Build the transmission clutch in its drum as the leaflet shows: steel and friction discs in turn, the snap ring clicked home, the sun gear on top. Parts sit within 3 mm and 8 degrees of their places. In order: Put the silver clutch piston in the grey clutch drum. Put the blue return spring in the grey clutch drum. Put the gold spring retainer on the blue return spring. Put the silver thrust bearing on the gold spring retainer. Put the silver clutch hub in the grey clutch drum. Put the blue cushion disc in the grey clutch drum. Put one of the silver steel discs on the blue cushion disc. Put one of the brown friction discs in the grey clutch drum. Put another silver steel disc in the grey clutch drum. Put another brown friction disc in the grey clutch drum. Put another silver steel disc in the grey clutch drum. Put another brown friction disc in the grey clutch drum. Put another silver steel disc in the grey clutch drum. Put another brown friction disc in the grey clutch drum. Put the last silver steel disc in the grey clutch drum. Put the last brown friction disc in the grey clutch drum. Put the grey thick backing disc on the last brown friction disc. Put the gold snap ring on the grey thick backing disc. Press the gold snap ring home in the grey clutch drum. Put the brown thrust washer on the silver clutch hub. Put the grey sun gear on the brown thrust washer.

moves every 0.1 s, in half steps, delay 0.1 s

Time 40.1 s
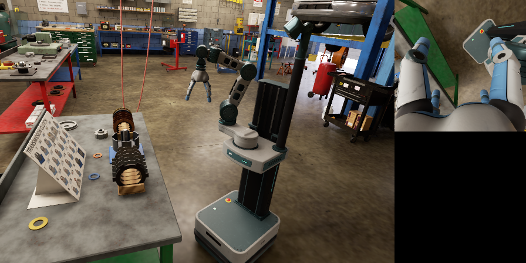C525 R508610620500600500566500425160t500407658i593500658m500593658r407500658e577567615

hold
B500500498
B500500494
B501500488
B502500481
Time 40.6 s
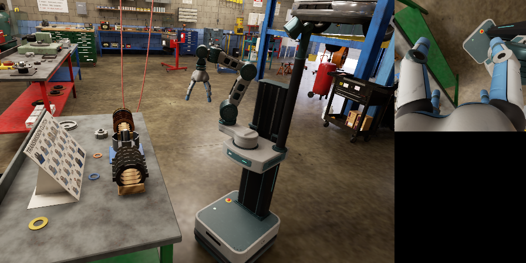C525 R508610621500600500565500424160t500407658i593500658m500593658r407500658e577567615

B502500475
B502500469
B502500464
B503500459
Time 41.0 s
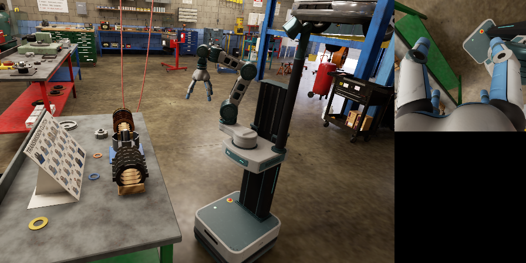C525 R510610627500600500560500420160t500407658i593500658m500593658r407500658e578567616

R501500501 B503500455
B503500449
B504500444
B504500440
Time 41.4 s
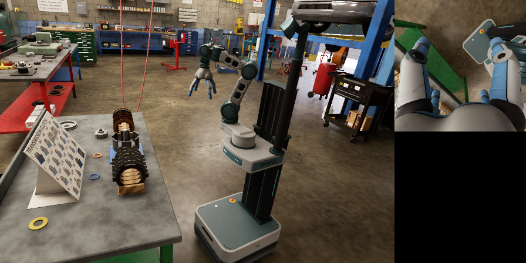C525 R515610639500600500546500411160t500407658i593500658m500593658r407500658e580567617

B504500437
B505500433
B505500429
B505500426
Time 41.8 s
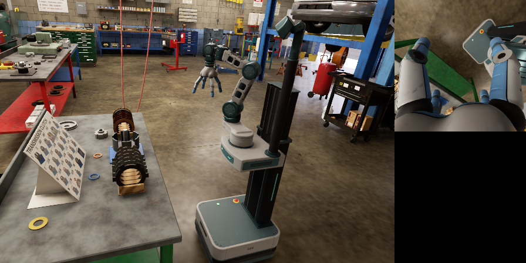C525 R524610653500600500527500404160t500407658i593500658m500593658r407500658e583567618

R501500501 B505500423
B506500421
B506500419
B506500418
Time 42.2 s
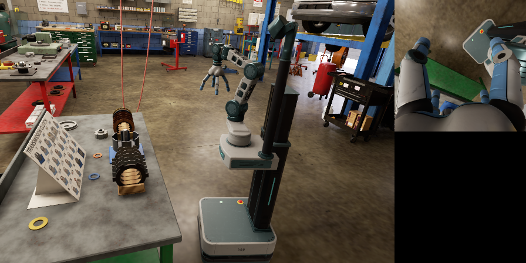C525 R536610665500600500507500400160t500407658i593500658m500593658r407500658e587567619

B506500417
B506500416
B506499416
B505499416
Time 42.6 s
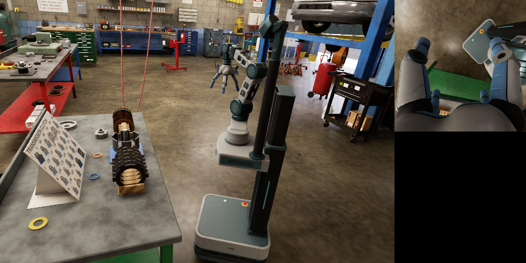C525 R556610677500600500478500402160t500407658i593500658m500593658r407500658e591567619

B505499418
B506499419
B506499421
B505499423
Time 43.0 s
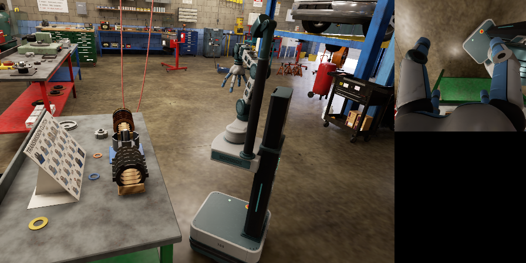C525 R576610683500600500454500411160t500407658i593500658m500593658r407500658e595567617

B505500426
B505500429
B505500432
B505500436
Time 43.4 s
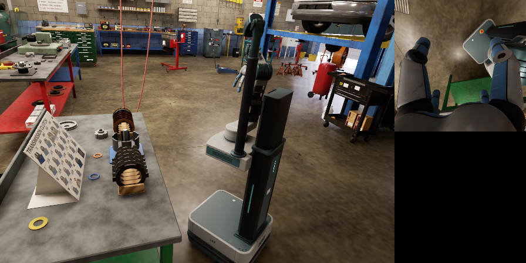C525 R594610684500600500435500424160t500407658i593500658m500593658r407500658e598567615

B504500440
B504500445
B504500449
R499500501 B503500454
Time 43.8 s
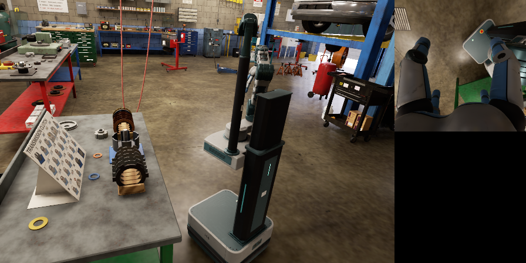C525 R609610681500600500422500437160t500407658i593500658m500593658r407500658e600567613

B502500459
B502500465
B502500471
B502500476
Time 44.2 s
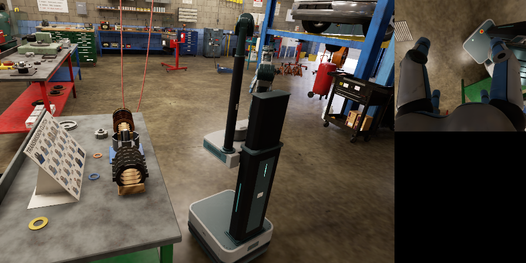C525 R619610678500600500415500447160t500407658i593500658m500593658r407500658e602567611

B502500482
R497500500 B501500488
B500500494
B503500498
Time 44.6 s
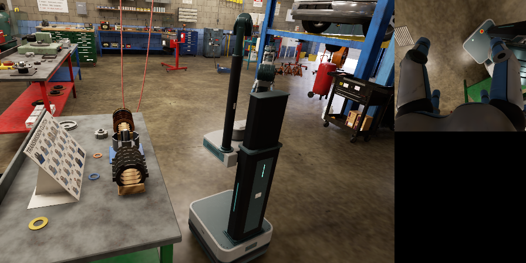C525 R622610676500600500413500452160t500407658i593500658m500593658r407500658e602567610

B510500500
B520500501
B531500501
B541500500
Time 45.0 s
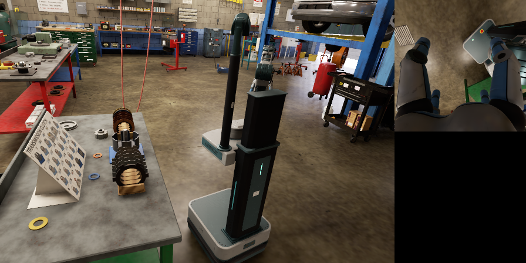C525 R619610682500600500413500452160t500407658i593500658m500593658r407500658e600567614

B548500500
B555500500
B560500500
B563500501
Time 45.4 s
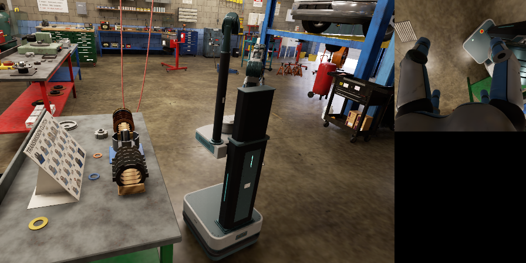C525 R608610702500600500413500451160t500407658i593500658m500593658r407500658e590567633

B565500501
B564500501
B562500501
B558500501
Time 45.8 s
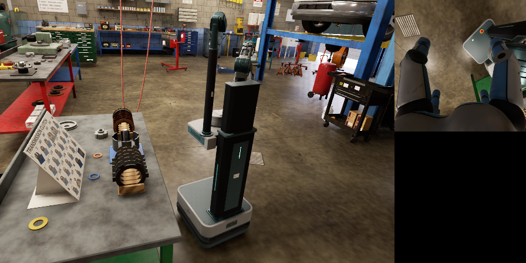C525 R593610727500600500413500451160t500407658i593500658m500593658r407500658e576567658

B551500500
B544500500
B536500500
B526500500
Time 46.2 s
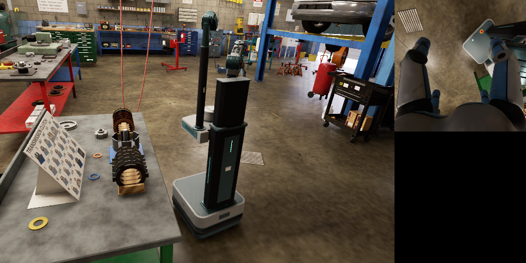C525 R583610746500600500413500451160t500407658i593500658m500593658r407500658e564567679

B515500500
R503498497 B505500501
B501500505
B503500513
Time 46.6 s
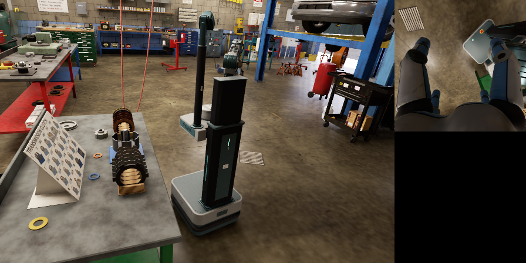C525 R580610751500600500413500451160t500407658i593500658m500593658r407500658e560567685

B506500521
B508500529
B510500535
B512500542
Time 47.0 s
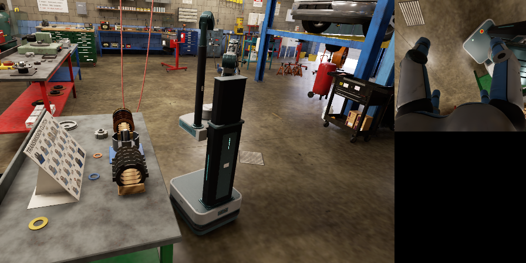C525 R573610757500600500417500445160t500407658i593500658m500593658r407500658e558567689

B515500548
R497500500 B517501554
B518501560
B519501564
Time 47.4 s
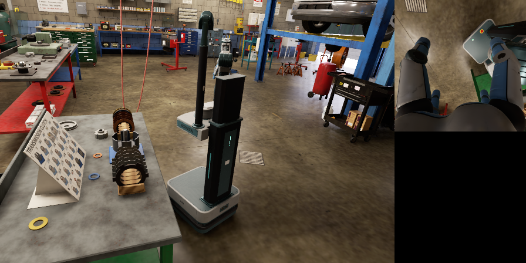C525 R558610766500600500425500434160t500407658i593500658m500593658r407500658e552567697

R500500500 B521501568
B522501572
B523502576
B524502579
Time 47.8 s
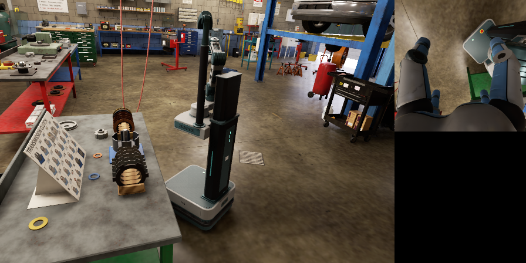C525 R533610775500600500440500420160t500407658i593500658m500593658r407500658e541567707

B524502579
B525502580
B525502581
R497500500 B525502580
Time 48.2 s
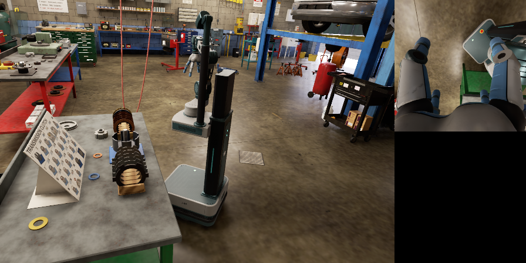C525 R501610780500600500462500408160t500407658i593500658m500593658r407500658e526567716

B524502578
B523502577
B523502574
B522502571
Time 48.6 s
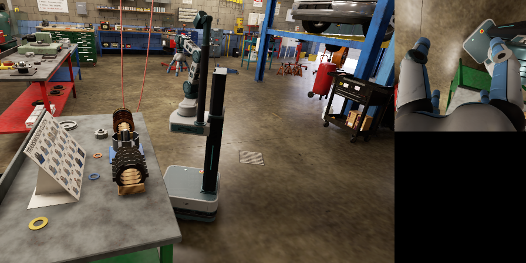C525 R465610775500600500489500401160t500407658i593500658m500593658r407500658e509567721

B521502567
B520502562
B518501557
B516501551
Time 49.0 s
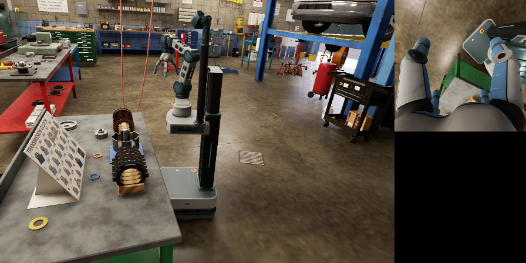C525 R440610765500600500509500400160t500407658i593500658m500593658r407500658e494567721

R503500500 B514501547
B512501541
B510501534
B508501526
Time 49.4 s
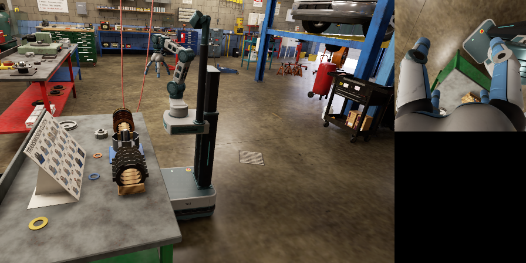C525 R424610756500600500523500403160t500407658i593500658m500593658r407500658e484567720

R501498501 B506501519
B504501512
R501500501
hold
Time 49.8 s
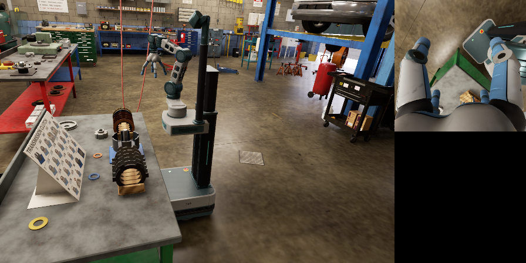C525 R419610752500600500528500404160t500407658i593500658m500593658r407500658e479567719

hold
hold
hold
B504500501
B516500505
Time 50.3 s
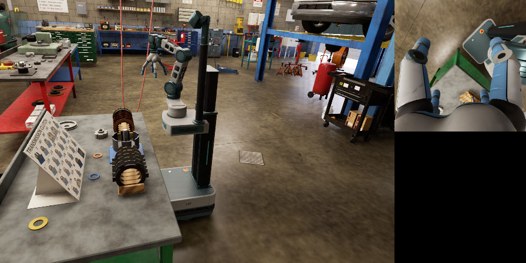C525 R419610753500600500528500404160t500407658i593500658m500593658r407500658e479567719

B529500507
B532500505
B524500502
hold
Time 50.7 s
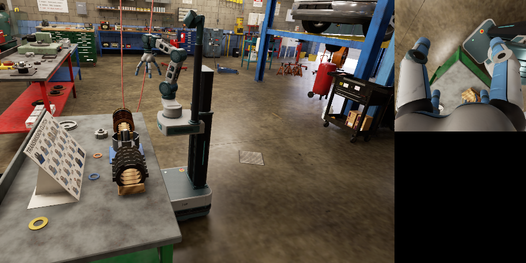C525 R407610747500600500531500405160t500407658i593500658m500593658r407500658e468567715

hold
hold
hold
hold
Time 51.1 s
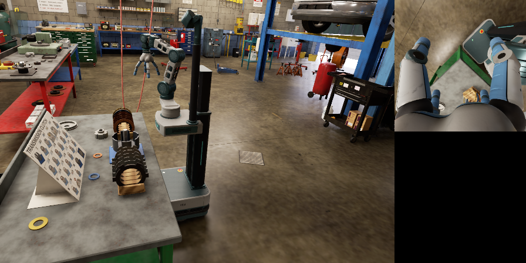C525 R406610747500600500530500405160t500407658i593500658m500593658r407500658e466567715

hold
hold
hold
hold
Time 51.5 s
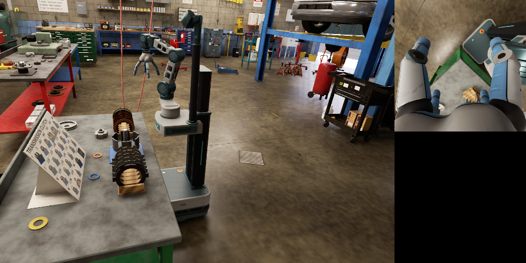C525 R406610747500600500530500405160t500407658i593500658m500593658r407500658e466567715

hold
R500494500e500494500
R500478500e500478500
R500462500e500462500
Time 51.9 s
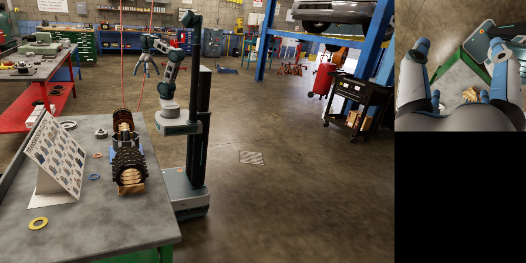C525 R405609747500600500531500405160t500407658i593500658m500593658r407500658e466566714

R500454500e500456500
R500452500e499456501
R500456500e500458500
R500470500e501462499
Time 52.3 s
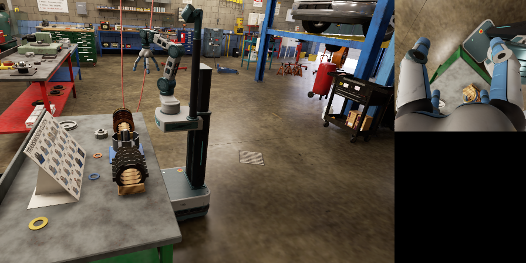C525 R406600747500600500531500405160t500407658i593500658m500593658r407500658e466558715

hold
R500498500
hold
hold
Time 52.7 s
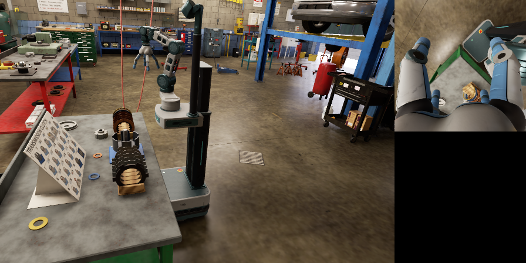C525 R406596747500600500531500405160t500407658i593500658m500593658r407500658e466553714

R498498496t500501500i499500500m500499500r501500500
R500502479500502500500t500503501i496500502m500496502r504500502
R499504456500506500500t500509503i486500504m500487504r514500504
R498506434500510500500t500504500i496500500m500496500r504500500
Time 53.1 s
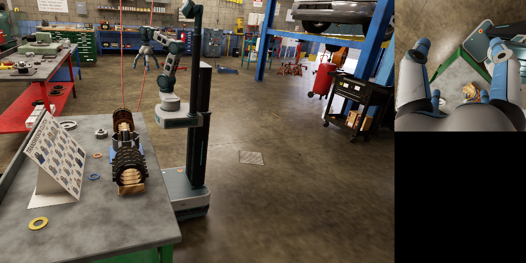C525 R405596745500600500530500405160t500408658i592500658m500592658r408500658e467553714

R497508417500510500500t500508499i494500498m500494498r506500498
R498508409500510500500t500507498i495500497m500495497r505500497
R498508415497512500500t500503500i499500500m500499500r501500500
R500506446t500508501i487500502m500487502r513500502e507510531
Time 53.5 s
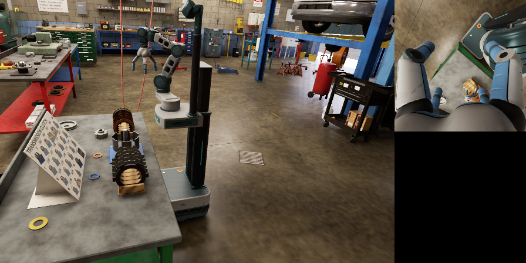C525 R405598729500600501523501403145t500418658i582500658m500582658r418500658e471558713

R499502480t500502499i497500499m500497499r503500499e505494542
R500500500499500499500t500506500i489500501m500489501r511500501e505484542
Rt500498499i503500498m500503498r497500498e505484537
Re506484532
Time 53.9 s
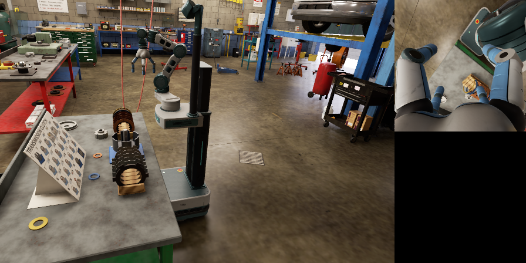C525 R405599722500600500519500402133t500423658i575500659m500575659r425500659e472558720

Re506486527
Re505486521
Re507486517
hold
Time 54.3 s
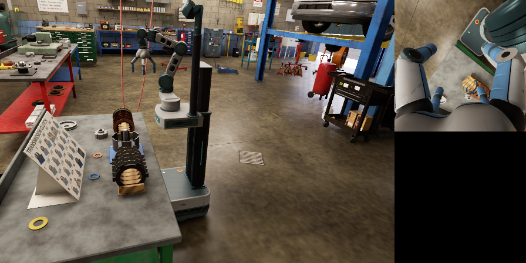C525 R405599722500600500519500402138t500422658i578500657m500578657r422500657e473555726

R500502479499502501500t500505500i495500500m500495500r505500500e502492515
R498504442499508501500
R500506416500512500500t500501500i498500500m500498500r502500500
R495506410500512500500t500508501i487500501m500487501r513500501
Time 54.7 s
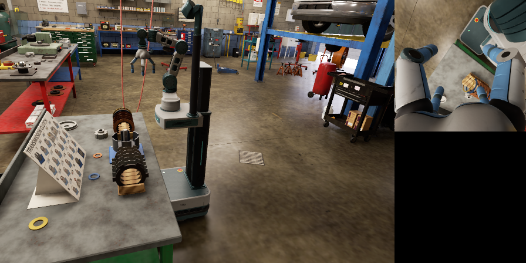C525 R405599717500600500517500401131t500425657i575500657m500575657r425500657e473553729

R495508410499512499500t500505500i495500500m500495500r505500500
R496510411497512500500t500511500i488500500m500488500r512500500
R498510412497512500500t500510500i489500500m500489500r511500500
R498512412499512499500t500511500i489500500m500489500r511500500
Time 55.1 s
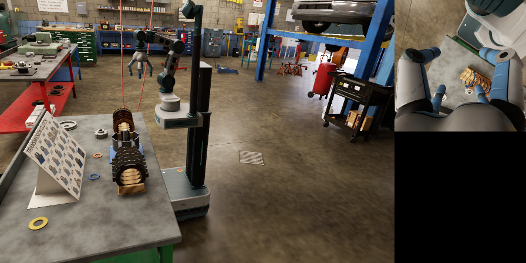C525 R404601698500600501507501400115t500433658i566500658m500567658r434500658e463553734

R498514409499510499500t500511500i488500500m500488500r512500500
R498514409499510499500t500511500i490500500m500490500r510500500
R498514409499512501500t500507499i489500499m500489499r511500499e444488466
R498514412499512501500t500504500i496500500m500496500r504500500
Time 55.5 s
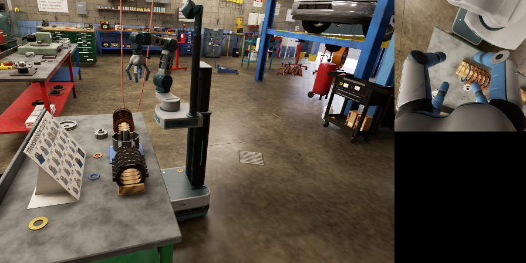C525 R403604679500600501499501400086t500447658i552500658m500552658r448500658e450551732

R498512415499512501500t500505500i495500500m500495500r505500500e430500464
R497512417499510501500t500505500i495500500m500495500r505500500e422508465
R495512418499508501500t500505500i495500500m500495500r505500500e434514454
R498512421500508500500t500505500i495500500m500495500r505500500e451518440
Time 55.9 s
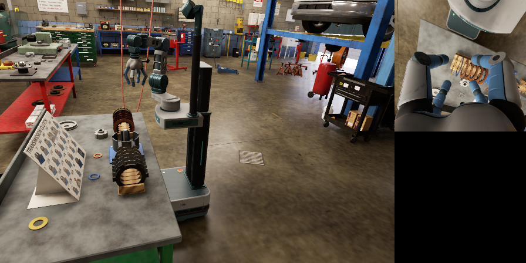C525 R402607661500600500490500400072t500454658i545500658m500545658r455500658e436551724

R497516419500508500500t500503499i496500499m500496499r504500499e472520429
R495520415500510500500t500504500i497500500m500497500r503500500e487516424
R501518415499510501500t500506499i491500498m500491498r509500498e479500430
R501518415499510501500t500502500i497500500m500497500r503500500e476486433
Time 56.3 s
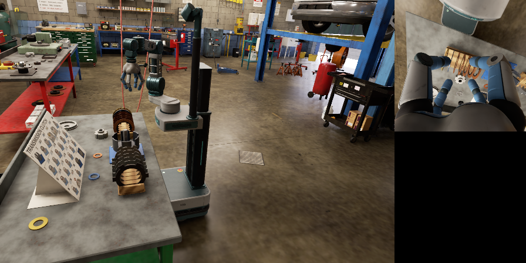C525 R402611643501600501484501401062t500459657i540500657m500540657r460500657e428554709

R495520412499508501500t500504499i493500499m500493499r507500499e480480429
R497520414497510500500t500510497i485500495m500485495r515500495e483482423
R496520411497510500500t500503501i499500501m500498501r501500501e484486422
R492522413497510500500t500500501i499500500m500499500r501500500e487490419
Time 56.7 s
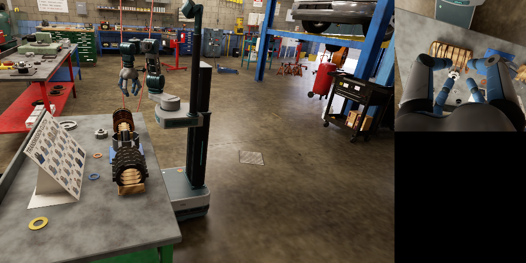C525 R401614624500600501477501403046t500466656i531500655m500531655r469500655e423551692

R492522413497510500500t500503499i495500499m500495499r505500499e494490417
R495520412499510499500t500500501i501500501m500501501r499500501e502486413
R498522412499508499500t500503499i496500499m500496499r504500499
R511520395499510499500t500498501i503500502m500503502r497500502
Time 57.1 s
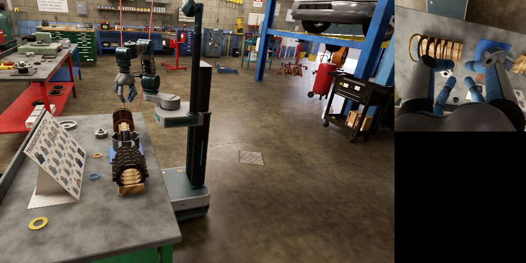C525 R398619608499600500470500405039t500469656i527500655m500527655r473500655e416551677

R524522377500512500500t500505498i494500498m500494498r507500498
R518526384501512501500t500499501i501500501m500501501r499500501
R498522409500510503500t500506498i492500497m500492497r508500497
R493518418499510501500t500501501i502500502m500502502r497500502
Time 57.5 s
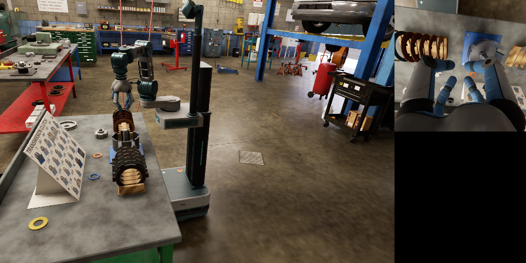C525 R400623586500600501463501407036t500471656i526500655m500525655r475500655e418551656

R498518412499510501500t500501500i498500500m500498500r502500500
R498518418499508501500t500507498i489500496m500489496r511500496
R498516434497506500500t500499501i500500501m500500501r500500501
R499510453497504500500t500505498i492500497m500492497r508500497
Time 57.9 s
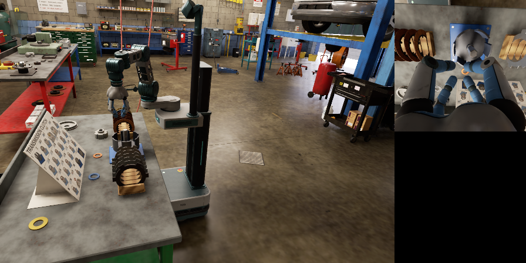C525 R399627568500600501457501410029t500474656i522500655m500522655r478500655e417556638

R498508469499504501500t500497501i504500502m500504502r496500502
R498504485t500498502i507500503m500507503r493500503
hold
hold
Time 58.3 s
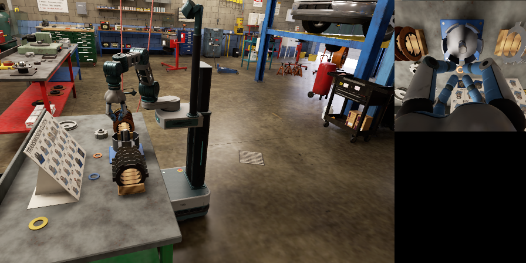C525 R398629561500600501454500411026t500475656i520500655m500520655r481500655e417559630

hold
R482496508497500503500i501500500m500501500r500500501
R461492519496502507500t500501500i499500500m500499500r501500500
R439488529492502512500t500504499i494500498m500494498r506500498
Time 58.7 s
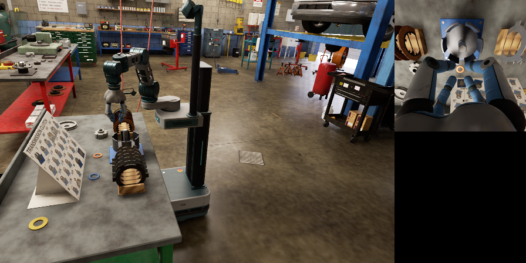C525 R397629561499600500454499411034t500473658i526500657m500526657r474500658e416558631

R427488534491502516500t500504500i497500500m500497500r503500500
R420488538492502517500t500505498i493500497m500493497r509500497
R416488540492502517500t500502500i499500501m500499501r501500501
R416488540492504517500t500504499i495500498m500495498r505500498
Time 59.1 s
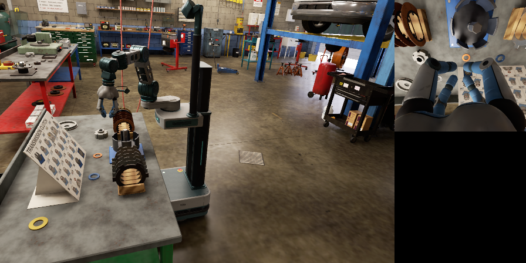C525 R384627567490599494453491412027t500476657i523500657m500523657r478500657e415556639

R416490540491504516500t500501501i500500501m500500501r499500501
R417490539490502518500t500503499i495500498m500495498r506500498
R420488538491502519500t500501501i500500502m500500502r499500502
R421486540492504517500t500503499i496500499m500496499r504500499
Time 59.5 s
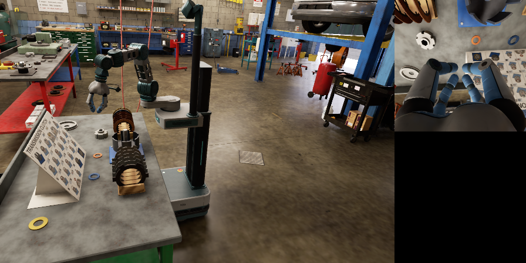C525 R364624577477597488453478414020t500480657i519500656m500519656r482500656e412554647

R423486538491504516500t500501501i501500502m500501502r498500502
R427488537492502515500t500503499i496500498m500496498r505500498
R439490532494502513500t500498501i502500501m500502501r499500501
R457492521495502509500t500499501i501500501m500501501r498500501
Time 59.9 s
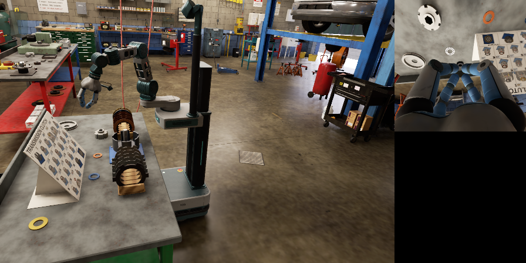C525 R347621585466592483455468417015t500483657i517500656m500517656r483500657e410553654

R472494513496502507500
R486496506i501500501m500501501
hold
hold
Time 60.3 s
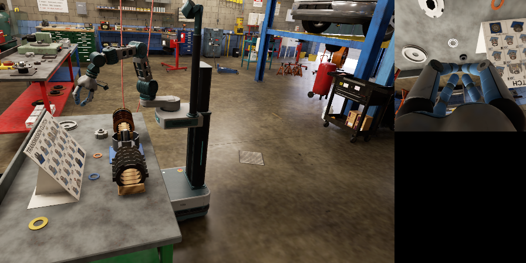C525 R340620588461590481456463418018t500481658i518500657m500518657r482500657e409553657

hold
Rt500496501i505500502m500504501r494500502
Rt500479506i530500507m500522506r470500507
Rt500458506i570500502m500548506r431500501
Rt500441500i586500486m500563500r414500486
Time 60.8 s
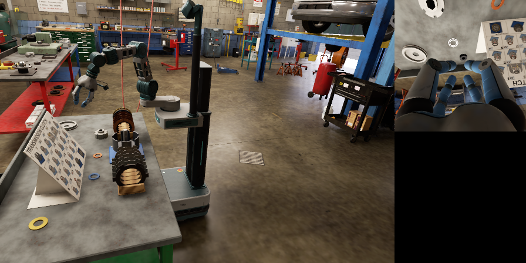C525 R340620588461590481456463418045t500467662i536500663m500531662r464500663e409553657

Rt500453495i574500474m500554494r425500474
Rt500468493
Rt500486496
Ri508500494r493500494
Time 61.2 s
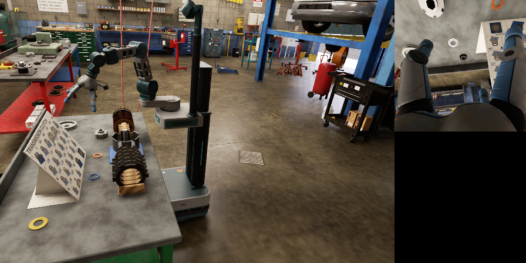C525 R340620588461590481456463418160t500410659i619500642m500591659r380500642e409553657

hold
R492506506501500499500m500500499
R478516518501500496500m500499500
R462528533504500493500t500502501m500496502
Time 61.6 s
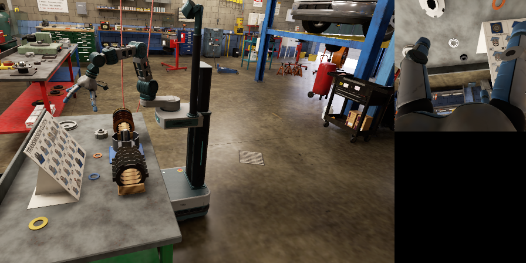C525 R339621589461590481456464418160t500407658i624500638m500593657r376500638e409553657

R450540547505500488500t500506502i498500502m500491503r502500502
R443548551506500487500t500502500i499500500m500497501r500500499
R441550551506500487500t500506502i498500502m500490503r502500501
R441550551505500488500t500499500i501500499m500501500r499500499
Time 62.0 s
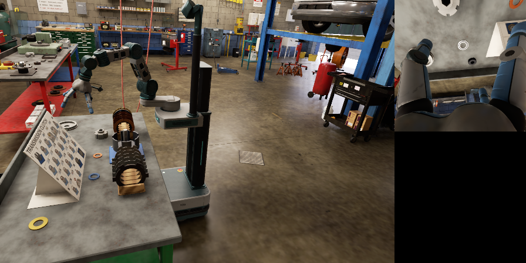C525 R329630599469594485453471417157t500411659i623500639m500587659r377500639e401555657

R441550554505502488500t500506502i499500501m500490502r503500502
R441548557505502488500t500498499i501500499m500503499r499500499
R439548556505500488500t500508502i499500501m500488503r503500503
R442550556505500486500t500498497i501500499m500505496r498500498
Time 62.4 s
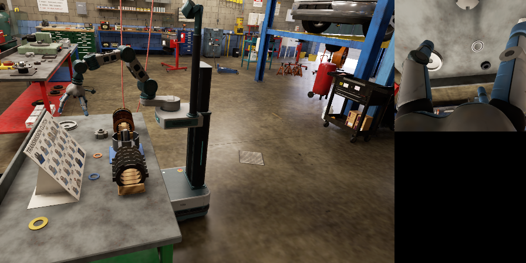C525 R316640611478597490450479416150t500413660i623500639m500583661r378500640e390560658

R441552557506500487500t500499497m500505496
R438552557505502488500t500498497m500507496
R438552554505502488500t500504501i499500500m500495501r500500501
R439552553505500488500t500501500i501500499m500501500r499500500
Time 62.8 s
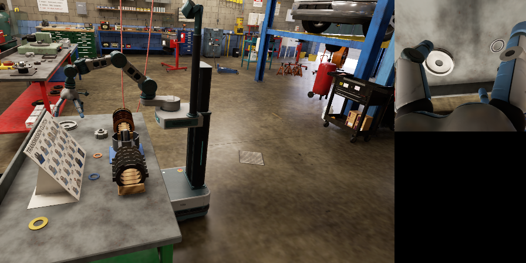C525 R304651623488599494448488416152t500414657i623500639m500585658r377500638e376570659

R441554551507500490500t500504501i499500501m500495501r501500501
R445550550507502490500t500498499i501500499m500503499r499500499
R453542544505502491500t500503501i499500501m500495501r501500501
R462532533504500493500t500499499i501500499m500503499r499500499
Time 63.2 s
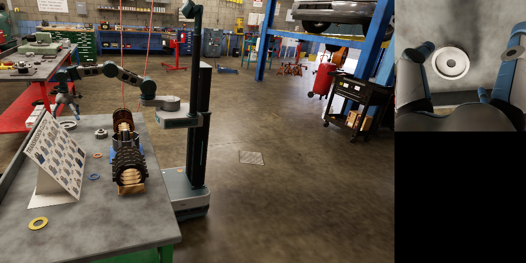C525 R292662634497600498447497415147t500416658i623500639m500583659r377500639e363586659

R473522524t500504501i499500501m500495501r501500501
R485514514501500499500t500507501i494500505m500489502r504500503
R493504505t500498500i501500499m500502499r500500499
Rr498500498
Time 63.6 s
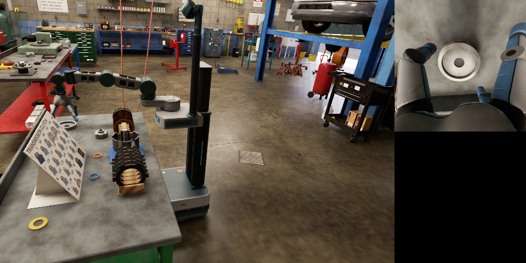C525 R288667639500600500447500415138t500421659i622500640m500578660r378500640e357602659

hold
Rt500499499
hold
R500500500t500499500m500500499
R500510500t500503501i498500502m500494501r502500502
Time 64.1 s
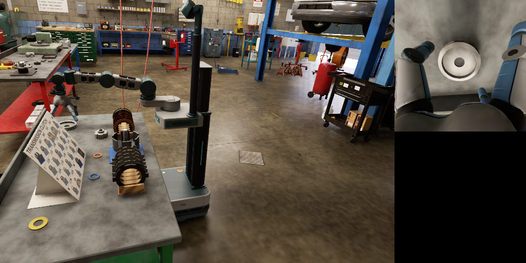C525 R287667639500600500447500415148t500417658i624500638m500583658r376500638e357603659

R499522501t500501500i501500500m500499500r500500501
R497534503t500504500i498500501m500495501r502500502
R497542503t500498499i501500499m500501499r499500499
R497542503t500499499
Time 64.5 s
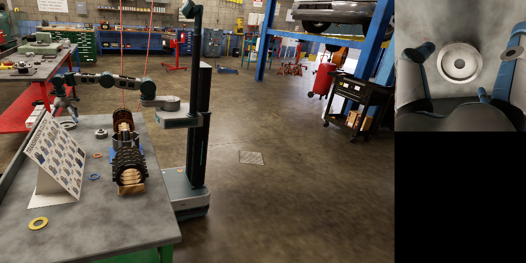C525 R287671639500600500447500415143t500419658i623500639m500580658r377500639e356604659

R497536503t500499500i501500499r499500499
R497524503501502501500
R499516501m500501500
hold
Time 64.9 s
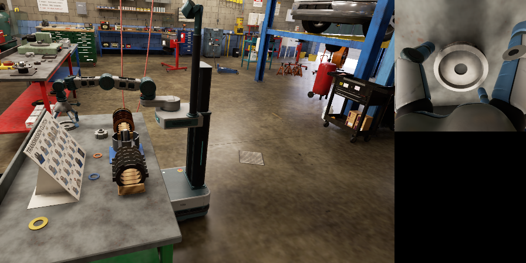C525 R287679640500600500446500416144t500418658i624500638m500581657r376500638e356607659

R500502500
hold
hold
R501500499t500504500m500495501
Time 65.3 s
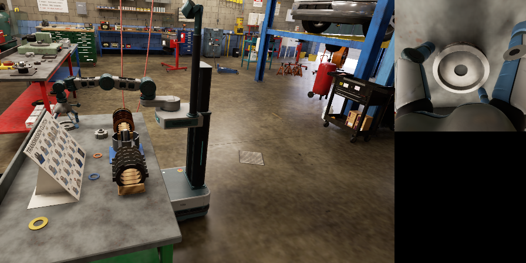C525 R287680640500600500446500416145t500418658i624500638m500582657r376500638e356608659

R503500500m500494501
R503500500t500504500m500495500
Rm500500499
Rt500506501i498500502m500491501r502500502
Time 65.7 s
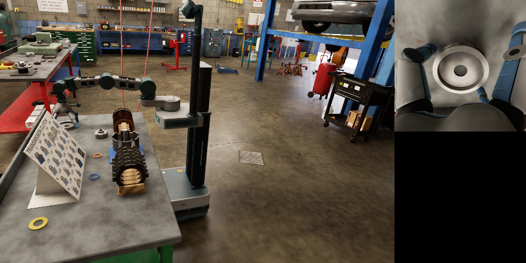C525 R287680640500600501446500416136t500422658i624500638m500577658r376500638e356606659

Rt500502500i501500500m500498500r501500500
Rt500506500i498500502m500489501r502500502
Rt500502499i501500499m500497499r499500499
Rt500510499m500497499
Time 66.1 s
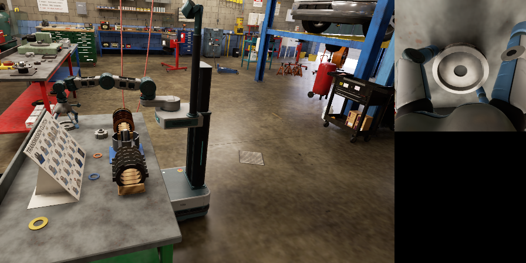C525 R287680640500600500446500416124t500428658i623500639m500571658r377500639e356606659

Rt500511500m500503500
Rt500504501i500500501m500491501
Rt500510500i495500505m500472499r503500503
Rt500520499i493500506m500455495r506500506
Rt500525498i493500506m500455494r507500506
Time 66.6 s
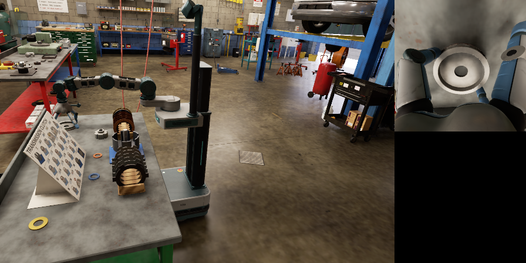C525 R287680640500600500446500416120t500432658i623500639m500571658r377500639e356606659

Rt500528497i493500505m500455493r508500506
Ri493500505r507500505
Ri493500505r507500505
Ri493500505m500456493r507500505
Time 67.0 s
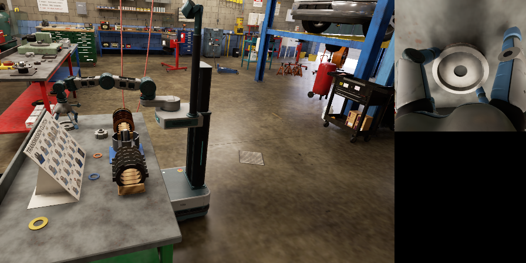C525 R287680640500600500446500416118t500432657i614500647m500569658r386500646e356606659

Ri493500505r507500505
Ri494500504r507500504
R503490500i497500502r503500502
R503472500
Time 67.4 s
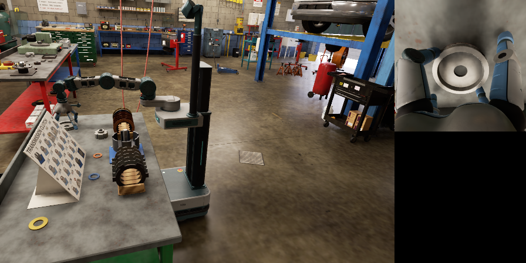C525 R287680640500600500446500416118t500432657i606500652m500569658r394500652e356606659

R506450500i501500499r502500501
R510432501r501500500
R520428496i500500499
R530434487500498500500i497500501r502500501
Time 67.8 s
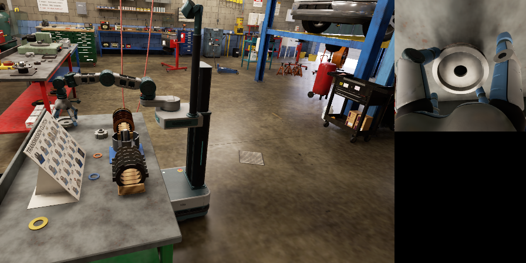C525 R288671640500600500446500416118t500432657i605500652m500569658r397500653e357600659

R543444476500494500500i495500503r504500502e529434504
R554452470500494497500i493500503r504500502
R561456468500494497500
R562456467r503500501
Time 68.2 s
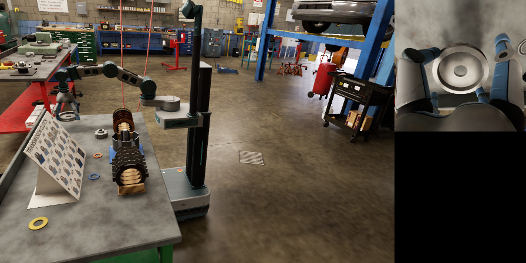C525 R296659635500600500449500414118t500432657i601500654m500569658r399500655e364585660

R560458465500494500500
R559458467500494500500
R560458465499494499500
R562458464500494497500
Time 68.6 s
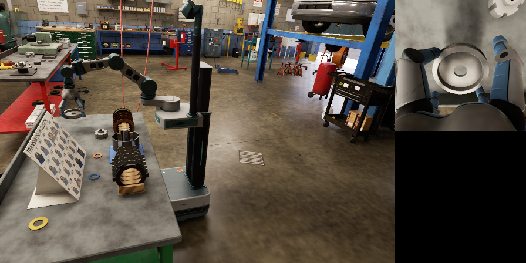C525 R309651628499600500452500412118t500432657i597500656m500569658r402500656e373573659

R562458467500494497500
R560458465500494500500
R562462464500496500500
R563468462500496497500
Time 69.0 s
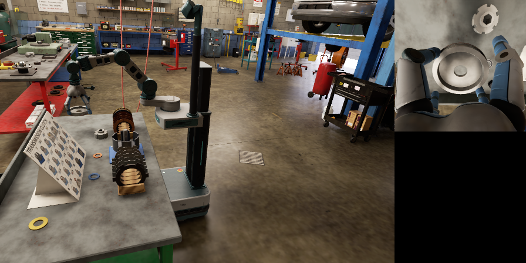C525 R322642620499600500456500410118t500432657i597500655m500569658r403500656e383565658

R563474460500494497500
R563478457500494500500
R563482457500494500500
R564486458501494499500
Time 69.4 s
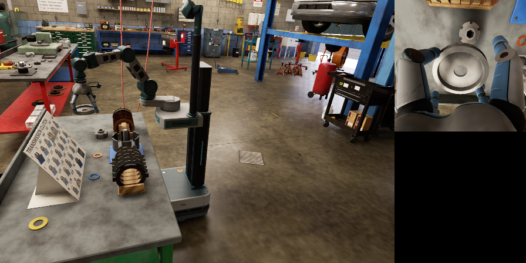C525 R335637612500600500459500409118t500432657i597500655m500569658r403500656e391560657

R564492461
R566494459499496499500
R566494457499494499500
R564492455500494500500
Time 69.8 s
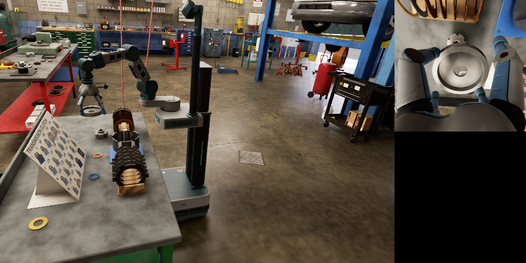C525 R349636602500600500462500407118t500432657i597500655m500569658r403500656e398557654

R565494454500494500500
R566496457500494500500
R566498457
R564498455500496497500
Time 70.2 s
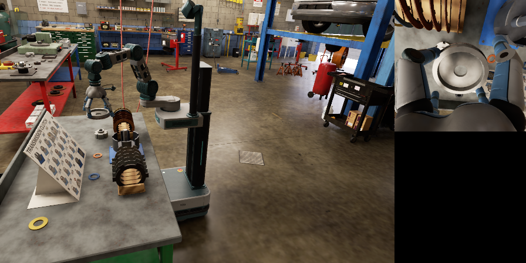C525 R363635593500600500466500406118t500432657i597500655m500569658r403500656e404556651

R564498455500494497500
R564498458500494500500
R567498458500494500500
R567498458500494500500
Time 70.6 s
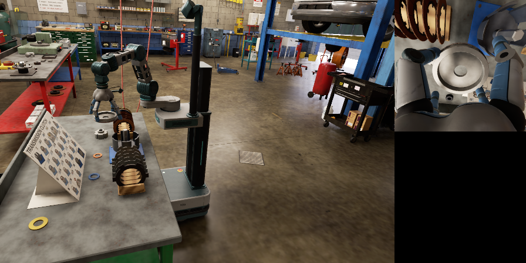C525 R377635583500600500470500405118t500432657i597500655m500569658r403500656e409556646

R567498458500494500500
R567494458499494499500
R567494458499494499500
R566502457
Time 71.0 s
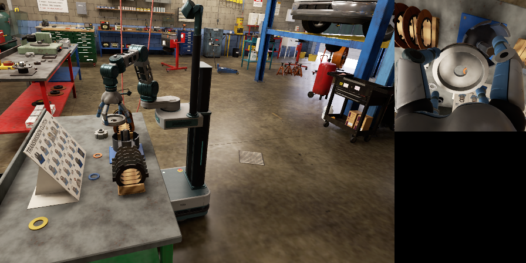C525 R391635574500600500474500404118t500432657i597500655m500569658r403500656e414556641

R560510460500496500500
R552512466500494500500
R538510475
R529508483499496499500
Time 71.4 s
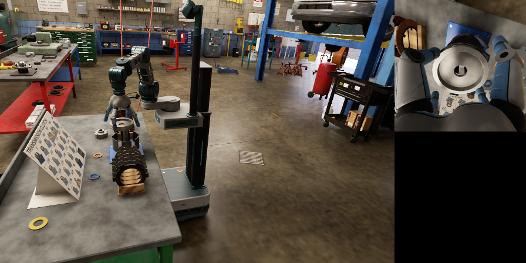C525 R403637566500600500477500403118t500432657i597500655m500569658r403500656e419557634

R516504491
hold
hold
R500496500
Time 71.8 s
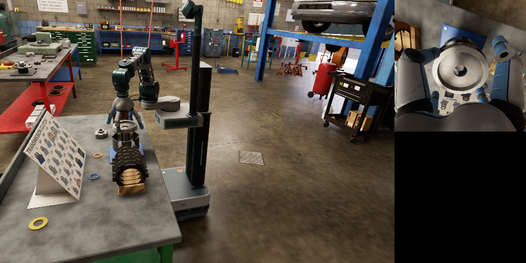C525 R408639562501600500479500402118t500432657i597500655m500569658r403500656e420557632

hold
R501500501
R500506503
R500512503
R499518501
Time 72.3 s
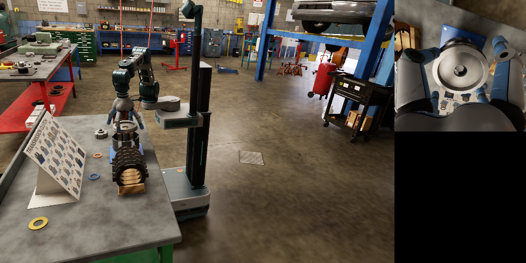C525 R408639562501600500479500402118t500432657i597500655m500569658r403500656e420557632

R500522500500500503500t500524498m500459494
R500524503t500523499m500462495
R501522501500500500500t500519499m500468497
R499518501t500516500m500472498
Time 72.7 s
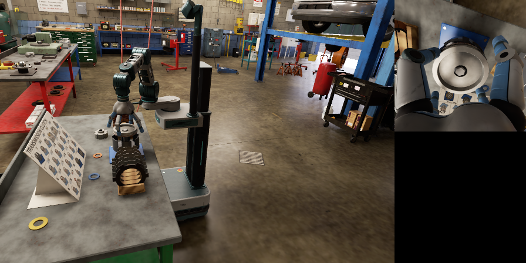C525 R408645563500600500479500402118t500432657i597500655m500569658r403500656e420558631

R499514501t500513500m500476499
R500510503t500511500m500479499
R501504501t500510500m500481499
Rm500482500
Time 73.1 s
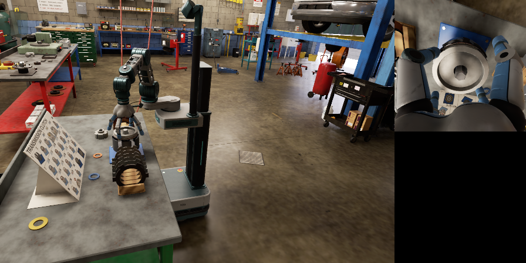C525 R408649563500600500479500402119t500431657i597500655m500569658r403500656e419559630

Rt500510501m500483500
Rm500484500
Rt500510501
Rt500512500m500481499
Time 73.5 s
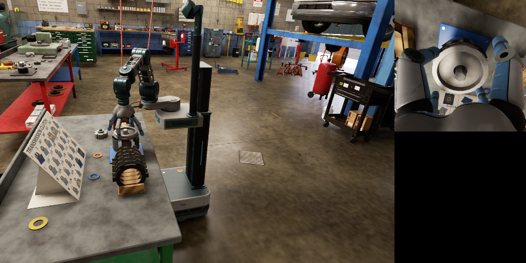C525 R408649563500600500479500402120t500431657i597500655m500569658r403500656e419559630

R500498500t500516500i501500500m500474499r499500500
R499502501t500525498i502500499m500461495r498500499
R500506503t500528497i501500500m500457493r499500500
R500508503t500528497m500456493
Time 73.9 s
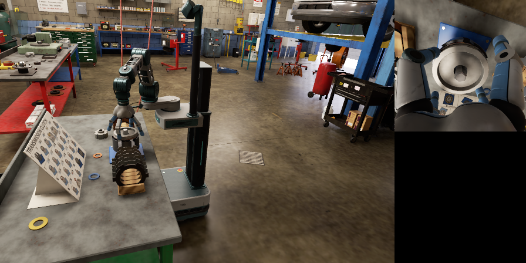C525 R408650563500600500479500402118t500432657i598500655m500569658r401500655e419559629

R500508500i499500501r501500500
R499508499
R500508500
R500508503
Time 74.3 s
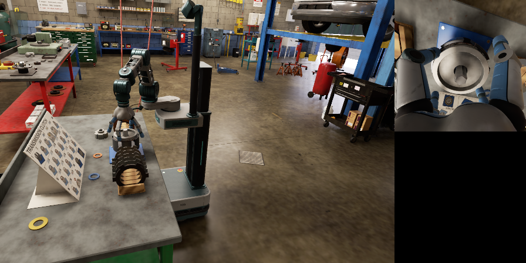C525 R408652563500600500479500402118t500432657i598500656m500569658r402500655e419559629

R500508503
R500508500
R500508500
R500508500
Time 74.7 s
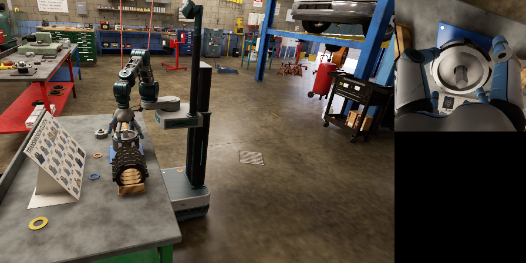C525 R408654563500600500479500402118t500432657i598500656m500569658r402500655e419560628

R500508500
R500508500
R500508500
R500506500
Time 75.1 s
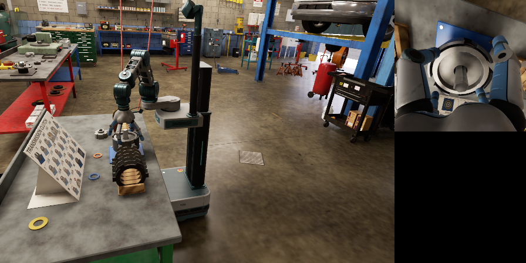C525 R408657563500600500479500402118t500432657i598500656m500569658r402500655e419560627

R499506501
R500508503
R500510503
R501508501
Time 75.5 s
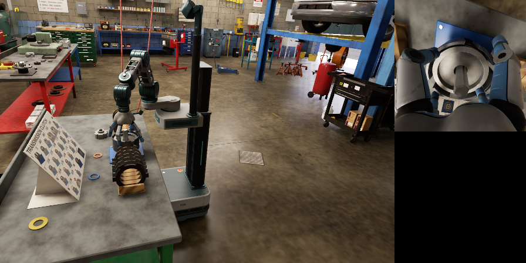C525 R408659563500600500479500402118t500432657i598500656m500569658r402500655e419561626

R500508500
R500508500
R500508500
R500506500
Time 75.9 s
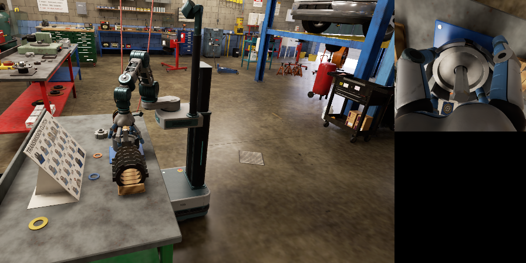C525 R408662563500600500479500402118t500432657i598500656m500569658r402500655e418562625

R500506500
R501508501
R501508501
R500508500
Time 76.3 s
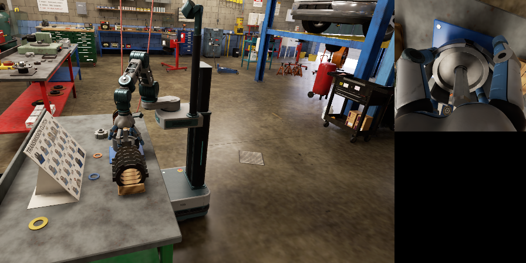C525 R408664563500600500479500402118t500432657i598500656m500569658r402500655e418562624

R500508500
R500508500
R500508500
R500510500
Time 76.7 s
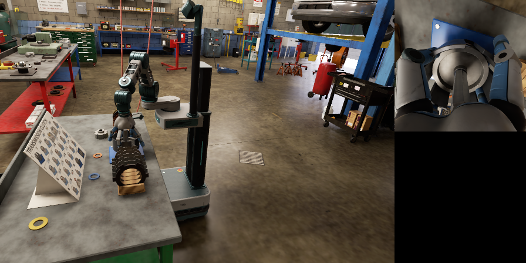C525 R408666563500600500479500402118t500432657i599500655m500569658r402500655e418563624

R500510500
R499508501
R500496500
hold
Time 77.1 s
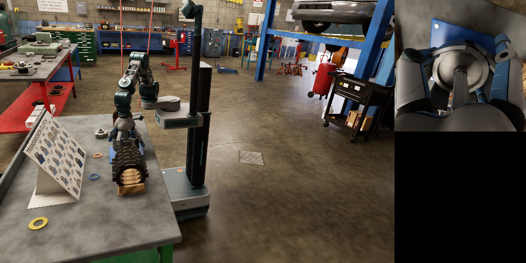C525 R408667563500600500479500402118t500432657i601500654m500569658r400500654e418563623

hold
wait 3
R500500500t500515500i498500501m500475499
Rt500501500i499500500m500498500r501500500
Rt500498500i499500500m500502500r501500500
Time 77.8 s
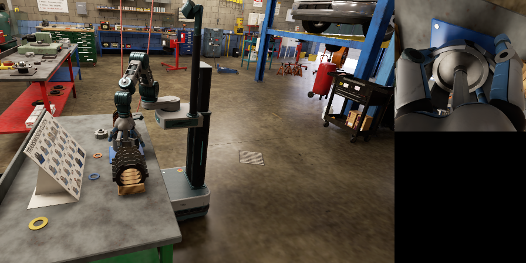C525 R408667563500600500479500402119t500432657i601500654m500570658r400500654e418563623

Rt500496500i499500500m500504500r500500501
Rt500491500i503500499m500508500r497500498
Rt500485500i512500493m500515500r488500494
R500500500t500489500i515500491m500510500r481500488
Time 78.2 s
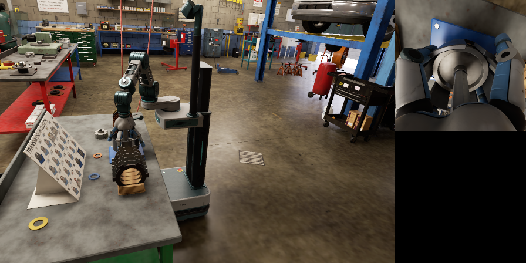C525 R408667563500600500479500402134t500424657i603500653m500576658r398500653e418563623

Rt500496500i519500486m500504500r485500490
Ri512500491r488500490
Ri507500494r493500494
R500490500r495500496
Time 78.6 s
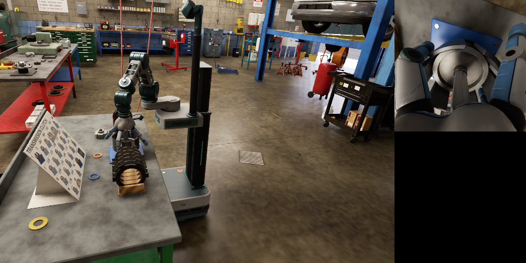C525 R408667563500600500479500402148t500416657i622500640m500584658r380500641e418563623

R500472500i501500499
R500452500
R500434500
R500422500
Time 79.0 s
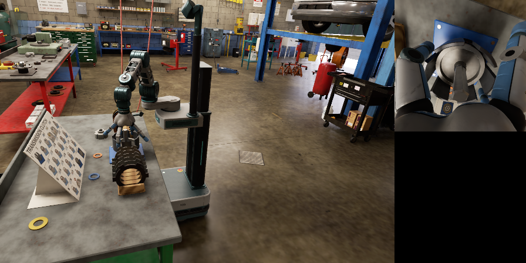C525 R408661562500600500479500402148t500416657i624500639m500584658r376500638e419562625

R499418501
R499424501
R501432501
R501446501t500498500m500502500
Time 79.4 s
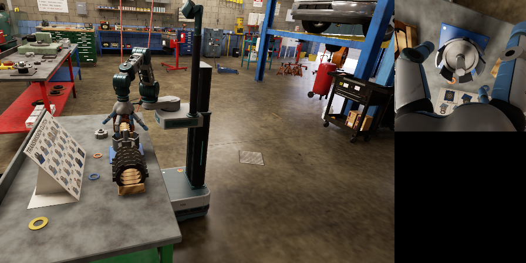C525 R408642563500600499479500402148t500416657i624500639m500584658r376500638e420558631

R500462500
R500480500t500499500m500501500
R500492500
hold
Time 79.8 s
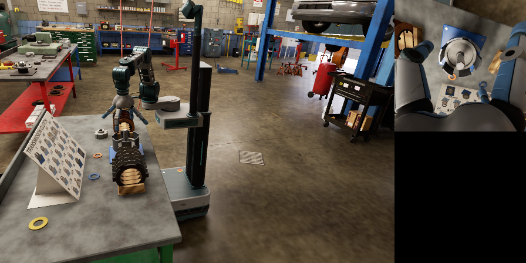C525 R408635563500600500479500402152t500415657i624500639m500585658r376500638e421556633

hold
hold
B497500507
B492500520
R504498498 B486500535
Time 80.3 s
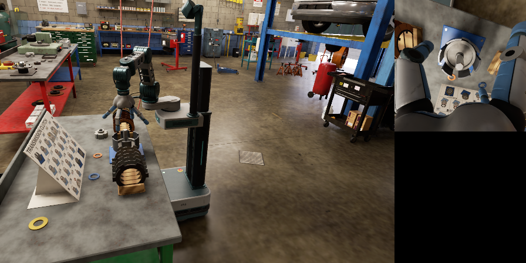C525 R411636562500600500480500402151t500415657i624500639m500585658r376500638e422556632

B481499548
R503500500 B477499558
R504500501 B474499563
B472498567
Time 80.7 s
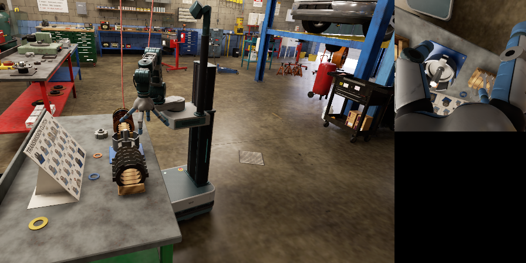C525 R436635557500600500494500400151t500415657i624500639m500585658r376500638e438557628

B472498569
B473498566
B475499559
B479499550
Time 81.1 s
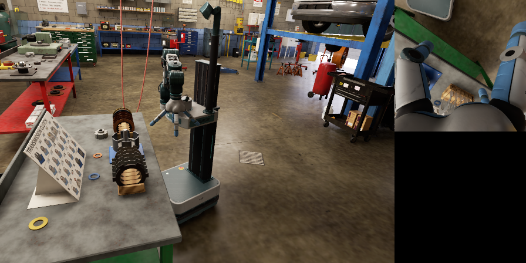C525 R481635558500600500517500402151t500415657i624500639m500585658r376500638e463557627

B484499540
R496500499 B489500527
B495500512
R493500499 B499500506
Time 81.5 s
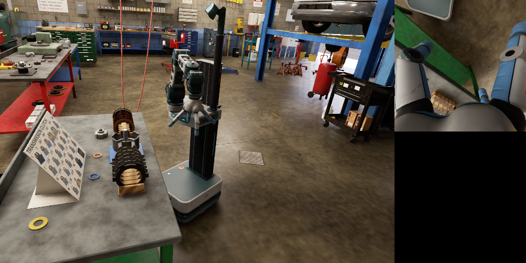C525 R501635562500600500528500404151t500415657i624500639m500585658r376500638e478556629

B500500511
B500500520
R504500501 B500500530
R503500500 B501500538
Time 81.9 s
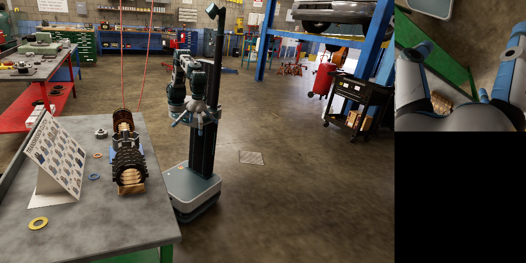C525 R506635562500600500532500405151t500415657i624500639m500585658r376500638e481556629

R503500500 B501500545
B500500551
B500500557
B500500562
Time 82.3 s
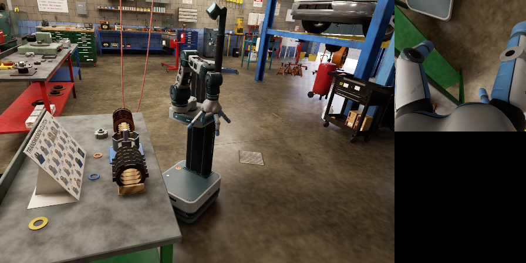C525 R527635565500600500545500411151t500415657i624500639m500585658r376500638e491557627

R500500500 B500500567
B500500572
B500500576
R501500501 B500500578
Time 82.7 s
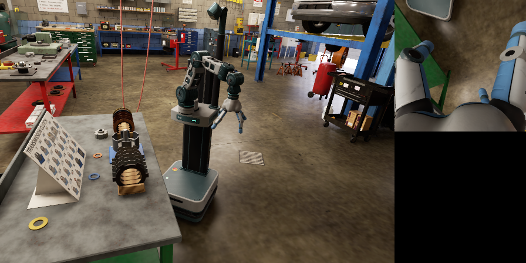C525 R553635572500600500561500421151t500415657i624500639m500585658r376500638e508557627

B500500579
B500500580
B500500580
B500500578
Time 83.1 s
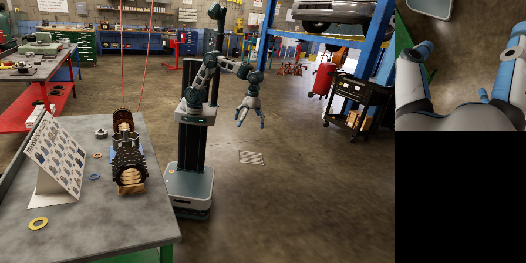C525 R587636593500600500580500440151t500415657i624500639m500585658r376500638e526557632

B500500575
B500500572
B500500568
B500500563
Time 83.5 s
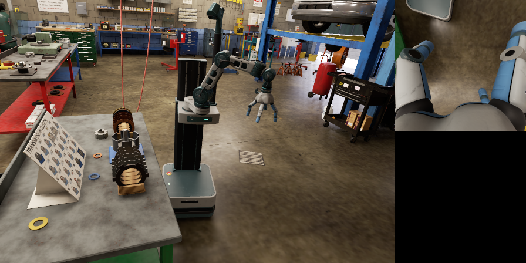C525 R611636616500600500592500460151t500415657i624500639m500585658r376500638e543557640

B500500557
R499498499 B500500551
B501500544
R499500499 B501500536
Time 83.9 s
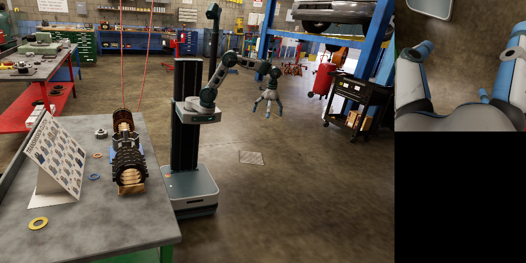C525 R624635637500600500597500477151t500415657i624500639m500585658r376500638e554557649

B500500527
R499500499 B500500519
B500500511
R498500496
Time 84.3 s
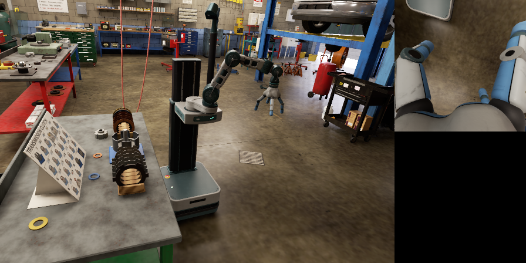C525 R629635646500600500599500484151t500415657i624500639m500585658r376500638e558557654

B504500500
B511500499
B518500499
B524500500
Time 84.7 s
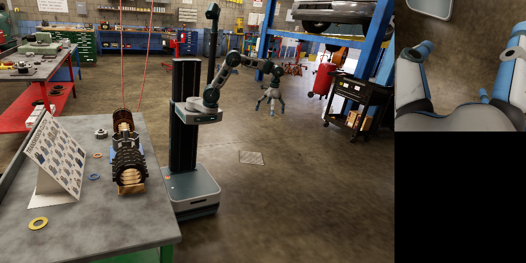C525 R630635645500600500599500485151t500415657i624500639m500585658r376500638e559556653

B529500501
B534500501
B540500501
B546500500
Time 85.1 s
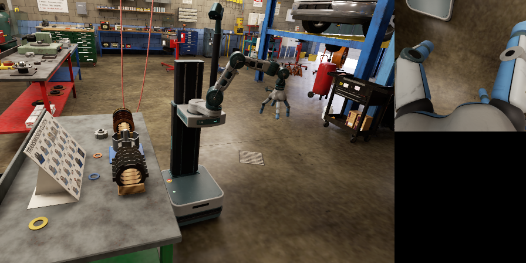C525 R635635630500600500599500485151t500415657i624500639m500585658r376500638e564556641

B551500500
B554500500
B558500501
B562500501
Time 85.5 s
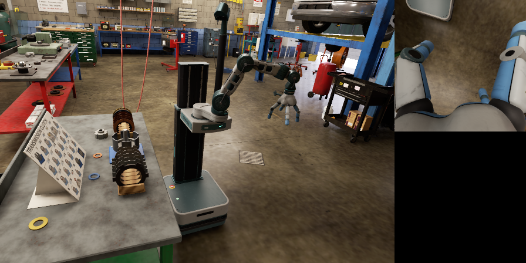C525 R644635609500600500599500485151t500415657i624500639m500585658r376500638e572556620

B565500500
B567500500
B568500500
B570500500
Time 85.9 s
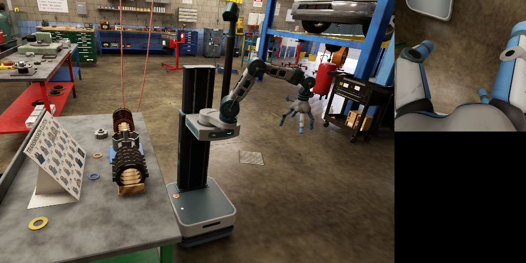C525 R654635581500600500599500485151t500415657i624500639m500585658r376500638e583556593

B571500500
B571500501
B570500501
B569500500
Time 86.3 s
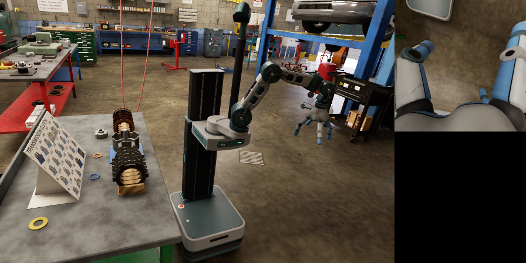C525 R665635555500600500599500485151t500415657i624500639m500585658r376500638e594556563

B568500500
B566500500
B563500500
B559500500
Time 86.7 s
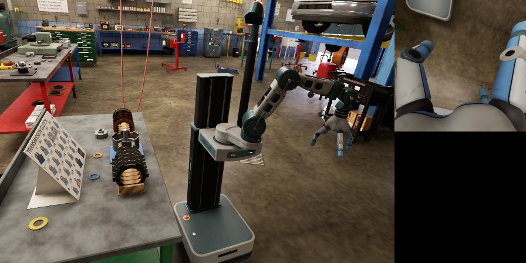C525 R677636523500600500599500485151t500415657i624500639m500585658r376500638e605556535

B556500500
B552500500
B548500501
B543500501
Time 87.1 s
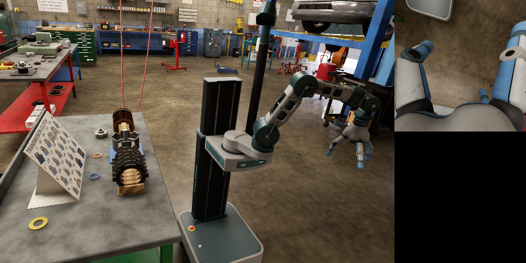C525 R686636500500600500599500485151t500415657i624500639m500585658r376500638e615556511

B537500500
B531500500
B526500500
B520500500
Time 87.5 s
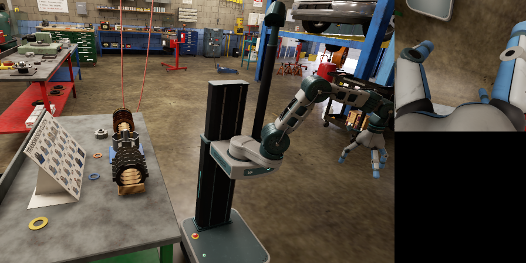C525 R692635486500600500599500485151t500415657i624500639m500585658r376500638e621556495

B514500500
B507500500
B502500499
B501500494
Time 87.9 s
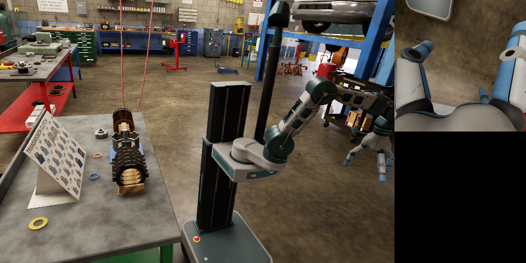C525 R694636481500600500599500485151t500415657i624500639m500585658r376500638e624556489

B502500487
B504500480
B505500474
R500500497 B506500469
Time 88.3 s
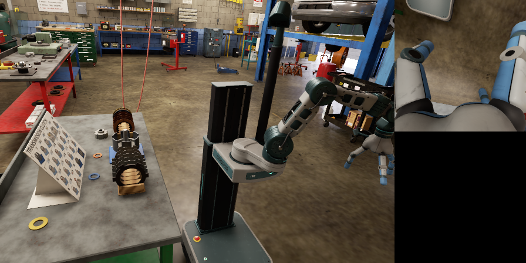C525 R692635474500600500598500481151t500415657i624500639m500585658r376500638e622556486

B508499463
R499500499500502500500 B509499458
B510499453
B511499448
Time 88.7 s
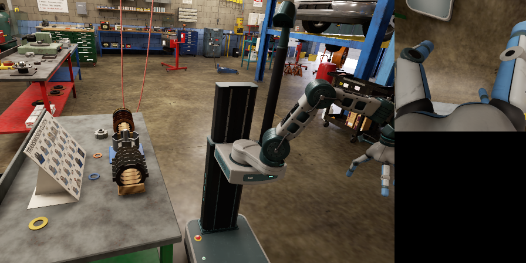C525 R685636458500600500595500470151t500415657i624500639m500585658r376500638e617556477

R499500499 B512499443
B513499439
B514499435
R499498499 B515499431
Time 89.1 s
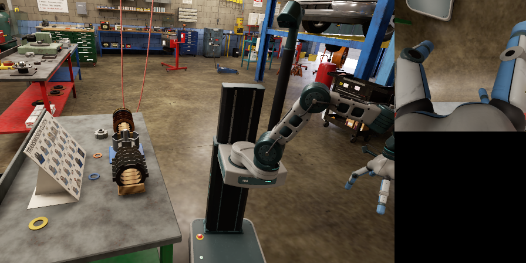C525 R671636433500600500589500454151t500415657i624500639m500585658r376500638e607556463

B515499428
B515498425
B516498422
B517498422
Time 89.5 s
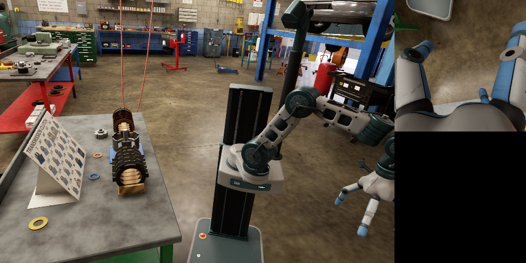C525 R642635401500600500574500432151t500415657i624500639m500585658r376500638e590556448

B517498421
B517498420
B517498419
B517498420
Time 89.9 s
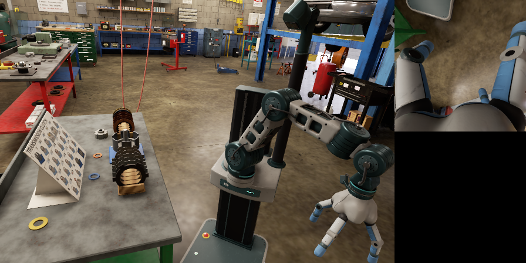C525 R611635381500600500557500418151t500415657i624500639m500585658r376500638e568556437

B517498420
B517498422
B516498423
B516498425
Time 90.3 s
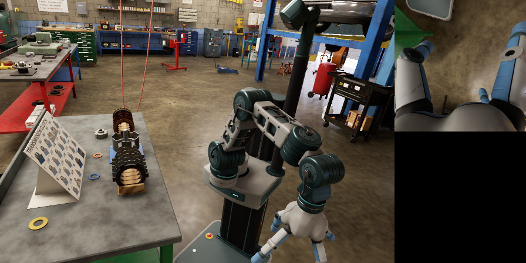C525 R566635365500600500531500405151t500415657i624500639m500585658r376500638e544556431

B515498428
B514498432
B513498434
B513498438
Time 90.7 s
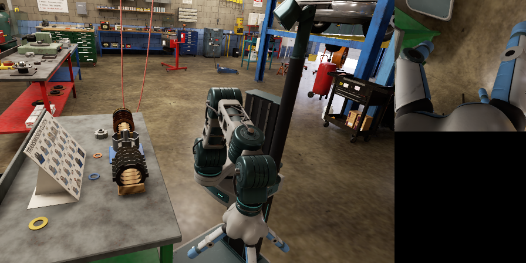C525 R533635362500600500512500401151t500415657i624500639m500585658r376500638e522556432

R500500500 B512498442
B511498448
B510499452
B508499457
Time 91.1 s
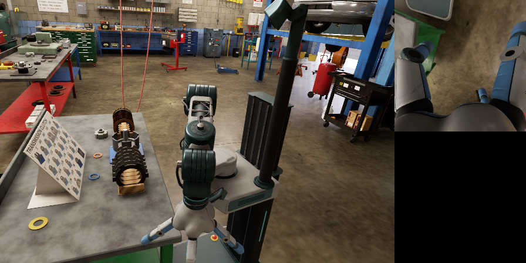C525 R500635366500600500492500400151t500415657i624500639m500585658r376500638e505556436

B507499462
R503500500 B506499467
B505499473
B504499479
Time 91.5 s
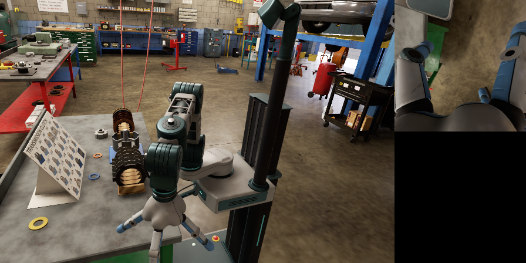C525 R482636370500600500481500402151t500415657i624500639m500585658r376500638e494556440

B503499486
R503498500 B501499492
hold
hold
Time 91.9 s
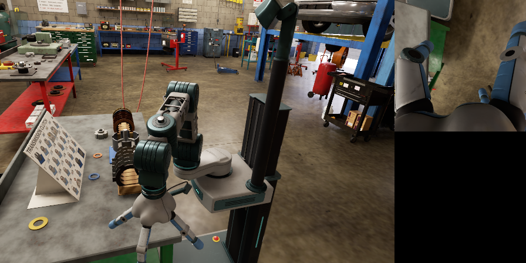C525 R477635372500600500477500403151t500415657i624500639m500585658r376500638e490556442

hold
hold
hold
hold
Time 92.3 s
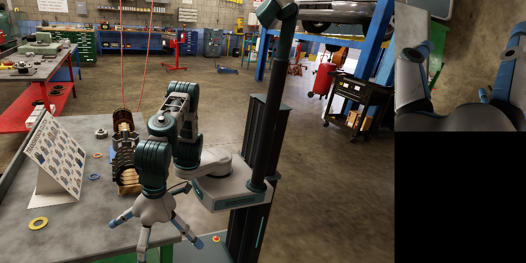C525 R477635372500600500477500403151t500415657i624500639m500585658r376500638e490556442

B504500500
B514500500
B522500503
B521500508
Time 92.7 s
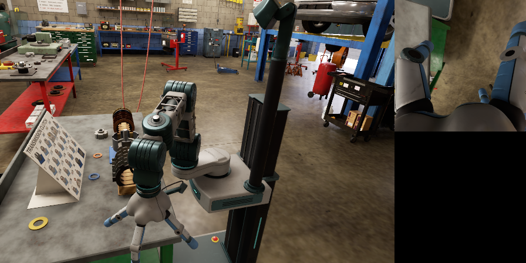C525 R472635372500600500475500403151t500415657i624500639m500585658r376500638e487556442

hold
hold
hold
hold
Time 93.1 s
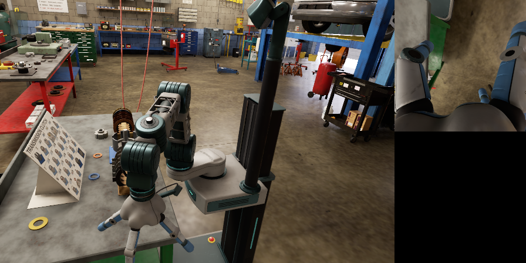C525 R471635369500600500478500402151t500415657i624500639m500585658r376500638e483557439

hold
hold
hold
hold
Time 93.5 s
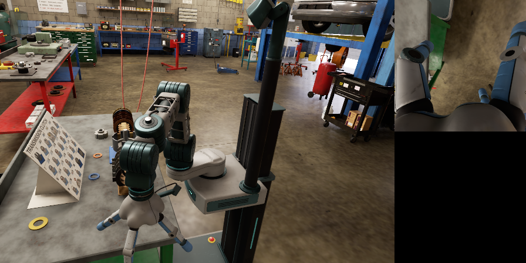C525 R470635370500600500477500403151t500415657i624500639m500585658r376500638e483556439

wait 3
Rt500499500m500501500
Rt500496500m500504500
Rt500493500m500507500
Rt500494500m500507500
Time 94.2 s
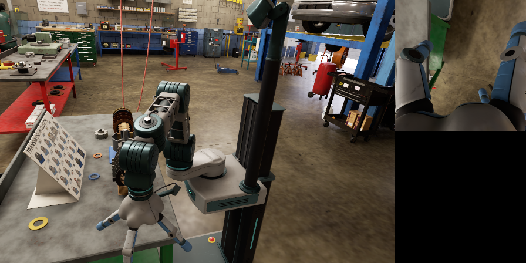C525 R470635370500600500477500403155t500413657i624500639m500587658r376500638e483556440

Rt500496500
hold
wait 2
R488498516500504500500t500502501m500498501
R476496535500506500500t500506502i499500501m500491503r501500501
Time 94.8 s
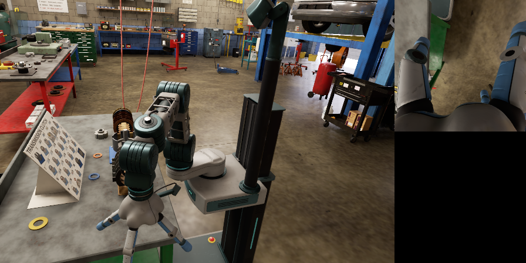C525 R470635370500600500477500403160t500406657i624500639m500594657r376500638e483556440

R463494556500510500500t500505500i500500499m500495500r500500499
R453494568500512500500
R446496572500514500500t500502499i501500499m500499498r499500499
R446498572500514500500t500504500m500492499
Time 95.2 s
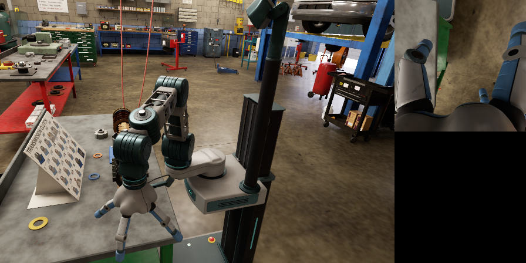C525 R463634380500600500471500404157t500412658i623500639m500588658r377500638e480554449

R449498575501514499500t500505500m500496500
R450496576501514499500t500509500m500491500
R448496577501514501500t500504500m500496500
R446498575501514501500t500508500m500491500
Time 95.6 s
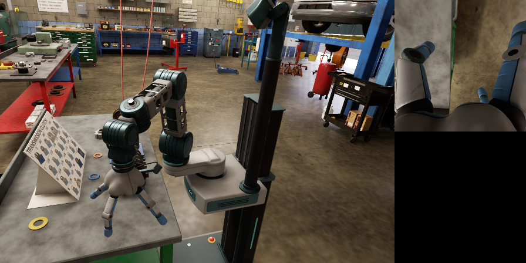C525 R451634397500600499461500408144t500419658i624500638m500582658r376500638e478552462

R447498574501514499500i498500502m500492501r502500502
R447498574501514499500t500513501i493500506m500481502r507500506
R449498572501514501500t500504499i500500499m500497499r500500499
R450498571501514501500t500503499i502500498m500495498r498500498
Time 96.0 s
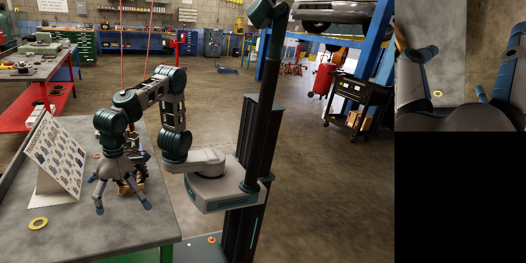C525 R440633413500600500451500413122t500428658i622500640m500570659r378500640e477551473

R449498572500514500500t500503499m500500498
R446498575500514500500t500505500m500496499
R446498575501514501500t500506500m500495500
R447498574501514501500t500506500m500494500
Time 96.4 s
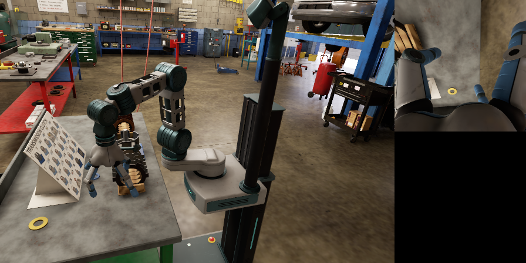C525 R429633429500600499443499418112t500434657i624500638m500565657r376500638e476550481

R447498574500514500500t500505500m500494500
R447498574500514500500t500505500m500495500
R450496574501514501500t500505500m500495500
R450496574501514501500t500510500m500495500
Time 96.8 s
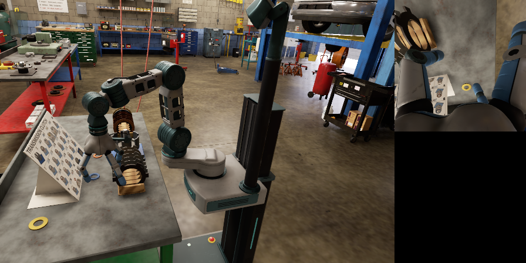C525 R419633443500600499435499424100t500440657i624500638m500559657r376500638e474550487

R452498575500514500500t500505500m500495500
R455500575500514500500t500505500m500495500
R455502575501514501500t500505500m500495500
R453504576501514501500m500495500
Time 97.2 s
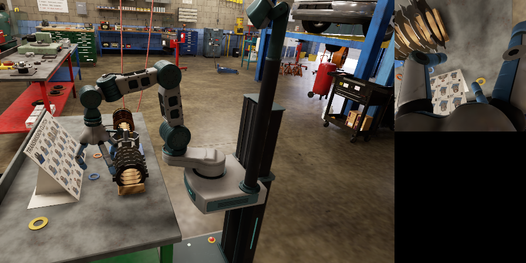C525 R408632461500600499427500432085t500448657i624500638m500553657r376500638e471551491

R452508575500512500500t500504500m500495500
R453512573500512500500t500503498m500495500
R456512573501514501500t500502500m500497500
R458512577501514501500t500508499i496500504m500489498r504500504
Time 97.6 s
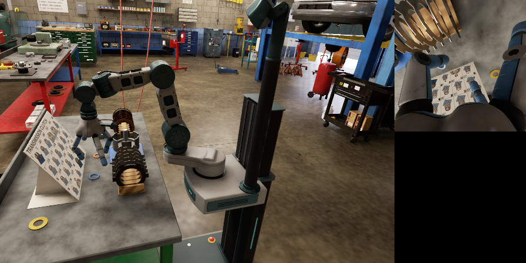C525 R399633475500600499422500438075t500453657i624500638m500548657r376500638e465552495

R458512577501512501500t500503499i500500501m500497499r500500501
R456514576500514500500t500506496i496500503m500491498r504500503
R463522566500514500500t500499497i502500498m500501498r499500499
R469534556501512501500t500503499i499500501m500493497r501500501
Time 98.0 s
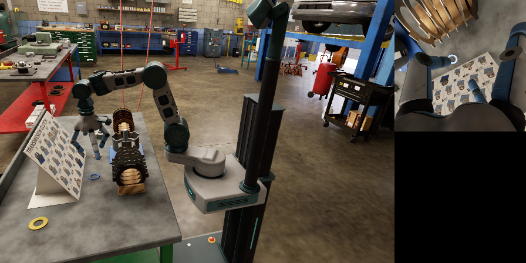C525 R390636492500600500416500446063t500459656i622500640m500541656r377500639e458554500

R478546542t500497497i503500498m500504494r497500498
R485558529t500500499i501500500m500499500r499500499
R492572515t500505497i497500502m500493498r502500502e475516516
R497582503t500499500i501500499m500501500r499500499
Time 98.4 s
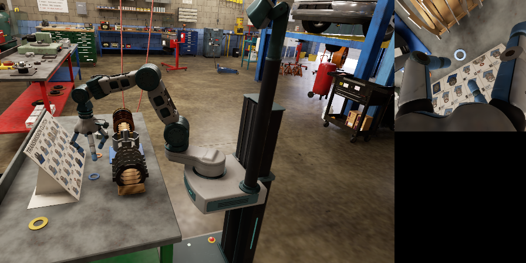C525 R383646503500600500412500452061t500460652i623500639m500539652r377500639e451558504

R500576500499502501500t500501499i498500501m500497497r502500502
R499564499t500503498i493500505m500494496r505500504
R497548500t500504498i493500505m500493497r507500506
R497532500t500495499i504500497m500508499r497500497
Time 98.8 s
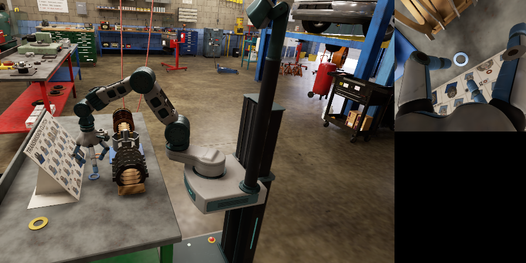C525 R383662504500600500412500452052t500463650i620500641m500534650r379500641e446562505

R499516499i507500494
Ri506500496
Ri503500498
hold
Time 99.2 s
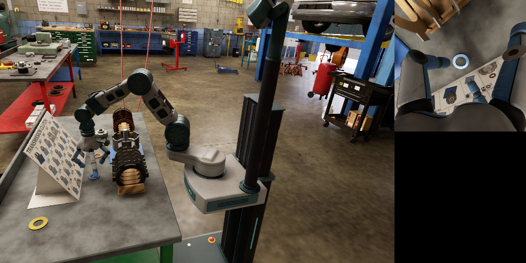C525 R382667504500600500412500452064t500458649i623500639m500541649r377500639e444563505

hold
R501504501500496500500
R501510501500494500500
R503512500500492500500
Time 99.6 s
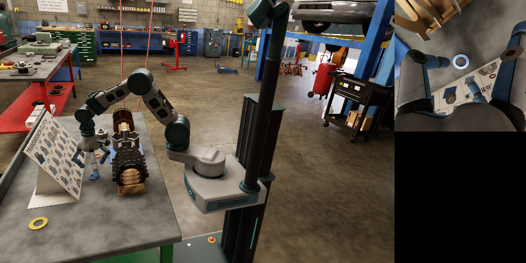C525 R383667504500600500413500451065t500458649i624500638m500542649r376500639e444563506

R503512500500492500500
R503512500500492500500
R501512501500492500500
R501512501500492500500
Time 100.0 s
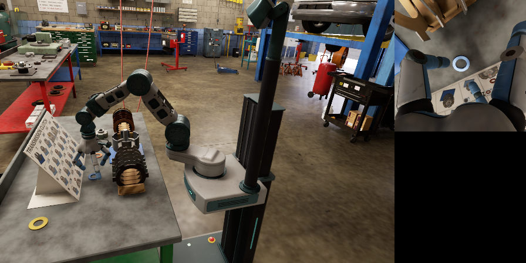C525 R383670504500600500416500446065t500458649i624500638m500542649r376500639e443564506

R503512500500494500500
R503512500500494500500
R501512501501492501500
R501512501501492501500t500500499m500500499
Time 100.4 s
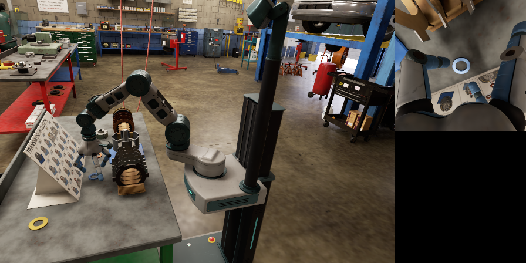C525 R383673504500600500419500441065t500458649i624500638m500542649r376500639e442565506

R501510499500494500500
R500510500500494500500
R500510500500494500500
R500510500500494500500
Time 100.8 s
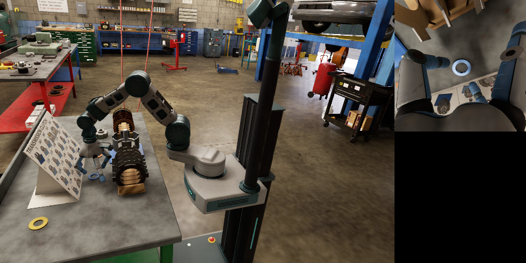C525 R384675504500600500422500437065t500458648i624500638m500542648r376500639e441565506

R500512500
R500512500500498500500
R500510500
R500510500
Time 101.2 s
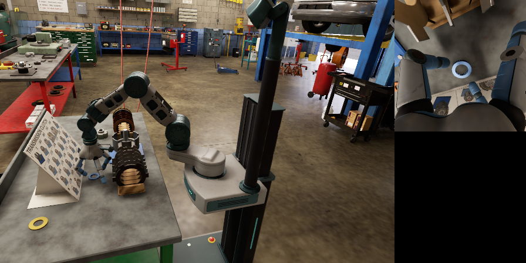C525 R384677504500600500424500435065t500458648i624500638m500542648r376500639e440567506

R500512500
R500512500
R499512501
R499510501
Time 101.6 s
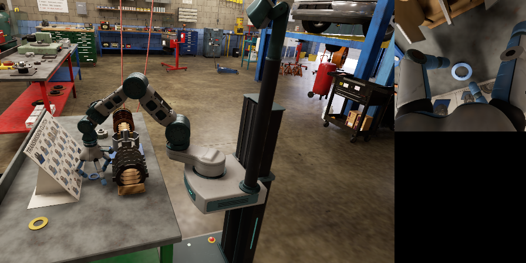C525 R384680504500600500424500435065t500458648i624500638m500542648r376500639e439568506

R499510501
R500508500
R500506500
hold
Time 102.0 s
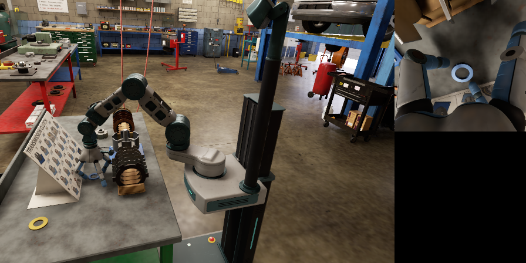C525 R383682504500600500424500435065t500458648i624500638m500542648r376500639e437569506

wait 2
R500500497
R498500496
R498502496
R500504497
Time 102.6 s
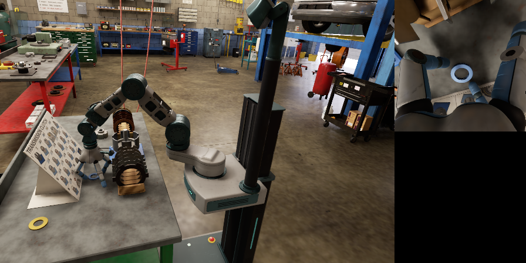C525 R383682504500600500424500435065t500458648i624500638m500542648r376500639e437569506

R501504499
R500504500
R500504500
R500504500
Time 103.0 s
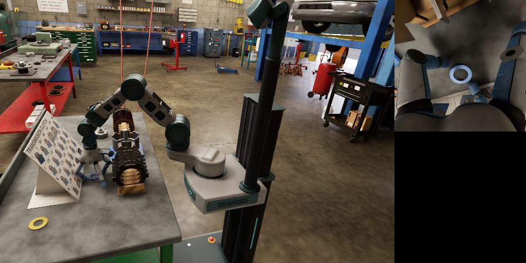C525 R383683504500600500424500435065t500458648i624500638m500542648r376500639e437569505

R500504500
R500500500
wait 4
Rt500501500
Rt500502498m500498496
Rt500505487m500495487
Rm500495488
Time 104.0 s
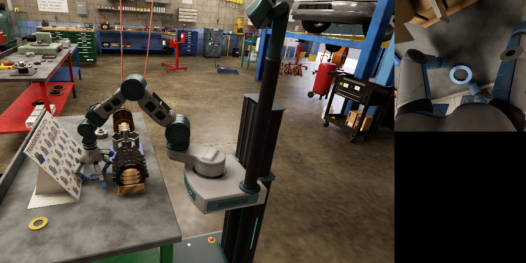C525 R383683504500600500424500435064t500459648i624500638m500541647r376500639e437569505

Rt500504488m500495488
Rt500505490m500495489
Rt500505493m500496492
Rt500504497m500496496
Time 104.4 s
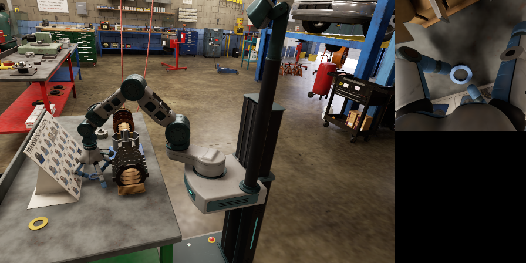C525 R383683504500600500424500435050t500466631i624500638m500534632r376500639e437569505

Rt500505499m500497499
Rt500505499m500495499
Rt500505500m500495500
Rt500505500m500495500
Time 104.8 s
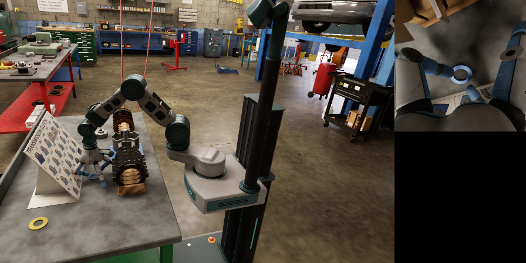C525 R383683504500600500424500435039t500472628i624500638m500530628r376500639e437569505

Rt500505500m500495500
Rt500505500m500495500
Rt500505500m500495500
Rt500505500m500495500
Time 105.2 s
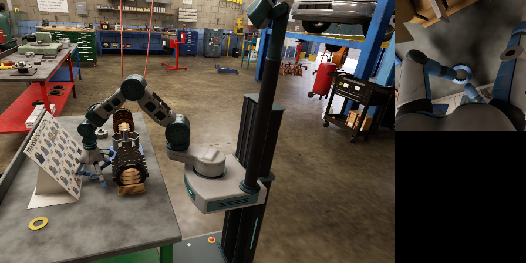C525 R383683504500600500424500435026t500478628i624500638m500523627r376500639e437569505

Rt500505500m500495500
Rt500505500m500495500
Rt500505500m500495500
Rt500505500m500495500
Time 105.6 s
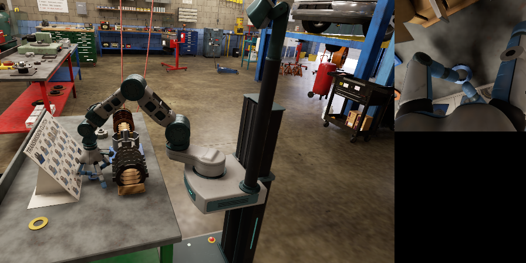C525 R383683504500600500424500435014t500485628i624500638m500517627r376500639e437569505

Rt500505500m500495500
Rt500505500m500495500
Rt500505500m500495500
Rm500495500
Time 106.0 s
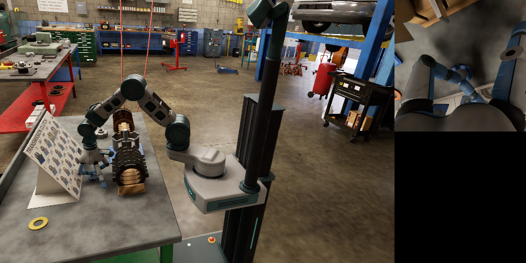C525 R383683504500600500424500435001t500491628i624500638m500511628r376500639e437569505

R500502500t500501499m500499499
Rt500502498i498500502m500497497r502500501
R500502500t500503497i494500505m500496496r505500505
Ri493500506m500496497r507500506
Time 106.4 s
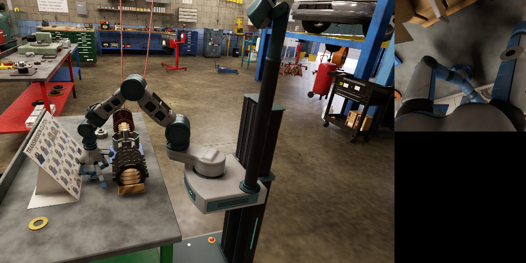C525 R383684504500600500424500435000t500493628i624500638m500509628r377500639e436570505

Ri493500506r507500505
Ri493500505r507500505
Ri493500505m500496497r507500505
R501484499t500505495i496500503m500492493r507500505
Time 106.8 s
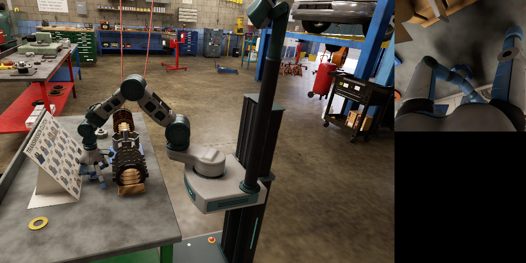C525 R383684504500600500424500435000t500494627i616500645m500509627r385500646e436570505

R501464499t500508492i494500504m500488488r507500505
R503440500t500509491i494500504m500486486r507500504
R501424501r506500503
R503422503500502500500i495500503m500487487r505500503
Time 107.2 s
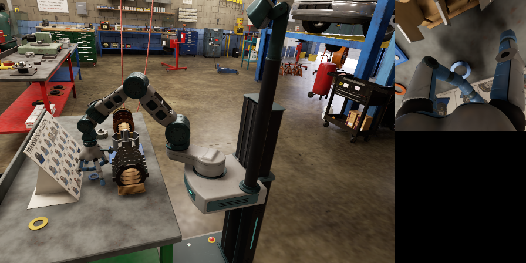C525 R384677503499600500424500435000t500495626i608500650m500507626r393500651e440566505

R501430501i496500502r506500503
R503446500500502497500
R501464499i497500502
R500480500i496500502r502500501
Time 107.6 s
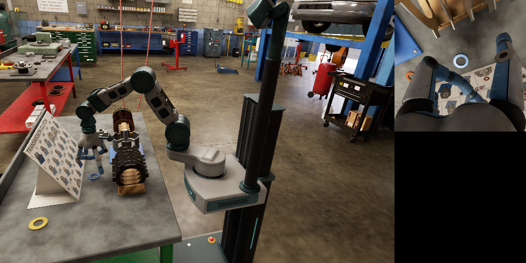C525 R384662504499600500423500436000t500495626i603500653m500507626r400500655e447561506

hold
Ri499500500
Ri498500500r501500500
Ri498500501
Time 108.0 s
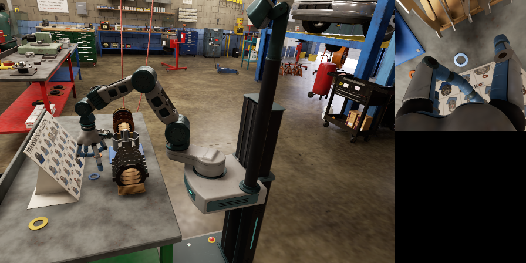C525 R384659504500600500423500436000t500495626i600500655m500507626r402500656e448560506

Rt500505499i501500500m500493497r498500499
Rt500484523i509500495m500511521r489500495
Rt500454535i515500491m500548535r482500490
Rt500426527i519500488m500574528
Rt500432507i514500490m500567512r488500491
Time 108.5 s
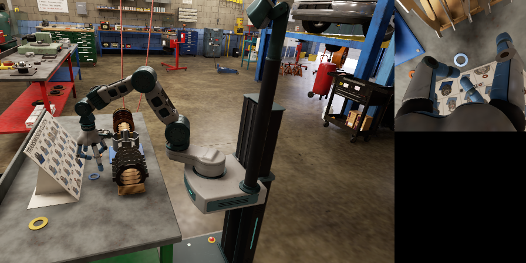C525 R384659504500600500423500436007t500486642i604500653m500513639r396500653e448560505

Ri511500491m500544497
Rt500483495m500522494r494500495
Rt500494498r494500495
Rt500500499i502500498m500501498r495500495
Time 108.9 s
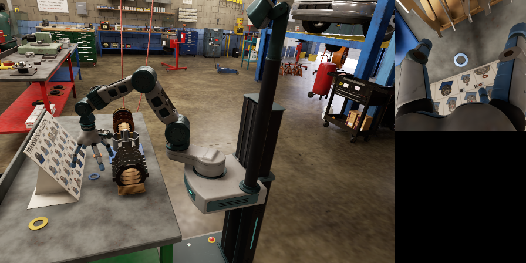C525 R384659504500600500423500436157t500410659i621500641m500586660r382500643e448560505

Rt500512500m500489500
Rm500488500
Rt500511500m500488500
Rt500511500m500489500
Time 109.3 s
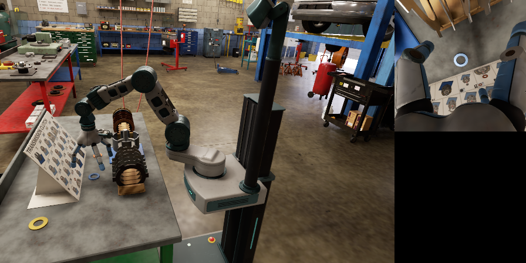C525 R384659504500600500423500436146t500418658i624500638m500583658r376500638e448560505

Rt500511500m500489500
Rt500511500m500489500
Rt500511500m500489500
Rt500511500m500489500
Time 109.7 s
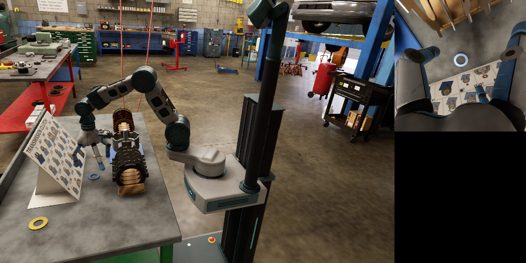C525 R384659504500600500423500436120t500431658i624500638m500570658r376500638e448560505

Rt500511500m500489500
Rt500511500m500489500
Rt500512500m500488500
Rt500511500m500488500
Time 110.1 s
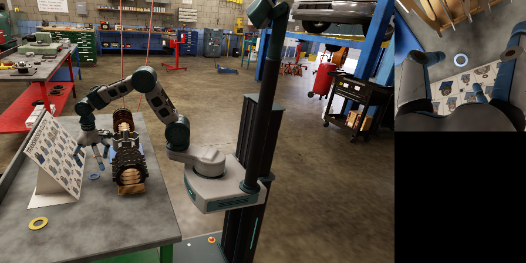C525 R384659504500600500423500436092t500445658i624500638m500557658r376500638e448560505

Rt500506500m500494500
Rt500504500m500494500
Rt500504499m500495499
Rt500501500m500498500
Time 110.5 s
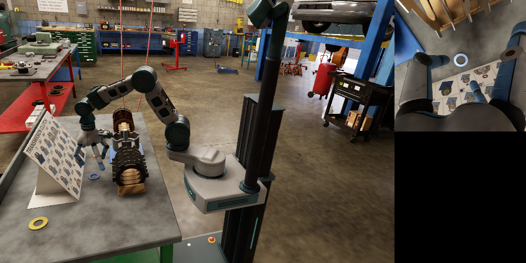C525 R384659504500600500423500436072t500456658i624500638m500547658r376500638e448560505

Rm500498500
Rt500499500m500499500
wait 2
R500516500
R500536500
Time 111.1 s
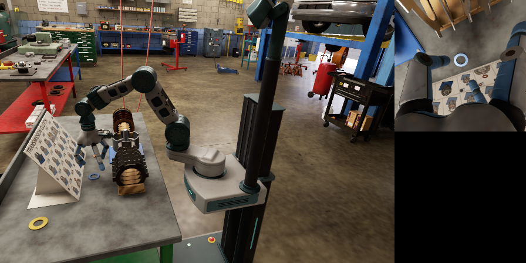C525 R384659504500600500423500436067t500457657i624500638m500543658r376500638e448560505

R499554499
R500564497
R500562500
R499552501
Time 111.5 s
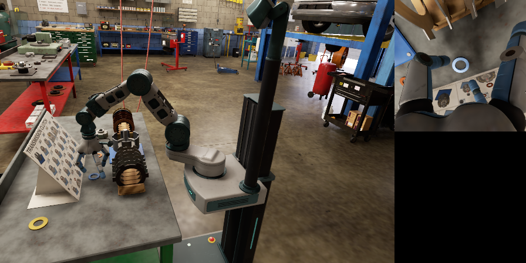C525 R384670503501600500423500436067t500457657i624500638m500543658r376500638e443564505

R497536500
R497524500
hold
hold
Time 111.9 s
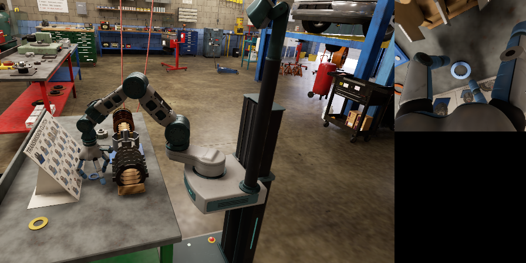C525 R383678504501600500423500436067t500457657i624500638m500543658r376500638e439567505

R500500500
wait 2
R499502499
R497506497
R497508497
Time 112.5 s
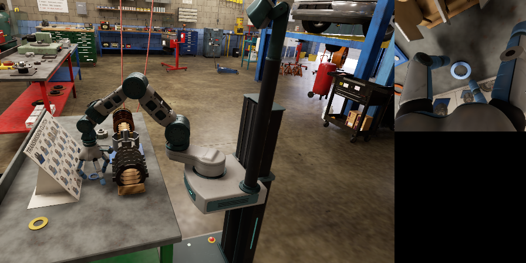C525 R383679504500600500423500436067t500457657i624500638m500543658r376500638e438567505

R499506499
R500506500
R500506500
R500504500
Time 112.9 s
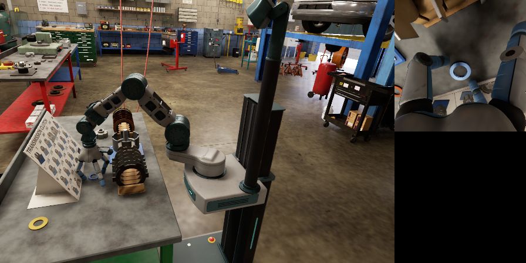C525 R383681503500600500423500436067t500457657i624500638m500543658r376500638e437568505

R500504500
R501506499
R501506499
R500500500
hold
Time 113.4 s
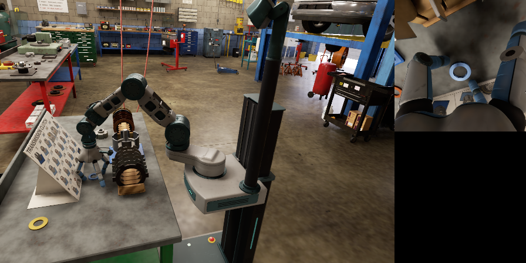C525 R383681503500600500423500436067t500457657i624500638m500543657r376500638e437569505

hold
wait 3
R501500499t500509500m500491500
Rt500512500m500488500
Rt500512500m500488500
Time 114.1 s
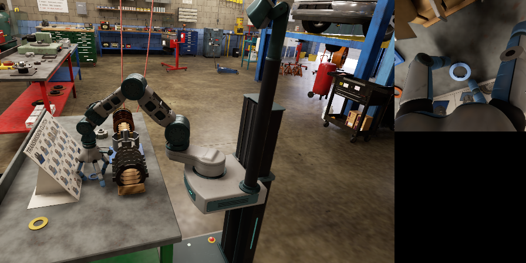C525 R383681503500600500423500436063t500459657i624500638m500541657r376500638e437569505

Rt500502500m500498500
Rt500503499i499500501m500495498r501500501
Rt500505497i495500505m500491496r505500505
Ri493500506r507500506
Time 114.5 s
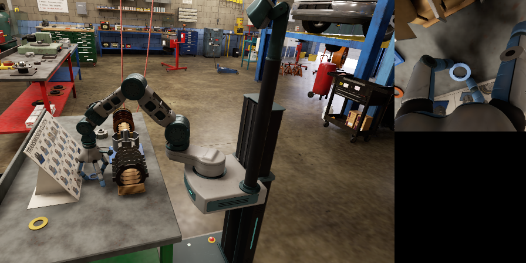C525 R383681503500600500423500436047t500467657i623500639m500533657r377500639e437568505

Rt500505499i493500506m500492498r507500506
Ri494500505r506500505
Ri495500504r505500504
Ri497500502r503500502
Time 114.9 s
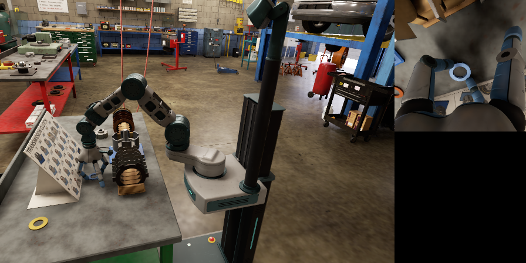C525 R383681503500600500423500436046t500468657i615500646m500533657r385500646e437569505

hold
hold
R500498500i497500502r503500502
R500492500i495500503r505500503
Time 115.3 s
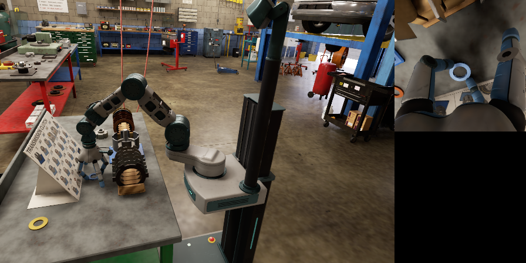C525 R383681503500600500423500436046t500468657i613500647m500533657r387500647e437568505

R500486500
R500482500t500504498i496500502m500494498r504500502
R500480500t500504499i495500503m500495499r505500503
R499476501i494500504m500496499r506500504
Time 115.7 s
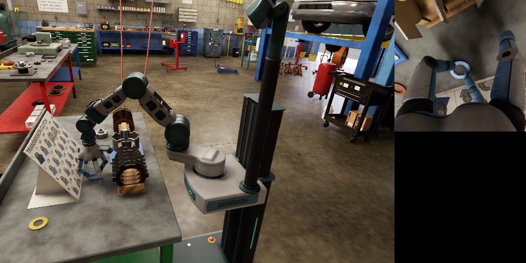C525 R383678503500600500423500436033t500473656i607500651m500525655r393500651e439567505

R500504500t500496502i517500487m500504502r483500487
Rt500499501i516500488m500500501r484500488
Rt500503499i506500496m500496499r494500496
Ri494500504m500494498r506500504
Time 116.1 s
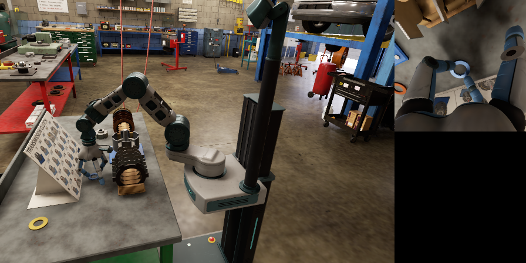C525 R383678503500600500423500436032t500473657i618500643m500525656r382500643e439567505

Ri493500505m500495498r507500505
Rt500501500m500498499
Rt500495501i502500498m500506501r498500498
R499502501t500486502i508500494m500516503r492500494
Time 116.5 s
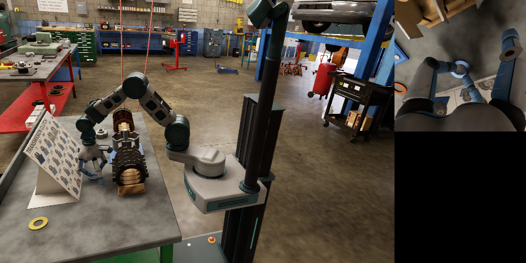C525 R383678503500600500423500436024t500477655i612500647m500520654r388500647e439567505

R499510501t500483502i509500494m500521503r491500494
R499516501
R500516500i506500495r494500495
R501510499
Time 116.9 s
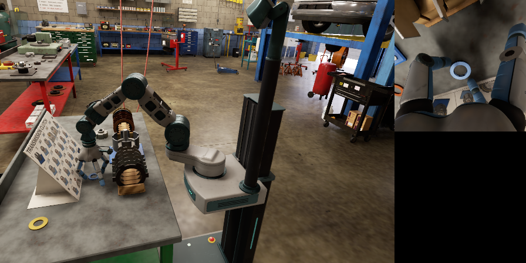C525 R383680503500600500423500436059t500460657i620500641m500538657r379500641e438568505

R501506499
Ri501500499r499500499
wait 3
R500504500
R500508500t500499500
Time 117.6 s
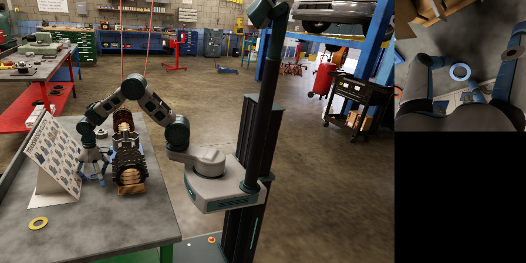C525 R383681503500600500423500436063t500459657i624500638m500541657r376500638e437569505

R500510500m500500501
R500512500
Rm500501501
hold
Rt500500501
Rm500502501
hold
hold
Rm500502501
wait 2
R500510500t500505500m500496501
hold
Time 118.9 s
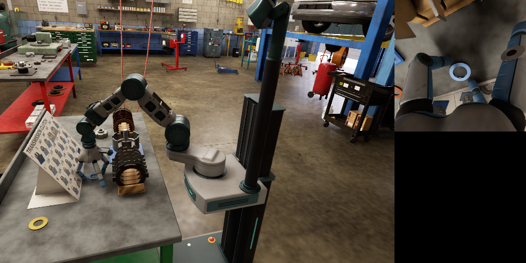C525 R383681503500600500423500436063t500459657i624500638m500541657r376500638e437569504

R500508500t500505500m500495500
Rt500505500m500495500
R503508503t500505500m500494500
Rt500505500m500494500
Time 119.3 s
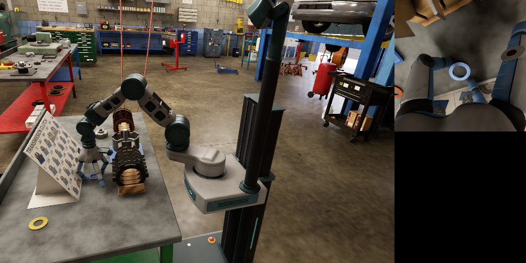C525 R383681503500600500423500436056t500463658i624500638m500538658r376500638e437569505

Rt500505500m500495500
Rt500505500m500494500
Rt500501499m500497499
Rt500506497i497500502m500489496r503500502
Rt500511495i494500505m500481492r506500505
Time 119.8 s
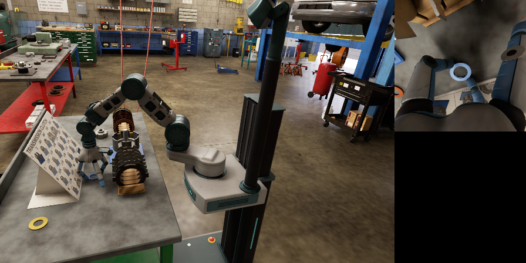C525 R383681503500600500423500436048t500468658i624500638m500534658r376500638e437569505

Rt500514495i493500506m500478491r507500506
Rt500509497i493500505m500486495r507500505
Rt500504499i493500505m500492498r507500505
R501504501t500503499i493500505m500493498r507500505
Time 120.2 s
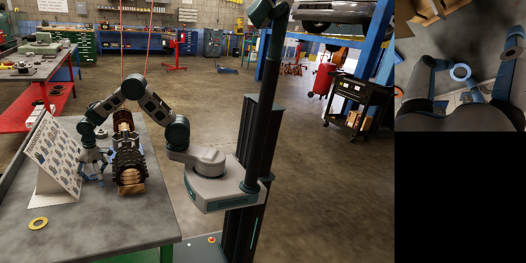C525 R383681503500600500423500436044t500469656i618500643m500532657r382500643e437569505

R500502506i496500503r504500503
R498500511t500504499i497500502r503500502
R497500521i497500502r503500502
R496500526i496500503r504500503
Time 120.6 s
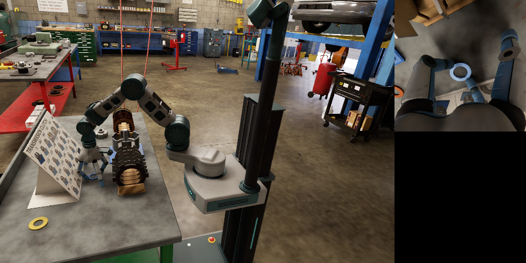C525 R382681504500600500423500436046t500468657i611500648m500533657r389500648e437569505

R493500526t500504499i495500503m500494498r505500503
R493500526t500503500i497500502m500495499r503500502
R493502526i499500500r501500500
R493502526i502500499m500496499r498500499
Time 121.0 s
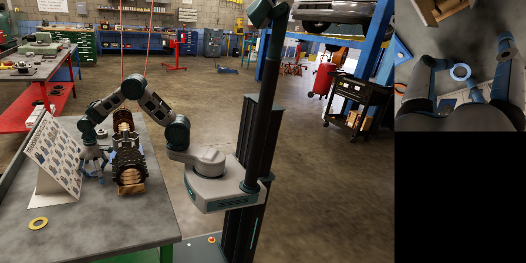C525 R381681509500600500423500436046t500468657i606500651m500533657r394500651e436570508

R491502525t500502499i503500498r497500498
R493502526i504500498r496500498
R494500524i503500498r497500498
R496500526i503500498m500496499r497500498
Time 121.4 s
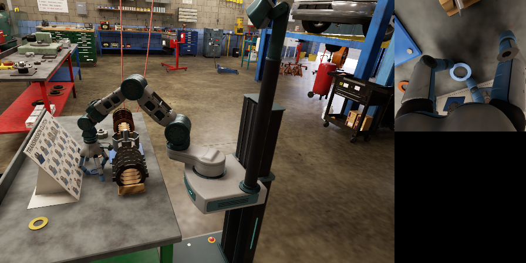C525 R380681515500600500423500436046t500468657i609500650m500533657r391500650e436571511

R500502524
R503500524
R507500522i502500499r498500499
R511502521
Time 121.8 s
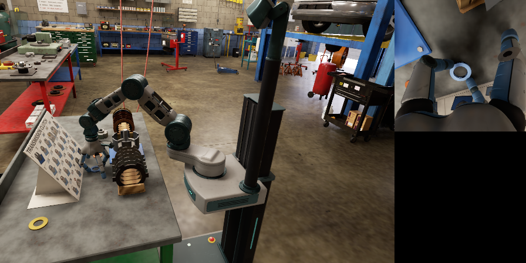C525 R380681520500600500423500436046t500468657i611500648m500533657r389500648e436571514

R514502518
R514502515
R509502511
R505502507i501500499r499500499
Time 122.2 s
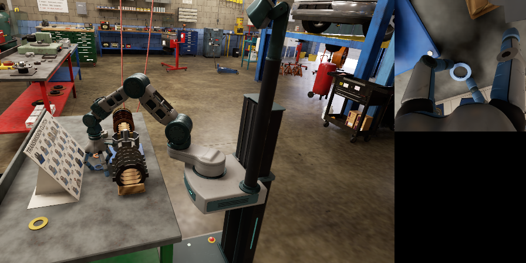C525 R382681524500600500423500436046t500468657i613500647m500533657r387500647e437570516

hold
hold
hold
R498500493
R497500489
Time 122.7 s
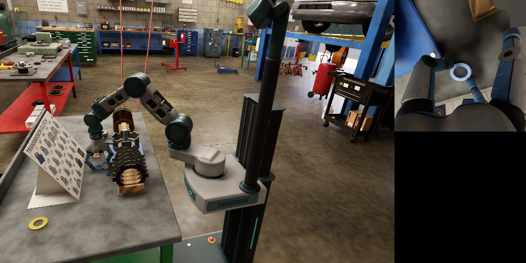C525 R383681525500600500423500436046t500468657i614500646m500533657r386500646e438570517

R497502489
hold
R499500499
R499498499
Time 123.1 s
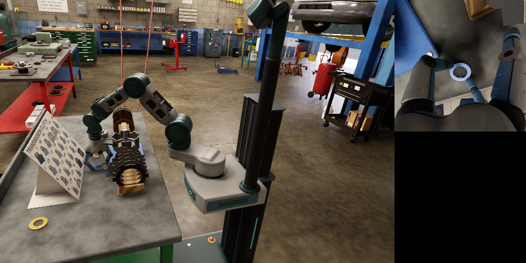C525 R382681523500600500423500436046t500468657i614500646m500533657r386500646e437570516

hold
R500496500
R501494501
R501492501i499500500r501500500
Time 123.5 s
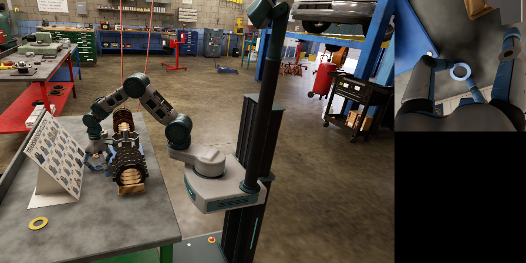C525 R382680523500600500423500436045t500468657i614500646m500532657r386500646e438570516

R500492500
R500492500t500501500
R500492500m500499500
R500502500t500502501i511500492m500498501r489500492
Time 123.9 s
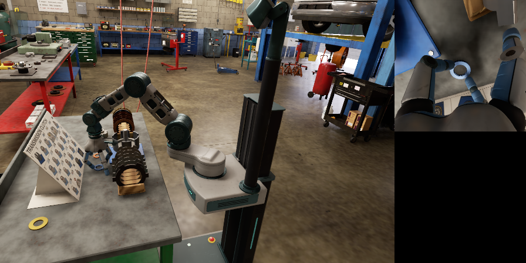C525 R382679523500600500423500436041t500470656i613500646m500530656r387500646e438569516

Rt500503501m500498501
Rt500503501m500497501
Rt500504500m500496500
Rt500505500m500495500
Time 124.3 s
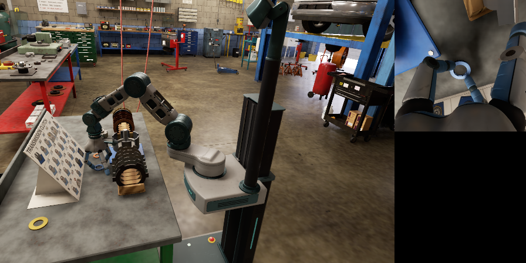C525 R382679523500600500423500436036t500473657i623500639m500528657r377500639e438569516

Rt500505500m500495500
Rt500501499m500499499
R500494500t500504498i498500502m500494497r502500502
R500482500t500505497i495500505m500492496r505500505
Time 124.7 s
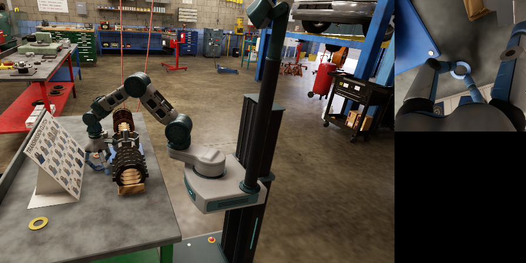C525 R382679523500600500423500436031t500476658i624500638m500526658r376500638e438569516

R499464501t500504498i495500505m500493497r505500505
R499448501t500499499i498500501m500498498r502500501
R500444500t500493500i503500497m500505499r497500497
R501458499t500486500i505500496m500513500r495500496
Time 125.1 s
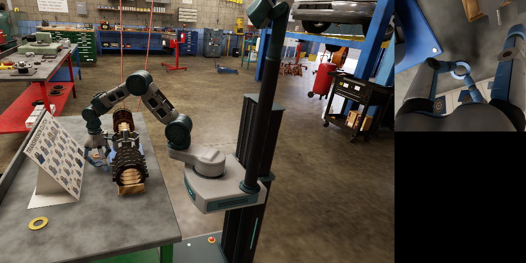C525 R382674523500600500423500436031t500476657i619500642m500526658r380500642e441566515

R500476500m500513501
hold
R500498500
hold
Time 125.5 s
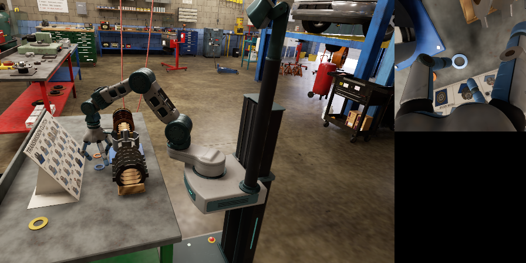C525 R382666523500600500423500436057t500462657i624500639m500538657r376500639e444564515

hold
Rt500498501m500502501
Rt500487504m500513504
Rt500469505m500531505
Rt500457501m500543501
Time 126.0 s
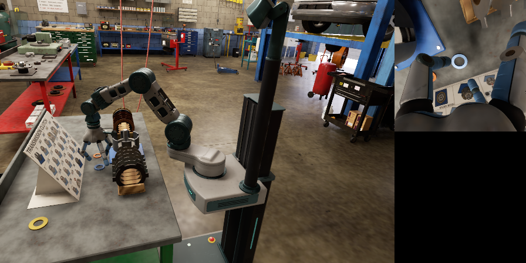C525 R382666523500600500423500436066t500457659i624500638m500542659r376500638e444564515

Rt500461496m500541496
Rm500527495
Rt500490497
hold
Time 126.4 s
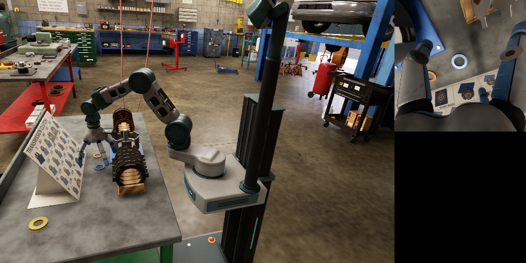C525 R382666523500600500423500436160t500409659i624500638m500589659r376500638e444564515

hold
Rt500509500m500491500
Rt500512500m500488500
Rt500511499m500490499
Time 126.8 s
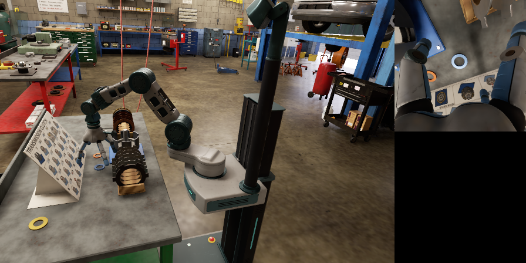C525 R382666523500600500423500436157t500412658i624500638m500588659r376500638e444564515

Rt500510499m500491499
Rt500511500m500490499
Rt500506500m500489500
Rt500505500m500496500
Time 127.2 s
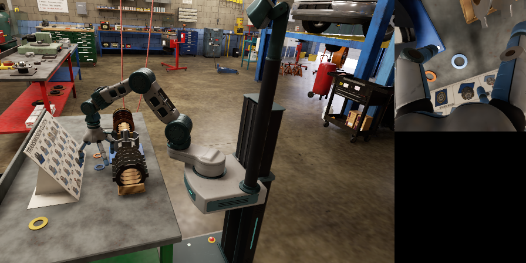C525 R382666523500600500423500436129t500427657i624500638m500575658r376500638e444564515

Rt500504500m500495500
Ri499500500m500496500r501500500
Ri500500499m500498500r500500499
Rt500503500i499500500m500496500r501500500
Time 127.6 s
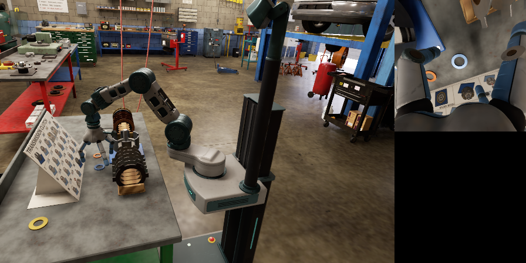C525 R382666523500600500423500436119t500431657i623500639m500569658r377500639e444564515

Rt500501500i501500499m500499500r499500499
Rt500509500i501500500m500491500r499500500
Rt500512500m500488500
Rt500512500m500488500
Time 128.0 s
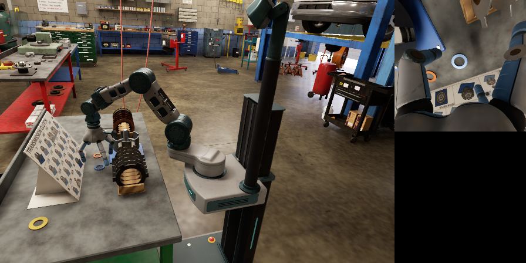C525 R382666523500600500423500436107t500437657i624500638m500564658r376500638e444564515

Rt500512500m500488500
Rt500512497m500488500
Rt500508495m500491496
Rt500505500i499500501m500492499r501500501
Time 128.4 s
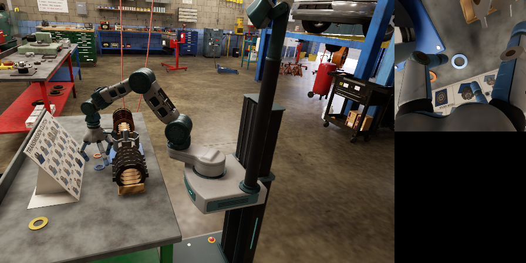C525 R382666523500600500423500436080t500452657i624500638m500551658r376500638e444564515

Rt500501501i500500499m500499501r500500499
R500504500t500506487i500500499m500494487r500500499
R499510499t500505487i501500499m500495487r499500499
R499520499t500504488m500496488
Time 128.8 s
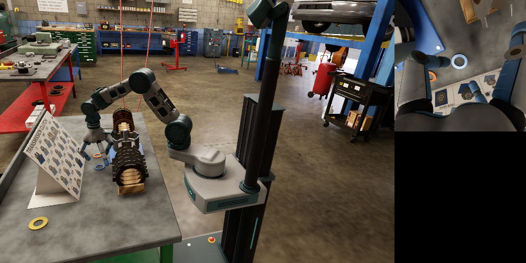C525 R382666523500600500423500436063t500460648i624500638m500542651r376500638e443564515

R500530500m500498494
R501538501t500502499i497500503m500496499r503500503
R501540501t500500499i499500501m500499500r501500501
R501538499t500502499i497500502m500497499r503500502
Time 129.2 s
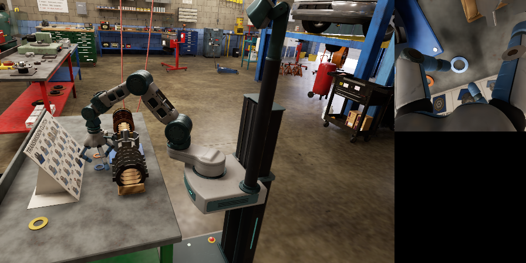C525 R382673523500600500423500436056t500463641i623500639m500538643r377500639e441567515

R501534499t500503498i493500506m500496497r507500506
R500526500t500502499m500496498
R500514500t500499498i503500497m500502496r497500497
Rt500499500i505500496m500502500r495500496
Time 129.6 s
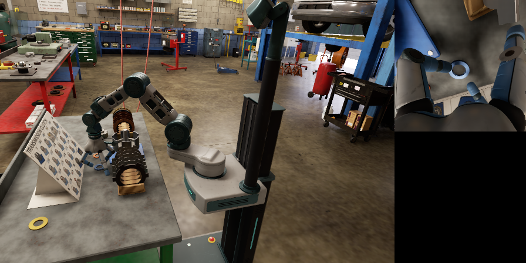C525 R382680523500600500423500436050t500465639i618500644m500534641r382500644e438570515

Rt500501499i499500500m500499499r501500500
Rt500499499i503500498m500501498r497500498
hold
R500504503m500502498
R500508506
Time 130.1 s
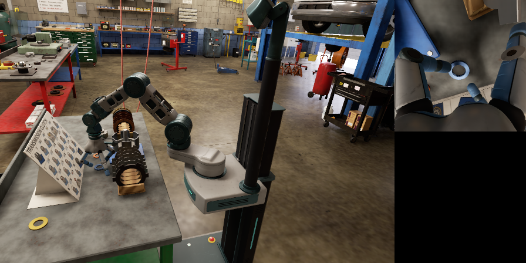C525 R382680523500600500423500436054t500463637i623500639m500536638r377500639e438570515

R500510506
R500510503
R501510501
R500512500
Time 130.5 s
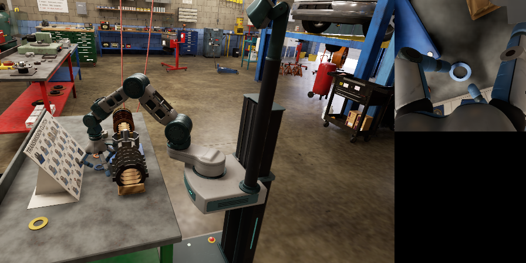C525 R382682524500600500423500436055t500463637i624500638m500537637r376500638e437571516

R500510500
R500508500
R500508500
R500508500
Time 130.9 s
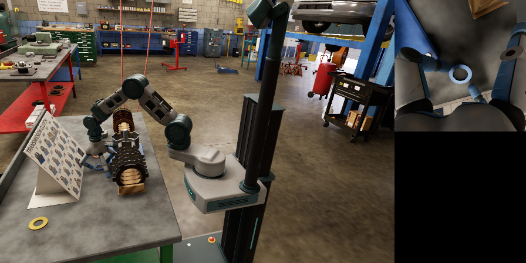C525 R382684524500600500423500436055t500463637i624500638m500537637r376500638e436572516

R500508500
R501506501
R503506500
R501506499
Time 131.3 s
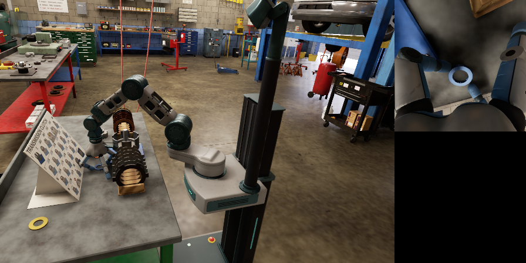C525 R382686524500600500423500436055t500463637i624500638m500537637r376500638e435572516

hold
R500500500
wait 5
R499502499
R497504497t500501497m500499498
R497506497t500502499i499500501m500496499r501500501
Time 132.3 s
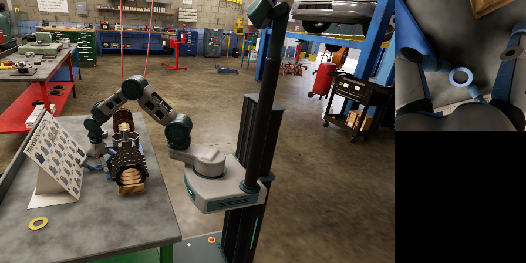C525 R382686524500600500423500436055t500463637i624500638m500537637r376500638e435573516

R499508499t500505498i496500504m500493497r504500504
R500508500t500506497i493500506m500492495r507500506
R500510500r507500506
R500512500t500502499m500497498
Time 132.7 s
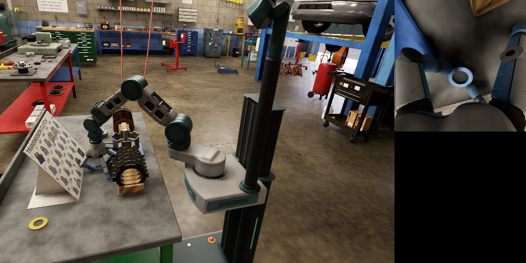C525 R382687524500600500423500436047t500466635i624500638m500532635r376500638e435573516

R501514501t500500499m500501500
hold
R500516500i494500506
hold
Rm500499499
Ri493500507
hold
Rt500501499
hold
Rm500499499
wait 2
R503512500
hold
R501510501
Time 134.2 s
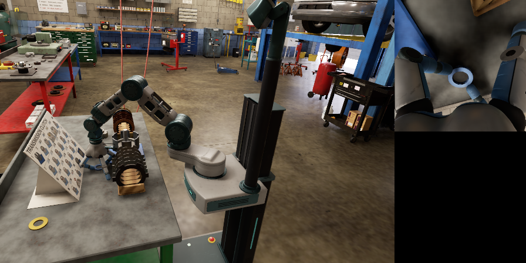C525 R382687524500600500423500436046t500467633i625500638m500532632r376500638e435573516

R503508500t500500499i493500507
R501508499
R500506500m500499499
hold
Rt500501499m500499499
Ri493500506m500499499
Rt500502498m500498498
hold
Rt500505495m500494494
Rt500507495m500492494
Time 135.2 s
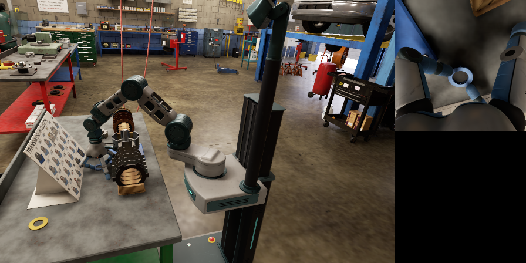C525 R382687524500600500423500436042t500469630i624500639m500530629r376500638e435573516

R500500500t500506496m500493495
hold
Rm500492494r507500506
R500504500i493500506
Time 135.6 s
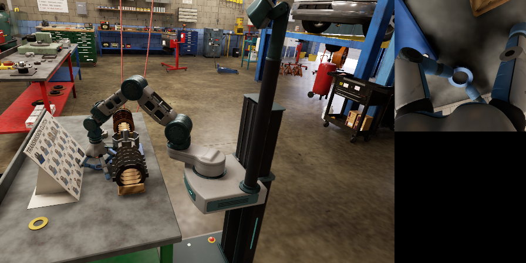C525 R382686524500600500423500436039t500470628i622500640m500529628r378500640e435573516

hold
Rr507500505
R500502500i492500506
R500500500i492500506r507500505
R500498500r507500505
R500494500i493500505r507500505
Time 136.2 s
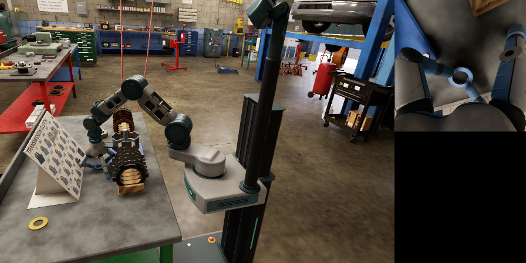C525 R382686524500600500423500436039t500470628i619500642m500529628r381500642e435573516

R500492500i493500505r507500505
R501490499i493500505r507500505
R501490499i493500505r507500505
Ri493500505r507500504
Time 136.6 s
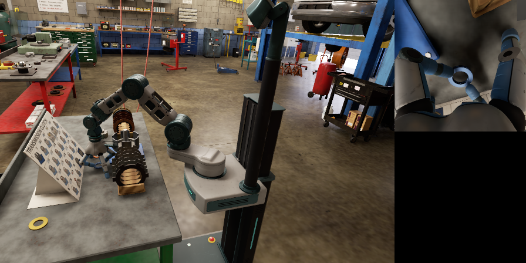C525 R382684524500600500423500436039t500470628i611500648m500529628r389500648e436572516

R500498500i493500504r507500504
Ri494500503r507500504
hold
R500500500i494500503r505500503
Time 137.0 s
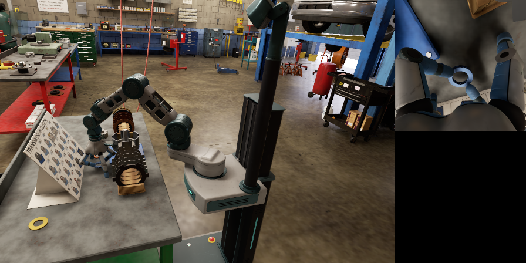C525 R382683524500600500423500436039t500470628i604500652m500529628r396500652e436571516

R500500500i494500503r505500503
R501496501
R501490501i495500503r506500503
R500482500500502500500
R500472500
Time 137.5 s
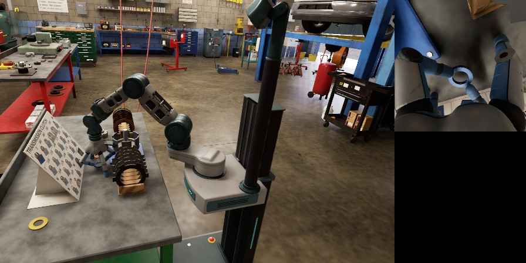C525 R382682524500600500423500436039t500470628i599500655m500529628r400500655e437571516

R500454500500504500500
R501440501500506500500
R501434501500506500500
R501436501500504500500
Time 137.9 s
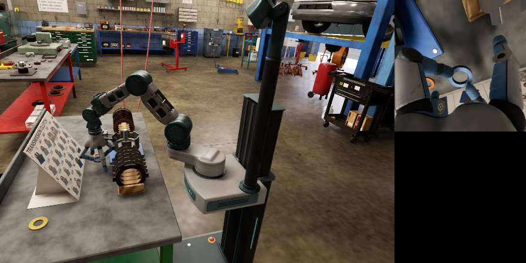C525 R382673524500600500421500439039t500470628i598500656m500529628r403500656e441567515

R500436500500504500500
R500436500499506499500
R499436501499506499500
R497438503500504500500
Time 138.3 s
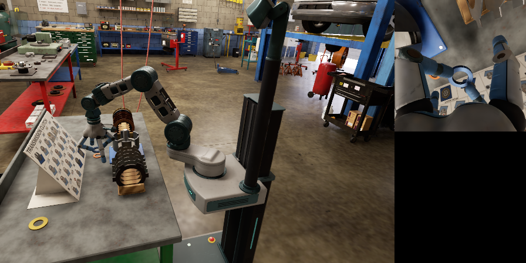C525 R382659524500600500419500442039t500470628i598500656m500529628r403500656e447562514

R499438504500504500500
R503444508501506499500
R508452515501506499500
R511460521500506500500
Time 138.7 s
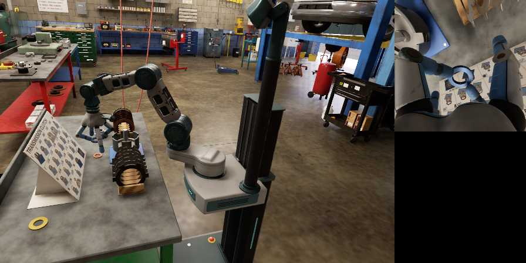C525 R382646525500600500417500445039t500470628i598500656m500529628r403500656e451559514

R517468529500508500500
R522476536499510499500
R526486542499512499500
R531494549500512500500
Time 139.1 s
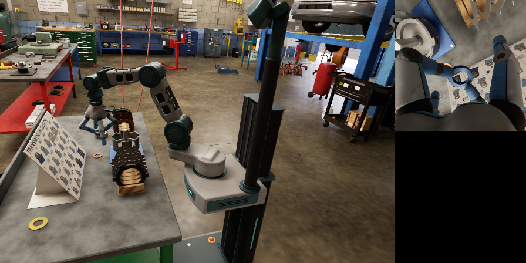C525 R386638531500600500413500450039t500470628i598500656m500529628r403500656e455557516

R536498553500512500500
R537500552500512500500
R537500552501512499500
R537500552501512499500t500505497i501500499m500491493
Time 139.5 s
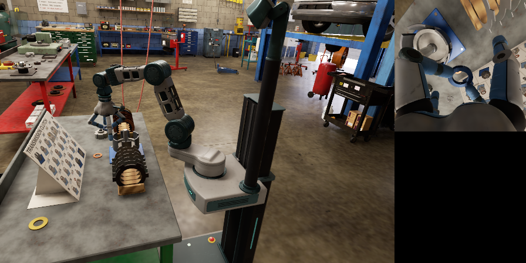C525 R393638542499600500409499458039t500470628i598500656m500529628r403500656e460556520

R536498553500514500500
R536502553500512500500
R534508549500510500500i499500500
R532516545500508500500
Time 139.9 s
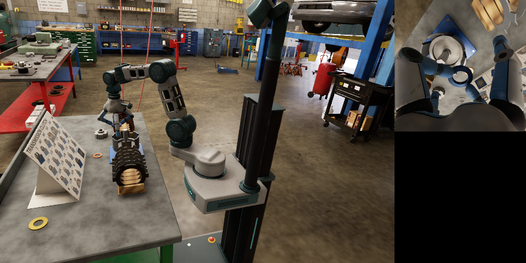C525 R401638553500600500406500466039t500470628i598500655m500529628r403500656e465555524

R526524537
R520526529501502499500
R514522518
R509514511
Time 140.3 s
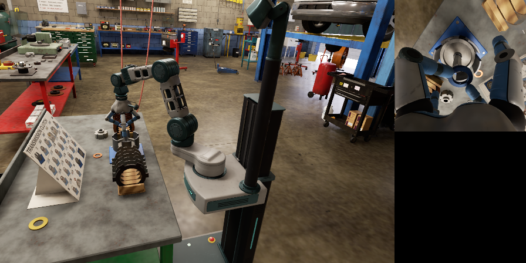C525 R407642561500600500405500470039t500470628i597500656m500529628r403500656e467555528

R503506505500500500500
R501502501
hold
hold
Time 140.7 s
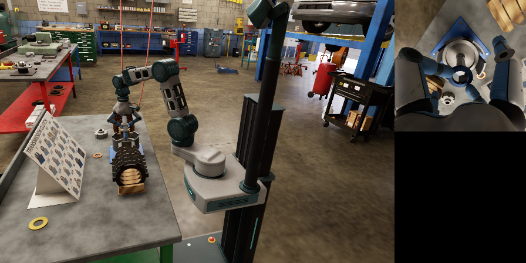C525 R408645563500600500405500470039t500470628i597500656m500529628r403500656e467555529

R499506501
R499514501
R500522500
R499526499500498500500
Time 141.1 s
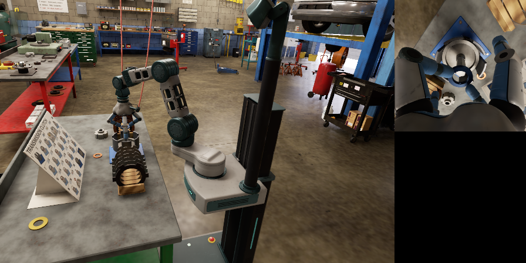C525 R408646563500600500405500470039t500470628i597500656m500529628r403500656e466555529

R499528499
R499530499
R500530500
R500530500
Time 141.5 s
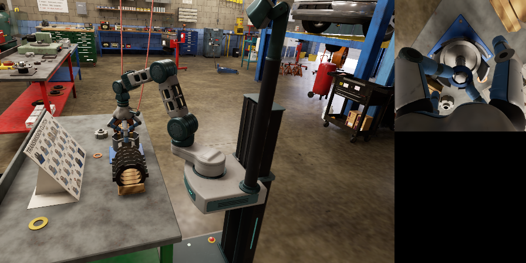C525 R408652563500600500405500469039t500470628i597500656m500529628r403500656e464556530

R503528500
R503522500
R500514500
R500508500
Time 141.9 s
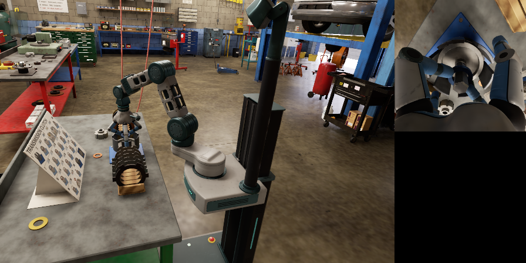C525 R408658563500600500405500469039t500470628i597500656m500529628r403500656e462557531

R500504500
hold
hold
R500500500
R500504500
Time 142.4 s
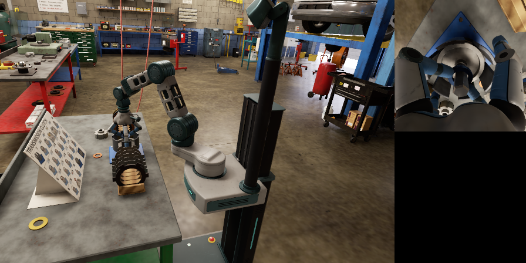C525 R408659563500600500405500469039t500470628i597500656m500529628r403500656e462558532

R500508500
R500510500
R500510500
R500510500
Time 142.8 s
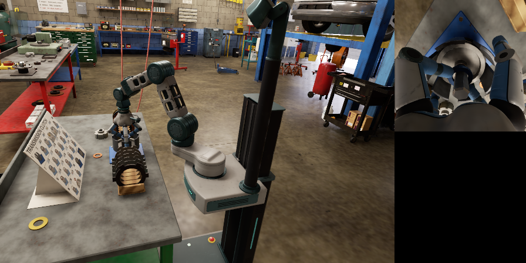C525 R408661563500600500405500469039t500470628i597500656m500529628r403500656e461558532

R499510499
R500510500
R501512499
R501512499
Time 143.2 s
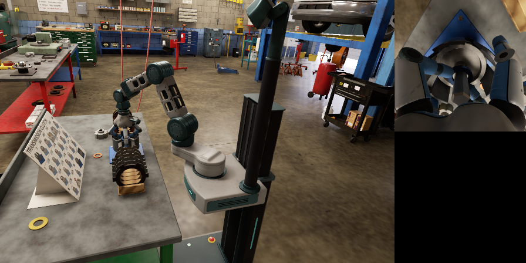C525 R408663563500600500405500469039t500470628i597500656m500529628r403500656e460559533

R500510500
R500510500
R500510500
R500512500
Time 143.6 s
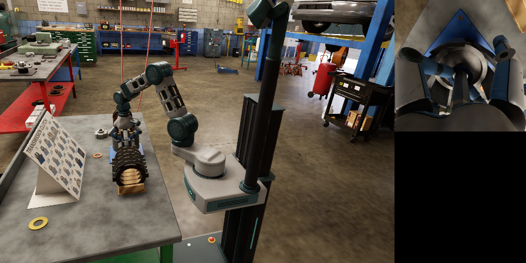C525 R408665563500600500405500469039t500470628i598500655m500529628r403500656e459559533

R500512500
R501514501
R500514503
R500496500
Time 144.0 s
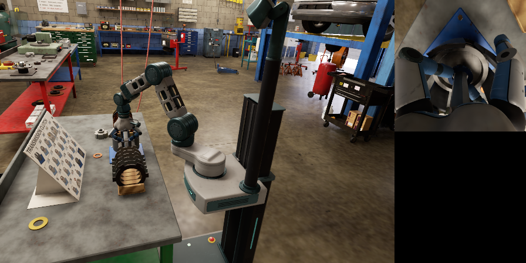C525 R408667563500600500405500469039t500470628i600500654m500529628r401500655e458560533

hold
hold
R501500501
hold
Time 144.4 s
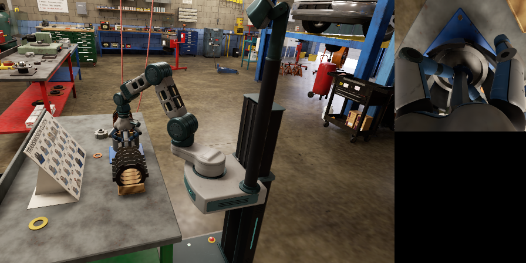C525 R408667563500600500405500469039t500470628i600500654m500529628r401500655e458560533

hold
R503500503
R504500504
R504502504
R503506503
hold
R501506501499500501500t500504498i498500501m500494495r501500501
Rt500501499i499500501m500498498
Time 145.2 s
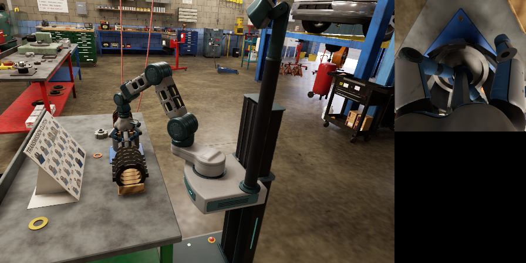C525 R408667563500600500405500469039t500470628i601500654m500529628r401500655e458560533

R503506503t500499500i499500500m500501500r501500500
Rt500497500m500504500
Rt500495502i498500501m500505500
Rt500497501
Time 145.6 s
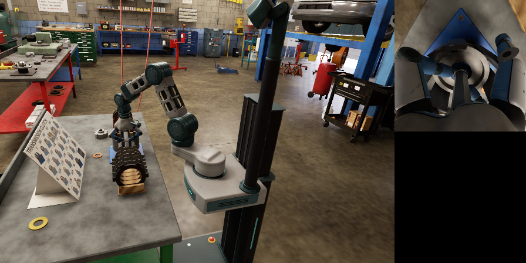C525 R408668563500600500405500469042t500469628i602500653m500530628r401500654e459560534

hold
Ri497500502
hold
Ri496500503r501500501
Ri495500503
Rr501500501
hold
R499500501t500499501i494500503m500501501
R499484501i493500503r503500502
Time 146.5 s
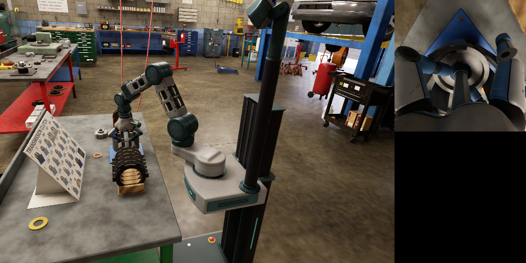C525 R408667563500600500405500469049t500466629i603500653m500534628r400500654e459560534

R500464500t500498503i501500500m500502505r496500499
R499440499t500499502i512500493m500501504r489500494
R500426497t500499504i515500491m500502505r481500488
R503420497i514500491m500501503r484500488
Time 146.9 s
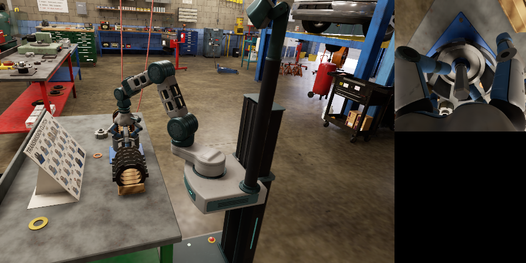C525 R408658563500600500405500470052t500464632i607500651m500535632r393500651e462558532

R503418500t500499503i511500492m500501504r489500491
R500426500i509500493r493500494
R499438501i507500494r495500496
R500454500
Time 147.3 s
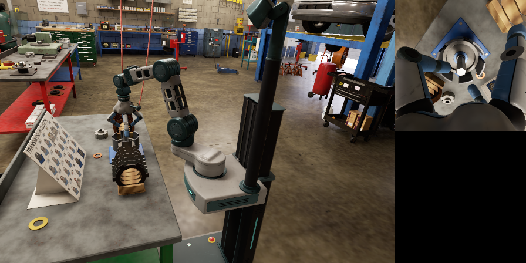C525 R409642563499600500405499470055t500463636i621500641m500537636r379500641e468554528

R500468500r498500498
R500484500
R500496500
hold
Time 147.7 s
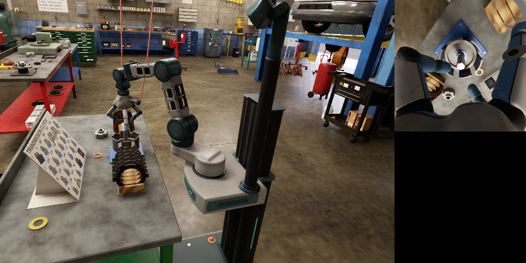C525 R409636563500600500405500469055t500463636i623500638m500537636r376500638e469554527

hold
R502498480500496500500t500499502m500501501
R505496456500490500500t500499503m500501502
R507494429500484500500
R511494413500480500500t500500502m500501502
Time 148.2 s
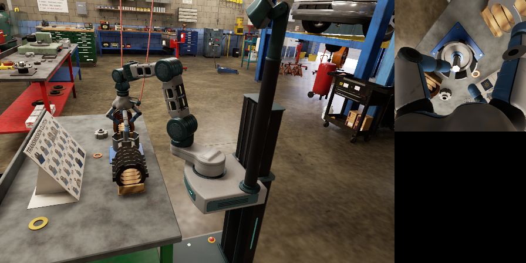C525 R409635557500600500406500465057t500462638i623500638m500538638r376500638e471553525

R513494407500480500500t500500501
R513492407500480500500
R512494409499480499500
R511496410499480499500t500499502m500501502
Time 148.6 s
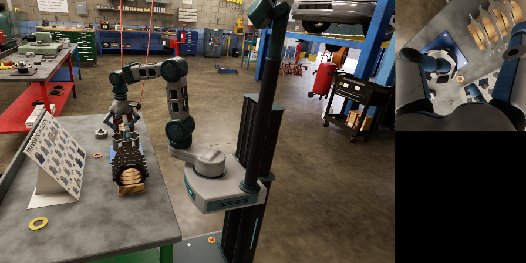C525 R412634537499600500413499451058t500462639i623500638m500539639r376500638e478550515

R511498410499478499500
R511498410500478500500t500499503m500501503
R511498410500480500500
R511496410499480499500t500499502m500500503
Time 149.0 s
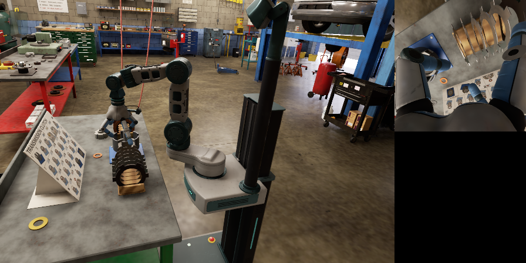C525 R414634518499600501421499438060t500461642i623500638m500540642r376500638e483550508

R509496409499478499500m500500502
R508498410499478499500t500499502m500500502
R505496410499480499500
R501496412500480500500
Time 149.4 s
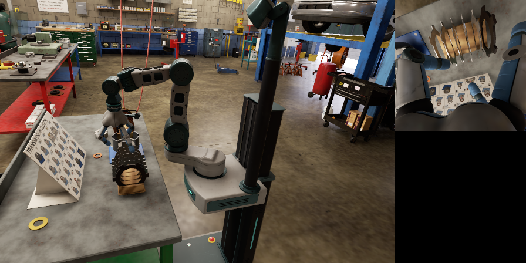C525 R416633498500600500432500427062t500459645i623500638m500540644r376500638e486550503

R495498412500478500500
R489502410499478499500
R482506412499478499500
R478508413500476500500
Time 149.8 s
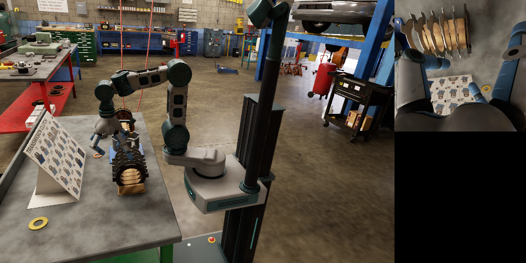C525 R414633479500600500444500417062t500459645i623500638m500540645r376500638e482550498

R474508415499476501500
R471510415499478501500
R471512415499478501500
R471512415500476500500
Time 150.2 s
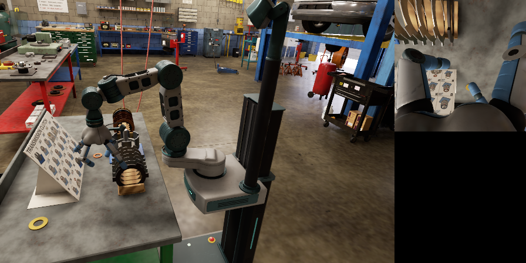C525 R408635461500600500460500409062t500459645i623500638m500540645r376500638e473550489

R467512420500476500500
R463516427499478501500
R457522434499480501500
R450526442499484501500
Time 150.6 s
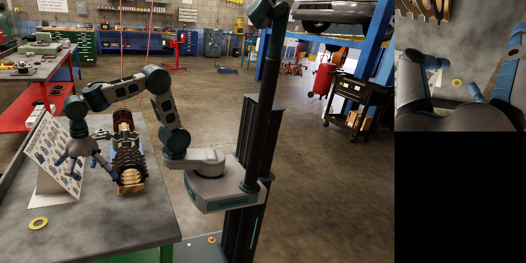C525 R401638444500600501476501403062t500459645i623500638m500540645r376500638e463553478

R442532451499492501500
R436534461
R430538470499500501500
R425544476
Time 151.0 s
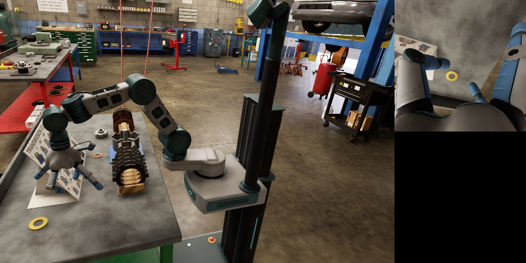C525 R388645434501600500482501402062t500459645i623500638m500540645r376500638e450560468

R421546478
R420546479
R425548482
R433550485
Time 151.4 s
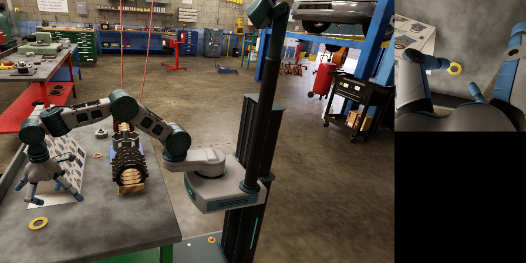C525 R373653429501600500482500402062t500459645i623500638m500540645r376500638e436574461

R444560490
R457570494
R474570499
R485564502
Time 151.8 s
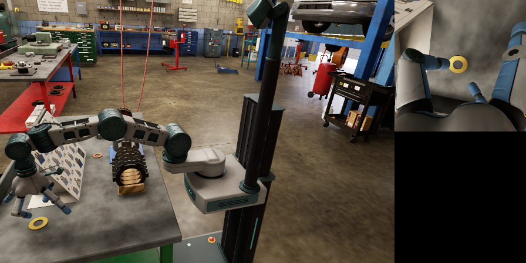C525 R361668427501600500482500402062t500459645i623500638m500540645r376500638e426591456

R489548503
R493534502
R497516500
R499504501
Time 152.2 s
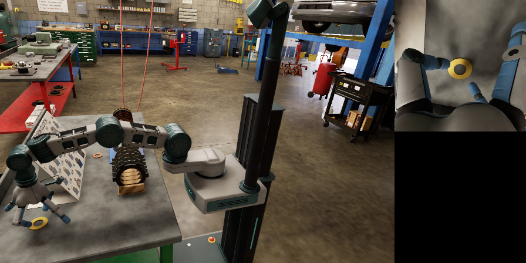C525 R359678427500600500482500402062t500459645i623500638m500540645r376500638e424597455

hold
hold
R500504500
R499508499
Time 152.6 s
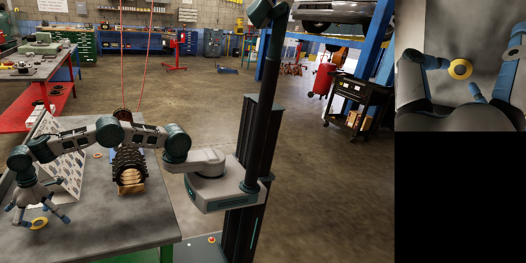C525 R359678427500600500481500402062t500459645i623500638m500540645r376500638e424598455

R496512499
R496512499
R497512500
R497510500
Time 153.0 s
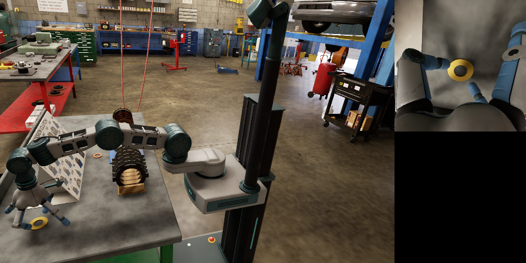C525 R358680427500600500481500402062t500459645i623500638m500540645r376500638e423600455

R499508499
R500506500
R500504500
hold
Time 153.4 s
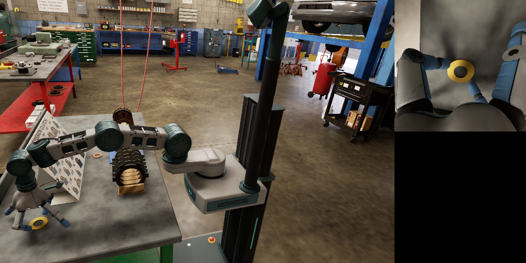C525 R358682427500600500481500402062t500459645i623500638m500540645r376500638e423601455

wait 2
R501500499
R503502500
R503504500
R500506500
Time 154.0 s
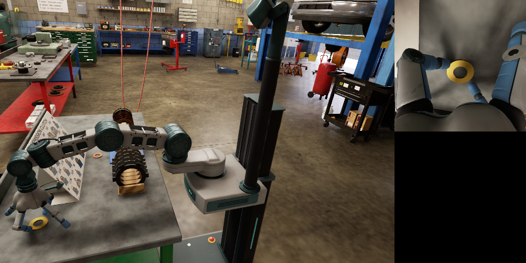C525 R358682427500600500481500402062t500459645i623500638m500540645r376500638e423601455

R500508500
R500508500
R500506500
R500504500
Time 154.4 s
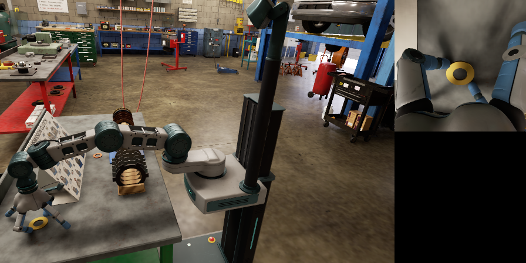C525 R359684427500600500481500402062t500459645i623500638m500540645r376500638e423602455

R500504500
R499506499
R500500500
R500500500
hold
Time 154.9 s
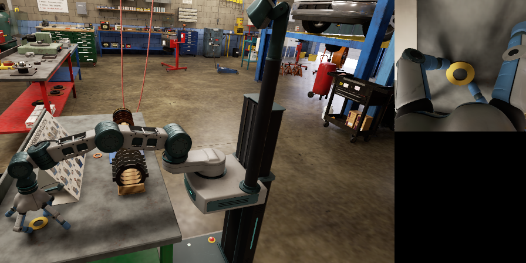C525 R359684427500600500481500402062t500459645i623500638m500540645r376500638e423602454

hold
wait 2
R499502499
R499504499t500501498m500499499
R500508500t500503499i499500501m500496499r501500500
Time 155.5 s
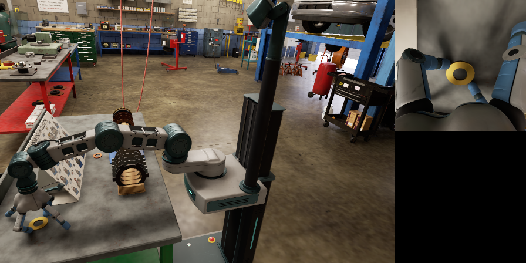C525 R358684427500600500481500402062t500459645i623500638m500540645r376500638e423602454

R500510500t500505498i495500505m500492497r503500503
R501512501i493500506r507500506
R501516499t500502499i493500505m500497498
R501518499i496500503r506500505
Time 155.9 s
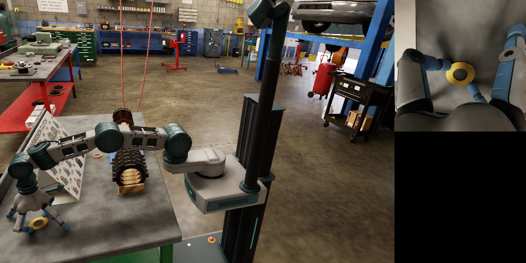C525 R358685427499600500481500402054t500463643i618500643m500536643r381500642e423603454

R501520499t500502499i495500504r504500503
R501522499
R500524500t500502499i494500504m500497498
R500526500i497500502r504500503
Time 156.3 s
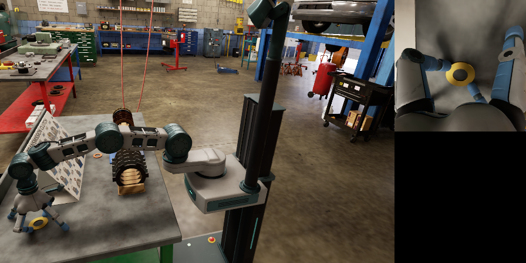C525 R358685427500600500481500402055t500463641i617500644m500536641r383500645e423603454

hold
Rt500502499i494500504m500496498
hold
hold
Rt500502499i495500504m500497498r504500503
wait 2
Rt500503499
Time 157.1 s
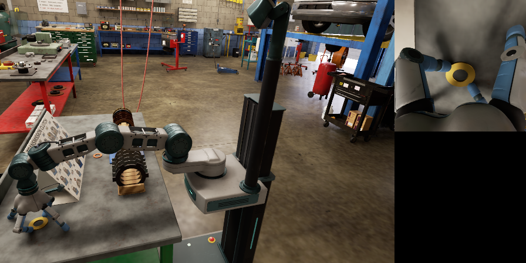C525 R358686427499600500481500402054t500463639i618500643m500536639r383500644e423604454

Rm500497498r503500502
Ri495500504
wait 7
R503520500i496500503r504500503
hold
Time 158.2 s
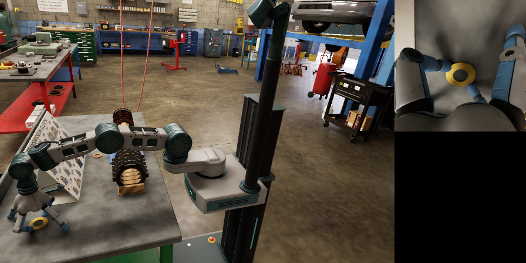C525 R358686427500600499481499402052t500463639i618500643m500534637r383500644e423604455

R501520499t500502498i495500504m500498499
R501518499r505500504
hold
Ri496500503m500499499
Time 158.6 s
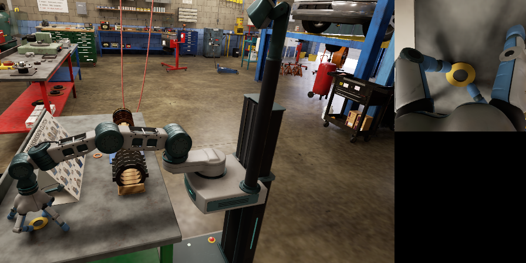C525 R358685427500600500481499402050t500464637i618500643m500534637r383500644e423604455

Rt500502499m500498499
Rt500502498i494500504m500497498r506500504
Rt500503498i493500505m500496497r507500505
R503518500m500495497
Rt500503498m500495496
Rm500494496
hold
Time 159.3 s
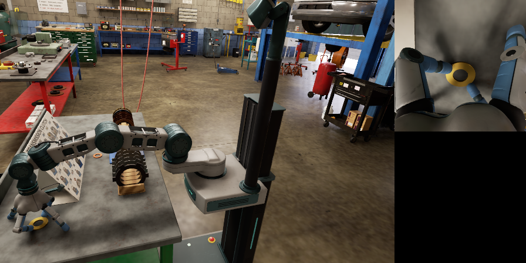C525 R358686427499600500481499402048t500466636i618500643m500533636r383500644e423603455

Rt500504497
hold
hold
R503514500m500494496
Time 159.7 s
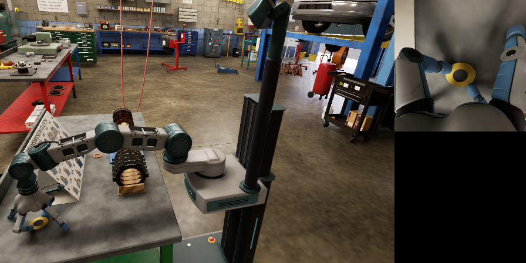C525 R358686427499600500481499402048t500466635i618500643m500533635r383500644e423603455

R503512500
R503508500
R503506500
R503502500
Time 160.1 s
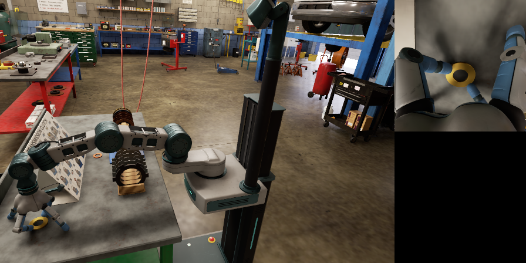C525 R358685427499600500481500402048t500466635i618500643m500533635r383500644e423603455

R504496501
R503492500i493500505r507500505
R501486501i493500505r507500505
R503482500i493500505r507500505
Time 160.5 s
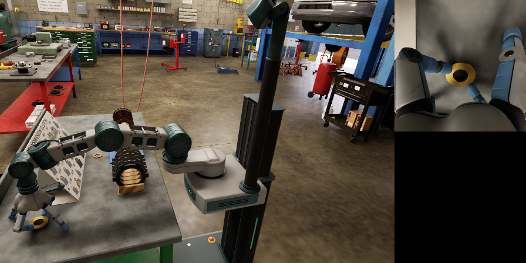C525 R359684427500600500481500402048t500466635i614500647m500533635r387500647e423601455

R503480500i493500505r507500504
R503482500i493500504r505500503
R501484501
R501488501r504500502
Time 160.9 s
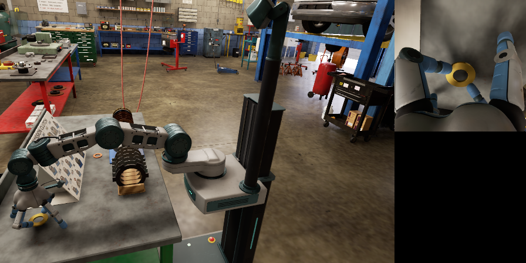C525 R359680427500600500481500402048t500466635i605500652m500533635r395500653e424598455

R500494500i497500502
Ri496500502
Ri497500501r503500501
R501496501
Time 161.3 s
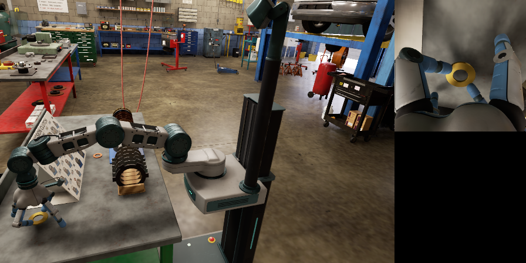C525 R359679427500600500481500402048t500466635i601500655m500533635r399500654e424598455

R509484502i498500500r503500501
R517466502
R526448501
R531434501
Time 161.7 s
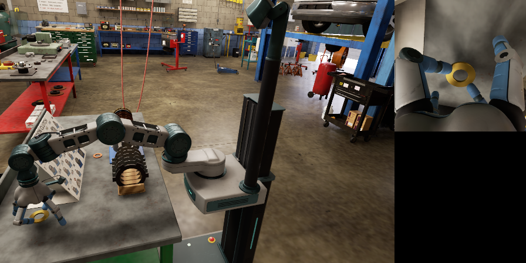C525 R361676427500600500481500402048t500466635i597500655m500533635r402500656e425593456

R539432505
R546436506
R553444510
R559450515
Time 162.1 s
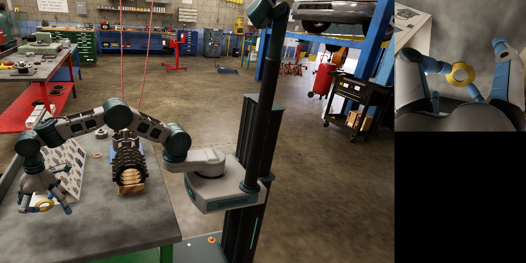C525 R368664427499600500481500402048t500466635i597500655m500533635r403500656e432579458

R561456519501502499500
R562458521
R564458522500502497500
R564458525
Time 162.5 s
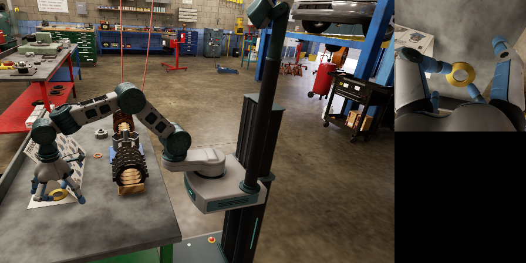C525 R382652431499600500481500402048t500466635i597500655m500533635r403500656e443566463

R565458523500502497500
R562462523
R558466531501502499500
R551470542
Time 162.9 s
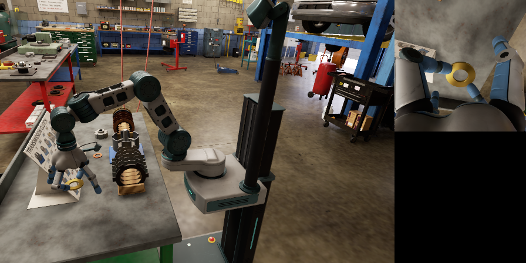C525 R396644436499600499479499402048t500466635i597500655m500533635r403500656e456557471

R544474550
R537478555
R530484562
R525490571
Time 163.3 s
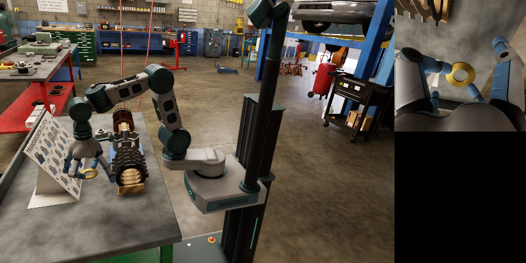C525 R405638446499600500478500402048t500466635i597500655m500533635r403500656e466552479

R523492577
R521492578
R521494578
R521496578
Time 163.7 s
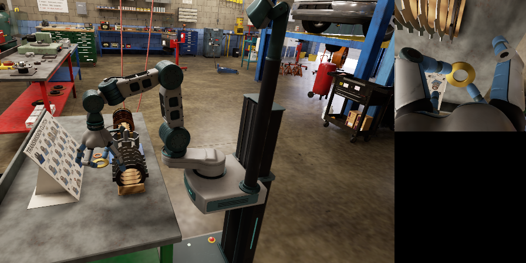C525 R411636462499600500479499402048t500466635i597500655m500533635r403500656e475550489

R520496577
R517494577
R511496577
R507496579
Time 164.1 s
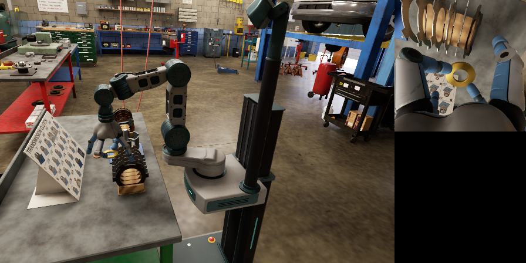C525 R415635478500600500479499402048t500466635i597500655m500533635r403500656e482550497

R502498579
R499498579
R495498581
R492496581
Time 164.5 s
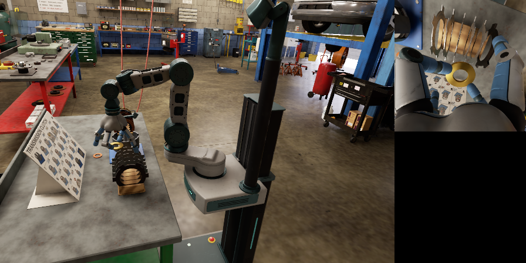C525 R416635495500600500479500402048t500466635i597500655m500533635r403500656e485550503

R490498583
R490498583
R490500580
R490500577
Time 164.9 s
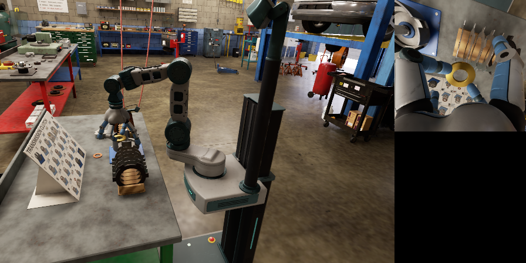C525 R414634513500600500479500402048t500466635i597500655m500533635r403500656e483550508

R490500577
R489500579
R490500580
R492502581
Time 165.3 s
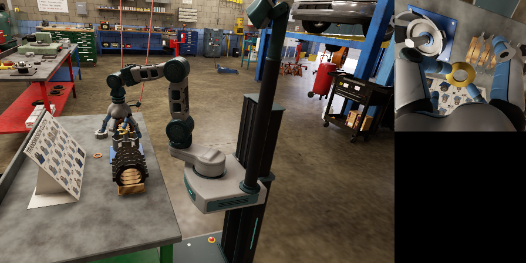C525 R412635530500600500479500402048t500466635i597500655m500533635r403500656e480550514

R490500580
R489500579
R489506576
R490514571
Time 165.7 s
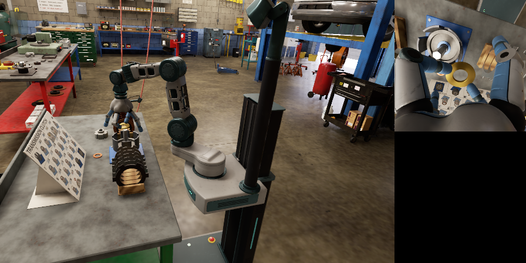C525 R410635547500600500479500402048t500466635i597500655m500533635r403500656e475551522

R492524560
R494532546
R495530530
R497522519
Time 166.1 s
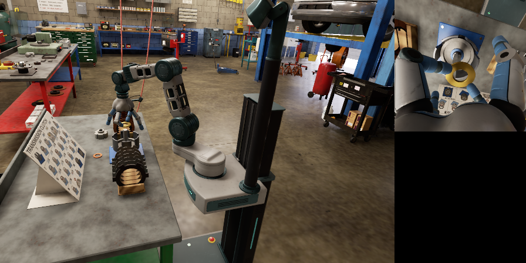C525 R408640560500600499479500402048t500466635i597500655m500533635r403500656e470554529

R498512509
hold
hold
hold
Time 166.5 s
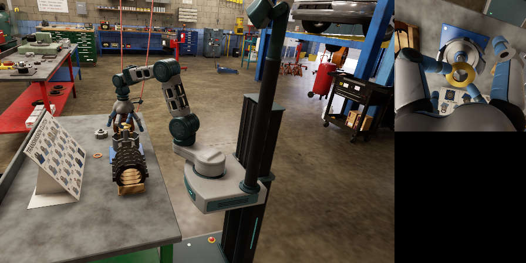C525 R408643563500600500478500402048t500466635i597500655m500533635r403500656e468555531

hold
R500506497
R498514496
R498522496
R500528497
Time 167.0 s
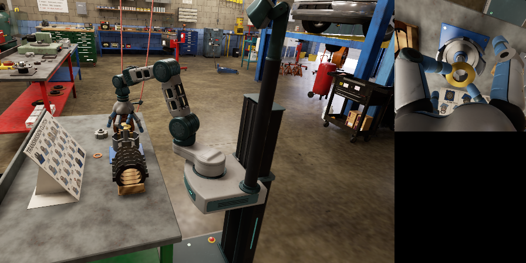C525 R408645563500600500479500402048t500466635i597500655m500533635r403500656e468555530

R501530499
R501530499
R500530500
R500530500
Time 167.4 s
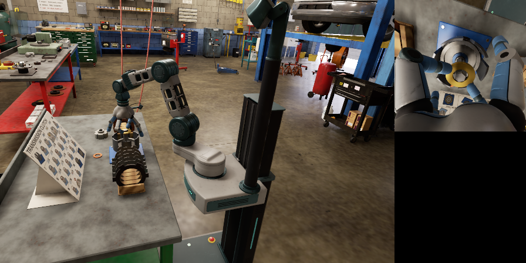C525 R408651562500600500479500402048t500466635i597500655m500533635r403500656e466556531

R500530500
R500528500
R500528500
R500528500
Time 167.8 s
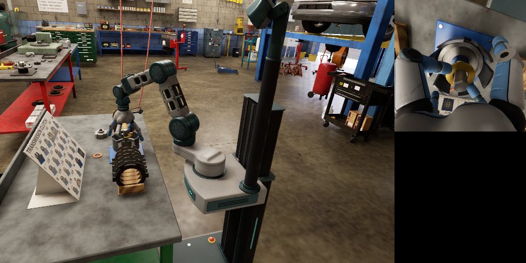C525 R408658562500600500479500402048t500466635i597500655m500533635r403500656e463557533

R500526500
R500522500
R500516500
R500510500
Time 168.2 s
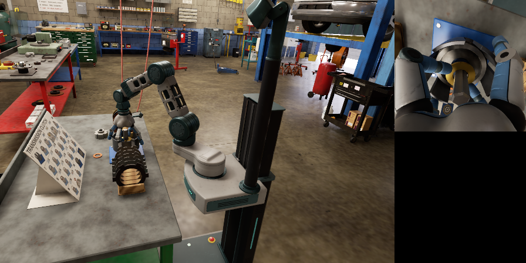C525 R408663562500600500479500402048t500466635i597500655m500533635r403500656e461559534

R500504500
hold
hold
R500504500
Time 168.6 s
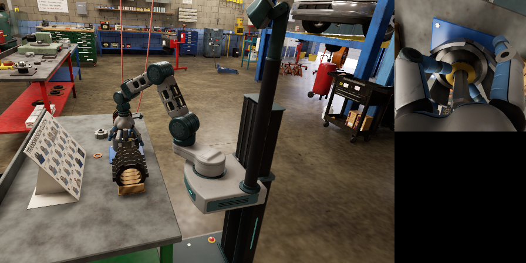C525 R408665562500600500478500402048t500466635i598500655m500533635r403500656e460559534

R500508500
R500508500
R500508500
R500508500
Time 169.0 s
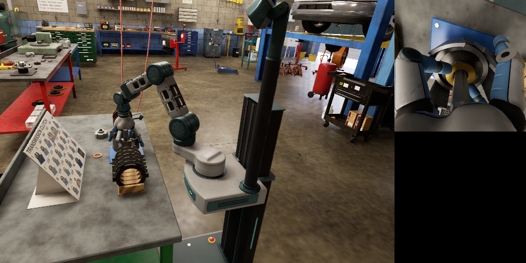C525 R408666562500600500478500402048t500466635i599500654m500533635r402500656e460560534

R500508500
R500508500
R499510501
hold
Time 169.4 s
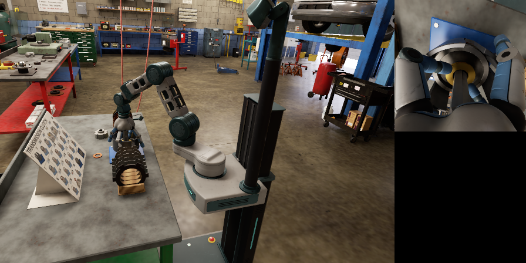C525 R408667562500600500478500402048t500466635i600500654m500533635r401500655e459560535

hold
Ri498500502m500494496
hold
R500500500
hold
Ri494500503
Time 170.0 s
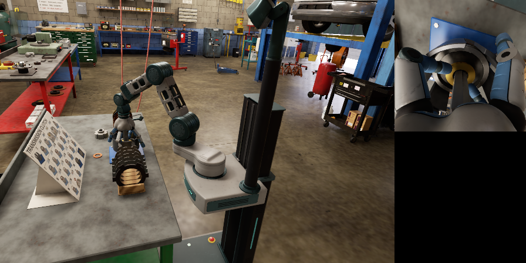C525 R408667562500600500478500402048t500466635i603500653m500533635r401500655e459560535

hold
R500500500
hold
hold
hold
R500500500
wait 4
Rt500502499i498500501m500497498r501500501
Rt500501500i499500500m500499500r501500500
Rt500498505i499500500m500502505r501500500
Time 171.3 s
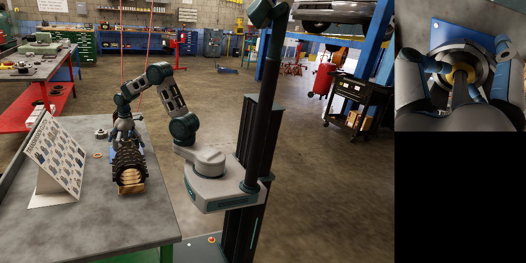C525 R408667562500600500478500402048t500466635i601500654m500533635r400500654e460560535

Rt500499506i500500501m500503508
Rt500498506
Ri499500501
Ri499500500m500500501
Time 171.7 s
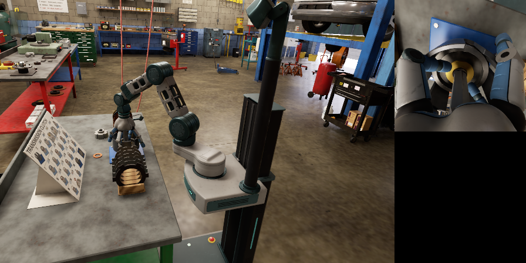C525 R408667562500600500478500402053t500464641i604500653m500536641r401500654e460560535

Ri499500500
Ri498500501
Ri496500502
Rr500500501
R500494500
R497482500i497500501r501500501
R497466500t500500499i497500501m500499499
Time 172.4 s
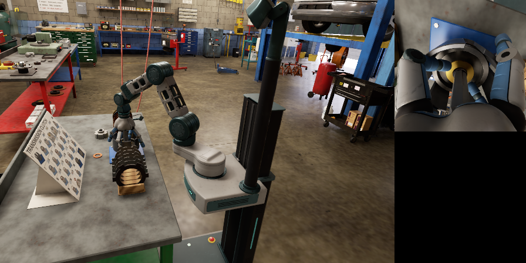C525 R408667562500600500478500402054t500463642i602500653m500536642r399500654e460560535

R499446501
R501432501t500499499i508500496m500501499r492500496
R501428501t500498500i515500491m500502500r485500491
R501428501t500498499i520500488m500503499r483500489
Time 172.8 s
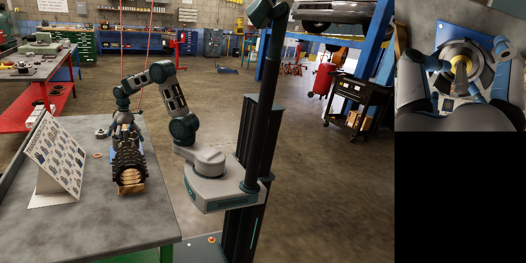C525 R408656563500600500478500402053t500463641i600500654m500535642r399500654e464557532

R499428501i515500490r486500490
R500434500i509500493r488500490
R500444500i506500495
R500456500
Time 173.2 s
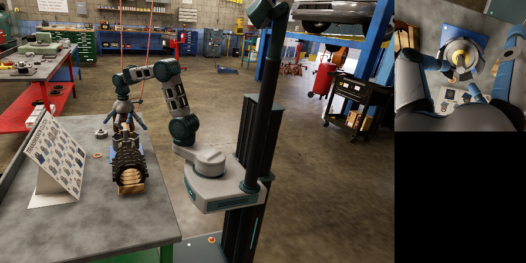C525 R408641563500600500478500402058t500461640i620500641m500538641r381500642e469554530

R499468501
R499480501
hold
R500498500
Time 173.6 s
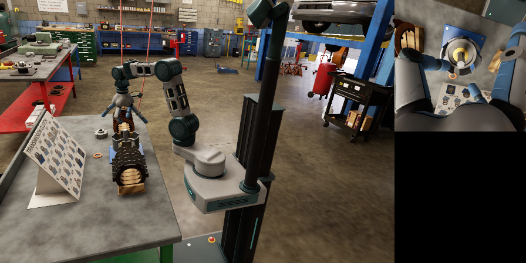C525 R408633563500600500478500402058t500461640i624500638m500538641r376500638e470554529

hold
hold
B499500497
B495500487
B490500473
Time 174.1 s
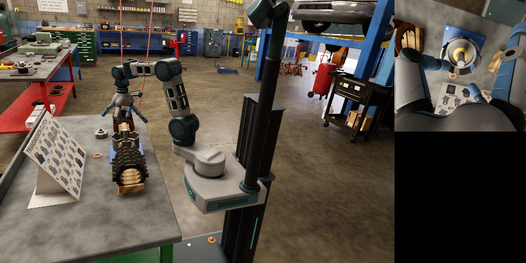C525 R408633563500600500478500402058t500461640i624500638m500538641r376500638e470554529

B484501459
R503500503 B479501447
R503500503500502500500 B476501439
B474502434
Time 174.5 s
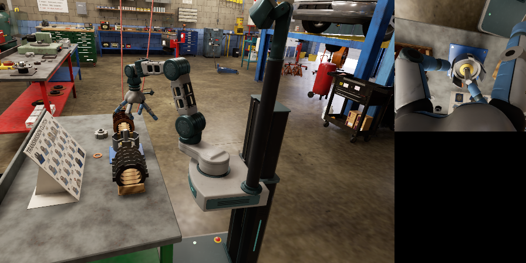C525 R424633580500600500467500406058t500461640i624500638m500538641r376500638e481554539

R500498500 B473502431
B474502433
B475501438
B478501445
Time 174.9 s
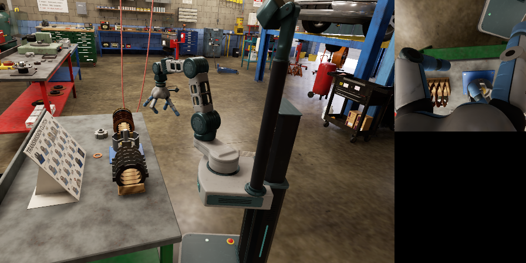C525 R456633605500600500447500415058t500461640i624500638m500538641r376500638e503554552

B482501454
B487501466
R497502497 B493500481
B498500493
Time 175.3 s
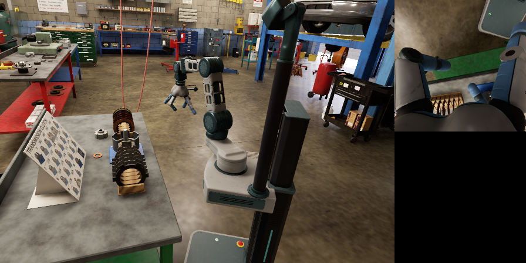C525 R481633617500600500435500424058t500461640i624500638m500538641r376500638e520554558

R494500497500498500500 B500500493
B500500485
B500500475
R503500503 B500500467
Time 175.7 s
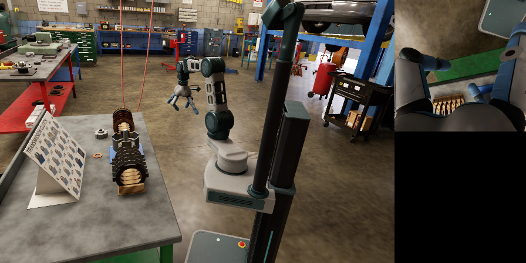C525 R484633619500600500433500425058t500461640i624500638m500538641r376500638e522554559

B500500459
B500500452
B500500446
B500500441
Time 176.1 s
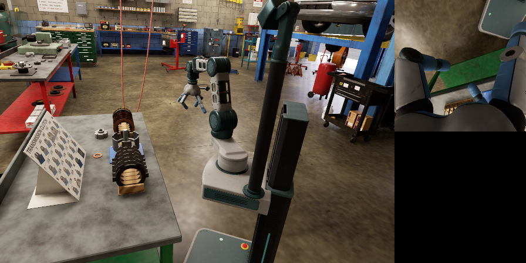C525 R500633628500600500425500434058t500461640i624500638m500538641r376500638e530554564

R501500499500502500500 B500500435
R503500500 B500500430
B501500427
B501500424
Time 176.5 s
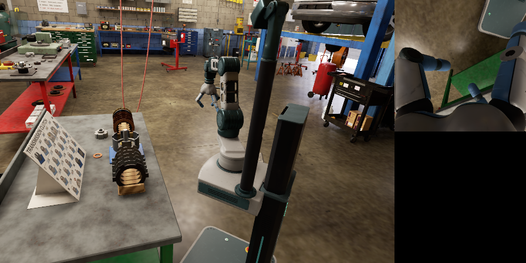C525 R528633638500600500413500451058t500461640i624500638m500538641r376500638e544554569

B500500421
B500500420
B500500420
B500500421
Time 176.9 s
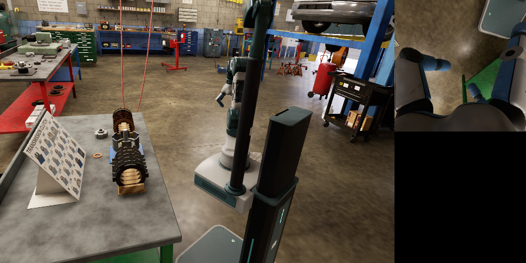C525 R563633643500600500403500474058t500461640i624500638m500538641r376500638e562554572

B500500422
B500500425
B500500429
B500500433
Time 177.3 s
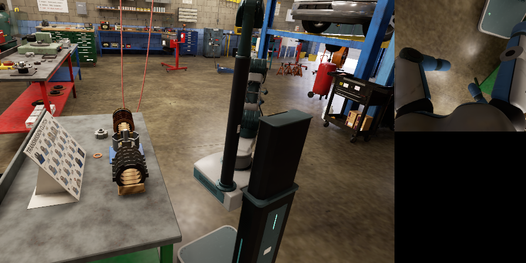C525 R598633639500600500400500498058t500461640i624500638m500538641r376500638e580554570

B500500438
B500500445
B500500452
R497500500 B500500458
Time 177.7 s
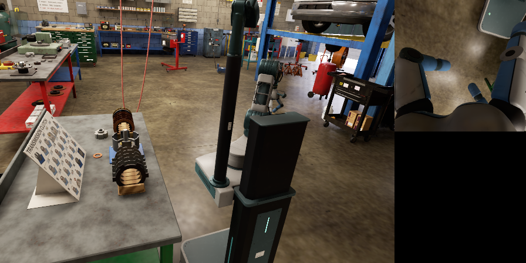C525 R624633630500600500401500517058t500461640i624500638m500538641r376500638e593554566

B500500466
R499500501 B500500474
B500500483
R497500503500498500500 B500500491
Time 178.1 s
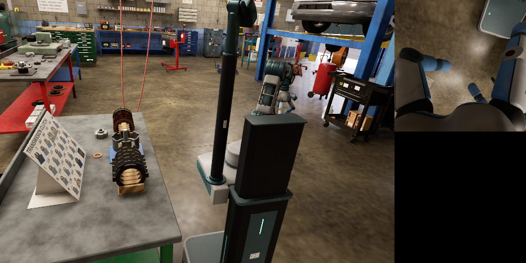C525 R638633622500600500404500528058t500461640i624500638m500538641r376500638e601554562

B502500498
B509500500
R500500500 B517500500
B526500500
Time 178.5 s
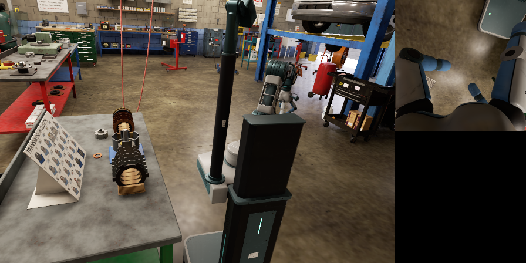C525 R640633623500600500404500529058t500461640i624500638m500538641r376500638e601554563

B534500500
B542500499
B548500499
B554500500
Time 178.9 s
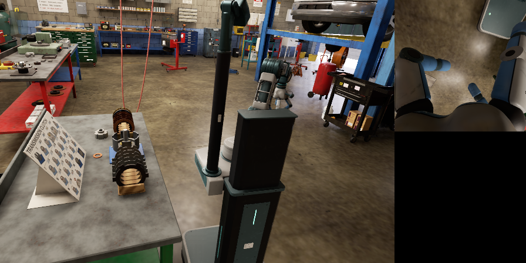C525 R637633634500600500404500529058t500461640i624500638m500538641r376500638e598554578

B559500500
R499500501 B563500499
B566500499
B567500500
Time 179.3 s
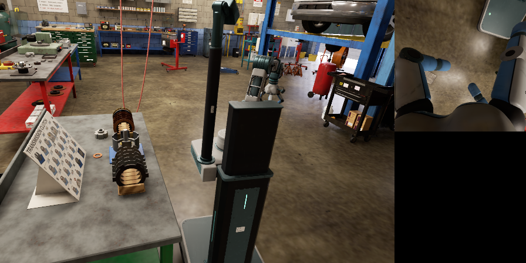C525 R631633662500600500404500529058t500461640i624500638m500538641r376500638e592554603

B567500500
B566500500
B564500500
B561500500
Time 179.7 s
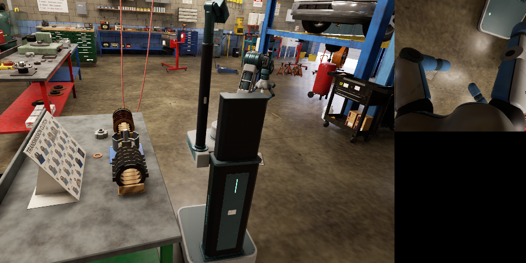C525 R624633692500600500404500529058t500461640i624500638m500538641r376500638e585554632

B556500499
B550500499
B544500500
B537500500
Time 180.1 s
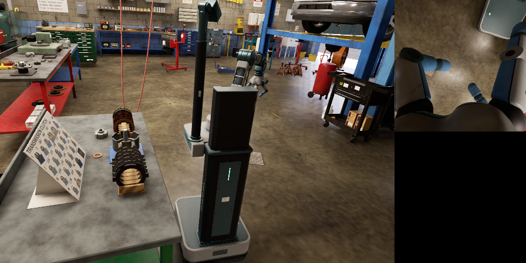C525 R619633714500600500404500529058t500461640i624500638m500538641r376500638e580554657

B529500500
B520500500
B512500500
B504500501
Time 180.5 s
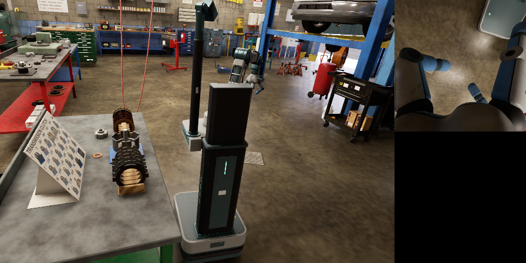C525 R615633730500600500404500529058t500461640i624500638m500538641r376500638e577554670

B501500505
B502500512
B504500520
B505500526
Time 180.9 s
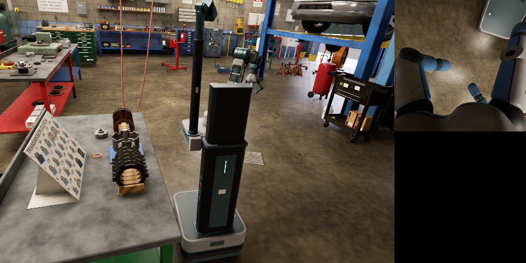C525 R614633731500600500404500528058t500461640i624500638m500538641r376500638e575554672

R497500500 B506501532
B508501537
B509501542
R499500501 B510501547
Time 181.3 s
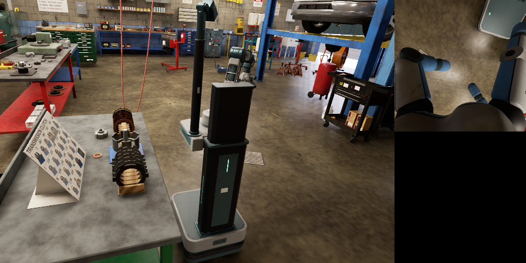C525 R600633742500600500402500518058t500461640i624500638m500538641r376500638e568554678

B512501553
B513501558
R497500503 B514501562
B514501565
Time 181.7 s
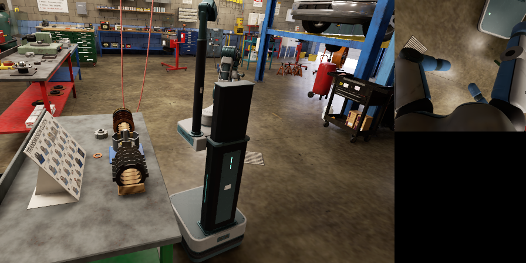C525 R575633755500600500400500502058t500461640i624500638m500538641r376500638e554554687

B515501569
B516502573
B517502576
R499500499 B517502577
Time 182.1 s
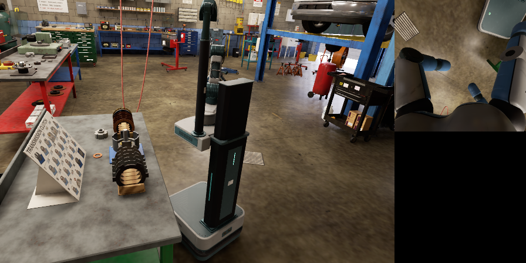C525 R539633766500600500402500480058t500461640i624500638m500538641r376500638e534554695

B517502578
B518502579
B518502580
B518502580
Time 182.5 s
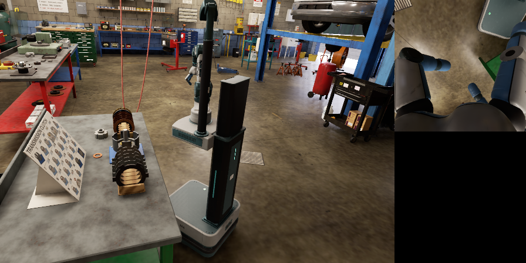C525 R497633769500600500410500456058t500461640i624500638m500538641r376500638e509554699

B517502580
B517502579
B517502579
B517502576
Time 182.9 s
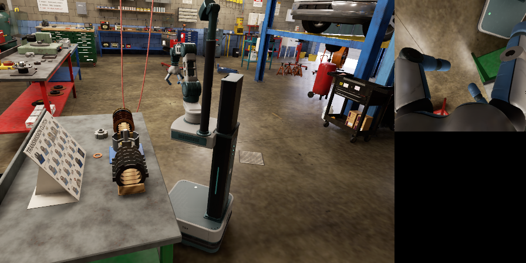C525 R455633761500600500424500435058t500461640i624500638m500538641r376500638e484554696

B516502573
B515502570
B514502568
B514502564
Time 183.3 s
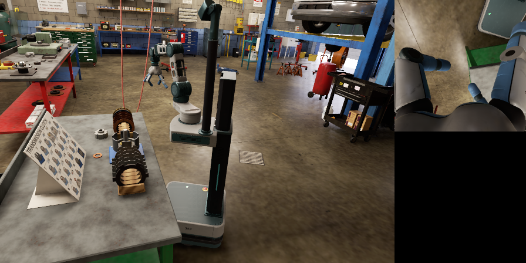C525 R419633744500600500441500419058t500461640i624500638m500538641r376500638e462554688

B513502560
B512502555
B510502550
B509502544
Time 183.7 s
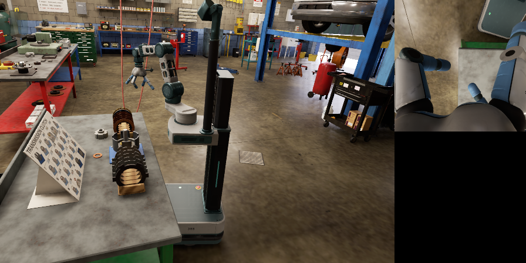C525 R393633724500600500458500409058t500461640i624500638m500538641r376500638e446554678

R501500501 B508502539
B507501534
R501500501 B506501528
B504501522
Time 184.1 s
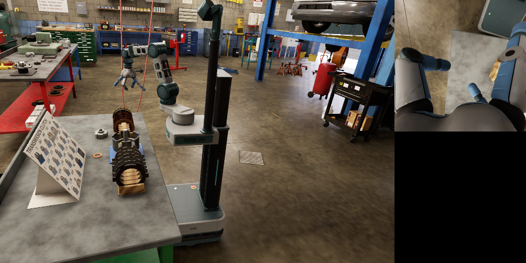C525 R379633711500600500468500405058t500461640i624500638m500538641r376500638e437554670

B503501516
R503498503 B501501511
hold
hold
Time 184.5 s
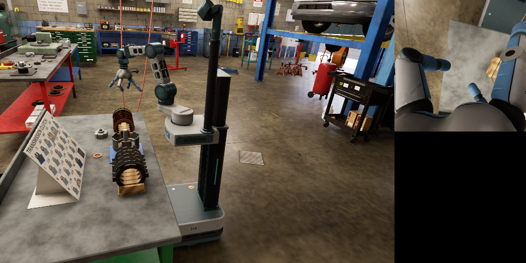C525 R373633703500600500474500403058t500461640i624500638m500538641r376500638e434554667

R500500500
hold
hold
hold
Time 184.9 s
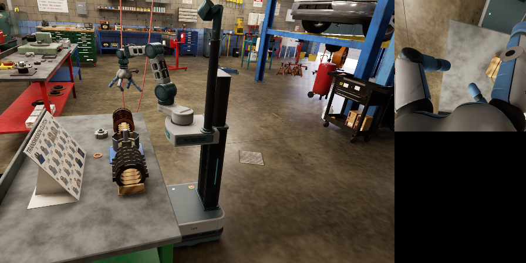C525 R373633703500600500474500403058t500461640i624500638m500538641r376500638e434554666

R490502481 B500500500
R479504460
R468504439
R462504428500498500500
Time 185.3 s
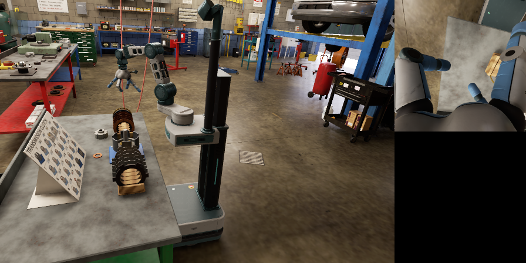C525 R371634699500600500474500403058t500461640i624500638m500538641r376500638e433554665

R457508422
R456512420
R456512420
R456510420500498500500
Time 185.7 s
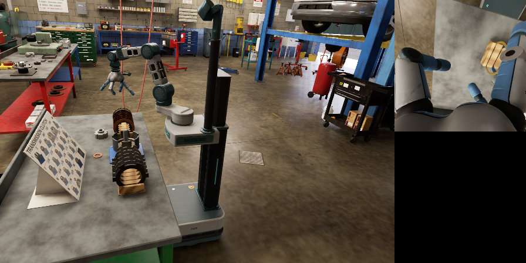C525 R362635683500600500475500403058t500461640i624500638m500538641r376500638e428554658

R459508420
R460508421
R460510424
R460510424499498501500
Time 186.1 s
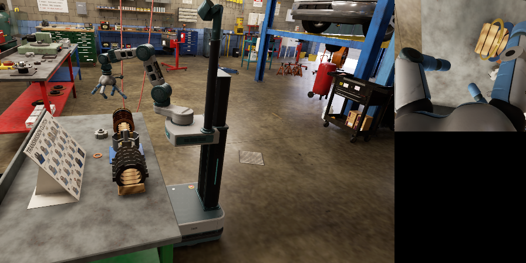C525 R353637666500600500476500403058t500461640i624500638m500538641r376500638e421555651

R460510421
R460508421500498500500
R456510423
R455510425
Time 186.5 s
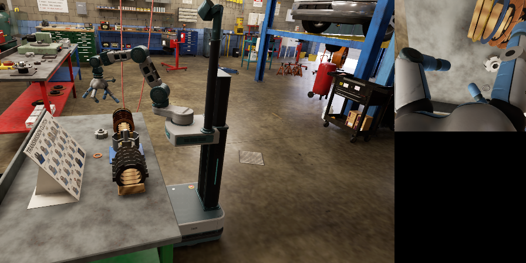C525 R344639649500600500477500403058t500461640i624500638m500538641r376500638e414558644

R458510424
R459510423500498503500
R462514423
R465520423500498500500
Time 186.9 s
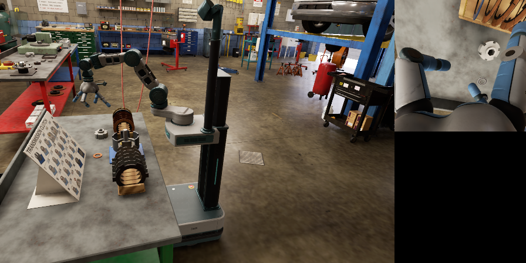C525 R335642633500600500478500403058t500461640i624500638m500538641r376500638e405563635

R466526424
R467532425
R472536427
R476540428
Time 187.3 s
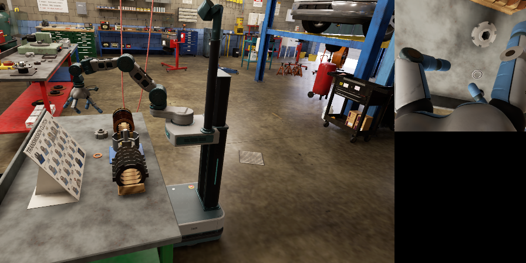C525 R327647617501600500478501402058t500461640i624500638m500538641r376500638e397569626

R479544428
R480546426
R482548425
R485550427
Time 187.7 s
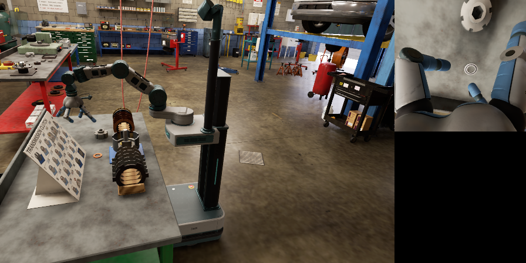C525 R322656601501600500478501402058t500461640i624500638m500538641r376500638e391577616

R487558440
R486564455
R490566475
R494562489
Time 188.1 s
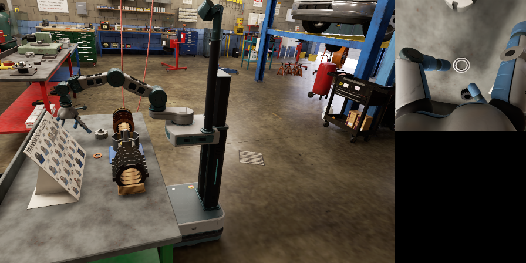C525 R319669588501600501478501402058t500461640i624500638m500538641r376500638e386587607

R497548497
R496530499
R497514500
hold
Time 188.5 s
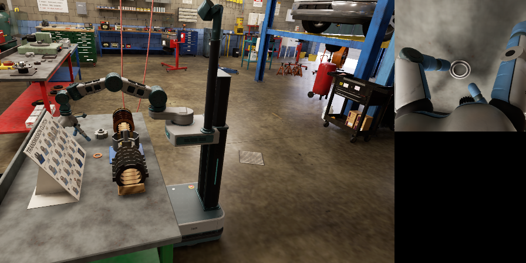C525 R318679586501600500478500402058t500461640i624500638m500538641r376500638e384593606

hold
hold
R500500500
R497504500
R497508500
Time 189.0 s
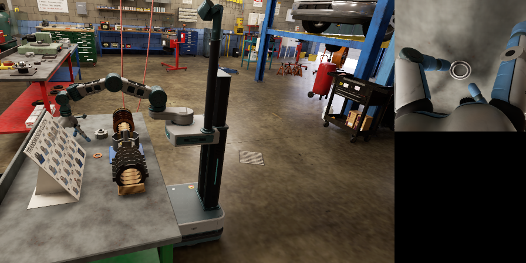C525 R318680586500600500478500402058t500461640i624500638m500538641r376500638e384593606

R497512500499500501500
R497512500
R497510500
R499510499
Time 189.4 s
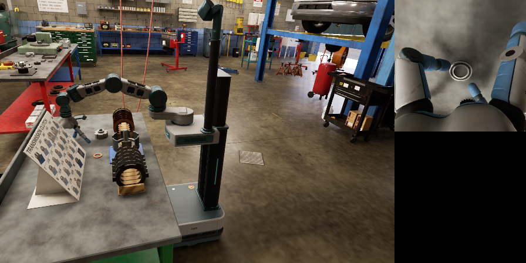C525 R317682586500600500478500402058t500461640i624500638m500538641r376500638e383595606

R500510500
R501508501
R501506501
R500506500
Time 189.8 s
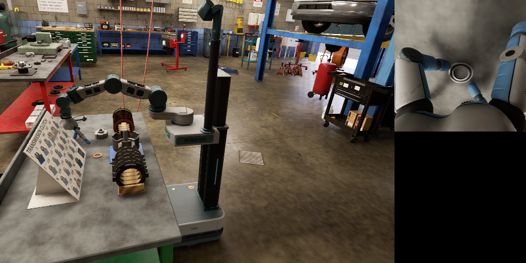C525 R317684586500600500478500402058t500461640i624500638m500538641r376500638e383596606

R500506500
R500504500
R501504501
R500504500
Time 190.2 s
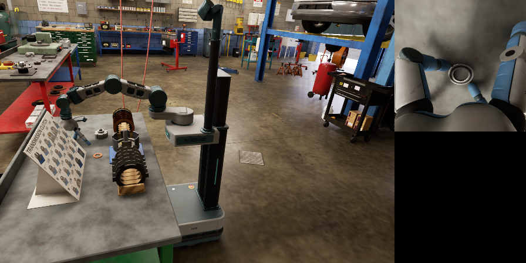C525 R317685586500600500478500402058t500461640i624500638m500538641r376500638e383596606

R500504500
R500500500
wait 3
Rt500500501
hold
hold
R500502500
R501504499t500501497m500499496
R501508499t500502499m500497499r500500501
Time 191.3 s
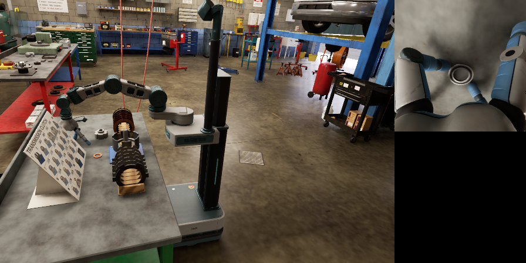C525 R317685586500600500478500402058t500461641i624500638m500538640r376500638e383596606

R500510497t500504498i497500502m500494497r502500502
R500512500t500505497i493500506m500492496r507500506
R499516499t500505497m500492495
R500518500t500502499i493500505m500496498r507500505
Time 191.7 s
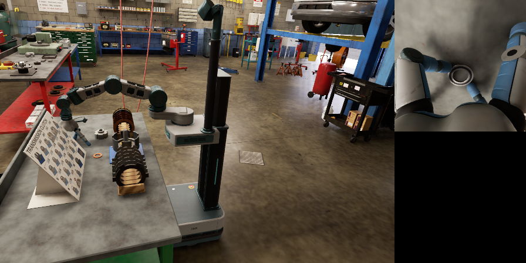C525 R318686586500600500478500402049t500466637i622500640m500533637r378500640e383597606

R501522499t500499500i493500506m500501500r507500505
R501526499t500499499m500501499
R501530499i493500506r505500504
R503530500t500500499i493500506m500500499r504500504
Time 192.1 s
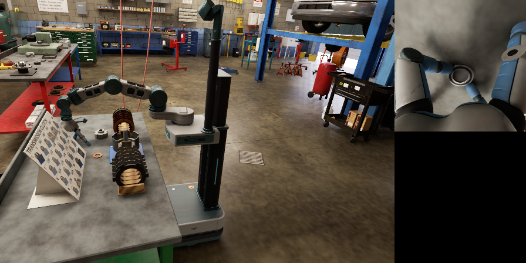C525 R317687586499600499478499402046t500466635i623500639m500532634r379500640e382597606

R503530500
Rt500501499i493500506m500500499r505500504
R501530499r507500505
hold
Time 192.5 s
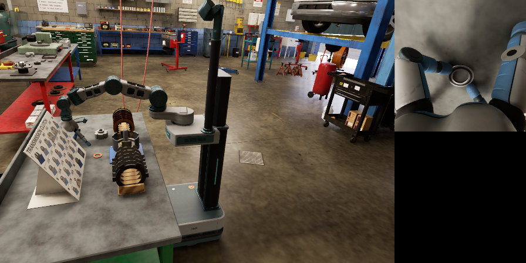C525 R317687586499600499478499402047t500466634i624500638m500532633r377500639e382598606

Ri493500506m500499499r505500505
Rt500500499i494500506r504500503
Rr505500505
Rt500501499
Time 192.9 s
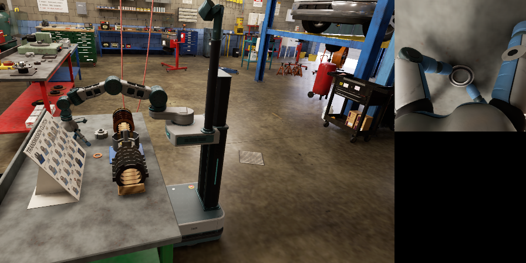C525 R317687586499600499478499402046t500466633i625500637m500532632r377500639e382598606

Rt500501499i493500507m500499499r507500506
hold
hold
Rt500501499m500500499
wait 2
Rt500500499m500500499
Rr507500506
R504526498m500499499
Rt500501499m500499498
Rt500504495m500495494
R497502500500500500500t500504495r507500506
Rt500505496m500494496
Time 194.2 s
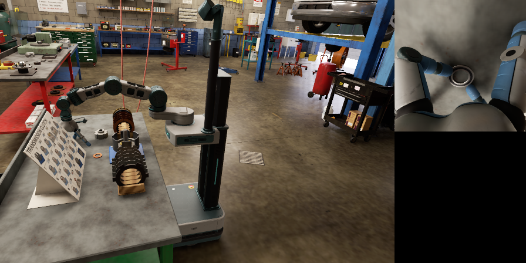C525 R317687586500600499478499402042t500469629i625500637m500530628r376500638e382598606

Rt500505497i492500506
Rt500505497i492500506m500496499r507500506
Rt500504497i493500506m500496499
Rt500504497i493500505
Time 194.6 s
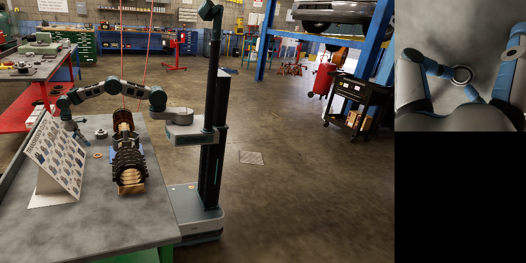C525 R317686586500600499478499402031t500474627i623500639m500524624r377500639e382598606

Rt500504498m500497500
Rm500497500
Rt500503498m500497500
R501506499t500504498m500496499
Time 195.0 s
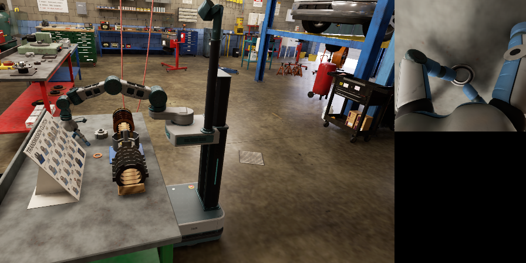C525 R317686586499600499478499402024t500477626i622500639m500520623r378500640e382597606

R501498499t500505497m500494498
R501488499501498499500i495500504m500495498r505500504
R503474497501496499500t500500499i498500502m500501501r503500502
R503464497500494500500t500494502i503500498m500509504r497500497
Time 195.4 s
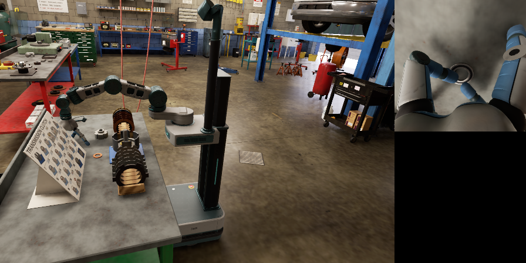C525 R317684586500600500479500402013t500482624i618500643m500514621r382500644e383597606

R501464493500496500500t500482511i506500496m500522513r493500494
R499472486501498499500t500492503i505500496m500511505
R497484473t500488509m500516514
R495492463t500497503m500503500
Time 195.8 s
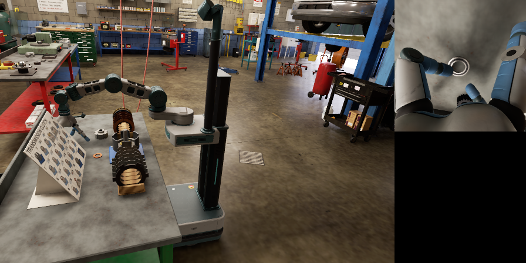C525 R317678584500600500482500402041t500470631i624500638m500529630r377500639e384594605

R493496459t500491514m500512519
R492498464t500494513m500507515
R496504475t500492518m500512520
R498512485
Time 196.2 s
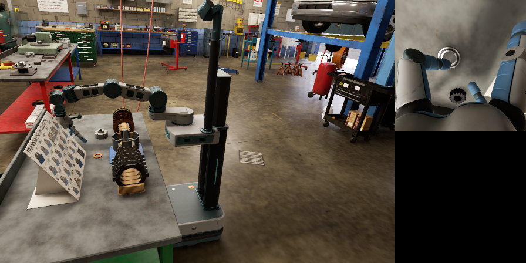C525 R316677576501600500482500402062t500460647i624500638m500541649r376500638e383600599

R497514495t500496507
R500512497t500496503
hold
R500502500
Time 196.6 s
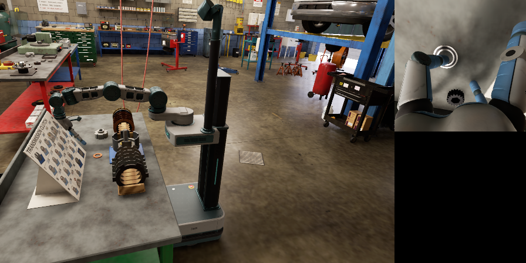C525 R316679574501600500482500402075t500453657i624500638m500547658r376500638e383604598

hold
hold
hold
R500502500
R500506500
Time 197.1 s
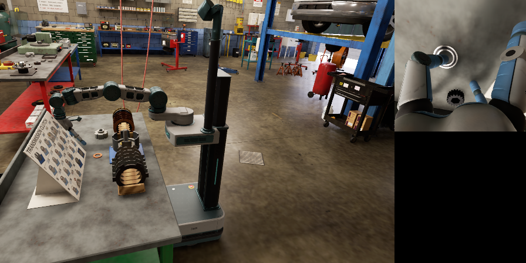C525 R315679574500600500482500402076t500453657i624500638m500547658r376500638e383604598

R500508500
R500508500
R500506500
R500506500
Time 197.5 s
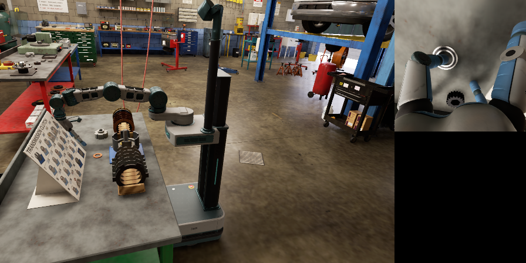C525 R315681574500600500482500402076t500453657i624500638m500547658r376500638e383604598

hold
R500500500
hold
hold
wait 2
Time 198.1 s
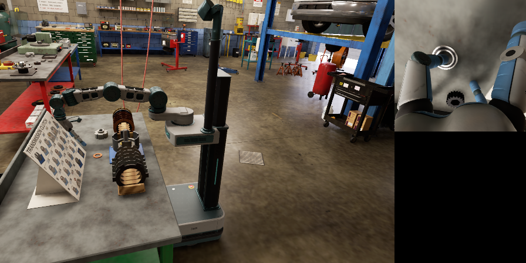C525 R315681574500600500482500402075t500452657i624500638m500547658r376500638e382605598

hold
R500500503m500501500
R501500514500504500500
R500502527500510500500
R501502544500516500500
R500500554500520500500m500499500
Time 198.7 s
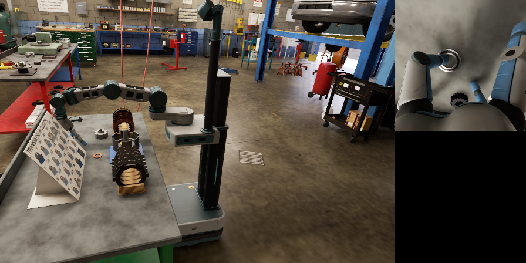C525 R315681578500600500477500403077t500453657i624500638m500548658r376500638e382602599

R500500559499522501500
R502502558499522501500
R502502555500522500500
R500502557500522500500
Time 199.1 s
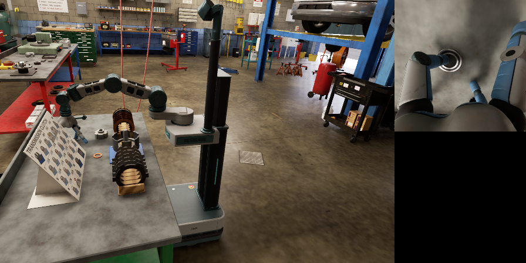C525 R316681589499600499464499407075t500454657i624500638m500548658r376500638e383595607

R499500558500522500500
R499500561500522500500
R500502557499520501500t500498501
R500502557499520501500
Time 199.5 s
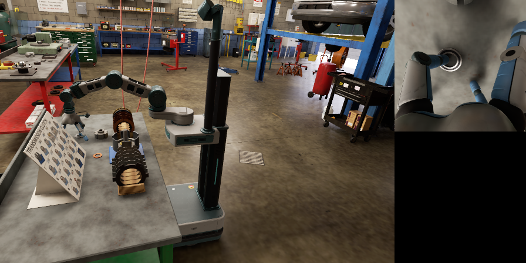C525 R316681603499600500447499415075t500454657i624500638m500548658r376500638e383591614

R502502558500520500500t500497501
R499502558499520499500
R499502558497520500500
R499502558499520501500
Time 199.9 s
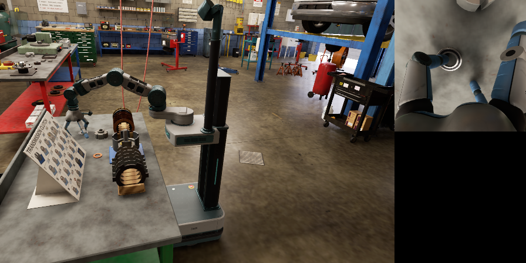C525 R316681615499600499435499424075t500453658i624500638m500548658r376500638e383589620

R499502558500520500500
R499502558500518500500
R499502558500518500500
R499502558500520500500
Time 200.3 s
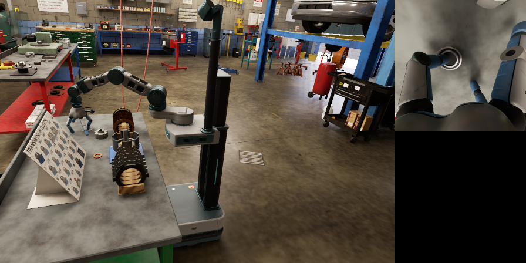C525 R316681627499600499425499434076t500453658i624500638m500548658r376500638e383588627

R498502557499520501500t500498500
R498500557499518501500
R499500558500518500500
R500502557500518500500
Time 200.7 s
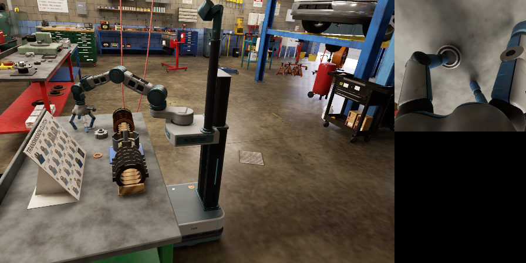C525 R316681639499600499416499446077t500452658i624500638m500548658r376500638e384588634

R500500557500518503500
R502500558500516503500
R503502556500512500500
R503502556500508500500t500500499
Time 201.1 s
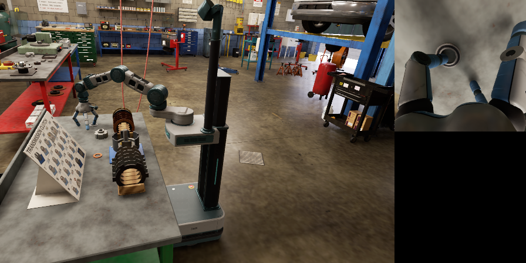C525 R317681651498600500410498457077t500451658i624500638m500548658r376500638e384589640

R503502556500506500500
R506500556500504500500t500501500
R506500556500506500500
R506500556500506500500
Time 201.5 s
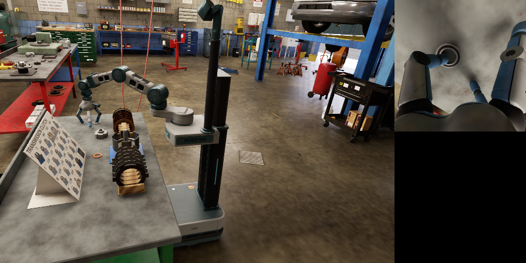C525 R318681663498600500408498461076t500452657i624500638m500548658r376500638e384590647

R506502556500506500500
R506502556501506501500
R506502556500506500500
R506502556500506500500
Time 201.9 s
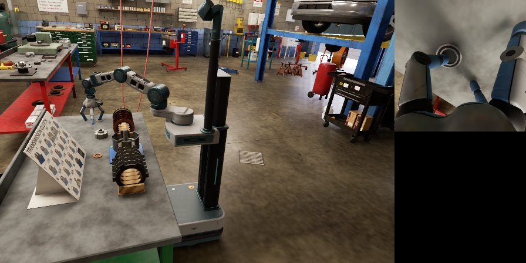C525 R319681675498600500406498466075t500453657i624500638m500548658r376500638e385592654

R506502551
R505502542500504503500
R503502530
R503502521500502500500t500499501
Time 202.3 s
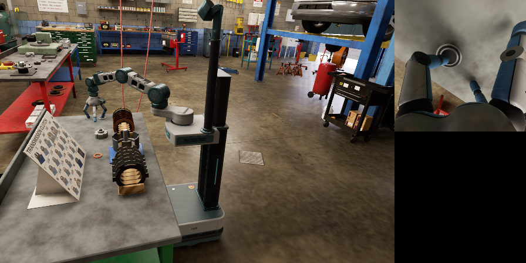C525 R321681685498600500405498469075t500453657i624500638m500548658r376500638e386595660

R501502511
Rt500498501
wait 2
R499496499t500502499m500496499
R501490499t500508498i498500502m500489498r504500503
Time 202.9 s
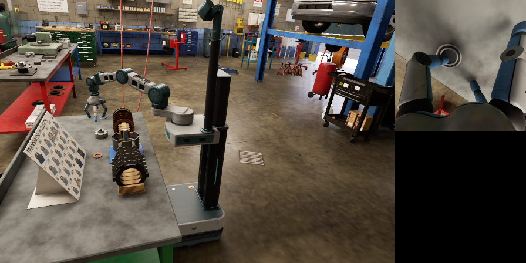C525 R321681687499600500405499469075t500453658i624500638m500548658r376500638e386596662

R510490498497500500500t500516496i495500504m500478494r507500506
R520492499494500497500t500516494i493500506m500476493
R526498501493500496500t500498489i502500498m500503489r497500497
R527502503493500496500t500493501i502500498m500507501r497500498
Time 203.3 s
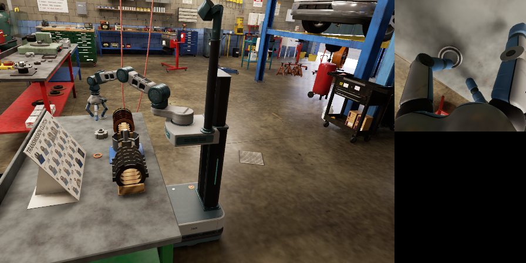C525 R323679687499600498405499470041t500468654i620500642m500528653r381500643e387594662

R528504501491500498500t500490500i505500496m500514497r495500496
R526506501493502496500t500499493m500505495
R521510503494502497500t500507495i498500502m500493496r502500501
R516514503t500500495i500500499m500501494r499500499
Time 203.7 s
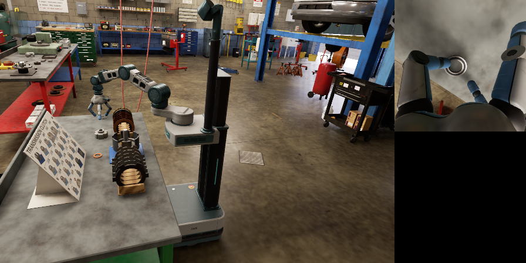C525 R329680687501600493405499470059t500460648i624500638m500538648r376500639e390591665

R512512505t500500499i500500499m500498498r500500499
R509506502t500505496i496500503m500491495r504500504
R504502501t500499500i501500500m500501500r499500500
Rt500503498i500500501m500496497r503500503
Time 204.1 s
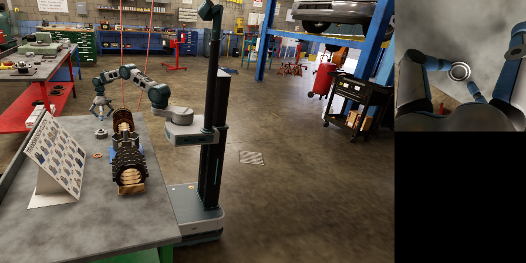C525 R331682688502600491405499470050t500464644i622500639m500533643r378500640e391590666

R500500500t500496500i502500498m500506501r498500498
Rt500502499i497500502m500499499r501500500
Rt500504497i495500505m500494497r505500504
R501504501501498499500i493500506m500494496r507500505
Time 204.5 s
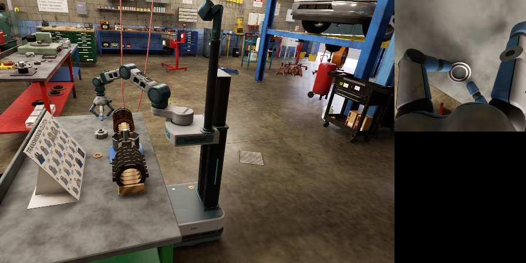C525 R332682688502600491405499470050t500464643i623500639m500533642r378500640e391590666

R501506501t500502498i493500505m500497498r507500505
R501506501t500494501i505500495m500509502r494500495
R501506501t500493500i508500493m500510501r493500495
R501508501r494500495
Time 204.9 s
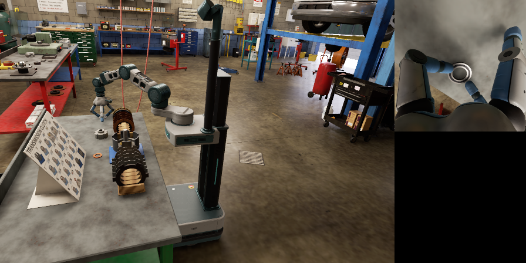C525 R332683688503600492405500469044t500467640i616500644m500530640r384500644e391590666

R501508499r496500497
R501506499
R500506500m500501500
R500508500
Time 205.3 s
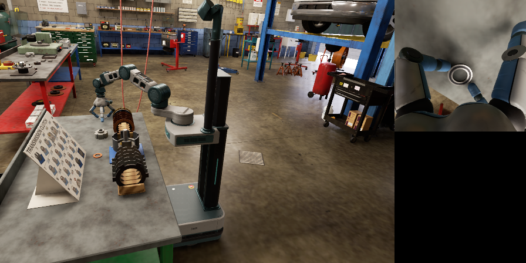C525 R332685688503600492405500469057t500461640i624500638m500538640r376500638e390591666

R500508500
R500500500
Rt500500501
hold
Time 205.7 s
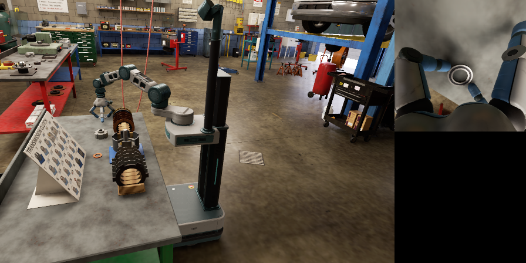C525 R332685688502600492405500469057t500461639i624500638m500538640r376500638e390591666

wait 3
R500506500
R499510499499502499500t500501497m500499498
R499512499t500502499i498500501m500496498r501500501
R500514500t500505498i494500505m500492497r504500504
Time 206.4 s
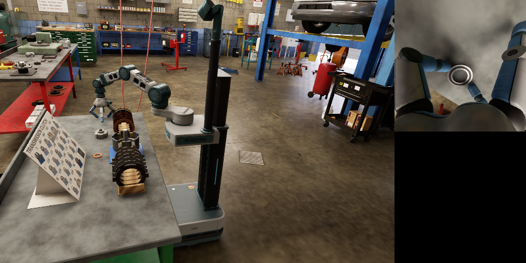C525 R332686688503600492405500470056t500463638i624500638m500537638r376500638e390592666

R501516501t500506497i493500506m500491495r507500506
R497520500i493500505r507500506
R497520500t500500499i493500505m500499498r507500505
R499520499t500499501i493500505m500502501r506500505
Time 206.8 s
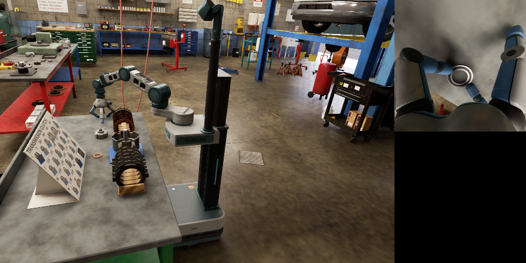C525 R332687688503600492404501470045t500467634i616500644m500531634r382500644e390593667

R499520499i497500503r505500504
R500522500i497500502
Ri497500503r498500499
Ri497500502r496500497
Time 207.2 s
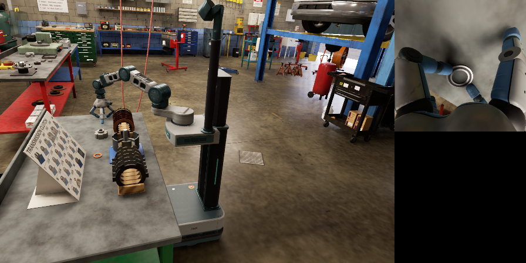C525 R332687688503600492404500470045t500467633i614500646m500531633r388500648e389593667

hold
Ri502500499m500501502
Ri503500497
hold
hold
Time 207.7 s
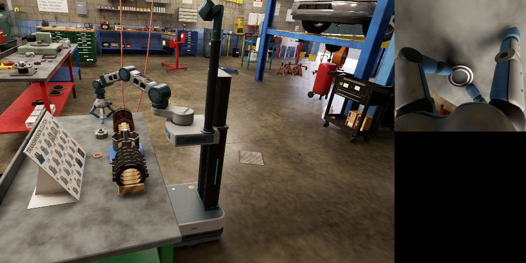C525 R332687688503600491404500470045t500467633i614500646m500531633r384500645e389594667

R499520499
hold
R499520499497500500500
hold
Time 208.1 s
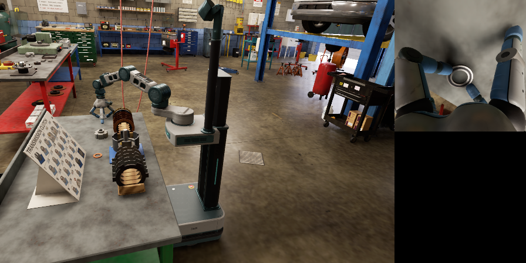C525 R332687688503600492404501470045t500467633i617500645m500531633r384500645e389593667

R500518500496500499500
hold
hold
hold
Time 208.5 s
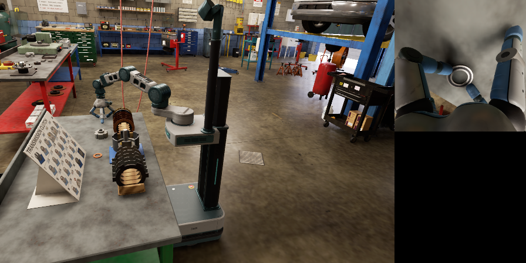C525 R332687688504599491404501470045t500467633i617500645m500531633r384500645e389594667

hold
hold
R499516499
hold
R499514499
hold
R500512500
hold
hold
hold
R500510500
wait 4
R500508497
hold
R500506497t500500499m500500499r499500499
hold
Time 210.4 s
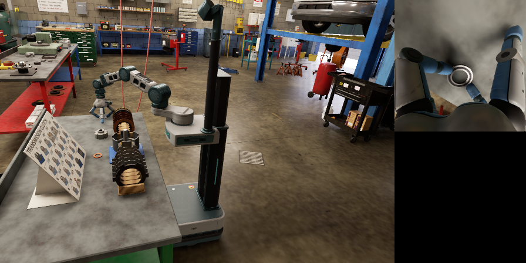C525 R332687688504599490404500471046t500467634i617500645m500532634r384500645e390594667

hold
Rm500500499
Rt500500499
Rm500499499
hold
Rt500501499m500499499
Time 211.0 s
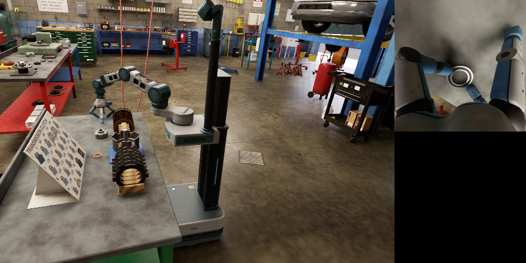C525 R332687688504599490404500471046t500466632i617500645m500532631r383500644e390594667

hold
hold
R500502500m500499499
hold
R500504500
Rt500501499
hold
Rm500500499
hold
hold
Rt500501499m500499499
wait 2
Rt500503497m500497497
R500502500499500499500
R500504500t500504497m500496497
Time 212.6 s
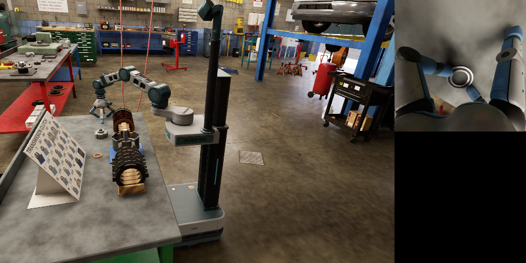C525 R332688688504599490404500470043t500468628i617500645m500531628r383500644e390594667

R500504500497500500500i499500500m500496497r501500501
R499504501497500500500t500504498i498500501m500495497r502500501
Ri496500503r503500502
R500506500t500505497i493500505m500494496r504500503
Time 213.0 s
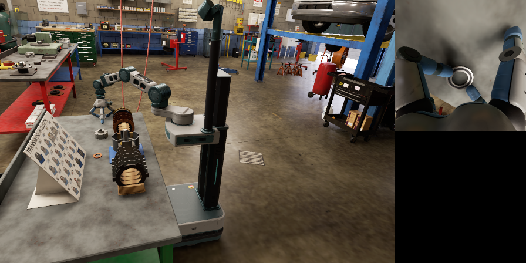C525 R332688688504599488404500470043t500469628i615500645m500531627r385500645e390595668

R500506500i493500505m500493496r507500505
R500506500499500499500i493500505m500492495r507500505
hold
Ri493500504r504500502
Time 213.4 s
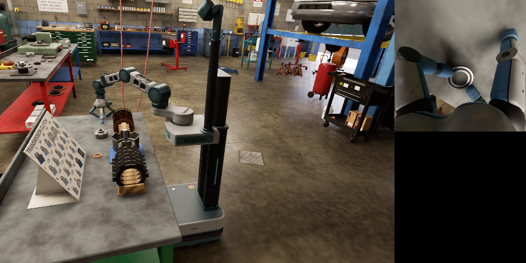C525 R332688688505599487405501470043t500469628i612500648m500531627r391500650e389596669

Ri495500503
Ri495500503r503500502
Ri493500505r505500503
hold
Ri494500504r501500501
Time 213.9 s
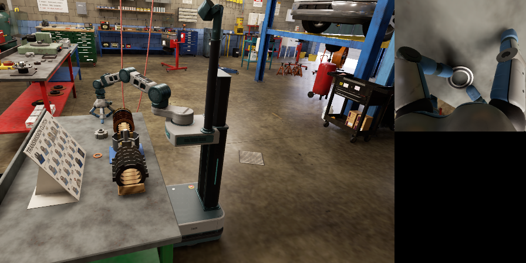C525 R332688688505599487405500470043t500469628i611500649m500531627r396500653e389596669

Ri498500501r501500500
Rr499500499
R499502501r498500498
R499500501i494500503r501500500
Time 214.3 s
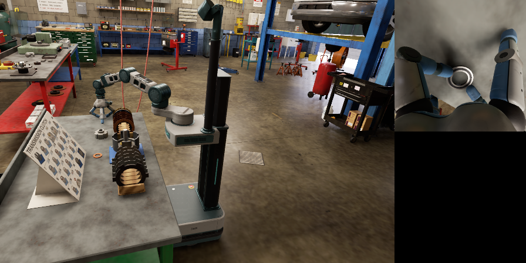C525 R332688688505599487405500470043t500469628i611500649m500531627r398500654e389596669

R499496501i493500504r504500502
R500494500
R500492500i493500504r504500502
R497488500i492500504
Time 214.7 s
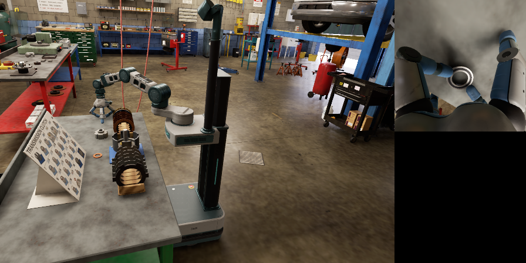C525 R332687688505599487404501470043t500469628i608500650m500531627r400500655e390596669

R499486501i492500504
R500484500i494500503
R500482500
R500480500
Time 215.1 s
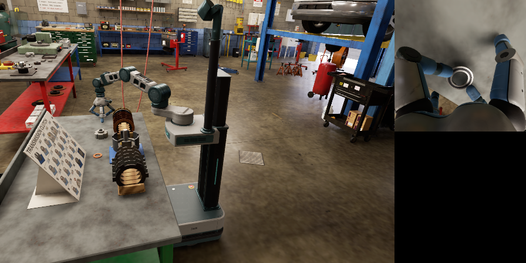C525 R332684688505599488404501470043t500469628i599500655m500531627r402500656e390594669

R501480499
R501482499
R501484499
R500490500
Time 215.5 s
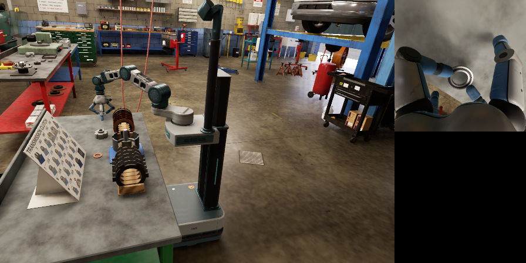C525 R332680688505599488404501470043t500469628i598500655m500531627r402500656e391592669

hold
hold
hold
R501482496
R505460491
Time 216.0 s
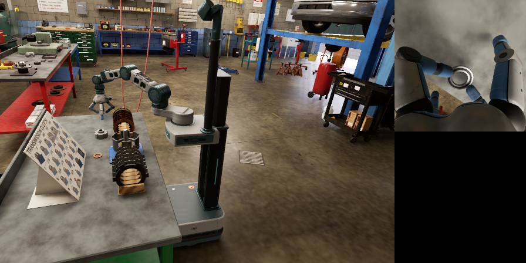C525 R332679688505599488404501470043t500469628i598500656m500531627r402500656e391592668

R509438484
R513426479
R514424478
R516426476
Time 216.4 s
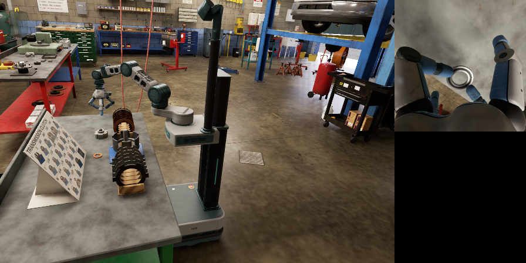C525 R333667685504599488405500470043t500469628i598500656m500531627r402500656e394584666

R518434471
R522440463
R527448455
R533456449500498500500
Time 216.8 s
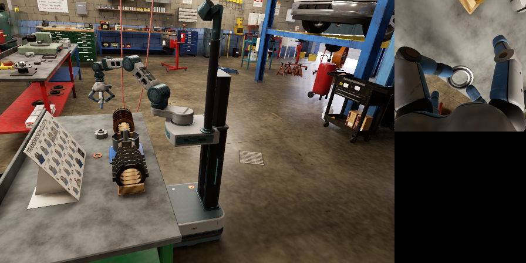C525 R337653679504599488404500471043t500469628i598500656m500531627r402500656e399574661

R538468440
R540474437499500499500
R542478435
R542478435
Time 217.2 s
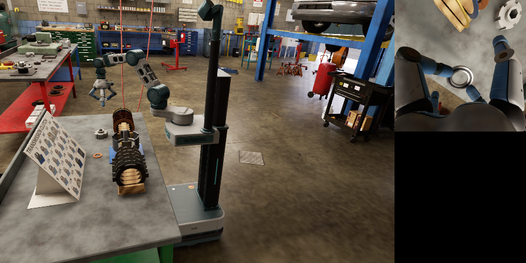C525 R345645666504599488405500470043t500469628i598500656m500531627r402500656e408563651

R542476433
R539476433
R539478433
R542480433
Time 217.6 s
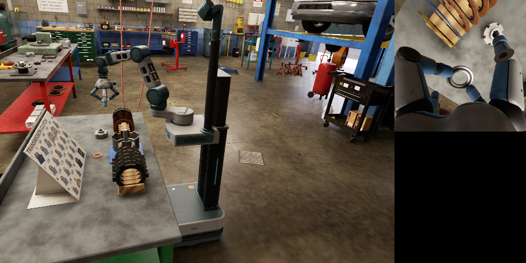C525 R352641654504599488405500470043t500469628i598500656m500531627r402500656e417556641

R543482431
R543484431
R541490430500498500500
R543494431503500500500
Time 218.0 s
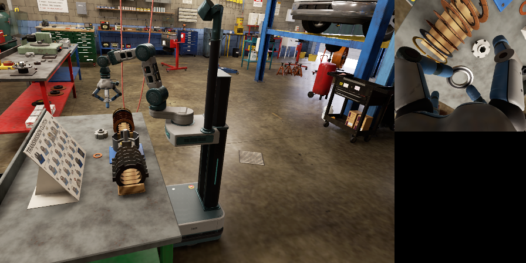C525 R362637637504599488405500470043t500469628i598500656m500531627r402500656e427552632

R543496431
R541496430501500499500
R541496430
R541496427503498500500
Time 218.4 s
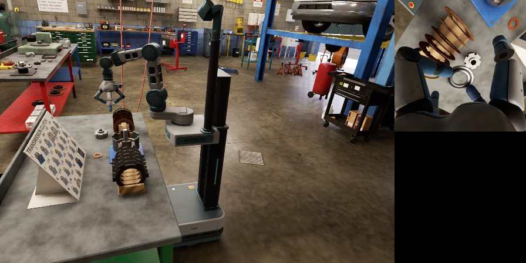C525 R371636622503599490405500470043t500469628i598500656m500531627r402500656e437550624

R543496428
R543498428501500501500
R541498430501500501500
R541498430
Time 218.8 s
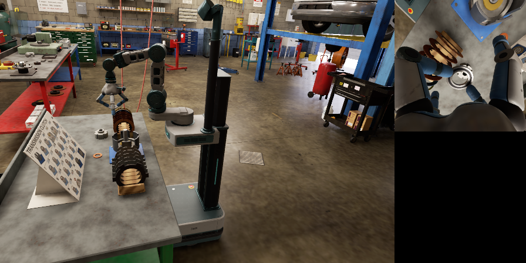C525 R380635607502600491405500470043t500469628i598500656m500531627r402500656e447550618

R541500430501500499500
R541500430503500500500
R543500428
R544500430
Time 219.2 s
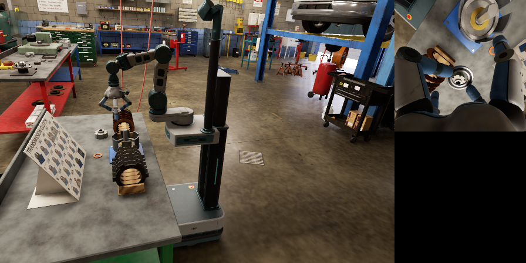C525 R389635592502600493405500470043t500469628i598500656m500531627r402500656e454550613

R544502432501500499500
R544508432503500500500
R545518435
R542524441
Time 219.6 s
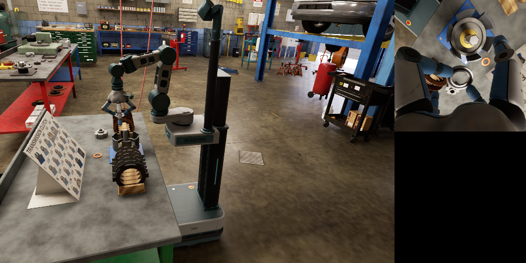C525 R398636577502600495405500470043t500469628i598500656m500531627r402500656e459551610

R535526448
R530524454
R522518466
R513512479
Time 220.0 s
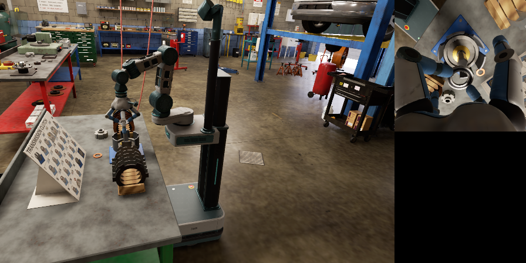C525 R406641565502600495405500470043t500469628i598500656m500530627r402500656e460550606

R505508491
R503502497
hold
hold
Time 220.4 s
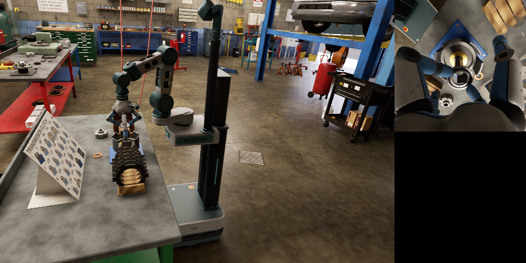C525 R408643562502600495405500470043t500469628i598500656m500530627r402500656e460550605

R499506501
R497514503501500501500
R499520504
R500524503501498501500
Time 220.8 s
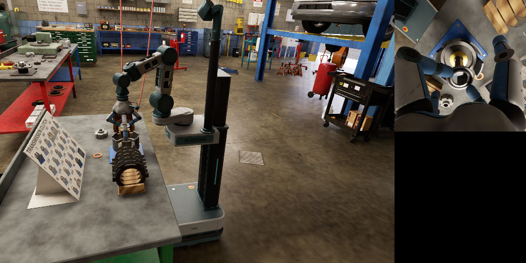C525 R408645562502600495405500470043t500469628i598500656m500530627r402500656e460550604

R501524501
R501526501
R501526501
R500526500
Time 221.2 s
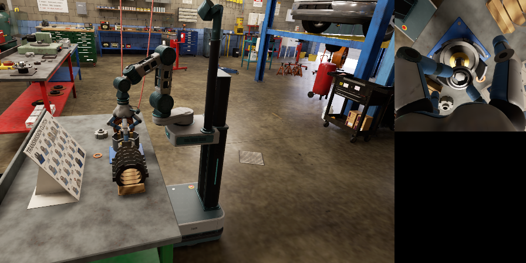C525 R408650563501600496405500469043t500469628i598500656m500530627r402500656e458550603

R500526500
R500524500
R499524501
R500526500
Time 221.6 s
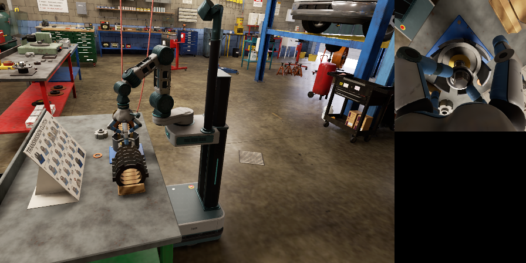C525 R408656563501600496405500469043t500469628i598500656m500530627r402500656e455550601

R500526500
R500526500
R500526500
R501526499
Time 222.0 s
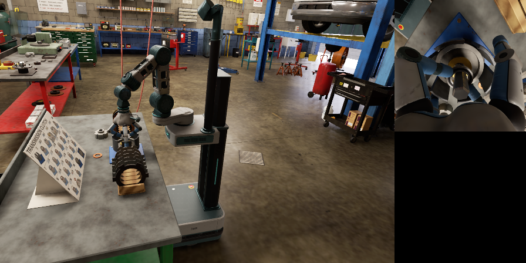C525 R408661563501600496405500469043t500469628i598500656m500530627r402500656e451550598

R500524500
R500518500
R500514500
R501512501
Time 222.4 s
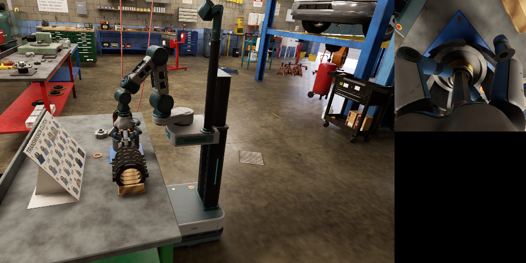C525 R408666562501600496405500469043t500469628i600500655m500530627r401500655e448550596

hold
hold
hold
R504510501501502499500
R504512501
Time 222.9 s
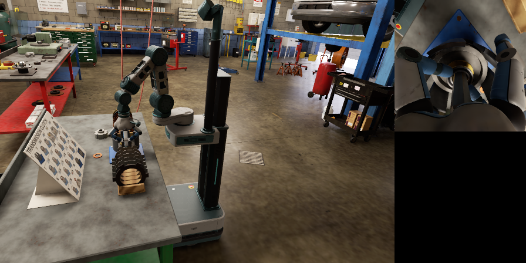C525 R408667562501600496405500469043t500469628i601500654m500530627r399500654e447550595

R504512501
R504512501
R504512501
hold
hold
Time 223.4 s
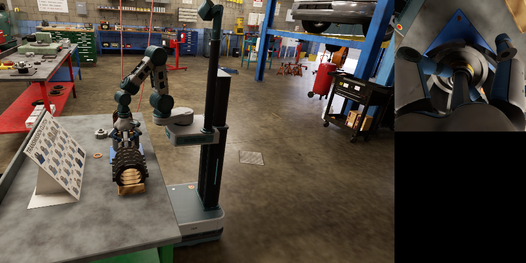C525 R408668562501600497405500470043t500469628i602500653m500530627r397500653e446550594

Rt500503498i498500501m500496498r503500502
R506506503t500501500i499500500m500501500r501500500
R504504501t500498501i499500500m500502500r501500500
R503502503t500495506i499500501m500504504
Rt500495509i506500497m500507511r498500499
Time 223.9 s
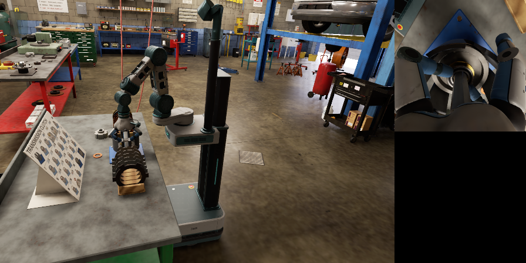C525 R408668562501600497405500470043t500469628i603500653m500531628r396500652e447550594

Rt500495509i514500492r488500493
Ri513500491r488500492
Ri514500489m500501503r484500488
R500498500i512500490r488500490
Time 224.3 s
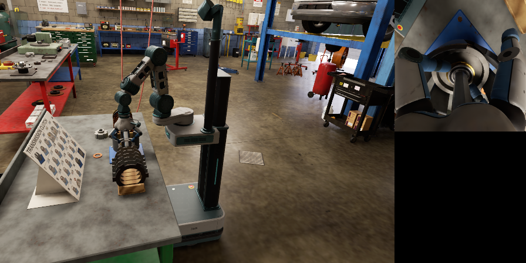C525 R408668563501600497405500470057t500462639i614500646m500538638r387500647e447550595

R499482501501500501500i506500495r492500494
R499462501504500501500r498500498
R499442501r499500500
R500426500
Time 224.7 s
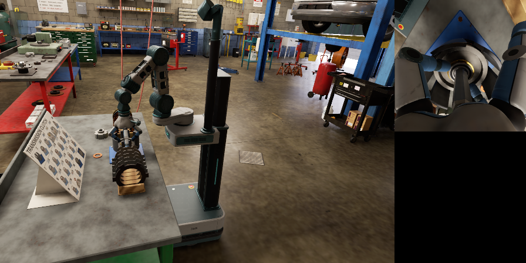C525 R408664563501600498405500470058t500462639i624500638m500538639r376500638e450550596

R497420500503500500500
R495422503
R486430509503496500500
R474440520501490499500
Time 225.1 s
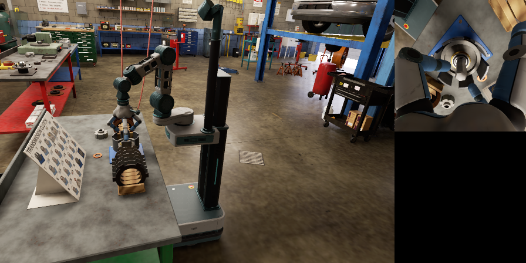C525 R408648563500600499405500470058t500462639i624500638m500538639r376500638e458550603

R458456532501484499500
R447468541500480500500
R442476544500478500500
R443480546500478500500
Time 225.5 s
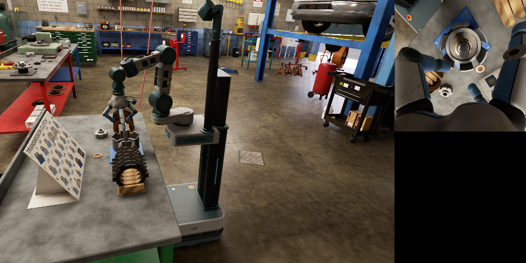C525 R400637570500600500408500460058t500462639i624500638m500538639r376500638e457550607

R443490549500478500500
R444498554501478501500
R444506557501480501500
R445512555500480500500
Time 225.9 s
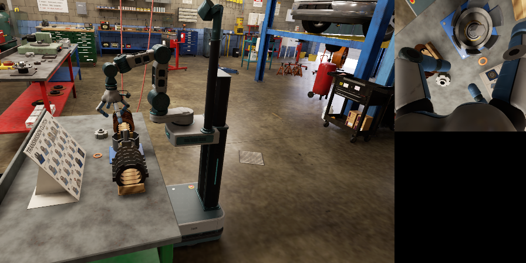C525 R389635579501600499415500447058t500462639i624500638m500538639r376500638e450550610

R445516555500480500500
R444518557501480501500
R442516556501480501500
R442514556500480503500
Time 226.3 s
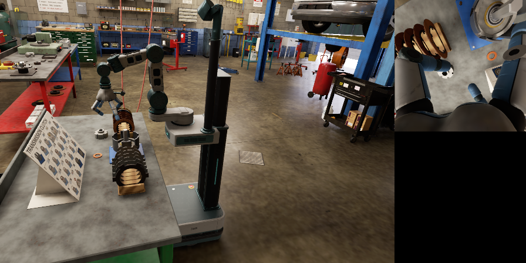C525 R377637591501600500425501434058t500462639i624500638m500538639r376500638e440550613

R441516557500480503500
R444516557500480500500
R450514550500482500500
R460512539500486503500
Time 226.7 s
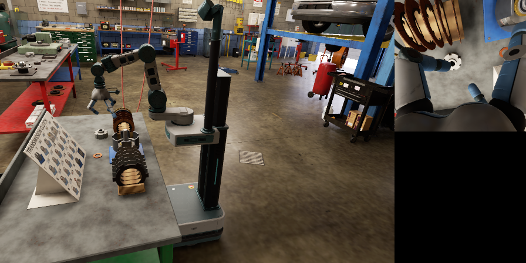C525 R363641605501600500437501422058t500462639i624500638m500538639r376500638e429551617

R472510528500490503500
R481506518501492501500
R491504510
hold
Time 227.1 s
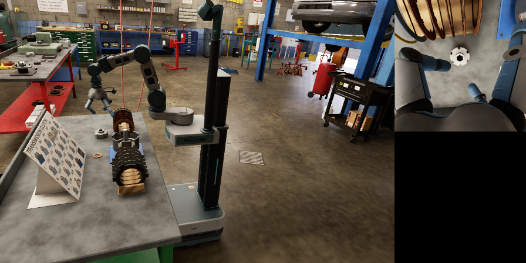C525 R356643612501600500445500417058t500462639i624500638m500538639r376500638e423553620

hold
hold
hold
Rt500493507i496500504m500507507r504500504
Rt500476517i487500511m500524517r514500511
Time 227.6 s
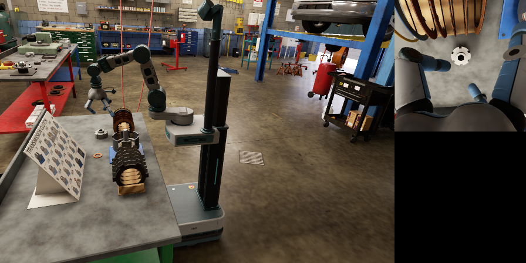C525 R356644612500600500445500417058t500462639i624500638m500538639r376500638e423553620

Rt500458518i477500516m500542518r524500516
Rt500459510i475500515m500544510r525500515
Ri482500509m500528503r518500509
Rt500487498i490500504m500516499
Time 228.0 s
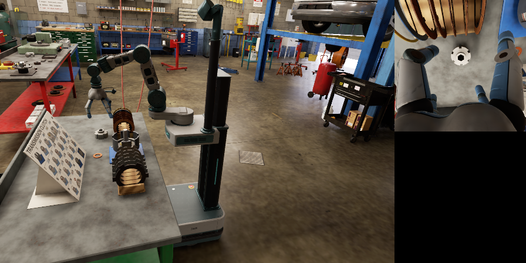C525 R356644612500600500445500417138t500420659i603500653m500577659r397500653e423553620

Rm500507499r504500502
hold
Rt500505500i494500500m500496500r506500501
R500504500500498500500
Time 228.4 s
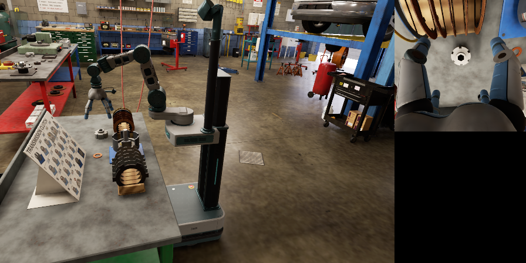C525 R356644612500600500445500417160t500407657i593500657m500593658r406500658e423553620

R499512499500496500500t500510500i490500500m500490500r510500500
R499520499500494500500t500511500i488500500m500489500r510500500
R500526497500492500500t500511500i488500500m500489500r510500500
R500534497500492500500t500511500i489500500m500490500r510500500
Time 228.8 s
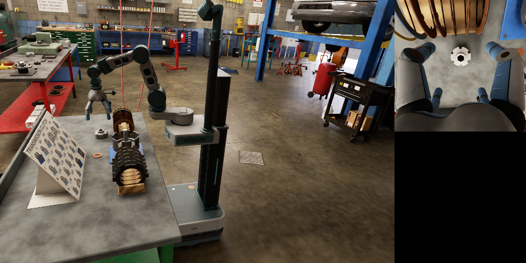C525 R356647612500600500448500415141t500421658i580500658m500581658r418500658e422553620

R497540497500494500500t500511499i489500499m500490499r510500499
R496546499t500511500i489500500m500490499r510500499
R500552500t500512500i488500500m500489500r510500500
R501548499499500501500t500513500i487500500m500488500r511500500
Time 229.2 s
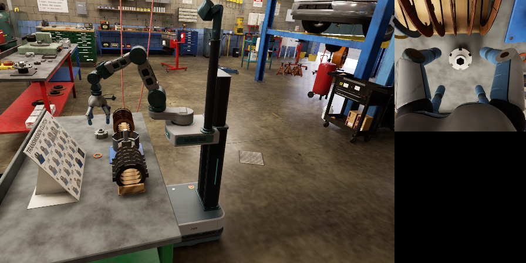C525 R355656611501600500451501413114t500435657i567500657m500568657r431500658e418555619

R501540499t500512500i488500500m500488500r512500500
R501528499t500512500i488500500m500488500r511500500
R500518500t500512500i488500500m500488500r512500500
R501510501t500512500i488500500m500488500r512500500
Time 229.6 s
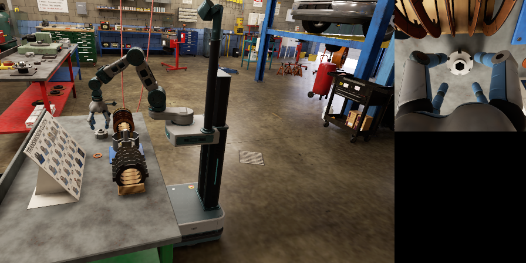C525 R356664611500600500451500413084t500451658i552500658m500554658r444500658e414557619

Rt500505500i488500500m500488500r512500500
Rt500505500i495500500m500488500r512500500
Rt500504500i495500500m500494500r506500500
Ri496500500m500496500r506500500
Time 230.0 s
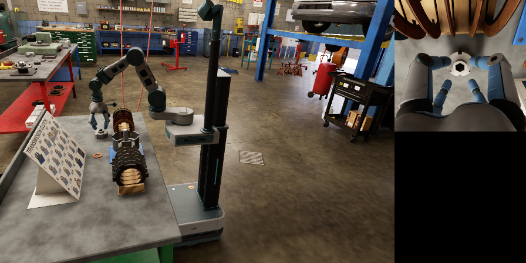C525 R356665611500600500451500413063t500460658i541500658m500542658r457500658e414557619

R500500500t500503499i495500499m500496499r505500499
R497510500t500501500i499500500m500499500r501500500
R496520499t500499500m500499500r501500500
R497524500t500499500
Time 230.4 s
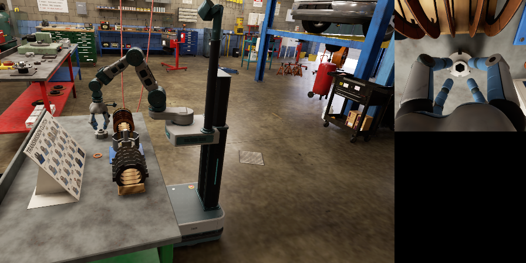C525 R355666611500600500451500413054t500464657i537500657m500537657r462500657e413557619

R500522500
R500512500
R500504500500498500500
hold
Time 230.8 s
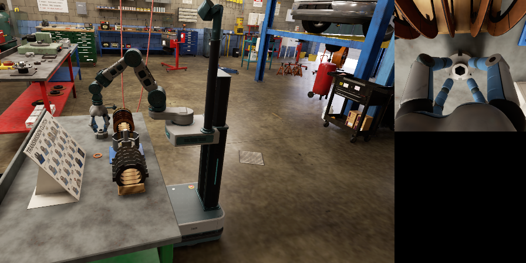C525 R355670611500600500451500413055t500463657i538500657m500537657r462500658e411559619

hold
hold
R499504501
R499508501
R499510501
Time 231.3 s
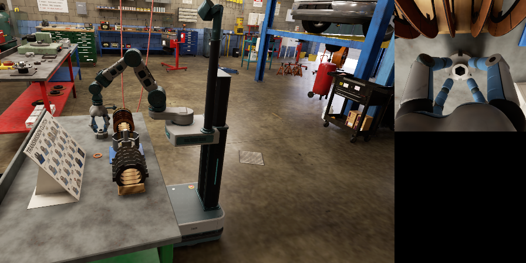C525 R355670611500600500452500412055t500463657i538500657m500537657r462500658e410559619

R500508500
R501506501
R501506501
R500506500
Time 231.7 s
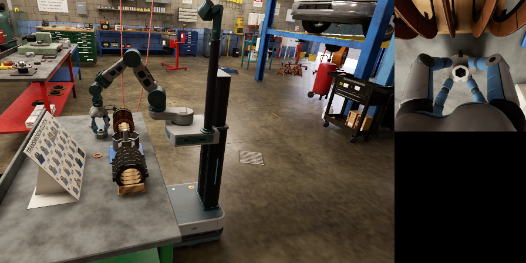C525 R355672611500600500452500412055t500463657i538500657m500537657r462500658e409559619

R500506500
R500506500
R500508500
R500500500i499500500m500501500
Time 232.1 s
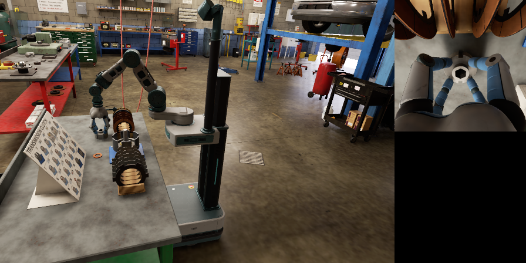C525 R355673611500600500452500412055t500463657i538500657m500537657r462500658e409560619

hold
Ri499500500
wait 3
R500500500500502500500i498500499m500499500r502500499
R500500497t500504499i492500498m500493498r508500498
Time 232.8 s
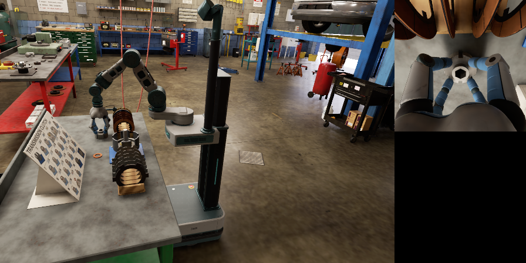C525 R355673611500600500452500412056t500463657i538500658m500537657r462500658e409560619

Rt500505499i491500498m500492498r509500498
Ri492500498m500493498
Rt500504499i494500498m500494498r506500498
Rt500502501i500500502m500500502r501500502
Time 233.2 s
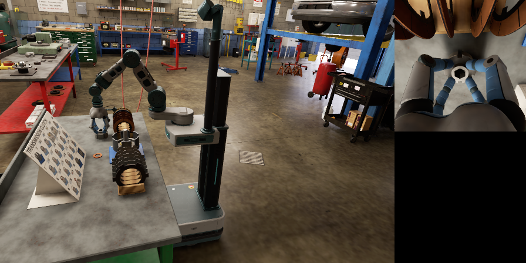C525 R355673611500600500451500413044t500467656i530500656m500530655r470500656e409560618

Ri503500502m500501502r500500502
Rt500502501i505500502m500500502r495500502
Rt500504501m500497501
Rt500504500
Rt500505500m500496500
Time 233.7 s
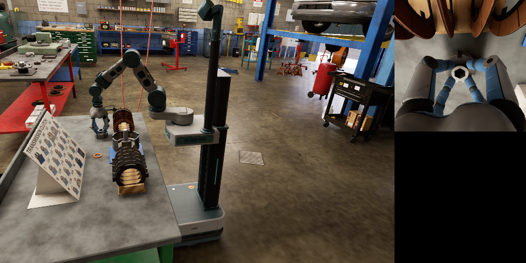C525 R355673611500600500451500413038t500471658i533500657m500528657r468500657e409560618

Rt500500499m500498500
Rt500508497i488500496m500488495r512500496
Rt500515493i477500490m500478489r524500490
Rt500520490i471500486m500471484r529500485
Ri477500488r524500487
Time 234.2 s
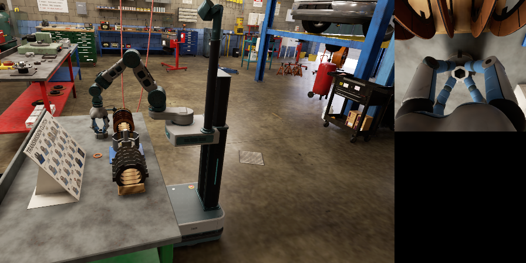C525 R355673611500600500451500413033t500474657i526500655m500525657r474500656e409560618

Rr523500488
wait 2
R500496500
R500492500503500500500
R500488500
R500484500
R499478501
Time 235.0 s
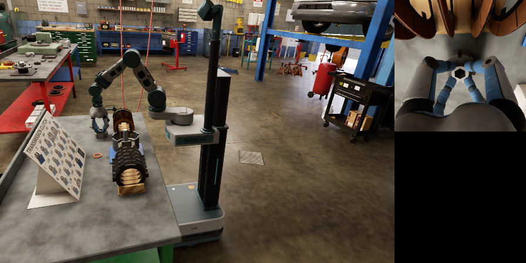C525 R355672611500600501451501413032t500474656i526500655m500525657r474500655e409560618

R499470501
R500460500
R501452499
R500438497
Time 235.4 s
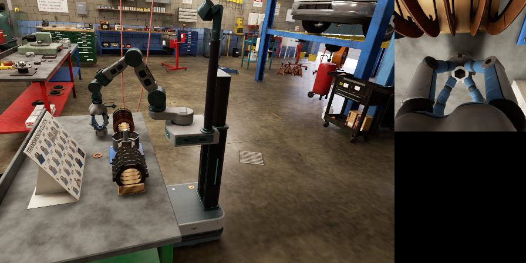C525 R355667611500600501451501413032t500474656i526500655m500525657r474500655e412558618

R498426496
R503420494
R508420491
R517428483
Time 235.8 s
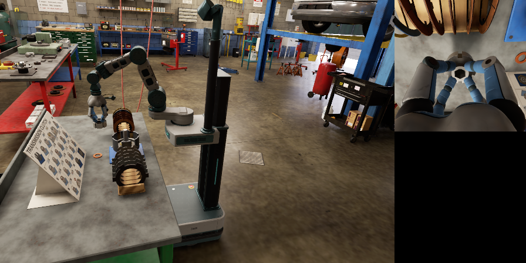C525 R355652610500600501451501413032t500474656i526500655m500525657r474500655e419554619

R525436474499498499500
R535446467
R542452462500498500500
R550458453
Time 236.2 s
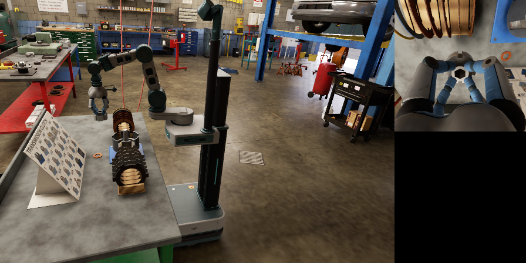C525 R360638605500600500452500413032t500474656i526500655m500525657r474500655e428552618

R554464449500496500500
R555470447
R557476449
R559482449
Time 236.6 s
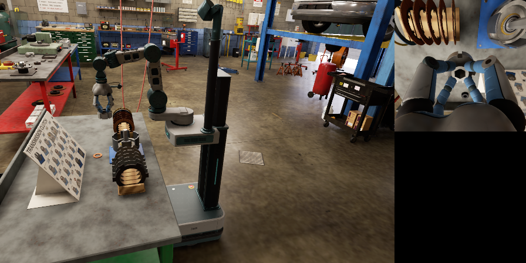C525 R371630595499600500453500412032t500474656i526500655m500525657r474500655e439550616

R558488447
R561494447
R564498447
R562498448
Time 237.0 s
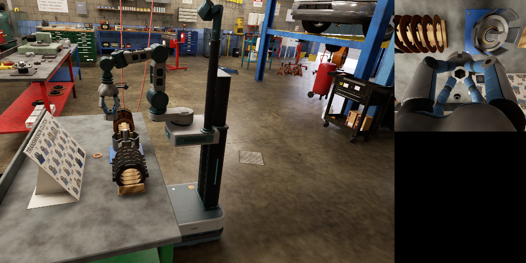C525 R384628583499600501453500412032t500474656i526500655m500525657r474500655e448550614

R561498450
R559498449
R561500447
R555504453
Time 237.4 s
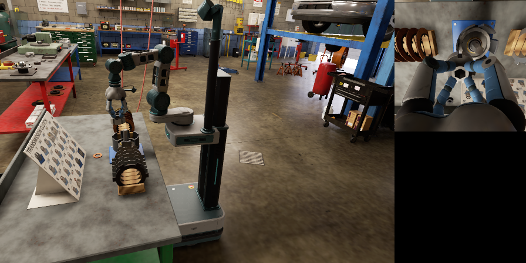C525 R397628572499600501453500412032t500474656i526500655m500525657r474500655e455550613

R545508462
R531508474
R519506482
R508502491
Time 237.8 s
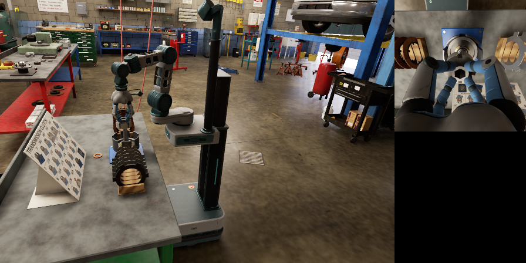C525 R406630564499600501453500412032t500474656i526500655m500525657r474500655e458551612

hold
hold
R501498501
R501502501
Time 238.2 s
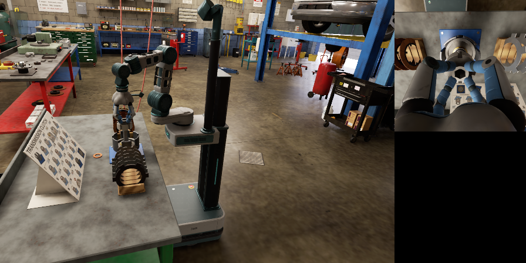C525 R408631562500600500453500412032t500474656i526500655m500525657r474500655e458551611

R500506500
R497508500
R500508500
R500508500
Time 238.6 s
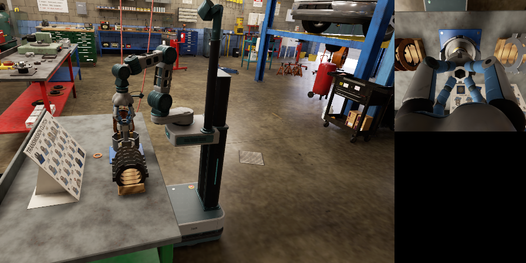C525 R408633562500600500453500412032t500474656i526500655m500525657r474500655e458551611

R500506500
R500506500
R500506500
R501508501
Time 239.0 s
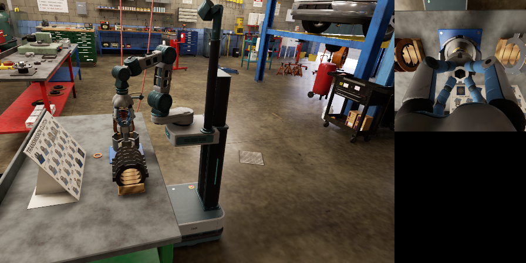C525 R408635562500600500453500412032t500474656i526500655m500525657r474500655e458550611

R501508501t500518492i477499489m500471484r523499488
R499510501
R499510501
R499508501
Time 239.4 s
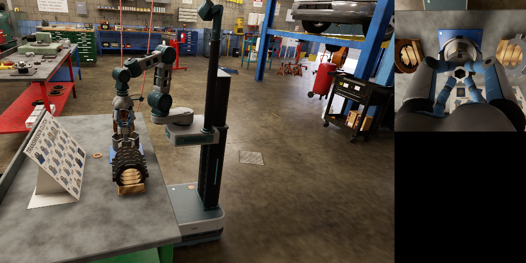C525 R408637562500600500453500411032t500474656i526500655m500525657r474500655e457550610

R499508501
R499510501500500500500
R499510499i477499489r523499488
R499510499i477499489r523499488
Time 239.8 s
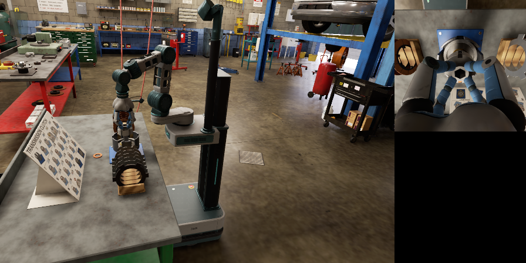C525 R408640562500600500454500411032t500474656i526500655m500525657r474500655e456550610

R499508499i477499488r523499488
R497508500i477499488r523499488
R497508500i477499488r523499488
R497508500i477499488r523499488
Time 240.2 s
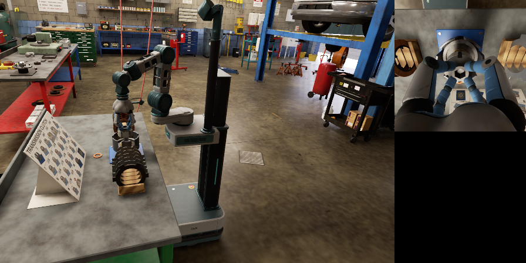C525 R408642562500600501454501411032t500474656i526500655m500525657r474500655e456550609

R497510500i477499488r523499488
R497510500i477499488r523499488
R497510500i477499488r523499488
R499508499i477499488r523499488
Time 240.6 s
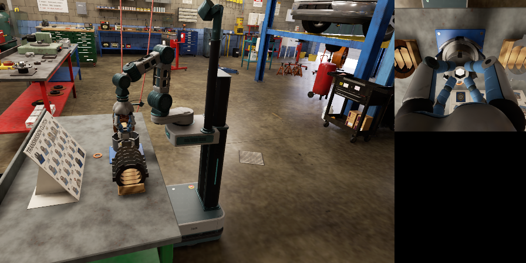C525 R408645562500600501454501411032t500474656i526500655m500525657r474500655e455550608

R499508499i477499488r523499488
R499510499i477498488r523499488
R499510499i477498488r523498488
R499510499i477498488r523498488
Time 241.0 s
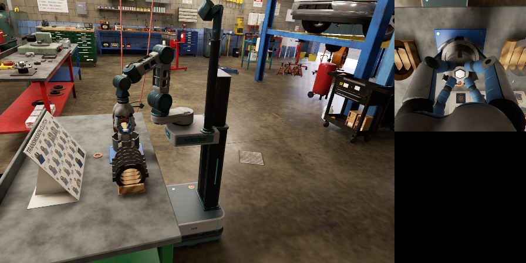C525 R408647562500600500454500411032t500474657i526500655m500525657r474500655e454550607

R499510499i477498488r523498488
R499508499i477498488r523498488
R496508499i477498488r523498488
R499508499i477498488r523498488
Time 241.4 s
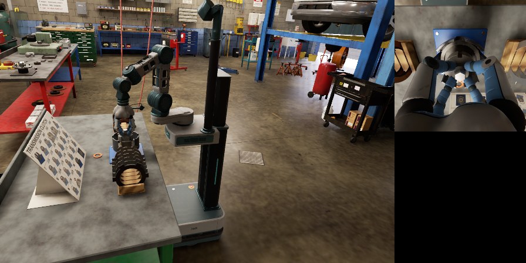C525 R408650562500600500454500411032t500474657i526500655m500525657r474500655e453550606

R499510499t500518492i477498488r523498488
R499510499i477498488r523498488
R499510499i477498488r523498488
R499508499i477498488r523498488
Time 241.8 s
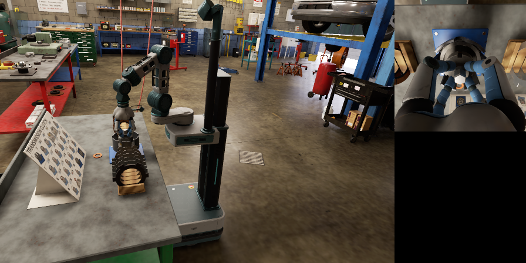C525 R408652562500600501454501411032t500474657i526500655m500525657r474500655e452550605

R500508497i477498488r523498488
R499510499i477498488r523498488
R499510499i477498488r523498488
R500498500i477498488r523498488
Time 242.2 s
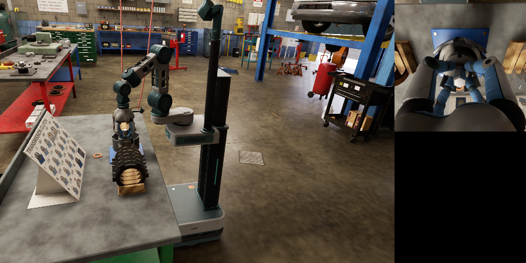C525 R408654562500600501453501411032t500474657i526500655m500525657r474500655e451550604

Ri477498488r523498488
R499498499i477498488r523498488
Ri477498488r523498488
Ri477498488r523498488
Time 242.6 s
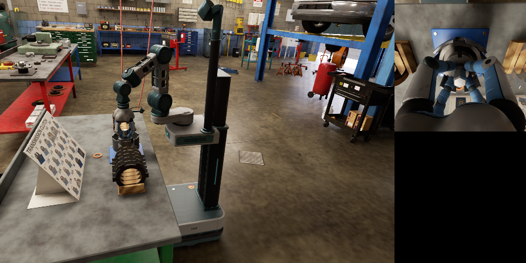C525 R408654562500600500454500411032t500474657i526500655m500525657r474500655e451550605

Ri477498488r523498488
Ri477498488r523498488
R499500499i477498488r523498488
Ri477498488r523498488
R500500500497500500500i477497488r522497488
Ri477497488r522497489
R499500499500500500500i477497489r523497489
Ri477497488r522497489
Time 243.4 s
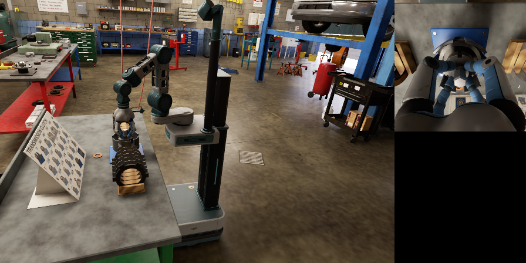C525 R408654562500600499454499411032t500474657i526500655m500525657r474500655e452550605

Ri477497488r522497489
R500498500i477497488r522497489
Ri477497488r522497489
Ri477497488r523497489
Ri477497488r523497489
R500500500t500513494i483498492m500479489r516498492
R499502499t500504499i495499498m500494498r505499498
R497504500t500499500i501500500m500501500r499500500
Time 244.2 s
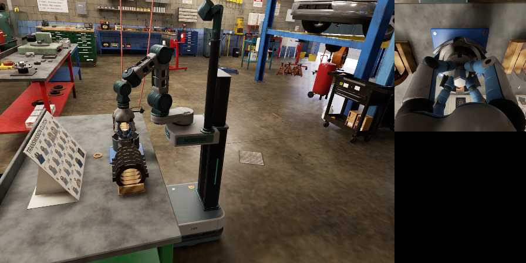C525 R408654562500600500454500411033t500473657i526500656m500525657r474500656e451550605

R497502500t500497500i503500500m500503500r497500500
R497498500t500499500i500500499m500501500r499500500
R499486501t500498500i501500500m500502500r498500500
R499472501t500493500i507500500m500509500r493500500
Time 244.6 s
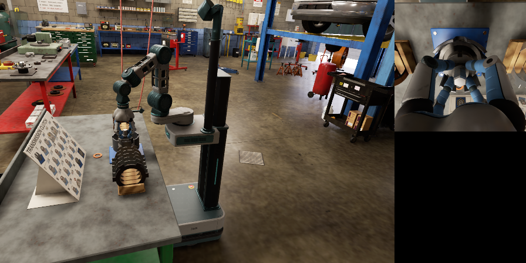C525 R408653562500600500454500411038t500470657i529500656m500527657r472500656e451550605

R500456500t500482500i521500501m500519500r483500501
R501446499t500493500i509500501m500508500r492500501
R500438500t500487500i514500501m500515500r485500501
R500436503t500494501i507500501m500508501r491500501
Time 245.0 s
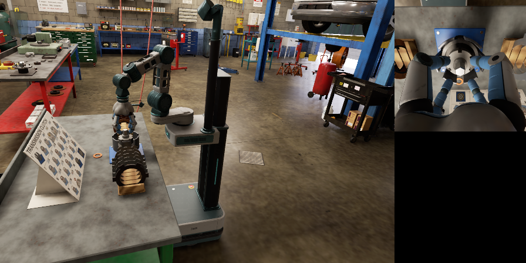C525 R408643562500600499453499411063t500458657i543500657m500541657r460500657e455550608

R499446501t500483500i517500500m500518500r482500500
R500462500t500488500i512500500r486500500
R500482500i509500500
Rm500504500
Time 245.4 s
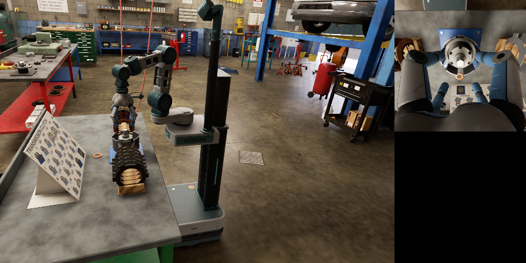C525 R407633562500600499453499411097t500442658i558500657m500557657r443500657e458551611

R500500500
hold
B500500499
B497500493
B493500483
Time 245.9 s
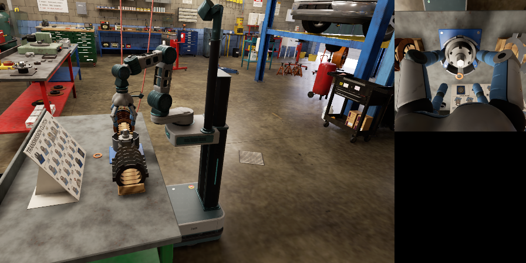C525 R407633563500600500453500412100t500441657i560500657m500560657r440500657e458551611

B488500471
R499500501 B484501460
B480501451
B476501444
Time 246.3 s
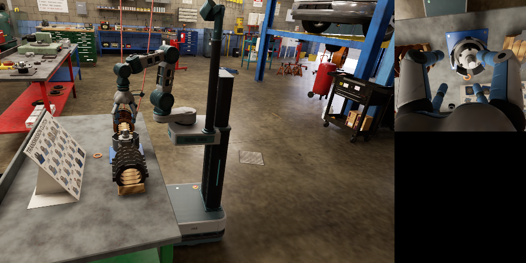C525 R407633574500600500445500417100t500441657i560500657m500560657r440500657e461551616

R501498501 B473502437
B472502430
B470502428
B469502427
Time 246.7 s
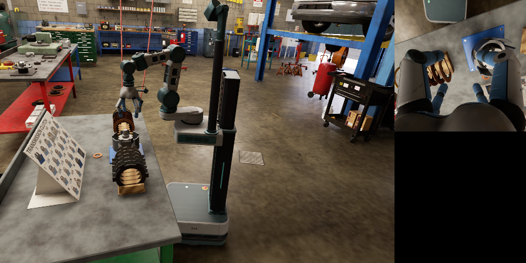C525 R409633596500600500429500430100t500441657i560500657m500560657r440500657e470551626

R501500501 B468502425
B469502426
R500500500 B470502429
B472502433
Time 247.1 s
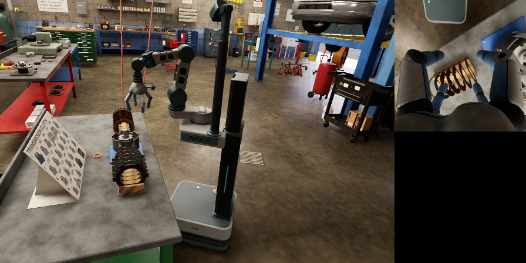C525 R417633620500600500414500448100t500441657i560500657m500560657r440500657e484551635

B475502439
B478501448
B481501457
R500500497 B485501466
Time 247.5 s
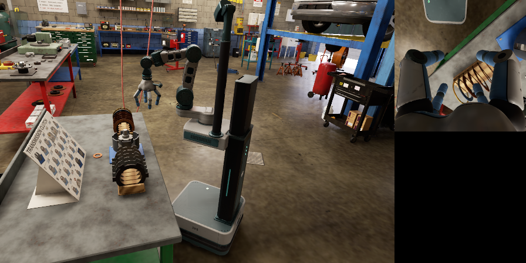C525 R428633637500600500407500464100t500441657i560500657m500560657r440500657e497551640

B490501475
B495501487
R499500499 B497500498
B496500509
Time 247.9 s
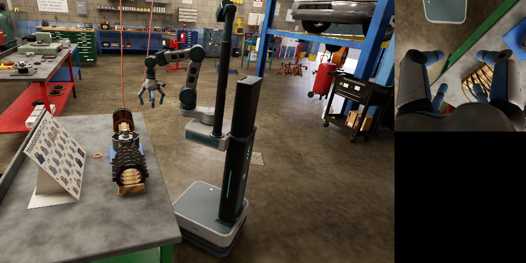C525 R432633642500600500404500471100t500441657i560500657m500560657r440500657e502551641

B493500520
R501500499 B489500532
R500500497 B485500542
B481500551
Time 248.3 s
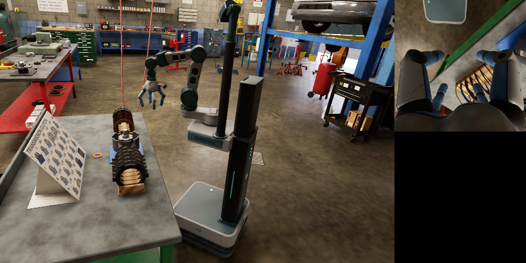C525 R434633632500600500407500464100t500441657i560500657m500560657r440500657e504551637

R501500499500498500500 B478499559
B476499567
R501500499 B474498572
B472498576
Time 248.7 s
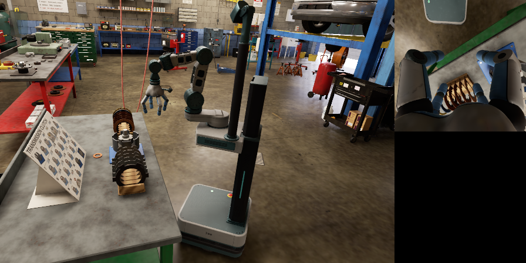C525 R444633607500600500415500447100t500441657i560500657m500560657r440500657e511551625

R501498499 B470498579
B470498579
B471498579
B472498576
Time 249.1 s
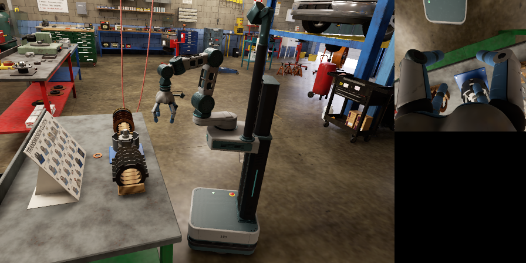C525 R463633578500600500430500428100t500441657i560500657m500560657r440500657e524551612

B473498572
B475498566
B478498559
B481499550
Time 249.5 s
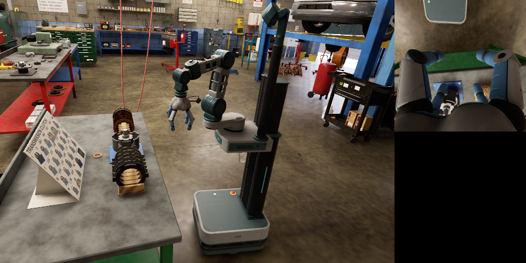C525 R483633559500600500445500416100t500441657i560500657m500560657r440500657e538551603

B484499540
R497500503 B488499530
B492499520
B496499509
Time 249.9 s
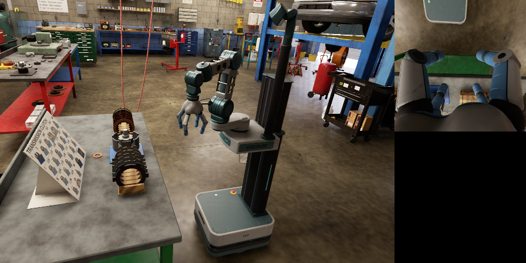C525 R500633548500600500458500409100t500441657i560500657m500560657r440500657e547551599

R499500501500502500500
hold
hold
R500500500
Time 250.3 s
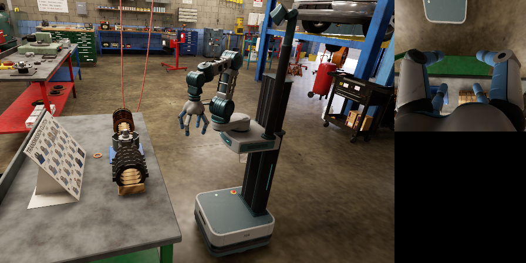C525 R501633547500600500458500409100t500441657i560500657m500560657r440500657e549551599

hold
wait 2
Rt500499500i502500500m500501500r498500500 B500500500
Rt500493502i510500500m500507502r487500501
Rt500485502i537500497m500519502r463500497
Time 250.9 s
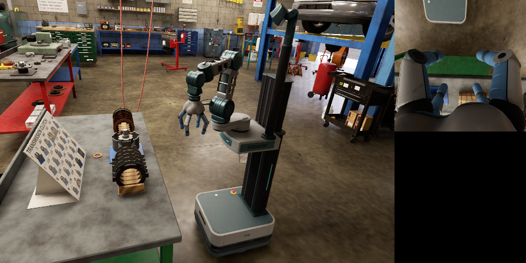C525 R501633547500600500458500409101t500440658i561500658m500560658r439500657e549551598

Rt500473501i549500490m500527501r452500490
Rt500475498i544500486m500525498r457500485
Rt500483498i528500486m500516498r472500485
Ri514500490r485500490
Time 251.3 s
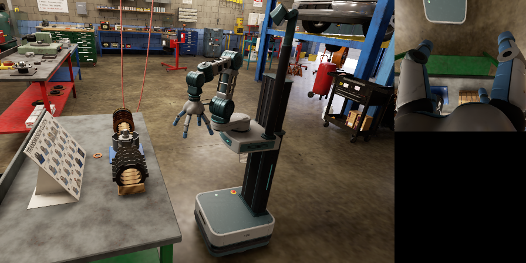C525 R501633547500600500458500409159t500410658i611500648m500588659r389500648e549551598

Ri509500492
Rr496500497
Rr496500497
R492498500
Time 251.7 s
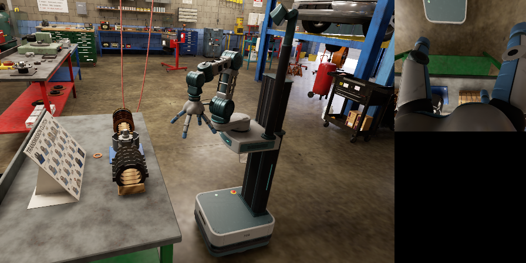C525 R501633547500600500458500409160t500406658i623500639m500593658r378500640e549551598

R476496503499496501500
R455496505495492503500
R434494508493490505500e463496502
R413492513492486506500
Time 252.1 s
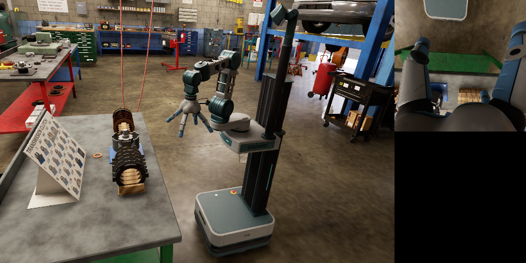C525 R494632548499600498461497408160t500406658i624500638m500593658r376500638e546550598

R394490523491484508500e442498507
R377490535491482510500
R363492552491480513500e428504524
R352494569491478516500e420508538
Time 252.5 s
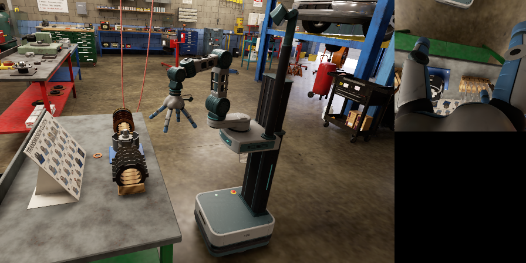C525 R470630554494599491474490404160t500406658i624500638m500593658r376500638e534550599

R346498588493476520500e419512548
R345500608493476523500e421516558
R348504625494476524500e426520571
R358508644499476526500e432526582
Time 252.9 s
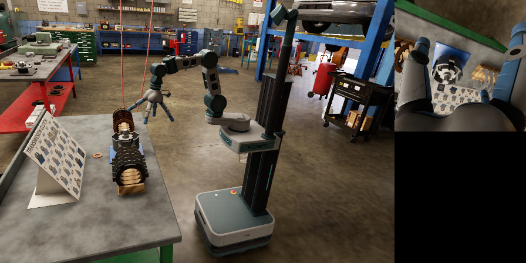C525 R437630574483597484493483402160t500406658i624500638m500593658r376500638e516552608

R371510656500476527500e441530590
R389512663503478527500e453534595
R406514665506480527500e464536597
R424516663507482525500e474536595
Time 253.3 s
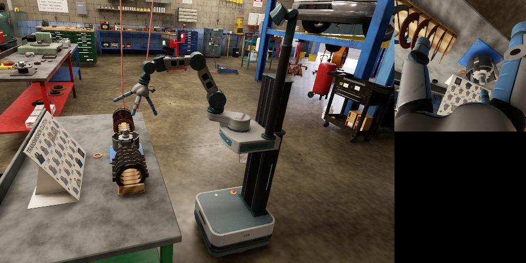C525 R411632607469593482514486402160t500406658i624500638m500593658r376500638e502559627

R442516655508486524500e485534589
R458516640508488521500
R473514618508490518500e498528568
R481510593506492514500
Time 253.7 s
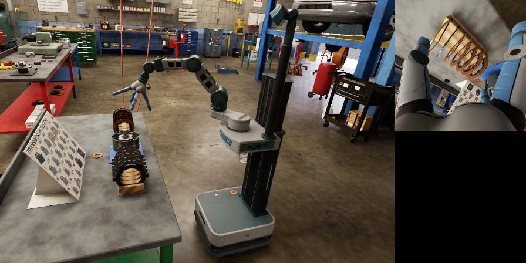C525 R399636639457589483527495404160t500406658i624500638m500593658r376500638e498567645

R490508571505494510500
R494504543503498505500e503512524
R497504516503500503500
R500500503
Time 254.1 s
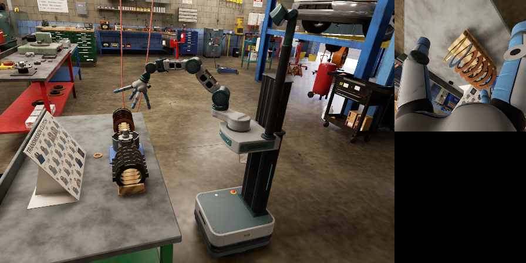C525 R397637652453587484531500405160t500406658i624500638m500593658r376500638e498571654

hold
hold
R497504500t500504500m500497500
R496508499t500513500m500488500
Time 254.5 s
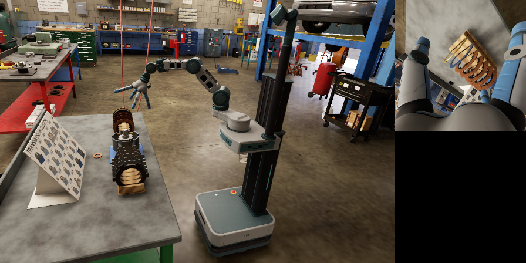C525 R397637652452587485530500405160t500406658i624500638m500593658r376500638e499571654

R491514498t500511499
R490516496t500509499m500490499
R490518496t500510499m500490499
R490518496t500512500m500489500
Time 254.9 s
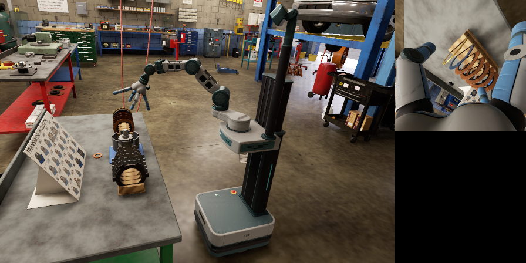C525 R395640651452587485531500405140t500420658i624500638m500580658r376500638e497572654

R490520496t500512500m500488500
R490520496t500512500m500488500
R490518496t500512500m500489500
R491516498t500512500m500489500
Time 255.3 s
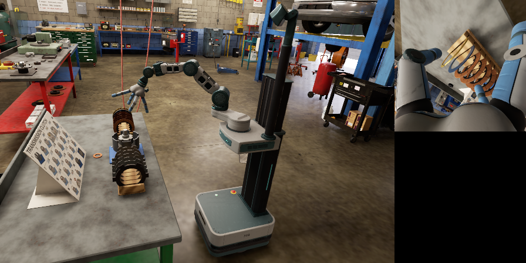C525 R393645651453587485530500405110t500437657i624500638m500566658r376500638e494575654

R493516496t500512500m500488500
R494512497t500512500m500488500
R496506499t500512500m500488500
Rt500512500m500488500
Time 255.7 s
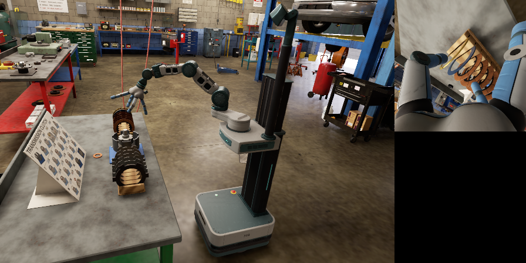C525 R392647650452587485530500405081t500452658i624500638m500552658r376500638e493577653

Rt500512500m500488500
Rt500512500m500487500
Rt500512500m500487500
Rt500512500m500487500
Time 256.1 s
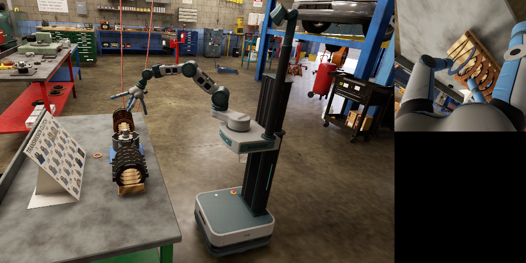C525 R392648650452587485530500405050t500468658i624500638m500537658r376500638e492577653

Rt500513500m500487500
Rt500513500m500487500
Rt500506500m500487500
Rt500505499m500494499
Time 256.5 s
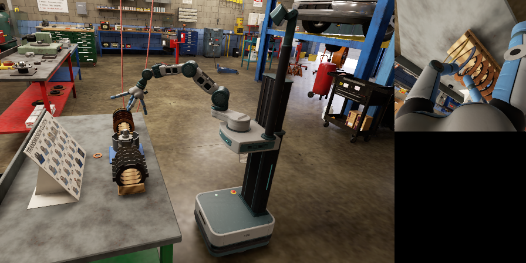C525 R392648650452587485530500405019t500484658i624500638m500521658r376500638e492577653

Rm500494499
Rt500505498i499500501m500494497r501500501
Rt500501500i501500500m500497499r501500500
R500502500t500505498i498500502m500492496r502500502
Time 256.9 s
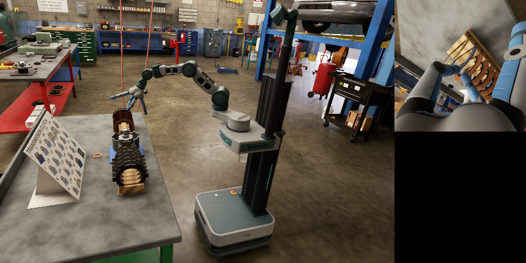C525 R392648650452587485530500405008t500487657i623500638m500514657r376500638e492577653

R499502499t500499500i501500500m500499500r500500499
R499504499t500503499i497500503m500495498r503500502
Rt500497502i501500499m500504503r499500499
R499502499t500501500i499500500m500501500r500500499
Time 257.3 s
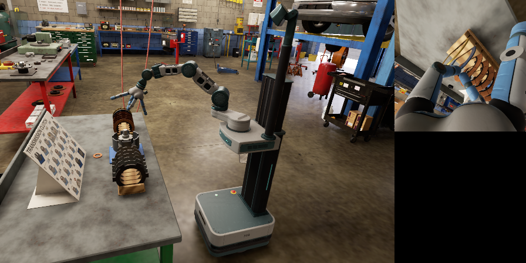C525 R391648650452587485530500405001t500489656i623500639m500510655r377500639e492577653

R497502500t500497501i502500498m500504502r498500498
hold
R500500500
hold
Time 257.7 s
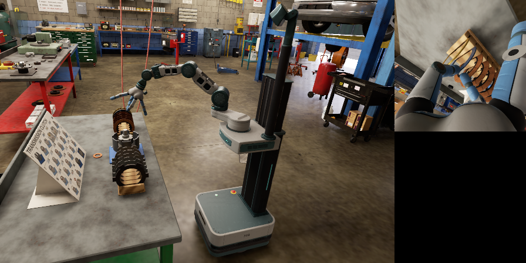C525 R391649650452587485530500405007t500487657i624500638m500513657r376500638e492577653

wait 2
R500502500499500499500
R499504499
R496508499
R494510497
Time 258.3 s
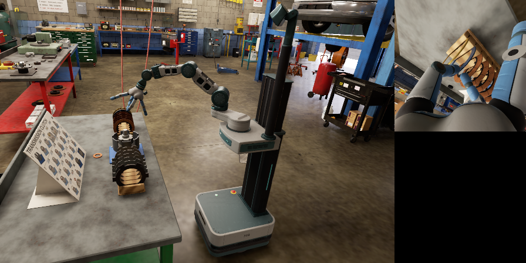C525 R391649650453587485530500405007t500487657i625500637m500513657r376500638e491578653

R494510497
R496510499
R496510499
R496508499
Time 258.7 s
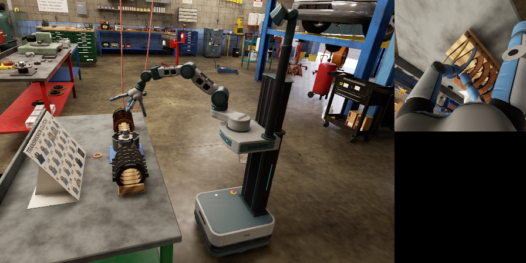C525 R390651650453587484530499405007t500487657i625500637m500513657r376500638e490579653

R497506497
hold
hold
hold
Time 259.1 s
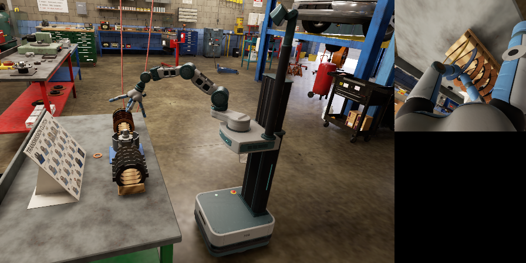C525 R389652649453587484530499405007t500487657i625500637m500513657r376500638e489580653

hold
R499500501t500505500m500496500
hold
Rt500505500m500496500
hold
Rt500508495i497500503m500488493r501500502
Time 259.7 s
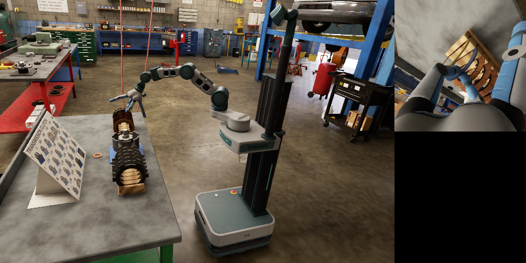C525 R389653649453587485530499405001t500491658i625500637m500511658r376500638e489580653

Rt500516489i493500506m500475483r504500503
Rt500521484m500467474r507500506
Rt500520486i493500505r507500505
Ri493500505m500469476r507500505
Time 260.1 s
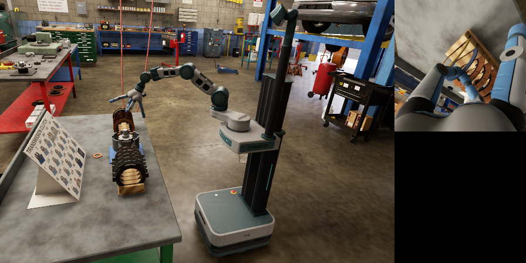C525 R389653649453587484530499405000t500493656i619500642m500509656r380500641e489580653

Ri493500505r507500505
Ri493500505r507500505
Ri493500505r507500505
Ri493500504r507500504
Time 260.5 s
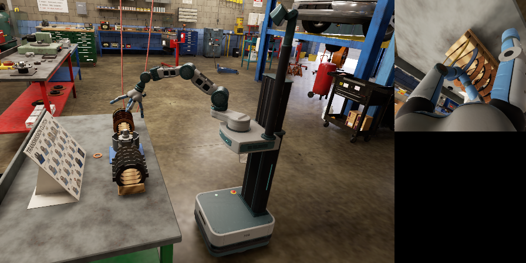C525 R389653649453587484530499405000t500493656i611500648m500508656r388500647e489580653

Ri493500504m500469476r507500504
Ri492500504r507500504
Ri493500504
R501494499500500503500r505500503
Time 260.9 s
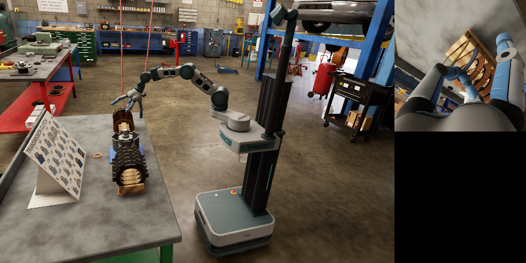C525 R389653649453587484530499405000t500493656i603500653m500508656r396500652e489580653

R501488499r505500502
R503478500
R500470500
R500460500
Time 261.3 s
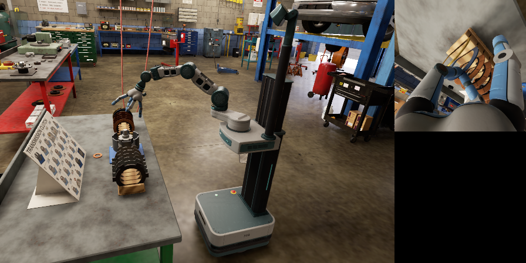C525 R389650649452586485530500405000t500493656i598500656m500508656r403500655e490579653

R501454499500498500500
R501440499503496503500
R504426498507496507500
R507420495512492513500
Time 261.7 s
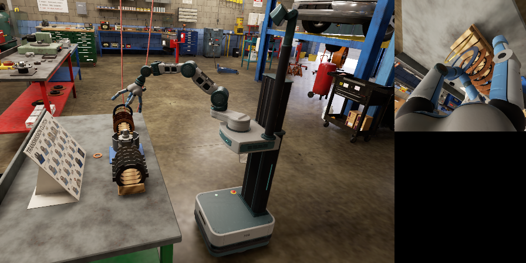C525 R389640649451586485532501405000t500493656i598500656m500508656r403500655e491576652

R508424494515488519500
R508438491517486520500
R512452487518486519500e546470493
R514470478520486520500
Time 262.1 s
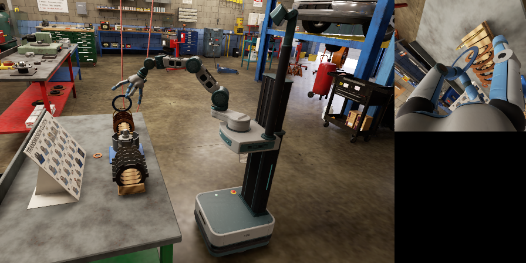C525 R390626648444582489537513408000t500493656i598500656m500508656r403500655e499568650

R517484478518486522500
R517494475520486523500
R517498475520486523500
R518498473520486523500
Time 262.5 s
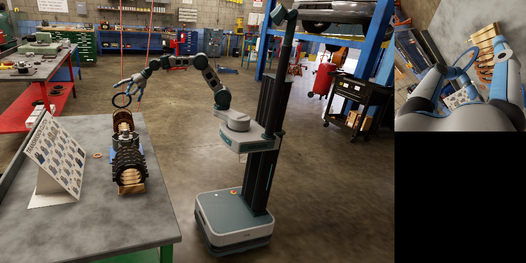C525 R393620643431572494543534417000t500493656i598500656m500508656r403500655e509562648

R518498473520486520500
R518500473520486520500
R517502475520486523500
R519502476520486523500t500519488i499500500m500468475
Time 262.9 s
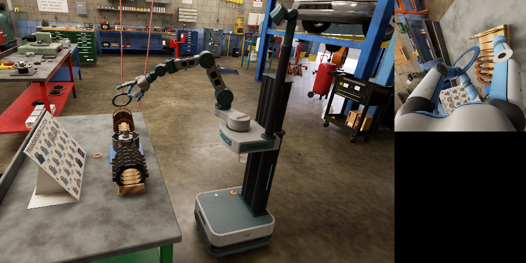C525 R397620638421561496545553428000t500493656i598500656m500508656r403500655e517559646

R519502476518486522500
R517504472518486522500
R518508465520486523500
R519512458520486523500
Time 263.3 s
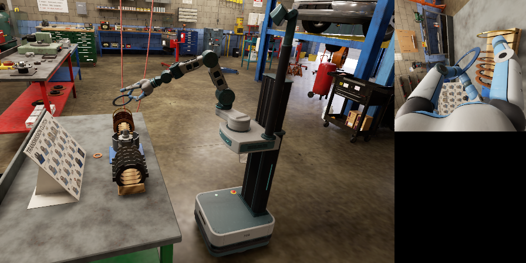C525 R400620632413548495542570442000t500493656i597500656m500508656r403500655e522558645

R523514451518486522500
R525518445518486522500
R526520440520486523500
R525520439520484523500
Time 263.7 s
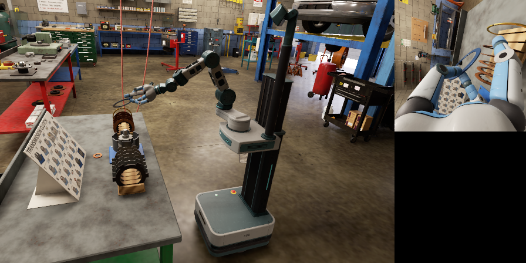C525 R405623622407534491535583457000t500493656i597500656m500508656r403500655e522558641

R524520441520484523500
R522522442520486523500e484524464
R522522439518486522500
R522522439518486522500
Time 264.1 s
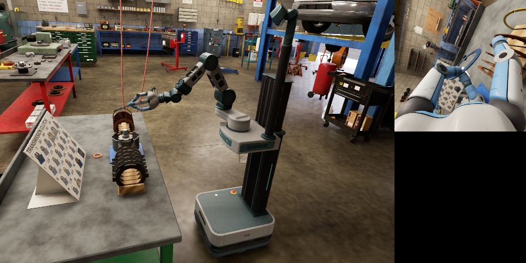C525 R410627609403521484524593474000t500492656i597500656m500508656r403500655e519562634

R525522439520486523500
R523522438520486523500
R522518434518488522500e490550448
R522518434512492516500
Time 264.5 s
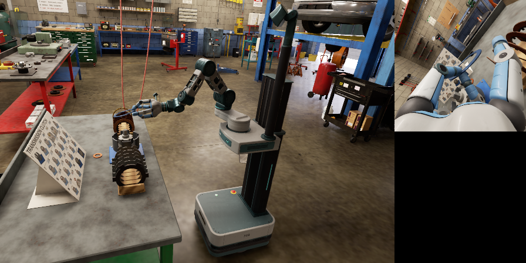C525 R414631597403510477513598488000t500492656i597500656m500508656r403500655e515568623

R524520431506494511500
R526516429505496507500
R524520431503498505500e517542454
R519516437503498505500
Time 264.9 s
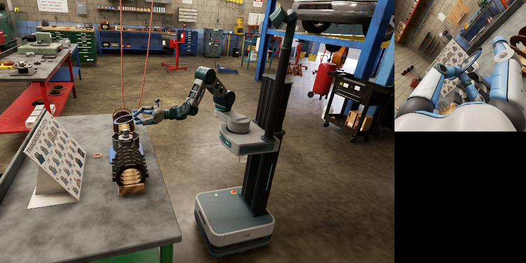C525 R420635581404502471503600498000t500492656i597500656m500508656r403500655e516578612

R515514447503498505500
R510512458
R507508471501498501500
R505504488
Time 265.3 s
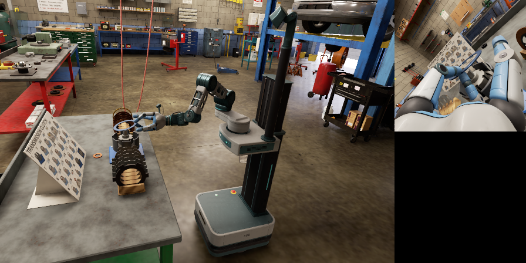C525 R423638570405500470500600500000t500492656i597500656m500508656r403500655e518585604

Rt500521486m500469476
R500500500499500501500
hold
R500498500
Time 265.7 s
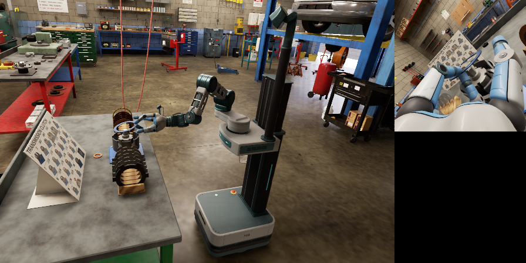C525 R424639567405500469500600500000t500492656i597500656m500508656r403500655e518586603

hold
hold
R500506500500498503500
R500512500500496506500
R497518500498494509500
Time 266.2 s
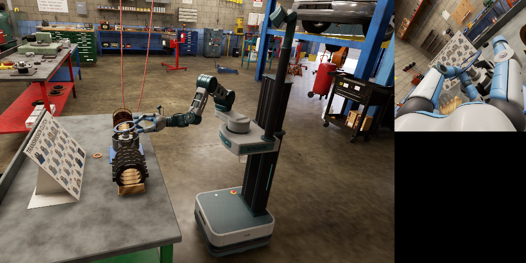C525 R424639567405499469499600500000t500492656i597500656m500508656r403500655e518587603

R497522500496494510500
R497526503498494509500
R499528501
R499528501
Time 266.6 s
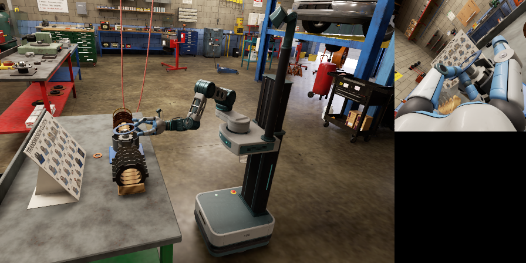C525 R423644567407493465493600498000t500492656i597500656m500508656r403500655e516595602

R500526500
R500518500
R500512500
hold
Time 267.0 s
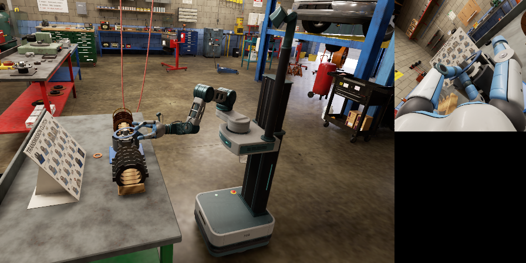C525 R423649567407493464493600498000t500492656i597500656m500508656r403500655e515600601

hold
hold
R501502501
R501506501
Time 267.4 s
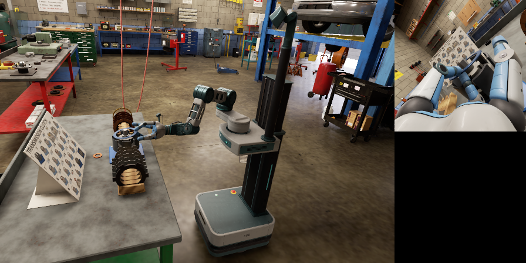C525 R423650567407493464493600498000t500492656i597500656m500508656r403500655e514601601

R500508500m500470477
R500510500
R501512499
R501512499
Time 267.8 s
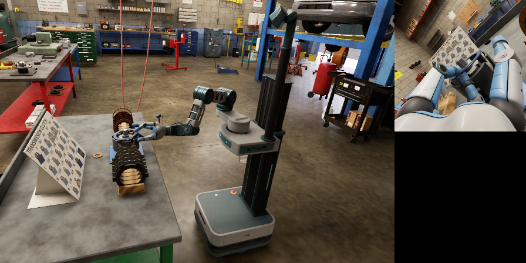C525 R423652567407493464493600498000t500492656i597500656m500508656r403500655e514603601

R500512500
R499512501
R499510501
R501510501
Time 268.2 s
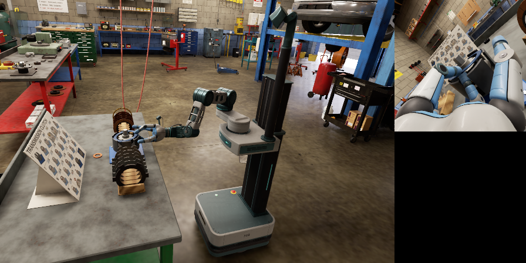C525 R423655567407493464493600498000t500492656i597500656m500508656r403500655e514606600

R501510501
R500510500
R499510499
R500512500
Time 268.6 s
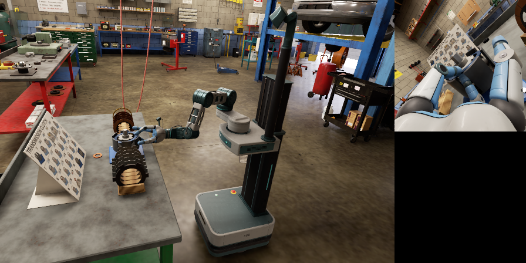C525 R423657567407493464493600498000t500492656i597500656m500508656r403500655e514608600

R500512500
R500512500
R500512500
R500512500
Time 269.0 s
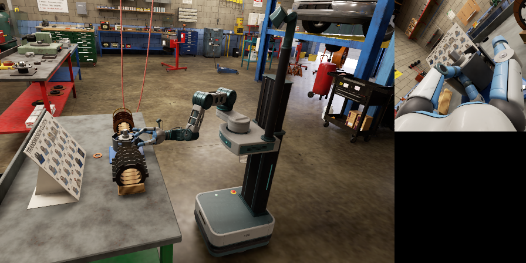C525 R423659567407493464493600498000t500492656i597500656m500508656r403500655e513610600

R500510500
R500510500
R500500500
hold
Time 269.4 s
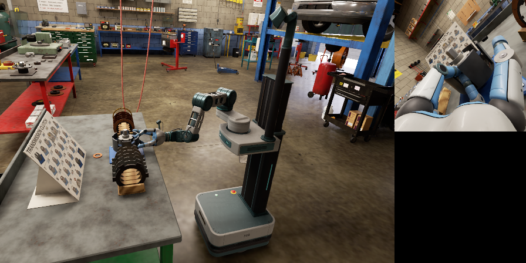C525 R423662567407492464493600498000t500492657i597500656m500507655r403500655e513613599

hold
hold
hold
hold
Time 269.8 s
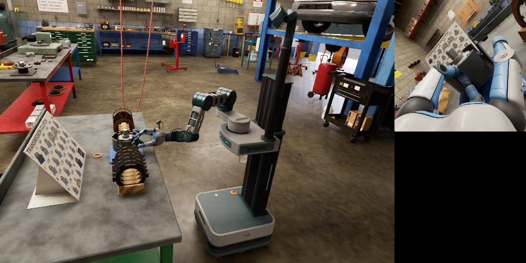C525 R423661567407493464493600498000t500492657i597500656m500507655r403500655e513612599

Rt500519488m500475482
Rt500508496m500489494
Rt500499500m500501500
Rt500498500m500502500
Rt500499499
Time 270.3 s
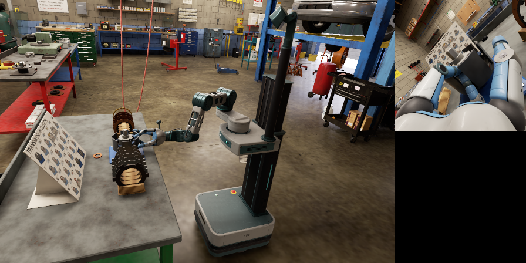C525 R423661567407493464493600498000t500490657i597500656m500508656r403500655e513612599

hold
Rt500500499i505500498m500502501r495500498
Rm500503501
Ri504500498
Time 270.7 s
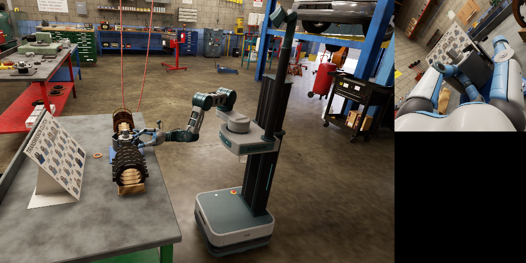C525 R423661567407493464493600498001t500488657i599500655m500508655r401500655e513612599

R501500501m500504501
R506500503
R507500504m500504502
R507500501
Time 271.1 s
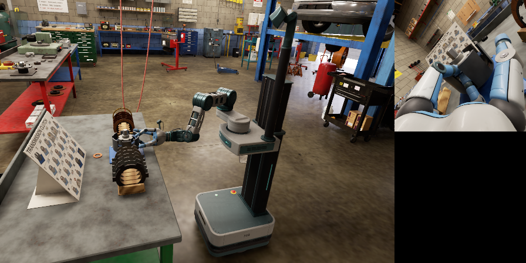C525 R424661568407493464493600498004t500488656i602500654m500511656r399500654e514612599

R509500502
R510500504
R513498504m500499499e516500509
R514498502m500498499
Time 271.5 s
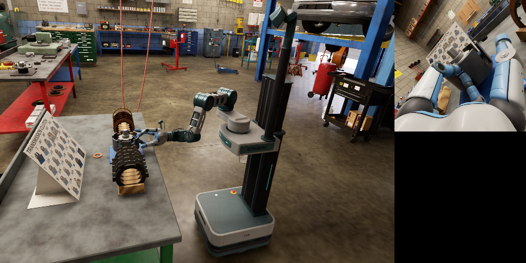C525 R426661568407493464493600498006t500489656i602500654m500514657r399500654e515612600

R516498503m500497499
R514498505
R514500505t500500501i507500496r492500496
R514500505t500499501i514500492m500501501r485500491
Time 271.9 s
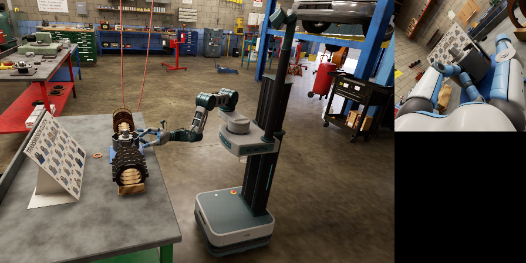C525 R429661569407493464493600498003t500489656i602500654m500511656r398500654e519612601

R510502504i514500491r484500489
R504502501t500499500i513500490r487500490
Rr491500493
Ri506500495m500501500r494500495
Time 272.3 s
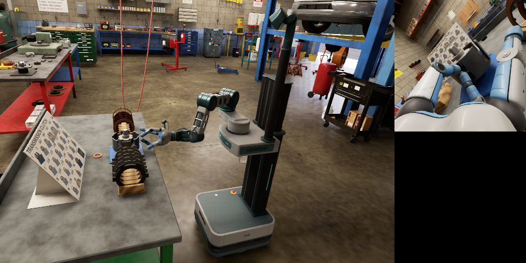C525 R431661570407493464493600498005t500487657i618500643m500512657r381500642e520613601

Ri504500496
R500488497497504495500
R501474496495508488500i502500498
R504460493492512482500
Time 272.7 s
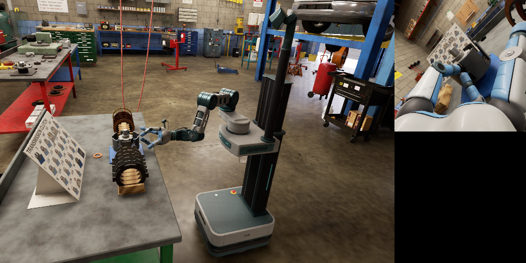C525 R431660569406494466495600497006t500487657i623500639m500513657r376500638e521611601

R502450491489516477500
R502450489486518474500
R502458486484518473500
R501466484483516474500
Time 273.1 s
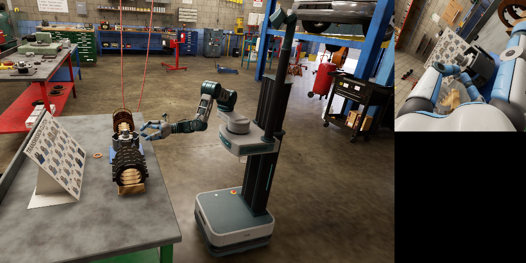C525 R432650568403508477511599487007t500487657i624500638m500513657r376500638e524594600

R496472483482516476500
R496476483479516476500
R498476482479516476500
R499474483479516476500
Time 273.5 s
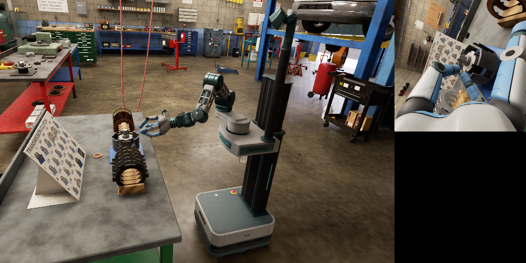C525 R431645564404522486526592471007t500487657i624500638m500513657r376500638e527583603

R498476485479516476500e506476514
R498476485480516477500
R498476485480516477500
R499480483482512478500
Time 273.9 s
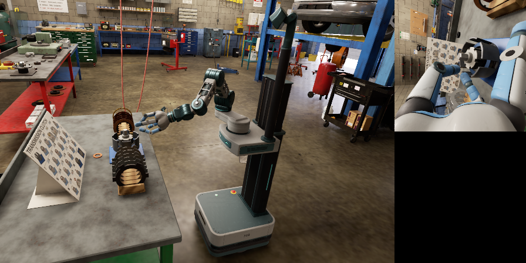C525 R431640561407537493536581453007t500487657i624500638m500513657r376500638e528577605

R498482487485512481500
R498486490488508487500
R497490492492506491500
hold
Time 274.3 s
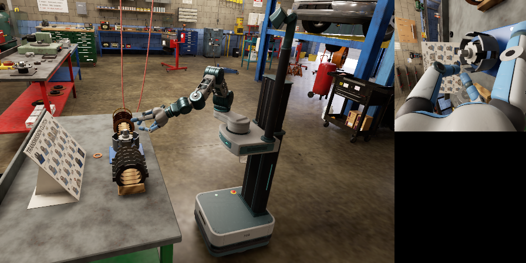C525 R430637559412548495541570442007t500487657i624500638m500513657r376500638e527574606

R501498499499502499500
hold
hold
R501498490494502495500
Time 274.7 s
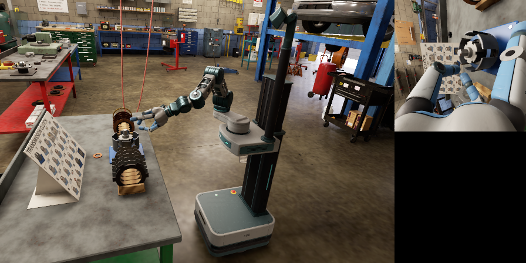C525 R431637558413549496541569441007t500487657i624500638m500513657r376500638e527574606

R502496480489506488500
R504494469485512481500
R506492463482516478500
R508490458480516477500
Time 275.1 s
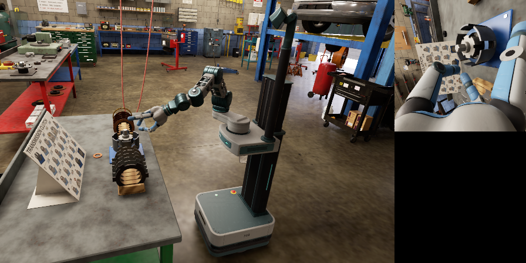C525 R431636553418557496544559432007t500487657i624500638m500513657r376500638e526574604

R508490458479516476500
R509492460479514476500e483508483
R510492458479514476500
R510494456479516476500
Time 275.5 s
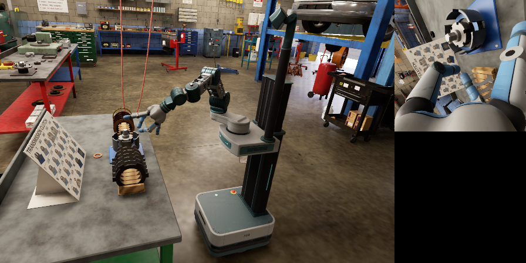C525 R433635544429570495544540419007t500487657i624500638m500513657r376500638e522574600

R510498450477516477500
R508504446477514477500
R510506444479516476500
R511508440479516476500
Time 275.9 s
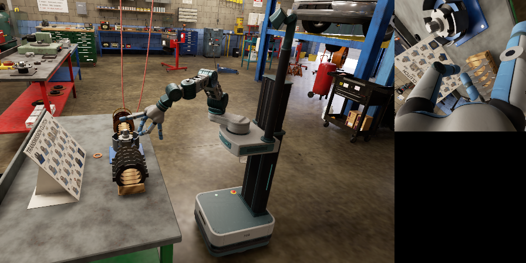C525 R436635533441580491539518410007t500487657i624500638m500513657r376500638e517576594

R509512441480514477500
R500518457485510484500
R493526472490506491500
R489526485
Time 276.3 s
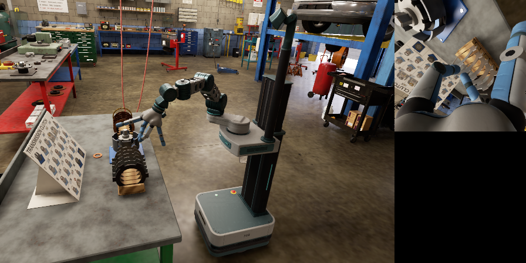C525 R437638523452586486531502405007t500487657i624500638m500513657r376500638e512580587

R488520492
R491512498
hold
hold
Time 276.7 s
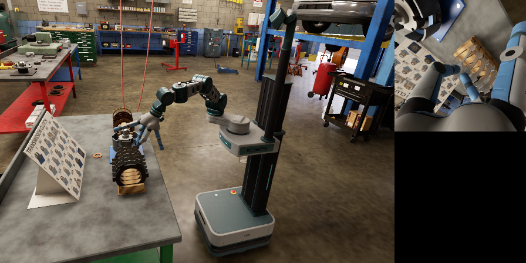C525 R435642521452587485530500405007t500487657i624500638m500513657r376500638e510583585

hold
hold
R499504501
R495506503
R493508502
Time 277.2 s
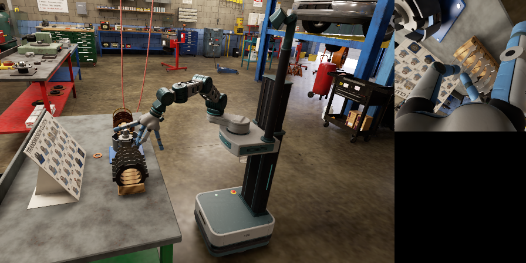C525 R435643521452587485531500405007t500487657i624500638m500513657r376500638e510583586

R492510500
R493510499
R493508499
R494508497
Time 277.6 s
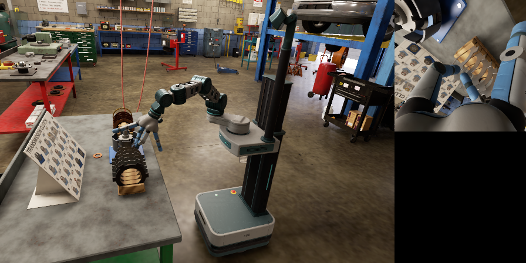C525 R433645521452587485530500405007t500487657i624500638m500513657r376500638e509584585

R494510497
R496510496
R496510499
R496510499
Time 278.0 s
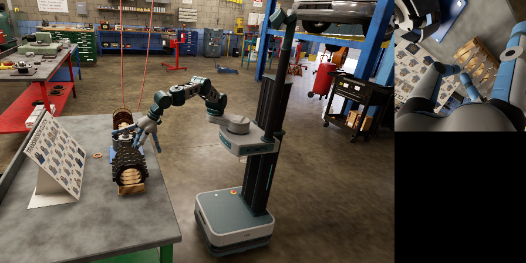C525 R432647521452587485531500405007t500487657i624500638m500513657r376500638e508585585

R494508500
R496504499
R499502499
hold
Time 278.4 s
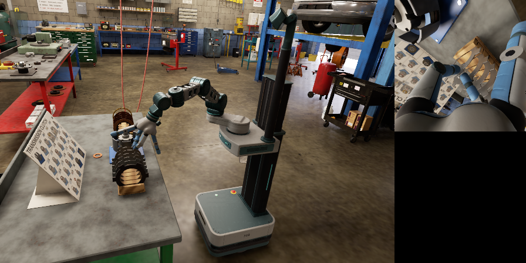C525 R431648521452587485531500405007t500487657i624500638m500513657r376500638e507586584

hold
Rt500502500m500498500
Rt500504500m500496500
Rt500505500
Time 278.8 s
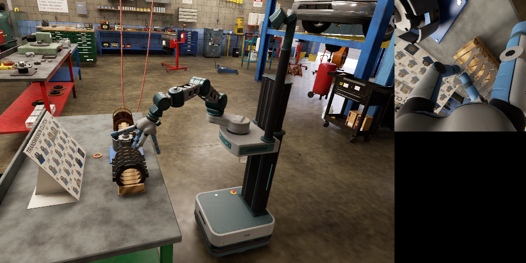C525 R431648520452587485531500405005t500488657i624500638m500512657r376500638e507586584

Rt500505500m500496500
Rt500501500m500499500
R500500500501500499500t500508495i499500501m500486492r501500501
Rt500516489i495500504m500474482r505500504
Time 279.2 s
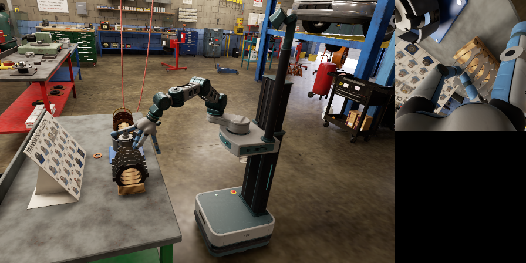C525 R431648520452586485531500405000t500492658i624500638m500510658r376500638e507586584

R500500500t500521484i493500506m500467474r507500506
Rt500520486i493500506m500468475r507500506
R499492501i493500505r507500505
R499486499i493500505r507500505
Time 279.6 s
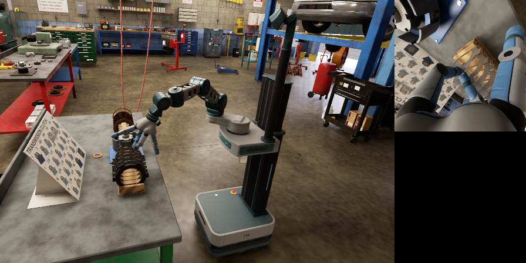C525 R431648520453587485531500405000t500493656i618500644m500508656r382500644e507586584

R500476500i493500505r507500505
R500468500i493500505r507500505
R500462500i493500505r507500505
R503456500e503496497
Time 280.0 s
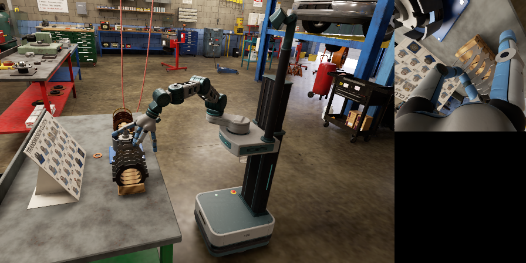C525 R431643520453587485531500405000t500493656i608500651m500508656r392500651e507584584

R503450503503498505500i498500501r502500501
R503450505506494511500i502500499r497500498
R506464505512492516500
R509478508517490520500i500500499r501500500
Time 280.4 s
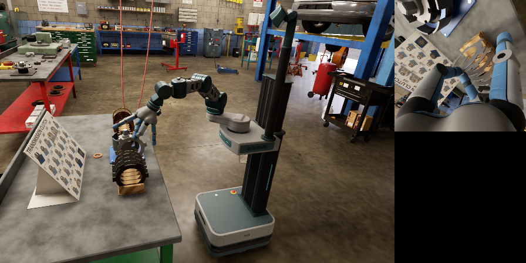C525 R432633521449585486533505406000t500493656i606500652m500508656r393500652e508581583

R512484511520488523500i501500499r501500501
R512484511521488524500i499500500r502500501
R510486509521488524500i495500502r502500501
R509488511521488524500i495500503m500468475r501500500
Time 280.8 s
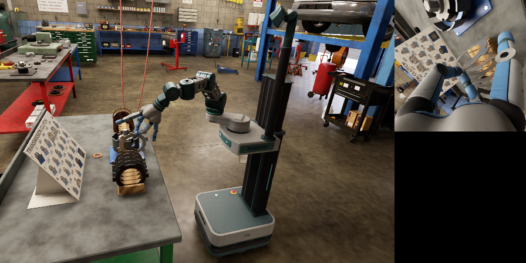C525 R433629523437577492539524411000t500493656i606500652m500508656r394500652e514577582

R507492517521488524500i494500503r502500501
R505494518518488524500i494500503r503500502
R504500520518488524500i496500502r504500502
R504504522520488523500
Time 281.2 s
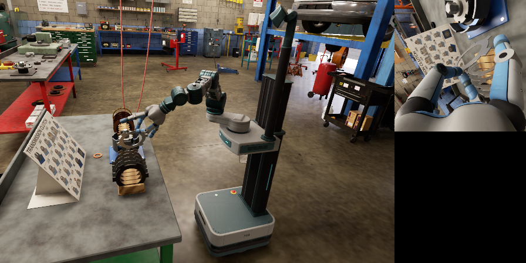C525 R434627526426567496542541419000t500493656i600500655m500508656r397500653e519575583

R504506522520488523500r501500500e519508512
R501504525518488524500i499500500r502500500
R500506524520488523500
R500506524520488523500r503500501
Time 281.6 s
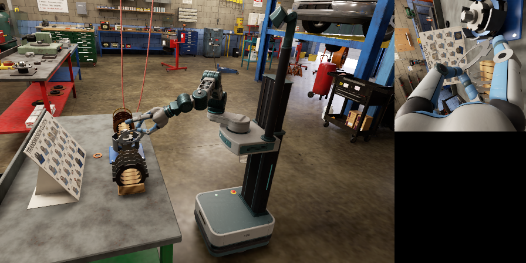C525 R434628532415552497540561431000t500493656i597500656m500508656r400500655e523576586

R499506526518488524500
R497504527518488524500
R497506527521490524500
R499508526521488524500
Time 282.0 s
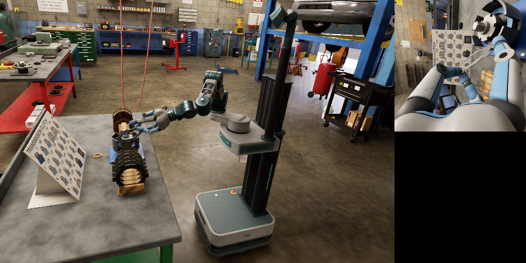C525 R434629537407537495533576445000t500493656i597500656m500508656r402500655e526577589

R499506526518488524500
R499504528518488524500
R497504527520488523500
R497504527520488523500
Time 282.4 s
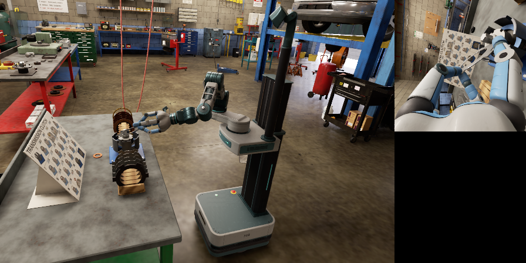C525 R433630543403521491523589460000t500492656i597500656m500507656r402500655e527579590

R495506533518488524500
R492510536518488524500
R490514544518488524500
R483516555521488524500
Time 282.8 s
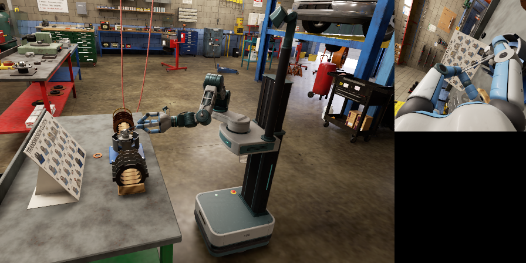C525 R433631549402506483511596474000t500491657i597500656m500507656r402500655e527582592

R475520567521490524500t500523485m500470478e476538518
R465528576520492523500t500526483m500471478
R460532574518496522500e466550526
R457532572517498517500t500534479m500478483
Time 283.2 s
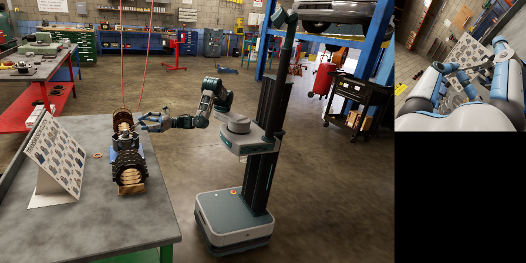C525 R432632558404492472496599488001t500479662i597500656m500500650r402500655e524587595

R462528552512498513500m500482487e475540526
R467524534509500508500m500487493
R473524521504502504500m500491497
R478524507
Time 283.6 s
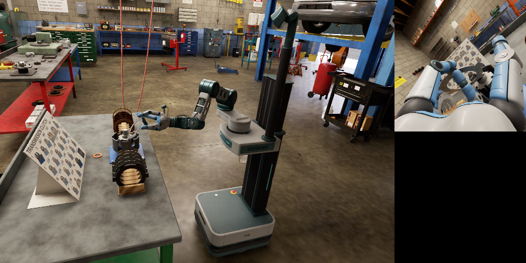C525 R429634567406486469487599495000t500475663i597500656m500489641r403500655e521593601

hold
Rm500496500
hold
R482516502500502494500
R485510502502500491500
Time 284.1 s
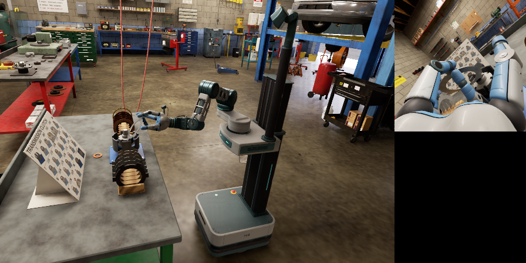C525 R429634568406485469485599496000t500474663i597500656m500487640r403500655e520594601

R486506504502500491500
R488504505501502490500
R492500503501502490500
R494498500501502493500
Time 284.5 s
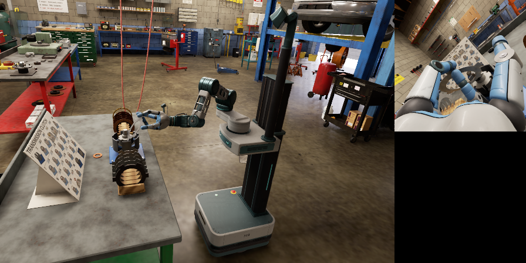C525 R429634568406490468490600498000t500475663i597500656m500488640r403500655e521589602

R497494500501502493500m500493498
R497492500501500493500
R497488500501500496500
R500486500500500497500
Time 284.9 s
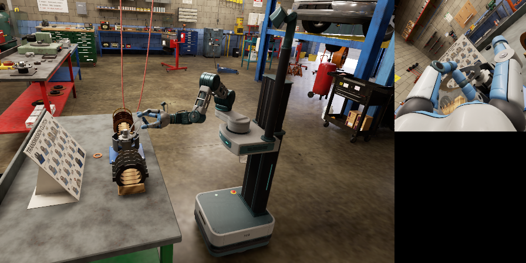C525 R429633568405497468497600500000t500477662i597500656m500489642r403500655e522582604

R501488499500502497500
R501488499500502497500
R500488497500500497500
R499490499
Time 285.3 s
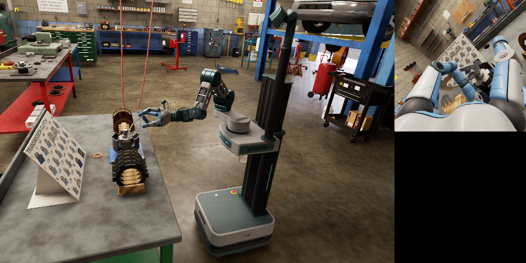C525 R430631568405501469500600501000t500478662i597500656m500490642r403500655e523578606

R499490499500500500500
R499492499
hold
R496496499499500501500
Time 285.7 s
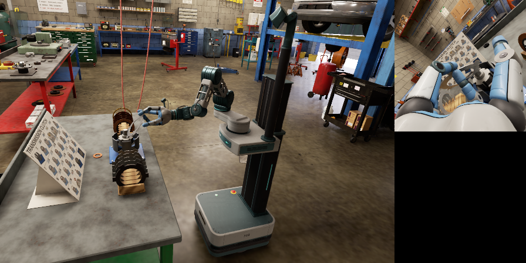C525 R431630568405503468502600502000t500479662i597500656m500490643r403500655e524575607

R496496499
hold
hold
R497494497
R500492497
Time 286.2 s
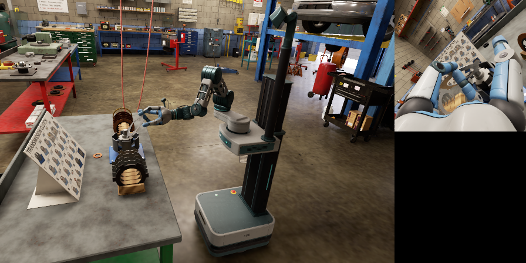C525 R431630568405504468503600502000t500479662i597500656m500490643r403500655e524574607

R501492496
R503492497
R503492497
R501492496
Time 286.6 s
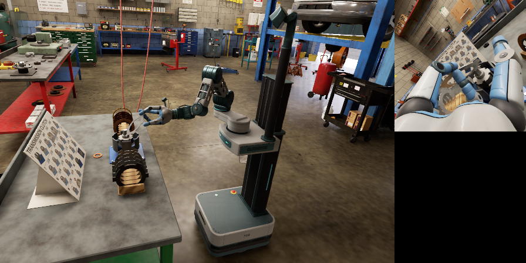C525 R432629568405503468503600502000t500482661i597500656m500491644r403500655e525574607

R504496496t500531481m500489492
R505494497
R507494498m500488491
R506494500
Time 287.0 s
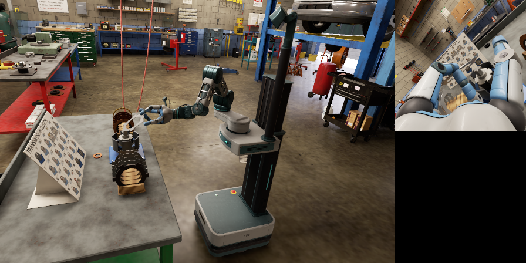C525 R433628567405502468502600502000t500483660i597500656m500492645r403500655e526573607

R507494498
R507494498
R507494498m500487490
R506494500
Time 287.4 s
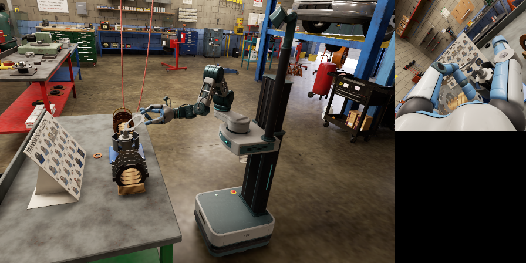C525 R435627567405502468502600502000t500483660i597500656m500492645r403500655e527573608

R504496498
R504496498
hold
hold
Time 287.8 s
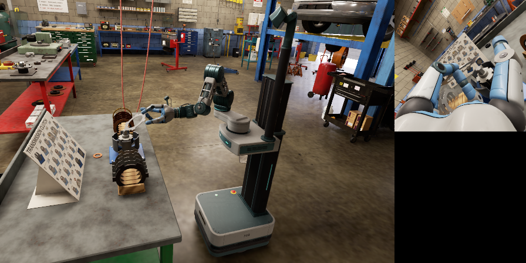C525 R435626567405502468502600502000t500483660i597500656m500492645r403500655e528572608

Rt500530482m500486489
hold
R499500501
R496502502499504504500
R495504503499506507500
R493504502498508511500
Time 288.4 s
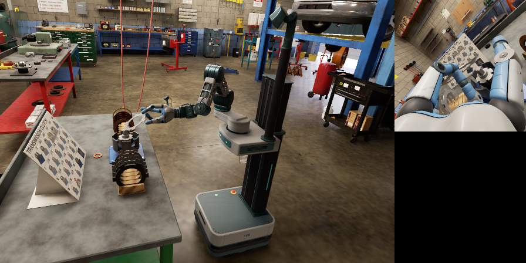C525 R435626567405501469501600501000t500483660i597500656m500491645r403500655e528573607

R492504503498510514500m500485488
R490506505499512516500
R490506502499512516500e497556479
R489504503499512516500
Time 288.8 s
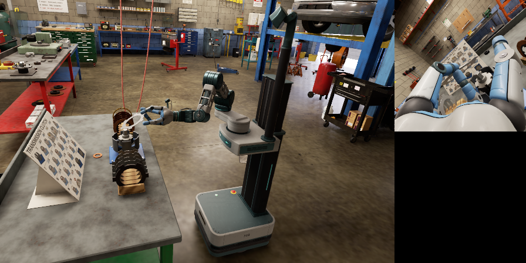C525 R433627568403493476492600501000t500483660i597500656m500491645r403500655e526582601

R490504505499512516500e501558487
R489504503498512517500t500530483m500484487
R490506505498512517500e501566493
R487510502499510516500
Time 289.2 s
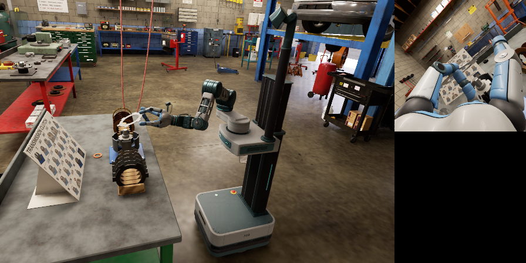C525 R431627569403482485481598502000t500483661i597500656m500491645r403500655e526594598

R490510505499510516500
R493518505501508511500t500529483m500483485
R493528505502504507500e506558505
R495536503
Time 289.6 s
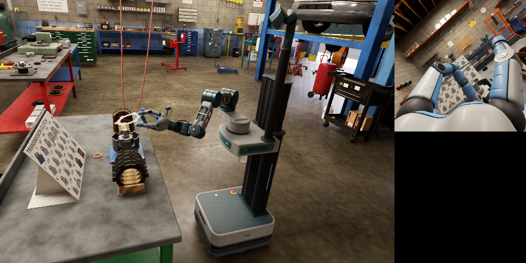C525 R429630570404472492472596504000t500483661i597500656m500492645r403500655e526608598

R497544503499500501500e503552505
R497552500e506558508
R497546500
R497536500
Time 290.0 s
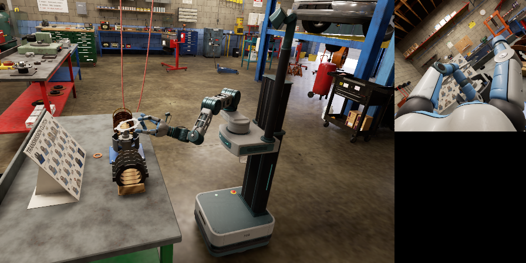C525 R428640571405471493471596504000t500483661i597500656m500492645r403500655e527619599

R496530499m500482484
R500524500e508532509
R499516501
R501508501
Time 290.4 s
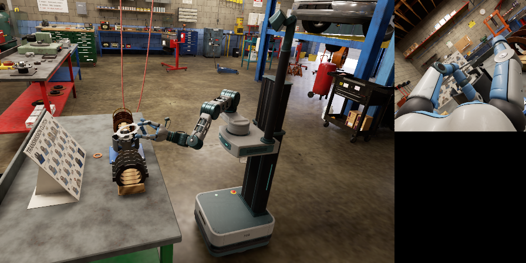C525 R427647570405471493471595504000t500483661i597500656m500492645r403500655e527626599

hold
hold
Rt500528484m500482483
R499500501
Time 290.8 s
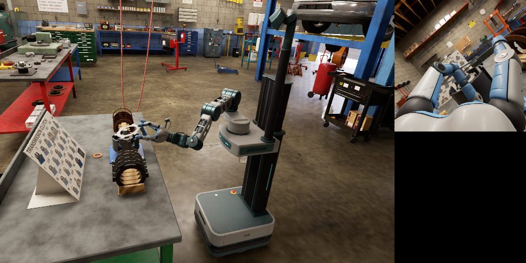C525 R427648570405471493471595504000t500483661i597500656m500492645r403500655e527628600

R499504501
R499508501
R500510500m500481482
R500512500
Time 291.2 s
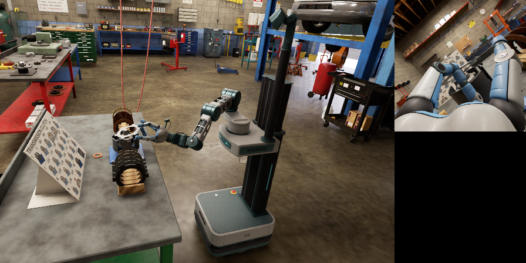C525 R427649571405471493471596504000t500483661i597500656m500492645r403500655e527629600

R500510500
R500510500
R501510501
R501512501e506516505
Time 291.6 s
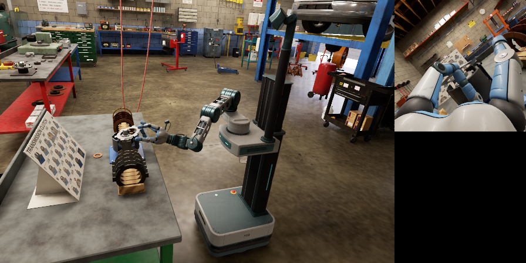C525 R427651571405471493471595504000t500483661i597500656m500492645r403500655e527631600

R500510500
R500510500m500480481e505516507
R499510499
R500514500
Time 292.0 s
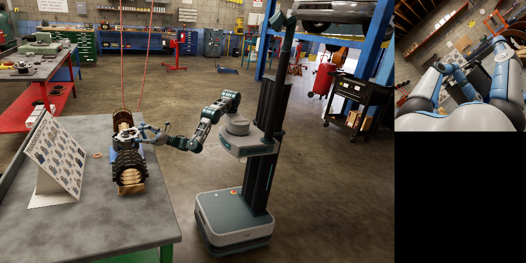C525 R427653571405471493470595504000t500483661i597500656m500491645r403500655e528634601

R500516500
R501512499
R500512500t500527485m500480480
R499514499
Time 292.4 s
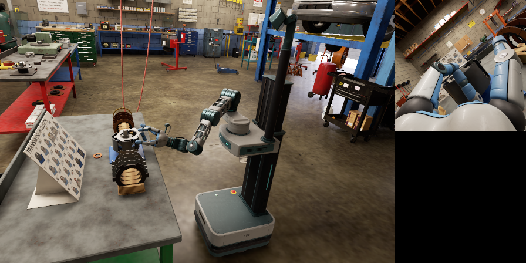C525 R427656571405470493470595504000t500483661i597500656m500492645r403500655e527637601

R499512499
R499512499
R500514500m500479479
R500514500
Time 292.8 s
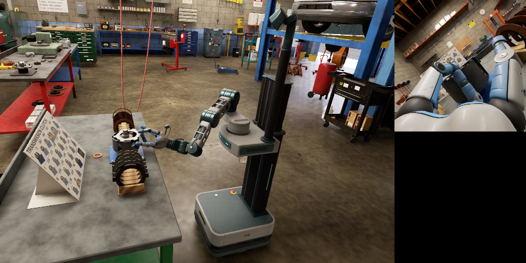C525 R427658571405470493470595504000t500483661i597500656m500492645r403500655e527640601

hold
Rm500478477
R500500500501500499500
hold
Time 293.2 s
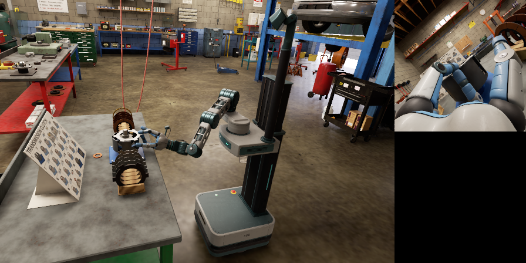C525 R427659571405469493469595504000t500482661i597500656m500492645r403500655e527641600

hold
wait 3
R500500500500500497500t500514493m500488489
Rt500501500m500499500
R504500501t500498500m500502500e512496508
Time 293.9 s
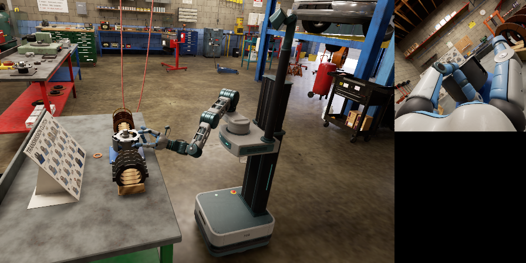C525 R427659571405469493469595504000t500482661i597500656m500492645r403500655e527641600

R507500501t500497499m500504500
R511496502t500492498i508500496m500515505r492500496
R513498501t500489496i517500490m500530509r486500492
R514496499t500494497i518500489m500529510r481500488
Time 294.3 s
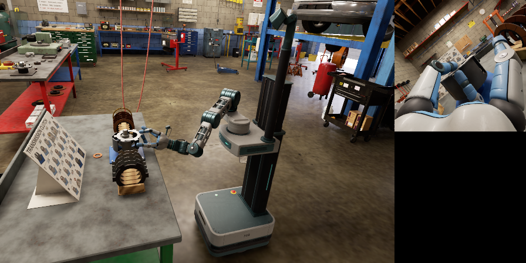C525 R429659571405470493470595504002t500477661i599500655m500498647r401500655e529641601

R514494499t500500498i517500489m500518506r484500489
R516492501i512500491m500508503r488500491
R514492502t500502500r492500494
R511494502500496497500t500502500i504500497m500502501r496500497e505476497
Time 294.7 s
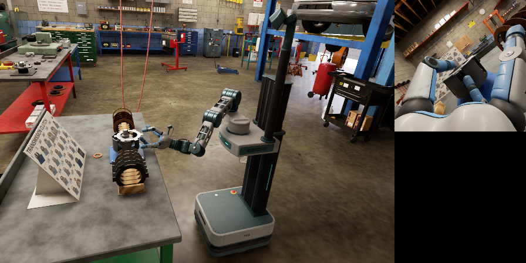C525 R432658571405470493470595504033t500472658i620500642m500524656r381500642e531639601

R506498503498490496500t500505500i502500498m500497501r497500498
R506496500497486495500t500506498i501500499m500493498r501500500e493456499
R506496503497484492500t500505500i501500499m500497501r499500499
R506496503497482492500t500502500m500499500e492450503
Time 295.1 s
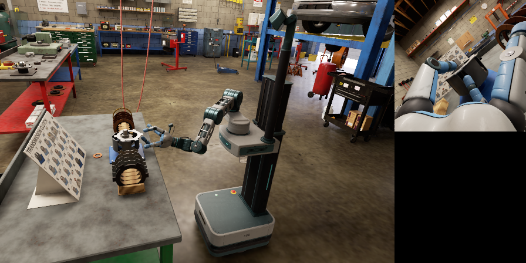C525 R434657571405473487473596501027t500477657i623500639m500523657r377500639e531633601

R507496504497480492500t500505498i498500502m500493497r502500502
R504496501497482492500t500504500i500500499m500496500r499500500
R504494501498486493500
R503498503498490496500t500502501m500499502
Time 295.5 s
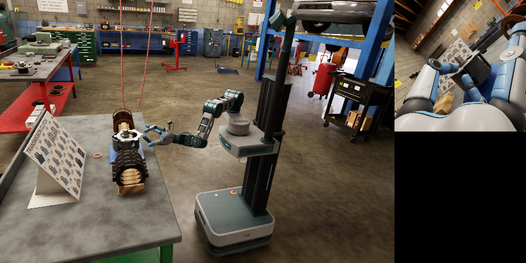C525 R435656571406478475479598495016t500482656i623500639m500517655r377500639e530623602

R503498503498494496500t500504501m500497501
Rm500496500
R500500500500498500500t500505498i499500501m500492497r501500501
Rt500501500i500500499m500499500
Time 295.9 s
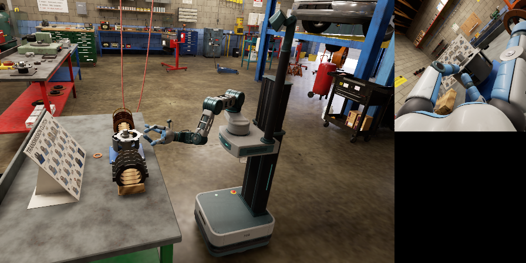C525 R436656572406481470482598494010t500486658i624500638m500515657r376500638e530619604

R500500500m500500501r501500500
Rt500499501i501500499r500500499
R497500497r499500499
R493500496500502503500
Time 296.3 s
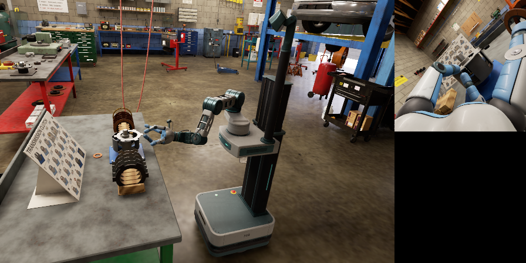C525 R436656571407481470482598493007t500487658i624500638m500513657r377500639e529619604

R488500495
R490500496500500500500
R489500498
R489500498
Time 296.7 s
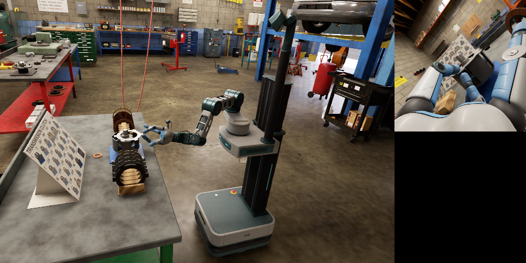C525 R434656571407479470480598494008t500487658i624500638m500513658r376500638e528621604

R487500496
R490500496
R493500496
R493500496
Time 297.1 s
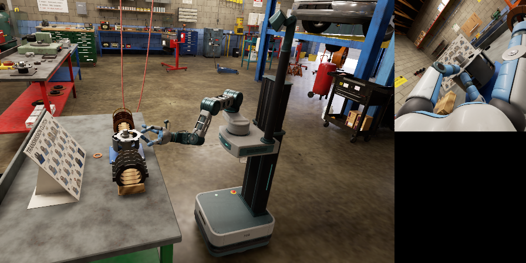C525 R431656570407480470481598493008t500487658i624500638m500513658r376500638e526620603

hold
hold
hold
Rt500506500m500495500
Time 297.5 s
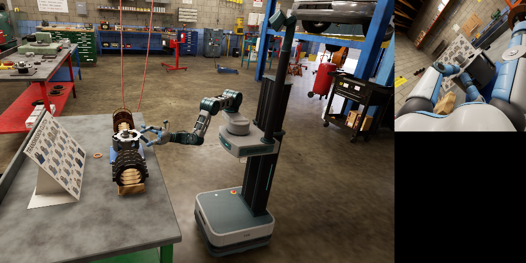C525 R430656569407480470481598493008t500487658i624500638m500513658r376500638e525620603

R499502501
Rt500506500m500494500
Rt500504497i499500501m500494496r501500501
R500500500t500513491i495500505m500481487r505500505
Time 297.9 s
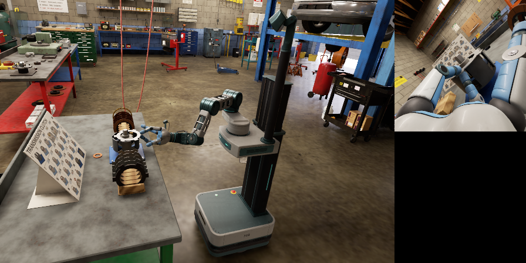C525 R430656570407480470481598493000t500491659i624500638m500509658r376500638e525621603

Rt500521485i493500506m500470477r507500506
Rt500522485i493500506m500469476r507500506
Rt500522485i493500505r507500505
Ri493500505r507500505
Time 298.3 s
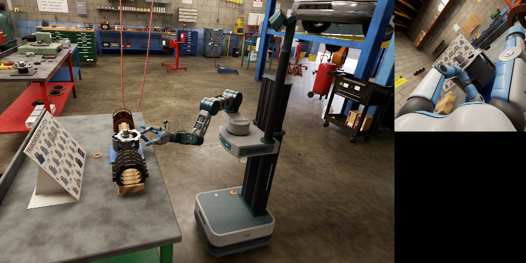C525 R430656570407480470481598493000t500492657i617500644m500507656r383500644e525620603

R501496501501500501500i493500505r507500505
R501490501i493500505r507500505
R501484501i493500505r507500505
R500480500i493500504r507500504
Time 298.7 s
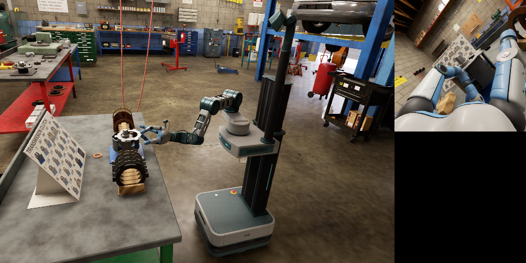C525 R431655570407480470481598494000t500493657i609500650m500507656r391500650e525620603

R500476500
R500476500
R500476500499500501500i496500502r504500502
R500478500i495500502r505500502
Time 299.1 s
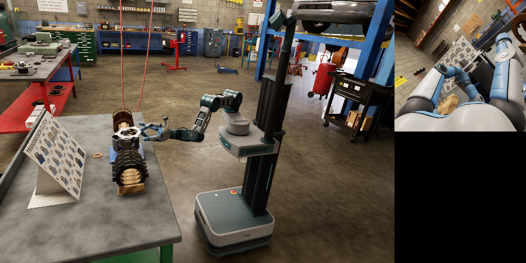C525 R431650570407480470481598494000t500492657i603500653m500507656r397500653e525615604

R500480500
R500484500
R499490499
hold
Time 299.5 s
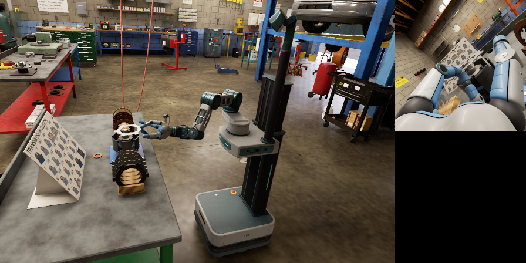C525 R431647570407480470481598494000t500492657i598500655m500507656r402500655e526612604

R500498500
hold
hold
R496502499
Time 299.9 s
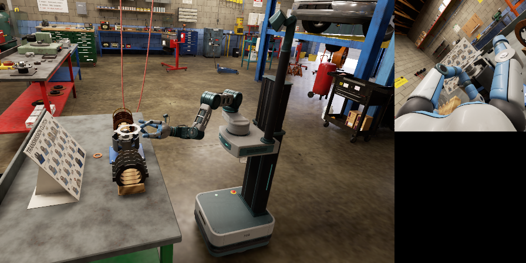C525 R431646570407480470481598494000t500492657i598500655m500507656r402500655e526611604

R491504498499500499500
R488506495
R487506494497500497500
R487508494
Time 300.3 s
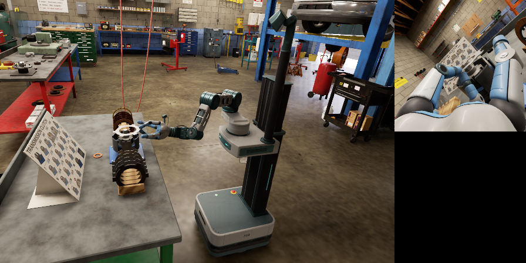C525 R429647569407480470481598493000t500492657i598500655m500507656r402500655e524612604

R487510494497500497500
R493512496
R496510499
R500508500
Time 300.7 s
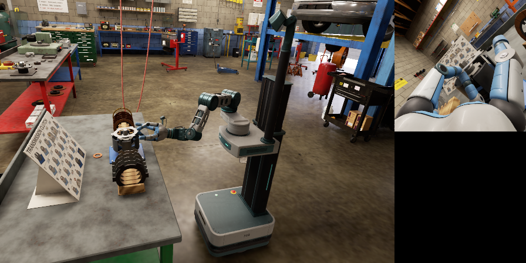C525 R426650568406482471483598491000t500492657i598500655m500507656r402500655e522613603

hold
R501502499
R500500500
hold
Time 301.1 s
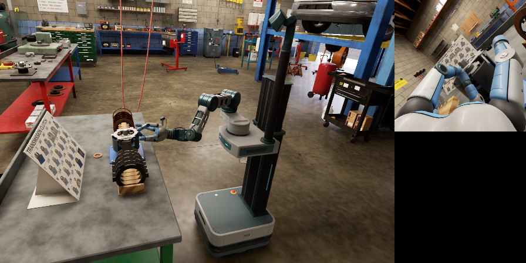C525 R426651568406481471483598491000t500492657i598500655m500507656r402500655e522614603

hold
hold
R500502500500502500500
R497504500
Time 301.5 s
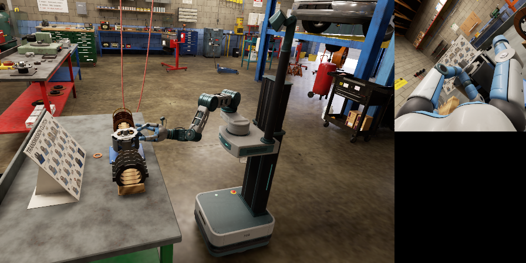C525 R426651568406482471483598491000t500492657i598500655m500507656r402500655e522614603

R499506499
R499508501
R501510501
R501510501
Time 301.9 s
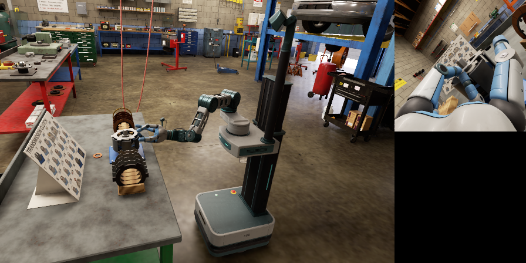C525 R426653568406482471484598492000t500492657i598500655m500507656r402500655e522615603

R500510500
R500510500
R500512500
R500512500
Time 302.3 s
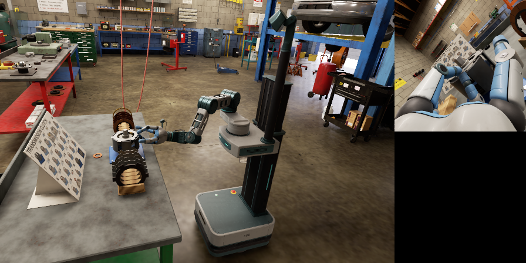C525 R426655568406482471484598492000t500492657i598500655m500507656r402500655e522618602

R500510500
R500510500
R500512500
R500512500
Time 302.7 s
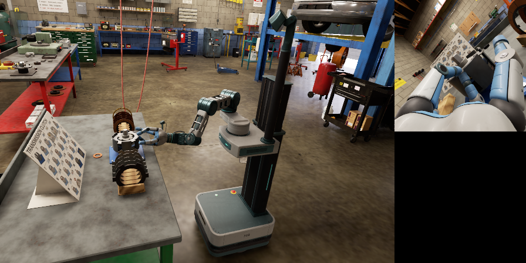C525 R426657568406482471484598492000t500492657i598500655m500507656r402500655e522620602

R500510500i499500501m500471478r501500501
R499510499
R499510499
R500510500
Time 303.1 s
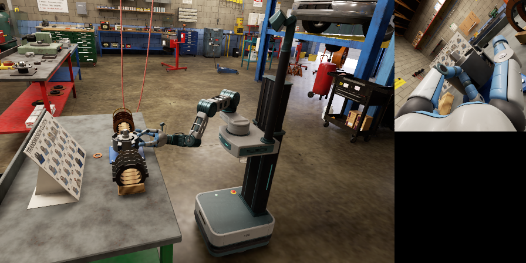C525 R426660568406482471484598492000t500492657i597500656m500507656r403500656e521623602

hold
R499502501
hold
R500500500
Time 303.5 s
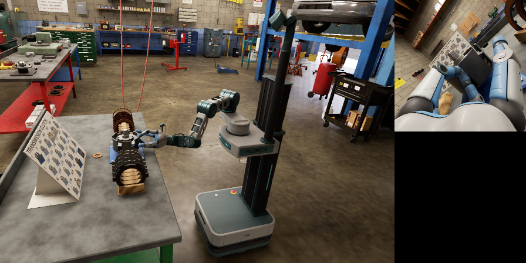C525 R426661568406482471484598492000t500492657i597500656m500507656r403500656e521624601

Rt500518488m500476483
Rt500507496m500490494
Rt500499500m500501500
Rt500497500m500503500
hold
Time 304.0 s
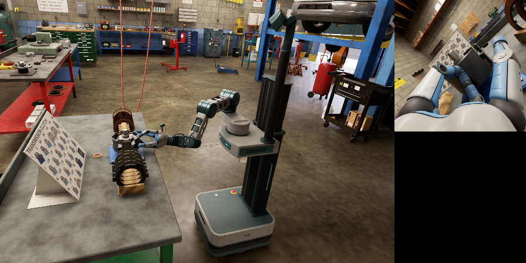C525 R426661568406482471484598492000t500491657i597500656m500508656r403500656e521624601

hold
hold
R501500501
R503500503
R506500503
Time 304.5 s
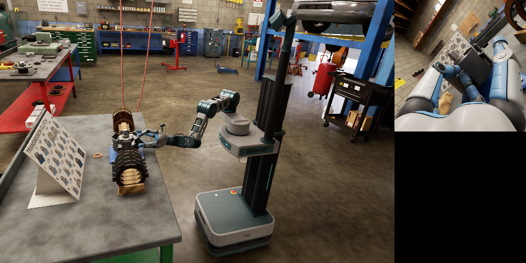C525 R426661568406482471483598491003t500489657i597500656m500511656r403500656e521624602

R509500502
R510500504m500499499
R513500504
R514500505m500498499
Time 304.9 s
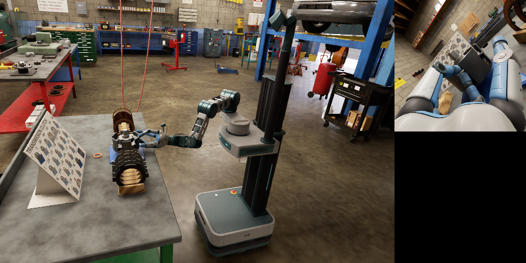C525 R428661569406482471483598492004t500489657i597500656m500512657r403500656e522624602

R514500505
R513500504
R512498505
hold
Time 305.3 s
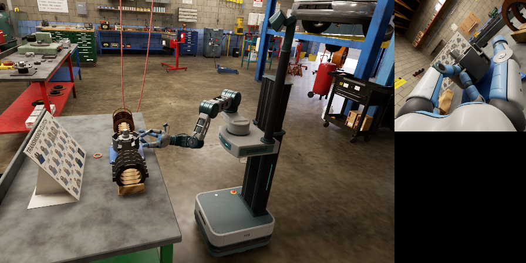C525 R431662570406482471483598491003t500489657i597500656m500511656r403500656e524624602

R503500500t500499500i509500495m500500501r491500495
Ri515500491m500502501r485500491
Rt500499500i520500487r480500487
R500500500501500499500i517500488m500502501r483500488
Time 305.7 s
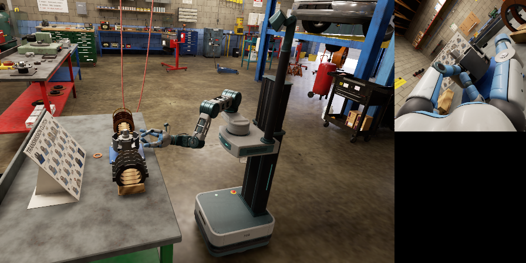C525 R431661570406482471483598491003t500488657i604500652m500511657r396500652e525624602

R499490501501502493500t500499501i512500491r488500491e509472508
R497478506499504486500i507500494r493500494
R497462506496504478500
R495458506497504470500i502500498r498500498
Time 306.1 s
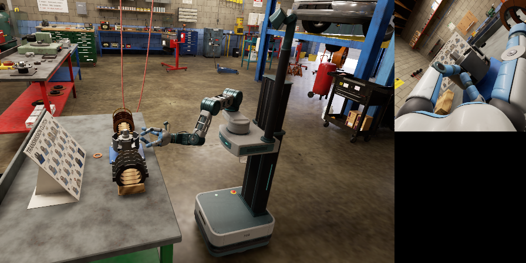C525 R431659570405486473488599491006t500487658i622500640m500513657r378500640e526618603

R493452507497506468500
R496458510494508468500e500384518
R496466510488510471500
R495474509484514475500
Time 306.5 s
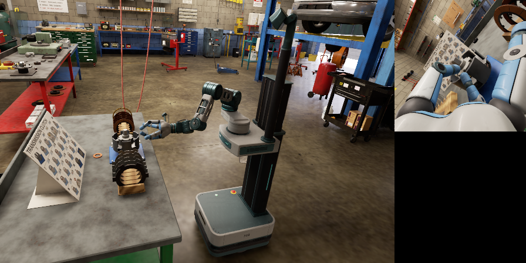C525 R430651572403506477509599488007t500487658i623500638m500513658r377500638e527594606

R492478509482516476500
R491480510480514477500
R488482511480514477500
R489482512480516477500
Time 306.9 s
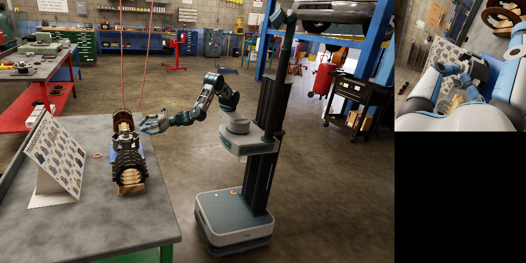C525 R429646575403521485524593473007t500487658i623500638m500513658r377500638e528583610

R491482510480516477500
R489482512482514478500
R489480512482514478500
R489480512480514477500
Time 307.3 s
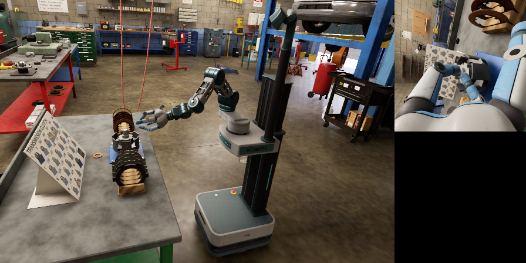C525 R427643577407535492535583457007t500487658i623500638m500513658r377500638e529577614

R491482510480514477500
R489482515480514477500
R488482513480514477500
R489480512482514478500
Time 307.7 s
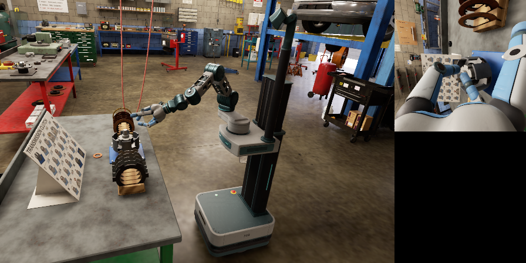C525 R425640580412547495541571443007t500487658i623500638m500513658r377500638e528572619

R491484510483514480500
R493486510485512484500
R493488507489508488500e496502513
R496492507492506491500
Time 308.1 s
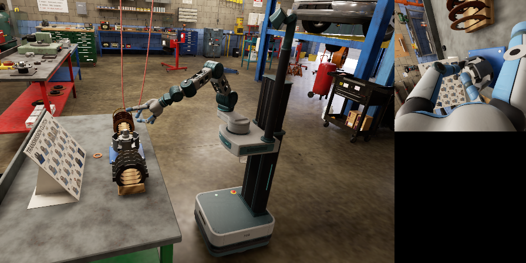C525 R423636583420560497544555429007t500487658i623500638m500513658r377500638e527569622

hold
hold
hold
hold
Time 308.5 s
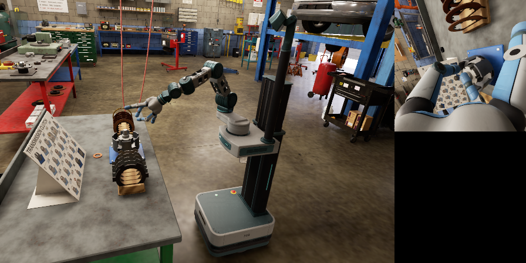C525 R423635583423563496544550426007t500487658i623500638m500513658r377500638e526570624

R491500516497502497500
R485498535494504495500
R478492555491506492500
R474490568489506488500
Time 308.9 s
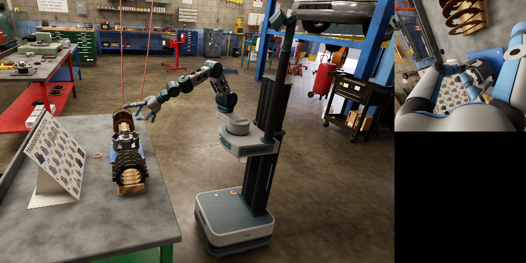C525 R420635588424565496544547424007t500487658i623500638m500513658r377500638e526570626

R469490574488508487500
R469492574488508487500
R470496572489508488500
R469498574489508488500
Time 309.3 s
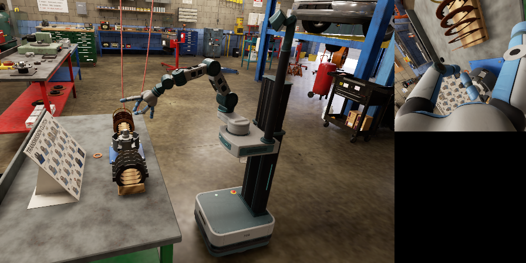C525 R414634604430572495543536417007t500487658i623500638m500513658r377500638e524569634

R467502575488508487500
R469506574486510485500e471518536
R469512571485510484500
R470520572485510484500
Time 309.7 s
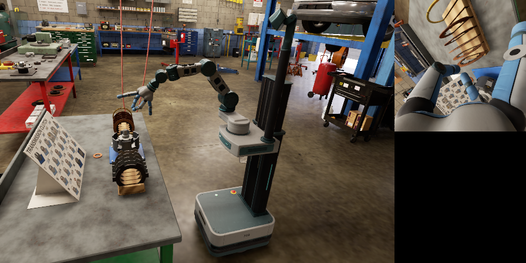C525 R408634620438578493540524412007t500487658i623500638m500513658r377500638e518571641

R467524570485510484500
R467520570484512485500
R467518570484512485500
R465520566486510485500
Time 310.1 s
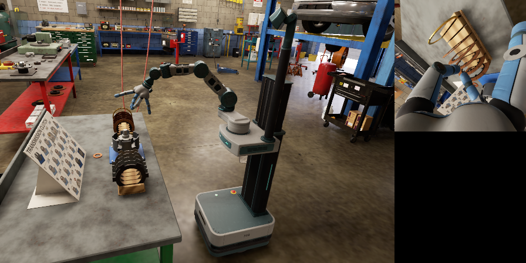C525 R402639635447584488534509407007t500487658i623500638m500513658r377500638e509575648

R468526544489506488500e452540521
R474530523493504493500
R482528508
R489518501
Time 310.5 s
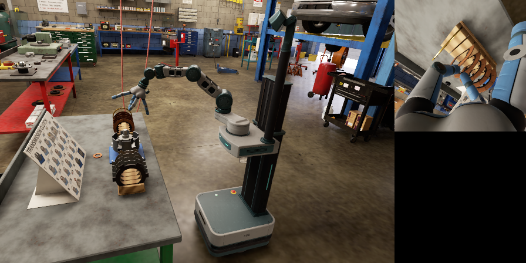C525 R395645643453587485531500405007t500487658i623500638m500513658r377500638e499583653

R496512499
R497504497
hold
hold
hold
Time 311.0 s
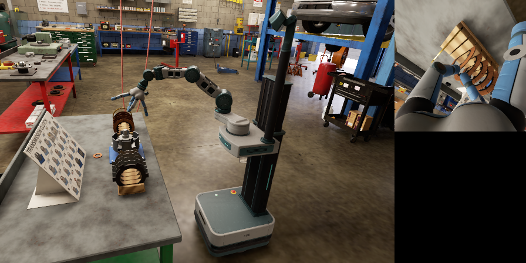C525 R394647643452586485531500405007t500487658i623500638m500513658r377500638e497585653

R499504499
R497508497
R496510496
R494510497
R496510499
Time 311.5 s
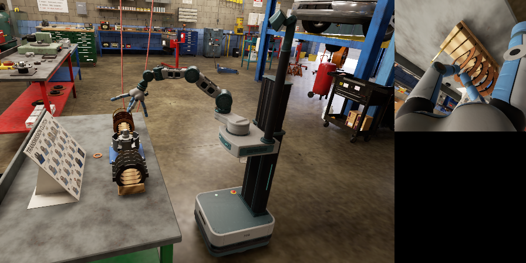C525 R394648643452587484531500405007t500487658i623500638m500513658r377500638e496585653

R496510499
R496508499
R494508497
R494508497
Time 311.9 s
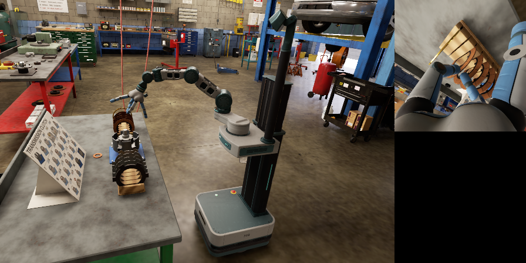C525 R393651642452587484531500405007t500487658i623500638m500513658r377500638e495586652

R496508499
R497506500
R499504499
R499502499
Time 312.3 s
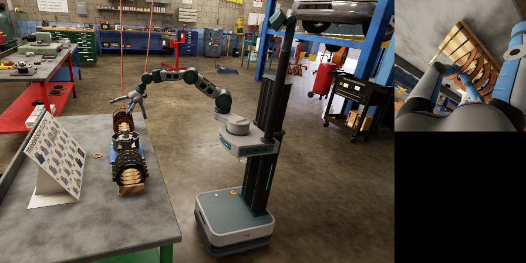C525 R392652642452587485531500405007t500487658i623500638m500513658r377500638e494587652

hold
hold
Rt500504500m500496500
R501500501501500499500t500506500m500495500
Rt500506500m500495500
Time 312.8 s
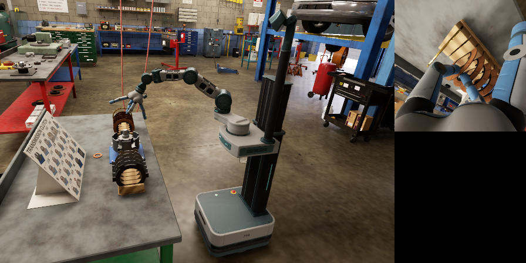C525 R392653642452586485531500405005t500488658i623500638m500512658r377500638e494588652

Rt500504498m500494497
Rt500512492i497500503m500481488r503500503
Rt500519486i495500504m500470477r505500504
Rt500522484i493500505m500467474r507500505
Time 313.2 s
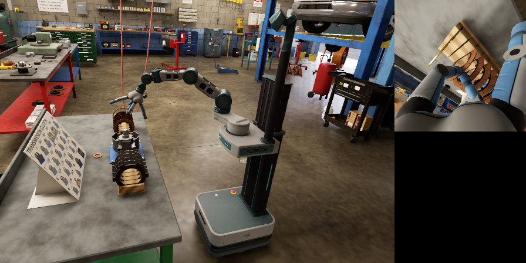C525 R392653642453587485531500405000t500492657i623500639m500509657r377500639e494588652

Ri493500505r507500505
R500498500i493500505r507500505
R500492500t500521486i494500504r506500504
R500486500i494500504r506500504
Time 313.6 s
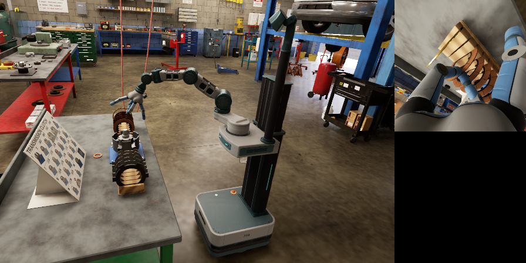C525 R392653642453587485531500405000t500493656i615500645m500508657r385500645e494588652

R499478499i494500504r506500504
R499470499
R499462501i495500503r505500503
R500454503i495500503r505500503
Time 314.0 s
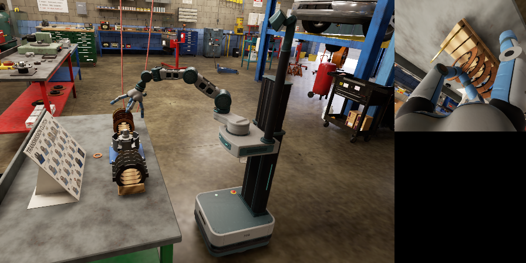C525 R392648642453587485531500405000t500493656i608500650m500508657r392500650e494586652

R500442500502498504500
R501434499505496507500i496500503r504500503
R504434496511492512500i496500503r504500503
R505440494515488519500i495500503r505500503e538478494
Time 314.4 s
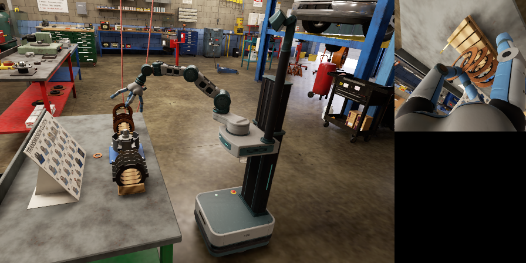C525 R392637642451586486532503405000t500493656i603500653m500508657r397500653e495583651

R509444492518486522500
R511446497520486523500
R511456491520486523500
R512466487520486523500
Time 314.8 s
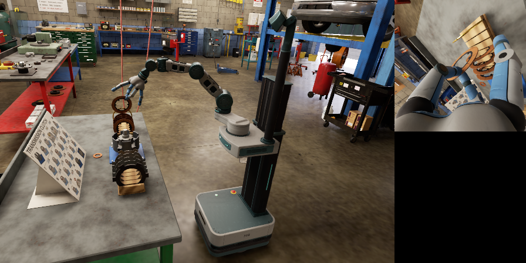C525 R393624641440579491539520410000t500493656i599500655m500508657r401500655e504578649

R513478482518486524500
R513488477518484524500
R516498474518484522500
R517504472518486522500
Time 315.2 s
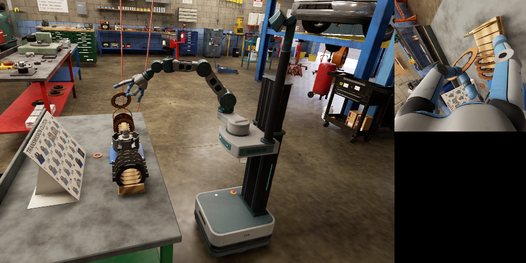C525 R395619637428569494544539419000t500493656i599500655m500508657r401500655e514573648

R517506472518486522500
R517506472520486523500
R515504471518486524500
R515504471517486523500
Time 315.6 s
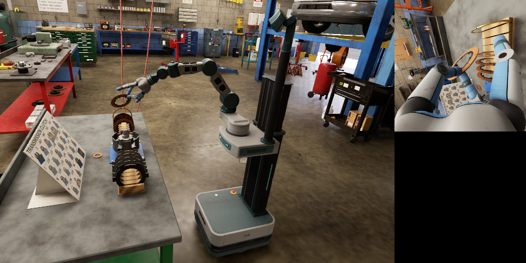C525 R398620631418557495544557431000t500493656i598500655m500508657r402500655e522571647

R516504474518486522500
R516506474518486522500
R515506471520486523500
R517508469520486523500e515512492
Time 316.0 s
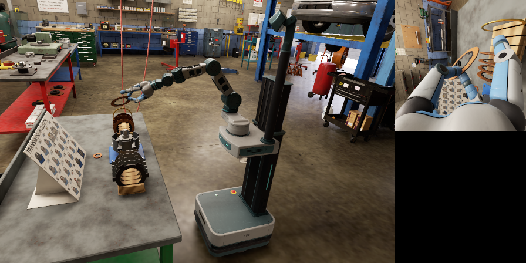C525 R401620625410544492540573445000t500493656i598500655m500508657r402500655e526570645

R518510465517484523500
R519510461517484523500
R523510451518486524500
R525516442520486523500
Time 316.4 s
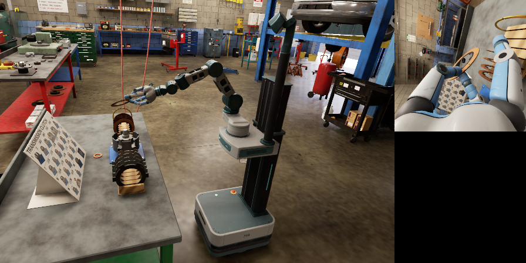C525 R405622618405529487532586460000t500493656i598500655m500508657r402500655e529572643

R526520440518486522500
R528520442517486523500e500520473
R528522439517484523500
R528520439520484523500
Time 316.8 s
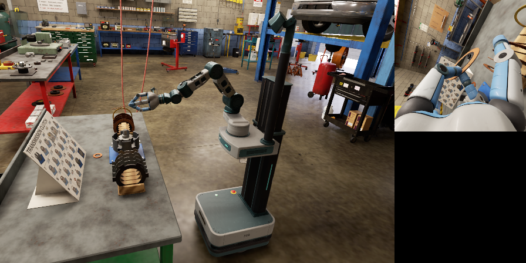C525 R410625605403516480521595476000t500493656i598500655m500508657r402500655e529575638

R526522438520486523500
R525518436517486523500
R526518435515488519500e476514457
R523522432511490515500
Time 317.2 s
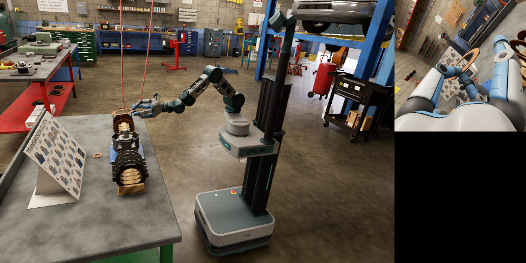C525 R416629591404503471506599491000t500493656i598500655m500508657r402500655e527579632

R521526428509492511500e480524439
R523526432506496508500
R518528438
R513528450500500503500
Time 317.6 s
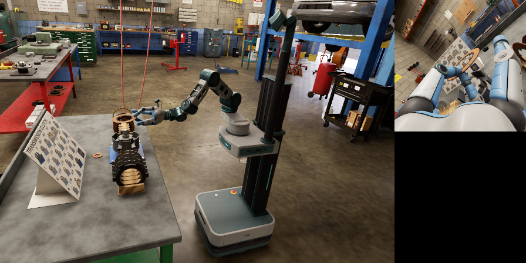C525 R421634576406498465498600499000t500493656i598500655m500508657r402500655e523583620

R511520464500500503500t500520487i499500500m500467474r501500500
R507514477
R502508489
hold
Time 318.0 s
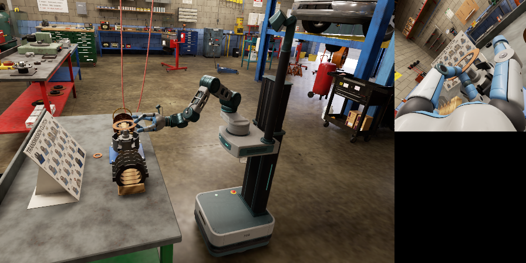C525 R423639568406497465497600499000t500493657i598500656m500507657r402500656e523590613

hold
hold
R500506500501500499500
R500514500503498494500
R499524501501498493500
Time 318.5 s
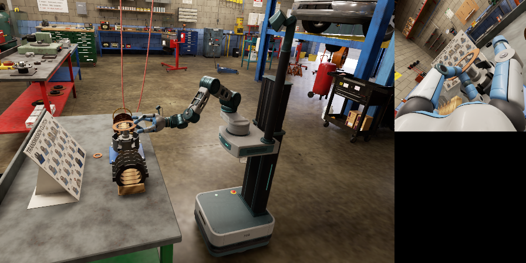C525 R423640567406497465497600499000t500493657i597500656m500507657r403500656e523590613

R499528504503500494500
R499532501501500496500
R501532499
R501530499
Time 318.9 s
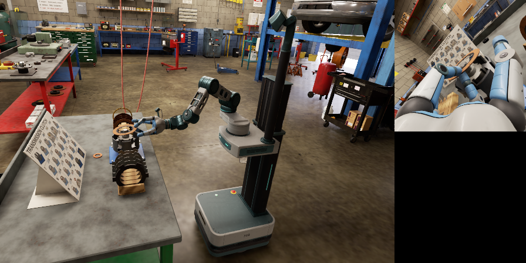C525 R423646568407502464502600501000t500493657i597500656m500507657r403500656e521591612

R501526501
R501516501
R500510500
hold
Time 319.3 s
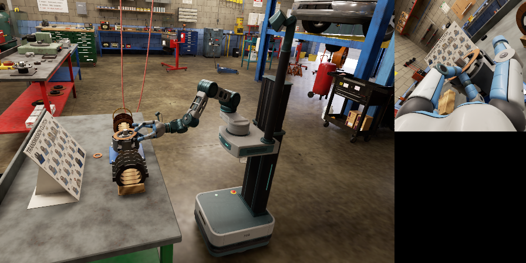C525 R423652568407502464502600501000t500493657i597500656m500507657r403500656e520596611

R500502500
hold
hold
hold
R500504500
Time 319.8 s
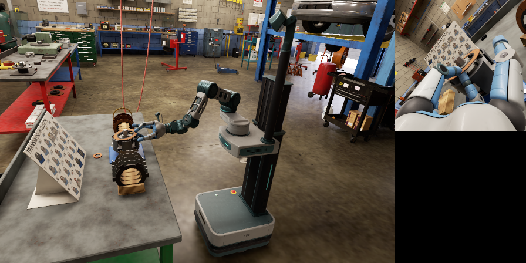C525 R423652568407502464502600501000t500493657i597500656m500507657r403500656e520596610

R500508500
R500508500
R500508500
R500508500
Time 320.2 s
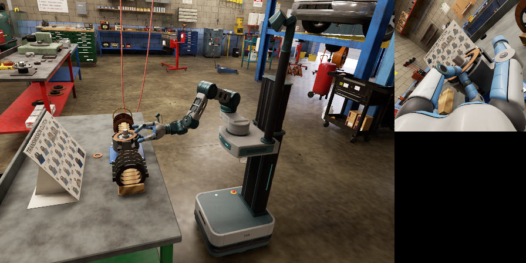C525 R423654568407502464502600501000t500493657i597500656m500507657r403500656e520597610

R500508500
R500508500
R500510500
R500508500
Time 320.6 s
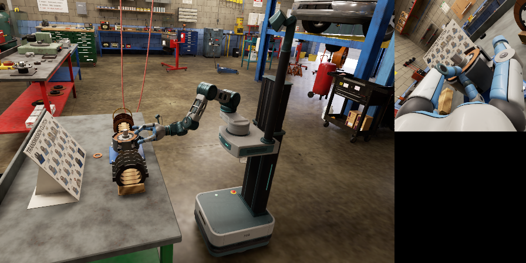C525 R423656568407502464502600501000t500493657i597500656m500507657r403500656e519599609

R503508500
R501506501
R500506500
hold
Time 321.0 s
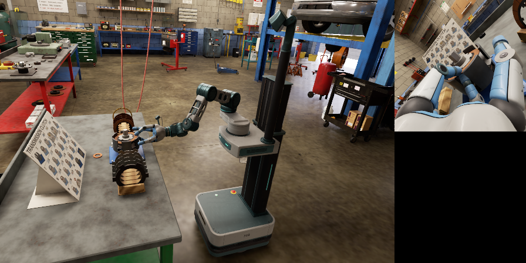C525 R423657568407502464502600501000t500493657i597500656m500507657r403500656e519601609

R500502500
R500500500
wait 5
R500498500t500513493m500479486
R500496500t500502499m500496498
R501496501t500498500m500502500
R506498503t500497500m500503500
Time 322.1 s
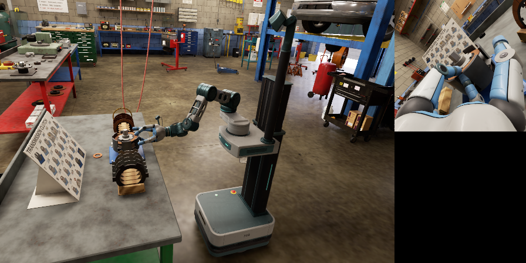C525 R423657568407502464502600501000t500492657i597500656m500508657r403500656e519600609

R509498502t500498499
R513500504
R514502505i502500499m500500499r498500499
R516502506
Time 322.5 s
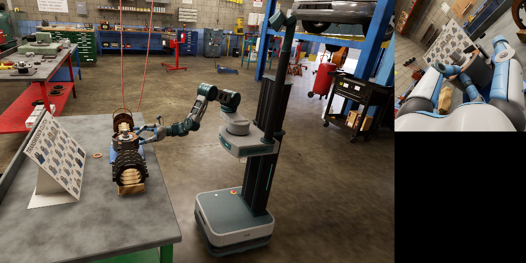C525 R425657568407502464502600501004t500489657i597500656m500511657r403500656e520600609

R517500505
R517498508i502500499r498500499
R519500506t500499501i511500494m500501501r489500494
R516500506i518500490r482500490
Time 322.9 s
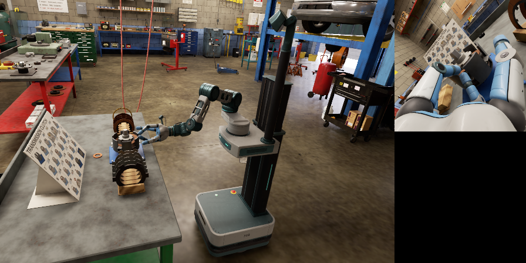C525 R429657569407502464502600500003t500489656i599500655m500511656r401500655e523600609

R509500502
Rt500499500i513500490m500501500r487500490
Ri508500493r492500493
Ri506500495r494500495
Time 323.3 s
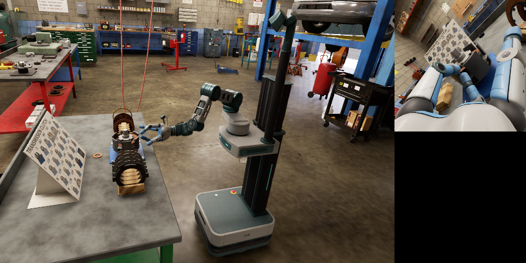C525 R431657570407502464502600500006t500487657i617500644m500512657r383500644e525600609

R500498500i504500496r496500496
R501490499497506497500
R501480496491510492500
R504470490488516487500e519472488
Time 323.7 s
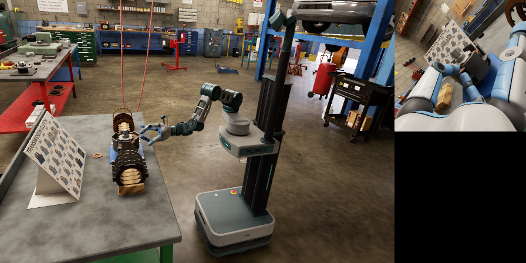C525 R431656570406502465503600500007t500487657i623500639m500513657r377500639e526599609

R504464487485520484500
R503466484482520481500e516462485
R502468486480518480500
R498472485482518478500e502456491
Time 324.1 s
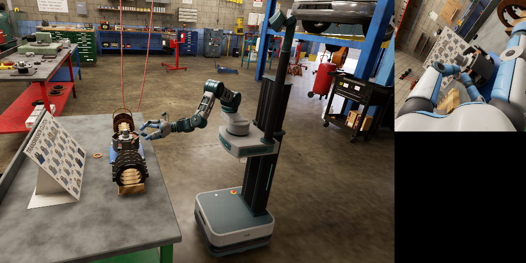C525 R432650568403510477513598487007t500487657i624500638m500513657r376500638e529593607

R499474483480516477500
R499474480480516477500e497458497
R500474482480516477500
R498476482482514478500e493464499
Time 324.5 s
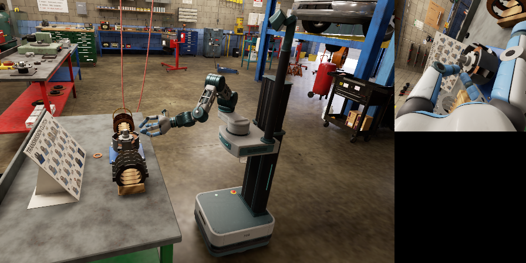C525 R431644565404523486526592470007t500487657i624500638m500513657r376500638e530584606

R496476483482514478500
R496476483480516477500
R499476483480516477500
R499478486483512480500
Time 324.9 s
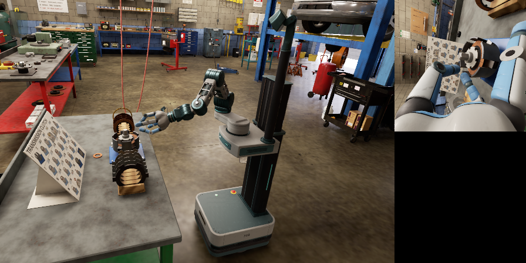C525 R431640561407537492536581454007t500487657i624500638m500513657r376500638e529577606

R498482487486510482500
R498486490489508488500
R498492493493506493500
R500496494
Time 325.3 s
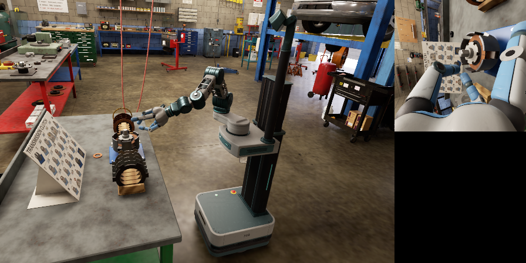C525 R431636559412547495541571443007t500487657i624500638m500513657r376500638e528575607

hold
hold
hold
R499506504507494498500t500499500m500502500
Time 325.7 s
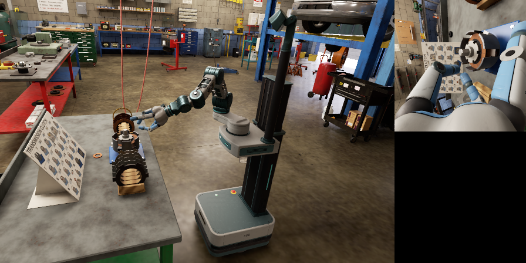C525 R431636558413548495541569441007t500487657i624500638m500513657r376500638e527575606

R498512509513486498500t500496500m500504500
R498518514517480496500
R499522516520476496500t500495500m500505500
R499524516522474496500t500496500
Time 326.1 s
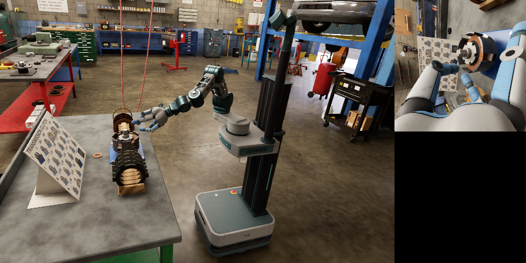C525 R430639560414551491549574453014t500483657i624500638m500516657r376500638e527574609

R499522516524474497500t500495500m500506500
R498522517524474497500
R498524517522474496500t500495500m500506500
R498522514522474496500
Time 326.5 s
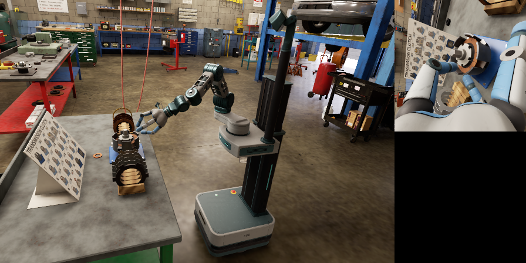C525 R430644563418555484557579477025t500478657i624500638m500522657r376500638e526572614

R498524514524474497500t500495500m500505500
R498526514524474497500e494504519
R497526516522474496500t500495500m500505500
R495526514521476495500
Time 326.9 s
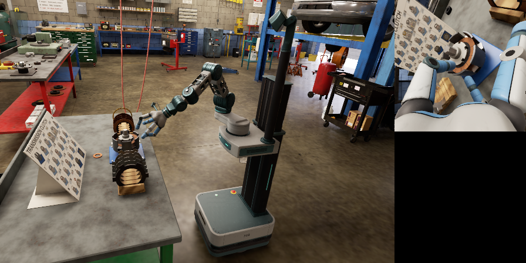C525 R430650566423560479561579503036t500472657i624500638m500527657r376500638e525571618

R494530513520480496500
R492538509513488498500
R490540505
R490532502
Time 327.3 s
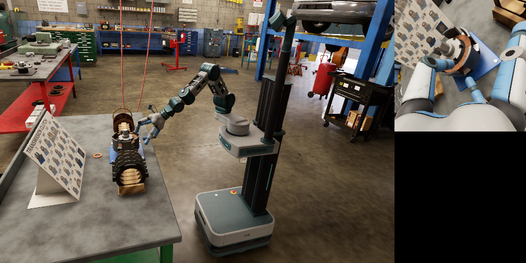C525 R429656568427564477561576520042t500469657i624500638m500531657r376500638e522573620

R493522502
R497510503
hold
hold
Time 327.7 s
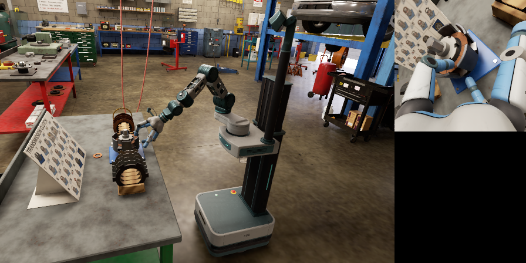C525 R427661569427564477561576520042t500469657i624500638m500531657r376500638e519575618

R500500500
R500502500
R499504501
R499508501
R499510501
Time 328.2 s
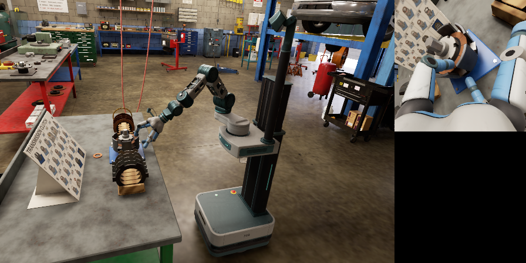C525 R427661569427564477561576520042t500469657i624500638m500531657r376500638e519575618

R500512500
R501510499
R501512499
R500512500
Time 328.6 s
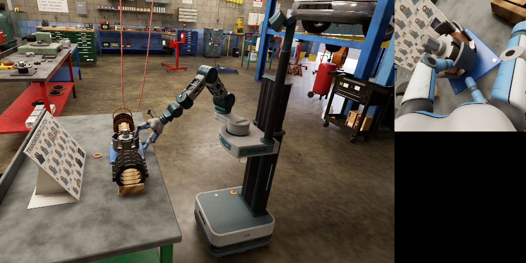C525 R427664569427564477561577520042t500469657i624500638m500531657r376500638e518576617

R499512501
R499510501
R500510500
R500508500
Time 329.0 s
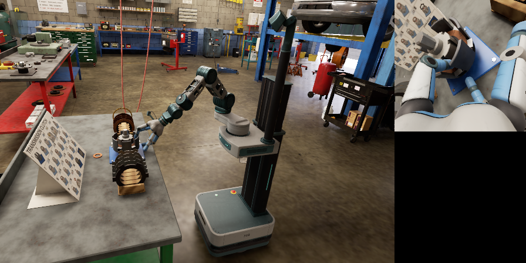C525 R427666569427564477561576520042t500469657i624500638m500531657r376500638e517577617

R500508500
R500508500
R501506499
hold
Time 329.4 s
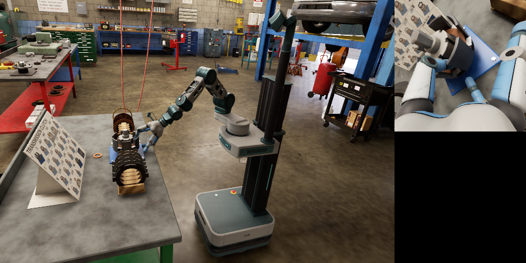C525 R427668569427564477561576520042t500469657i624500638m500531657r376500638e517578616

hold
hold
R500494500
R500484500t500501500
R500474500
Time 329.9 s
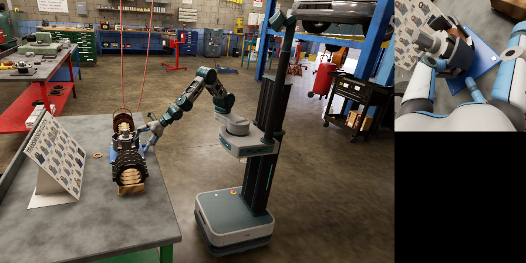C525 R427667569427564477561577520042t500469657i624500638m500531657r376500638e517578616

R501468501
R503460503
R504456501
R507452495497504497500t500503499i499500501m500495499r501500501
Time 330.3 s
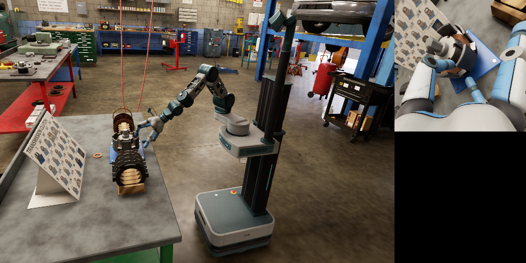C525 R428660569427564477561577520042t500470657i624500638m500531657r376500638e519574618

R508452488491510495500t500503500i500500499m500496500r500500499e519488509
R507462480487518491500t500506498i499500501m500491497r501500501
R507474477484524488500t500503501i501500499m500497501r499500499
R506478473481526488500t500502499i500500501m500496498r500500501
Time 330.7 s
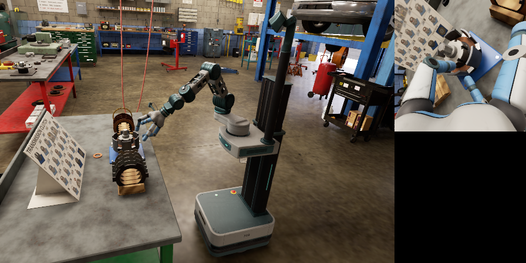C525 R429651566428566479566574508031t500475656i624500638m500524656r376500638e523571620

R504478474481526488500t500508496i495500504m500487494r505500504
R504480474482526487500t500501500i499500500m500499500r501500500
R503480473482526487500t500505499i497500502m500493498r503500502
R504480471481526488500t500498503i503500497m500504504r497500497
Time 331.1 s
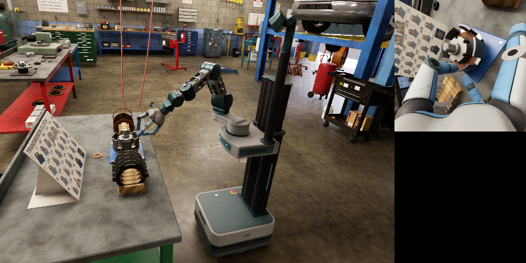C525 R430647561431570483572567484020t500479655i621500640m500518654r379500640e522571616

R506478473481526488500t500500502m500502503
R506478473482526487500t500501502m500502503
R506478473482526487500t500504500m500498501
R505480470481526488500t500505500m500496500
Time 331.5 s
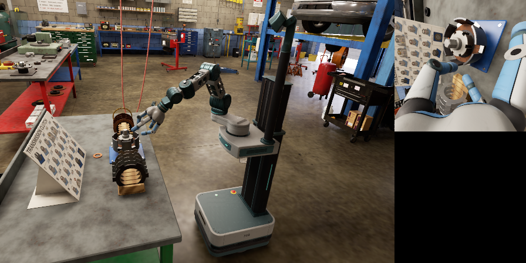C525 R432642555434574486572557461021t500480657i623500638m500520657r377500638e521571612

R504482469481526488500t500505500m500496500
R505484464482526487500t500504500m500496500
R506486460482526487500t500502499m500496499
R509490454481526488500t500508496i499500502m500487494r501500502
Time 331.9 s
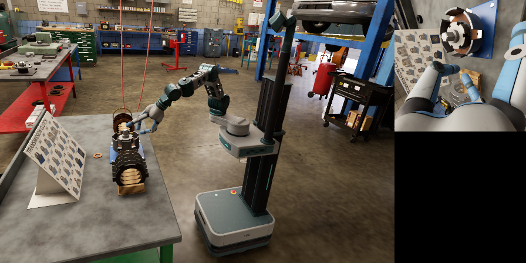C525 R433638548439578488567543440010t500486657i624500638m500515657r376500638e519572607

R510492453481526488500t500502499i501500500m500497498r499500500
R510492450482526487500t500506498i497500503m500492496r503500503
R510492447482526487500t500508496i493500506m500488493r507500506
R513494447481526488500
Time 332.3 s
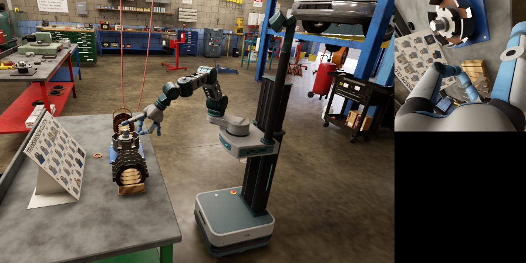C525 R435637538444582488557527422000t500491655i622500640m500507654r378500640e516573599

R514494448481524488500t500497502i502500498m500504503r498500498
R513492450481524488500t500501500i501500499m500499500r499500499e489524464
R510494447481526488500t500496502i505500495m500506503r495500495
R512502444482522490500m500505503
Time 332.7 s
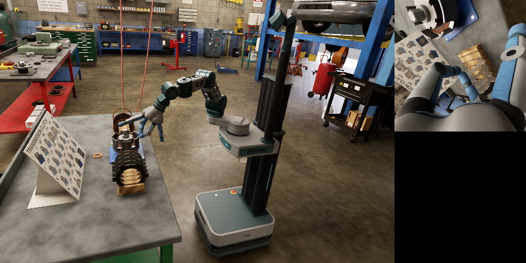C525 R437635528449585487544513411000t500490656i620500641m500508655r380500641e514577591

R515512441487518491500t500497502
R507522453491512495500
R497530470
R488530487499502499500i500500501r500500501
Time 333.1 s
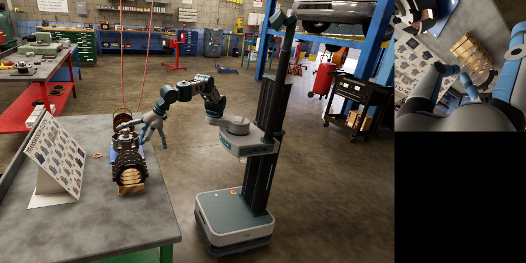C525 R440639515452587485531501405006t500487658i624500638m500512657r376500638e512581582

R488522495
R494514497i501500500r499500500
hold
hold
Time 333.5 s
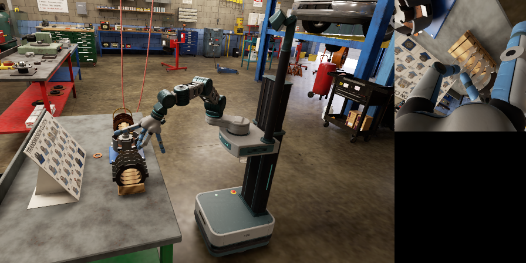C525 R438643514453587485530500405006t500487658i624500638m500513657r376500638e510584580

hold
R499500499
R494500495499498501500
R491502492
R491506495
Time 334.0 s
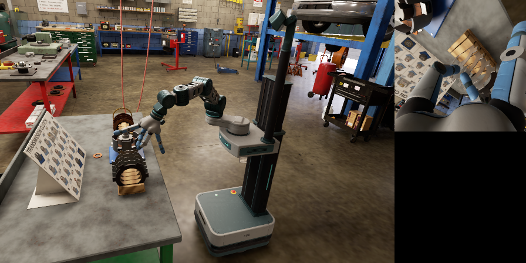C525 R437643514453587484531500405006t500487658i625500638m500513657r375500638e510584580

R493508496
R491508498
R493508499
R494510497
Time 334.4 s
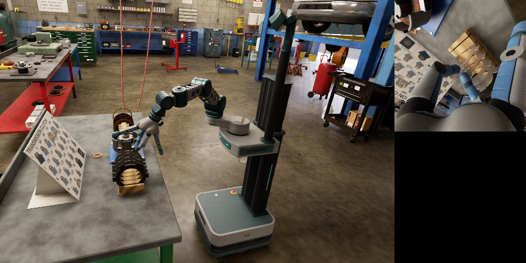C525 R435645513452586484531500405006t500487658i625500638m500513657r375500638e509585578

R493510499
R494510497
R496508499
R497506497
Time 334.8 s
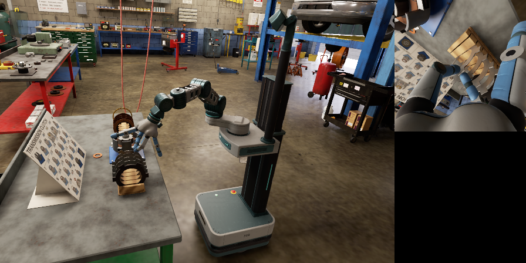C525 R434647512452587484531500405006t500487658i625500638m500513657r375500638e508586578

R499504499
R499504499
hold
hold
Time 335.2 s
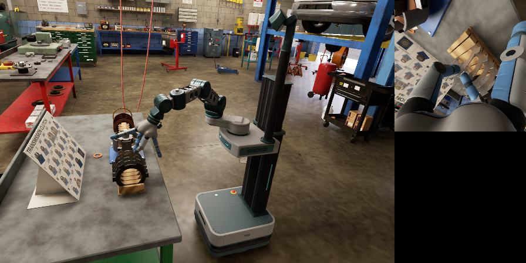C525 R434648512452586484531500405006t500487658i625500638m500513657r375500638e507587577

hold
Rt500506500m500495500
hold
R501500501500502500500t500506500m500495500
Rt500505497i499500501m500494496r501500501
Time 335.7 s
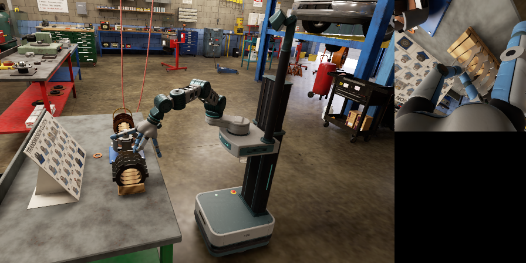C525 R434648512452586484531500405000t500491658i625500638m500510658r375500638e507587577

R500500500t500513491i497500503m500480487r503500503
Rt500520486i493500506m500469477r507500506
Rt500522484i493500506m500467474r507500506
Rt500521486i493500506r507500505
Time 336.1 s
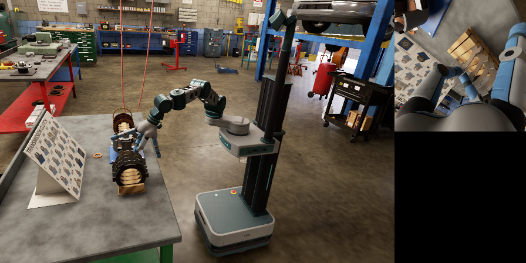C525 R434648512452586485530500405000t500493657i620500642m500508657r380500642e507587577

Ri493500505r507500505
Ri493500505r507500505
R500496500i493500505r507500505
R500490500i493500505r507500505
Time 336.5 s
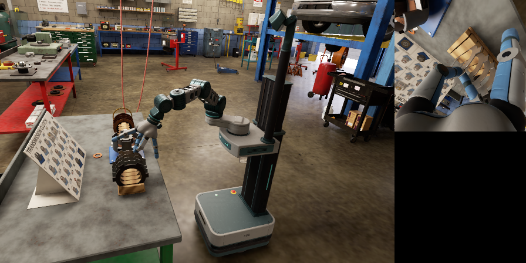C525 R434648512452586485531500405000t500494656i612500648m500508657r388500648e507587577

R500482500i493500504r507500504
R501474501i497500502r507500504
R500466503e503494497
R499458501i498500501r505500503
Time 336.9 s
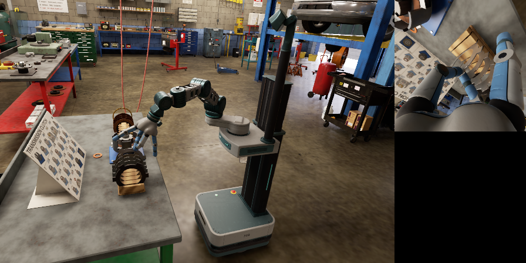C525 R434644512452586484531500405000t500494656i605500652m500508657r396500653e508586577

R500450500501498501500i499500500r504500502
R500442503503498503500
R502444507508496509500i498500501
R502454510514492518500i496500502r501500500
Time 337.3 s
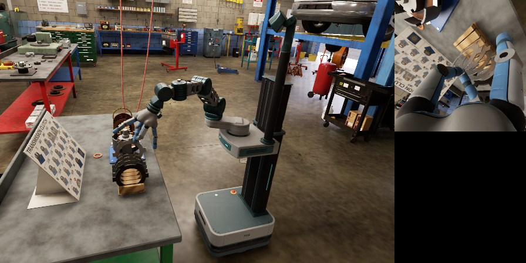C525 R433633513451586485532501405000t500494656i604500653m500508657r401500655e509582576

R504464514517490523500
R501468517518488524500
R501470517520488526500t500520486i497500501r501500500
R501474517520488526500
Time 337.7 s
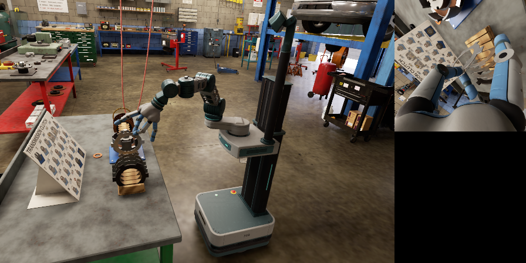C525 R433625516439579490538518410000t500494656i601500655m500508657r402500655e513577575

R502476515518488524500
R501478520518490524500
R501486520518490524500
R501492520518488524500
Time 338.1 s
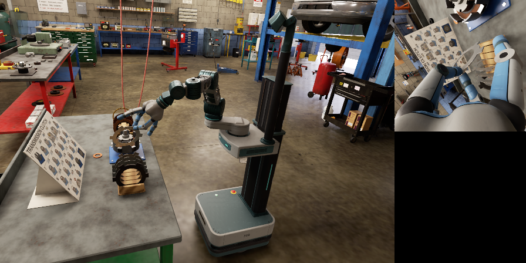C525 R433620520427568494541538417000t500494656i598500655m500508657r403500656e518574577

R501496523518488524500
R500502524518488524500
R500504524517488523500e513506522
R500504524517488523500
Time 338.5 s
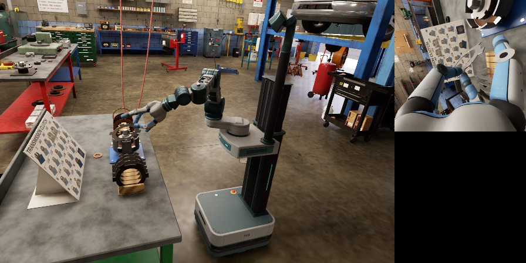C525 R433619524416555496540556427000t500493656i598500655m500508656r403500656e521573581

R501504523518488524500
R503504521517488526500
R501506523517488526500
R499506526517490523500
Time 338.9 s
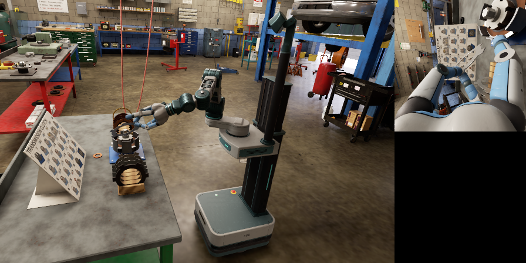C525 R433620529408539493535571439000t500493656i598500655m500508656r403500656e524574585

R499506526517490523500
R501504525518488524500
R500504527518488524500
R497506527518488524500
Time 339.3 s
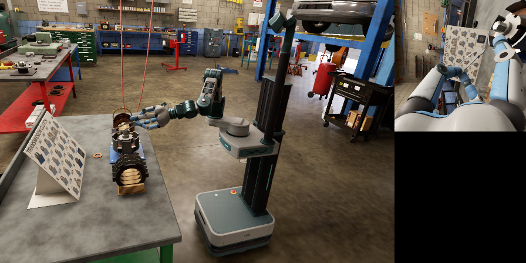C525 R433620534404524490526584452000t500493657i598500655m500508656r403500656e525574588

R497506524517488523500
R500506524517488523500
R501506525518488524500
R499506526518488524500e499520507
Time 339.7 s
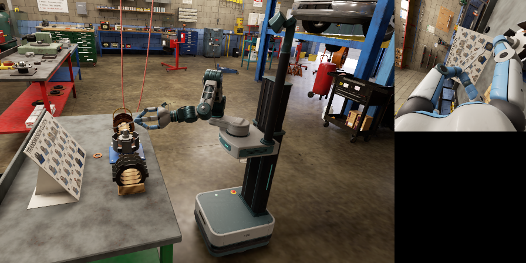C525 R433621539402509483515593466000t500493657i598500655m500507656r403500656e526576590

R495510530517488523500
R491516543516490525500
R487526547515488522500
R483532555514490520500e480542517
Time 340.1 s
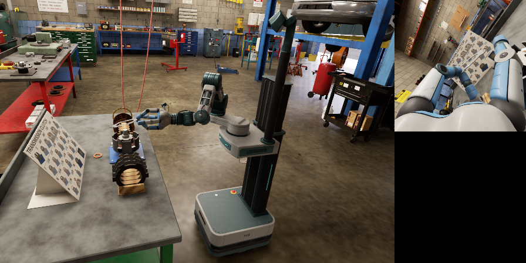C525 R432624547403496475501598479000t500493657i598500655m500507656r403500656e525580592

R481538566514490520500e480554528
R483540568514490520500e479560538
R484538566512490519500e481556539
R486538555509492514500
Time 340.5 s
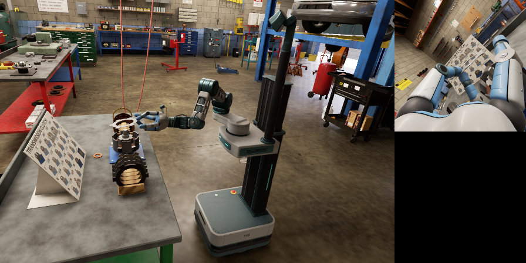C525 R429630558406486468489599488000t500492657i598500655m500507656r403500656e520590597

R490524544505496510500
R493524529t500522485i499500501m500470477
R495512514
hold
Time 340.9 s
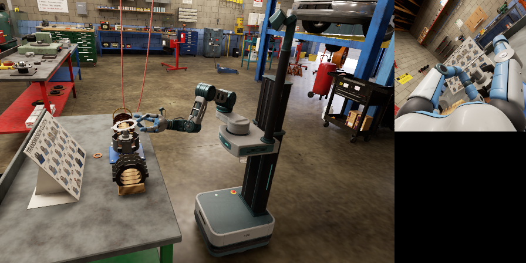C525 R426637568409482464483598493000t500492657i598500656m500507656r403500656e517598602

R500500500501500501500
hold
hold
R499510499499500504500
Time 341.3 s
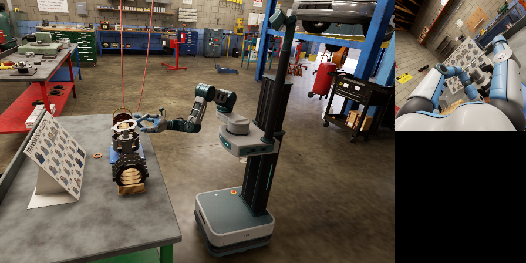C525 R426638568409482463483598493000t500492657i597500656m500507656r403500656e517599602

R497524497499500507500
R497536497499500507500
R499542499499502507500
R501542499500500506500
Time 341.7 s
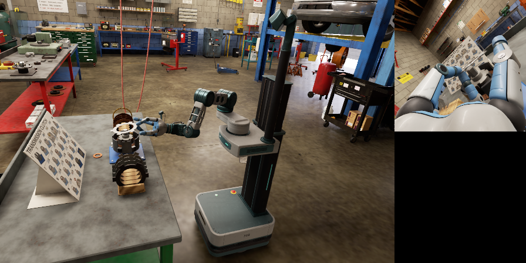C525 R426643568409478464479598493000t500492657i597500656m500507656r403500656e516606601

R500538500
R500526500
R500516500
hold
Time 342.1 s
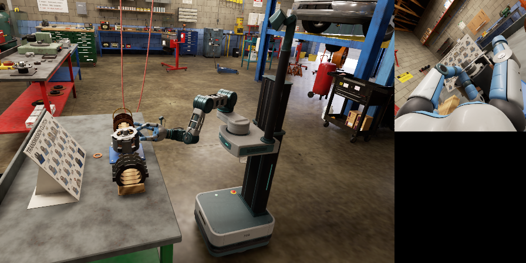C525 R426650568410477463478597493000t500492657i597500656m500507656r403500656e515616600

hold
R500500500
hold
hold
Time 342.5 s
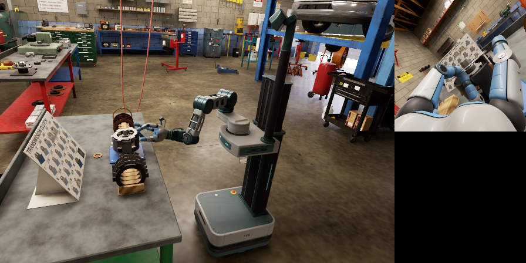C525 R426651568410477463478597493000t500492657i597500656m500507656r403500656e515617600

R499504501
R499508501
R499512501t500523484m500471478
R500510500
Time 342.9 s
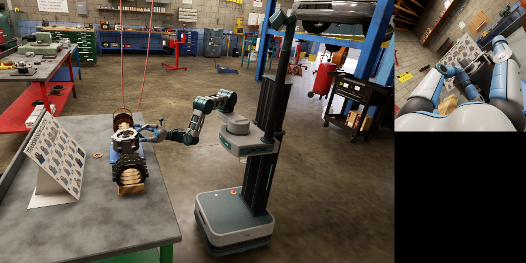C525 R426652568410477463478597493000t500492657i597500656m500507656r403500656e515618600

R500510500
R500510500
R500510500
R500510500
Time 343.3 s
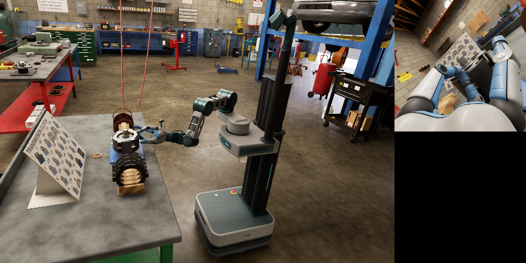C525 R426654568410477463478597493000t500492657i597500656m500507656r403500656e515621600

R500510500500500497500
R499508501501500493500e520480520
R500506500504500490500
R501498501499500501500e491504492
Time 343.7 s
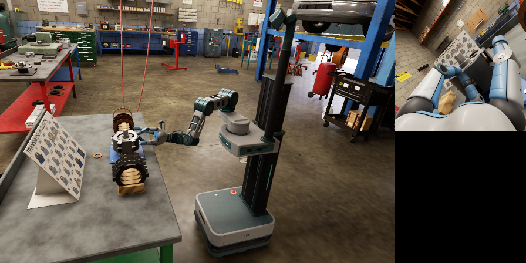C525 R426656568409479464480598494000t500492657i597500656m500507656r403500656e517620602

R497502497500500503500
hold
hold
hold
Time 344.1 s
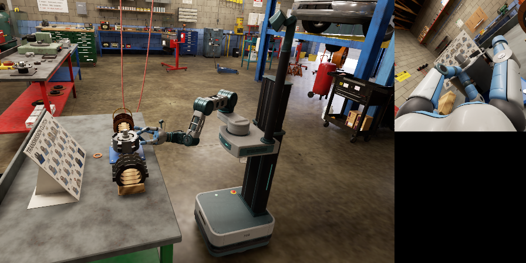C525 R426657568409480464480598494000t500492657i597500656m500507655r403500656e515620600

Rm500472479
R500498503500500500500t500518489m500478486
R500492503501500496500t500506497m500492496
R502486504502502491500t500499500m500501500
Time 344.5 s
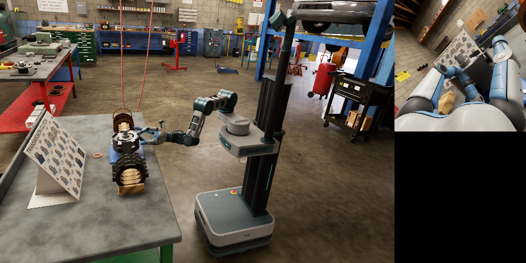C525 R426657568409480463481598495000t500492657i597500656m500507656r403500656e515620600

R503488503504502487500t500498500m500503500e507448504
R504494504506502484500
R507496504507502480500t500499499
R507494501507504477500i502500499m500499499r498500499
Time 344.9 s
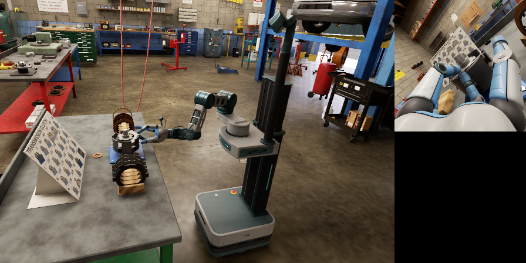C525 R426655568407489464489599497002t500489658i597500656m500511657r403500656e516610601

R510496501508504473500t500499500
R511496502510504471500m500498498
R510496504510504471500
R510498504510504471500m500499500
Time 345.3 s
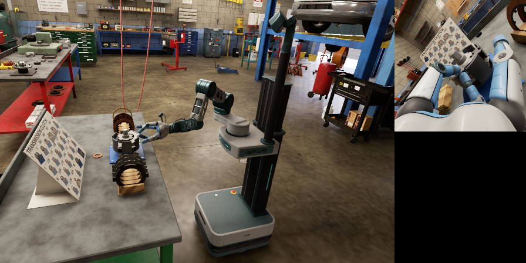C525 R429655569406511467510599504003t500488657i599500655m500510656r401500655e517592601

R510498504510504471500m500499500
R509498502508504473500
R504498501507502477500t500499500i511500493m500501501r489500494
R503498500506502481500i515500491m500502501r483500490
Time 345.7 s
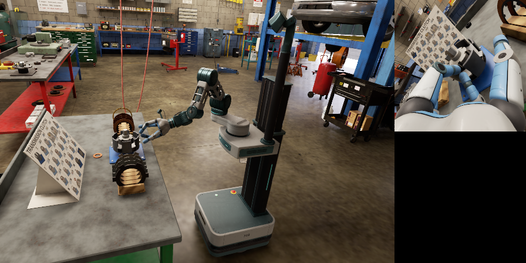C525 R431655570410531471530595509002t500488657i599500655m500510655r401500655e518577606

Ri515500491m500503501r485500491
R501498499501500496500i512500491m500502501r486500490
Ri511500491r490500492
Rm500501501r493500494
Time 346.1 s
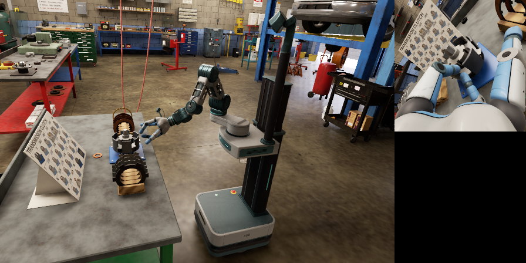C525 R431655570412538472536593511006t500487657i617500644m500512657r382500643e519573609

R499498501r496500497
R497490503496504496500i502500498r498500498
R495478509491510492500
R494466516485516487500i501500499
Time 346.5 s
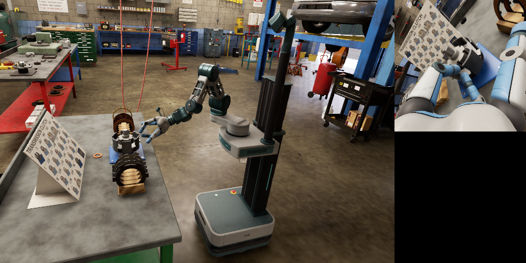C525 R431653570412539473538592508007t500487657i623500639m500513658r376500638e519572610

R493460520482520484500
R489464528481520483500
R486474531481520483500
R482478535479522481500
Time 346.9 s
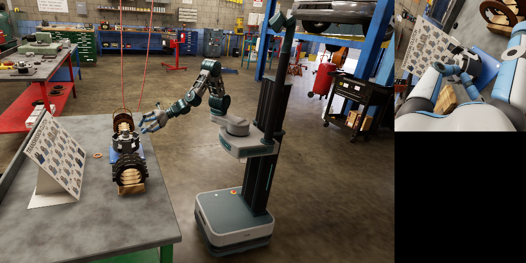C525 R429646576413546480548587490007t500487657i624500638m500513658r376500638e523567617

R481478536479522481500
R479480538481522483500
R479482538481520483500
R478484537482520481500
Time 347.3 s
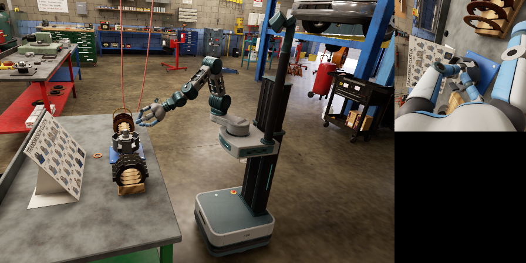C525 R425642584417554486556577469007t500487657i624500638m500513658r376500638e525564624

R479482538482520481500
R481482536481520483500
R481482539481522483500
R478484542481522483500
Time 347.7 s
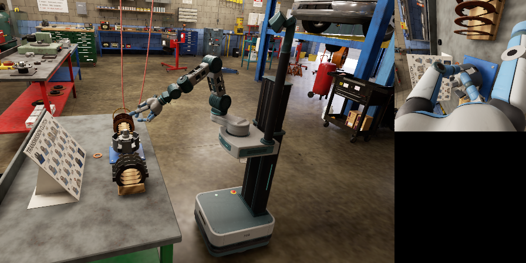C525 R421639592423563490559564450007t500487657i624500638m500513658r376500638e525563629

R478488545481522483500
R476494548481520483500
R474500550479520481500
R470504551479522481500
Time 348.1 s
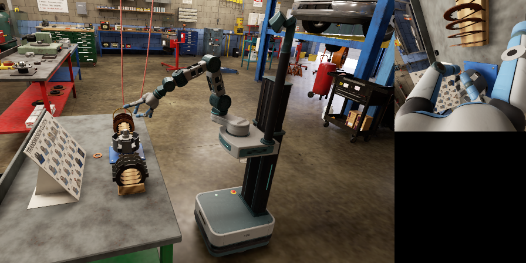C525 R416637602430571491557547432007t500487657i624500638m500513658r376500638e523563632

R470504551481522483500
R472504550481520483500
R472504553481520483500
R473504554481520483500
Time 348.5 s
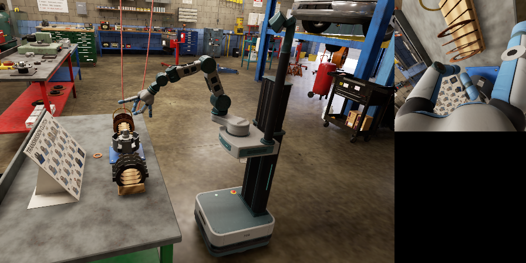C525 R410638613439579491550529418007t500487657i624500638m500513658r376500638e517565635

R475506552481522483500
R472504553479522484500
R472506555479520484500
R472510561484516485500
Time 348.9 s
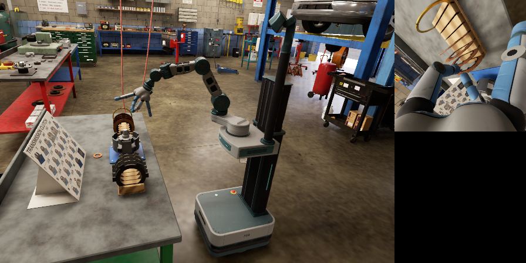C525 R405639624448584488538510408007t500487657i624500638m500513658r376500638e510568640

R472514561488512489500e464532535
R474522544494506495500
R477528525497504497500
R482528505
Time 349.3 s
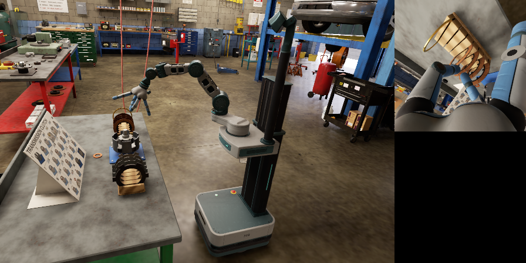C525 R399643635453587485531500405007t500487657i624500638m500513658r376500638e502574646

R487522496
R493510499
hold
hold
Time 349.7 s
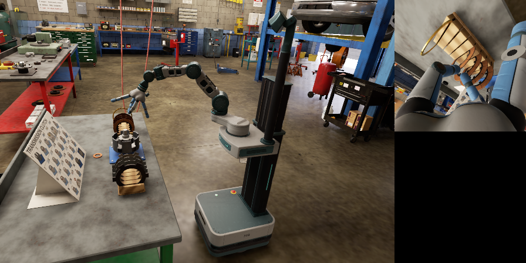C525 R397647635453587485530500405007t500487657i624500638m500513658r376500638e498577646

hold
R500502500
R499506499499500501500
R497508497
R494508497
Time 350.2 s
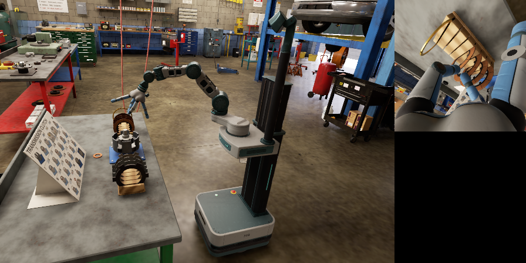C525 R397648635452587485530500405007t500487657i624500638m500513658r376500638e498577646

R494510497
R496510499
R496508499
R494508497
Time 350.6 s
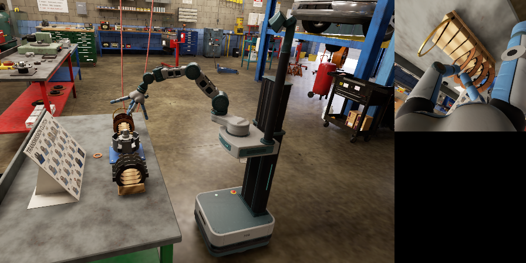C525 R396650635452586485530500405007t500487657i624500638m500513658r376500638e497578646

R494510497
R496508499
R496506499
hold
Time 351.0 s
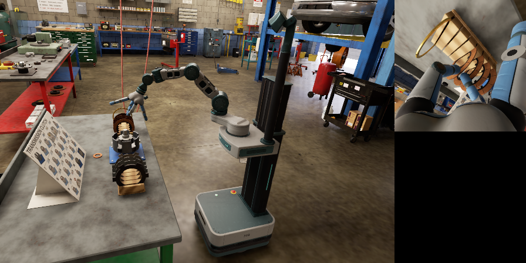C525 R395652634452587485530500405007t500487657i624500638m500513658r376500638e496579645

R499502499
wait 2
Rt500504500m500495500
hold
Rt500505500m500495500
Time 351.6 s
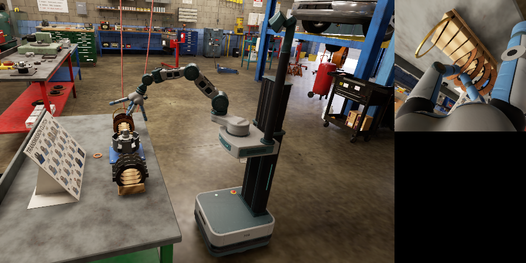C525 R394652634452586485530500405005t500488657i624500638m500512658r376500638e495580645

Rt500502500m500498499
Rt500509494i497500503m500484490r502500502
R499502499t500517488i493500506m500472480r505500505
Rt500521485m500467474r507500506
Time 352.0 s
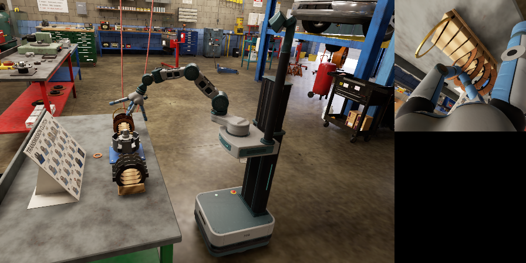C525 R394652634452586485530500405000t500492657i623500639m500509658r376500639e495580645

R500500500i493500505m500468475r507500506
Ri493500505r507500505
Ri493500505r507500505
Ri493500505r507500505
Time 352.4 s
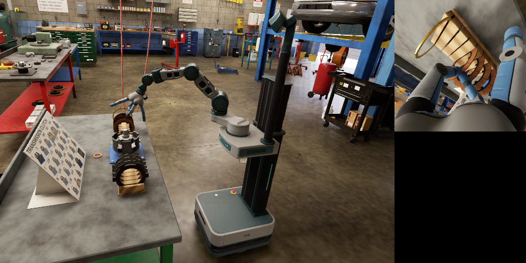C525 R394652634452586485530500405000t500493656i615500646m500508657r384500645e495580645

Ri493500505r507500505
Ri493500504r507500505
R500498500i493500504r504500502
R500492500r501500500
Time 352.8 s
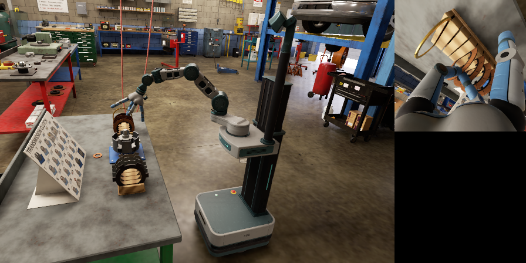C525 R394652634452586485530500405000t500493656i606500651m500508657r393500651e495580645

R501484499i494500503r497500498
R503474500r498500499
R501466501r502500501
R500460503i498500501r501500501
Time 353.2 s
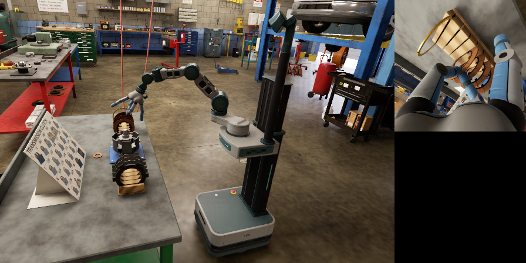C525 R394650634452587485530500405000t500493656i600500655m500508657r392500651e496579645

R500454500501498501500
R500440497503498503500
R501430496506496505500r498500499
R504436496511490512500
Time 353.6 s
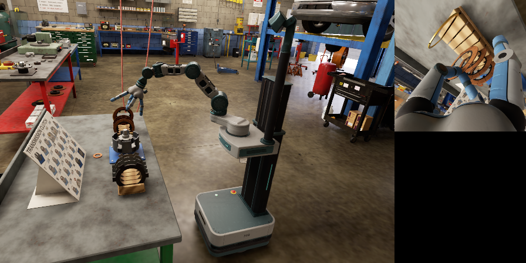C525 R394639634451586485531501405000t500493656i598500656m500508657r393500652e497576645

R505442497515486519500
R507446498518486522500
R507450493520486523500
R509458490520484523500
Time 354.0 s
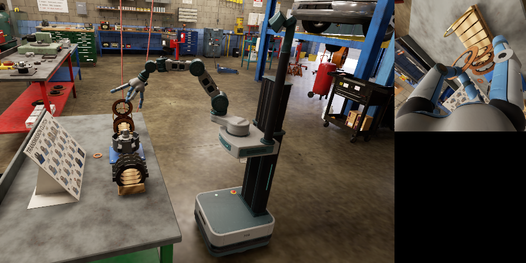C525 R395628634444582488538512408000t500493656i598500656m500508657r392500651e504571643

R512468489518484522500
R513480485518486522500
R512490481518486522500
R514498478518486522500
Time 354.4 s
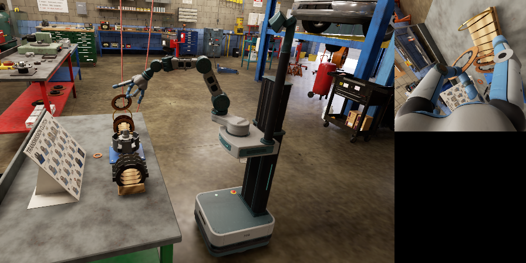C525 R397619631431572493545534417000t500493656i598500656m500508657r392500651e513566642

R516502479518486522500
R516506476518486522500
R514506475518484522500
R516506476518484522500
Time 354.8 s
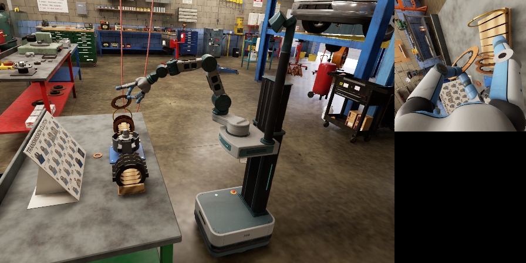C525 R400619626421561494546552428000t500493656i598500656m500508657r392500651e520564641

R516506476518486522500
R516506474518486522500e517502502
R514504475518484522500
R516504476518484522500
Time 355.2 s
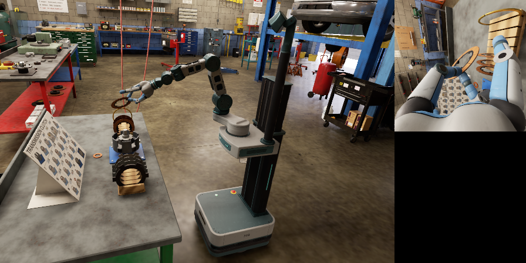C525 R402620621413549492544569442000t500493656i598500656m500508657r392500651e525563641

R515506471517484523500
R517510466517486523500
R519512464518486522500
R522514455518484522500
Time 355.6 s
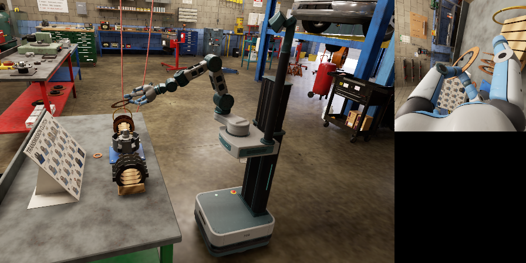C525 R406621615407536488537582457000t500493656i598500656m500508657r392500651e526563640

R521516449518484522500
R524516446518486522500
R524518446518486522500
R525520445517484523500
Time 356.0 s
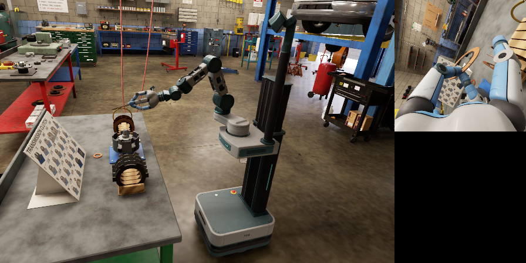C525 R410624604405523481528592473000t500493656i598500656m500508657r392500651e525564636

R525520445517484523500
R525522445518484522500
R524522443518486522500
R522524439515488519500
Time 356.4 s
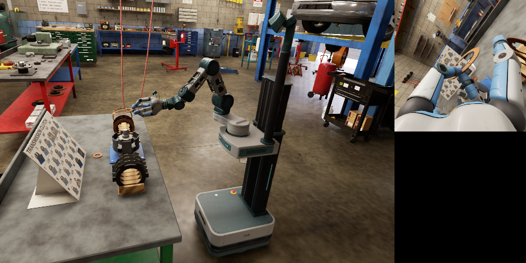C525 R416628592405511472515598489000t500493656i598500656m500508657r392500651e520568629

R519526434511490515500
R517530432508494512500
R519532434506496508500
R517530442503498505500
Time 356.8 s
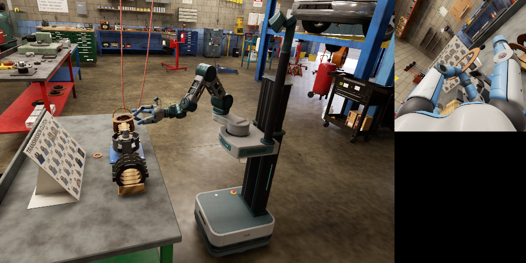C525 R420634578406503466504600499000t500493656i598500656m500508657r392500651e516575616

R513526455
R510520471
R508514483
R504506493
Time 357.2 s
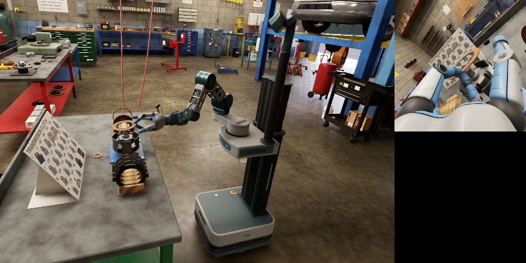C525 R423640568407502465502600501000t500493656i598500656m500508657r392500651e516583606

hold
hold
R501508501500498500500
R502520504501496499500
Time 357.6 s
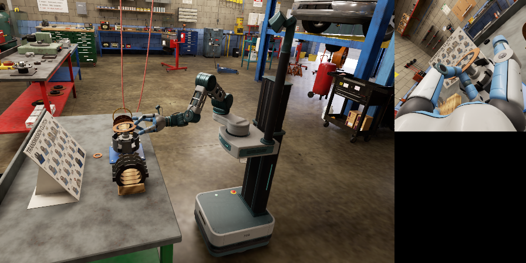C525 R424641567406502465502600500000t500493656i598500656m500508657r392500651e516584605

R500530506503496497500
R499536504501496496500
R499536501
R500532500
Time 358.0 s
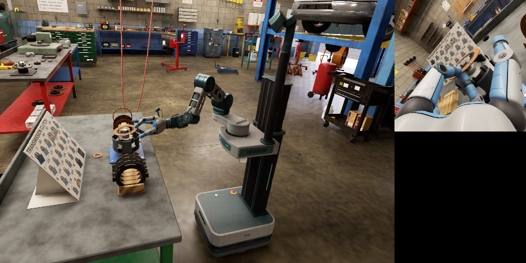C525 R424645568407504462504600502000t500493656i598500656m500508657r392500651e514586605

R501522499
R500512500
hold
hold
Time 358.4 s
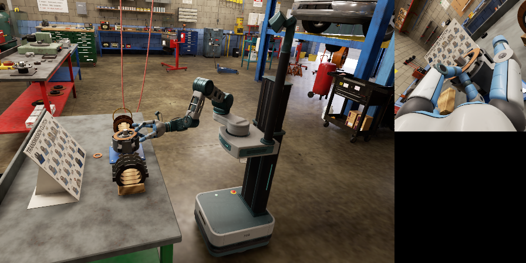C525 R424651568408505462505600502000t500493656i598500656m500508657r392500651e513591603

hold
R500502500
R500506503
R500510503
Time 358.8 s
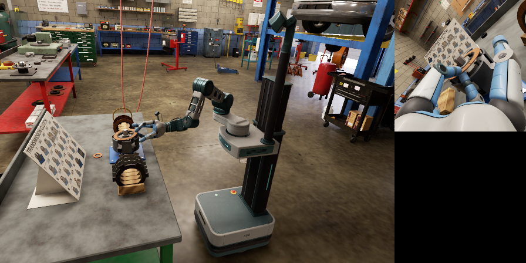C525 R424652568408505462505600502000t500493656i598500656m500508657r392500651e513591603

R500510500
R501510499
R501510501
R501510501
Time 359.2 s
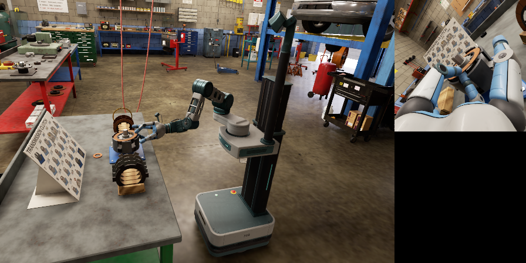C525 R424654568408505462505600501000t500493656i598500656m500508657r392500651e512593602

R500508500
R500508500
R501508501501500499500
R501504501504500493500
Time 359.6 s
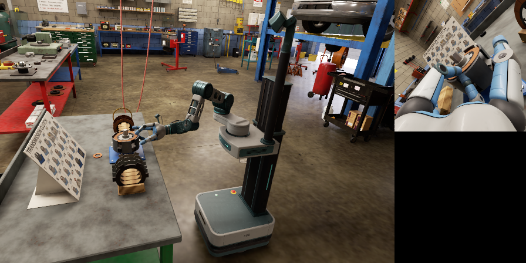C525 R424656568408505462504600501000t500493656i598500656m500508657r392500651e512595602

R501502501505500486500
R501504501506500481500t500519487m500468474r499500499
R500504500507500480500
R500502500509500478500
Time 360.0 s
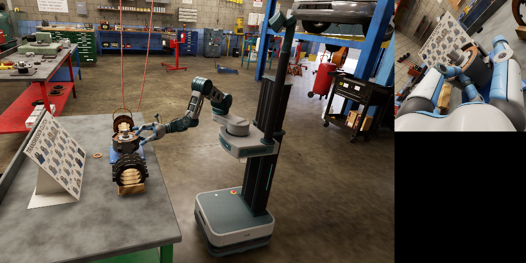C525 R424657568408514462513599504000t500493656i598500656m500508657r392500651e511588602

R500502500507500477500
R501502501506500481500
R503500500
hold
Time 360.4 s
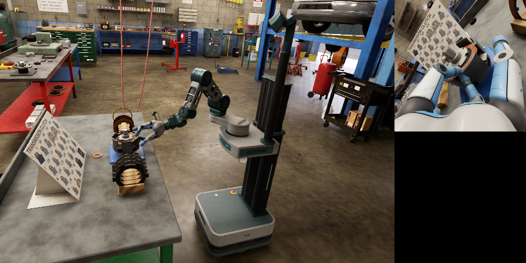C525 R424658568412529463527596509000t500493656i598500656m500508657r391500650e510578606

hold
hold
R503498503503500497500t500510495m500482489
R506496503505500494500t500501500m500500499
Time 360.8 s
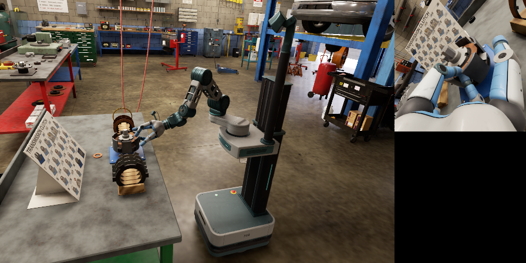C525 R424658568412530463529595510000t500493656i598500656m500508657r391500650e510577606

R506494503509502487500t500498500m500502500
R506494503512506478500t500500499m500499499
R506494503511508472500t500498499m500500499
R504496501511506470500t500499500m500499499
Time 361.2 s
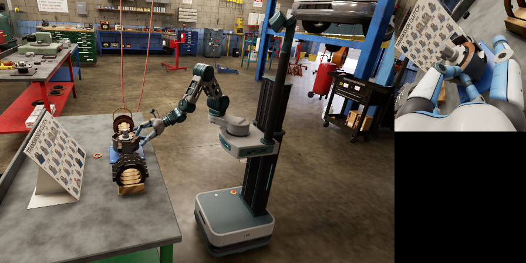C525 R425658568415543468540590515000t500491656i598500656m500511657r391500650e512572610

R507498501510506471500t500487501i510500495m500513500r494500496e522490533
R510500501510506474500t500493501i515500491m500509500r493500495
R513504504507504480500t500483501i518500489m500518500r490500492
R508510500504502487500i514500490m500512500r491500492
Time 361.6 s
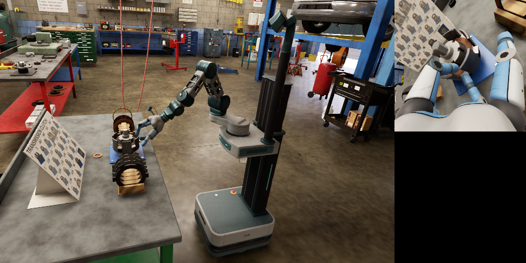C525 R427658569424561475558579519019t500482657i608500650m500519657r386500647e516569615

R504508501i511500491r494500495
R503502503500500497500i507500494r495500495
R500500500t500499500i505500496
hold
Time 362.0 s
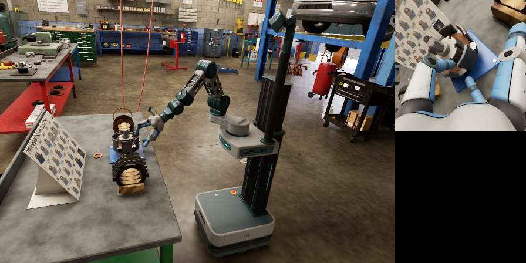C525 R428660569427565476561576520041t500470657i622500640m500530657r378500640e516568615

R500496500i502500498
R504482498499504499500t500505499i500500499m500493498r501500501
R507466495494510497500t500504500i501500499m500496500r499500500
R511452488490514493500t500504501m500497501
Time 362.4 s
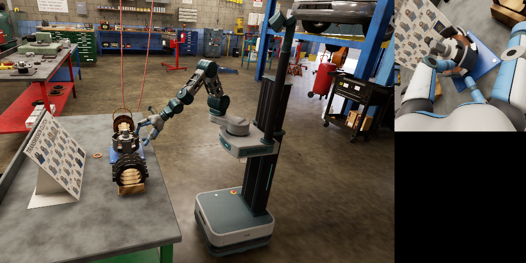C525 R428657569427565477562576517035t500473657i623500639m500527656r377500639e517567616

R512444484488516492500t500503501m500498501
R510452480485520489500t500504500m500496500
R508468470484524488500t500506500m500495500
R505478467484526488500m500495500
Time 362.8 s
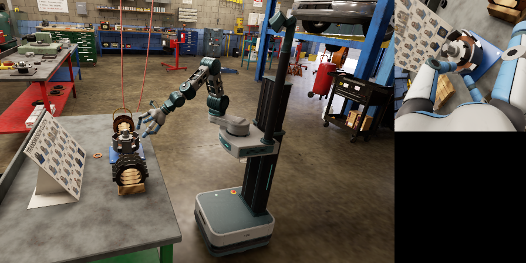C525 R431647565429567480569573501027t500477657i624500638m500524657r376500638e522564617

R508482464481526488500t500504500m500496500
R508482464481526488500t500502499m500498499
R508482464484524488500t500506497i497500503m500492496r502500502
R506484463484524488500t500502500i499500500m500496500r501500500
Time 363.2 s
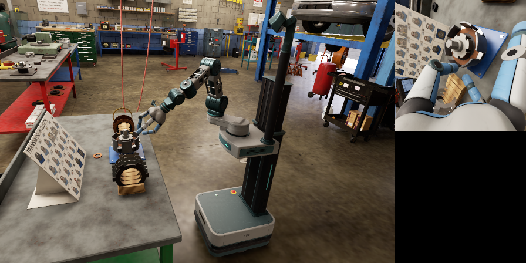C525 R432643558431571484573565478018t500482657i624500638m500519657r376500638e521564613

R506482463481526488500t500504499i498500502m500494498r501500501
R505482464481526488500t500501501i501500499m500500502r499500499
R506484463484524488500t500502499m500497499r500500501
R509486463484524488500t500509495i498500502m500487493r504500504
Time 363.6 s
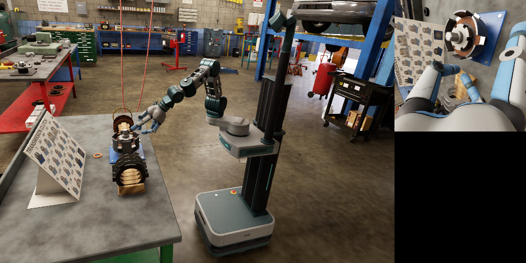C525 R434639550435575487571554456009t500486656i623500639m500514656r376500639e520564607

R509488460481524488500t500501499i501500499m500498499r500500499
R507490456481526488500t500506497i498500502m500491495r501500501
R506494454481526488500t500511494i495500504m500484489r504500503
R507496450484524488500t500513492i493500506m500480486r507500506
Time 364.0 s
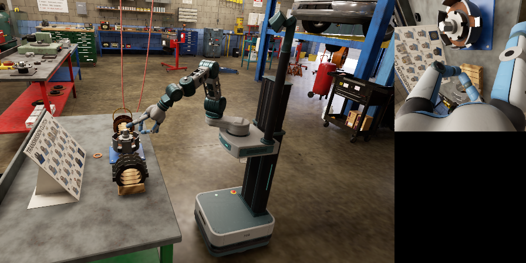C525 R435637542439578488566542438000t500490654i623500639m500508653r378500640e519565601

R510496450484524488500t500495504i503500497m500507505r497500497
R511496446481524488500t500498501i503500497m500500501r497500497
R510498447481524488500t500506496i499500501m500489493r501500500
R510496450481524488500t500499501i502500498m500502501r497500498
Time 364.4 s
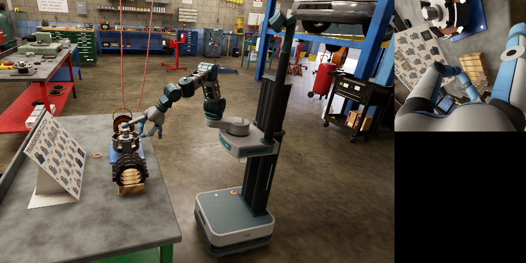C525 R438636530445582488555525420000t500490655i621500640m500508654r379500641e517567592

R508496449482526490500t500503499i498500502m500496498r501500501
R508496449482526490500t500509496i495500504m500488493r506500505e491522459
R511498446482524490500t500509495i493500505r507500505
R514502443485520489500t500497502i504500496m500504503r496500496
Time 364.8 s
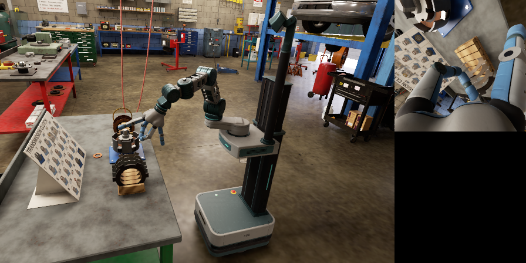C525 R440636519449585487540510409000t500492654i618500644m500506653r382500644e515571584

R514508440488514492500t500501499i502500498m500498499r497500498
R506522452493508496500t500495503i507500494m500507504r493500494
R497530470496504499500m500506503
R491528486t500497502m500505503
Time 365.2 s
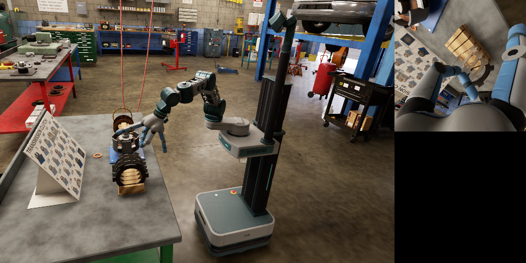C525 R442639508452587486531501405002t500489656i621500640m500510655r378500640e513575574

R491522492
Ri501500499
hold
hold
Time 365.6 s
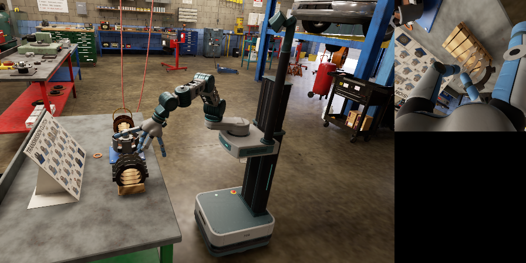C525 R440643506452586485531501405007t500487657i624500638m500513657r376500638e512577572

R500500500
hold
R497504497
R494506495499500499500
R493508496
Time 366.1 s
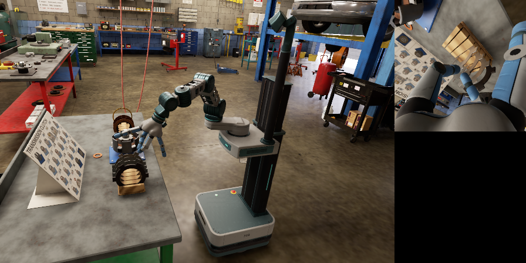C525 R440643506452586485531500405007t500487657i624500638m500513657r376500638e512578572

R493510499
R494510497
R494508497
R494508497
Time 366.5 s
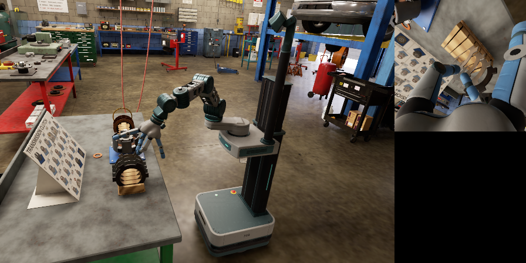C525 R439645505453587485531500405007t500487657i624500638m500513657r376500638e511579571

R494508497
R494510497
R496510499
R496506502
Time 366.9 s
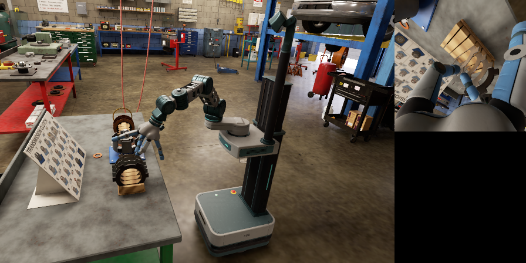C525 R437647505453587485531500405007t500487657i624500638m500513657r376500638e510580570

R497504500
R497502500
hold
hold
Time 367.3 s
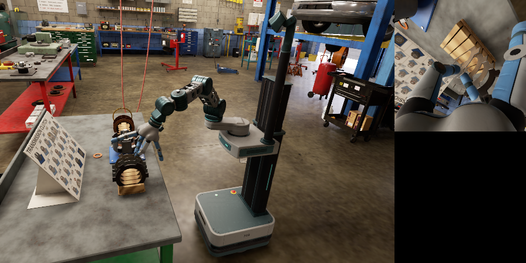C525 R437648505453587484531500405007t500487657i624500638m500513657r376500638e509580570

Rt500501500m500499500
Rt500505500m500495500
R501500499
Rt500505500m500495500
Rt500504498m500494497
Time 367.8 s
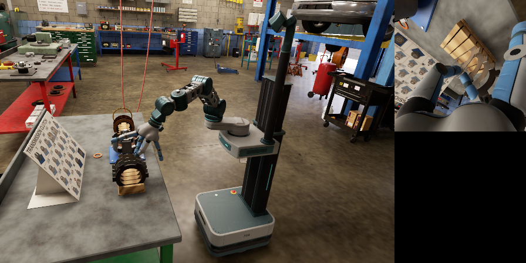C525 R437648505453587484531500405001t500491658i624500638m500510658r376500638e509580570

Rt500512492i497500503m500481488r504500504
Rt500519486i495500504m500470477r507500506
Rt500521485i493500506m500468475
Rt500521486i493500505r507500505
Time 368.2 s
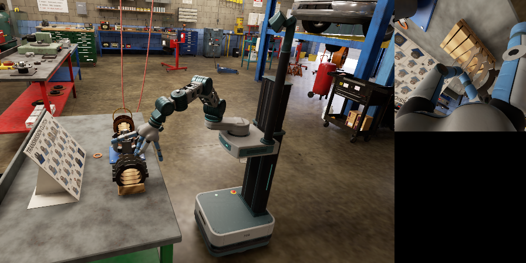C525 R437648504453587484531500405000t500493656i622500640m500508657r379500641e509580570

Ri493500505r507500505
R500494500i493500505r507500505
R500488500i493500505r507500505
R500478500i493500504r507500505
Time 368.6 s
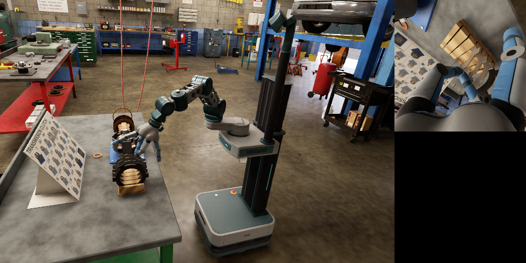C525 R437648504453587484531500405000t500493656i613500646m500508657r388500647e509580570

R499470499i493500504r507500504
R499462499i494500504r507500504
R500454500501502501500
R501444501502500504500i495500503r505500503
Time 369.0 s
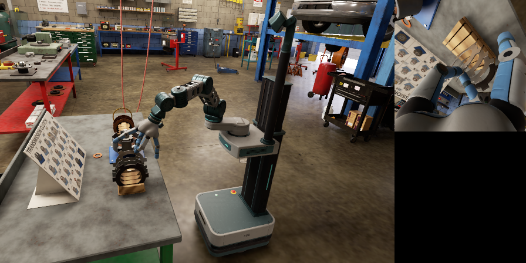C525 R436642504453587484531500405000t500493656i605500651m500508657r396500653e510579570

R502440504506496508500i493500503r504500502
R501448511511494515500
R499460516517492520500
R498466517518490524500
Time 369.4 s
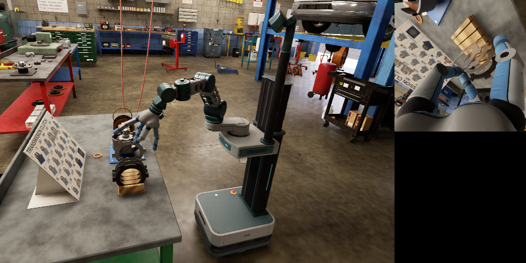C525 R436630505448584487533505406000t500493656i598500655m500508657r401500655e513575568

R498468517520488526500
R500470518520488526500
R501470520520488526500
R501476520520488526500
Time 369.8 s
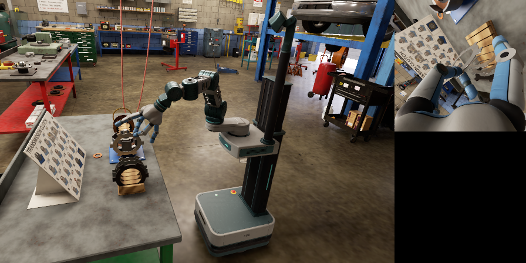C525 R436623509435576492538524411000t500493656i597500655m500508657r402500656e518572568

R500482521520490526500
R500490524520490526500
R500496524518488524500e511500521
R499502528518488524500
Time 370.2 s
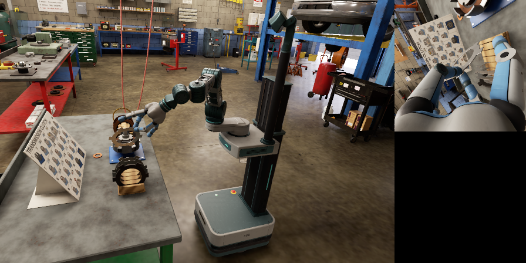C525 R435619514423563496540544419000t500493656i597500655m500507657r402500656e522570570

R499504528518490524500
R499504526518490524500
R500506527518488524500
R499506528517488526500
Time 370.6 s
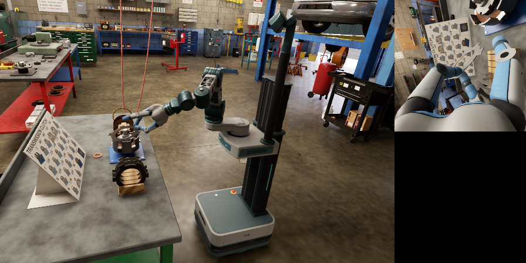C525 R435619520413549497537561430000t500493656i597500655m500507657r402500656e524570575

R499506528517488526500
R499506528518488524500
R500506530518490524500
R499504531518490524500
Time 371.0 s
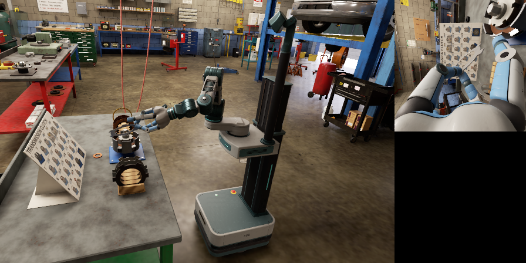C525 R434620525406533494530576443000t500493656i597500655m500507656r402500656e525569578

R500504527520488526500
R497504530518488524500
R497504530518488524500
R496504529518488524500
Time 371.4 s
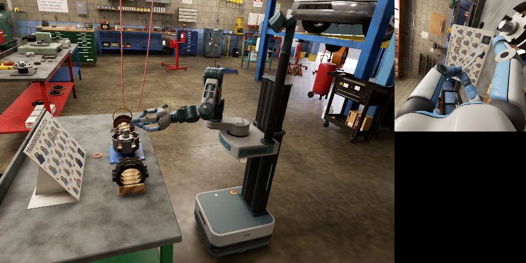C525 R434621532402517489520588457000t500493656i597500655m500507656r402500656e525571579

R496506529518490524500
R495508533517490526500
R496512537517488526500
R494518546517488523500
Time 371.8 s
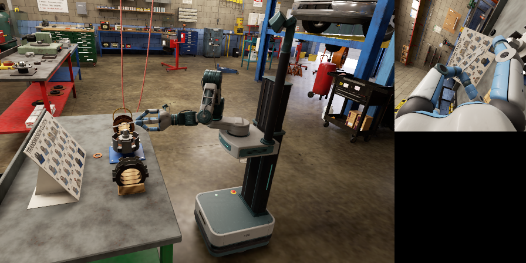C525 R433622538402501482507595470000t500493656i597500655m500507656r402500656e523574578

R487524553517490520500
R482530562514492520500
R481532572512492519500
R484534572512490519500
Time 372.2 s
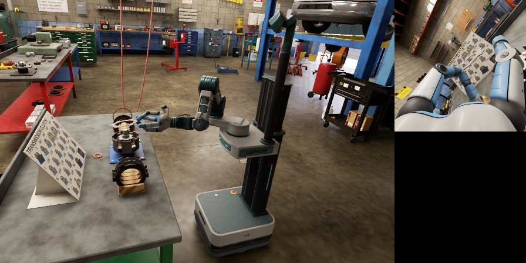C525 R431626548404489474493598482000t500492656i597500655m500507656r402500656e520585584

R482536565514490518500
R484534563511492515500
R485532553508494512500
R489526536
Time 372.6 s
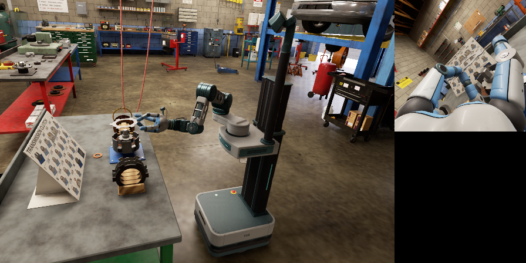C525 R428634563408480467483598491000t500492656i597500655m500507656r402500656e517597596

R493518523
R496508510
hold
R500500500
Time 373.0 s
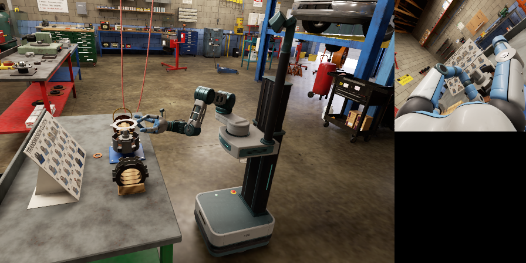C525 R426638568409478465480598492000t500492657i597500655m500507656r402500656e516603600

hold
R500500500
R497508500503500497500
R496518502504500493500
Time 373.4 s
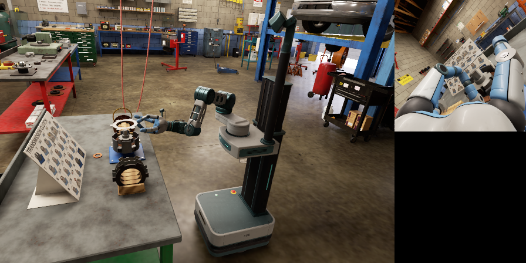C525 R427638568409479465480598492000t500492657i597500655m500507656r402500656e516603600

R499532501505500488500
R500540503504500490500
R500540500503498494500
R500534500
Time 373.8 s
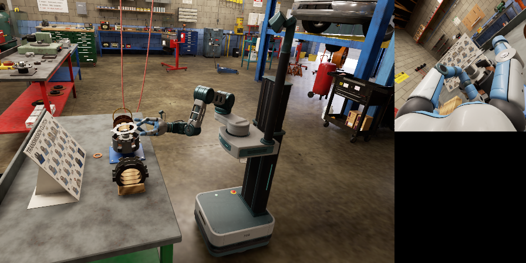C525 R426645568408486464487599496000t500492657i597500655m500507656r402500656e515602599

R500524500
R500516500
hold
hold
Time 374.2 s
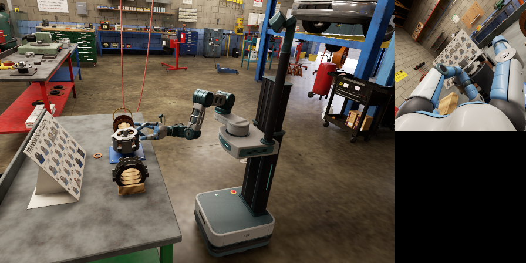C525 R426650568408487463488599496000t500492657i597500655m500507656r402500656e514607598

hold
R500502500500502500500
R500504500
R500506500
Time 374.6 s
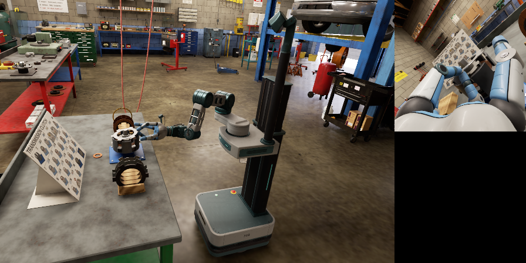C525 R426651568408487464488599496000t500492657i597500655m500507656r402500656e514607598

R500506500
R500508500
R499508499
R499510499
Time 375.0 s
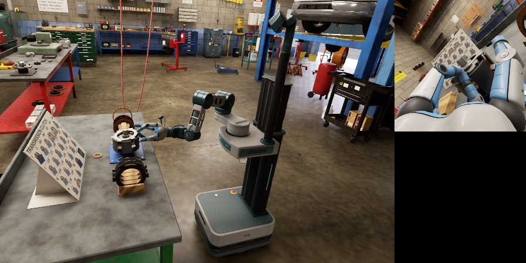C525 R426652568407487464488599496000t500492657i597500655m500507656r402500656e514609598

R500510500
R500510500
R500510500
R500510500501502499500
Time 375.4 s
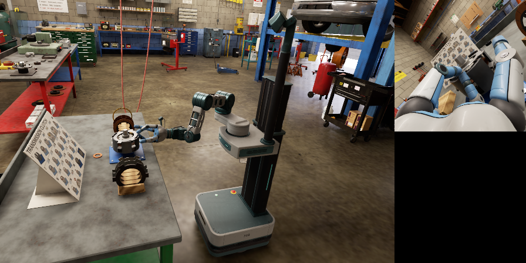C525 R426654568407487464488599496000t500492657i597500655m500507656r402500656e513611597

R499508501504502493500
R497504500504500487500
R497502500505500486500
R499502501506500484500
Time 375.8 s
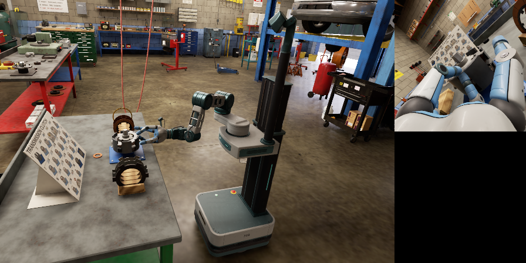C525 R426657568407493465493600498000t500492657i597500655m500507656r402500656e513608597

R499502501506500481500
R499502501505500486500
hold
hold
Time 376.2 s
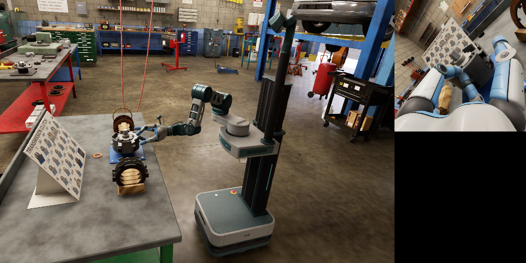C525 R426657568407505464504600502000t500492656i597500655m500507656r402500656e511598596

hold
R499494501501502496500t500511493m500484490r501500500
R500490503501502493500t500499500m500500501r499500500
R501490501501502493500t500498500m500502500r499500500
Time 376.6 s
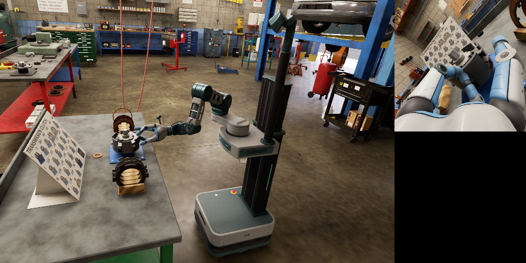C525 R426657568407507465506600502000t500492657i597500655m500507656r402500656e511596596

R503494503502502491500t500498500m500502500
R507498501505502488500m500501499r501500500
R510500501506502484500t500499500i502500499m500500499r499500499
R513498501506504484500t500499500i505500498m500500499r496500498
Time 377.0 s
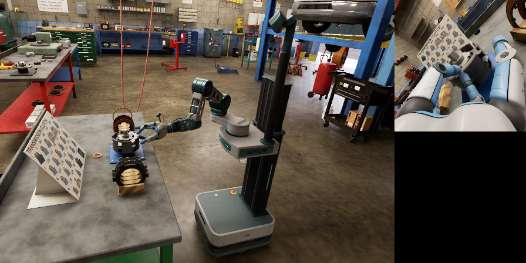C525 R426656569407514466513599504002t500490657i597500655m500511657r401500656e512589597

R514498502506504484500
R514498505505504483500
R513498504505502483500m500499499r499500499
R509498502505502486500i502500499r498500499
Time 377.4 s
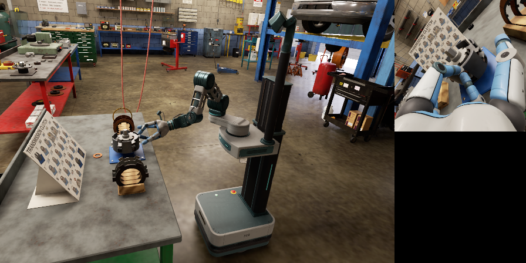C525 R429656570408526470525597508004t500489657i601500654m500512657r397500654e514579599

R507500501505502488500t500499500i510500494m500501500r490500494
R504500501504502493500i514500491m500501501r486500491
Ri514500491m500502501r488500491
Rt500499501i510500492r491500493
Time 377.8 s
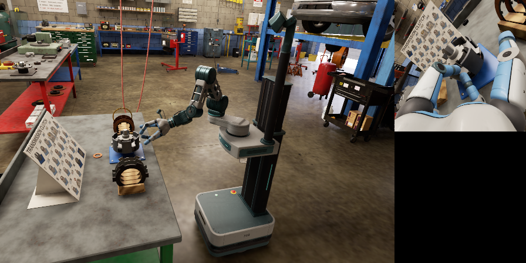C525 R431656570410534472533594510004t500488657i610500649m500512656r389500649e515573602

Ri509500493r492500493
R500498500499500499500r494500495
R499482501496504496500i504500497r496500496
R496466507491510492500
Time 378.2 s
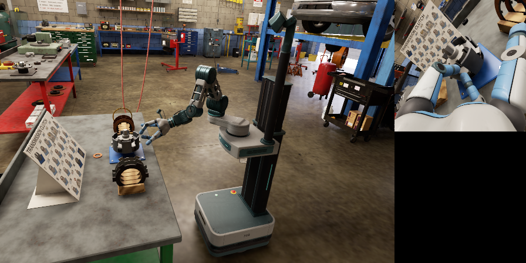C525 R431656570411535472533594510007t500487658i622500640m500513657r378500640e516573602

R492454515485516487500i501500499
R490454520482518484500
R487464523481520483500
R484476526480520480500
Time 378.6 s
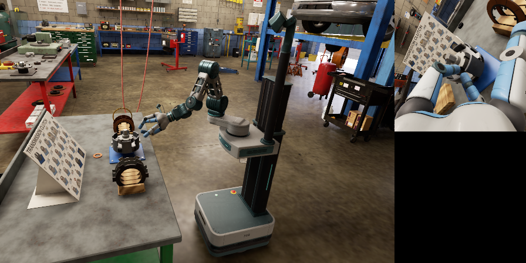C525 R429648573411540477541591497007t500487658i624500638m500513657r376500638e520566611

R482482529480520480500
R483482534481520483500
R483482534481520483500
R483482531479520481500
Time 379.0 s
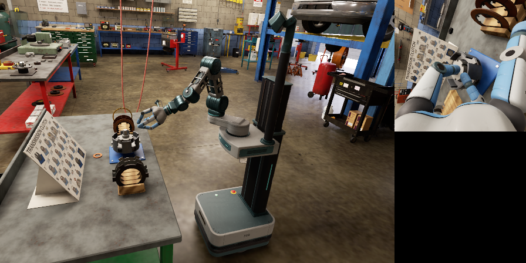C525 R426644579414549484551583477007t500487658i624500638m500513657r376500638e523563619

R482484532480520480500
R482482532482520481500
R482482532481522483500
R481484534479522481500
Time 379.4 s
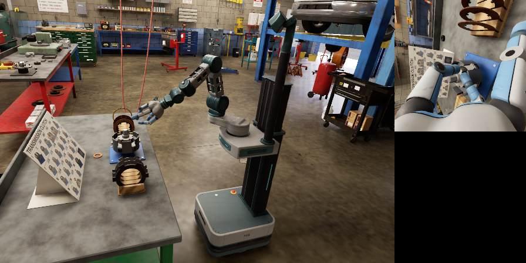C525 R423640586420558489557570457007t500487658i624500638m500513657r376500638e524561624

R479488535479520481500
R479490538481520483500
R480494541481520483500
R478498542481520483500
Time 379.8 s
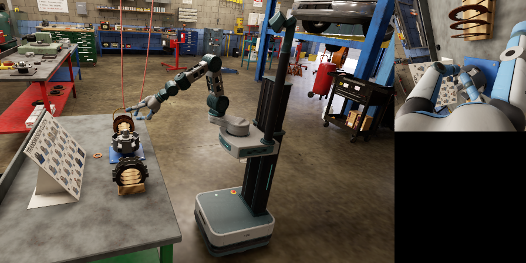C525 R419638594426567491557555438007t500487658i624500638m500513657r376500638e524561628

R476502545481520483500
R476504545480520480500
R474504544480520480500
R473502545481520483500
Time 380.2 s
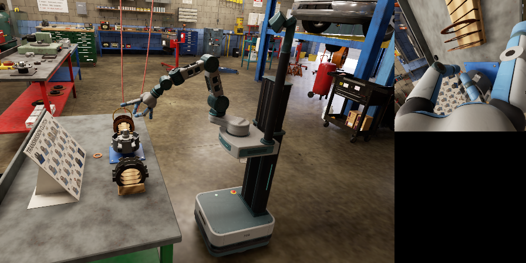C525 R414638604435575492552537423007t500487658i624500638m500513657r376500638e520562631

R473502545481520483500
R474502547479520481500
R474502547479520481500
R473504548481520483500
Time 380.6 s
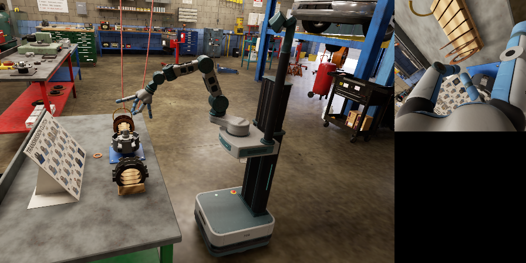C525 R409639613444582489543518412007t500487658i624500638m500513657r376500638e513565634

R473508554484518485500
R475514555487514491500
R475524542491508495500
R477530523
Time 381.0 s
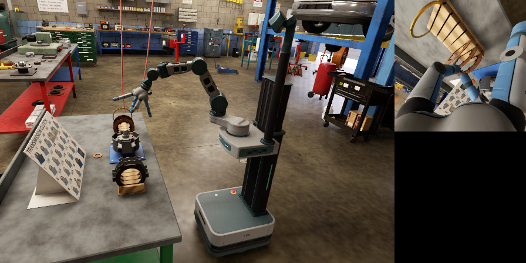C525 R404640623451586486533503406007t500487658i624500638m500513657r376500638e505569639

R482530505499500499500
R489522498
hold
R499502499
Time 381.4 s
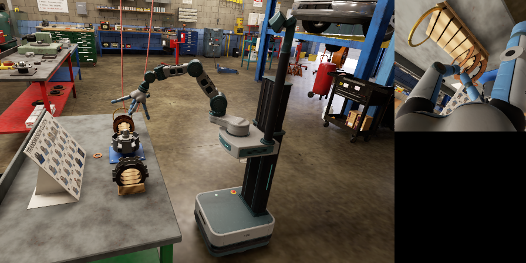C525 R400647627453587484531500405007t500487658i624500638m500513657r376500638e500573640

hold
hold
R499502501
R496506502
R496510502
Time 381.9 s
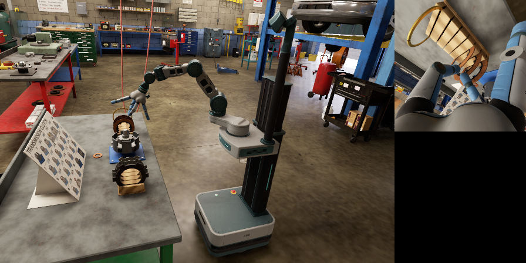C525 R399647627453587484531500405007t500487658i624500638m500513657r376500638e500573640

R494510500
R494510500
R496508499
R496508499
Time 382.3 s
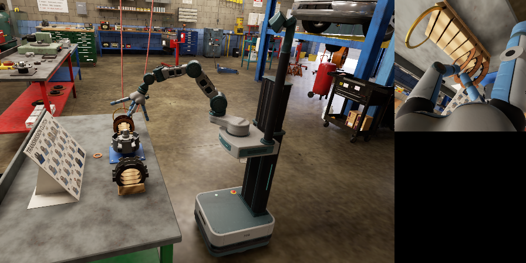C525 R398649627453587484531500405007t500487658i624500638m500513657r376500638e498574640

R496510499
R494510497
R496510499
R499508499
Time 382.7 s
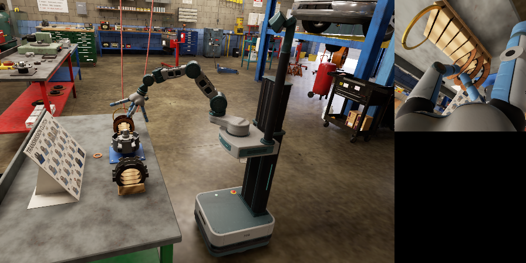C525 R397652627453587484531500405007t500487658i624500638m500513657r376500638e497575640

R499506499
hold
hold
R499500501
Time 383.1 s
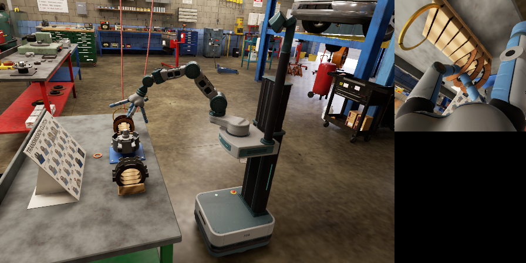C525 R397653627453587484531500405007t500487658i624500638m500513657r376500638e496575640

hold
hold
Rt500504500m500497501
R501500499t500505500m500496501
Rt500506500m500495500
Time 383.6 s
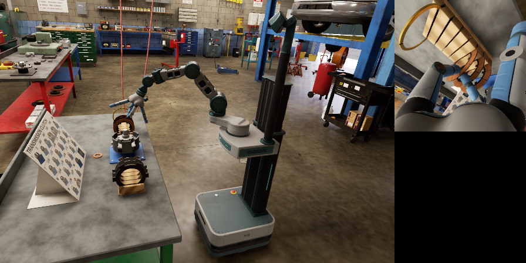C525 R396653627453587484531500405005t500488658i624500638m500512657r376500638e496576640

Rt500503499
Rt500508495i499500501m500486492r501500501
Rt500516489i496500504m500474482r504500504
Rt500522484i493500506m500466473r507500506
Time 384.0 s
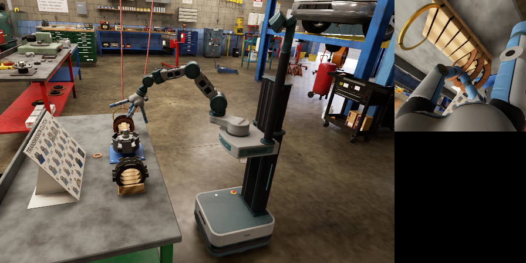C525 R397653627453587484531500405000t500492658i624500638m500509658r376500638e496575640

Ri493500506m500468474r507500506
R500498500i493500505m500467475r507500505
R500492500501502501500t500521486i493500505m500468475r507500505
R501486501i493500505r507500505
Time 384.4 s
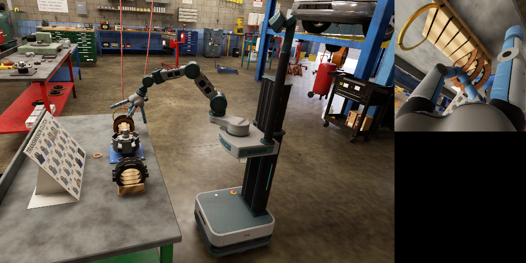C525 R397653627453587484531500405000t500493656i616500645m500508657r384500645e496576640

R503476500i493500505r507500505
R501468501i493500505r507500505
R500462500
R499456499
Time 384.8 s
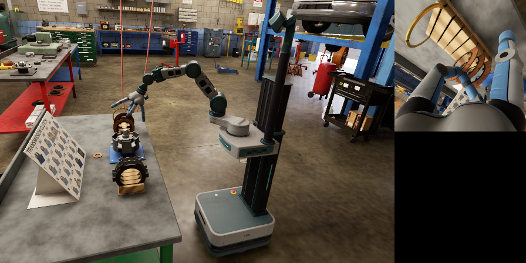C525 R397648627452587485530500405000t500493656i608500651m500508657r392500651e498574639

R499444499501498501500i501500499r498500499
R501434499503496505500e516490503
R505434497511492512500i501500499r496500498
R507440498515486519500i498500501
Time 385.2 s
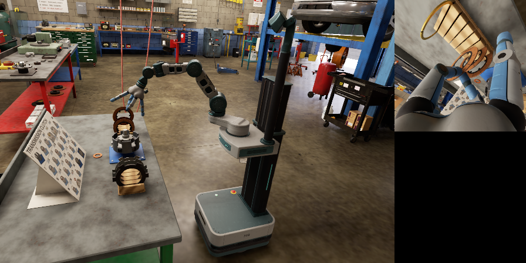C525 R397637626451586486531502405000t500493656i606500652m500508657r393500652e500572639

R508446494517484520500i496500502
R507450495518486522500
R507456495520486520500i496500502
R508462491520486520500i496500502
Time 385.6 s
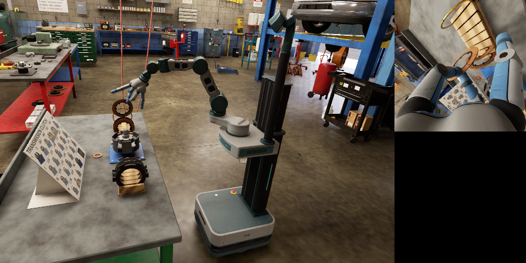C525 R398625626440580490540519410000t500493656i603500653m500508657r391500650e508567638

R511474485518484522500
R512486481518484522500i497500501
R513496479518486522500
R513502479518486522500i498500501
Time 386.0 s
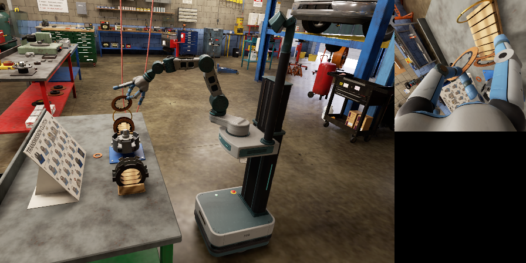C525 R399619623430571493545537419000t500493656i599500655m500508657r391500650e516563637

R516504479517486520500
R516504479517484520500
R514504478518484522500
R513504479518486522500
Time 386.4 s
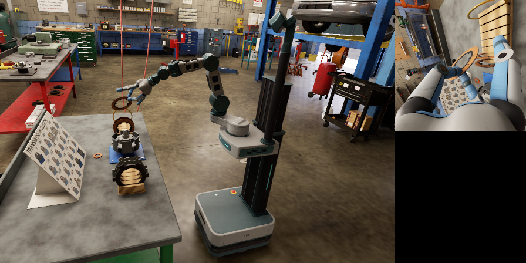C525 R402619619420560493547555430000t500493656i598500656m500508657r391500650e522561637

R513504479518486522500
R513506479518484522500
R514506478518484522500
R514506478517486520500
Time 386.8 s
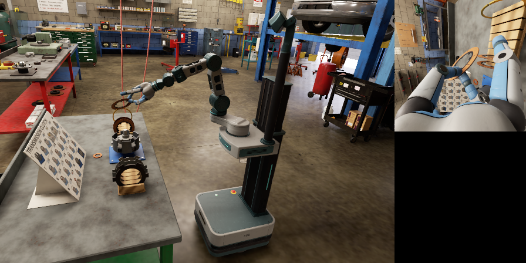C525 R405620614412547491544571444000t500493656i598500656m500508657r391500650e526561636

R517510475517486520500
R518512471518484522500
R518514465518484522500
R518516459518484522500
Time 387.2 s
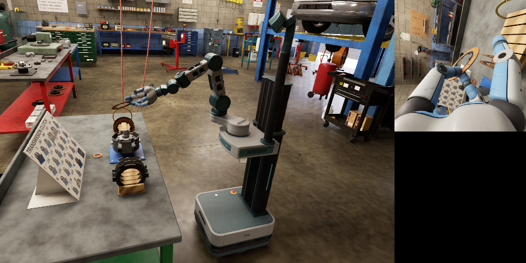C525 R408622609407535487537584460000t500493656i598500656m500508657r391500650e526561636

R520518454518486522500m500467474
R523518451517486520500
R523516451517484520500
R523518453518484522500
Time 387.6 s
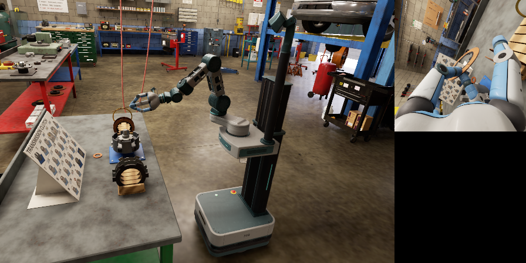C525 R412625599405523480527593475000t500493656i598500656m500508657r391500650e523562631

R521518452518484522500e475520465
R521520449518486522500
R518520449517486520500
R518522444514486518500
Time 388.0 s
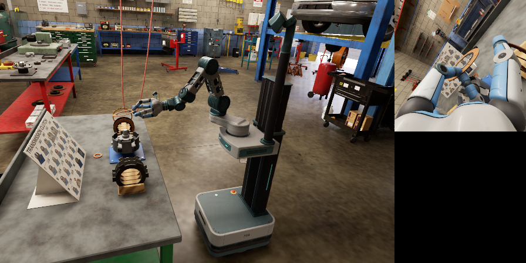C525 R416628590405513472516598489000t500493656i598500656m500508657r391500650e518565623

R518526441509490514500e475542429
R518530438506494511500
R515530444505498507500
R513528455502500504500
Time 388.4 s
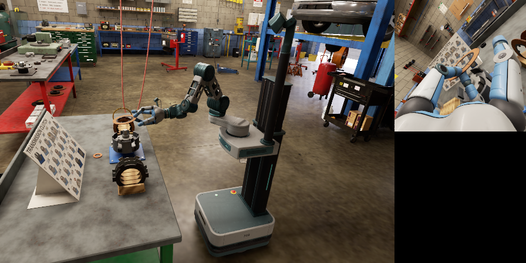C525 R421634575407505464505600500000t500493656i598500656m500508657r391500650e513573610

R510522468
R506516478
R504510490
hold
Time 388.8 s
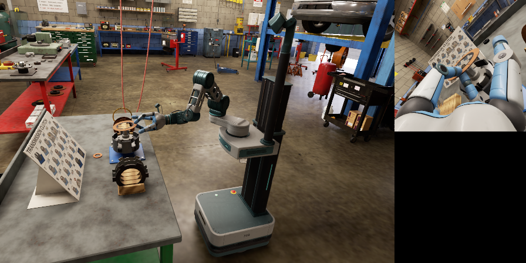C525 R423639568407504464504600501000t500493656i598500656m500508657r391500650e513580601

hold
hold
R496508502501500499500
R496516502501498496500
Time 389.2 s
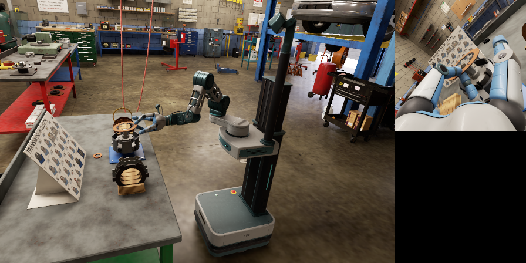C525 R423640567407504464504600501000t500493656i598500656m500508657r391500650e513581601

R496528502503498494500
R497534503503500494500
R499536501501500496500
R501530501
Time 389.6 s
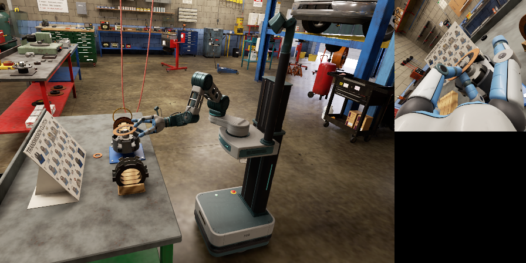C525 R423646568407508464507600503000t500493656i598500656m500508657r391500650e510582600

R503520500
R500514500
R500508500
Rt500520487
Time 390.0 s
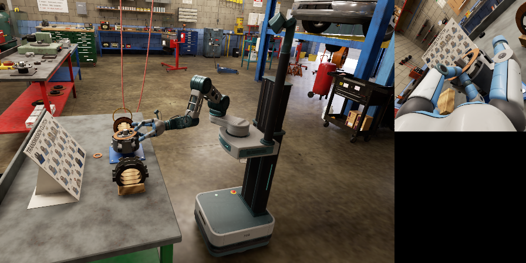C525 R423651568407509464508600503000t500493656i598500656m500508657r391500650e509587598

hold
hold
R500502500
R500506500
R500510500
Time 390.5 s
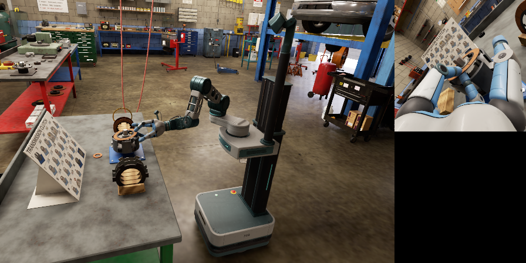C525 R423651568407509464508600503000t500493656i598500656m500508657r391500650e509587597

R500510500
R500510500
R500512500
R500510500
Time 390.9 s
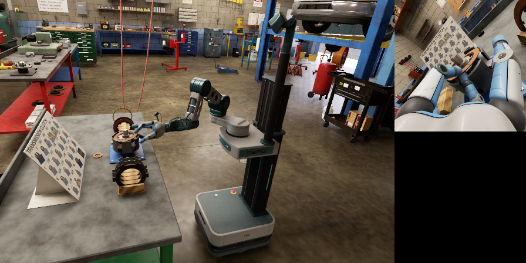C525 R423654568407509464508600503000t500493656i598500656m500508657r391500650e509590597

R500510500
R500508500501500496500e500492508
R499508501505500486500
R499506501507500480500
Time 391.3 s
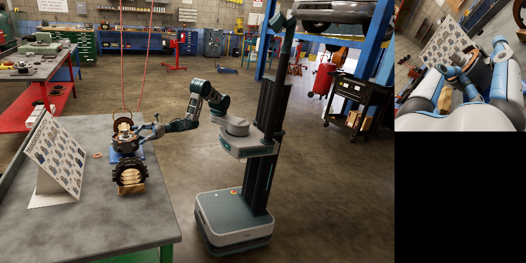C525 R423655568407511464511599504000t500493657i598500656m500508657r391500650e509591597

R499506501507500477500
R499504501507500477500
R499504501507500477500
R500504500507500477500
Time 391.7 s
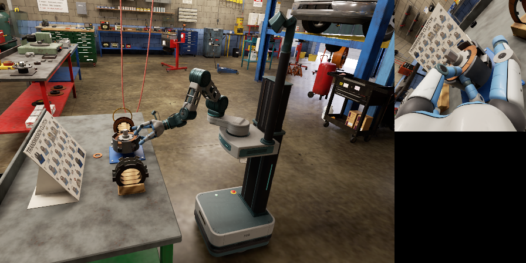C525 R423656568410527465526596508000t500493657i598500656m500508657r391500650e507577600

R500506500509500478500
R500506500506500484500
R500500500499500504500
R501502501
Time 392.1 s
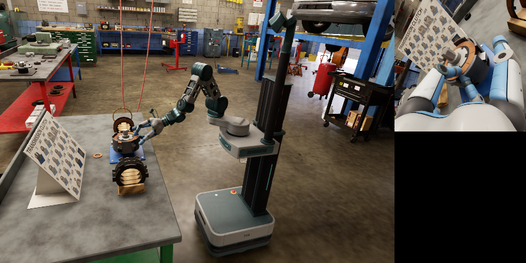C525 R423656568414538466536593512000t500493656i598500656m500508657r391500650e510571607

Rm500466473
R500496500499500501500
hold
R500498500
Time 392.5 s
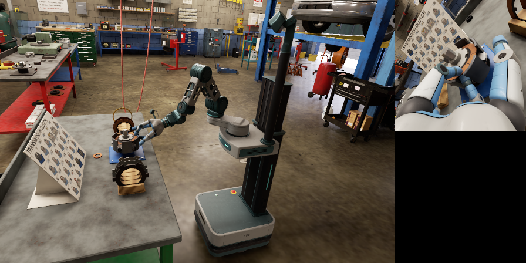C525 R423657568413535466533594511000t500493656i598500656m500508657r391500650e509572605

R503498500t500514491m500475482
R504496501503498500500t500504498m500492496
R506496503507498495500t500499500m500501500
R507494504508502488500t500496500m500503500
R507496501507506480500t500499500m500499499
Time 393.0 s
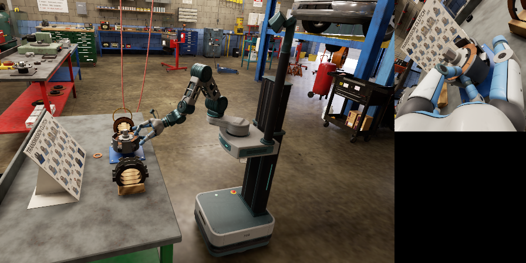C525 R423657568413536466534593513000t500492657i598500656m500511658r391500650e509571606

R508496500510506474500t500498500m500500499
R508496500510504471500t500493500i505500498m500506499r497500498
R510498501510504474500t500487500i515500491m500513499r493500495
R511502502509504478500t500493501i518500488m500506500
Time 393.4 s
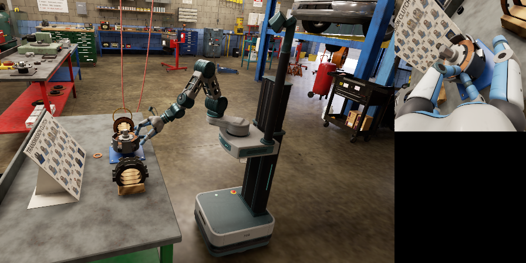C525 R425656568420553472550585517005t500488656i599500656m500513657r390500650e514566611

R513508501505504483500t500486501i517500488m500514500r494500495
R511510502502502489500i511500492r494500495
R506508503503500494500i508500494r494500495
Ri505500496r494500495
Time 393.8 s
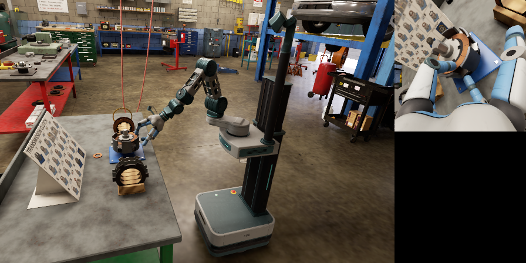C525 R428658569426563476560577519036t500472657i618500643m500527657r383500644e516565612

Ri503500497m500501500r495500496
hold
hold
R497504500
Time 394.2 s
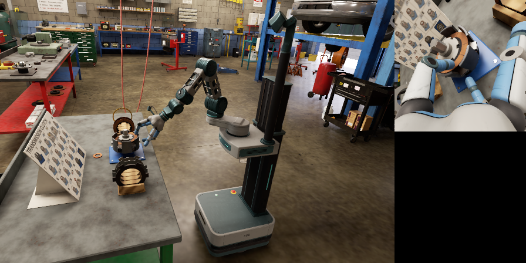C525 R428658569427564476561577520042t500470657i624500639m500531657r377500639e516565612

R497510500
R497512500500502500500
R500510500
R500510500
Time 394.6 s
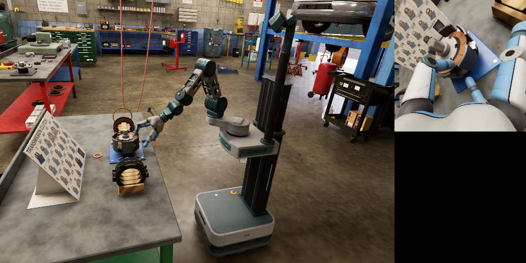C525 R427660569427564477561577519042t500469657i624500639m500531657r376500639e515565611

R501512501
R499512501
R500512500
R500510500
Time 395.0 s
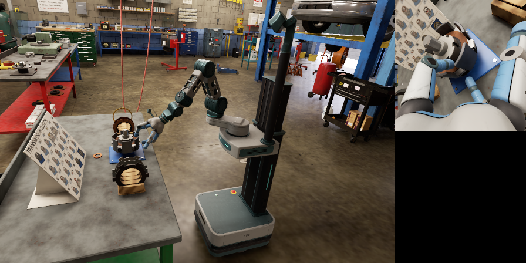C525 R427663569427564477561577519042t500469658i624500638m500531657r376500639e513566610

R500510500
R499510501
R499508501
R500506500
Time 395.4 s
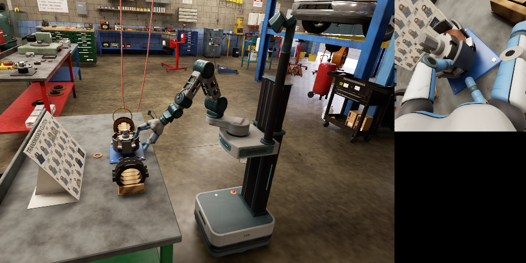C525 R427665569427564477561577519042t500469658i624500638m500531657r376500639e512567609

R501506499
hold
hold
hold
R500494500
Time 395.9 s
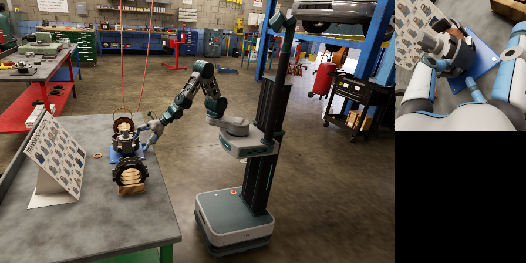C525 R427666569427564477561577519042t500469658i624500638m500531657r376500639e511568608

R500484500
R500474500
R500466500
R501458501
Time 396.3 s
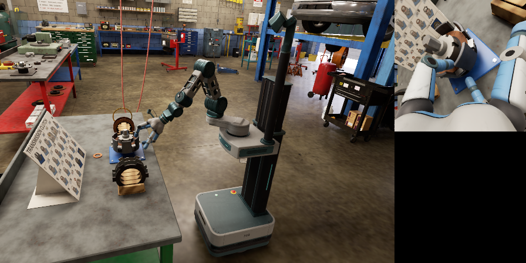C525 R427662569427564477561577519042t500469658i624500638m500531657r376500639e513566610

R506454503499500499500t500501500
R510454495496504496500t500504499i499500500m500495499r501500500
R509456487491512495500t500504500i500500499m500496500r500500499
R508464473487520491500t500506498i499500501m500491497r501500501
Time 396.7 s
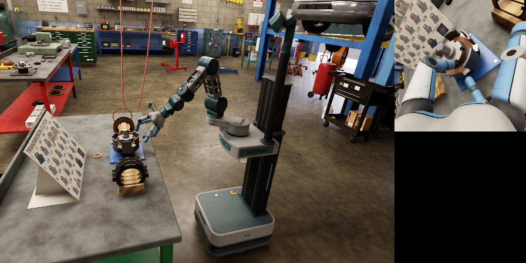C525 R429652569427565477563576516038t500472657i623500639m500528657r377500639e519563615

R508474467484524488500t500503501i501500499m500497501r499500499
R508482464482526487500t500503499i500500501m500495499r500500501
R507482466481526488500t500509496i494500505m500487494r506500505
R508482464481526488500t500501500i501500500m500499500r499500500
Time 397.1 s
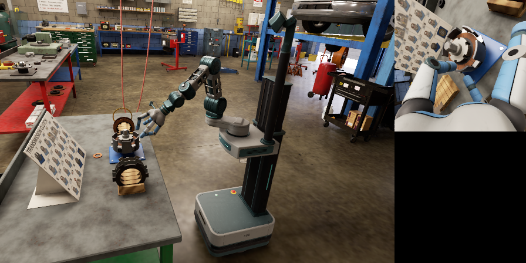C525 R430647563429568481569572498028t500476657i623500638m500523656r377500639e521562612

R508484464481526488500t500505498i497500502m500493497r503500502
R506484463482526487500t500499503i503500497m500504504r497500497
R506480463482526487500t500500502m500502503
R507478466479526487500t500500502m500502503
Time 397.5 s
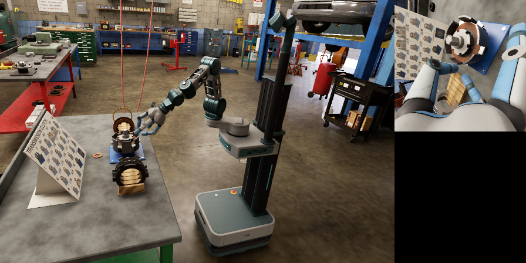C525 R432643554432572485573562471018t500481656i622500640m500518655r378500640e521562607

R507480466479528487500t500504500m500498501
R508482464482526487500t500505500m500496500
R509484460482526487500t500504500m500496500
R512486454482526487500t500502499m500497499
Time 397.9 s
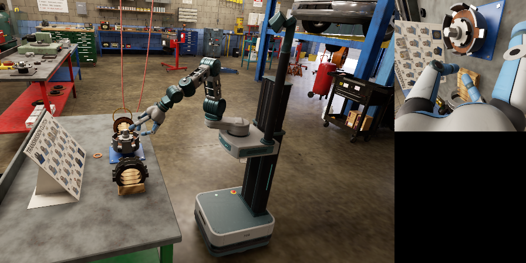C525 R434639547436576487571551451015t500484657i624500638m500517657r376500638e521562602

R513490447481526488500t500507496i497500503m500489494r503500503
R515492438481526488500t500501500i501500500m500498500r499500500
R515494435481526488500t500503499i499500501m500495498r501500501
R515494433481526488500t500507496i494500505m500489494r506500505
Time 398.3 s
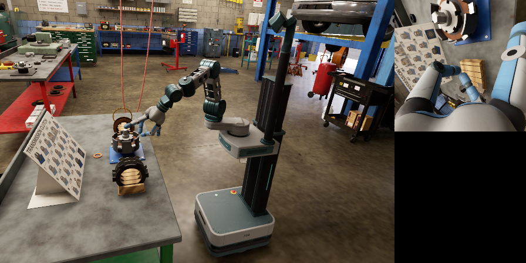C525 R436637536441580488563536431002t500489655i623500639m500510654r377500639e519563594

R513494434482526487500t500513492m500481488
R513494434482526487500t500497502i502500498m500503502r498500498
R513494431481526488500t500501500i499500500m500497499r501500500
R513494431479526487500t500506497i493500505m500490494r507500505
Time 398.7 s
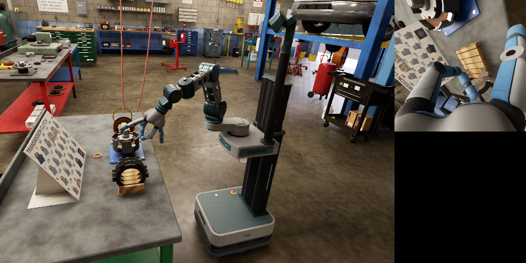C525 R440636520447584488548518414000t500490655i620500641m500507654r380500641e518566583

R515496433481524488500i493500505m500489494r507500505
R520504432484520491500t500496502i506500495m500505503r494500495
R523512432487514494500t500500501i505500497m500499500r495500497e496526453
R511524448493508496500t500504498i498500502m500494497r503500502
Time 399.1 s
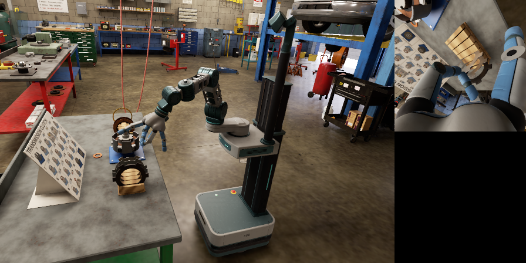C525 R444636505452586485534503406000t500489655i618500643m500507654r382500643e517570572

R497530468497504497500t500497502i504500497m500506503r496500496
R489528482
R490522491r494500495
R493512499499500501500
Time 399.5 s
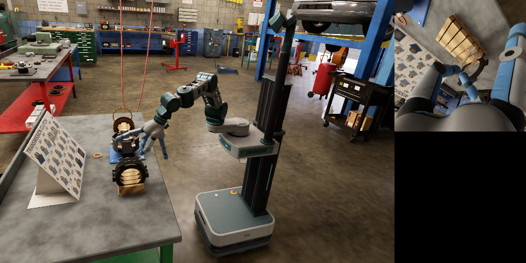C525 R443642498453587485531500405005t500487657i622500640m500512656r378500639e515575565

R496502502
Rr499500500
hold
hold
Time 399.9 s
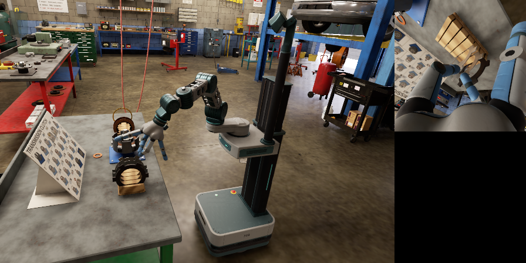C525 R443643498452587485531500405008t500487657i623500639m500513657r376500638e514575565

R497502500
R493506502
R492508500
R492510500
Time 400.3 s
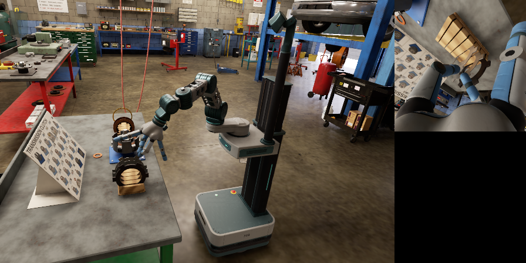C525 R442644498452587485531500405008t500487657i624500639m500513657r376500638e514576565

R493510499
R494510500
R496508499
R494508497
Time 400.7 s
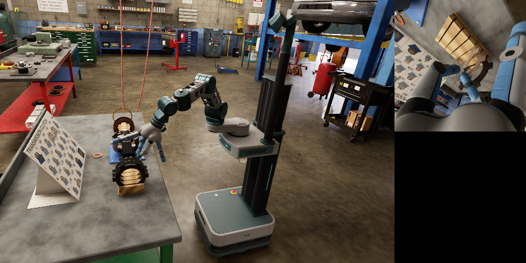C525 R440646498452587485531500405008t500487657i624500639m500513657r376500638e513577564

R494508497
R496508499
R497506500
R499504499
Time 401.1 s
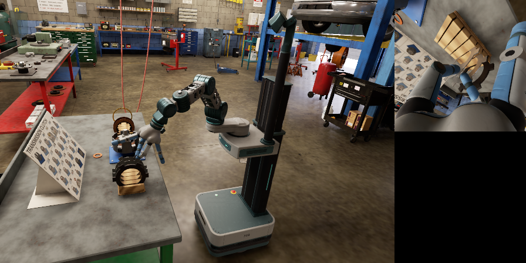C525 R439647498452587485531500405008t500487657i624500639m500513657r376500638e512578563

hold
R500500500
hold
hold
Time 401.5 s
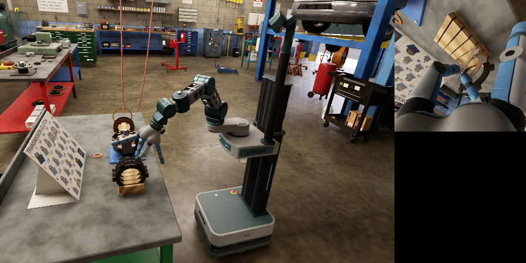C525 R439648498452587485531500405008t500487657i624500639m500513657r376500638e512578563

hold
hold
R500500500t500505500m500496500
hold
Rt500505500m500495500
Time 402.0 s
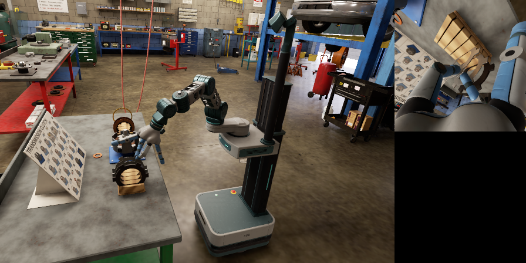C525 R439648498452587485531500405003t500489658i624500639m500512657r376500638e512578563

Rt500504500m500495500
Rt500504498m500494497
Rt500513491i498500502m500481487r503500503
Rt500520485i494500505m500470477r506500506
Rt500522485i493500506m500468475r507500506
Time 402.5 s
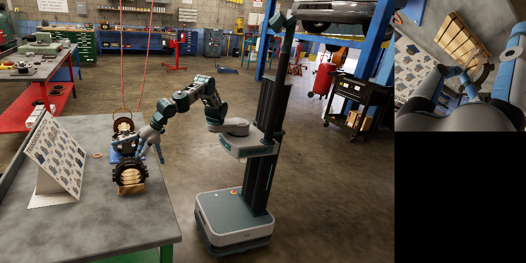C525 R439648498452587485531500405000t500492657i623500639m500508657r376500639e512578563

R500498500t500521486i493500505r508500506
R500494500i493500505r507500505
R500486500i493500505r507500505
R500476500i493500505r507500505
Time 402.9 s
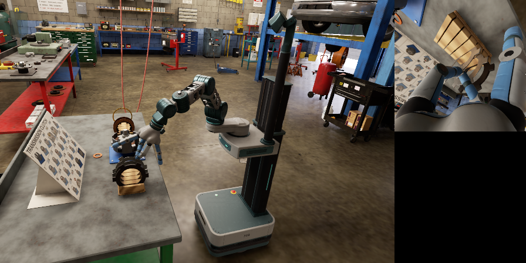C525 R439648498452587485531500405000t500493656i615500646m500508657r386500646e512578563

R500468500i493500505r507500505
R499462501i493500504r507500504
R499454501i494500504
R500444503503498503500
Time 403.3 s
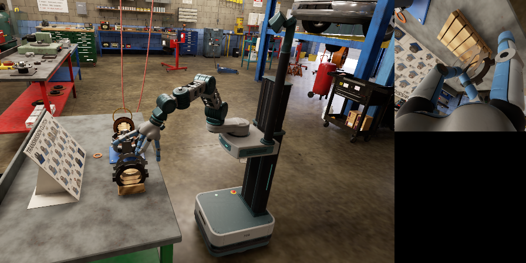C525 R439643498453587485531500405000t500493656i607500651m500508657r393500651e513577563

R500438506505498507500i496500502r504500502
R500448508511494515500i500500499r505500502
R498460514517490520500
R497468519520488523500i498500501r504500502
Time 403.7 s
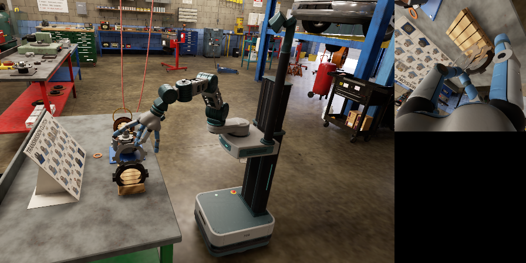C525 R439631499450585486532503405000t500493656i602500654m500508657r398500654e516574562

R497470519520488526500i495500503
R498470520520488526500
R500472521520486526500
R497478524520486526500
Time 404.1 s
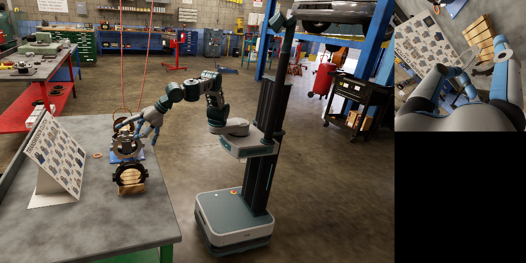C525 R438623503436576492539524411000t500493656i599500656m500508657r403500656e521571561

R497482527520488526500
R497490527518488524500
R500498527518488524500
R500502530518488524500
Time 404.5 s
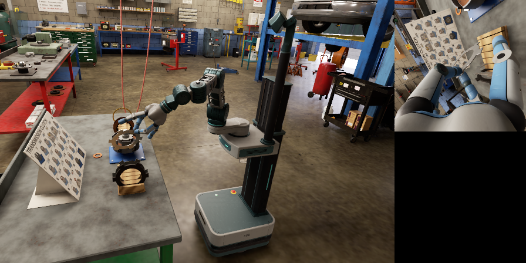C525 R437619508424564495542544421000t500493656i597500656m500508656r403500656e524568565

R500504530518488524500
R499504531518488524500
R496506531518488524500
R498506533518488524500
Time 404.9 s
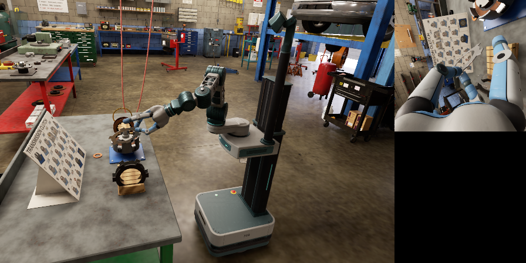C525 R437619515414550495540561432000t500493656i597500656m500508656r403500656e527566570

R498506533520488523500
R499504534520488523500
R499506531518488524500
R499504531518488524500
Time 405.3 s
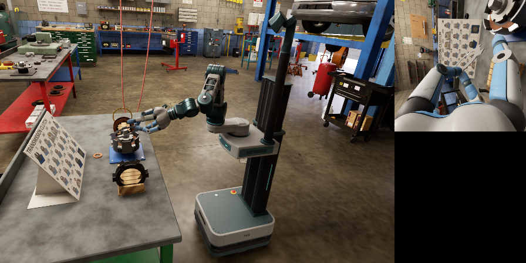C525 R436620522407536493534577445000t500493656i597500656m500508656r403500656e527566574

R499502531518488524500
R496502534518488524500
R496504534518486524500
R498506533518486524500e489516501
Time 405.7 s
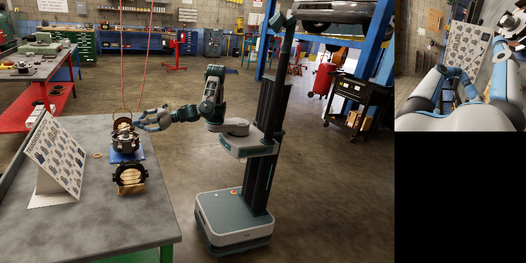C525 R436620527403522488525587458000t500493656i597500656m500507656r403500656e527566575

R498506533518488524500
R495508539518488524500
R492514542517488523500
R492514539514490518500
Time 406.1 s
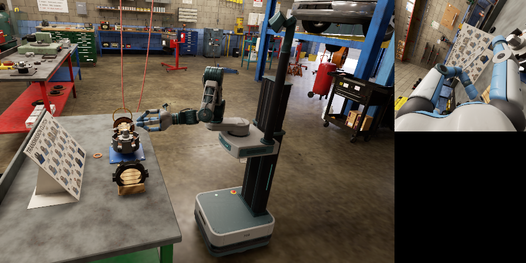C525 R435621535402507481512595473000t500493656i597500656m500507656r403500656e524569575

R491512535508494512500e482526500
R491510525505498507500
R493508520503498505500e491520513
R494504516503498505500e494518522
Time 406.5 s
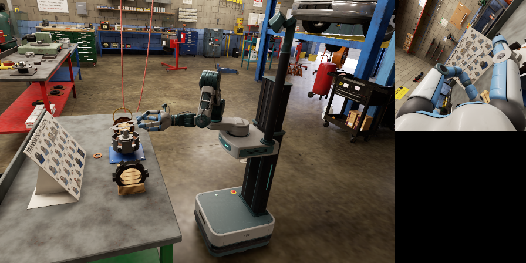C525 R433624543403498475503598482000t500493656i597500656m500507656r403500656e521574574

R494506519503498505500e494520524
R494510524505498507500
R492514533506496508500
R489516536506494508500
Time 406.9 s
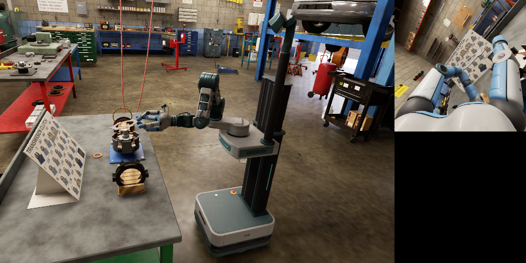C525 R432626546404495473500599484000t500493657i597500656m500507656r403500656e519578579

R489516539505494510500
R491516537505496510500
R491516537506496508500
R489516536506494508500
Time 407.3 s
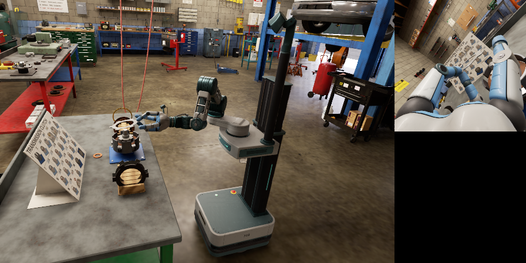C525 R430629554405491470494599489000t500493657i597500656m500507656r403500656e518585587

R488516538506494508500
R488520543505496507500
R487524545505496507500
R489524536503496505500
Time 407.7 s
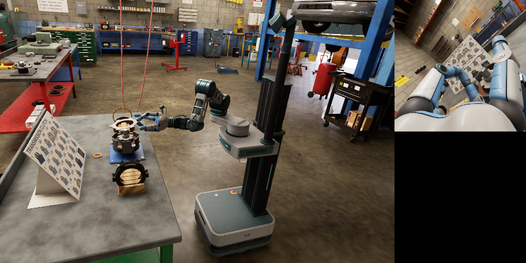C525 R428633563407487466488599493000t500493657i597500656m500507656r403500656e516591594

R494518524
hold
hold
R499500501
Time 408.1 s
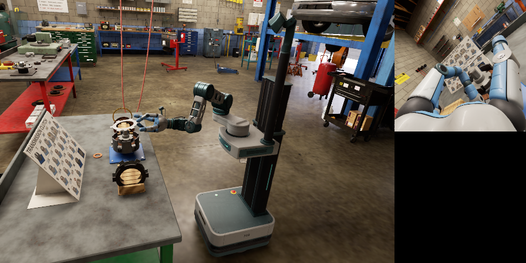C525 R426637568408485464486599495000t500492657i597500656m500507656r403500656e514596598

hold
hold
hold
R501510501
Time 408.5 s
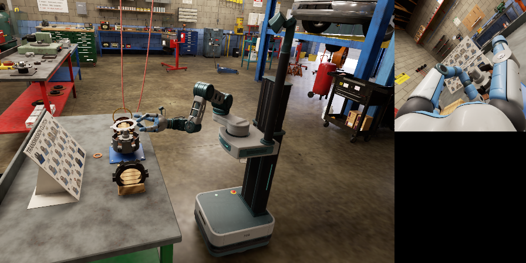C525 R426637568408485464486599495000t500492657i597500656m500507656r403500656e514596598

R500524503
R500536503501500501500
R500542500
R500540500
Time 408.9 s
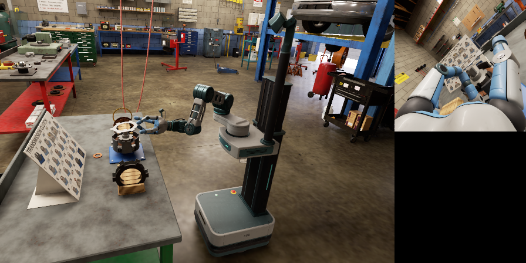C525 R426642569408485465486599495000t500492657i597500656m500507656r403500656e514600598

R500536500
R500526500
R499518501
hold
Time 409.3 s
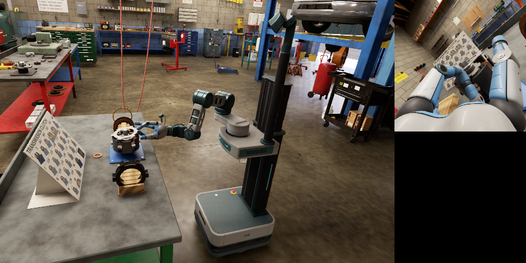C525 R426649569408485464486599495000t500492657i597500656m500507656r403500656e514608598

R500502500
hold
hold
R500500500
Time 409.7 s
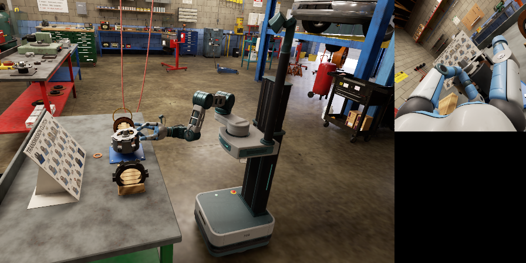C525 R426651569408485464486599495000t500492657i597500656m500507656r403500656e514609598

R501504499
R501508499
R501510499
R500510500
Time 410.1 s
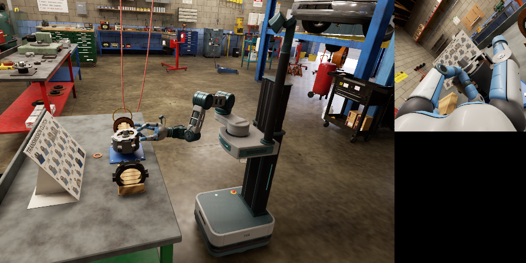C525 R426652568408485464486599495000t500492657i597500656m500507656r403500656e514610598

R500510500
R500510500
R501510501
R500508503500502497500
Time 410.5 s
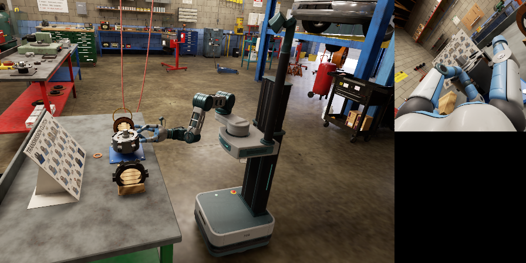C525 R426654568408485464486599495000t500492657i597500656m500507656r403500656e514613598

R499506501502500491500
R499504499505500488500
R501502499506500484500
R501502499506500481500
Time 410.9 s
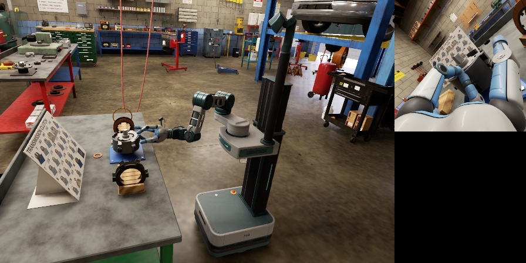C525 R426656569407491465491600497000t500492657i597500656m500507656r403500656e514609597

R501502501506500481500
R501502501504500487500
hold
R500498500501500499500
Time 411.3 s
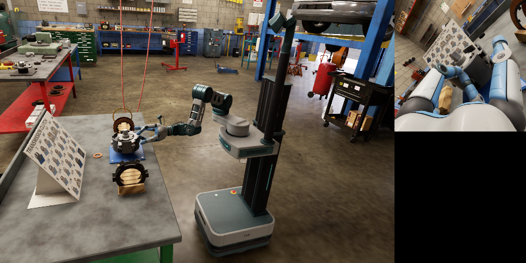C525 R426657568407503464503600501000t500493657i597500656m500507656r403500656e512599597

R500500500501500499500
hold
hold
R503492500500500497500t500511493m500484490
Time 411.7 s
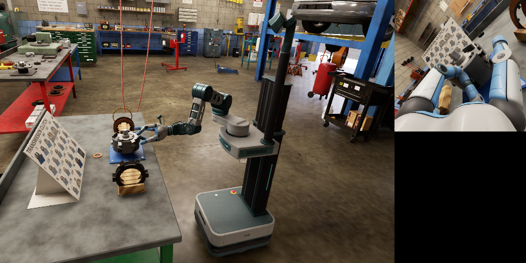C525 R426657569407505464504600501000t500493657i597500656m500507656r403500656e512597597

R503486500501502496500t500499500m500499500
R504488501504502493500t500498500m500502500
R506492503504502490500t500498500m500502500
R507496501504502487500m500501499
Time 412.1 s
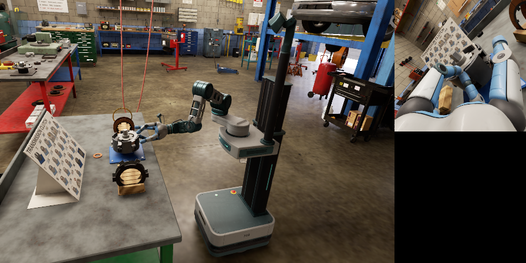C525 R426655569407508465507600503000t500490657i597500656m500509657r403500656e513593597

R510498501505502486500
R513500504508504483500
R514500505508504483500m500499499
R513498504508504483500
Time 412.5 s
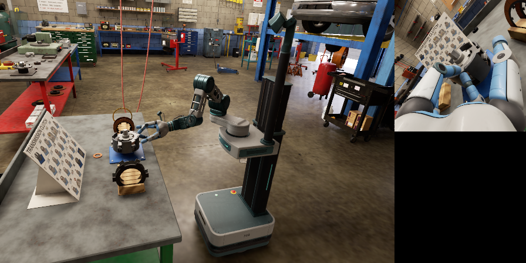C525 R428655569407519467518598506003t500490657i597500656m500511657r403500656e514583598

R510498504505504483500t500499500i502500499r498500499
R507500501505502486500i510500495r490500495
R506500500505502488500t500498500i518500489m500501500r483500490
Ri517500489m500502501r484500490
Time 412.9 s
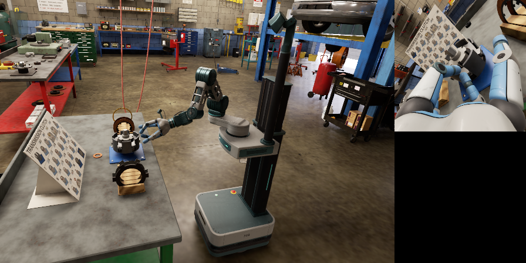C525 R431655570410531471529595509003t500489657i601500655m500511656r400500655e516575602

R500498500501500496500r486500490
Ri509500493r489500491
R500500500i507500494r492500493
Ri506500495r495500496
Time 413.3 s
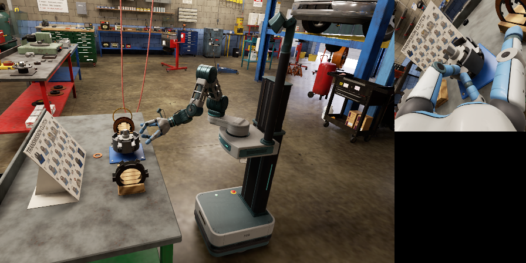C525 R431655570411535472533594510006t500487657i618500644m500512657r382500643e516572604

Rr497500498
R499490501497502497500i502500498
R499476504494506495500
R496464510488512489500
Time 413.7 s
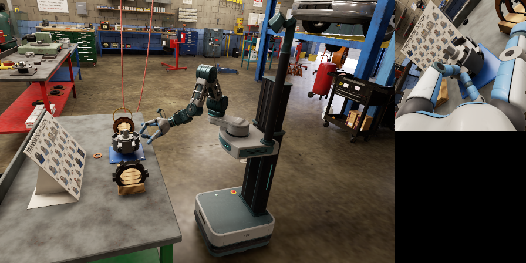C525 R431655570411535472534594510006t500487657i623500639m500512657r376500638e517572604

R491458516484518485500
R488462522481520483500
R489472525481520483500
R486480528481520483500
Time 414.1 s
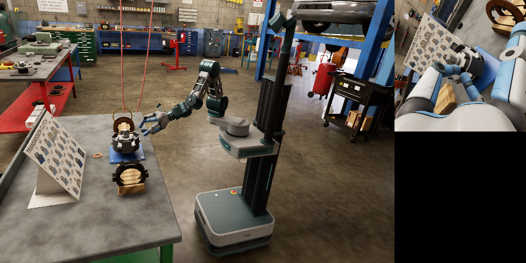C525 R430647573411541478543590495006t500487657i624500639m500512657r376500638e521566613

R483482528479520481500
R483482525479522481500
R484482526482522481500
R484482524482520481500
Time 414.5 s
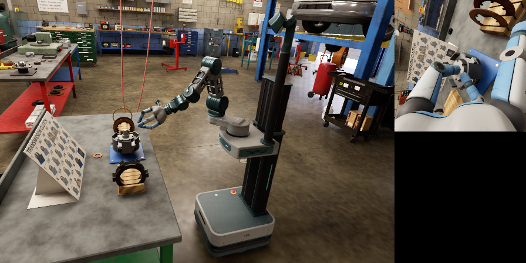C525 R426643579414549484552581474006t500487657i624500639m500512657r376500638e524563619

R484482526481520483500
R485482529481520483500
R483482528479520481500
R483484528479520481500
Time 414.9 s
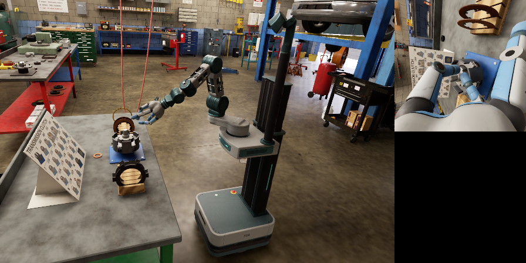C525 R423640585420558489556569455006t500487657i624500639m500512657r376500638e525562624

R483488531481520483500
R479492532482520481500
R476496535481520483500
R477500538481520483500
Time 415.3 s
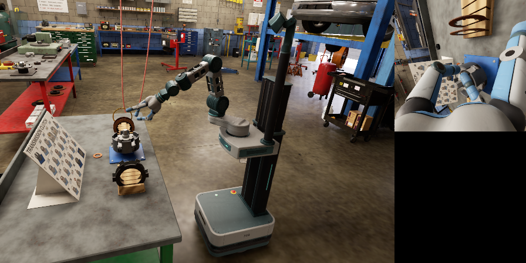C525 R420637592427567492556553437006t500487657i624500639m500512657r376500638e524562627

R477502538479520481500
R475502540479520481500
R474502541481520483500
R477502541481520483500
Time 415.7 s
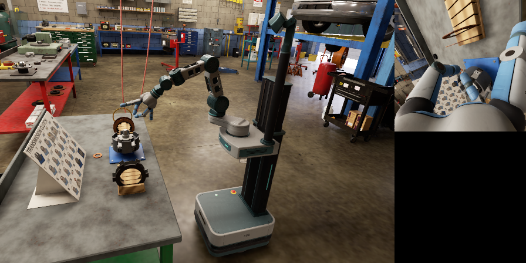C525 R416638599434575491552537423006t500487657i624500639m500512657r376500638e520563629

R477504538481520483500
R475502540481520483500
R477502541479520481500
R477506547481518483500
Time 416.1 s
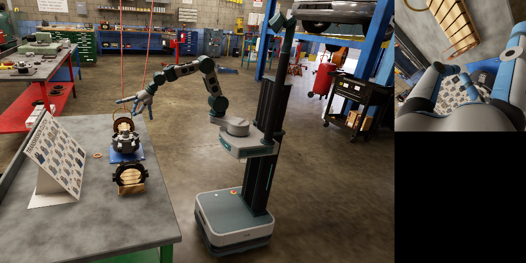C525 R410639608444582489542517411006t500487657i624500639m500512657r376500638e514565632

R477512552484516485500
R477520547488512489500
R475528531494506495500
R477530514
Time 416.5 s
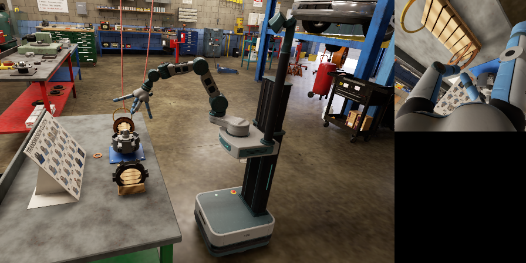C525 R406641618452586485531501405006t500487657i624500639m500512657r376500638e507569636

R483526501499500501500
R491516498
hold
hold
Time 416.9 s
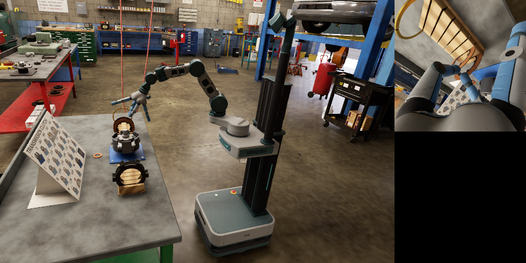C525 R402646620452587485531500405006t500487657i624500639m500512657r376500638e502571637

hold
R500500500
R499502499
R496506499
R496508499
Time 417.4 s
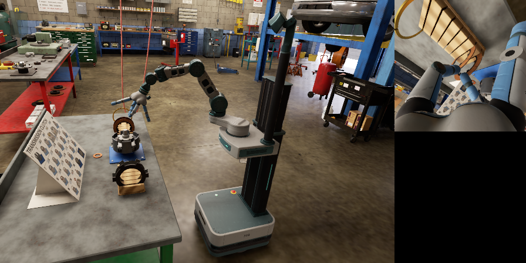C525 R402647620452586485531500405006t500487657i624500639m500512657r376500638e502571637

R496510499
R496510499
R494510497
R494510497
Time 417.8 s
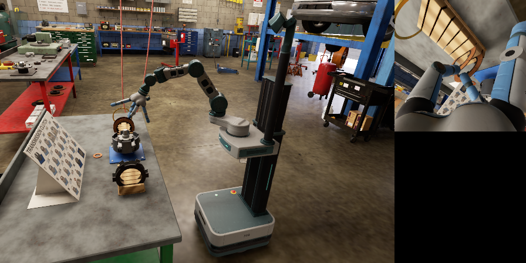C525 R401649620452586485531500405006t500487657i624500639m500512657r376500638e501572637

R494510497
R496510499
R496510499
R496508499
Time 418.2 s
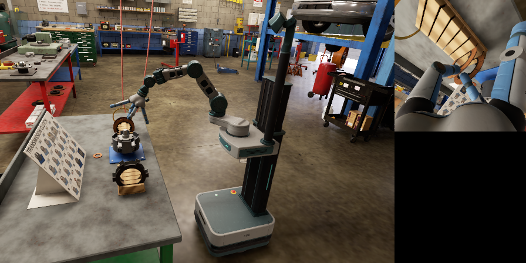C525 R399651619452586485531500405006t500487657i624500639m500512657r376500638e499573636

R497506500
hold
R500502500
hold
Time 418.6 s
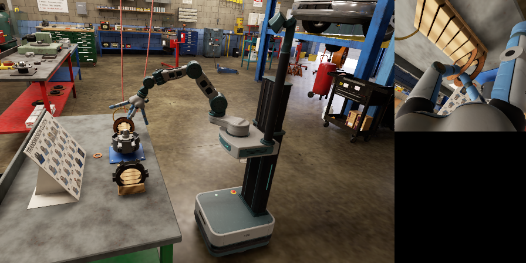C525 R399652619452586485531500405006t500487657i624500639m500512657r376500638e498574636

hold
hold
Rt500504501m500496501
R500498500500500497500
Rt500505500m500495500
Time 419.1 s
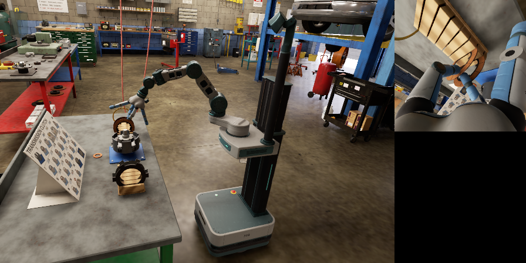C525 R399653619452586485531500405005t500488657i624500639m500512657r376500638e498574636

R500500500500500500500t500504497m500493496
Rt500512492i498500502m500481487r503500502
Rt500520486i494500505m500470477r506500505
Rt500522485i493500506m500468475r507500506
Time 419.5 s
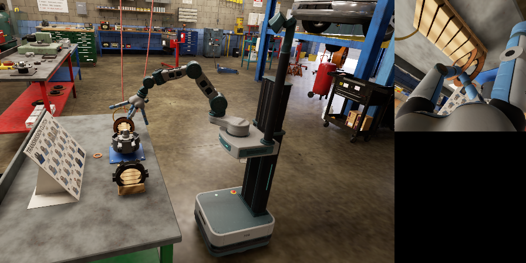C525 R399653619453587485531500405000t500492657i623500639m500508657r377500639e498574636

Rt500521486i493500505m500469476r507500505
R500498500i493500505r507500505
R500494500i493500505r507500505
R500486500i493500505r507500505
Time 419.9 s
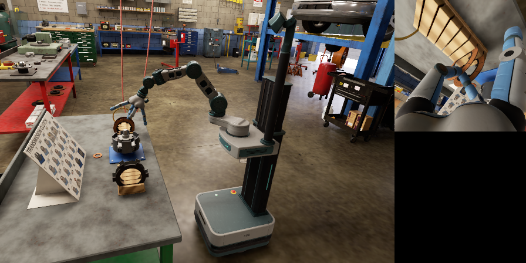C525 R399653619453587485531500405000t500493656i615500646m500508656r386500646e498574636

R500478500i493500505r507500505
R500470500i493500504r507500504
R501462501i493500504r507500504
R501454501e509496505
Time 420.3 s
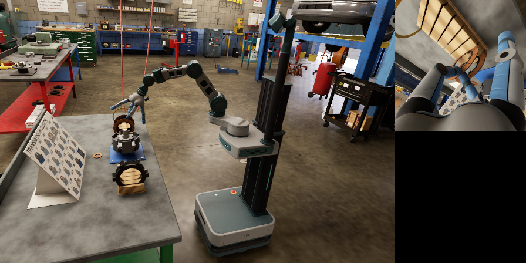C525 R399648619453587485531500405000t500493656i606500651m500508656r394500652e499573636

R500440500503498503500i495500502r506500503
R501432499505496507500
R504432496511490512500i496500502
R508436497517486517500
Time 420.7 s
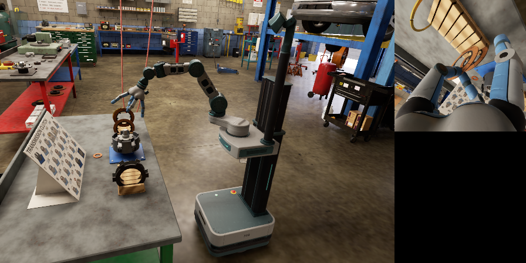C525 R399636619451586485532502405000t500493656i600500655m500508656r401500655e502571636

R510442498518484519500
R508446497518484522500
R508456494518484522500
R511466491518484522500
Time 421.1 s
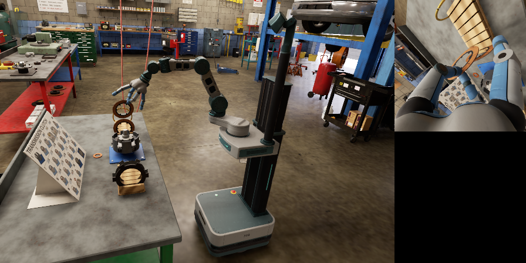C525 R400625619442581489540517410000t500493656i598500656m500508656r402500655e510566635

R511480488520484520500
R512492484520484520500
R512500481518484522500
R515504481518484522500
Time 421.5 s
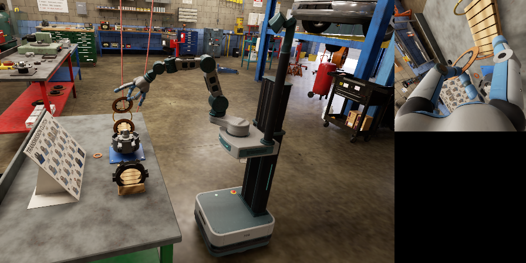C525 R402619616430571493547538420000t500493656i597500656m500508656r402500655e518563634

R515506481518484522500
R513508479518482522500
R513506479518482522500
R513506479520484520500
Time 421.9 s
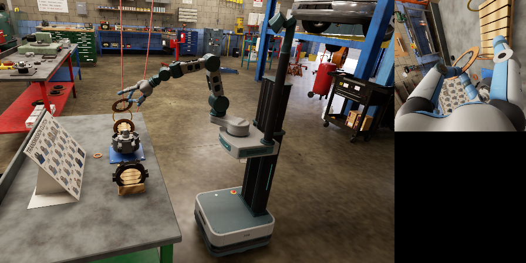C525 R404619612422562493549554431000t500493656i597500656m500508656r402500655e524562635

R513506479520484520500
R513506479517484520500
R513506482517484520500
R515506481518484522500
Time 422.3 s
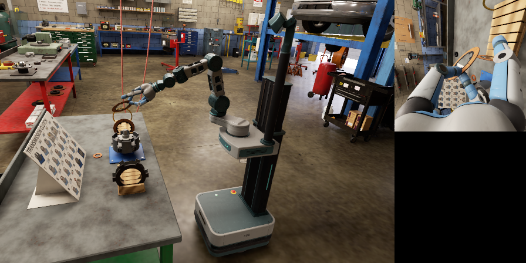C525 R407621607413549490547572448000t500493656i597500656m500508656r402500655e527561635

R516510474518484522500
R518512468518484522500
R518516462518482522500
R519518458518482522500
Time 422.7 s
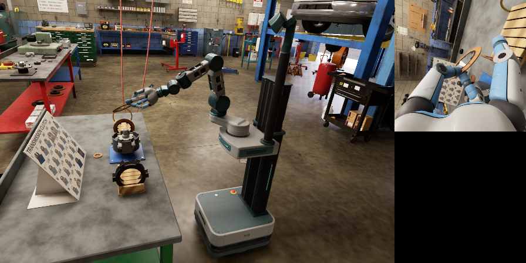C525 R410622602408537485540585464000t500493656i597500656m500508656r402500655e527561634

R520520459518484522500
R522518455518484522500
R522518455517484520500
R519518455518484522500e482516476
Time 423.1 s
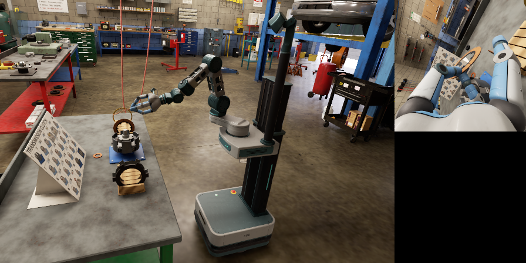C525 R414626593406525477529594481000t500492656i597500656m500508656r402500655e524562629

R522518455518482522500
R520518456517484520500
R516518458512488513500
R512518462506494508500
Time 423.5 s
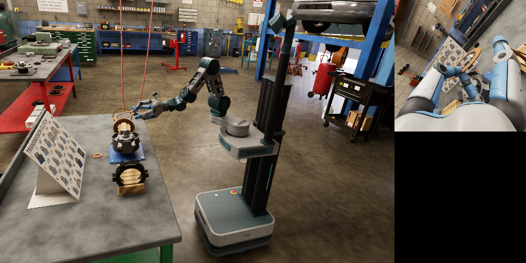C525 R418629584406515469518598496000t500492656i597500656m500508656r402500655e520566624

R511514467503496505500
R509514465504498504500
R509518460504498504500
R510524458502498504500
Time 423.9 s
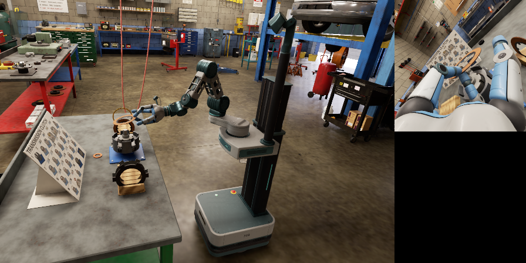C525 R421633575407512465512599502000t500492656i597500656m500508656r402500655e517568616

R509522465
R507516480500500503500
R505508491
hold
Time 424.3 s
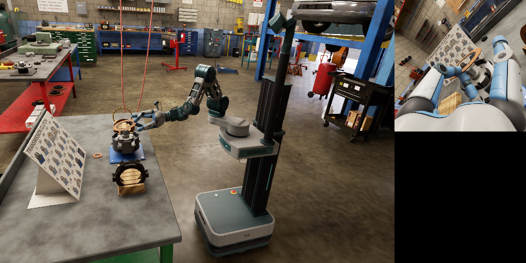C525 R423637568407511464510599503000t500492656i597500656m500508656r402500655e515573606

hold
hold
hold
R499508501500498500500
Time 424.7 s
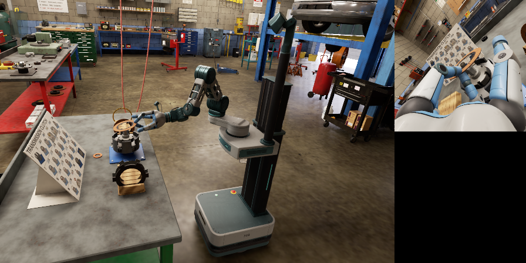C525 R423638567407510464510599504000t500492656i597500656m500508656r402500655e515574606

R499520501500494500500
R497534500499492501500t500520487m500468475r501500500
R497540500499492501500
R499538501
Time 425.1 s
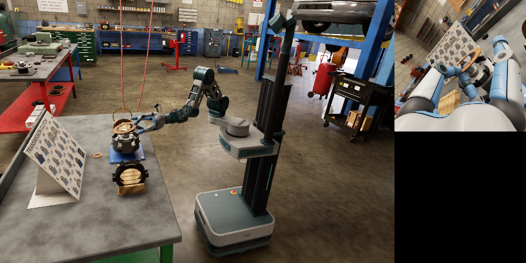C525 R423642567408510461509599504000t500492656i597500656m500507656r402500656e512576605

R500530500
R501522499
R500516497
R499508499
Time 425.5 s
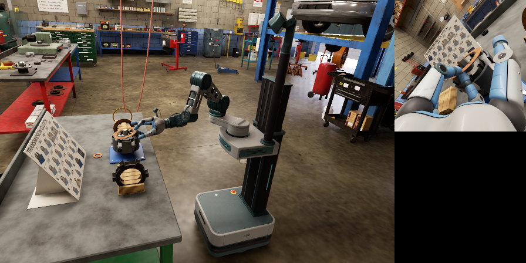C525 R423649567409510459509600504000t500492656i597500656m500507656r403500656e509582602

hold
hold
hold
R501502501
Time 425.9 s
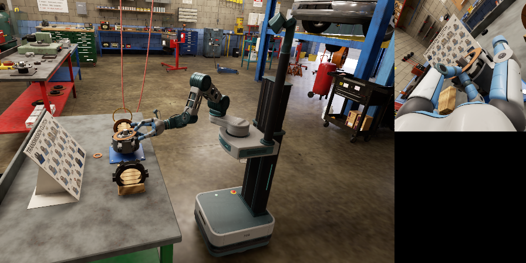C525 R423650567409510459509600504000t500492656i597500656m500507656r403500656e509584601

R503506503
R500508503
R500510503
R500510500
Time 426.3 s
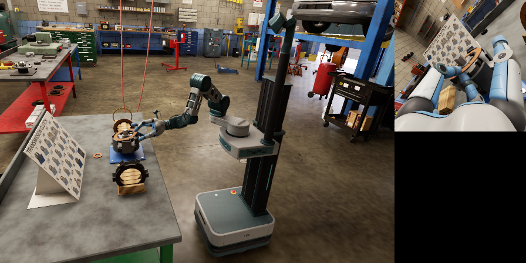C525 R423651567409510459509600504000t500492656i597500656m500507656r403500656e509585601

R501510499
R501510499
R501508501500500500500
R499506501502500491500e496476510
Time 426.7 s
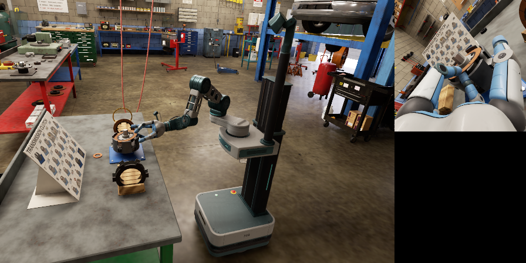C525 R423653567409510459509600504000t500492656i597500656m500507656r403500656e508587600

R499506501505500483500
R500502503506500478500
R503506500509500475500e502436534
R501500499509500475500
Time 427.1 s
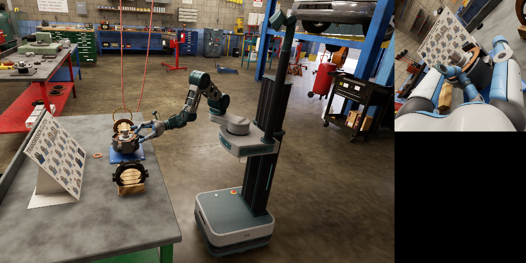C525 R423655568411520460519598506000t500492656i597500656m500507656r403500656e507579602

R503500500507500477500
R501502499507498480500
R500502500505498483500
R499498501502498489500
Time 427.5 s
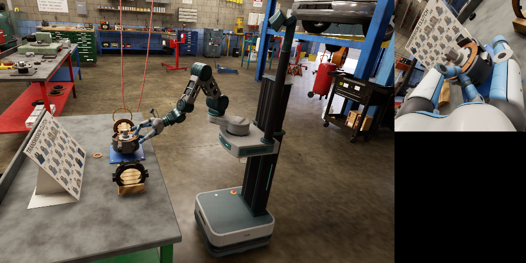C525 R423656567415536461534593511000t500493656i597500656m500508657r403500656e509571610

R500500500
R500500500501500499500
hold
hold
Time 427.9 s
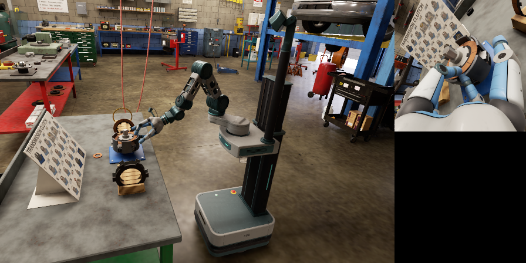C525 R423656568417540461538591513000t500493656i597500656m500508657r403500656e510569613

R503498503506498500500t500514491m500474481
R506496503510496498500t500505498m500491495
R507496504509502492500t500499500m500501500
R509496502509508484500
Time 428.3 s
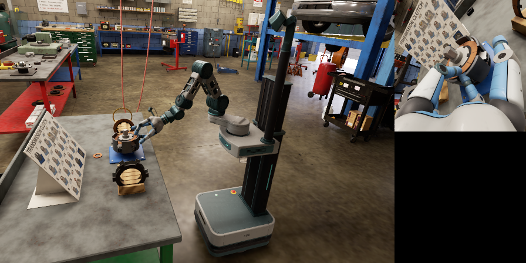C525 R423656568417541462538591516000t500493656i597500656m500508657r403500656e511568613

R510496501510510480500t500498499m500502499
R507496501509512478500t500500499m500499499
R509498502507510480500t500493500i506500497m500507499r494500497
R511502502508508483500t500493501i515500492m500507500r485500492
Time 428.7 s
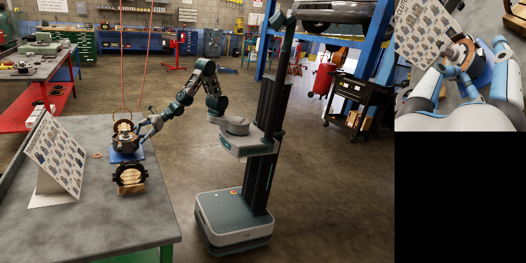C525 R425655568421553469549585519002t500491656i597500656m500511657r403500656e514565614

R511508502506506487500t500481501i515500491m500518500r482500489
R509512502504506490500t500484501i514500491r486500491
R507508501t500489501i508500494r489500492
Ri506500495r492500494
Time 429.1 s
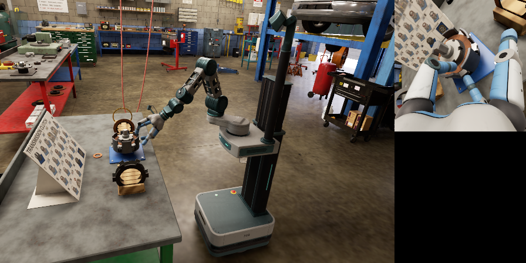C525 R427657569426563476560578520028t500477657i611500649m500523657r388500647e516564613

Ri506500495r493500494
Ri505500495
R500498500t500503500i505500495m500497500
R503484497497504497500t500505498i502500498m500493498r500500501
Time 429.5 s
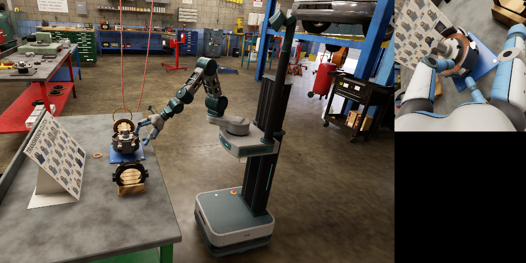C525 R428657569427564477561577519041t500470657i620500641m500530657r377500639e516564613

R507468493494510495500t500504500i502500498m500497500r499500500
R509454484488516492500t500504501m500497501
R510450477485520489500t500503501i501500499m500498501
R511460467484524488500t500505500m500496501
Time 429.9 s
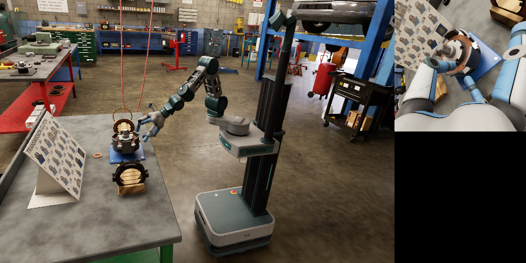C525 R429651567428566478565575511032t500475657i623500639m500526657r376500638e519562614

R509472460482524490500t500505500m500495500
R509480454481524488500t500504500m500495500
R509484457482526487500t500504498i499500501m500493497r501500501
R510484456484526488500t500511495i497500503m500484492r503500503
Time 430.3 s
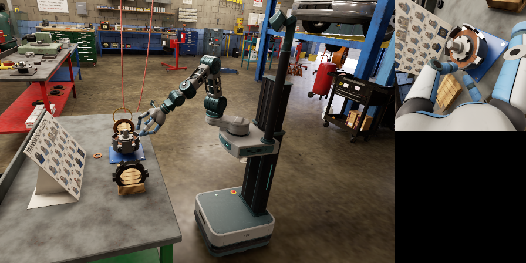C525 R431645561430568481570571492022t500480658i624500638m500521658r376500638e521561611

R512482454484524488500t500502499i501500500m500497499r501500500
R512482454481524488500t500505497i497500503m500492496r501500501
R512484454481526488500t500498503i502500498m500504504r498500498
R512484454484526488500t500499503m500503504
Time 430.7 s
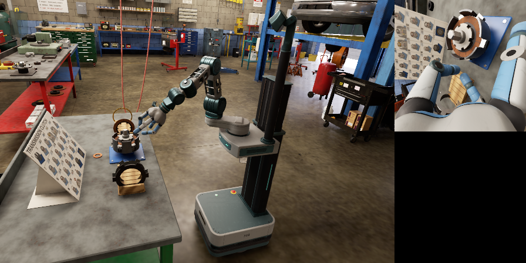C525 R434641550433573485573560467006t500487655i623500639m500511654r378500640e521561605

R510484456484524488500t500499503i502500498m500503504
R509484454481524488500t500502499i499500500m500497499r501500500
R508486449481524488500t500509495i494500505m500487493r504500503
R511490443484524488500t500502499i501500500m500497499r501500500
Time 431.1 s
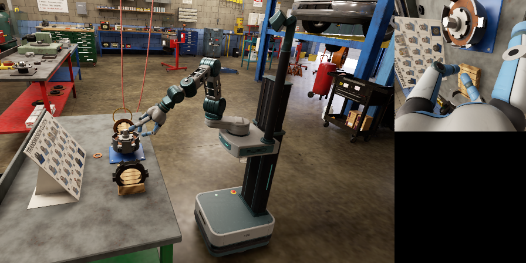C525 R436638540438577487570547446007t500487657i623500638m500513657r376500638e520562598

R515494438484524488500t500503499i499500501m500496498r502500502
R516496437481526488500t500505498i494500505m500492496r504500503
R516496440481526488500m500492496r506500505
R516498440482524490500t500496503i504500497m500506504r496500497
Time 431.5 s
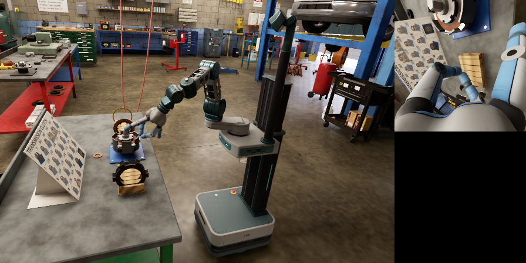C525 R439636529442580488563535430000t500491655i621500640m500508654r379500640e519564588

R515498438482524490500r496500497
R513498437481524488500t500496502r495500496
R511496437482524487500
R512496436482524487500m500501500
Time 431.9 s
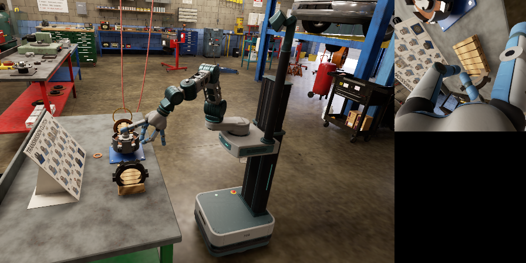C525 R442636516446583487550519416004t500488657i622500640m500511657r378500640e518567577

R516500434482524490500
R517504432485518492500e497528449
R516510434491512495500
R507522447494506497500
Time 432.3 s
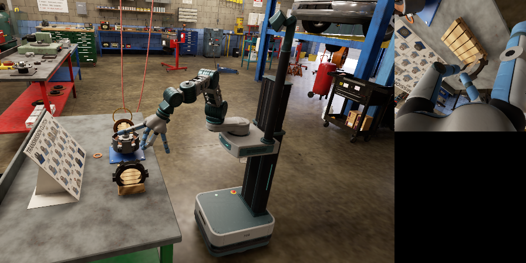C525 R446636500452586485534503406007t500487658i624500638m500513657r376500638e517572566

R497530465
R489526485
R490520493500500500500
R493510496
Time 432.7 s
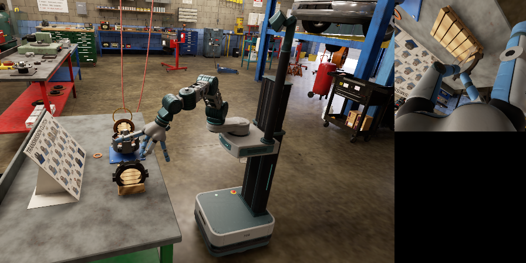C525 R446641492453587485531500405007t500487658i624500638m500513657r376500638e516577559

R497504500
hold
hold
hold
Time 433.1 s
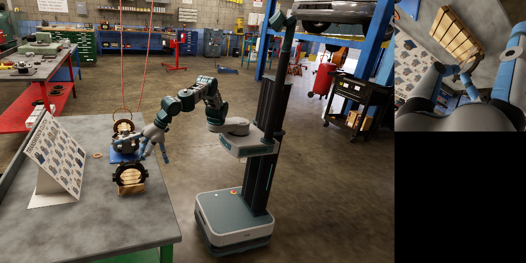C525 R445643491453587485531500405007t500487658i624500638m500513657r376500638e515578558

R497504497
R496506496
R494508495
R493510496
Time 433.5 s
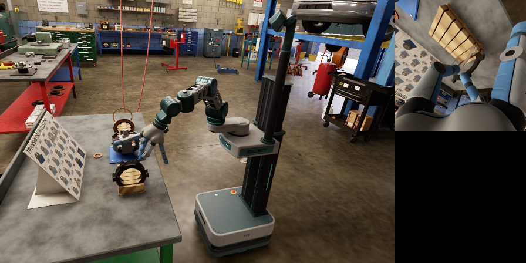C525 R444644491453587485531500405007t500487658i624500638m500513657r376500638e515578558

R493510499
R494510497
R496510499
R494510497499500501500
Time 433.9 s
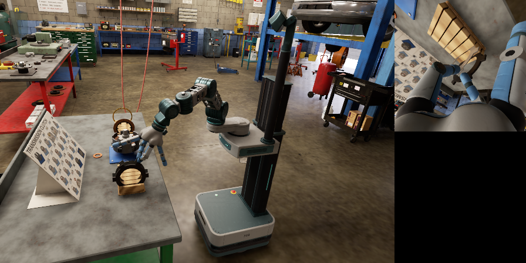C525 R443646490453587485531500405007t500487658i624500638m500513657r376500638e514580557

R494508497
R496508499
R499506499
R497504500
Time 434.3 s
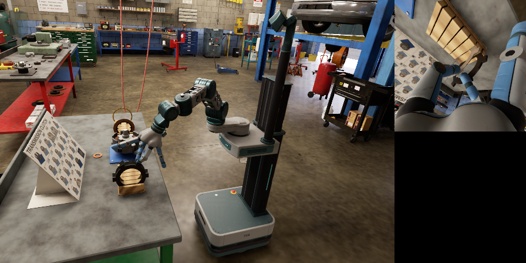C525 R442648490452586485531500405007t500487658i624500638m500513657r376500638e513580556

hold
R500502500
hold
R500500500
hold
Rt500505500m500495500
hold
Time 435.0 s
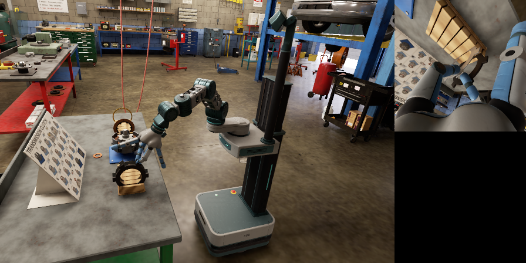C525 R441648490452586484531500405007t500487658i624500638m500513657r376500638e513581556

Rt500506500m500495500
Rt500503498m500497498
Rt500511493i498500502m500483489r502500502
Rt500518487i495500505m500471479r506500505
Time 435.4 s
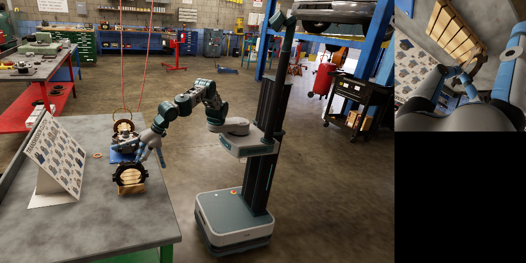C525 R442648489452586484531500405000t500491658i624500638m500510658r376500638e513581556

Rt500521485i493500506m500468475r507500506
Ri493500506r507500506
Ri493500505r507500505
R500496500i493500505r507500505
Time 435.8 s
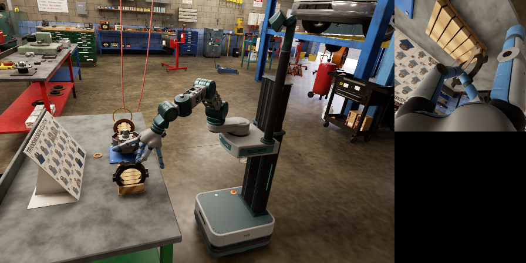C525 R441648489452586485531500405000t500493656i618500643m500508656r382500643e513581556

R501492501t500520487i493500505r507500505
R501484501i493500505r507500505
R500474503i493500504r507500504
R500466503i497500502r504500502
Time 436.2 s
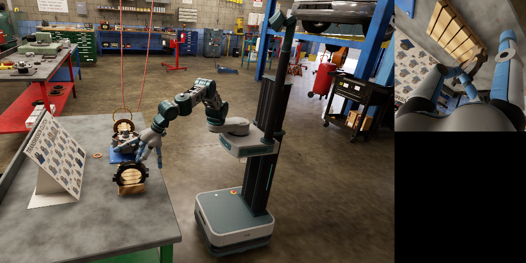C525 R442647490452587485531500405000t500493656i609500650m500508656r391500650e513580556

R501460501
R503454500i498500501r504500502
R500444500503500503500i499500500m500468475r505500503
R497442506507498507500
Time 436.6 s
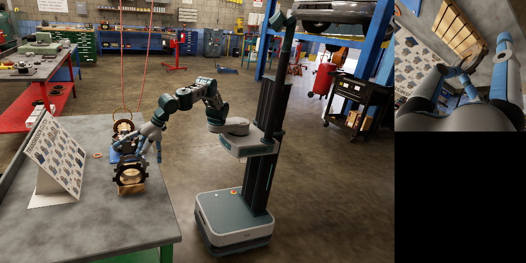C525 R442639490452587484531500405000t500493656i605500652m500508656r396500653e514578556

R498450511511492515500i498500501r503500501
R500462518515488522500i496500502r501500500
R498466523518488524500
R500470521521488524500i496500502r502500501
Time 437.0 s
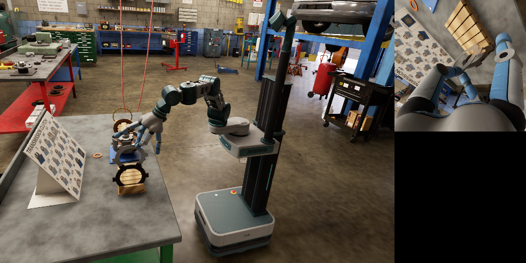C525 R441628492445583488536510407000t500493656i603500653m500508656r401500655e518575554

R500472521521488524500
R498472523518488524500
R497476524518488524500i498500501
R496482526518488524500
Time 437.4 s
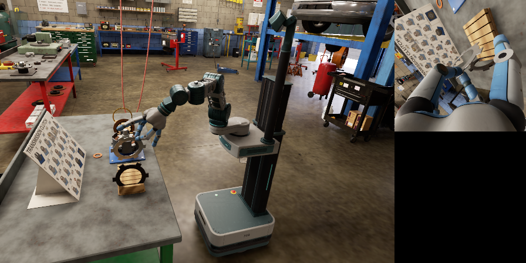C525 R441622496434575493541527413000t500493656i599500655m500508656r402500656e523572555

R497490527518488524500
R499496531518488524500
R499502534517488523500
R499504534517488523500
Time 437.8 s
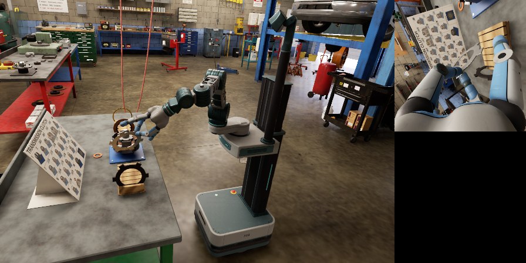C525 R439619503421561495542548423000t500493656i598500656m500508656r403500656e526569560

R496504534518490524500
R498504533520490523500
R496506534518488522500
R496506534517486523500e497500524
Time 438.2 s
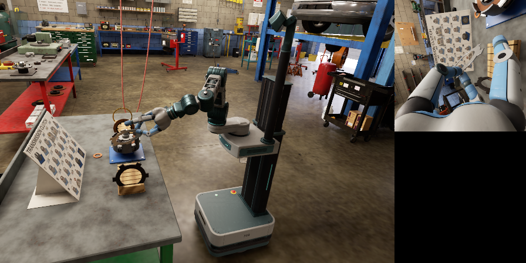C525 R439619510412548496538565434000t500493656i598500656m500508656r403500656e528567565

R496506534518488524500
R496506534518490524500
R496504531517488523500
R496504534517488523500
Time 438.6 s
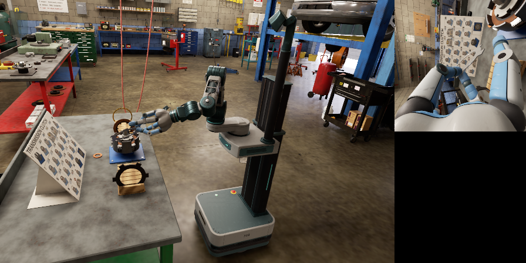C525 R438620517406533492532579447000t500493656i598500656m500507656r403500656e528567569

R495506536520488523500
R496508534520488523500
R495506536517488523500
R495504536517488523500
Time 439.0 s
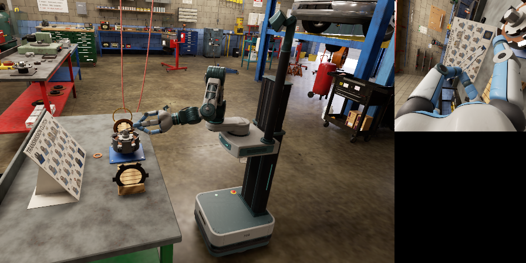C525 R437621524403518487522590462000t500493656i598500656m500507656r403500656e527567571

R495504539518488524500
R494508543517488523500
R489512549515490522500
R487514547512492516500e476530500
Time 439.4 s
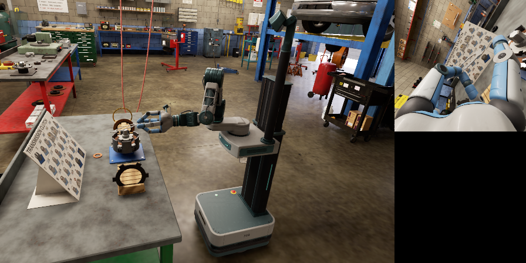C525 R436622532402504479509597476000t500493657i598500656m500507656r403500656e524570571

R491512535508494509500e484526515
R494508524505496507500e491522522
R495508517503498505500e494520524
R494506519502498504500
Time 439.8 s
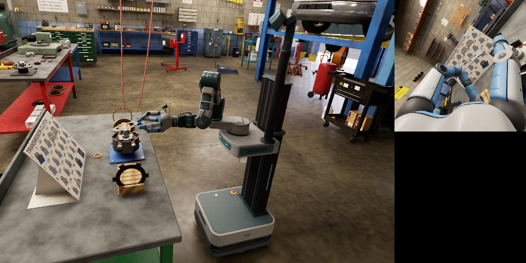C525 R434625540403497474502599483000t500492657i598500656m500507656r403500656e521575573

R493508529503498505500
R493514532505496507500
R489512536506496508500
R489512539506496508500
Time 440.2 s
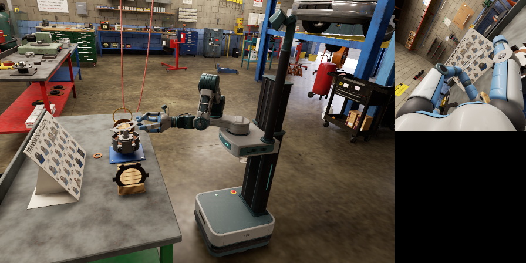C525 R433627545404495472499599485000t500492657i598500656m500507656r403500656e520579578

R489516536505496507500
R491516537505496507500
R489514539506496508500
R491514537506494508500
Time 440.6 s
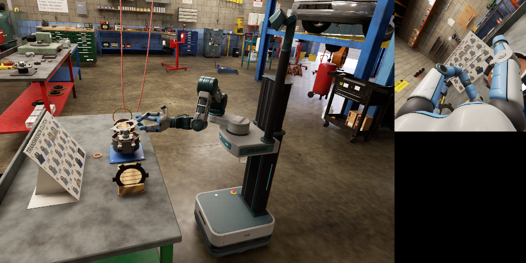C525 R431630553405491470494599489000t500492657i598500656m500507656r403500656e518585586

R489514536505494507500
R488516538505496507500
R488520540505496507500t500521486i499500500m500470477
R490520542503496505500
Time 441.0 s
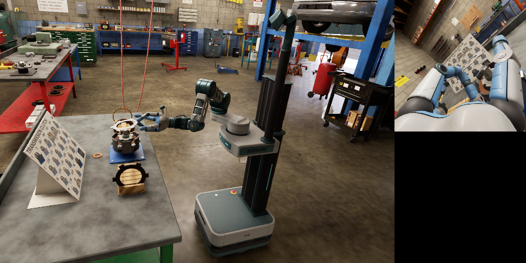C525 R429633560407488467490599493000t500492657i598500656m500507656r403500656e516591593

R492518533502498504500
R494514519
R496506507
hold
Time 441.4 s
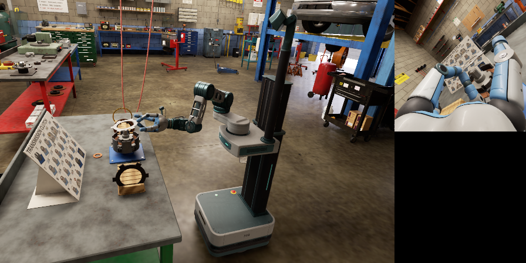C525 R427637568408486465486599495000t500492657i597500656m500507656r403500656e515596598

hold
hold
R500510500499500501500
R497522500496500504500
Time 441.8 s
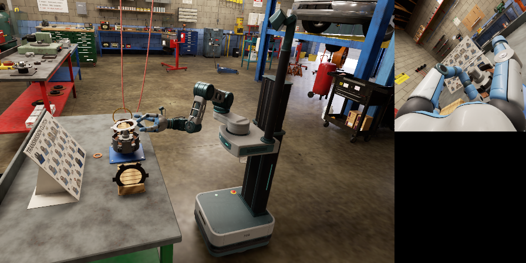C525 R426637568408486465487599495000t500492657i597500656m500507656r403500656e514596598

R496536502497500506500
R496544502497498506500
R497542503
R500536503
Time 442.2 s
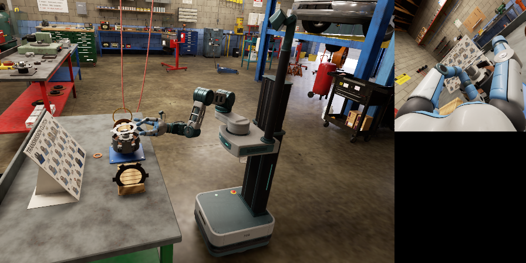C525 R426644568408482465483598493000t500492657i597500656m500507656r403500656e514606599

R500526500
R501516499
R500508500
hold
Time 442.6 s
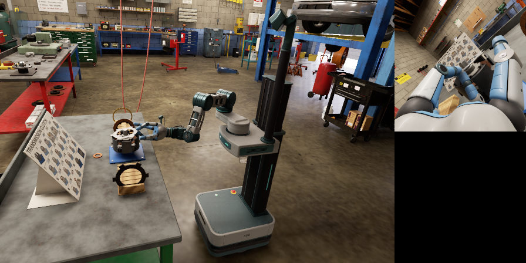C525 R425650568408482464483598493000t500492657i597500656m500507656r403500656e514612599

hold
hold
R503500500
R503502500
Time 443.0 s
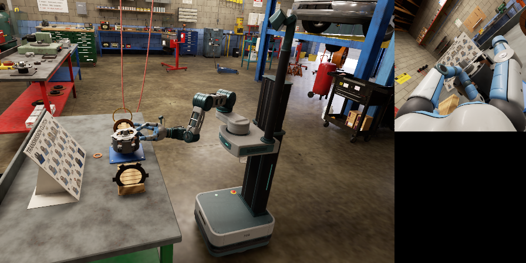C525 R425651569408482464483598493000t500492657i597500656m500507656r403500656e514612599

R503506500
R500508500
R500510500
R499510499501500499500
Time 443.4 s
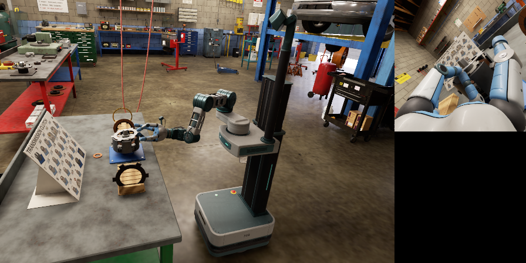C525 R426652568408482464483598493000t500492657i597500656m500507656r403500656e515614599

R500508500503500494500
R500506500502500491500
R500504500504500487500
R500504500505500486500
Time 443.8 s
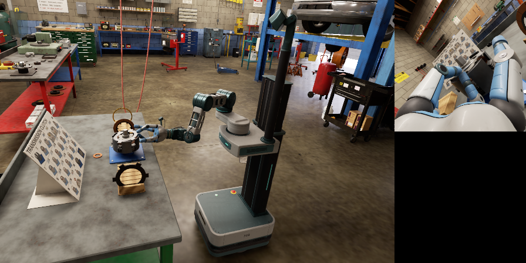C525 R426654568408486464487599494000t500492657i597500656m500507656r403500656e514612598

R500502500505500486500
R500502500506500484500t500522485m500470478
R500502500506500484500
R500502500505500486500
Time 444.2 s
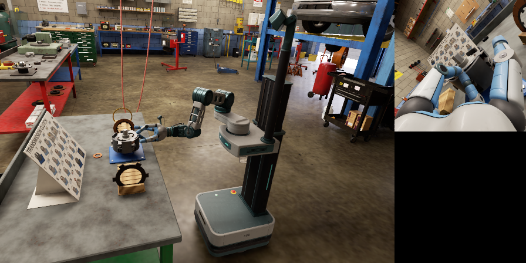C525 R426655568407497464498600498000t500492657i597500656m500507656r403500656e513602598

R501500501502502489500
hold
R500500500
hold
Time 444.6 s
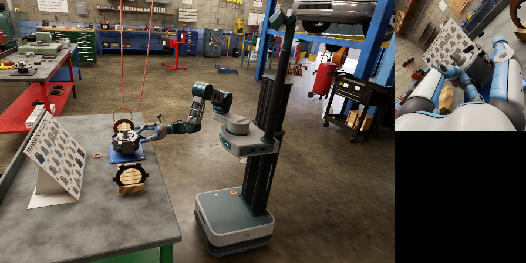C525 R426656568407505464506600500000t500493656i597500656m500507656r403500656e512595597

hold
R500494500501500499500t500511493m500484490
R501488501503500497500t500499500m500499500
R504492501504500493500t500498500m500502500
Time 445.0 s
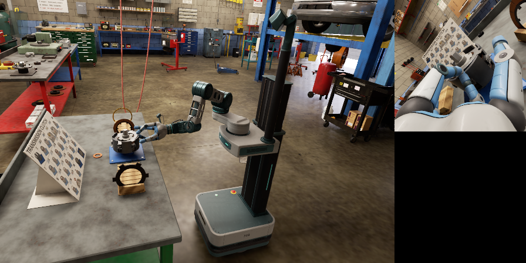C525 R426655568407506464507600500000t500492657i597500656m500508656r403500656e512595597

R506496500504502490500t500498500m500503500
R507496501505502488500
R510496504508504485500m500500499
R513498504508504483500
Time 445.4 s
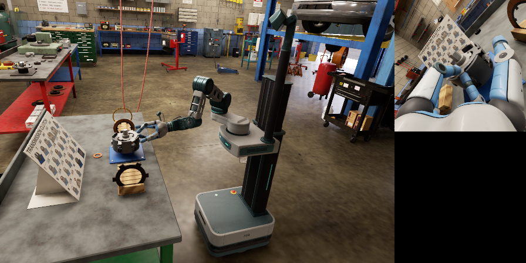C525 R427654569407514466514599504003t500490657i597500656m500512657r403500656e512587598

R514500502508504483500
R513498504506502484500m500498499
R511498502506502484500m500498499
R509498502508502485500t500499500i503500498r497500498
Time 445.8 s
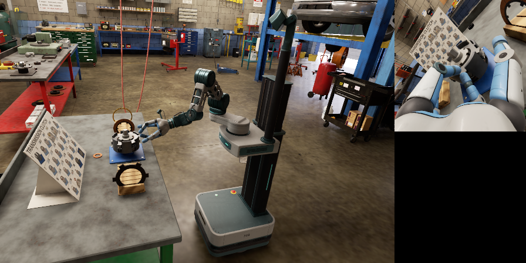C525 R430654570409527469526596508002t500490657i597500656m500511656r403500656e514577600

R506500500505502488500i514500492m500501500r486500492
R503500500503502494500t500498500i518500489m500502501r485500491
Ri516500490r485500491
Ri510500493m500502501r488500491
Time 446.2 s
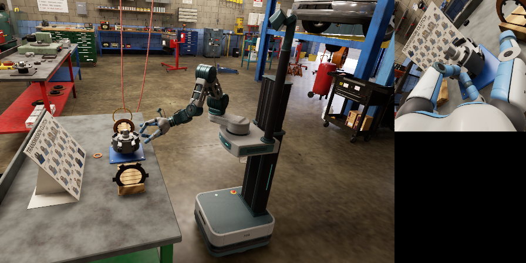C525 R431654570410534471532594511004t500488657i611500648m500511656r390500649e516572602

Rt500499501i508500494r489500491
R500496500499500499500i506500495
R500484500496504496500i505500496
R499470504492510491500i504500497r498500498
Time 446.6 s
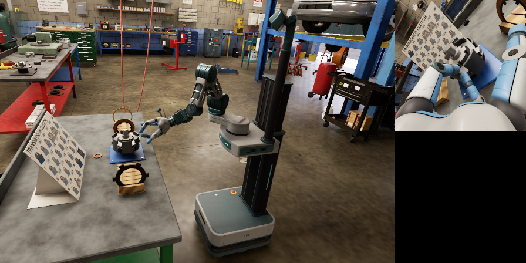C525 R431654570411534471533594510007t500487658i621500641m500513657r378500640e516571603

R496460510486516485500
R491458516482518484500r499500499
R488468519481520483500
R487478521481520483500
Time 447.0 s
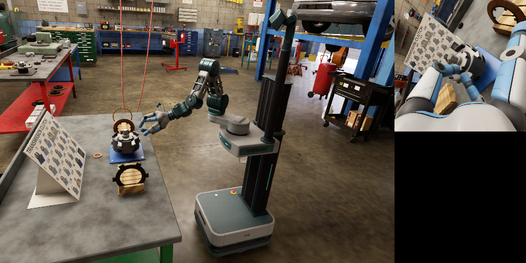C525 R430647572411540477541591498007t500487658i624500638m500513657r377500639e520565610

R486482522481520483500
R484482524480520480500
R484484524480520480500
R486484522481520483500
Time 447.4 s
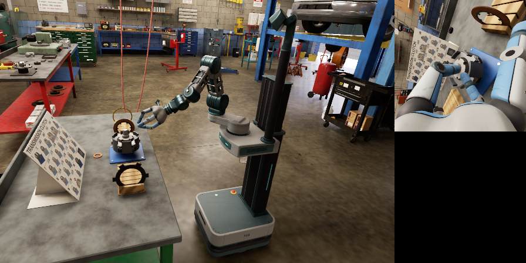C525 R427642577415550484552582475007t500487658i624500638m500513657r376500638e522561617

R486484522481520483500
R486482522481520483500
R484484524482522481500
R484486524482522481500
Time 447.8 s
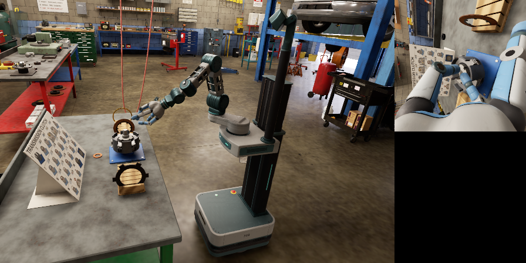C525 R424639583420558489557569456007t500487658i624500638m500513657r376500638e523560621

R484486524479520481500
R484488526481520483500
R482494529481520483500
R480500528481520483500
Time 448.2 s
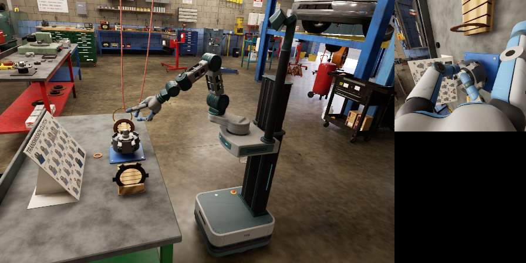C525 R421637588427567492556554438007t500487658i624500638m500513657r376500638e523559624

R479502532481520483500
R479500535481520483500
R478500534479520481500
R478504534479520481500
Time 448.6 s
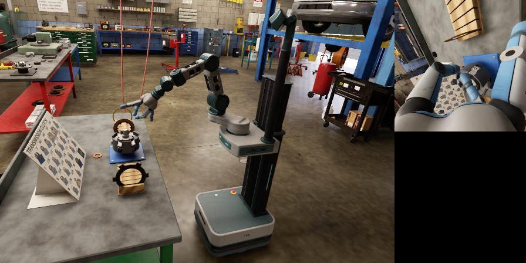C525 R417637595435575492552536422007t500487658i624500638m500513657r376500638e520560627

R476506535481520483500
R476504535481520483500
R476504535481520483500
R478504537481518483500
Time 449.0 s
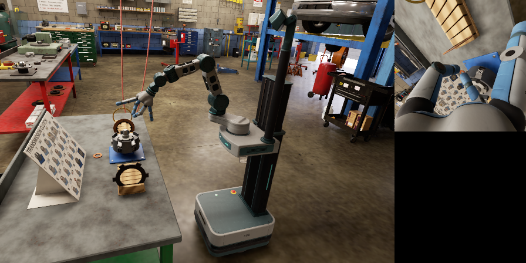C525 R412639602444582489542517411007t500487658i624500638m500513657r376500638e515562629

R480508541482518484500
R477514544485516487500
R476526532490510491500
R477532520494504495500
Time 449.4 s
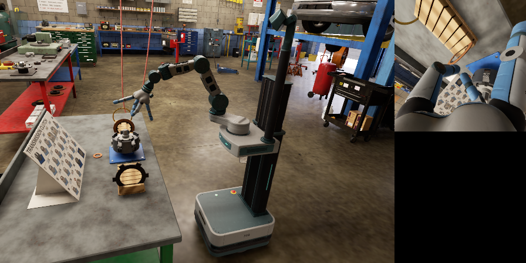C525 R407641611452586486532502405007t500487658i624500638m500513657r376500638e508565633

R482530505
R487522499
R494510497
R500504500
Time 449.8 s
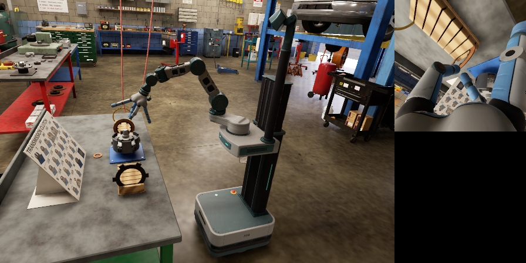C525 R404647612453587485531500405007t500487658i624500638m500513657r376500638e503568633

hold
R500500500
hold
R497504500
R497506500
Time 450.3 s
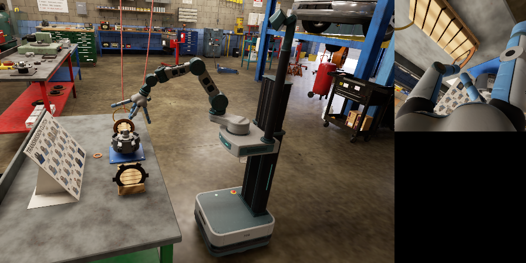C525 R404647612453587485531500405007t500487658i624500638m500513657r376500638e502568633

R496508499
R496508499
R496510499
R496512499
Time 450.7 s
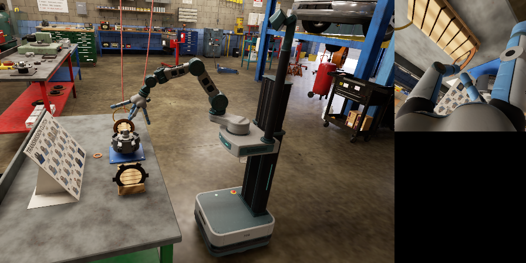C525 R403649612453587485531500405007t500487658i624500638m500513657r376500638e501569633

R494512497
R494510497
R496508499
R497506500
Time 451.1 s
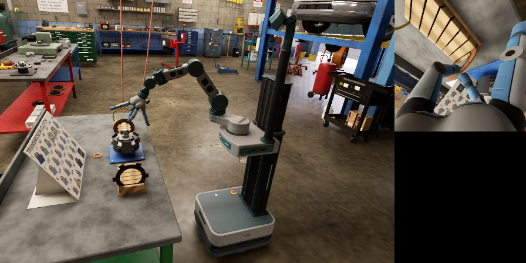C525 R402652612453587485531500405007t500487658i624500638m500513657r376500638e500570633

R497504500
R499502499
hold
hold
Rt500506500m500496501
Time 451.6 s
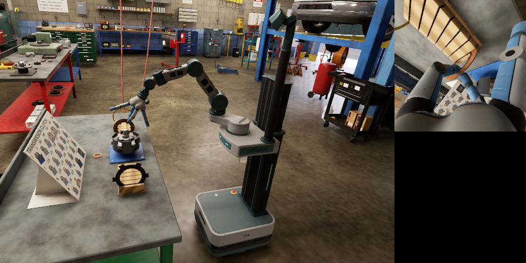C525 R401652611453587485531500405007t500487658i624500638m500513657r376500638e499571633

R499500499
Rt500506500m500495500
Rt500504498m500494497
Rt500512492i497500502m500480487r502500502
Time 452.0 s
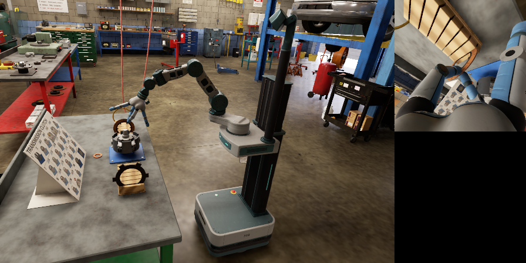C525 R401652611453587485531500405000t500492658i624500638m500510659r376500638e499571632

Rt500520486i494500505m500469477r506500505
R500500500t500522484i493500506m500467474r507500506
Ri493500505r507500506
R500498500i493500505r507500505
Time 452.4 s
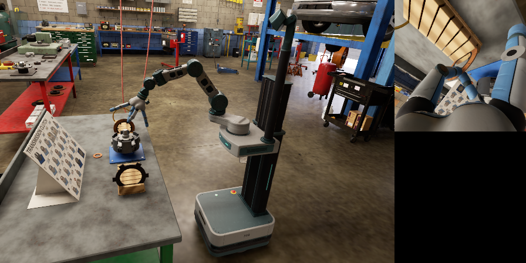C525 R401652611453587485531500405000t500493657i619500643m500508657r381500643e499571632

R500494500t500521486i493500505r507500505
R500486500499502501500i493500505r507500505
R500478500i493500505r507500505
R500470500500500500500i493500504r507500504
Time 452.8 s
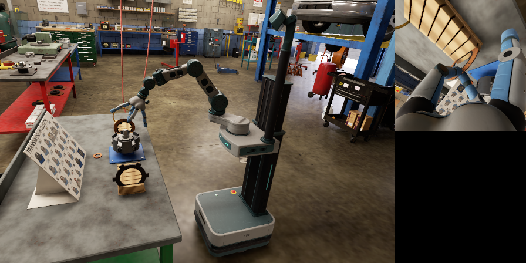C525 R401652611453587485531500405000t500493656i612500648m500508657r388500648e499570632

R500462500i493500504r503500502
R501456499
R503444500503498503500i494500503r502500501e516492503
R504434498506496505500r501500500
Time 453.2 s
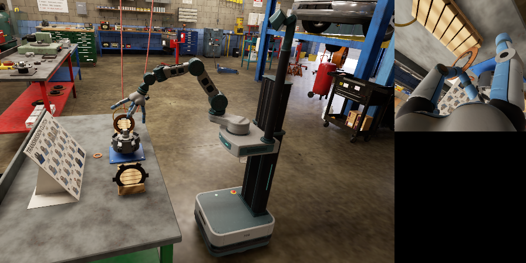C525 R401644611452587485530500405000t500493656i603500653m500508657r394500652e501569632

R506434500511490512500
R507440498514486518500i498500501r502500501
R508444500517484520500r505500502
R508446500520484520500
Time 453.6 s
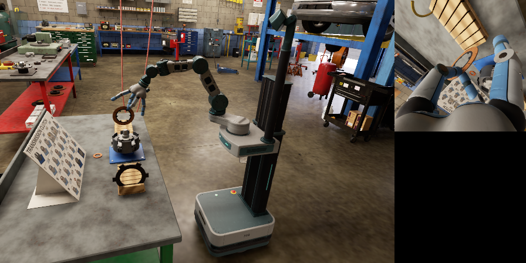C525 R402630611446583487536509407000t500493656i598500655m500508657r396500653e507565633

R508454494520484520500
R509464490518484522500r503500501
R509478490518484522500
R511490488520484520500
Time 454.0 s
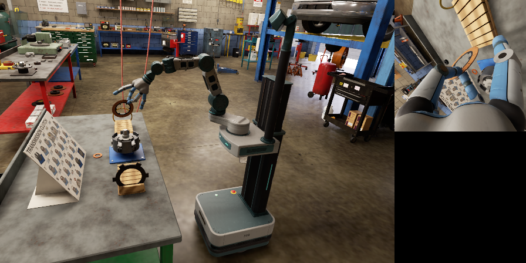C525 R404620610435576491544528415000t500493656i598500656m500508657r401500655e515561632

R511498485518484519500
R512502484517484520500
R512504484518484522500
R512504484518484522500
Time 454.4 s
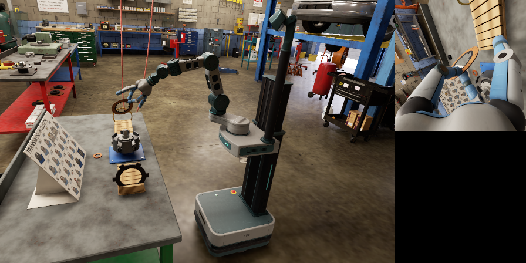C525 R406619607426567492549546426000t500493656i598500656m500508657r403500655e521559632

R512504484518484522500
R512506484518484522500
R512506484517482520500
R512506484518482519500
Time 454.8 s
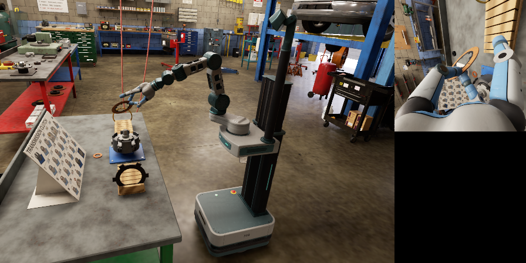C525 R408620604417555491548563440000t500493656i598500656m500508657r403500655e525559632

R512504484520484520500
R512506481518484522500
R514508478517484520500
R514510478517484520500
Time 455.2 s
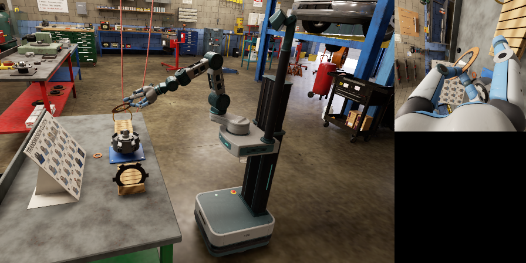C525 R410621600411544487545578456000t500493656i598500656m500508657r403500655e526558632

R515514471518482522500
R517518466518482522500
R518520465518484522500
R519520464517484520500
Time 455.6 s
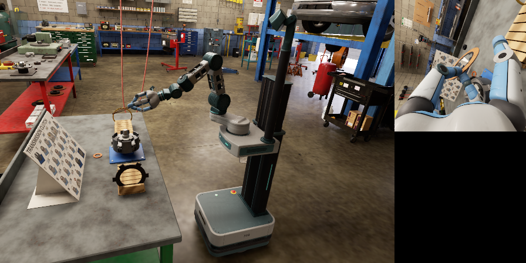C525 R413623594407532481537589472000t500493656i598500656m500508657r403500655e525559630

R518518462517484520500
R518518462518484522500
R516520464518484522500e479520473
R516520461517484520500
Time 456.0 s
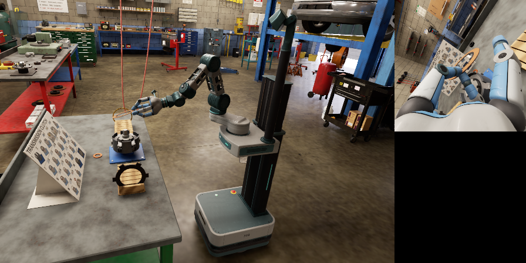C525 R417627586406521473525596489000t500493656i598500656m500508657r403500655e521561625

R519522455514486518500
R520526445512488513500m500467474
R517528445508492509500
R514526454505496507500
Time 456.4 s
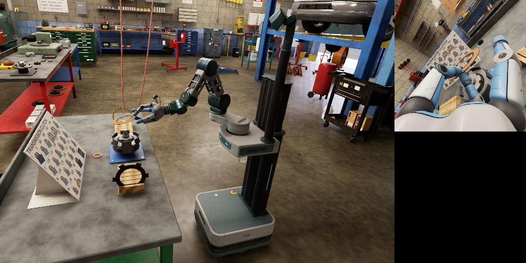C525 R421632575407513465514599502000t500493657i598500656m500508657r403500655e517566616

R509522465
R506518478
R504510493
hold
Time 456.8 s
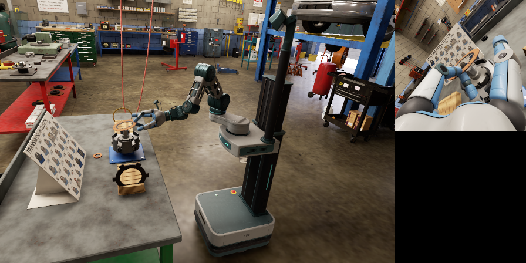C525 R423637567408512463511599504000t500493657i598500656m500508657r403500655e514572607

hold
hold
R499510499
R499522499
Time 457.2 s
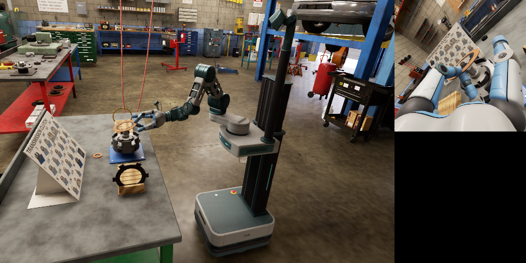C525 R424637567408512464511599504000t500493657i598500656m500508657r403500655e514572606

R499534499499502501500
R499540499
R499540501500502500500
R499532501
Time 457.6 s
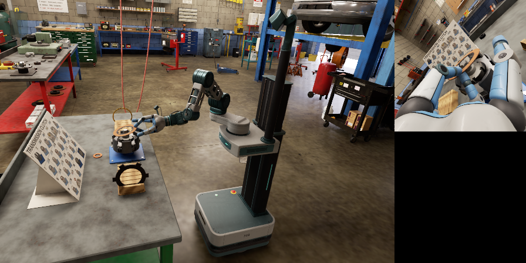C525 R423645567407511464511599504000t500493657i598500656m500508657r403500655e512579601

R500522503
R501516501
R500508500
hold
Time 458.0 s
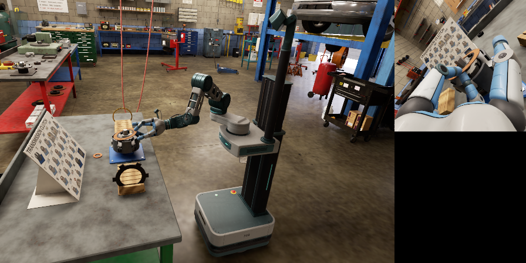C525 R423650567407512465511599504000t500493657i598500656m500508657r403500655e511584599

hold
hold
R501502501
R501504501
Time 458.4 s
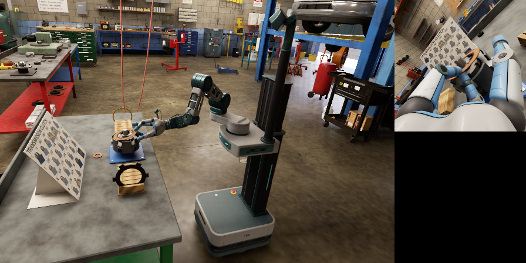C525 R423650567407512465511599504000t500493657i598500656m500508657r403500655e510584599

R501508501
R500510500
R500510500
R500508500
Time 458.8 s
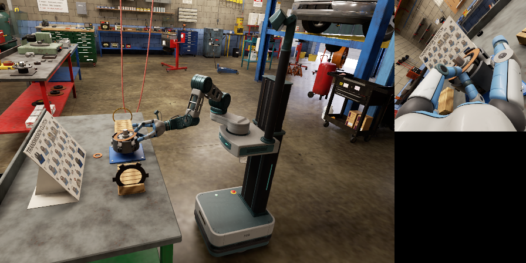C525 R423652567407512465511599504000t500493657i598500656m500508657r403500655e510586598

R500506500501500496500
R499504501504500487500
R499504501506500481500e497442521
R501502501507500477500
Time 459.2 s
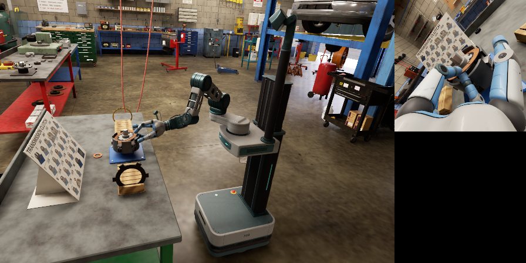C525 R423653568408518465517598505000t500493657i598500656m500508657r403500655e509583598

R501502501507500477500
R501502499507500477500
R501500499506498481500
R501498499504498490500t500520487m500466473
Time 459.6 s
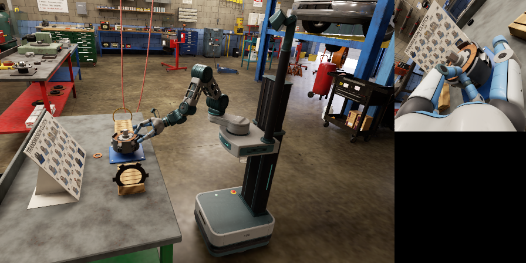C525 R423654568412533467532594510000t500493656i598500656m500508657r403500655e510572605

hold
hold
hold
R503498503503500497500t500510494m500481488
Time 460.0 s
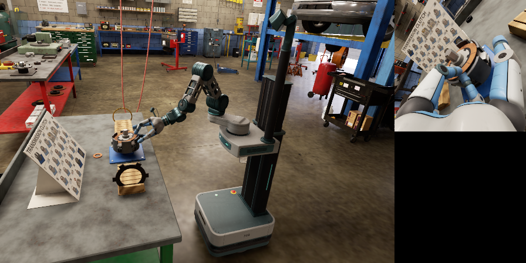C525 R423654568413536466534593511000t500493656i598500656m500508657r403500655e511570607

R504496501505500494500t500501500m500499500
R506496503508500488500t500498500m500502500
R507496501509502481500t500500499m500500499
R507496501509504475500t500498499m500501498
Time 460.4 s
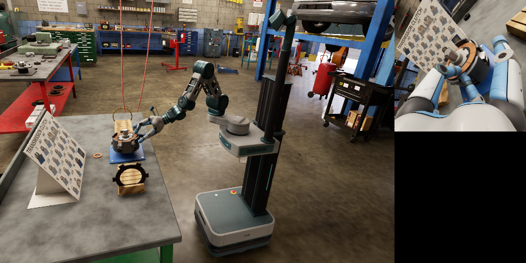C525 R424654568415543468540590515001t500492657i598500656m500512658r403500655e512568609

R508496500510506474500t500499500i502500499m500499499r498500499
R511498499509504475500t500487501i512500493m500512499r489500494
R511502499506504478500t500492501i516500490m500508500r483500490
R509506502505502486500t500483501i517500489m500517500r485500491
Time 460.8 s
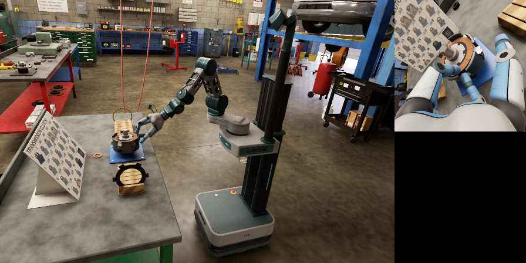C525 R426654568423559474556581519013t500484657i604500652m500517657r397500652e516564613

R507510504504502490500t500487500i515500490r485500490
R504508504t500490500i511500492r489500492
Rr492500494
Ri503500497
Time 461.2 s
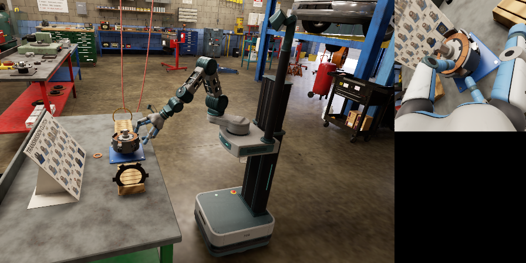C525 R428656569427564476561577519041t500470657i622500640m500530657r379500641e516563614

Rr498500498
hold
R497502497501500499500i501500499
R494506497
R493508496
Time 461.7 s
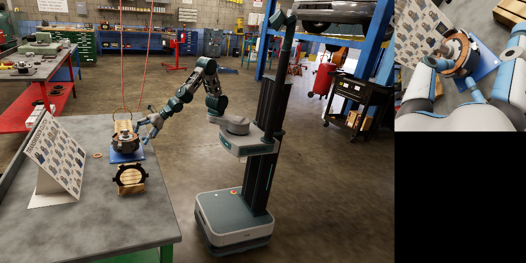C525 R427656568427565477562576520042t500470657i624500639m500531657r376500639e516563613

R491508498
R493510499
R494510497
R494508497
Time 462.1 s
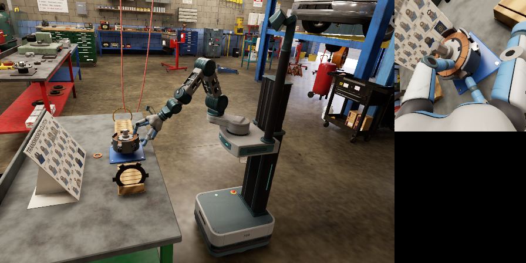C525 R426658568427565477562576520042t500470657i624500638m500531657r376500638e514564612

R499506499
R501506501
R506504503
R506502503
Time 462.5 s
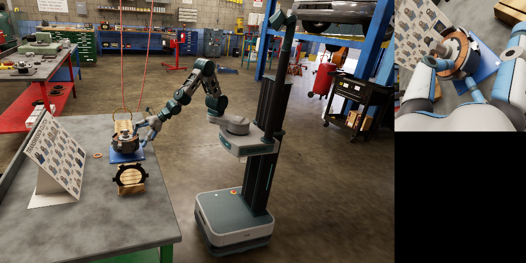C525 R425660568427565477562576520042t500469657i624500638m500531657r376500638e513565611

R506502503
R506504503
R507506501
R507506501
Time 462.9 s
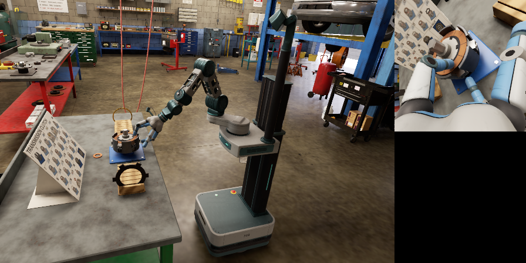C525 R427660568427565477562576520044t500468658i624500638m500531657r376500638e513565611

R504506501
R503508500
R500510500
R500510500
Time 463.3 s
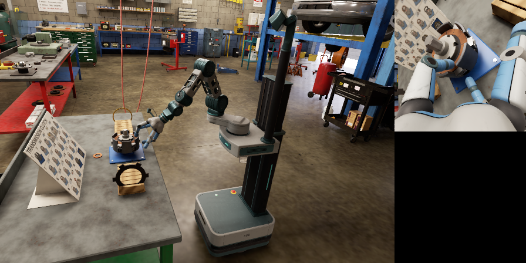C525 R428662568427565477562576520043t500469657i624500638m500531657r376500638e513565611

hold
hold
hold
R500492500
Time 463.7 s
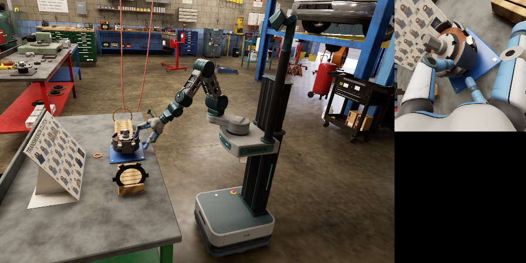C525 R428663569427565477562576520043t500469657i624500638m500531657r376500638e512566610

R500482500
R500472500
R500466500
R503462503
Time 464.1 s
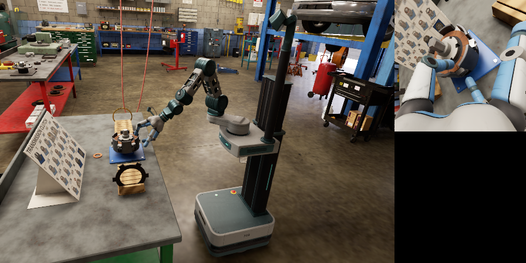C525 R428659569427565477562576520042t500469657i624500638m500531657r376500638e514564612

R506458503
R508456497497504497500t500504499i499500501m500495499r501500501
R509456484491510495500t500503500i500500499m500496500r500500499
R510468471487518491500t500505498i499500501m500492497r501500500
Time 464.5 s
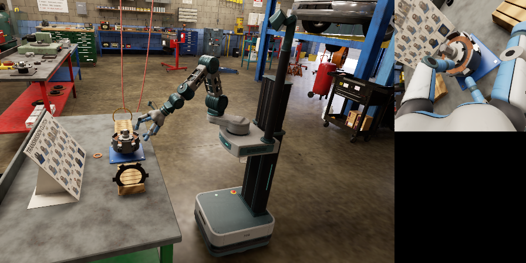C525 R429651569428565477562576518041t500470657i624500638m500530657r376500639e519561616

R509480463484524488500t500503501i501500499m500497501r499500499
R508488458484526488500t500505498i499500501m500493497r501500501
R509488457482526490500t500502501i500500499m500499502r499500500
R510486458481526488500t500503499i499500501m500496499r500500501
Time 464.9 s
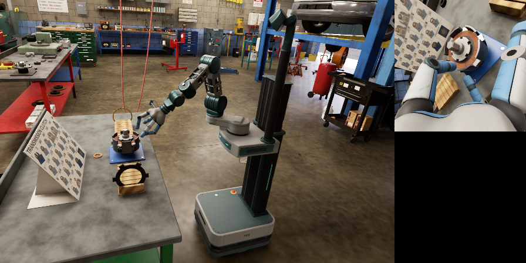C525 R431645560429568481570571496027t500476656i623500639m500522656r377500639e521560612

R509486460481526488500t500508497i495500505m500488495r505500505
R509486460482524487500t500501500i501500500m500499500r500500499
R509486460484524488500t500504498i497500502m500493497r501500501
R509484460482526490500t500499503i503500497m500503504r497500497
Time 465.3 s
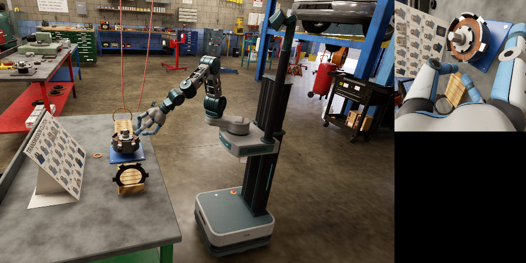C525 R433642552433572484573563473017t500481655i622500640m500517654r378500640e520560606

R509484457481526488500m500502503
R509486457482526487500t500500502m500501503
R507486456482524487500t500503500
R508488449481524488500t500507497i498500502m500491496r502500502
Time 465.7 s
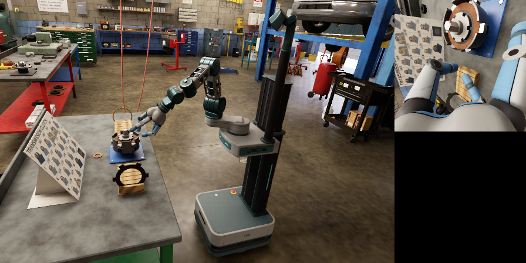C525 R435639543437576487571551451017t500481657i623500638m500517657r376500638e520561600

R512490444482524490500t500503500i501500500m500498500r500500499
R515492435484524488500t500504498i498500502m500492496r502500502
R516492428484524488500t500497501i501500499m500503501r499500499
R517492427482524490500t500503499i499500501m500495498r501500501
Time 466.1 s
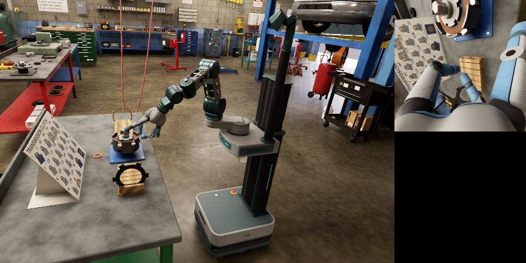C525 R438637530441580488564537433006t500486656i623500639m500511655r377500639e518563591

R519494428482524490500t500507497i495500504m500490495r505500505
R520494427481524488500t500509495i493500506m500487493r507500506
R521494425481524488500t500496503i502500498m500507504r498500498
R521494422482524490500e497528441
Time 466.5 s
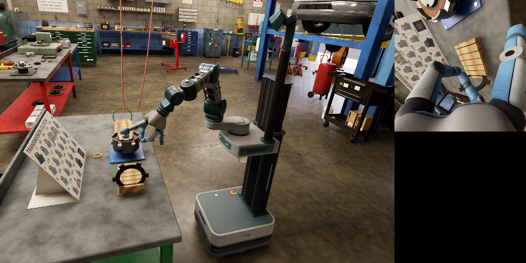C525 R442636514446583487553522418000t500490654i618500643m500506652r382500643e517566579

R521496420484524488500t500495503r495500495
R520498421484524488500
R518500425482522490500i501500499
R520506427487516494500
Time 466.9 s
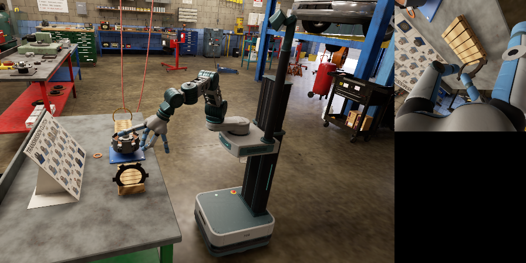C525 R446635499450586487539509409011t500485658i623500639m500514657r377500638e517572565

R517512432493510496500
R510524447496506499500
R497530468497502500500
R487526488
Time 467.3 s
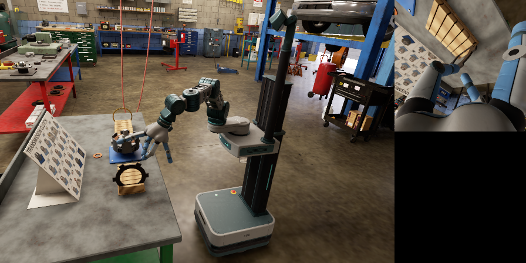C525 R449639484452587485531501405011t500485658i624500638m500515657r376500638e518578553

R490520493
R496510499
hold
R500500500
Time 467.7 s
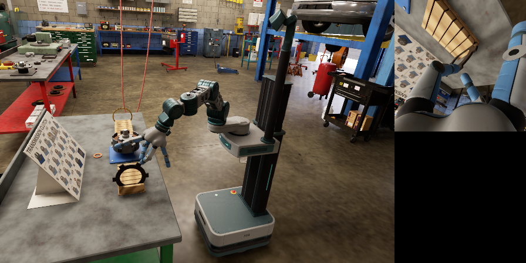C525 R447643483452587485531501405011t500485658i624500638m500515657r376500638e516581551

hold
hold
hold
R497502500
R496504499499502499500
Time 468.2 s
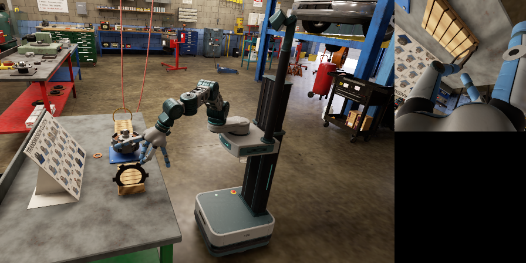C525 R447643483452587485531500405011t500485658i624500638m500515657r376500638e516581551

R494506497
R494508497
R493510499
R493508499
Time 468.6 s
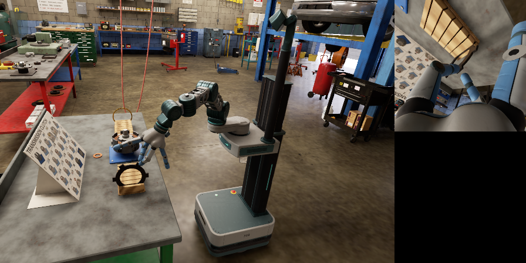C525 R446644482453587485530500405011t500485658i624500638m500515657r376500638e515582550

R493508499
R494510497
R494510497
R496510499
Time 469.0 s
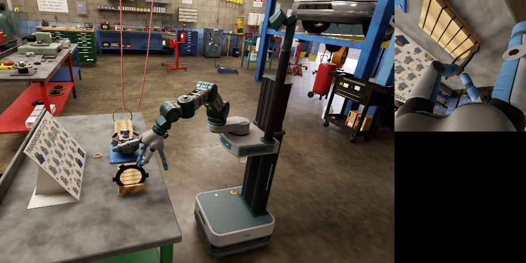C525 R445646482453587485530500405011t500485658i624500638m500515657r376500638e515583550

R496508499
R494510497
R494510497
R496510499
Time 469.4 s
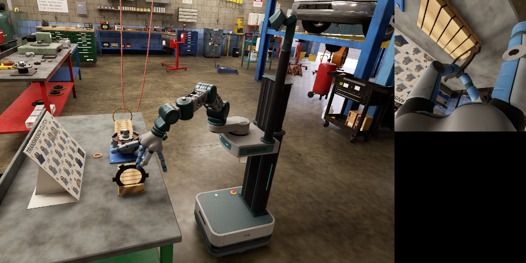C525 R444648482453587485530500405011t500485658i624500638m500515657r376500638e514584549

R494506500
R496504502
R499502499
hold
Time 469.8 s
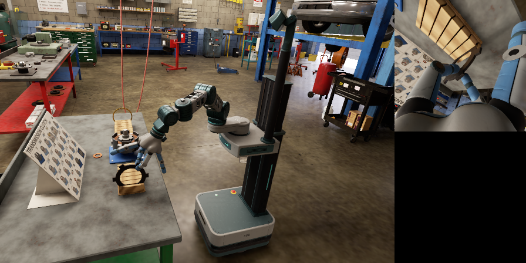C525 R443650482453587485530500405011t500485658i624500638m500515657r376500638e513585549

hold
hold
Rt500505500m500495500
R500500503
Rt500505500m500495500
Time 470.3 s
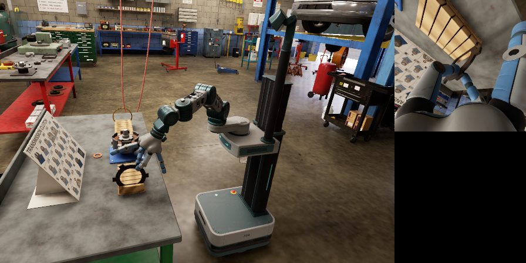C525 R443650481453587485530500405007t500487658i624500638m500513658r376500638e513585548

Rt500504500m500499500
Rt500509495i498500502m500487492r501500501
Rt500516489i494500505m500474482r503500503
Rt500521484i493500506m500466473r506500505
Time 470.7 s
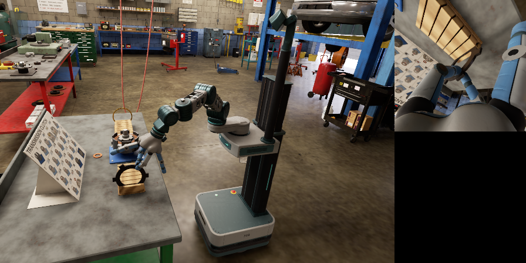C525 R443650482453587485530500405001t500491657i623500639m500511657r377500638e513585549

Ri493500505m500467475r507500505
Rt500521486i493500505m500468476r507500505
Ri493500505r507500505
R501494501i493500505r506500504
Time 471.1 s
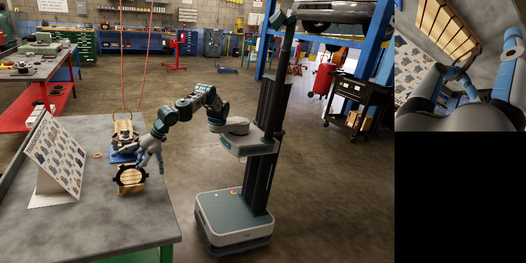C525 R443650482453587485530500405000t500491656i615500645m500509656r384500644e513585549

Ri493500505r506500504
Ri493500504r505500504
Ri493500504r505500503
Ri492500504r505500503
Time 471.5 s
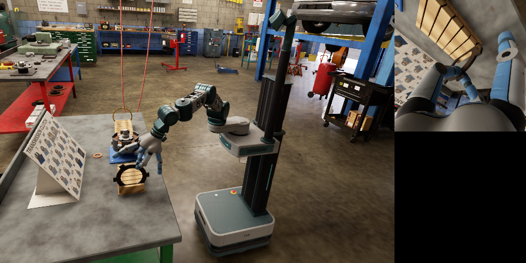C525 R443650482453587485530500405000t500491656i606500651m500509656r391500649e513585549

Ri493500504r506500504
R500494500
R501490499r505500503
R501484499t500520487r506500503
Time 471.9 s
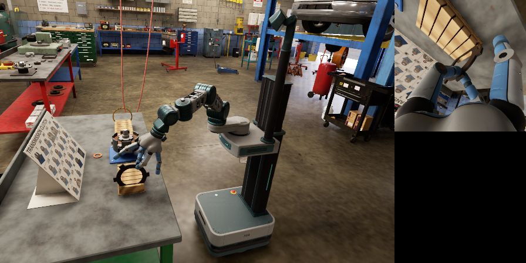C525 R443649482453587485530500405000t500491656i598500655m500509656r397500653e513585549

R501476501
R500466503
R500458503500498503500
R501456501
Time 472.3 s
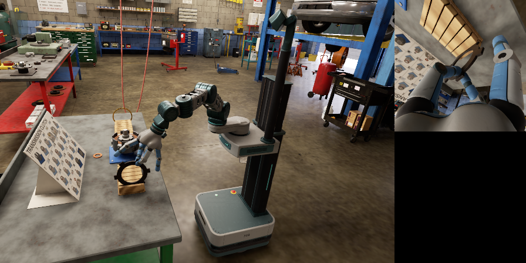C525 R443644482453587485530500405000t500491656i598500656m500509656r402500655e514584548

R503456500
R501460499
R501464499
R500474500
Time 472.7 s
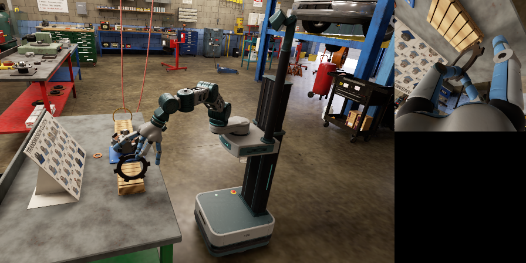C525 R443636481452587484531500405000t500491656i598500656m500509656r402500656e515582547

hold
hold
hold
R503496500
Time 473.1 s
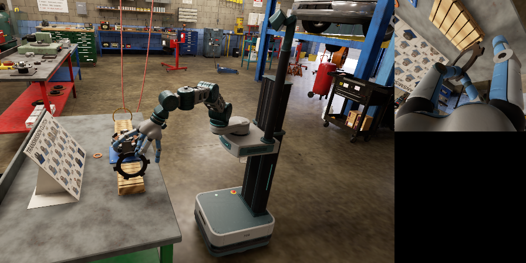C525 R443634482452587485531500405000t500491656i598500656m500509656r402500656e516582546

R501494501501498501500
R500490506504492504500
R502484510509482505500
R501478514512476505500
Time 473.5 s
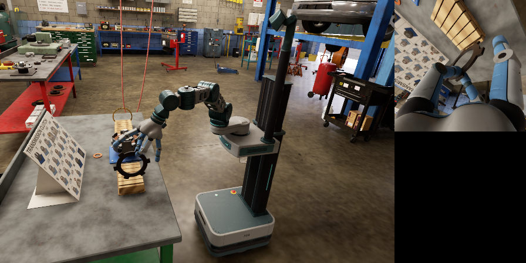C525 R443633482452586485535503406000t500491656i598500656m500509656r402500656e516581546

R501474514513474506500
R501474514515472508500
R501472514515472508500
R499474516513472506500
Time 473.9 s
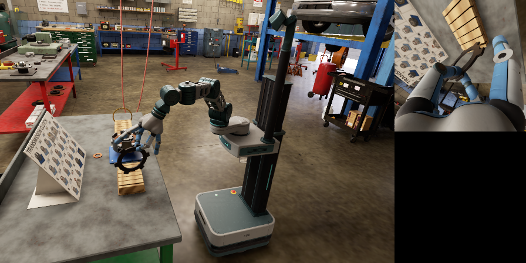C525 R443628485451586484553514416000t500491656i598500656m500509656r402500656e517578549

R501474514513472506500
R501476514513472509500
R501476514513472509500
R500480518513474509500
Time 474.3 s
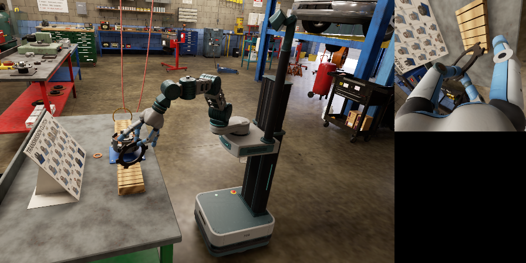C525 R443623488450585482568525431000t500491656i598500656m500509656r402500656e518574553

R498484523513476512500
R500486524512476516500
R500488527511476518500e505478545
R499490531511476518500
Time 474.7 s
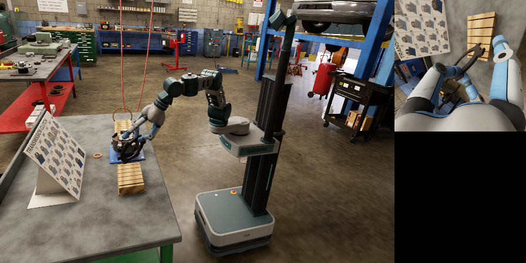C525 R443620491447583481576536446000t500491656i598500656m500509656r402500656e520570559

R496492534512476519500
R498492533512476519500
R499492531511476518500
R498492533511476518500
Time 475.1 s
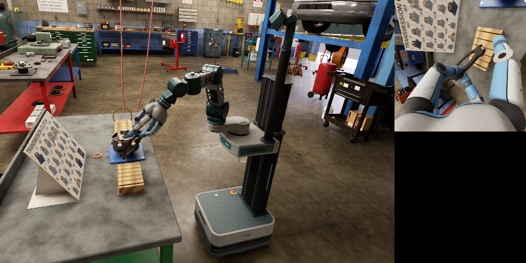C525 R442619499439576477578553467000t500491656i598500656m500509656r402500656e521565569

R498492533511478518500
R499494531512478519500
R496494534512478519500
R494494537511478521500
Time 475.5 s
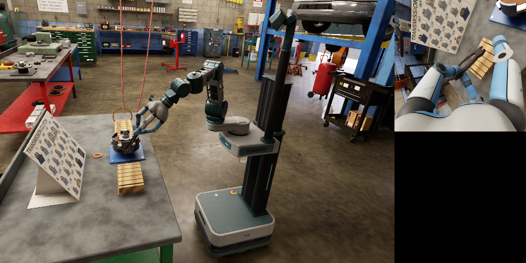C525 R441618505434570473574565485000t500490657i598500656m500509656r402500656e523562579

R491496543508482524500
R493500547506486527500
R492504551506488529500
R492506554505488531500
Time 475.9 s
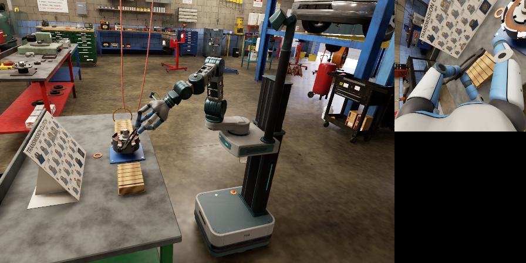C525 R439617514426559468563578499000t500490657i598500656m500509656r402500656e525559589

R492506554505490531500
R492506554503490530500
R491506549503490527500
R492504539503492521500
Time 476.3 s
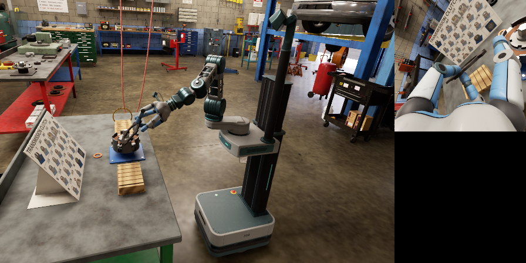C525 R437619526418543463544590506000t500490657i598500656m500508656r402500656e527558598

R493502529502494518500t500523485i499500500m500470478
R494502527501496517500
R493504529501496517500
R495504530501496514500
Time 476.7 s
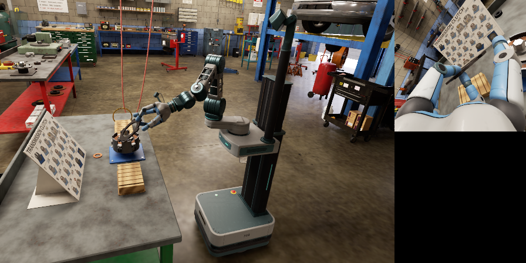C525 R435620533414533460532594510000t500489657i597500656m500508656r402500656e527557602

R492506530498496514500
R490506532498498514500
R489508533498498514500
R490510532495500514500
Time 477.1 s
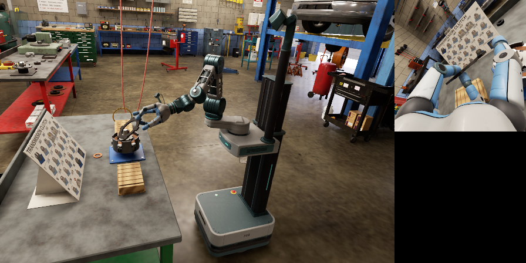C525 R434621539413524458522597510000t500489657i597500656m500508655r402500656e526558603

R489510533494500513500
R489510533494500513500e480514490
R488508535494502513500
R488508535494500513500m500471479e477522487
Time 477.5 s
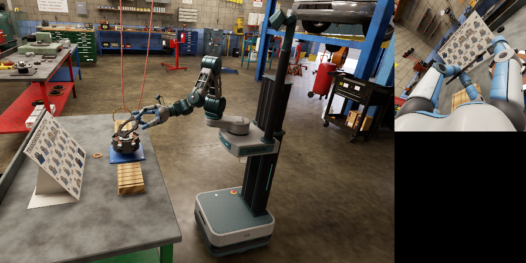C525 R431623546411515457513599506000t500489657i597500656m500508655r402500656e522560601

R490508526495500512500
R491506525495500509500e482522490
R492504517496500507500
R492504517496500507500
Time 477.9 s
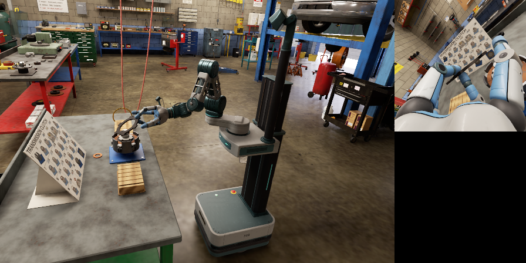C525 R429625552410508457507600503000t500489658i597500656m500508655r402500656e518564599

R492504517496500507500t500524484m500472480e488522492
R492504517496500507500
R495502517496500507500
R494504516498500509500
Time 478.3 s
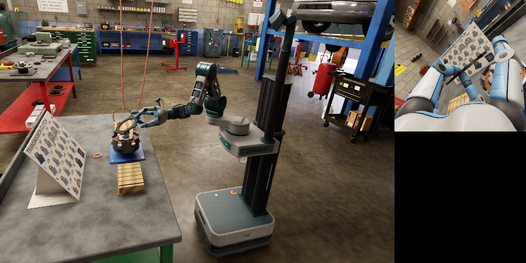C525 R428626555410503456503600501000t500489658i597500656m500508655r402500656e516568598

R491506519496502510500
R489506528495502512500
R488510535494500513500
R487518539494500513500t500524483m500473481
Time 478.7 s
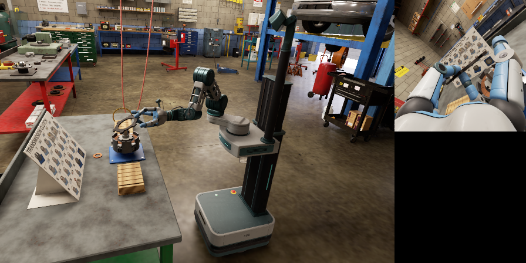C525 R426628560410496457496600498000t500489658i597500656m500508655r402500656e513574596

R486520536495500512500
R492516527495500509500
R495508517
R499502507499500504500
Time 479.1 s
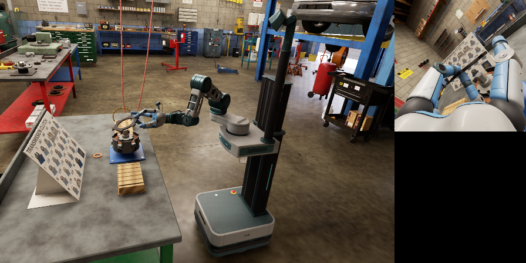C525 R424632567410489457490599495000t500489657i597500656m500508655r402500656e509585599

hold
hold
Rt500525483m500474483
R499502499497500503500
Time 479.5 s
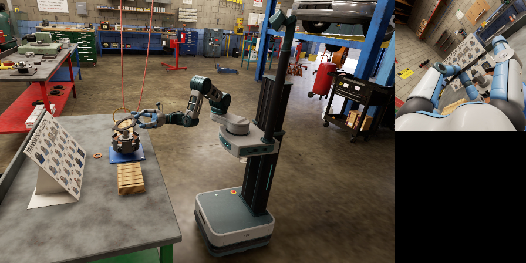C525 R424632567410488457489599495000t500489657i597500656m500508655r402500656e509587599

R496508499497504506500
R496512499497506506500
R494514500496508507500
R494514500496508507500
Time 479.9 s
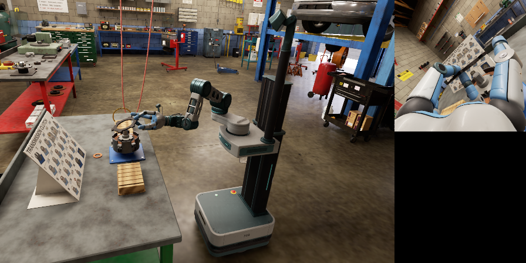C525 R423634567410486459487599494000t500489657i597500656m500508655r402500656e510591598

R497514500496506504500
R499516499497504503500
R500522500
R500526500
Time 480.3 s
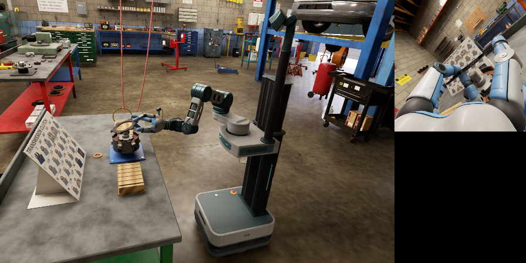C525 R422638567408482464484598493000t500489657i597500656m500508655r402500656e511598598

R500526500500500503500
R500520500t500526482m500475484
R503512500
R501504499
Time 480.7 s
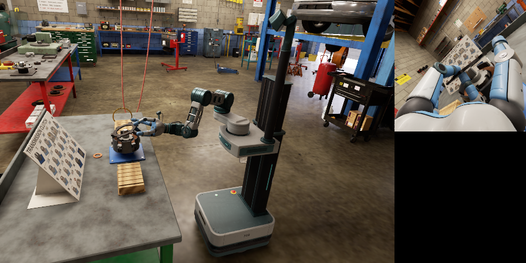C525 R422643567408482464483598493000t500489657i597500656m500508655r402500656e511605598

hold
hold
hold
R501498501
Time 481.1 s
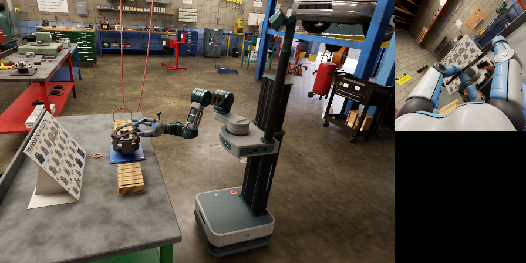C525 R422644567408482464483598493000t500489657i597500656m500508655r402500656e511605598

R501500501
R503504503499502501500
R501506501
R500508500
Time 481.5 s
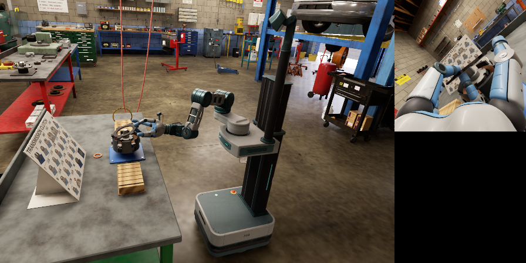C525 R423645567408482465483598493000t500489657i597500656m500508655r402500656e512606598

R499508501
R500510500
R500506500
R500504500t500526481m500476485
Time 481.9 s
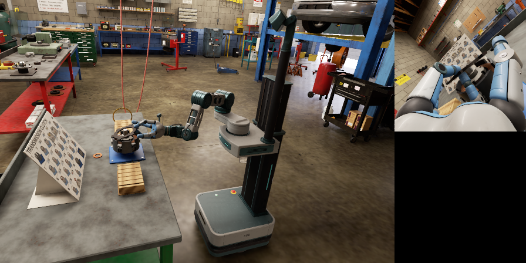C525 R423647567408482465483598493000t500489657i597500656m500508655r402500656e512608598

hold
hold
hold
hold
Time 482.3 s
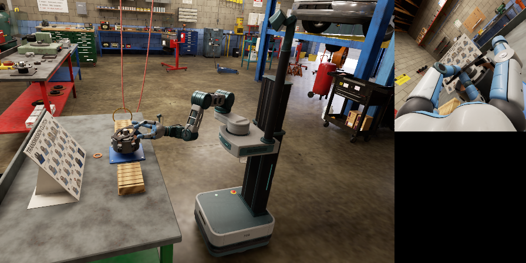C525 R423648568408482465483598493000t500489657i597500656m500508655r402500656e512609598

hold
R500500500
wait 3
R500500500
R501504499
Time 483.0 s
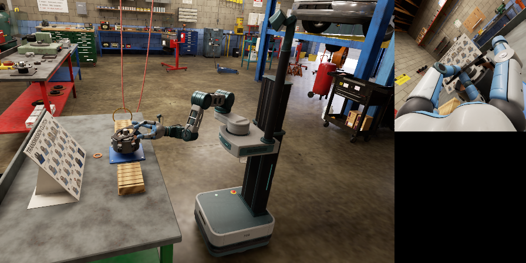C525 R423648568408482465483598493000t500489657i597500656m500508655r402500656e512609598

R501506499
R500504500t500527481m500477486
R500504500501500496500
R499508501504500487500
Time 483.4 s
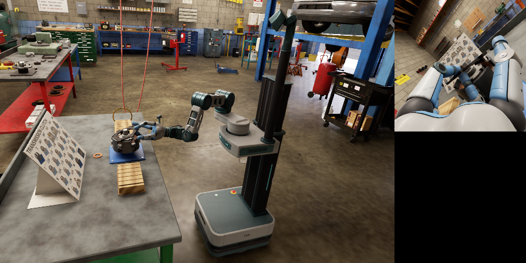C525 R423649567408482465484598493000t500489657i597500656m500508656r402500656e512611597

R500508500506500481500
R500506500507500480500
R501506501507500480500
R503506503507500480500t500526480m500475484
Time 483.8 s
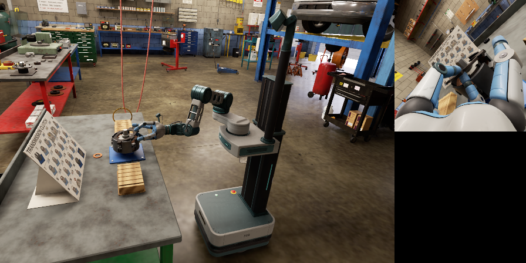C525 R423651567407497465498600497000t500490657i597500656m500509656r402500656e511600597

R503504503506500478500
R501502501506500478500
R501502501509502478500t500524483m500473483
R501502501509502478500
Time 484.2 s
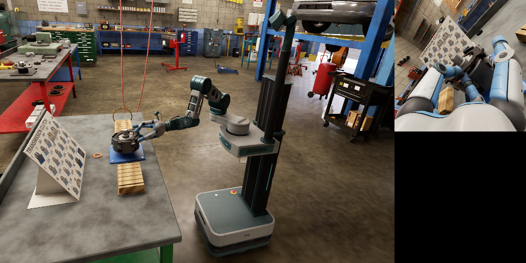C525 R423653568407514465514599502000t500492655i597500656m500510657r402500656e509587597

R501502501505500483500t500523483m500472481
hold
R501500501501500496500
R501500501501500499500
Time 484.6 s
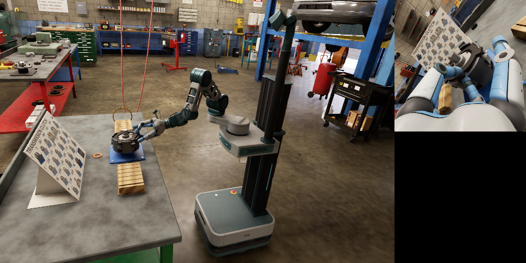C525 R424654568409524466523597505000t500493655i597500656m500511658r402500656e509577599

R501498501
Rt500521485
R501496501499500499500t500511493m500484491
R500494500500500497500t500500499m500499500
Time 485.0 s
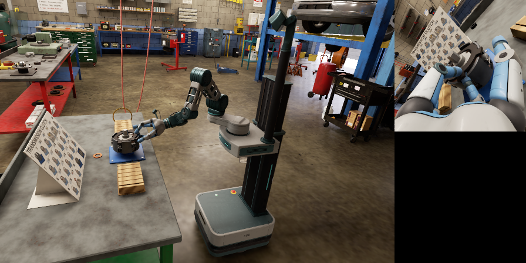C525 R424654568409525466524597506000t500493655i597500656m500511658r402500656e509576600

R500492500503500497500t500498500m500502500
R503494500504502496500t500497500m500502500
R506496503504502493500t500498500
R513498504504502490500t500499500m500499498
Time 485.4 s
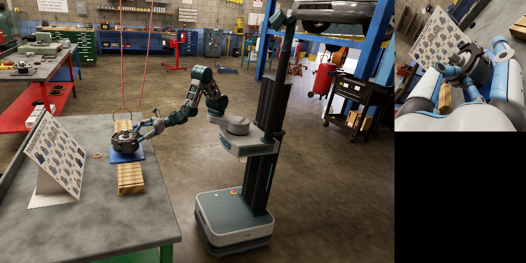C525 R424653568410528467527596507006t500491655i597500656m500516659r402500656e510573601

R517498505504502490500m500497498
R520498505507502490500m500496497
R521498503507502490500m500495497
R520498505505502488500m500494497
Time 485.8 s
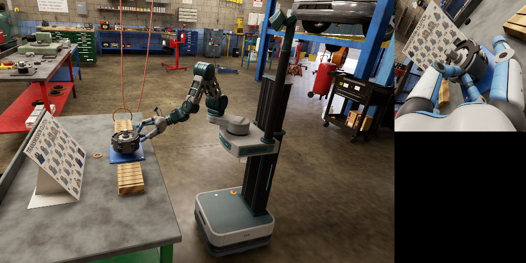C525 R428653569412536470535593511008t500490655i597500656m500517659r402500656e513569604

R516498503504502490500
R510500504505502491500t500499501i510500495m500499500r490500495
R507502501t500497502i518500490m500502501r485500491
Rt500497502i518500489r485500491
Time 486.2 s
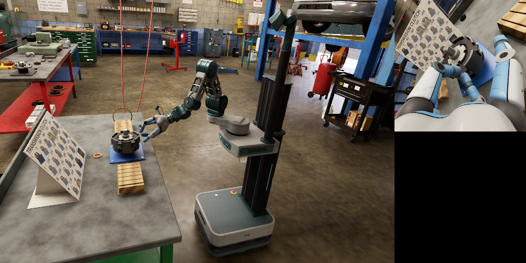C525 R431653570414543472541590513005t500489655i602500654m500513657r397500653e516565607

Rt500497502i516500489r486500490
Rt500498501i511500491r489500492
Ri507500494r491500493
R499490504497504497500i504500496r494500495
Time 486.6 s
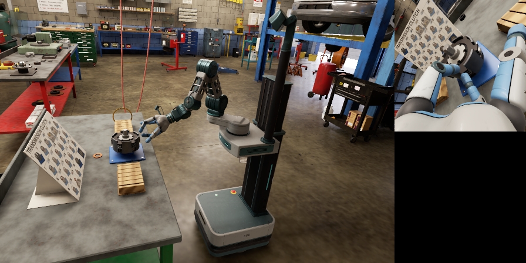C525 R431653570414543472541590513010t500486658i621500641m500515657r381500642e517565607

R498476509493508493500
R492464517488514489500
R486460528484518485500
R482464538481522483500
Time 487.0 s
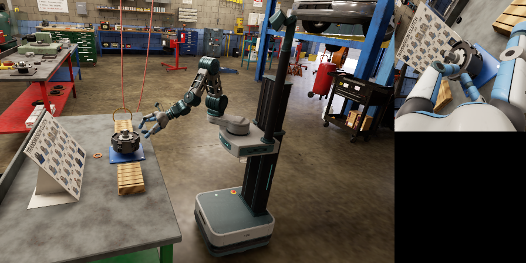C525 R430648573415547476547588504010t500485658i624500639m500515657r376500638e519563612

R480474546481522483500
R477482549481522483500
R474486550481522483500
R476486548481522483500
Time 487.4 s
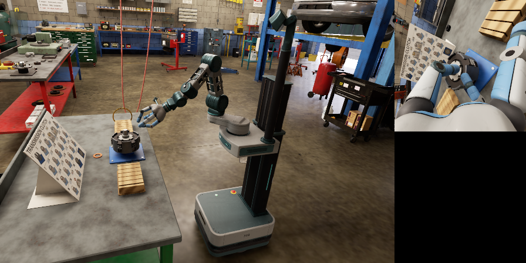C525 R425643583418554482557581483010t500485658i624500638m500515657r376500638e523560621

R479484548481522483500
R479484551481522483500t500501500m500499500
R477484552479522484500
R476484551479522484500
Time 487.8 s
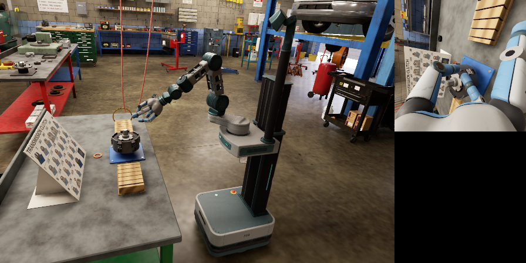C525 R421640593422562487561569462009t500486658i624500638m500514657r376500638e524559627

R476486551481522483500
R476488554481522483500
R474492560481524483500
R470496564481524483500
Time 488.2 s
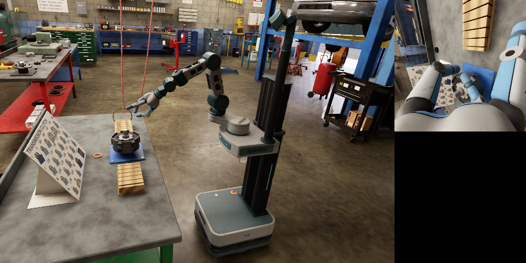C525 R416637605429569490561554442008t500486658i624500638m500514657r376500638e523559631

R465500566481522483500
R466500571479522484500
R467502575479522484500
R469504574481522483500
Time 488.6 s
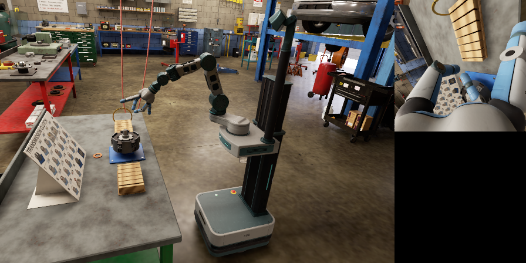C525 R409637620436576491555537425008t500486658i624500638m500514657r376500638e518561636

R466504571481522483500
R463504571479522484500
R464504573479522484500
R466504574481522485500
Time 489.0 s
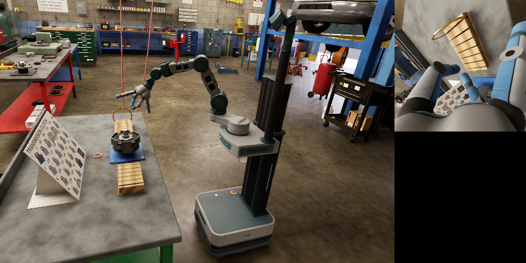C525 R402638635445583488545518412008t500486658i624500638m500514657r376500638e509565641

R467504573481522485500
R469506574485518487500
R472510577490510491500
R474516562493506496500
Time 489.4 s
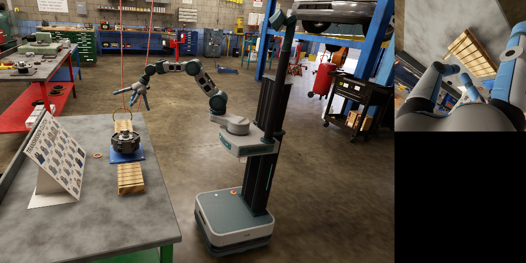C525 R396640651452587486533502405008t500486658i624500638m500514657r376500638e498573649

R477524538
R478528513
R482526500500500500500
R489518498
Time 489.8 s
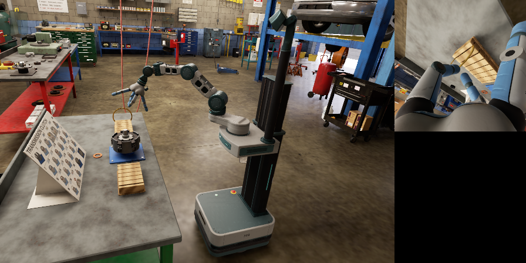C525 R391645658453587484531500405008t500486658i624500638m500514657r376500638e491582655

hold
hold
hold
hold
R499502499
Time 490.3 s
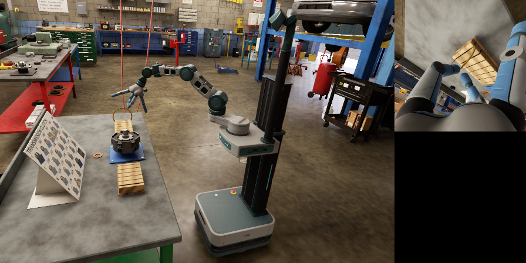C525 R390647658453587484531499405008t500486658i624500638m500514657r376500638e490583655

R496504499
R493506496501500501500
R493508499
R494510497
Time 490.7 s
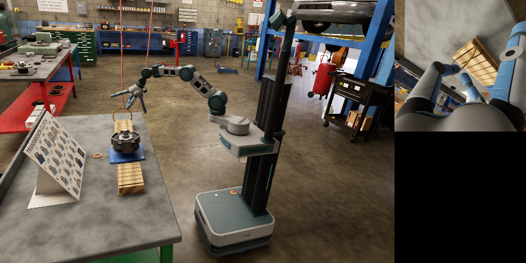C525 R389648658452587485531500405008t500486658i624500638m500514657r376500638e489584655

R496510499
R494510497
R496510496
R494510497
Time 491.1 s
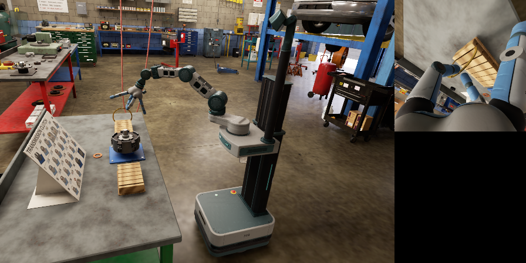C525 R388650657452587485531500405008t500486658i624500638m500514657r376500638e488585654

R496508499
R497504500
R499502499
R499502499
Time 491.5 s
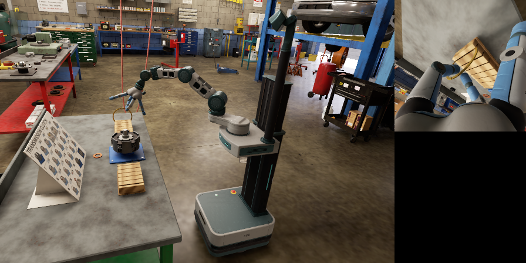C525 R387651657452587485531500405008t500486658i624500638m500514657r376500638e487586654

hold
hold
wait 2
R499500499500502500500t500505500m500495500
hold
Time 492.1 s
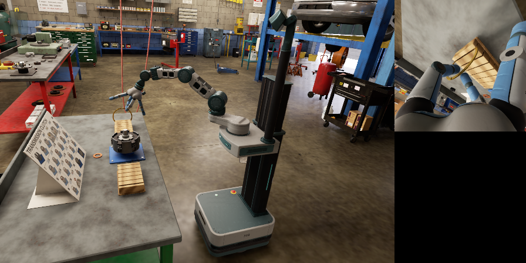C525 R387652657452587485531500405008t500487658i624500638m500514657r376500638e487586654

Rt500505500m500495500
hold
Rt500509495i499500501m500487493r502500502
Rt500517489i496500504m500475483r507500506
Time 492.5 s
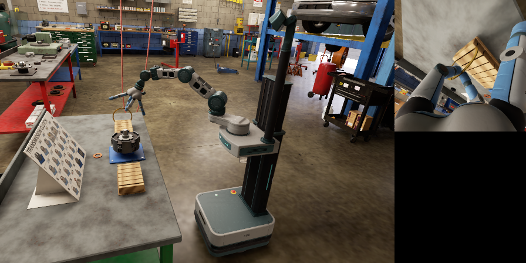C525 R387651657452587485530500405000t500491658i624500638m500510658r376500638e487586654

Rt500522484i493500506m500467474
Ri493500506r507500505
R500500500i493500505m500467474r507500505
Rt500521486i493500505r507500505
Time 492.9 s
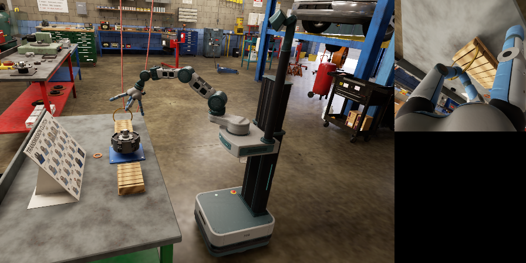C525 R387652657452587485530500405000t500493656i617500644m500508657r384500645e487586654

Ri493500505r507500505
Ri493500505r507500505
Ri493500505r507500504
Rr507500504
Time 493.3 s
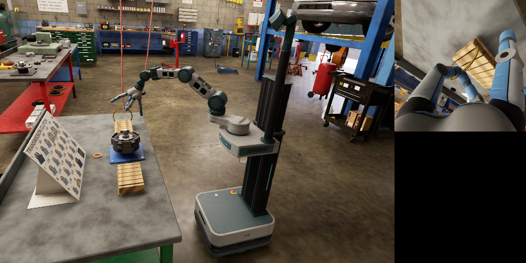C525 R387652657452587485530500405000t500493656i608500650m500508657r393500651e487586654

R500494500i499500501
R501488501499498499500i503500498r506500503
R500478500
R500470500500500500500
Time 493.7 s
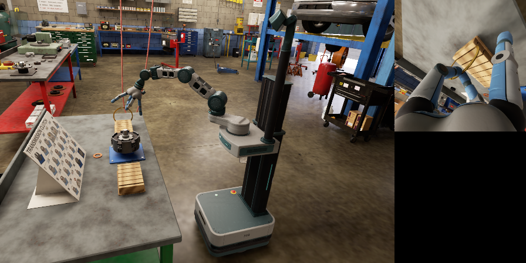C525 R387650657453587484531500405000t500493656i607500652m500508657r400500655e487586654

R500462497
R504456498
R503444497501498501500
R501430496503496505500
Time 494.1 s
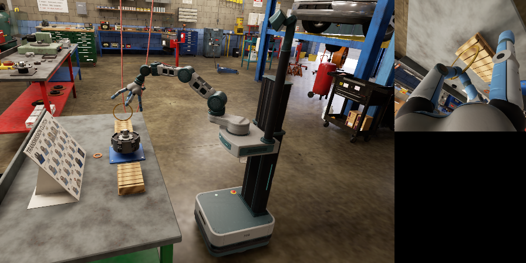C525 R387641657453587485531500405000t500493656i609500651m500508657r401500655e487586654

R504426493509492511500
R509430492515486516500e539456492
R512436487518484519500
R513444485517484520500
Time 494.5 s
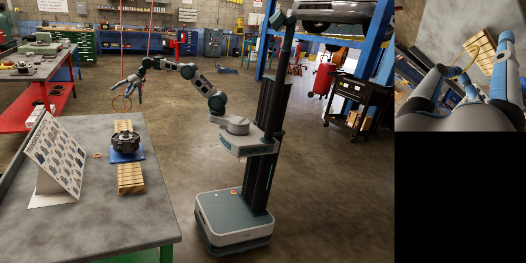C525 R388626655446583488537511408000t500493656i609500651m500508657r401500655e491580652

R513458477517484520500
R515472471520484520500
R518486465520484520500
R519496461518484519500
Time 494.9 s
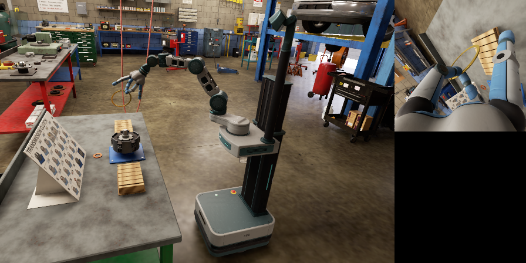C525 R390618650435576491545529416000t500493656i609500651m500508657r401500655e503570648

R519500461517484520500
R519500461518484522500
R519500461520484520500
R519500461518484519500
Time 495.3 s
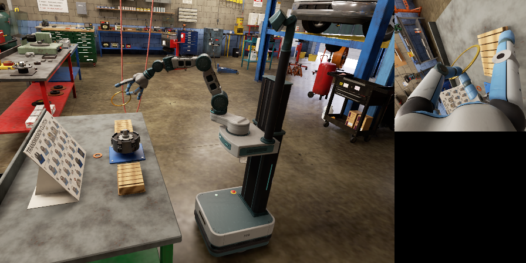C525 R394618642425566492549547427000t500493656i609500651m500508657r401500655e513564645

R518498462518484519500
R518496462517484520500t500520487m500466473r501500500
R518498459517484520500
R520502456518484519500
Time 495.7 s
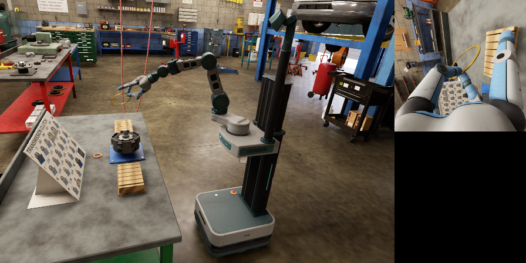C525 R398617633417555491549564440000t500493656i609500651m500508657r402500656e520561643

R521508452518484519500
R523510448517484520500
R527512443517484520500
R531512442518484519500
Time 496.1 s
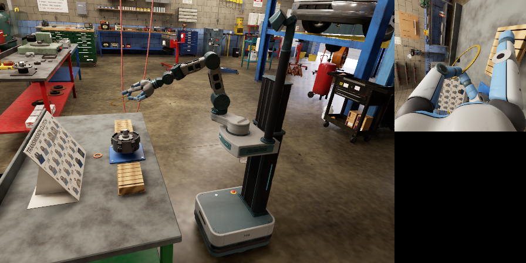C525 R401618624412546488546576454000t500493656i609500651m500508657r403500655e524559641

R531512439518484519500
R529514437517484520500
R528516439517484520500
R528514442518484522500
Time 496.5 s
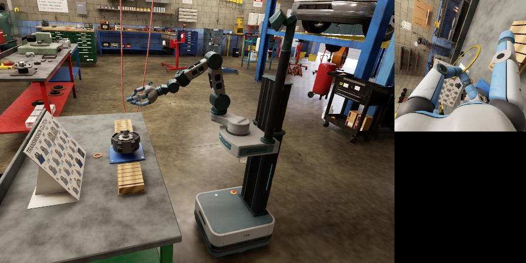C525 R409621609407533482537588472000t500493656i609500651m500508657r403500655e526559637

R529514440518482522500
R528516442517484517500
R516510464509490511500
R506504487
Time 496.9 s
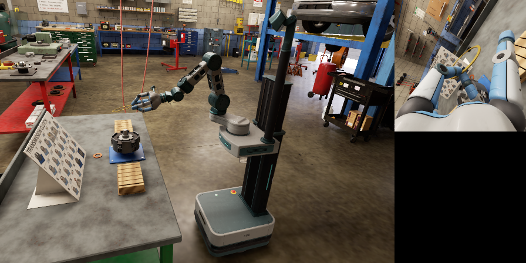C525 R414624597406523474527595487000t500493656i609500651m500508657r403500655e525559633

hold
R500500500500500500500
hold
R501500499
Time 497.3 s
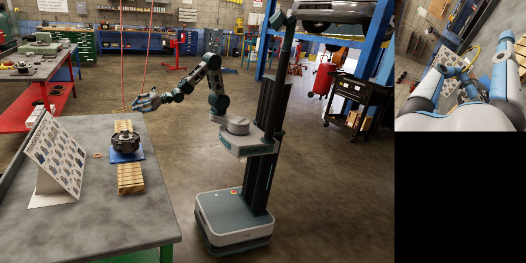C525 R415624596406522474526596488000t500493656i609500651m500508657r403500655e524559632

R505504488503498503500
R508510470503494505500
R514518451505490507500
R518522444508488509500
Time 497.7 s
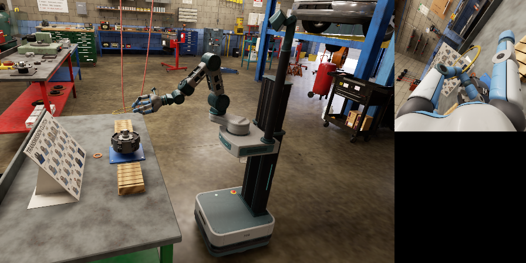C525 R416625592406521471524597490000t500493656i609500651m500508657r403500655e523560630

R521526441509488511500e477516463
R521528441508488509500
R520530445508488509500
R515532447508486509500
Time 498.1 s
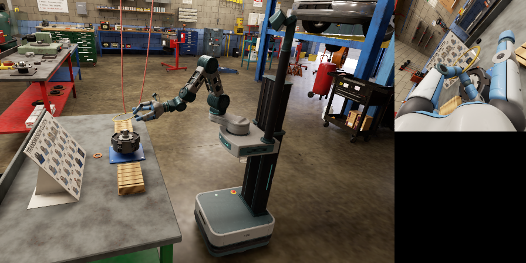C525 R420631579408516464518598498000t500493656i609500651m500508657r403500655e518563622

R512530457506490508500
R507526474503494505500
R506524478502496504500
R502524483502496504500
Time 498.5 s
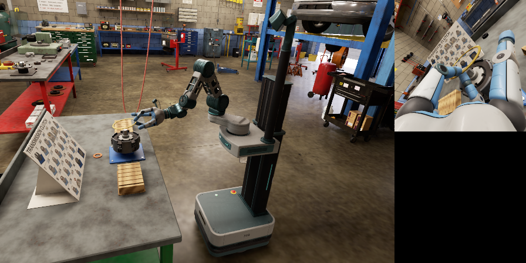C525 R422637571410514459513599503000t500493656i609500651m500508657r403500655e513567613

R502526486
R501526493
R501524496
R501520496
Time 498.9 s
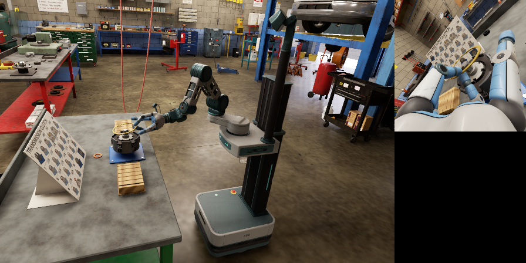C525 R423643568411513457512599504000t500493656i609500651m500508657r403500655e509572606

R501520496
R500518497
R500512500m500466472
hold
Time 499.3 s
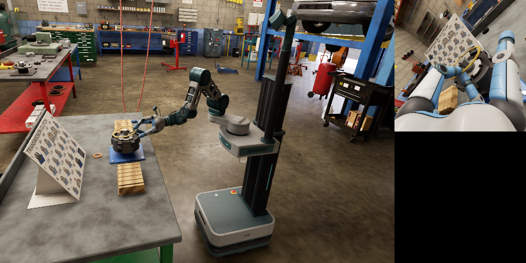C525 R423647567411513457512599504000t500493656i609500651m500508657r403500655e507576603

hold
hold
hold
R500502500501504496500
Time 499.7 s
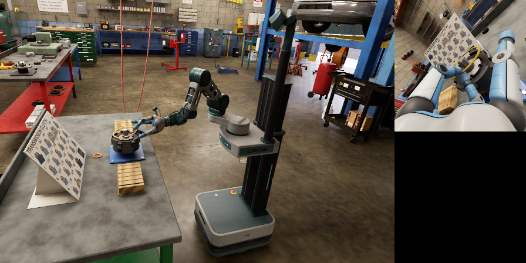C525 R423647567410513457512599504000t500493656i609500651m500508657r403500655e507577602

R503504500504506493500
R503506500504504493500
R501508501501502493500
R500510500500500494500
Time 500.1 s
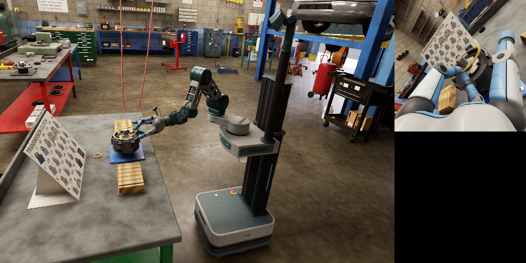C525 R424648567410517460516599506000t500493656i609500651m500508657r403500655e508575602

R499510501
R499508501501500499500
R501508501
R501508499
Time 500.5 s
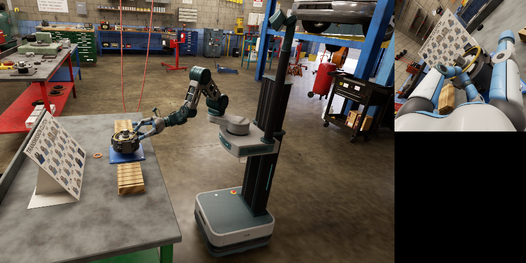C525 R423650568410520460519598506000t500493656i609500651m500508657r403500655e508575602

R499508499
hold
hold
hold
R500502500
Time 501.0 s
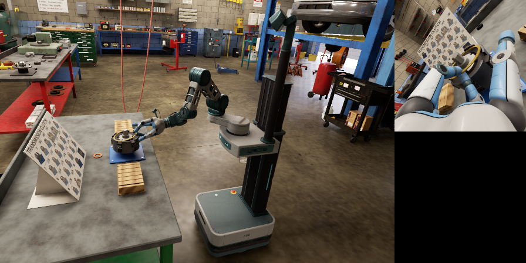C525 R423652567410520460519598506000t500493656i609500651m500508657r403500655e507576601

hold
R499500501503500497500t500515492m500471479r501500501
R499500501507500495500t500511494m500476483
R497500500508502491500t500509496m500480487
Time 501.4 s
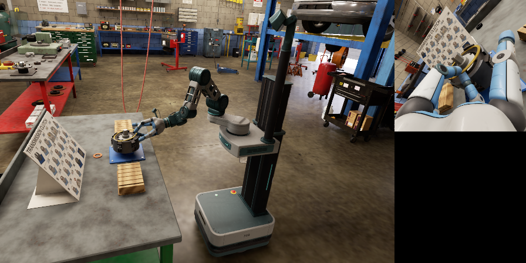C525 R423652568411521460520598507000t500492657i609500651m500508657r403500656e507576601

R499502499508502485500t500508496m500483489
R500502500509502484500t500506497m500485490
R500502500508502483500t500506497m500486491
R499502499509502481500t500505498m500487492
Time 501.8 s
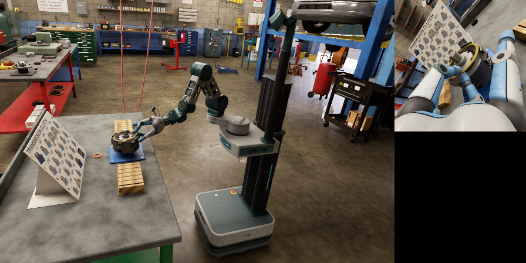C525 R424652568413532463529595513000t500492657i609500651m500509657r403500656e509570605

R500502497509502478500m500487493r499500500
R499502499509504478500t500504498m500488493
R497500497509504478500m500488493r499500499
R497500497509504478500i501500499m500488493r499500499
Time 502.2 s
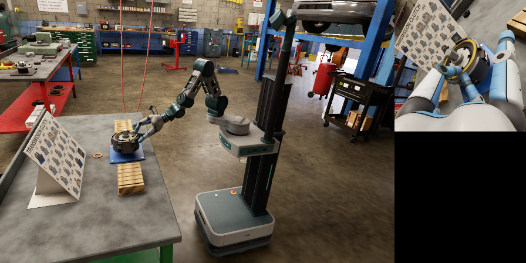C525 R424653567417546468543589517000t500492657i609500651m500510658r402500656e512566610

R499498499509502478500t500503499
R497498500509502478500i502500499r498500499
R499498499507504477500m500488494r498500499
R497498497507504477500r498500499
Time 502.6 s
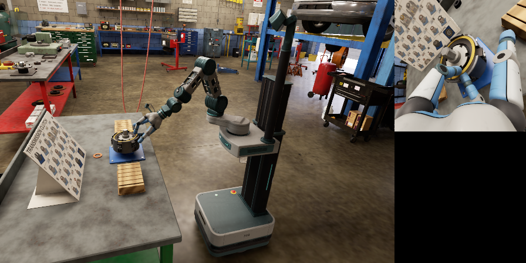C525 R423653567425561473557580521000t500491658i610500650m500510658r401500655e514563613

R499498499507504477500i501500499r498500499
R497498500509504478500
R499498499509504478500
R497498497509502478500
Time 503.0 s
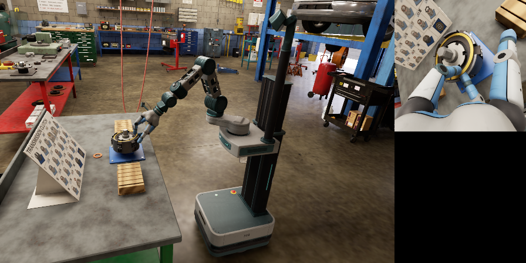C525 R423653567436573478570568523000t500491658i611500649m500510658r400500654e514563613

R496498499507502480500
R497500497506504478500t500506497i501500499m500493496r499500499
R497500497506504481500
R497500497505502483500m500498499
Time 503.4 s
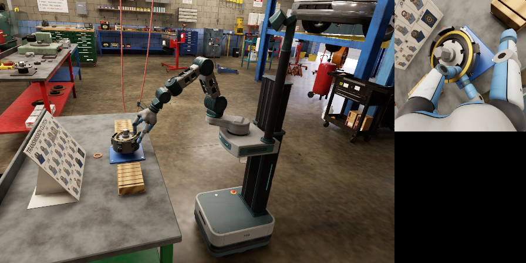C525 R423654567448584484580555525000t500493657i611500649m500504655r399500654e511563611

R497500500505502483500t500505497
R499500501506502484500
R499500499505502486500
R499500499504502490500
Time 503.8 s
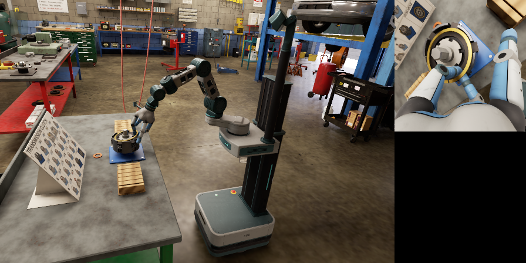C525 R423654567458590488586544525000t500493657i612500649m500504655r399500653e507565608

R497500500501502496500
hold
R500498500
hold
R500500500500500497500
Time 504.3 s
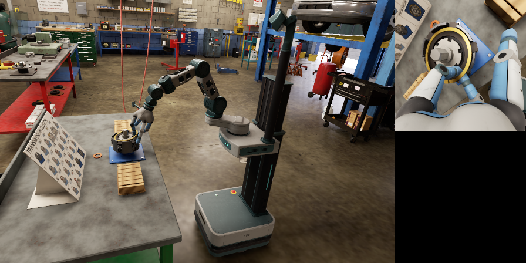C525 R423654567461591489588541525000t500493657i612500649m500504655r399500653e506566607

R497500500502502491500
R494500500504502487500
R494502500504502487500
R497500500502502491500
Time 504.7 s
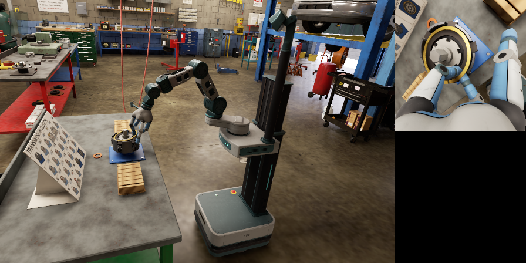C525 R422654567467594491591534525000t500493657i612500649m500504655r398500653e503567606

R499500499
R499500499501500499500t500504498i501500499m500498499r497500499
R499498499t500498499i506500495m500504500r489500494
R500496500t500489500i507500495m500513502r485500490
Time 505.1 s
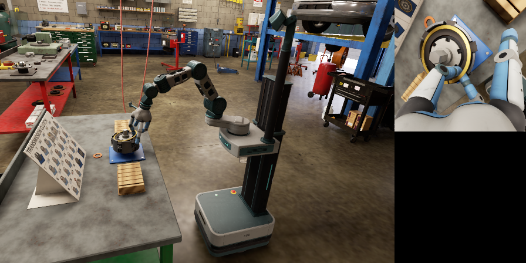C525 R422654567470595492592531524000t500493657i612500648m500505655r396500653e501568605

R501496501t500487500i509500492m500517502r486500490
R501496501t500489501i508500493r488500491
Rm500507501
Rr495500496
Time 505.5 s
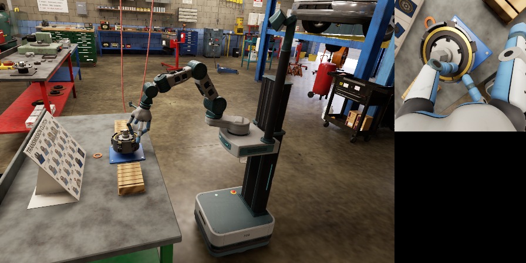C525 R422653567470595492592531524022t500479657i622500640m500521657r379500641e502568605

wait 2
R503500500
R507502501499500504500
R511502502497500506500
R513502504497500506500
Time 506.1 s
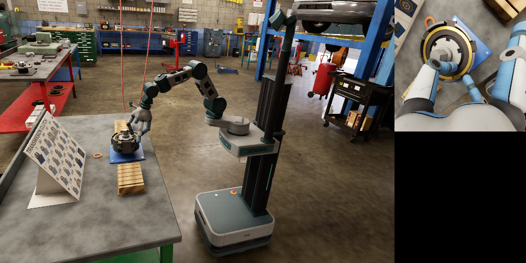C525 R423653567469595492591532524024t500478658i624500638m500521657r376500638e503567605

R511502502497500506500
R511502502497500506500
R511502502499500504500
R510502504500500506500
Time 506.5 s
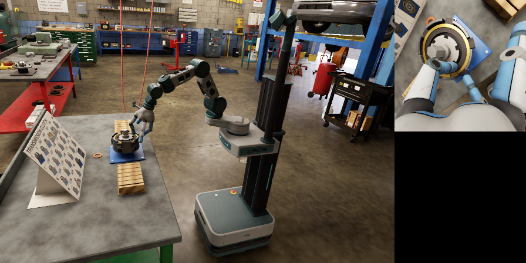C525 R425654567464593490590537524025t500478658i624500638m500522657r376500638e506566607

R513504504499500507500
R513506504497500506500
R510506504497500506500
R509508502499500504500
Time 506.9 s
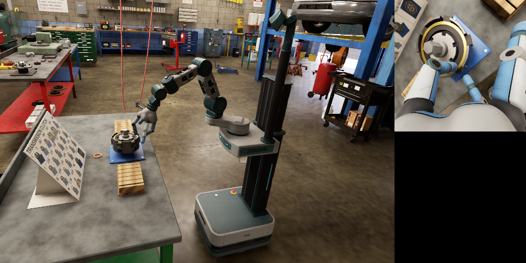C525 R427654568461591490588541523025t500478658i624500638m500522657r376500638e509564609

R507508504
R503506503499500501500
R500508500
R500508500
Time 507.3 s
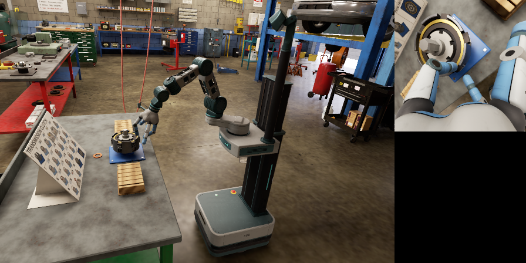C525 R429656569458590489587543523025t500478658i624500638m500522657r376500638e510564610

R500508500
R500510500
R500512500
R500514500
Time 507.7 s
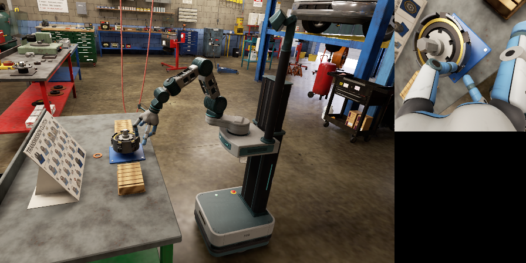C525 R429657569458590488587544523025t500478657i624500638m500522657r376500638e510564609

R500518500501500499500
R500520500
R501522501
Rt500499501
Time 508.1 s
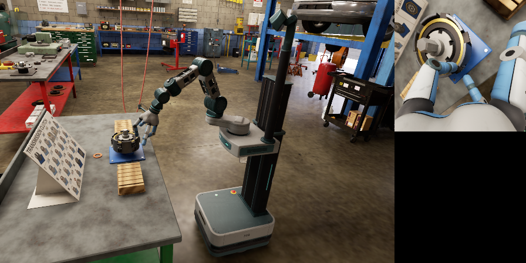C525 R428658569456589488586545522024t500478657i624500638m500522657r376500638e509564609

hold
hold
R500506500
R500488500
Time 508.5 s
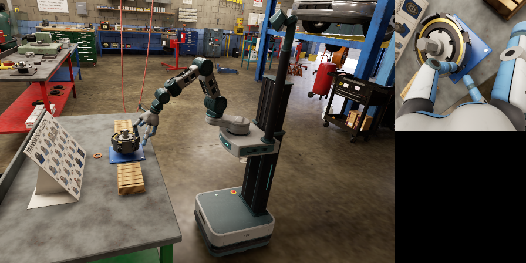C525 R428658569456589488586546522025t500478657i624500638m500522657r376500638e510564609

R500468500502500491500
R503448500504502490500
R505440497504508487500t500501500
R508440494505516483500
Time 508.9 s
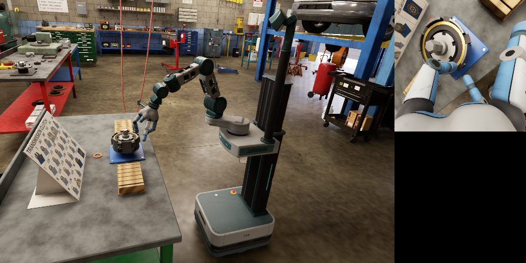C525 R429652569460591490588541523026t500477658i624500638m500522658r376500638e511563610

R512444489505526480500
R519450488504534477500
R525460484501544474500
R529470483500552473500
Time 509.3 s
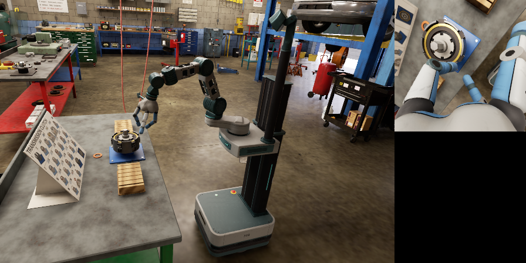C525 R433639567474597499597526504025t500478658i624500638m500522658r376500638e510563605

R531480480497560473500
R531486477494566476500
R534490477495570482500
R537492477495570488500
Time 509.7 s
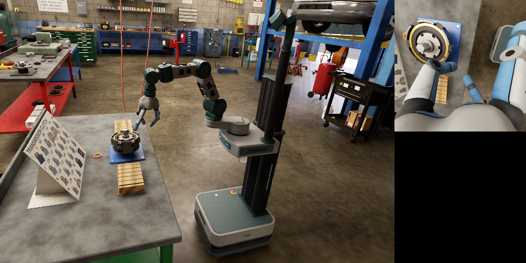C525 R439635563490600503593510465025t500478658i624500638m500522658r376500638e507565598

R537492474497572492500
R537494474497574495500
R534496474497576497500
R531498477499580499500
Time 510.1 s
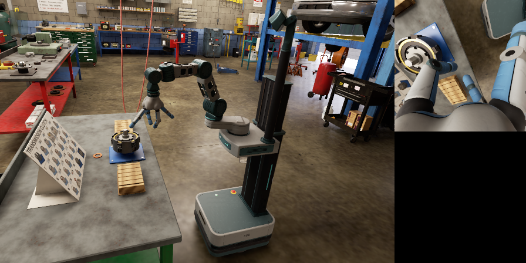C525 R448633557498600502557503418025t500478658i624500638m500522658r376500638e508564596

R528498477499580499500
R527500479499580499500
R527500481497580500500
R527500484497580500500
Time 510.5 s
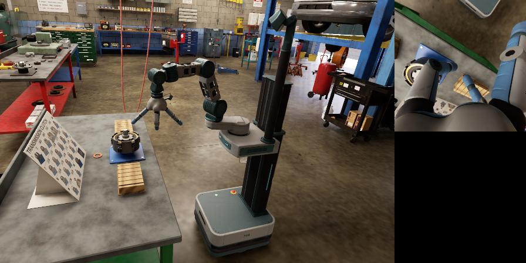C525 R454633552500600502500502400025t500478658i624500638m500522658r376500638e511563594

R527500484499578499500
R524500482499576499500e511496499
R524500482499574499500
R525500484499570499500
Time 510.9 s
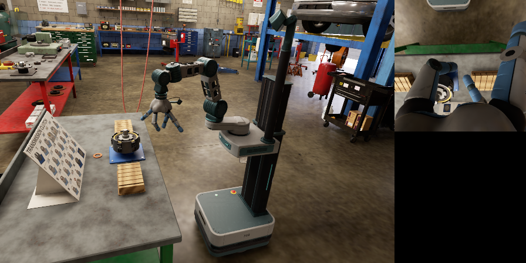C525 R460633548500600501445501416025t500478658i624500638m500522658r376500638e515561594

R523500486500566500500
R519500488500560500500
R518498489500548500500
R516500491500532500500
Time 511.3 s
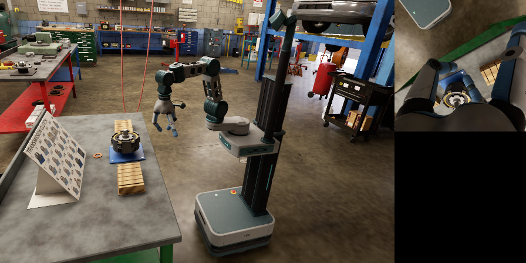C525 R464633545500600500416500446025t500478658i624500638m500522658r376500638e518560592

R508500494500516500500
R503500497
R500500500
hold
hold
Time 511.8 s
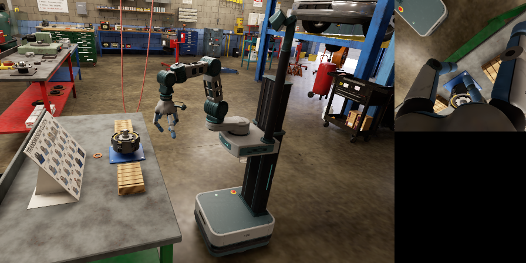C525 R466633544500600500408500460025t500478658i624500638m500522658r376500638e520559591

B503500494
B507500484
B512500471
R497500503 B517499460
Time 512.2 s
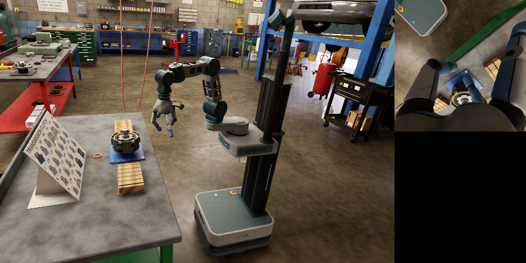C525 R462633547500600500407500462025t500478658i624500638m500522658r376500638e518559592

B521499451
B524499444
B527498437
R499500501500502500500 B530498430
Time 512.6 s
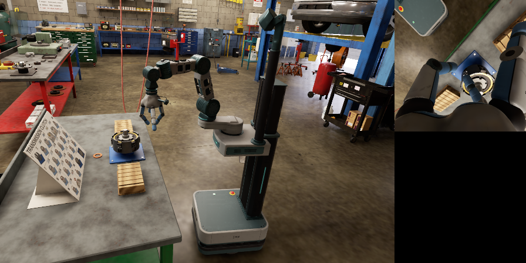C525 R442633566500600500403500477025t500478658i624500638m500522658r376500638e506559601

B532498427
B533498425
R501500501 B534497424
B533497425
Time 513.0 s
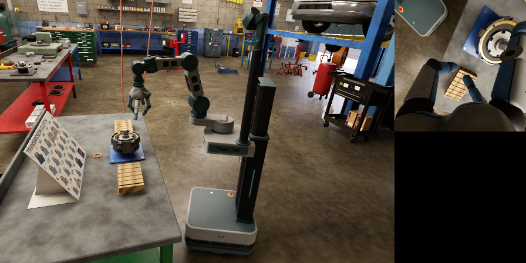C525 R420633599500600500400500501025t500478658i624500638m500522658r376500638e490559618

B531498429
B529498435
B527498440
R500500500 B524498447
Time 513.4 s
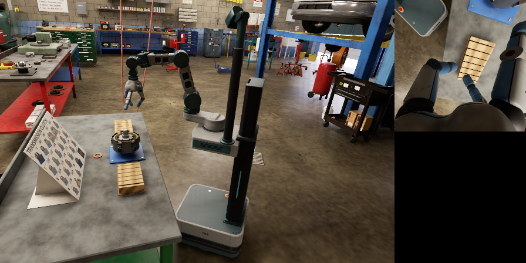C525 R406633634500600500403500523025t500478658i624500638m500522658r376500638e478559637

B519499457
B515499467
R501498496 B510499477
B505499488
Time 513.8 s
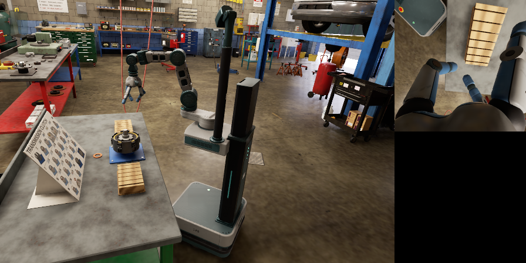C525 R401633653501600500406501535025t500478658i624500638m500522658r376500638e473559651

R501500496500498500500 B503499500
B505499510
B509500522
R497500500 B514500535
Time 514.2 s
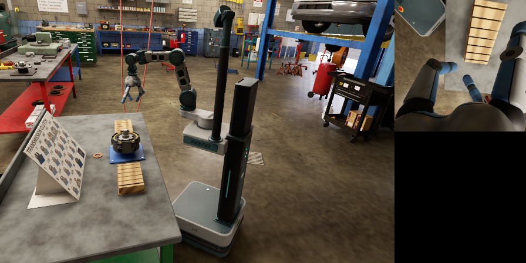C525 R400633655500600500406500535025t500478658i624500638m500522658r376500638e471559652

B519500545
R500500497 B523501554
B527501564
R500500497 B530502571
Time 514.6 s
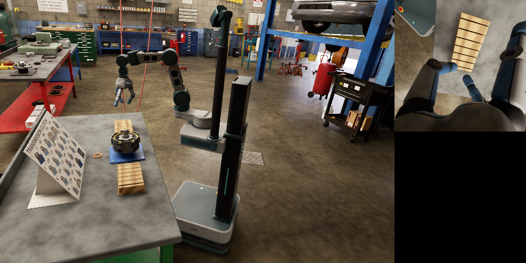C525 R389633641501600500403501523025t500478658i624500638m500522658r376500638e460559647

B532502576
R499500499 B533502578
B534503579
B534503580
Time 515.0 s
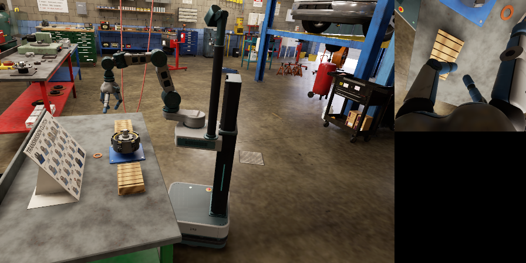C525 R375633608501600500400501498025t500478658i624500638m500522658r376500638e444559633

B533503576
B531503571
B529502565
B526502557
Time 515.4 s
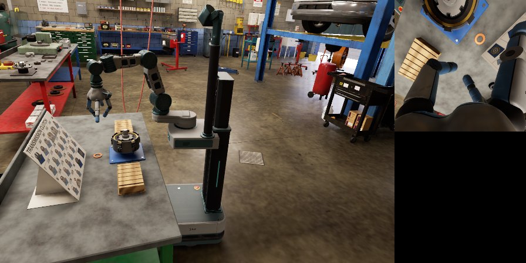C525 R370633575501600500403501475025t500478658i624500638m500522658r376500638e431559616

B522502549
B517501539
R500500503 B512501526
B508501515
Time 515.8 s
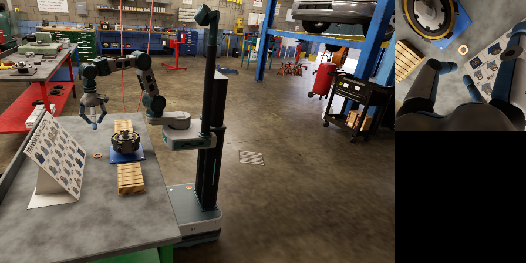C525 R370633556501600500407501463025t500478658i624500638m500522658r376500638e424559602

R499500504 B503501506
hold
R501498501
hold
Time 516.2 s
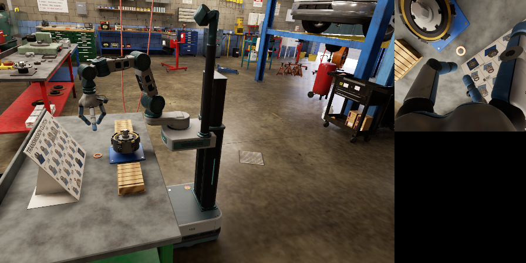C525 R370633553500600500408501460025t500478658i624500638m500522658r376500638e423559600

hold
hold
R500520500t500502499m500498499 B500500500
R499544499500502500500t500504498i498500501m500495498r502500501
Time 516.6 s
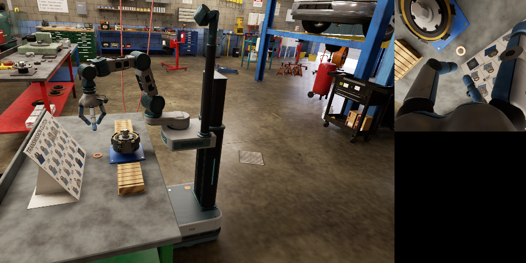C525 R370633553500600500408501460025t500478658i624500638m500522658r376500638e423559600

R499568499t500505500i500500499m500495500r500500499
R500584497500502500500i501500499r499500499
R501590499499504501500t500503501m500497501
R503588497499504501500t500505500m500496500
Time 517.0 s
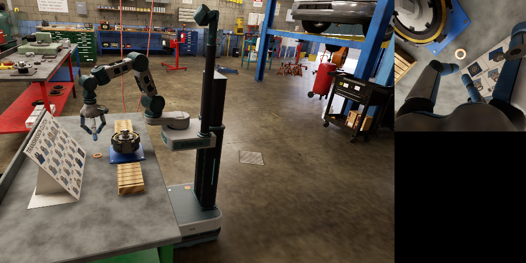C525 R370649552501600501408501461015t500483658i624500638m500517657r376500638e421561598

R503588500t500505500m500495500
R500588500t500505500m500495500
R499580501t500505500m500495500
R501564501t500505500m500495500
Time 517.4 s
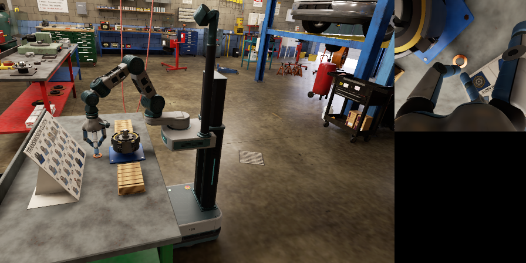C525 R370668552501600500407501463004t500489658i624500638m500512657r376500638e416564593

R501546501t500504500m500495500
R500530500t500502499i499500501m500498499
R501516501t500505498i495500504m500494497r504500504
Ri493500506r507500506
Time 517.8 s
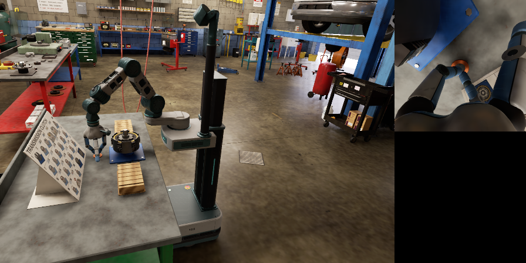C525 R370677552500600500407500463000t500493658i624500638m500509658r376500638e412567590

Ri493500506
Ri494500505r505500504
Ri494500504r505500504
R500504500i496500503r505500504
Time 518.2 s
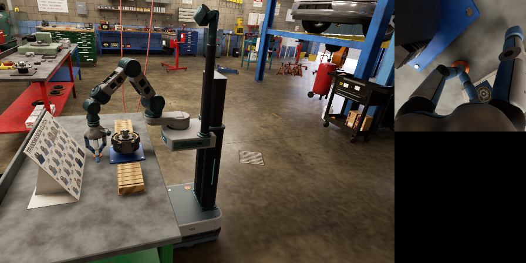C525 R370677552500600500407500463000t500494658i616500645m500509658r382500644e412567590

R500508500i497500502
R501512501
R501512501
R501510501r500500499
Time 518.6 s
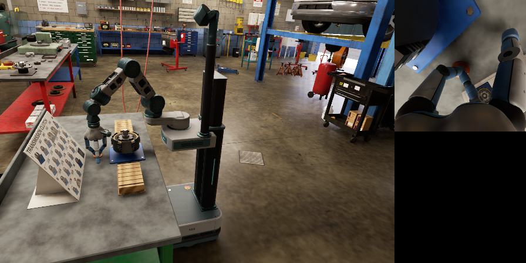C525 R370679552500600500407500463000t500494658i612500648m500509658r387500647e411567589

R500508500
R500506500r501500500
R500506500r501500501
R500506500
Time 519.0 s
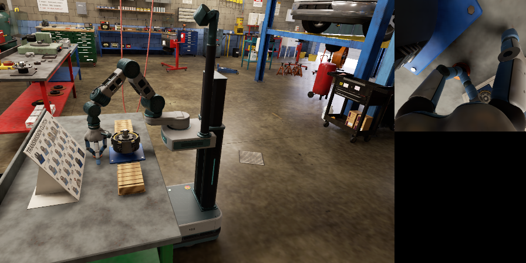C525 R370681552500600500407500463000t500494658i612500648m500509658r388500647e410568589

R500500500
hold
hold
hold
hold
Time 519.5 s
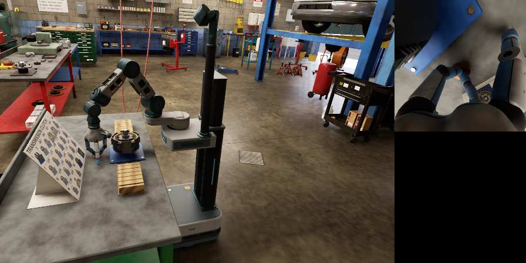C525 R370681552500600500407500463000t500494658i612500648m500509658r388500648e410568589

hold
R499500504
R498500509
R492500517
R490502529
R489502536500502500500
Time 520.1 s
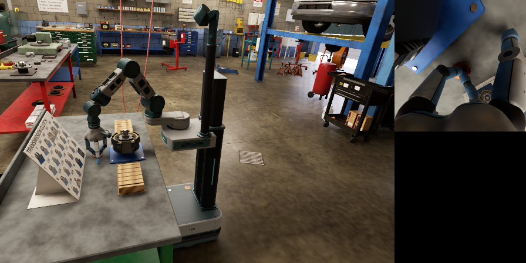C525 R370681554500600500407500463000t500494658i612500648m500509658r388500648e410568590

R487502539
R481502548
R478502564500502500500
R476502572
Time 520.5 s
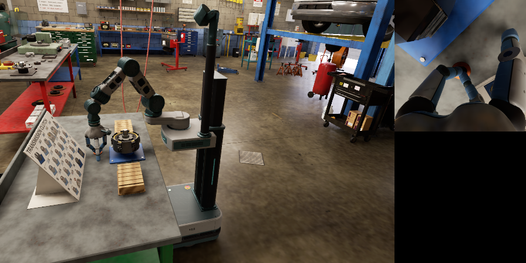C525 R367681563500600500407500463000t500494658i612500648m500509658r388500648e409567595

R475502576500502500500
R476500575
R477502576
R477502576500502500500
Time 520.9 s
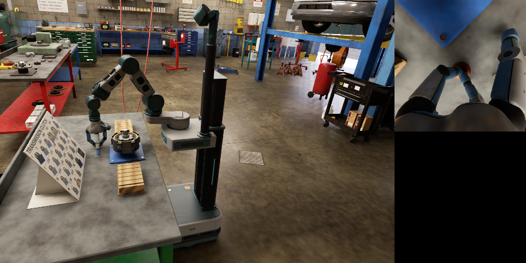C525 R362681576500600500407500464000t500494658i612500648m500509658r388500648e407566604

R480500576
R480500576
R479502575501502501500
R479502575
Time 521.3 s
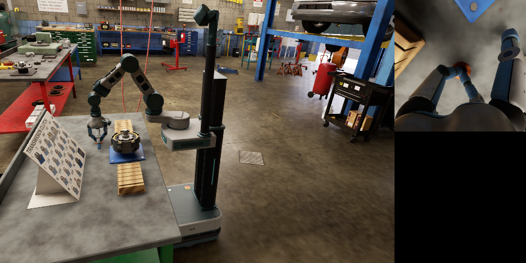C525 R358681595500600499406500465000t500494658i612500648m500509658r388500648e406565614

R479500575
R479500578501502499500
R479502578
R482502575
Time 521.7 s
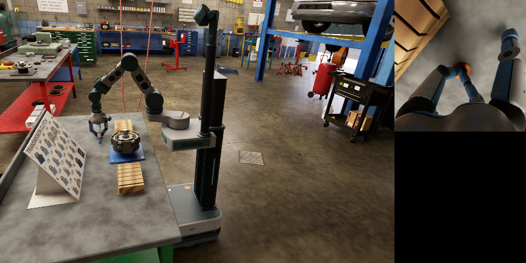C525 R353681611500600500406500466000t500494658i612500648m500509658r388500648e404566622

R482500575
R479500575500502500500
R479502575
R480502576
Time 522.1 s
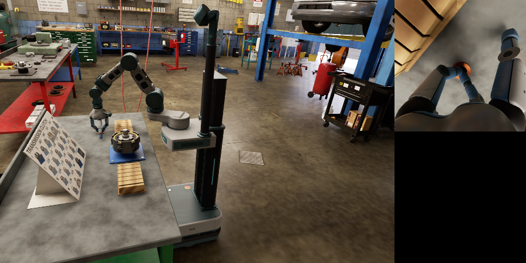C525 R349681627500600500406500467000t500494658i612500648m500509658r388500648e402567631

R480502576
R479502575501502501500
R480500573
R480502576500502500500
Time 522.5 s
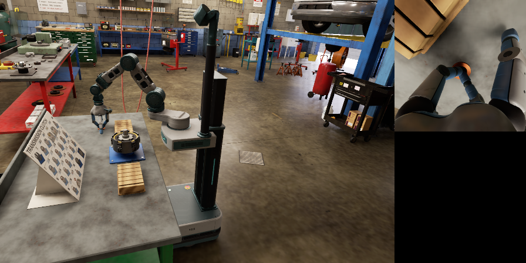C525 R345681643500600500405500467000t500494658i612500648m500509658r388500648e400570640

R479502578
R480502576
R479500575501502501500
R480500573
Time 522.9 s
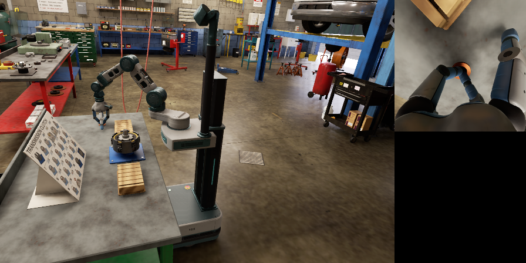C525 R341681660500600500405500468000t500494658i612500648m500509658r388500648e397573648

R480502573
R481502569
R484502563500502500500
R485502556
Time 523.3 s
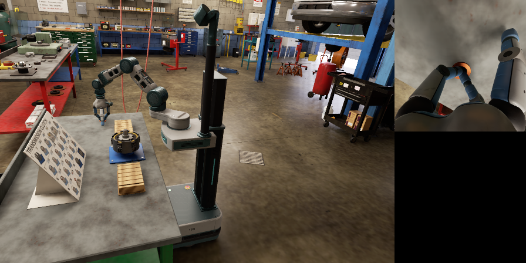C525 R337681675500600500405500469000t500494658i612500648m500509658r388500648e395578657

R483500555
R486502546
R490502529
R495502514
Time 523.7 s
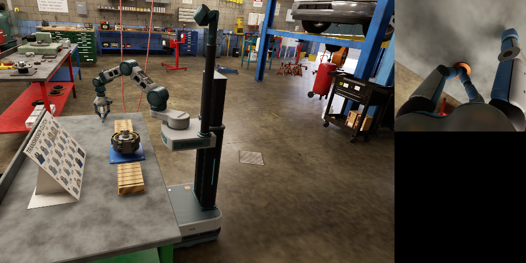C525 R333681687500600500405500470000t500494658i612500648m500509658r388500648e393583663

hold
hold
hold
R500492497t500504497m500492496
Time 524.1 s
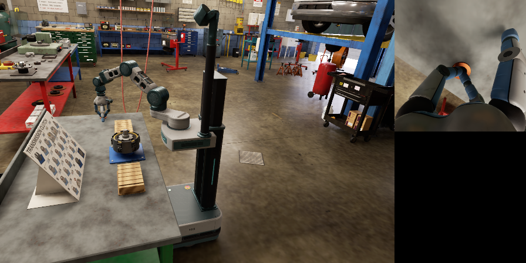C525 R333681689500600500405500469000t500494658i612500648m500509658r388500648e393584664

R500484497t500506497m500490495
R500476497493500499500t500503497i503500498m500494496r497500498
R500476497484500497500t500497499i508500494m500500498r492500494
R500482500481500494500t500482500i511500491m500516500r488500491
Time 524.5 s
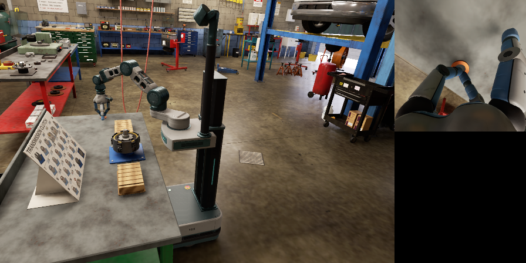C525 R333677688501600497405500470000t500493657i613500647m500509657r387500647e393583664

R500488503484500494500i509500492m500518501
R501494501490500496500t500486501
Rt500494500m500507500
Rr499500499
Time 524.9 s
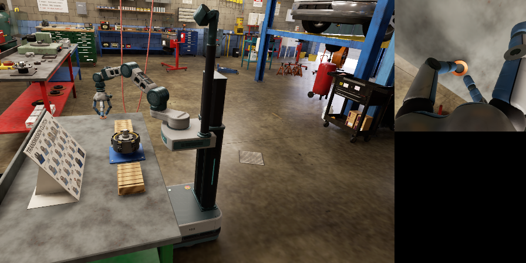C525 R333675688504599487405500470031t500475658i623500638m500525658r377500639e393587669

hold
Rt500499500i500500501
Rt500490503m500510503
Rt500470506m500531506
Rt500452504m500550504
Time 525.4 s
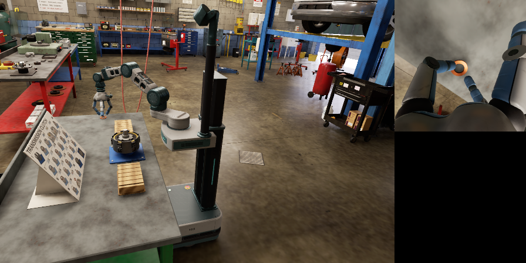C525 R333675688504599487405500470038t500471658i624500638m500528658r376500638e393587670

Rt500447497i500500499m500551498
Rt500464494m500539494
Rt500482495
hold
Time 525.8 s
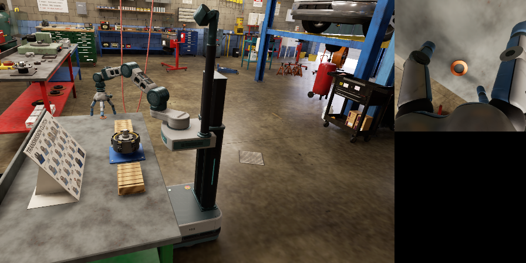C525 R333675688504599487405500470152t500412660i624500638m500584661r376500638e393587670

hold
Rt500506500m500495500
R500502497t500512500m500489500
R500518497t500511500m500489500
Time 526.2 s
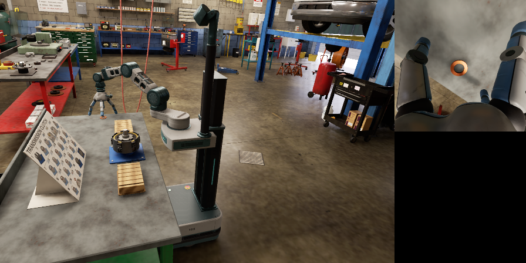C525 R333675688504599487405500470160t500408658i624500638m500591658r376500638e393587670

R500534497t500510499m500490499
R501538499t500510499m500490499
R501534499t500511500m500490500
R500524500t500512500m500489500
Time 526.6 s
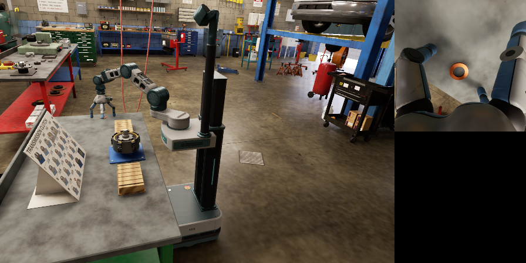C525 R333680688504599487405500470138t500422658i624500638m500579658r376500638e391589670

R500524500t500514500m500488500
R500524500497500500500t500514501m500487501
R500524500t500515501m500485501
Rt500515501m500485501
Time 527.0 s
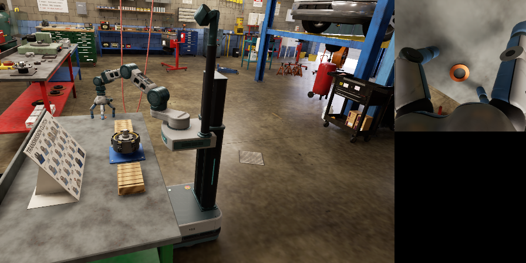C525 R333682688504599487405500470127t500429656i624500638m500575656r376500638e391590670

Rt500515501
R499522499t500515501m500484501
R499506499t500514501
R497492497t500514501m500485501
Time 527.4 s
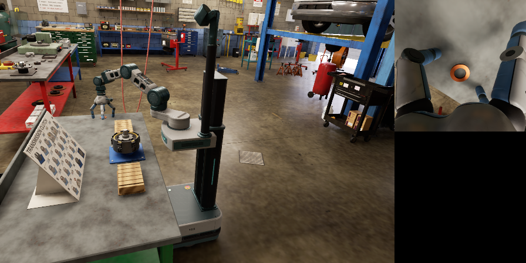C525 R333681688504599487405500470118t500434657i624500638m500571656r376500638e391590670

R500490497t500512500m500486501
Rt500512496m500488501
Rt500512487m500488498
R499500501t500512480m500488488
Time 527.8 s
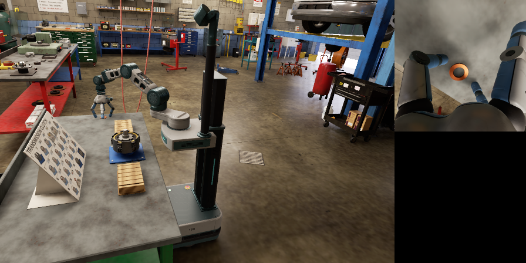C525 R333680688504599487405500470078t500454655i624500638m500551658r376500638e392589670

Rt500509478m500488480
Rt500504488m500488474
Rt500503492m500496488
Rm500497489
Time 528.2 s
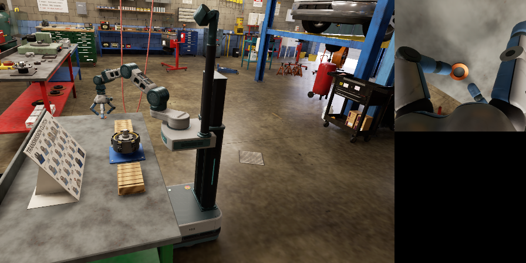C525 R333680688504599486405500470051t500465632i624500638m500535635r376500638e392589670

Rt500502498i499500500m500498501
R500502500t500500499i500500499m500498495
R497504500
R497508500i501500499m500500496
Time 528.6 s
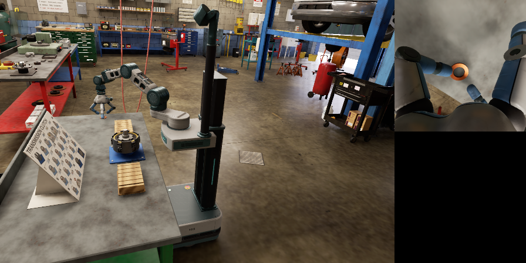C525 R333680688504599486405500470047t500467629i623500638m500533630r376500638e392589670

R497512500
R500512500
R499512499i499500501
R499512499i500500501
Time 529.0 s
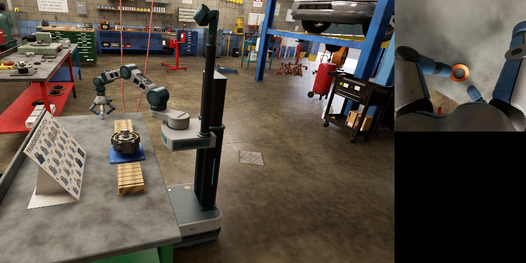C525 R333682688504599486405500470048t500467628i624500637m500533628r376500638e391591670

R500512500
R500512500
R500512500
R500512500
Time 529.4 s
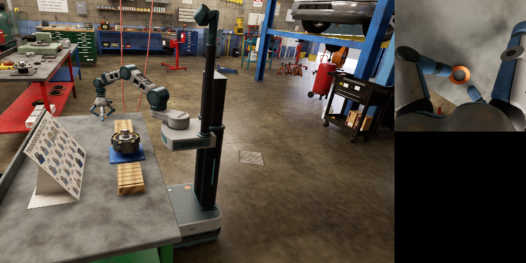C525 R333685688504599486405500470048t500467628i624500638m500533628r376500638e390592670

R501512499
R500510500
R500508500
R500508500
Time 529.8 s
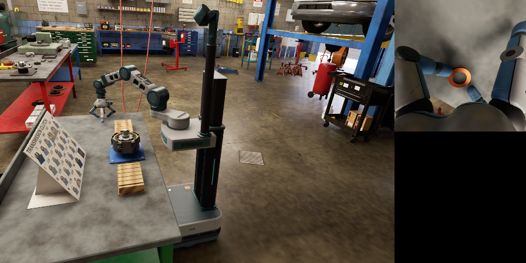C525 R333688688504599486405500470048t500467628i624500638m500533628r376500638e390593671

R500508500
R500500500
hold
hold
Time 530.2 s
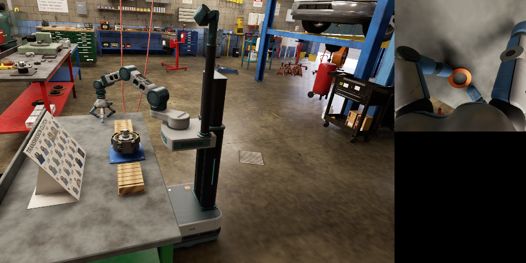C525 R332688688504599486405500470048t500467628i624500638m500533628r376500638e390593671

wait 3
Rt500502500m500498500
Rt500505499m500495499
hold
Rt500505500m500495500
Rt500503500m500495500
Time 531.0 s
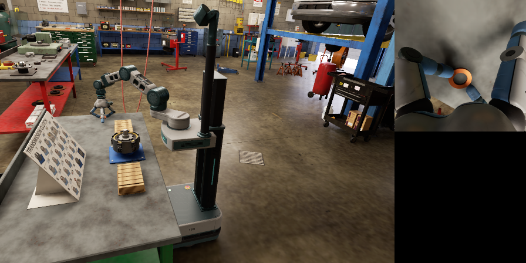C525 R333688688504599486405500470040t500471628i624500638m500530627r376500638e390593671

Rt500501499m500499499
Rt500501498i497500503m500498497r502500502
Ri494500505m500497497r505500505
R500502500t500503498i493500506m500495497r507500506
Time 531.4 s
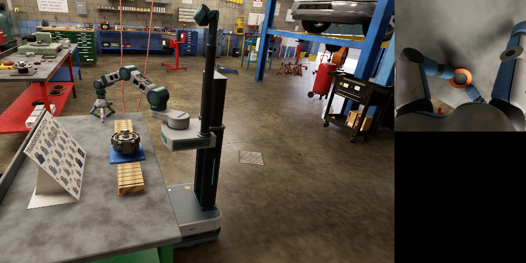C525 R333688688504599486405500470037t500472627i623500639m500528627r377500639e390593671

Rt500504498i493500505r507500506
Ri493500505m500494497r507500505
Ri493500505r507500505
R500500500t500504497i493500505m500493496r507500505
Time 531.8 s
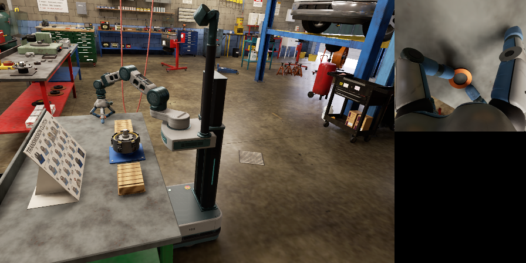C525 R333688688504599486405500470037t500472627i615500646m500528627r385500646e390593671

R500496500i493500505r507500505
R500490500t500505497i493500505r507500504
R499484499i493500504r503500502
R499482499r502500501
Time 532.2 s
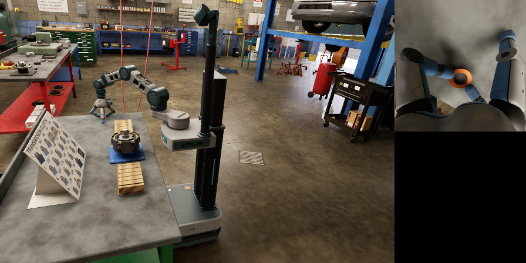C525 R333687688504599486405500470037t500472627i608500650m500528627r393500652e390593671

R500480500r503500501
R501480501i496500502m500492494r502500501
R501482501i495500503r503500501
R500482500i495500502r504500502
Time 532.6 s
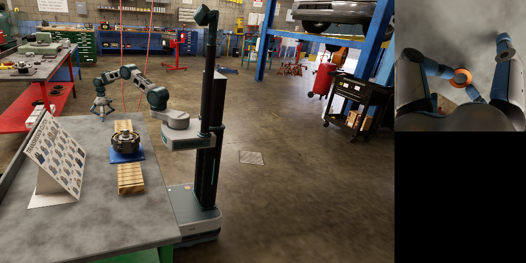C525 R333683688504599486405500470037t500473627i603500653m500528628r397500653e391591670

R499482499
R499486499i498500501r504500502
hold
hold
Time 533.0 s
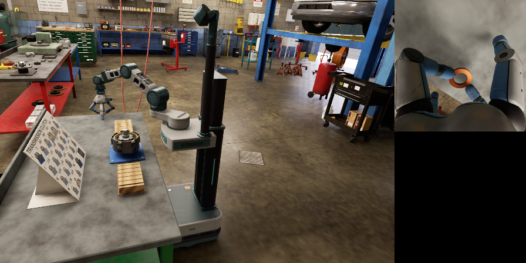C525 R332680688504599486405500470036t500473627i598500655m500528628r400500655e391590670

hold
R501500499
hold
R501490499
R505476497
R509468487
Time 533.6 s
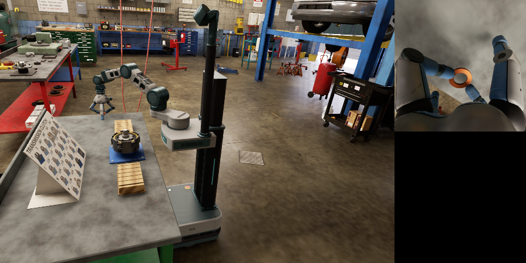C525 R333679688504599486405500470036t500473627i597500656m500528628r402500656e392589670

R514466475
R521458462
R527446452
R532442446
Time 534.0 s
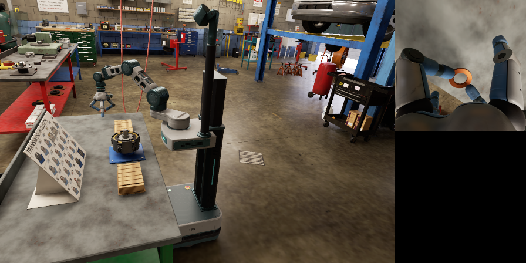C525 R336671683503599487405499470036t500473627i597500656m500528628r402500656e395582666

R535446443t500504498
R538452440500498497500
R538456437
R539460436501500499500
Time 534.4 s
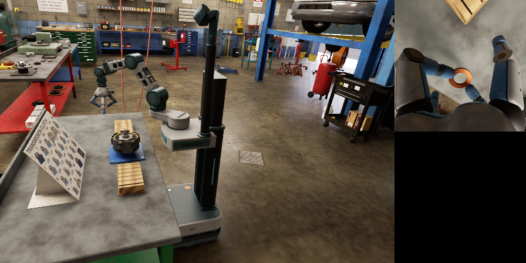C525 R343660671503599487405499470036t500472628i597500656m500528627r402500656e404570657

R542464435
R542468433
R541470430501498499500
R541472430
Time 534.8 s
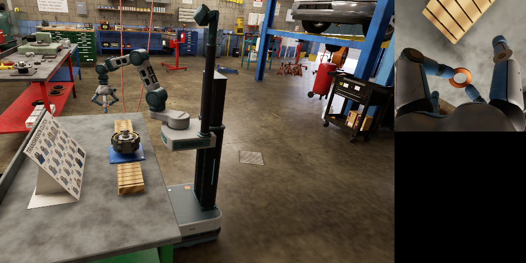C525 R351652656503599488405500470036t500472628i597500656m500528627r402500656e414562648

R544474430501500499500
R544474430
R543472431500500500500
R543474428501500501500
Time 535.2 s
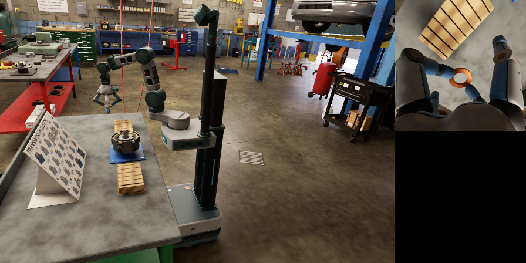C525 R360646641503599489405500469036t500472628i597500656m500528627r402500656e425558639

R543476428
R543476428501498499500
R542474433e543498485
R543474431501500499500
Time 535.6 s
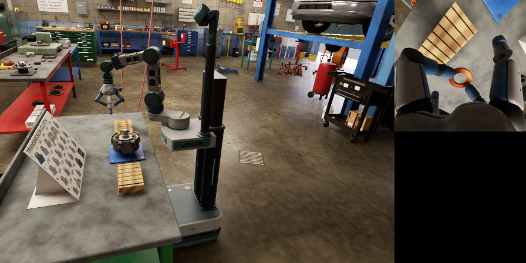C525 R369641626502600491405499469036t500472628i597500656m500528627r402500656e437556632

R546478428
R545484425
R546488428
R546492431
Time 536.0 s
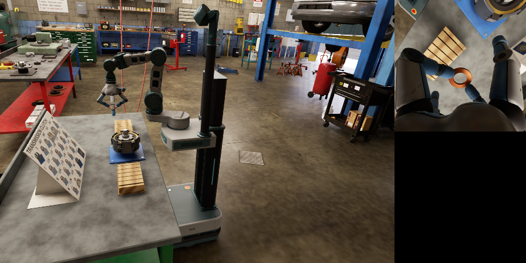C525 R379636610502600492405500469036t500472628i597500656m500528627r402500656e446557629

R547496429
R547500427
R547504424
R548504425
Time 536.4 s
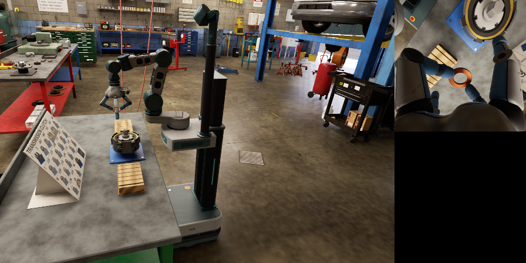C525 R389635595502600492405500469036t500472628i597500656m500528627r402500656e453558626

R548502428
R547500429
R546504428
R543514431
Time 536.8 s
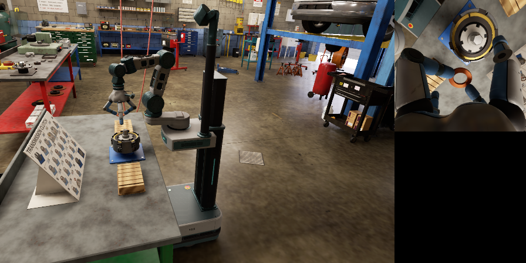C525 R399636579503600492405500469036t500472628i597500656m500528627r402500656e456559624

R542524435
R534534447
R523538462
R513536479
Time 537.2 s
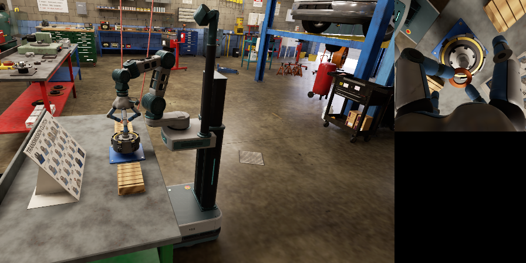C525 R408641565503600492405500469036t500472628i597500656m500528627r402500656e455559620

R504528493
R500518500
Rm500493495
Rt500503498i499500500m500496497r501500500
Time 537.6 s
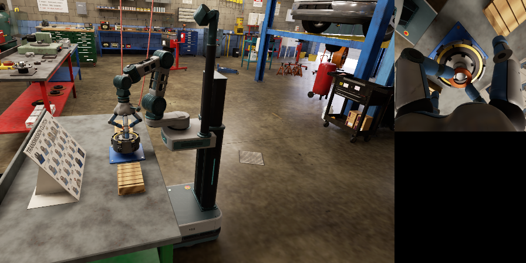C525 R409647562503600492405500469036t500472628i597500656m500528627r402500656e453558617

Rt500502499i502500499m500497498r499500499
Ri504500498r496500498
R497500500504500501500i505500497r495500498
R494500500510500504500t500502498i505500498r495500498
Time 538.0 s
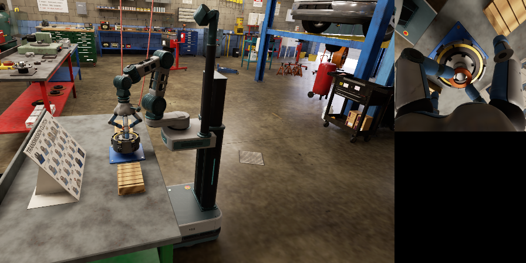C525 R409647563503600492405500469036t500472628i600500655m500528627r400500655e454558617

R494502497510500504500
R496506499507500504500
R499508501i502500499r499500499
R500508500i503500498
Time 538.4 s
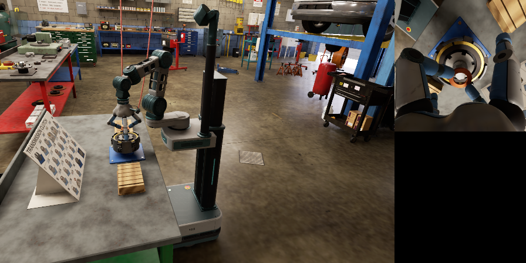C525 R408648563501600498405500469036t500472628i604500653m500528627r396500653e452558615

R500508500
R500510500
R500512500
R500512500
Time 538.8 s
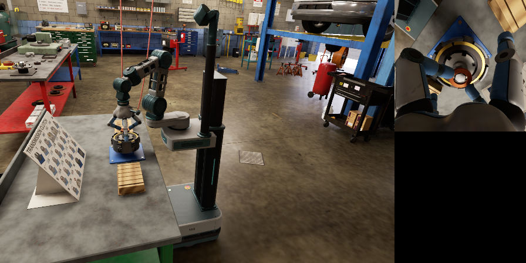C525 R408650563500600498405500469036t500472628i606500652m500528627r396500652e451557614

R499512501
R499510501
R499510501
R499510501i499500500
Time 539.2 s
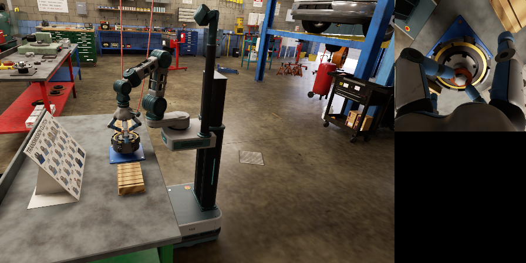C525 R408653563500600498405500469036t500472628i607500651m500527627r396500652e451557613

R499510501t500503499
R500510500i498500501
R500512500i498500501m500496498r501500500
R499510501i498500501m500497498r501500501
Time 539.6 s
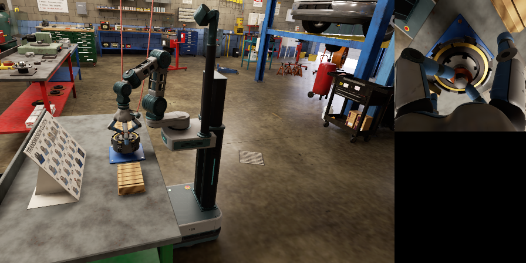C525 R408655563500600498405500469036t500472628i605500652m500528627r396500652e450557612

R499508501
R500506500
R500508500
R500506500
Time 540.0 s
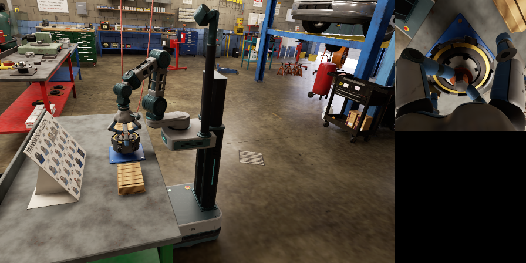C525 R408657563500600498405500469036t500473628i603500653m500528627r397500653e449557612

R500498500m500496497
R499498499i498500501r501500500
hold
Ri497500502r502500501
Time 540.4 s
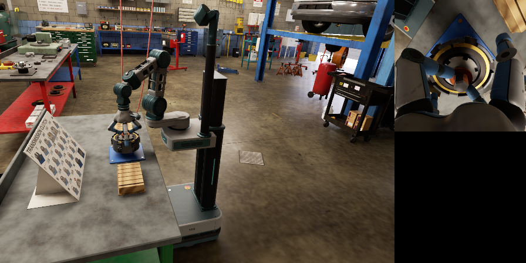C525 R408657563500600498405500469036t500473628i603500653m500528627r397500653e449557612

Rt500503498r502500501
hold
Rt500502499m500497499
Rt500501500i501500499m500499500r499500500
Rt500498500m500502500
Rt500496500m500504499
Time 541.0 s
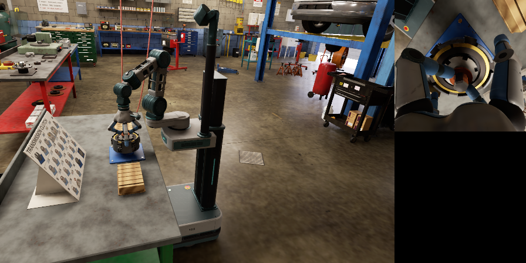C525 R408657563500600498405500469036t500472628i600500655m500528627r399500654e449557612

Rt500492503i503500498m500507505r497500498
Rt500493505i511500493r489500493
Rt500496504i517500489m500504505r487500491
Ri515500490m500502502r486500490
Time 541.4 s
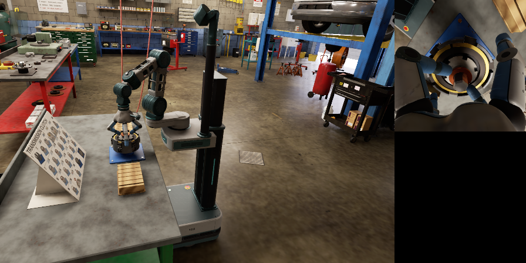C525 R408657563500600498405500469049t500465631i605500652m500533631r395500652e449557611

R500498500t500499504i512500492m500503505r488500491
R500492500i507500494
R500480500t500496512m500507517r495500495
R500466500t500494516i502500498m500503514
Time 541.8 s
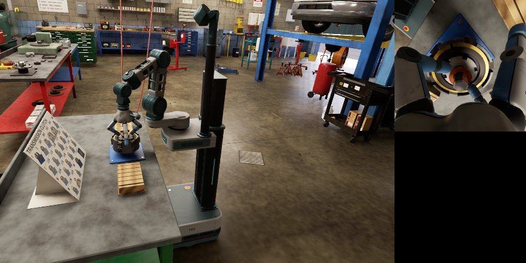C525 R408656563500600498405500469054t500463636i622500640m500537636r379500641e449557612

R500452500t500495512m500505514r498500498
R499442501t500492510m500511511
R496440504t500493507m500509508
R496450507t500485505m500515504
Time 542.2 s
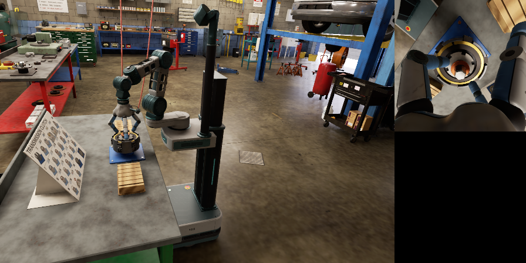C525 R408646563500600498405499469070t500455653i623500639m500545654r376500638e453558616

R497464506
R497482503
hold
hold
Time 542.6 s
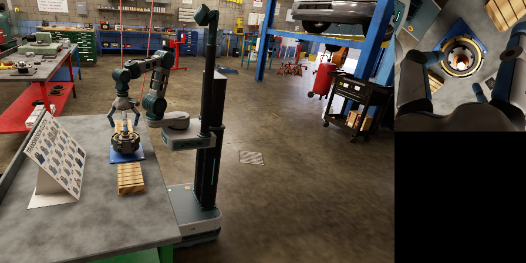C525 R407638564500600498405499469098t500441658i624500639m500558658r376500638e454559618

hold
Rt500499500m500501500r501500501
Rt500493501i495500504m500508501r506500505
Rt500482502i485500511m500519502r516500512
Rt500474501i476500516m500528501r525500516
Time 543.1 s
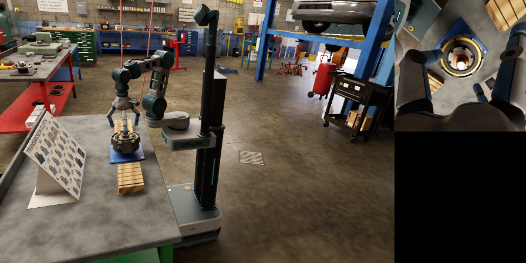C525 R407638564500600498405500469109t500436658i621500641m500564658r379500641e454558617

Rt500477499i476500514m500526499r524500514
Rt500485498
Rm500507498r508500504
hold
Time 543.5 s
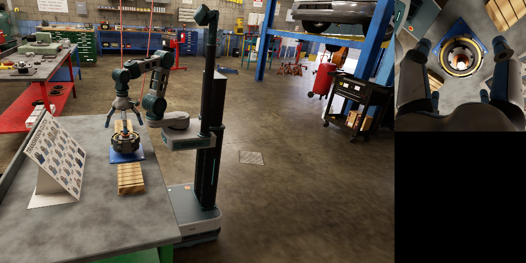C525 R407639564500600498405500469160t500408658i596500656m500592658r404500656e454558617

hold
R484500512500494500500t500508500i491500501m500492500r509500501
R465500525500486500500t500512500i487500500m500488500r513500500
R445498537501480501500t500511500i488500500m500489500r512500500
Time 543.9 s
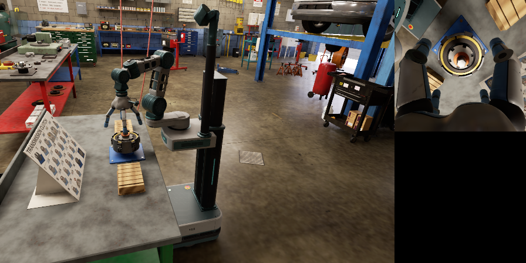C525 R405638565500600498406500466157t500412658i589500658m500589658r411500658e454558618

R435498546501476501500t500510499i489500499m500489499r510500499
R431498551501474501500t500510500i489500500m500489500r511500500
R428500551501472501500t500511500i488500500m500489500r511500500
R425504545502472504500t500511500i488500500m500488500r512500500
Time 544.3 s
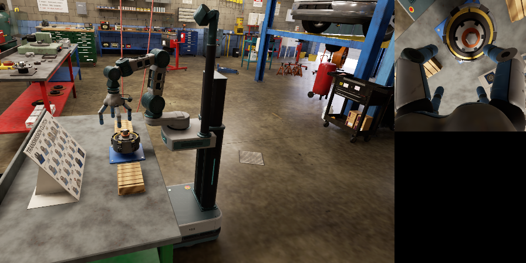C525 R391638575500600499414500449129t500426658i575500658m500574658r425500658e448557618

R423506538502474504500t500511500i488500500m500489500r511500500
R424510531502474504500t500511500i488500500m500489500r511500500
R422514524500476506500t500511500i488500500m500488500r512500500
R420520517500476508500t500512500i488500500m500488500r512500500
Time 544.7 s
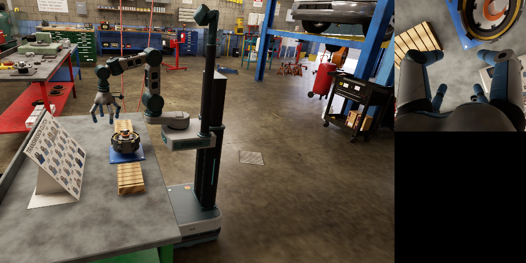C525 R375640583499600499426499433101t500441658i560500658m500561658r439500658e438556617

R418524510500476508500t500511500i488500500m500488500r512500500
R418526502499476507500t500504499i494500499m500495499r505500499
R416526498498476509500t500512497i482500496m500482496r518500496
R417528493499476510500t500504499i495500499m500495499r505500499
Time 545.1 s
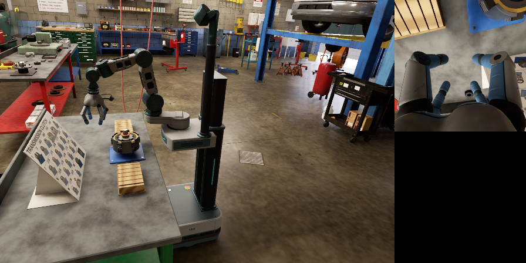C525 R357645585495600498439496420078t500452657i548500657m500549657r451500657e425558615

R420530487499478510500t500510498i487500497m500486497r514500497
R420530482498486509500t500496502i506500502m500505502r495500502
R421530478498494509500
R422530473498498509500m500508502
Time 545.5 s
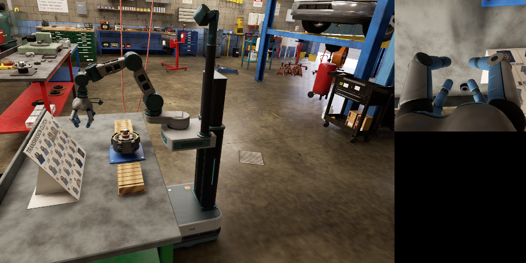C525 R339651583490599497451492413064t500458657i541500656m500541656r459500656e411562611

R425530467498498509500
R426532466498498509500
R427532464498496511500
R429532463498496511500
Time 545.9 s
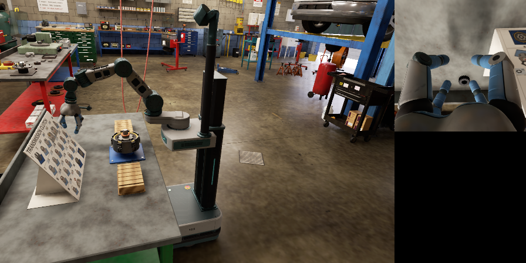C525 R323658577485599495454489412073t500454658i546500658m500546657r454500658e398571605

R427532464498498509500
R429536463498500509500
R429538463498500509500
R438532461
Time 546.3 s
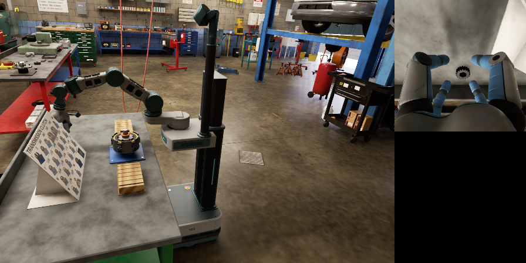C525 R307666570480598494456486411073t500454658i546500658m500546657r454500658e388583599

R447526466499500504500
R462520471
R475514483497500503500
R487506491
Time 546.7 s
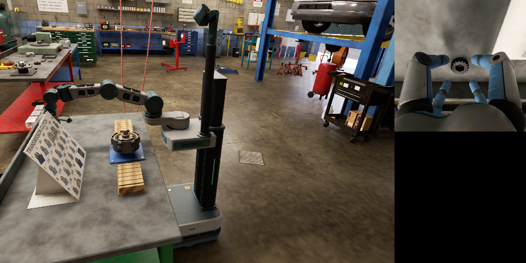C525 R297671564479597493457484411073t500454658i546500658m500546657r454500658e380600593

hold
R500500497
hold
hold
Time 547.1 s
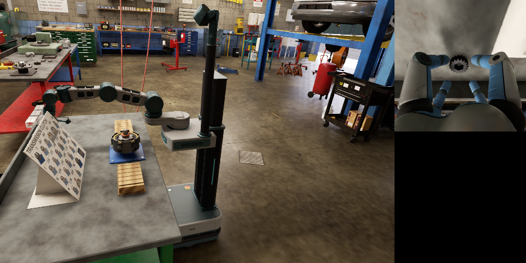C525 R296671564478597493457483411073t500454658i546500658m500546657r454500658e379604592

R497504500
R494508500501500501500
R493510502t500501500i499500500m500499500r501500500
R496510502
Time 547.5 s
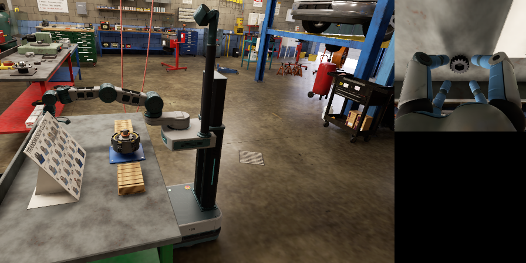C525 R295672564477597493457483411073t500454658i546500658m500546657r454500658e378605592

R497510503
R496510502t500503499i496500499m500496499r504500499
R496510502t500501500i499500500m500498500r501500500
R497512500500502497500t500502500i498500500m500498500r502500500
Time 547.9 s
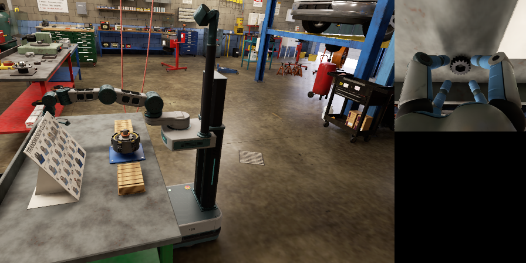C525 R295675564477597493457484411068t500456657i544500657m500544657r456500657e378607592

R497510500
R500514497t500502500i498500500m500498500r502500500
R501512499t500501500i499500500m500499500
R500510500
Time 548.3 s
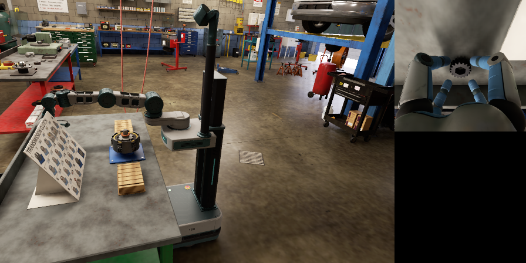C525 R295677564478597493456484412065t500458658i542500657m500542657r458500657e377612591

R499508501
R500510500
R500510500
R500508500
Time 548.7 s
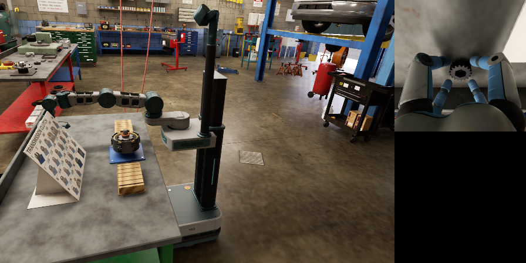C525 R294679564478597493456484412065t500458658i542500657m500542657r458500657e377613591

R500500500
hold
Rt500499500
hold
hold
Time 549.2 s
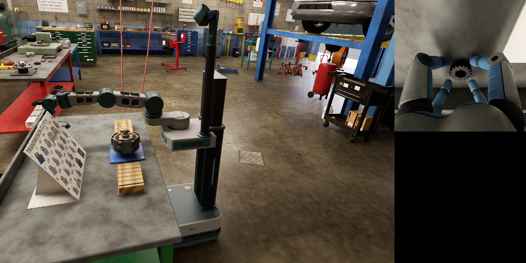C525 R295679564478597493456484412065t500458657i542500657m500542657r458500657e377612591

hold
R501500501t500502499i497500499m500497499r504500499
R506500503500498497500t500510497i486500496m500486496r515500496
R512502505501498496500t500516495i476500492m500476492r524500492
R515504508503500494500t500516495i475500491m500475491r524500491
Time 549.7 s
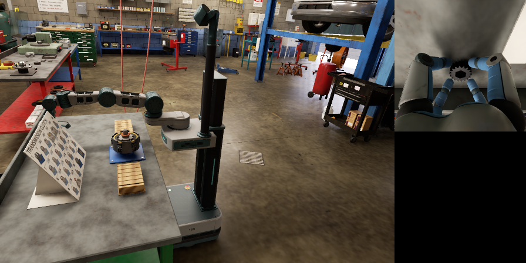C525 R295679565479598493456485411051t500465655i534500655m500535655r466500655e377611592

R520506510502500491500t500506499i488500497m500488497r512500496
R526510513504500487500t500500501i498500500m500499501r501500501
R532510515505500486500t500494503i507500503m500509504r492500504
R536512516505500486500i507500503m500510504r491500504
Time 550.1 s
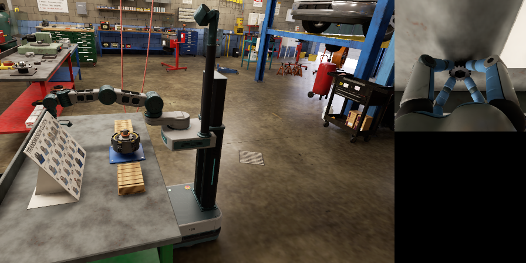C525 R299678566484599495456488411040t500469655i530500655m500528654r472500654e377608593

R536514519506502484500t500495502
R539516519506502481500t500496501i505500501m500508503r493500503
R538514518505500483500r494500502
R487502494499500504500t500498500m500502502r495500501
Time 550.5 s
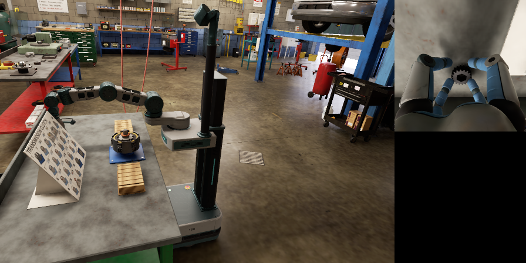C525 R305678569491599497454493411057t500463658i537500658m500539657r463500657e378604594

R474504487r498500500
Rr501500499
Rm500499499
Rm500498499
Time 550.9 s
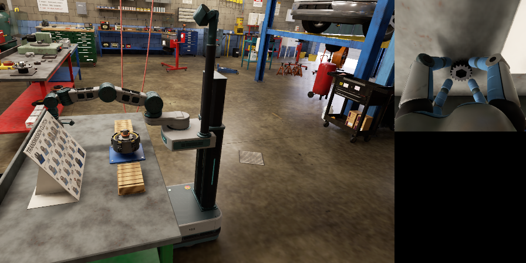C525 R303678568489599496455491411061t500461658i539500658m500541658r460500658e378605594

R499502499
R498506496501500499500
R499506499503500497500
R500508500
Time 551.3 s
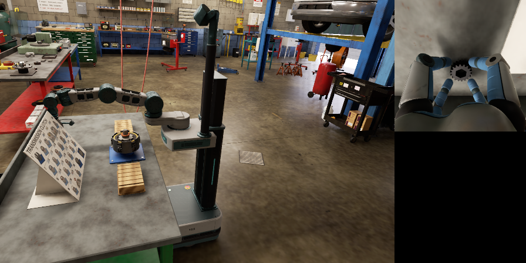C525 R303679568490599497455492411059t500461658i539500658m500539658r461500657e378606593

hold
hold
hold
Rt500505500i494500500m500495500r505500500
hold
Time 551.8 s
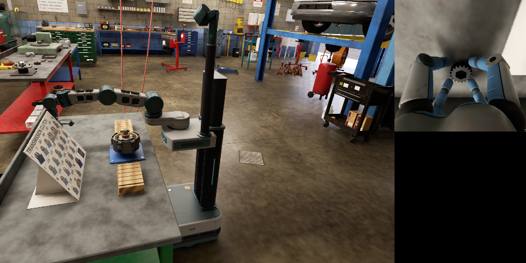C525 R303679568490599497455493411059t500461658i539500658m500539658r461500657e377609592

Rt500505500i494500500m500498500r505500500
Rt500505500i494500500m500501500r505500500
R500500500t500505500i499500500r499500500
Rt500501500i498500500m500498500r501500500
Rt500507497i486500495m500486496r513500496
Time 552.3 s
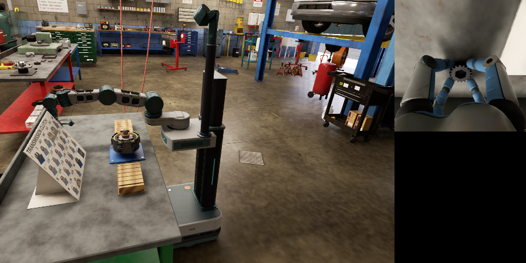C525 R303679568490599497455493411050t500468658i533500658m500538658r465500658e377609592

Rt500514494i475500489m500475491r525500490
Rt500520490i468500483m500469485r532500484
R500500500t500519491i469500484m500470486
Rr531500485
Rt500518492
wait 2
R501494499
R503488500
R504480501
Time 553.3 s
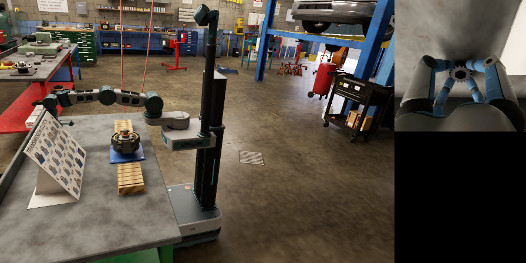C525 R303679568490599497455493411045t500470656i531500657m500535657r467500657e377609592

R506474505
R513472509
R516472512
R518478510
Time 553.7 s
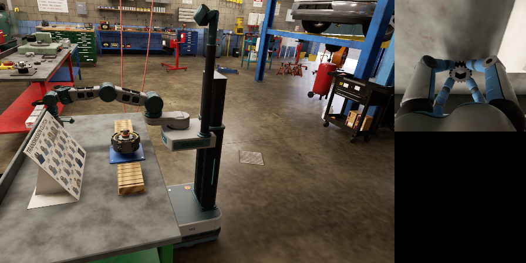C525 R304675568490599497455493411045t500470656i531500657m500535657r467500657e379602593

R515486508
R507492504
R503496503
hold
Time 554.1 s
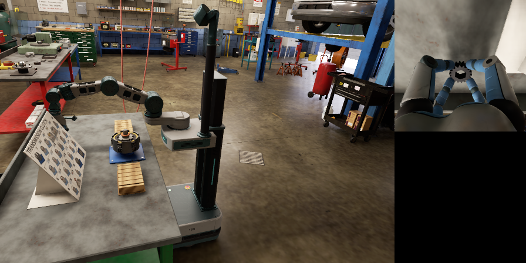C525 R307672570490599497455493411045t500470656i531500657m500535657r467500657e381596595

hold
R509492505
R518486510
R526480513
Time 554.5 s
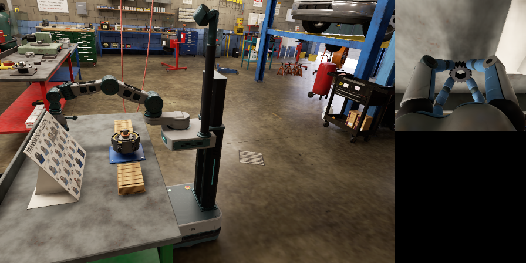C525 R308671571490599497455493411045t500470656i531500657m500535657r467500657e382594595

R536476514
R551470518
R562464526
R568462529
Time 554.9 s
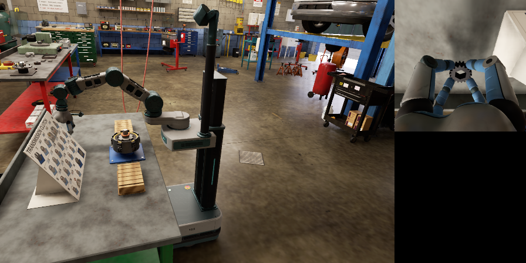C525 R317666574490599497455493411045t500470656i531500657m500535657r467500657e388583598

R570462527
R568460526
R568460526
R567460525
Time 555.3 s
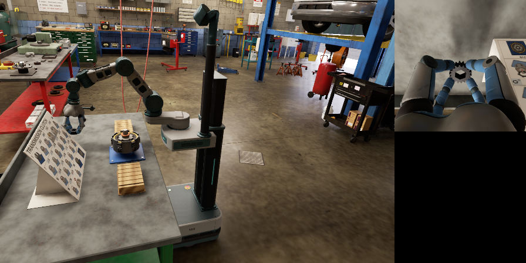C525 R332658580489599497455492411045t500470656i530500657m500535657r467500657e401569604

R568460523t500517493m499470486
R570462517
R571464510501498499500m499470486
R572464503501496499500m499470486
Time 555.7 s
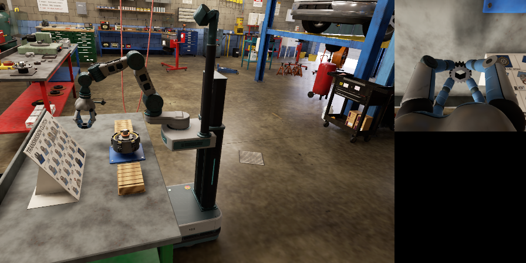C525 R347650584489599497455492411045t500470656i530500657m500535657r467500657e415561610

R572462497500496497500m499470486
R572464492500494497500m498470486
R573468487m498470486
R573466487501494499500i471499485m498470486
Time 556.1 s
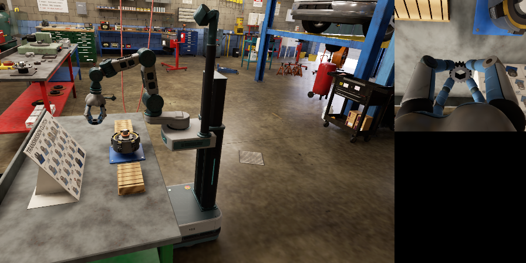C525 R362643583489599497458492410045t500470656i530500657m500535657r467500657e430557614

R573466485501494499500i471499485m498470486r531499484
R571468483500494497500i471499485m498470486r531499484
R572472479i471499485m498470486r531499484
R571480475501496499500i471499485m498470486r532499484e540506525
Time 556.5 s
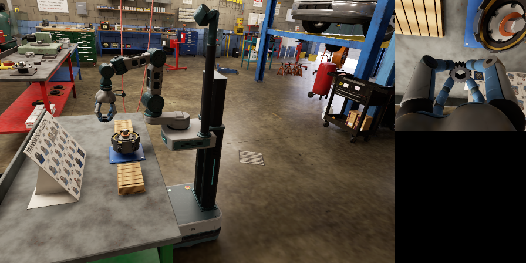C525 R378636580490599496461493408045t500470656i530500657m500535657r466500657e443556619

R572486468i471499485m498470486r532499484
R572492462i471499485m498470486r532499484
R570496458i471499485m498470486r532499484
R571498456i471499485m498470486r532499484
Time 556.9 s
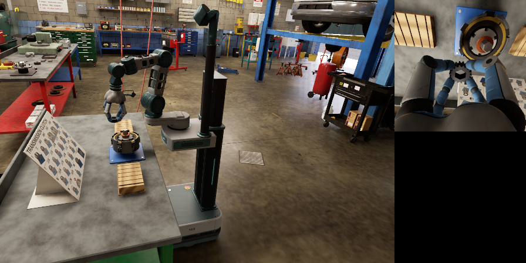C525 R393634573490599497463493407045t500470656i530500657m500535657r466500657e451558623

R566498457i471499485m498470486r532499484
R555506463i471499485m498470485r532499484
R541516472i471499485m498470485r532499484
R526520483t500516493i471499486m497470486r532499484
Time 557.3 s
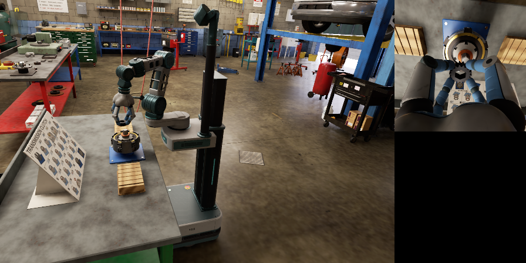C525 R406635564490599497463493407045t500470656i530500657m500534657r466500657e454560624

R515520492i471499485m497470486r532499484
R505512497i471499485m497470486r532499484
R503502500i471499485m497470486r532499484
Ri471499486m497470486r532499484
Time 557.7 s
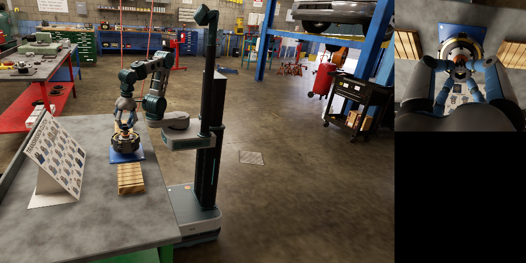C525 R409639563490599497463494407045t500470656i530500657m500534657r466500657e454560624

R500498500i471499486m497470486r532499484
Ri471499486m497470486r532499484
Ri471499486m497470486r532499484
Ri471499486m497470486r532499484
R499500499i471499486m497470486r532499484
Ri471499486m497470486r532499484
Ri471499486m497470486r532499484
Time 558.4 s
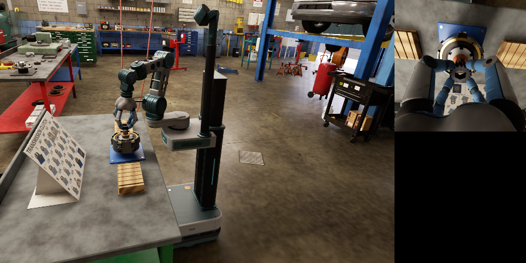C525 R409639563491600497463494407045t500470656i530500657m500534657r466500657e454560623

Ri471499486m497470486r532499484
Ri471499486m497470486r532499484
R499498501500500497500i471499486m497470486r532499484
R500500503501502493500i471499486m497470486r532499484
R499504504504502490500i471499486m496470486r532499484
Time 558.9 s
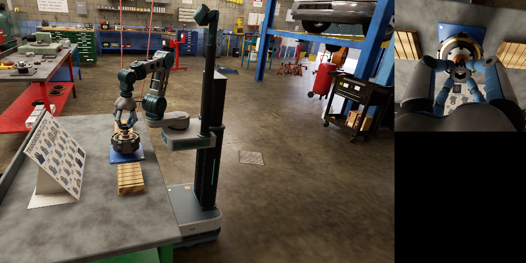C525 R408639563492600497463494407045t500470656i530500657m500534657r466500657e454560623

R499506504502500491500i471499486m496470486r532499484
R499504501501500496500i471499486m496470486r532499484
R501504501i472499486m496470486r532499483
R500504500i472499486m496470486r532499483
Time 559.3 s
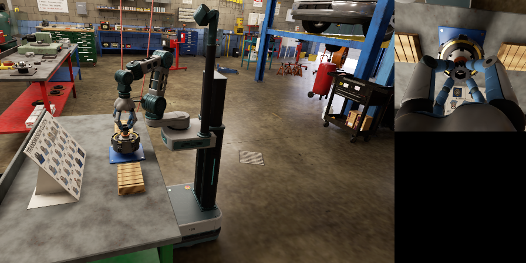C525 R408640563497600499462497408045t500470656i530500657m500534657r466500657e452559621

R500504500i472499486m496470486r532499483
R500506500i472499486m496470486r532499483
R500508500i472499487m496470486r532499484
R500508500i472499487m496470486r532499484
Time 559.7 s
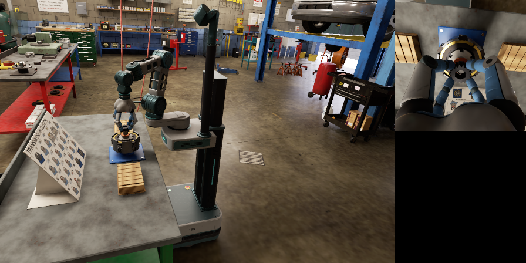C525 R408641563497600499462498408045t500470656i530500657m500534657r466500657e452559620

R500508503i472499487m496470486r532499484
R500510503i472499487m496470486r532499484
R499512501i472499487m496470486r532499484
R499512501i472499487m496470486r532499484
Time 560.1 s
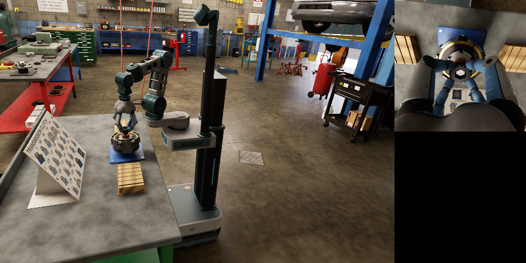C525 R409644563497600498462497408045t500470656i530500657m500534657r467500657e452558620

R499510504i472499487m496470486r532499484
R499510504i472499487m496470486r532499484
R499510501i472499487m496470486r532499484
R499508501i472499487m496470486r532499484
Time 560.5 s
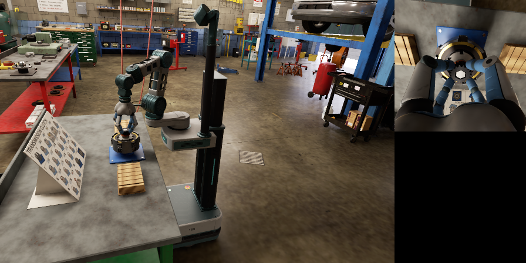C525 R409646563497600498462497407045t500470656i530500657m500535657r467500657e452558620

R497508503i472499487m496470486r532499484
R499506501t499516494i472499487m496470486r532499484
R499506501i472499487m496470486r532499484
R499506501i472499486m496470486r532499483
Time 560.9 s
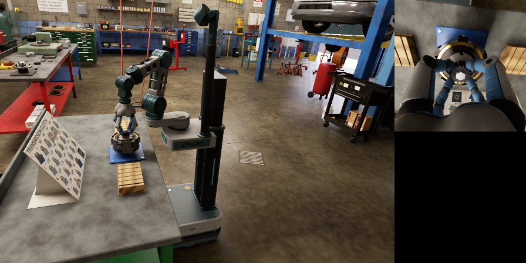C525 R409647563497600498462497408045t500470656i530500657m500534657r467500657e451558619

R499498501i472499486m496470486r532499483
Ri472499486m496470486r532499483
Ri472499487m496470486r532499484
Ri472499487m496470486r532499484
Rt499516493i472499487m496470486r532499483
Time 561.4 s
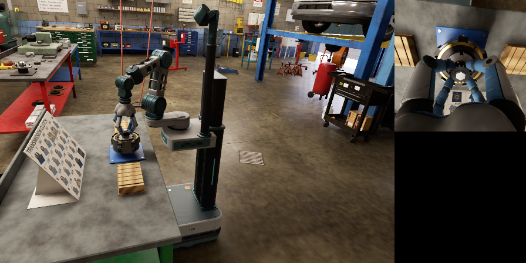C525 R409647563497600498462497407046t500470657i531500657m500535657r466500657e451558619

Rt499516493i472498487m496470486r533499483
R497500503t500512496i480499492m497479492r524499490
Rt500503499i494500498m499494498r507500498
Rt500499500i501500500m500501500r499500500
Rt500497500i503500500m500503500r497500500
Rt500494500i506500500m500505500r495500500
Rt500486500i513500499m500512500r488500500
Rt500489501i512500500m500510500r492500500
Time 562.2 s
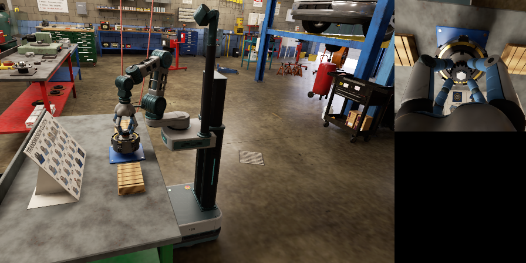C525 R408647563497600499462497408056t500465657i536500658m500540657r462500657e451558619

Ri507500500m500503500
Ri502500500
hold
R500498500t500493500i506500500m500506500r493500500
R501490501m500506500
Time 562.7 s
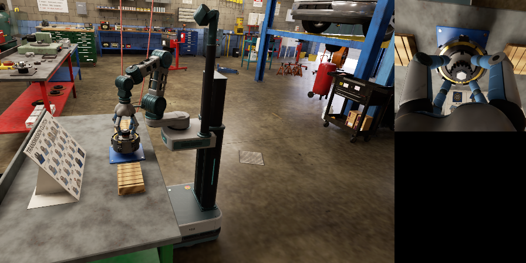C525 R408647563497600499462497408071t500455658i545500657m500545658r455500658e451558619

R501476501i505500500
R501458501t500488500i513500500m500512500r488500500
R501446501t500494500i507500500m500507500r493500500
R500442503t500485500i516500500m500516500r484500500
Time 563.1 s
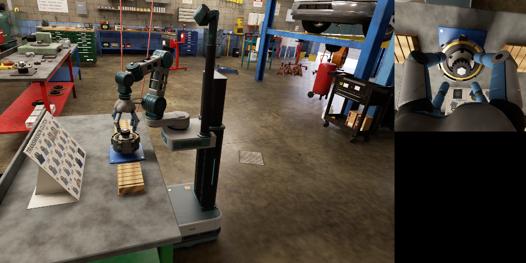C525 R409641564497600498462497408093t500443658i556500658m500556658r444500658e452559621

R499444504t500495500i506500500m500506500r494500500
R496454504t500485500i516500500m500516500r484500500
R496468504t500484500i517500500m500517500r483500500
R497484503t500486499
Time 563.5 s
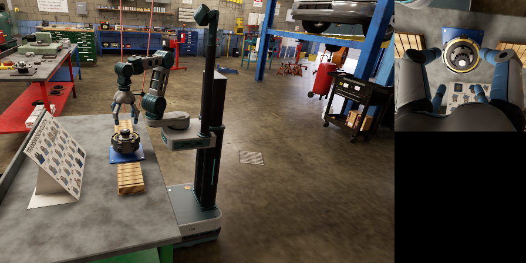C525 R408630565497600498462497408121t500429658i570500658m500570658r430500658e454559623

hold
hold
R500500500
R499498504t500495500i506500499m500506499r494500499
R495488517
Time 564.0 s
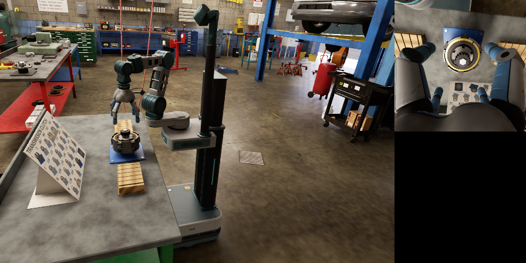C525 R408628565497600499462497408143t500419657i581500658m500581658r419500658e454559623

R489478533t500494500i507500500m500507500r493500500
R483468552t500492500i509500500m500509500r491500500
R477466565t500493500
R472472574
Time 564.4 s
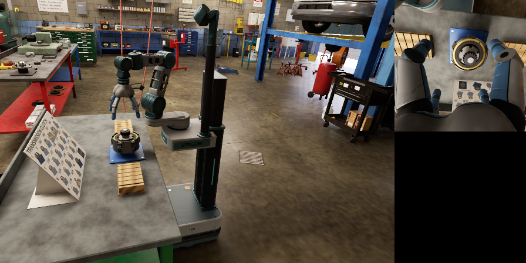C525 R406624572497600498462497408159t500411657i589500657m500589658r411500657e456560627

R468482578
R465488578
R466490577
R465492576
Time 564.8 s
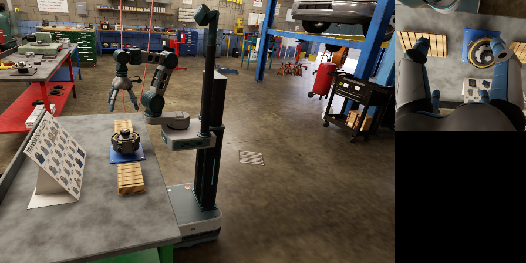C525 R399619590497600498462497408160t500407657i593500657m500593657r407500657e459562633

R465494576
R466494577
R467494575
R470492567
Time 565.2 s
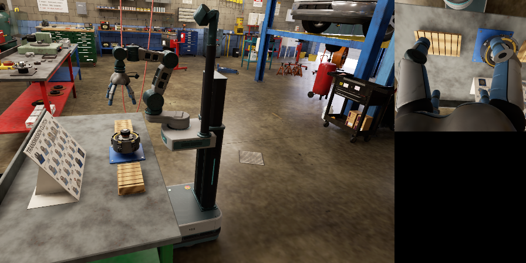C525 R392617607497600499462498408160t500407657i593500657m500593657r407500657e460561635

R473494554
R482494538
R490494526
hold
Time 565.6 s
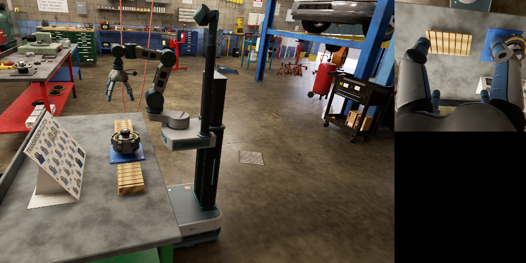C525 R387616617497600499462498408160t500407657i593500657m500593657r407500657e458559637

hold
R500500500
hold
hold
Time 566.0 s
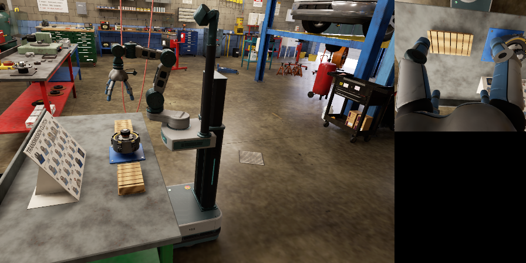C525 R387615618497600499462498408160t500407657i593500657m500593657r407500657e458559637

hold
hold
hold
hold
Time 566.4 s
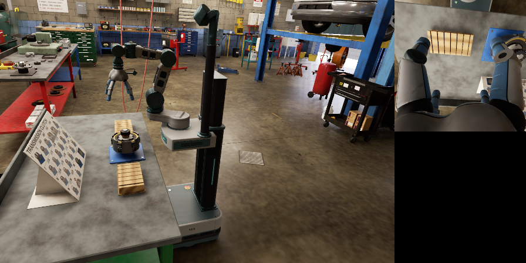C525 R387615618497600499462498408160t500407657i593500657m500593657r407500657e458559637

hold
hold
hold
hold
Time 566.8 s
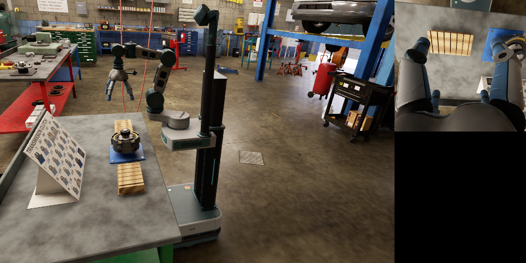C525 R387615618497600499462498408160t500407657i593500657m500593657r407500657e458559637

done
